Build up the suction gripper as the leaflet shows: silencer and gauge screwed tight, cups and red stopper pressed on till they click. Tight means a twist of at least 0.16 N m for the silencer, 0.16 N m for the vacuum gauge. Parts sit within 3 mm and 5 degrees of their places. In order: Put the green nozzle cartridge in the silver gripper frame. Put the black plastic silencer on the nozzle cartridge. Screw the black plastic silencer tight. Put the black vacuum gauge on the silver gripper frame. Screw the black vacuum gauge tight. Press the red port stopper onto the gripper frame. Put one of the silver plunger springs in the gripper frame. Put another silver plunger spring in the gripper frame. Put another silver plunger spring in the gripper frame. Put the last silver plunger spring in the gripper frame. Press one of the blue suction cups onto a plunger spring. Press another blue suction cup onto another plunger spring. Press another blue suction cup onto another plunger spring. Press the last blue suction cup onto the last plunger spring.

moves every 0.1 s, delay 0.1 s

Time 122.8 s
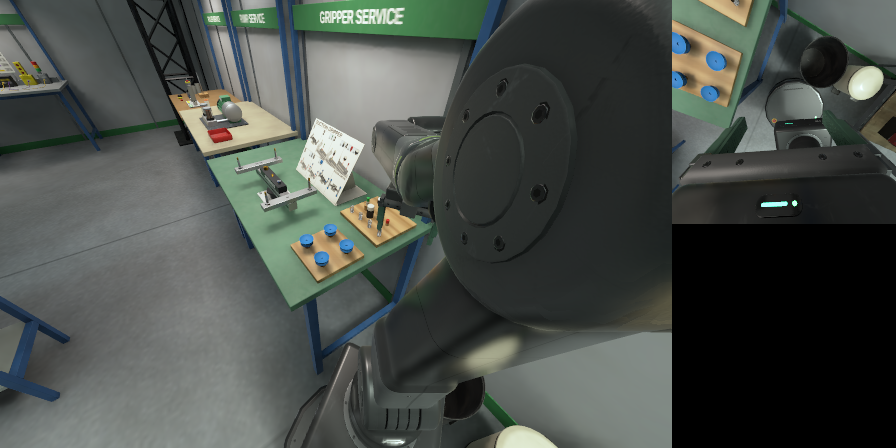C541 R540598353500600500590500456110e523509267 E526541

hold
E511508
E536526
E566549
E588565
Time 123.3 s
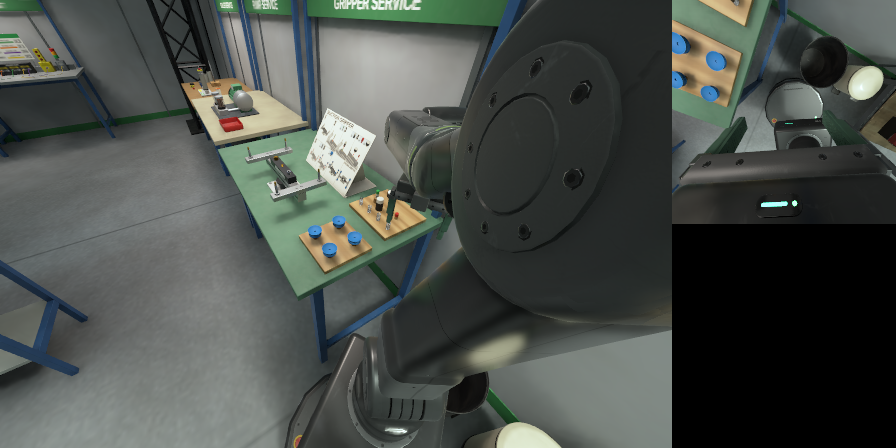C545 R549597350500600500586500450110e526508266 E530544

E590567
E568551
hold
hold
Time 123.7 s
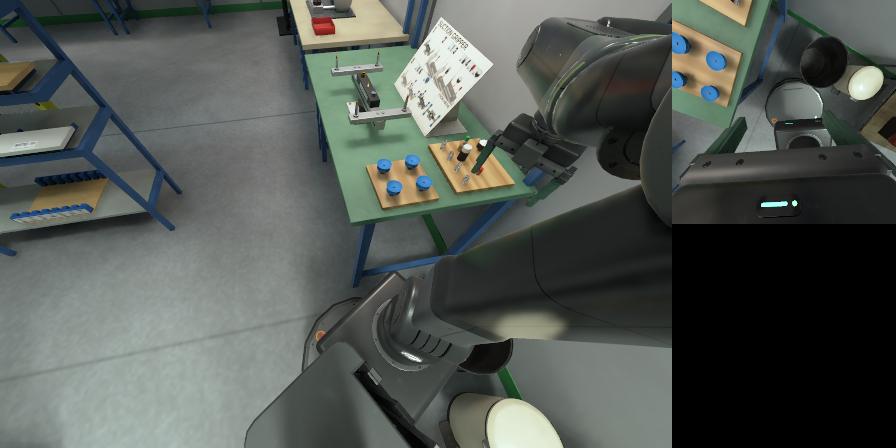C559 R587592330500600500565500424110e536503258 E550559

hold
hold
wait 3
B499502498
B495507494
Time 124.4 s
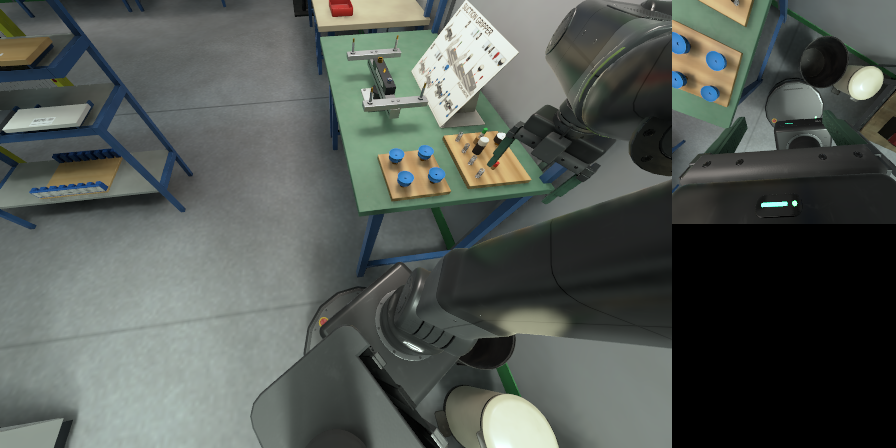C561 R590591327500600500562500421110e537502257 E552560

B489515488
B483524481
B479531475
B475537469
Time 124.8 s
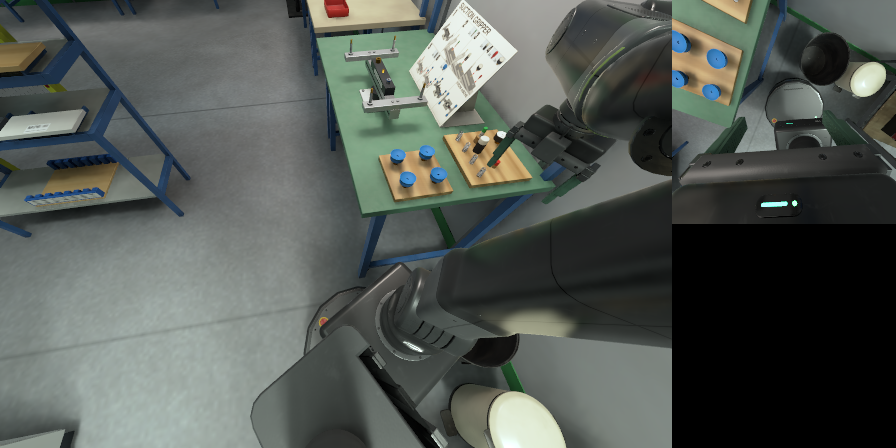C561 R590591327500600500562500422110e537502258 E552560

B471543465
B467549461
B464553457
B463556454
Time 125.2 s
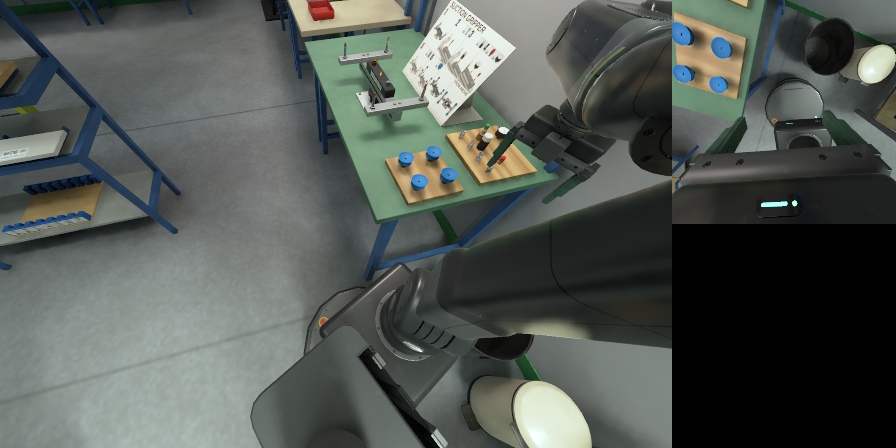C561 R590591327500600500562500422110e537502258 E552560

B462558453
B461559452
B461559452
B462558453
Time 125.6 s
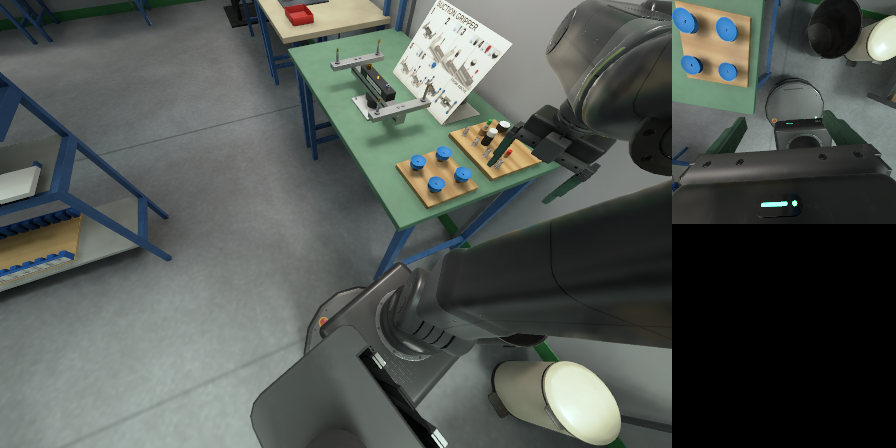C561 R590591327500600500562500421110e537502258 E552560

B463556455
B465552458
B468547461
B471542465
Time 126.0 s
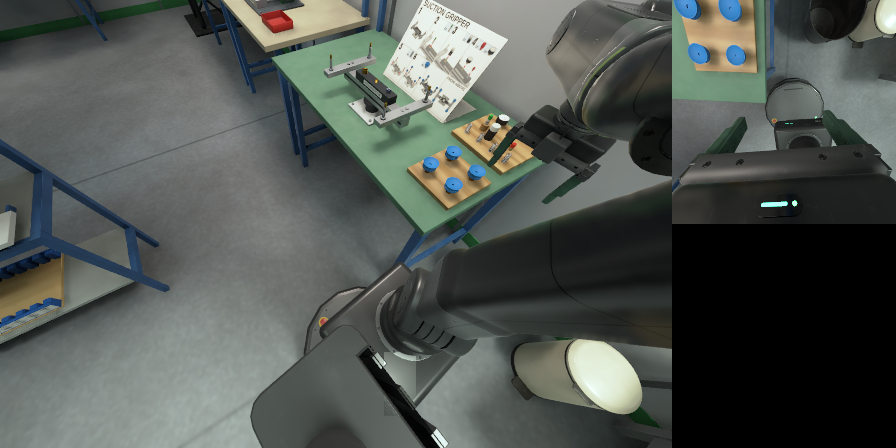C561 R590591327500600500562500421110e538502257 E552560

B475537470
B480530476
B485522482
B490514488
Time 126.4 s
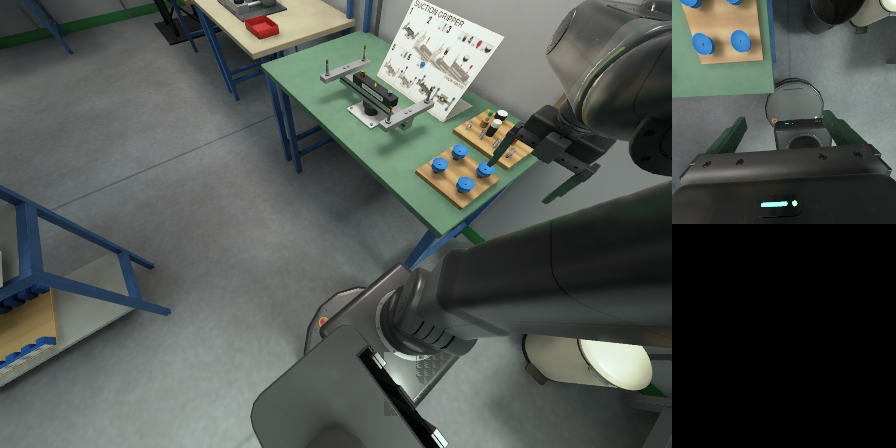C561 R590591327500600500562500421110e538502257 E552560

B495507494
B500505499
B503512500
B506523500
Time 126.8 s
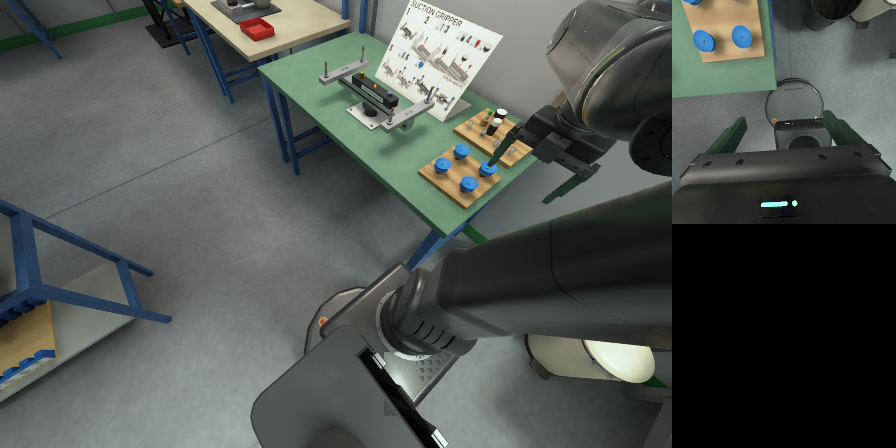C561 R590591327500600500562500421110e538502258 E552560

B508533500
B510542500
B512550499
B514557499
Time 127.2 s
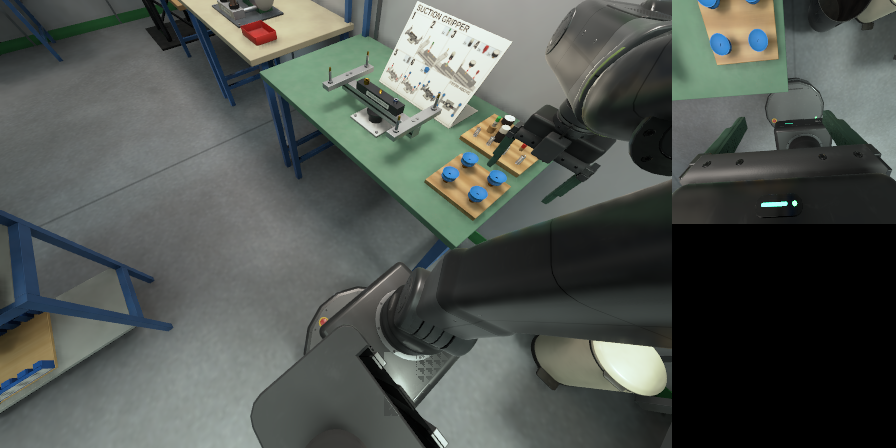C561 R590591327500600500562500422110e537502258 E552560

B516562500
B517565500
B517567499
B516567499
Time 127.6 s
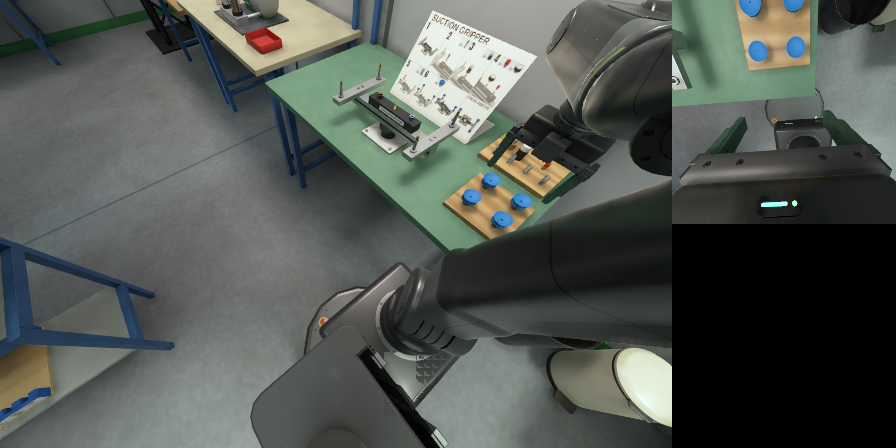C561 R590591327500600500562500421110e537502258 E552560

B516565499
B515561499
B514556499
B512550500
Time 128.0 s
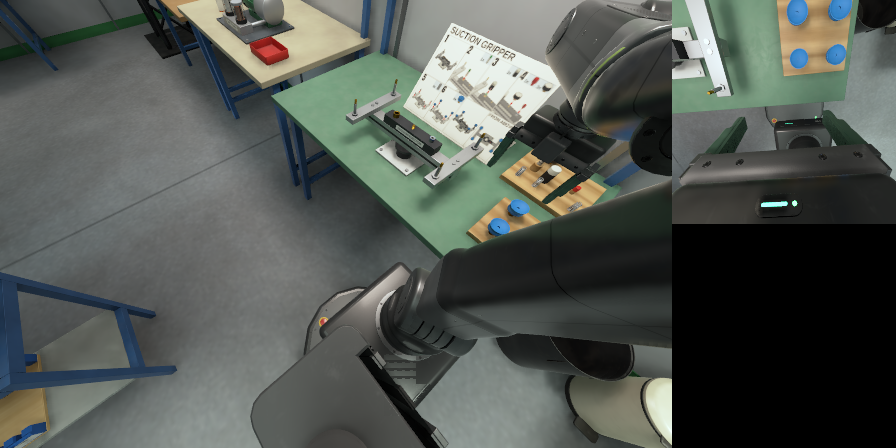C561 R590591327500600500562500421110e537502257 E552560

B510542500
B508533500
B506523500
B503512500
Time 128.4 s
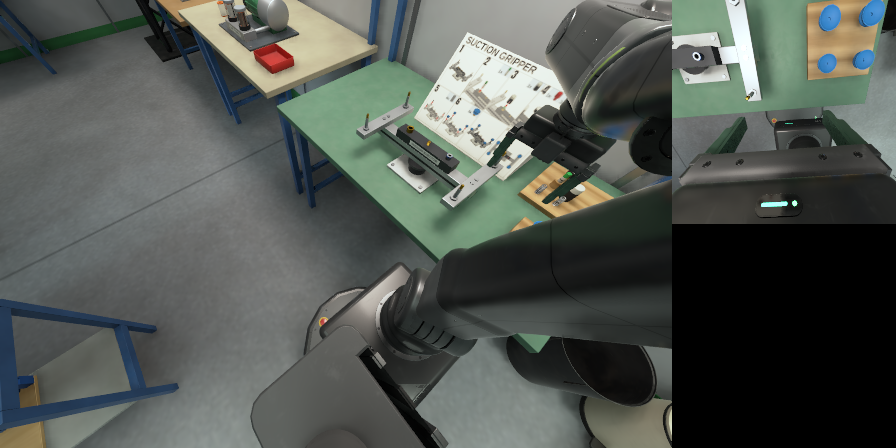C561 R590591327500600500562500422110e538502257 E552560

hold
hold
hold
hold
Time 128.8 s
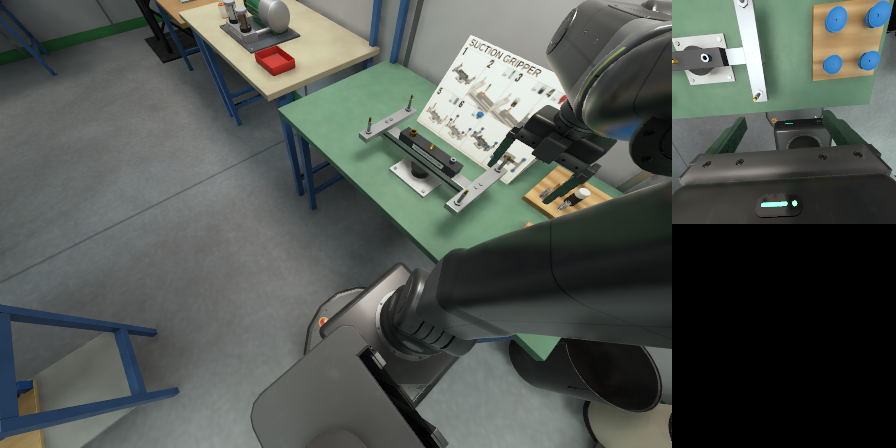C561 R590591327500600500562500421110e537502258 E552560

E498498
E482489
E453474
E421457
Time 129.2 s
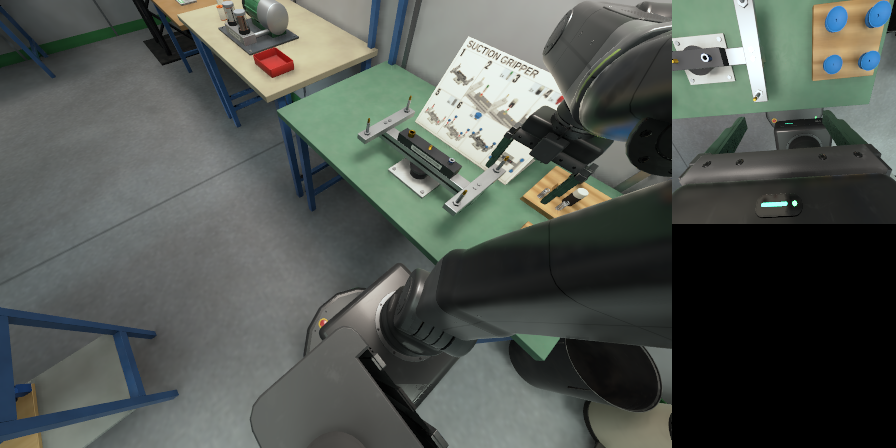C560 R588592328500600500563500422110e537502258 E551560

E400446
E399445
E419456
hold
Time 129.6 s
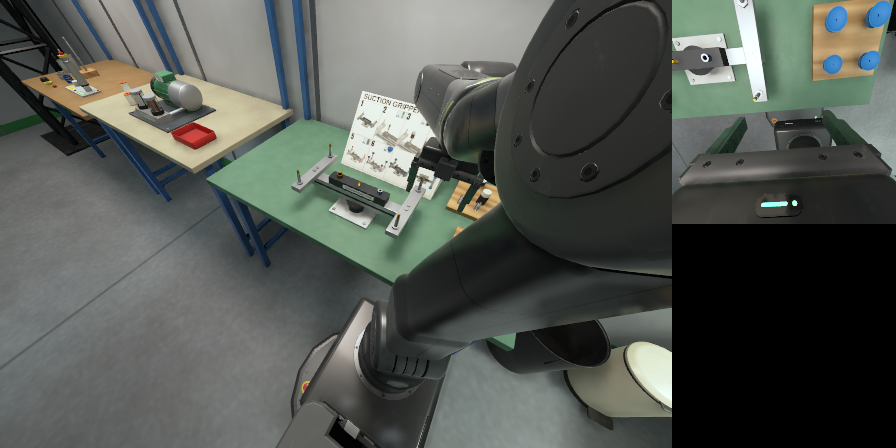C551 R555595349500600500584500445110e527505266 E533550

hold
hold
hold
hold
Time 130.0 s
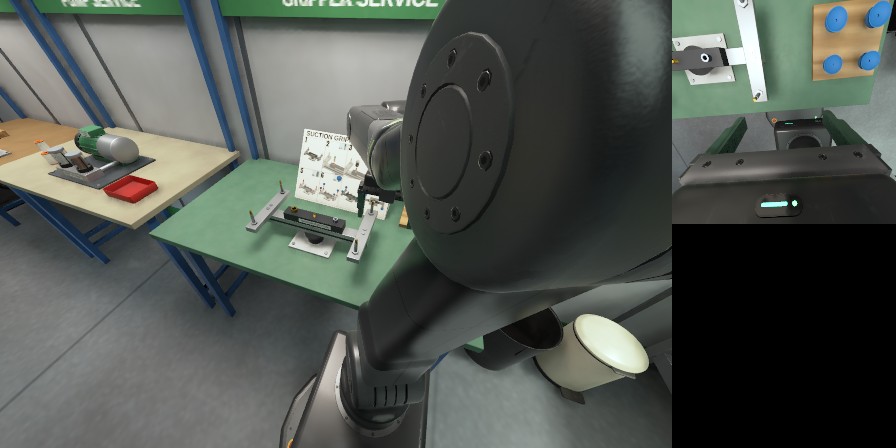C544 R528597357500600500594500465110e519508270 E520543

hold
hold
R505502507500500500460
R511504515500500500460
R517506526500499500460
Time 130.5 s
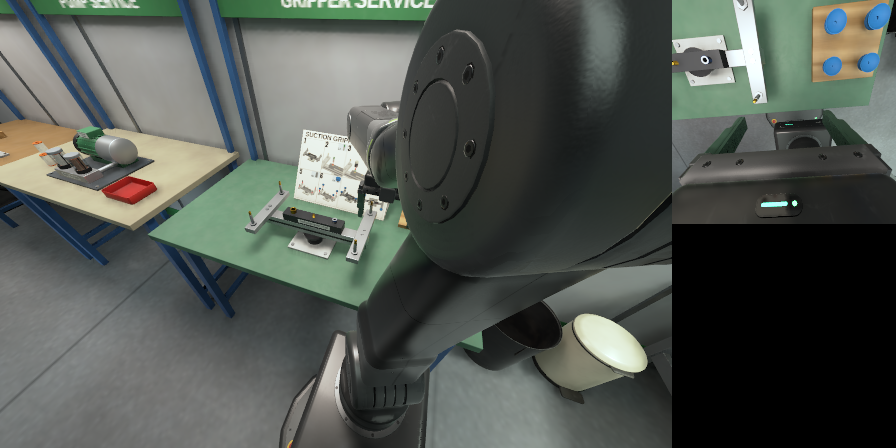C544 R529598359500600500594500465110e519508271 E520543

R522508533
R527510539500498500460
R530511543500498500471
R531511545500498499500
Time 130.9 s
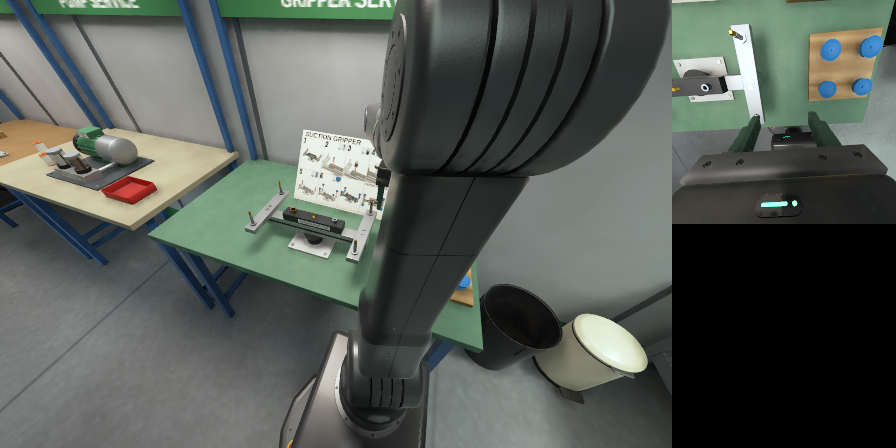C544 R539601373499600500595500467059e518507288 E520543

R531511545501497499500
R530511544501497499500
R530511544500497500500
R530511544500497500500
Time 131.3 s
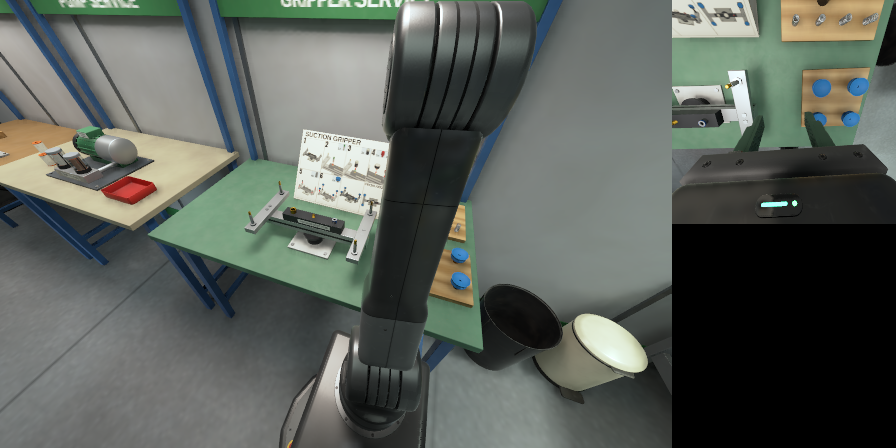C544 R550606390500600500596500470058e522511310 E520543

R531510544501497500500
R530510544501497499500
R530510544501497499500
R530511544501497499500
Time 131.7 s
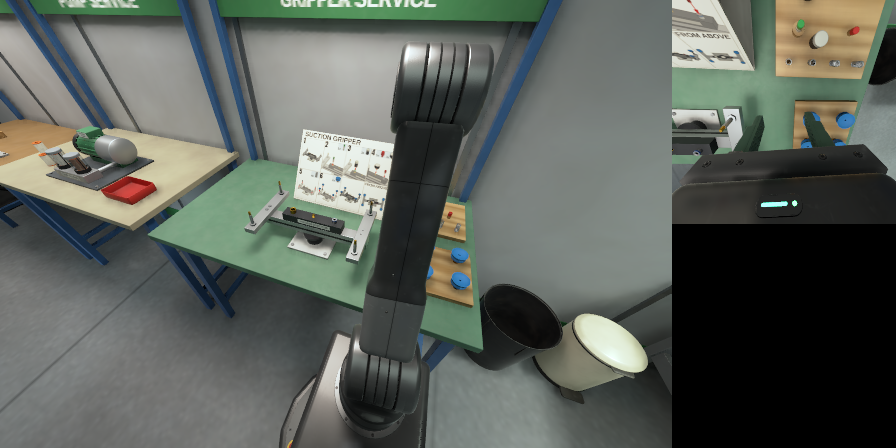C544 R565611411500600499597500475058e529519330 E520543

R530511543501497500500
R530510543500497500500
R529511542500497500500
R524519535501498499500
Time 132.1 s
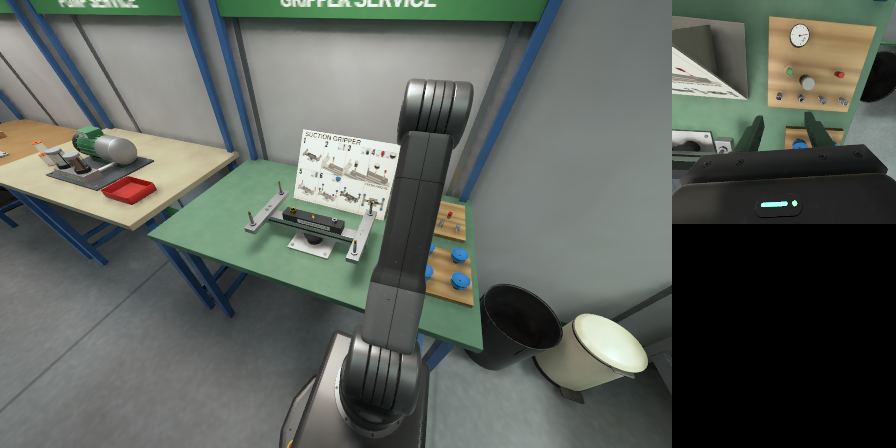C544 R576615428500600499598500479058e536532348 E520543

R518527526501498499500
R509533514501498500500
R504535505
R500528500501499500500
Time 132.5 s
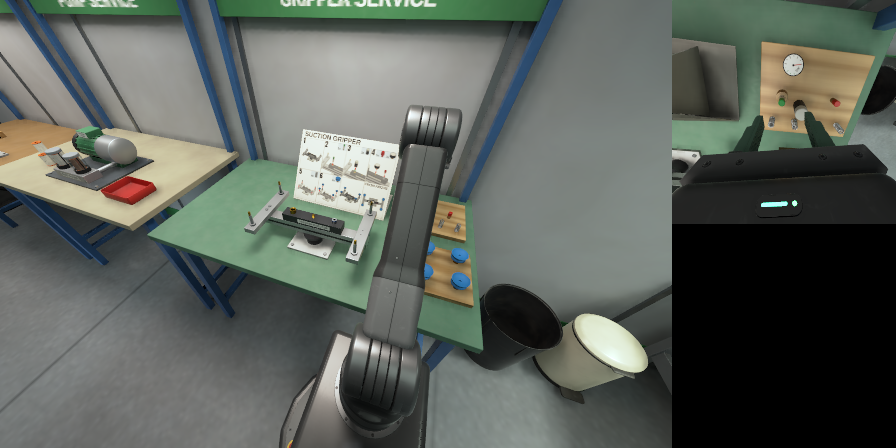C544 R584628439500600499598500483058e542545360 E520543

R500519499
R499509499
R500502499
hold
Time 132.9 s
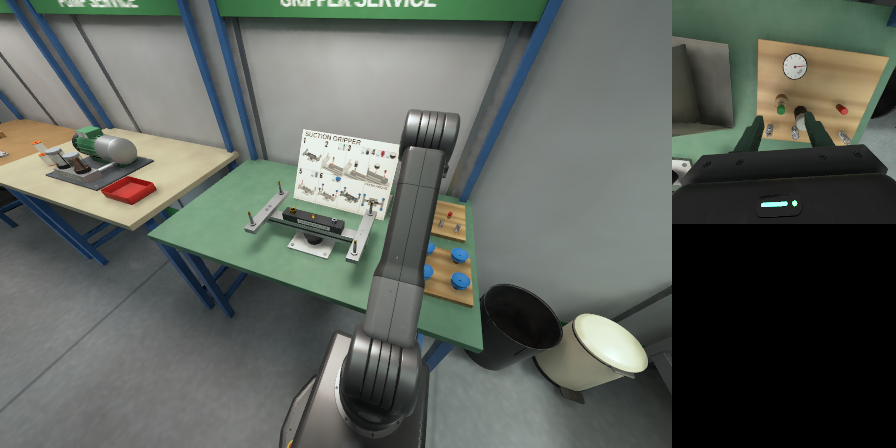C544 R585635440500600500599500483058e543547362 E520543

R500499499
hold
hold
hold
R499499498
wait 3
R498507500500500500478
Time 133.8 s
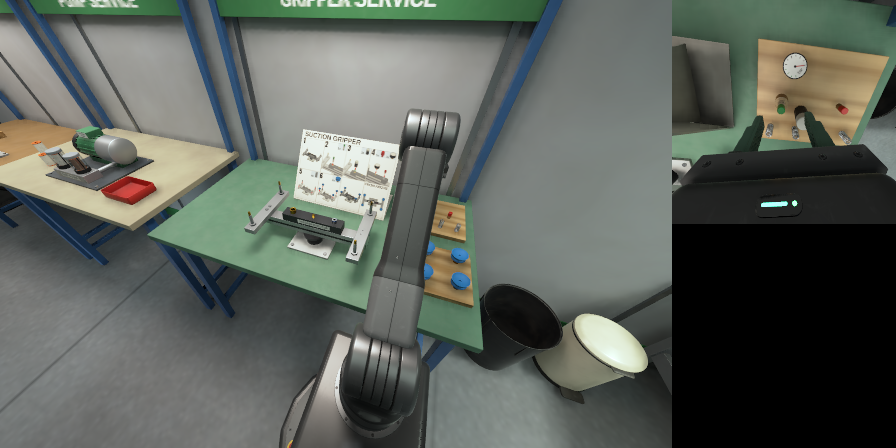C544 R585635439500600500599500483058e543547362 E520543

R496515500
R496521500
R498521500
R499518500
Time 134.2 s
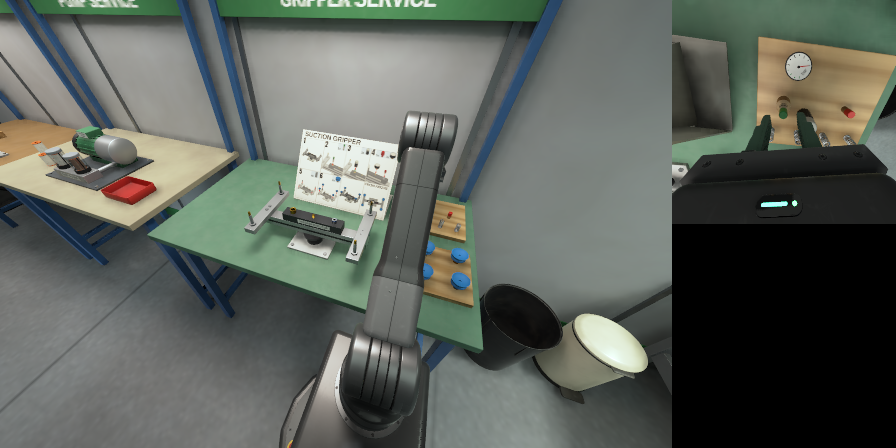C544 R583641440500600500599500483036e543549363 E520543

R500512499
hold
hold
hold
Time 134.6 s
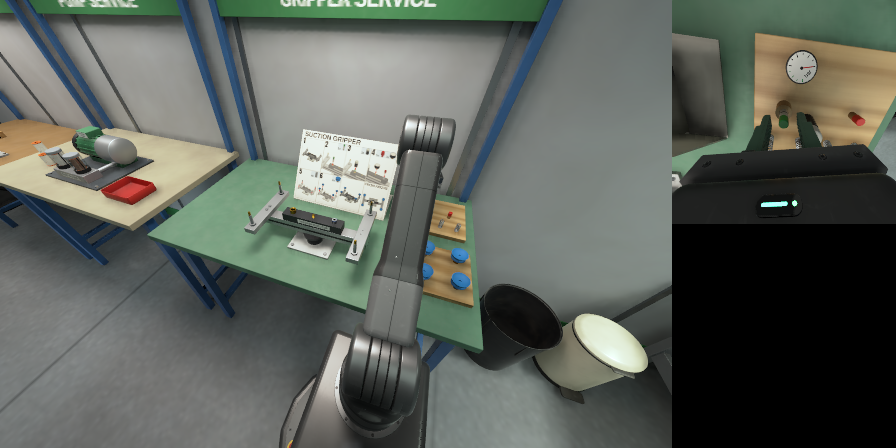C544 R583646440500600500599500483036e543551365 E520543

R500500500500500500464
hold
R499499499
hold
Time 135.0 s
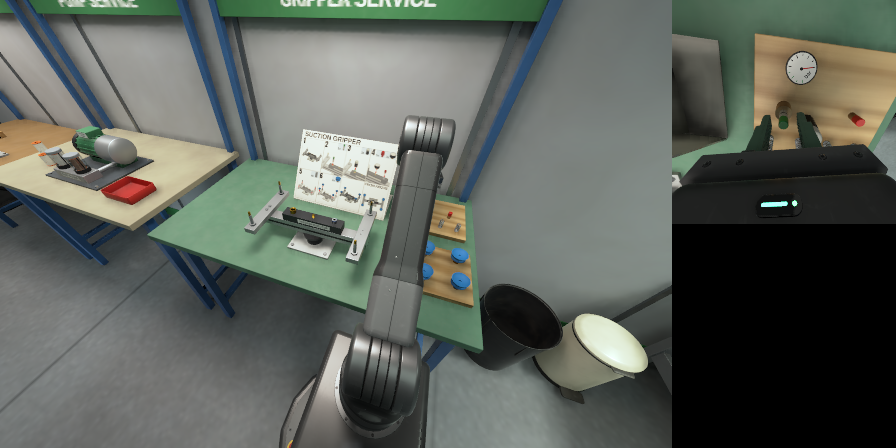C544 R583647440500600500599500483032e543551365 E520543

hold
hold
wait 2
R500491499
R500483499
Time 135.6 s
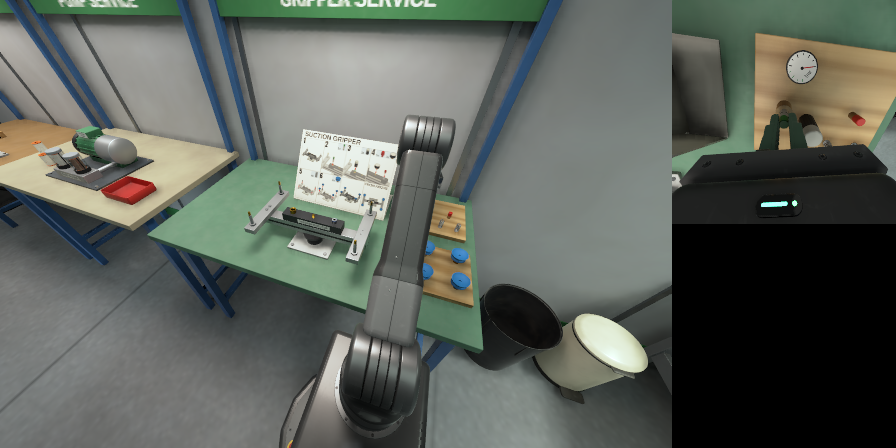C544 R583646440500600500599500483012e543551365 E520543

R500476499
R500473499
R500467499
R498462498
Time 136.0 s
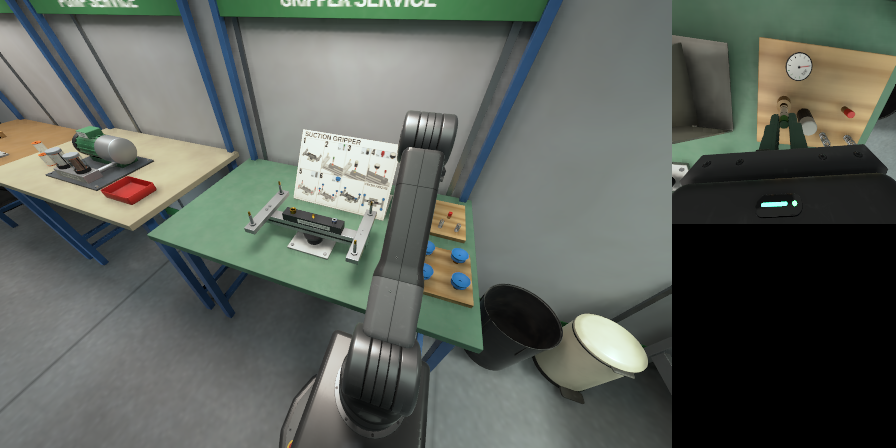C544 R583638440500600500599500483012e542548362 E520543

R489461494500501500500
R477465489
R463472483500501500500
R454479479499502500500
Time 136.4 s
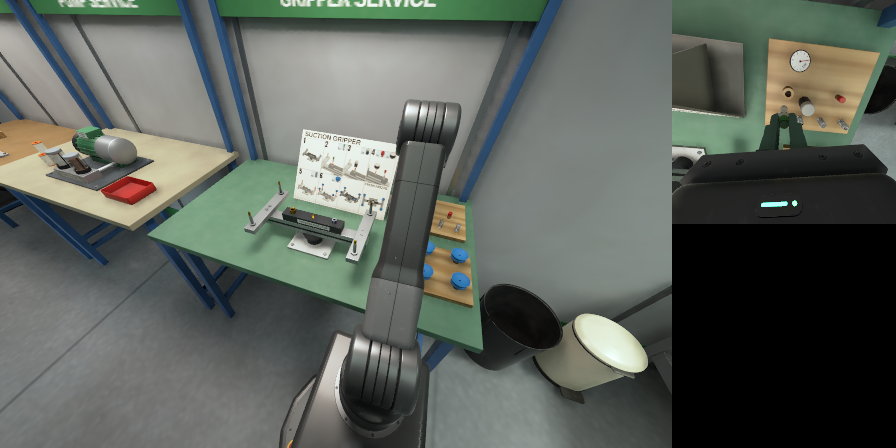C544 R579622438500600500598500483012e539541357 E520543

R450482477499502500500
R449483478500502500500
R448483479500503500500
R448483479500503500500
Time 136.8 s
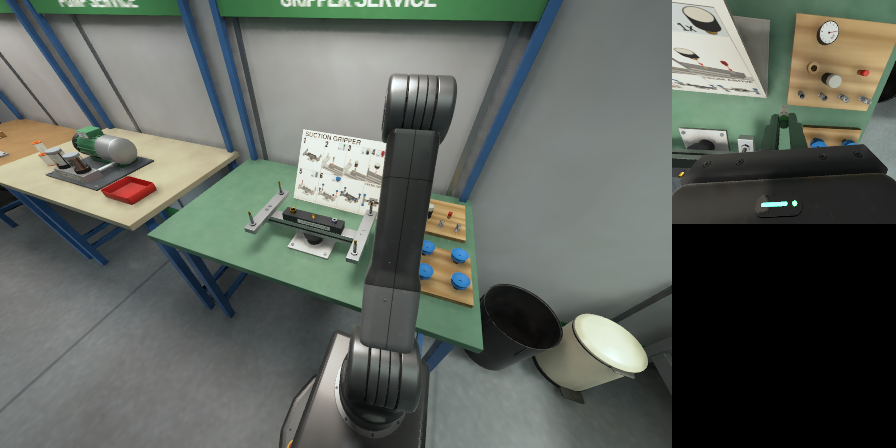C544 R561615430500600500598500480012e528529345 E520543

R448482480500503501500
R448483482500503501500
R447487483499503500500
R445492483499503500500
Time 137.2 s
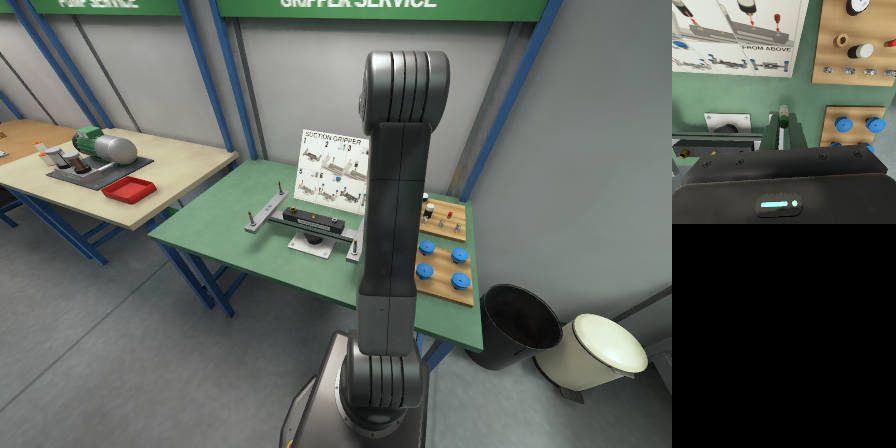C544 R536607421500600500597500475012e518521334 E520543

R445498484500503501500
R445503485500503501500
R445507486500503501500
R444507487500503500500
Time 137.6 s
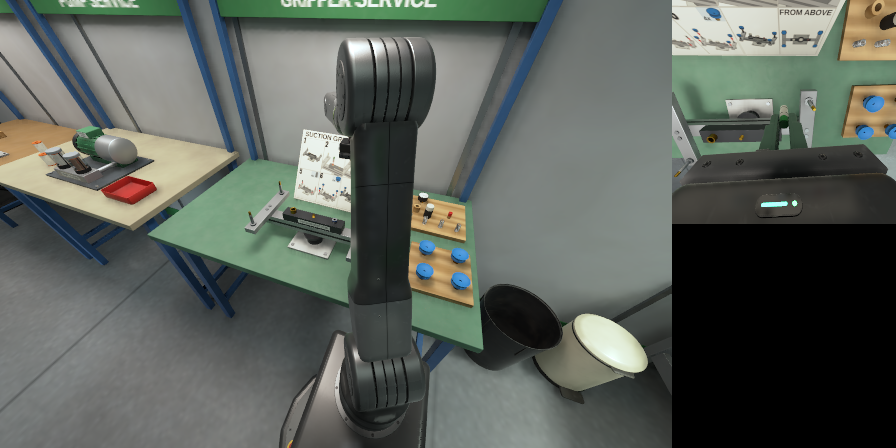C544 R516606416501600500596499471012e510518328 E520543

R444507488
R444507489500502501500
R444507491500502501500
R445507492500502501500
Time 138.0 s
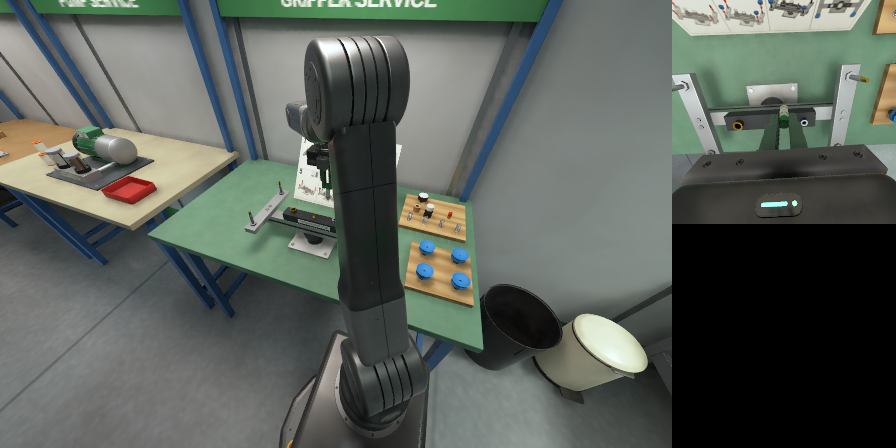C544 R489610410501600500594499467012e502518325 E520543

R449506493500502501500
R456505494
R468504496
R480502497
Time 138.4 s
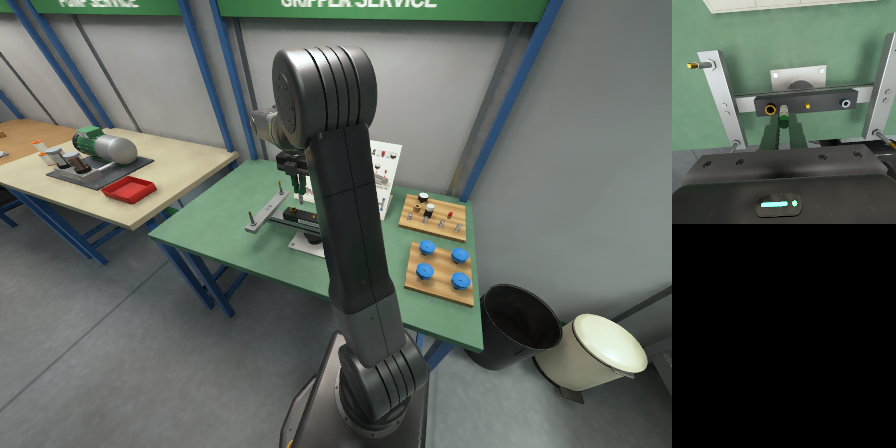C544 R467613408501600499594499465012e494520326 E520543

R491501498
R498500499500501500500
hold
hold
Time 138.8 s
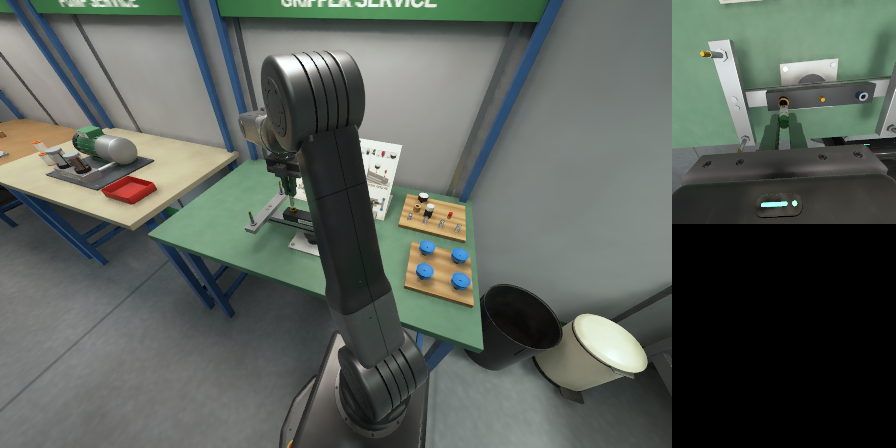C544 R461614407500600499593500464012e491521327 E520543

hold
hold
hold
R502499499
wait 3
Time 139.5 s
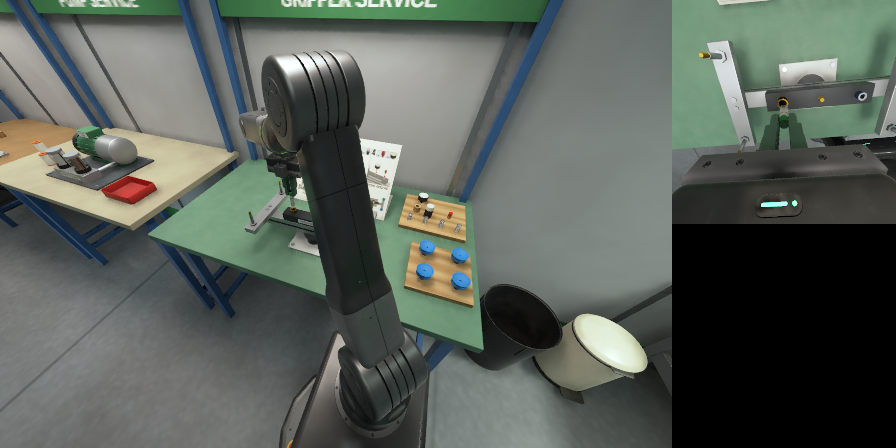C544 R462613408500600499593499464012e491521327 E520543

R500503499501500500500
R499507500
R499509500
R500507500
R501506499
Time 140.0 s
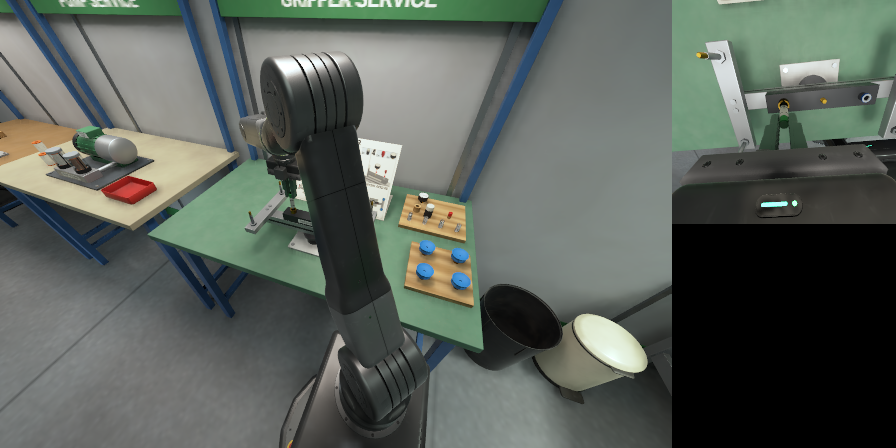C544 R461616408500600500593500464012e491521328 E520543

R501506499
R501504499
hold
hold
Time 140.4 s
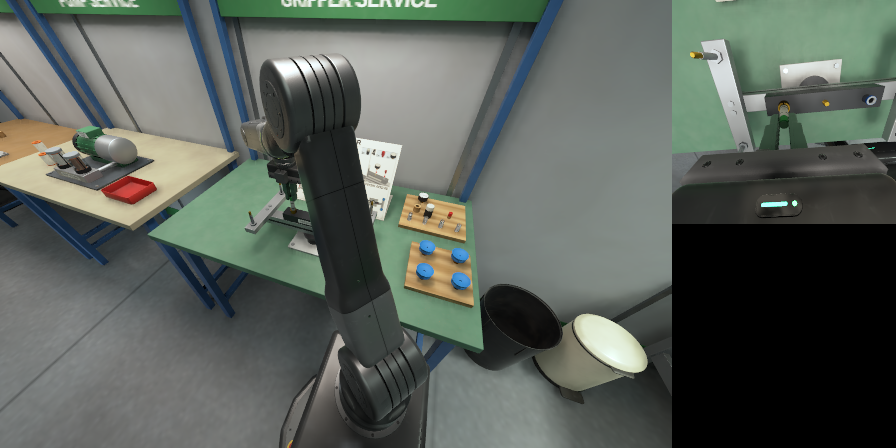C544 R461619408500600500593500464012e490522328 E520543

R501509499
R501518499
R501520499
R500515499
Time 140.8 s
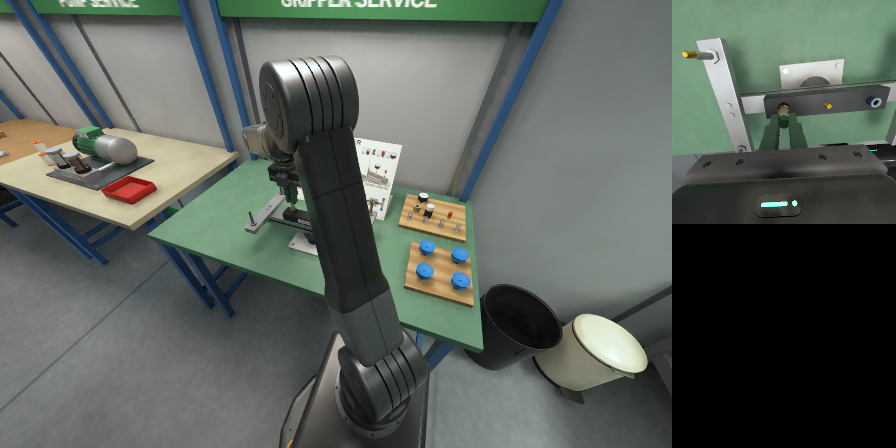C544 R462623408500600500593500464012e489523330 E520543

R501511499
R501508499
hold
hold
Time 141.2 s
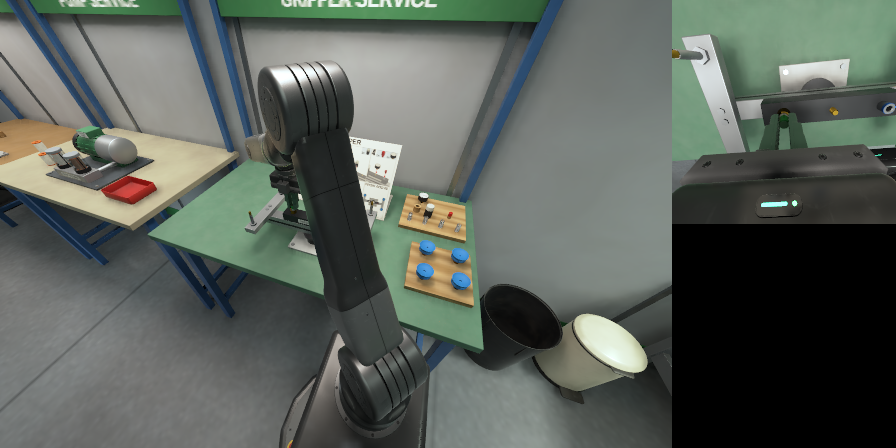C544 R462628408500600500593500464012e488524332 E520543

hold
R500500499500500500515
hold
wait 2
R501499499
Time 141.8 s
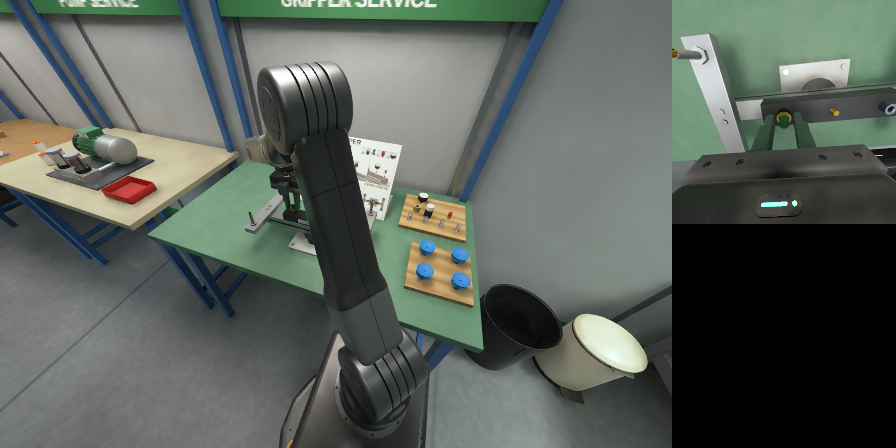C544 R461629408500600500593500464027e488524332 E520543

hold
R501494499
R500486499
R504477500
R510470501
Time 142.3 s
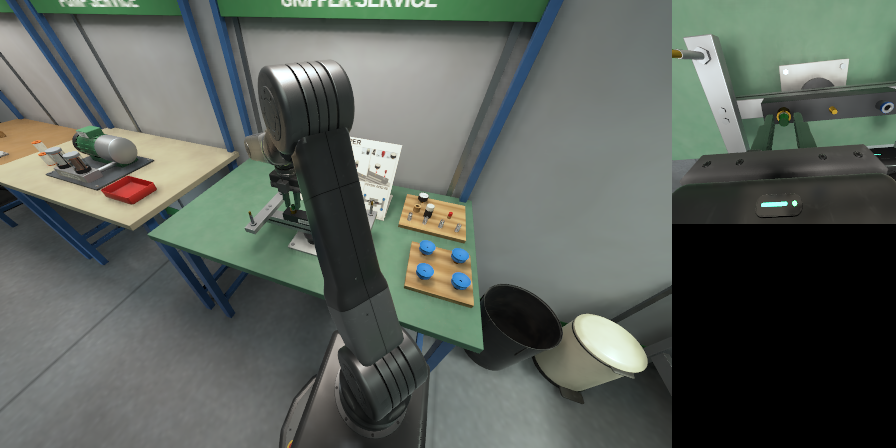C544 R461626408500600500593500464027e489523331 E520543

R522472502500500500524
R535480505
R546490507
R553497509
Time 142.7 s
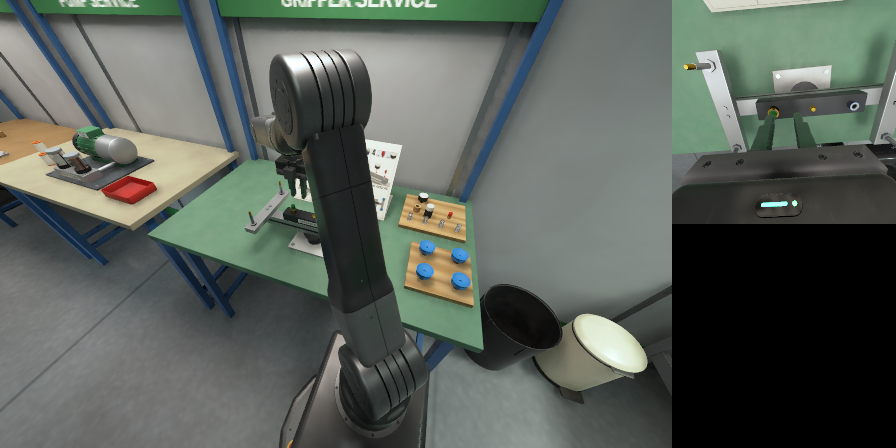C544 R468616409500600500593500464027e494520328 E520543

R556501509
R557502509
R557502509
R557502509500500500500
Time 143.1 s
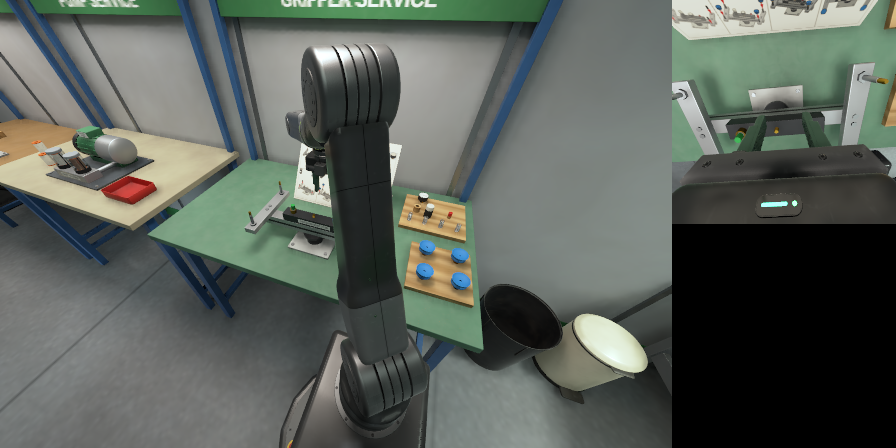C544 R493616413500600500593500464051e503519329 E520543

R557502509
R557501509
R556503509
R555507508
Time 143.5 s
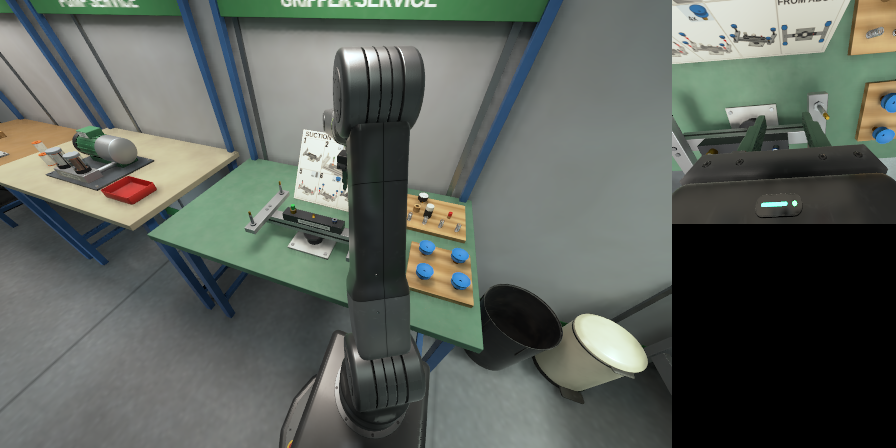C544 R517617418499600500593500464051e511520333 E520543

R555512508
R555514509
R554515509
R554515508
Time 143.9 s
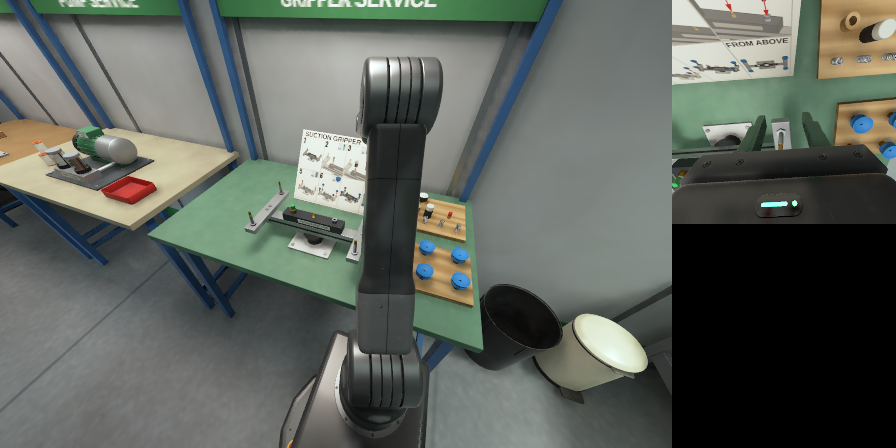C544 R540621422499600500593500464051e520524340 E520543

R554515508
R554515509
R554515509
R554515508
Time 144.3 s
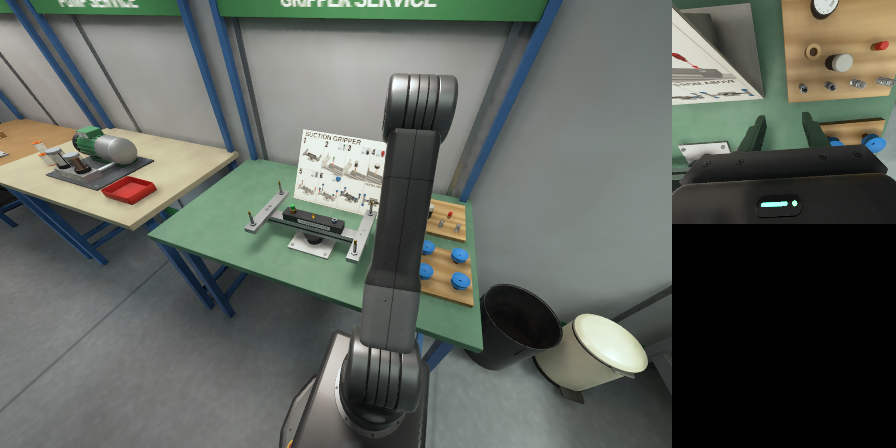C544 R560627425499600500593500464051e531531348 E520543

R551514508
R545513507
R536510506
R525506504
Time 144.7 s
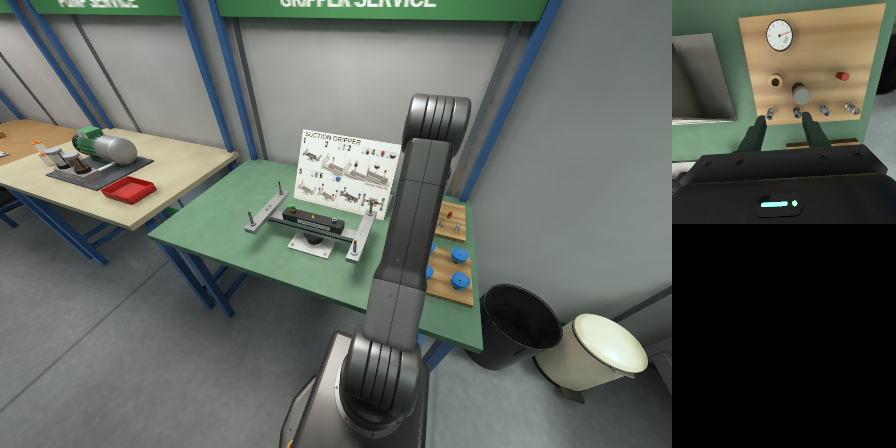C544 R585634429499600500593500464051e542540355 E520543

R514503502
R505501500
R501500499
hold
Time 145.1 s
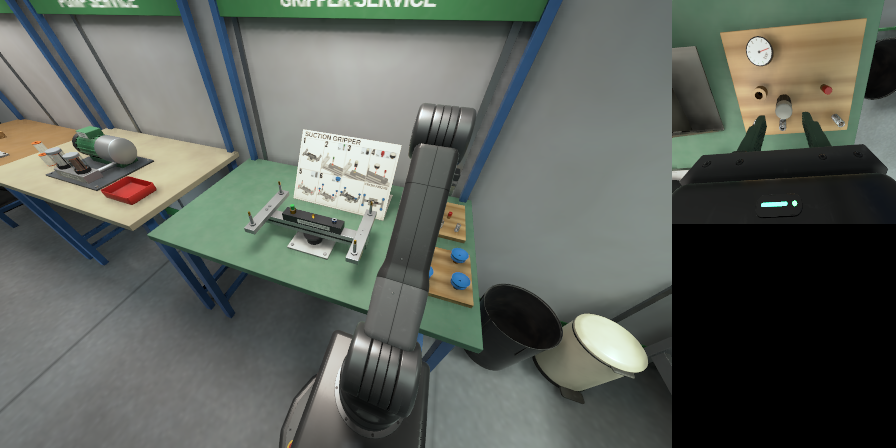C544 R592636430500600500593500464051e546544357 E520543

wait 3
R498499499
hold
R498499500
hold
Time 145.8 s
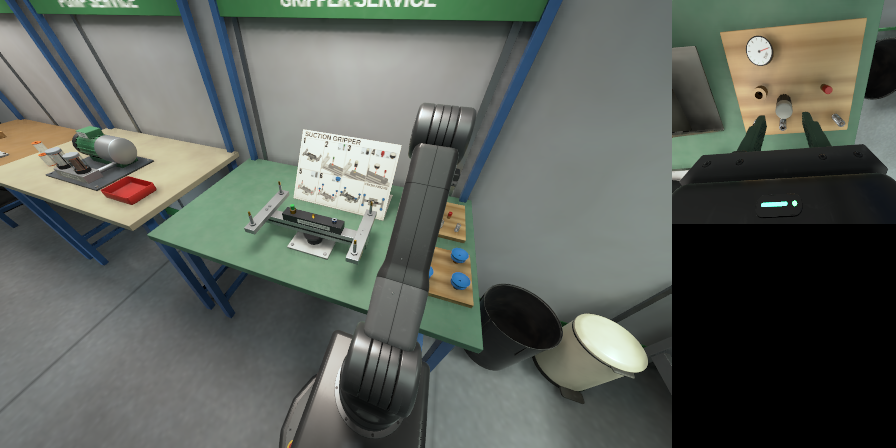C544 R592637430500600500593500464051e546543357 E520543

hold
R500510498
R500521498
R500527498
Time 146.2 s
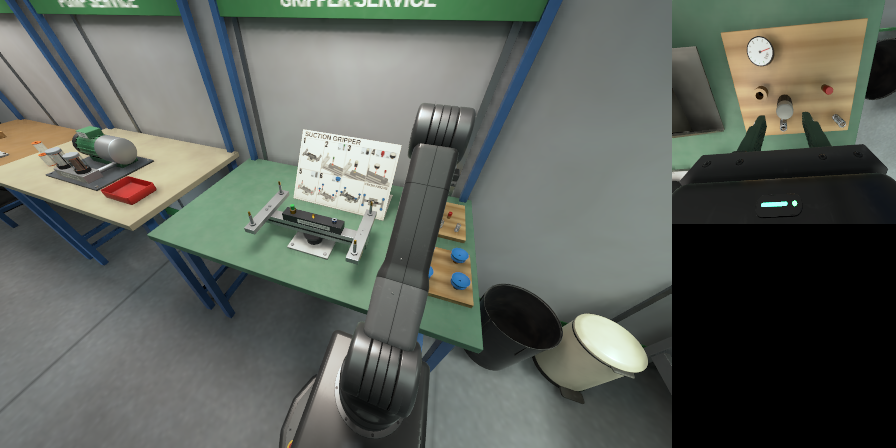C544 R592637431500600500593500464051e546544358 E520543

R500526499
R500522499
R499515499
R499506499
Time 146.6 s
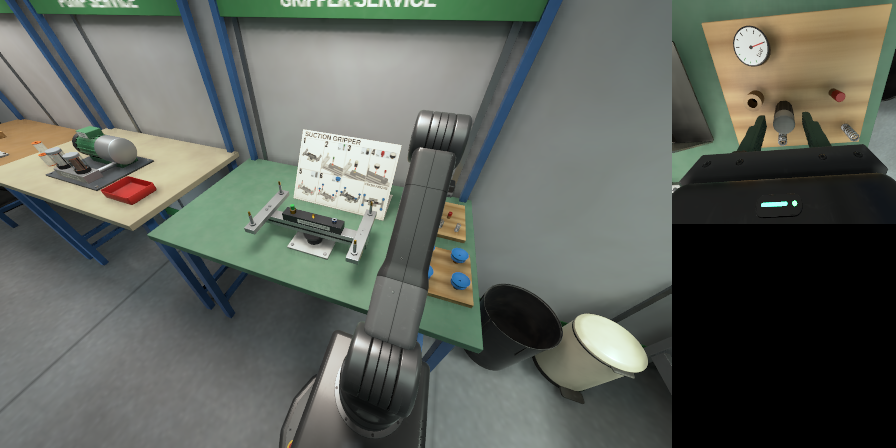C544 R592649430500600500593500464051e548548361 E520543

hold
R500500499
R500500499500500500460
R500499499500500500460
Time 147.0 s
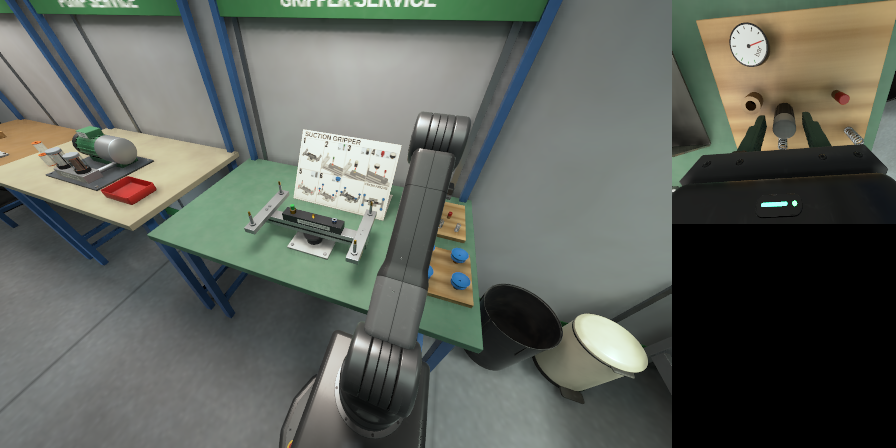C544 R592651430500600500593500464051e548548361 E520543

R500499499500500500460
hold
R499499500500500500467
R499499500
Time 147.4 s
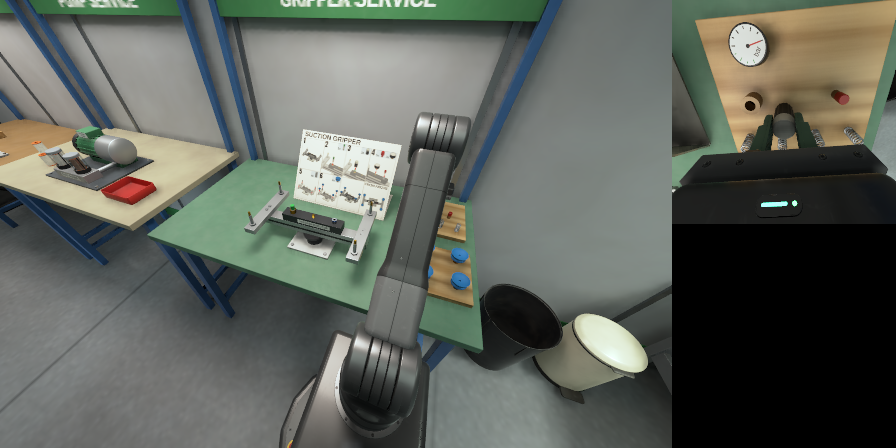C544 R592651430500600500593500464029e548549361 E520543

hold
hold
R500492499
R499484499
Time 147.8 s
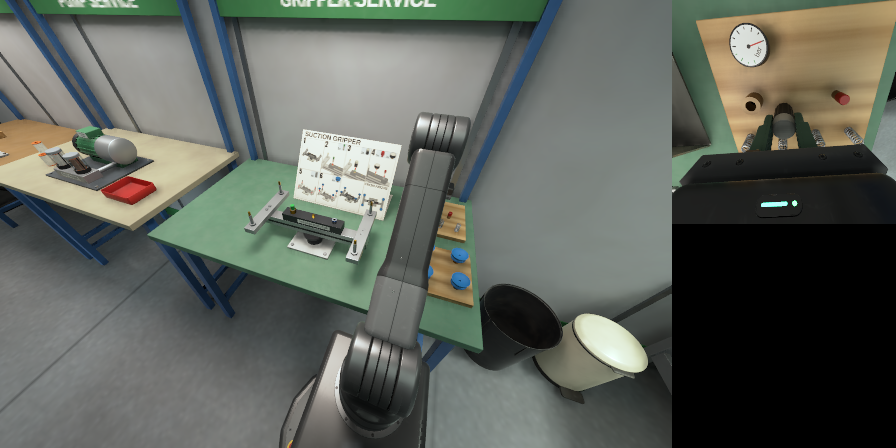C544 R592651430500600500593500464029e548549361 E520543

R493475498
R485470497
R471470494
R458474491
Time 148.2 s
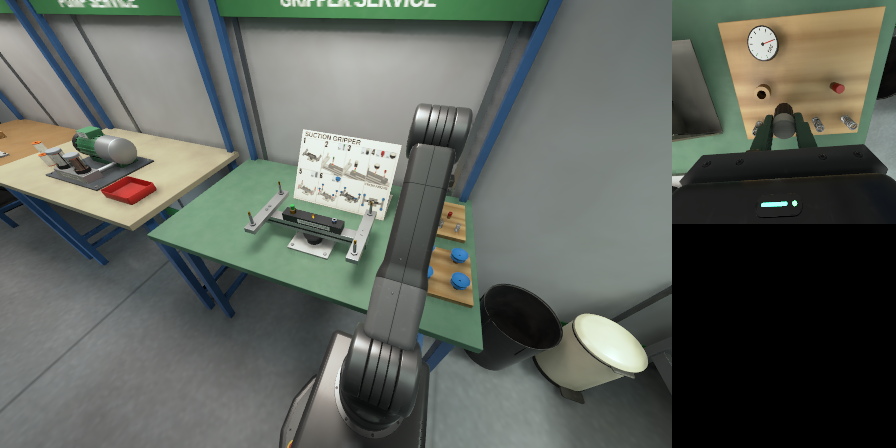C544 R589642430500600500593500464029e545544358 E520543

R450477490
R447478490
R446480490
R447481490
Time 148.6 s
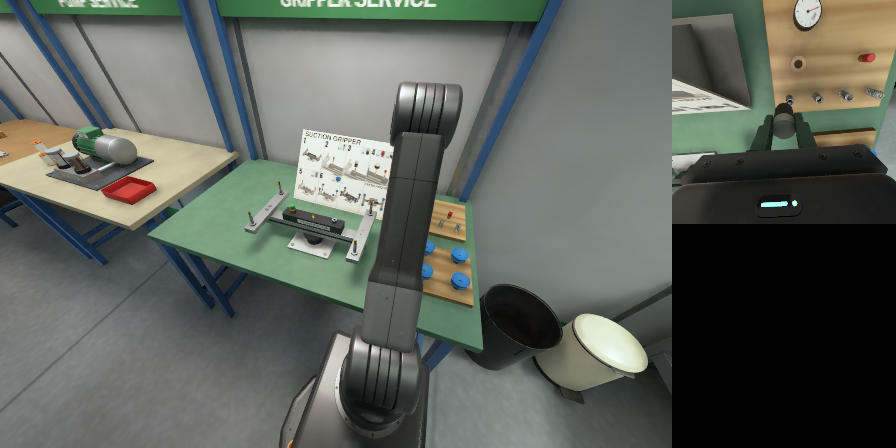C544 R567631426500600500593500464029e534533350 E520543

R447481489
R447481489
R446481489
R447481490
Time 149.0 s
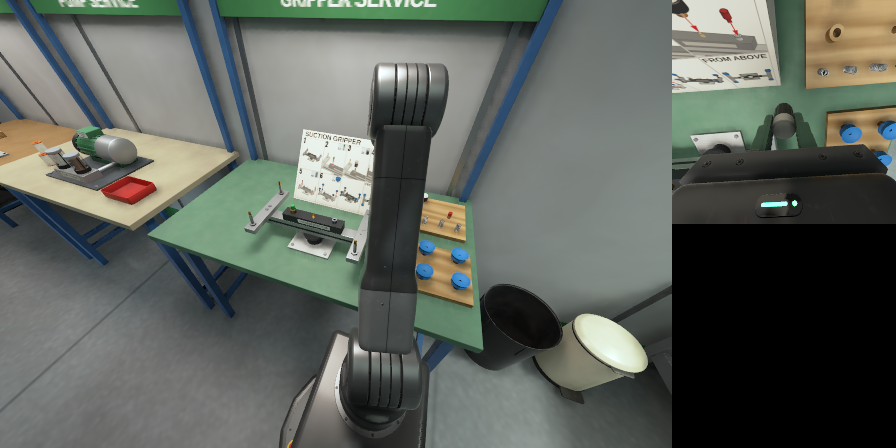C544 R547624422500600500593500464029e523526342 E520543

R447483490
R446486490
R445491489
R444494489
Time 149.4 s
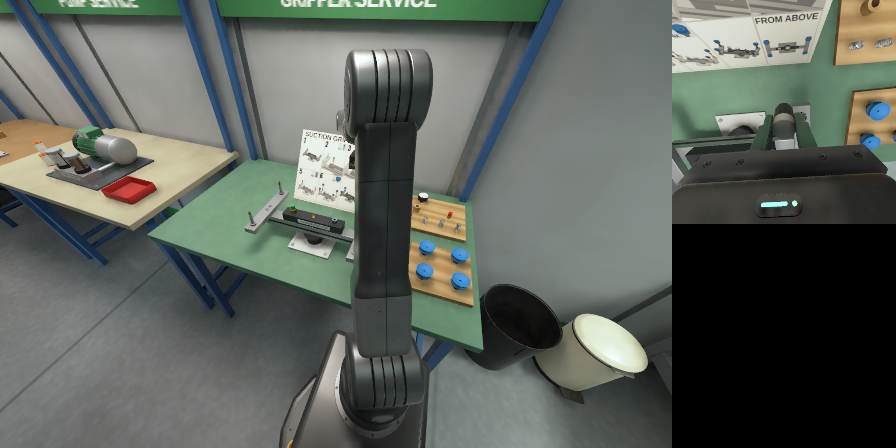C544 R521617418500600500593500464029e514521334 E520543

R444495489
R444495488
R445495488
R445496489
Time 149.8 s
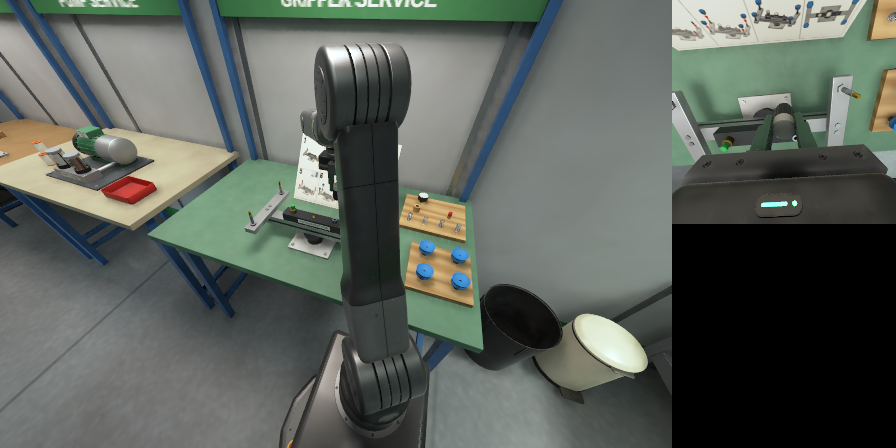C544 R497615414500600500593500464029e505519330 E520543

R445496489
R445496489
R450498490
R458502491
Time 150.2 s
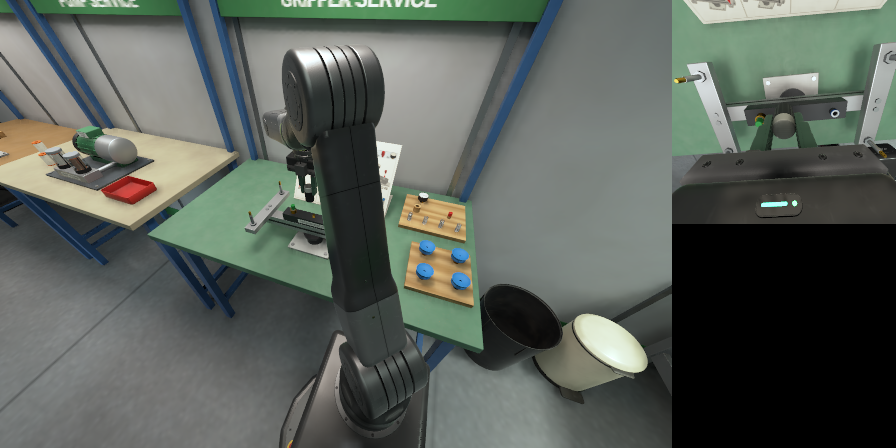C544 R473614410500600500593500464029e497519327 E520543

R470503493
R480502496
R490501498
hold
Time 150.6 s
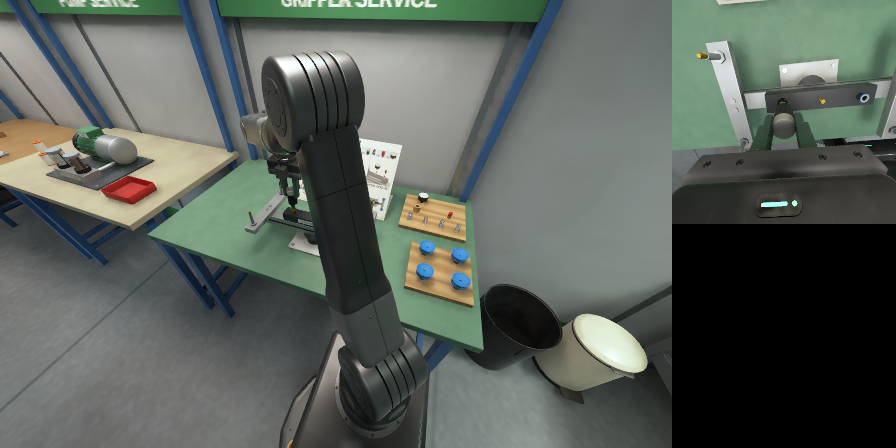C544 R462615408500600500593500464029e491521327 E520543

hold
hold
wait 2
R502499498
hold
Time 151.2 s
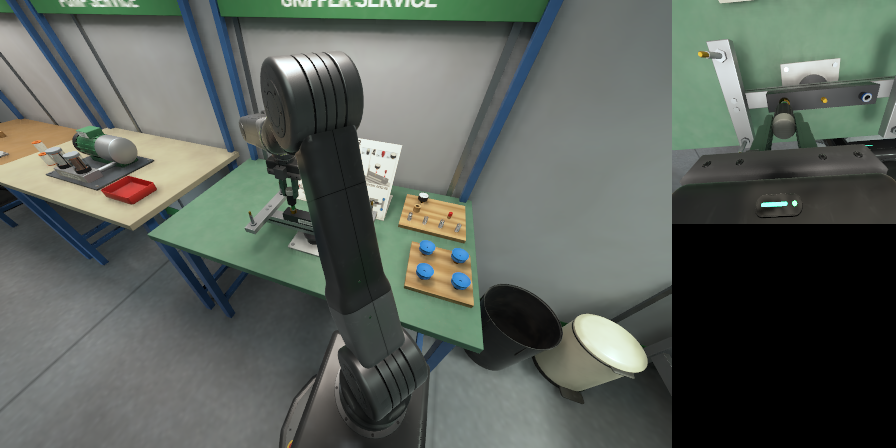C544 R461615408500600500593500464029e491521327 E520543

hold
hold
R501502500
R501506500
R501511500
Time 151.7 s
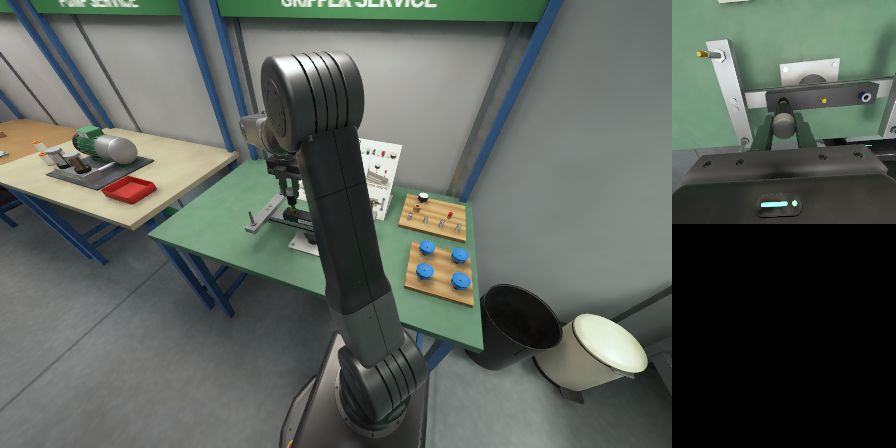C544 R461616408500600500593500464029e491521327 E520543

R500512500
R501511499
R501509499
R501508499501500500500
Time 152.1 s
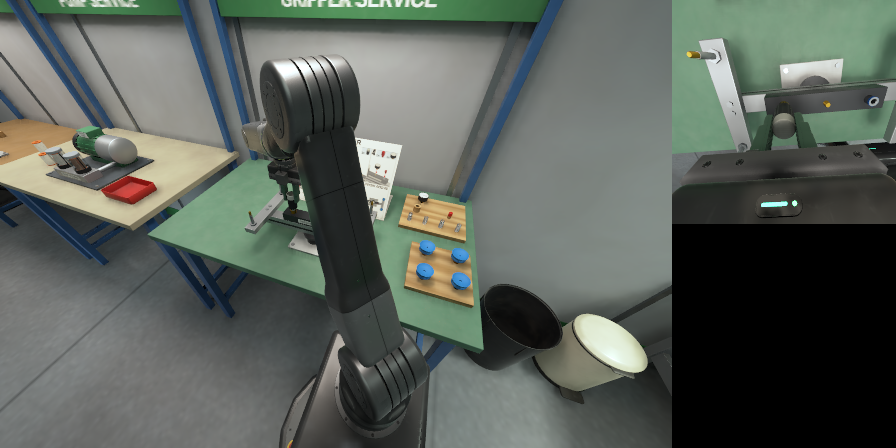C544 R461620408500600500593500464029e490522329 E520543

R500507499
R501505499
R501504499
hold
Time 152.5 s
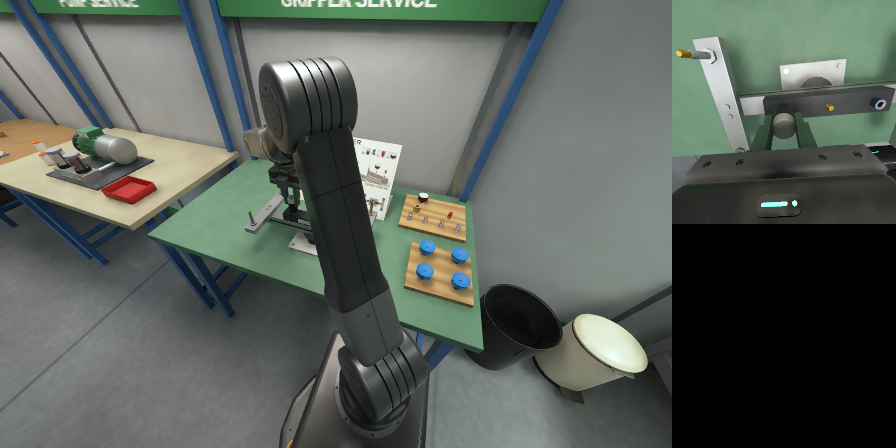C544 R461624408500600500593500464029e489523330 E520543

hold
R501501499500522500500
R501501499500545500500
R501501499500554500500
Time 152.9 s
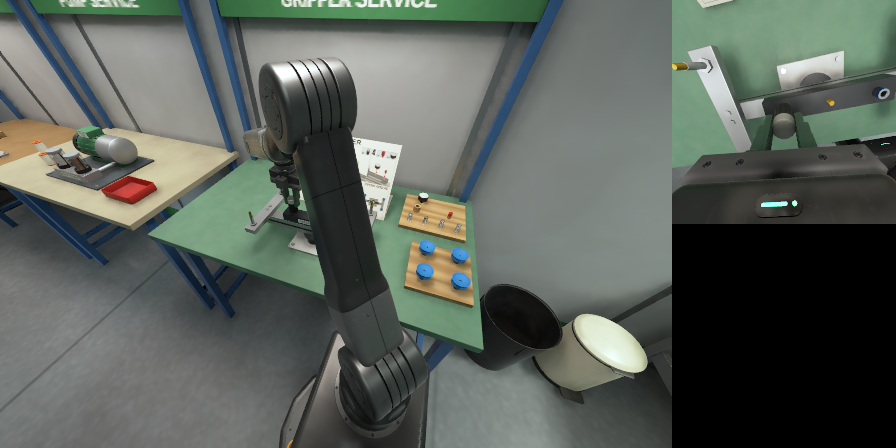C544 R461624408500600500584500445029e489523330 E520543

R501501499500555500500
R501501499500555500500
R501501499500556500500
R501501499500556500500
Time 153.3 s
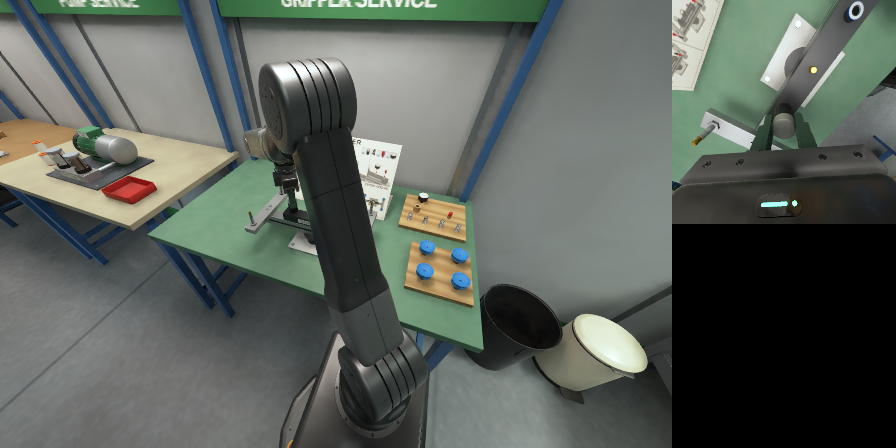C544 R461624408500600500529500404029e489523330 E520543

R501501499500555500500
R501501499500555500500
R501501499500552500500
R501501499500533500500
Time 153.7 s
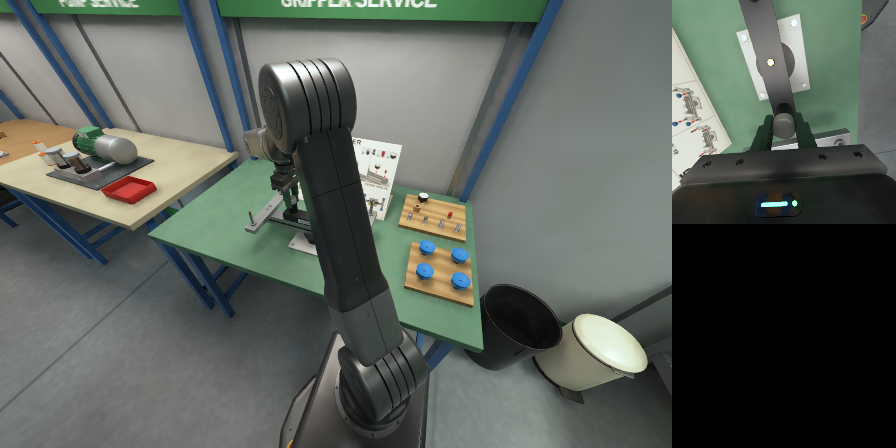C544 R461624408500600500451500413029e489523330 E520543

R501500498500513500500
hold
hold
R501499499
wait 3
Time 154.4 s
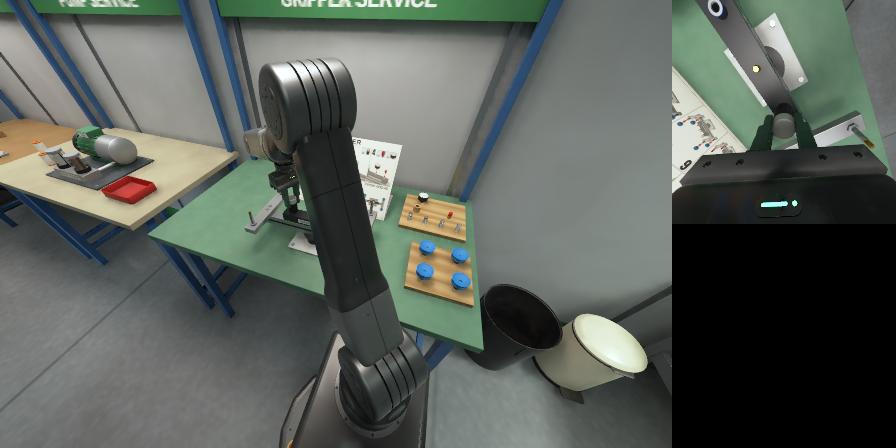C544 R461624408500600500428500431029e489523330 E520543

R501499499500500500510
hold
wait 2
R500499499500499500500
R500500499500482500500
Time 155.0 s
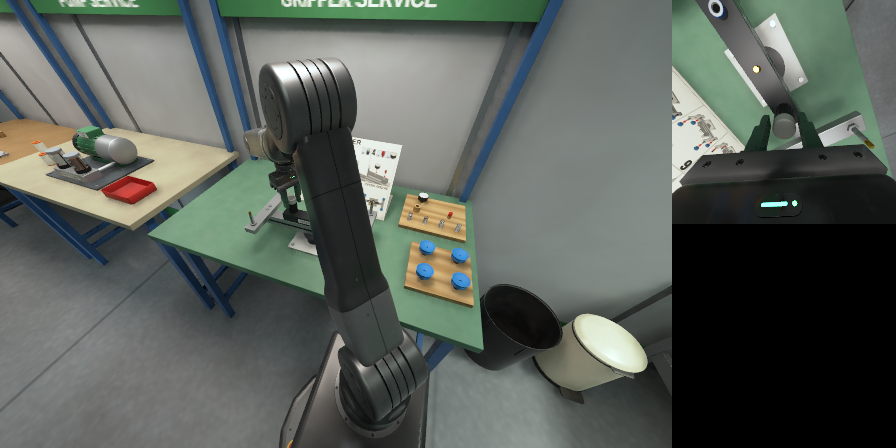C544 R462624408500600500428500431039e489523330 E520543

R501501499501460500500
R501500499501447500500
R501499498500444500500
R501499498500444500500
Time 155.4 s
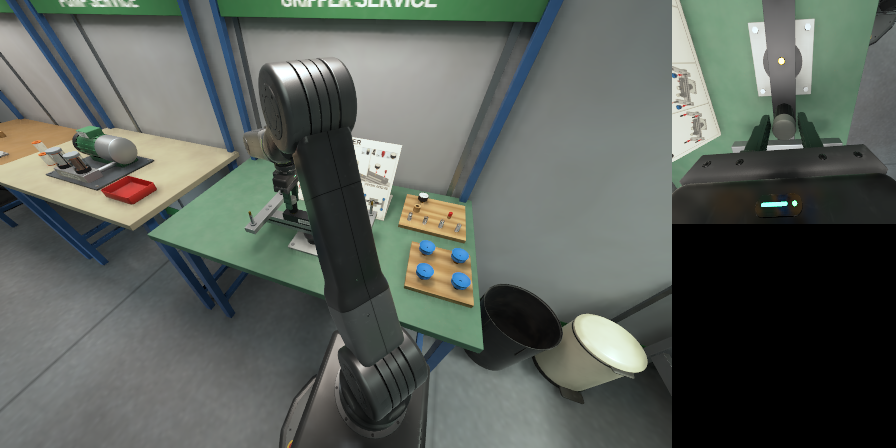C544 R461624408500600501478501402039e489523330 E520543

R501499499500444500500
R501499499500444500500
R501499499500444500500
R501499499500444500500
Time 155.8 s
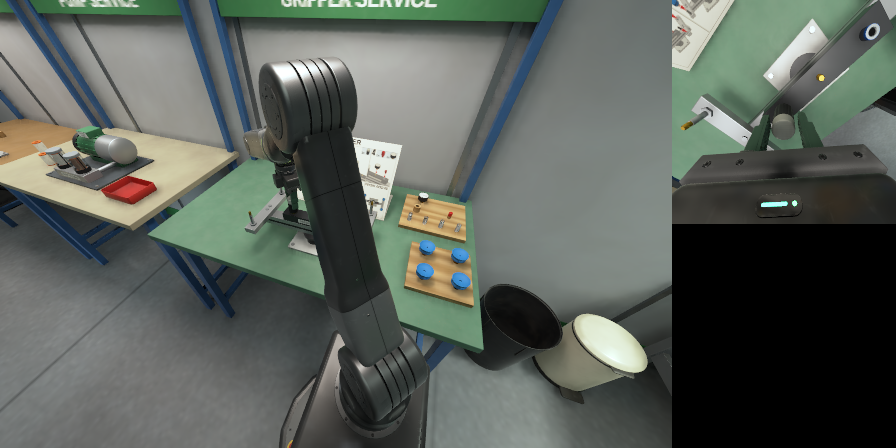C544 R462624408500600501548500412039e489523330 E520543

R500499499500444500500
R500500499500444499500
R501500499500444499500
R501499499500444500500
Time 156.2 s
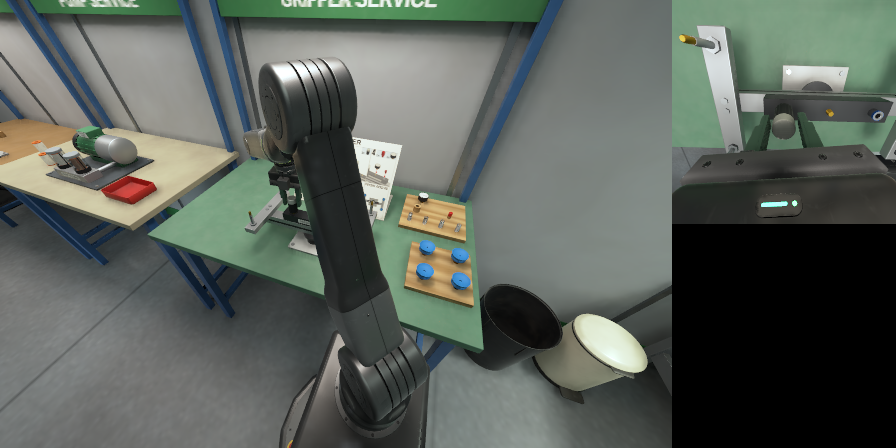C544 R461624408500600500599500486039e489523330 E520543

R501499499500444500500
R501499499500444500500
R501499499500443500500
R501499500500443500500
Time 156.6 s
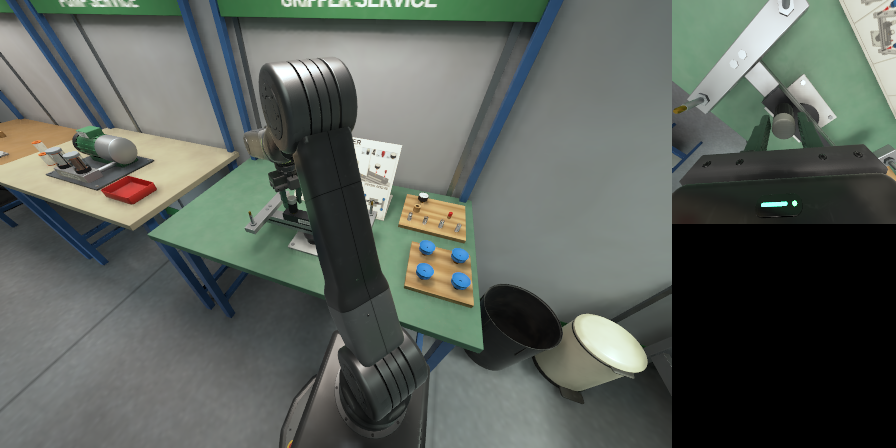C544 R462624408500600500577500563039e489523330 E520543

R500499499500444500500
R500499499500444500500
R501499499500444500500
R501499499501444500500
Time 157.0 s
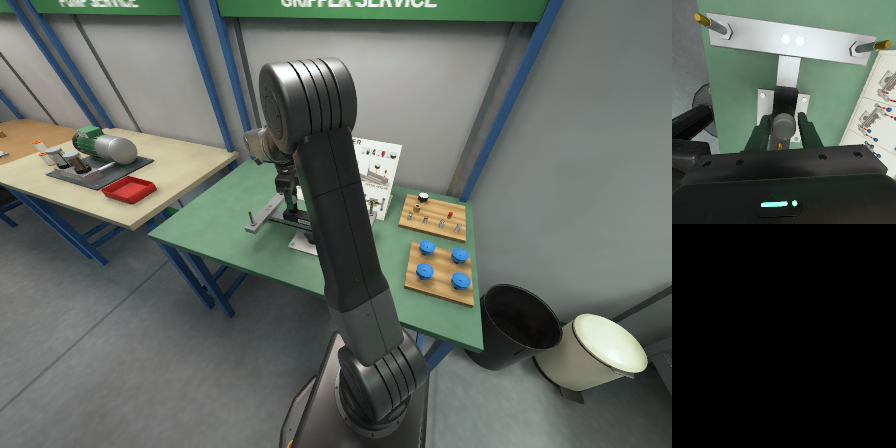C544 R462624408500600500505500600039e489523330 E520543

R501499499501445500500
R501499499500456500500
R501499499500470500461
R500499499500484500500
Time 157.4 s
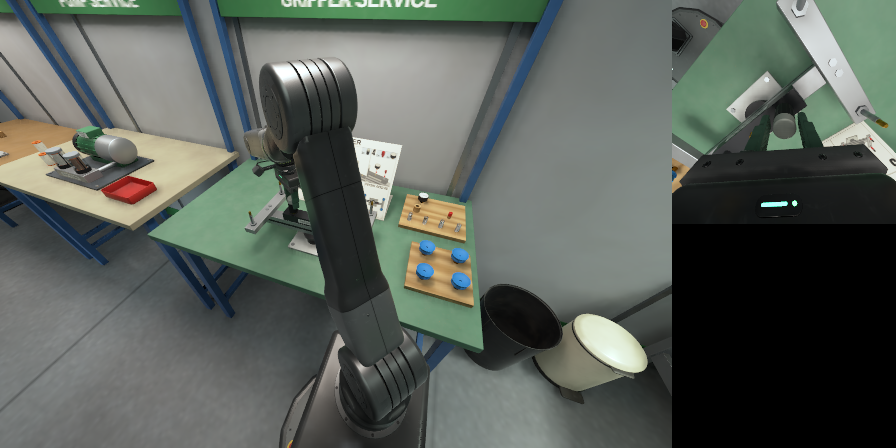C544 R462624408500600500439500580039e489523330 E520543

R500499499
hold
hold
hold
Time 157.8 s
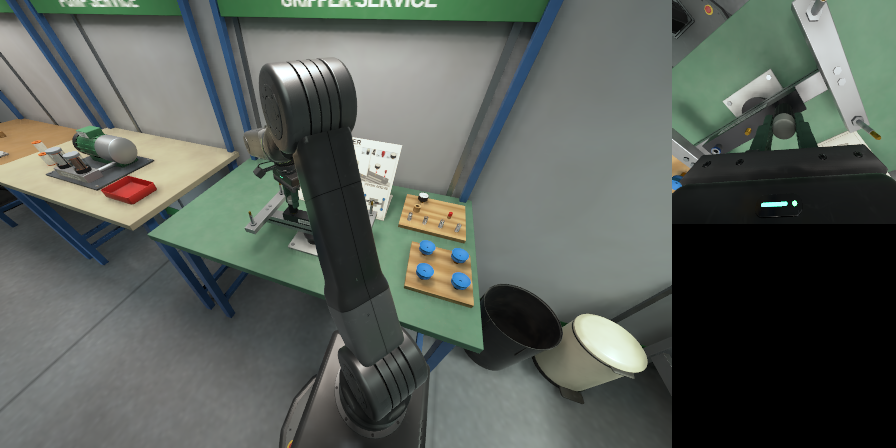C544 R462624408500600500432500574029e489523330 E520543

hold
hold
R501499499500524500500
R501499499500548500500
R501499499500557500500
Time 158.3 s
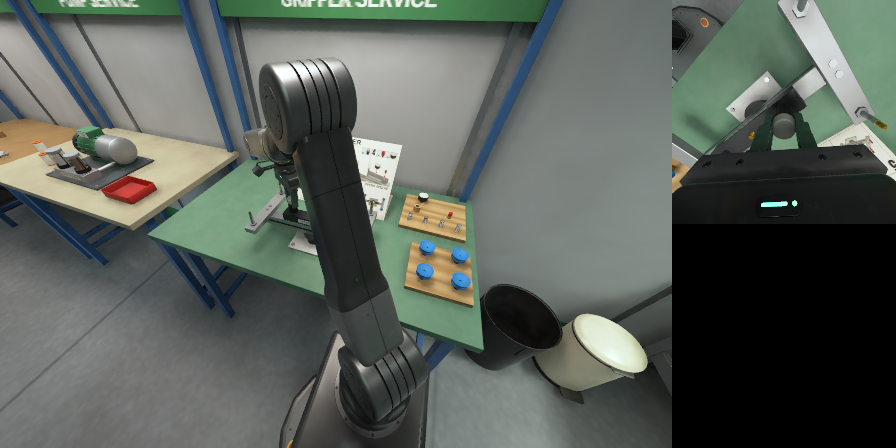C544 R462624408500600500451500587029e489523330 E520543

R501499499500558500500
R501499499500558500500
R501499499500558500500
R501499499500558500500
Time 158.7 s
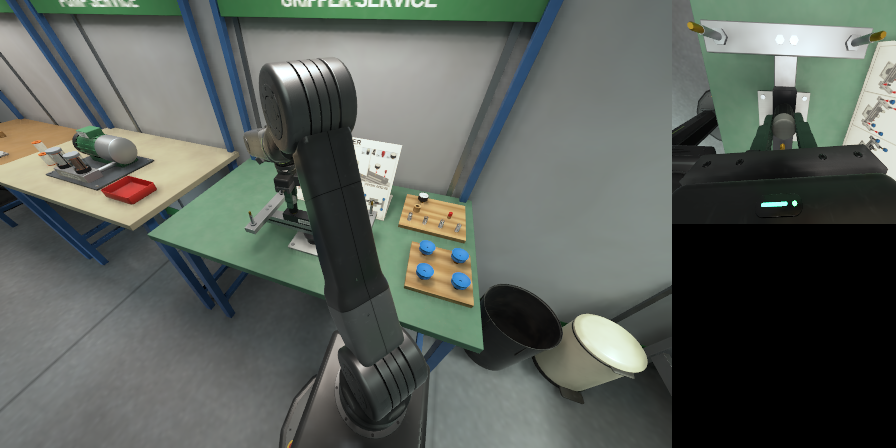C544 R462624408500600500533500594029e489523330 E520543

R501499499500558500500
R501499499500558500500
R501499499500558500500
R501499499500558500500
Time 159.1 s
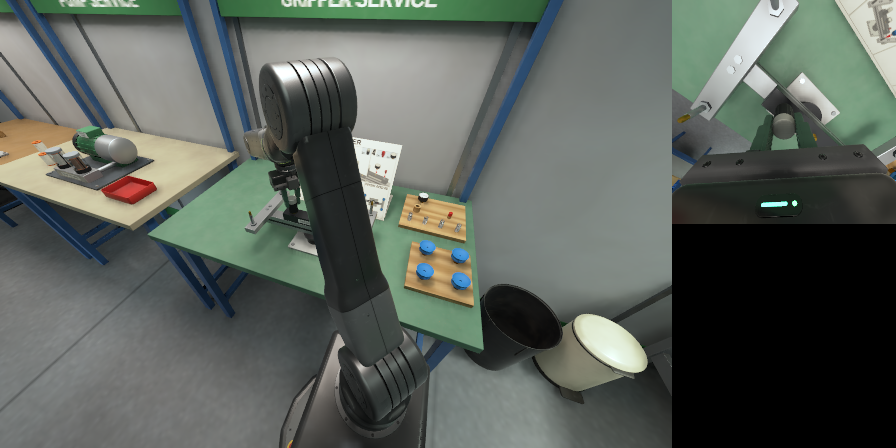C544 R462624408500600500593500537029e489523330 E520543

R501499499500558500500
R501499499500558500500
R501498499500558500500
R501498499500558500500
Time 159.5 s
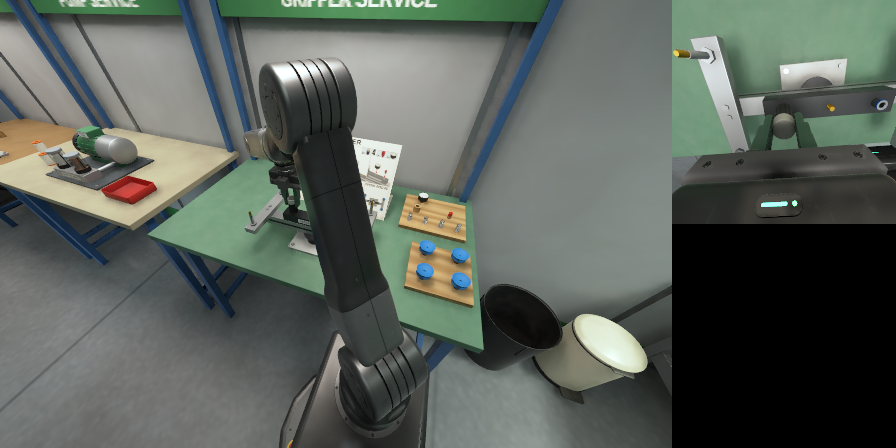C544 R462624408500600500593500464029e489523330 E520543

R501498499500558500500
R501498499500558500500
R501498499500559500500
R501498499500559500500
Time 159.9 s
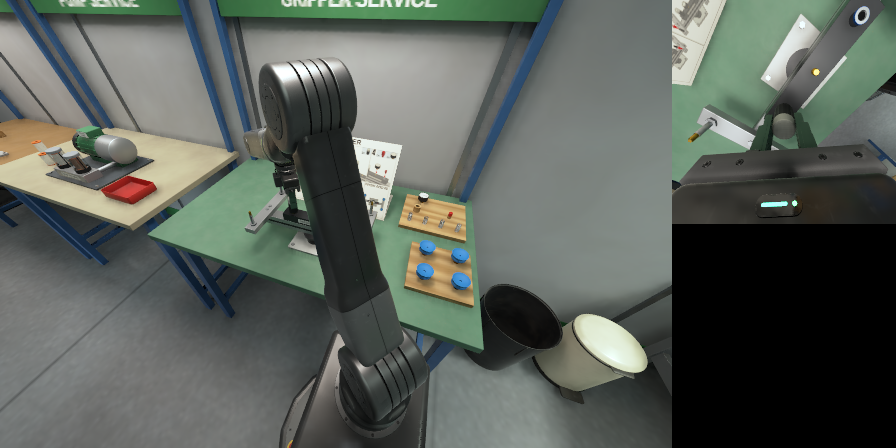C544 R462624408500600500524500403029e489523330 E520543

R501498499500558500500
R501498499500558500500
R501498499500554500500
R501498499500534500500
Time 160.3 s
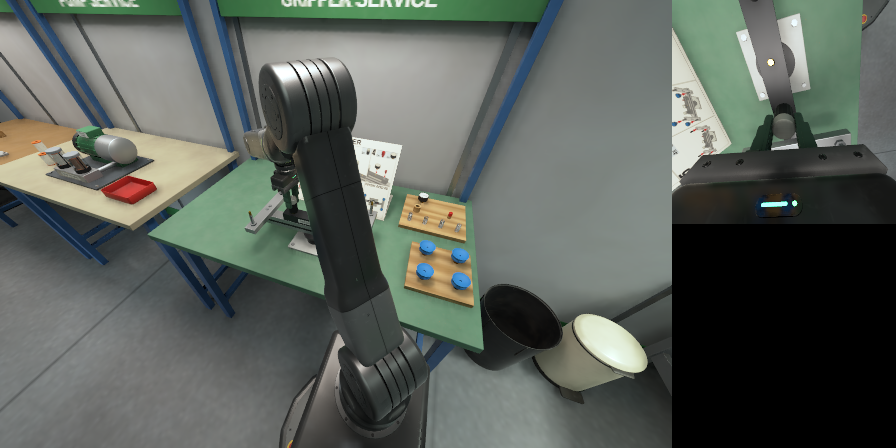C544 R462624408500600500443500418029e489523330 E520543

R501498499500513500500
hold
hold
R501498499500500500510
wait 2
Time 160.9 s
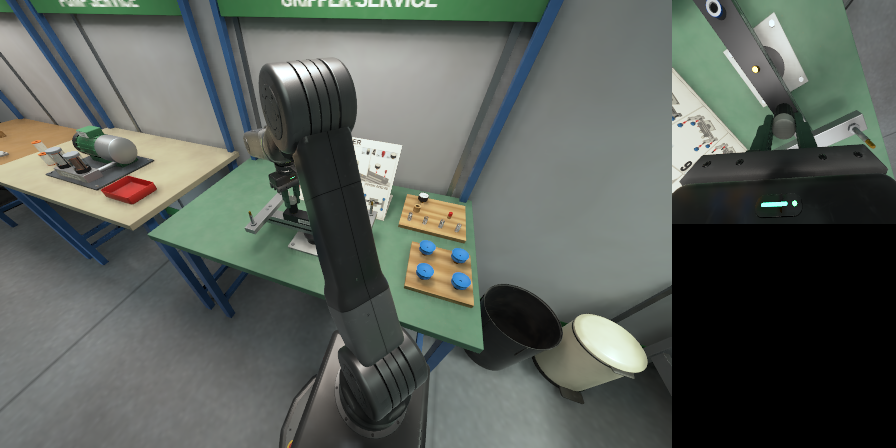C544 R462624408500600500427500431029e489523330 E520543

hold
R501499499500496500500
R501500499500477500500
R501500499500456500500
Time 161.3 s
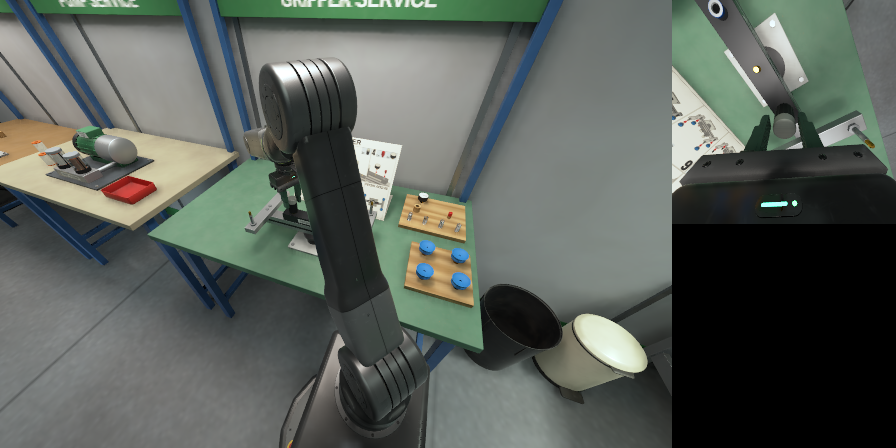C544 R462624408500600500429500430039e489523330 E520543

R500499499500446500500
R500499499500444500500
R501499499500444500500
R501500499500444500500
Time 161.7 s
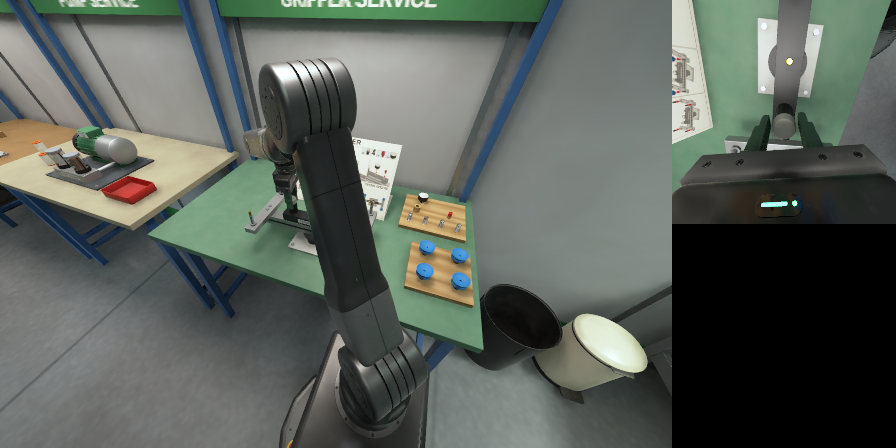C544 R462624408500600500492500400039e489523330 E520543

R501499499500444500500
R500499499500444500500
R501499499500444500500
R501500499500444500500
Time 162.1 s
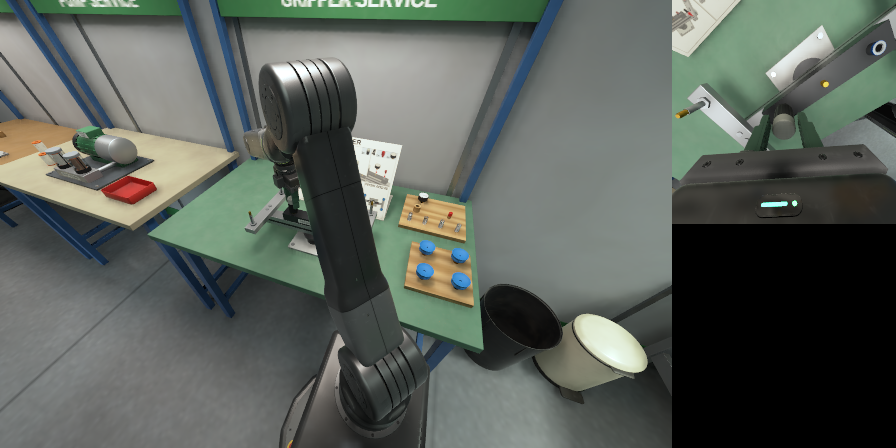C544 R462624408500600500568500427039e489523330 E520543

R501499499500444500500
R500499499500444500500
R500499499500444500500
R501500499500444500500
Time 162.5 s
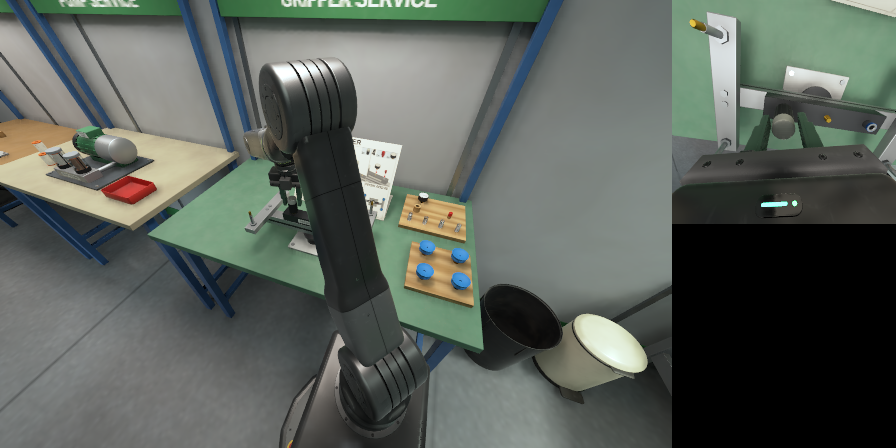C544 R462624408500600500600500500039e489523330 E520543

R501499499500444500500
R501499499500444500500
R501499499500443500500
R501500499500443500500
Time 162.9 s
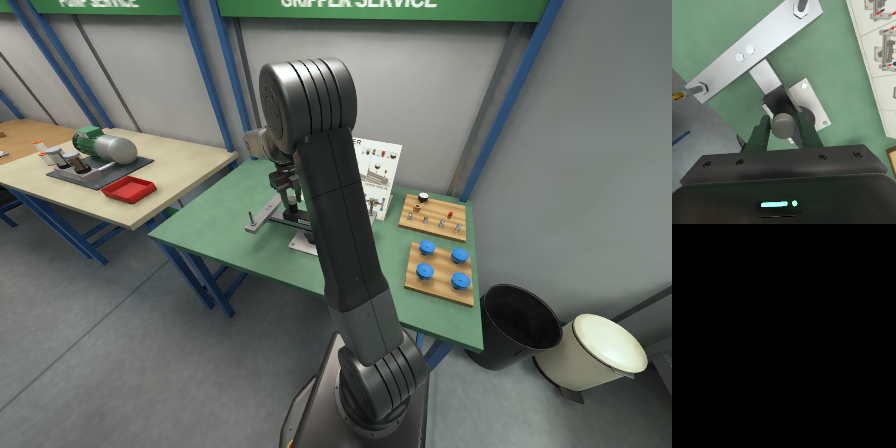C544 R462624408500600500568500574039e489523330 E520543

R500500499500444500500
R500499499501444500500
R501499499501444500500
R501499498500447500500
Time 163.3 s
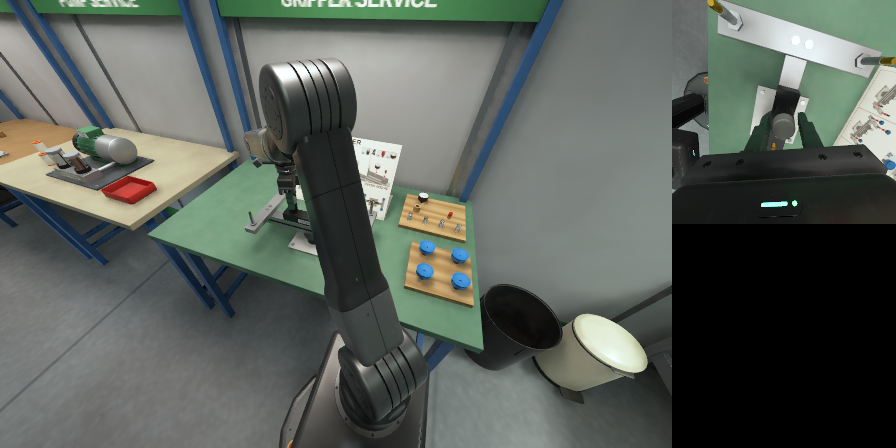C544 R462625408500600500502500600039e489523330 E520543

R501499499500459500500
R500499499500473500461
R501499499500486500500
hold
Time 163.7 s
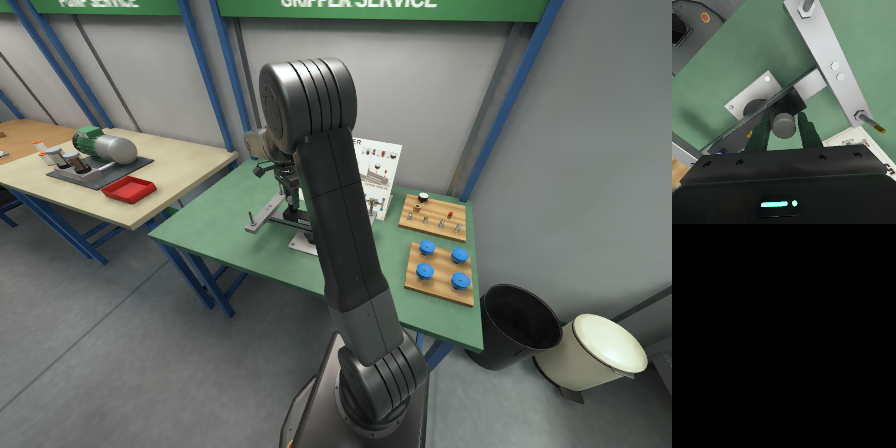C544 R462624408500600500438500579039e489523330 E520543

hold
hold
hold
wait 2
R501499499500524500500
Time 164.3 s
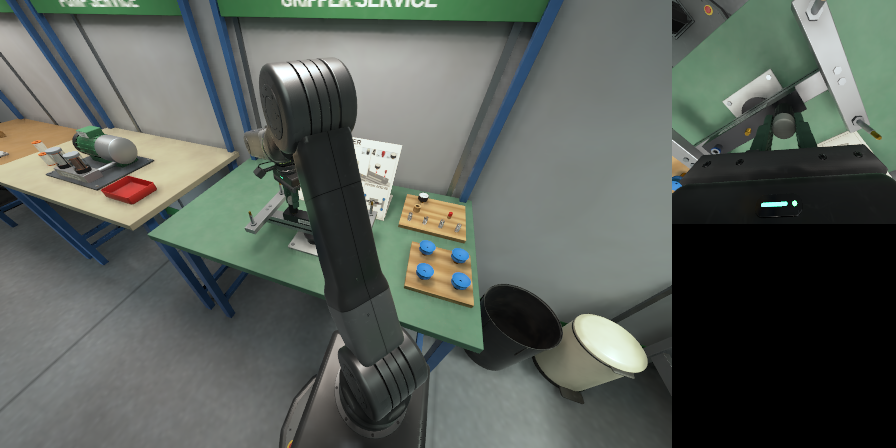C544 R462624408500600500433500574029e489523330 E520543

R501499499500548500500
R501499499500557500500
R501499499500558500500
R501499499500558500500
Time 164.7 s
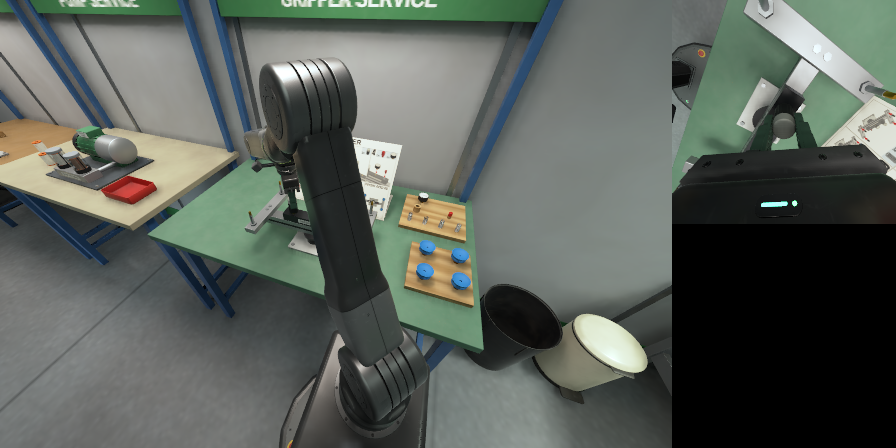C544 R462624408500600500471500596029e489523330 E520543

R501499499500558500500
R501499499500558500500
R501499499500558500500
R501499499500558500500
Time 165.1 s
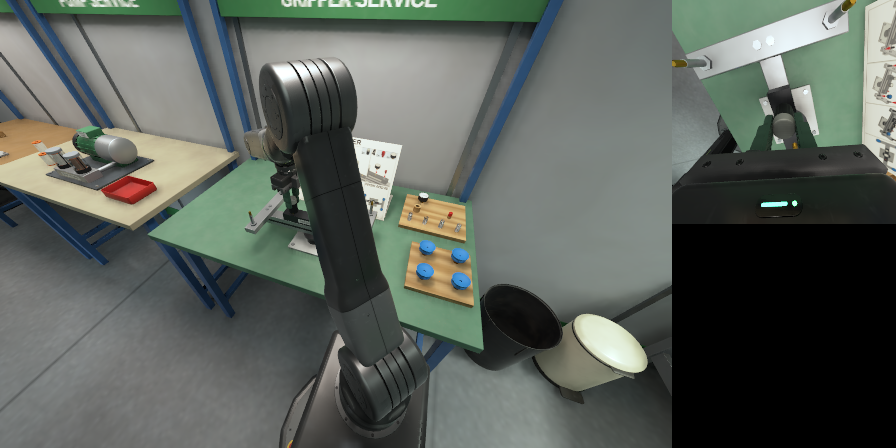C544 R462625408500600500561500579029e489523330 E520543

R501499499500558500500
R501499500500558500500
R501499500500558500500
R501499500500558500500
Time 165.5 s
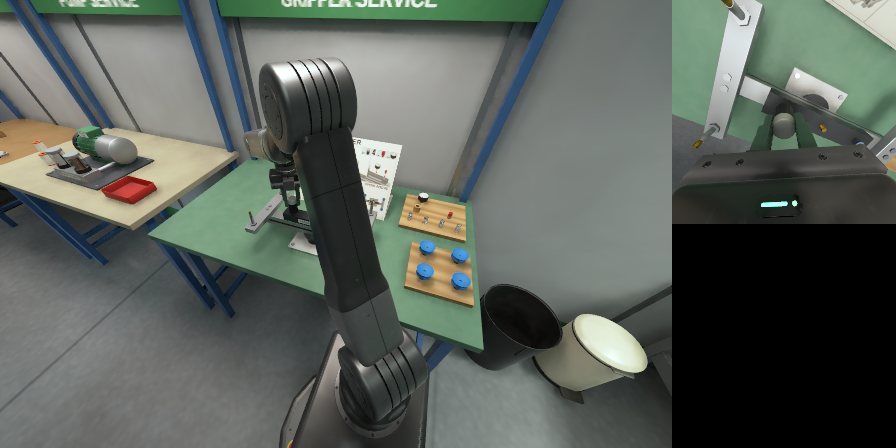C544 R462625408500600500600500506029e489523330 E520543

R501499500500558500500
R501499500500558500500
R501499499500558500500
R502499499500559500500
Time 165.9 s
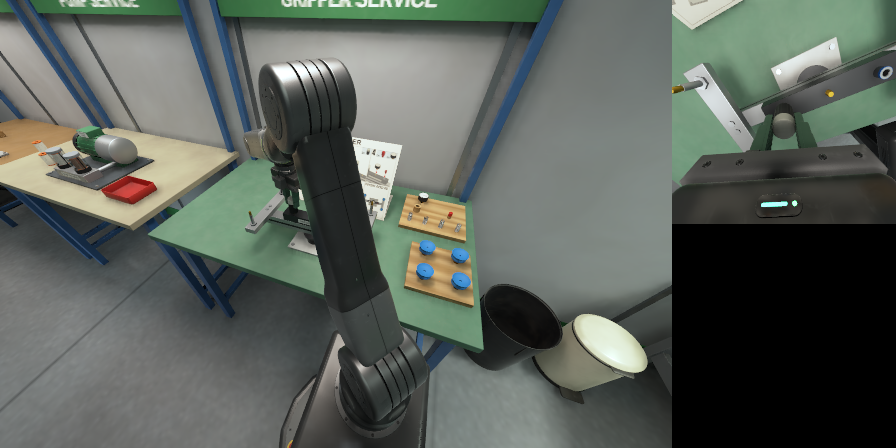C544 R461625408500600500570500429029e489523330 E520543

R502499499500559500500
R502498499500558500500
R502498499500558500500
R502498499500558500500
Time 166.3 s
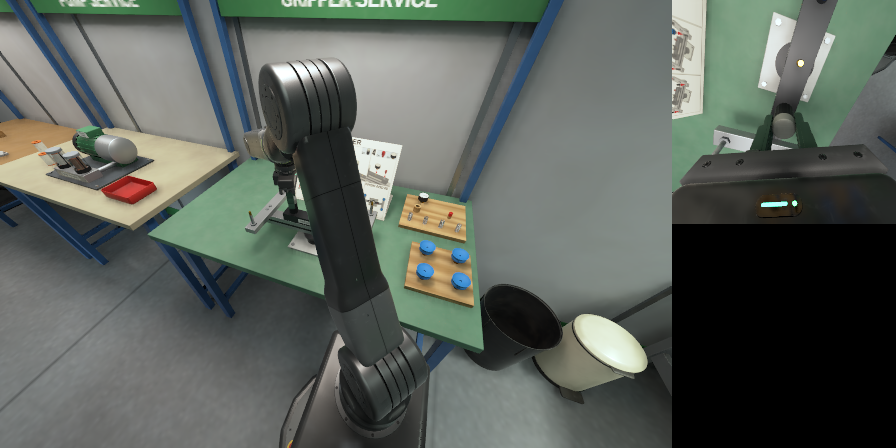C544 R462625408500600500492500400029e489523330 E520543

R502498499500554500500
R502498499500534500500
R502498499500513500500
hold
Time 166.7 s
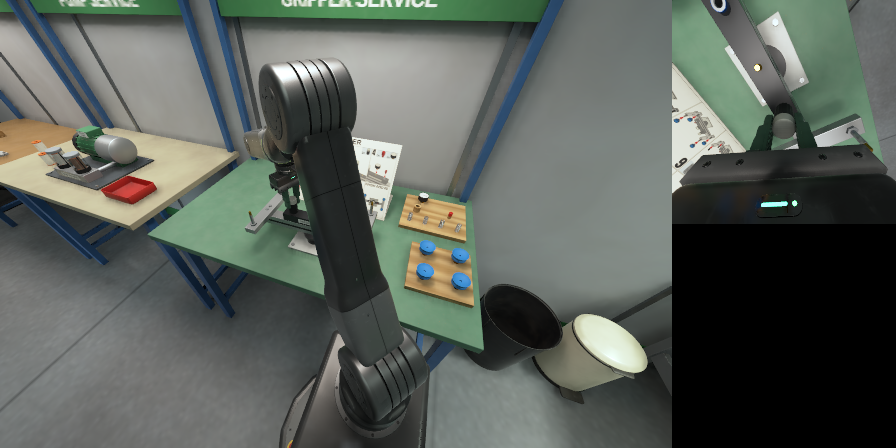C544 R462625408500600500431500428029e489523330 E520543

hold
R501499499500500500500
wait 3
R501499499500500500500
hold
hold
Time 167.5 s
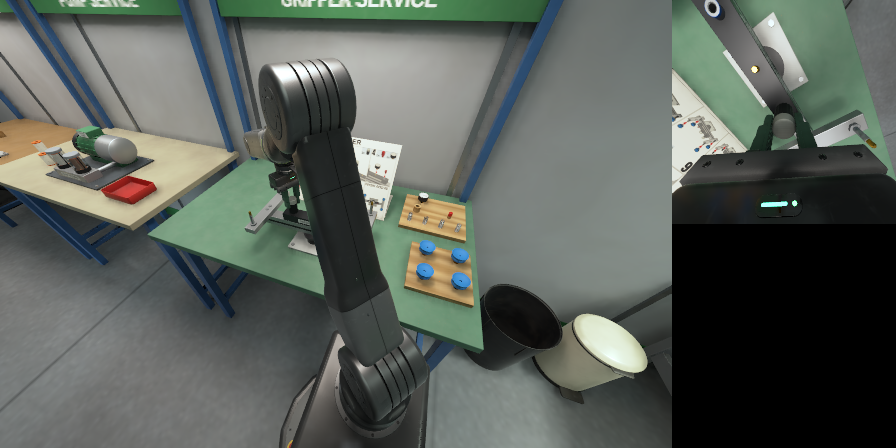C544 R461625408500600500427500432029e489523330 E520543

hold
R501499499500500500510
hold
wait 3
R500499499500485500500
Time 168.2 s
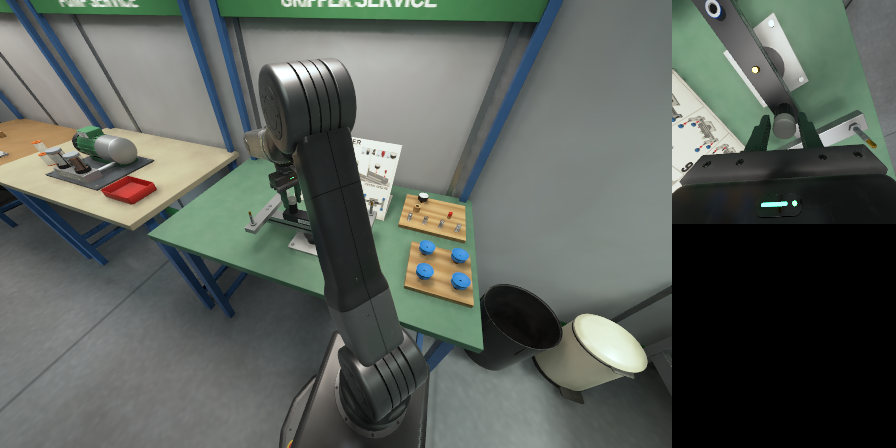C544 R461625408500600500427500432039e489523330 E520543

R501499499500462500500
R501499499500448500500
R501499499500445500500
R501499499500444500500
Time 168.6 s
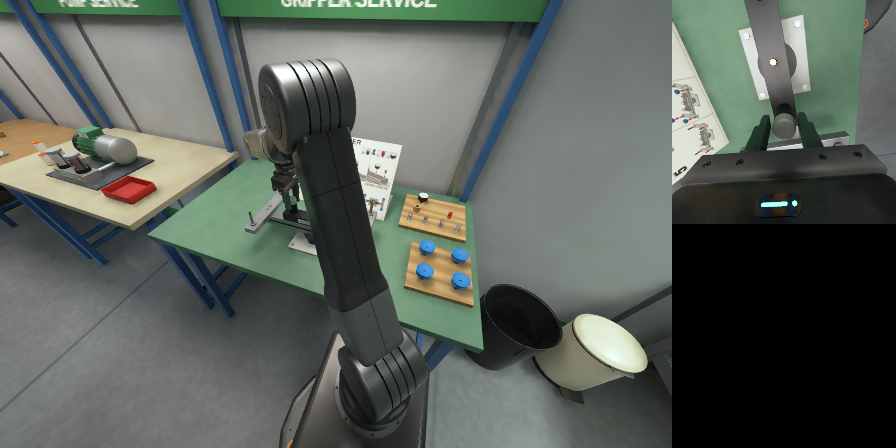C544 R462625408500600500455500411039e489523330 E520543

R501499499500444500500
R501499499500444500500
R501499499500444500500
R501499499500444500500
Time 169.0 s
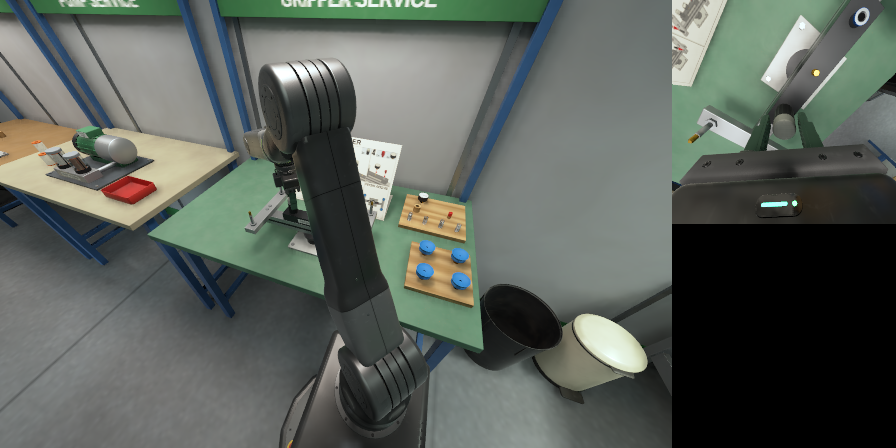C544 R462625408500600500544500410039e489523330 E520543

R500499499500444500500
R500499499500444500500
R501500499500444500500
R501500499500444500500
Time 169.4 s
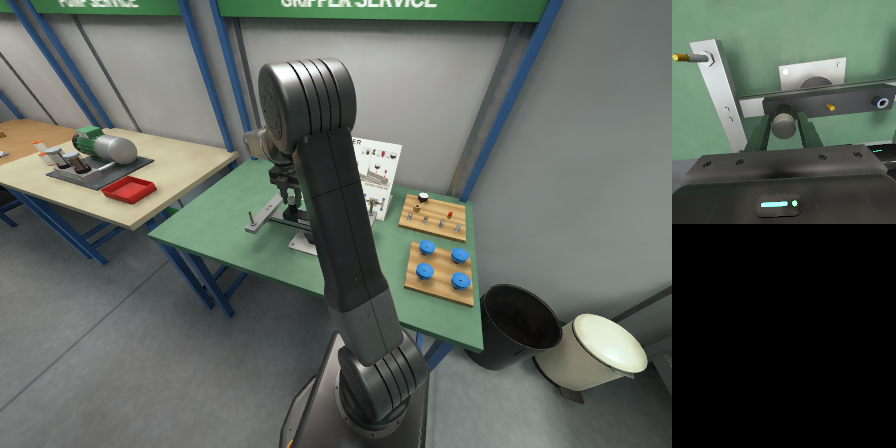C544 R462625408500600500592500462039e489523330 E520543

R501499499500444500500
R500499499500444500500
R501499499500444500500
R501499499500444500500
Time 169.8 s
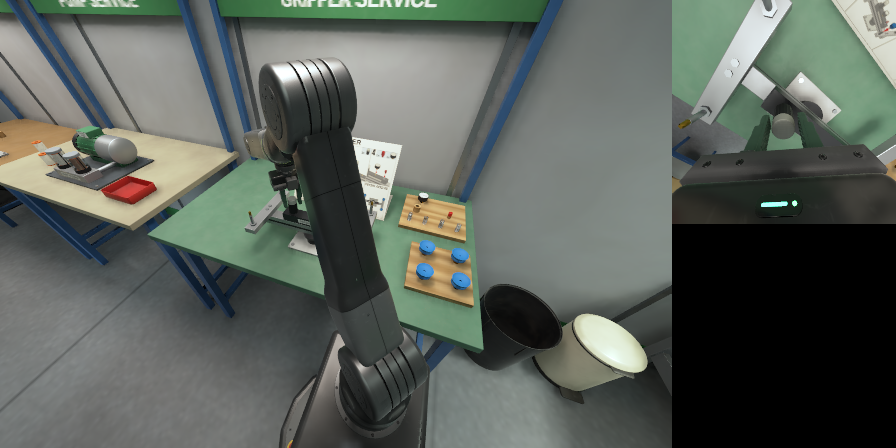C544 R462625408500600500591500542039e489523330 E520543

R501499499500444500500
R500499499500443500500
R500500499500443499500
R501500499501444500500
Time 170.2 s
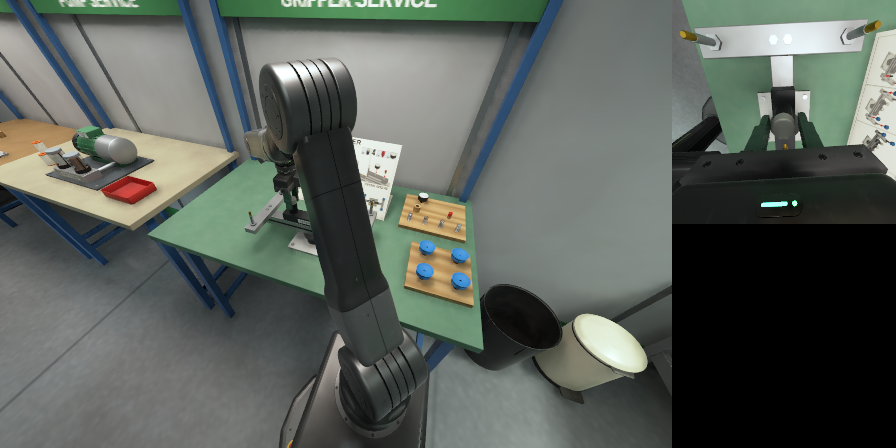C544 R462625408500600500521500598039e489523330 E520543

R501499499500445500500
R501499499500453500500
R500499499500467500461
R501499499500482500500
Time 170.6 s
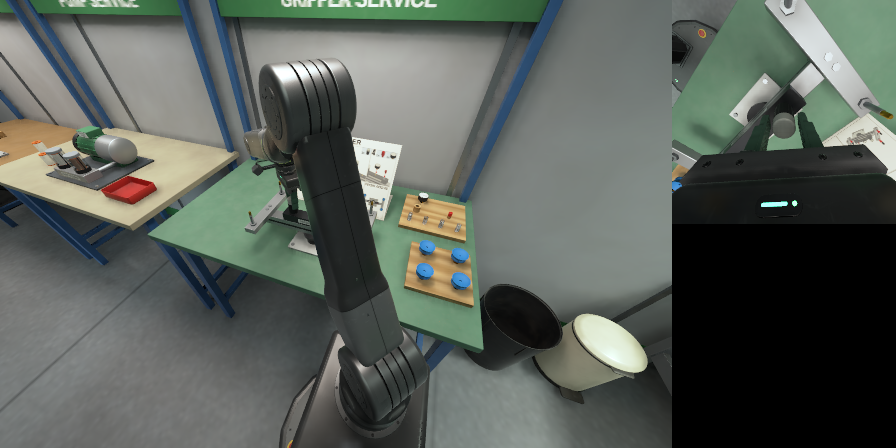C544 R462625408500600500452500588039e489523330 E520543

R501499499500493500500
hold
hold
hold
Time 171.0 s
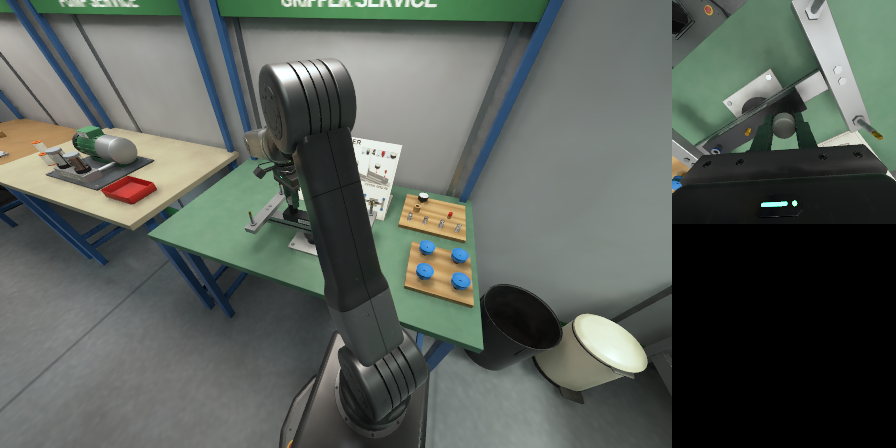C544 R462625408500600500433500574029e489523330 E520543

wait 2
R501499499501524500500
R501499499501547500500
R500499499500557500500
R500499499501558500500
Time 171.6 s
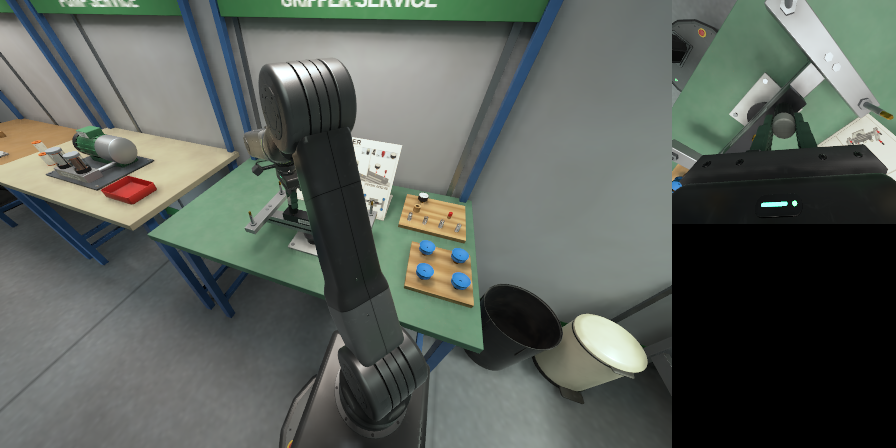C544 R462625408500600500461500592029e489523330 E520543

R500499499501558500500
R500499499500558500500
R500499499501558500500
R501499500501558500500
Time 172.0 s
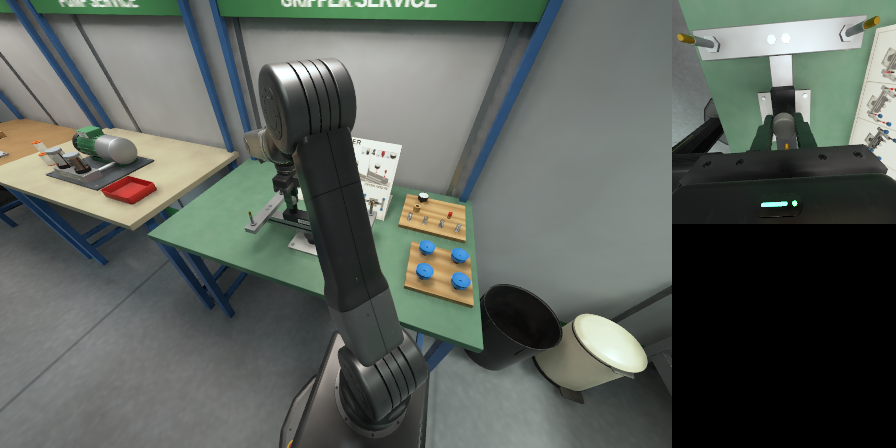C544 R462625408500600500544500590029e489523330 E520543

R501499500501558500500
R501499500501558500500
R501499500501558500500
R501499500501558500500
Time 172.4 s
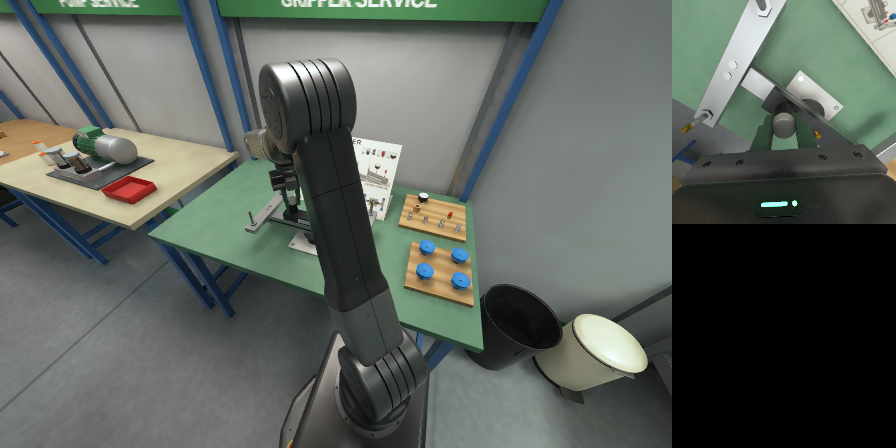C544 R462625408500600500596500526029e489523330 E520543

R501499500501558500500
R501499500500558500500
R501499500500558500500
R502499500501558500500
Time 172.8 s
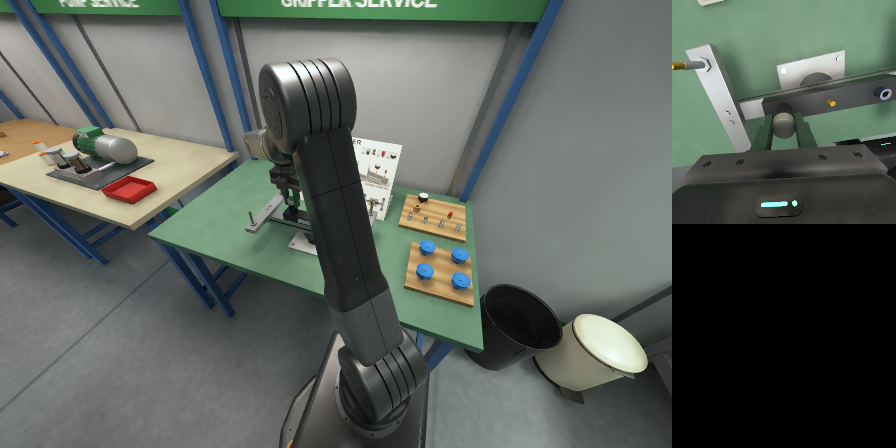C544 R461625408500600500583500445029e489523330 E520543

R502499500500558500500
R502499500500558500500
R502499499500558499500
R502499499500558499500
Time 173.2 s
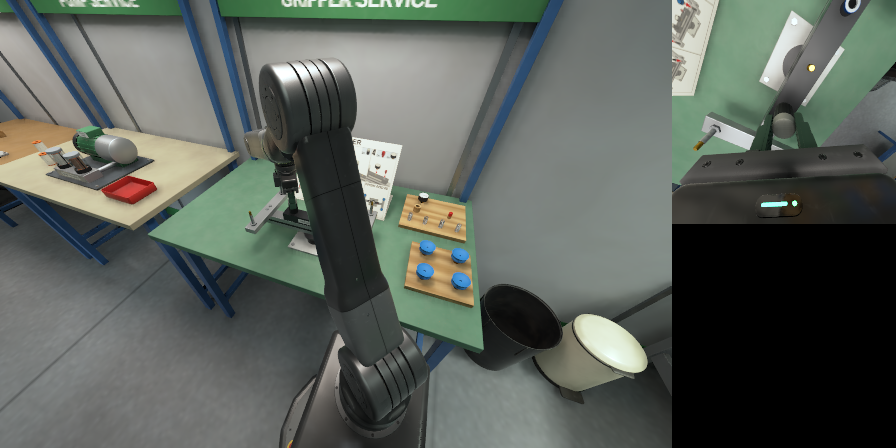C544 R461625408499600500513500401029e489523330 E520543

R502499499500558500500
R502499499500554500500
R502498499500534500500
R502498499500513500500
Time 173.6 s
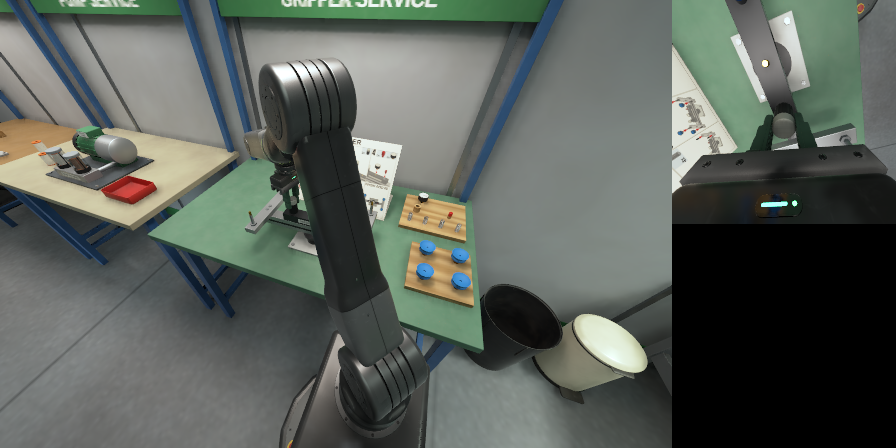C544 R461625408500600500436500423029e489523330 E520543

hold
hold
R502498498500499500510
hold
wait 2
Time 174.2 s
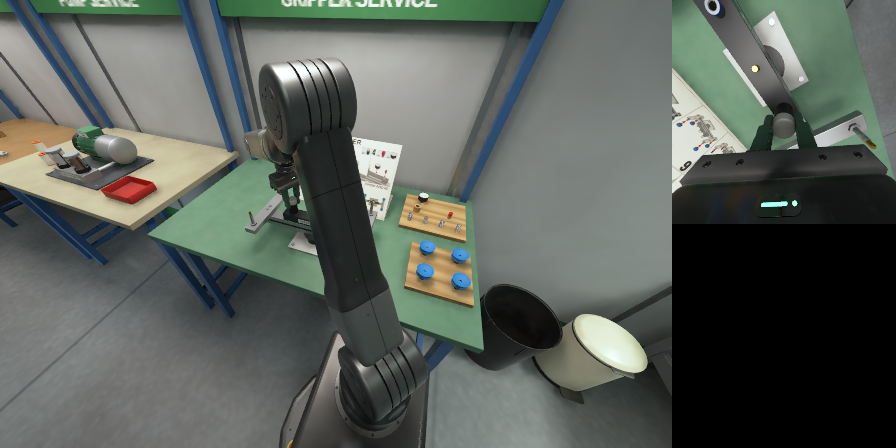C544 R461625408500600500427500431029e489523330 E520543

hold
hold
R500500500500496500500
R500500499500477500500
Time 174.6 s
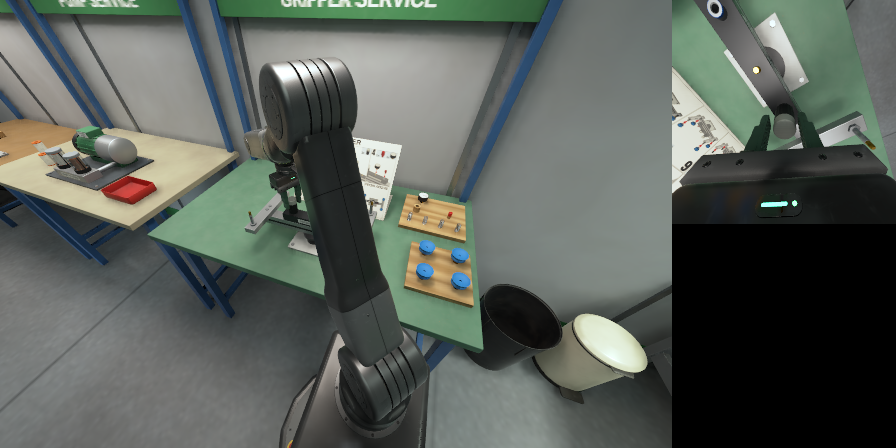C544 R462625408500600500428500431039e489523330 E520543

R501500499500456500500
R501499499500446500500
R501499499500444500500
R500499499500444500500
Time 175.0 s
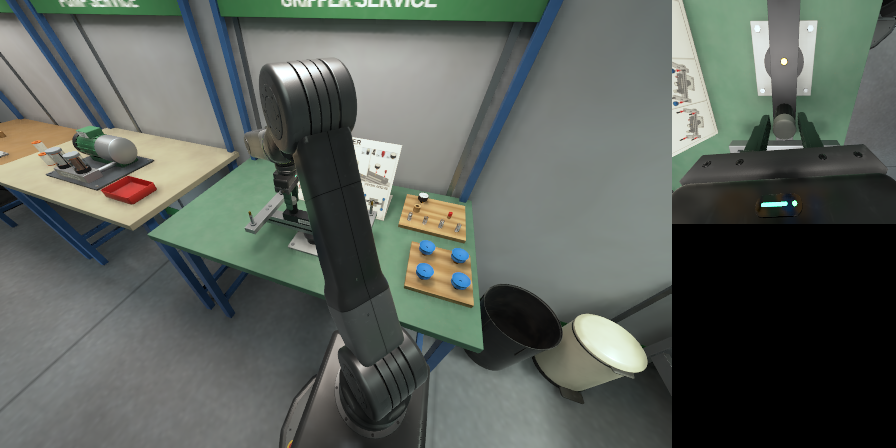C544 R462625408500600500482500402039e489523330 E520543

R500499499500444500500
R501499499500444500500
R501500499500444500500
R501500499500444500500
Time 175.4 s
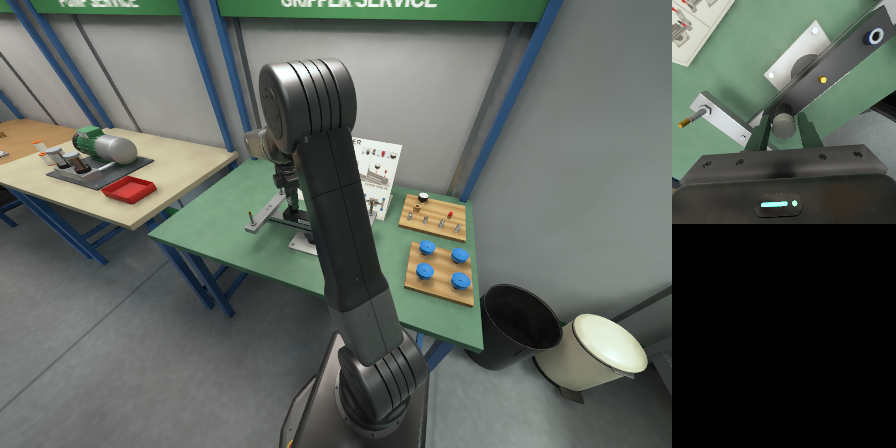C544 R462625408500600500560500420039e489523330 E520543

R500499499500444500500
R501499499500444500500
R501499499500444500500
R501499499500444500500
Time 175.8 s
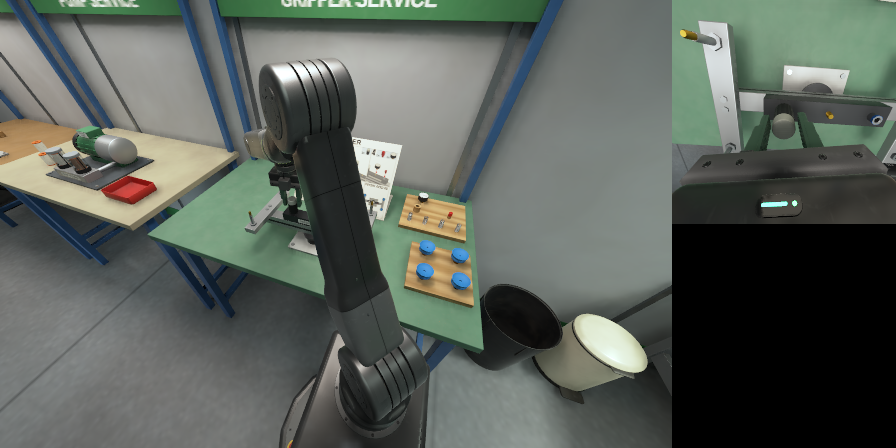C544 R462625408500600500600500490039e489523330 E520543

R500499499500444500500
R500500499500444500500
R501500499501444500500
R501499499501444500500
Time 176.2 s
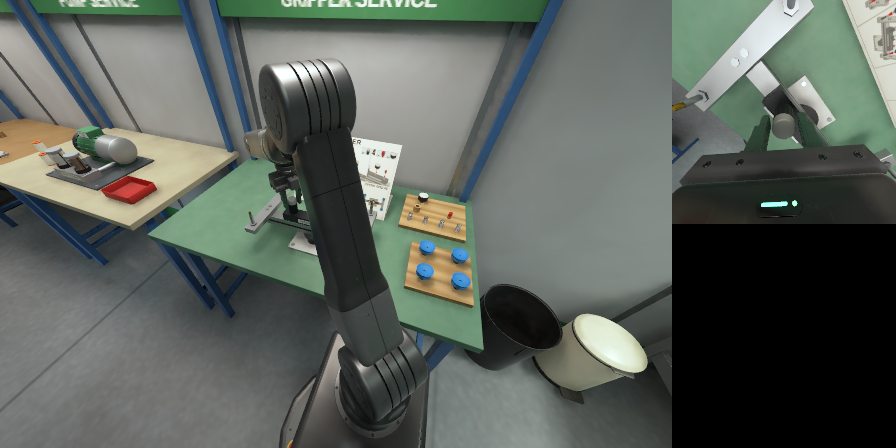C544 R461625408500600500581500558039e489523331 E520543

R501499499500444500500
R500499499500444500500
R501499499500444500500
R501499499500444500500
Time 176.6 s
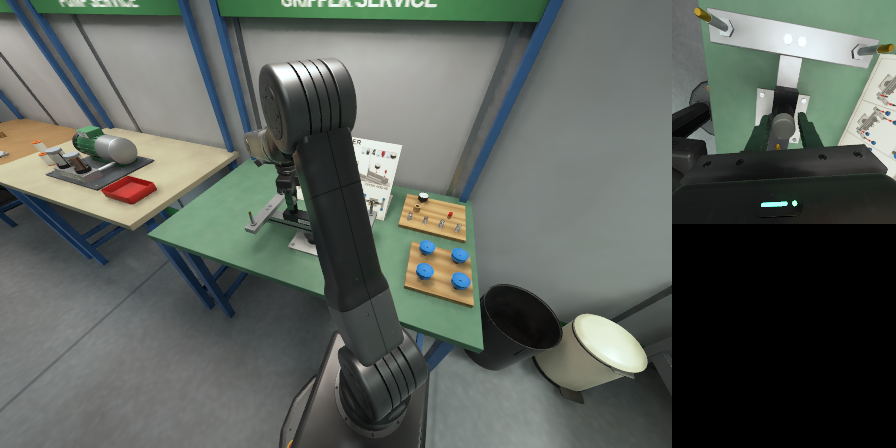C544 R462625408500600500512500599039e489523330 E520543

R501500499500447500500
R500500499500459500500
R500499499501473500461
R501499499501486500500
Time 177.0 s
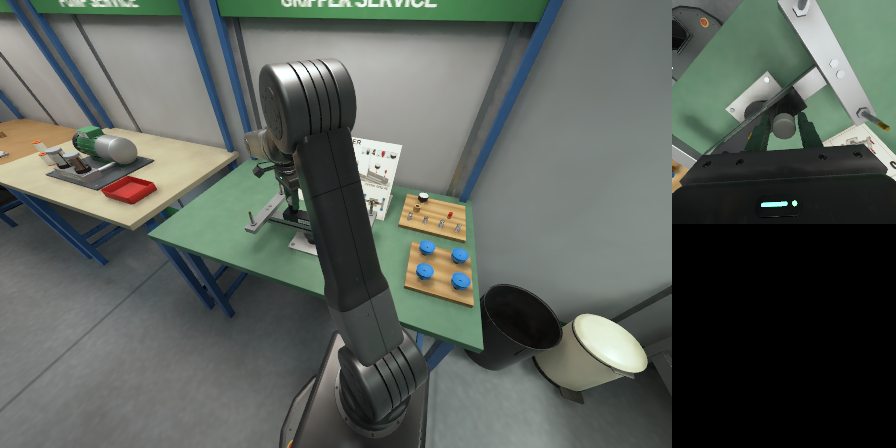C544 R461625408500600500439500579039e489523331 E520543

hold
hold
hold
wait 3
R501499499500524500500
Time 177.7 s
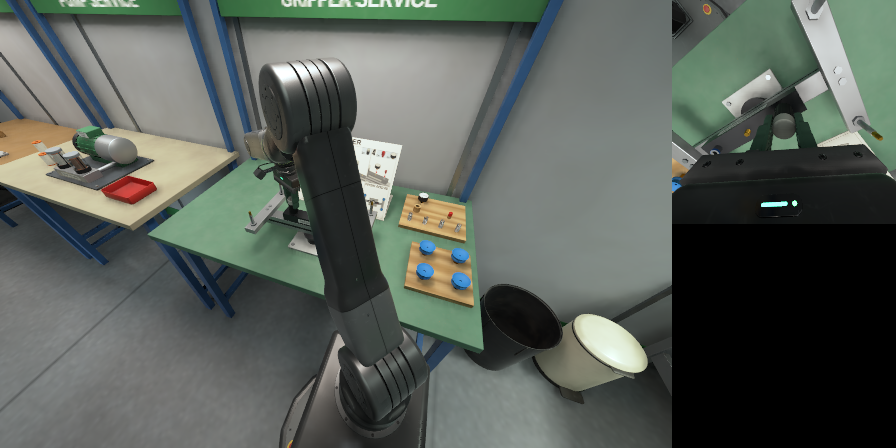C544 R462625408500600500433500574029e489523330 E520543

R501499499500548500500
R501499499500557500500
R501499499500557500500
R501499499500558500500
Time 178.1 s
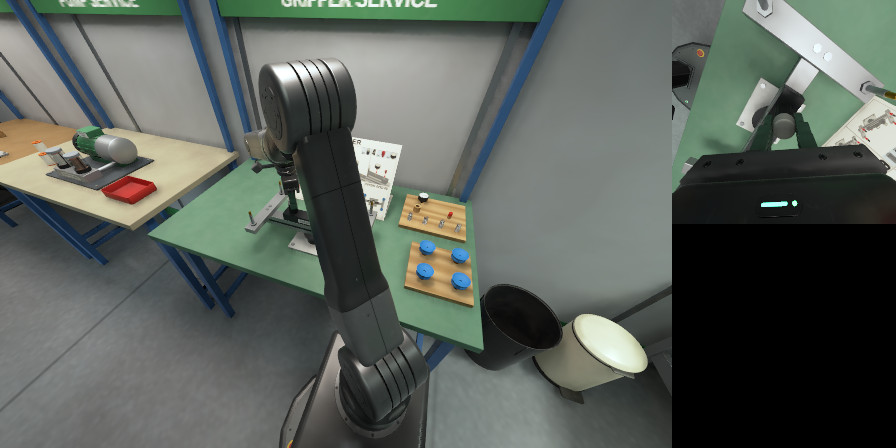C544 R462625408500600500471500596029e489523330 E520543

R501499499500558500500
R501499499500558500500
R501499499500558500500
R501499499500558500500
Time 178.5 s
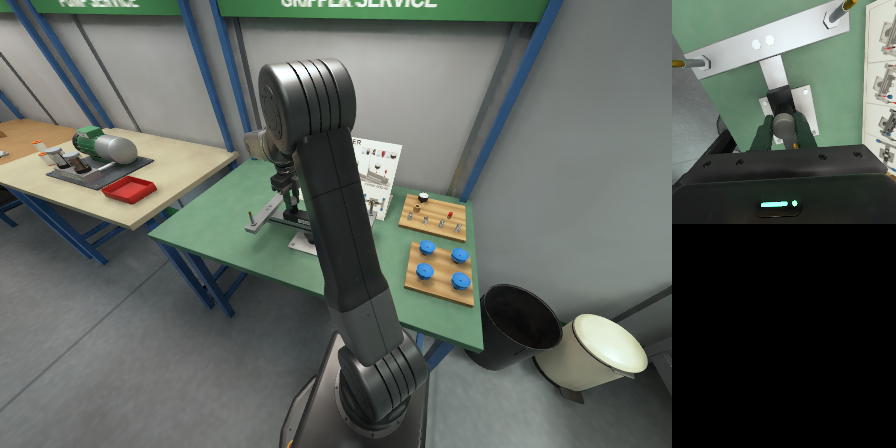C544 R462625408500600500561500579029e489523330 E520543

R501499499500558500500
R501499499501558500500
R501498499501558500500
R501498500500558500500
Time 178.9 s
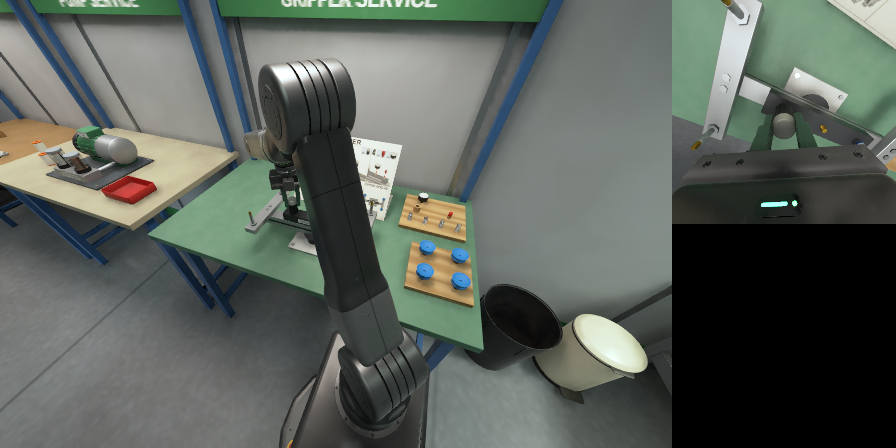C544 R462625408500600500600500506029e489523330 E520543

R501498500500558500500
R501498499501558500500
R501498499501558500500
R501498499501558500500
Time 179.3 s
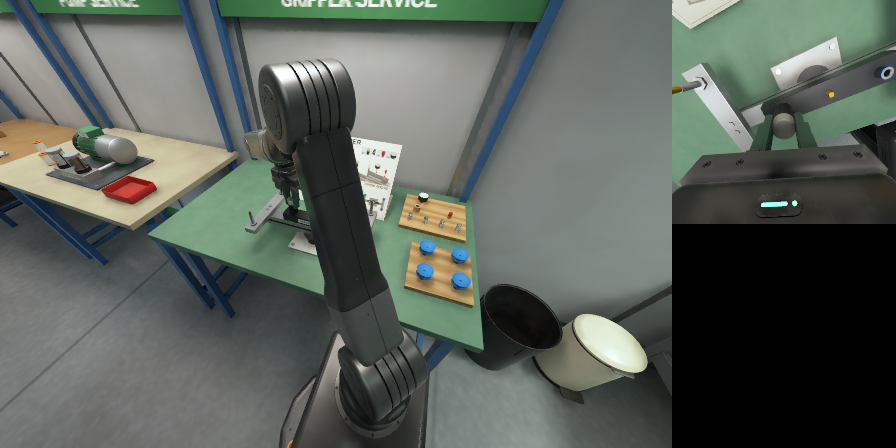C544 R462625408500600500570500429029e489523330 E520543

R502498499501558500500
R502498499500558500500
R502498499500558500500
R502498499501558500500
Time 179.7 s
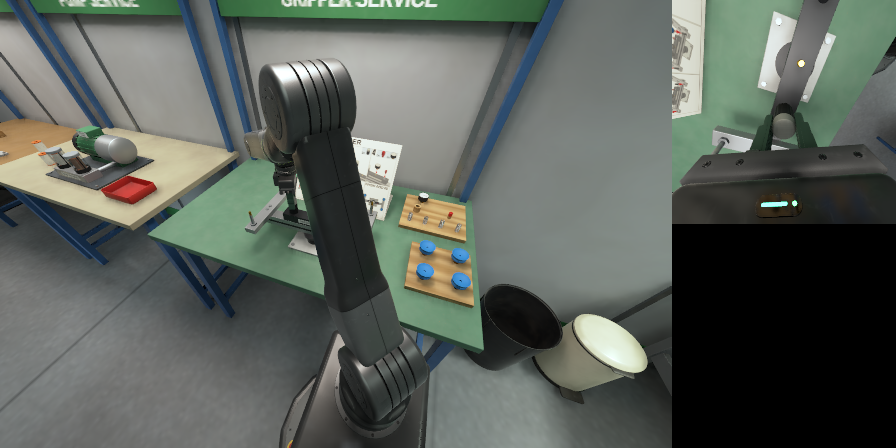C544 R462625408500600500493500400029e489523330 E520543

R501498499501554500500
R501498499500535500500
hold
hold
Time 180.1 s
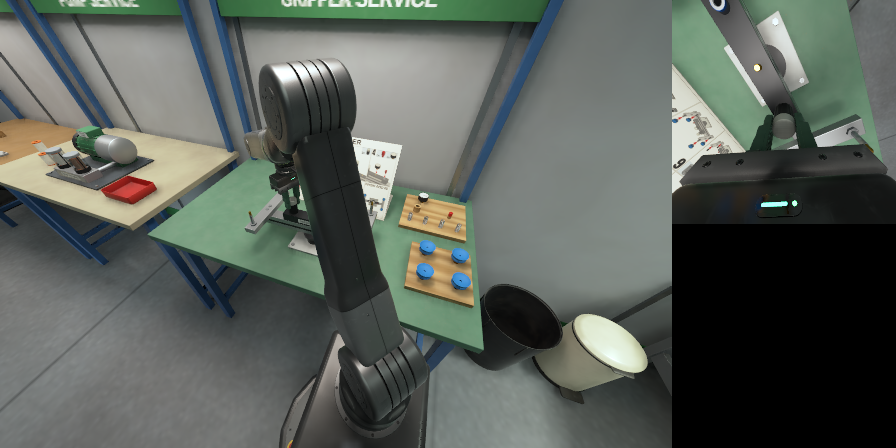C544 R461625408500600500429500430029e489523330 E520543

hold
R502498499500500500510
hold
hold
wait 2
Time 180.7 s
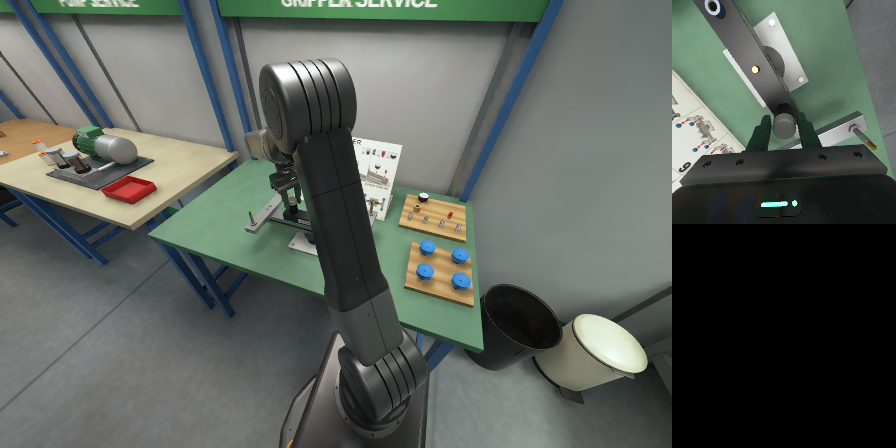C544 R462625408500600500427500431039e489523330 E520543

hold
R500499499500487500500
R500499499501463500500
R500500499501446500500
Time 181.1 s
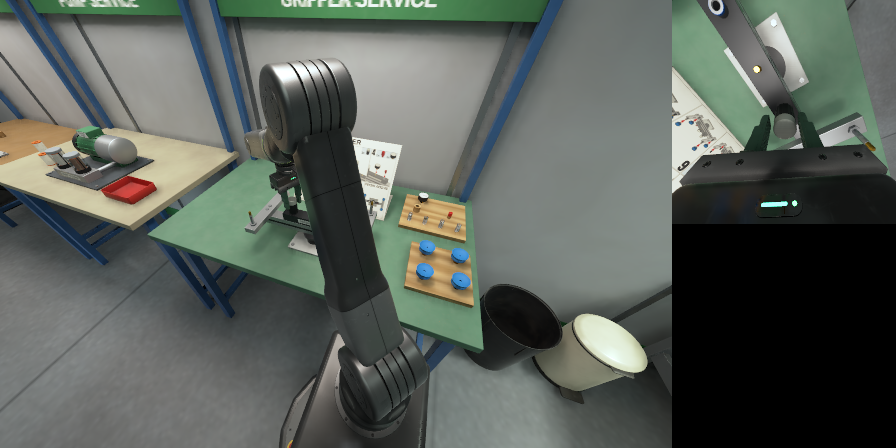C544 R462625408500600500432500426039e489523330 E520543

R501500499500441500500
R501499499500440499500
R501499499500440500500
R500499498500440500500
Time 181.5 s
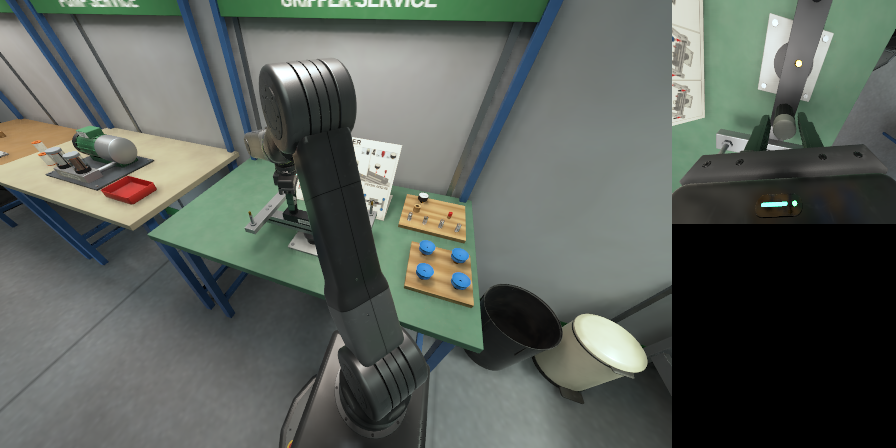C544 R462625408500600500509500400039e489523330 E520543

R501499499500440500500
R500499499500439500500
R501499499500439500500
R501500499500440500500
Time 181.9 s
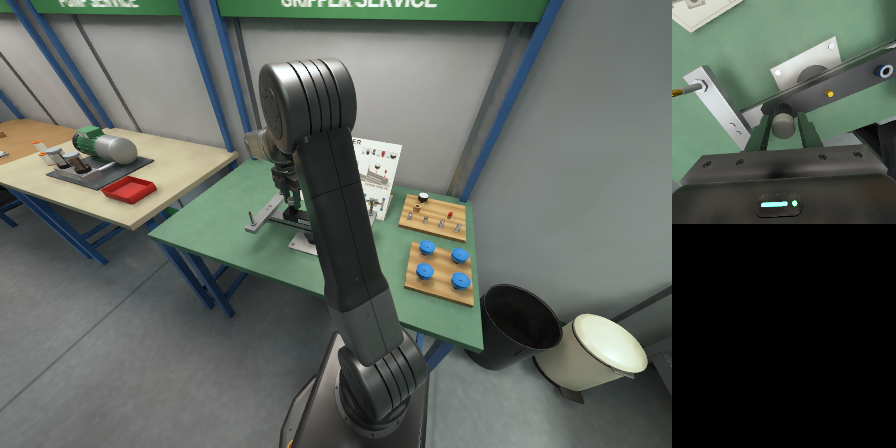C544 R462625408500600500583500444039e489523330 E520543

R501500499500440500500
R500499499500440500500
R500499499500440500500
R501499499500440500500
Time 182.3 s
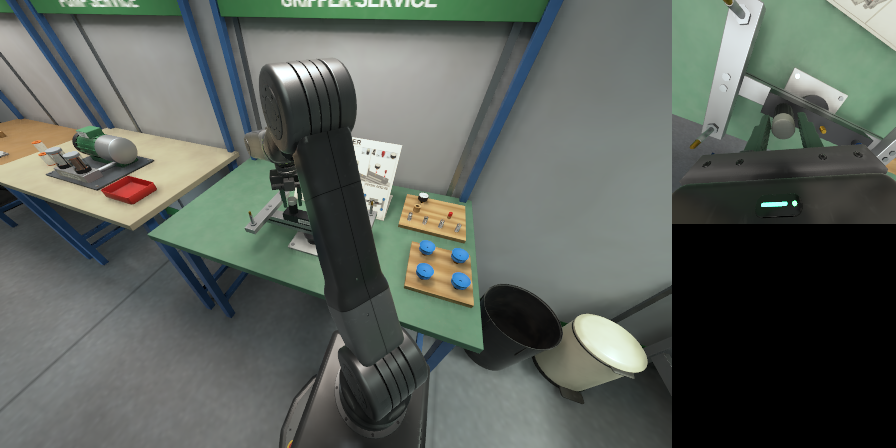C544 R462625408500600500596500528039e489523330 E520543

R501499499500440500500
R501499499501440500500
R501500499501440500500
R501499499500440499500
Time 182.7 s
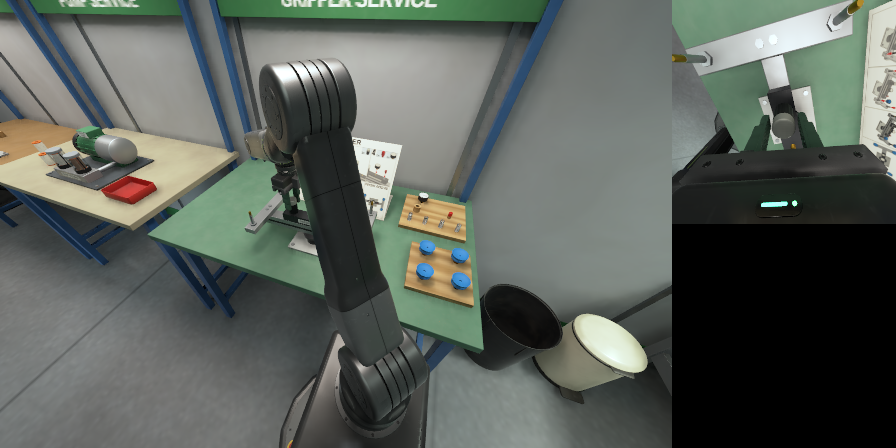C544 R462625408500600500539500592039e489523330 E520543

R500499499500439499500
R500499499500439500500
R501500499500440500500
R501499499500449500500
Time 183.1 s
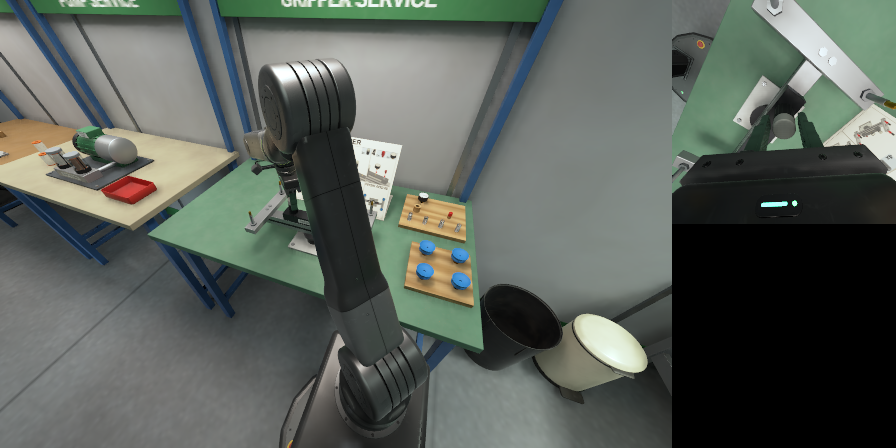C544 R462625408500600500453500588039e489523330 E520543

R500499499500464500500
R500499499500480500461
R501500499500492500500
hold
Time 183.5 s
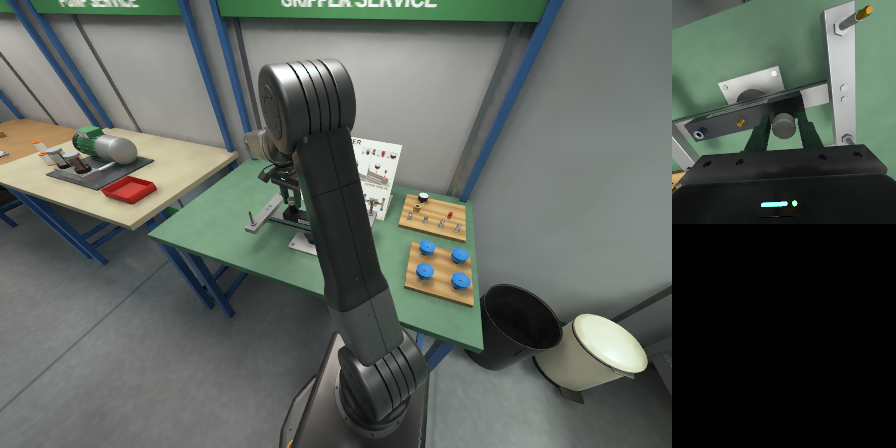C544 R461625408500600500413500550039e489523331 E520543

hold
R501499499
hold
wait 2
R501499499500523500500
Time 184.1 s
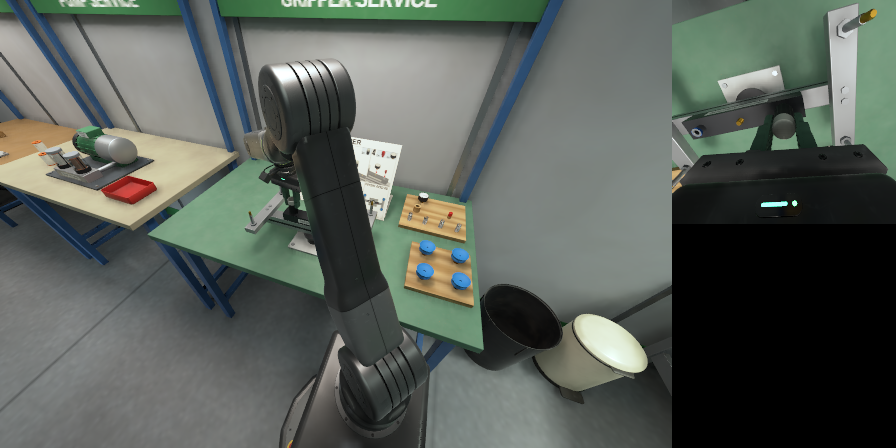C544 R462625408500600500412500548028e489523331 E520543

R501499499500546500500
R501499499500555500500
R501499499501556500500
R501499499501556500500
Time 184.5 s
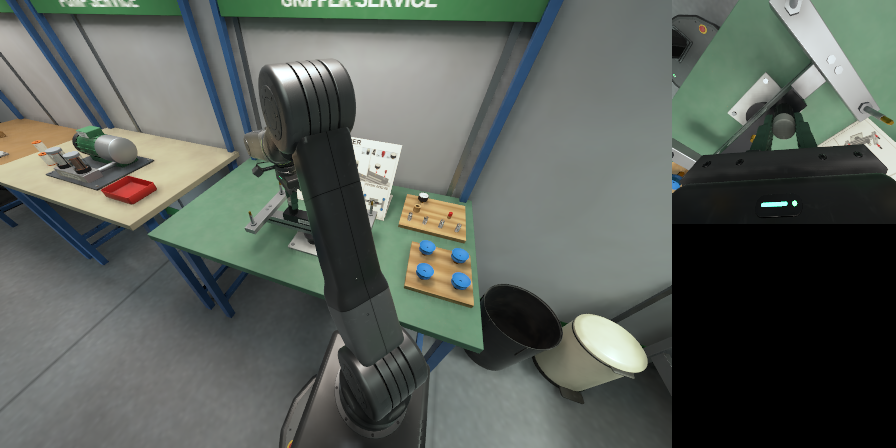C544 R462625408500600500458500591028e489523331 E520543

R501499499500556500500
R501499499501556500500
R501499499501557500500
R501499499501557500500
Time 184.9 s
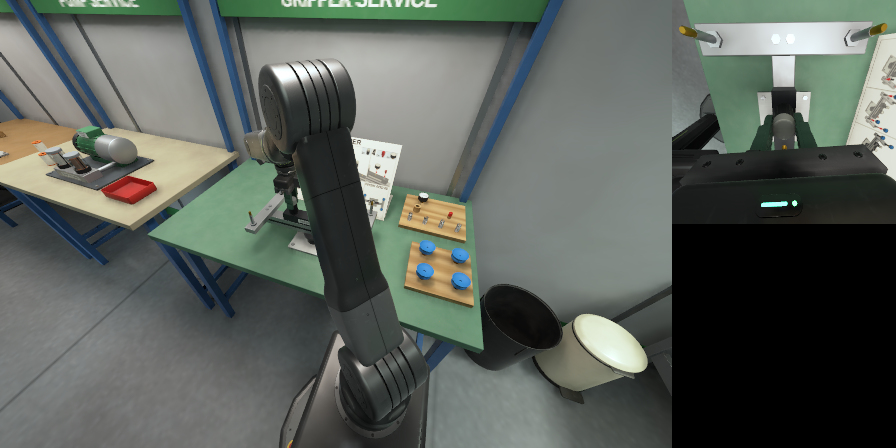C544 R462625408500600500538500593028e489523331 E520543

R501499499501556500500
R501499499501556500500
R501498499501556500500
R501498499500556500500
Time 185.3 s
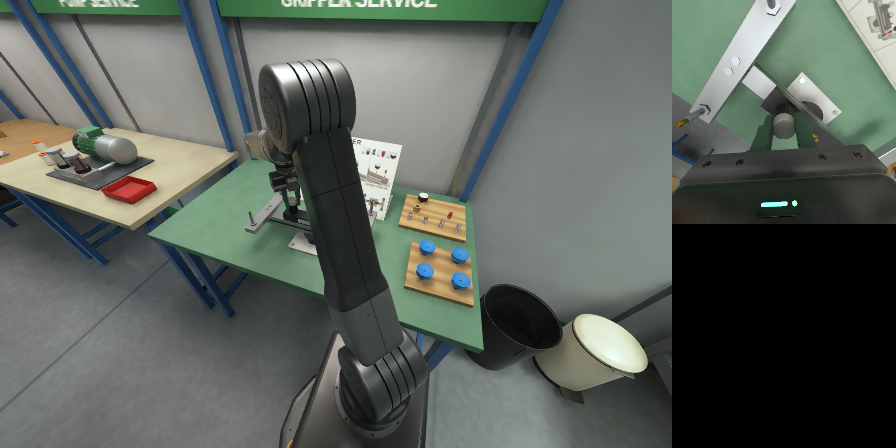C544 R462625408500600500594500535028e489523330 E520543

R501498499500556500500
R501498499501556500500
R501498499500556500500
R501498499500557500500
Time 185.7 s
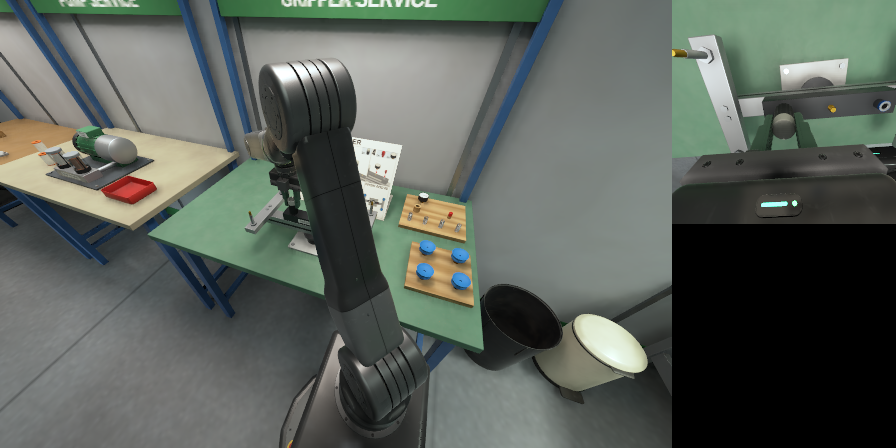C544 R462626408500600500589500455028e489523330 E520543

R501498499500557500500
R501498499500556500500
R501498499500555500500
R501498499500550500500
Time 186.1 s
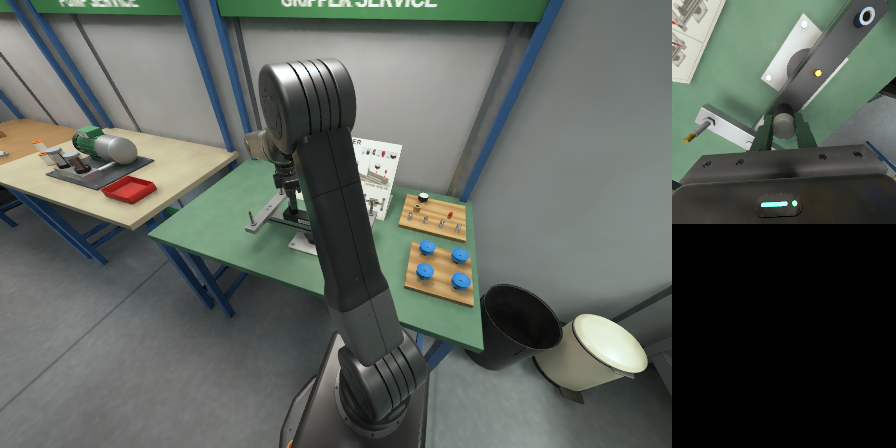C544 R462626408500600500527500404028e489523330 E520543

R501498499500543500500
R502498499500534500500
R501498499500525500500
R500498499500517500500
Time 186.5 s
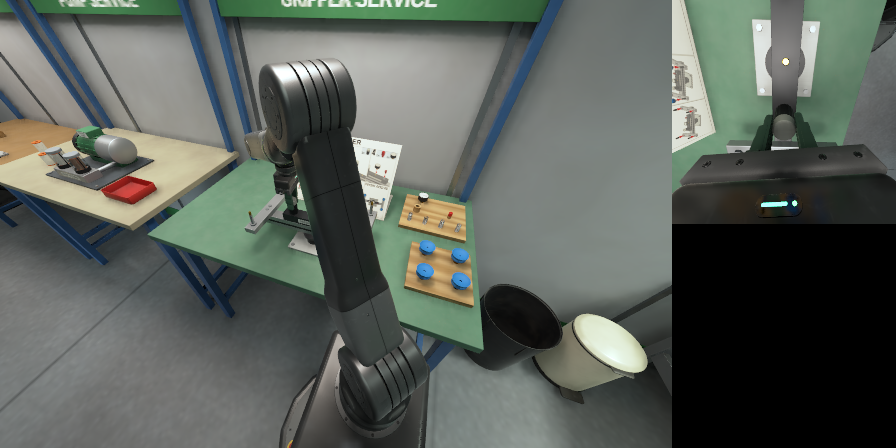C544 R462626408500600500472500404029e489523330 E520543

R500498500500512500500
R501498500500509500500
R501498499501506500500
hold
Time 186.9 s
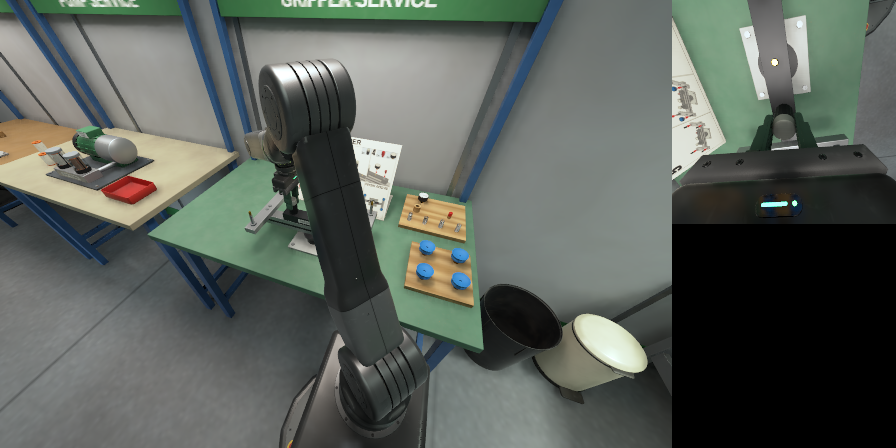C544 R462626408500600500457500410029e489523331 E520543

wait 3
R500498500
R500497500
hold
hold
R500497500500509500500
R500497500500516500500
R501497500501519500500
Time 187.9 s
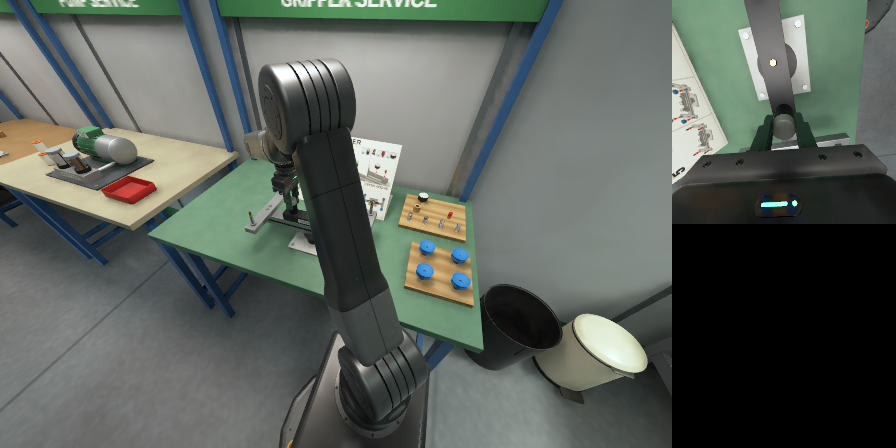C544 R462626408500600500453500412029e489523331 E520543

R501497499501518500500
R501498499500514500500
R501498499500510500500
R501498499500508500500
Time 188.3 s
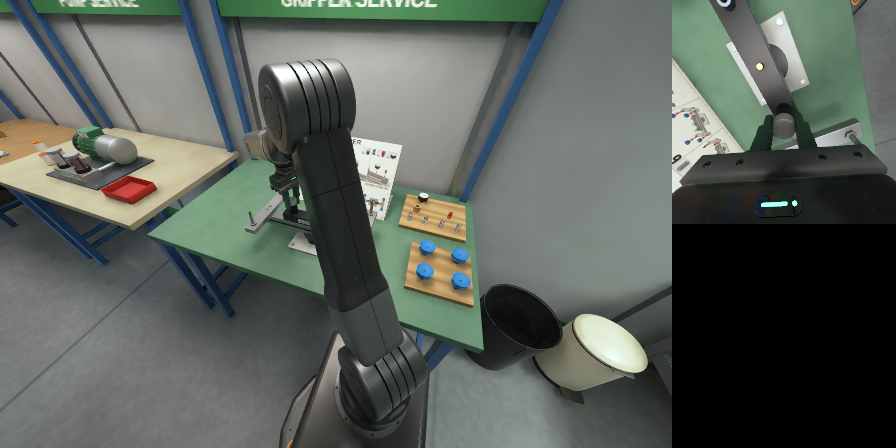C544 R461625408500600500434500425029e489523331 E520543

R501498499500507500500
hold
hold
R501498499501503500515
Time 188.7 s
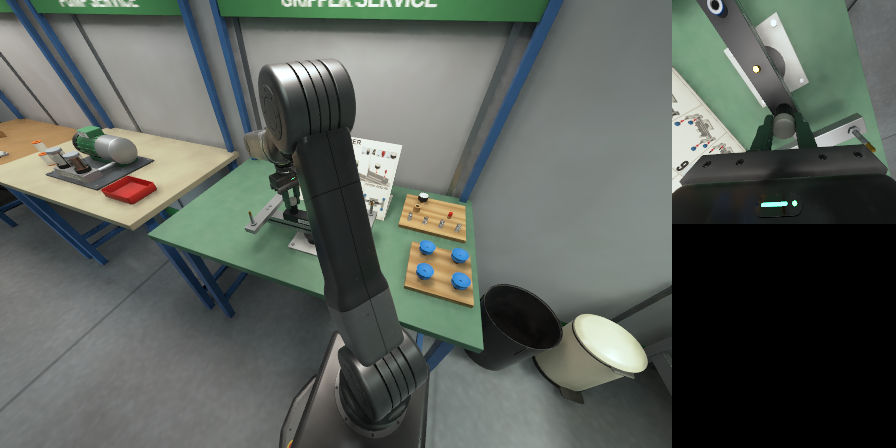C544 R462625408500600500429500430029e489523331 E520543

hold
hold
R501498499500502500500
hold
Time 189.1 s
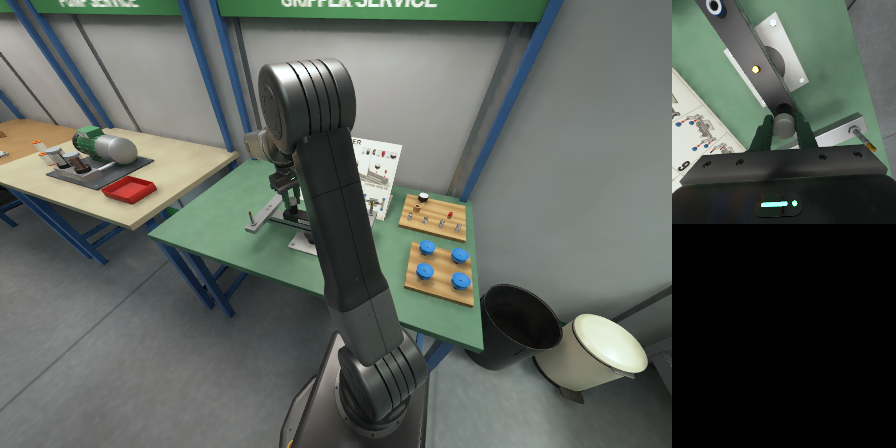C544 R462625408500600500428500430030e489523330 E520543

hold
R500499499
R500493499
R501486499
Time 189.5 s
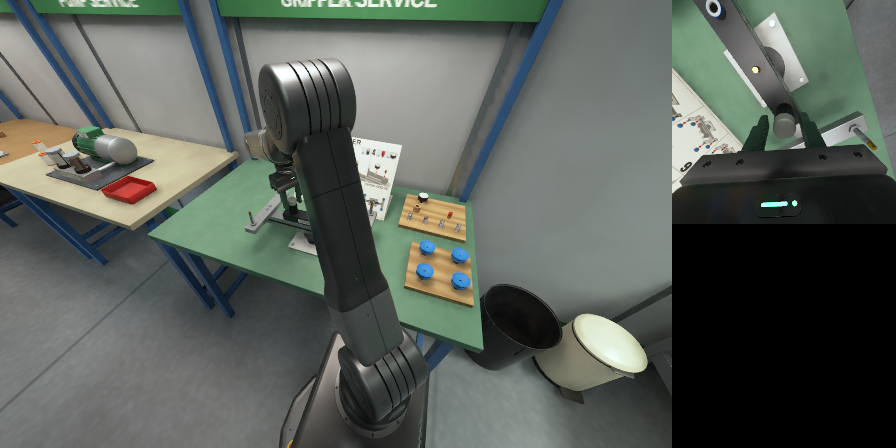C544 R462625408500600500427500431043e489523330 E520543

R501481499
R501478499500499500500
R506473499500493500500
R514470499500486500520
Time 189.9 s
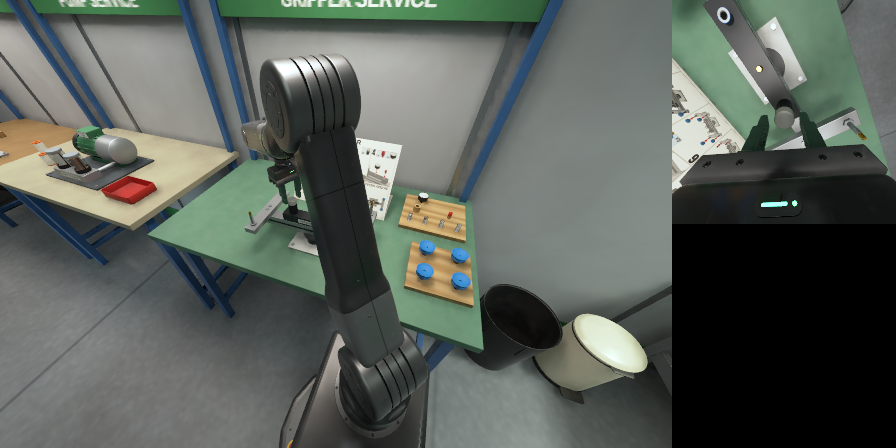C544 R462618408500600500428500431043e490522328 E520543

R527475499500483500500
R539485500500483500500
R548493501500483500500
R553498502500483500500
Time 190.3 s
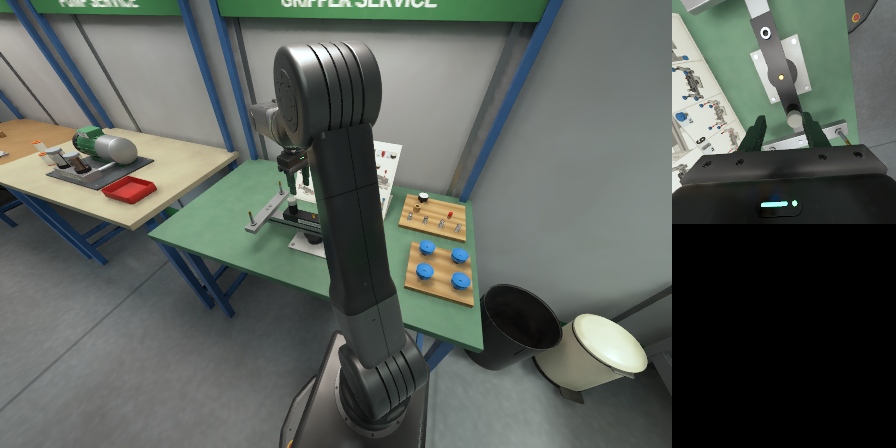C544 R472608408500600500445500417062e497518324 E520543

R555501503500483500500
R555502505500483500500
R555502507500483500500
R555501509500483499500
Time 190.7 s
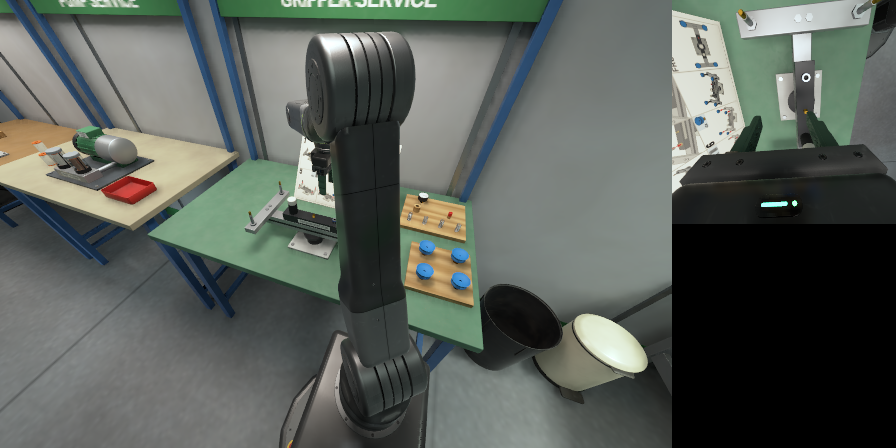C544 R494608410500600500467500405063e505516324 E520543

R554501511500483499500
R554501512500483499500
R554502513500483500500
R553501515500483500500
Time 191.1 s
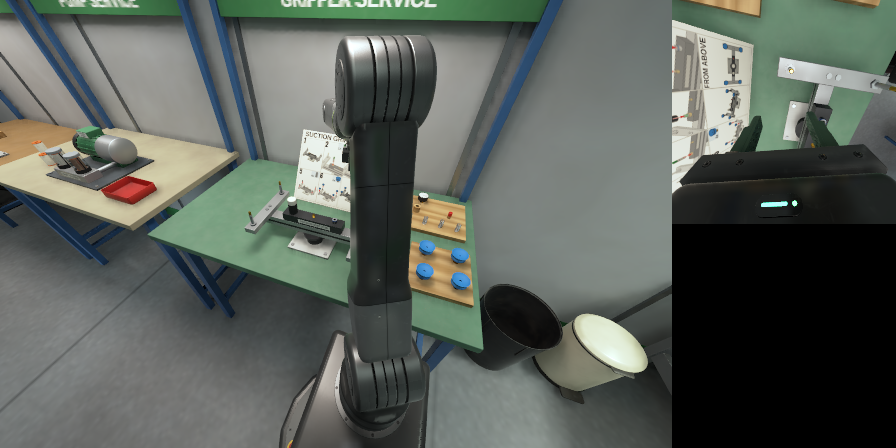C544 R517609414500600500492500400063e512518328 E520543

R552501517501483499500
R551501518501483499500
R550501520500483500500
R550501522500484500500
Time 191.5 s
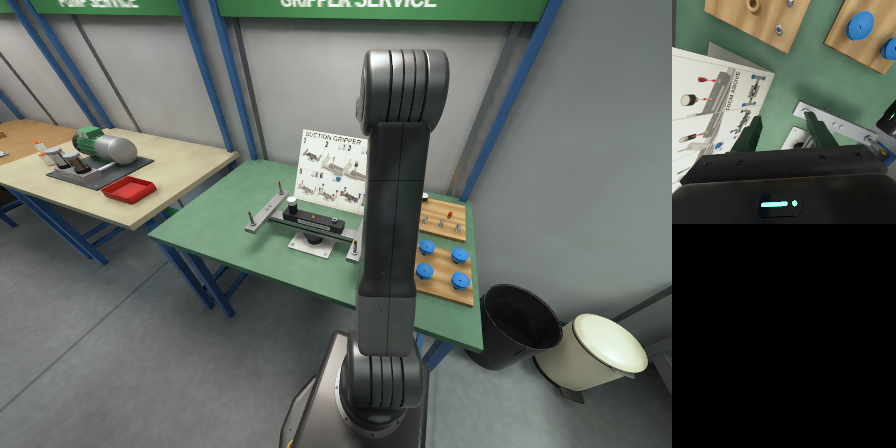C544 R540610422500600500517500402063e520522336 E520543

R549502523500484499500
R548501524501483499500
R547501526501483500500
R547502528500483500500
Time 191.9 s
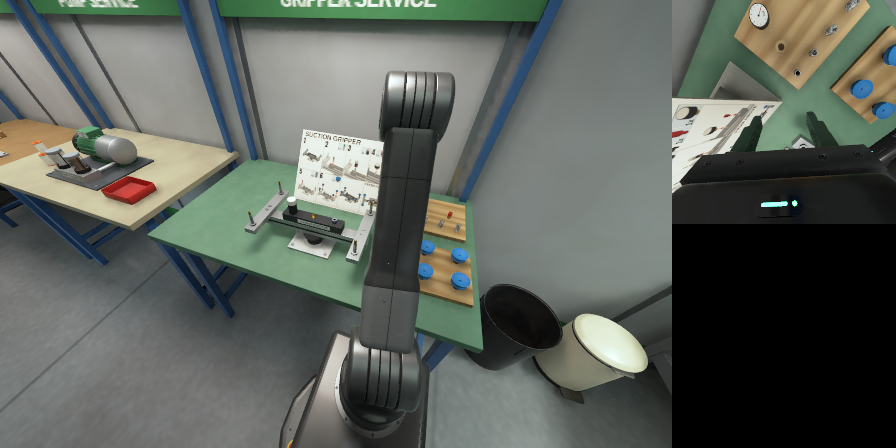C544 R561611432500600500541500409063e529530347 E520543

R545503529500483499500
R541506528500483499500
R533517524501483500500
R526530519501483500500
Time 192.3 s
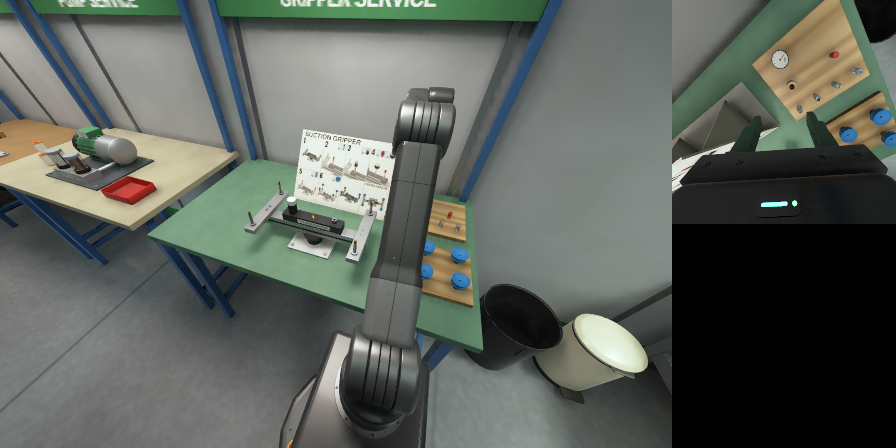C544 R580612444500600500562500422063e539545361 E520543

R521541515501483499500
R517545514500483499500
R514543512500483500500
R512537510501484500500
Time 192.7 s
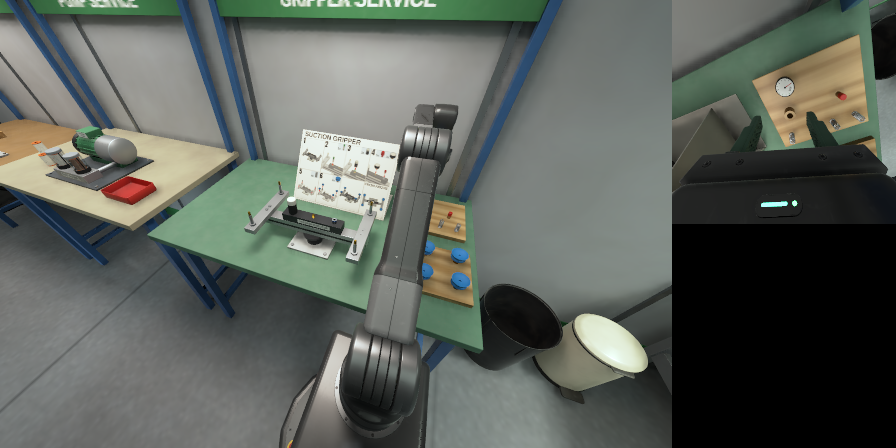C544 R589628451500600500580500440063e546560370 E520543

R509527507501484500500
R506517504501484500500
R503508502500490499500
hold
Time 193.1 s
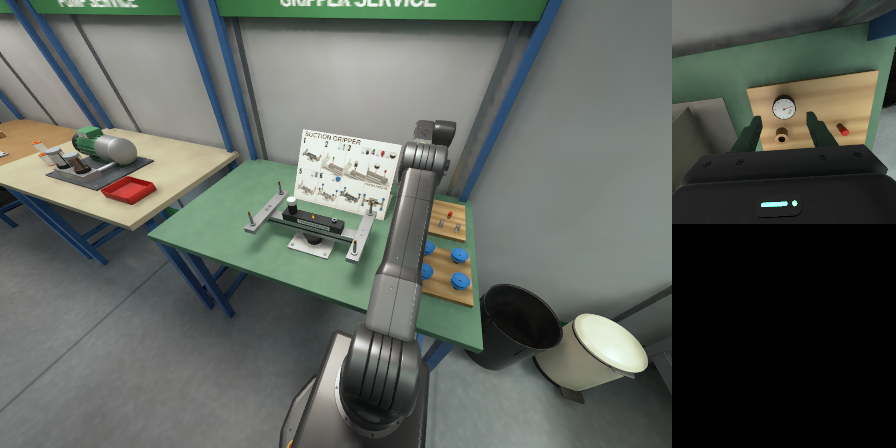C544 R593641455499600500592501461063e549569374 E520543

hold
R499499498
hold
hold
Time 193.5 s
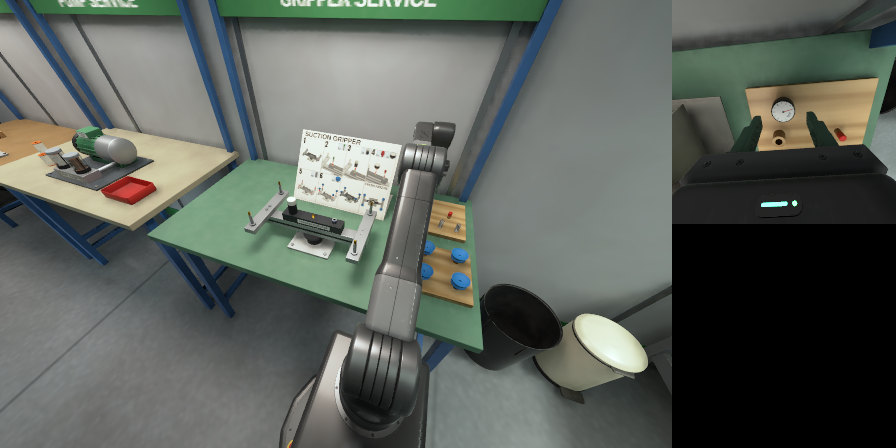C544 R594642455500600500593500464063e549570375 E520543

hold
hold
hold
R499500499
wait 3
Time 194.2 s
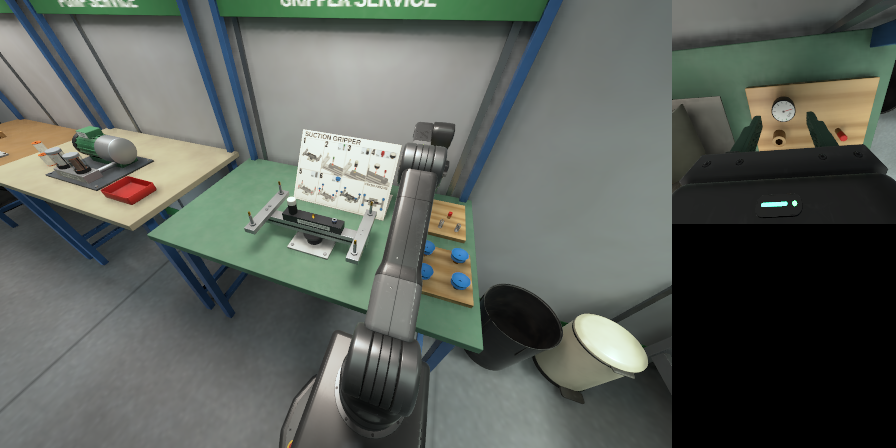C544 R594642455500600500593500464063e549570375 E520543

R499508499
R499517499
R499523499500499501500
R500523499
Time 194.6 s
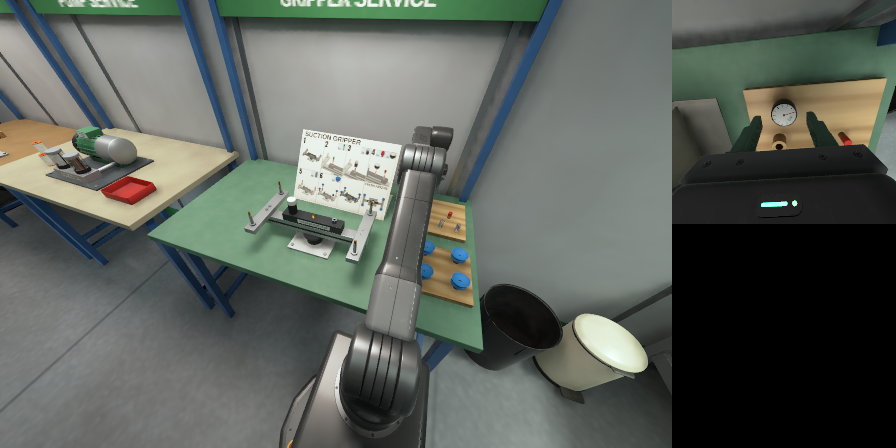C544 R593646455500600500593500464063e549571375 E520543

R500519499501500500500
R499512499
R499504499
hold
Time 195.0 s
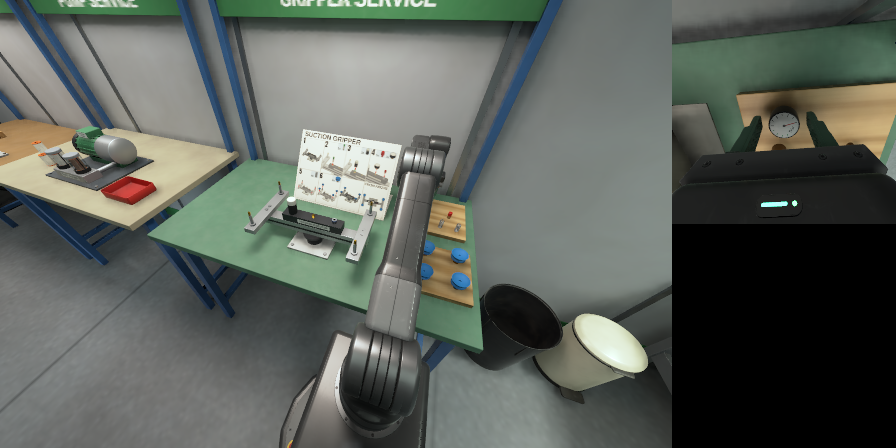C544 R593654455500600500593500464063e549573376 E520543

hold
R500499499500500500460
R500499499500500500460
R500499499500500500460
hold
R499499499500500500460
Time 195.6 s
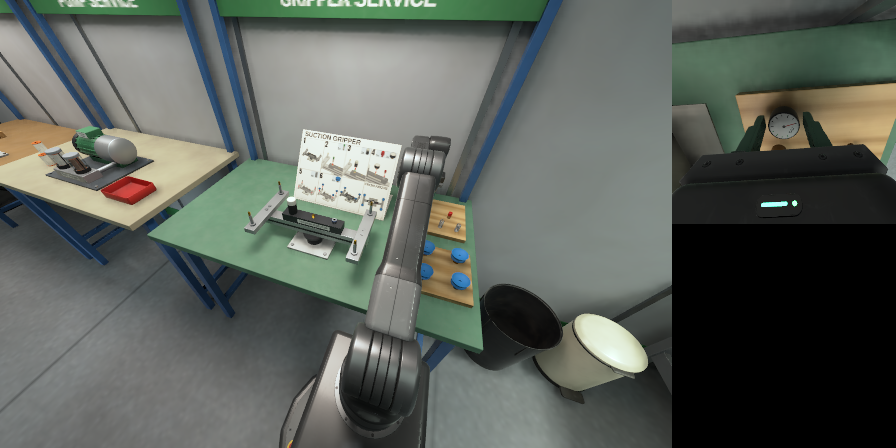C544 R593654455500600500593500464043e549573376 E520543

R499499499500500500490
R500499499500500500490
R500499499500500500490
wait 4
R500492499
R499484499
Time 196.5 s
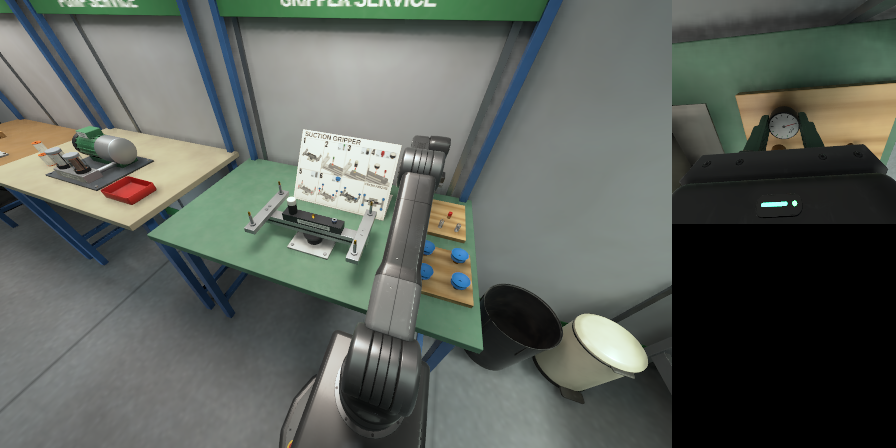C544 R593654455500600500593500464040e549573376 E520543

R496475495
R491468490
R486460484
R482455479
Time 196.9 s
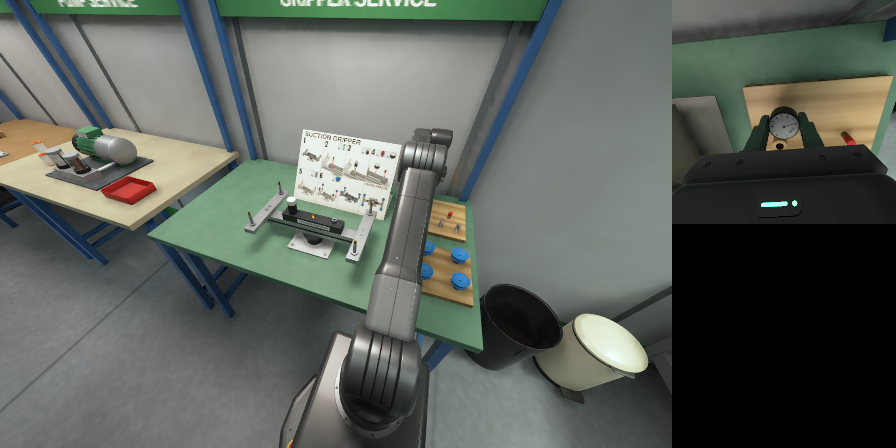C544 R592645453500600500593500464040e548567373 E520543

R479453477
R478453476
R475461475
R471471472
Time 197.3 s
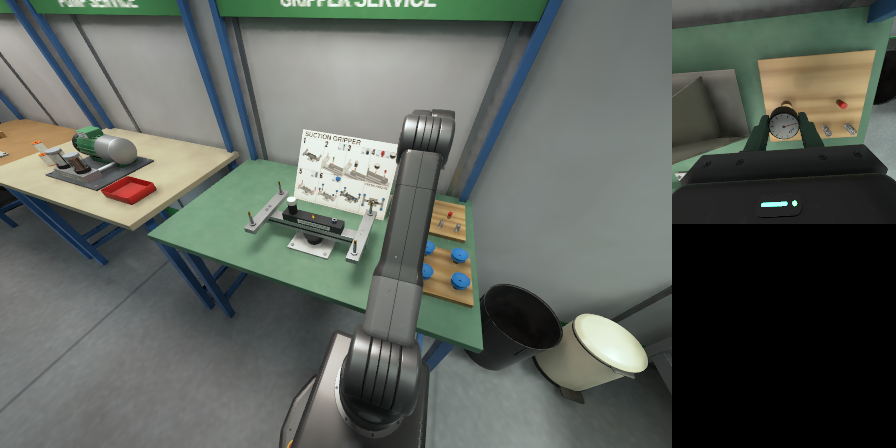C544 R583626444500600501593500464040e542548363 E520543

R465482469
R459488466
R456491466
R454491467
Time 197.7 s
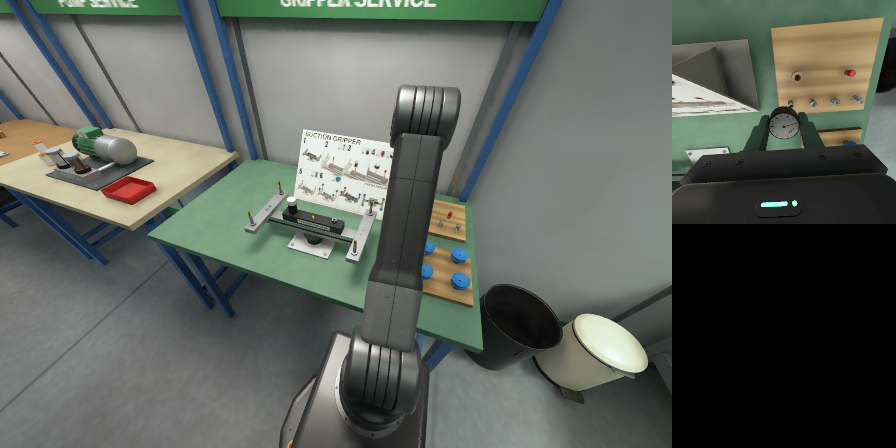C544 R569617432500600501593500464040e533533350 E520543

R453491469
R453492470
R452493472
R450494475
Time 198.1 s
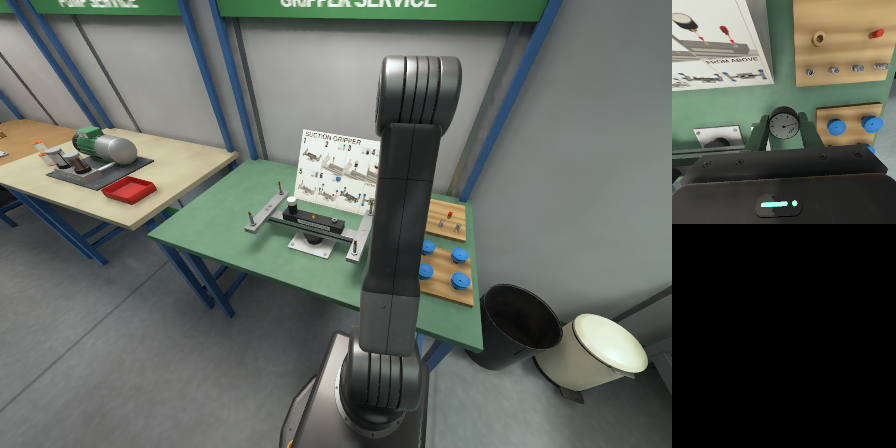C544 R549614419500600500593500464040e524522336 E520543

R449496477
R448498479
R448500481
R447502483
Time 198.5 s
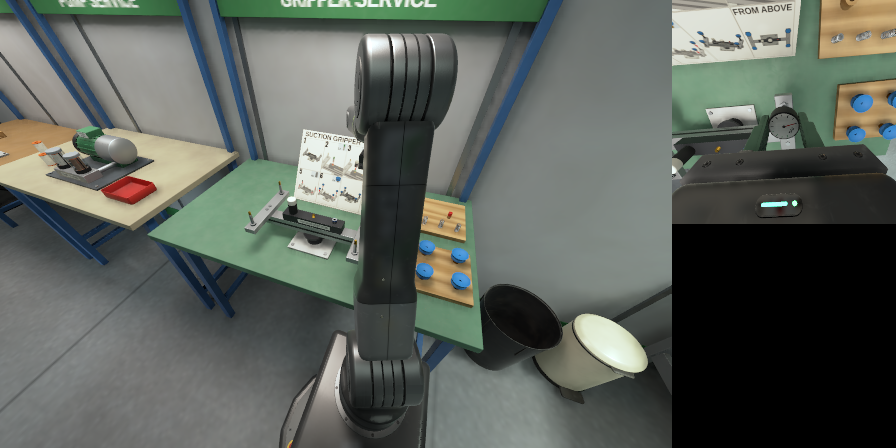C544 R528613410500600500593500464040e515516326 E520543

R447507485
R448511487
R448514489
R448514491
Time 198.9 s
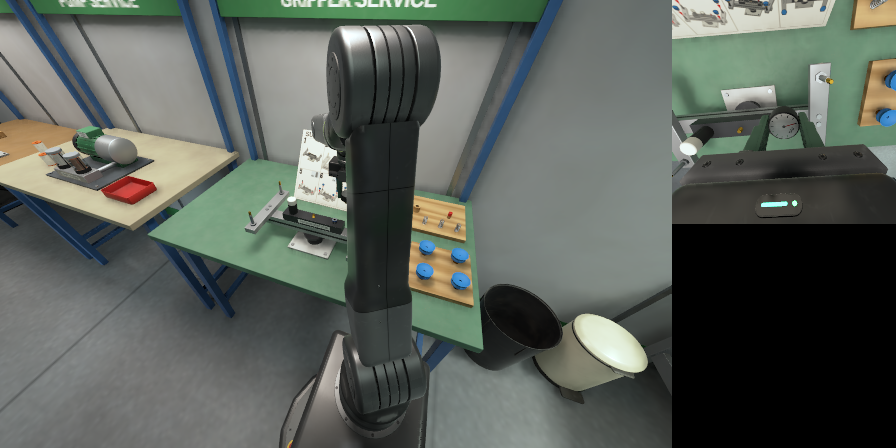C544 R505616404500600500593500464040e508515321 E520543

R453512493
R460510495
R471507497
R480504499
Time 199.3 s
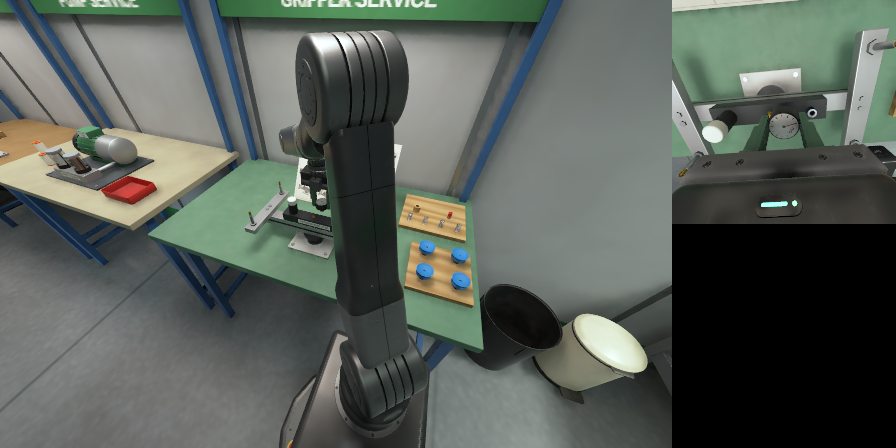C544 R485621401500600500593500464040e501516322 E520543

R491502499
hold
R501499499
hold
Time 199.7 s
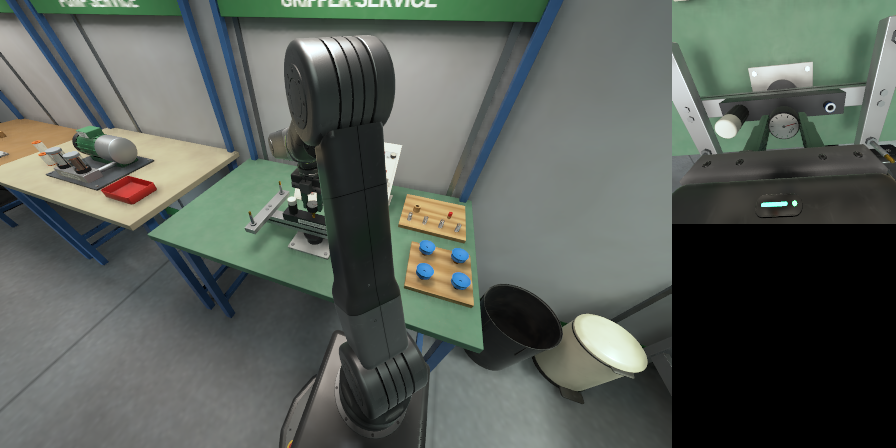C544 R480623401500600500593500464040e499517323 E520543

hold
hold
R502500499
hold
hold
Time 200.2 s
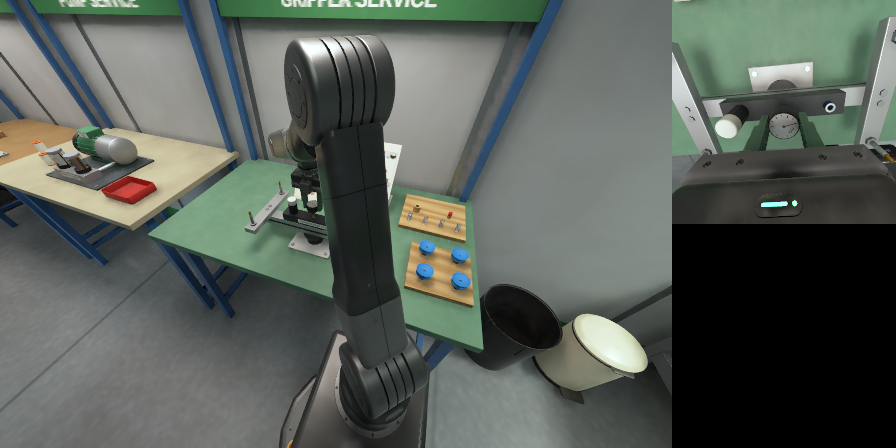C544 R480623401500600500593500464040e499517323 E520543

hold
R501502499
R501505500
R501506500
R500505499
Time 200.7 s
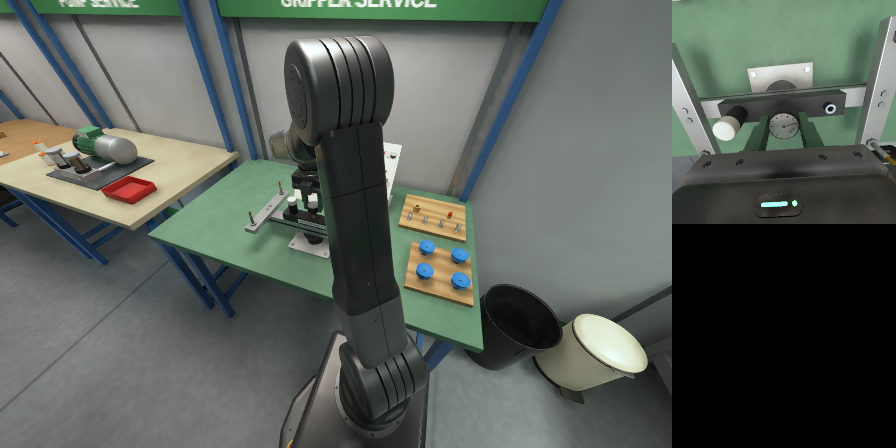C544 R480624401500600500593500464040e498518324 E520543

R500504499
R501504499
R501503499
R501502499
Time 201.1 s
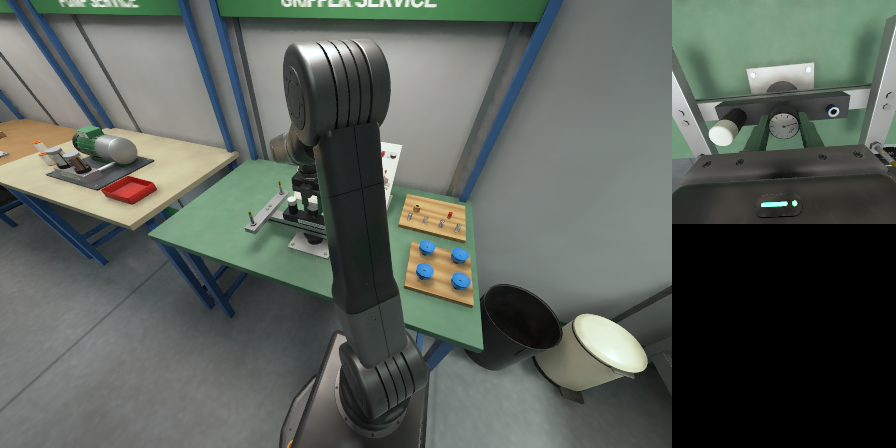C544 R480627401500600500593500464040e498518325 E520543

R501501499
hold
hold
R501501499500523500500
R501501499500547500500
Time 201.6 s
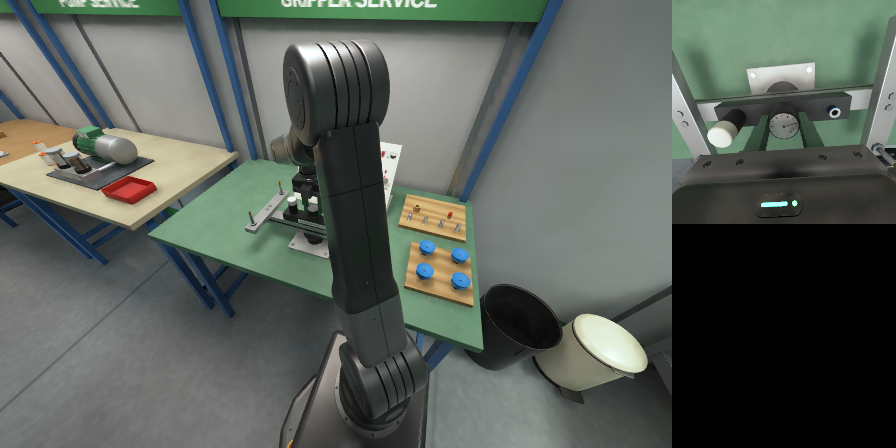C544 R480627401500600500593500464040e498518325 E520543

R501501499500557500500
R501501499500558500500
R501501499500558500500
R501501499500558500500
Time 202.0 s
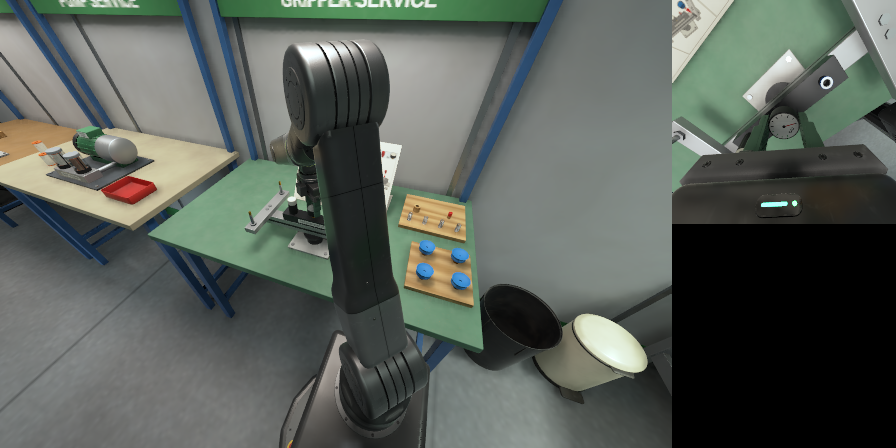C544 R480627401500600500544500410040e498518325 E520543

R501501499500559500500
R501501499500559501500
R501500499500558501500
R501500499500554500500
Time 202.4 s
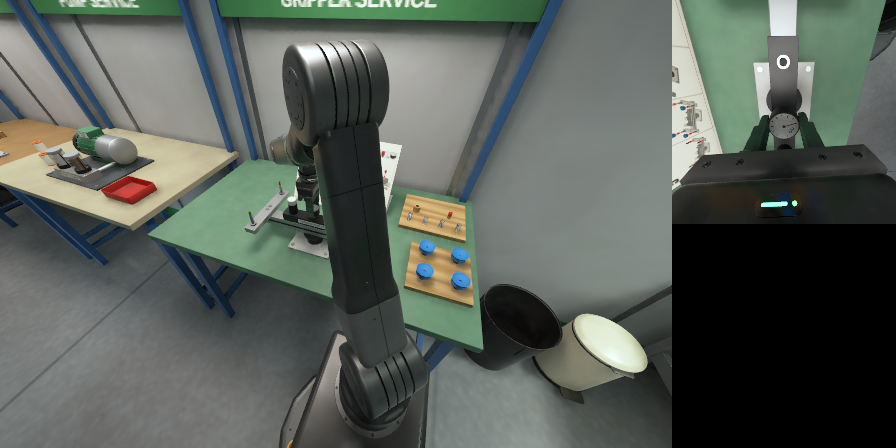C544 R480627401500600501462500408040e498518325 E520543

R501500499500535500500
hold
hold
hold
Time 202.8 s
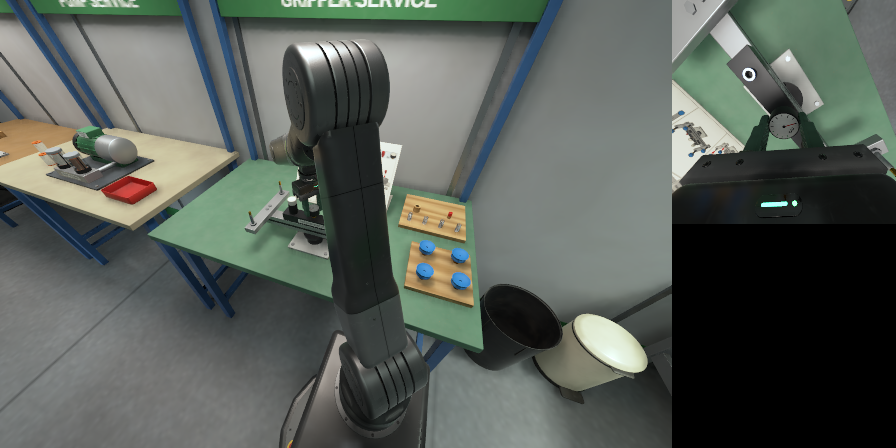C544 R480627401500600501421500439040e498518325 E520543

R501500499500500500511
hold
hold
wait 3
R501500499500487500500
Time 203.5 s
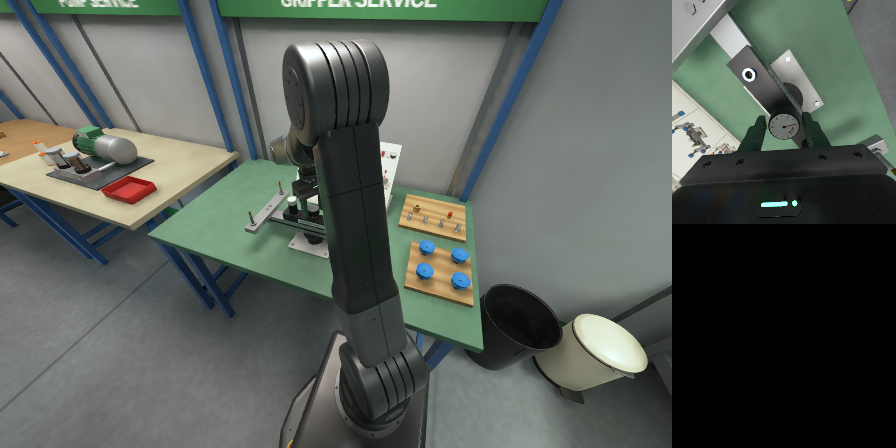C544 R480628401500600500421500439051e498518325 E520543

R501499499500464500500
R501499499500447500500
R501499499500441500500
R501499499500440500500
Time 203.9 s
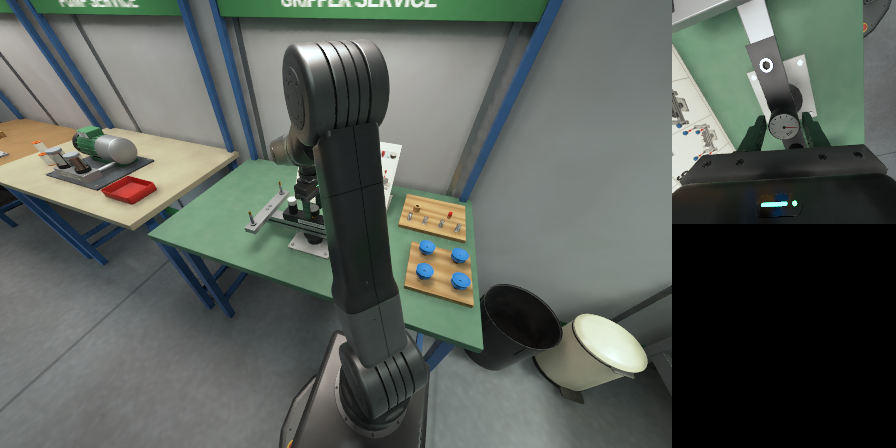C544 R480628401500600500455500410051e498518325 E520543

R501499499500440500500
R501499499500441500500
R500499499500441500500
R500499499500440500500
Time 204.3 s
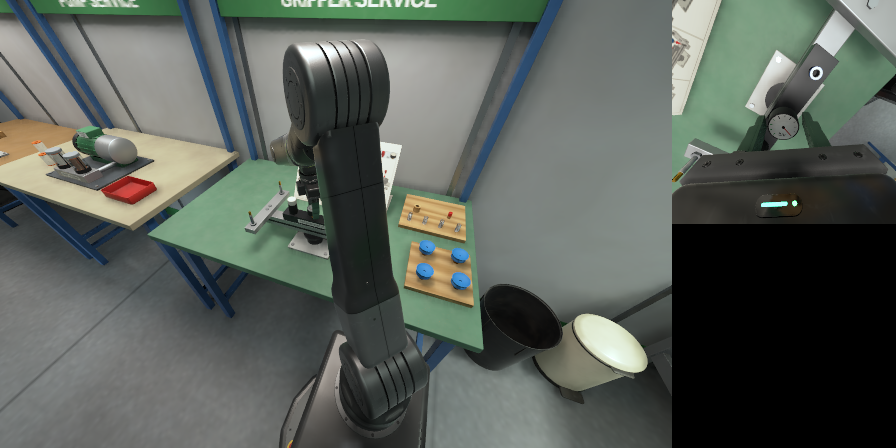C544 R480628401500600500540500408051e498518325 E520543

R501499499500440500500
R501500499500441500500
R501499499500441500500
R501499499500440500500
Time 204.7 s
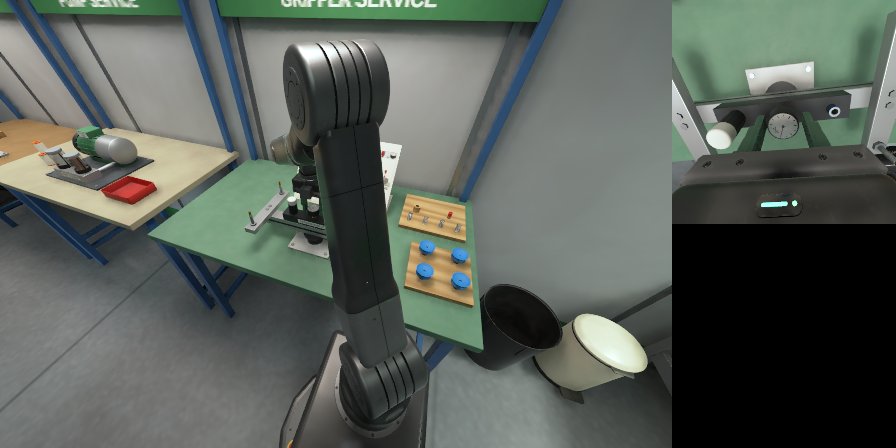C544 R480628401500600500593500462051e498518325 E520543

R501499499500440500500
R501500499500441500500
R500499499500441500500
R500499499501440500500
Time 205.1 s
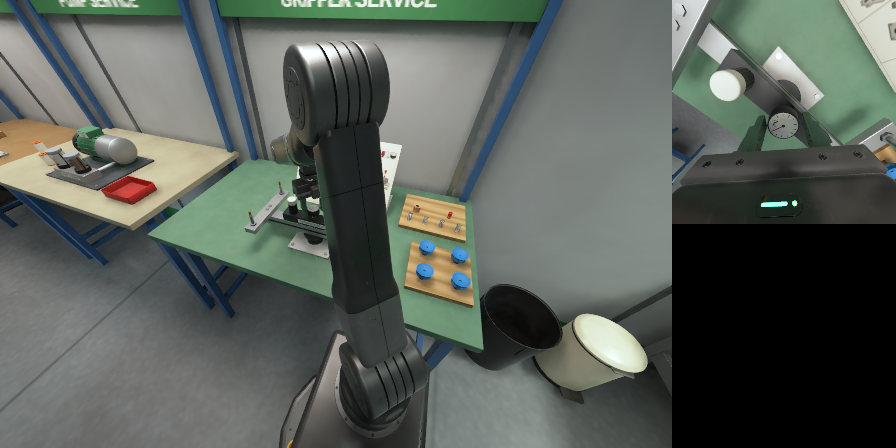C544 R480628401500600500583500556051e498518325 E520543

R501499499501440500500
R501499499500441500500
R501499500500441500500
R501500499501440500500
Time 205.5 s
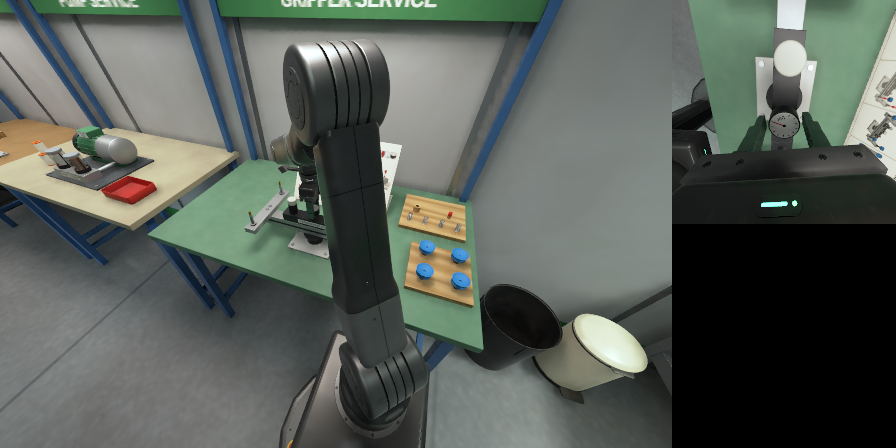C544 R480627401500600500510500600051e498518325 E520543

R501499499501440500500
R501499499500441500500
R501499499500441500500
R501499499500440500500
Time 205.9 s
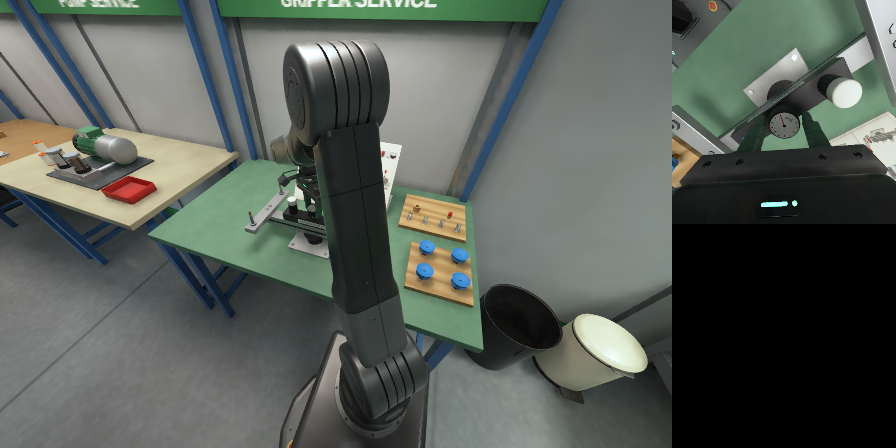C544 R480627401500600500430500571051e498518325 E520543

R500499499501440500500
R500499499501449500500
R501499499500465500500
R501499499500480500460
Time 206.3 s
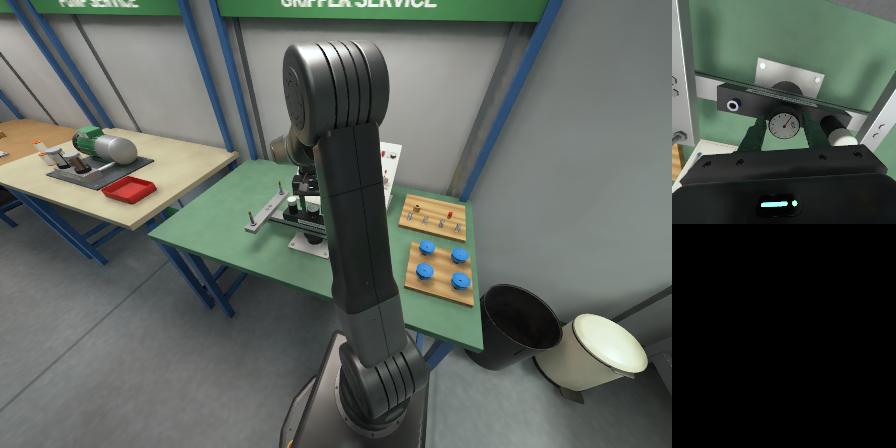C544 R480627401500600500400500496051e498518325 E520543

R501500499500492500460
R501499499500498500460
R501499499
R501499499500500500490
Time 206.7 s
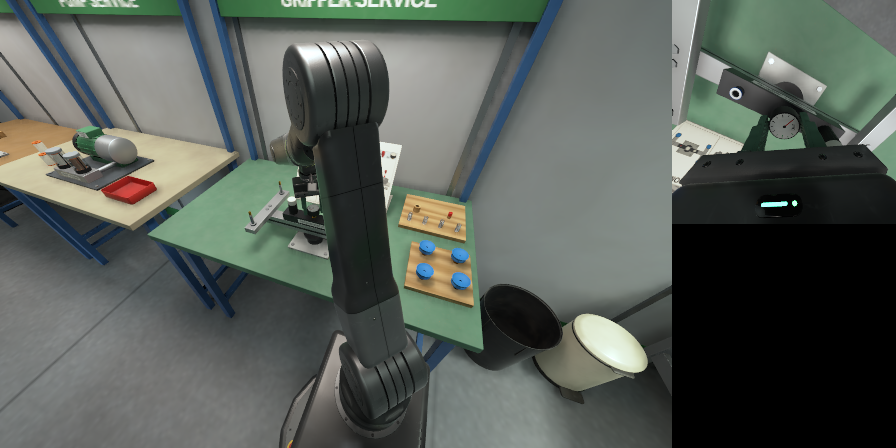C544 R480627401500600500402500478041e498518325 E520543

R501499499500501500490
R501499499500501500490
hold
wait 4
R501499499500523500500
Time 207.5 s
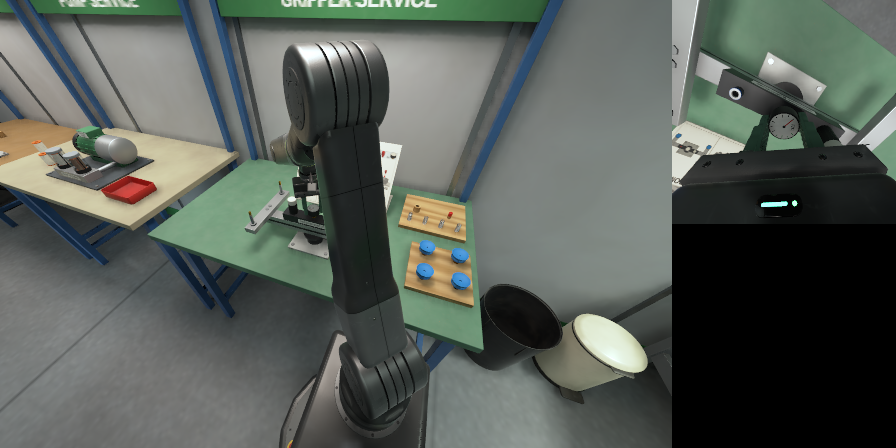C544 R480627401500600500402500479040e498518325 E520543

R501499499500546500500
R501499499500556500500
R501499499500556500500
R502499499500557500500
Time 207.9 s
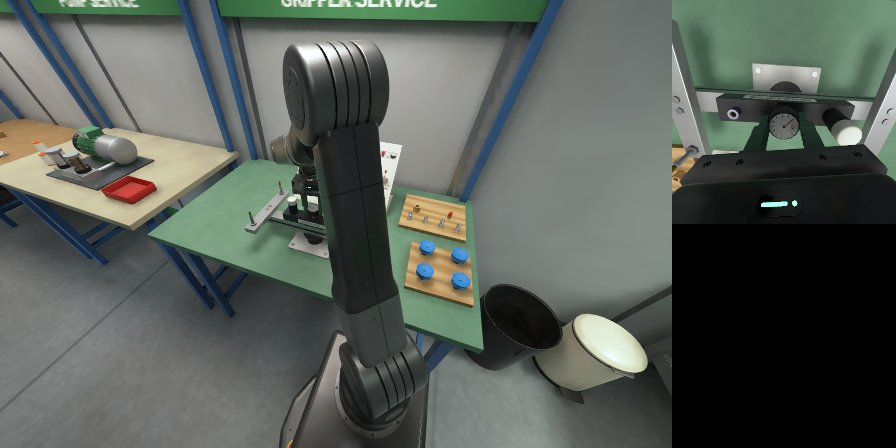C544 R480628401500600500402500521040e498518325 E520543

R502499499500557500500
R502499499500557500500
R502499499500557500500
R502499499500557500500
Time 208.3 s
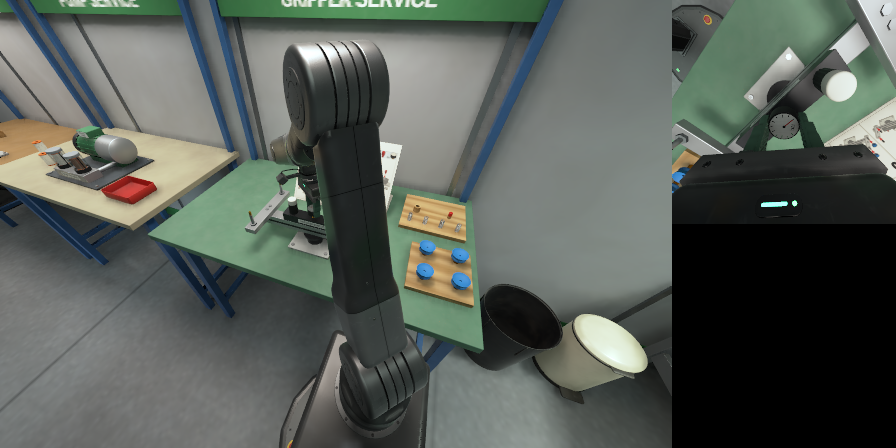C544 R480628401500600500459500591040e498518325 E520543

R502499499500556500500
R502499499500556500500
R502499499500557500500
R502499499500557500500
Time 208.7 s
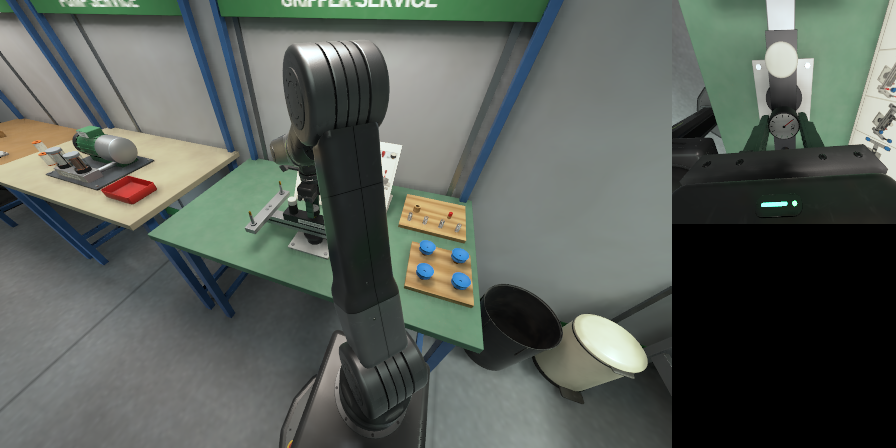C544 R480628401500600500540500592040e498518325 E520543

R502499499500557500500
R502498499500557500500
R502498499500557500500
R502498499500557500500
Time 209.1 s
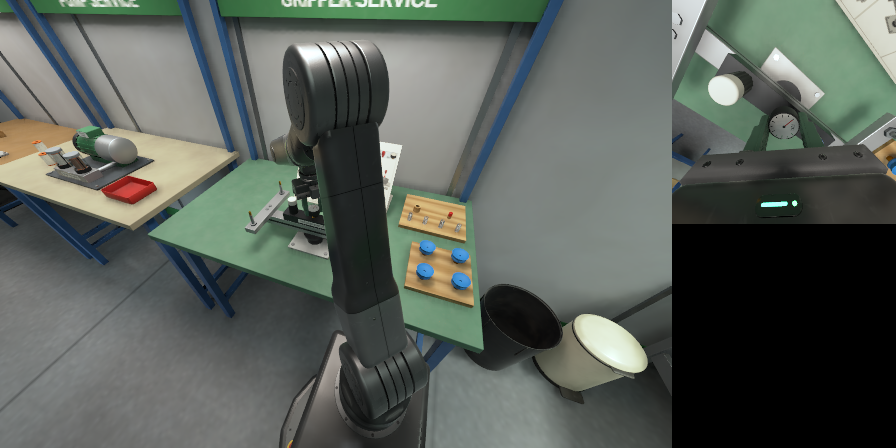C544 R480628401500600500591500541040e498518325 E520543

R501498499500557500500
R501498499500556500500
R501498499500556500500
R501498499500557500500
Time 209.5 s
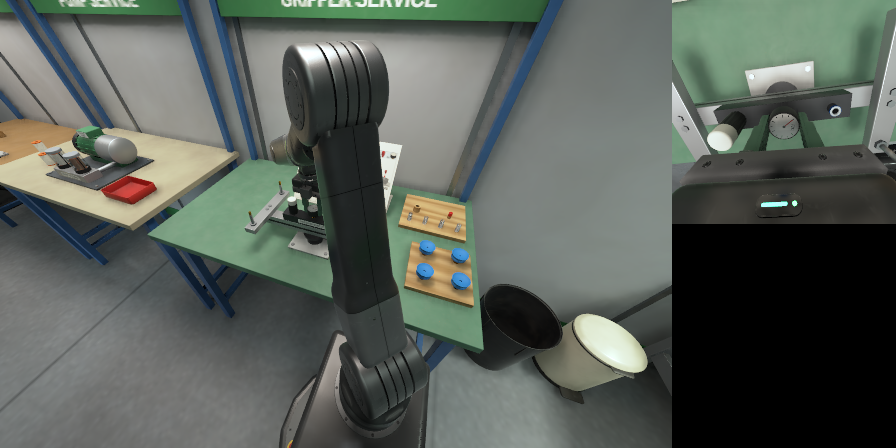C544 R480628401500600500587500451040e498518325 E520543

R501498499500557500500
R501498499500557500500
R501498499500557500500
R501498499500557500500
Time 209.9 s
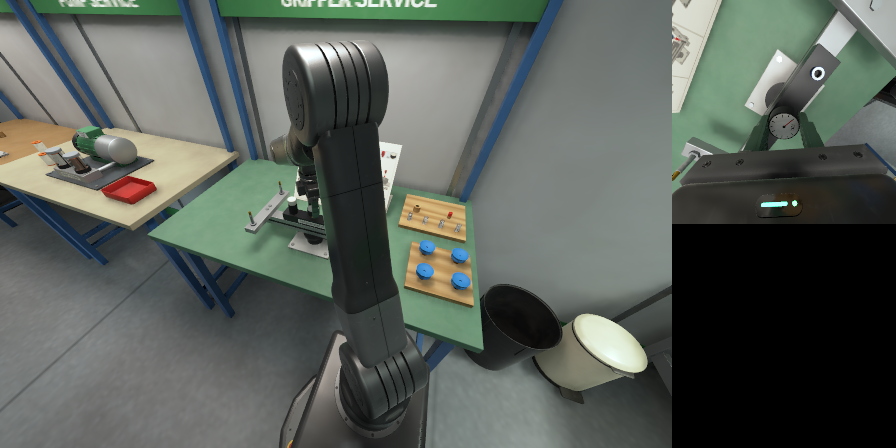C544 R480628401500600500523500403040e498518325 E520543

R501498499500557500500
R501498499500557500500
R501498499501553500500
R501498499501533500500
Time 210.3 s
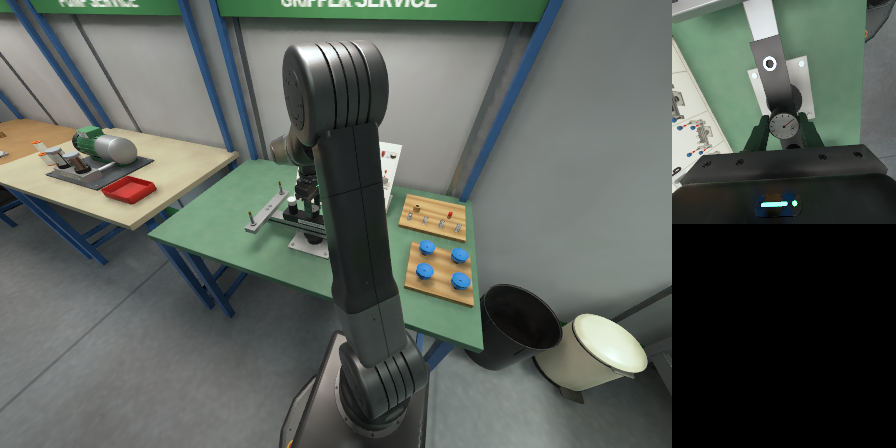C544 R480628401500600500452500413040e498518325 E520543

R501498499500512500500
hold
hold
R501498499500500500511
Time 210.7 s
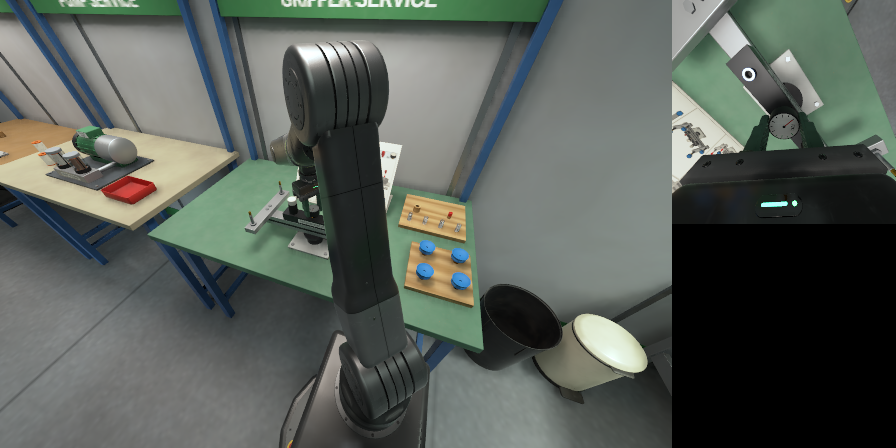C544 R480628401500600500421500438040e498518325 E520543

hold
hold
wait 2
R501499499
R501499499500496500500
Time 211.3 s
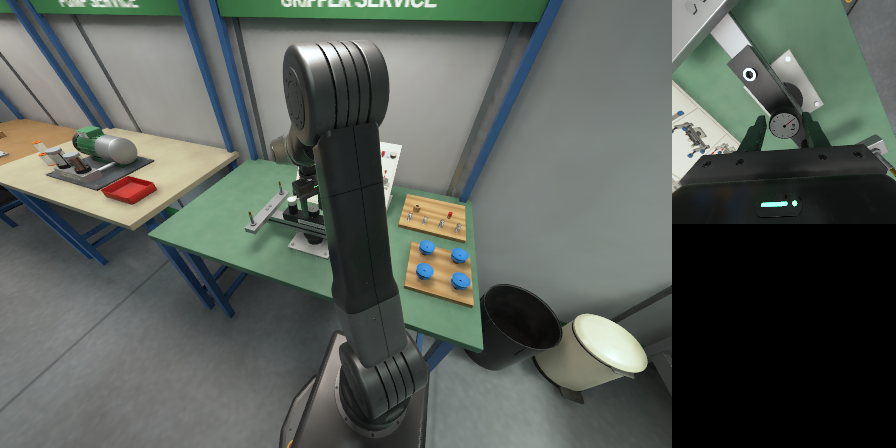C544 R480627401500600500421500438051e498518325 E520543

R501499499500476500500
R501500499501454500500
R500500499501443500500
R500499499500441500500
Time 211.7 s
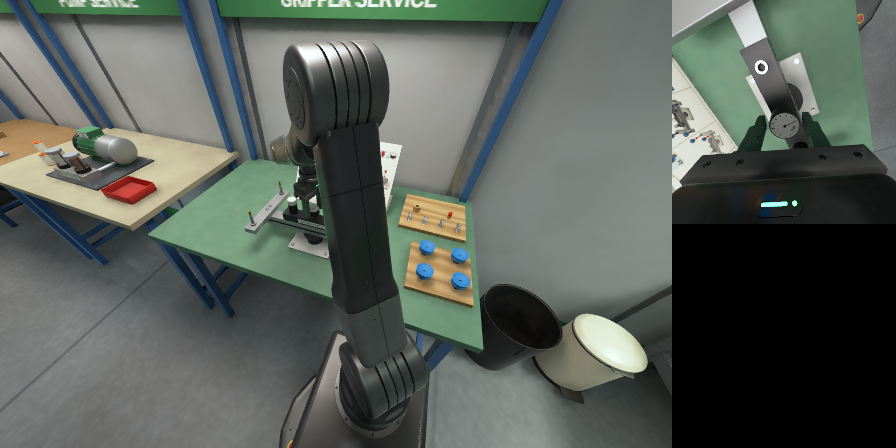C544 R480628401500600500446500416051e498518325 E520543

R501499499500440500500
R501500499500440500500
R501499499500441500500
R501499499500441500500
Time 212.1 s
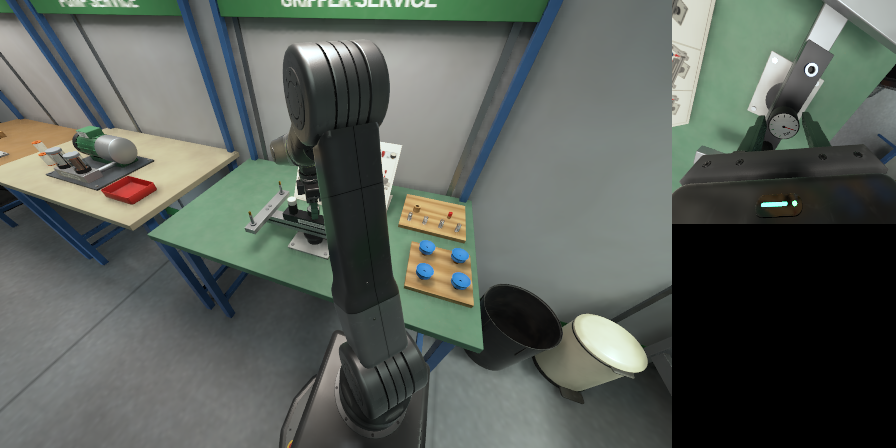C544 R480628401500600500531500405051e498518325 E520543

R501499499500441500500
R501499499500441500500
R500499499500440500500
R501500499500440500500
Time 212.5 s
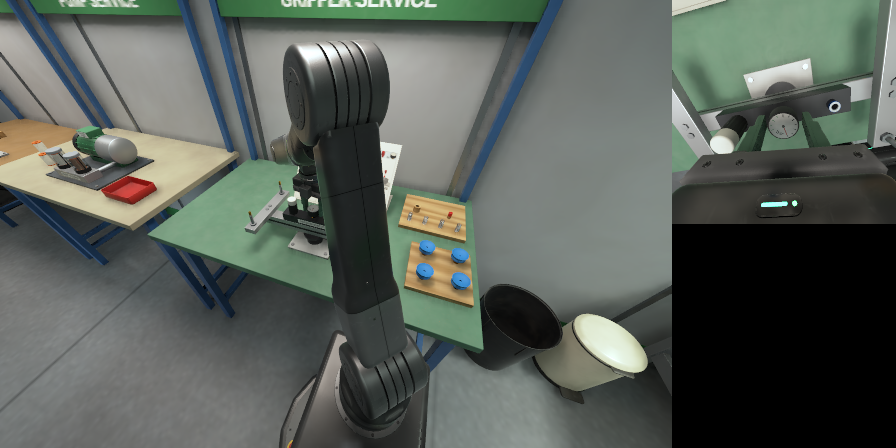C544 R480627401500600500592500462051e498518325 E520543

R501500499500441500500
R501499499500441500500
R500499499501441500500
R501499499501440500500
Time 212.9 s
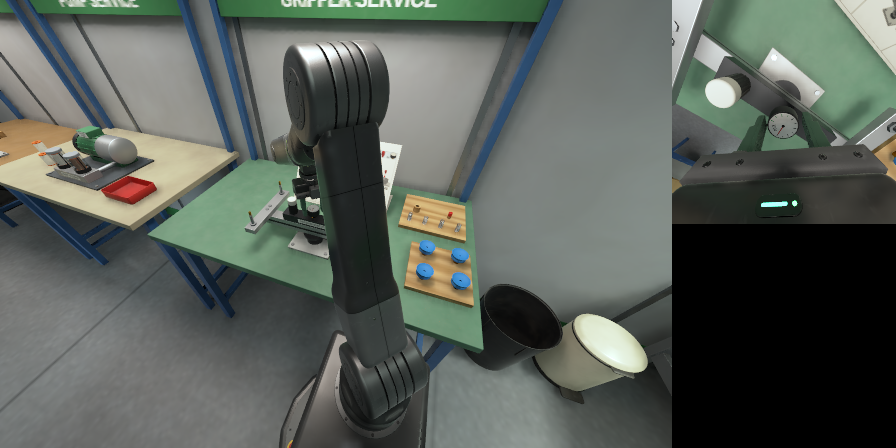C544 R480628401500600500589500547051e498518325 E520543

R501499499500440500500
R501499499500441499500
R501500499500441500500
R501500499500441500500
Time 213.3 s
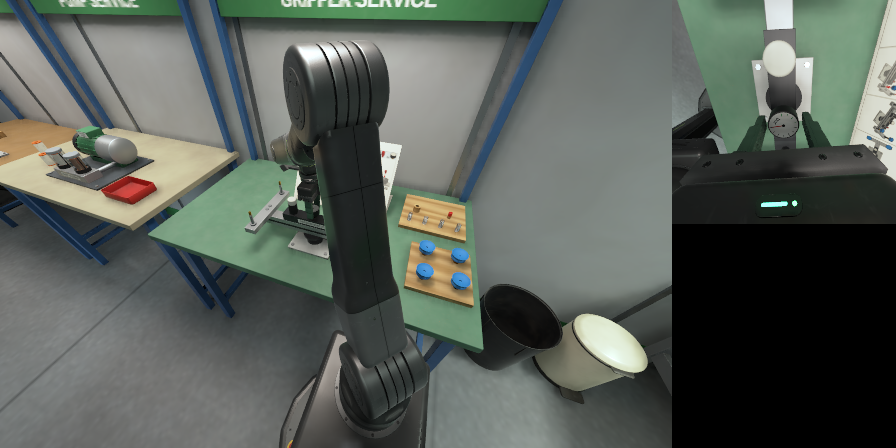C544 R480628401500600500521500598051e498518325 E520543

R501500499501441500500
R500499499501440500500
R500499499500440500500
R501499499500441500500
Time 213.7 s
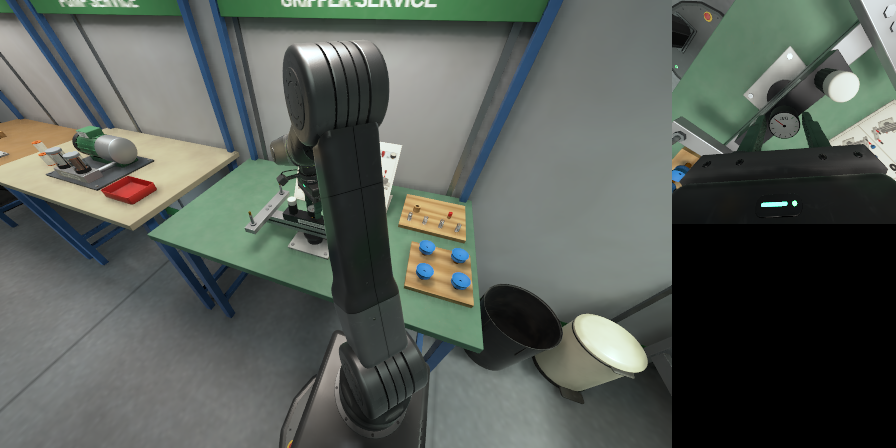C544 R480628401500600500448500585051e498518325 E520543

R501500499500441500500
R501499499500443500500
R501499499500456500500
R501499499500472500460
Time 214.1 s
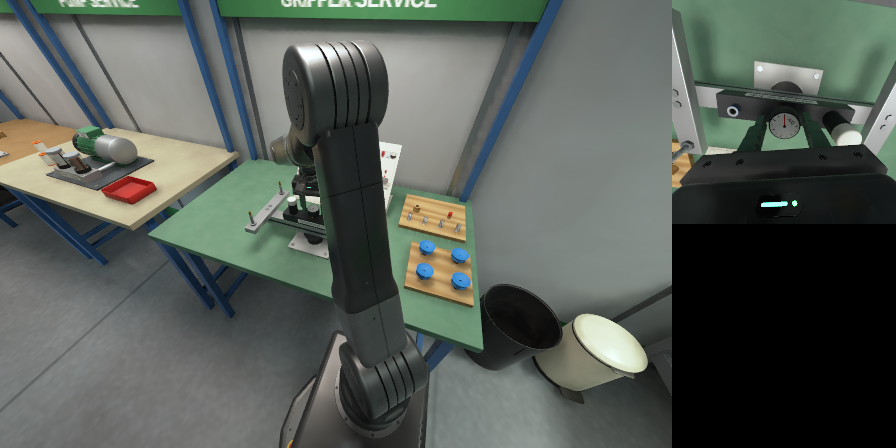C544 R480628401500600500400500505051e497519325 E520543

R501499499500487500460
R500499499500496500460
hold
R501500499501500500460
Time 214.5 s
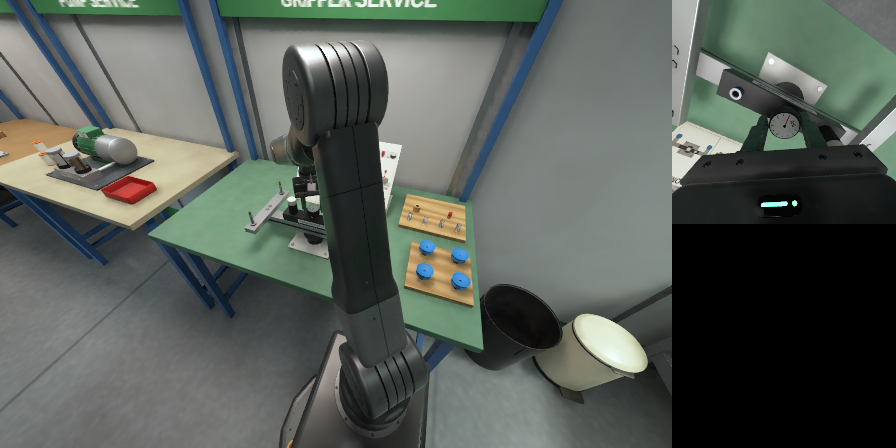C544 R480628401500600500402500479045e497519325 E520543

hold
hold
hold
R501500499500523500500
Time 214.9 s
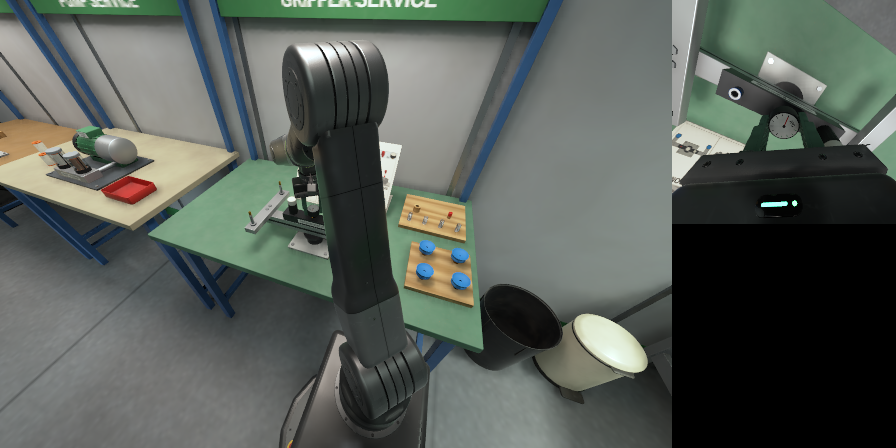C544 R480628401500600500402500479040e497518325 E520543

R501500499500547500500
R501500499500556500500
R501499499500556500500
R501499499500557500500
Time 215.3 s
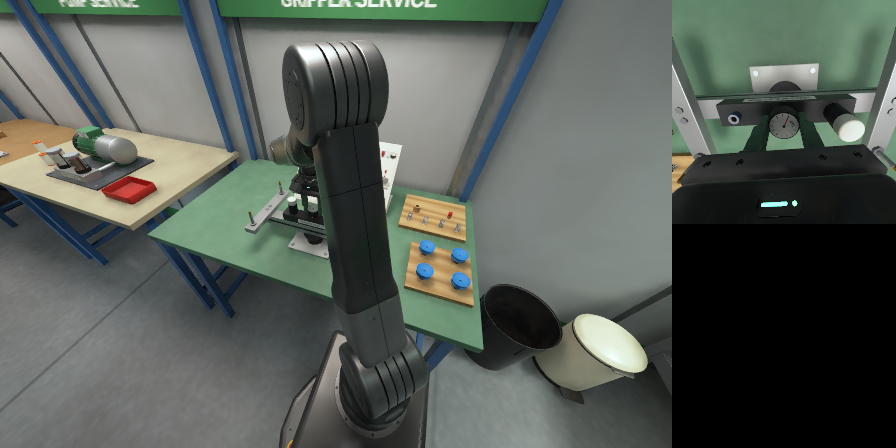C544 R480628401500600500409500541040e497518325 E520543

R501499499500557500500
R501499499500557500500
R501499499500557500500
R501499499500557500500
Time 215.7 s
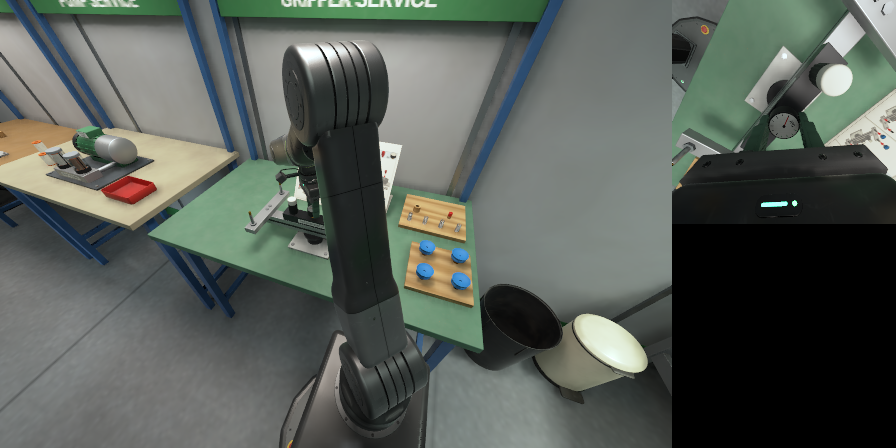C544 R480628401500600500470500595040e498518325 E520543

R501499499500556500500
R501499499500556500500
R501499499500557500500
R501499499500557500500
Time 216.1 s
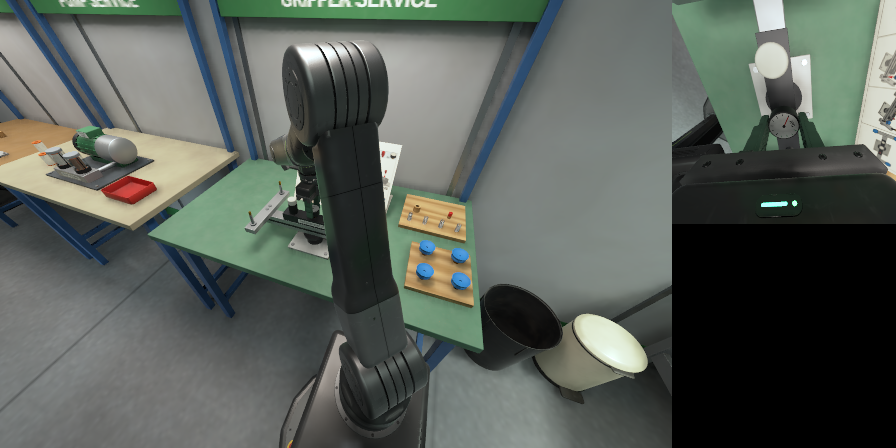C544 R480628401500600500550500587040e498519325 E520543

R501499499500557500500
R501499499500557500500
R501499499500557500500
R501499499500556500500
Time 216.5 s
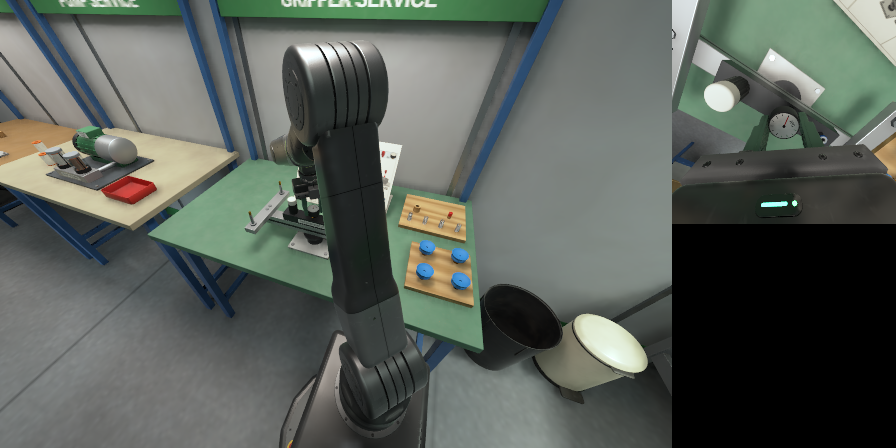C544 R480628401500600500598500521040e498519325 E520543

R501499499500556500500
R501499499500557500500
R501499499500557500500
R501499499500557500500
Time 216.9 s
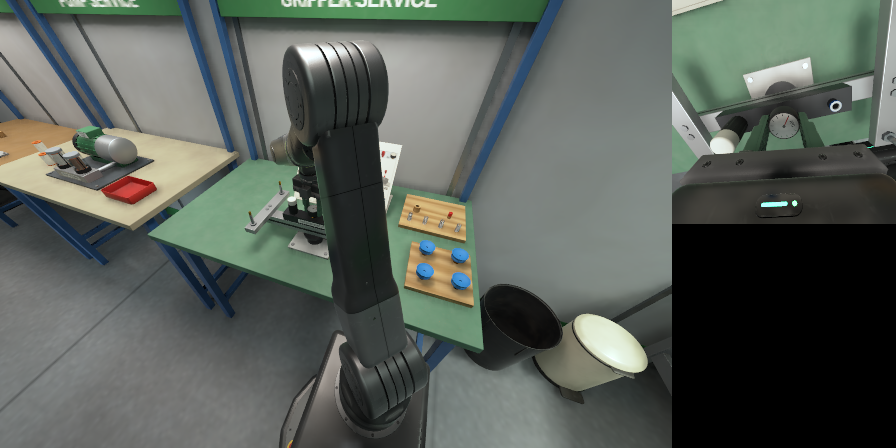C544 R480628401500600500587500451040e498519325 E520543

R501499499500557500500
R501499499500557500500
R501498499500556500500
R501498499500556500500
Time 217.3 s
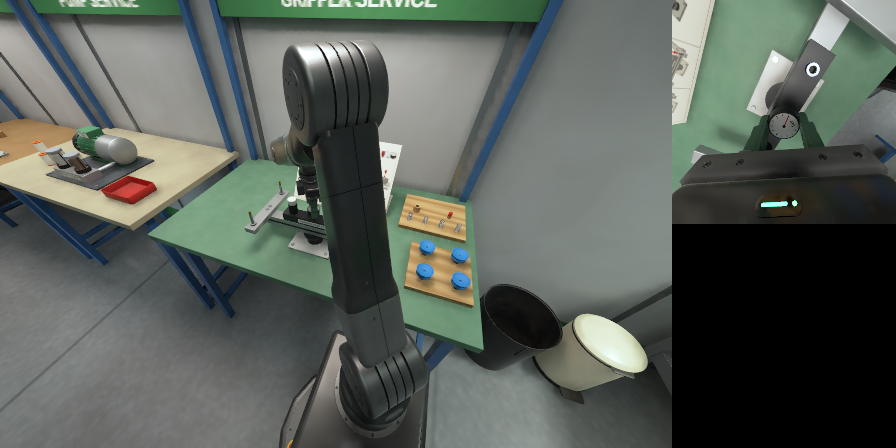C544 R480628401500600500512500401040e498519325 E520543

R501498499500557500500
R501498499500557500500
R501498499500553500500
R501498499500534500500
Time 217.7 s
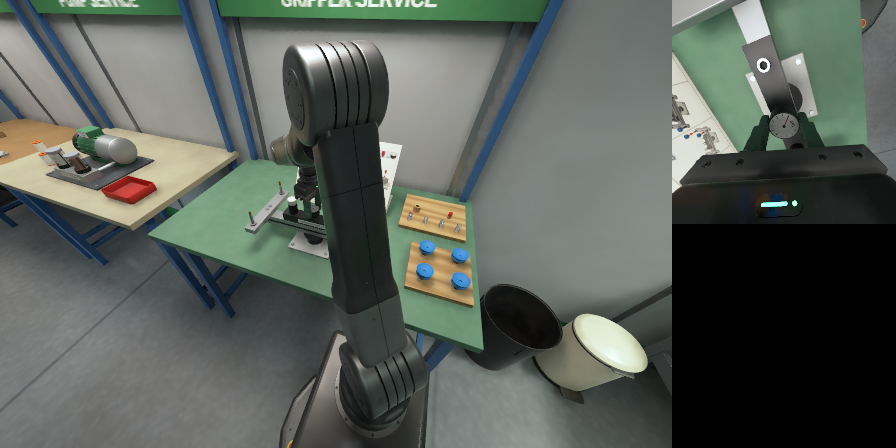C544 R480628401500600500435500424040e498518325 E520543

hold
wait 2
R501498499500500500511
hold
hold
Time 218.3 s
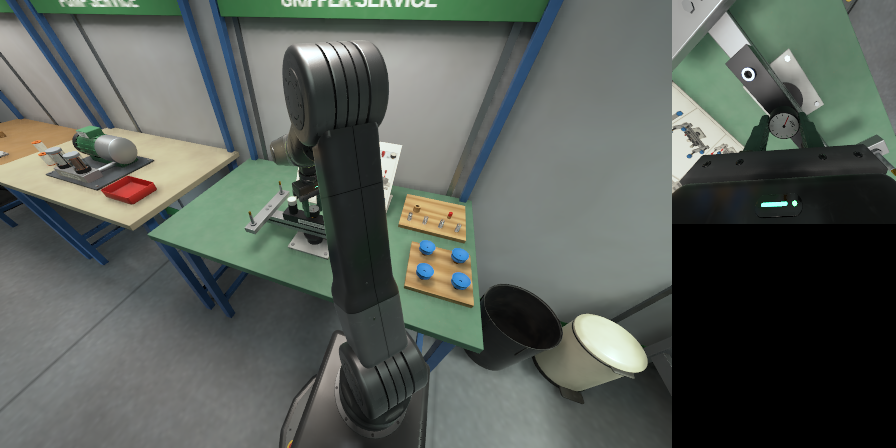C544 R480628401500600500421500439040e498518325 E520543

hold
hold
hold
R501500499500487500500
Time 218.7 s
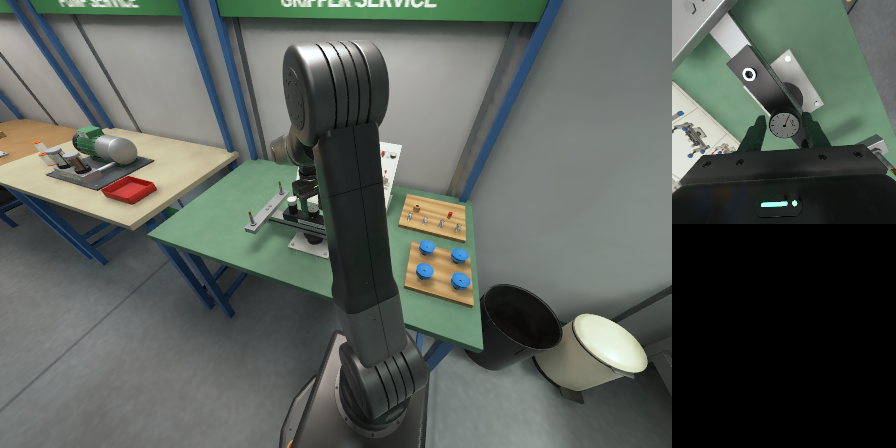C544 R480628401500600500421500439051e498518325 E520543

R501500499500464500500
R501499499500447500500
R501499499500441500500
R501499499500440500500
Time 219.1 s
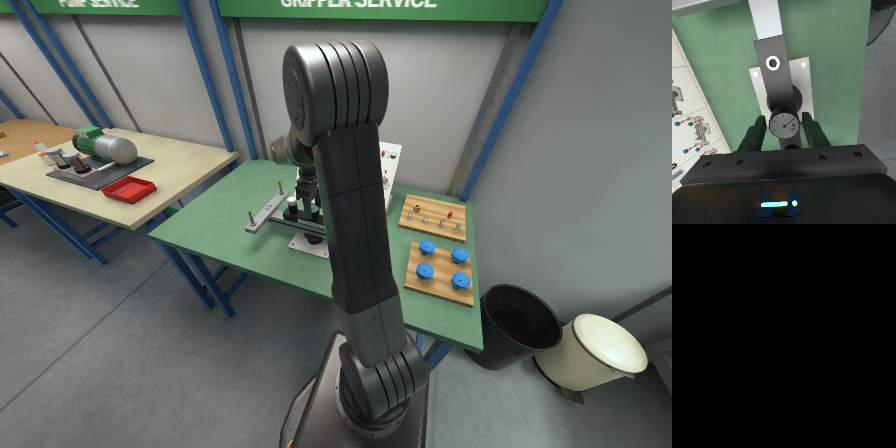C544 R480628401500600500466500406051e498518325 E520543

R501500499500441500500
R501500499500441500500
R501499499500440500500
R501499499500440500500
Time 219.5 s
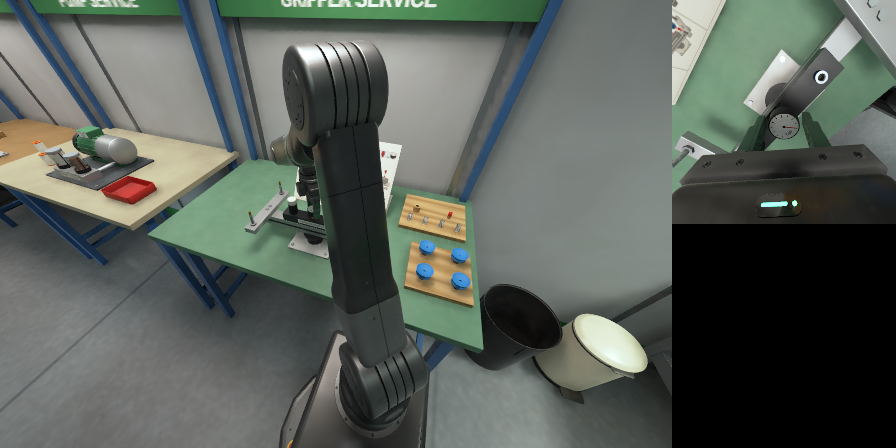C544 R480628401500600500550500413051e497519325 E520543

R500499499500441500500
R500499499500441500500
R501499499500441500500
R501500499500440500500
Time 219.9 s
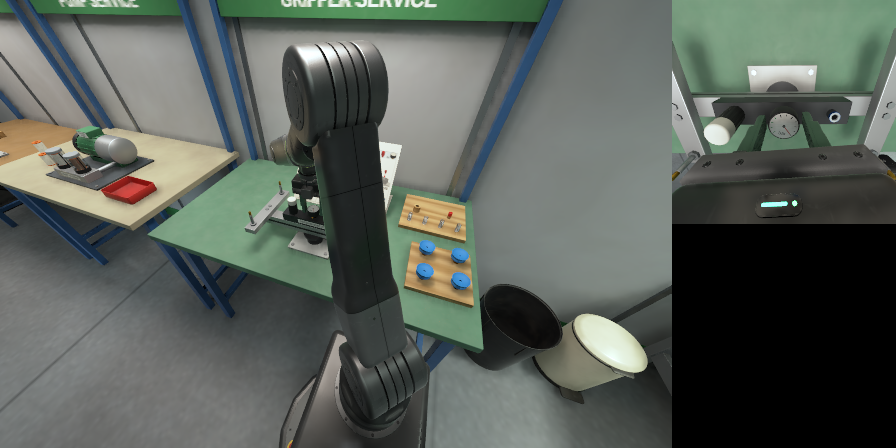C544 R480628401500600500599500483051e497519325 E520543

R501500499500440500500
R501499499500441500500
R501499499500441500500
R501499499500440500500
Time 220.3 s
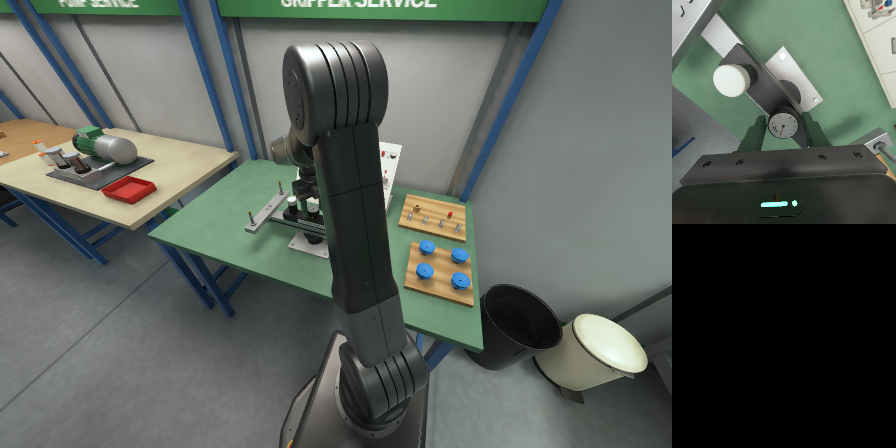C544 R480628401500600500576500565051e498519326 E520543

R501500499500440500500
R501499499500441500500
R500499499500441500500
R500499499501441500500
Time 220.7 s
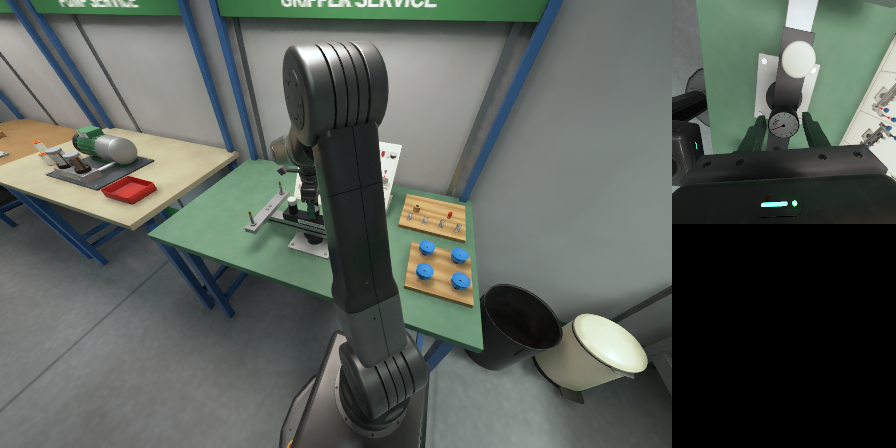C544 R480628401500600500499500600051e497519326 E520543

R501500498501441500500
R501499498500440500500
R501499499500440500500
R501500500500441500500
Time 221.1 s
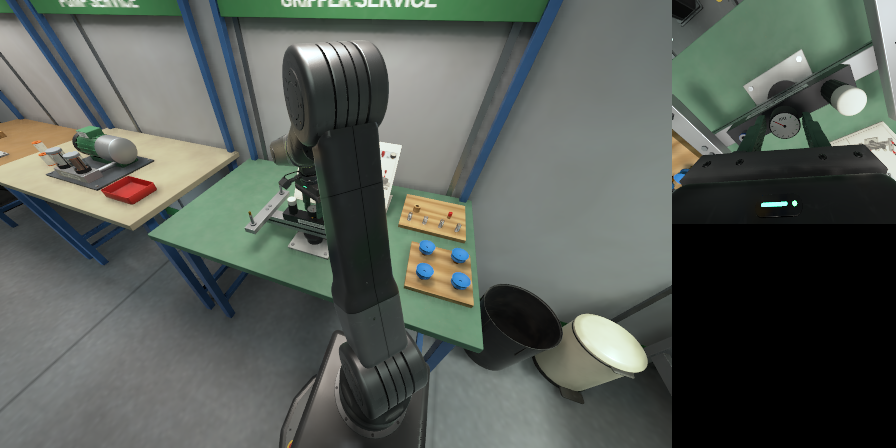C544 R480628401500600500423500563051e497518325 E520543

R501500499500441500500
R501499499500449500500
R501499499500464500500
R501499499500480500460
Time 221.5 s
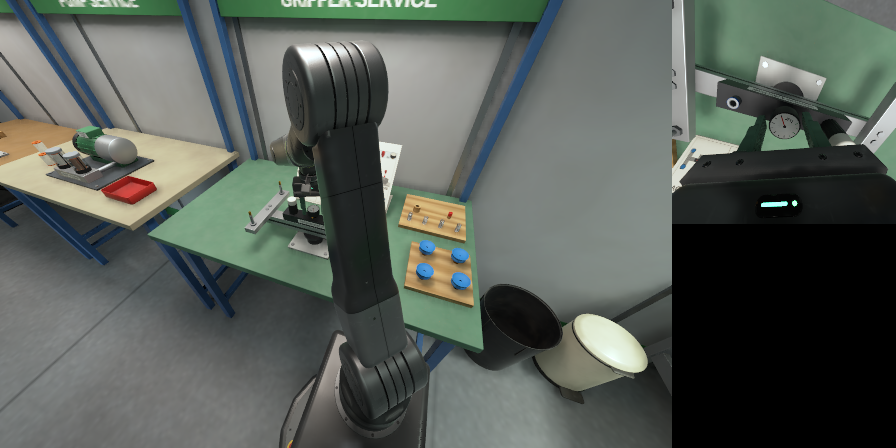C544 R480628401500600500400500490051e497519326 E520543

R500499499500492501460
R500499499500498501460
R501499499501500500460
R501499499501500500490
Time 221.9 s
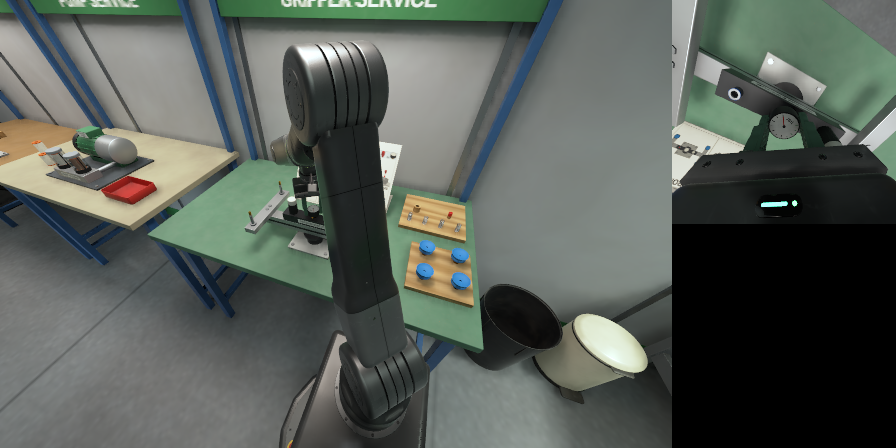C544 R480628401500600500402499478040e498519326 E520543

R501499499500500500490
R501499499500501500490
hold
R501499499500500500500
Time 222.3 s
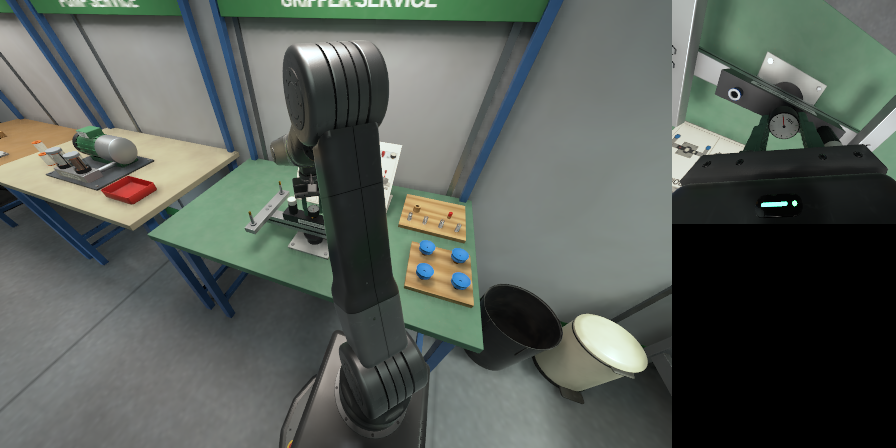C544 R480628401500600500402500479040e498518325 E520543

hold
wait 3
R501499499500523500500
R501499499500546500500
R501499499500556500500
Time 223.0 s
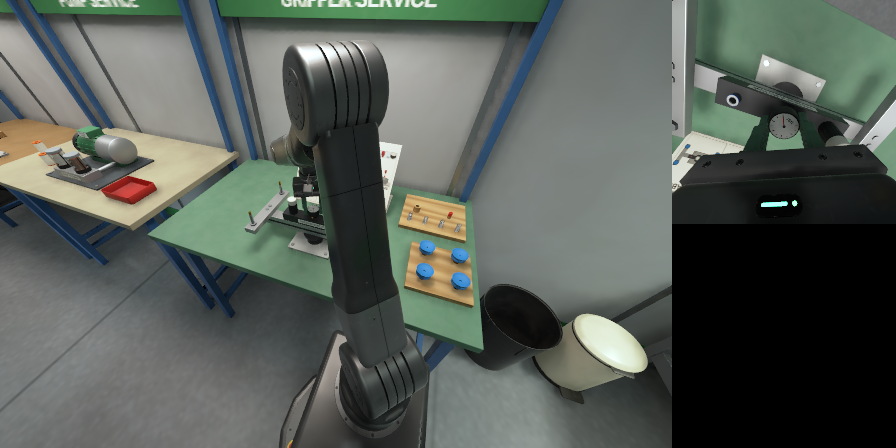C544 R480628401500600500400500501040e498518325 E520543

R501499499500557500500
R502499499500557500500
R502499499500556500500
R502499499500557500500
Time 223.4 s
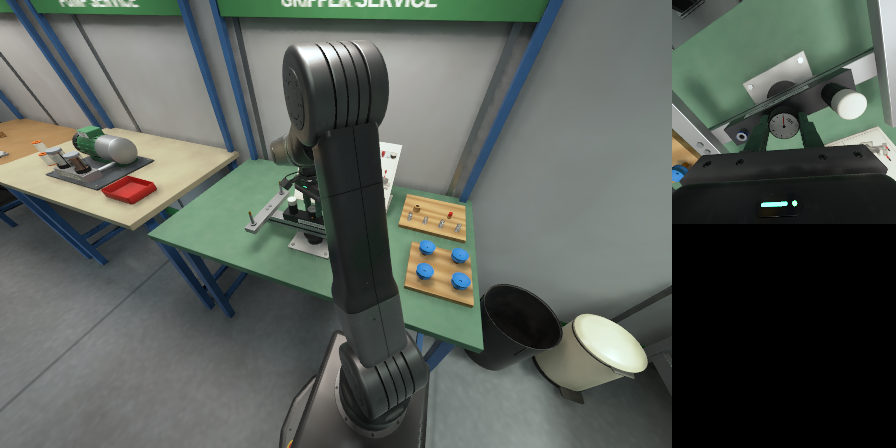C544 R480628401500600500433500574040e498518325 E520543

R502499499500557500500
R502499499500557500500
R502499499500557500500
R502499499500557500500
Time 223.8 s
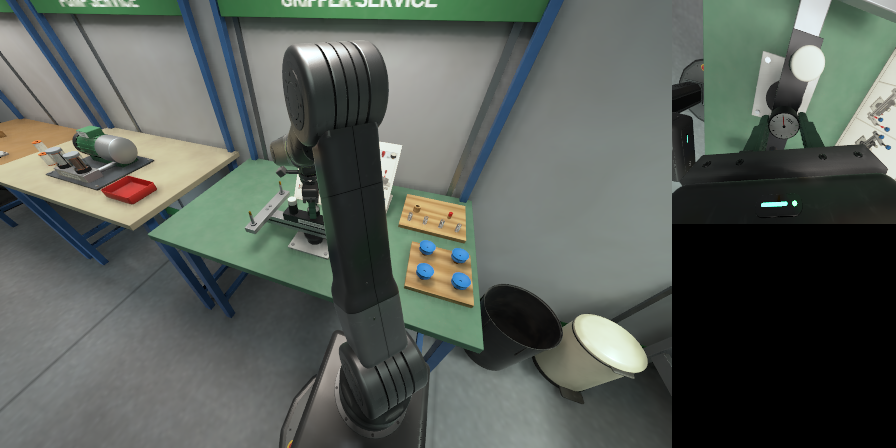C544 R480628401500600500500500600040e498518325 E520543

R502499499500556500500
R502499499500556501500
R502499499500557501500
R502499499500557500500
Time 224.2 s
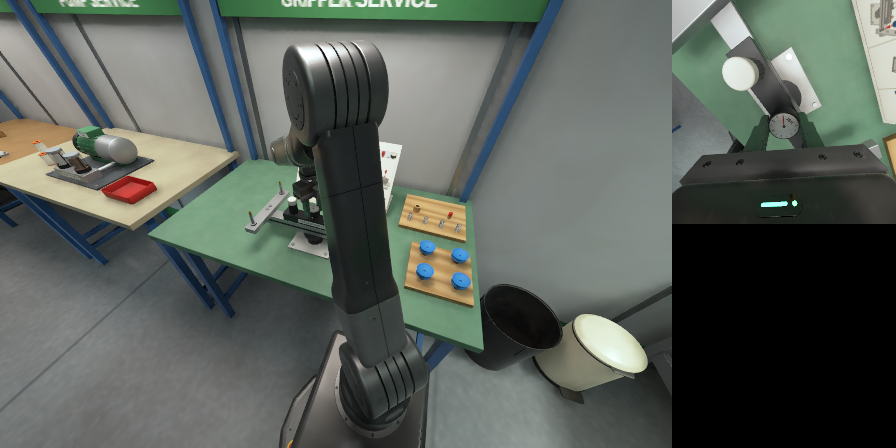C544 R480628401500600500580500559040e498519325 E520543

R502499499500557500500
R501499499500557500500
R501499499500557500500
R501499499500557501500
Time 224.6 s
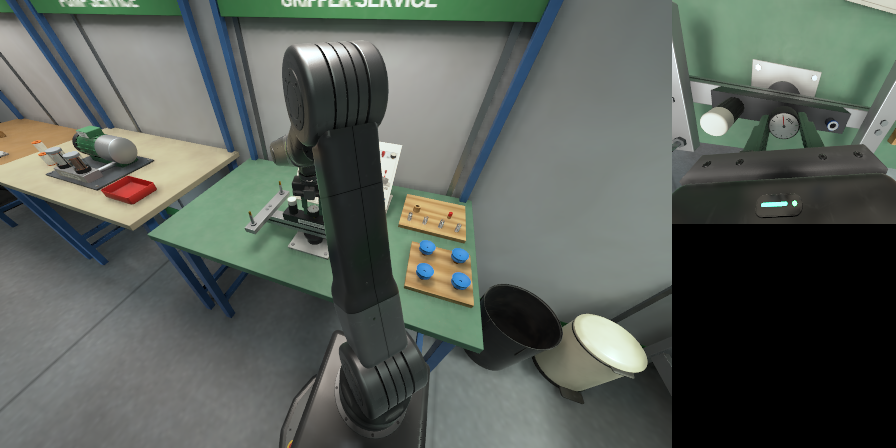C544 R480628401500600500598500480040e498519325 E520543

R502499499500557501500
R502499499500556501500
R501498499500556501500
R501498499500557500500
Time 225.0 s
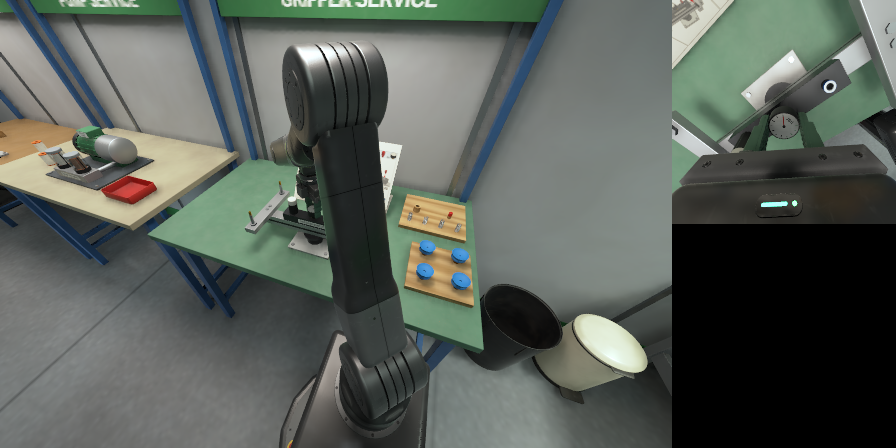C544 R480628401500600500552500414040e498519325 E520543

R501498499500557500500
R501498499500557500500
R501498499500557500500
R501498499500557500500
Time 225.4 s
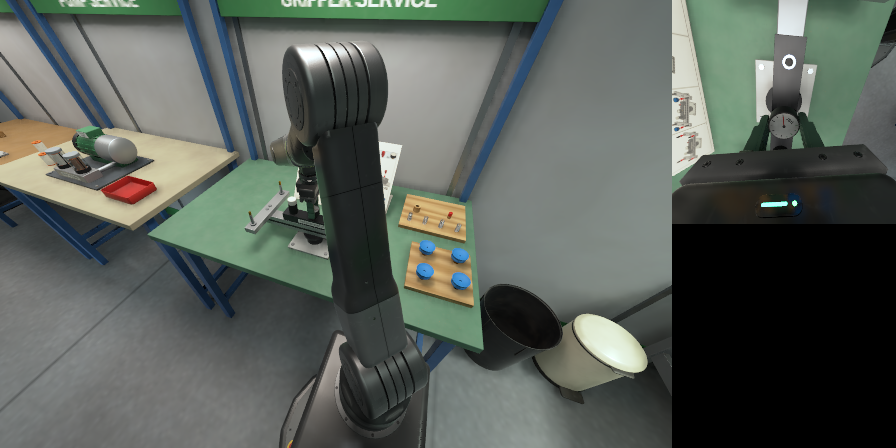C544 R480628401500600500481500402040e497519326 E520543

R501498499500553500500
R501498499501533500500
R501498499501513500500
R501498499500502500500
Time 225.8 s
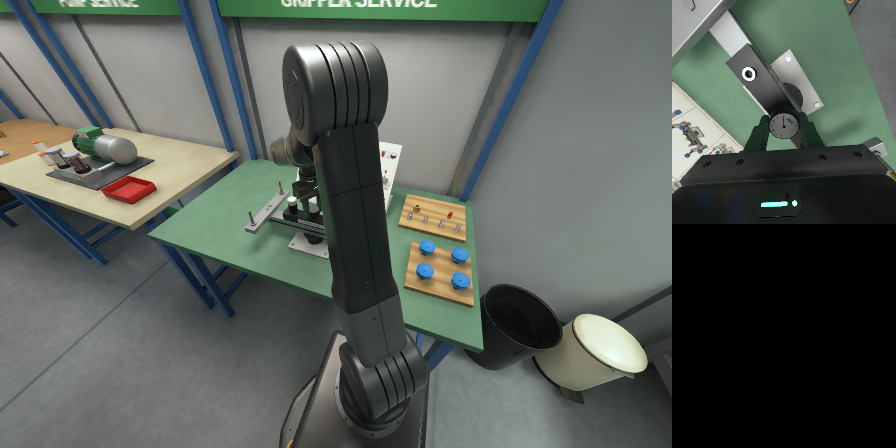C544 R480628401500600500422500438040e498519325 E520543

hold
hold
R501498499500500500511
hold
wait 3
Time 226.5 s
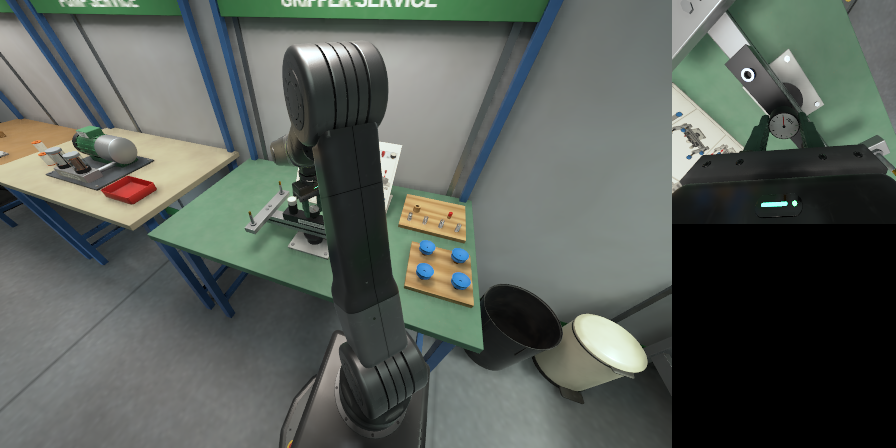C544 R480628401500600500421500439048e498519326 E520543

hold
R501500499500496500500
R501500499500475500500
R501499499500454500500
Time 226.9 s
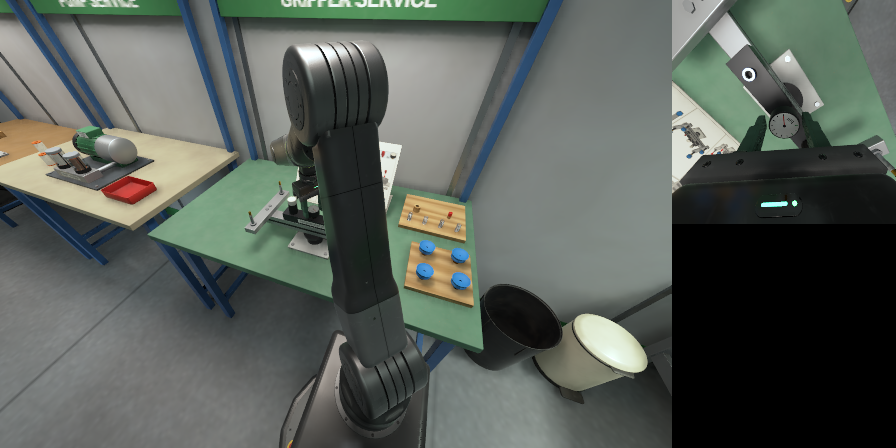C544 R480628401500600500422500437051e497519326 E520543

R501499499500443500500
R501499499500441500500
R501500499500440500500
R500500499500440500500
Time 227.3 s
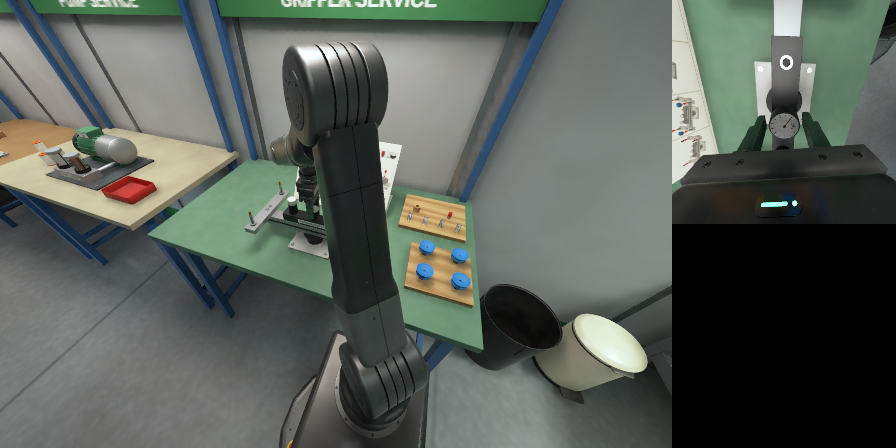C544 R480628401500600500487500401051e497519326 E520543

R500499499500441500500
R501499499500441501500
R501499499500440501500
R501499499500440500500
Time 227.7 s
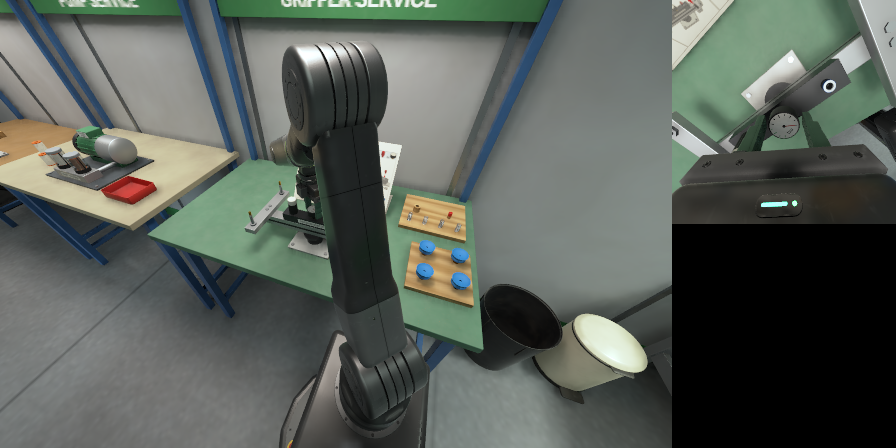C544 R480628401500600500559500419051e497519326 E520543

R501499499501441500500
R501500499500441500500
R501500499500440500500
R500499499500440500500
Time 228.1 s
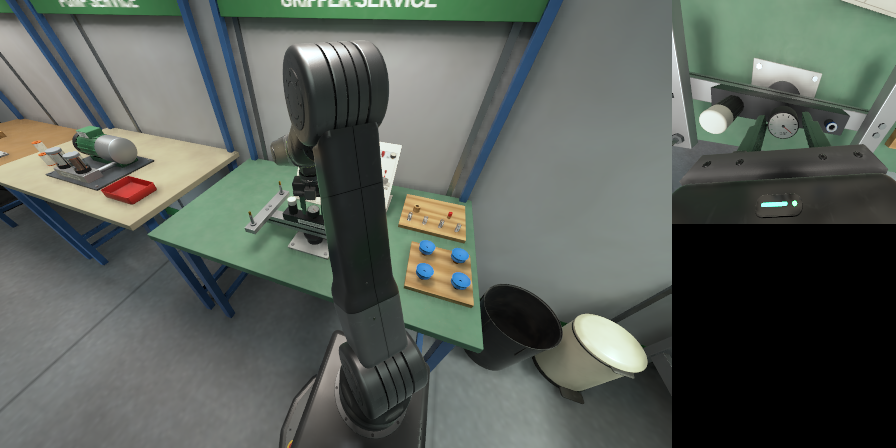C544 R480628401500600500600500505051e498519326 E520543

R501499499501441500500
R501499499501441500500
R501499499500440500500
R501499499500440500500
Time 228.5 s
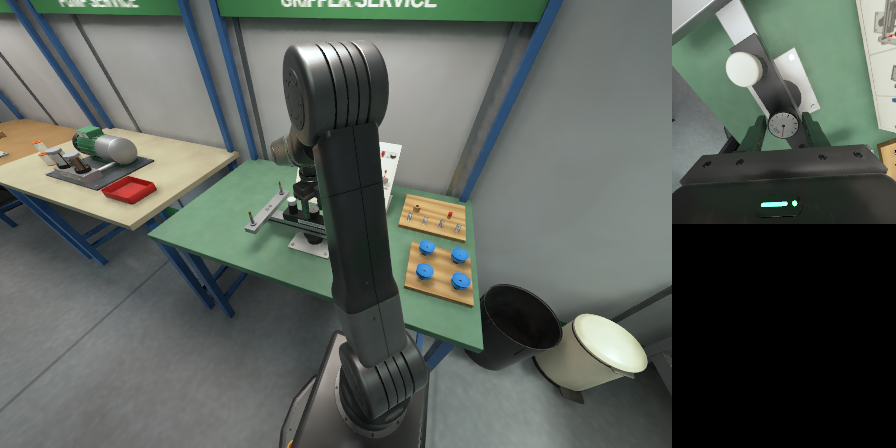C544 R480628401500600500560500580051e498519326 E520543

R501500499500441500500
R501500499501441500500
R500499499501440500500
R500499499500440500500
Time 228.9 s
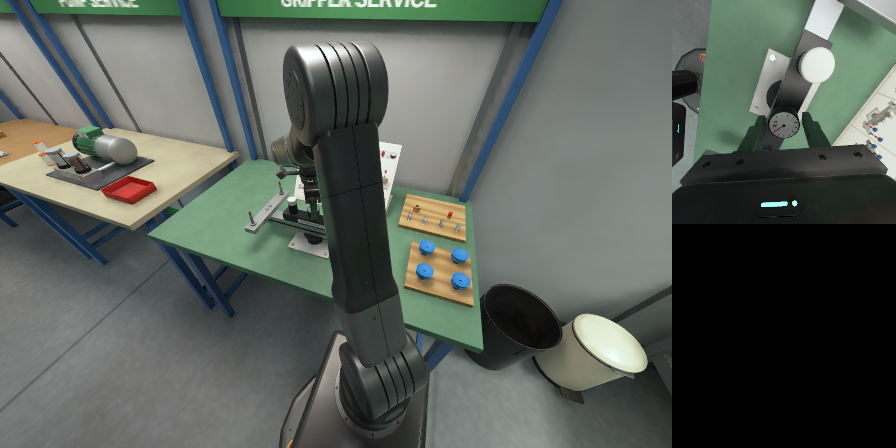C544 R480629401500600500477500597051e498519326 E520543

R501499499500441500500
R501500499501441500500
R501499499501440500500
R501499499500443500500
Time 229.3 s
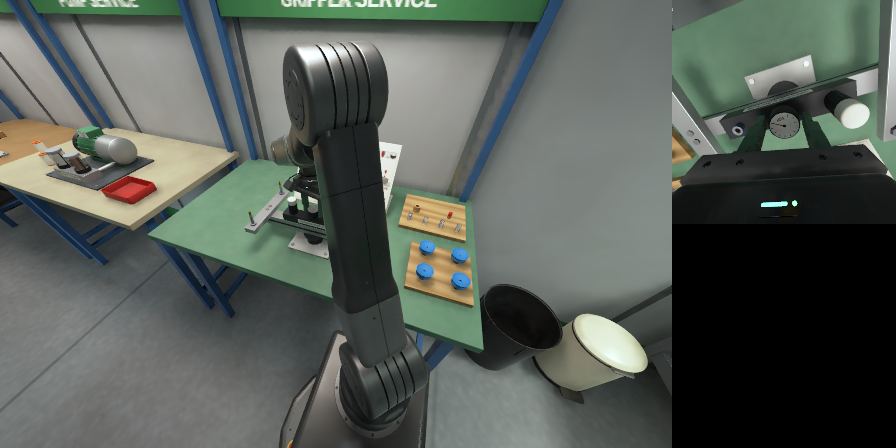C544 R480628401500600500416500555051e498519326 E520543

R501499499500457500500
R501500499500472500460
R500499499500486500460
R500499499500496500460
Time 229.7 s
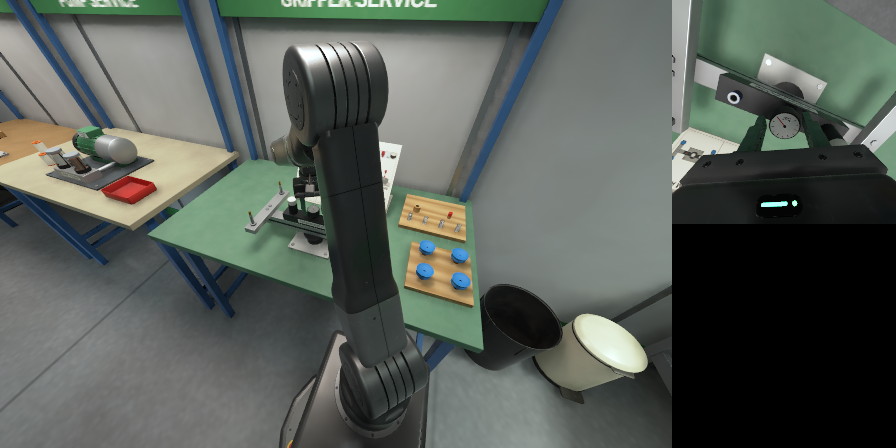C544 R480628401500600500401500486051e497519326 E520543

hold
hold
R501499499500500500490
R501499499500500500490
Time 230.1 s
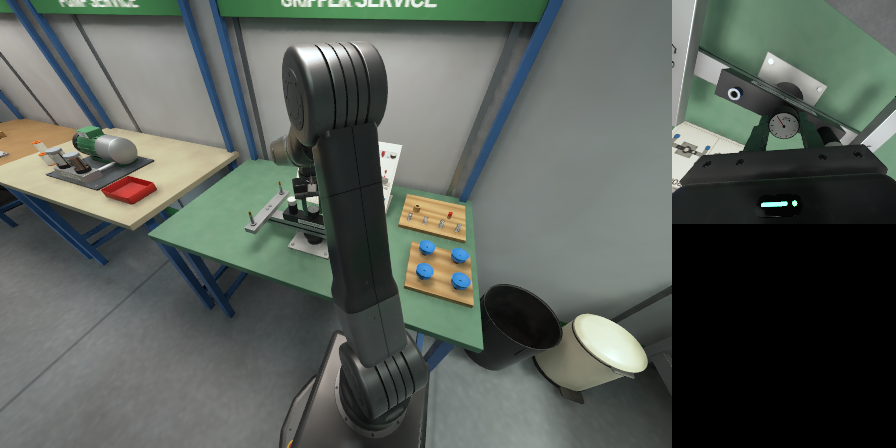C544 R480628401500600500402500478040e497519326 E520543

R501499499501500500490
hold
hold
R501499499500500500500
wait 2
R501499499500525500500
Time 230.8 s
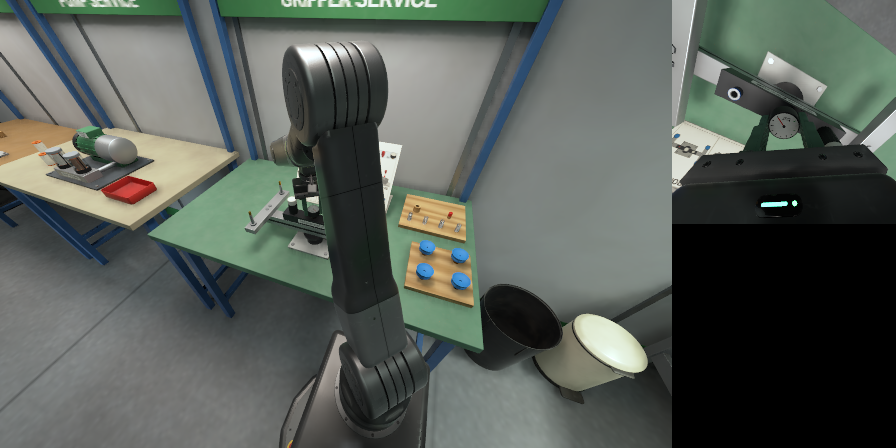C544 R480628401500600500402500478040e497519326 E520543

R501499499500549500500
R501499499500559500500
R501499499500560500500
R501499499500560500500
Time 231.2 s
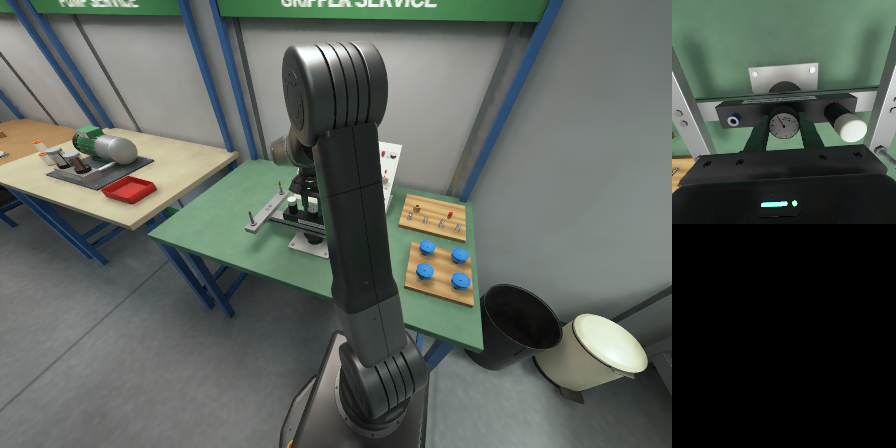C544 R480629401500600500406500534040e497519326 E520543

R501499499500560500500
R501499499500560500500
R501499499500560500500
R501499499500560500500
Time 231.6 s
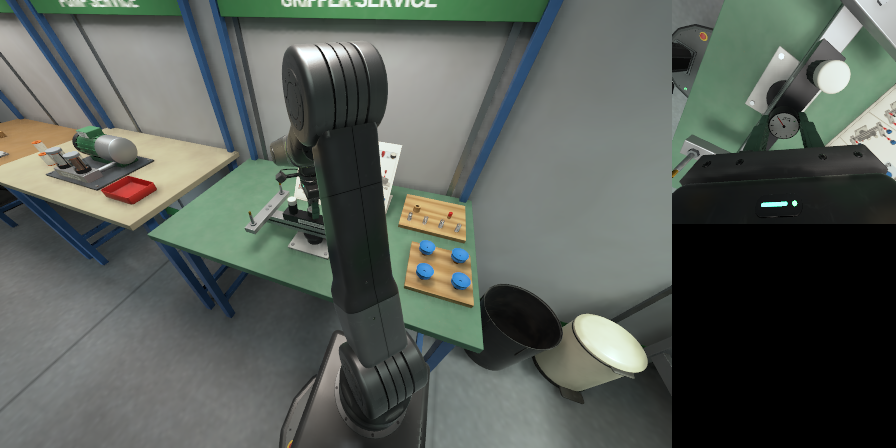C544 R480629401500600500477500597040e497519326 E520543

R501499499500560500500
R501499499500560500500
R501499499500560500500
R501499499500560500500
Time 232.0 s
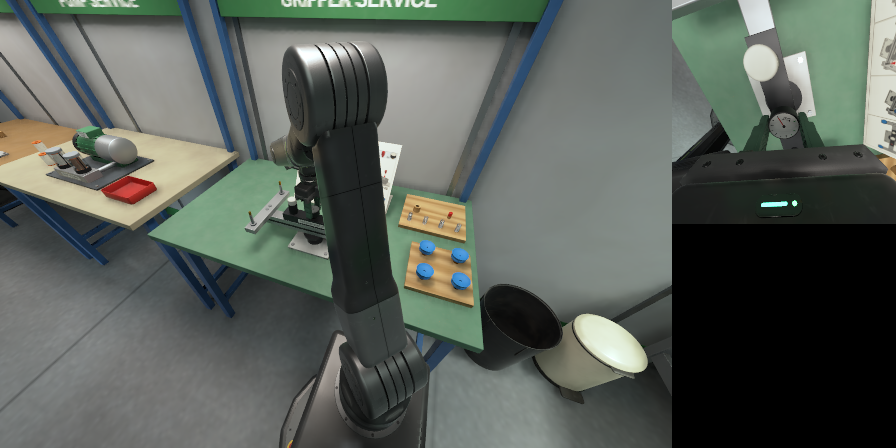C544 R480629401500600500560500580040e497519326 E520543

R502499499500560500500
R502499499500560500500
R501499499500560500500
R501499499500560500500
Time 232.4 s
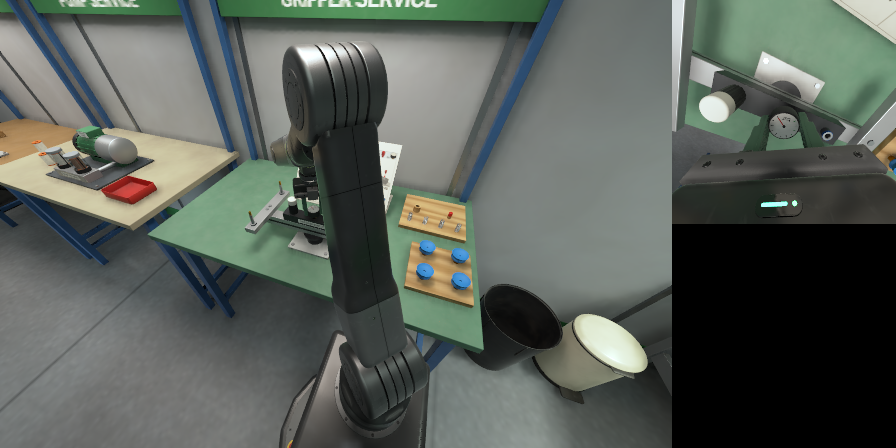C544 R480629401500600500600500504040e498519326 E520543

R501499499500560500500
R501499499500561500500
R501498499500561500500
R501498499500560500500
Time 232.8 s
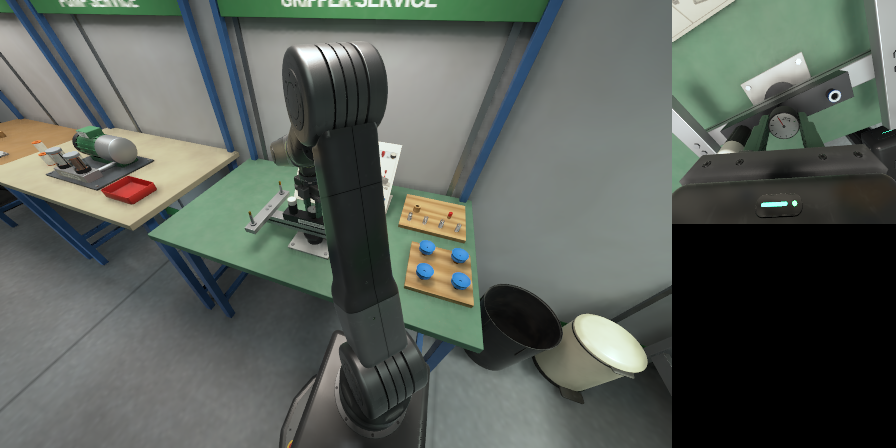C544 R480629401500600500566500425040e497519326 E520543

R501498499500560500500
R501498499500560500500
R501498499500559500500
R501498499500552500500
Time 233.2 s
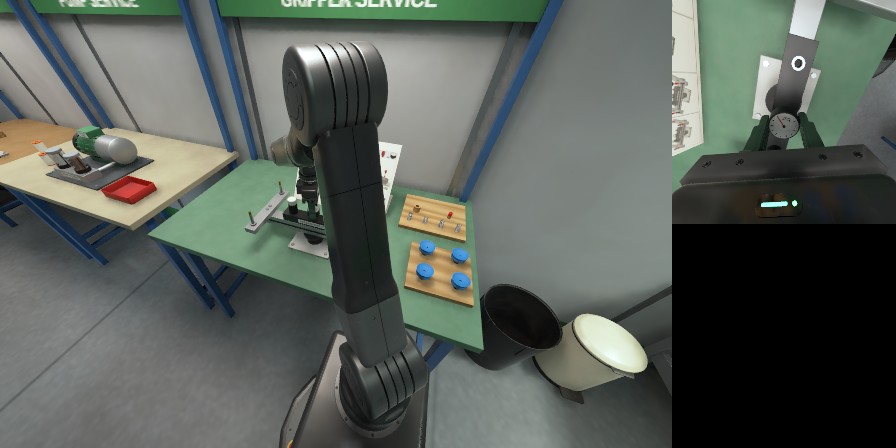C544 R480629401500600500496500400040e497519326 E520543

R501498499500544500500
R501498499500534500500
R501498499500525500500
R501498499500517500500
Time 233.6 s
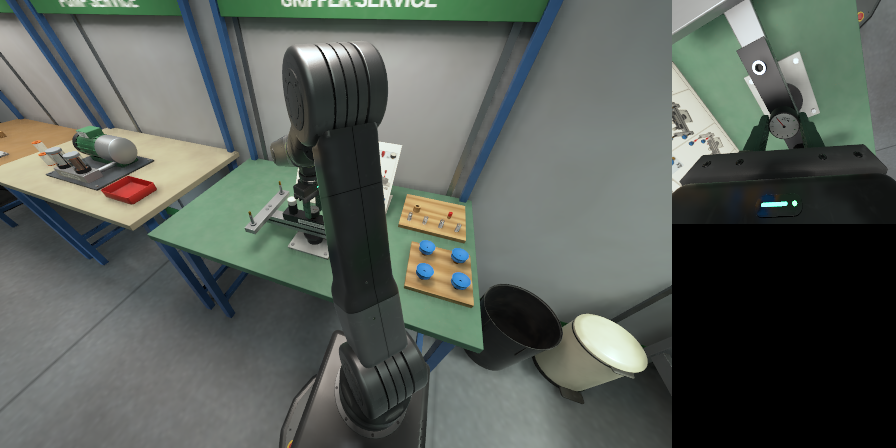C544 R480629401500600500434500425041e497519326 E520543

R501499499500512500500
R501499499500509500500
R501499500500507500500
R501499500500505500500
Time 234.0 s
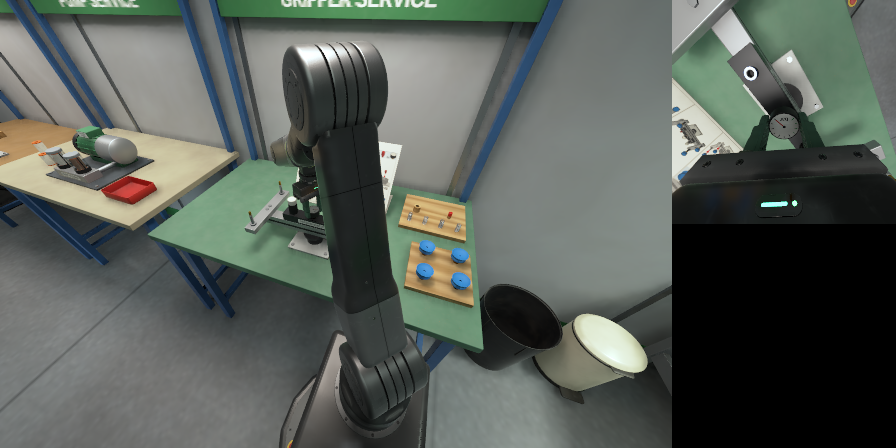C544 R480629401500600500424500435040e497519326 E520543

hold
hold
R501499500501502500516
hold
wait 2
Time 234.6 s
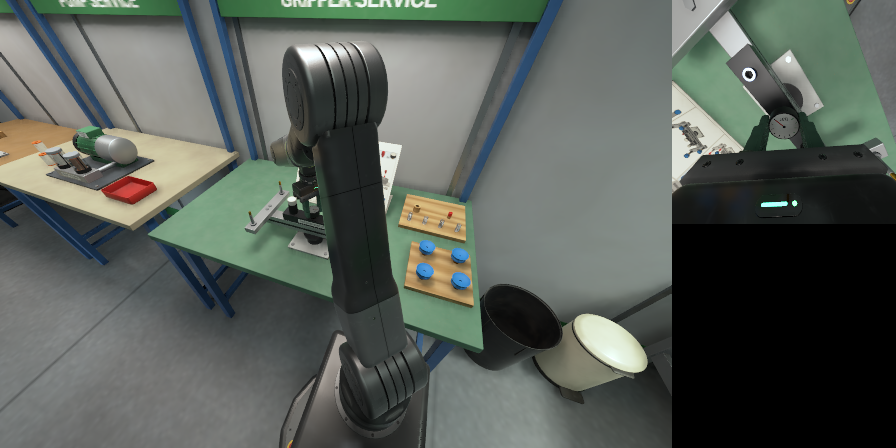C544 R480629401500600500423500437040e497519326 E520543

hold
hold
R501493498
R501482498
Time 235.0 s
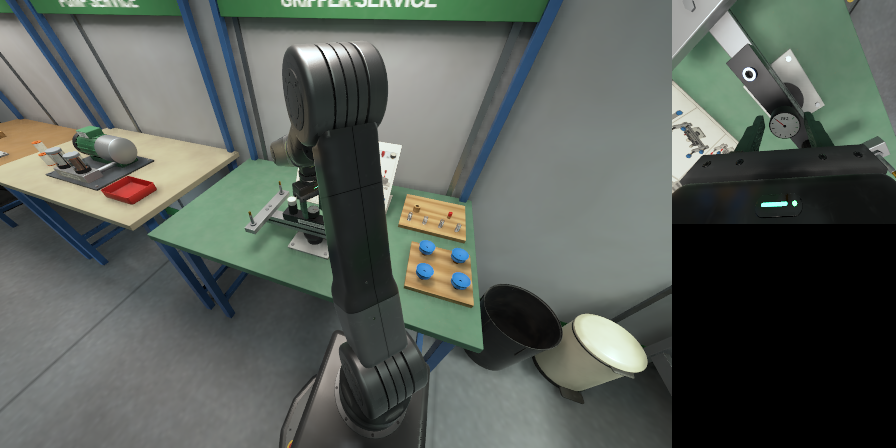C544 R480629401500600500422500438056e497519326 E520543

R504473499500499500500
R509469501500498500500
R519472504500495500481
R532480506500491500500
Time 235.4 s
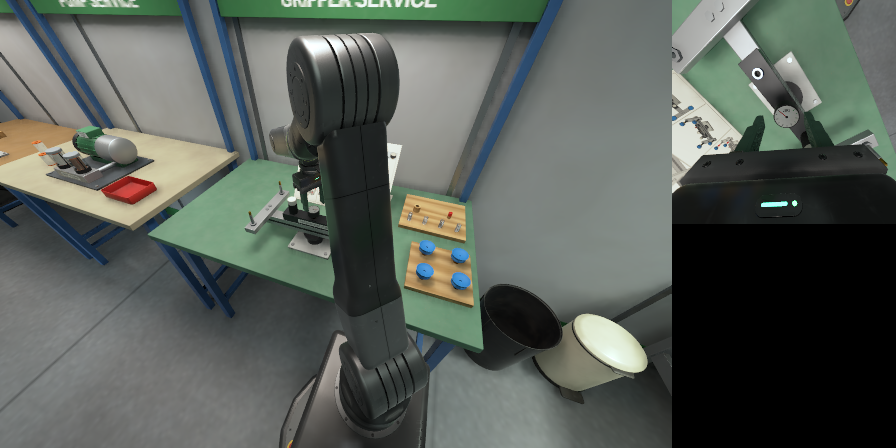C544 R482619401500600500423500437056e500516322 E520543

R543490508500488500500
R551498509500485500500
R554502510500481500500
R555503510500479500500
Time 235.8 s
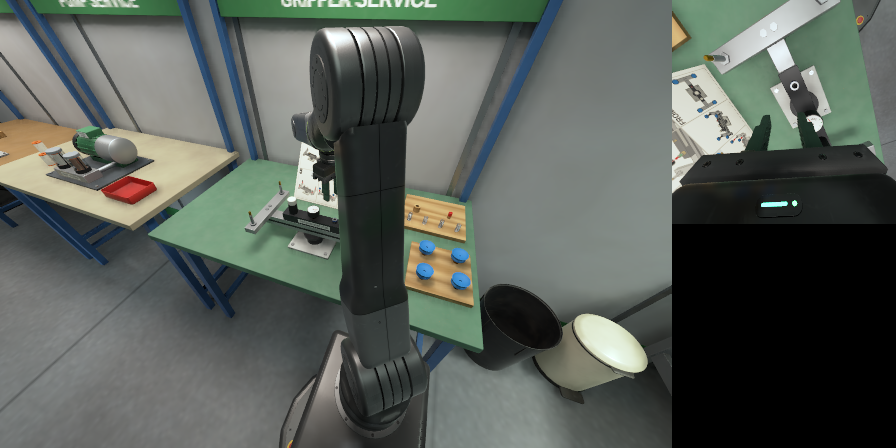C544 R498614405500600500434500425037e506515321 E520543

R554503510500477500500
R554503510500475499500
R554503510500473499500
R554503510500472499500
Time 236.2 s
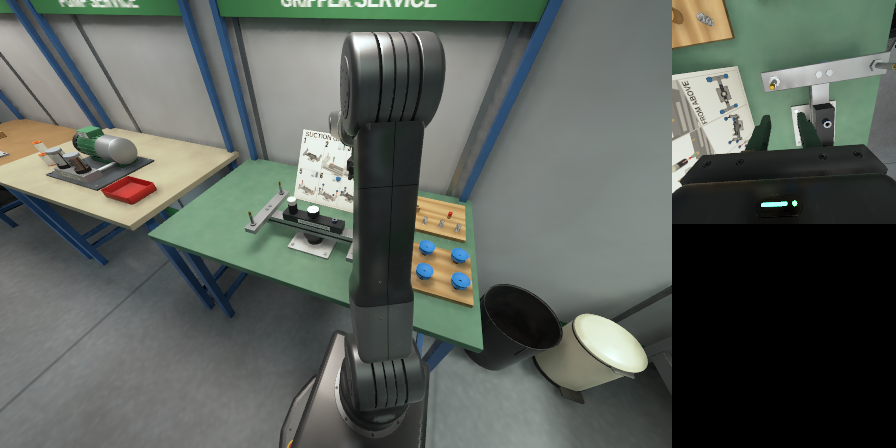C544 R518615409499600500459500409037e513517326 E520543

R554505510501471500500
R553509510501470500500
R553513510500470499500
R551516510500469499500
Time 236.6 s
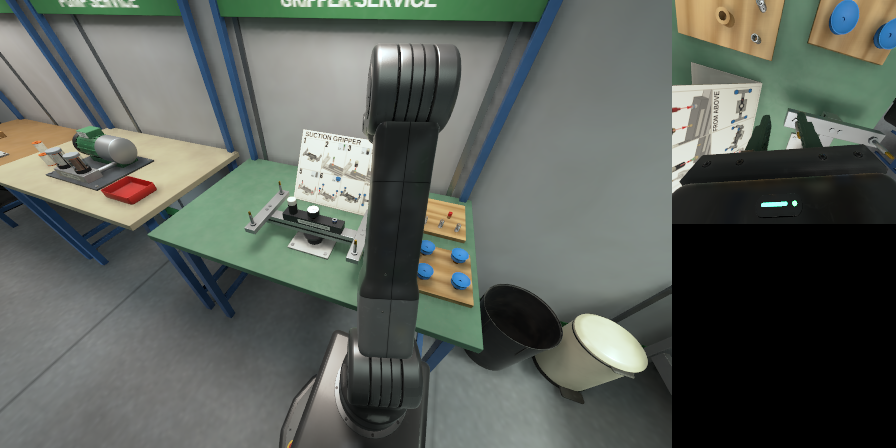C544 R541617413499600500499500400037e522520333 E520543

R550518510500470499500
R550518509501470500500
R551518509501471500500
R551518509500472499500
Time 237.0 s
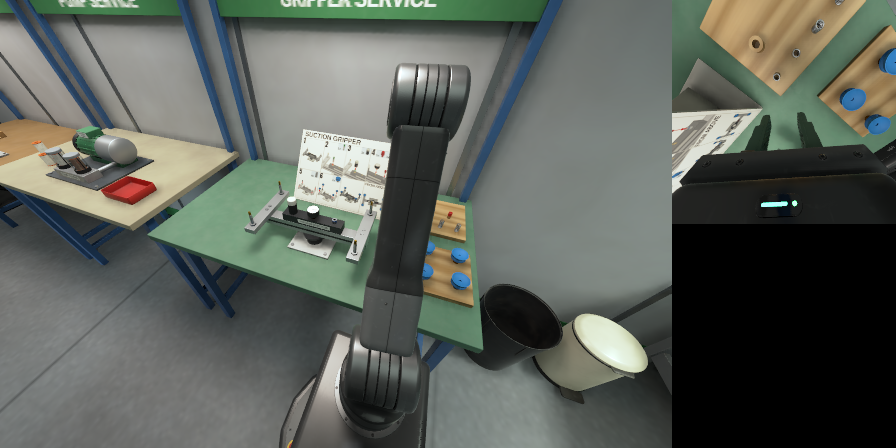C544 R565626418499600500547500412037e532527342 E520543

R550518510500474499500
R550518510500476499500
R551518509501478500500
R550519509501480500500
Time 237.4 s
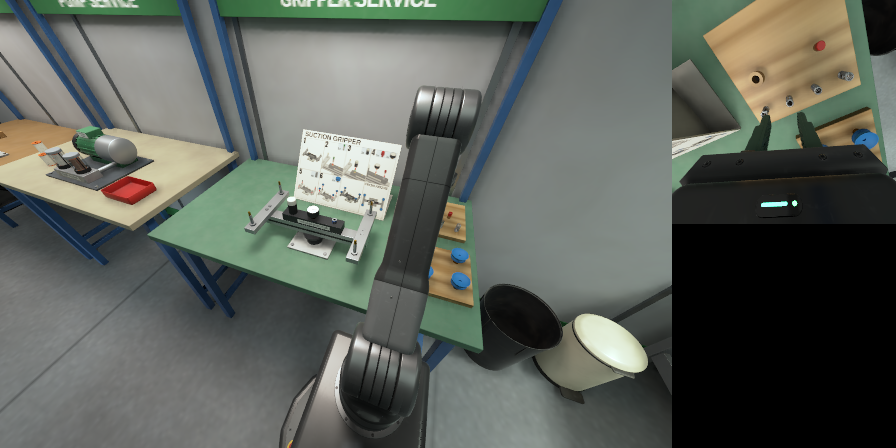C544 R587634423500600500577500436037e543536351 E520543

R547517509500483499500
R542515508500486499500
R532512506501490499500
R522508504501493500500
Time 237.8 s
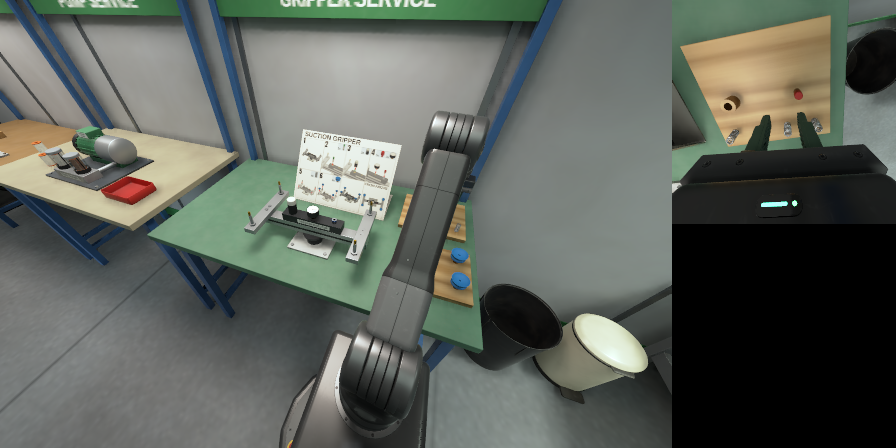C544 R605641426500600500590500456037e555548358 E520543

R513503502
R505501501500499499500
hold
hold
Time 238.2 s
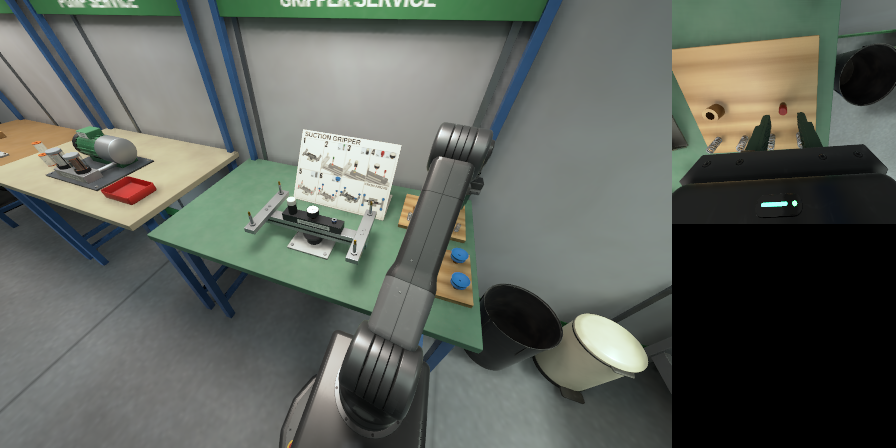C544 R614644428500600500593500464037e559553360 E520543

R499499499
hold
hold
R498499499
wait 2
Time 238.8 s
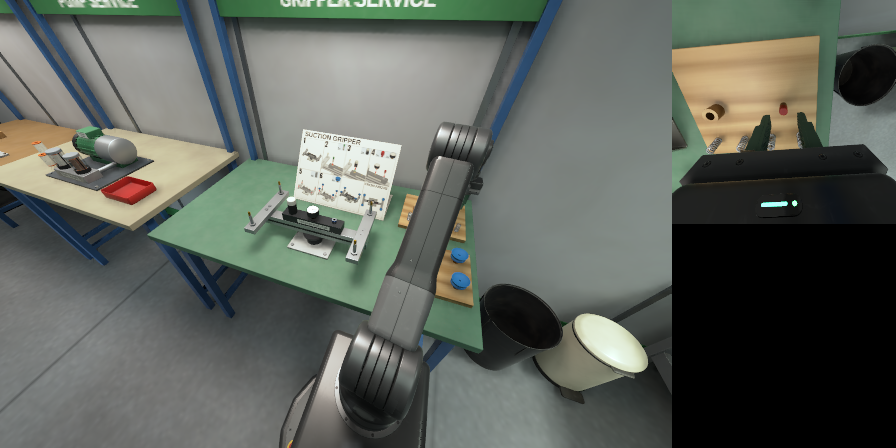C544 R614644428500600500593500464037e559553360 E520543

hold
R499507499
R499515499
R499520499
R499519500
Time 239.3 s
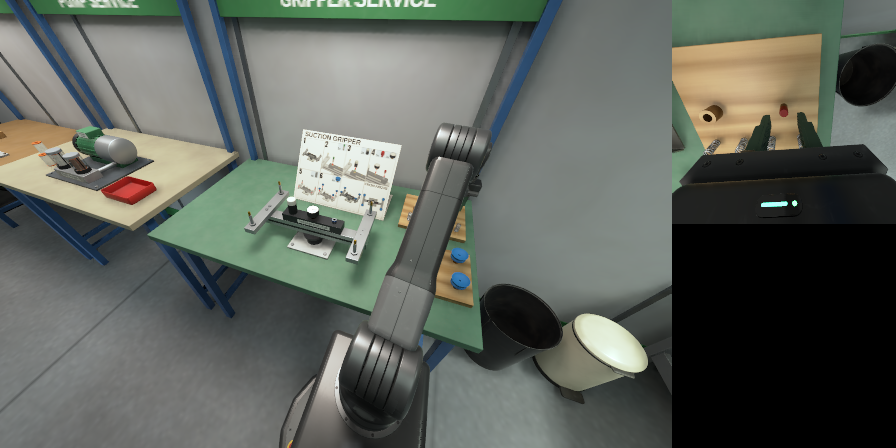C544 R613647428500600500593500464037e559554361 E520543

R499515499
R499509499
R499504499
hold
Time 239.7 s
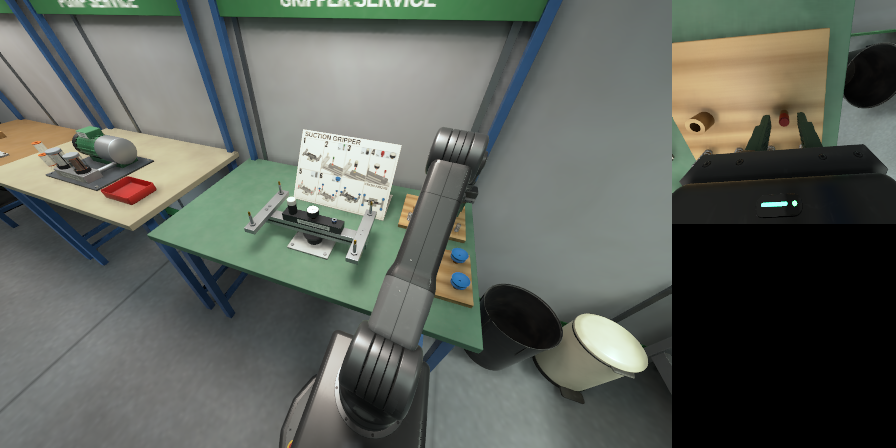C544 R613654428500600500593500464037e560557362 E520543

hold
R500499499500500500463
hold
hold
R499499500
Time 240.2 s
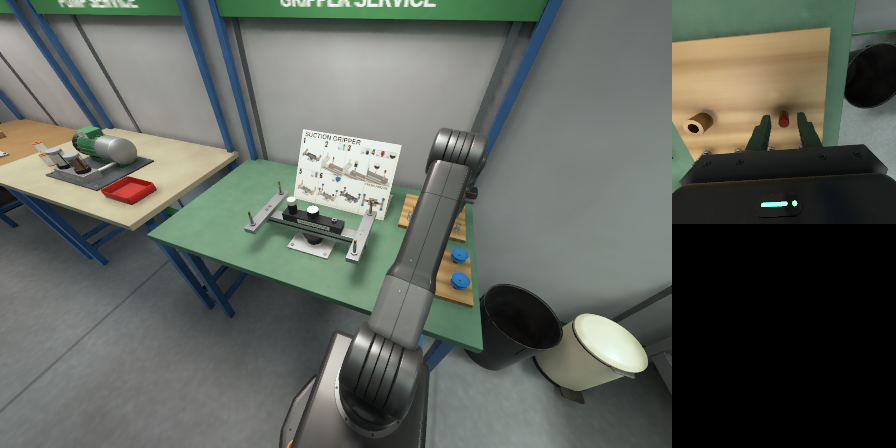C544 R613654428500600500593500464036e560557362 E520543

hold
hold
hold
hold
R499487499
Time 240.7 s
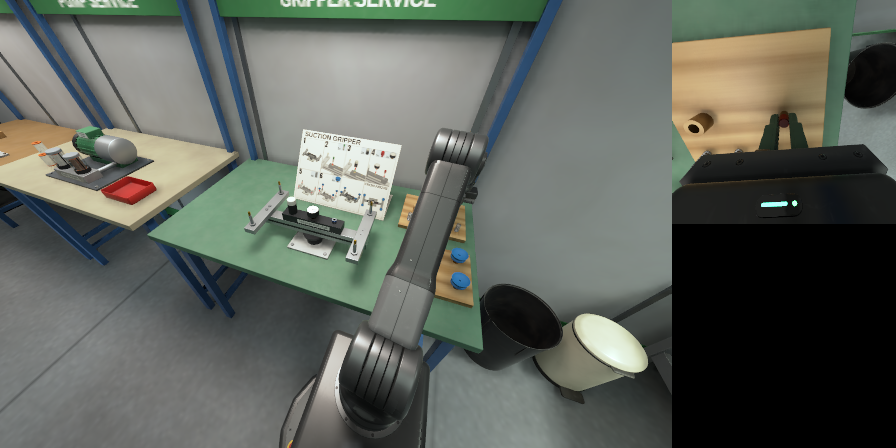C544 R613654428500600500593500464013e560557362 E520543

R498474499
R493466497
R485466495
R471470491
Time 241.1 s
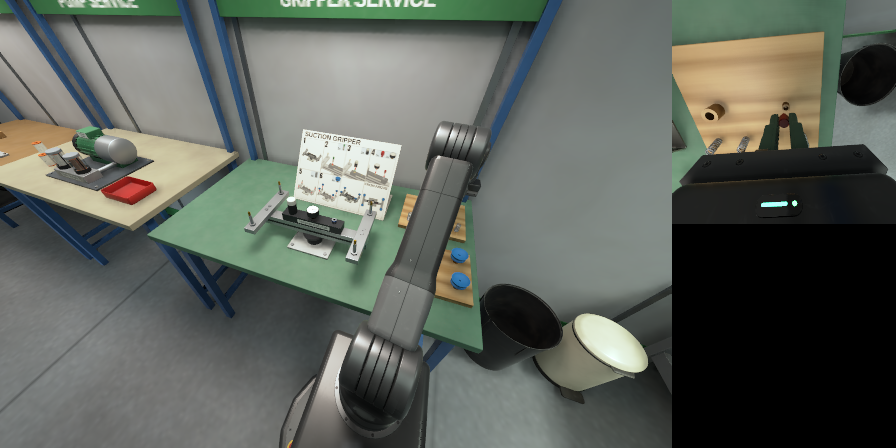C544 R611644427500600500593500464013e558553360 E520543

R457475487
R449478484
R447479483
R447480484
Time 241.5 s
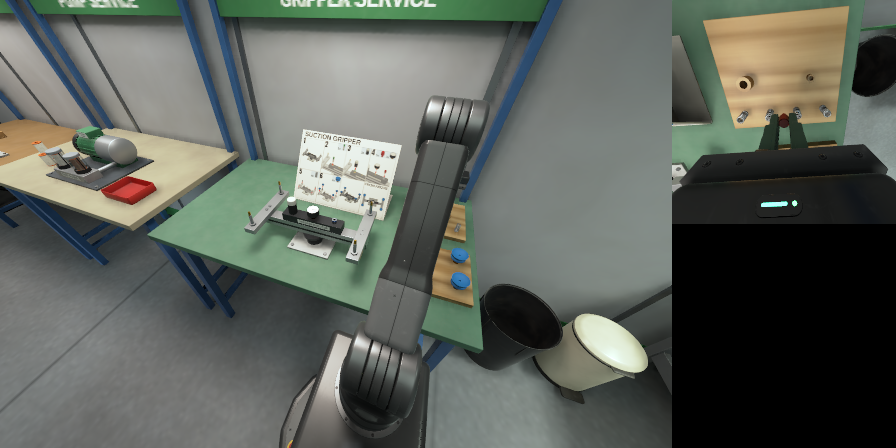C544 R594634422501600500593500464013e548539352 E520543

R447480484
R447479484
R448479483
R448480484
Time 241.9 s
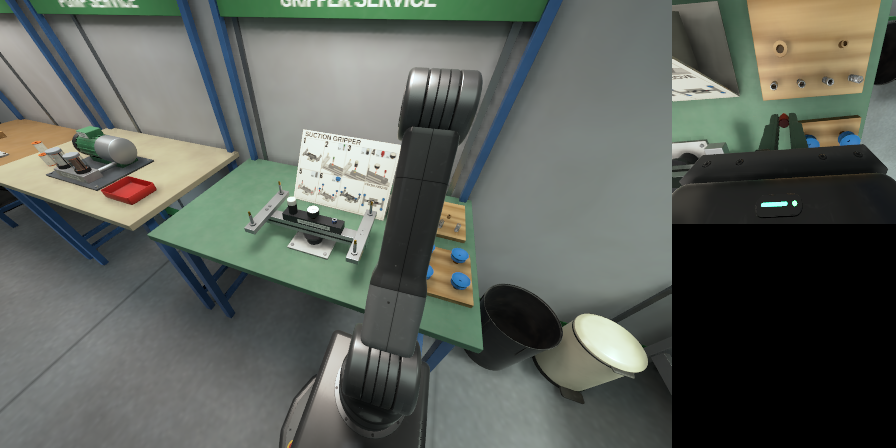C544 R571625416501600500593500464013e535527342 E520543

R447480484
R447479484
R447480483
R447484483
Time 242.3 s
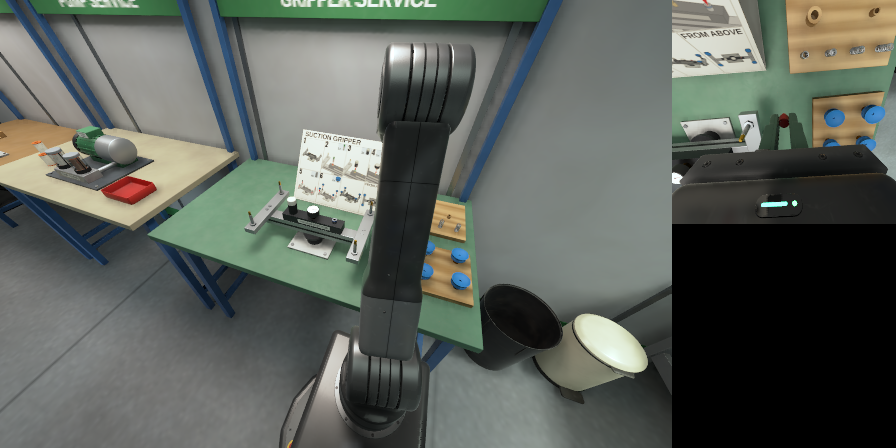C544 R552618410501600500593499464013e524519331 E520543

R446489483
R446495483
R445501483500500501500
R446509483
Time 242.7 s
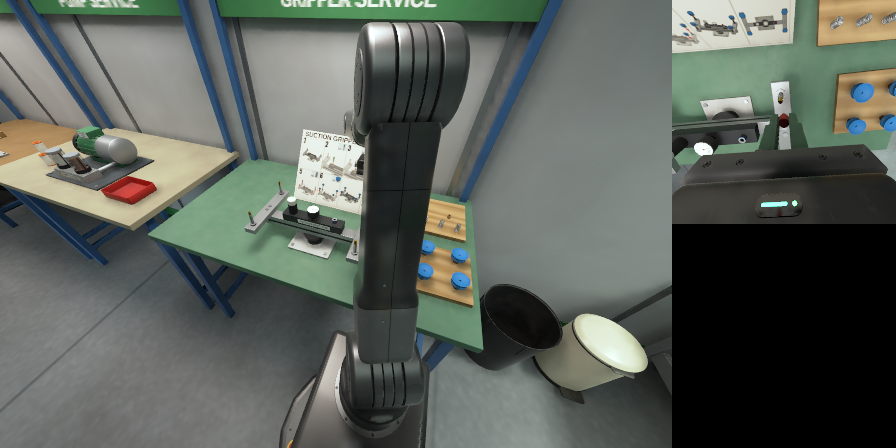C544 R529613403501600500593499464013e516514321 E520543

R448515484
R453517485
R459516487
R470512490
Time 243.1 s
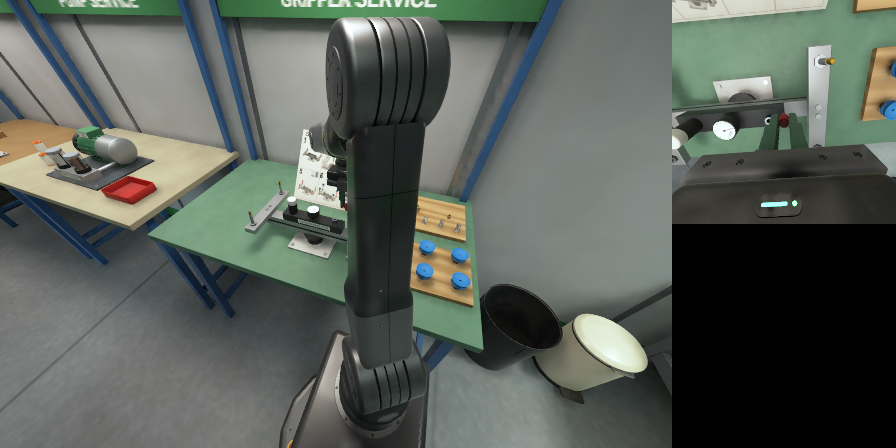C544 R505619396500600500593500464013e509513317 E520543

R481507494
R491503497
hold
hold
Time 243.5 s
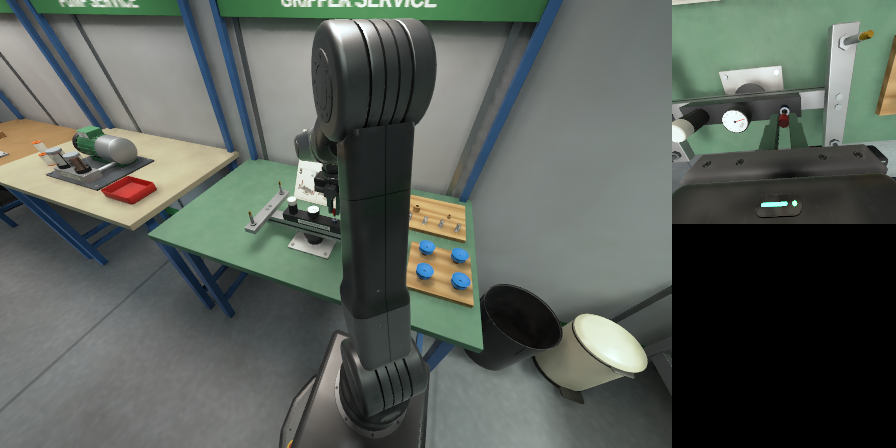C544 R497622394500600500593500464013e506514317 E520543

hold
hold
hold
R502499499
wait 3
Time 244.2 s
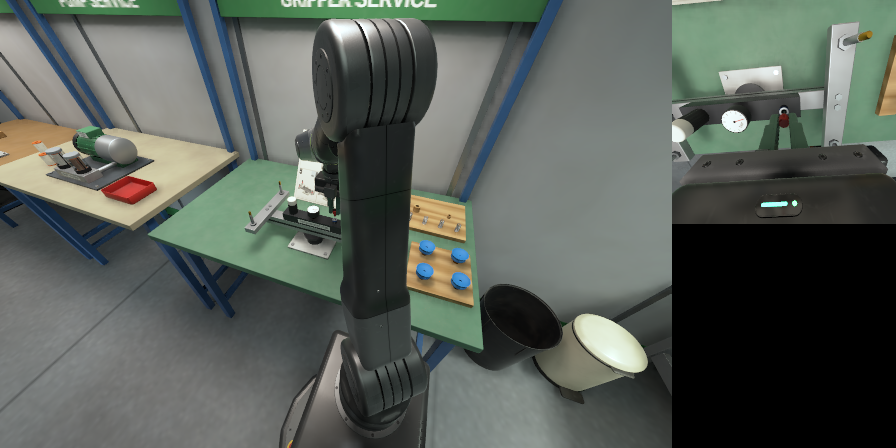C544 R498622394500600500593500464013e506514317 E520543

R501504499
R501507499
R501508499
R500506499
R500506499
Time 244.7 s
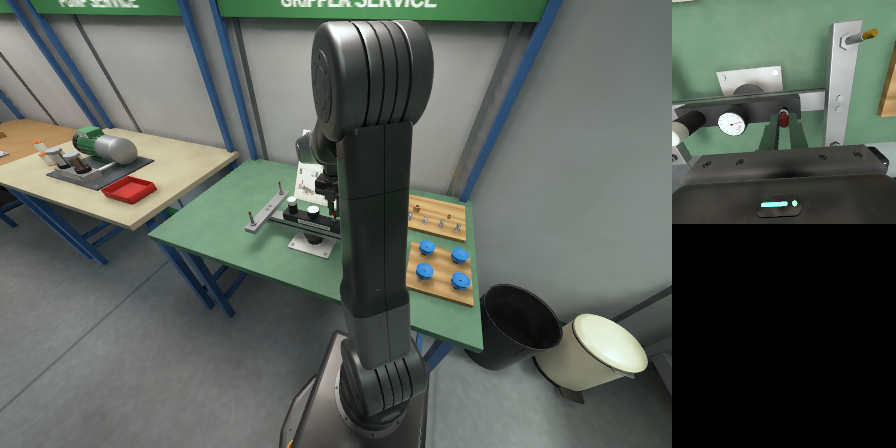C544 R498625394500600500593500464013e506514318 E520543

R500506499
R501504499
hold
R501500500
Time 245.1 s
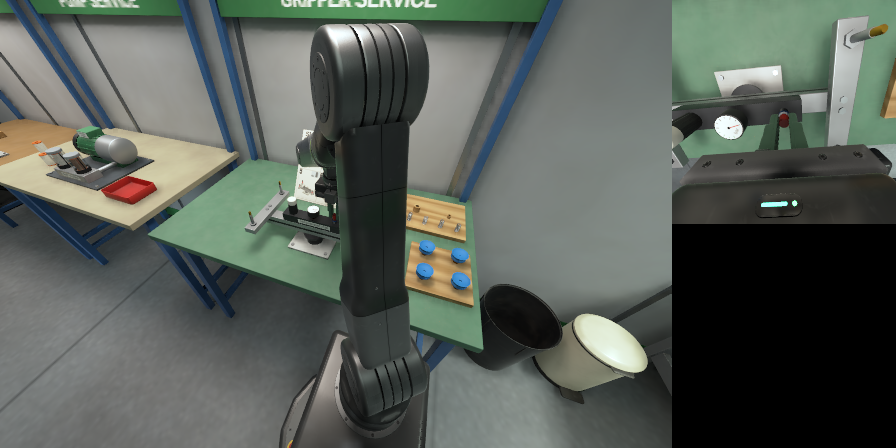C544 R498627394500600500593500464013e506515319 E520543

hold
R501501500
R501504500
R501508500
R501508500
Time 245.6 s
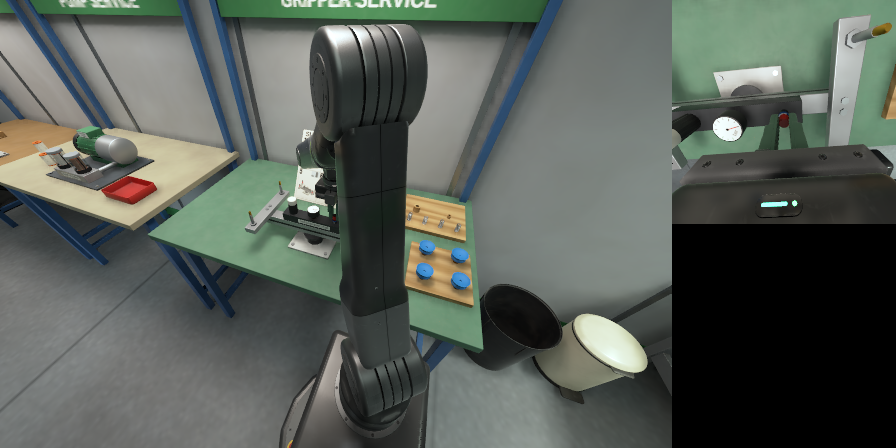C544 R498628394500600500593500464013e505515320 E520543

R501508500
R501509500
R501511500
hold
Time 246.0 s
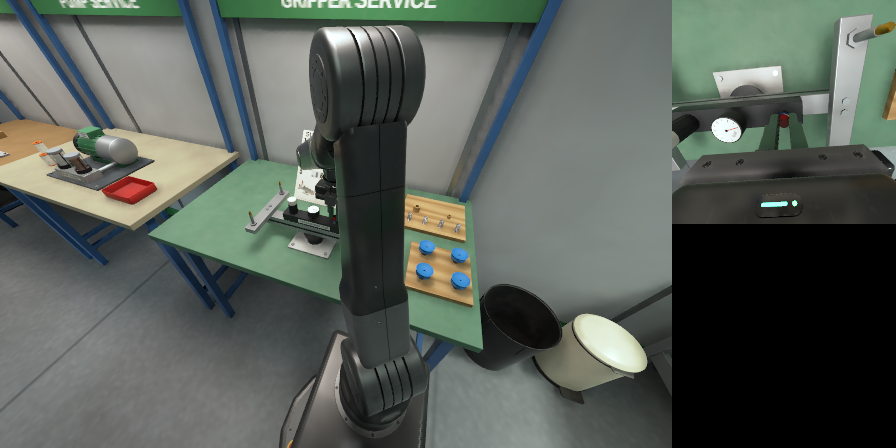C544 R498629395500600501593500464013e505515321 E520543

R501509500
R501505500
R501501500
R501498500
R501496500
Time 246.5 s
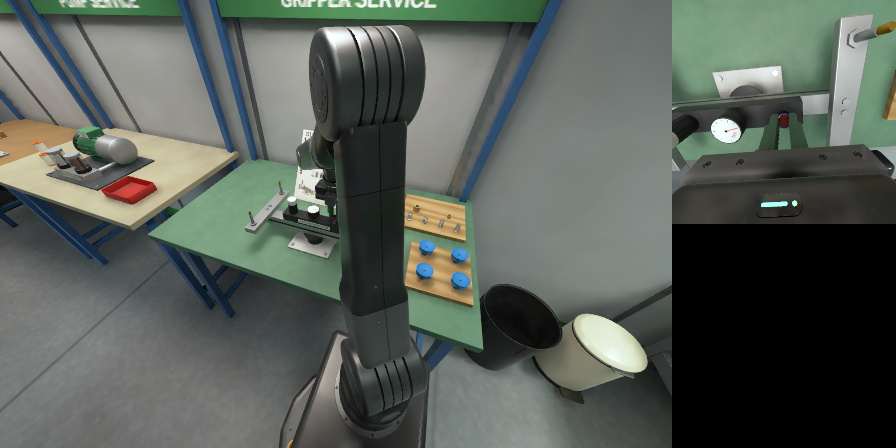C544 R498629395500600500593500464013e505515321 E520543

hold
R501495500
hold
hold
R501499499
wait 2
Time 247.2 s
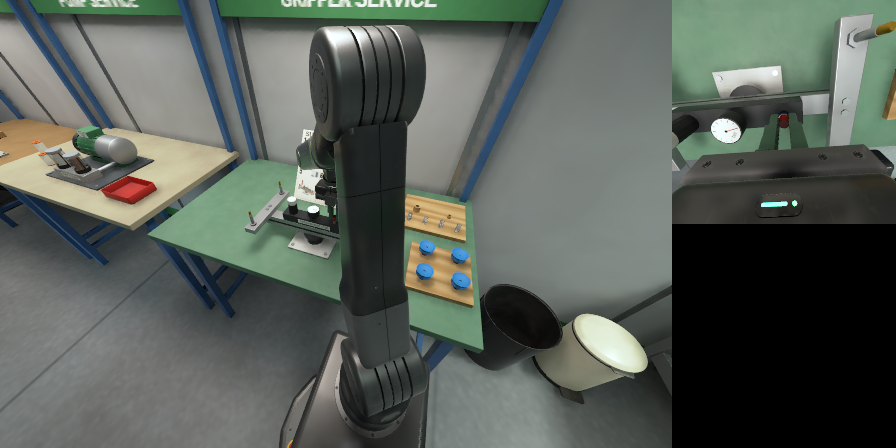C544 R498629394500600500593500464013e505515320 E520543

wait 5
R501499499500500500516
hold
hold
hold
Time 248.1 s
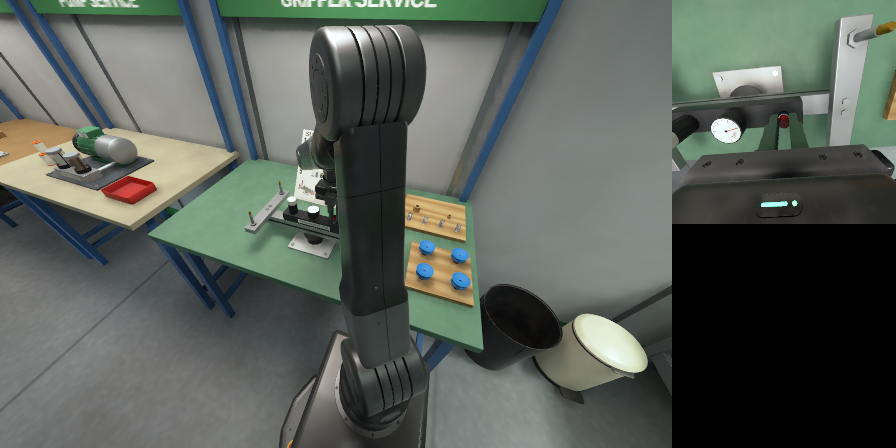C544 R498629394500600500593500464023e505515320 E520543

R500498499
R500489499
R502479500
R507473502
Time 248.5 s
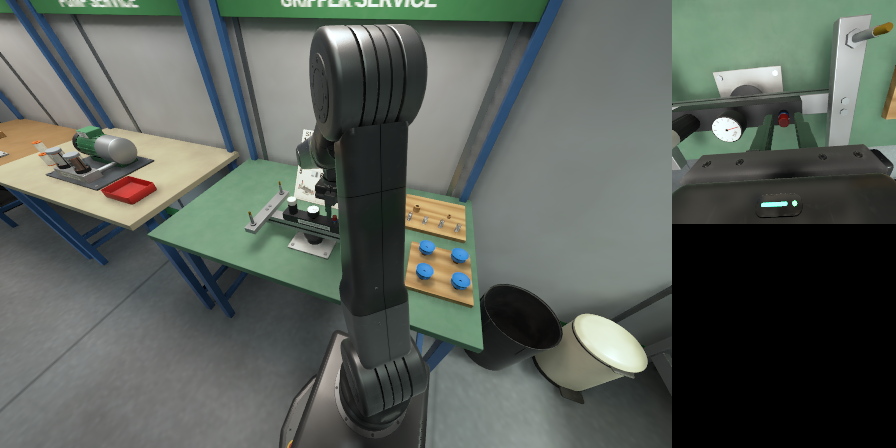C544 R498627394500600500593500464029e506515319 E520543

R513472504500500500508
R524477509
R534485513
R543494517
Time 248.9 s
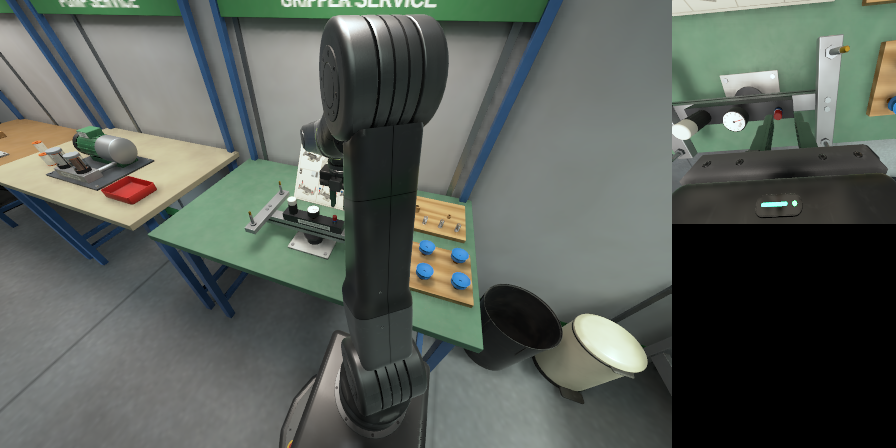C544 R501617396500600500593500464029e509513316 E520543

R548500520
R550503520
R549504520
R549504520
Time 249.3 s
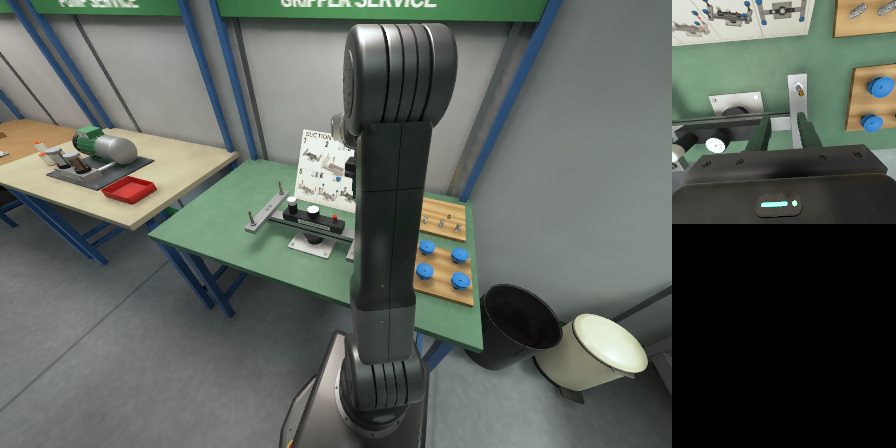C544 R522615405499600500593501464037e514515322 E520543

R548505519
R545510518
R542518517
R540526516
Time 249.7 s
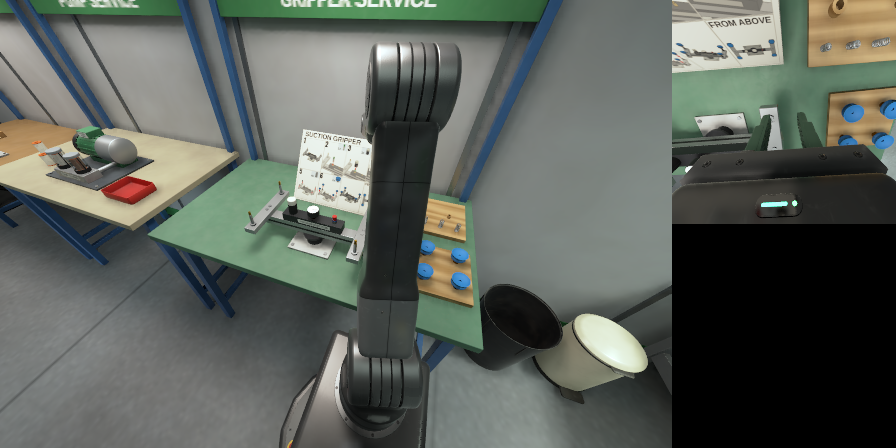C544 R542618413499600500593501464037e521520332 E520543

R539530515
R538531515
R537531514
R533528513
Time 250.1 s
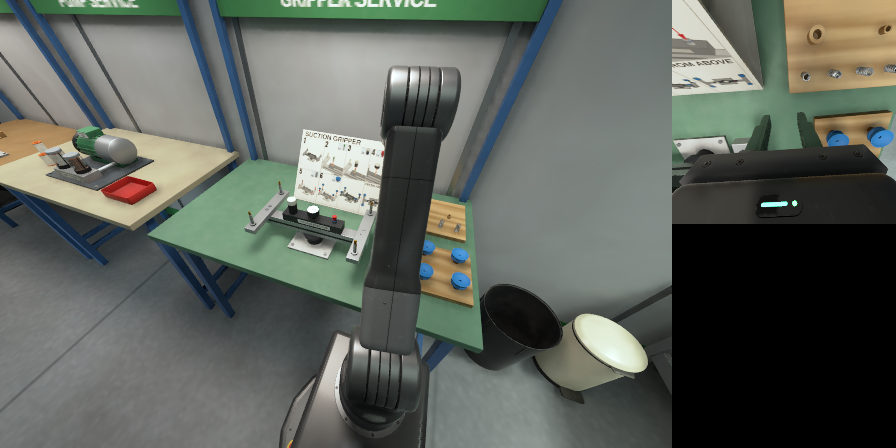C544 R559631420499600500593500464037e529528344 E520543

R527523510
R519516507
R512510504
R506504502
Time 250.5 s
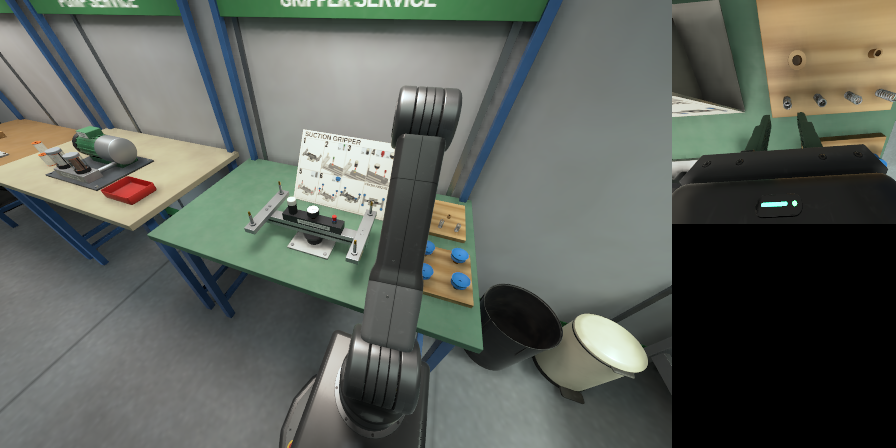C544 R571641425499600500593500464037e536536353 E520543

hold
hold
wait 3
R499499499
hold
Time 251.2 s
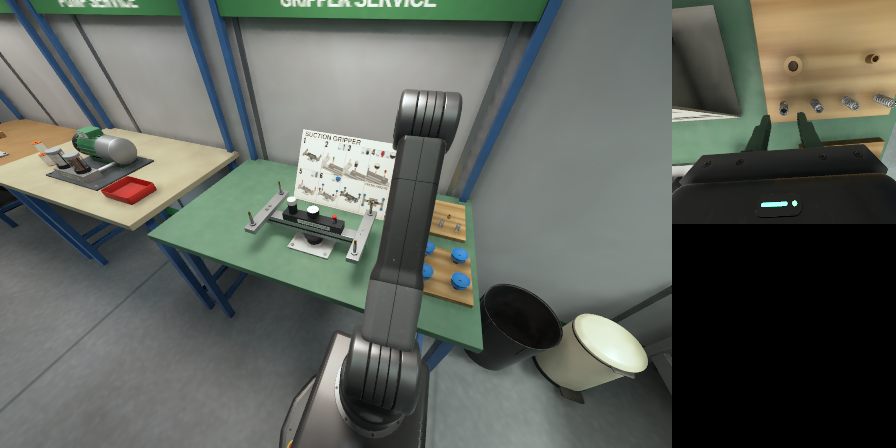C544 R572642425500600500593500464037e537537354 E520543

hold
R499501499
R500508499
R500516499
R500522499
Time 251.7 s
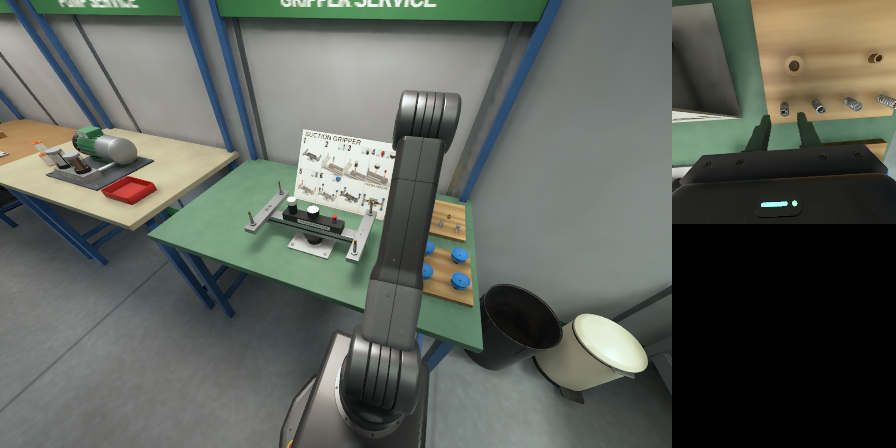C544 R572644426500600500593500464037e537537354 E520543

R500522499
R500518499
R500511499
R500505499
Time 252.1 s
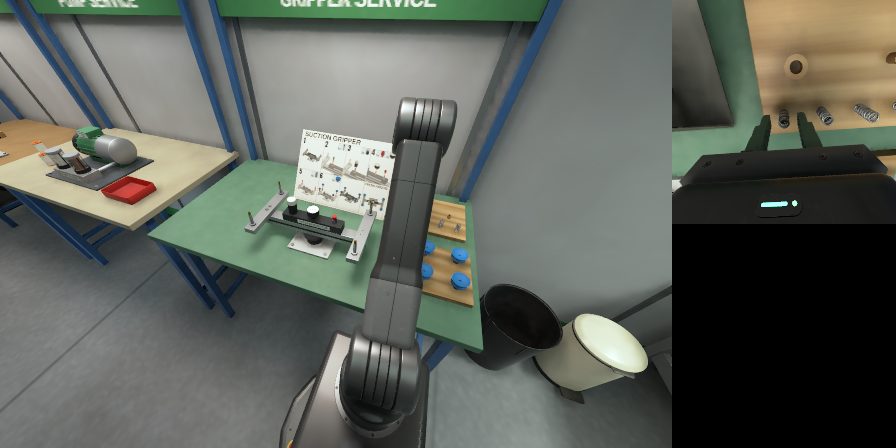C544 R572653425500600500593500464037e538541357 E520543

hold
hold
R499499499500500500462
hold
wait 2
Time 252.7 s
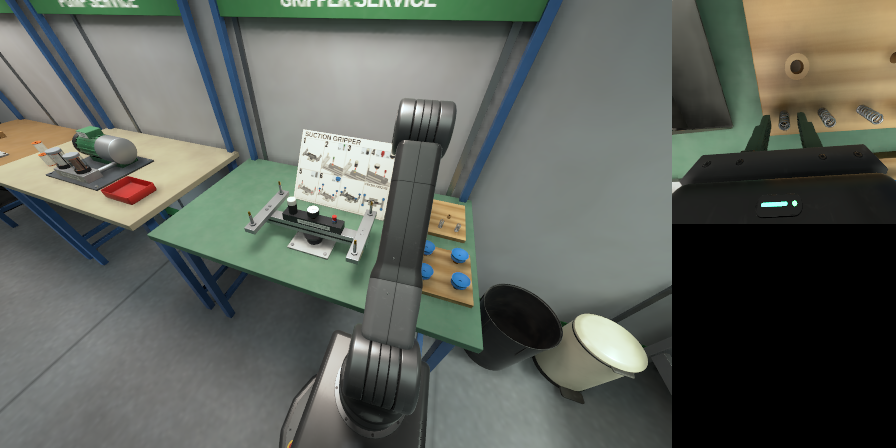C544 R572654425500600500593500464036e538541358 E520543

hold
hold
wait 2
R500492499
R500483499
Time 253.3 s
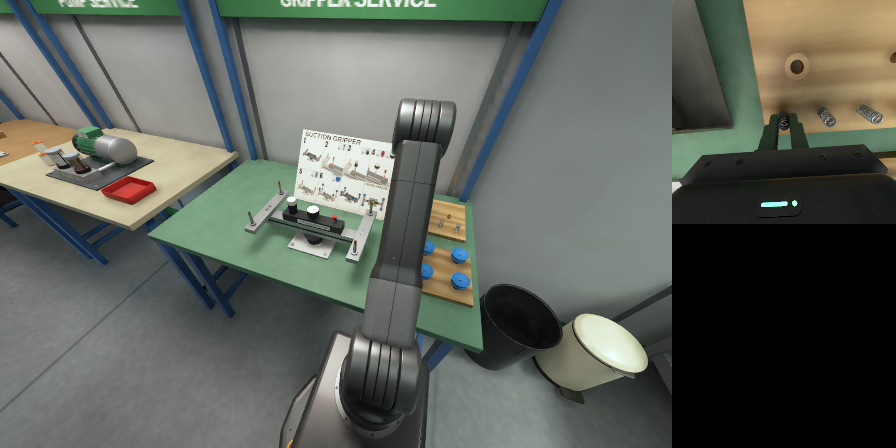C544 R572654425500600500593500464015e538541358 E520543

R500476499
R499473499
R494469500
R485467499
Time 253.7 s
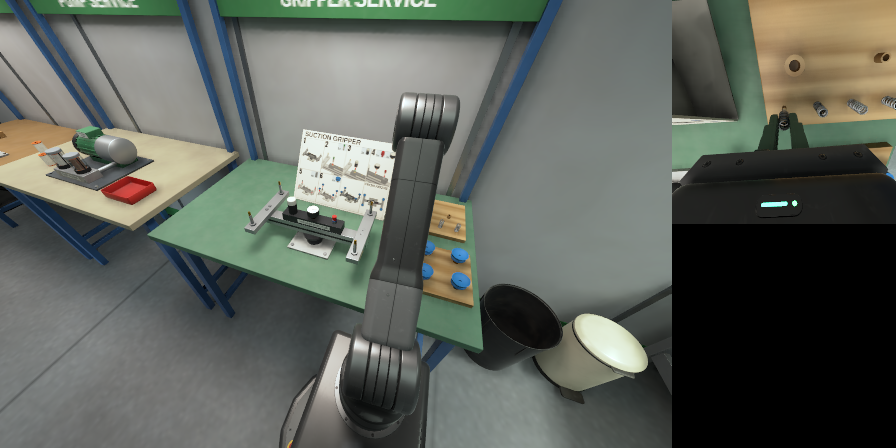C544 R572646425500600500593500464015e537538355 E520543

R470472497
R456478496
R447482495
R444483494
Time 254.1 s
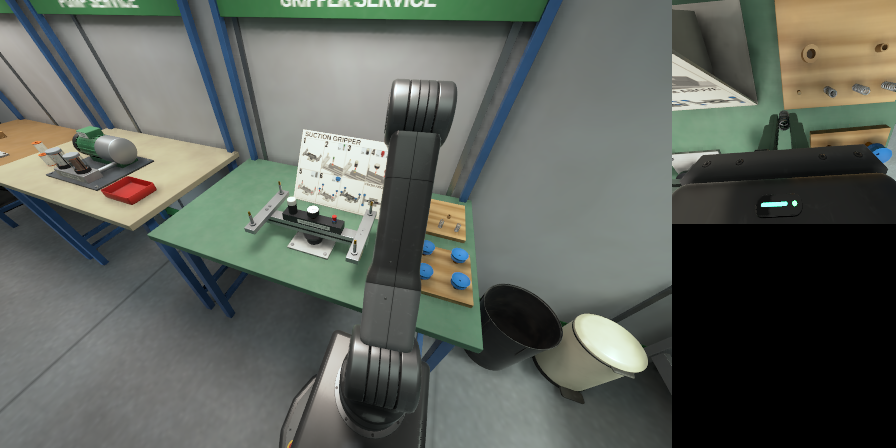C544 R560634425500600500593500464015e530531349 E520543

R444484493
R444484493
R445484492
R445484491
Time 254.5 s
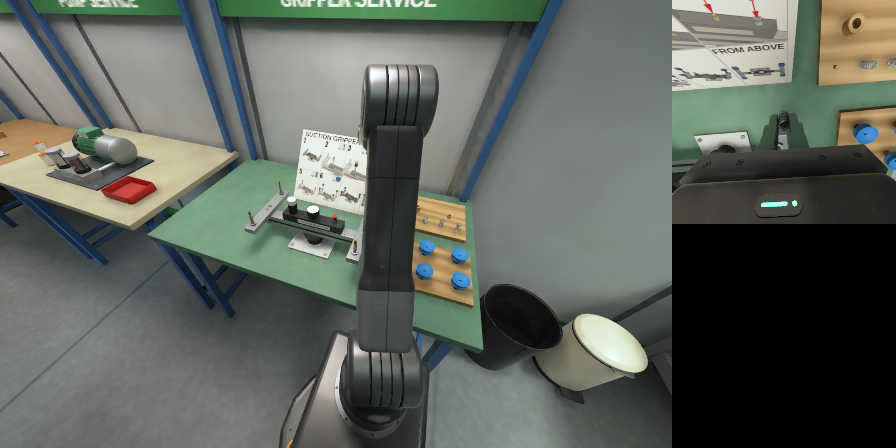C544 R540628423500600500593500464015e519526342 E520543

R445484490
R445484490
R445484489
R445485488
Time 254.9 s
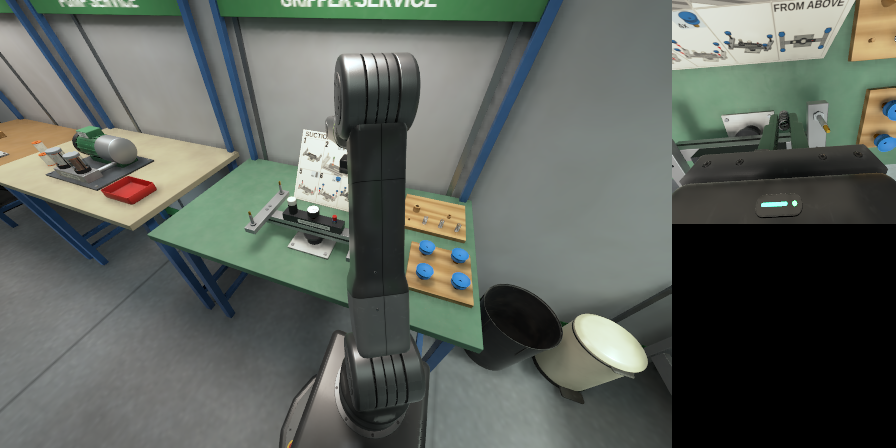C544 R513621419500600500593500464015e510522335 E520543

R446484487
R446484486
R446484485
R446484485
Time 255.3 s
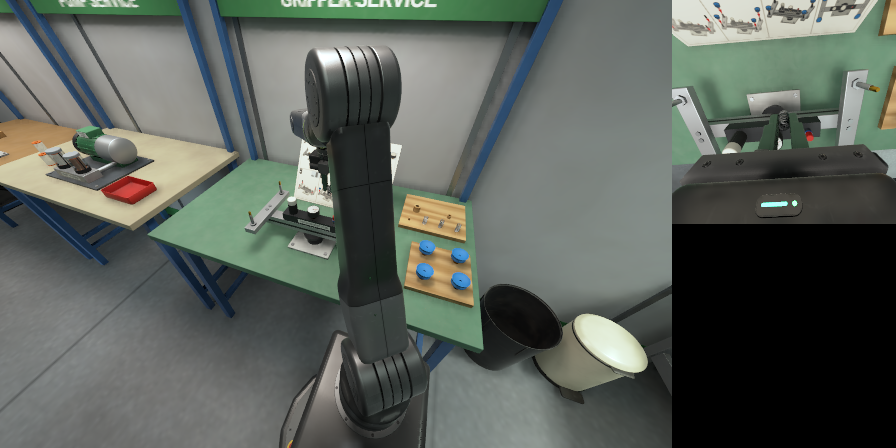C544 R490614414500600500593500464015e502520329 E520543

R446488484
R446493483
R446497482
R446499481
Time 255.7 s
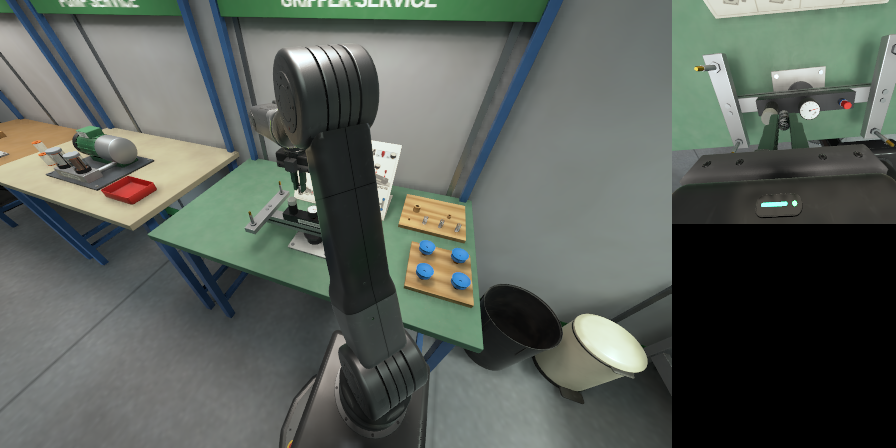C544 R466610408500600500593500464015e494519325 E520543

R446499481
R447499481
R452500481
R458500483
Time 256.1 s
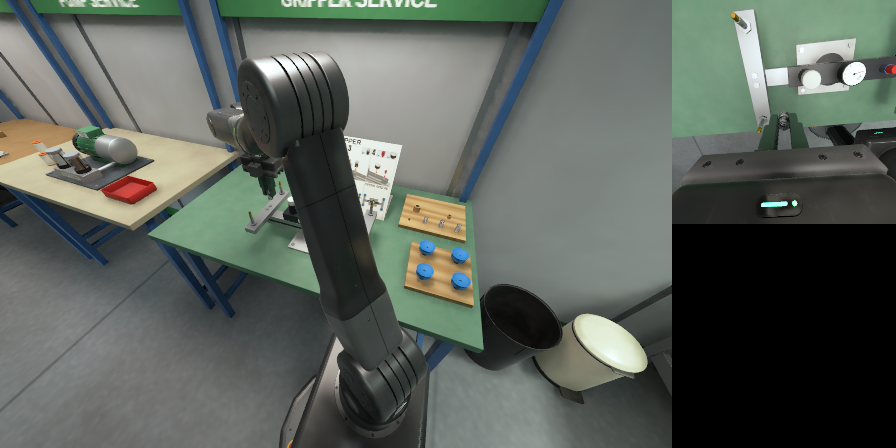C544 R443609401500600500593500464015e485521323 E520543

R469499487
R480499491
R491499496
hold
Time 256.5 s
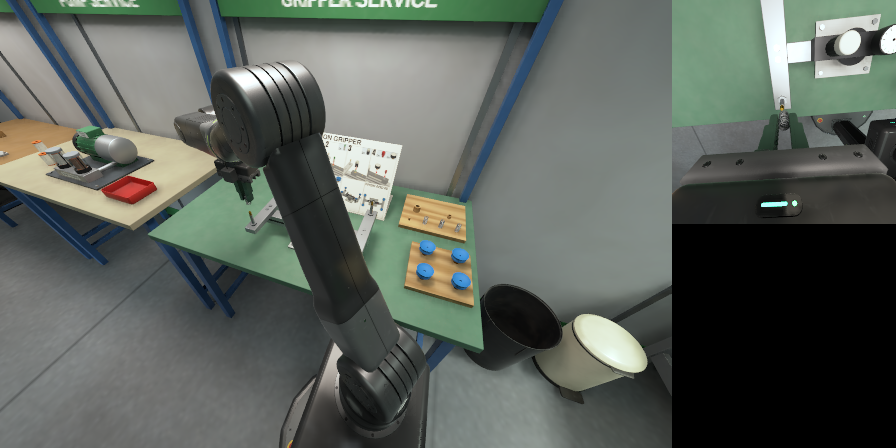C544 R429609395500600500593500464015e479523322 E520543

hold
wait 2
R501499499
R502499499
hold
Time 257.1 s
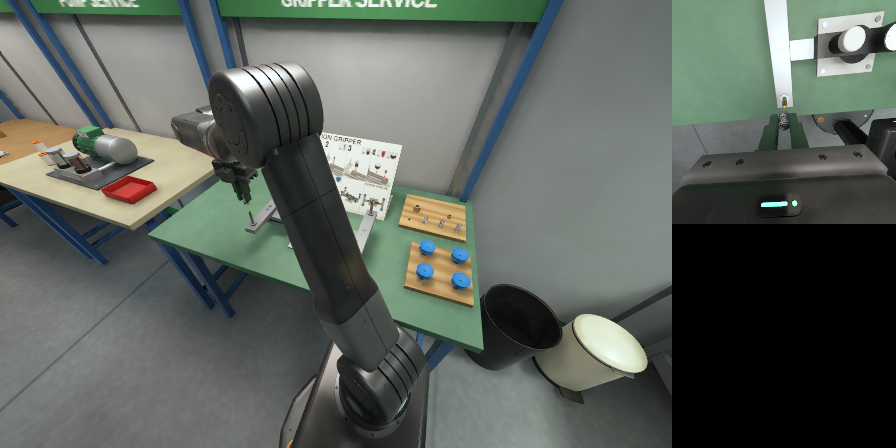C544 R428609395500600500593500464015e479523322 E520543

R502499499
hold
hold
hold
R501510500
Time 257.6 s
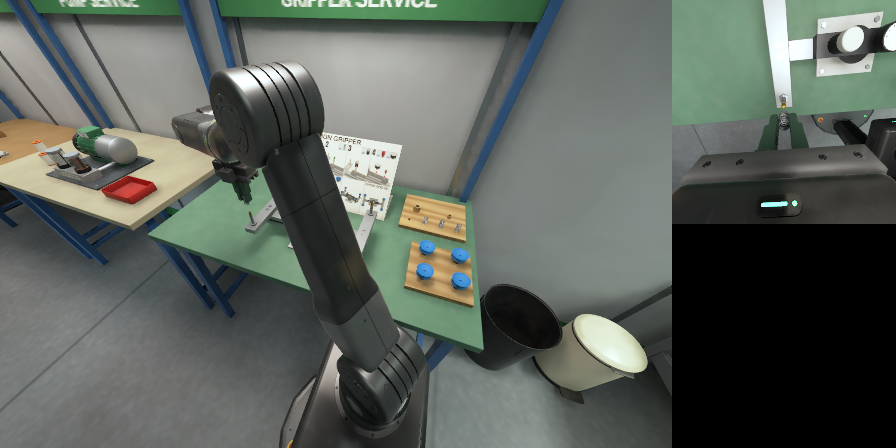C544 R429609395500600500593500464015e479523322 E520543

R501519500
R501520500
R501515499
R501512499
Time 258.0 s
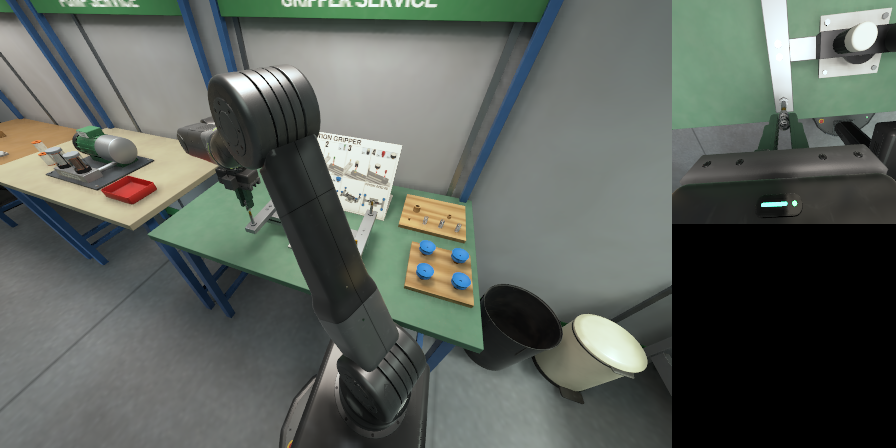C544 R429616395500600500593500464015e478524323 E520543

R501511499
R501510499
R501508500
hold
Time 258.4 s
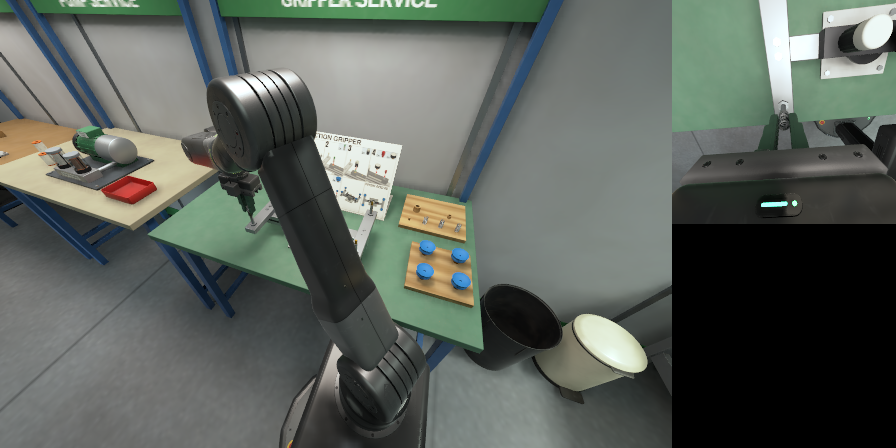C544 R429621395500600500593500464015e476525324 E520543

hold
R500500500
R500498500
hold
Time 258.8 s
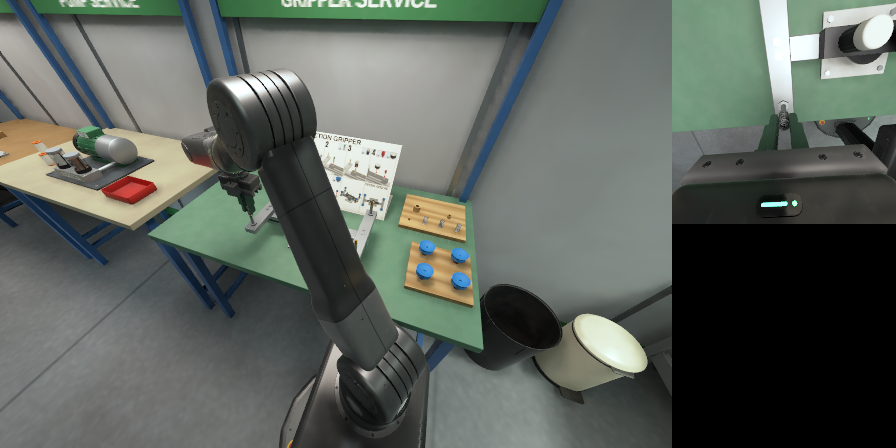C544 R429621395500600500593500464015e476525324 E520543

hold
R501501499
R501504499
hold
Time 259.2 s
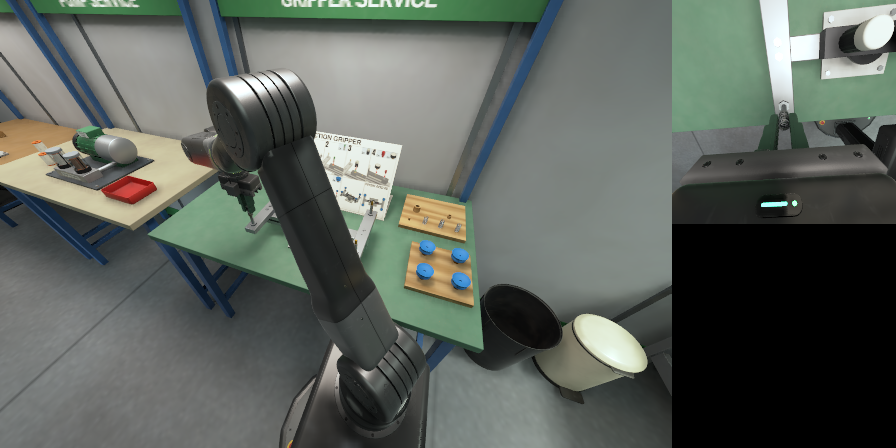C544 R429621395500600500593500464015e476525324 E520543

R501501499
hold
hold
R501505500
R501512500
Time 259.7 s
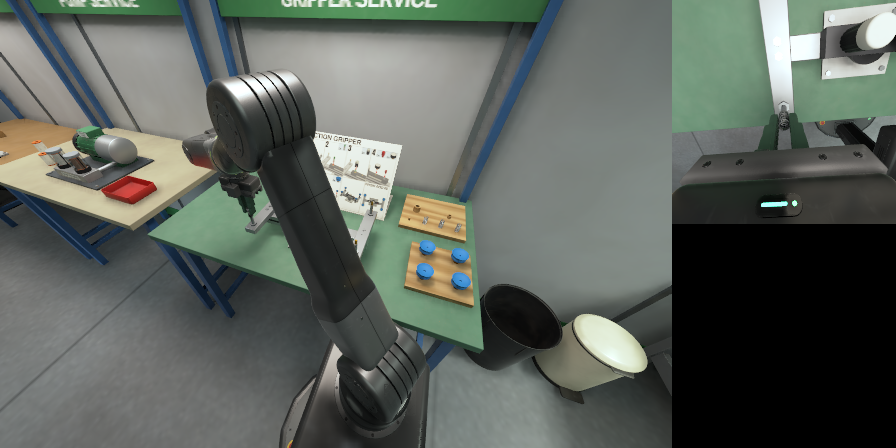C544 R429622395500600500593500464015e476525324 E520543

R501515499
R501514499
R501511499
R501507500
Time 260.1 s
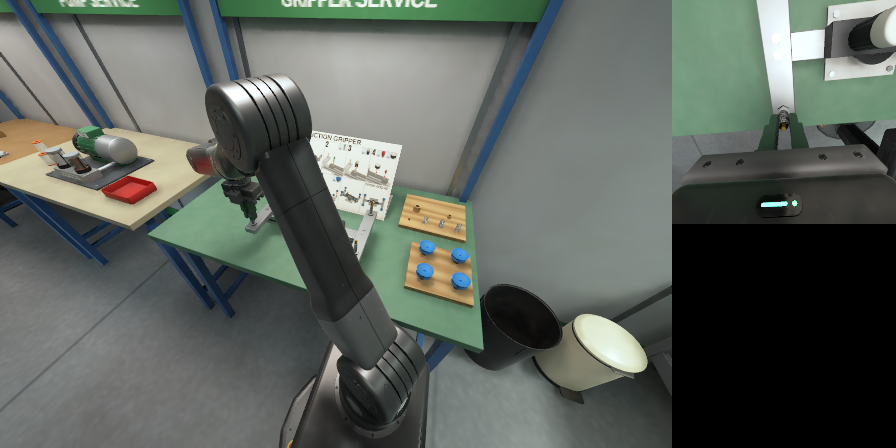C544 R429628395500600500593500464015e475527326 E520543

R501503500
R501501499
hold
hold
R501500499500500500515
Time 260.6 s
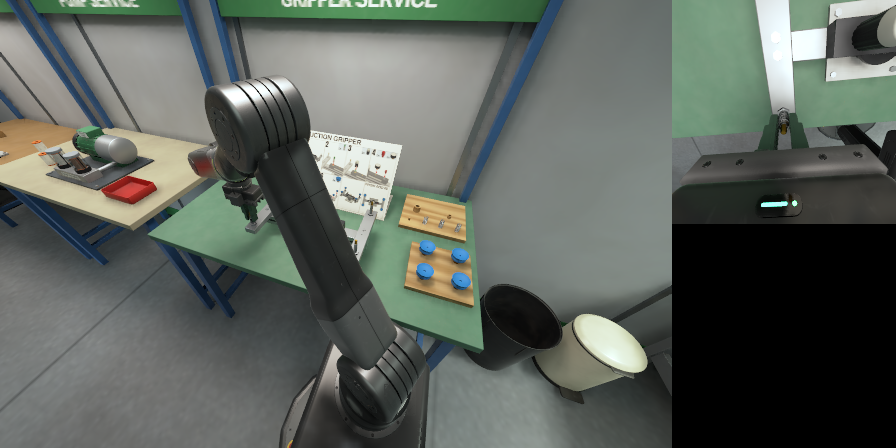C544 R429630395500600500593500464015e474527327 E520543

hold
hold
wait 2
R501499500
R501497500
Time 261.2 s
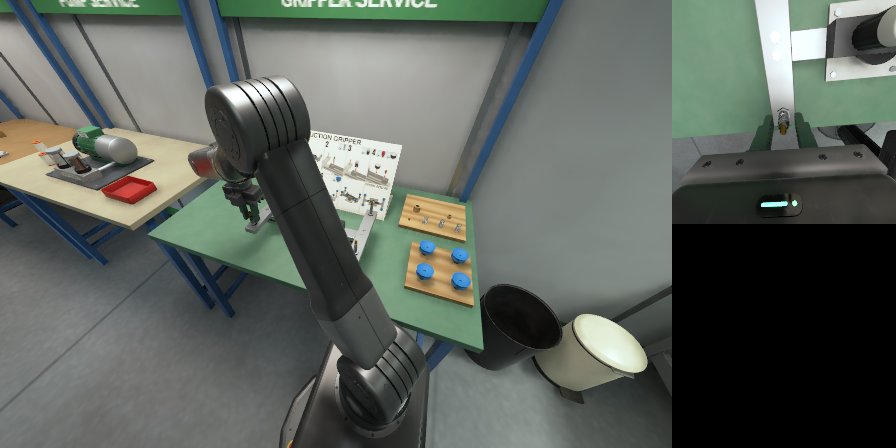C544 R429630395500600500593500464030e474527327 E520543

R500488500
R501478499
R506471500
R514469502500500500508
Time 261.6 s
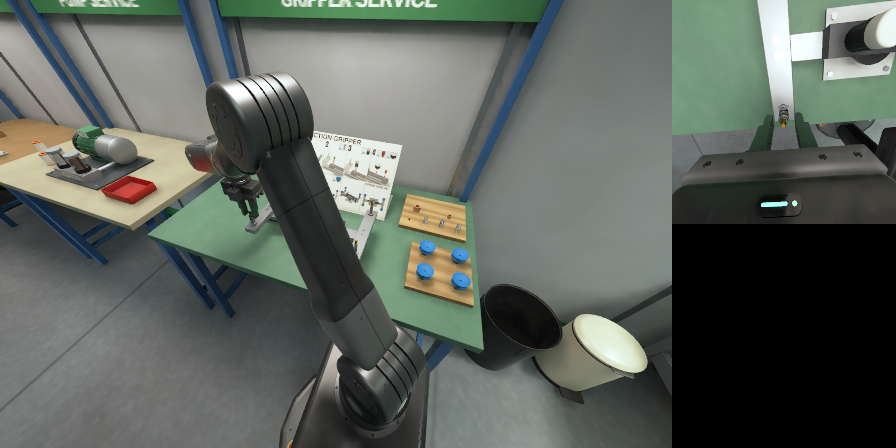C544 R429625395500600500593500464030e475526325 E520543

R528475504
R540483506
R550490507
R553494508
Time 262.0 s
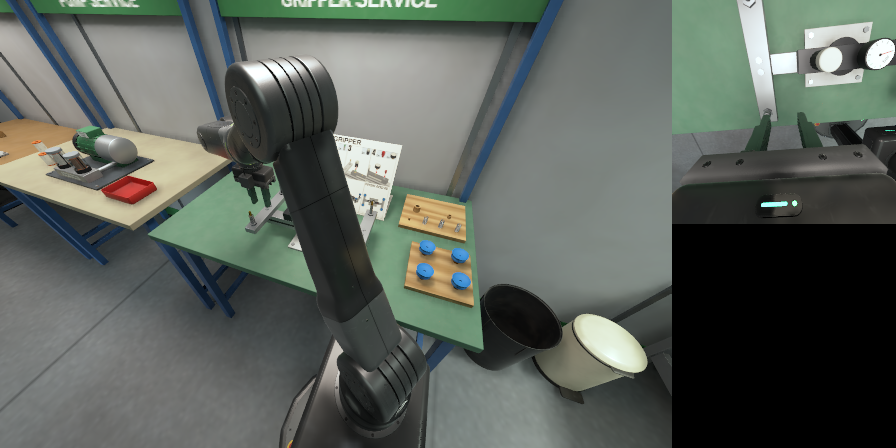C544 R440615397500600500593500464038e483521323 E520543

R555497508
R555499508
R556499508
R556499508
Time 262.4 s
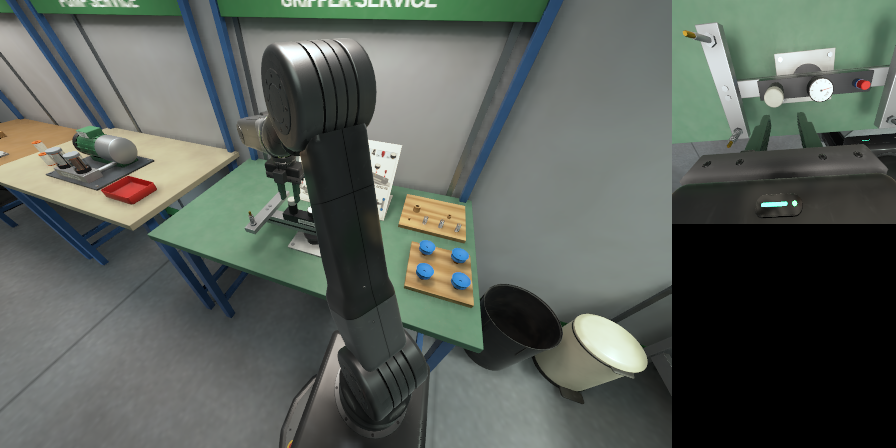C544 R462614400499600500593500464038e493518321 E520543

R555501508
R555502508
R555502509
R556502508
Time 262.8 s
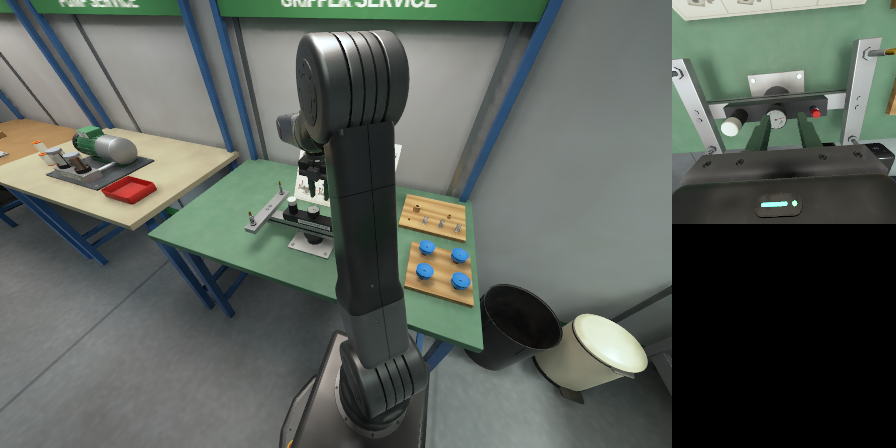C544 R488614405499600500593501464038e502516322 E520543

R555502508
R555502508
R555502508
R555502508
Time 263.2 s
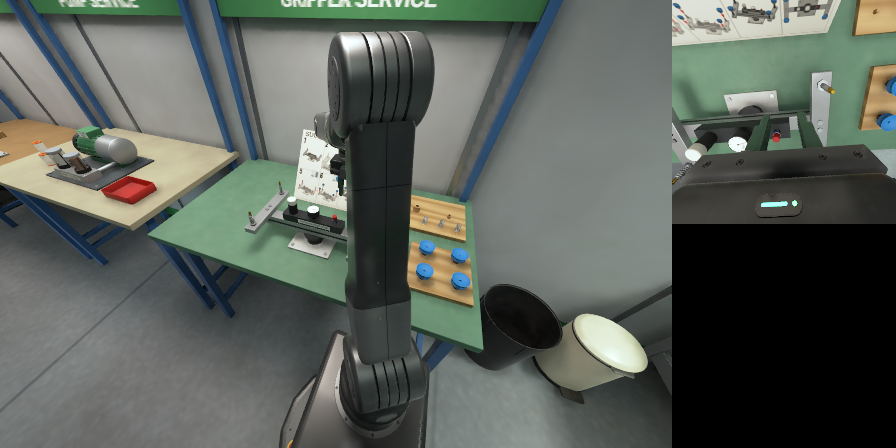C544 R512616408499600500593500464038e509516325 E520543

R555502508
R555502508
R554505508
R553509507
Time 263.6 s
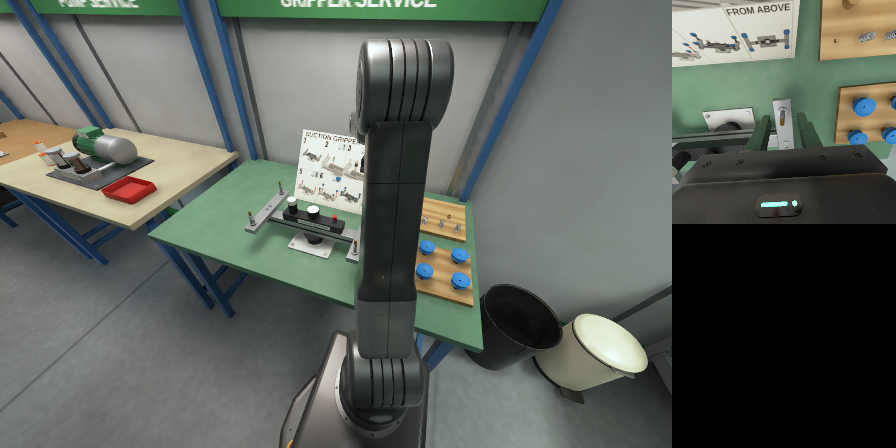C544 R535617412499600500593500464038e517518329 E520543

R551516507
R549522507
R547527507
R547527507
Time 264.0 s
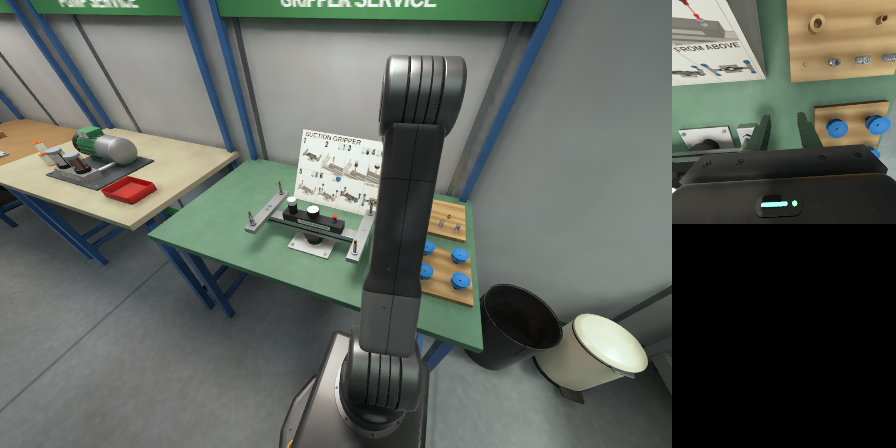C544 R556625415499600500593500464038e526523337 E520543

R547526506
R547526506
R542524506
R536520505
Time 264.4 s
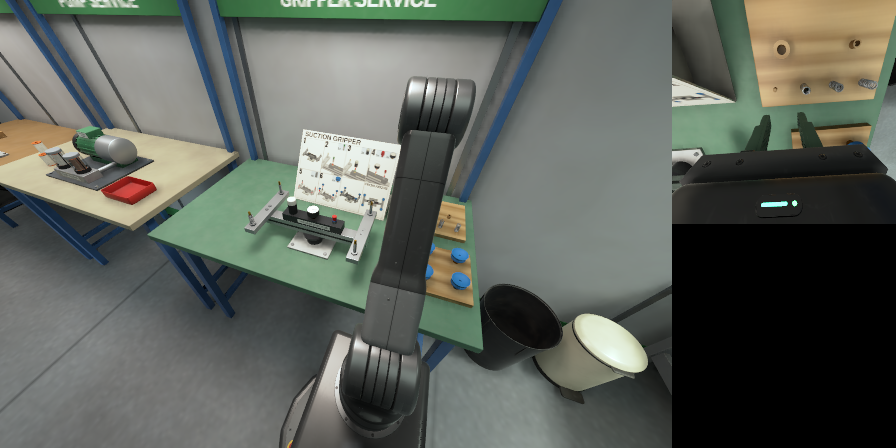C544 R576637418499600500593500464038e536531347 E520543

R526514504
R517509502
R508504500
hold
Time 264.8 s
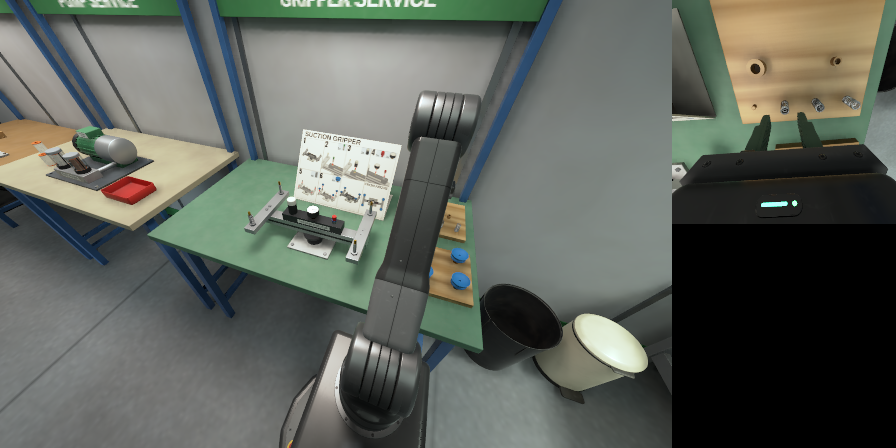C544 R586642420500600500593500464038e543537352 E520543

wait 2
R499499500
hold
R498499500
R498499500
hold
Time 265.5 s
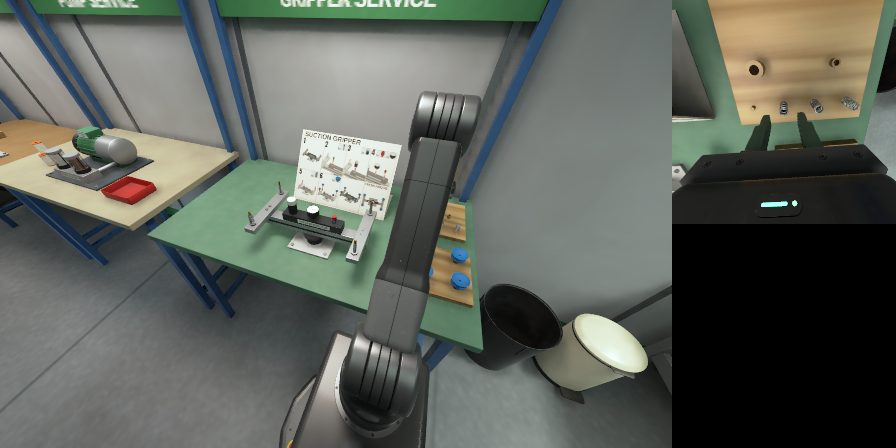C544 R586642420500600500593500464038e544537352 E520543

hold
R500508499
R500517498
R500523498
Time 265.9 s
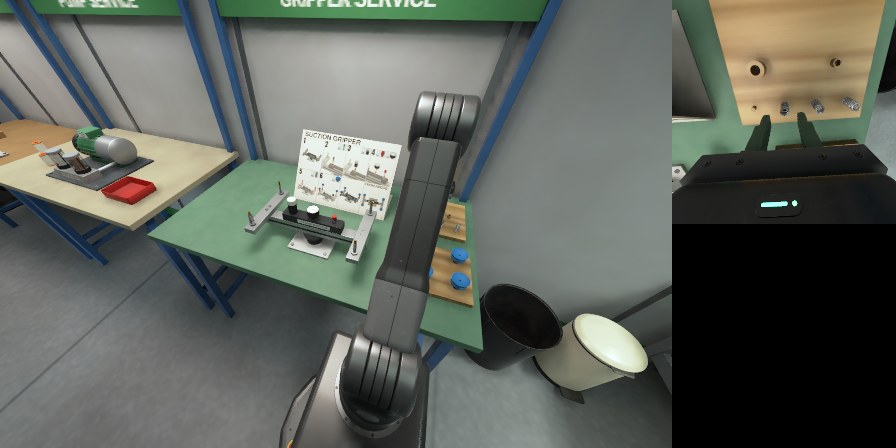C544 R586643420500600500593500464038e544538353 E520543

R499522499
R499518499
R500512499
R500506499
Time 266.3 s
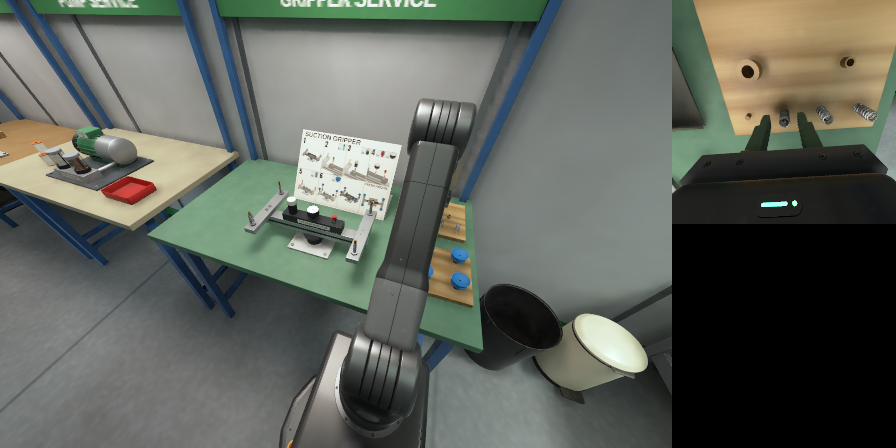C544 R586653420500600500593500464038e545541356 E520543

hold
hold
R500498499500500500462
hold
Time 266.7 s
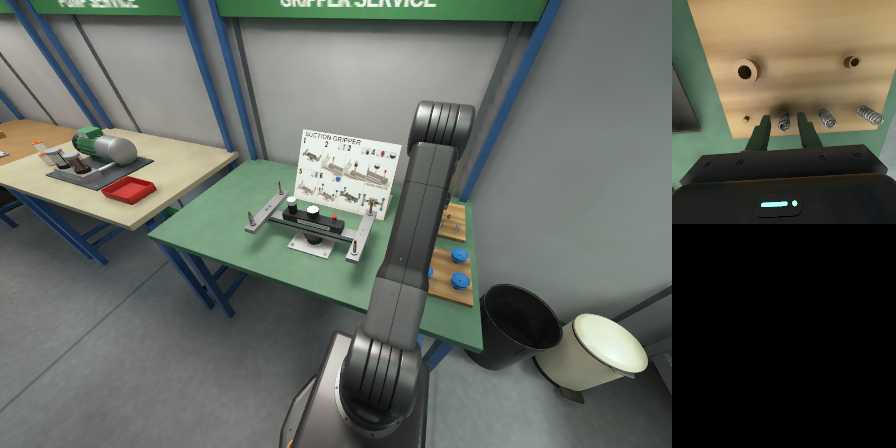C544 R586654420500600500593500464038e545542356 E520543

hold
hold
hold
hold
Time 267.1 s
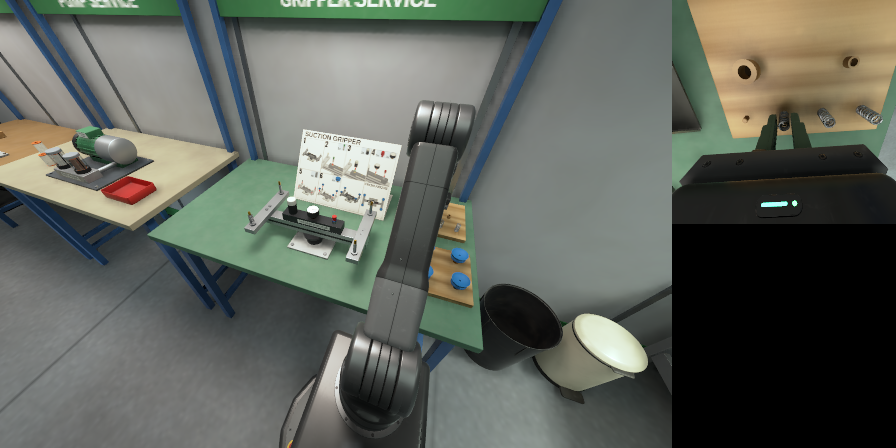C544 R586654420500600500593500464019e545542356 E520543

R499500499
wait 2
R500491499
R500483499
R500476499
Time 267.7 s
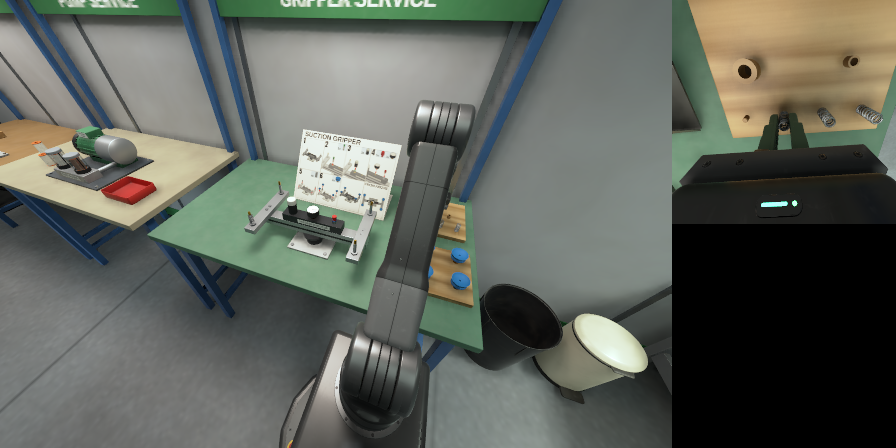C544 R586653420500600500593500464015e545542356 E520543

R498474500
R493469500
R486469501
R472473503
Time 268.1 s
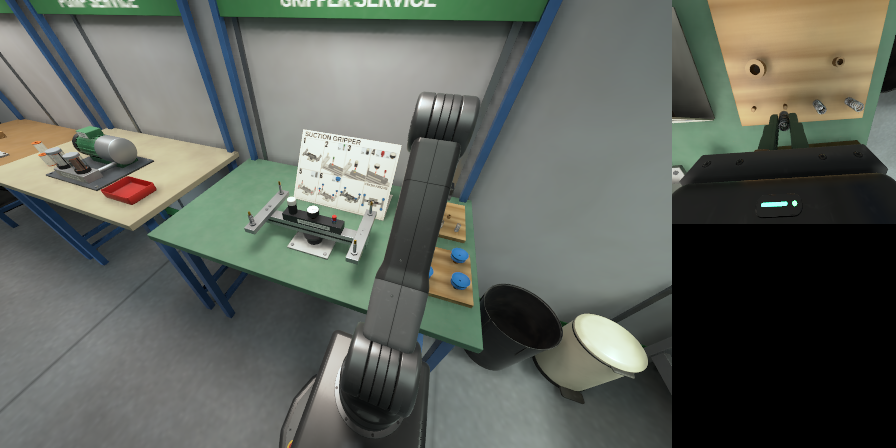C544 R585642420500600500593500464015e543537352 E520543

R459480505
R450485506
R446488506
R445489506
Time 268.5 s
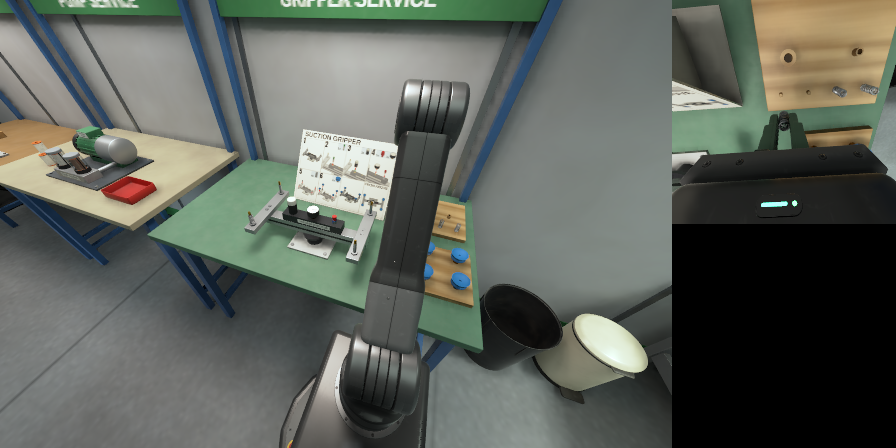C544 R570633422500600500593500464015e534532348 E520543

R445489506
R446490506
R446490507
R446489507
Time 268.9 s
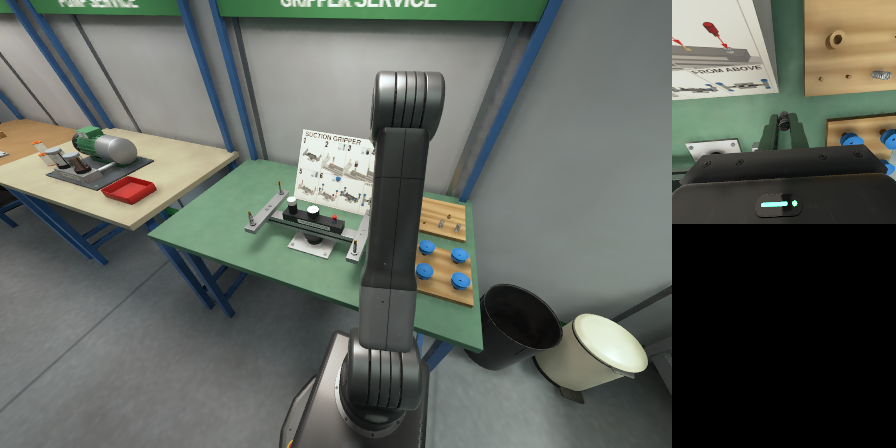C544 R546629425500600500593500464015e523529346 E520543

R445488506
R445489506
R446489506
R446489506
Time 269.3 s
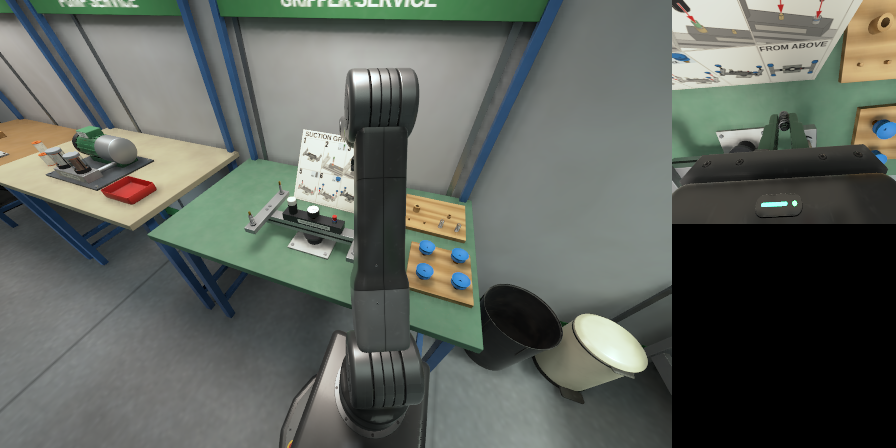C544 R523624429500600500593500464015e513528345 E520543

R446489506
R446489506
R446489506
R446489506
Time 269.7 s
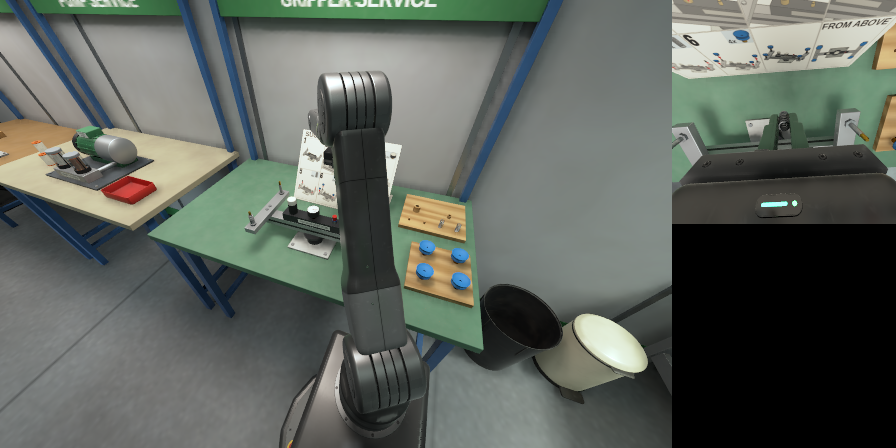C544 R503621432500600500593500464015e503529345 E520543

R447489506
R447489506
R446489506
R446489506
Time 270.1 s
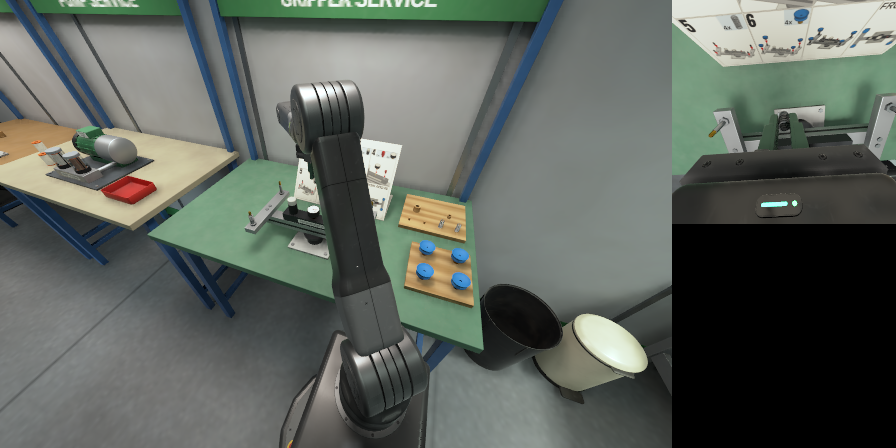C544 R480616435500600500593500464015e493533347 E520543

R448489506
R453490505
R459491504
R470493502
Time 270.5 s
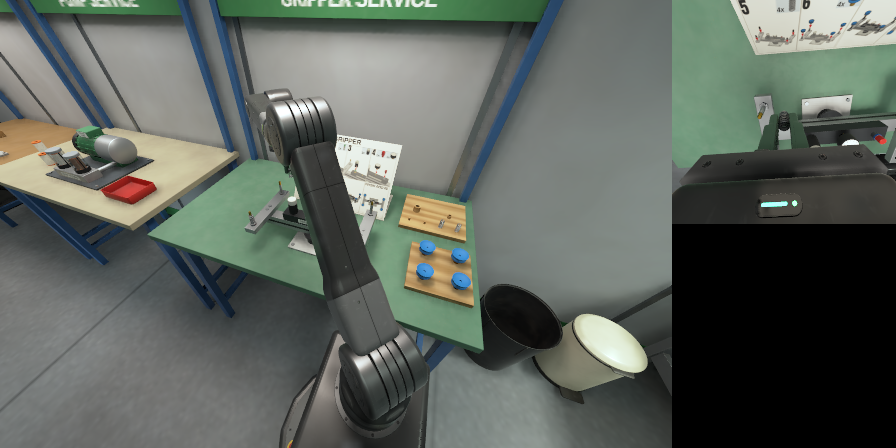C544 R455611438500600500593500464015e482540351 E520543

R481496501
R491497500
hold
hold
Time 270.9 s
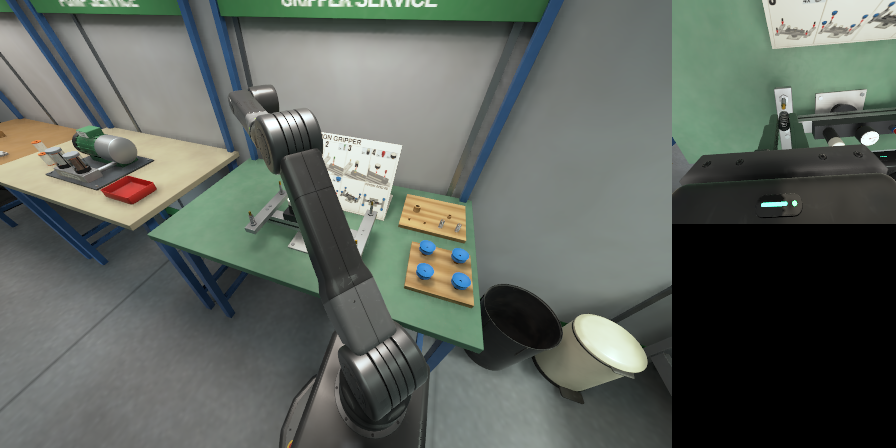C544 R445610439500600500593500464015e477544352 E520543

hold
R501499499
hold
R502499498
hold
R502499498
hold
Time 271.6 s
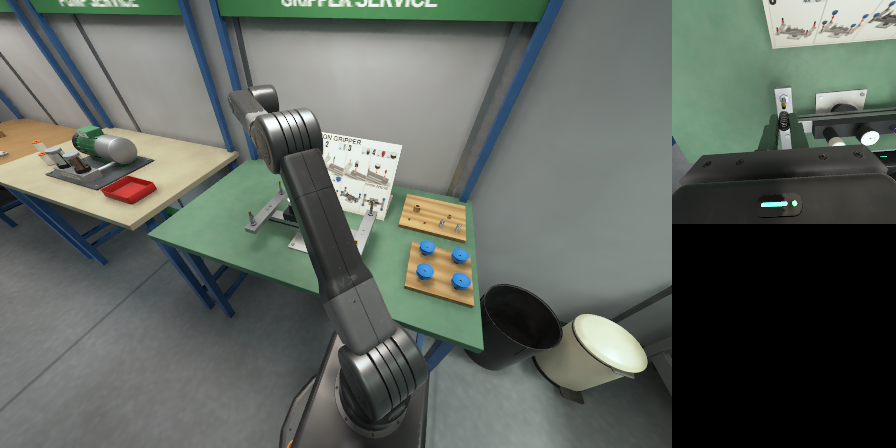C544 R446610439500600500593500464015e477544352 E520543

hold
R500508498
R500517498
R500519499
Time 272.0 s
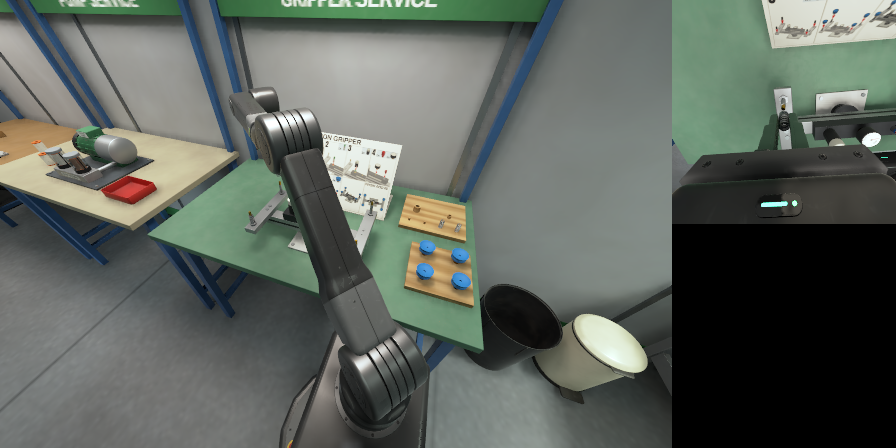C544 R446611439500600500593500464015e477544352 E520543

R500515499
R501512499
R501510498
R501509499
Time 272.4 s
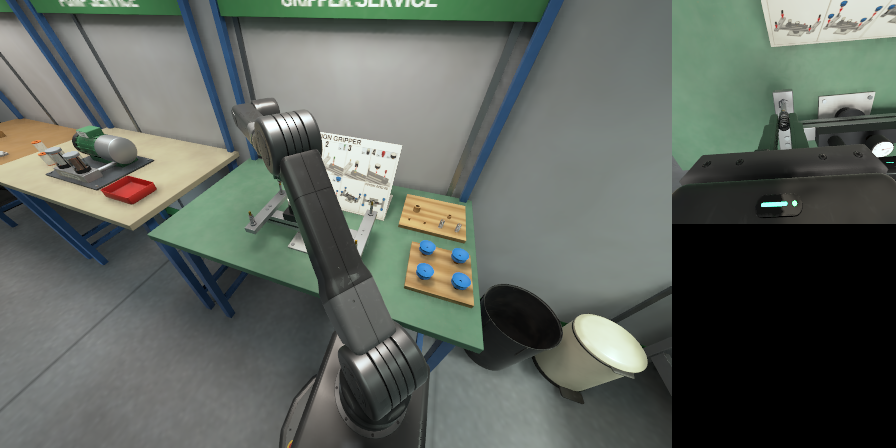C544 R446619439500600500593500464015e477545353 E520543

R500507499
R500504498
R501501498
hold
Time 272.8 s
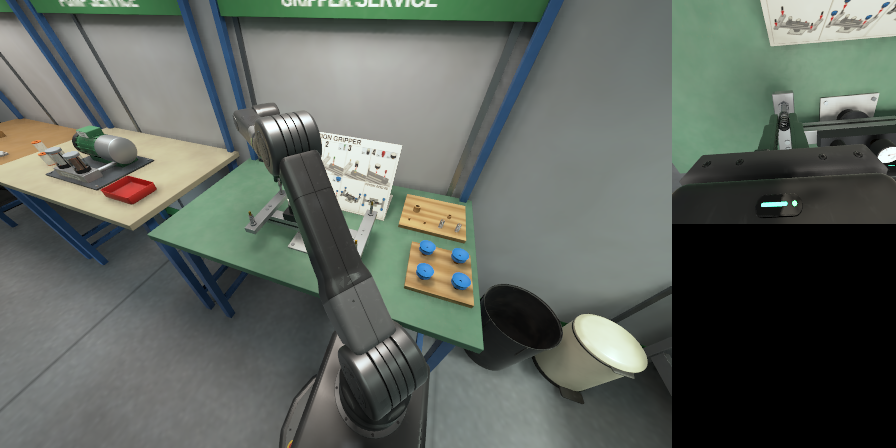C544 R446622439500600500593500464015e477546353 E520543

hold
R501505499
R501511499
R501515498
R501514498
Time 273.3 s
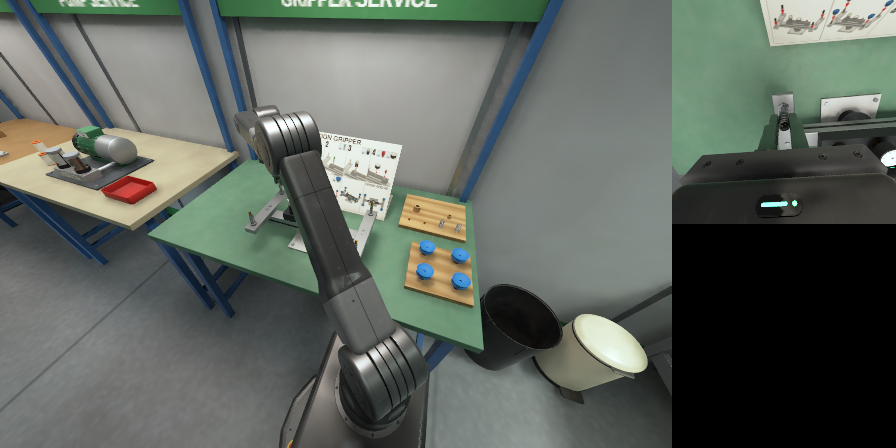C544 R446624439500600500593500464015e477546354 E520543

R501511498
R501507498
R501503499
hold
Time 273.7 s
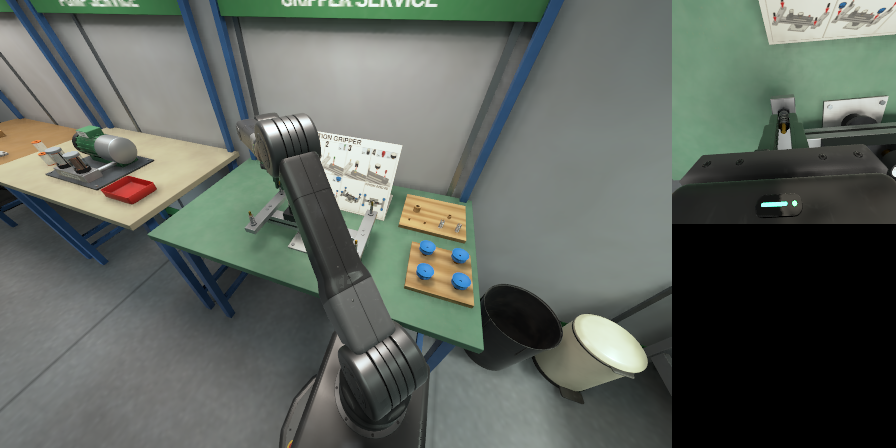C544 R446630439500600500593500464015e476547354 E520543

hold
R501500498500500500515
hold
hold
hold
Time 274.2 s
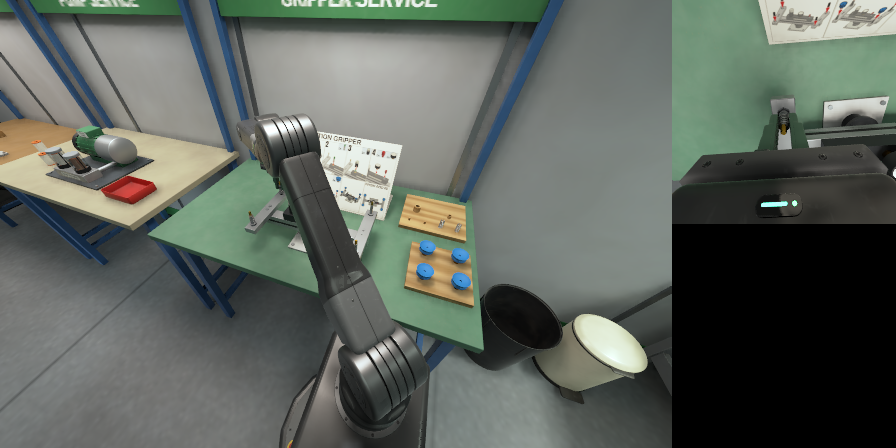C544 R446630439500600500593500464025e476547355 E520543

R500498499
hold
R500493499
R501483499
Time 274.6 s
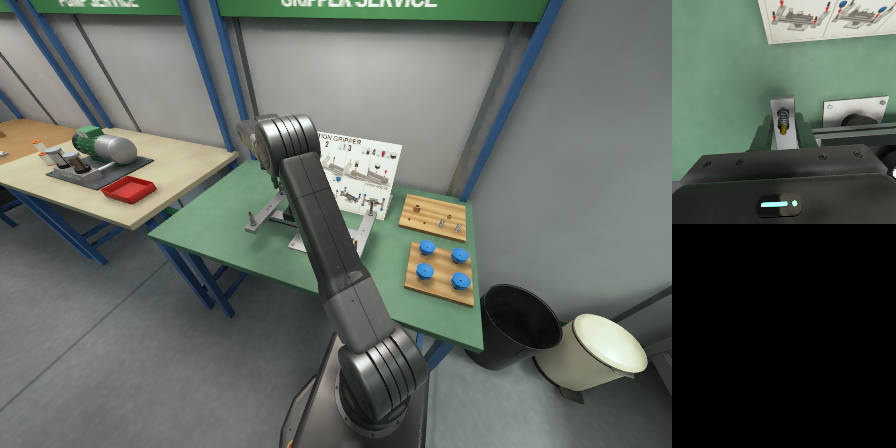C544 R446630439500600500593500464030e476547355 E520543

R504473498
R510468497
R521472496500500500508
R534480494
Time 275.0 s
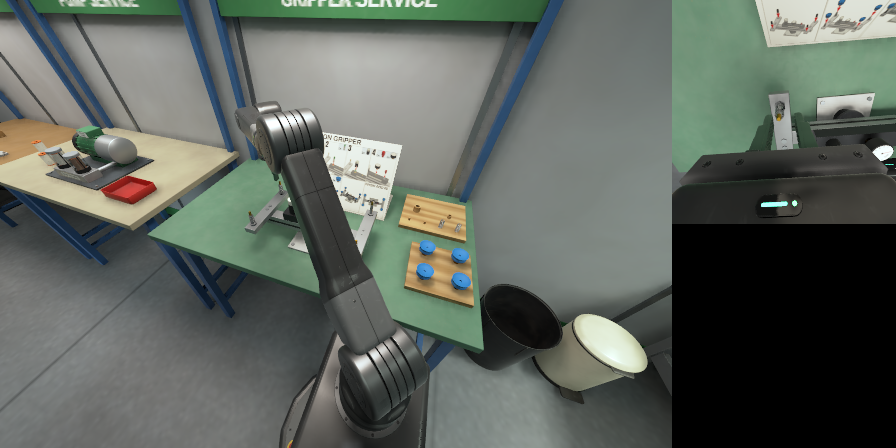C544 R448619439500600500593500464030e478544353 E520543

R545492492
R552502491
R555508490
R556509490
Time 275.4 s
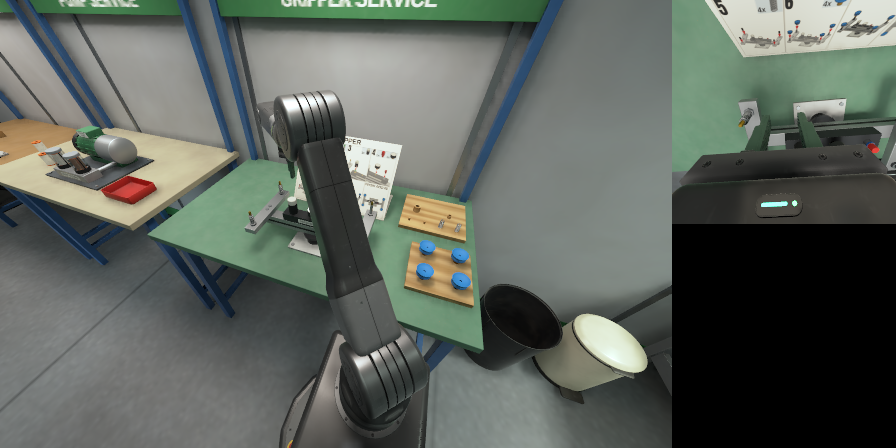C544 R468617436500600500593500464038e487536349 E520543

R556509490
R556510490
R556510490
R556509491
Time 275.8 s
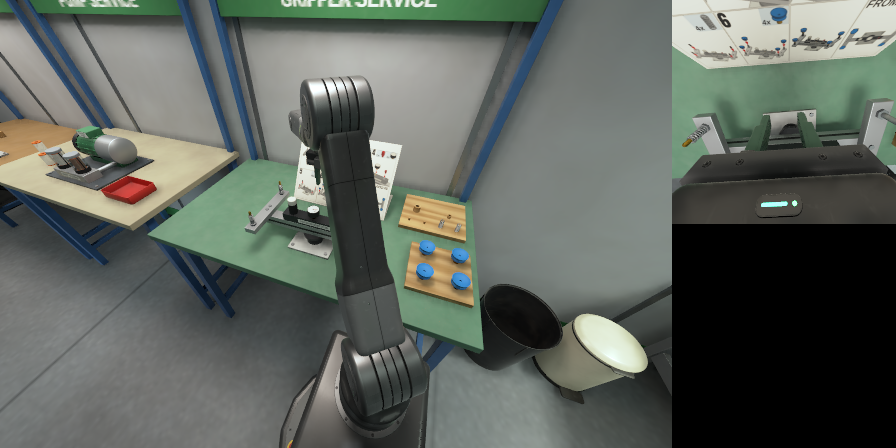C544 R491622432499600500593500464038e498530346 E520543

R556509491
R556509490
R556509490
R556509490
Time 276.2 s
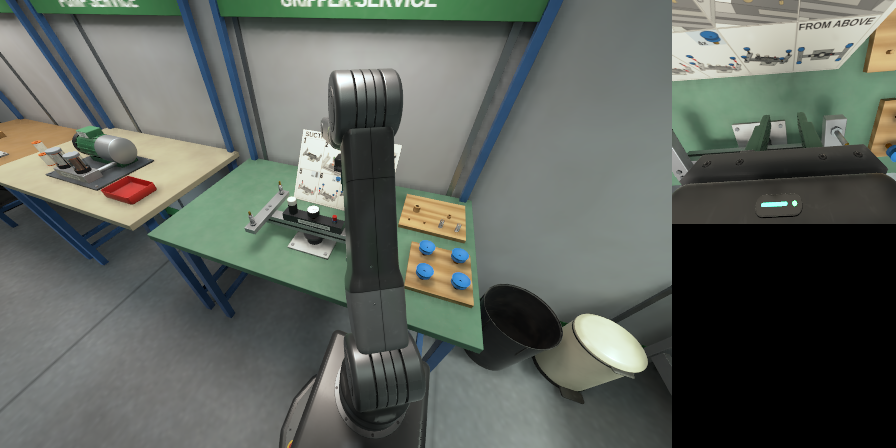C544 R515626428499600500593500464038e508528345 E520543

R556510490
R556510490
R556510491
R556510491
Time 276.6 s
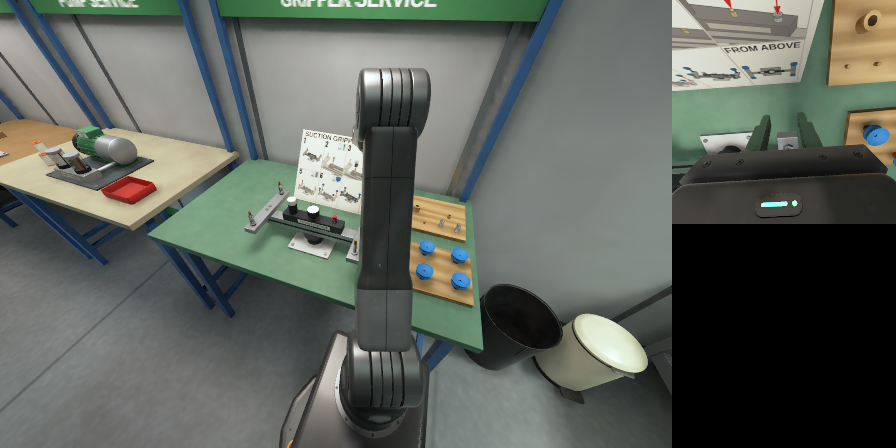C544 R535630425499600500593500464038e518528345 E520543

R556510490
R555509490
R555509490
R555510491
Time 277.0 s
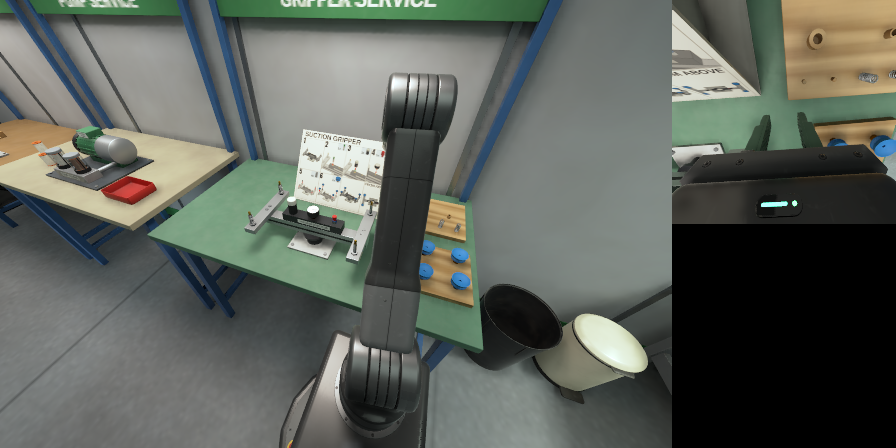C544 R562635421499600500593500464038e529530347 E520543

R556510491
R556509491
R552509491
R546508492
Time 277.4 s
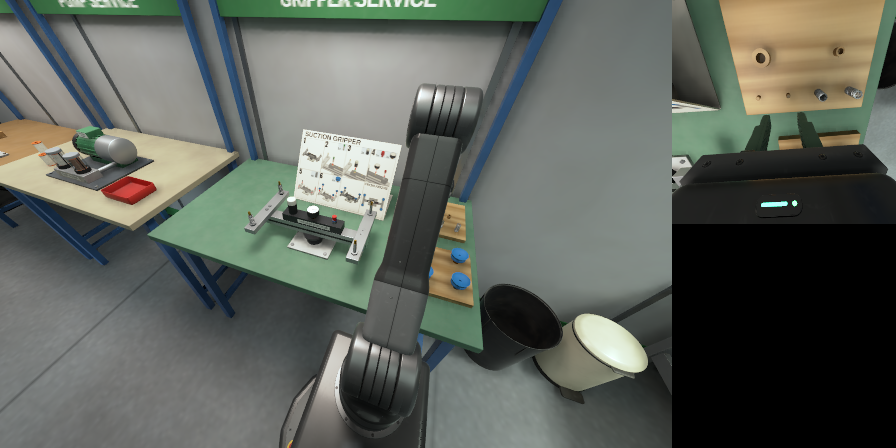C544 R583639417499600500593500464038e541534349 E520543

R537506493
R526504495
R514502497
hold
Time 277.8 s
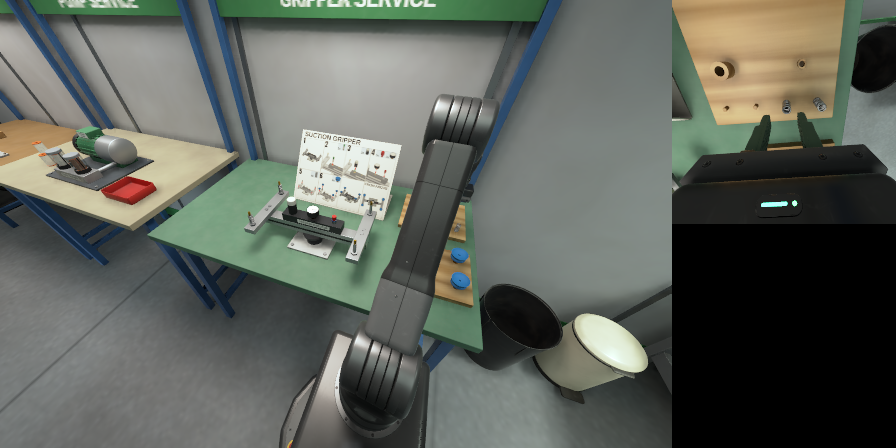C544 R600642414499600500593500464038e550538350 E520543

R500500499
hold
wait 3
R498499500
hold
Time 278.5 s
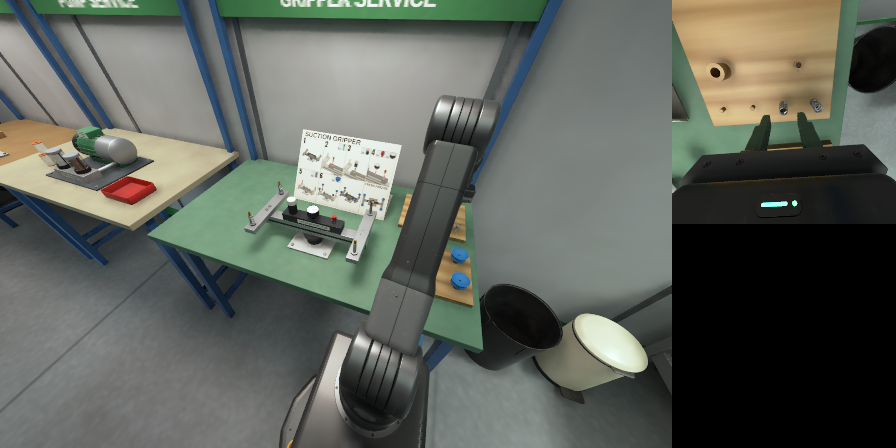C544 R600642414500600500593500464038e551539350 E520543

hold
hold
R500508499
R500517499
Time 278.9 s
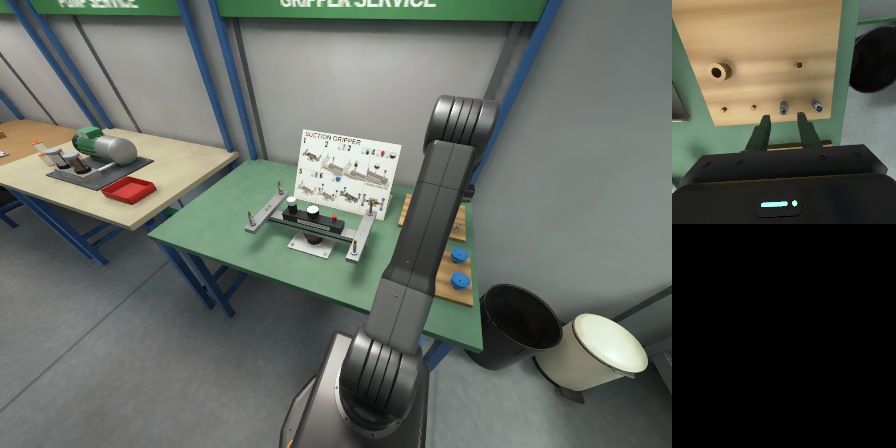C544 R600642415500600500593500464038e551539350 E520543

R499523499
R499521499501500500500
R499517499
R500512499
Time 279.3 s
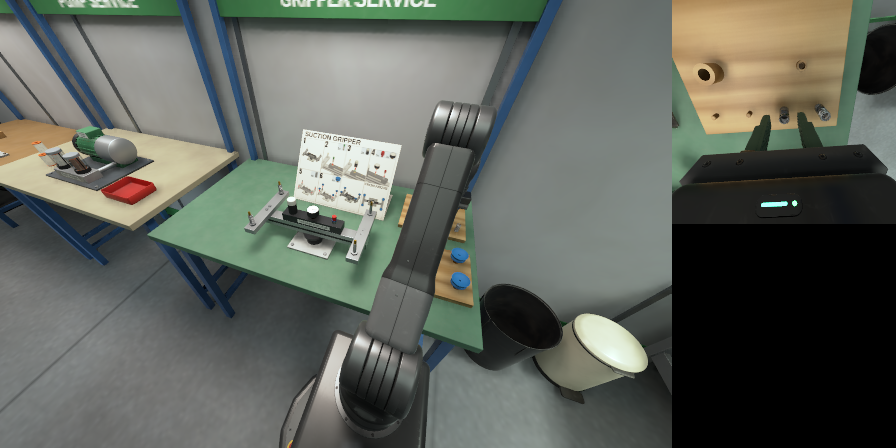C544 R600650414500600500593500464038e552542353 E520543

hold
hold
R499499499
R499500499500500500462
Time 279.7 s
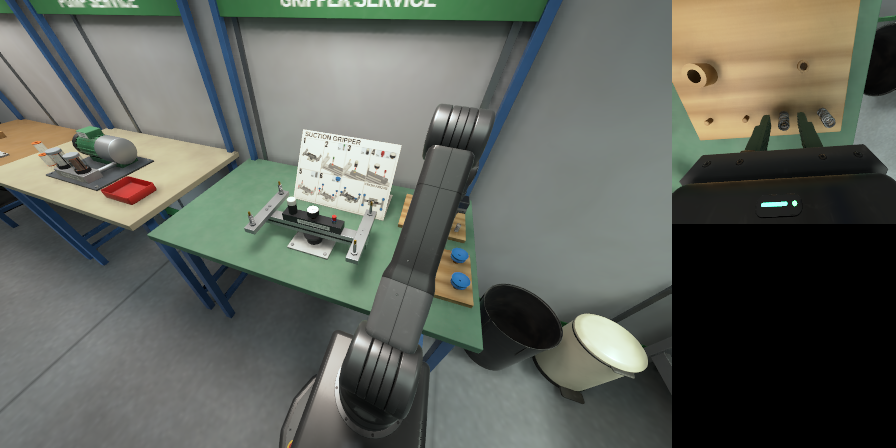C544 R600654414500600500593500464038e553543354 E520543

hold
hold
hold
hold
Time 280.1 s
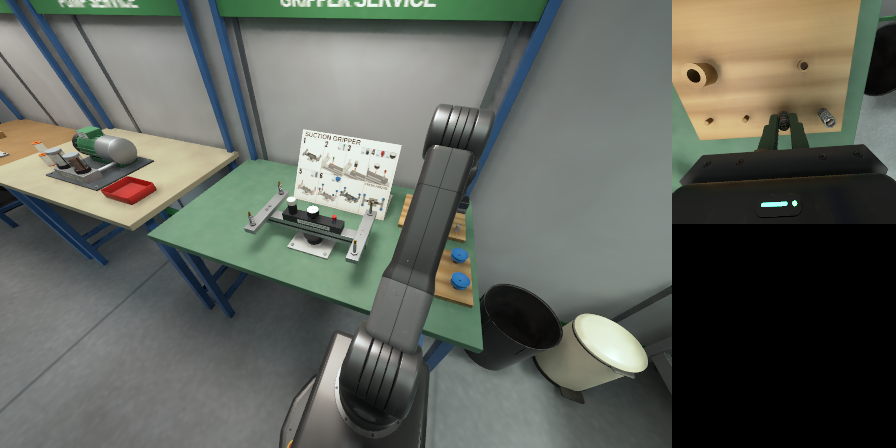C544 R600654414500600500593500464015e553543354 E520543

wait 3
R500491500
R500482500
R499475499
R498473498
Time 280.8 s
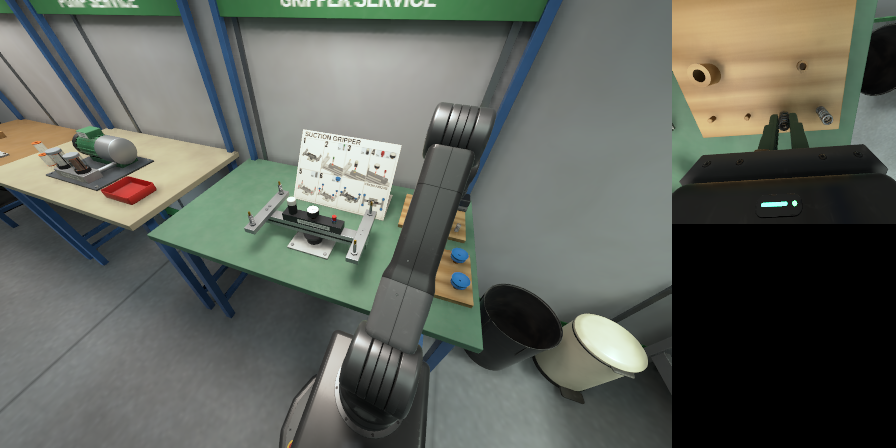C544 R600651415500600500593500464015e552542353 E520543

R495470496
R489469493
R476473486
R465479479
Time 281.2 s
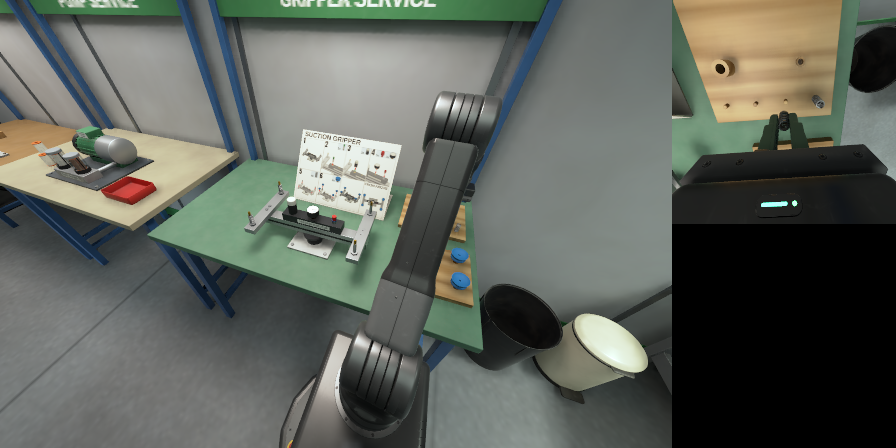C544 R598639413500600500593500464015e549536348 E520543

R458483474
R456485473
R455485473
R454485472
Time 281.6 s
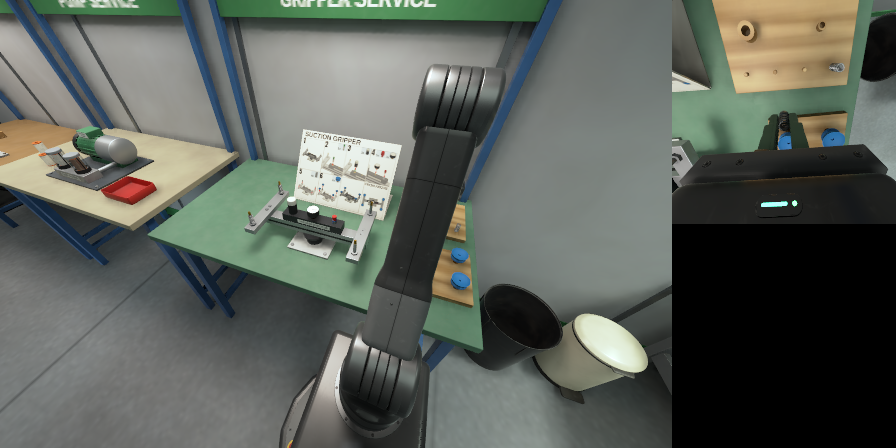C544 R582631404500600501593500464015e538525337 E520543

R454485472
R455486472
R455486473
R455486473
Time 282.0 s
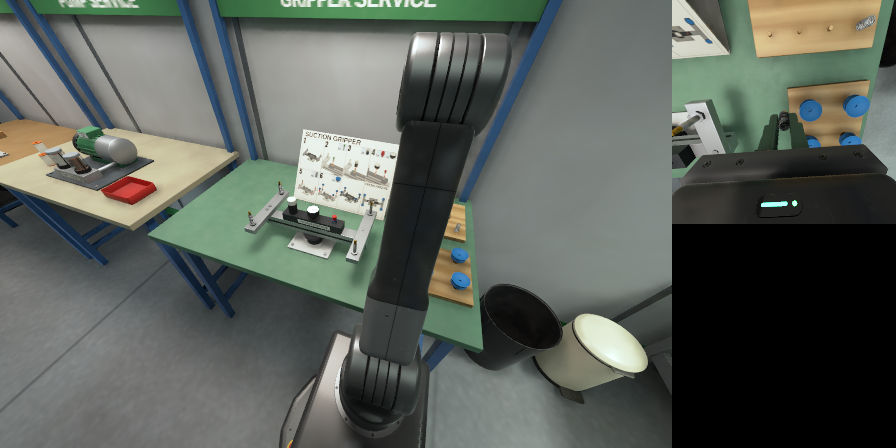C544 R562625392500600501593500464015e528516323 E520543

R455485472
R455485472
R454485473
R454486473
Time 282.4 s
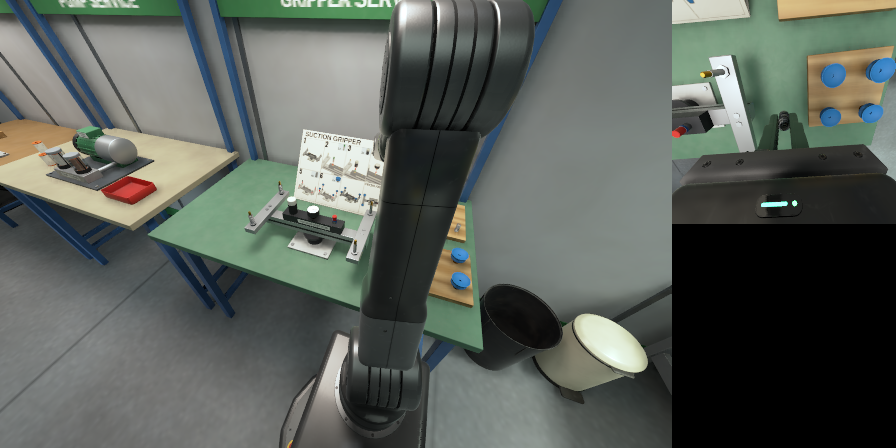C544 R543619381500600501593500464015e520510307 E520543

R455486473
R456486473
R460487476
R466489480
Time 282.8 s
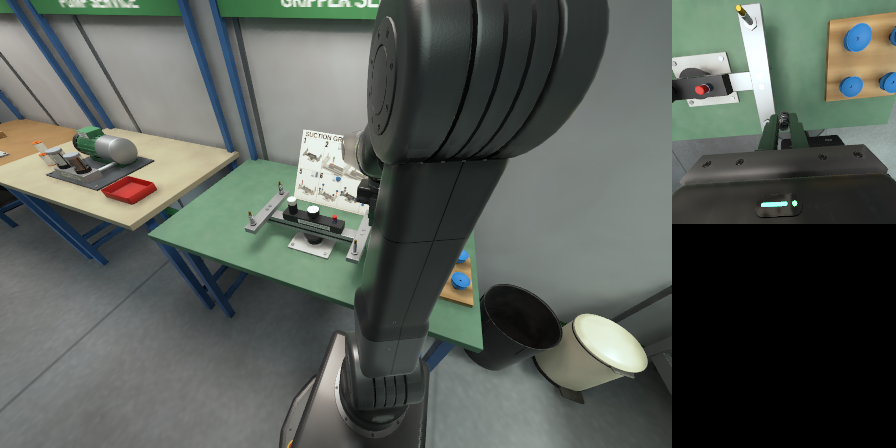C544 R526614371500600501593500464015e517508290 E520543

R476492485
R484495491
R492497496
hold
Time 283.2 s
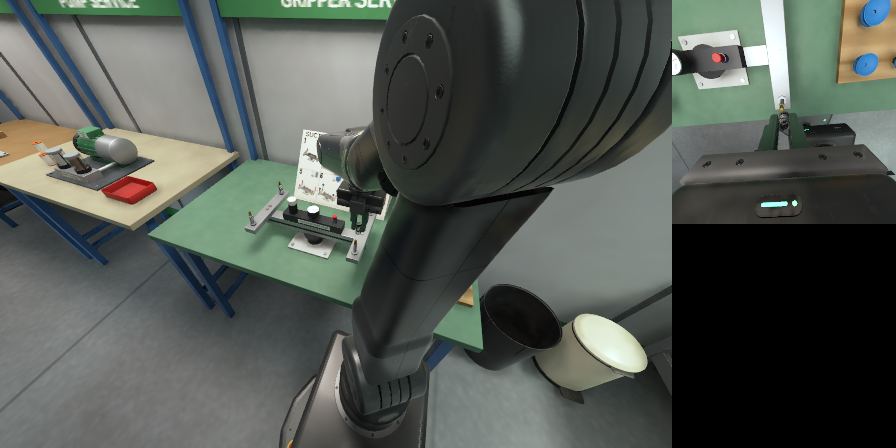C544 R513610363500600501593500464015e518507282 E520543

R500500500
hold
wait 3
R501500501
hold
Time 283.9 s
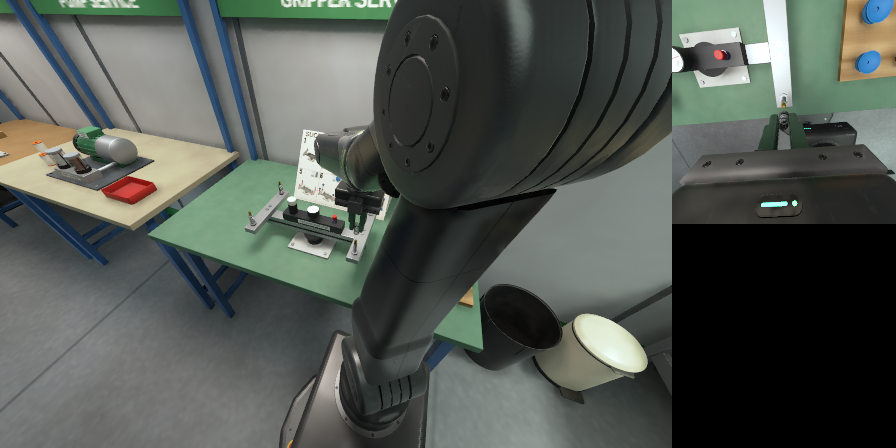C544 R512610363500600500593500464015e518507282 E520543

R501500500
hold
hold
R500509500
R500518500
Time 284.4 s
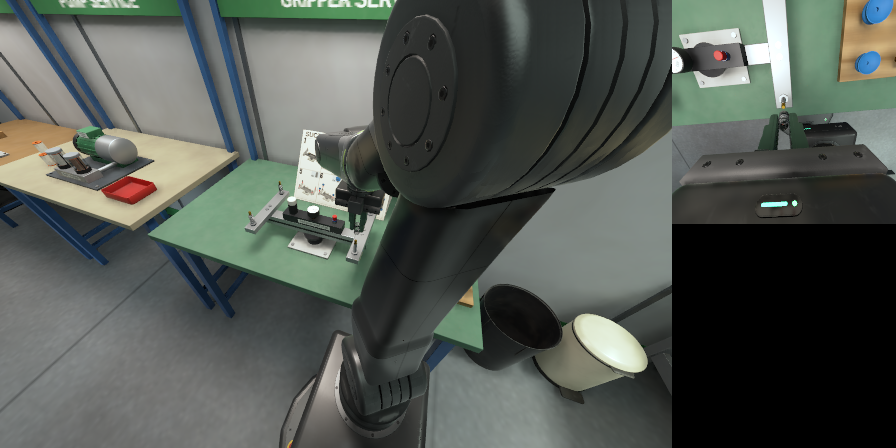C544 R513610363500600500593500464015e518507282 E520543

R500520500
R500516500
R501513500
R501511500
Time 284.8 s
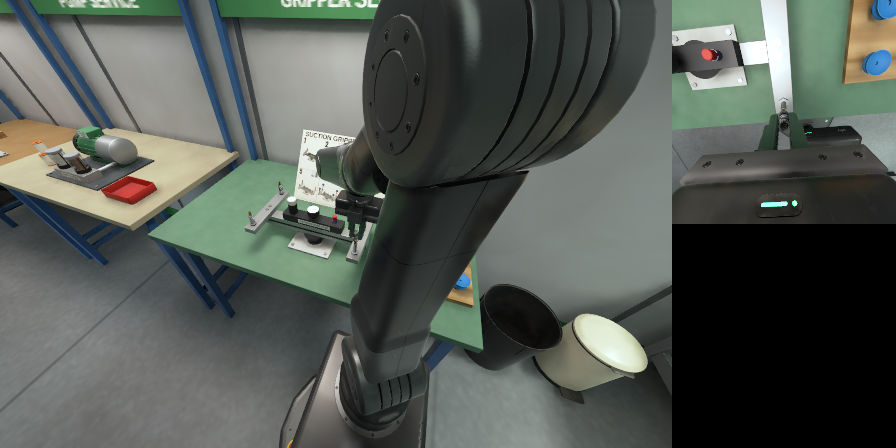C544 R512618363500600500593500464015e517507286 E520543

R500510499
R500508500
R500504500
hold
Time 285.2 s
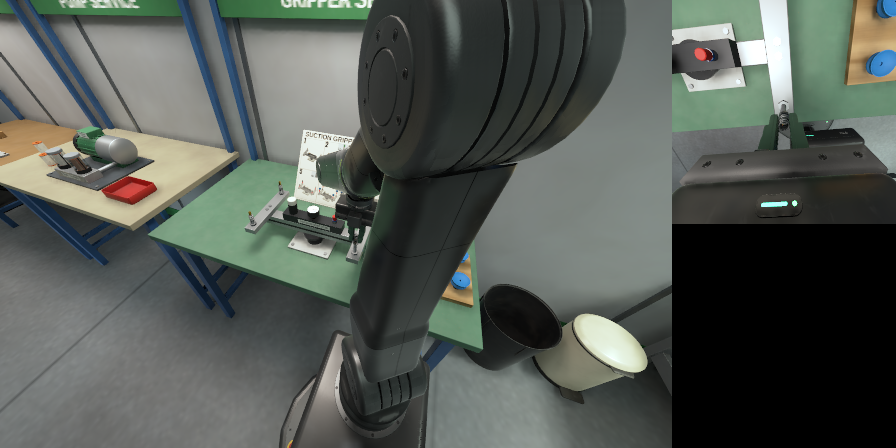C544 R513621363500600500593500464015e516508289 E520543

hold
R500501500
R500498500
hold
R500499500
R500503500
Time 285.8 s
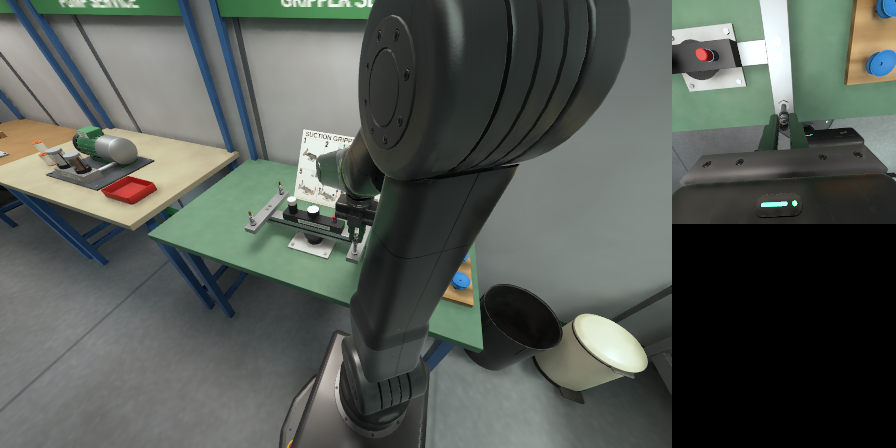C544 R513621363500600500593500464015e516507288 E520543

R500505500
R501504500
hold
hold
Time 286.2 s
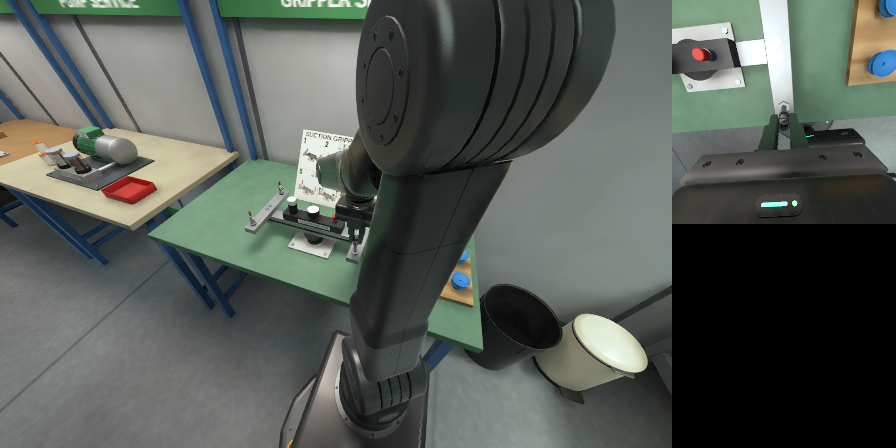C544 R513622363500600500593500464015e516508290 E520543

R500499500500500499500
hold
hold
R501506499
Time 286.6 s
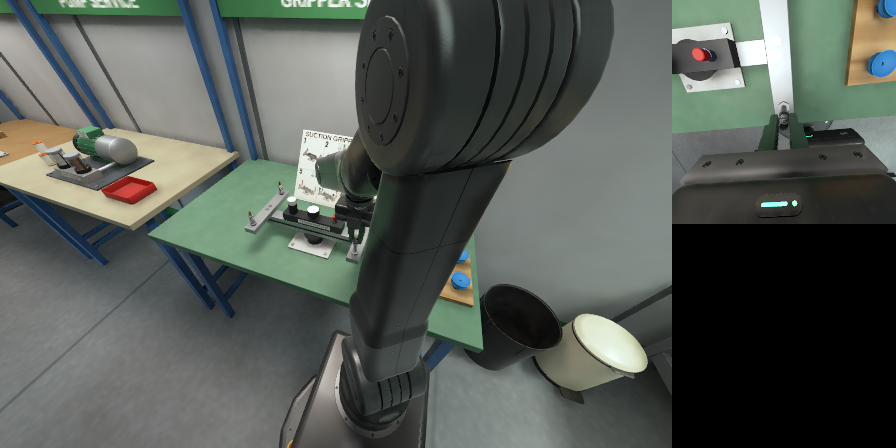C544 R512622363501600500593500464015e516508290 E520543

R501513499
R500516500
R500515500
R500511500
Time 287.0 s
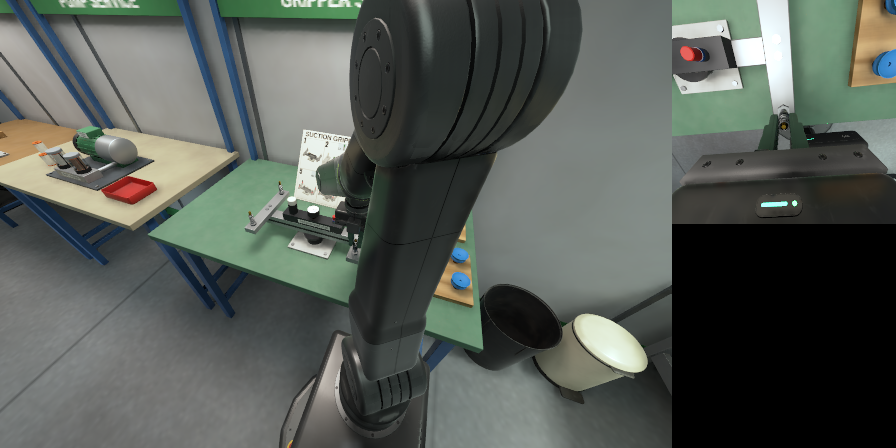C544 R512627363500600500593500464015e515508293 E520543

R501507499
R501504499
hold
hold
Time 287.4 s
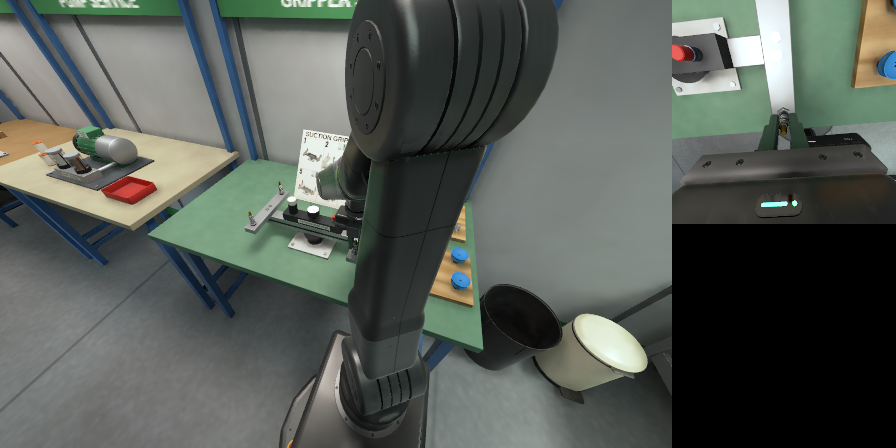C544 R513630363500600500593500464015e514508296 E520543

R500500500500500500515
hold
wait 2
R501500499
hold
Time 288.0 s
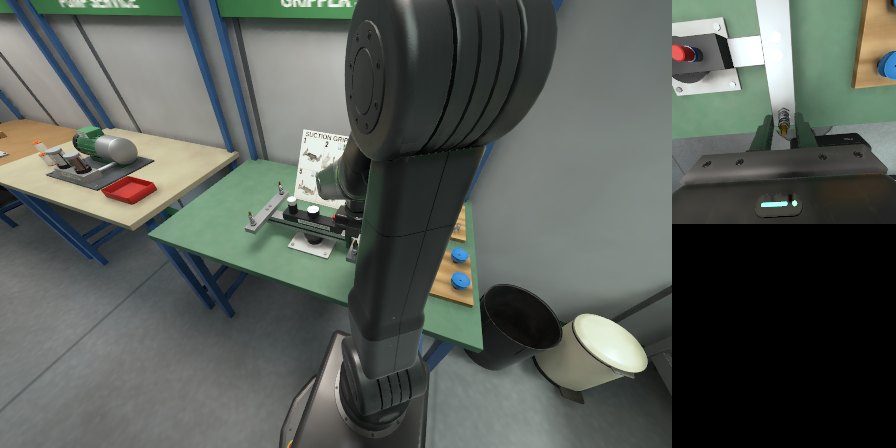C544 R512630363500600500593500464030e514508296 E520543

R500494499
R500484500
R503475501
R508470503
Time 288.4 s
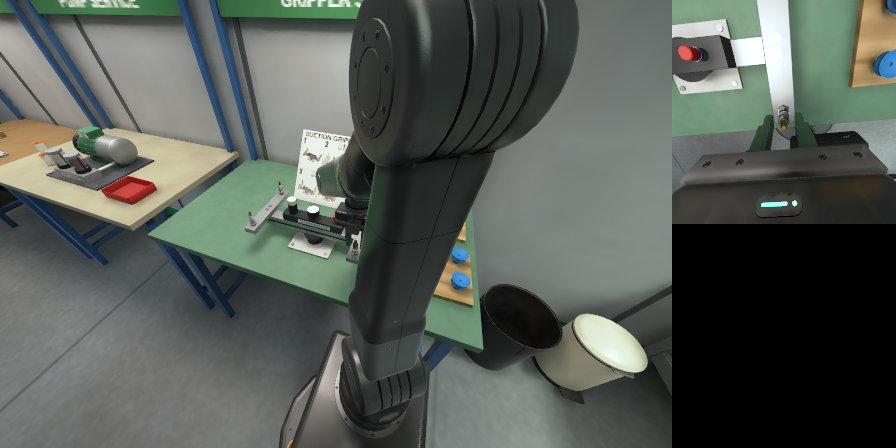C544 R513626363500600500593500464030e515508293 E520543

R517473507500500500508
R528481513
R537492517
R543504520
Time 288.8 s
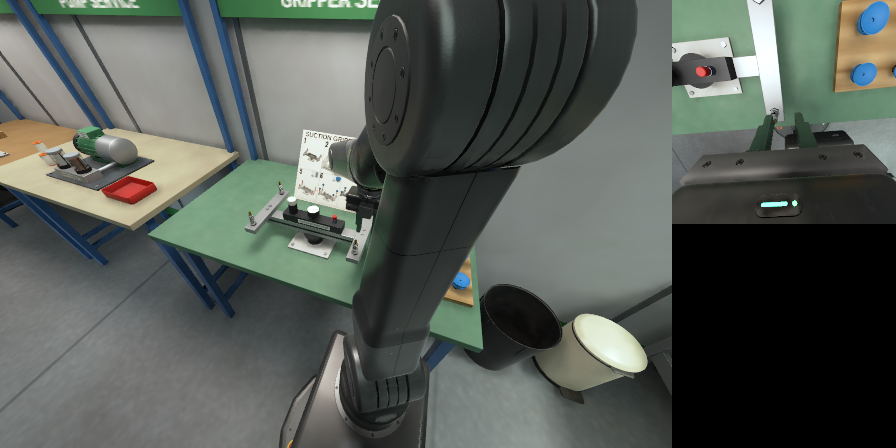C544 R519616366500600500593500464030e517507289 E520543

R547512521
R548515522
R548514522
R548514522
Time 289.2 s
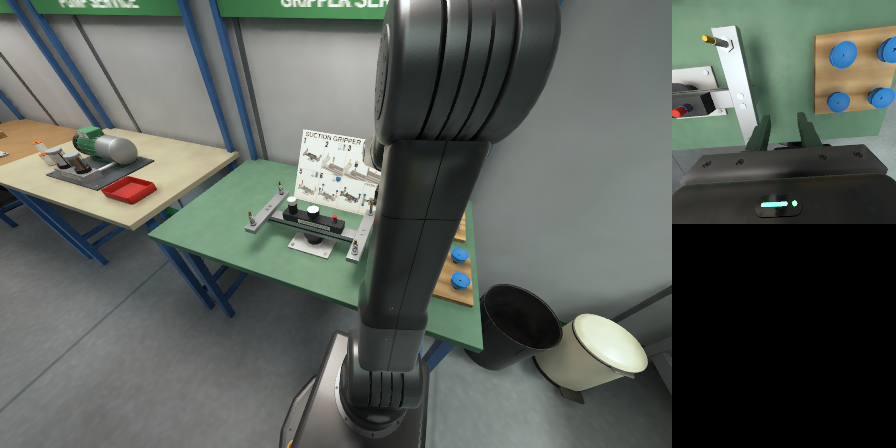C544 R541620376500600500593500464038e519509301 E520543

R549515522
R548515522
R548514521
R548514521
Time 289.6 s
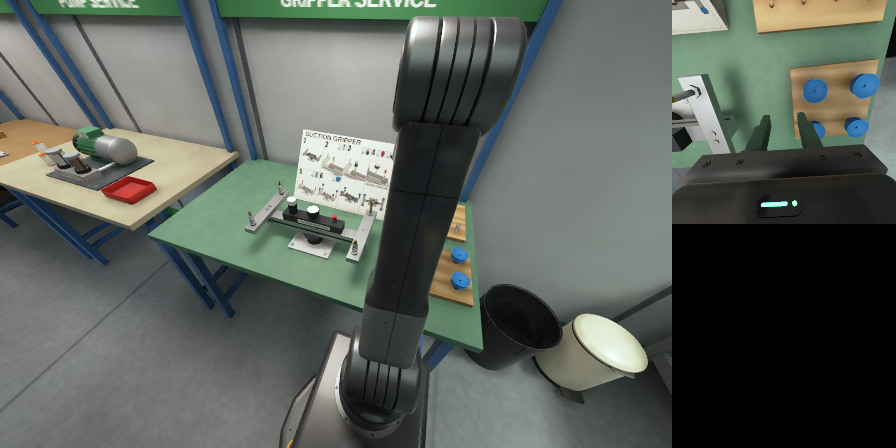C544 R561626385500600500593500464038e526513317 E520543

R548514522
R547514522
R547514521
R547514521
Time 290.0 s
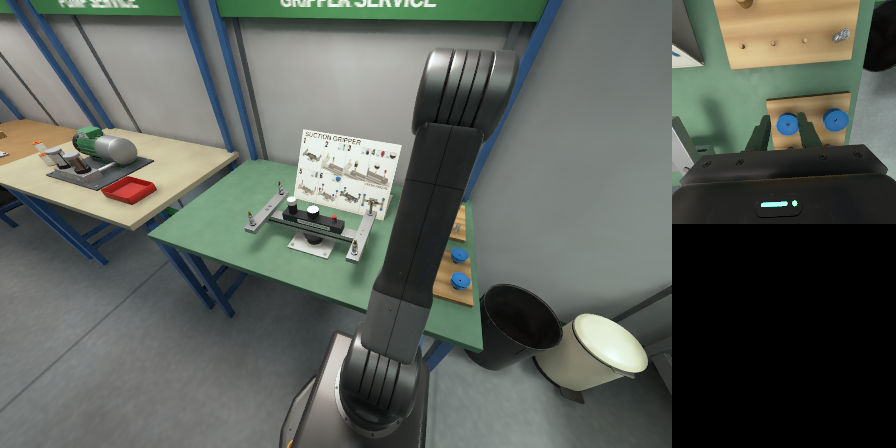C544 R582632395500600500593500464038e537520330 E520543

R548514521
R547513521
R544512520
R538511517
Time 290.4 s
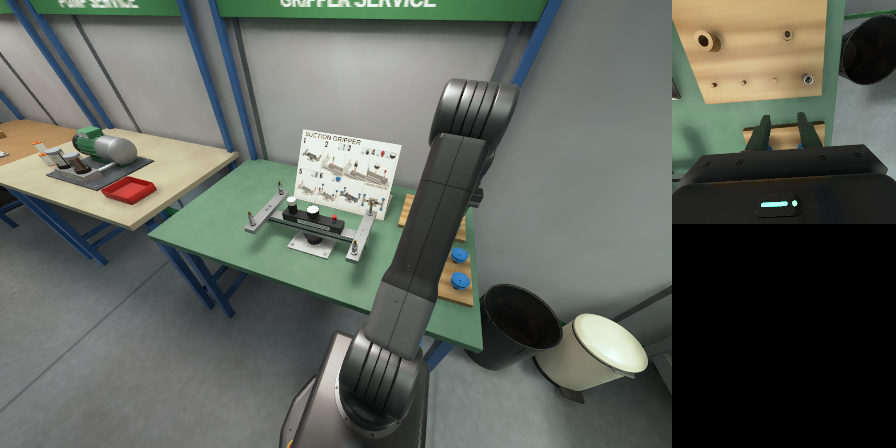C544 R602638404500600500593500464038e549531342 E520543

R530509513
R521506509
R512502505
R504500502
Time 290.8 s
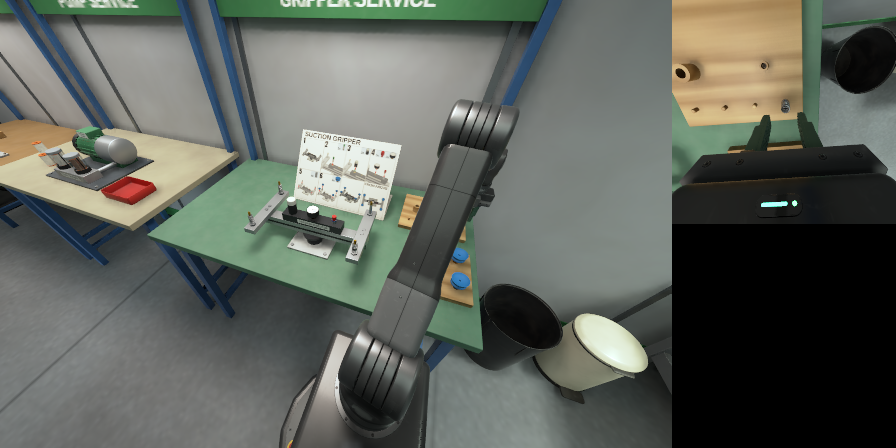C544 R614642409500600500593500464038e557540348 E520543

hold
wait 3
R498499499
hold
hold
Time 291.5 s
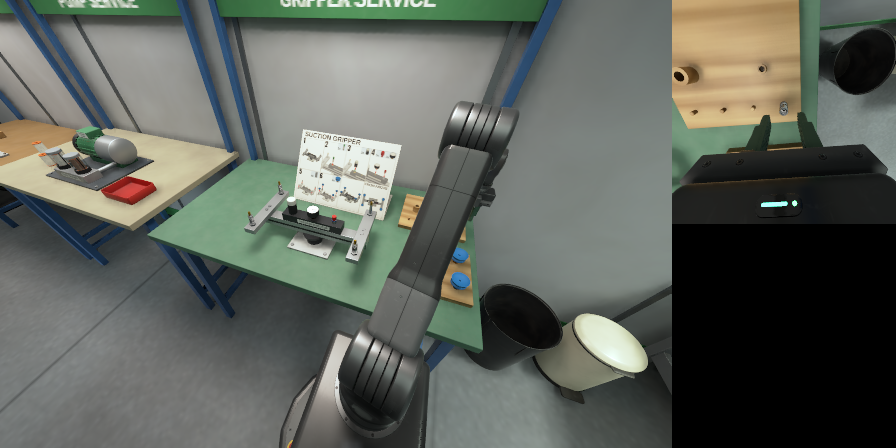C544 R614642409500600500593500464038e558541349 E520543

hold
R500507499
R500516499
R500523499
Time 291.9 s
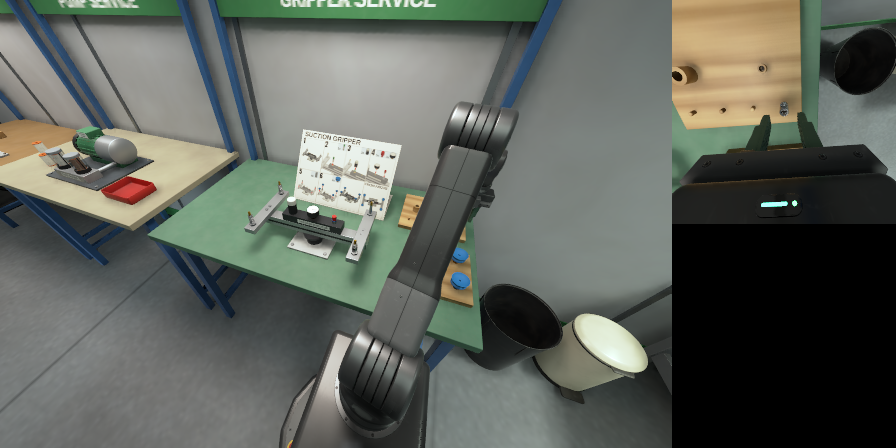C544 R614643409500600500593500464038e558541349 E520543

R499523499
R499518499
R499511499
R499505500
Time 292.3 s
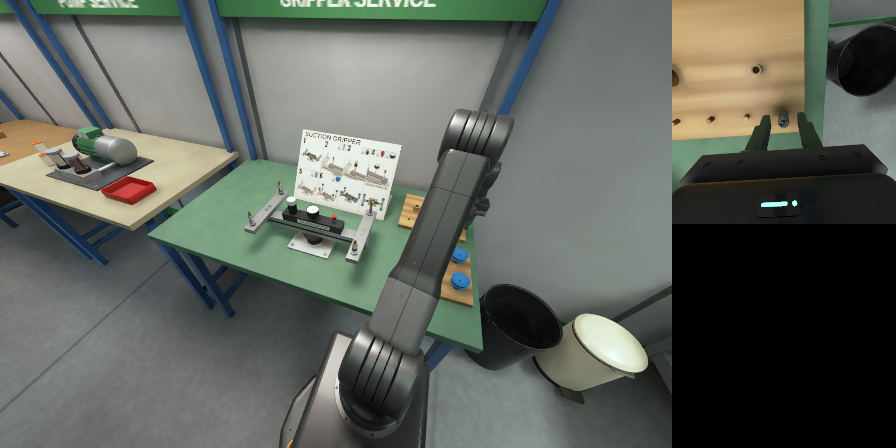C544 R614653409500600500593500464038e560545352 E520543

hold
hold
R500499499500500500462
hold
R499499499
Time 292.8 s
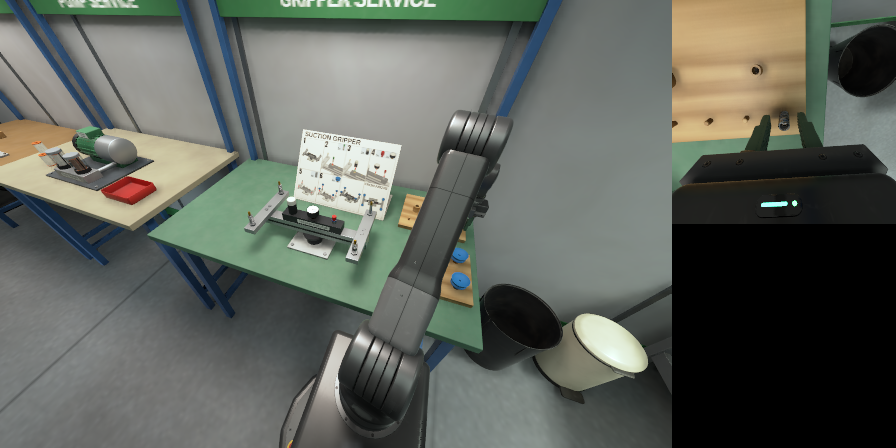C544 R614654409500600500593500464038e560545352 E520543

hold
hold
hold
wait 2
R500491499
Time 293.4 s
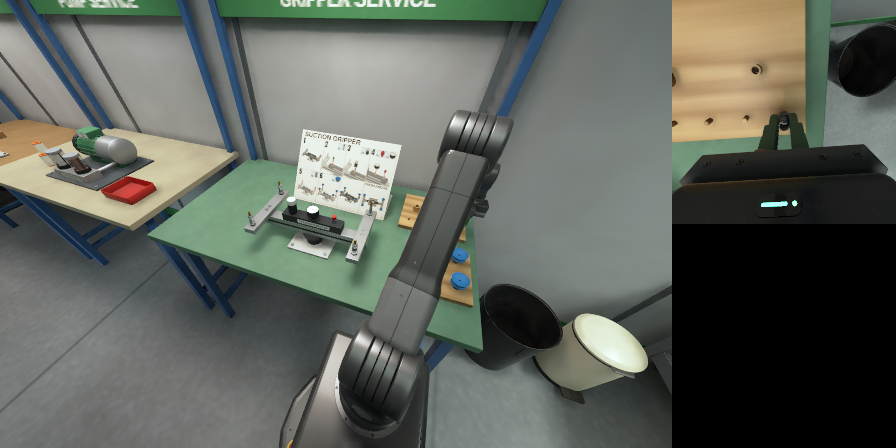C544 R614654409500600500593500464015e560545352 E520543

R500482499
R499475500
R498473500
R493470499
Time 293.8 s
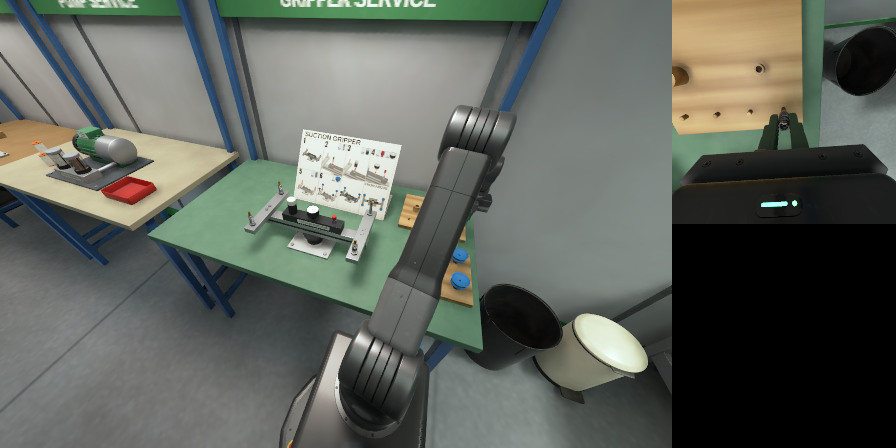C544 R614647409500600500593500464015e559543350 E520543

R485468499
R469471499
R455476498
R447479498
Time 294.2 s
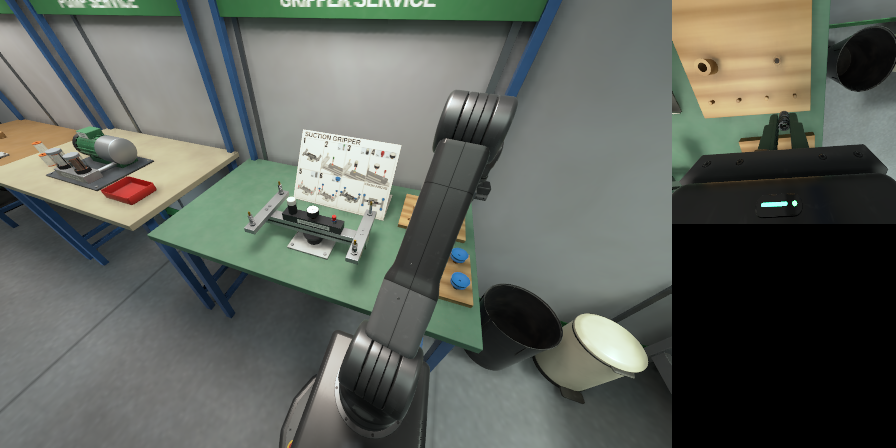C544 R605635409500600500593500464015e553536346 E520543

R445481498
R444482498
R444482497
R445481497
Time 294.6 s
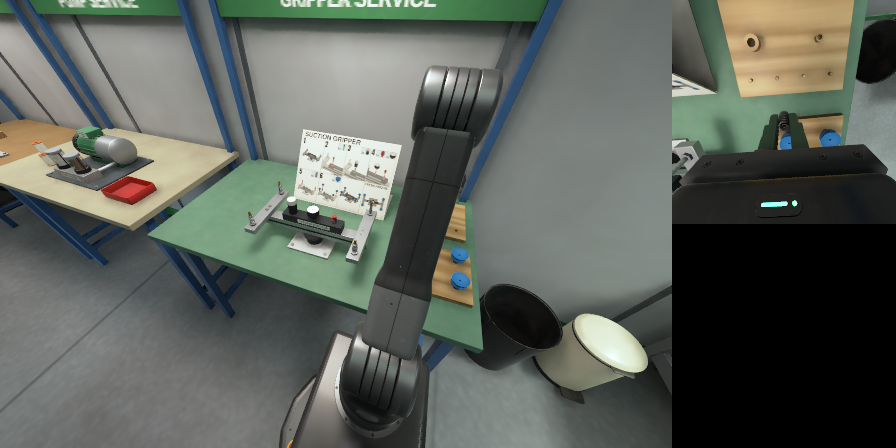C544 R582627408501600500593499464015e540526339 E520543

R445481498
R445482498
R445482498
R445482498
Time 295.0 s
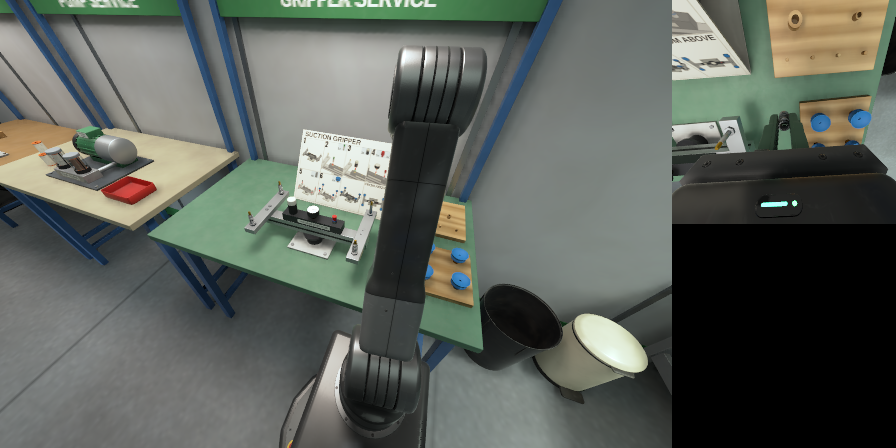C544 R559619408501600500593499464015e528520332 E520543

R446481498
R450483497
R457486498
R468489498
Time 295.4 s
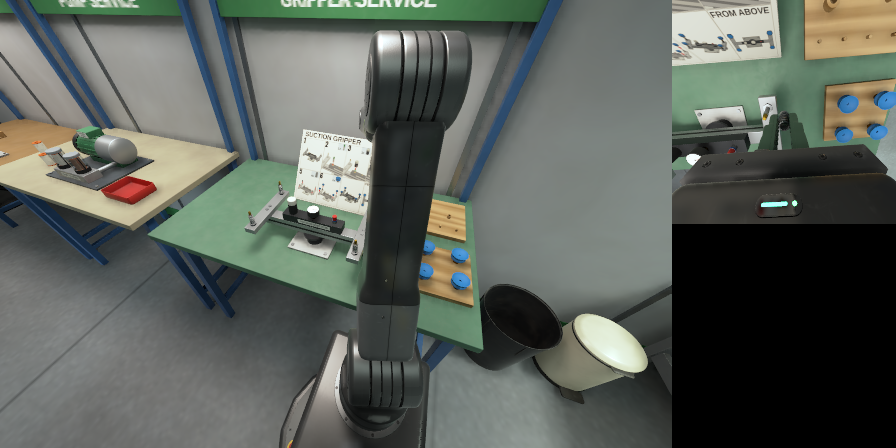C544 R539613408501600500593499464015e519516325 E520543

R480493499
R490496499
hold
hold
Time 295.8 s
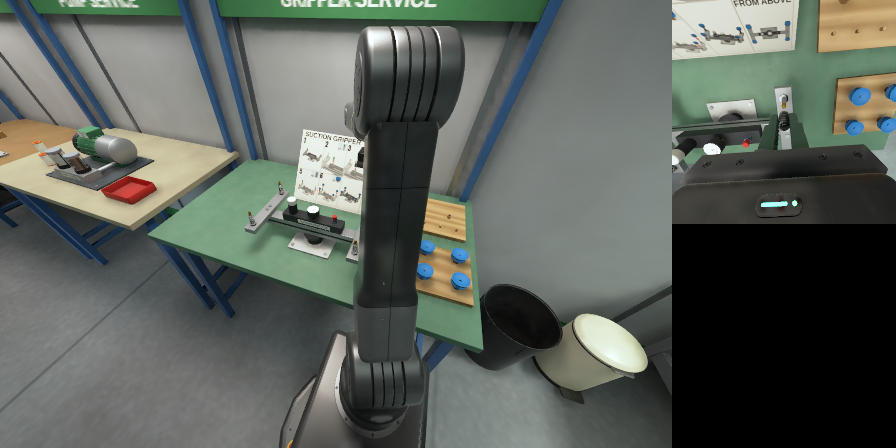C544 R529610407500600500593500464015e516515323 E520543

hold
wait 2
R502499498
hold
hold
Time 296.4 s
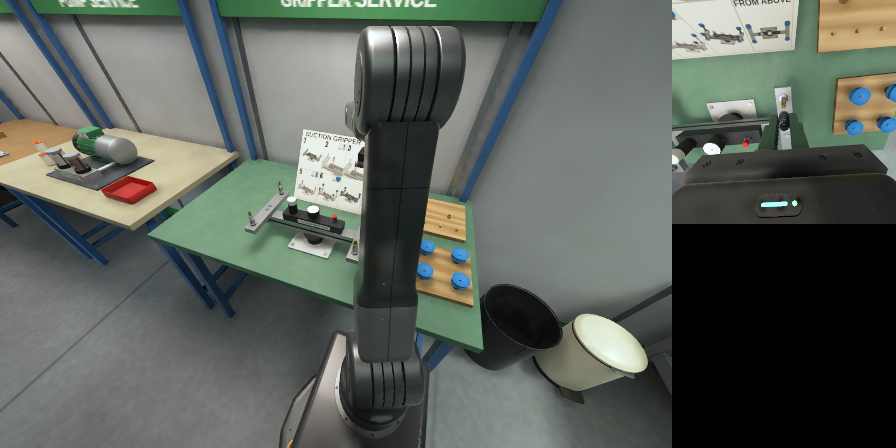C544 R529609407500600500593500464015e516515323 E520543

hold
R500510500
R499519500
R499520500
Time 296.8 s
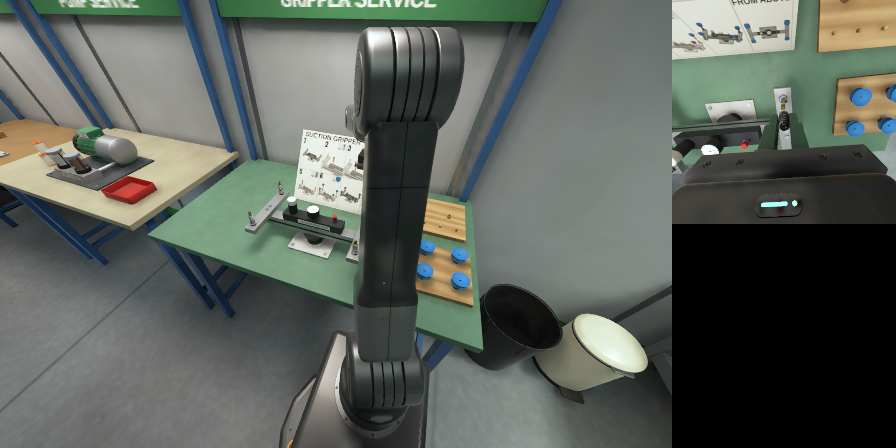C544 R529612407500600500593500464015e516515323 E520543

R500515499
R501512498
R500511499
R500510499
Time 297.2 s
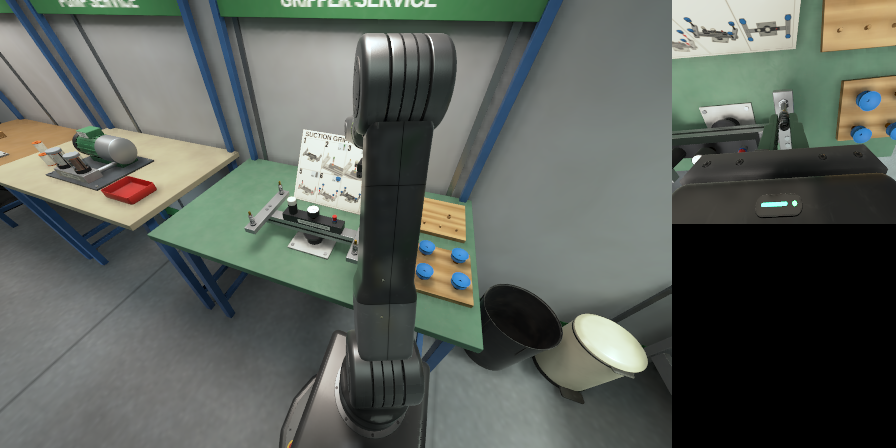C544 R529619407500600500593500464015e516517326 E520543

R500508499
hold
hold
hold
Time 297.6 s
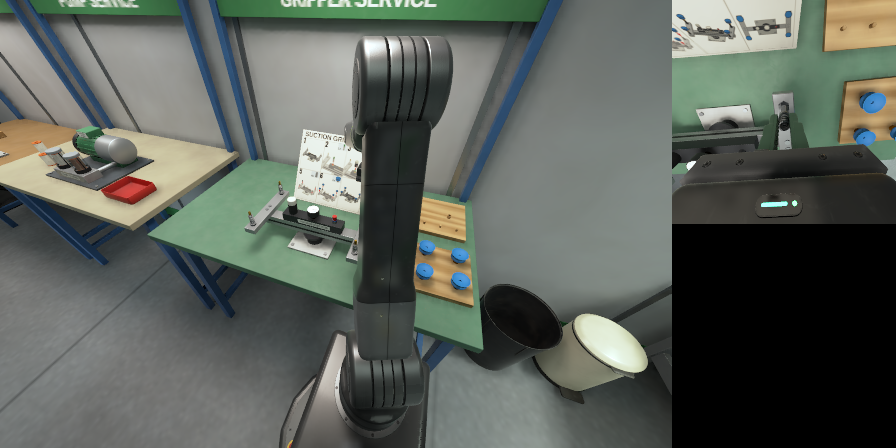C544 R529622407500600500593500464015e516518328 E520543

R500506499
R500512499
R500515499
R500513498
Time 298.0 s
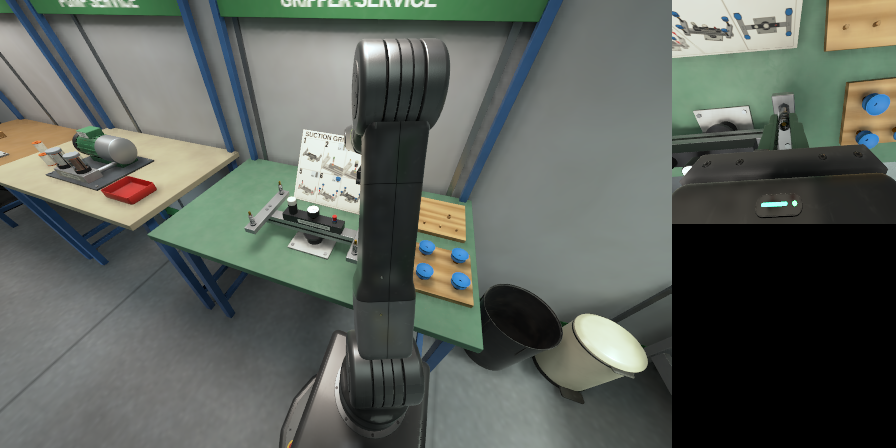C544 R529625408500600500593500464015e516518329 E520543

R500511498
R500507499
R500504499
hold
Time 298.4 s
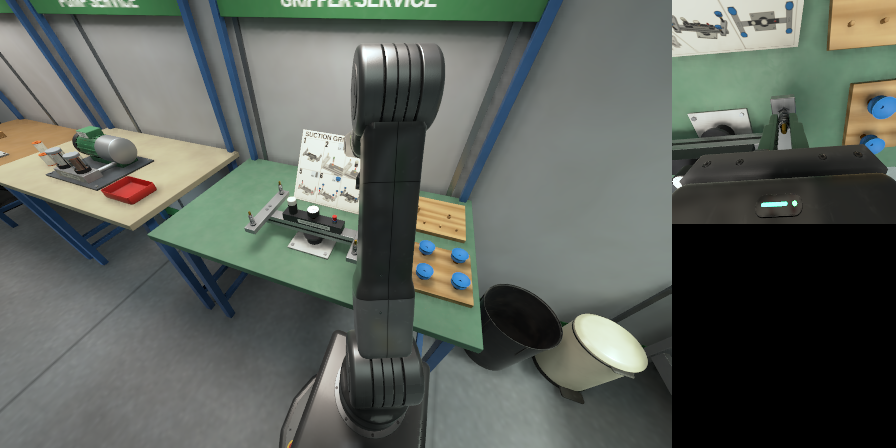C544 R529630407500600500593500464015e516519331 E520543

hold
R500500498500500500515
hold
hold
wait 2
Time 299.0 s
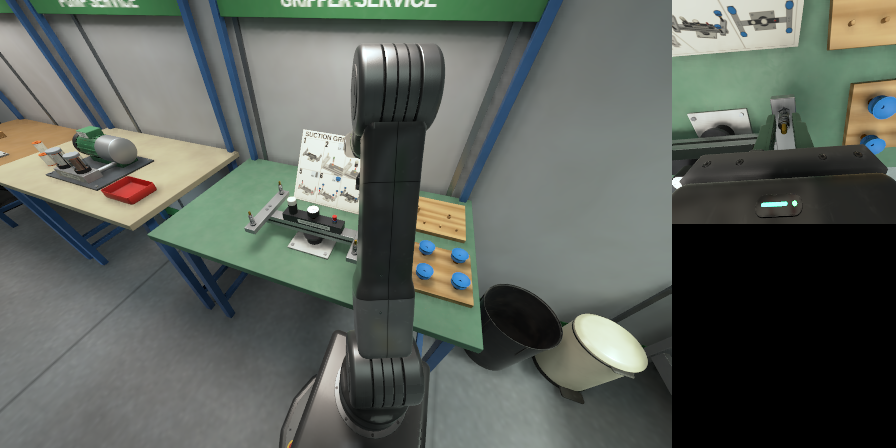C544 R529630407500600500593500464030e516519332 E520543

hold
R501493499
R501483499
R502474497
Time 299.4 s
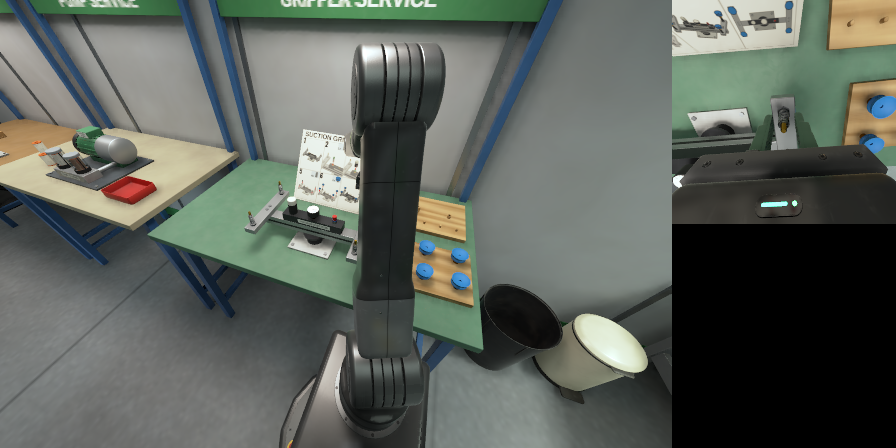C544 R529628407500600500593500464030e516519331 E520543

R505469492
R511472484500500500540
R518480475500500500540
R524494468500500500540
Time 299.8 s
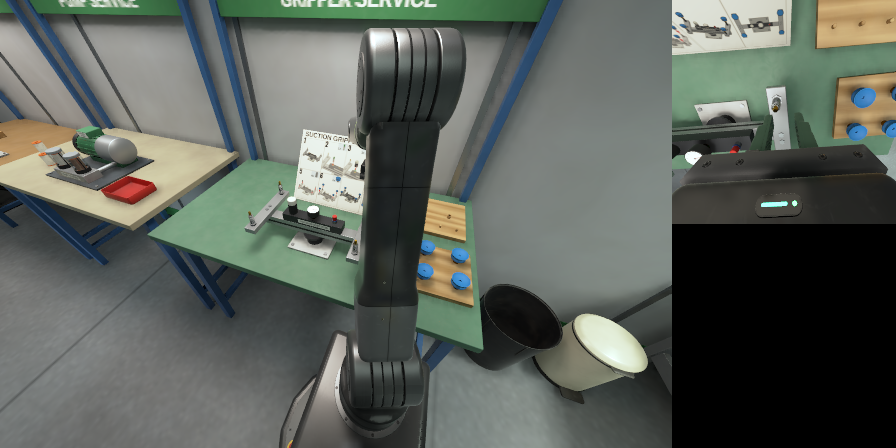C544 R532617403500600500593500464030e517516324 E520543

R528509463500500500540
R529519461500500500536
R529523461
R529524460
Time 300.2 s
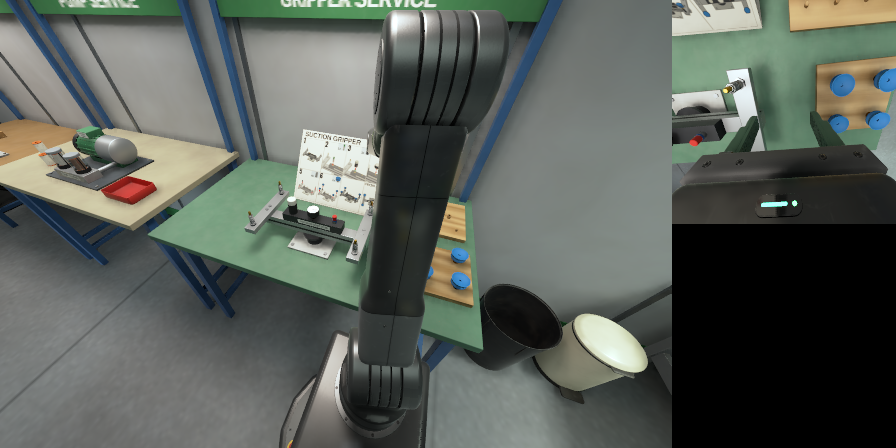C544 R544621388500600501593500464074e520512314 E520543

R530523460
R530523460
R529524461
R527522463
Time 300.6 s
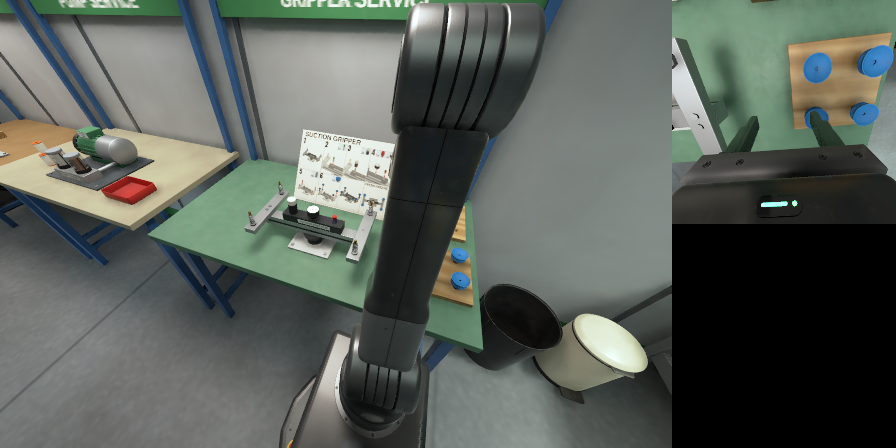C544 R557632371500600501593501464074e524511310 E520543

R524519467
R519515474
R514511482
R508506489
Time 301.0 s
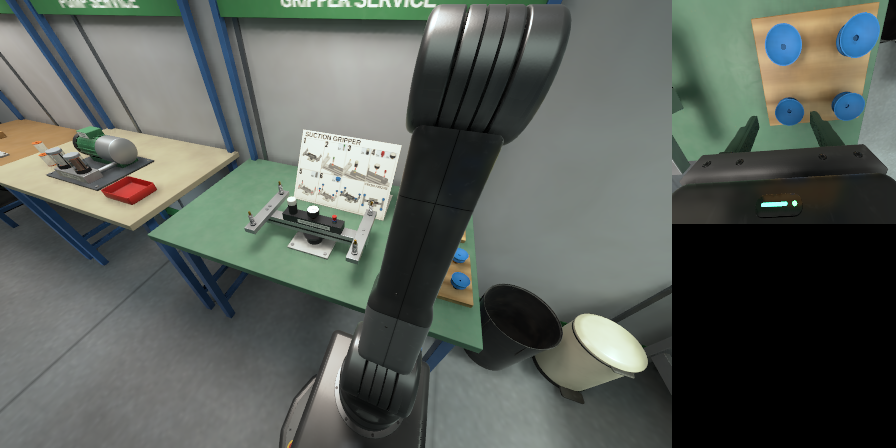C544 R565639359500600501593501464074e528511309 E520543

hold
hold
hold
hold
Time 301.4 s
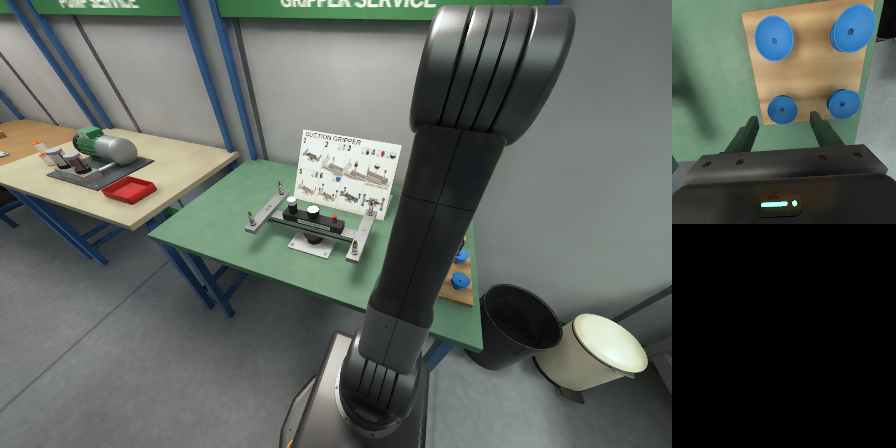C544 R567640357500600500593500464074e529511310 E520543

hold
R499500500
hold
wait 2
R499509500
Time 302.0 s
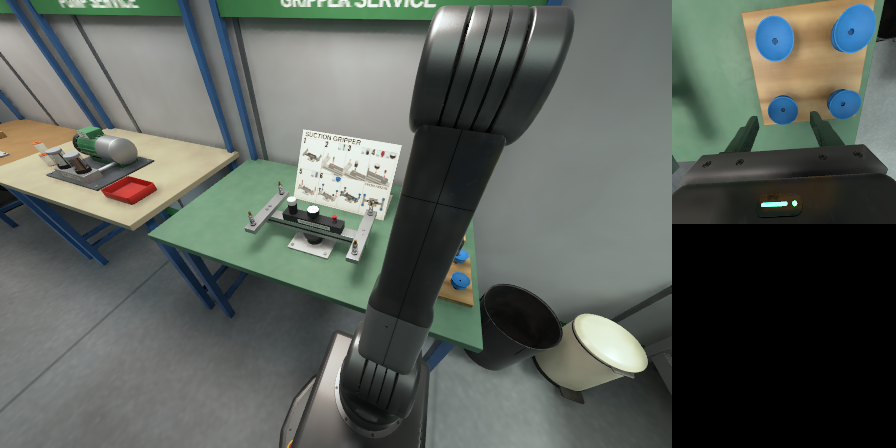C544 R567641357500600500593500464074e529512310 E520543

R499519500
R499525500
R499524500
R499519500
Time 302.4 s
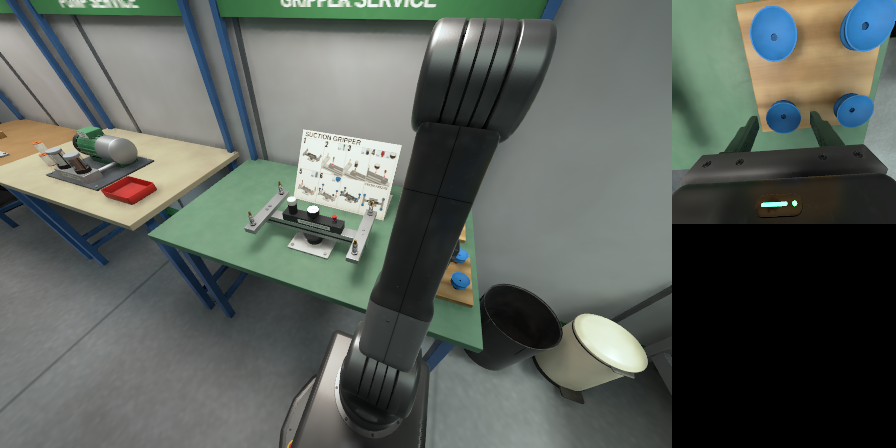C544 R567647357500600500593500464074e532514316 E520543

R500513499
R500507499
R500502499500500500500
hold
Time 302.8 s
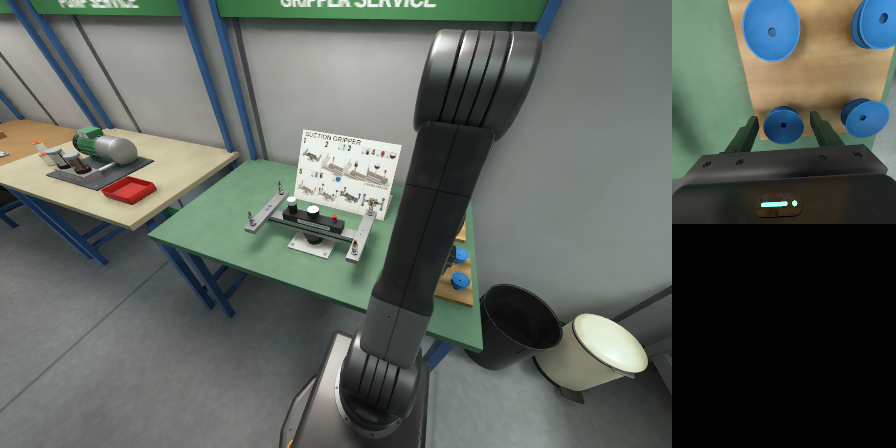C544 R567654357500600500593500464074e534516321 E520543

R500499500500500500460
R500499500500500500460
R499499499500500500460
R499500499500500500460
hold
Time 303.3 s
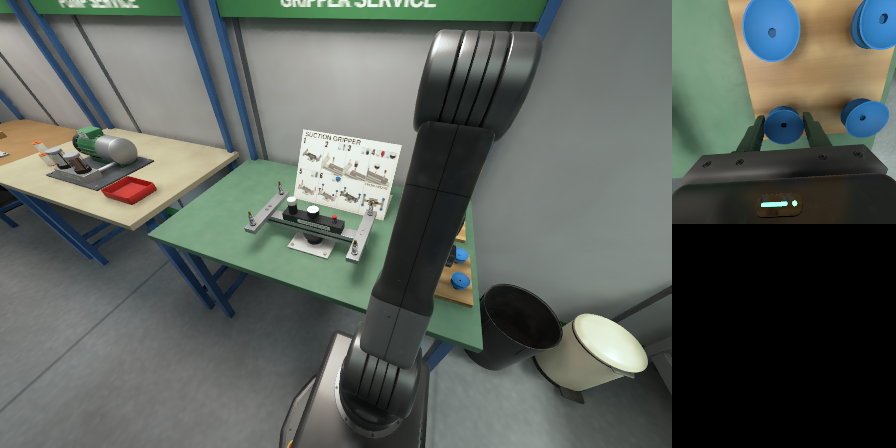C544 R567654357500600500593500464053e534516321 E520543

hold
hold
hold
hold
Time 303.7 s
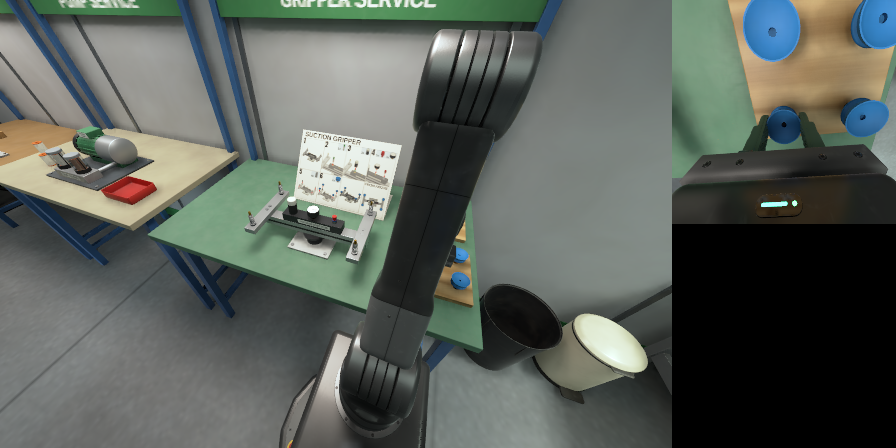C544 R567653357500600500593500464041e534516321 E520543

hold
hold
hold
hold
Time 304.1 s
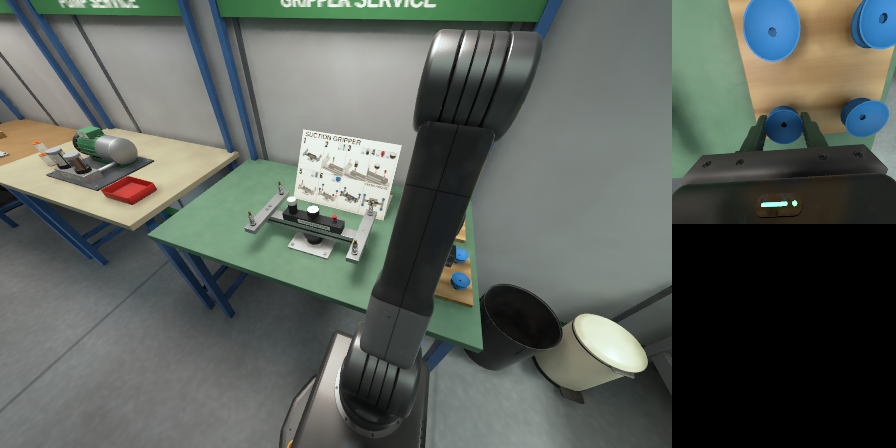C544 R567653357500600500593500464047e534516321 E520543

hold
R500493500
R500485500
R500479499
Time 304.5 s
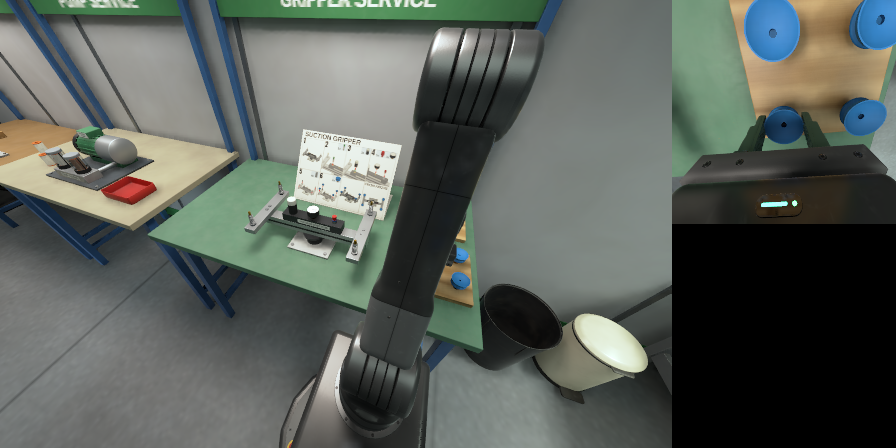C544 R567652357500600500593500464049e534516320 E520543

R498476499
R494471502
R487469506
R474472512
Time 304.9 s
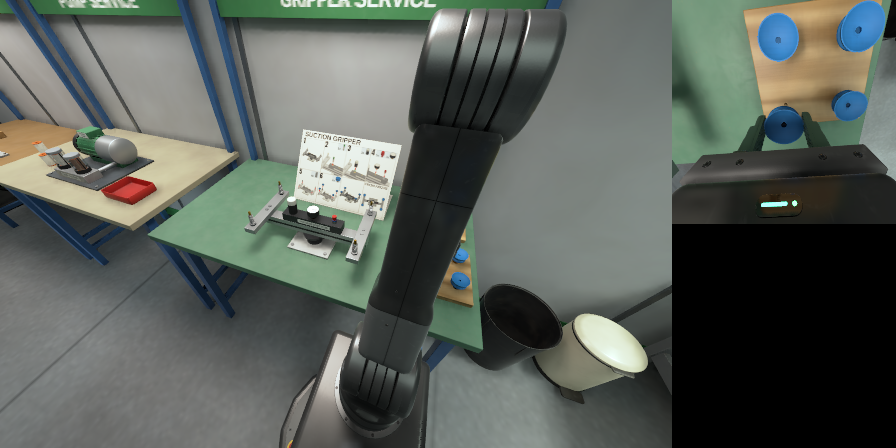C544 R566642357500600500593500464050e529512311 E520543

R461476517
R453479519
R450481520
R450482520
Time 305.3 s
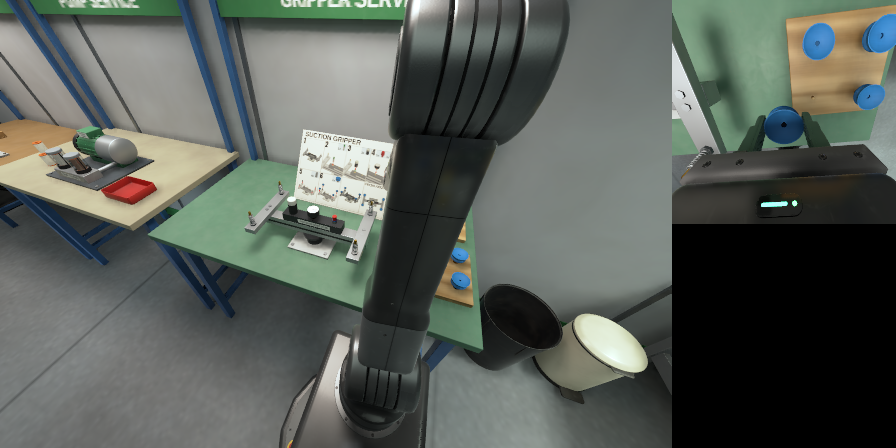C544 R549631365501600500593499464050e522509303 E520543

R450481519
R449482518
R448483518
R448484518
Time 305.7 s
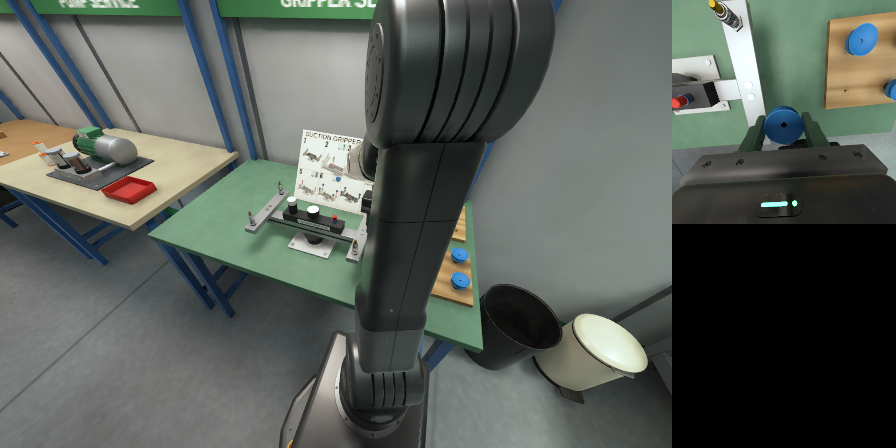C544 R527623373501600500593499464050e517509300 E520543

R448484517
R447486516
R446488515
R446492515
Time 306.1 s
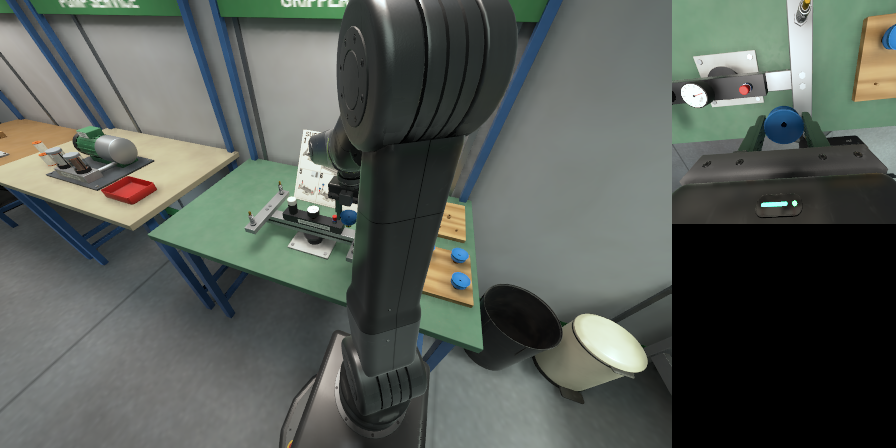C544 R505617380501600500593499464050e512509301 E520543

R446494515
R445496514
R444496512
R444497511
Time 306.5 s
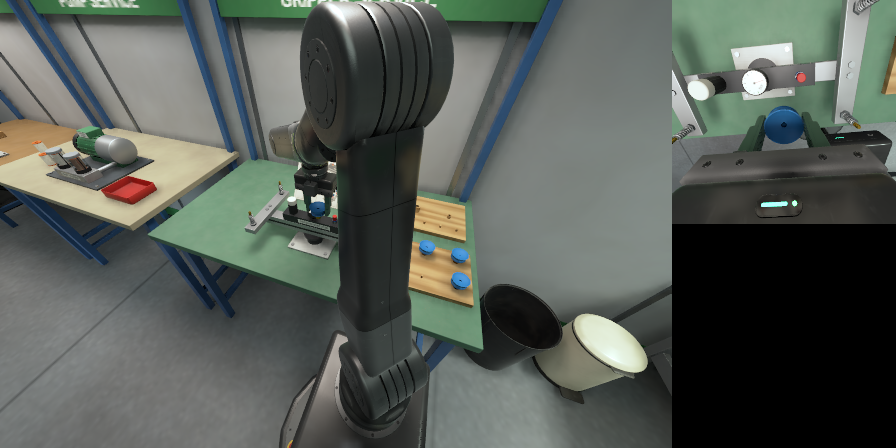C544 R482614386501600500593499464050e505511307 E520543

R445497511
R445498511
R444497509
R444497508
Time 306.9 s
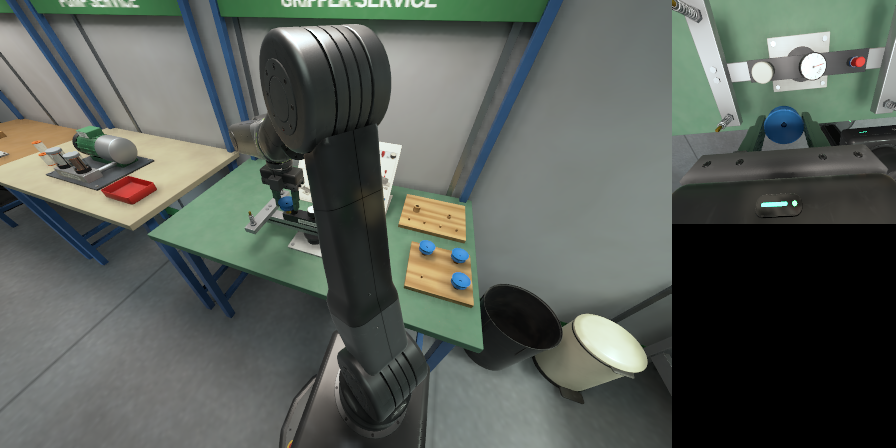C544 R458613391501600500593499464050e495515314 E520543

R446497507
R451499506
R457501504
R469502503
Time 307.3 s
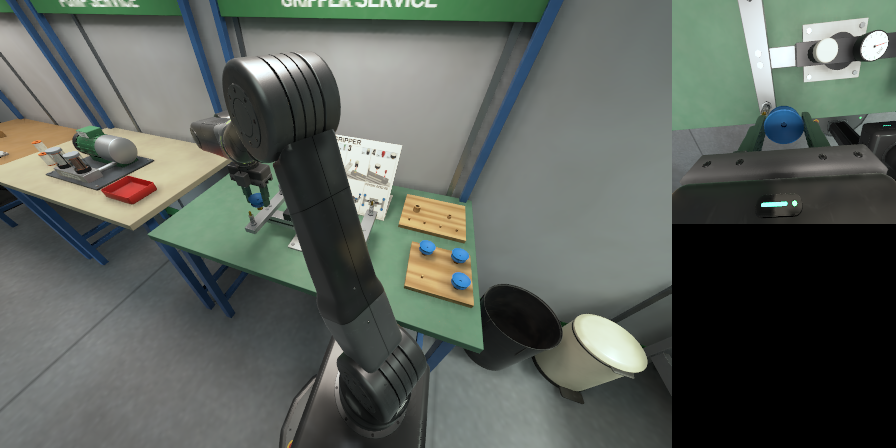C544 R436612394501600500593499464050e484520320 E520543

R480501502
R491500500
R498499499
hold
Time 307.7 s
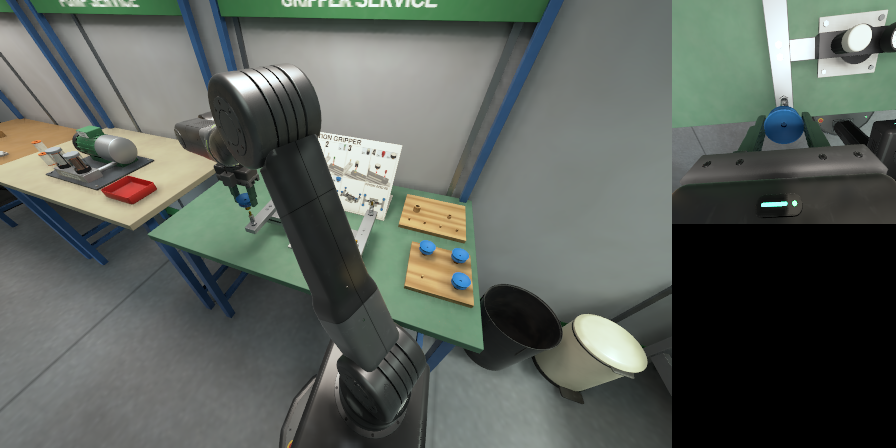C544 R429613395500600500593500464050e478524323 E520543

hold
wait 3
R502499499
hold
hold
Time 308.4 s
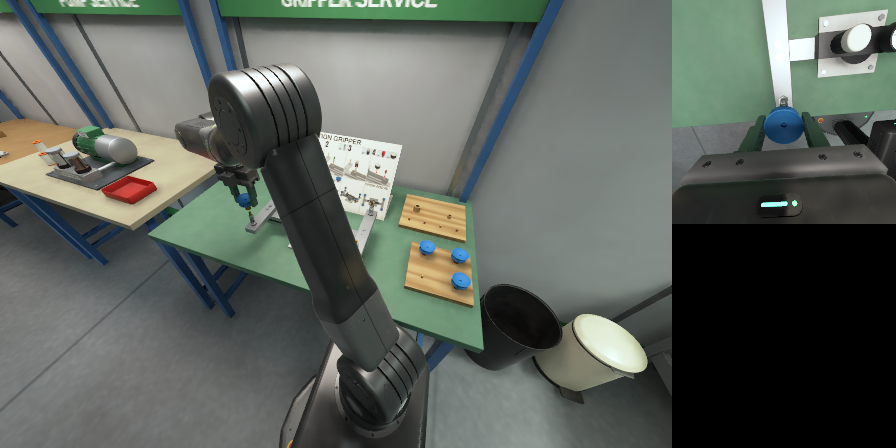C544 R429613395500600500593500464050e478524323 E520543

hold
R501503500
R501507500
R500509500
R500509499
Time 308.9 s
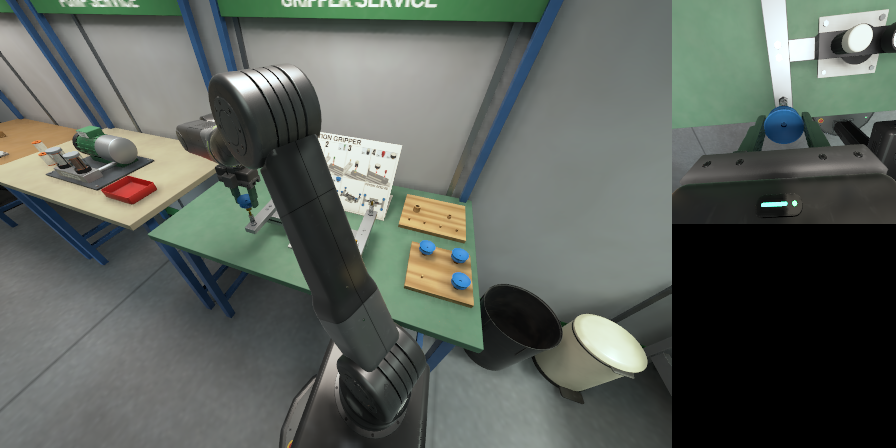C544 R429614395500600500593500464050e478524323 E520543

R501509499
R501509499
R501508500
R501507499
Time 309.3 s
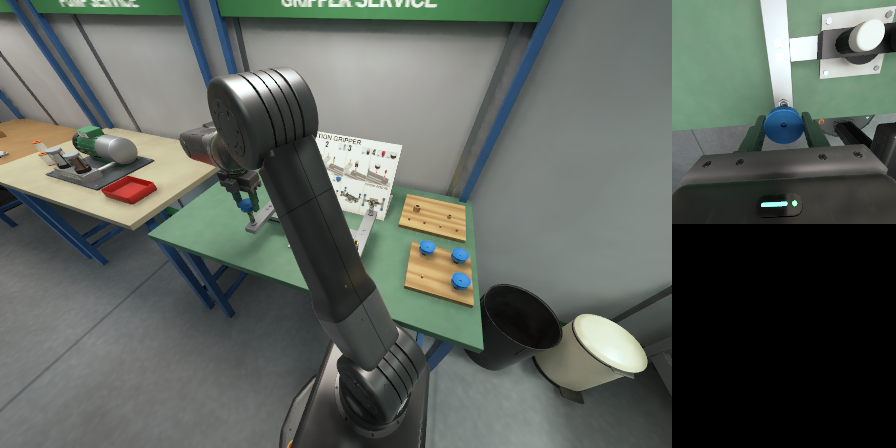C544 R429619395500600500593500464050e477525324 E520543

R501507499
R501510499
hold
hold
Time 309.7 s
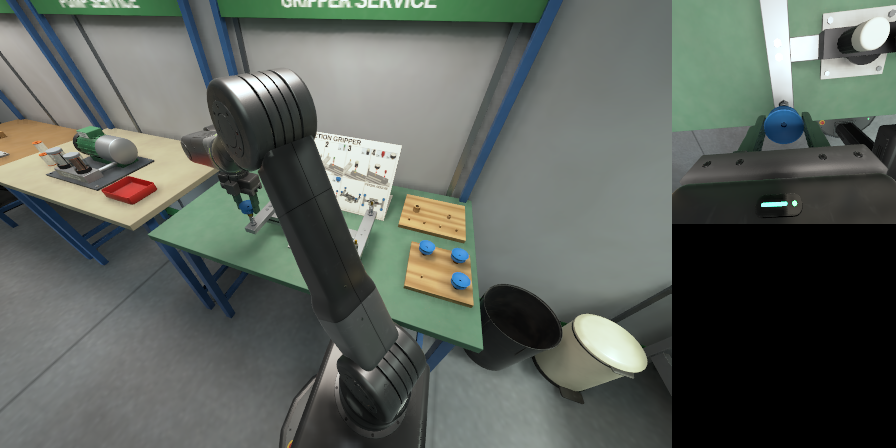C544 R429620395500600500593500464050e476525325 E520543

R501506499
R501502499
R501499499
R501497499
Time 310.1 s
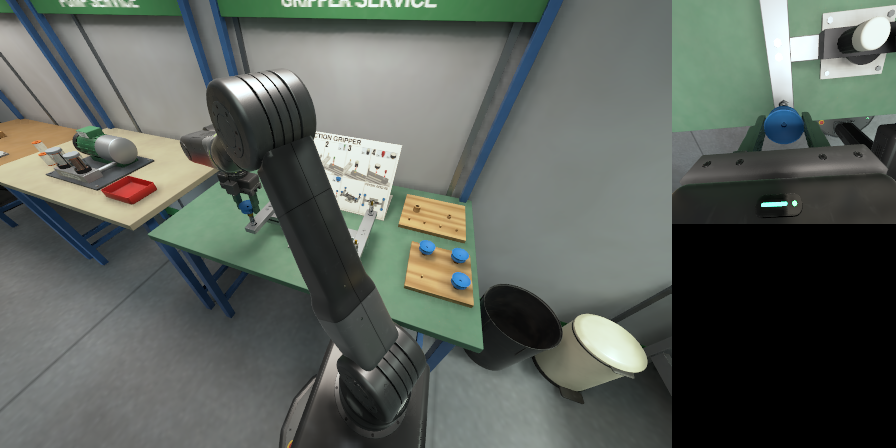C544 R429620395500600500593500464050e476525324 E520543

hold
hold
R501499499
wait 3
R501499499500500500516
hold
hold
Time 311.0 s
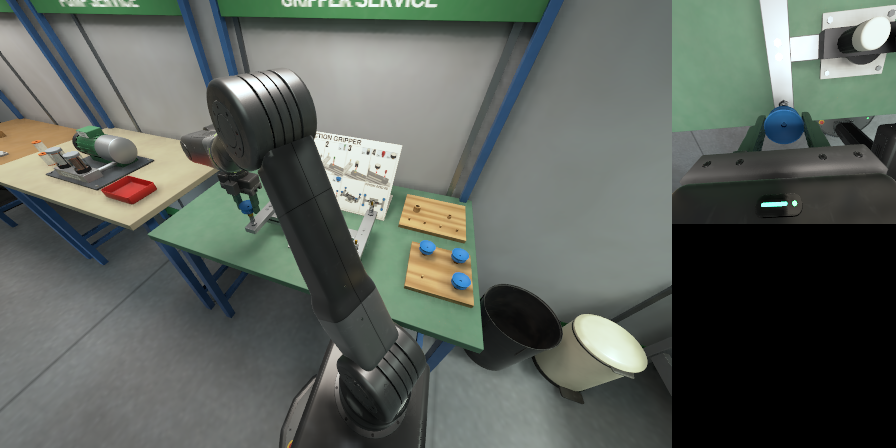C544 R429620395500600500593500464050e476525324 E520543

hold
R501494499
R501482500
R503471500
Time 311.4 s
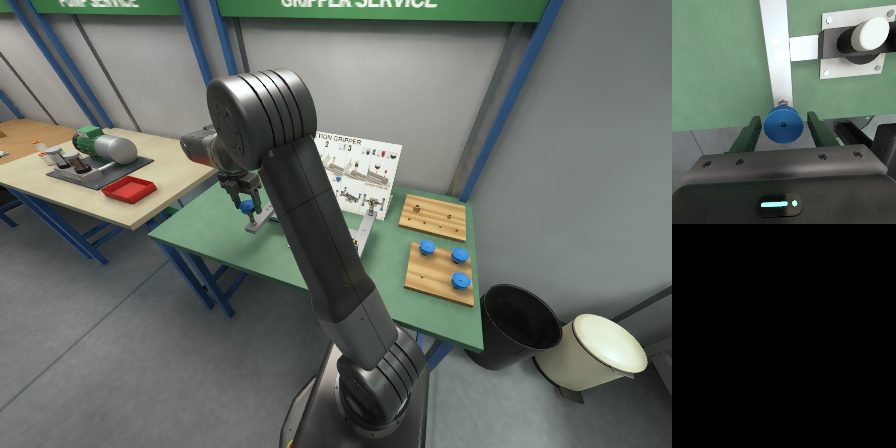C544 R429620395500600500593499464066e477525324 E520543

R508467499
R517470497500500501508
R529478497
R541489496
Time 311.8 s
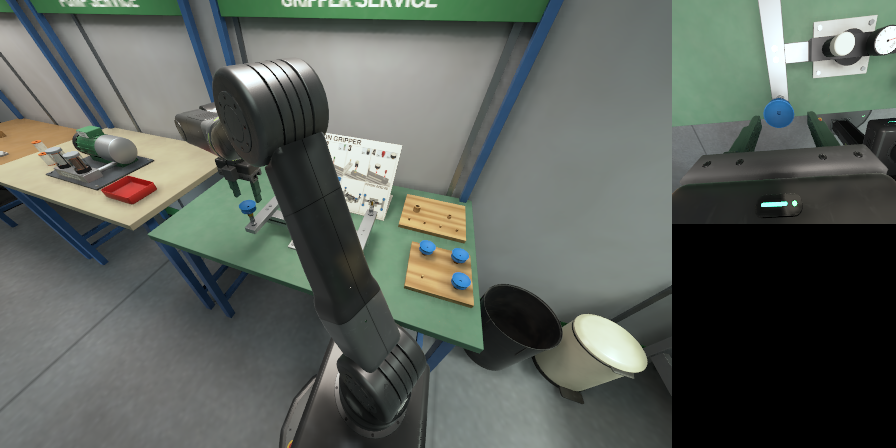C544 R431608395500600500593500464066e481521320 E520543

R549501495
R553509494
R554512495
R554512495
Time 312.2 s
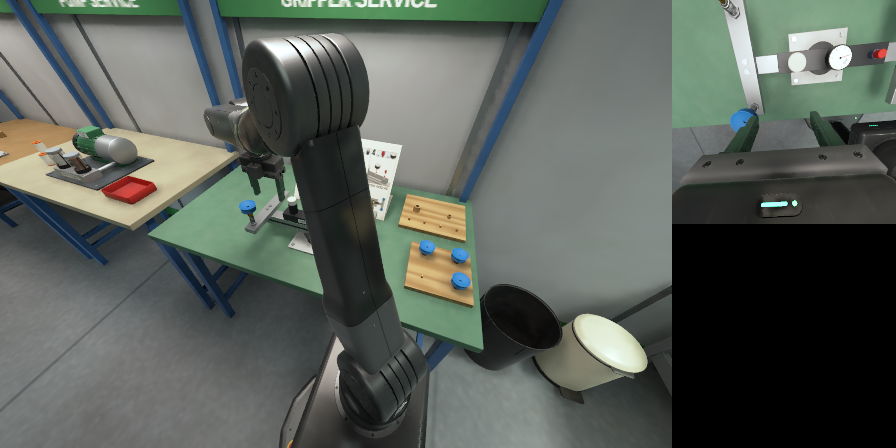C544 R451606393499600500593501464074e492516316 E520543

R554512495
R554512494
R554512494
R554511495
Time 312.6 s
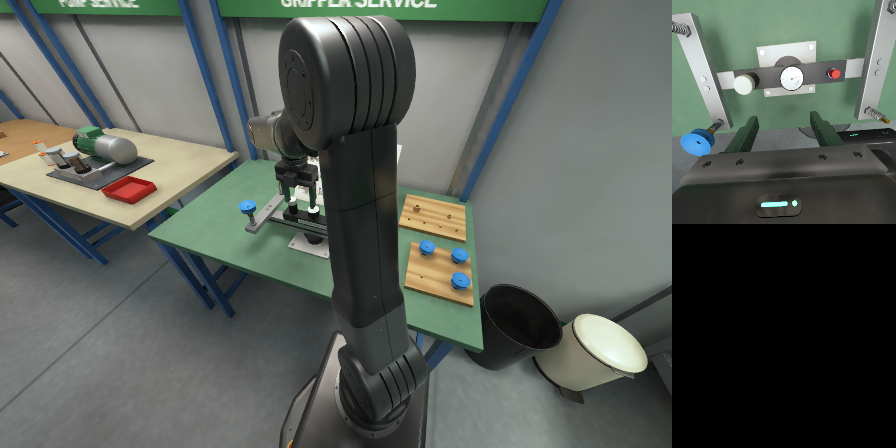C544 R474612391499600500593501464074e501513312 E520543

R554511495
R554512494
R554512494
R554512495
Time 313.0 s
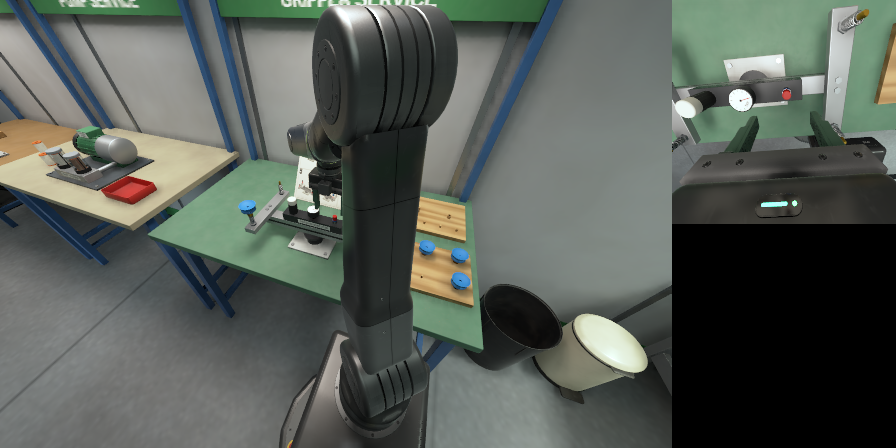C544 R497617389499600500593501464074e508511310 E520543

R554512495
R554513495
R554514495
R553514495
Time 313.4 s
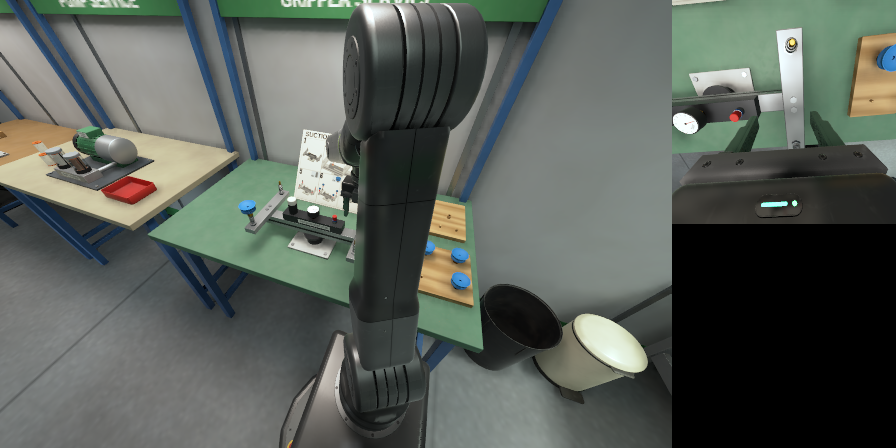C544 R519622387499600500593501464074e514511311 E520543

R553515495
R553516495
R553516495
R552517495
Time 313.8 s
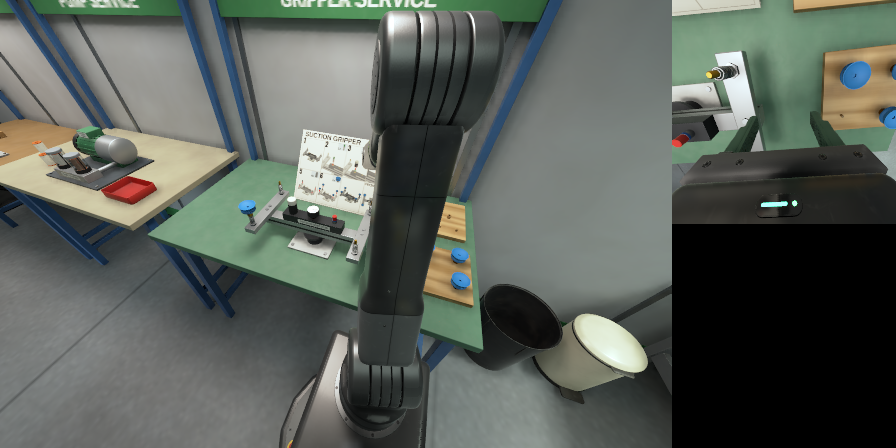C544 R539628385499600500593501464074e521513316 E520543

R552518496
R550518496
R544515496
R536512497
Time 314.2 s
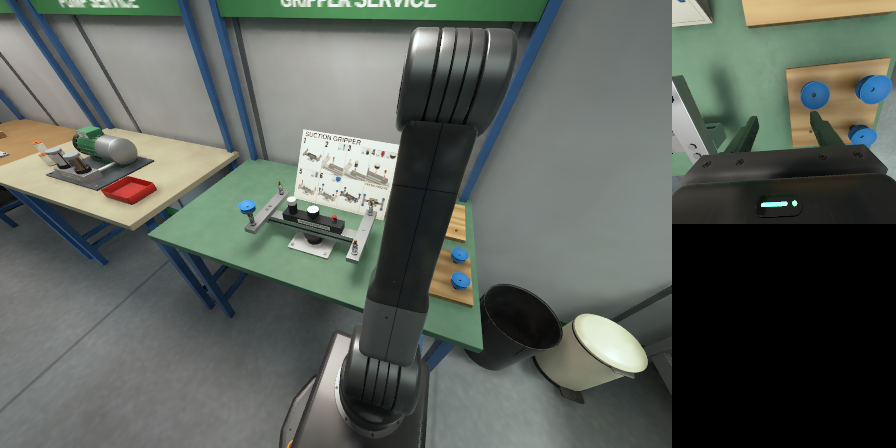C544 R564636382499600500593501464074e530516323 E520543

R526508498
R516505498
R507502499
hold
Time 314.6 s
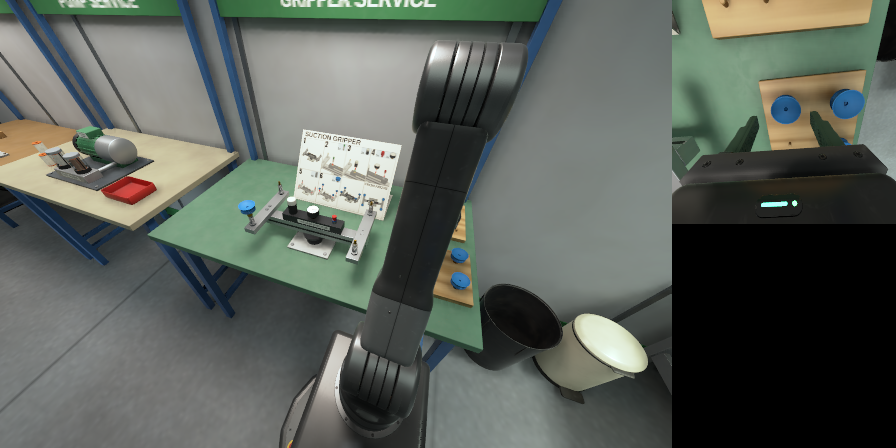C544 R575641381499600500593501464074e536519327 E520543

hold
hold
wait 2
R498499499
hold
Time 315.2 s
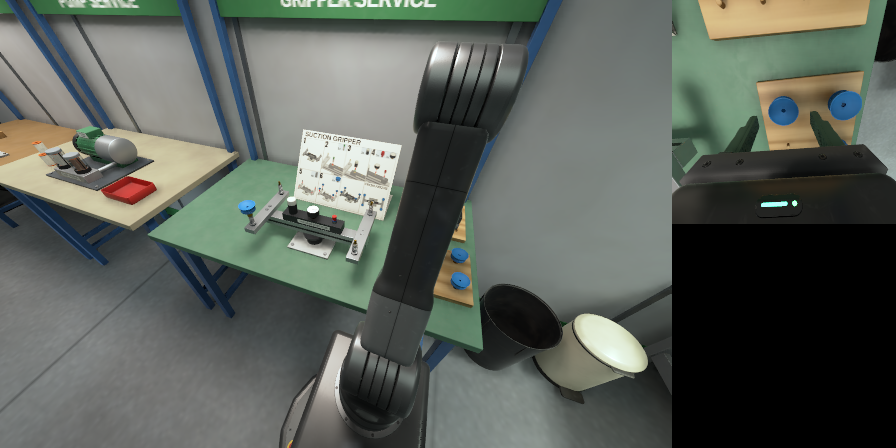C544 R576641381499600500593500464074e536519327 E520543

hold
R499499499
hold
R499500499
R500507499
R500516499
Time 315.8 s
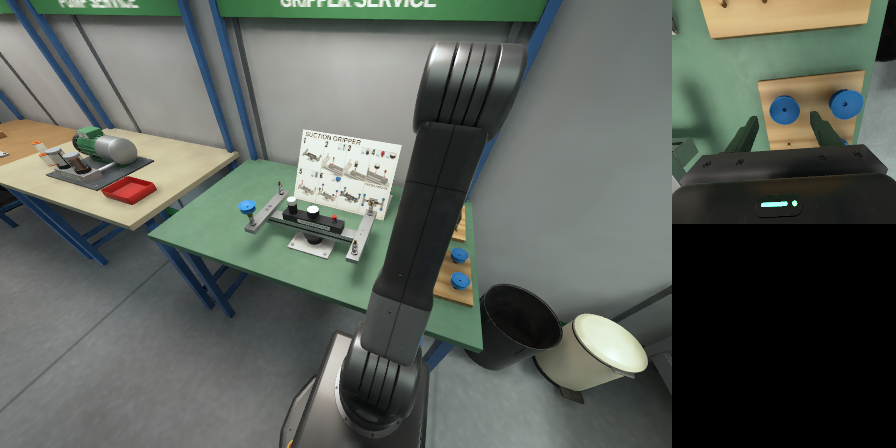C544 R575641381500600500593500464074e536519327 E520543

R500523499
R500524499
R499520499
R499514499501500499500
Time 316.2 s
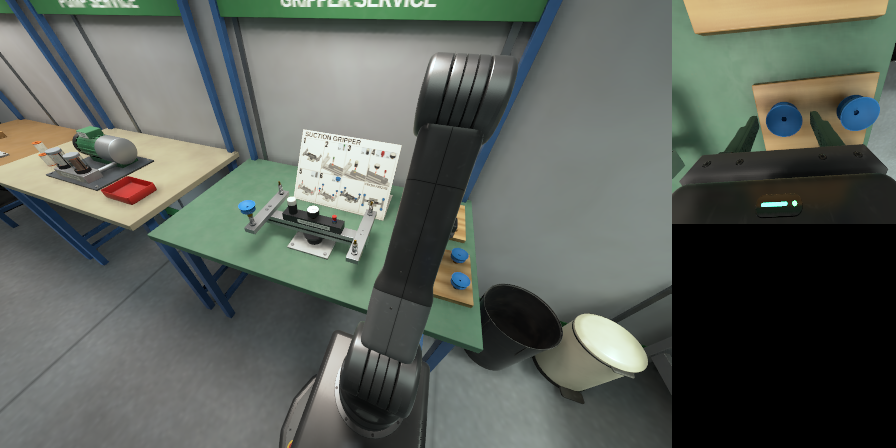C544 R575649381499600500593500464074e538522332 E520543

R499507499
R500502499
hold
R500500499500500500460
R499499499500500500460
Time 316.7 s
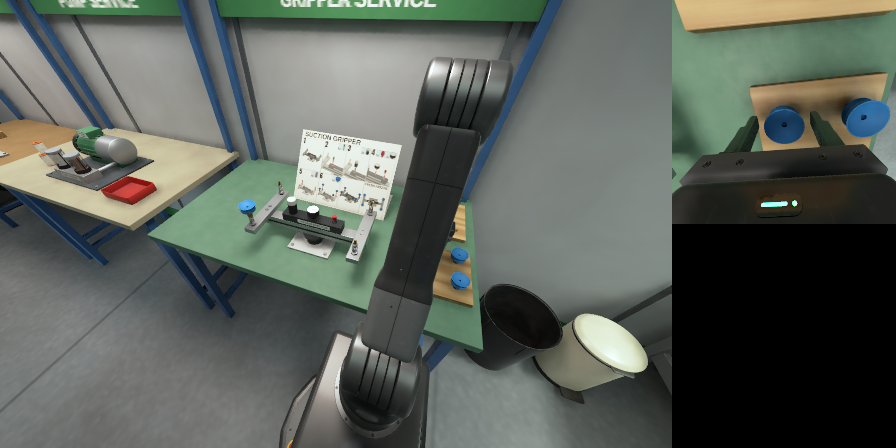C544 R575654381500600500593500464074e539523335 E520543

R499499499500500500460
hold
R500499499500500500465
hold
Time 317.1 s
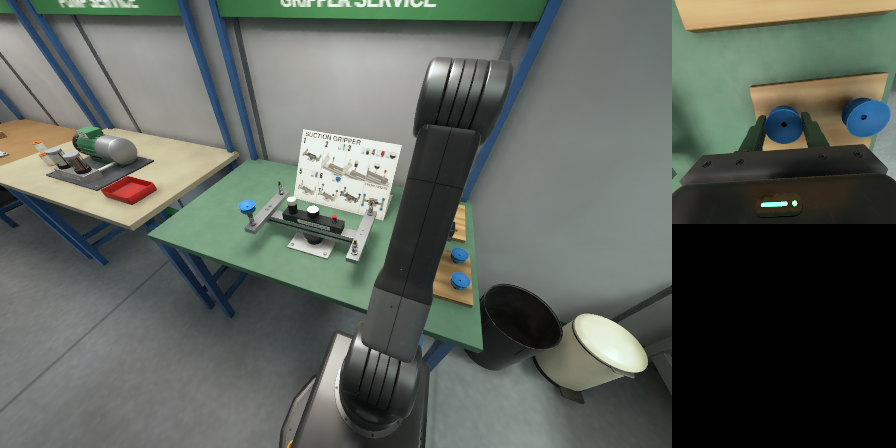C544 R575654381500600500593500464046e539523335 E520543

hold
hold
hold
hold
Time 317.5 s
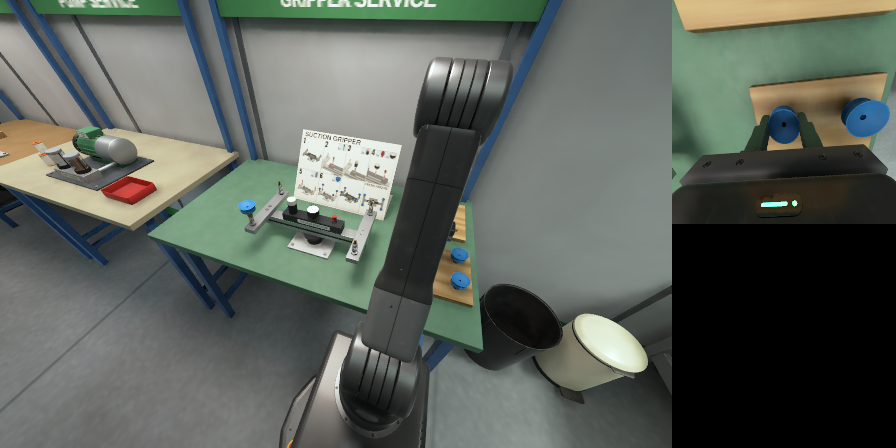C544 R575654381500600500593500464038e539523335 E520543

hold
hold
hold
hold
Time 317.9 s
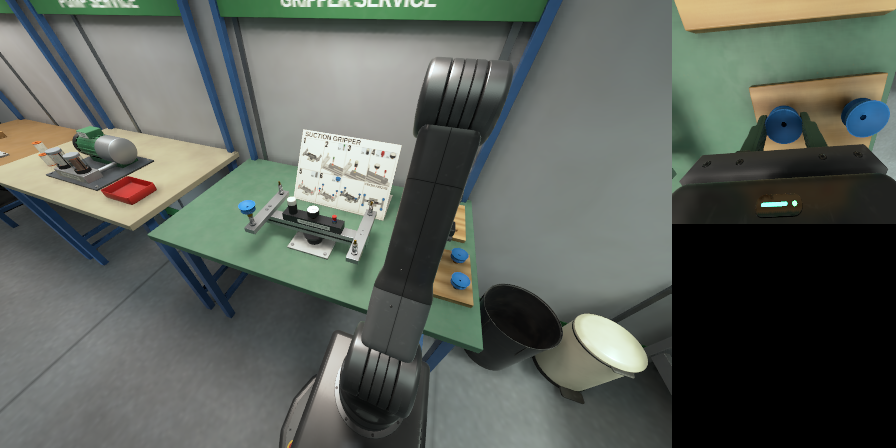C544 R575653381500600500593500464046e539523335 E520543

hold
hold
R500492499
R500485500
R499478499
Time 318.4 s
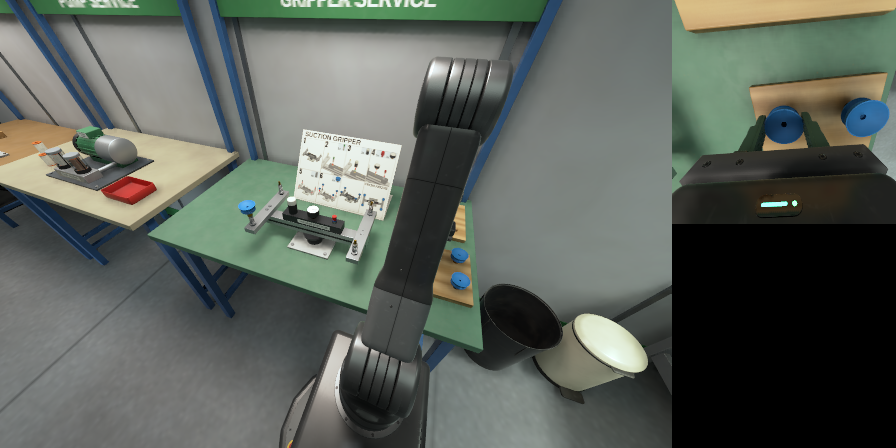C544 R575653381500600500593500464049e539523334 E520543

R498475500
R494471502
R486468505
R474466510
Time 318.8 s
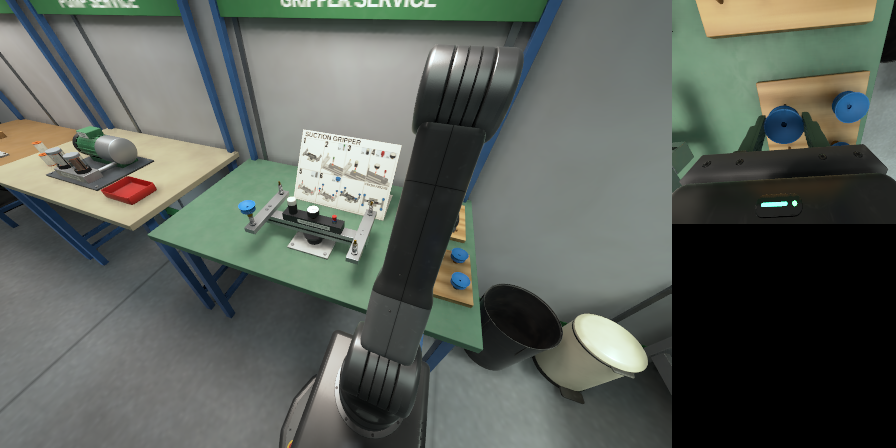C544 R574642382500600500593500464050e535519328 E520543

R463465515
R457465518
R456466518
R457466518
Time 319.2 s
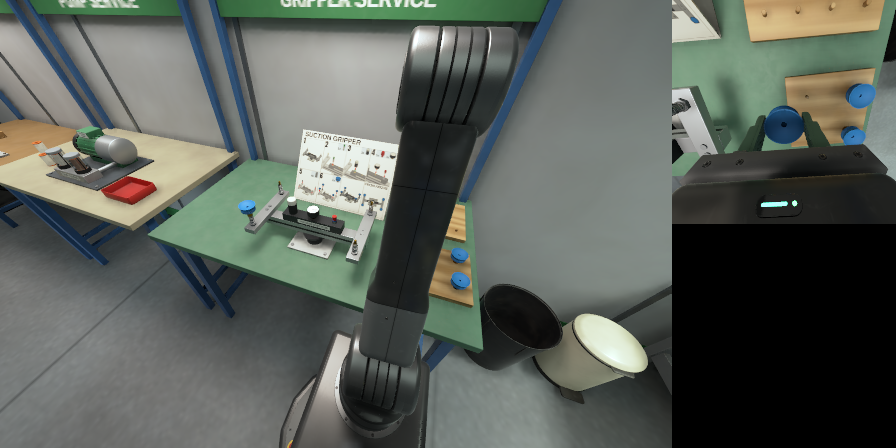C544 R561628388501600500593499464050e527515320 E520543

R457467518
R456472519
R454480519
R451490521
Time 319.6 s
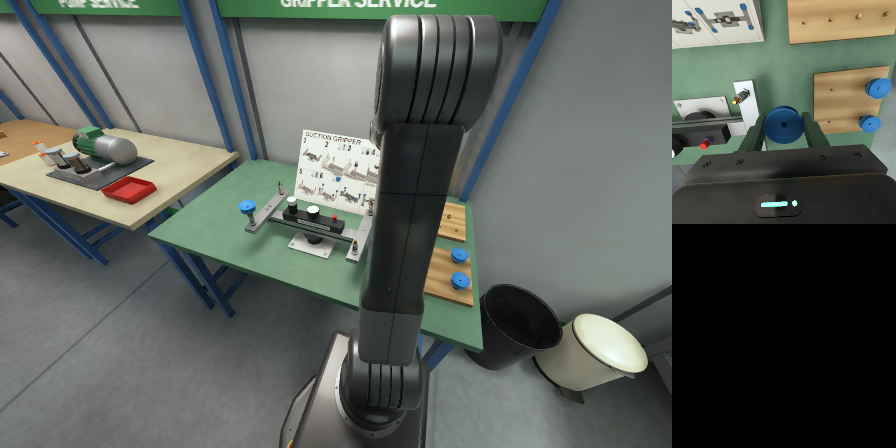C544 R542614396501600500593499464050e520513317 E520543

R449497522
R447500522
R447500522
R447500522
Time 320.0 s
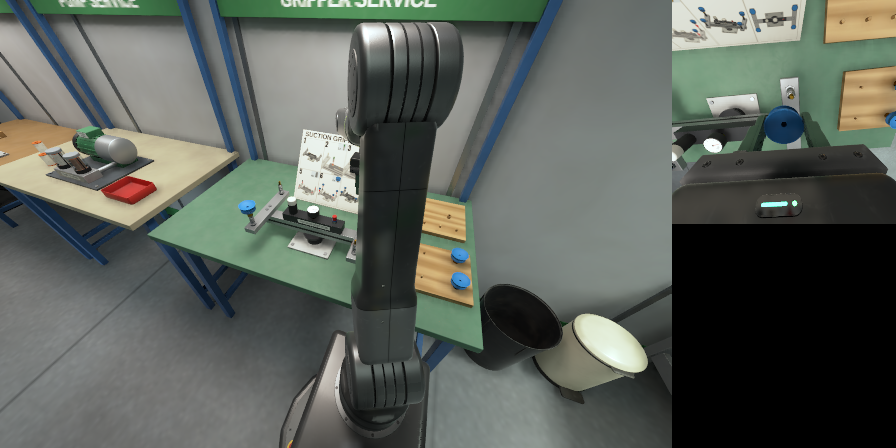C544 R521612405501600500593499464050e513515321 E520543

R448499522
R448499522
R448500522
R448500523
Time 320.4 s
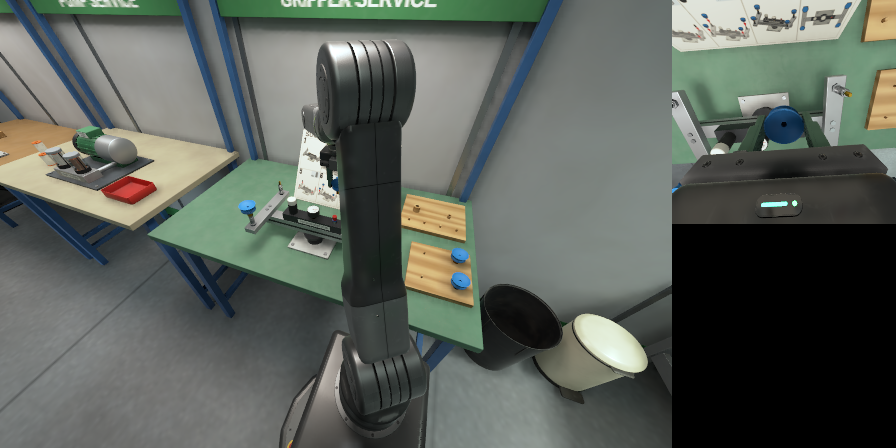C544 R498612415501600500593499464050e505519329 E520543

R448499522
R448499522
R448499522
R448500522
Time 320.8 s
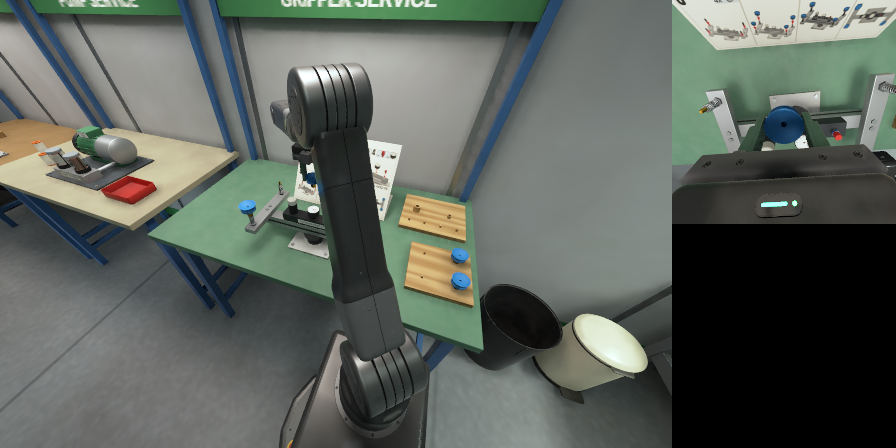C544 R476612425501600500593499464050e494526339 E520543

R449500521
R453500519
R460501516
R471501512
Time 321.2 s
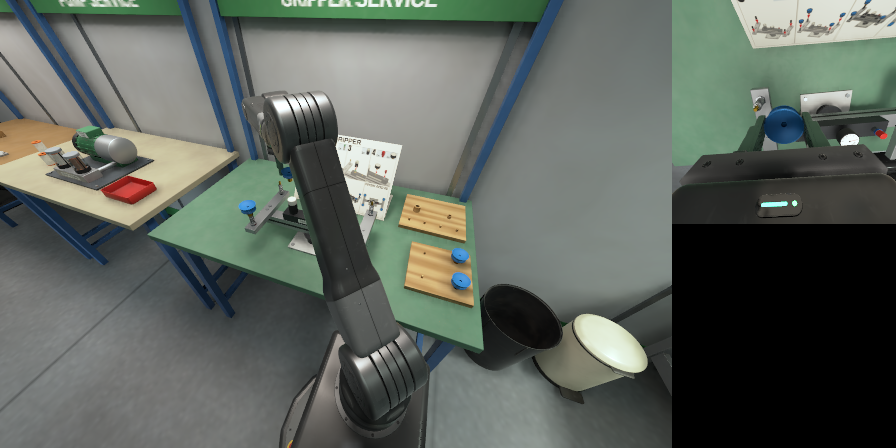C544 R454612435501600500593499464050e483538348 E520543

R481501508
R491500503
hold
hold
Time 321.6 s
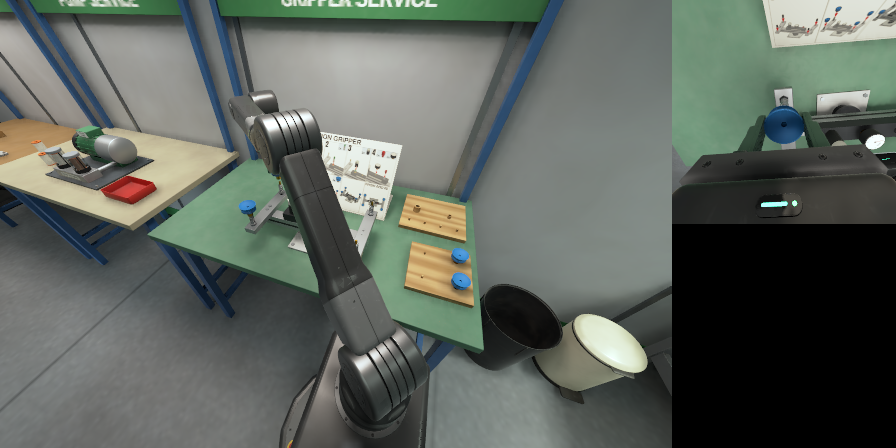C544 R445613439500600500593500464050e477544352 E520543

hold
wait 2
R502498498
hold
hold
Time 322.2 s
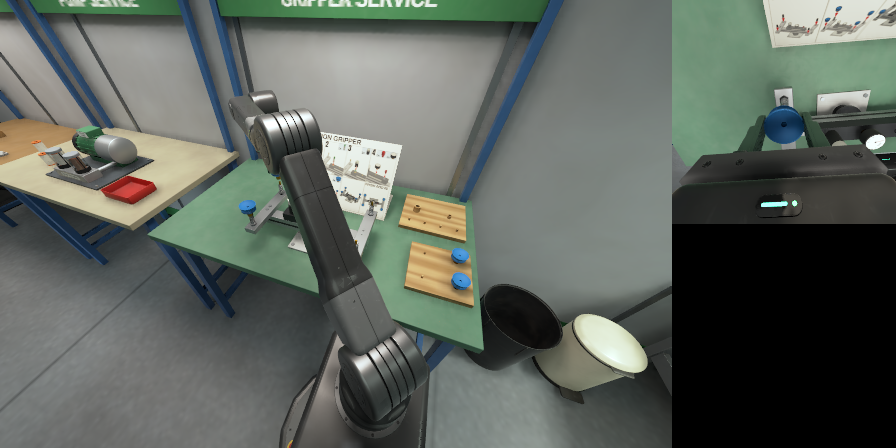C544 R445613439500600500593500464050e477544352 E520543

hold
R500503499
R500507499
R500508499
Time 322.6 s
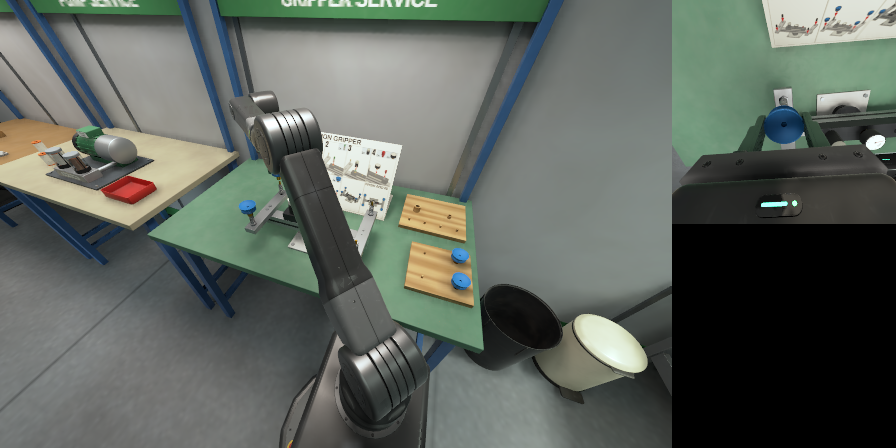C544 R445614439500600500593500464050e477544352 E520543

R501508499
R501508499
R501509499
R500508499
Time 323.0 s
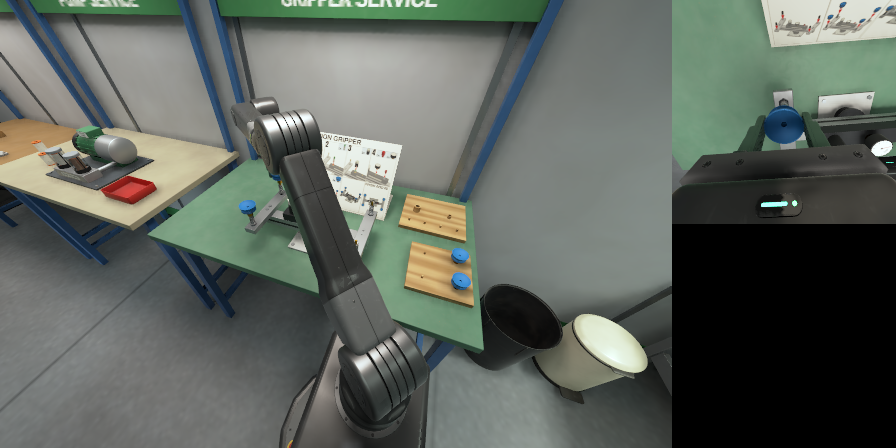C544 R445618439500600500593500464050e477545353 E520543

R501507499
R501507498
R501509498
R501510498
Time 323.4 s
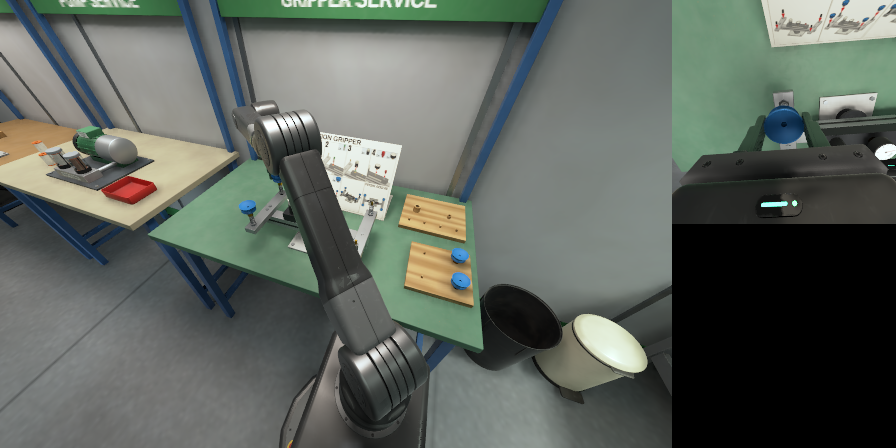C544 R445620439500600501593500464050e477545353 E520543

hold
R501506498
R501502498
R501499498
R501497498
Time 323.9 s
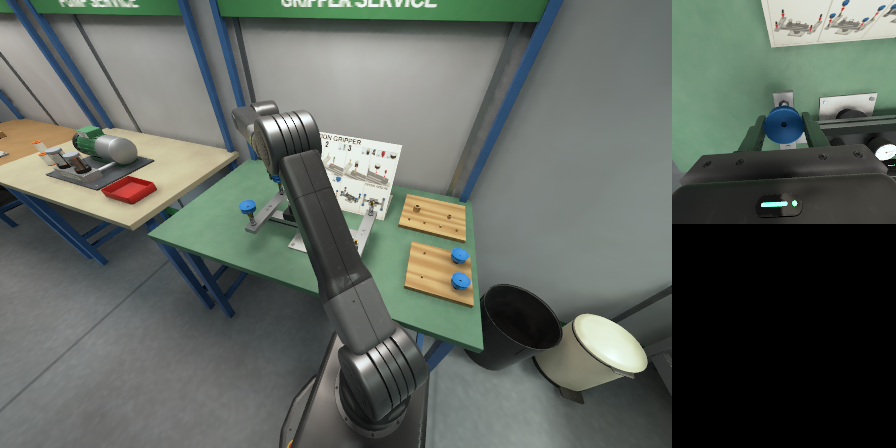C544 R445620439500600501593500464050e477545353 E520543

hold
hold
R501497498500500500516
hold
hold
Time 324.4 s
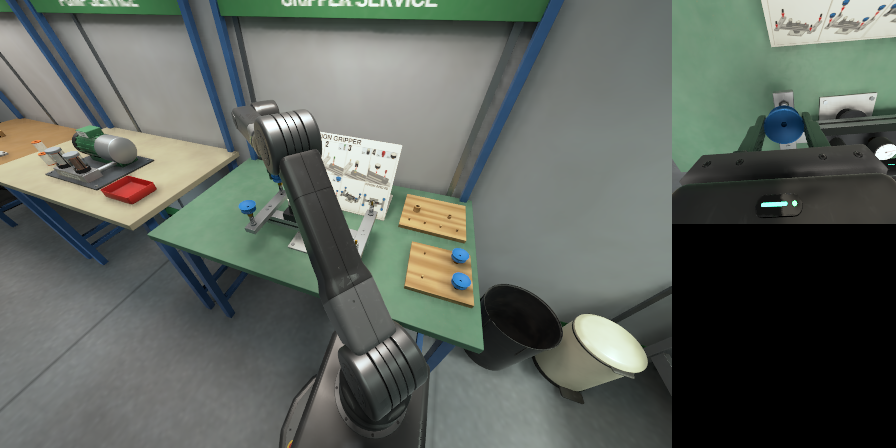C544 R446620439500600500593500464050e477545353 E520543

hold
R500499499
hold
R500492499
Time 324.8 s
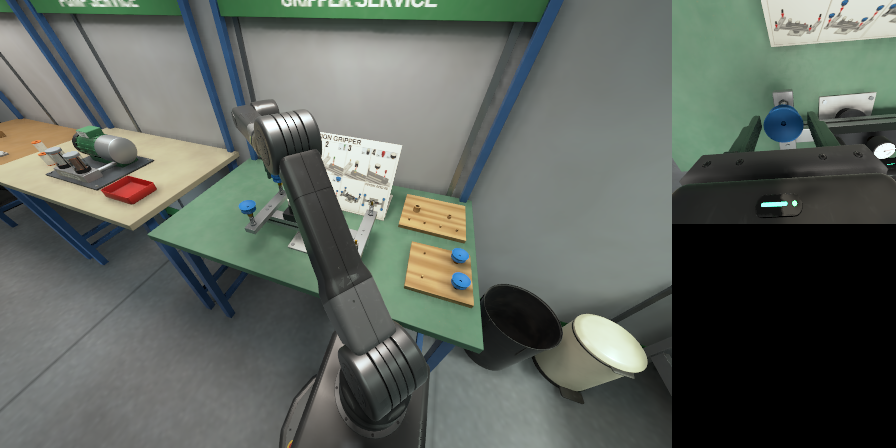C544 R445619439500600500593500464066e477545353 E520543

R501480498
R503470497
R508467494
R517472489500500500508
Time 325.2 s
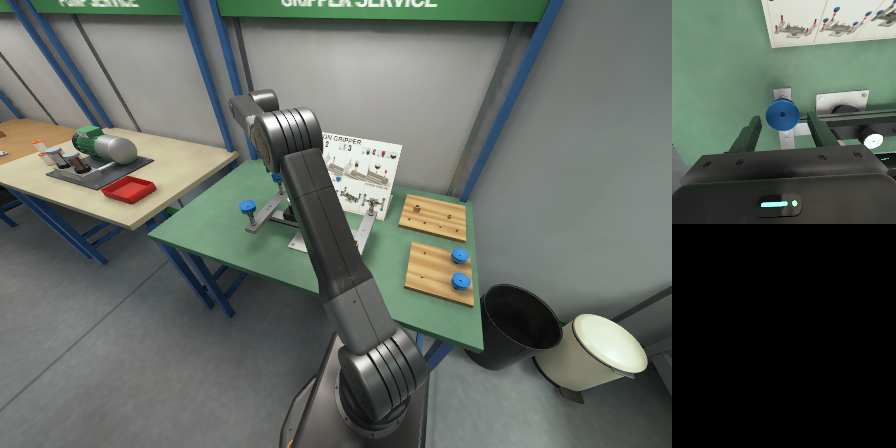C544 R446611438500600500593500464066e478544352 E520543

R527480482
R536491477
R543502473
R546510471
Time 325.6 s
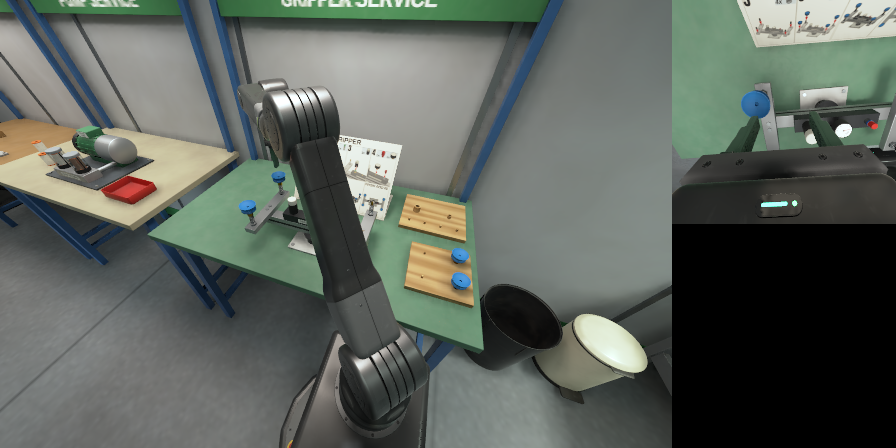C544 R458605431500600501593500464074e485534345 E520543

R546511470
R546511471
R546511471
R546512471
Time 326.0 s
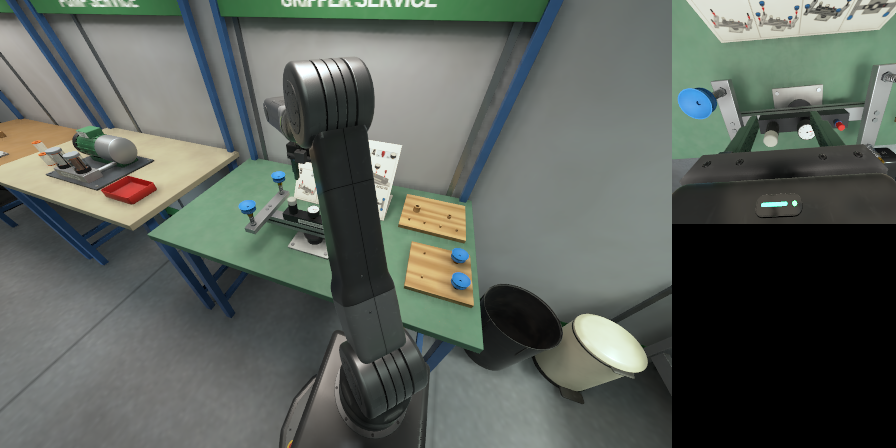C544 R475609421500600501593500464074e495523334 E520543

R546511470
R547511470
R547511471
R546512471
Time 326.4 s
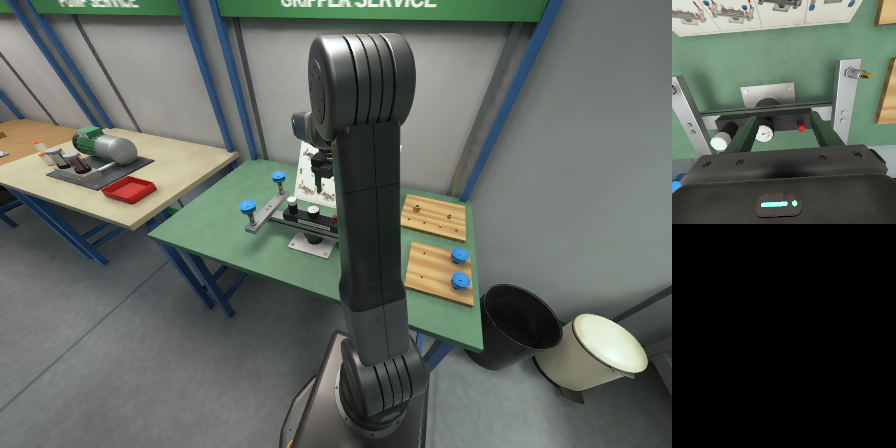C544 R495614408500600500593500464074e504517324 E520543

R546511471
R546511471
R546511471
R546512471
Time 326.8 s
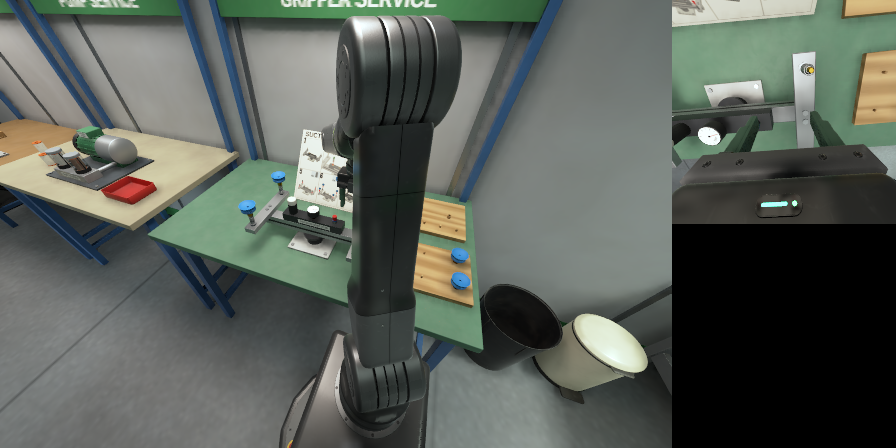C544 R516620395500600500593500464074e512513317 E520543

R546512471
R546512471
R546511471
R546511471
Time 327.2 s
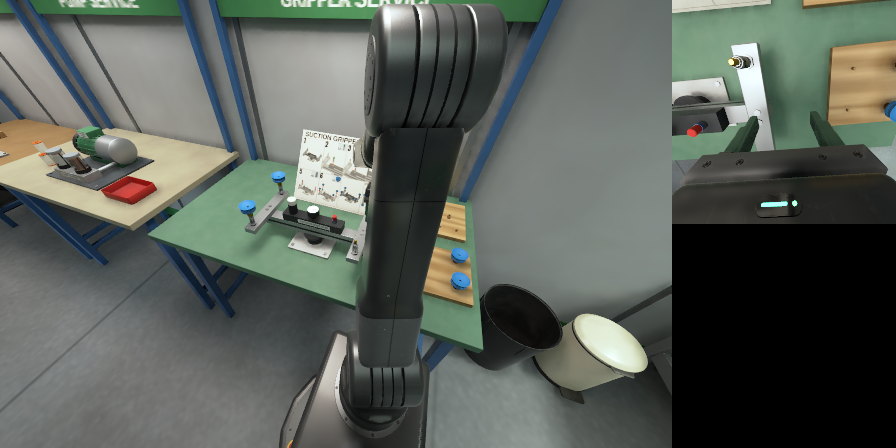C544 R536626383500600500593501464074e518511311 E520543

R546512472
R546512472
R546512471
R546512471
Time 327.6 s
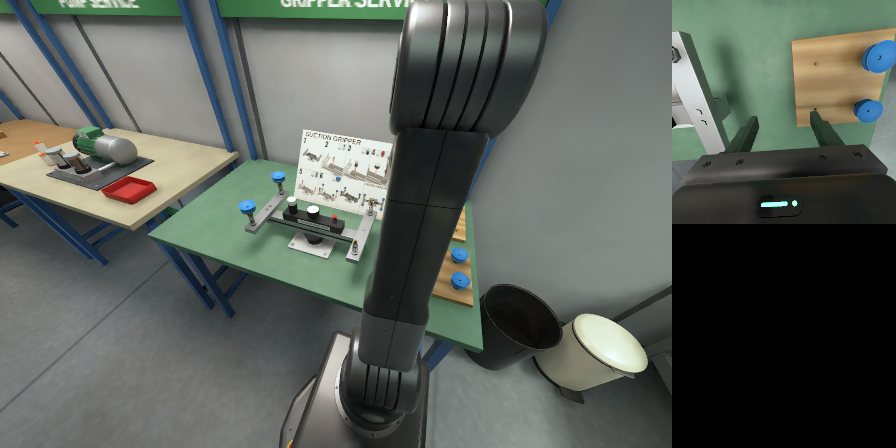C544 R553630372499600501593501464074e523511309 E520543

R546512472
R546512472
R546512472
R543511473
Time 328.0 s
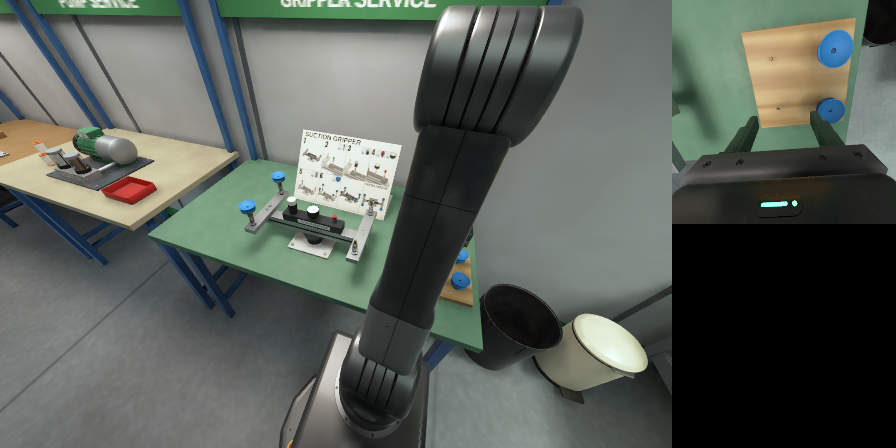C544 R574636358499600501593501464074e530511309 E520543

R538509477
R530507482
R522505487
R513503492
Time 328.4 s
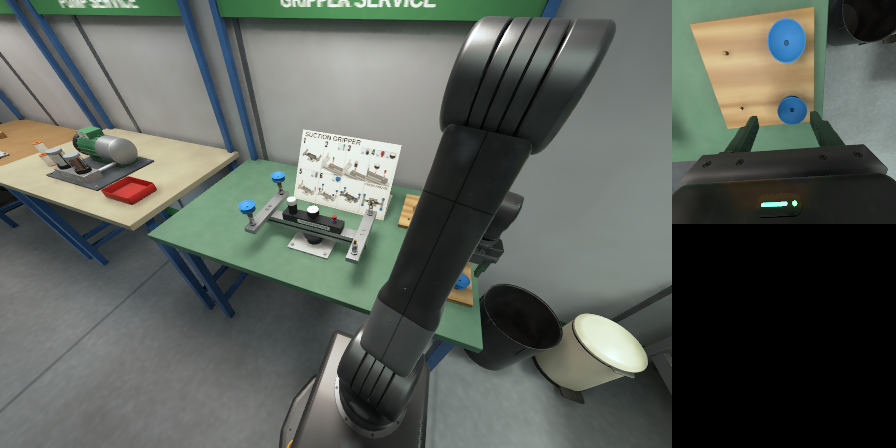C544 R588640350499600501593501464074e538513311 E520543

hold
hold
hold
hold
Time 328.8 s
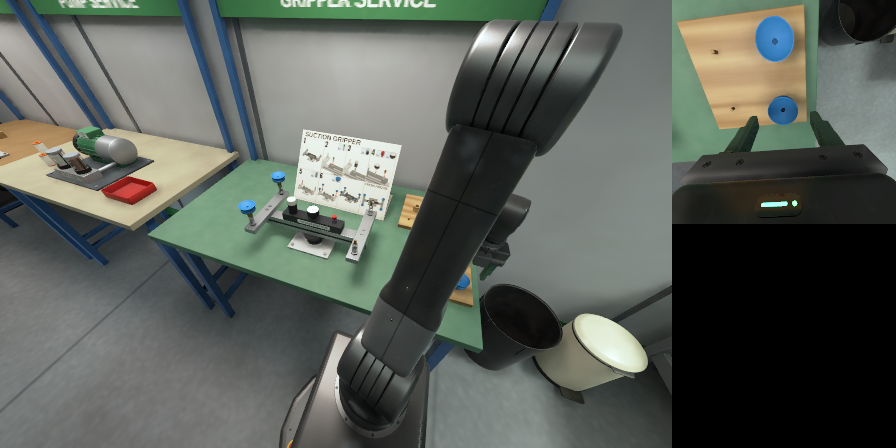C544 R591641348500600500593500464074e541514311 E520543

hold
R498500501
hold
hold
hold
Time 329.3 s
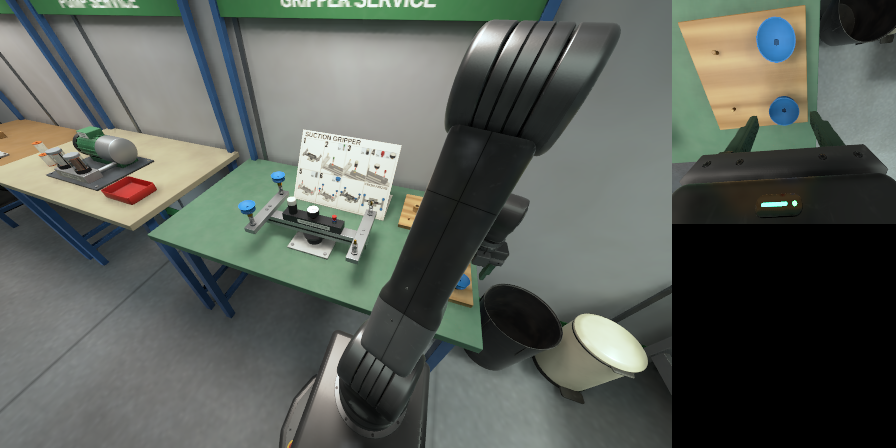C544 R591641348500600500593500464074e540514311 E520543

R499509499
R499518499
R499524499
R499524499
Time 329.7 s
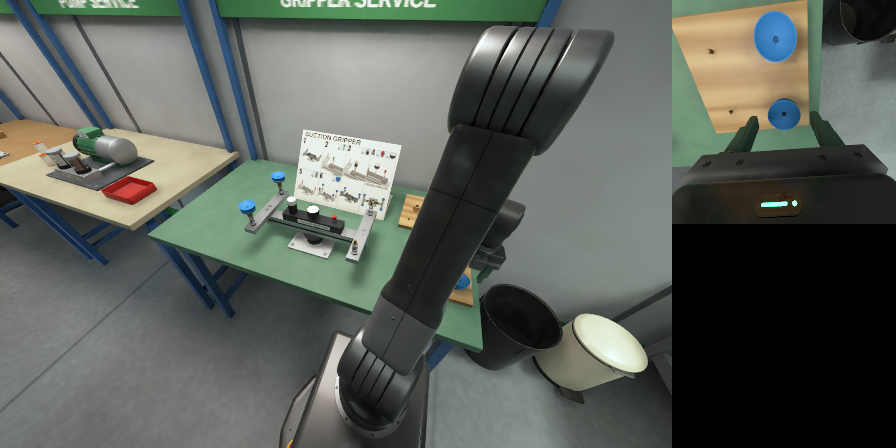C544 R591646348500600500593500464074e542515314 E520543

R500520499
R500513499500500500500
R499506499
hold
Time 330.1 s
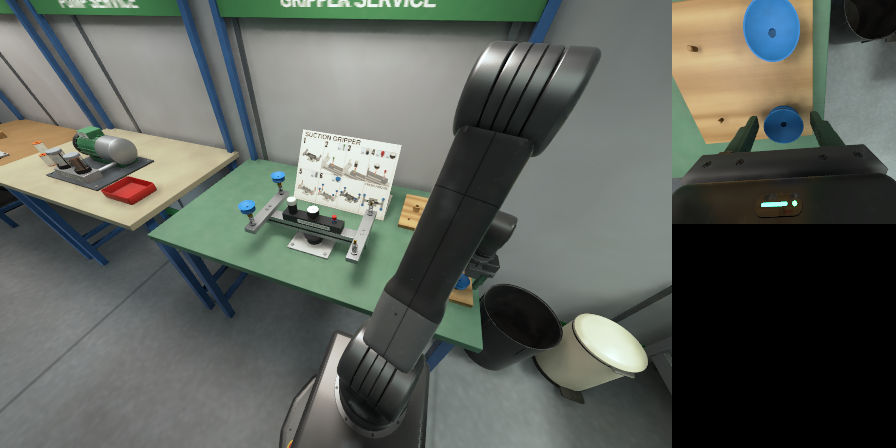C544 R591653348500600500593500464074e547518319 E520543

R499500500
R499500500500500500460
R499499500500500500460
R500499499500500500460
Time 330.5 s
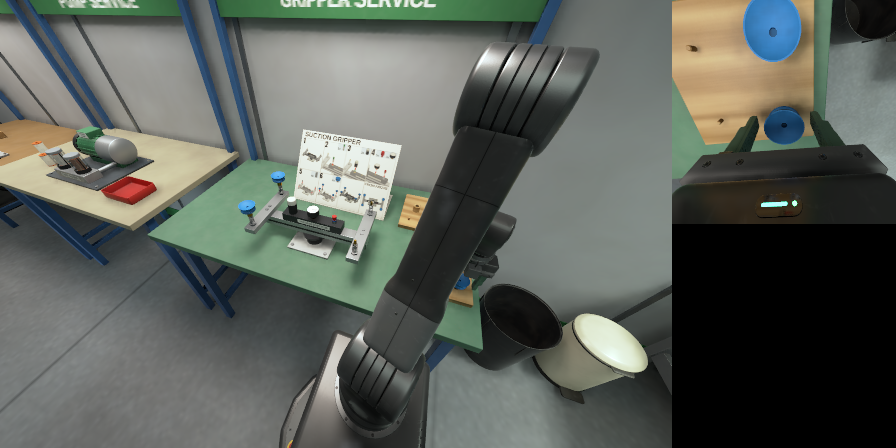C544 R591654348500600500593500464074e547518320 E520543

hold
R499500499500500500460
R499500500500500500490
R499500500500500500490
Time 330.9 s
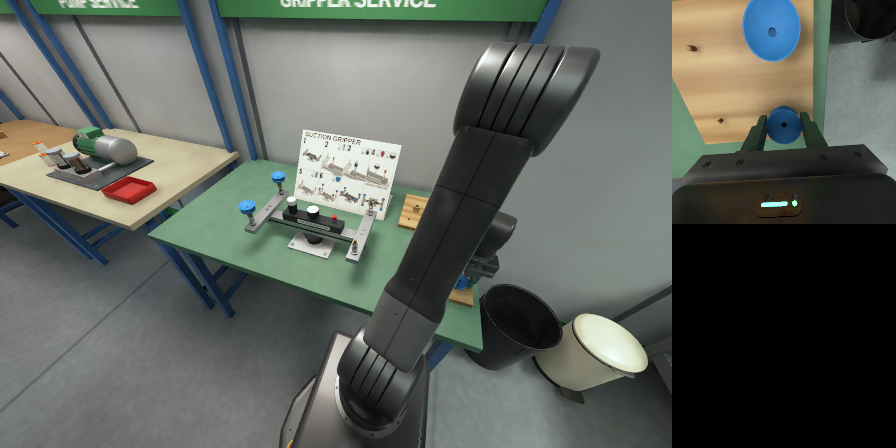C544 R591654348500600500593500464043e547518320 E520543

R499500500500500500490
R499500500500500500490
R499499499500500500490
R499499499500500500490
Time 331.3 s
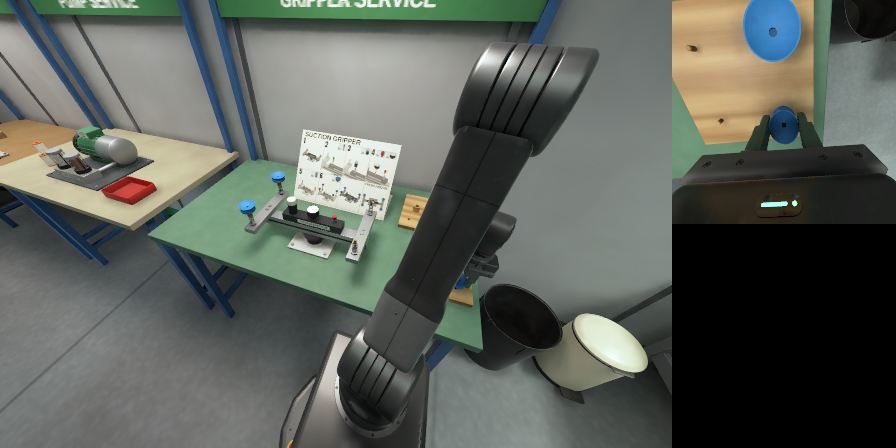C544 R591654348500600500593500464038e547518320 E520543

R499500500500500500490
R500500500500500500490
R500499500500500500490
R500499500500500500490
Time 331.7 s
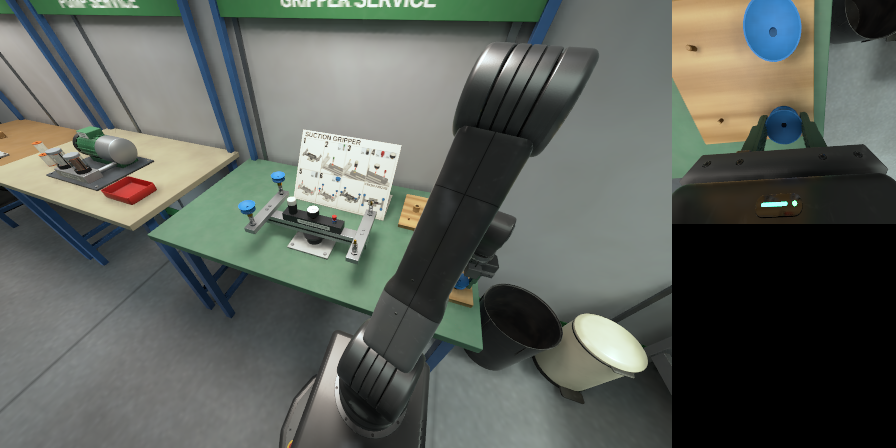C544 R591654348500600500593500464045e547518320 E520543

R499500499500500500490
R499500499500500500490
R499499499500500500490
R499499500500500500490
hold
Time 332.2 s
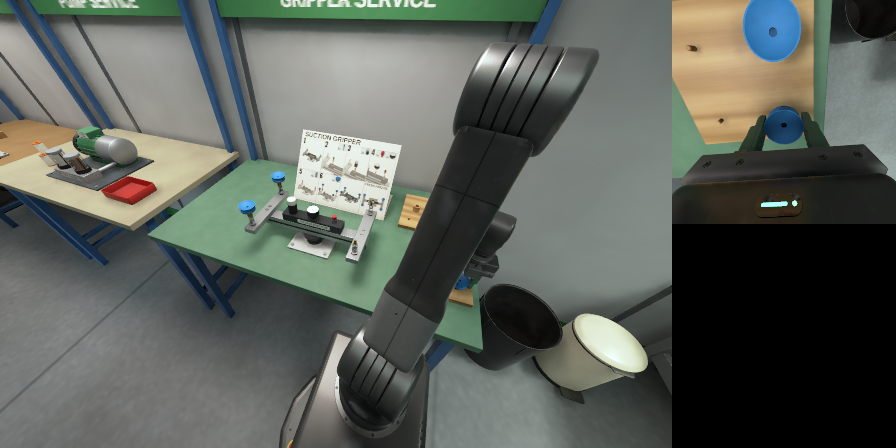C544 R591654348500600500593500464049e547518320 E520543

hold
R500493499
R500485499
R499478499
R498475500
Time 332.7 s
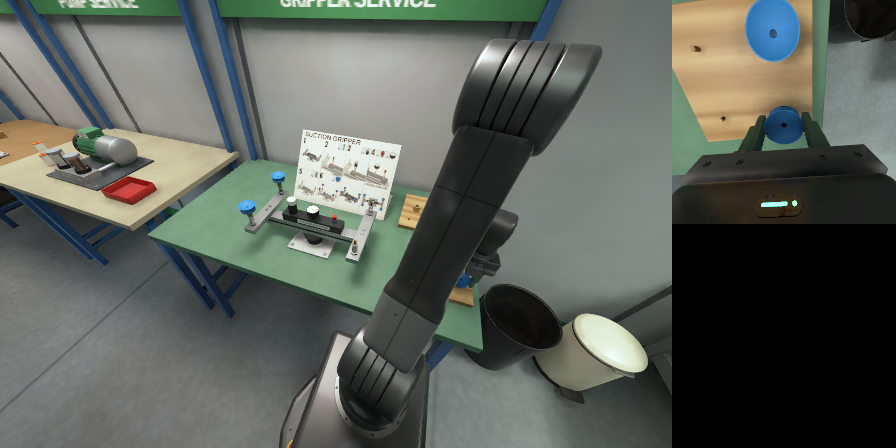C544 R591651348500600500593500464050e546517318 E520543

R494471501
R487470502
R472472504
R459475507
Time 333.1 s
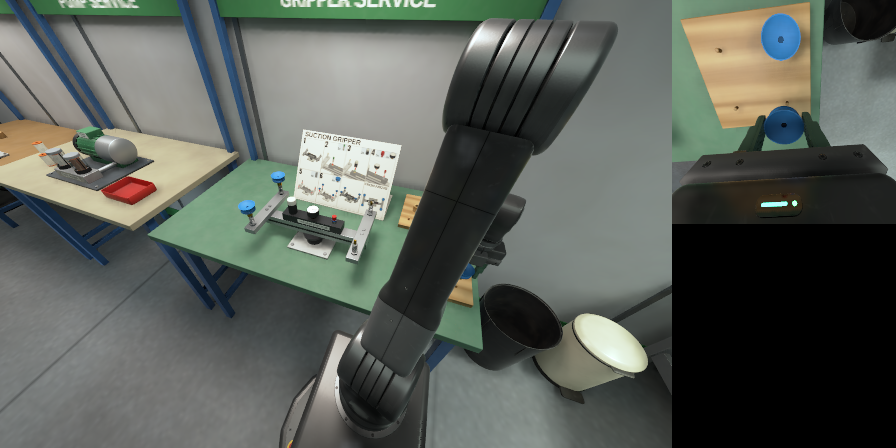C544 R588639349500600500593500464050e538513310 E520543

R451478509
R449479509
R449480509
R449479509
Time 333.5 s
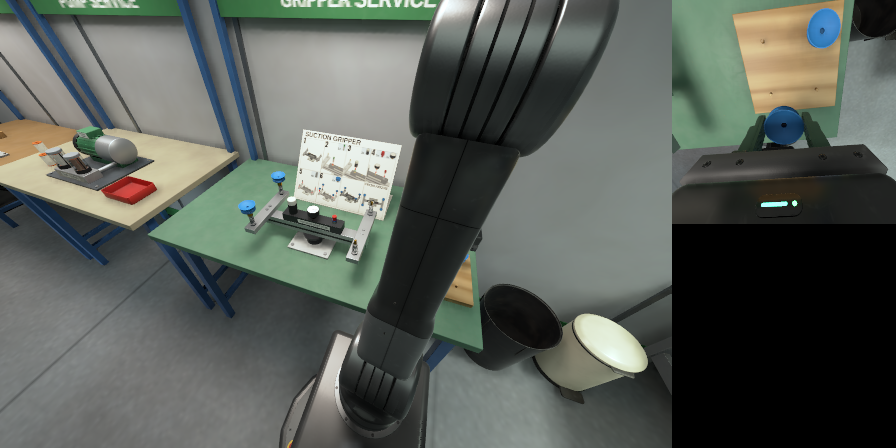C544 R570629352501600499593499464050e526509299 E520543

R449480510
R449480510
R449480509
R448479509
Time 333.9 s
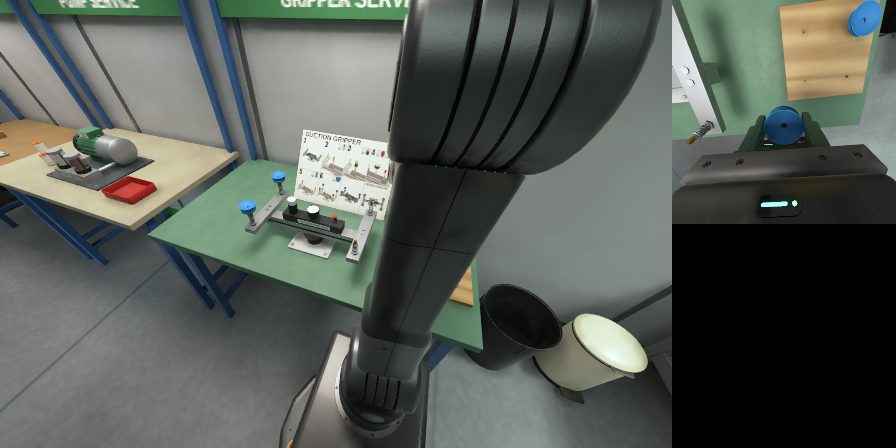C544 R551622356501600499593499464050e519507288 E520543

R448480510
R449484510
R453492509
R459499508
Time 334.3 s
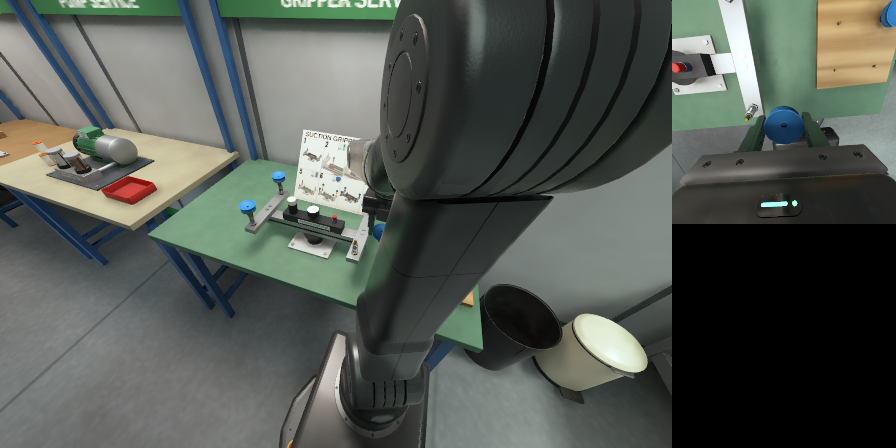C544 R527613360501600499593499464050e518507282 E520543

R470502507
R480502505
R490501502
hold
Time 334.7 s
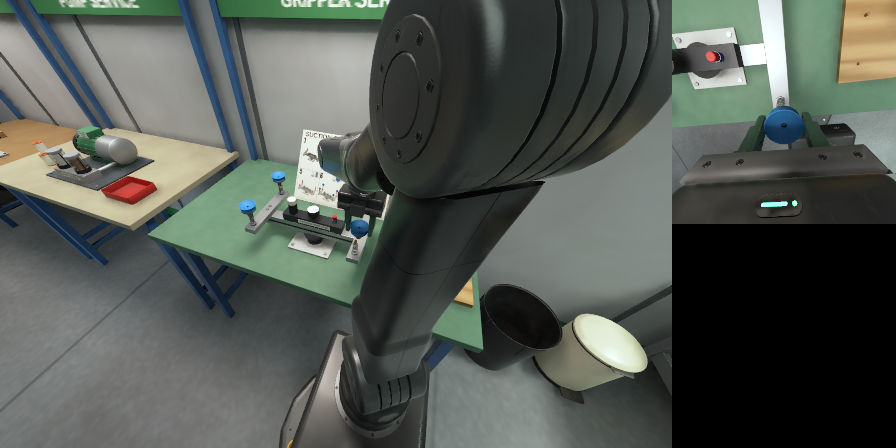C544 R513613363500600499593500464050e517507284 E520543

R500500500
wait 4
R501500500
hold
hold
hold
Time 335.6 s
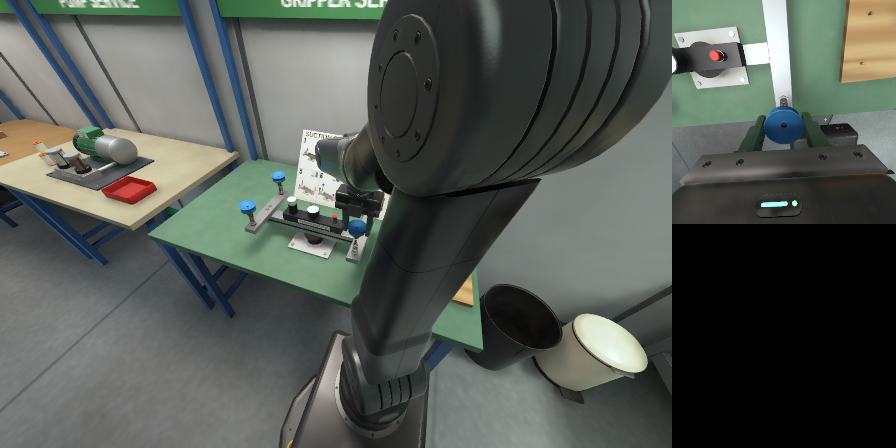C544 R513613363500600500593500464050e517507284 E520543

R500504500
R500507500501500500500
R500509500
R500509499
R500510499
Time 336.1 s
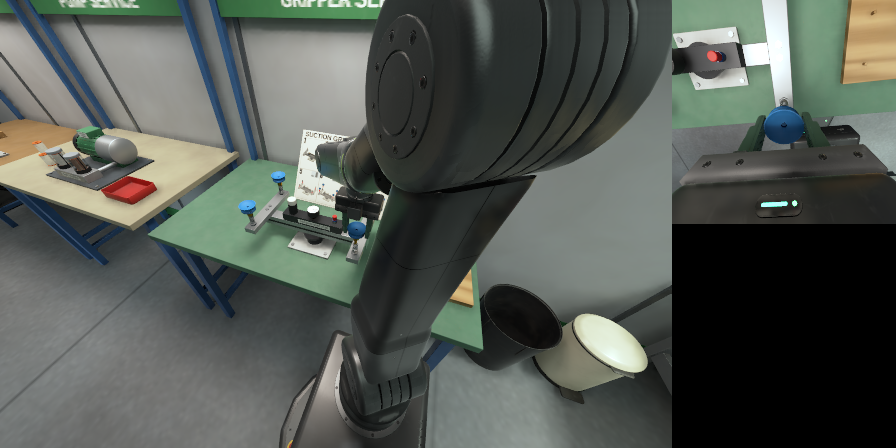C544 R512615364500600500593500464050e517507285 E520543

R500510500
R501509500
R501508499
R500507499
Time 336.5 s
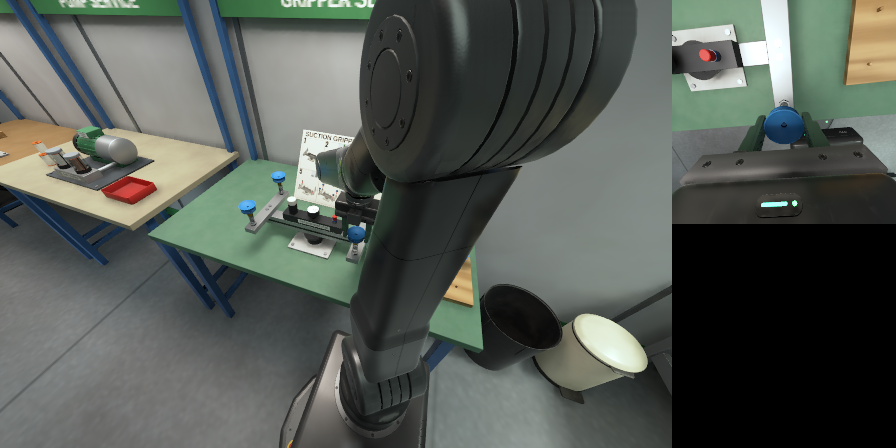C544 R512620363500600500593500464050e516507288 E520543

R500510499
hold
hold
R501506499
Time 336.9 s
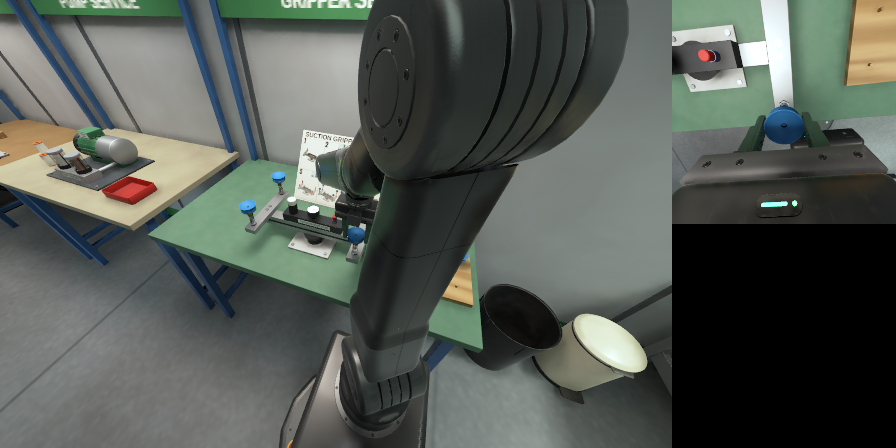C544 R512620364500600501593500464050e516507289 E520543

R501503499
R501500499
R500497499
hold
hold
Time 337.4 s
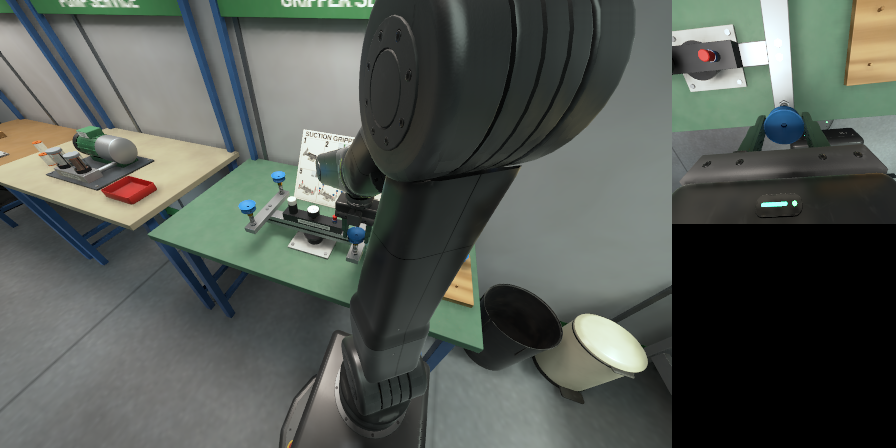C544 R513620363500600501593500464050e516507288 E520543

R500499499
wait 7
R500500499500500500516
hold
hold
hold
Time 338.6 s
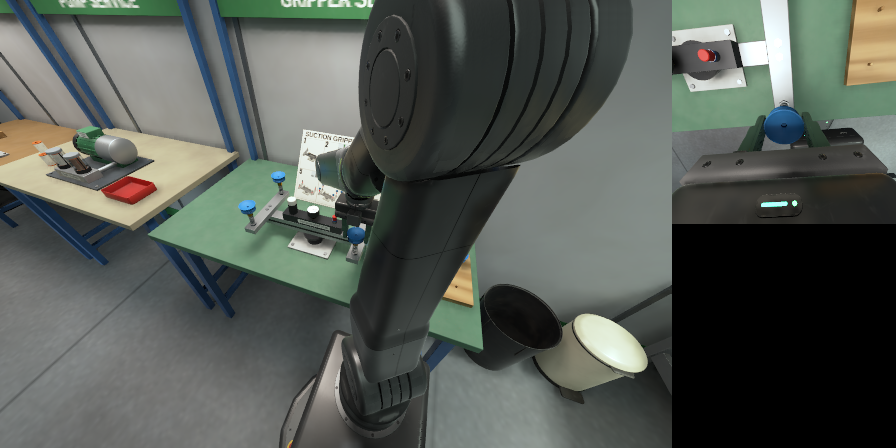C544 R512620363500600500593500464050e516507288 E520543

hold
R501491500
R501477500
R504468500
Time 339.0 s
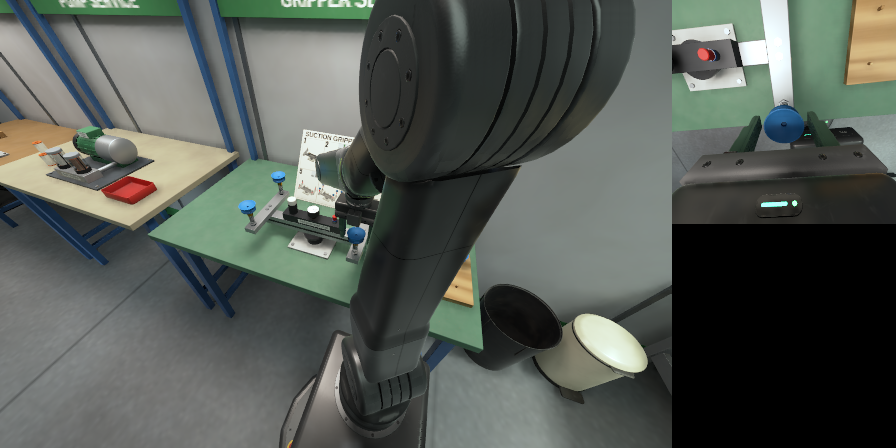C544 R512619363500600500593500464066e516507287 E520543

R510467501500500500508
R521473502
R533482503
R542497505
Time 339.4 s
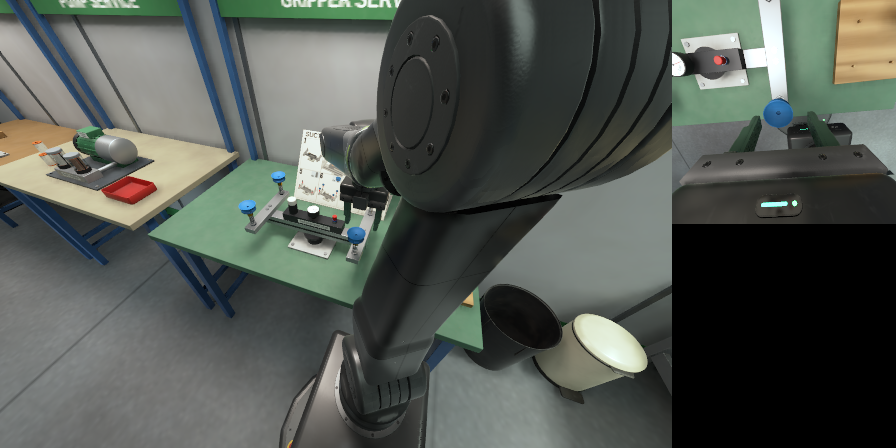C544 R517606364500600501593500464072e518507280 E520543

R547512506
R550523506
R552526505
R552525505
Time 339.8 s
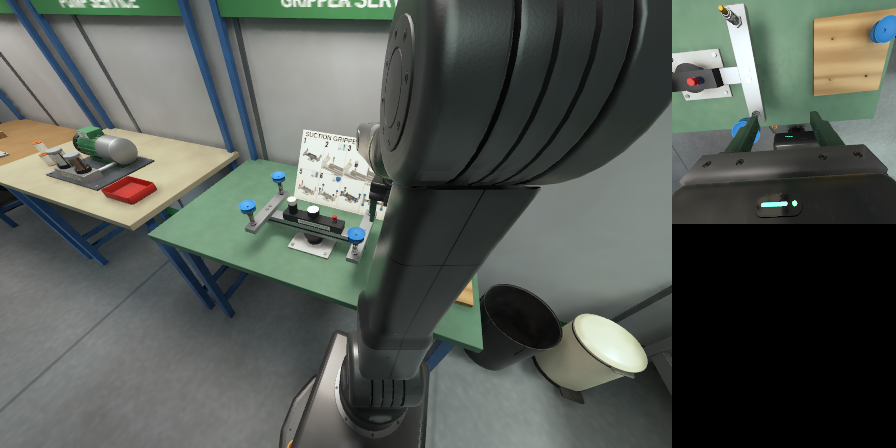C544 R536609366499600500593501464074e518507286 E520543

R551525505
R551526505
R551526505
R551525506
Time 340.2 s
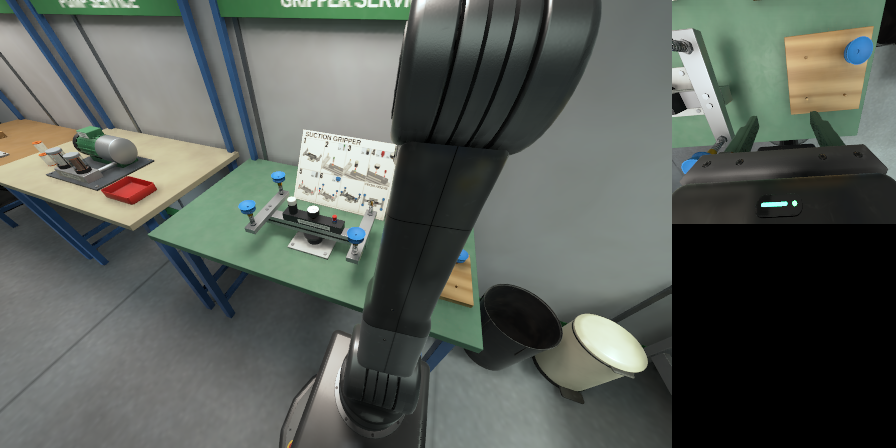C544 R557620368499600500593501464074e523509300 E520543

R551525506
R551525505
R551525505
R548524505
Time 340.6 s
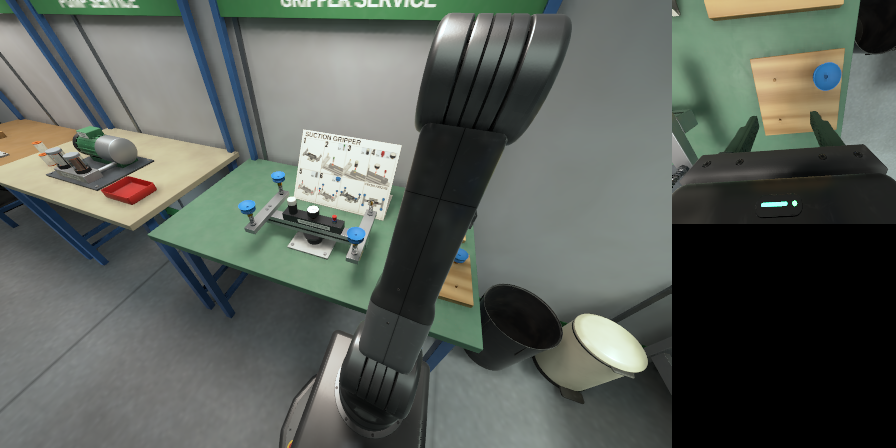C544 R576629370499600500593501464074e534513314 E520543

R543522504
R533516503
R522511502
R512506501
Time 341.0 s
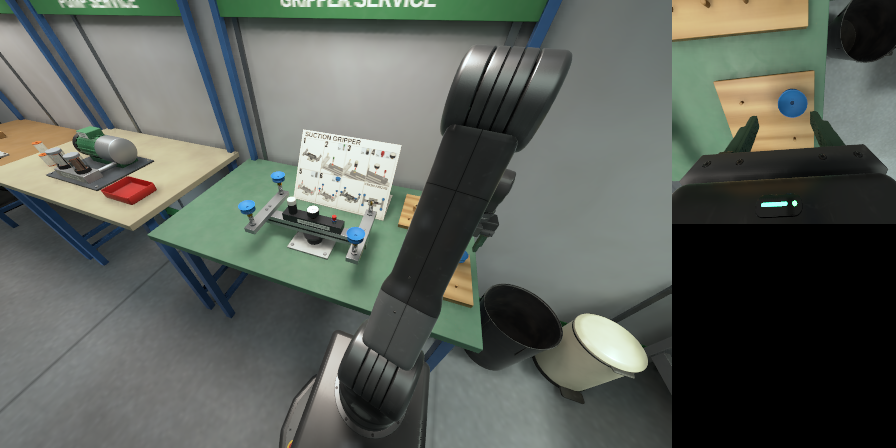C544 R597639372499600500593501464074e545520324 E520543

hold
hold
R499499500
hold
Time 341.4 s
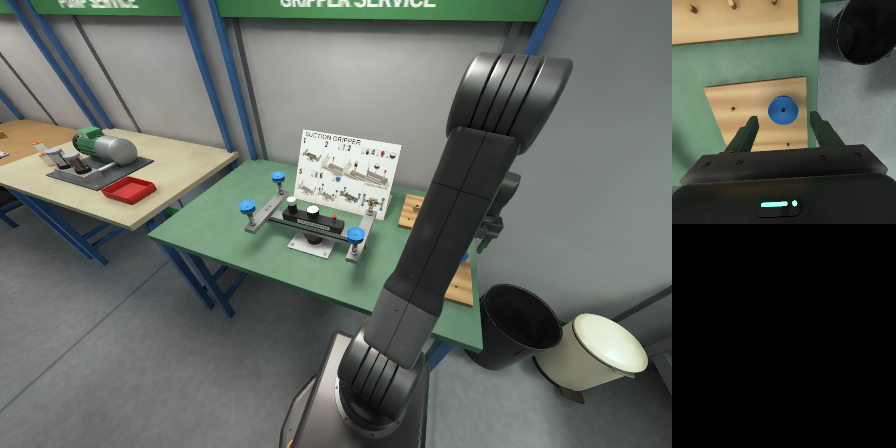C544 R600641372500600500593500464074e548521326 E520543

hold
hold
R498499499
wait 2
R499500499
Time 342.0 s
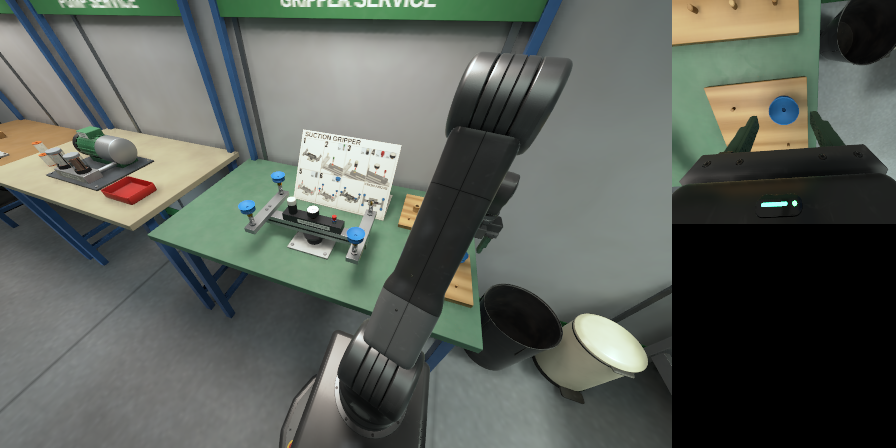C544 R600641372500600500593500464074e548521326 E520543

R499508499
R499517499
R499524499
R499525499
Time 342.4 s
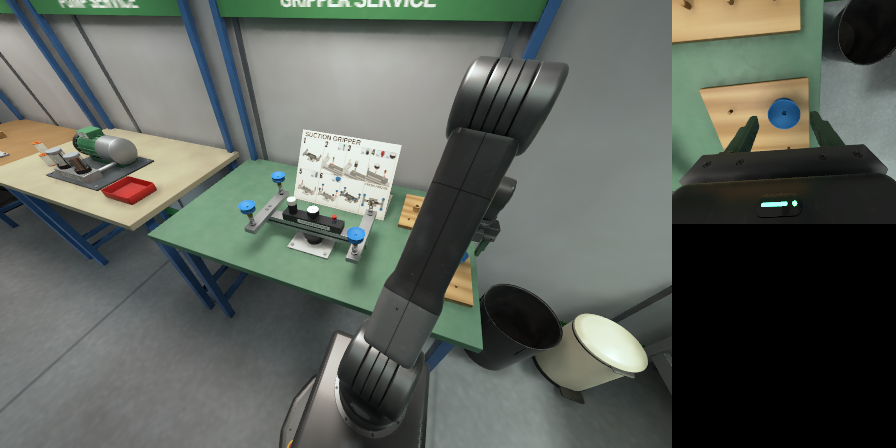C544 R600644372500600500593500464074e549522327 E520543

R499519499
R499513499
R499506499
hold
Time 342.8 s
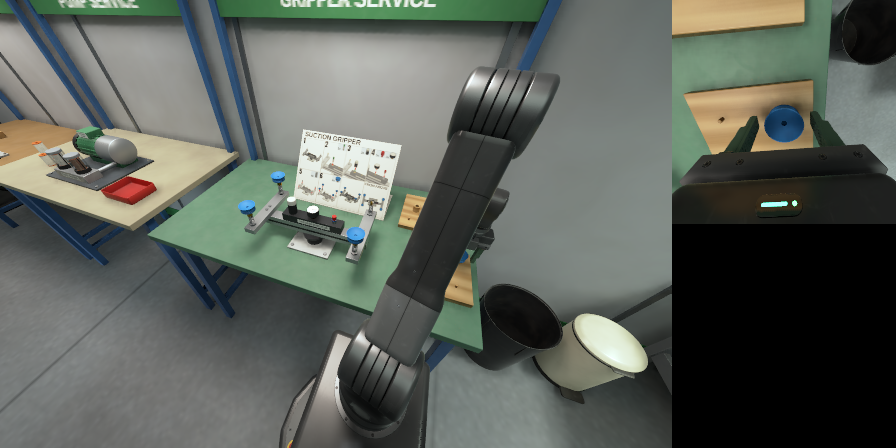C544 R600653372500600500593500464074e552526332 E520543

hold
R500499499500500500460
R500499499500500500460
R499499500500500500460
R499499500500500500460
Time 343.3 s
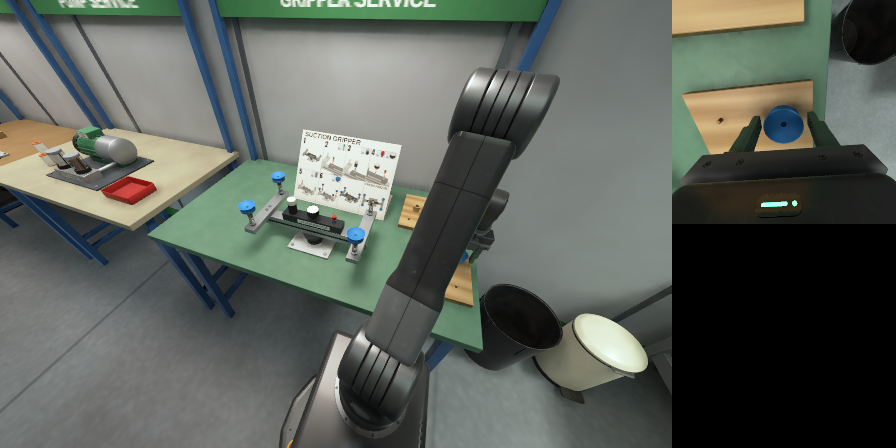C544 R600653372500600500593500464055e552526332 E520543

R499500499500500500490
R499500499500500500490
R499500499500500500490
R499500499500500500490
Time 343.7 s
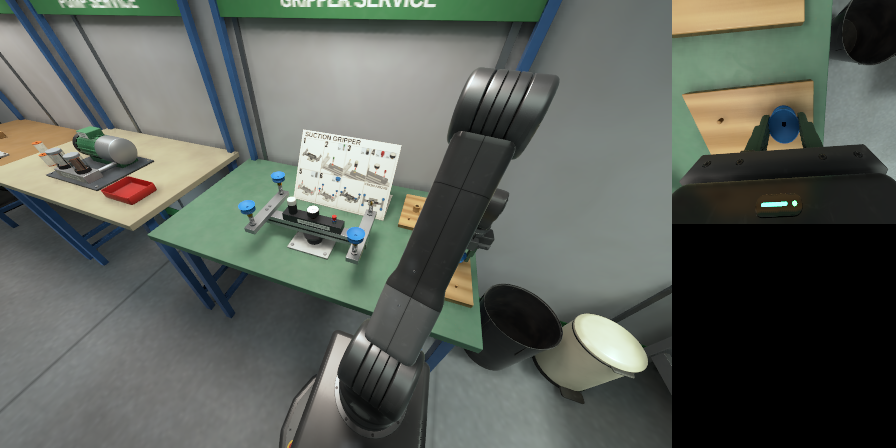C544 R600653372500600500593500464039e552526332 E520543

R499500499500500500490
R499499499500500500490
R499499499500500500490
R499499499500500500490
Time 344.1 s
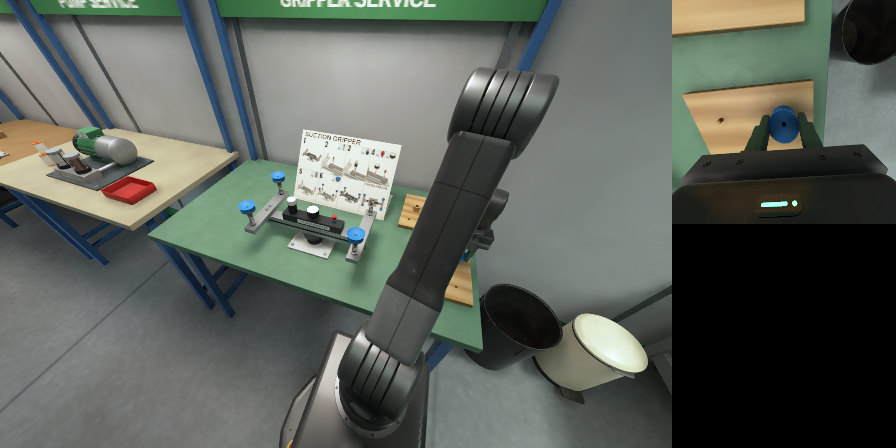C544 R600653372500600500593500464039e552526332 E520543

R499499500500500500490
R500499500500500500490
R500500499500500500490
R499499499500500500490
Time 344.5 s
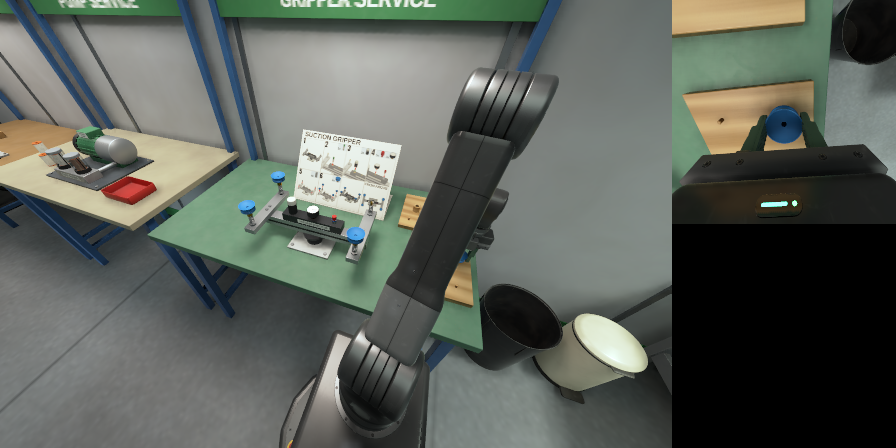C544 R600653372500600500593500464046e552526332 E520543

R499498499500500499490
R499492499500500499490
R499485499500500500490
R500479499
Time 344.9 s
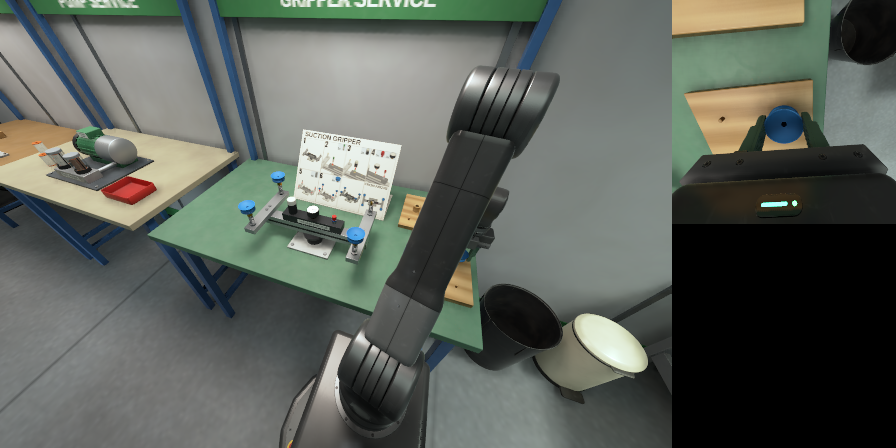C544 R600651372500600500593500464049e551526331 E520543

R499475500
R494471502
R487469506
R475472512
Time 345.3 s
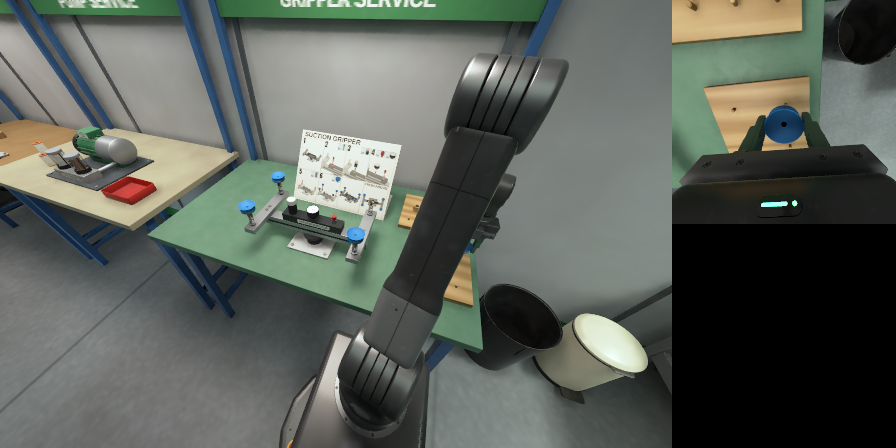C544 R599642373500600500593500464050e547522326 E520543

R463476517
R456478520
R454478521
R454479522
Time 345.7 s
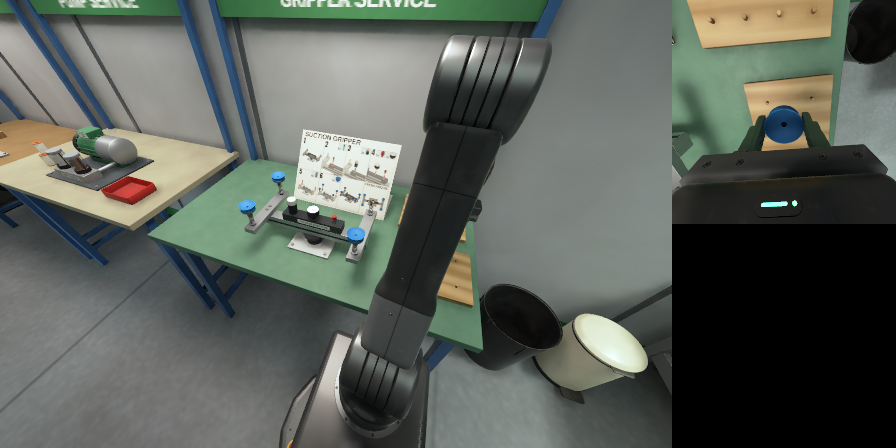C544 R583630381501600500593499464050e538517323 E520543

R454479522
R454479522
R454479522
R454479521
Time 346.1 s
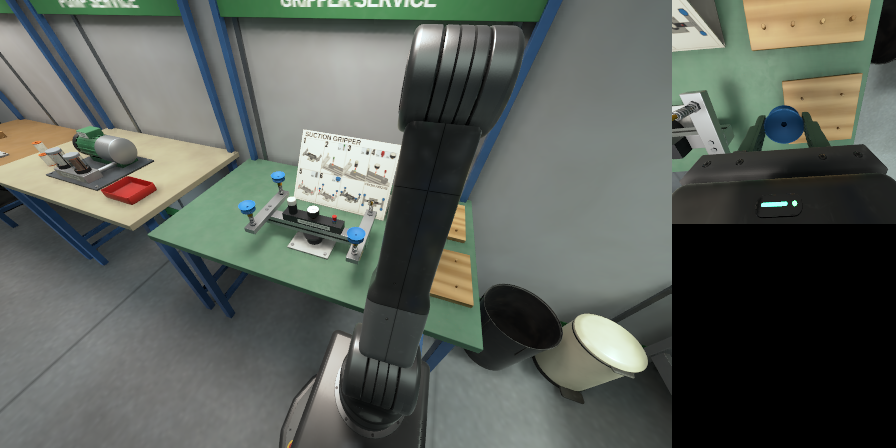C544 R564622390501600500593499464050e529515320 E520543

R454479521
R454481521
R454484522
R458491520
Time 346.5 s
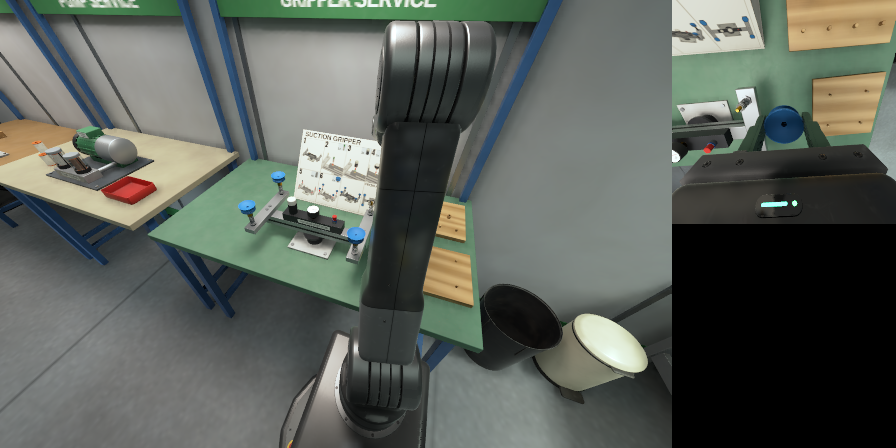C544 R546614399501600499593499464050e522514320 E520543

R464498517
R474502512
R482501508
R491500503
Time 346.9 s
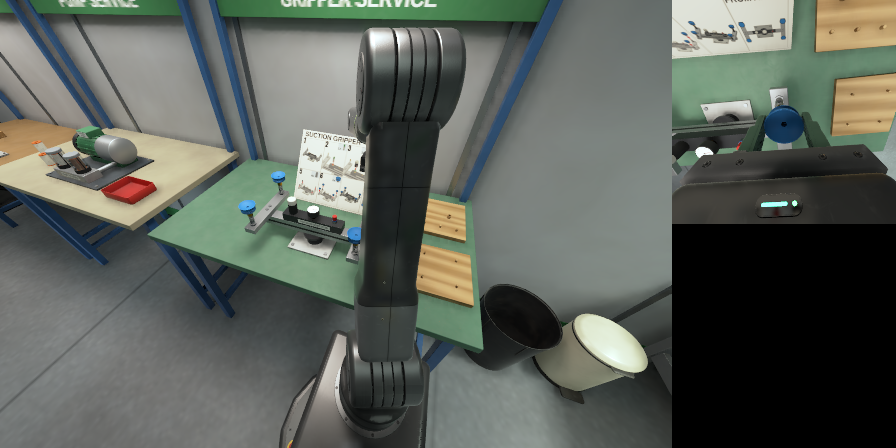C544 R530613407500600499593499464050e517516323 E520543

hold
hold
hold
hold
hold
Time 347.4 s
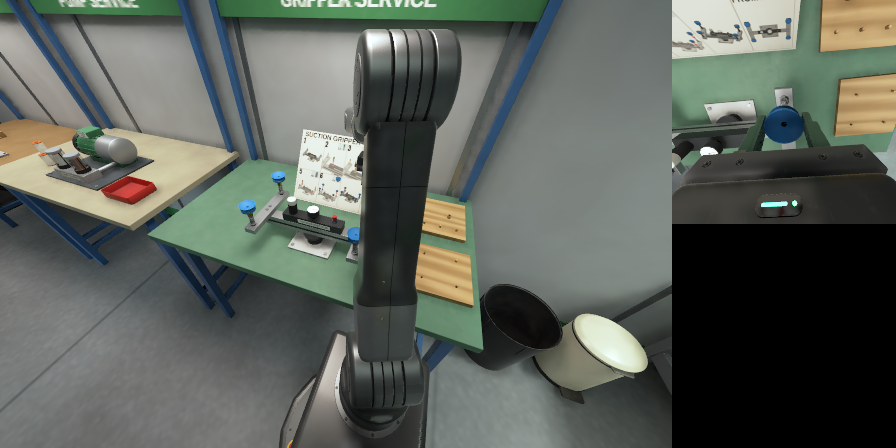C544 R529613407500600500593500464050e516516324 E520543

R501499498
hold
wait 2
R501503499
R501507499
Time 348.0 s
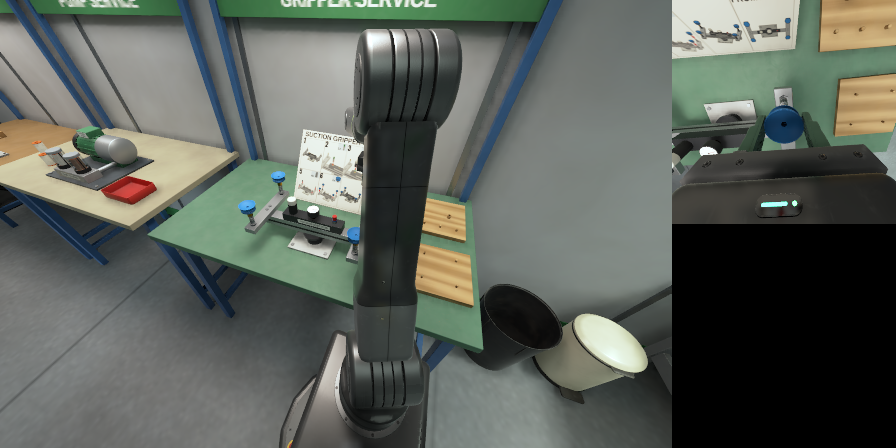C544 R529613407500600500593500464050e516516324 E520543

R501509499
R500509499501500500500
R500509499
R500509499
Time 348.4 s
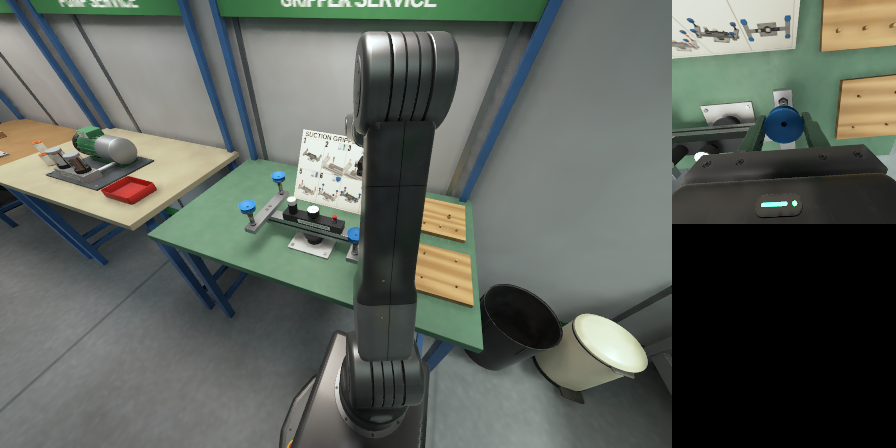C544 R529617407500600500593500464050e516516325 E520543

R501509499
R501508499
R500507499
R500510499
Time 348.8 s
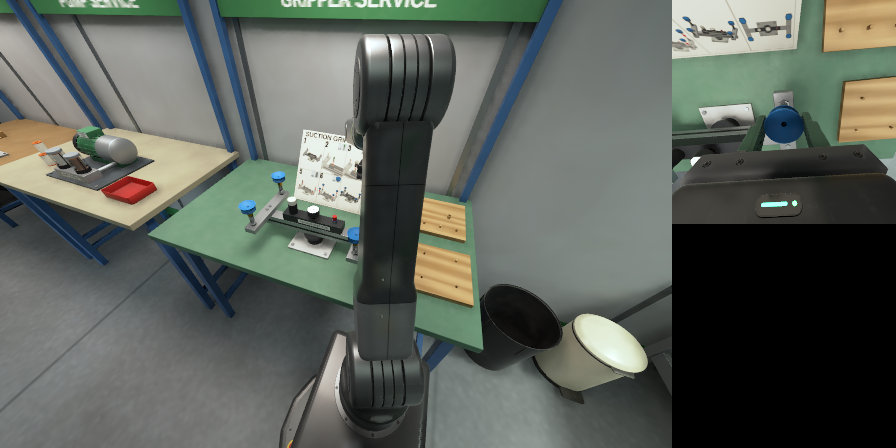C544 R529620408500600501593500464050e516517327 E520543

hold
hold
R501506498
R501503498
R501500498
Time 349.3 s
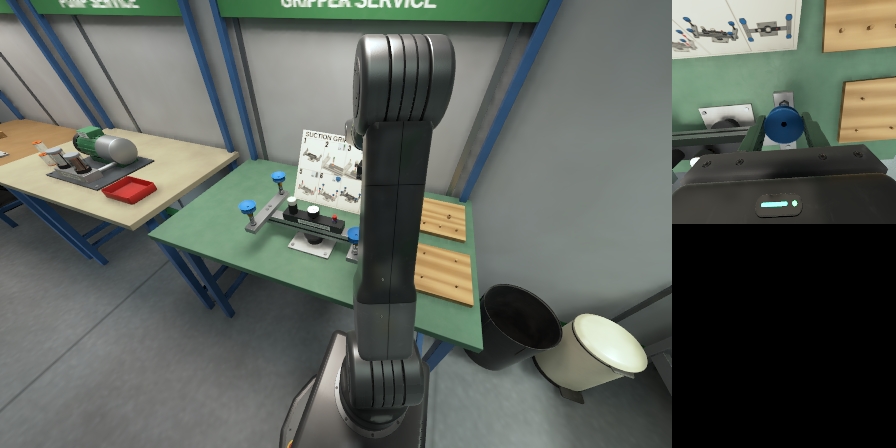C544 R529620408500600501593500464050e516517327 E520543

R501497498
hold
hold
R500499498
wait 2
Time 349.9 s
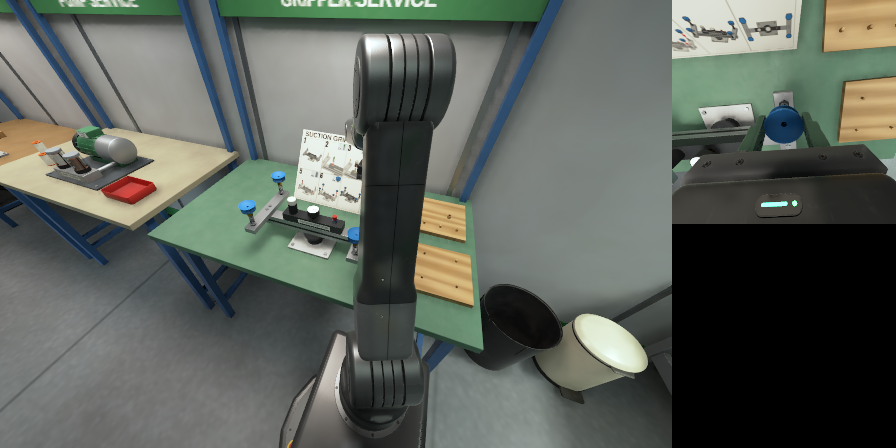C544 R529620407500600501593500464050e516517326 E520543

hold
R500499499
hold
hold
hold
R500499499500500500516
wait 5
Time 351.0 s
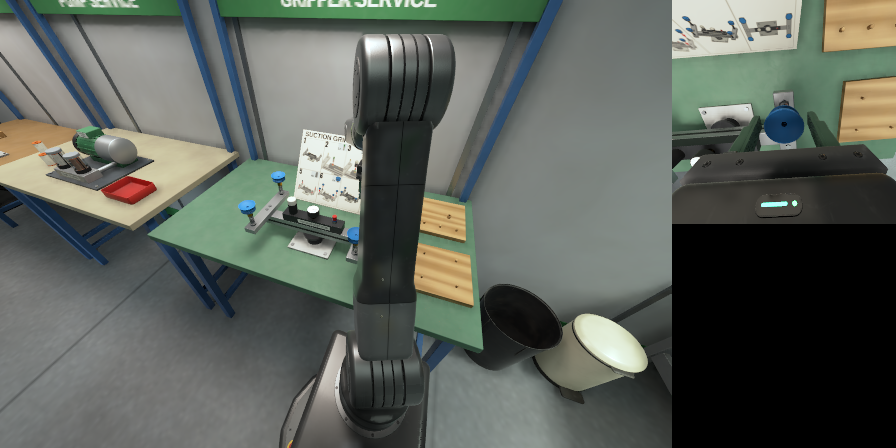C544 R529620408500600500593500464066e516517327 E520543

hold
R501491498
R501478498
R500468495
R499467490500500500540
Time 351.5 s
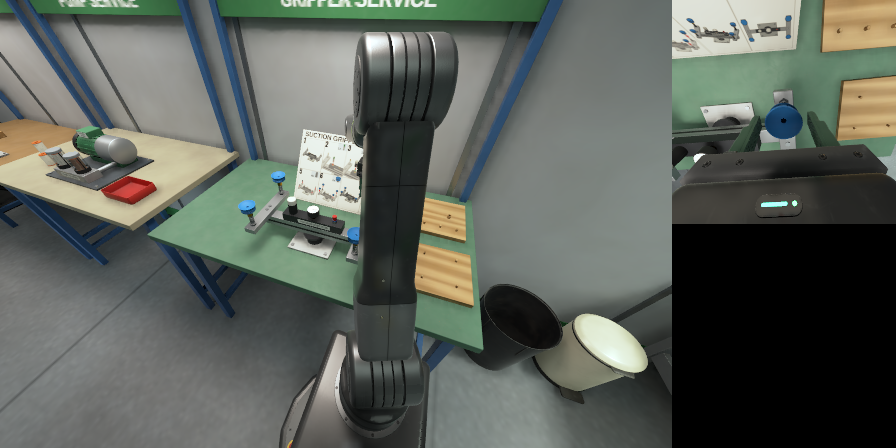C544 R529616407500600500593500464066e516516325 E520543

R499467480500500500540
R498465470500500500540
R497466466500500500540
R497470468500500500529
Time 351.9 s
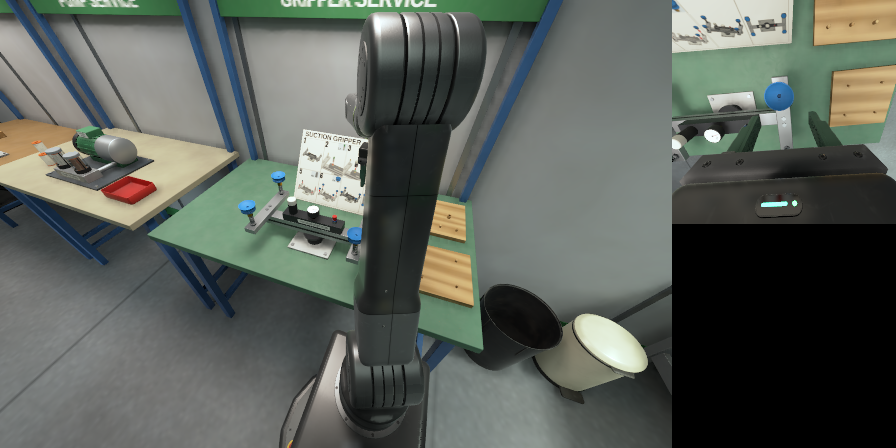C544 R529602400500600501593500464080e516512313 E520543

R498477475
R499484483
R500491491
R500496496
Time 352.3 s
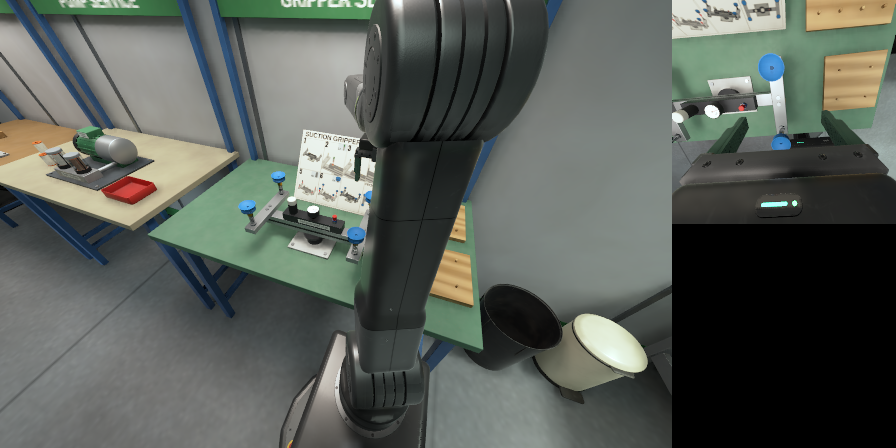C544 R528591390500600501593500464106e517509300 E520543

R500499499
hold
hold
hold
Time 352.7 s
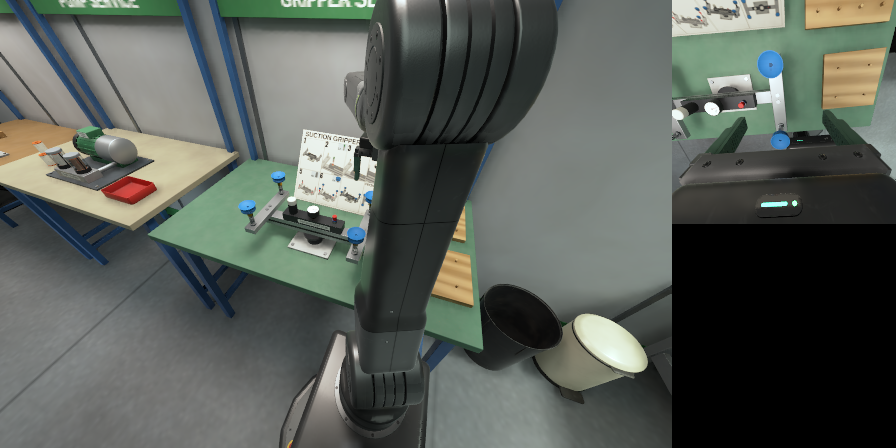C544 R528590389500600501593500464109e517509299 E520543

hold
hold
hold
R500500500
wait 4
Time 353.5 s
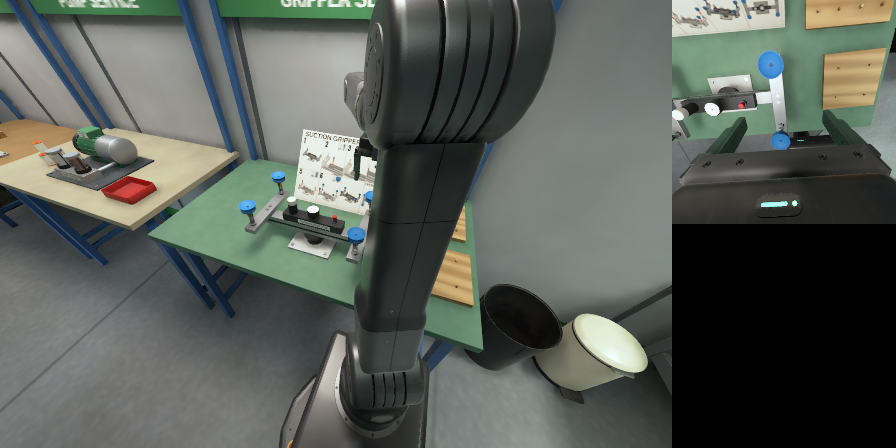C544 R527591389500600500593500464109e517509300 E520543

hold
hold
hold
hold
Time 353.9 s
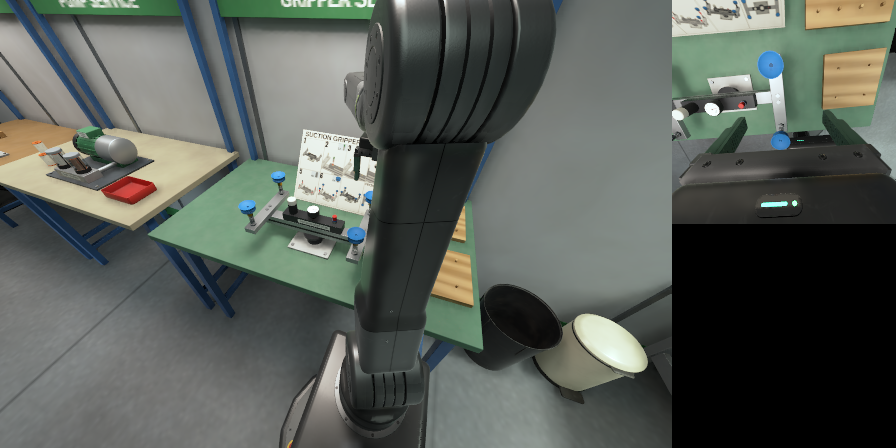C544 R527591389500600500593500464109e517509300 E520543

done
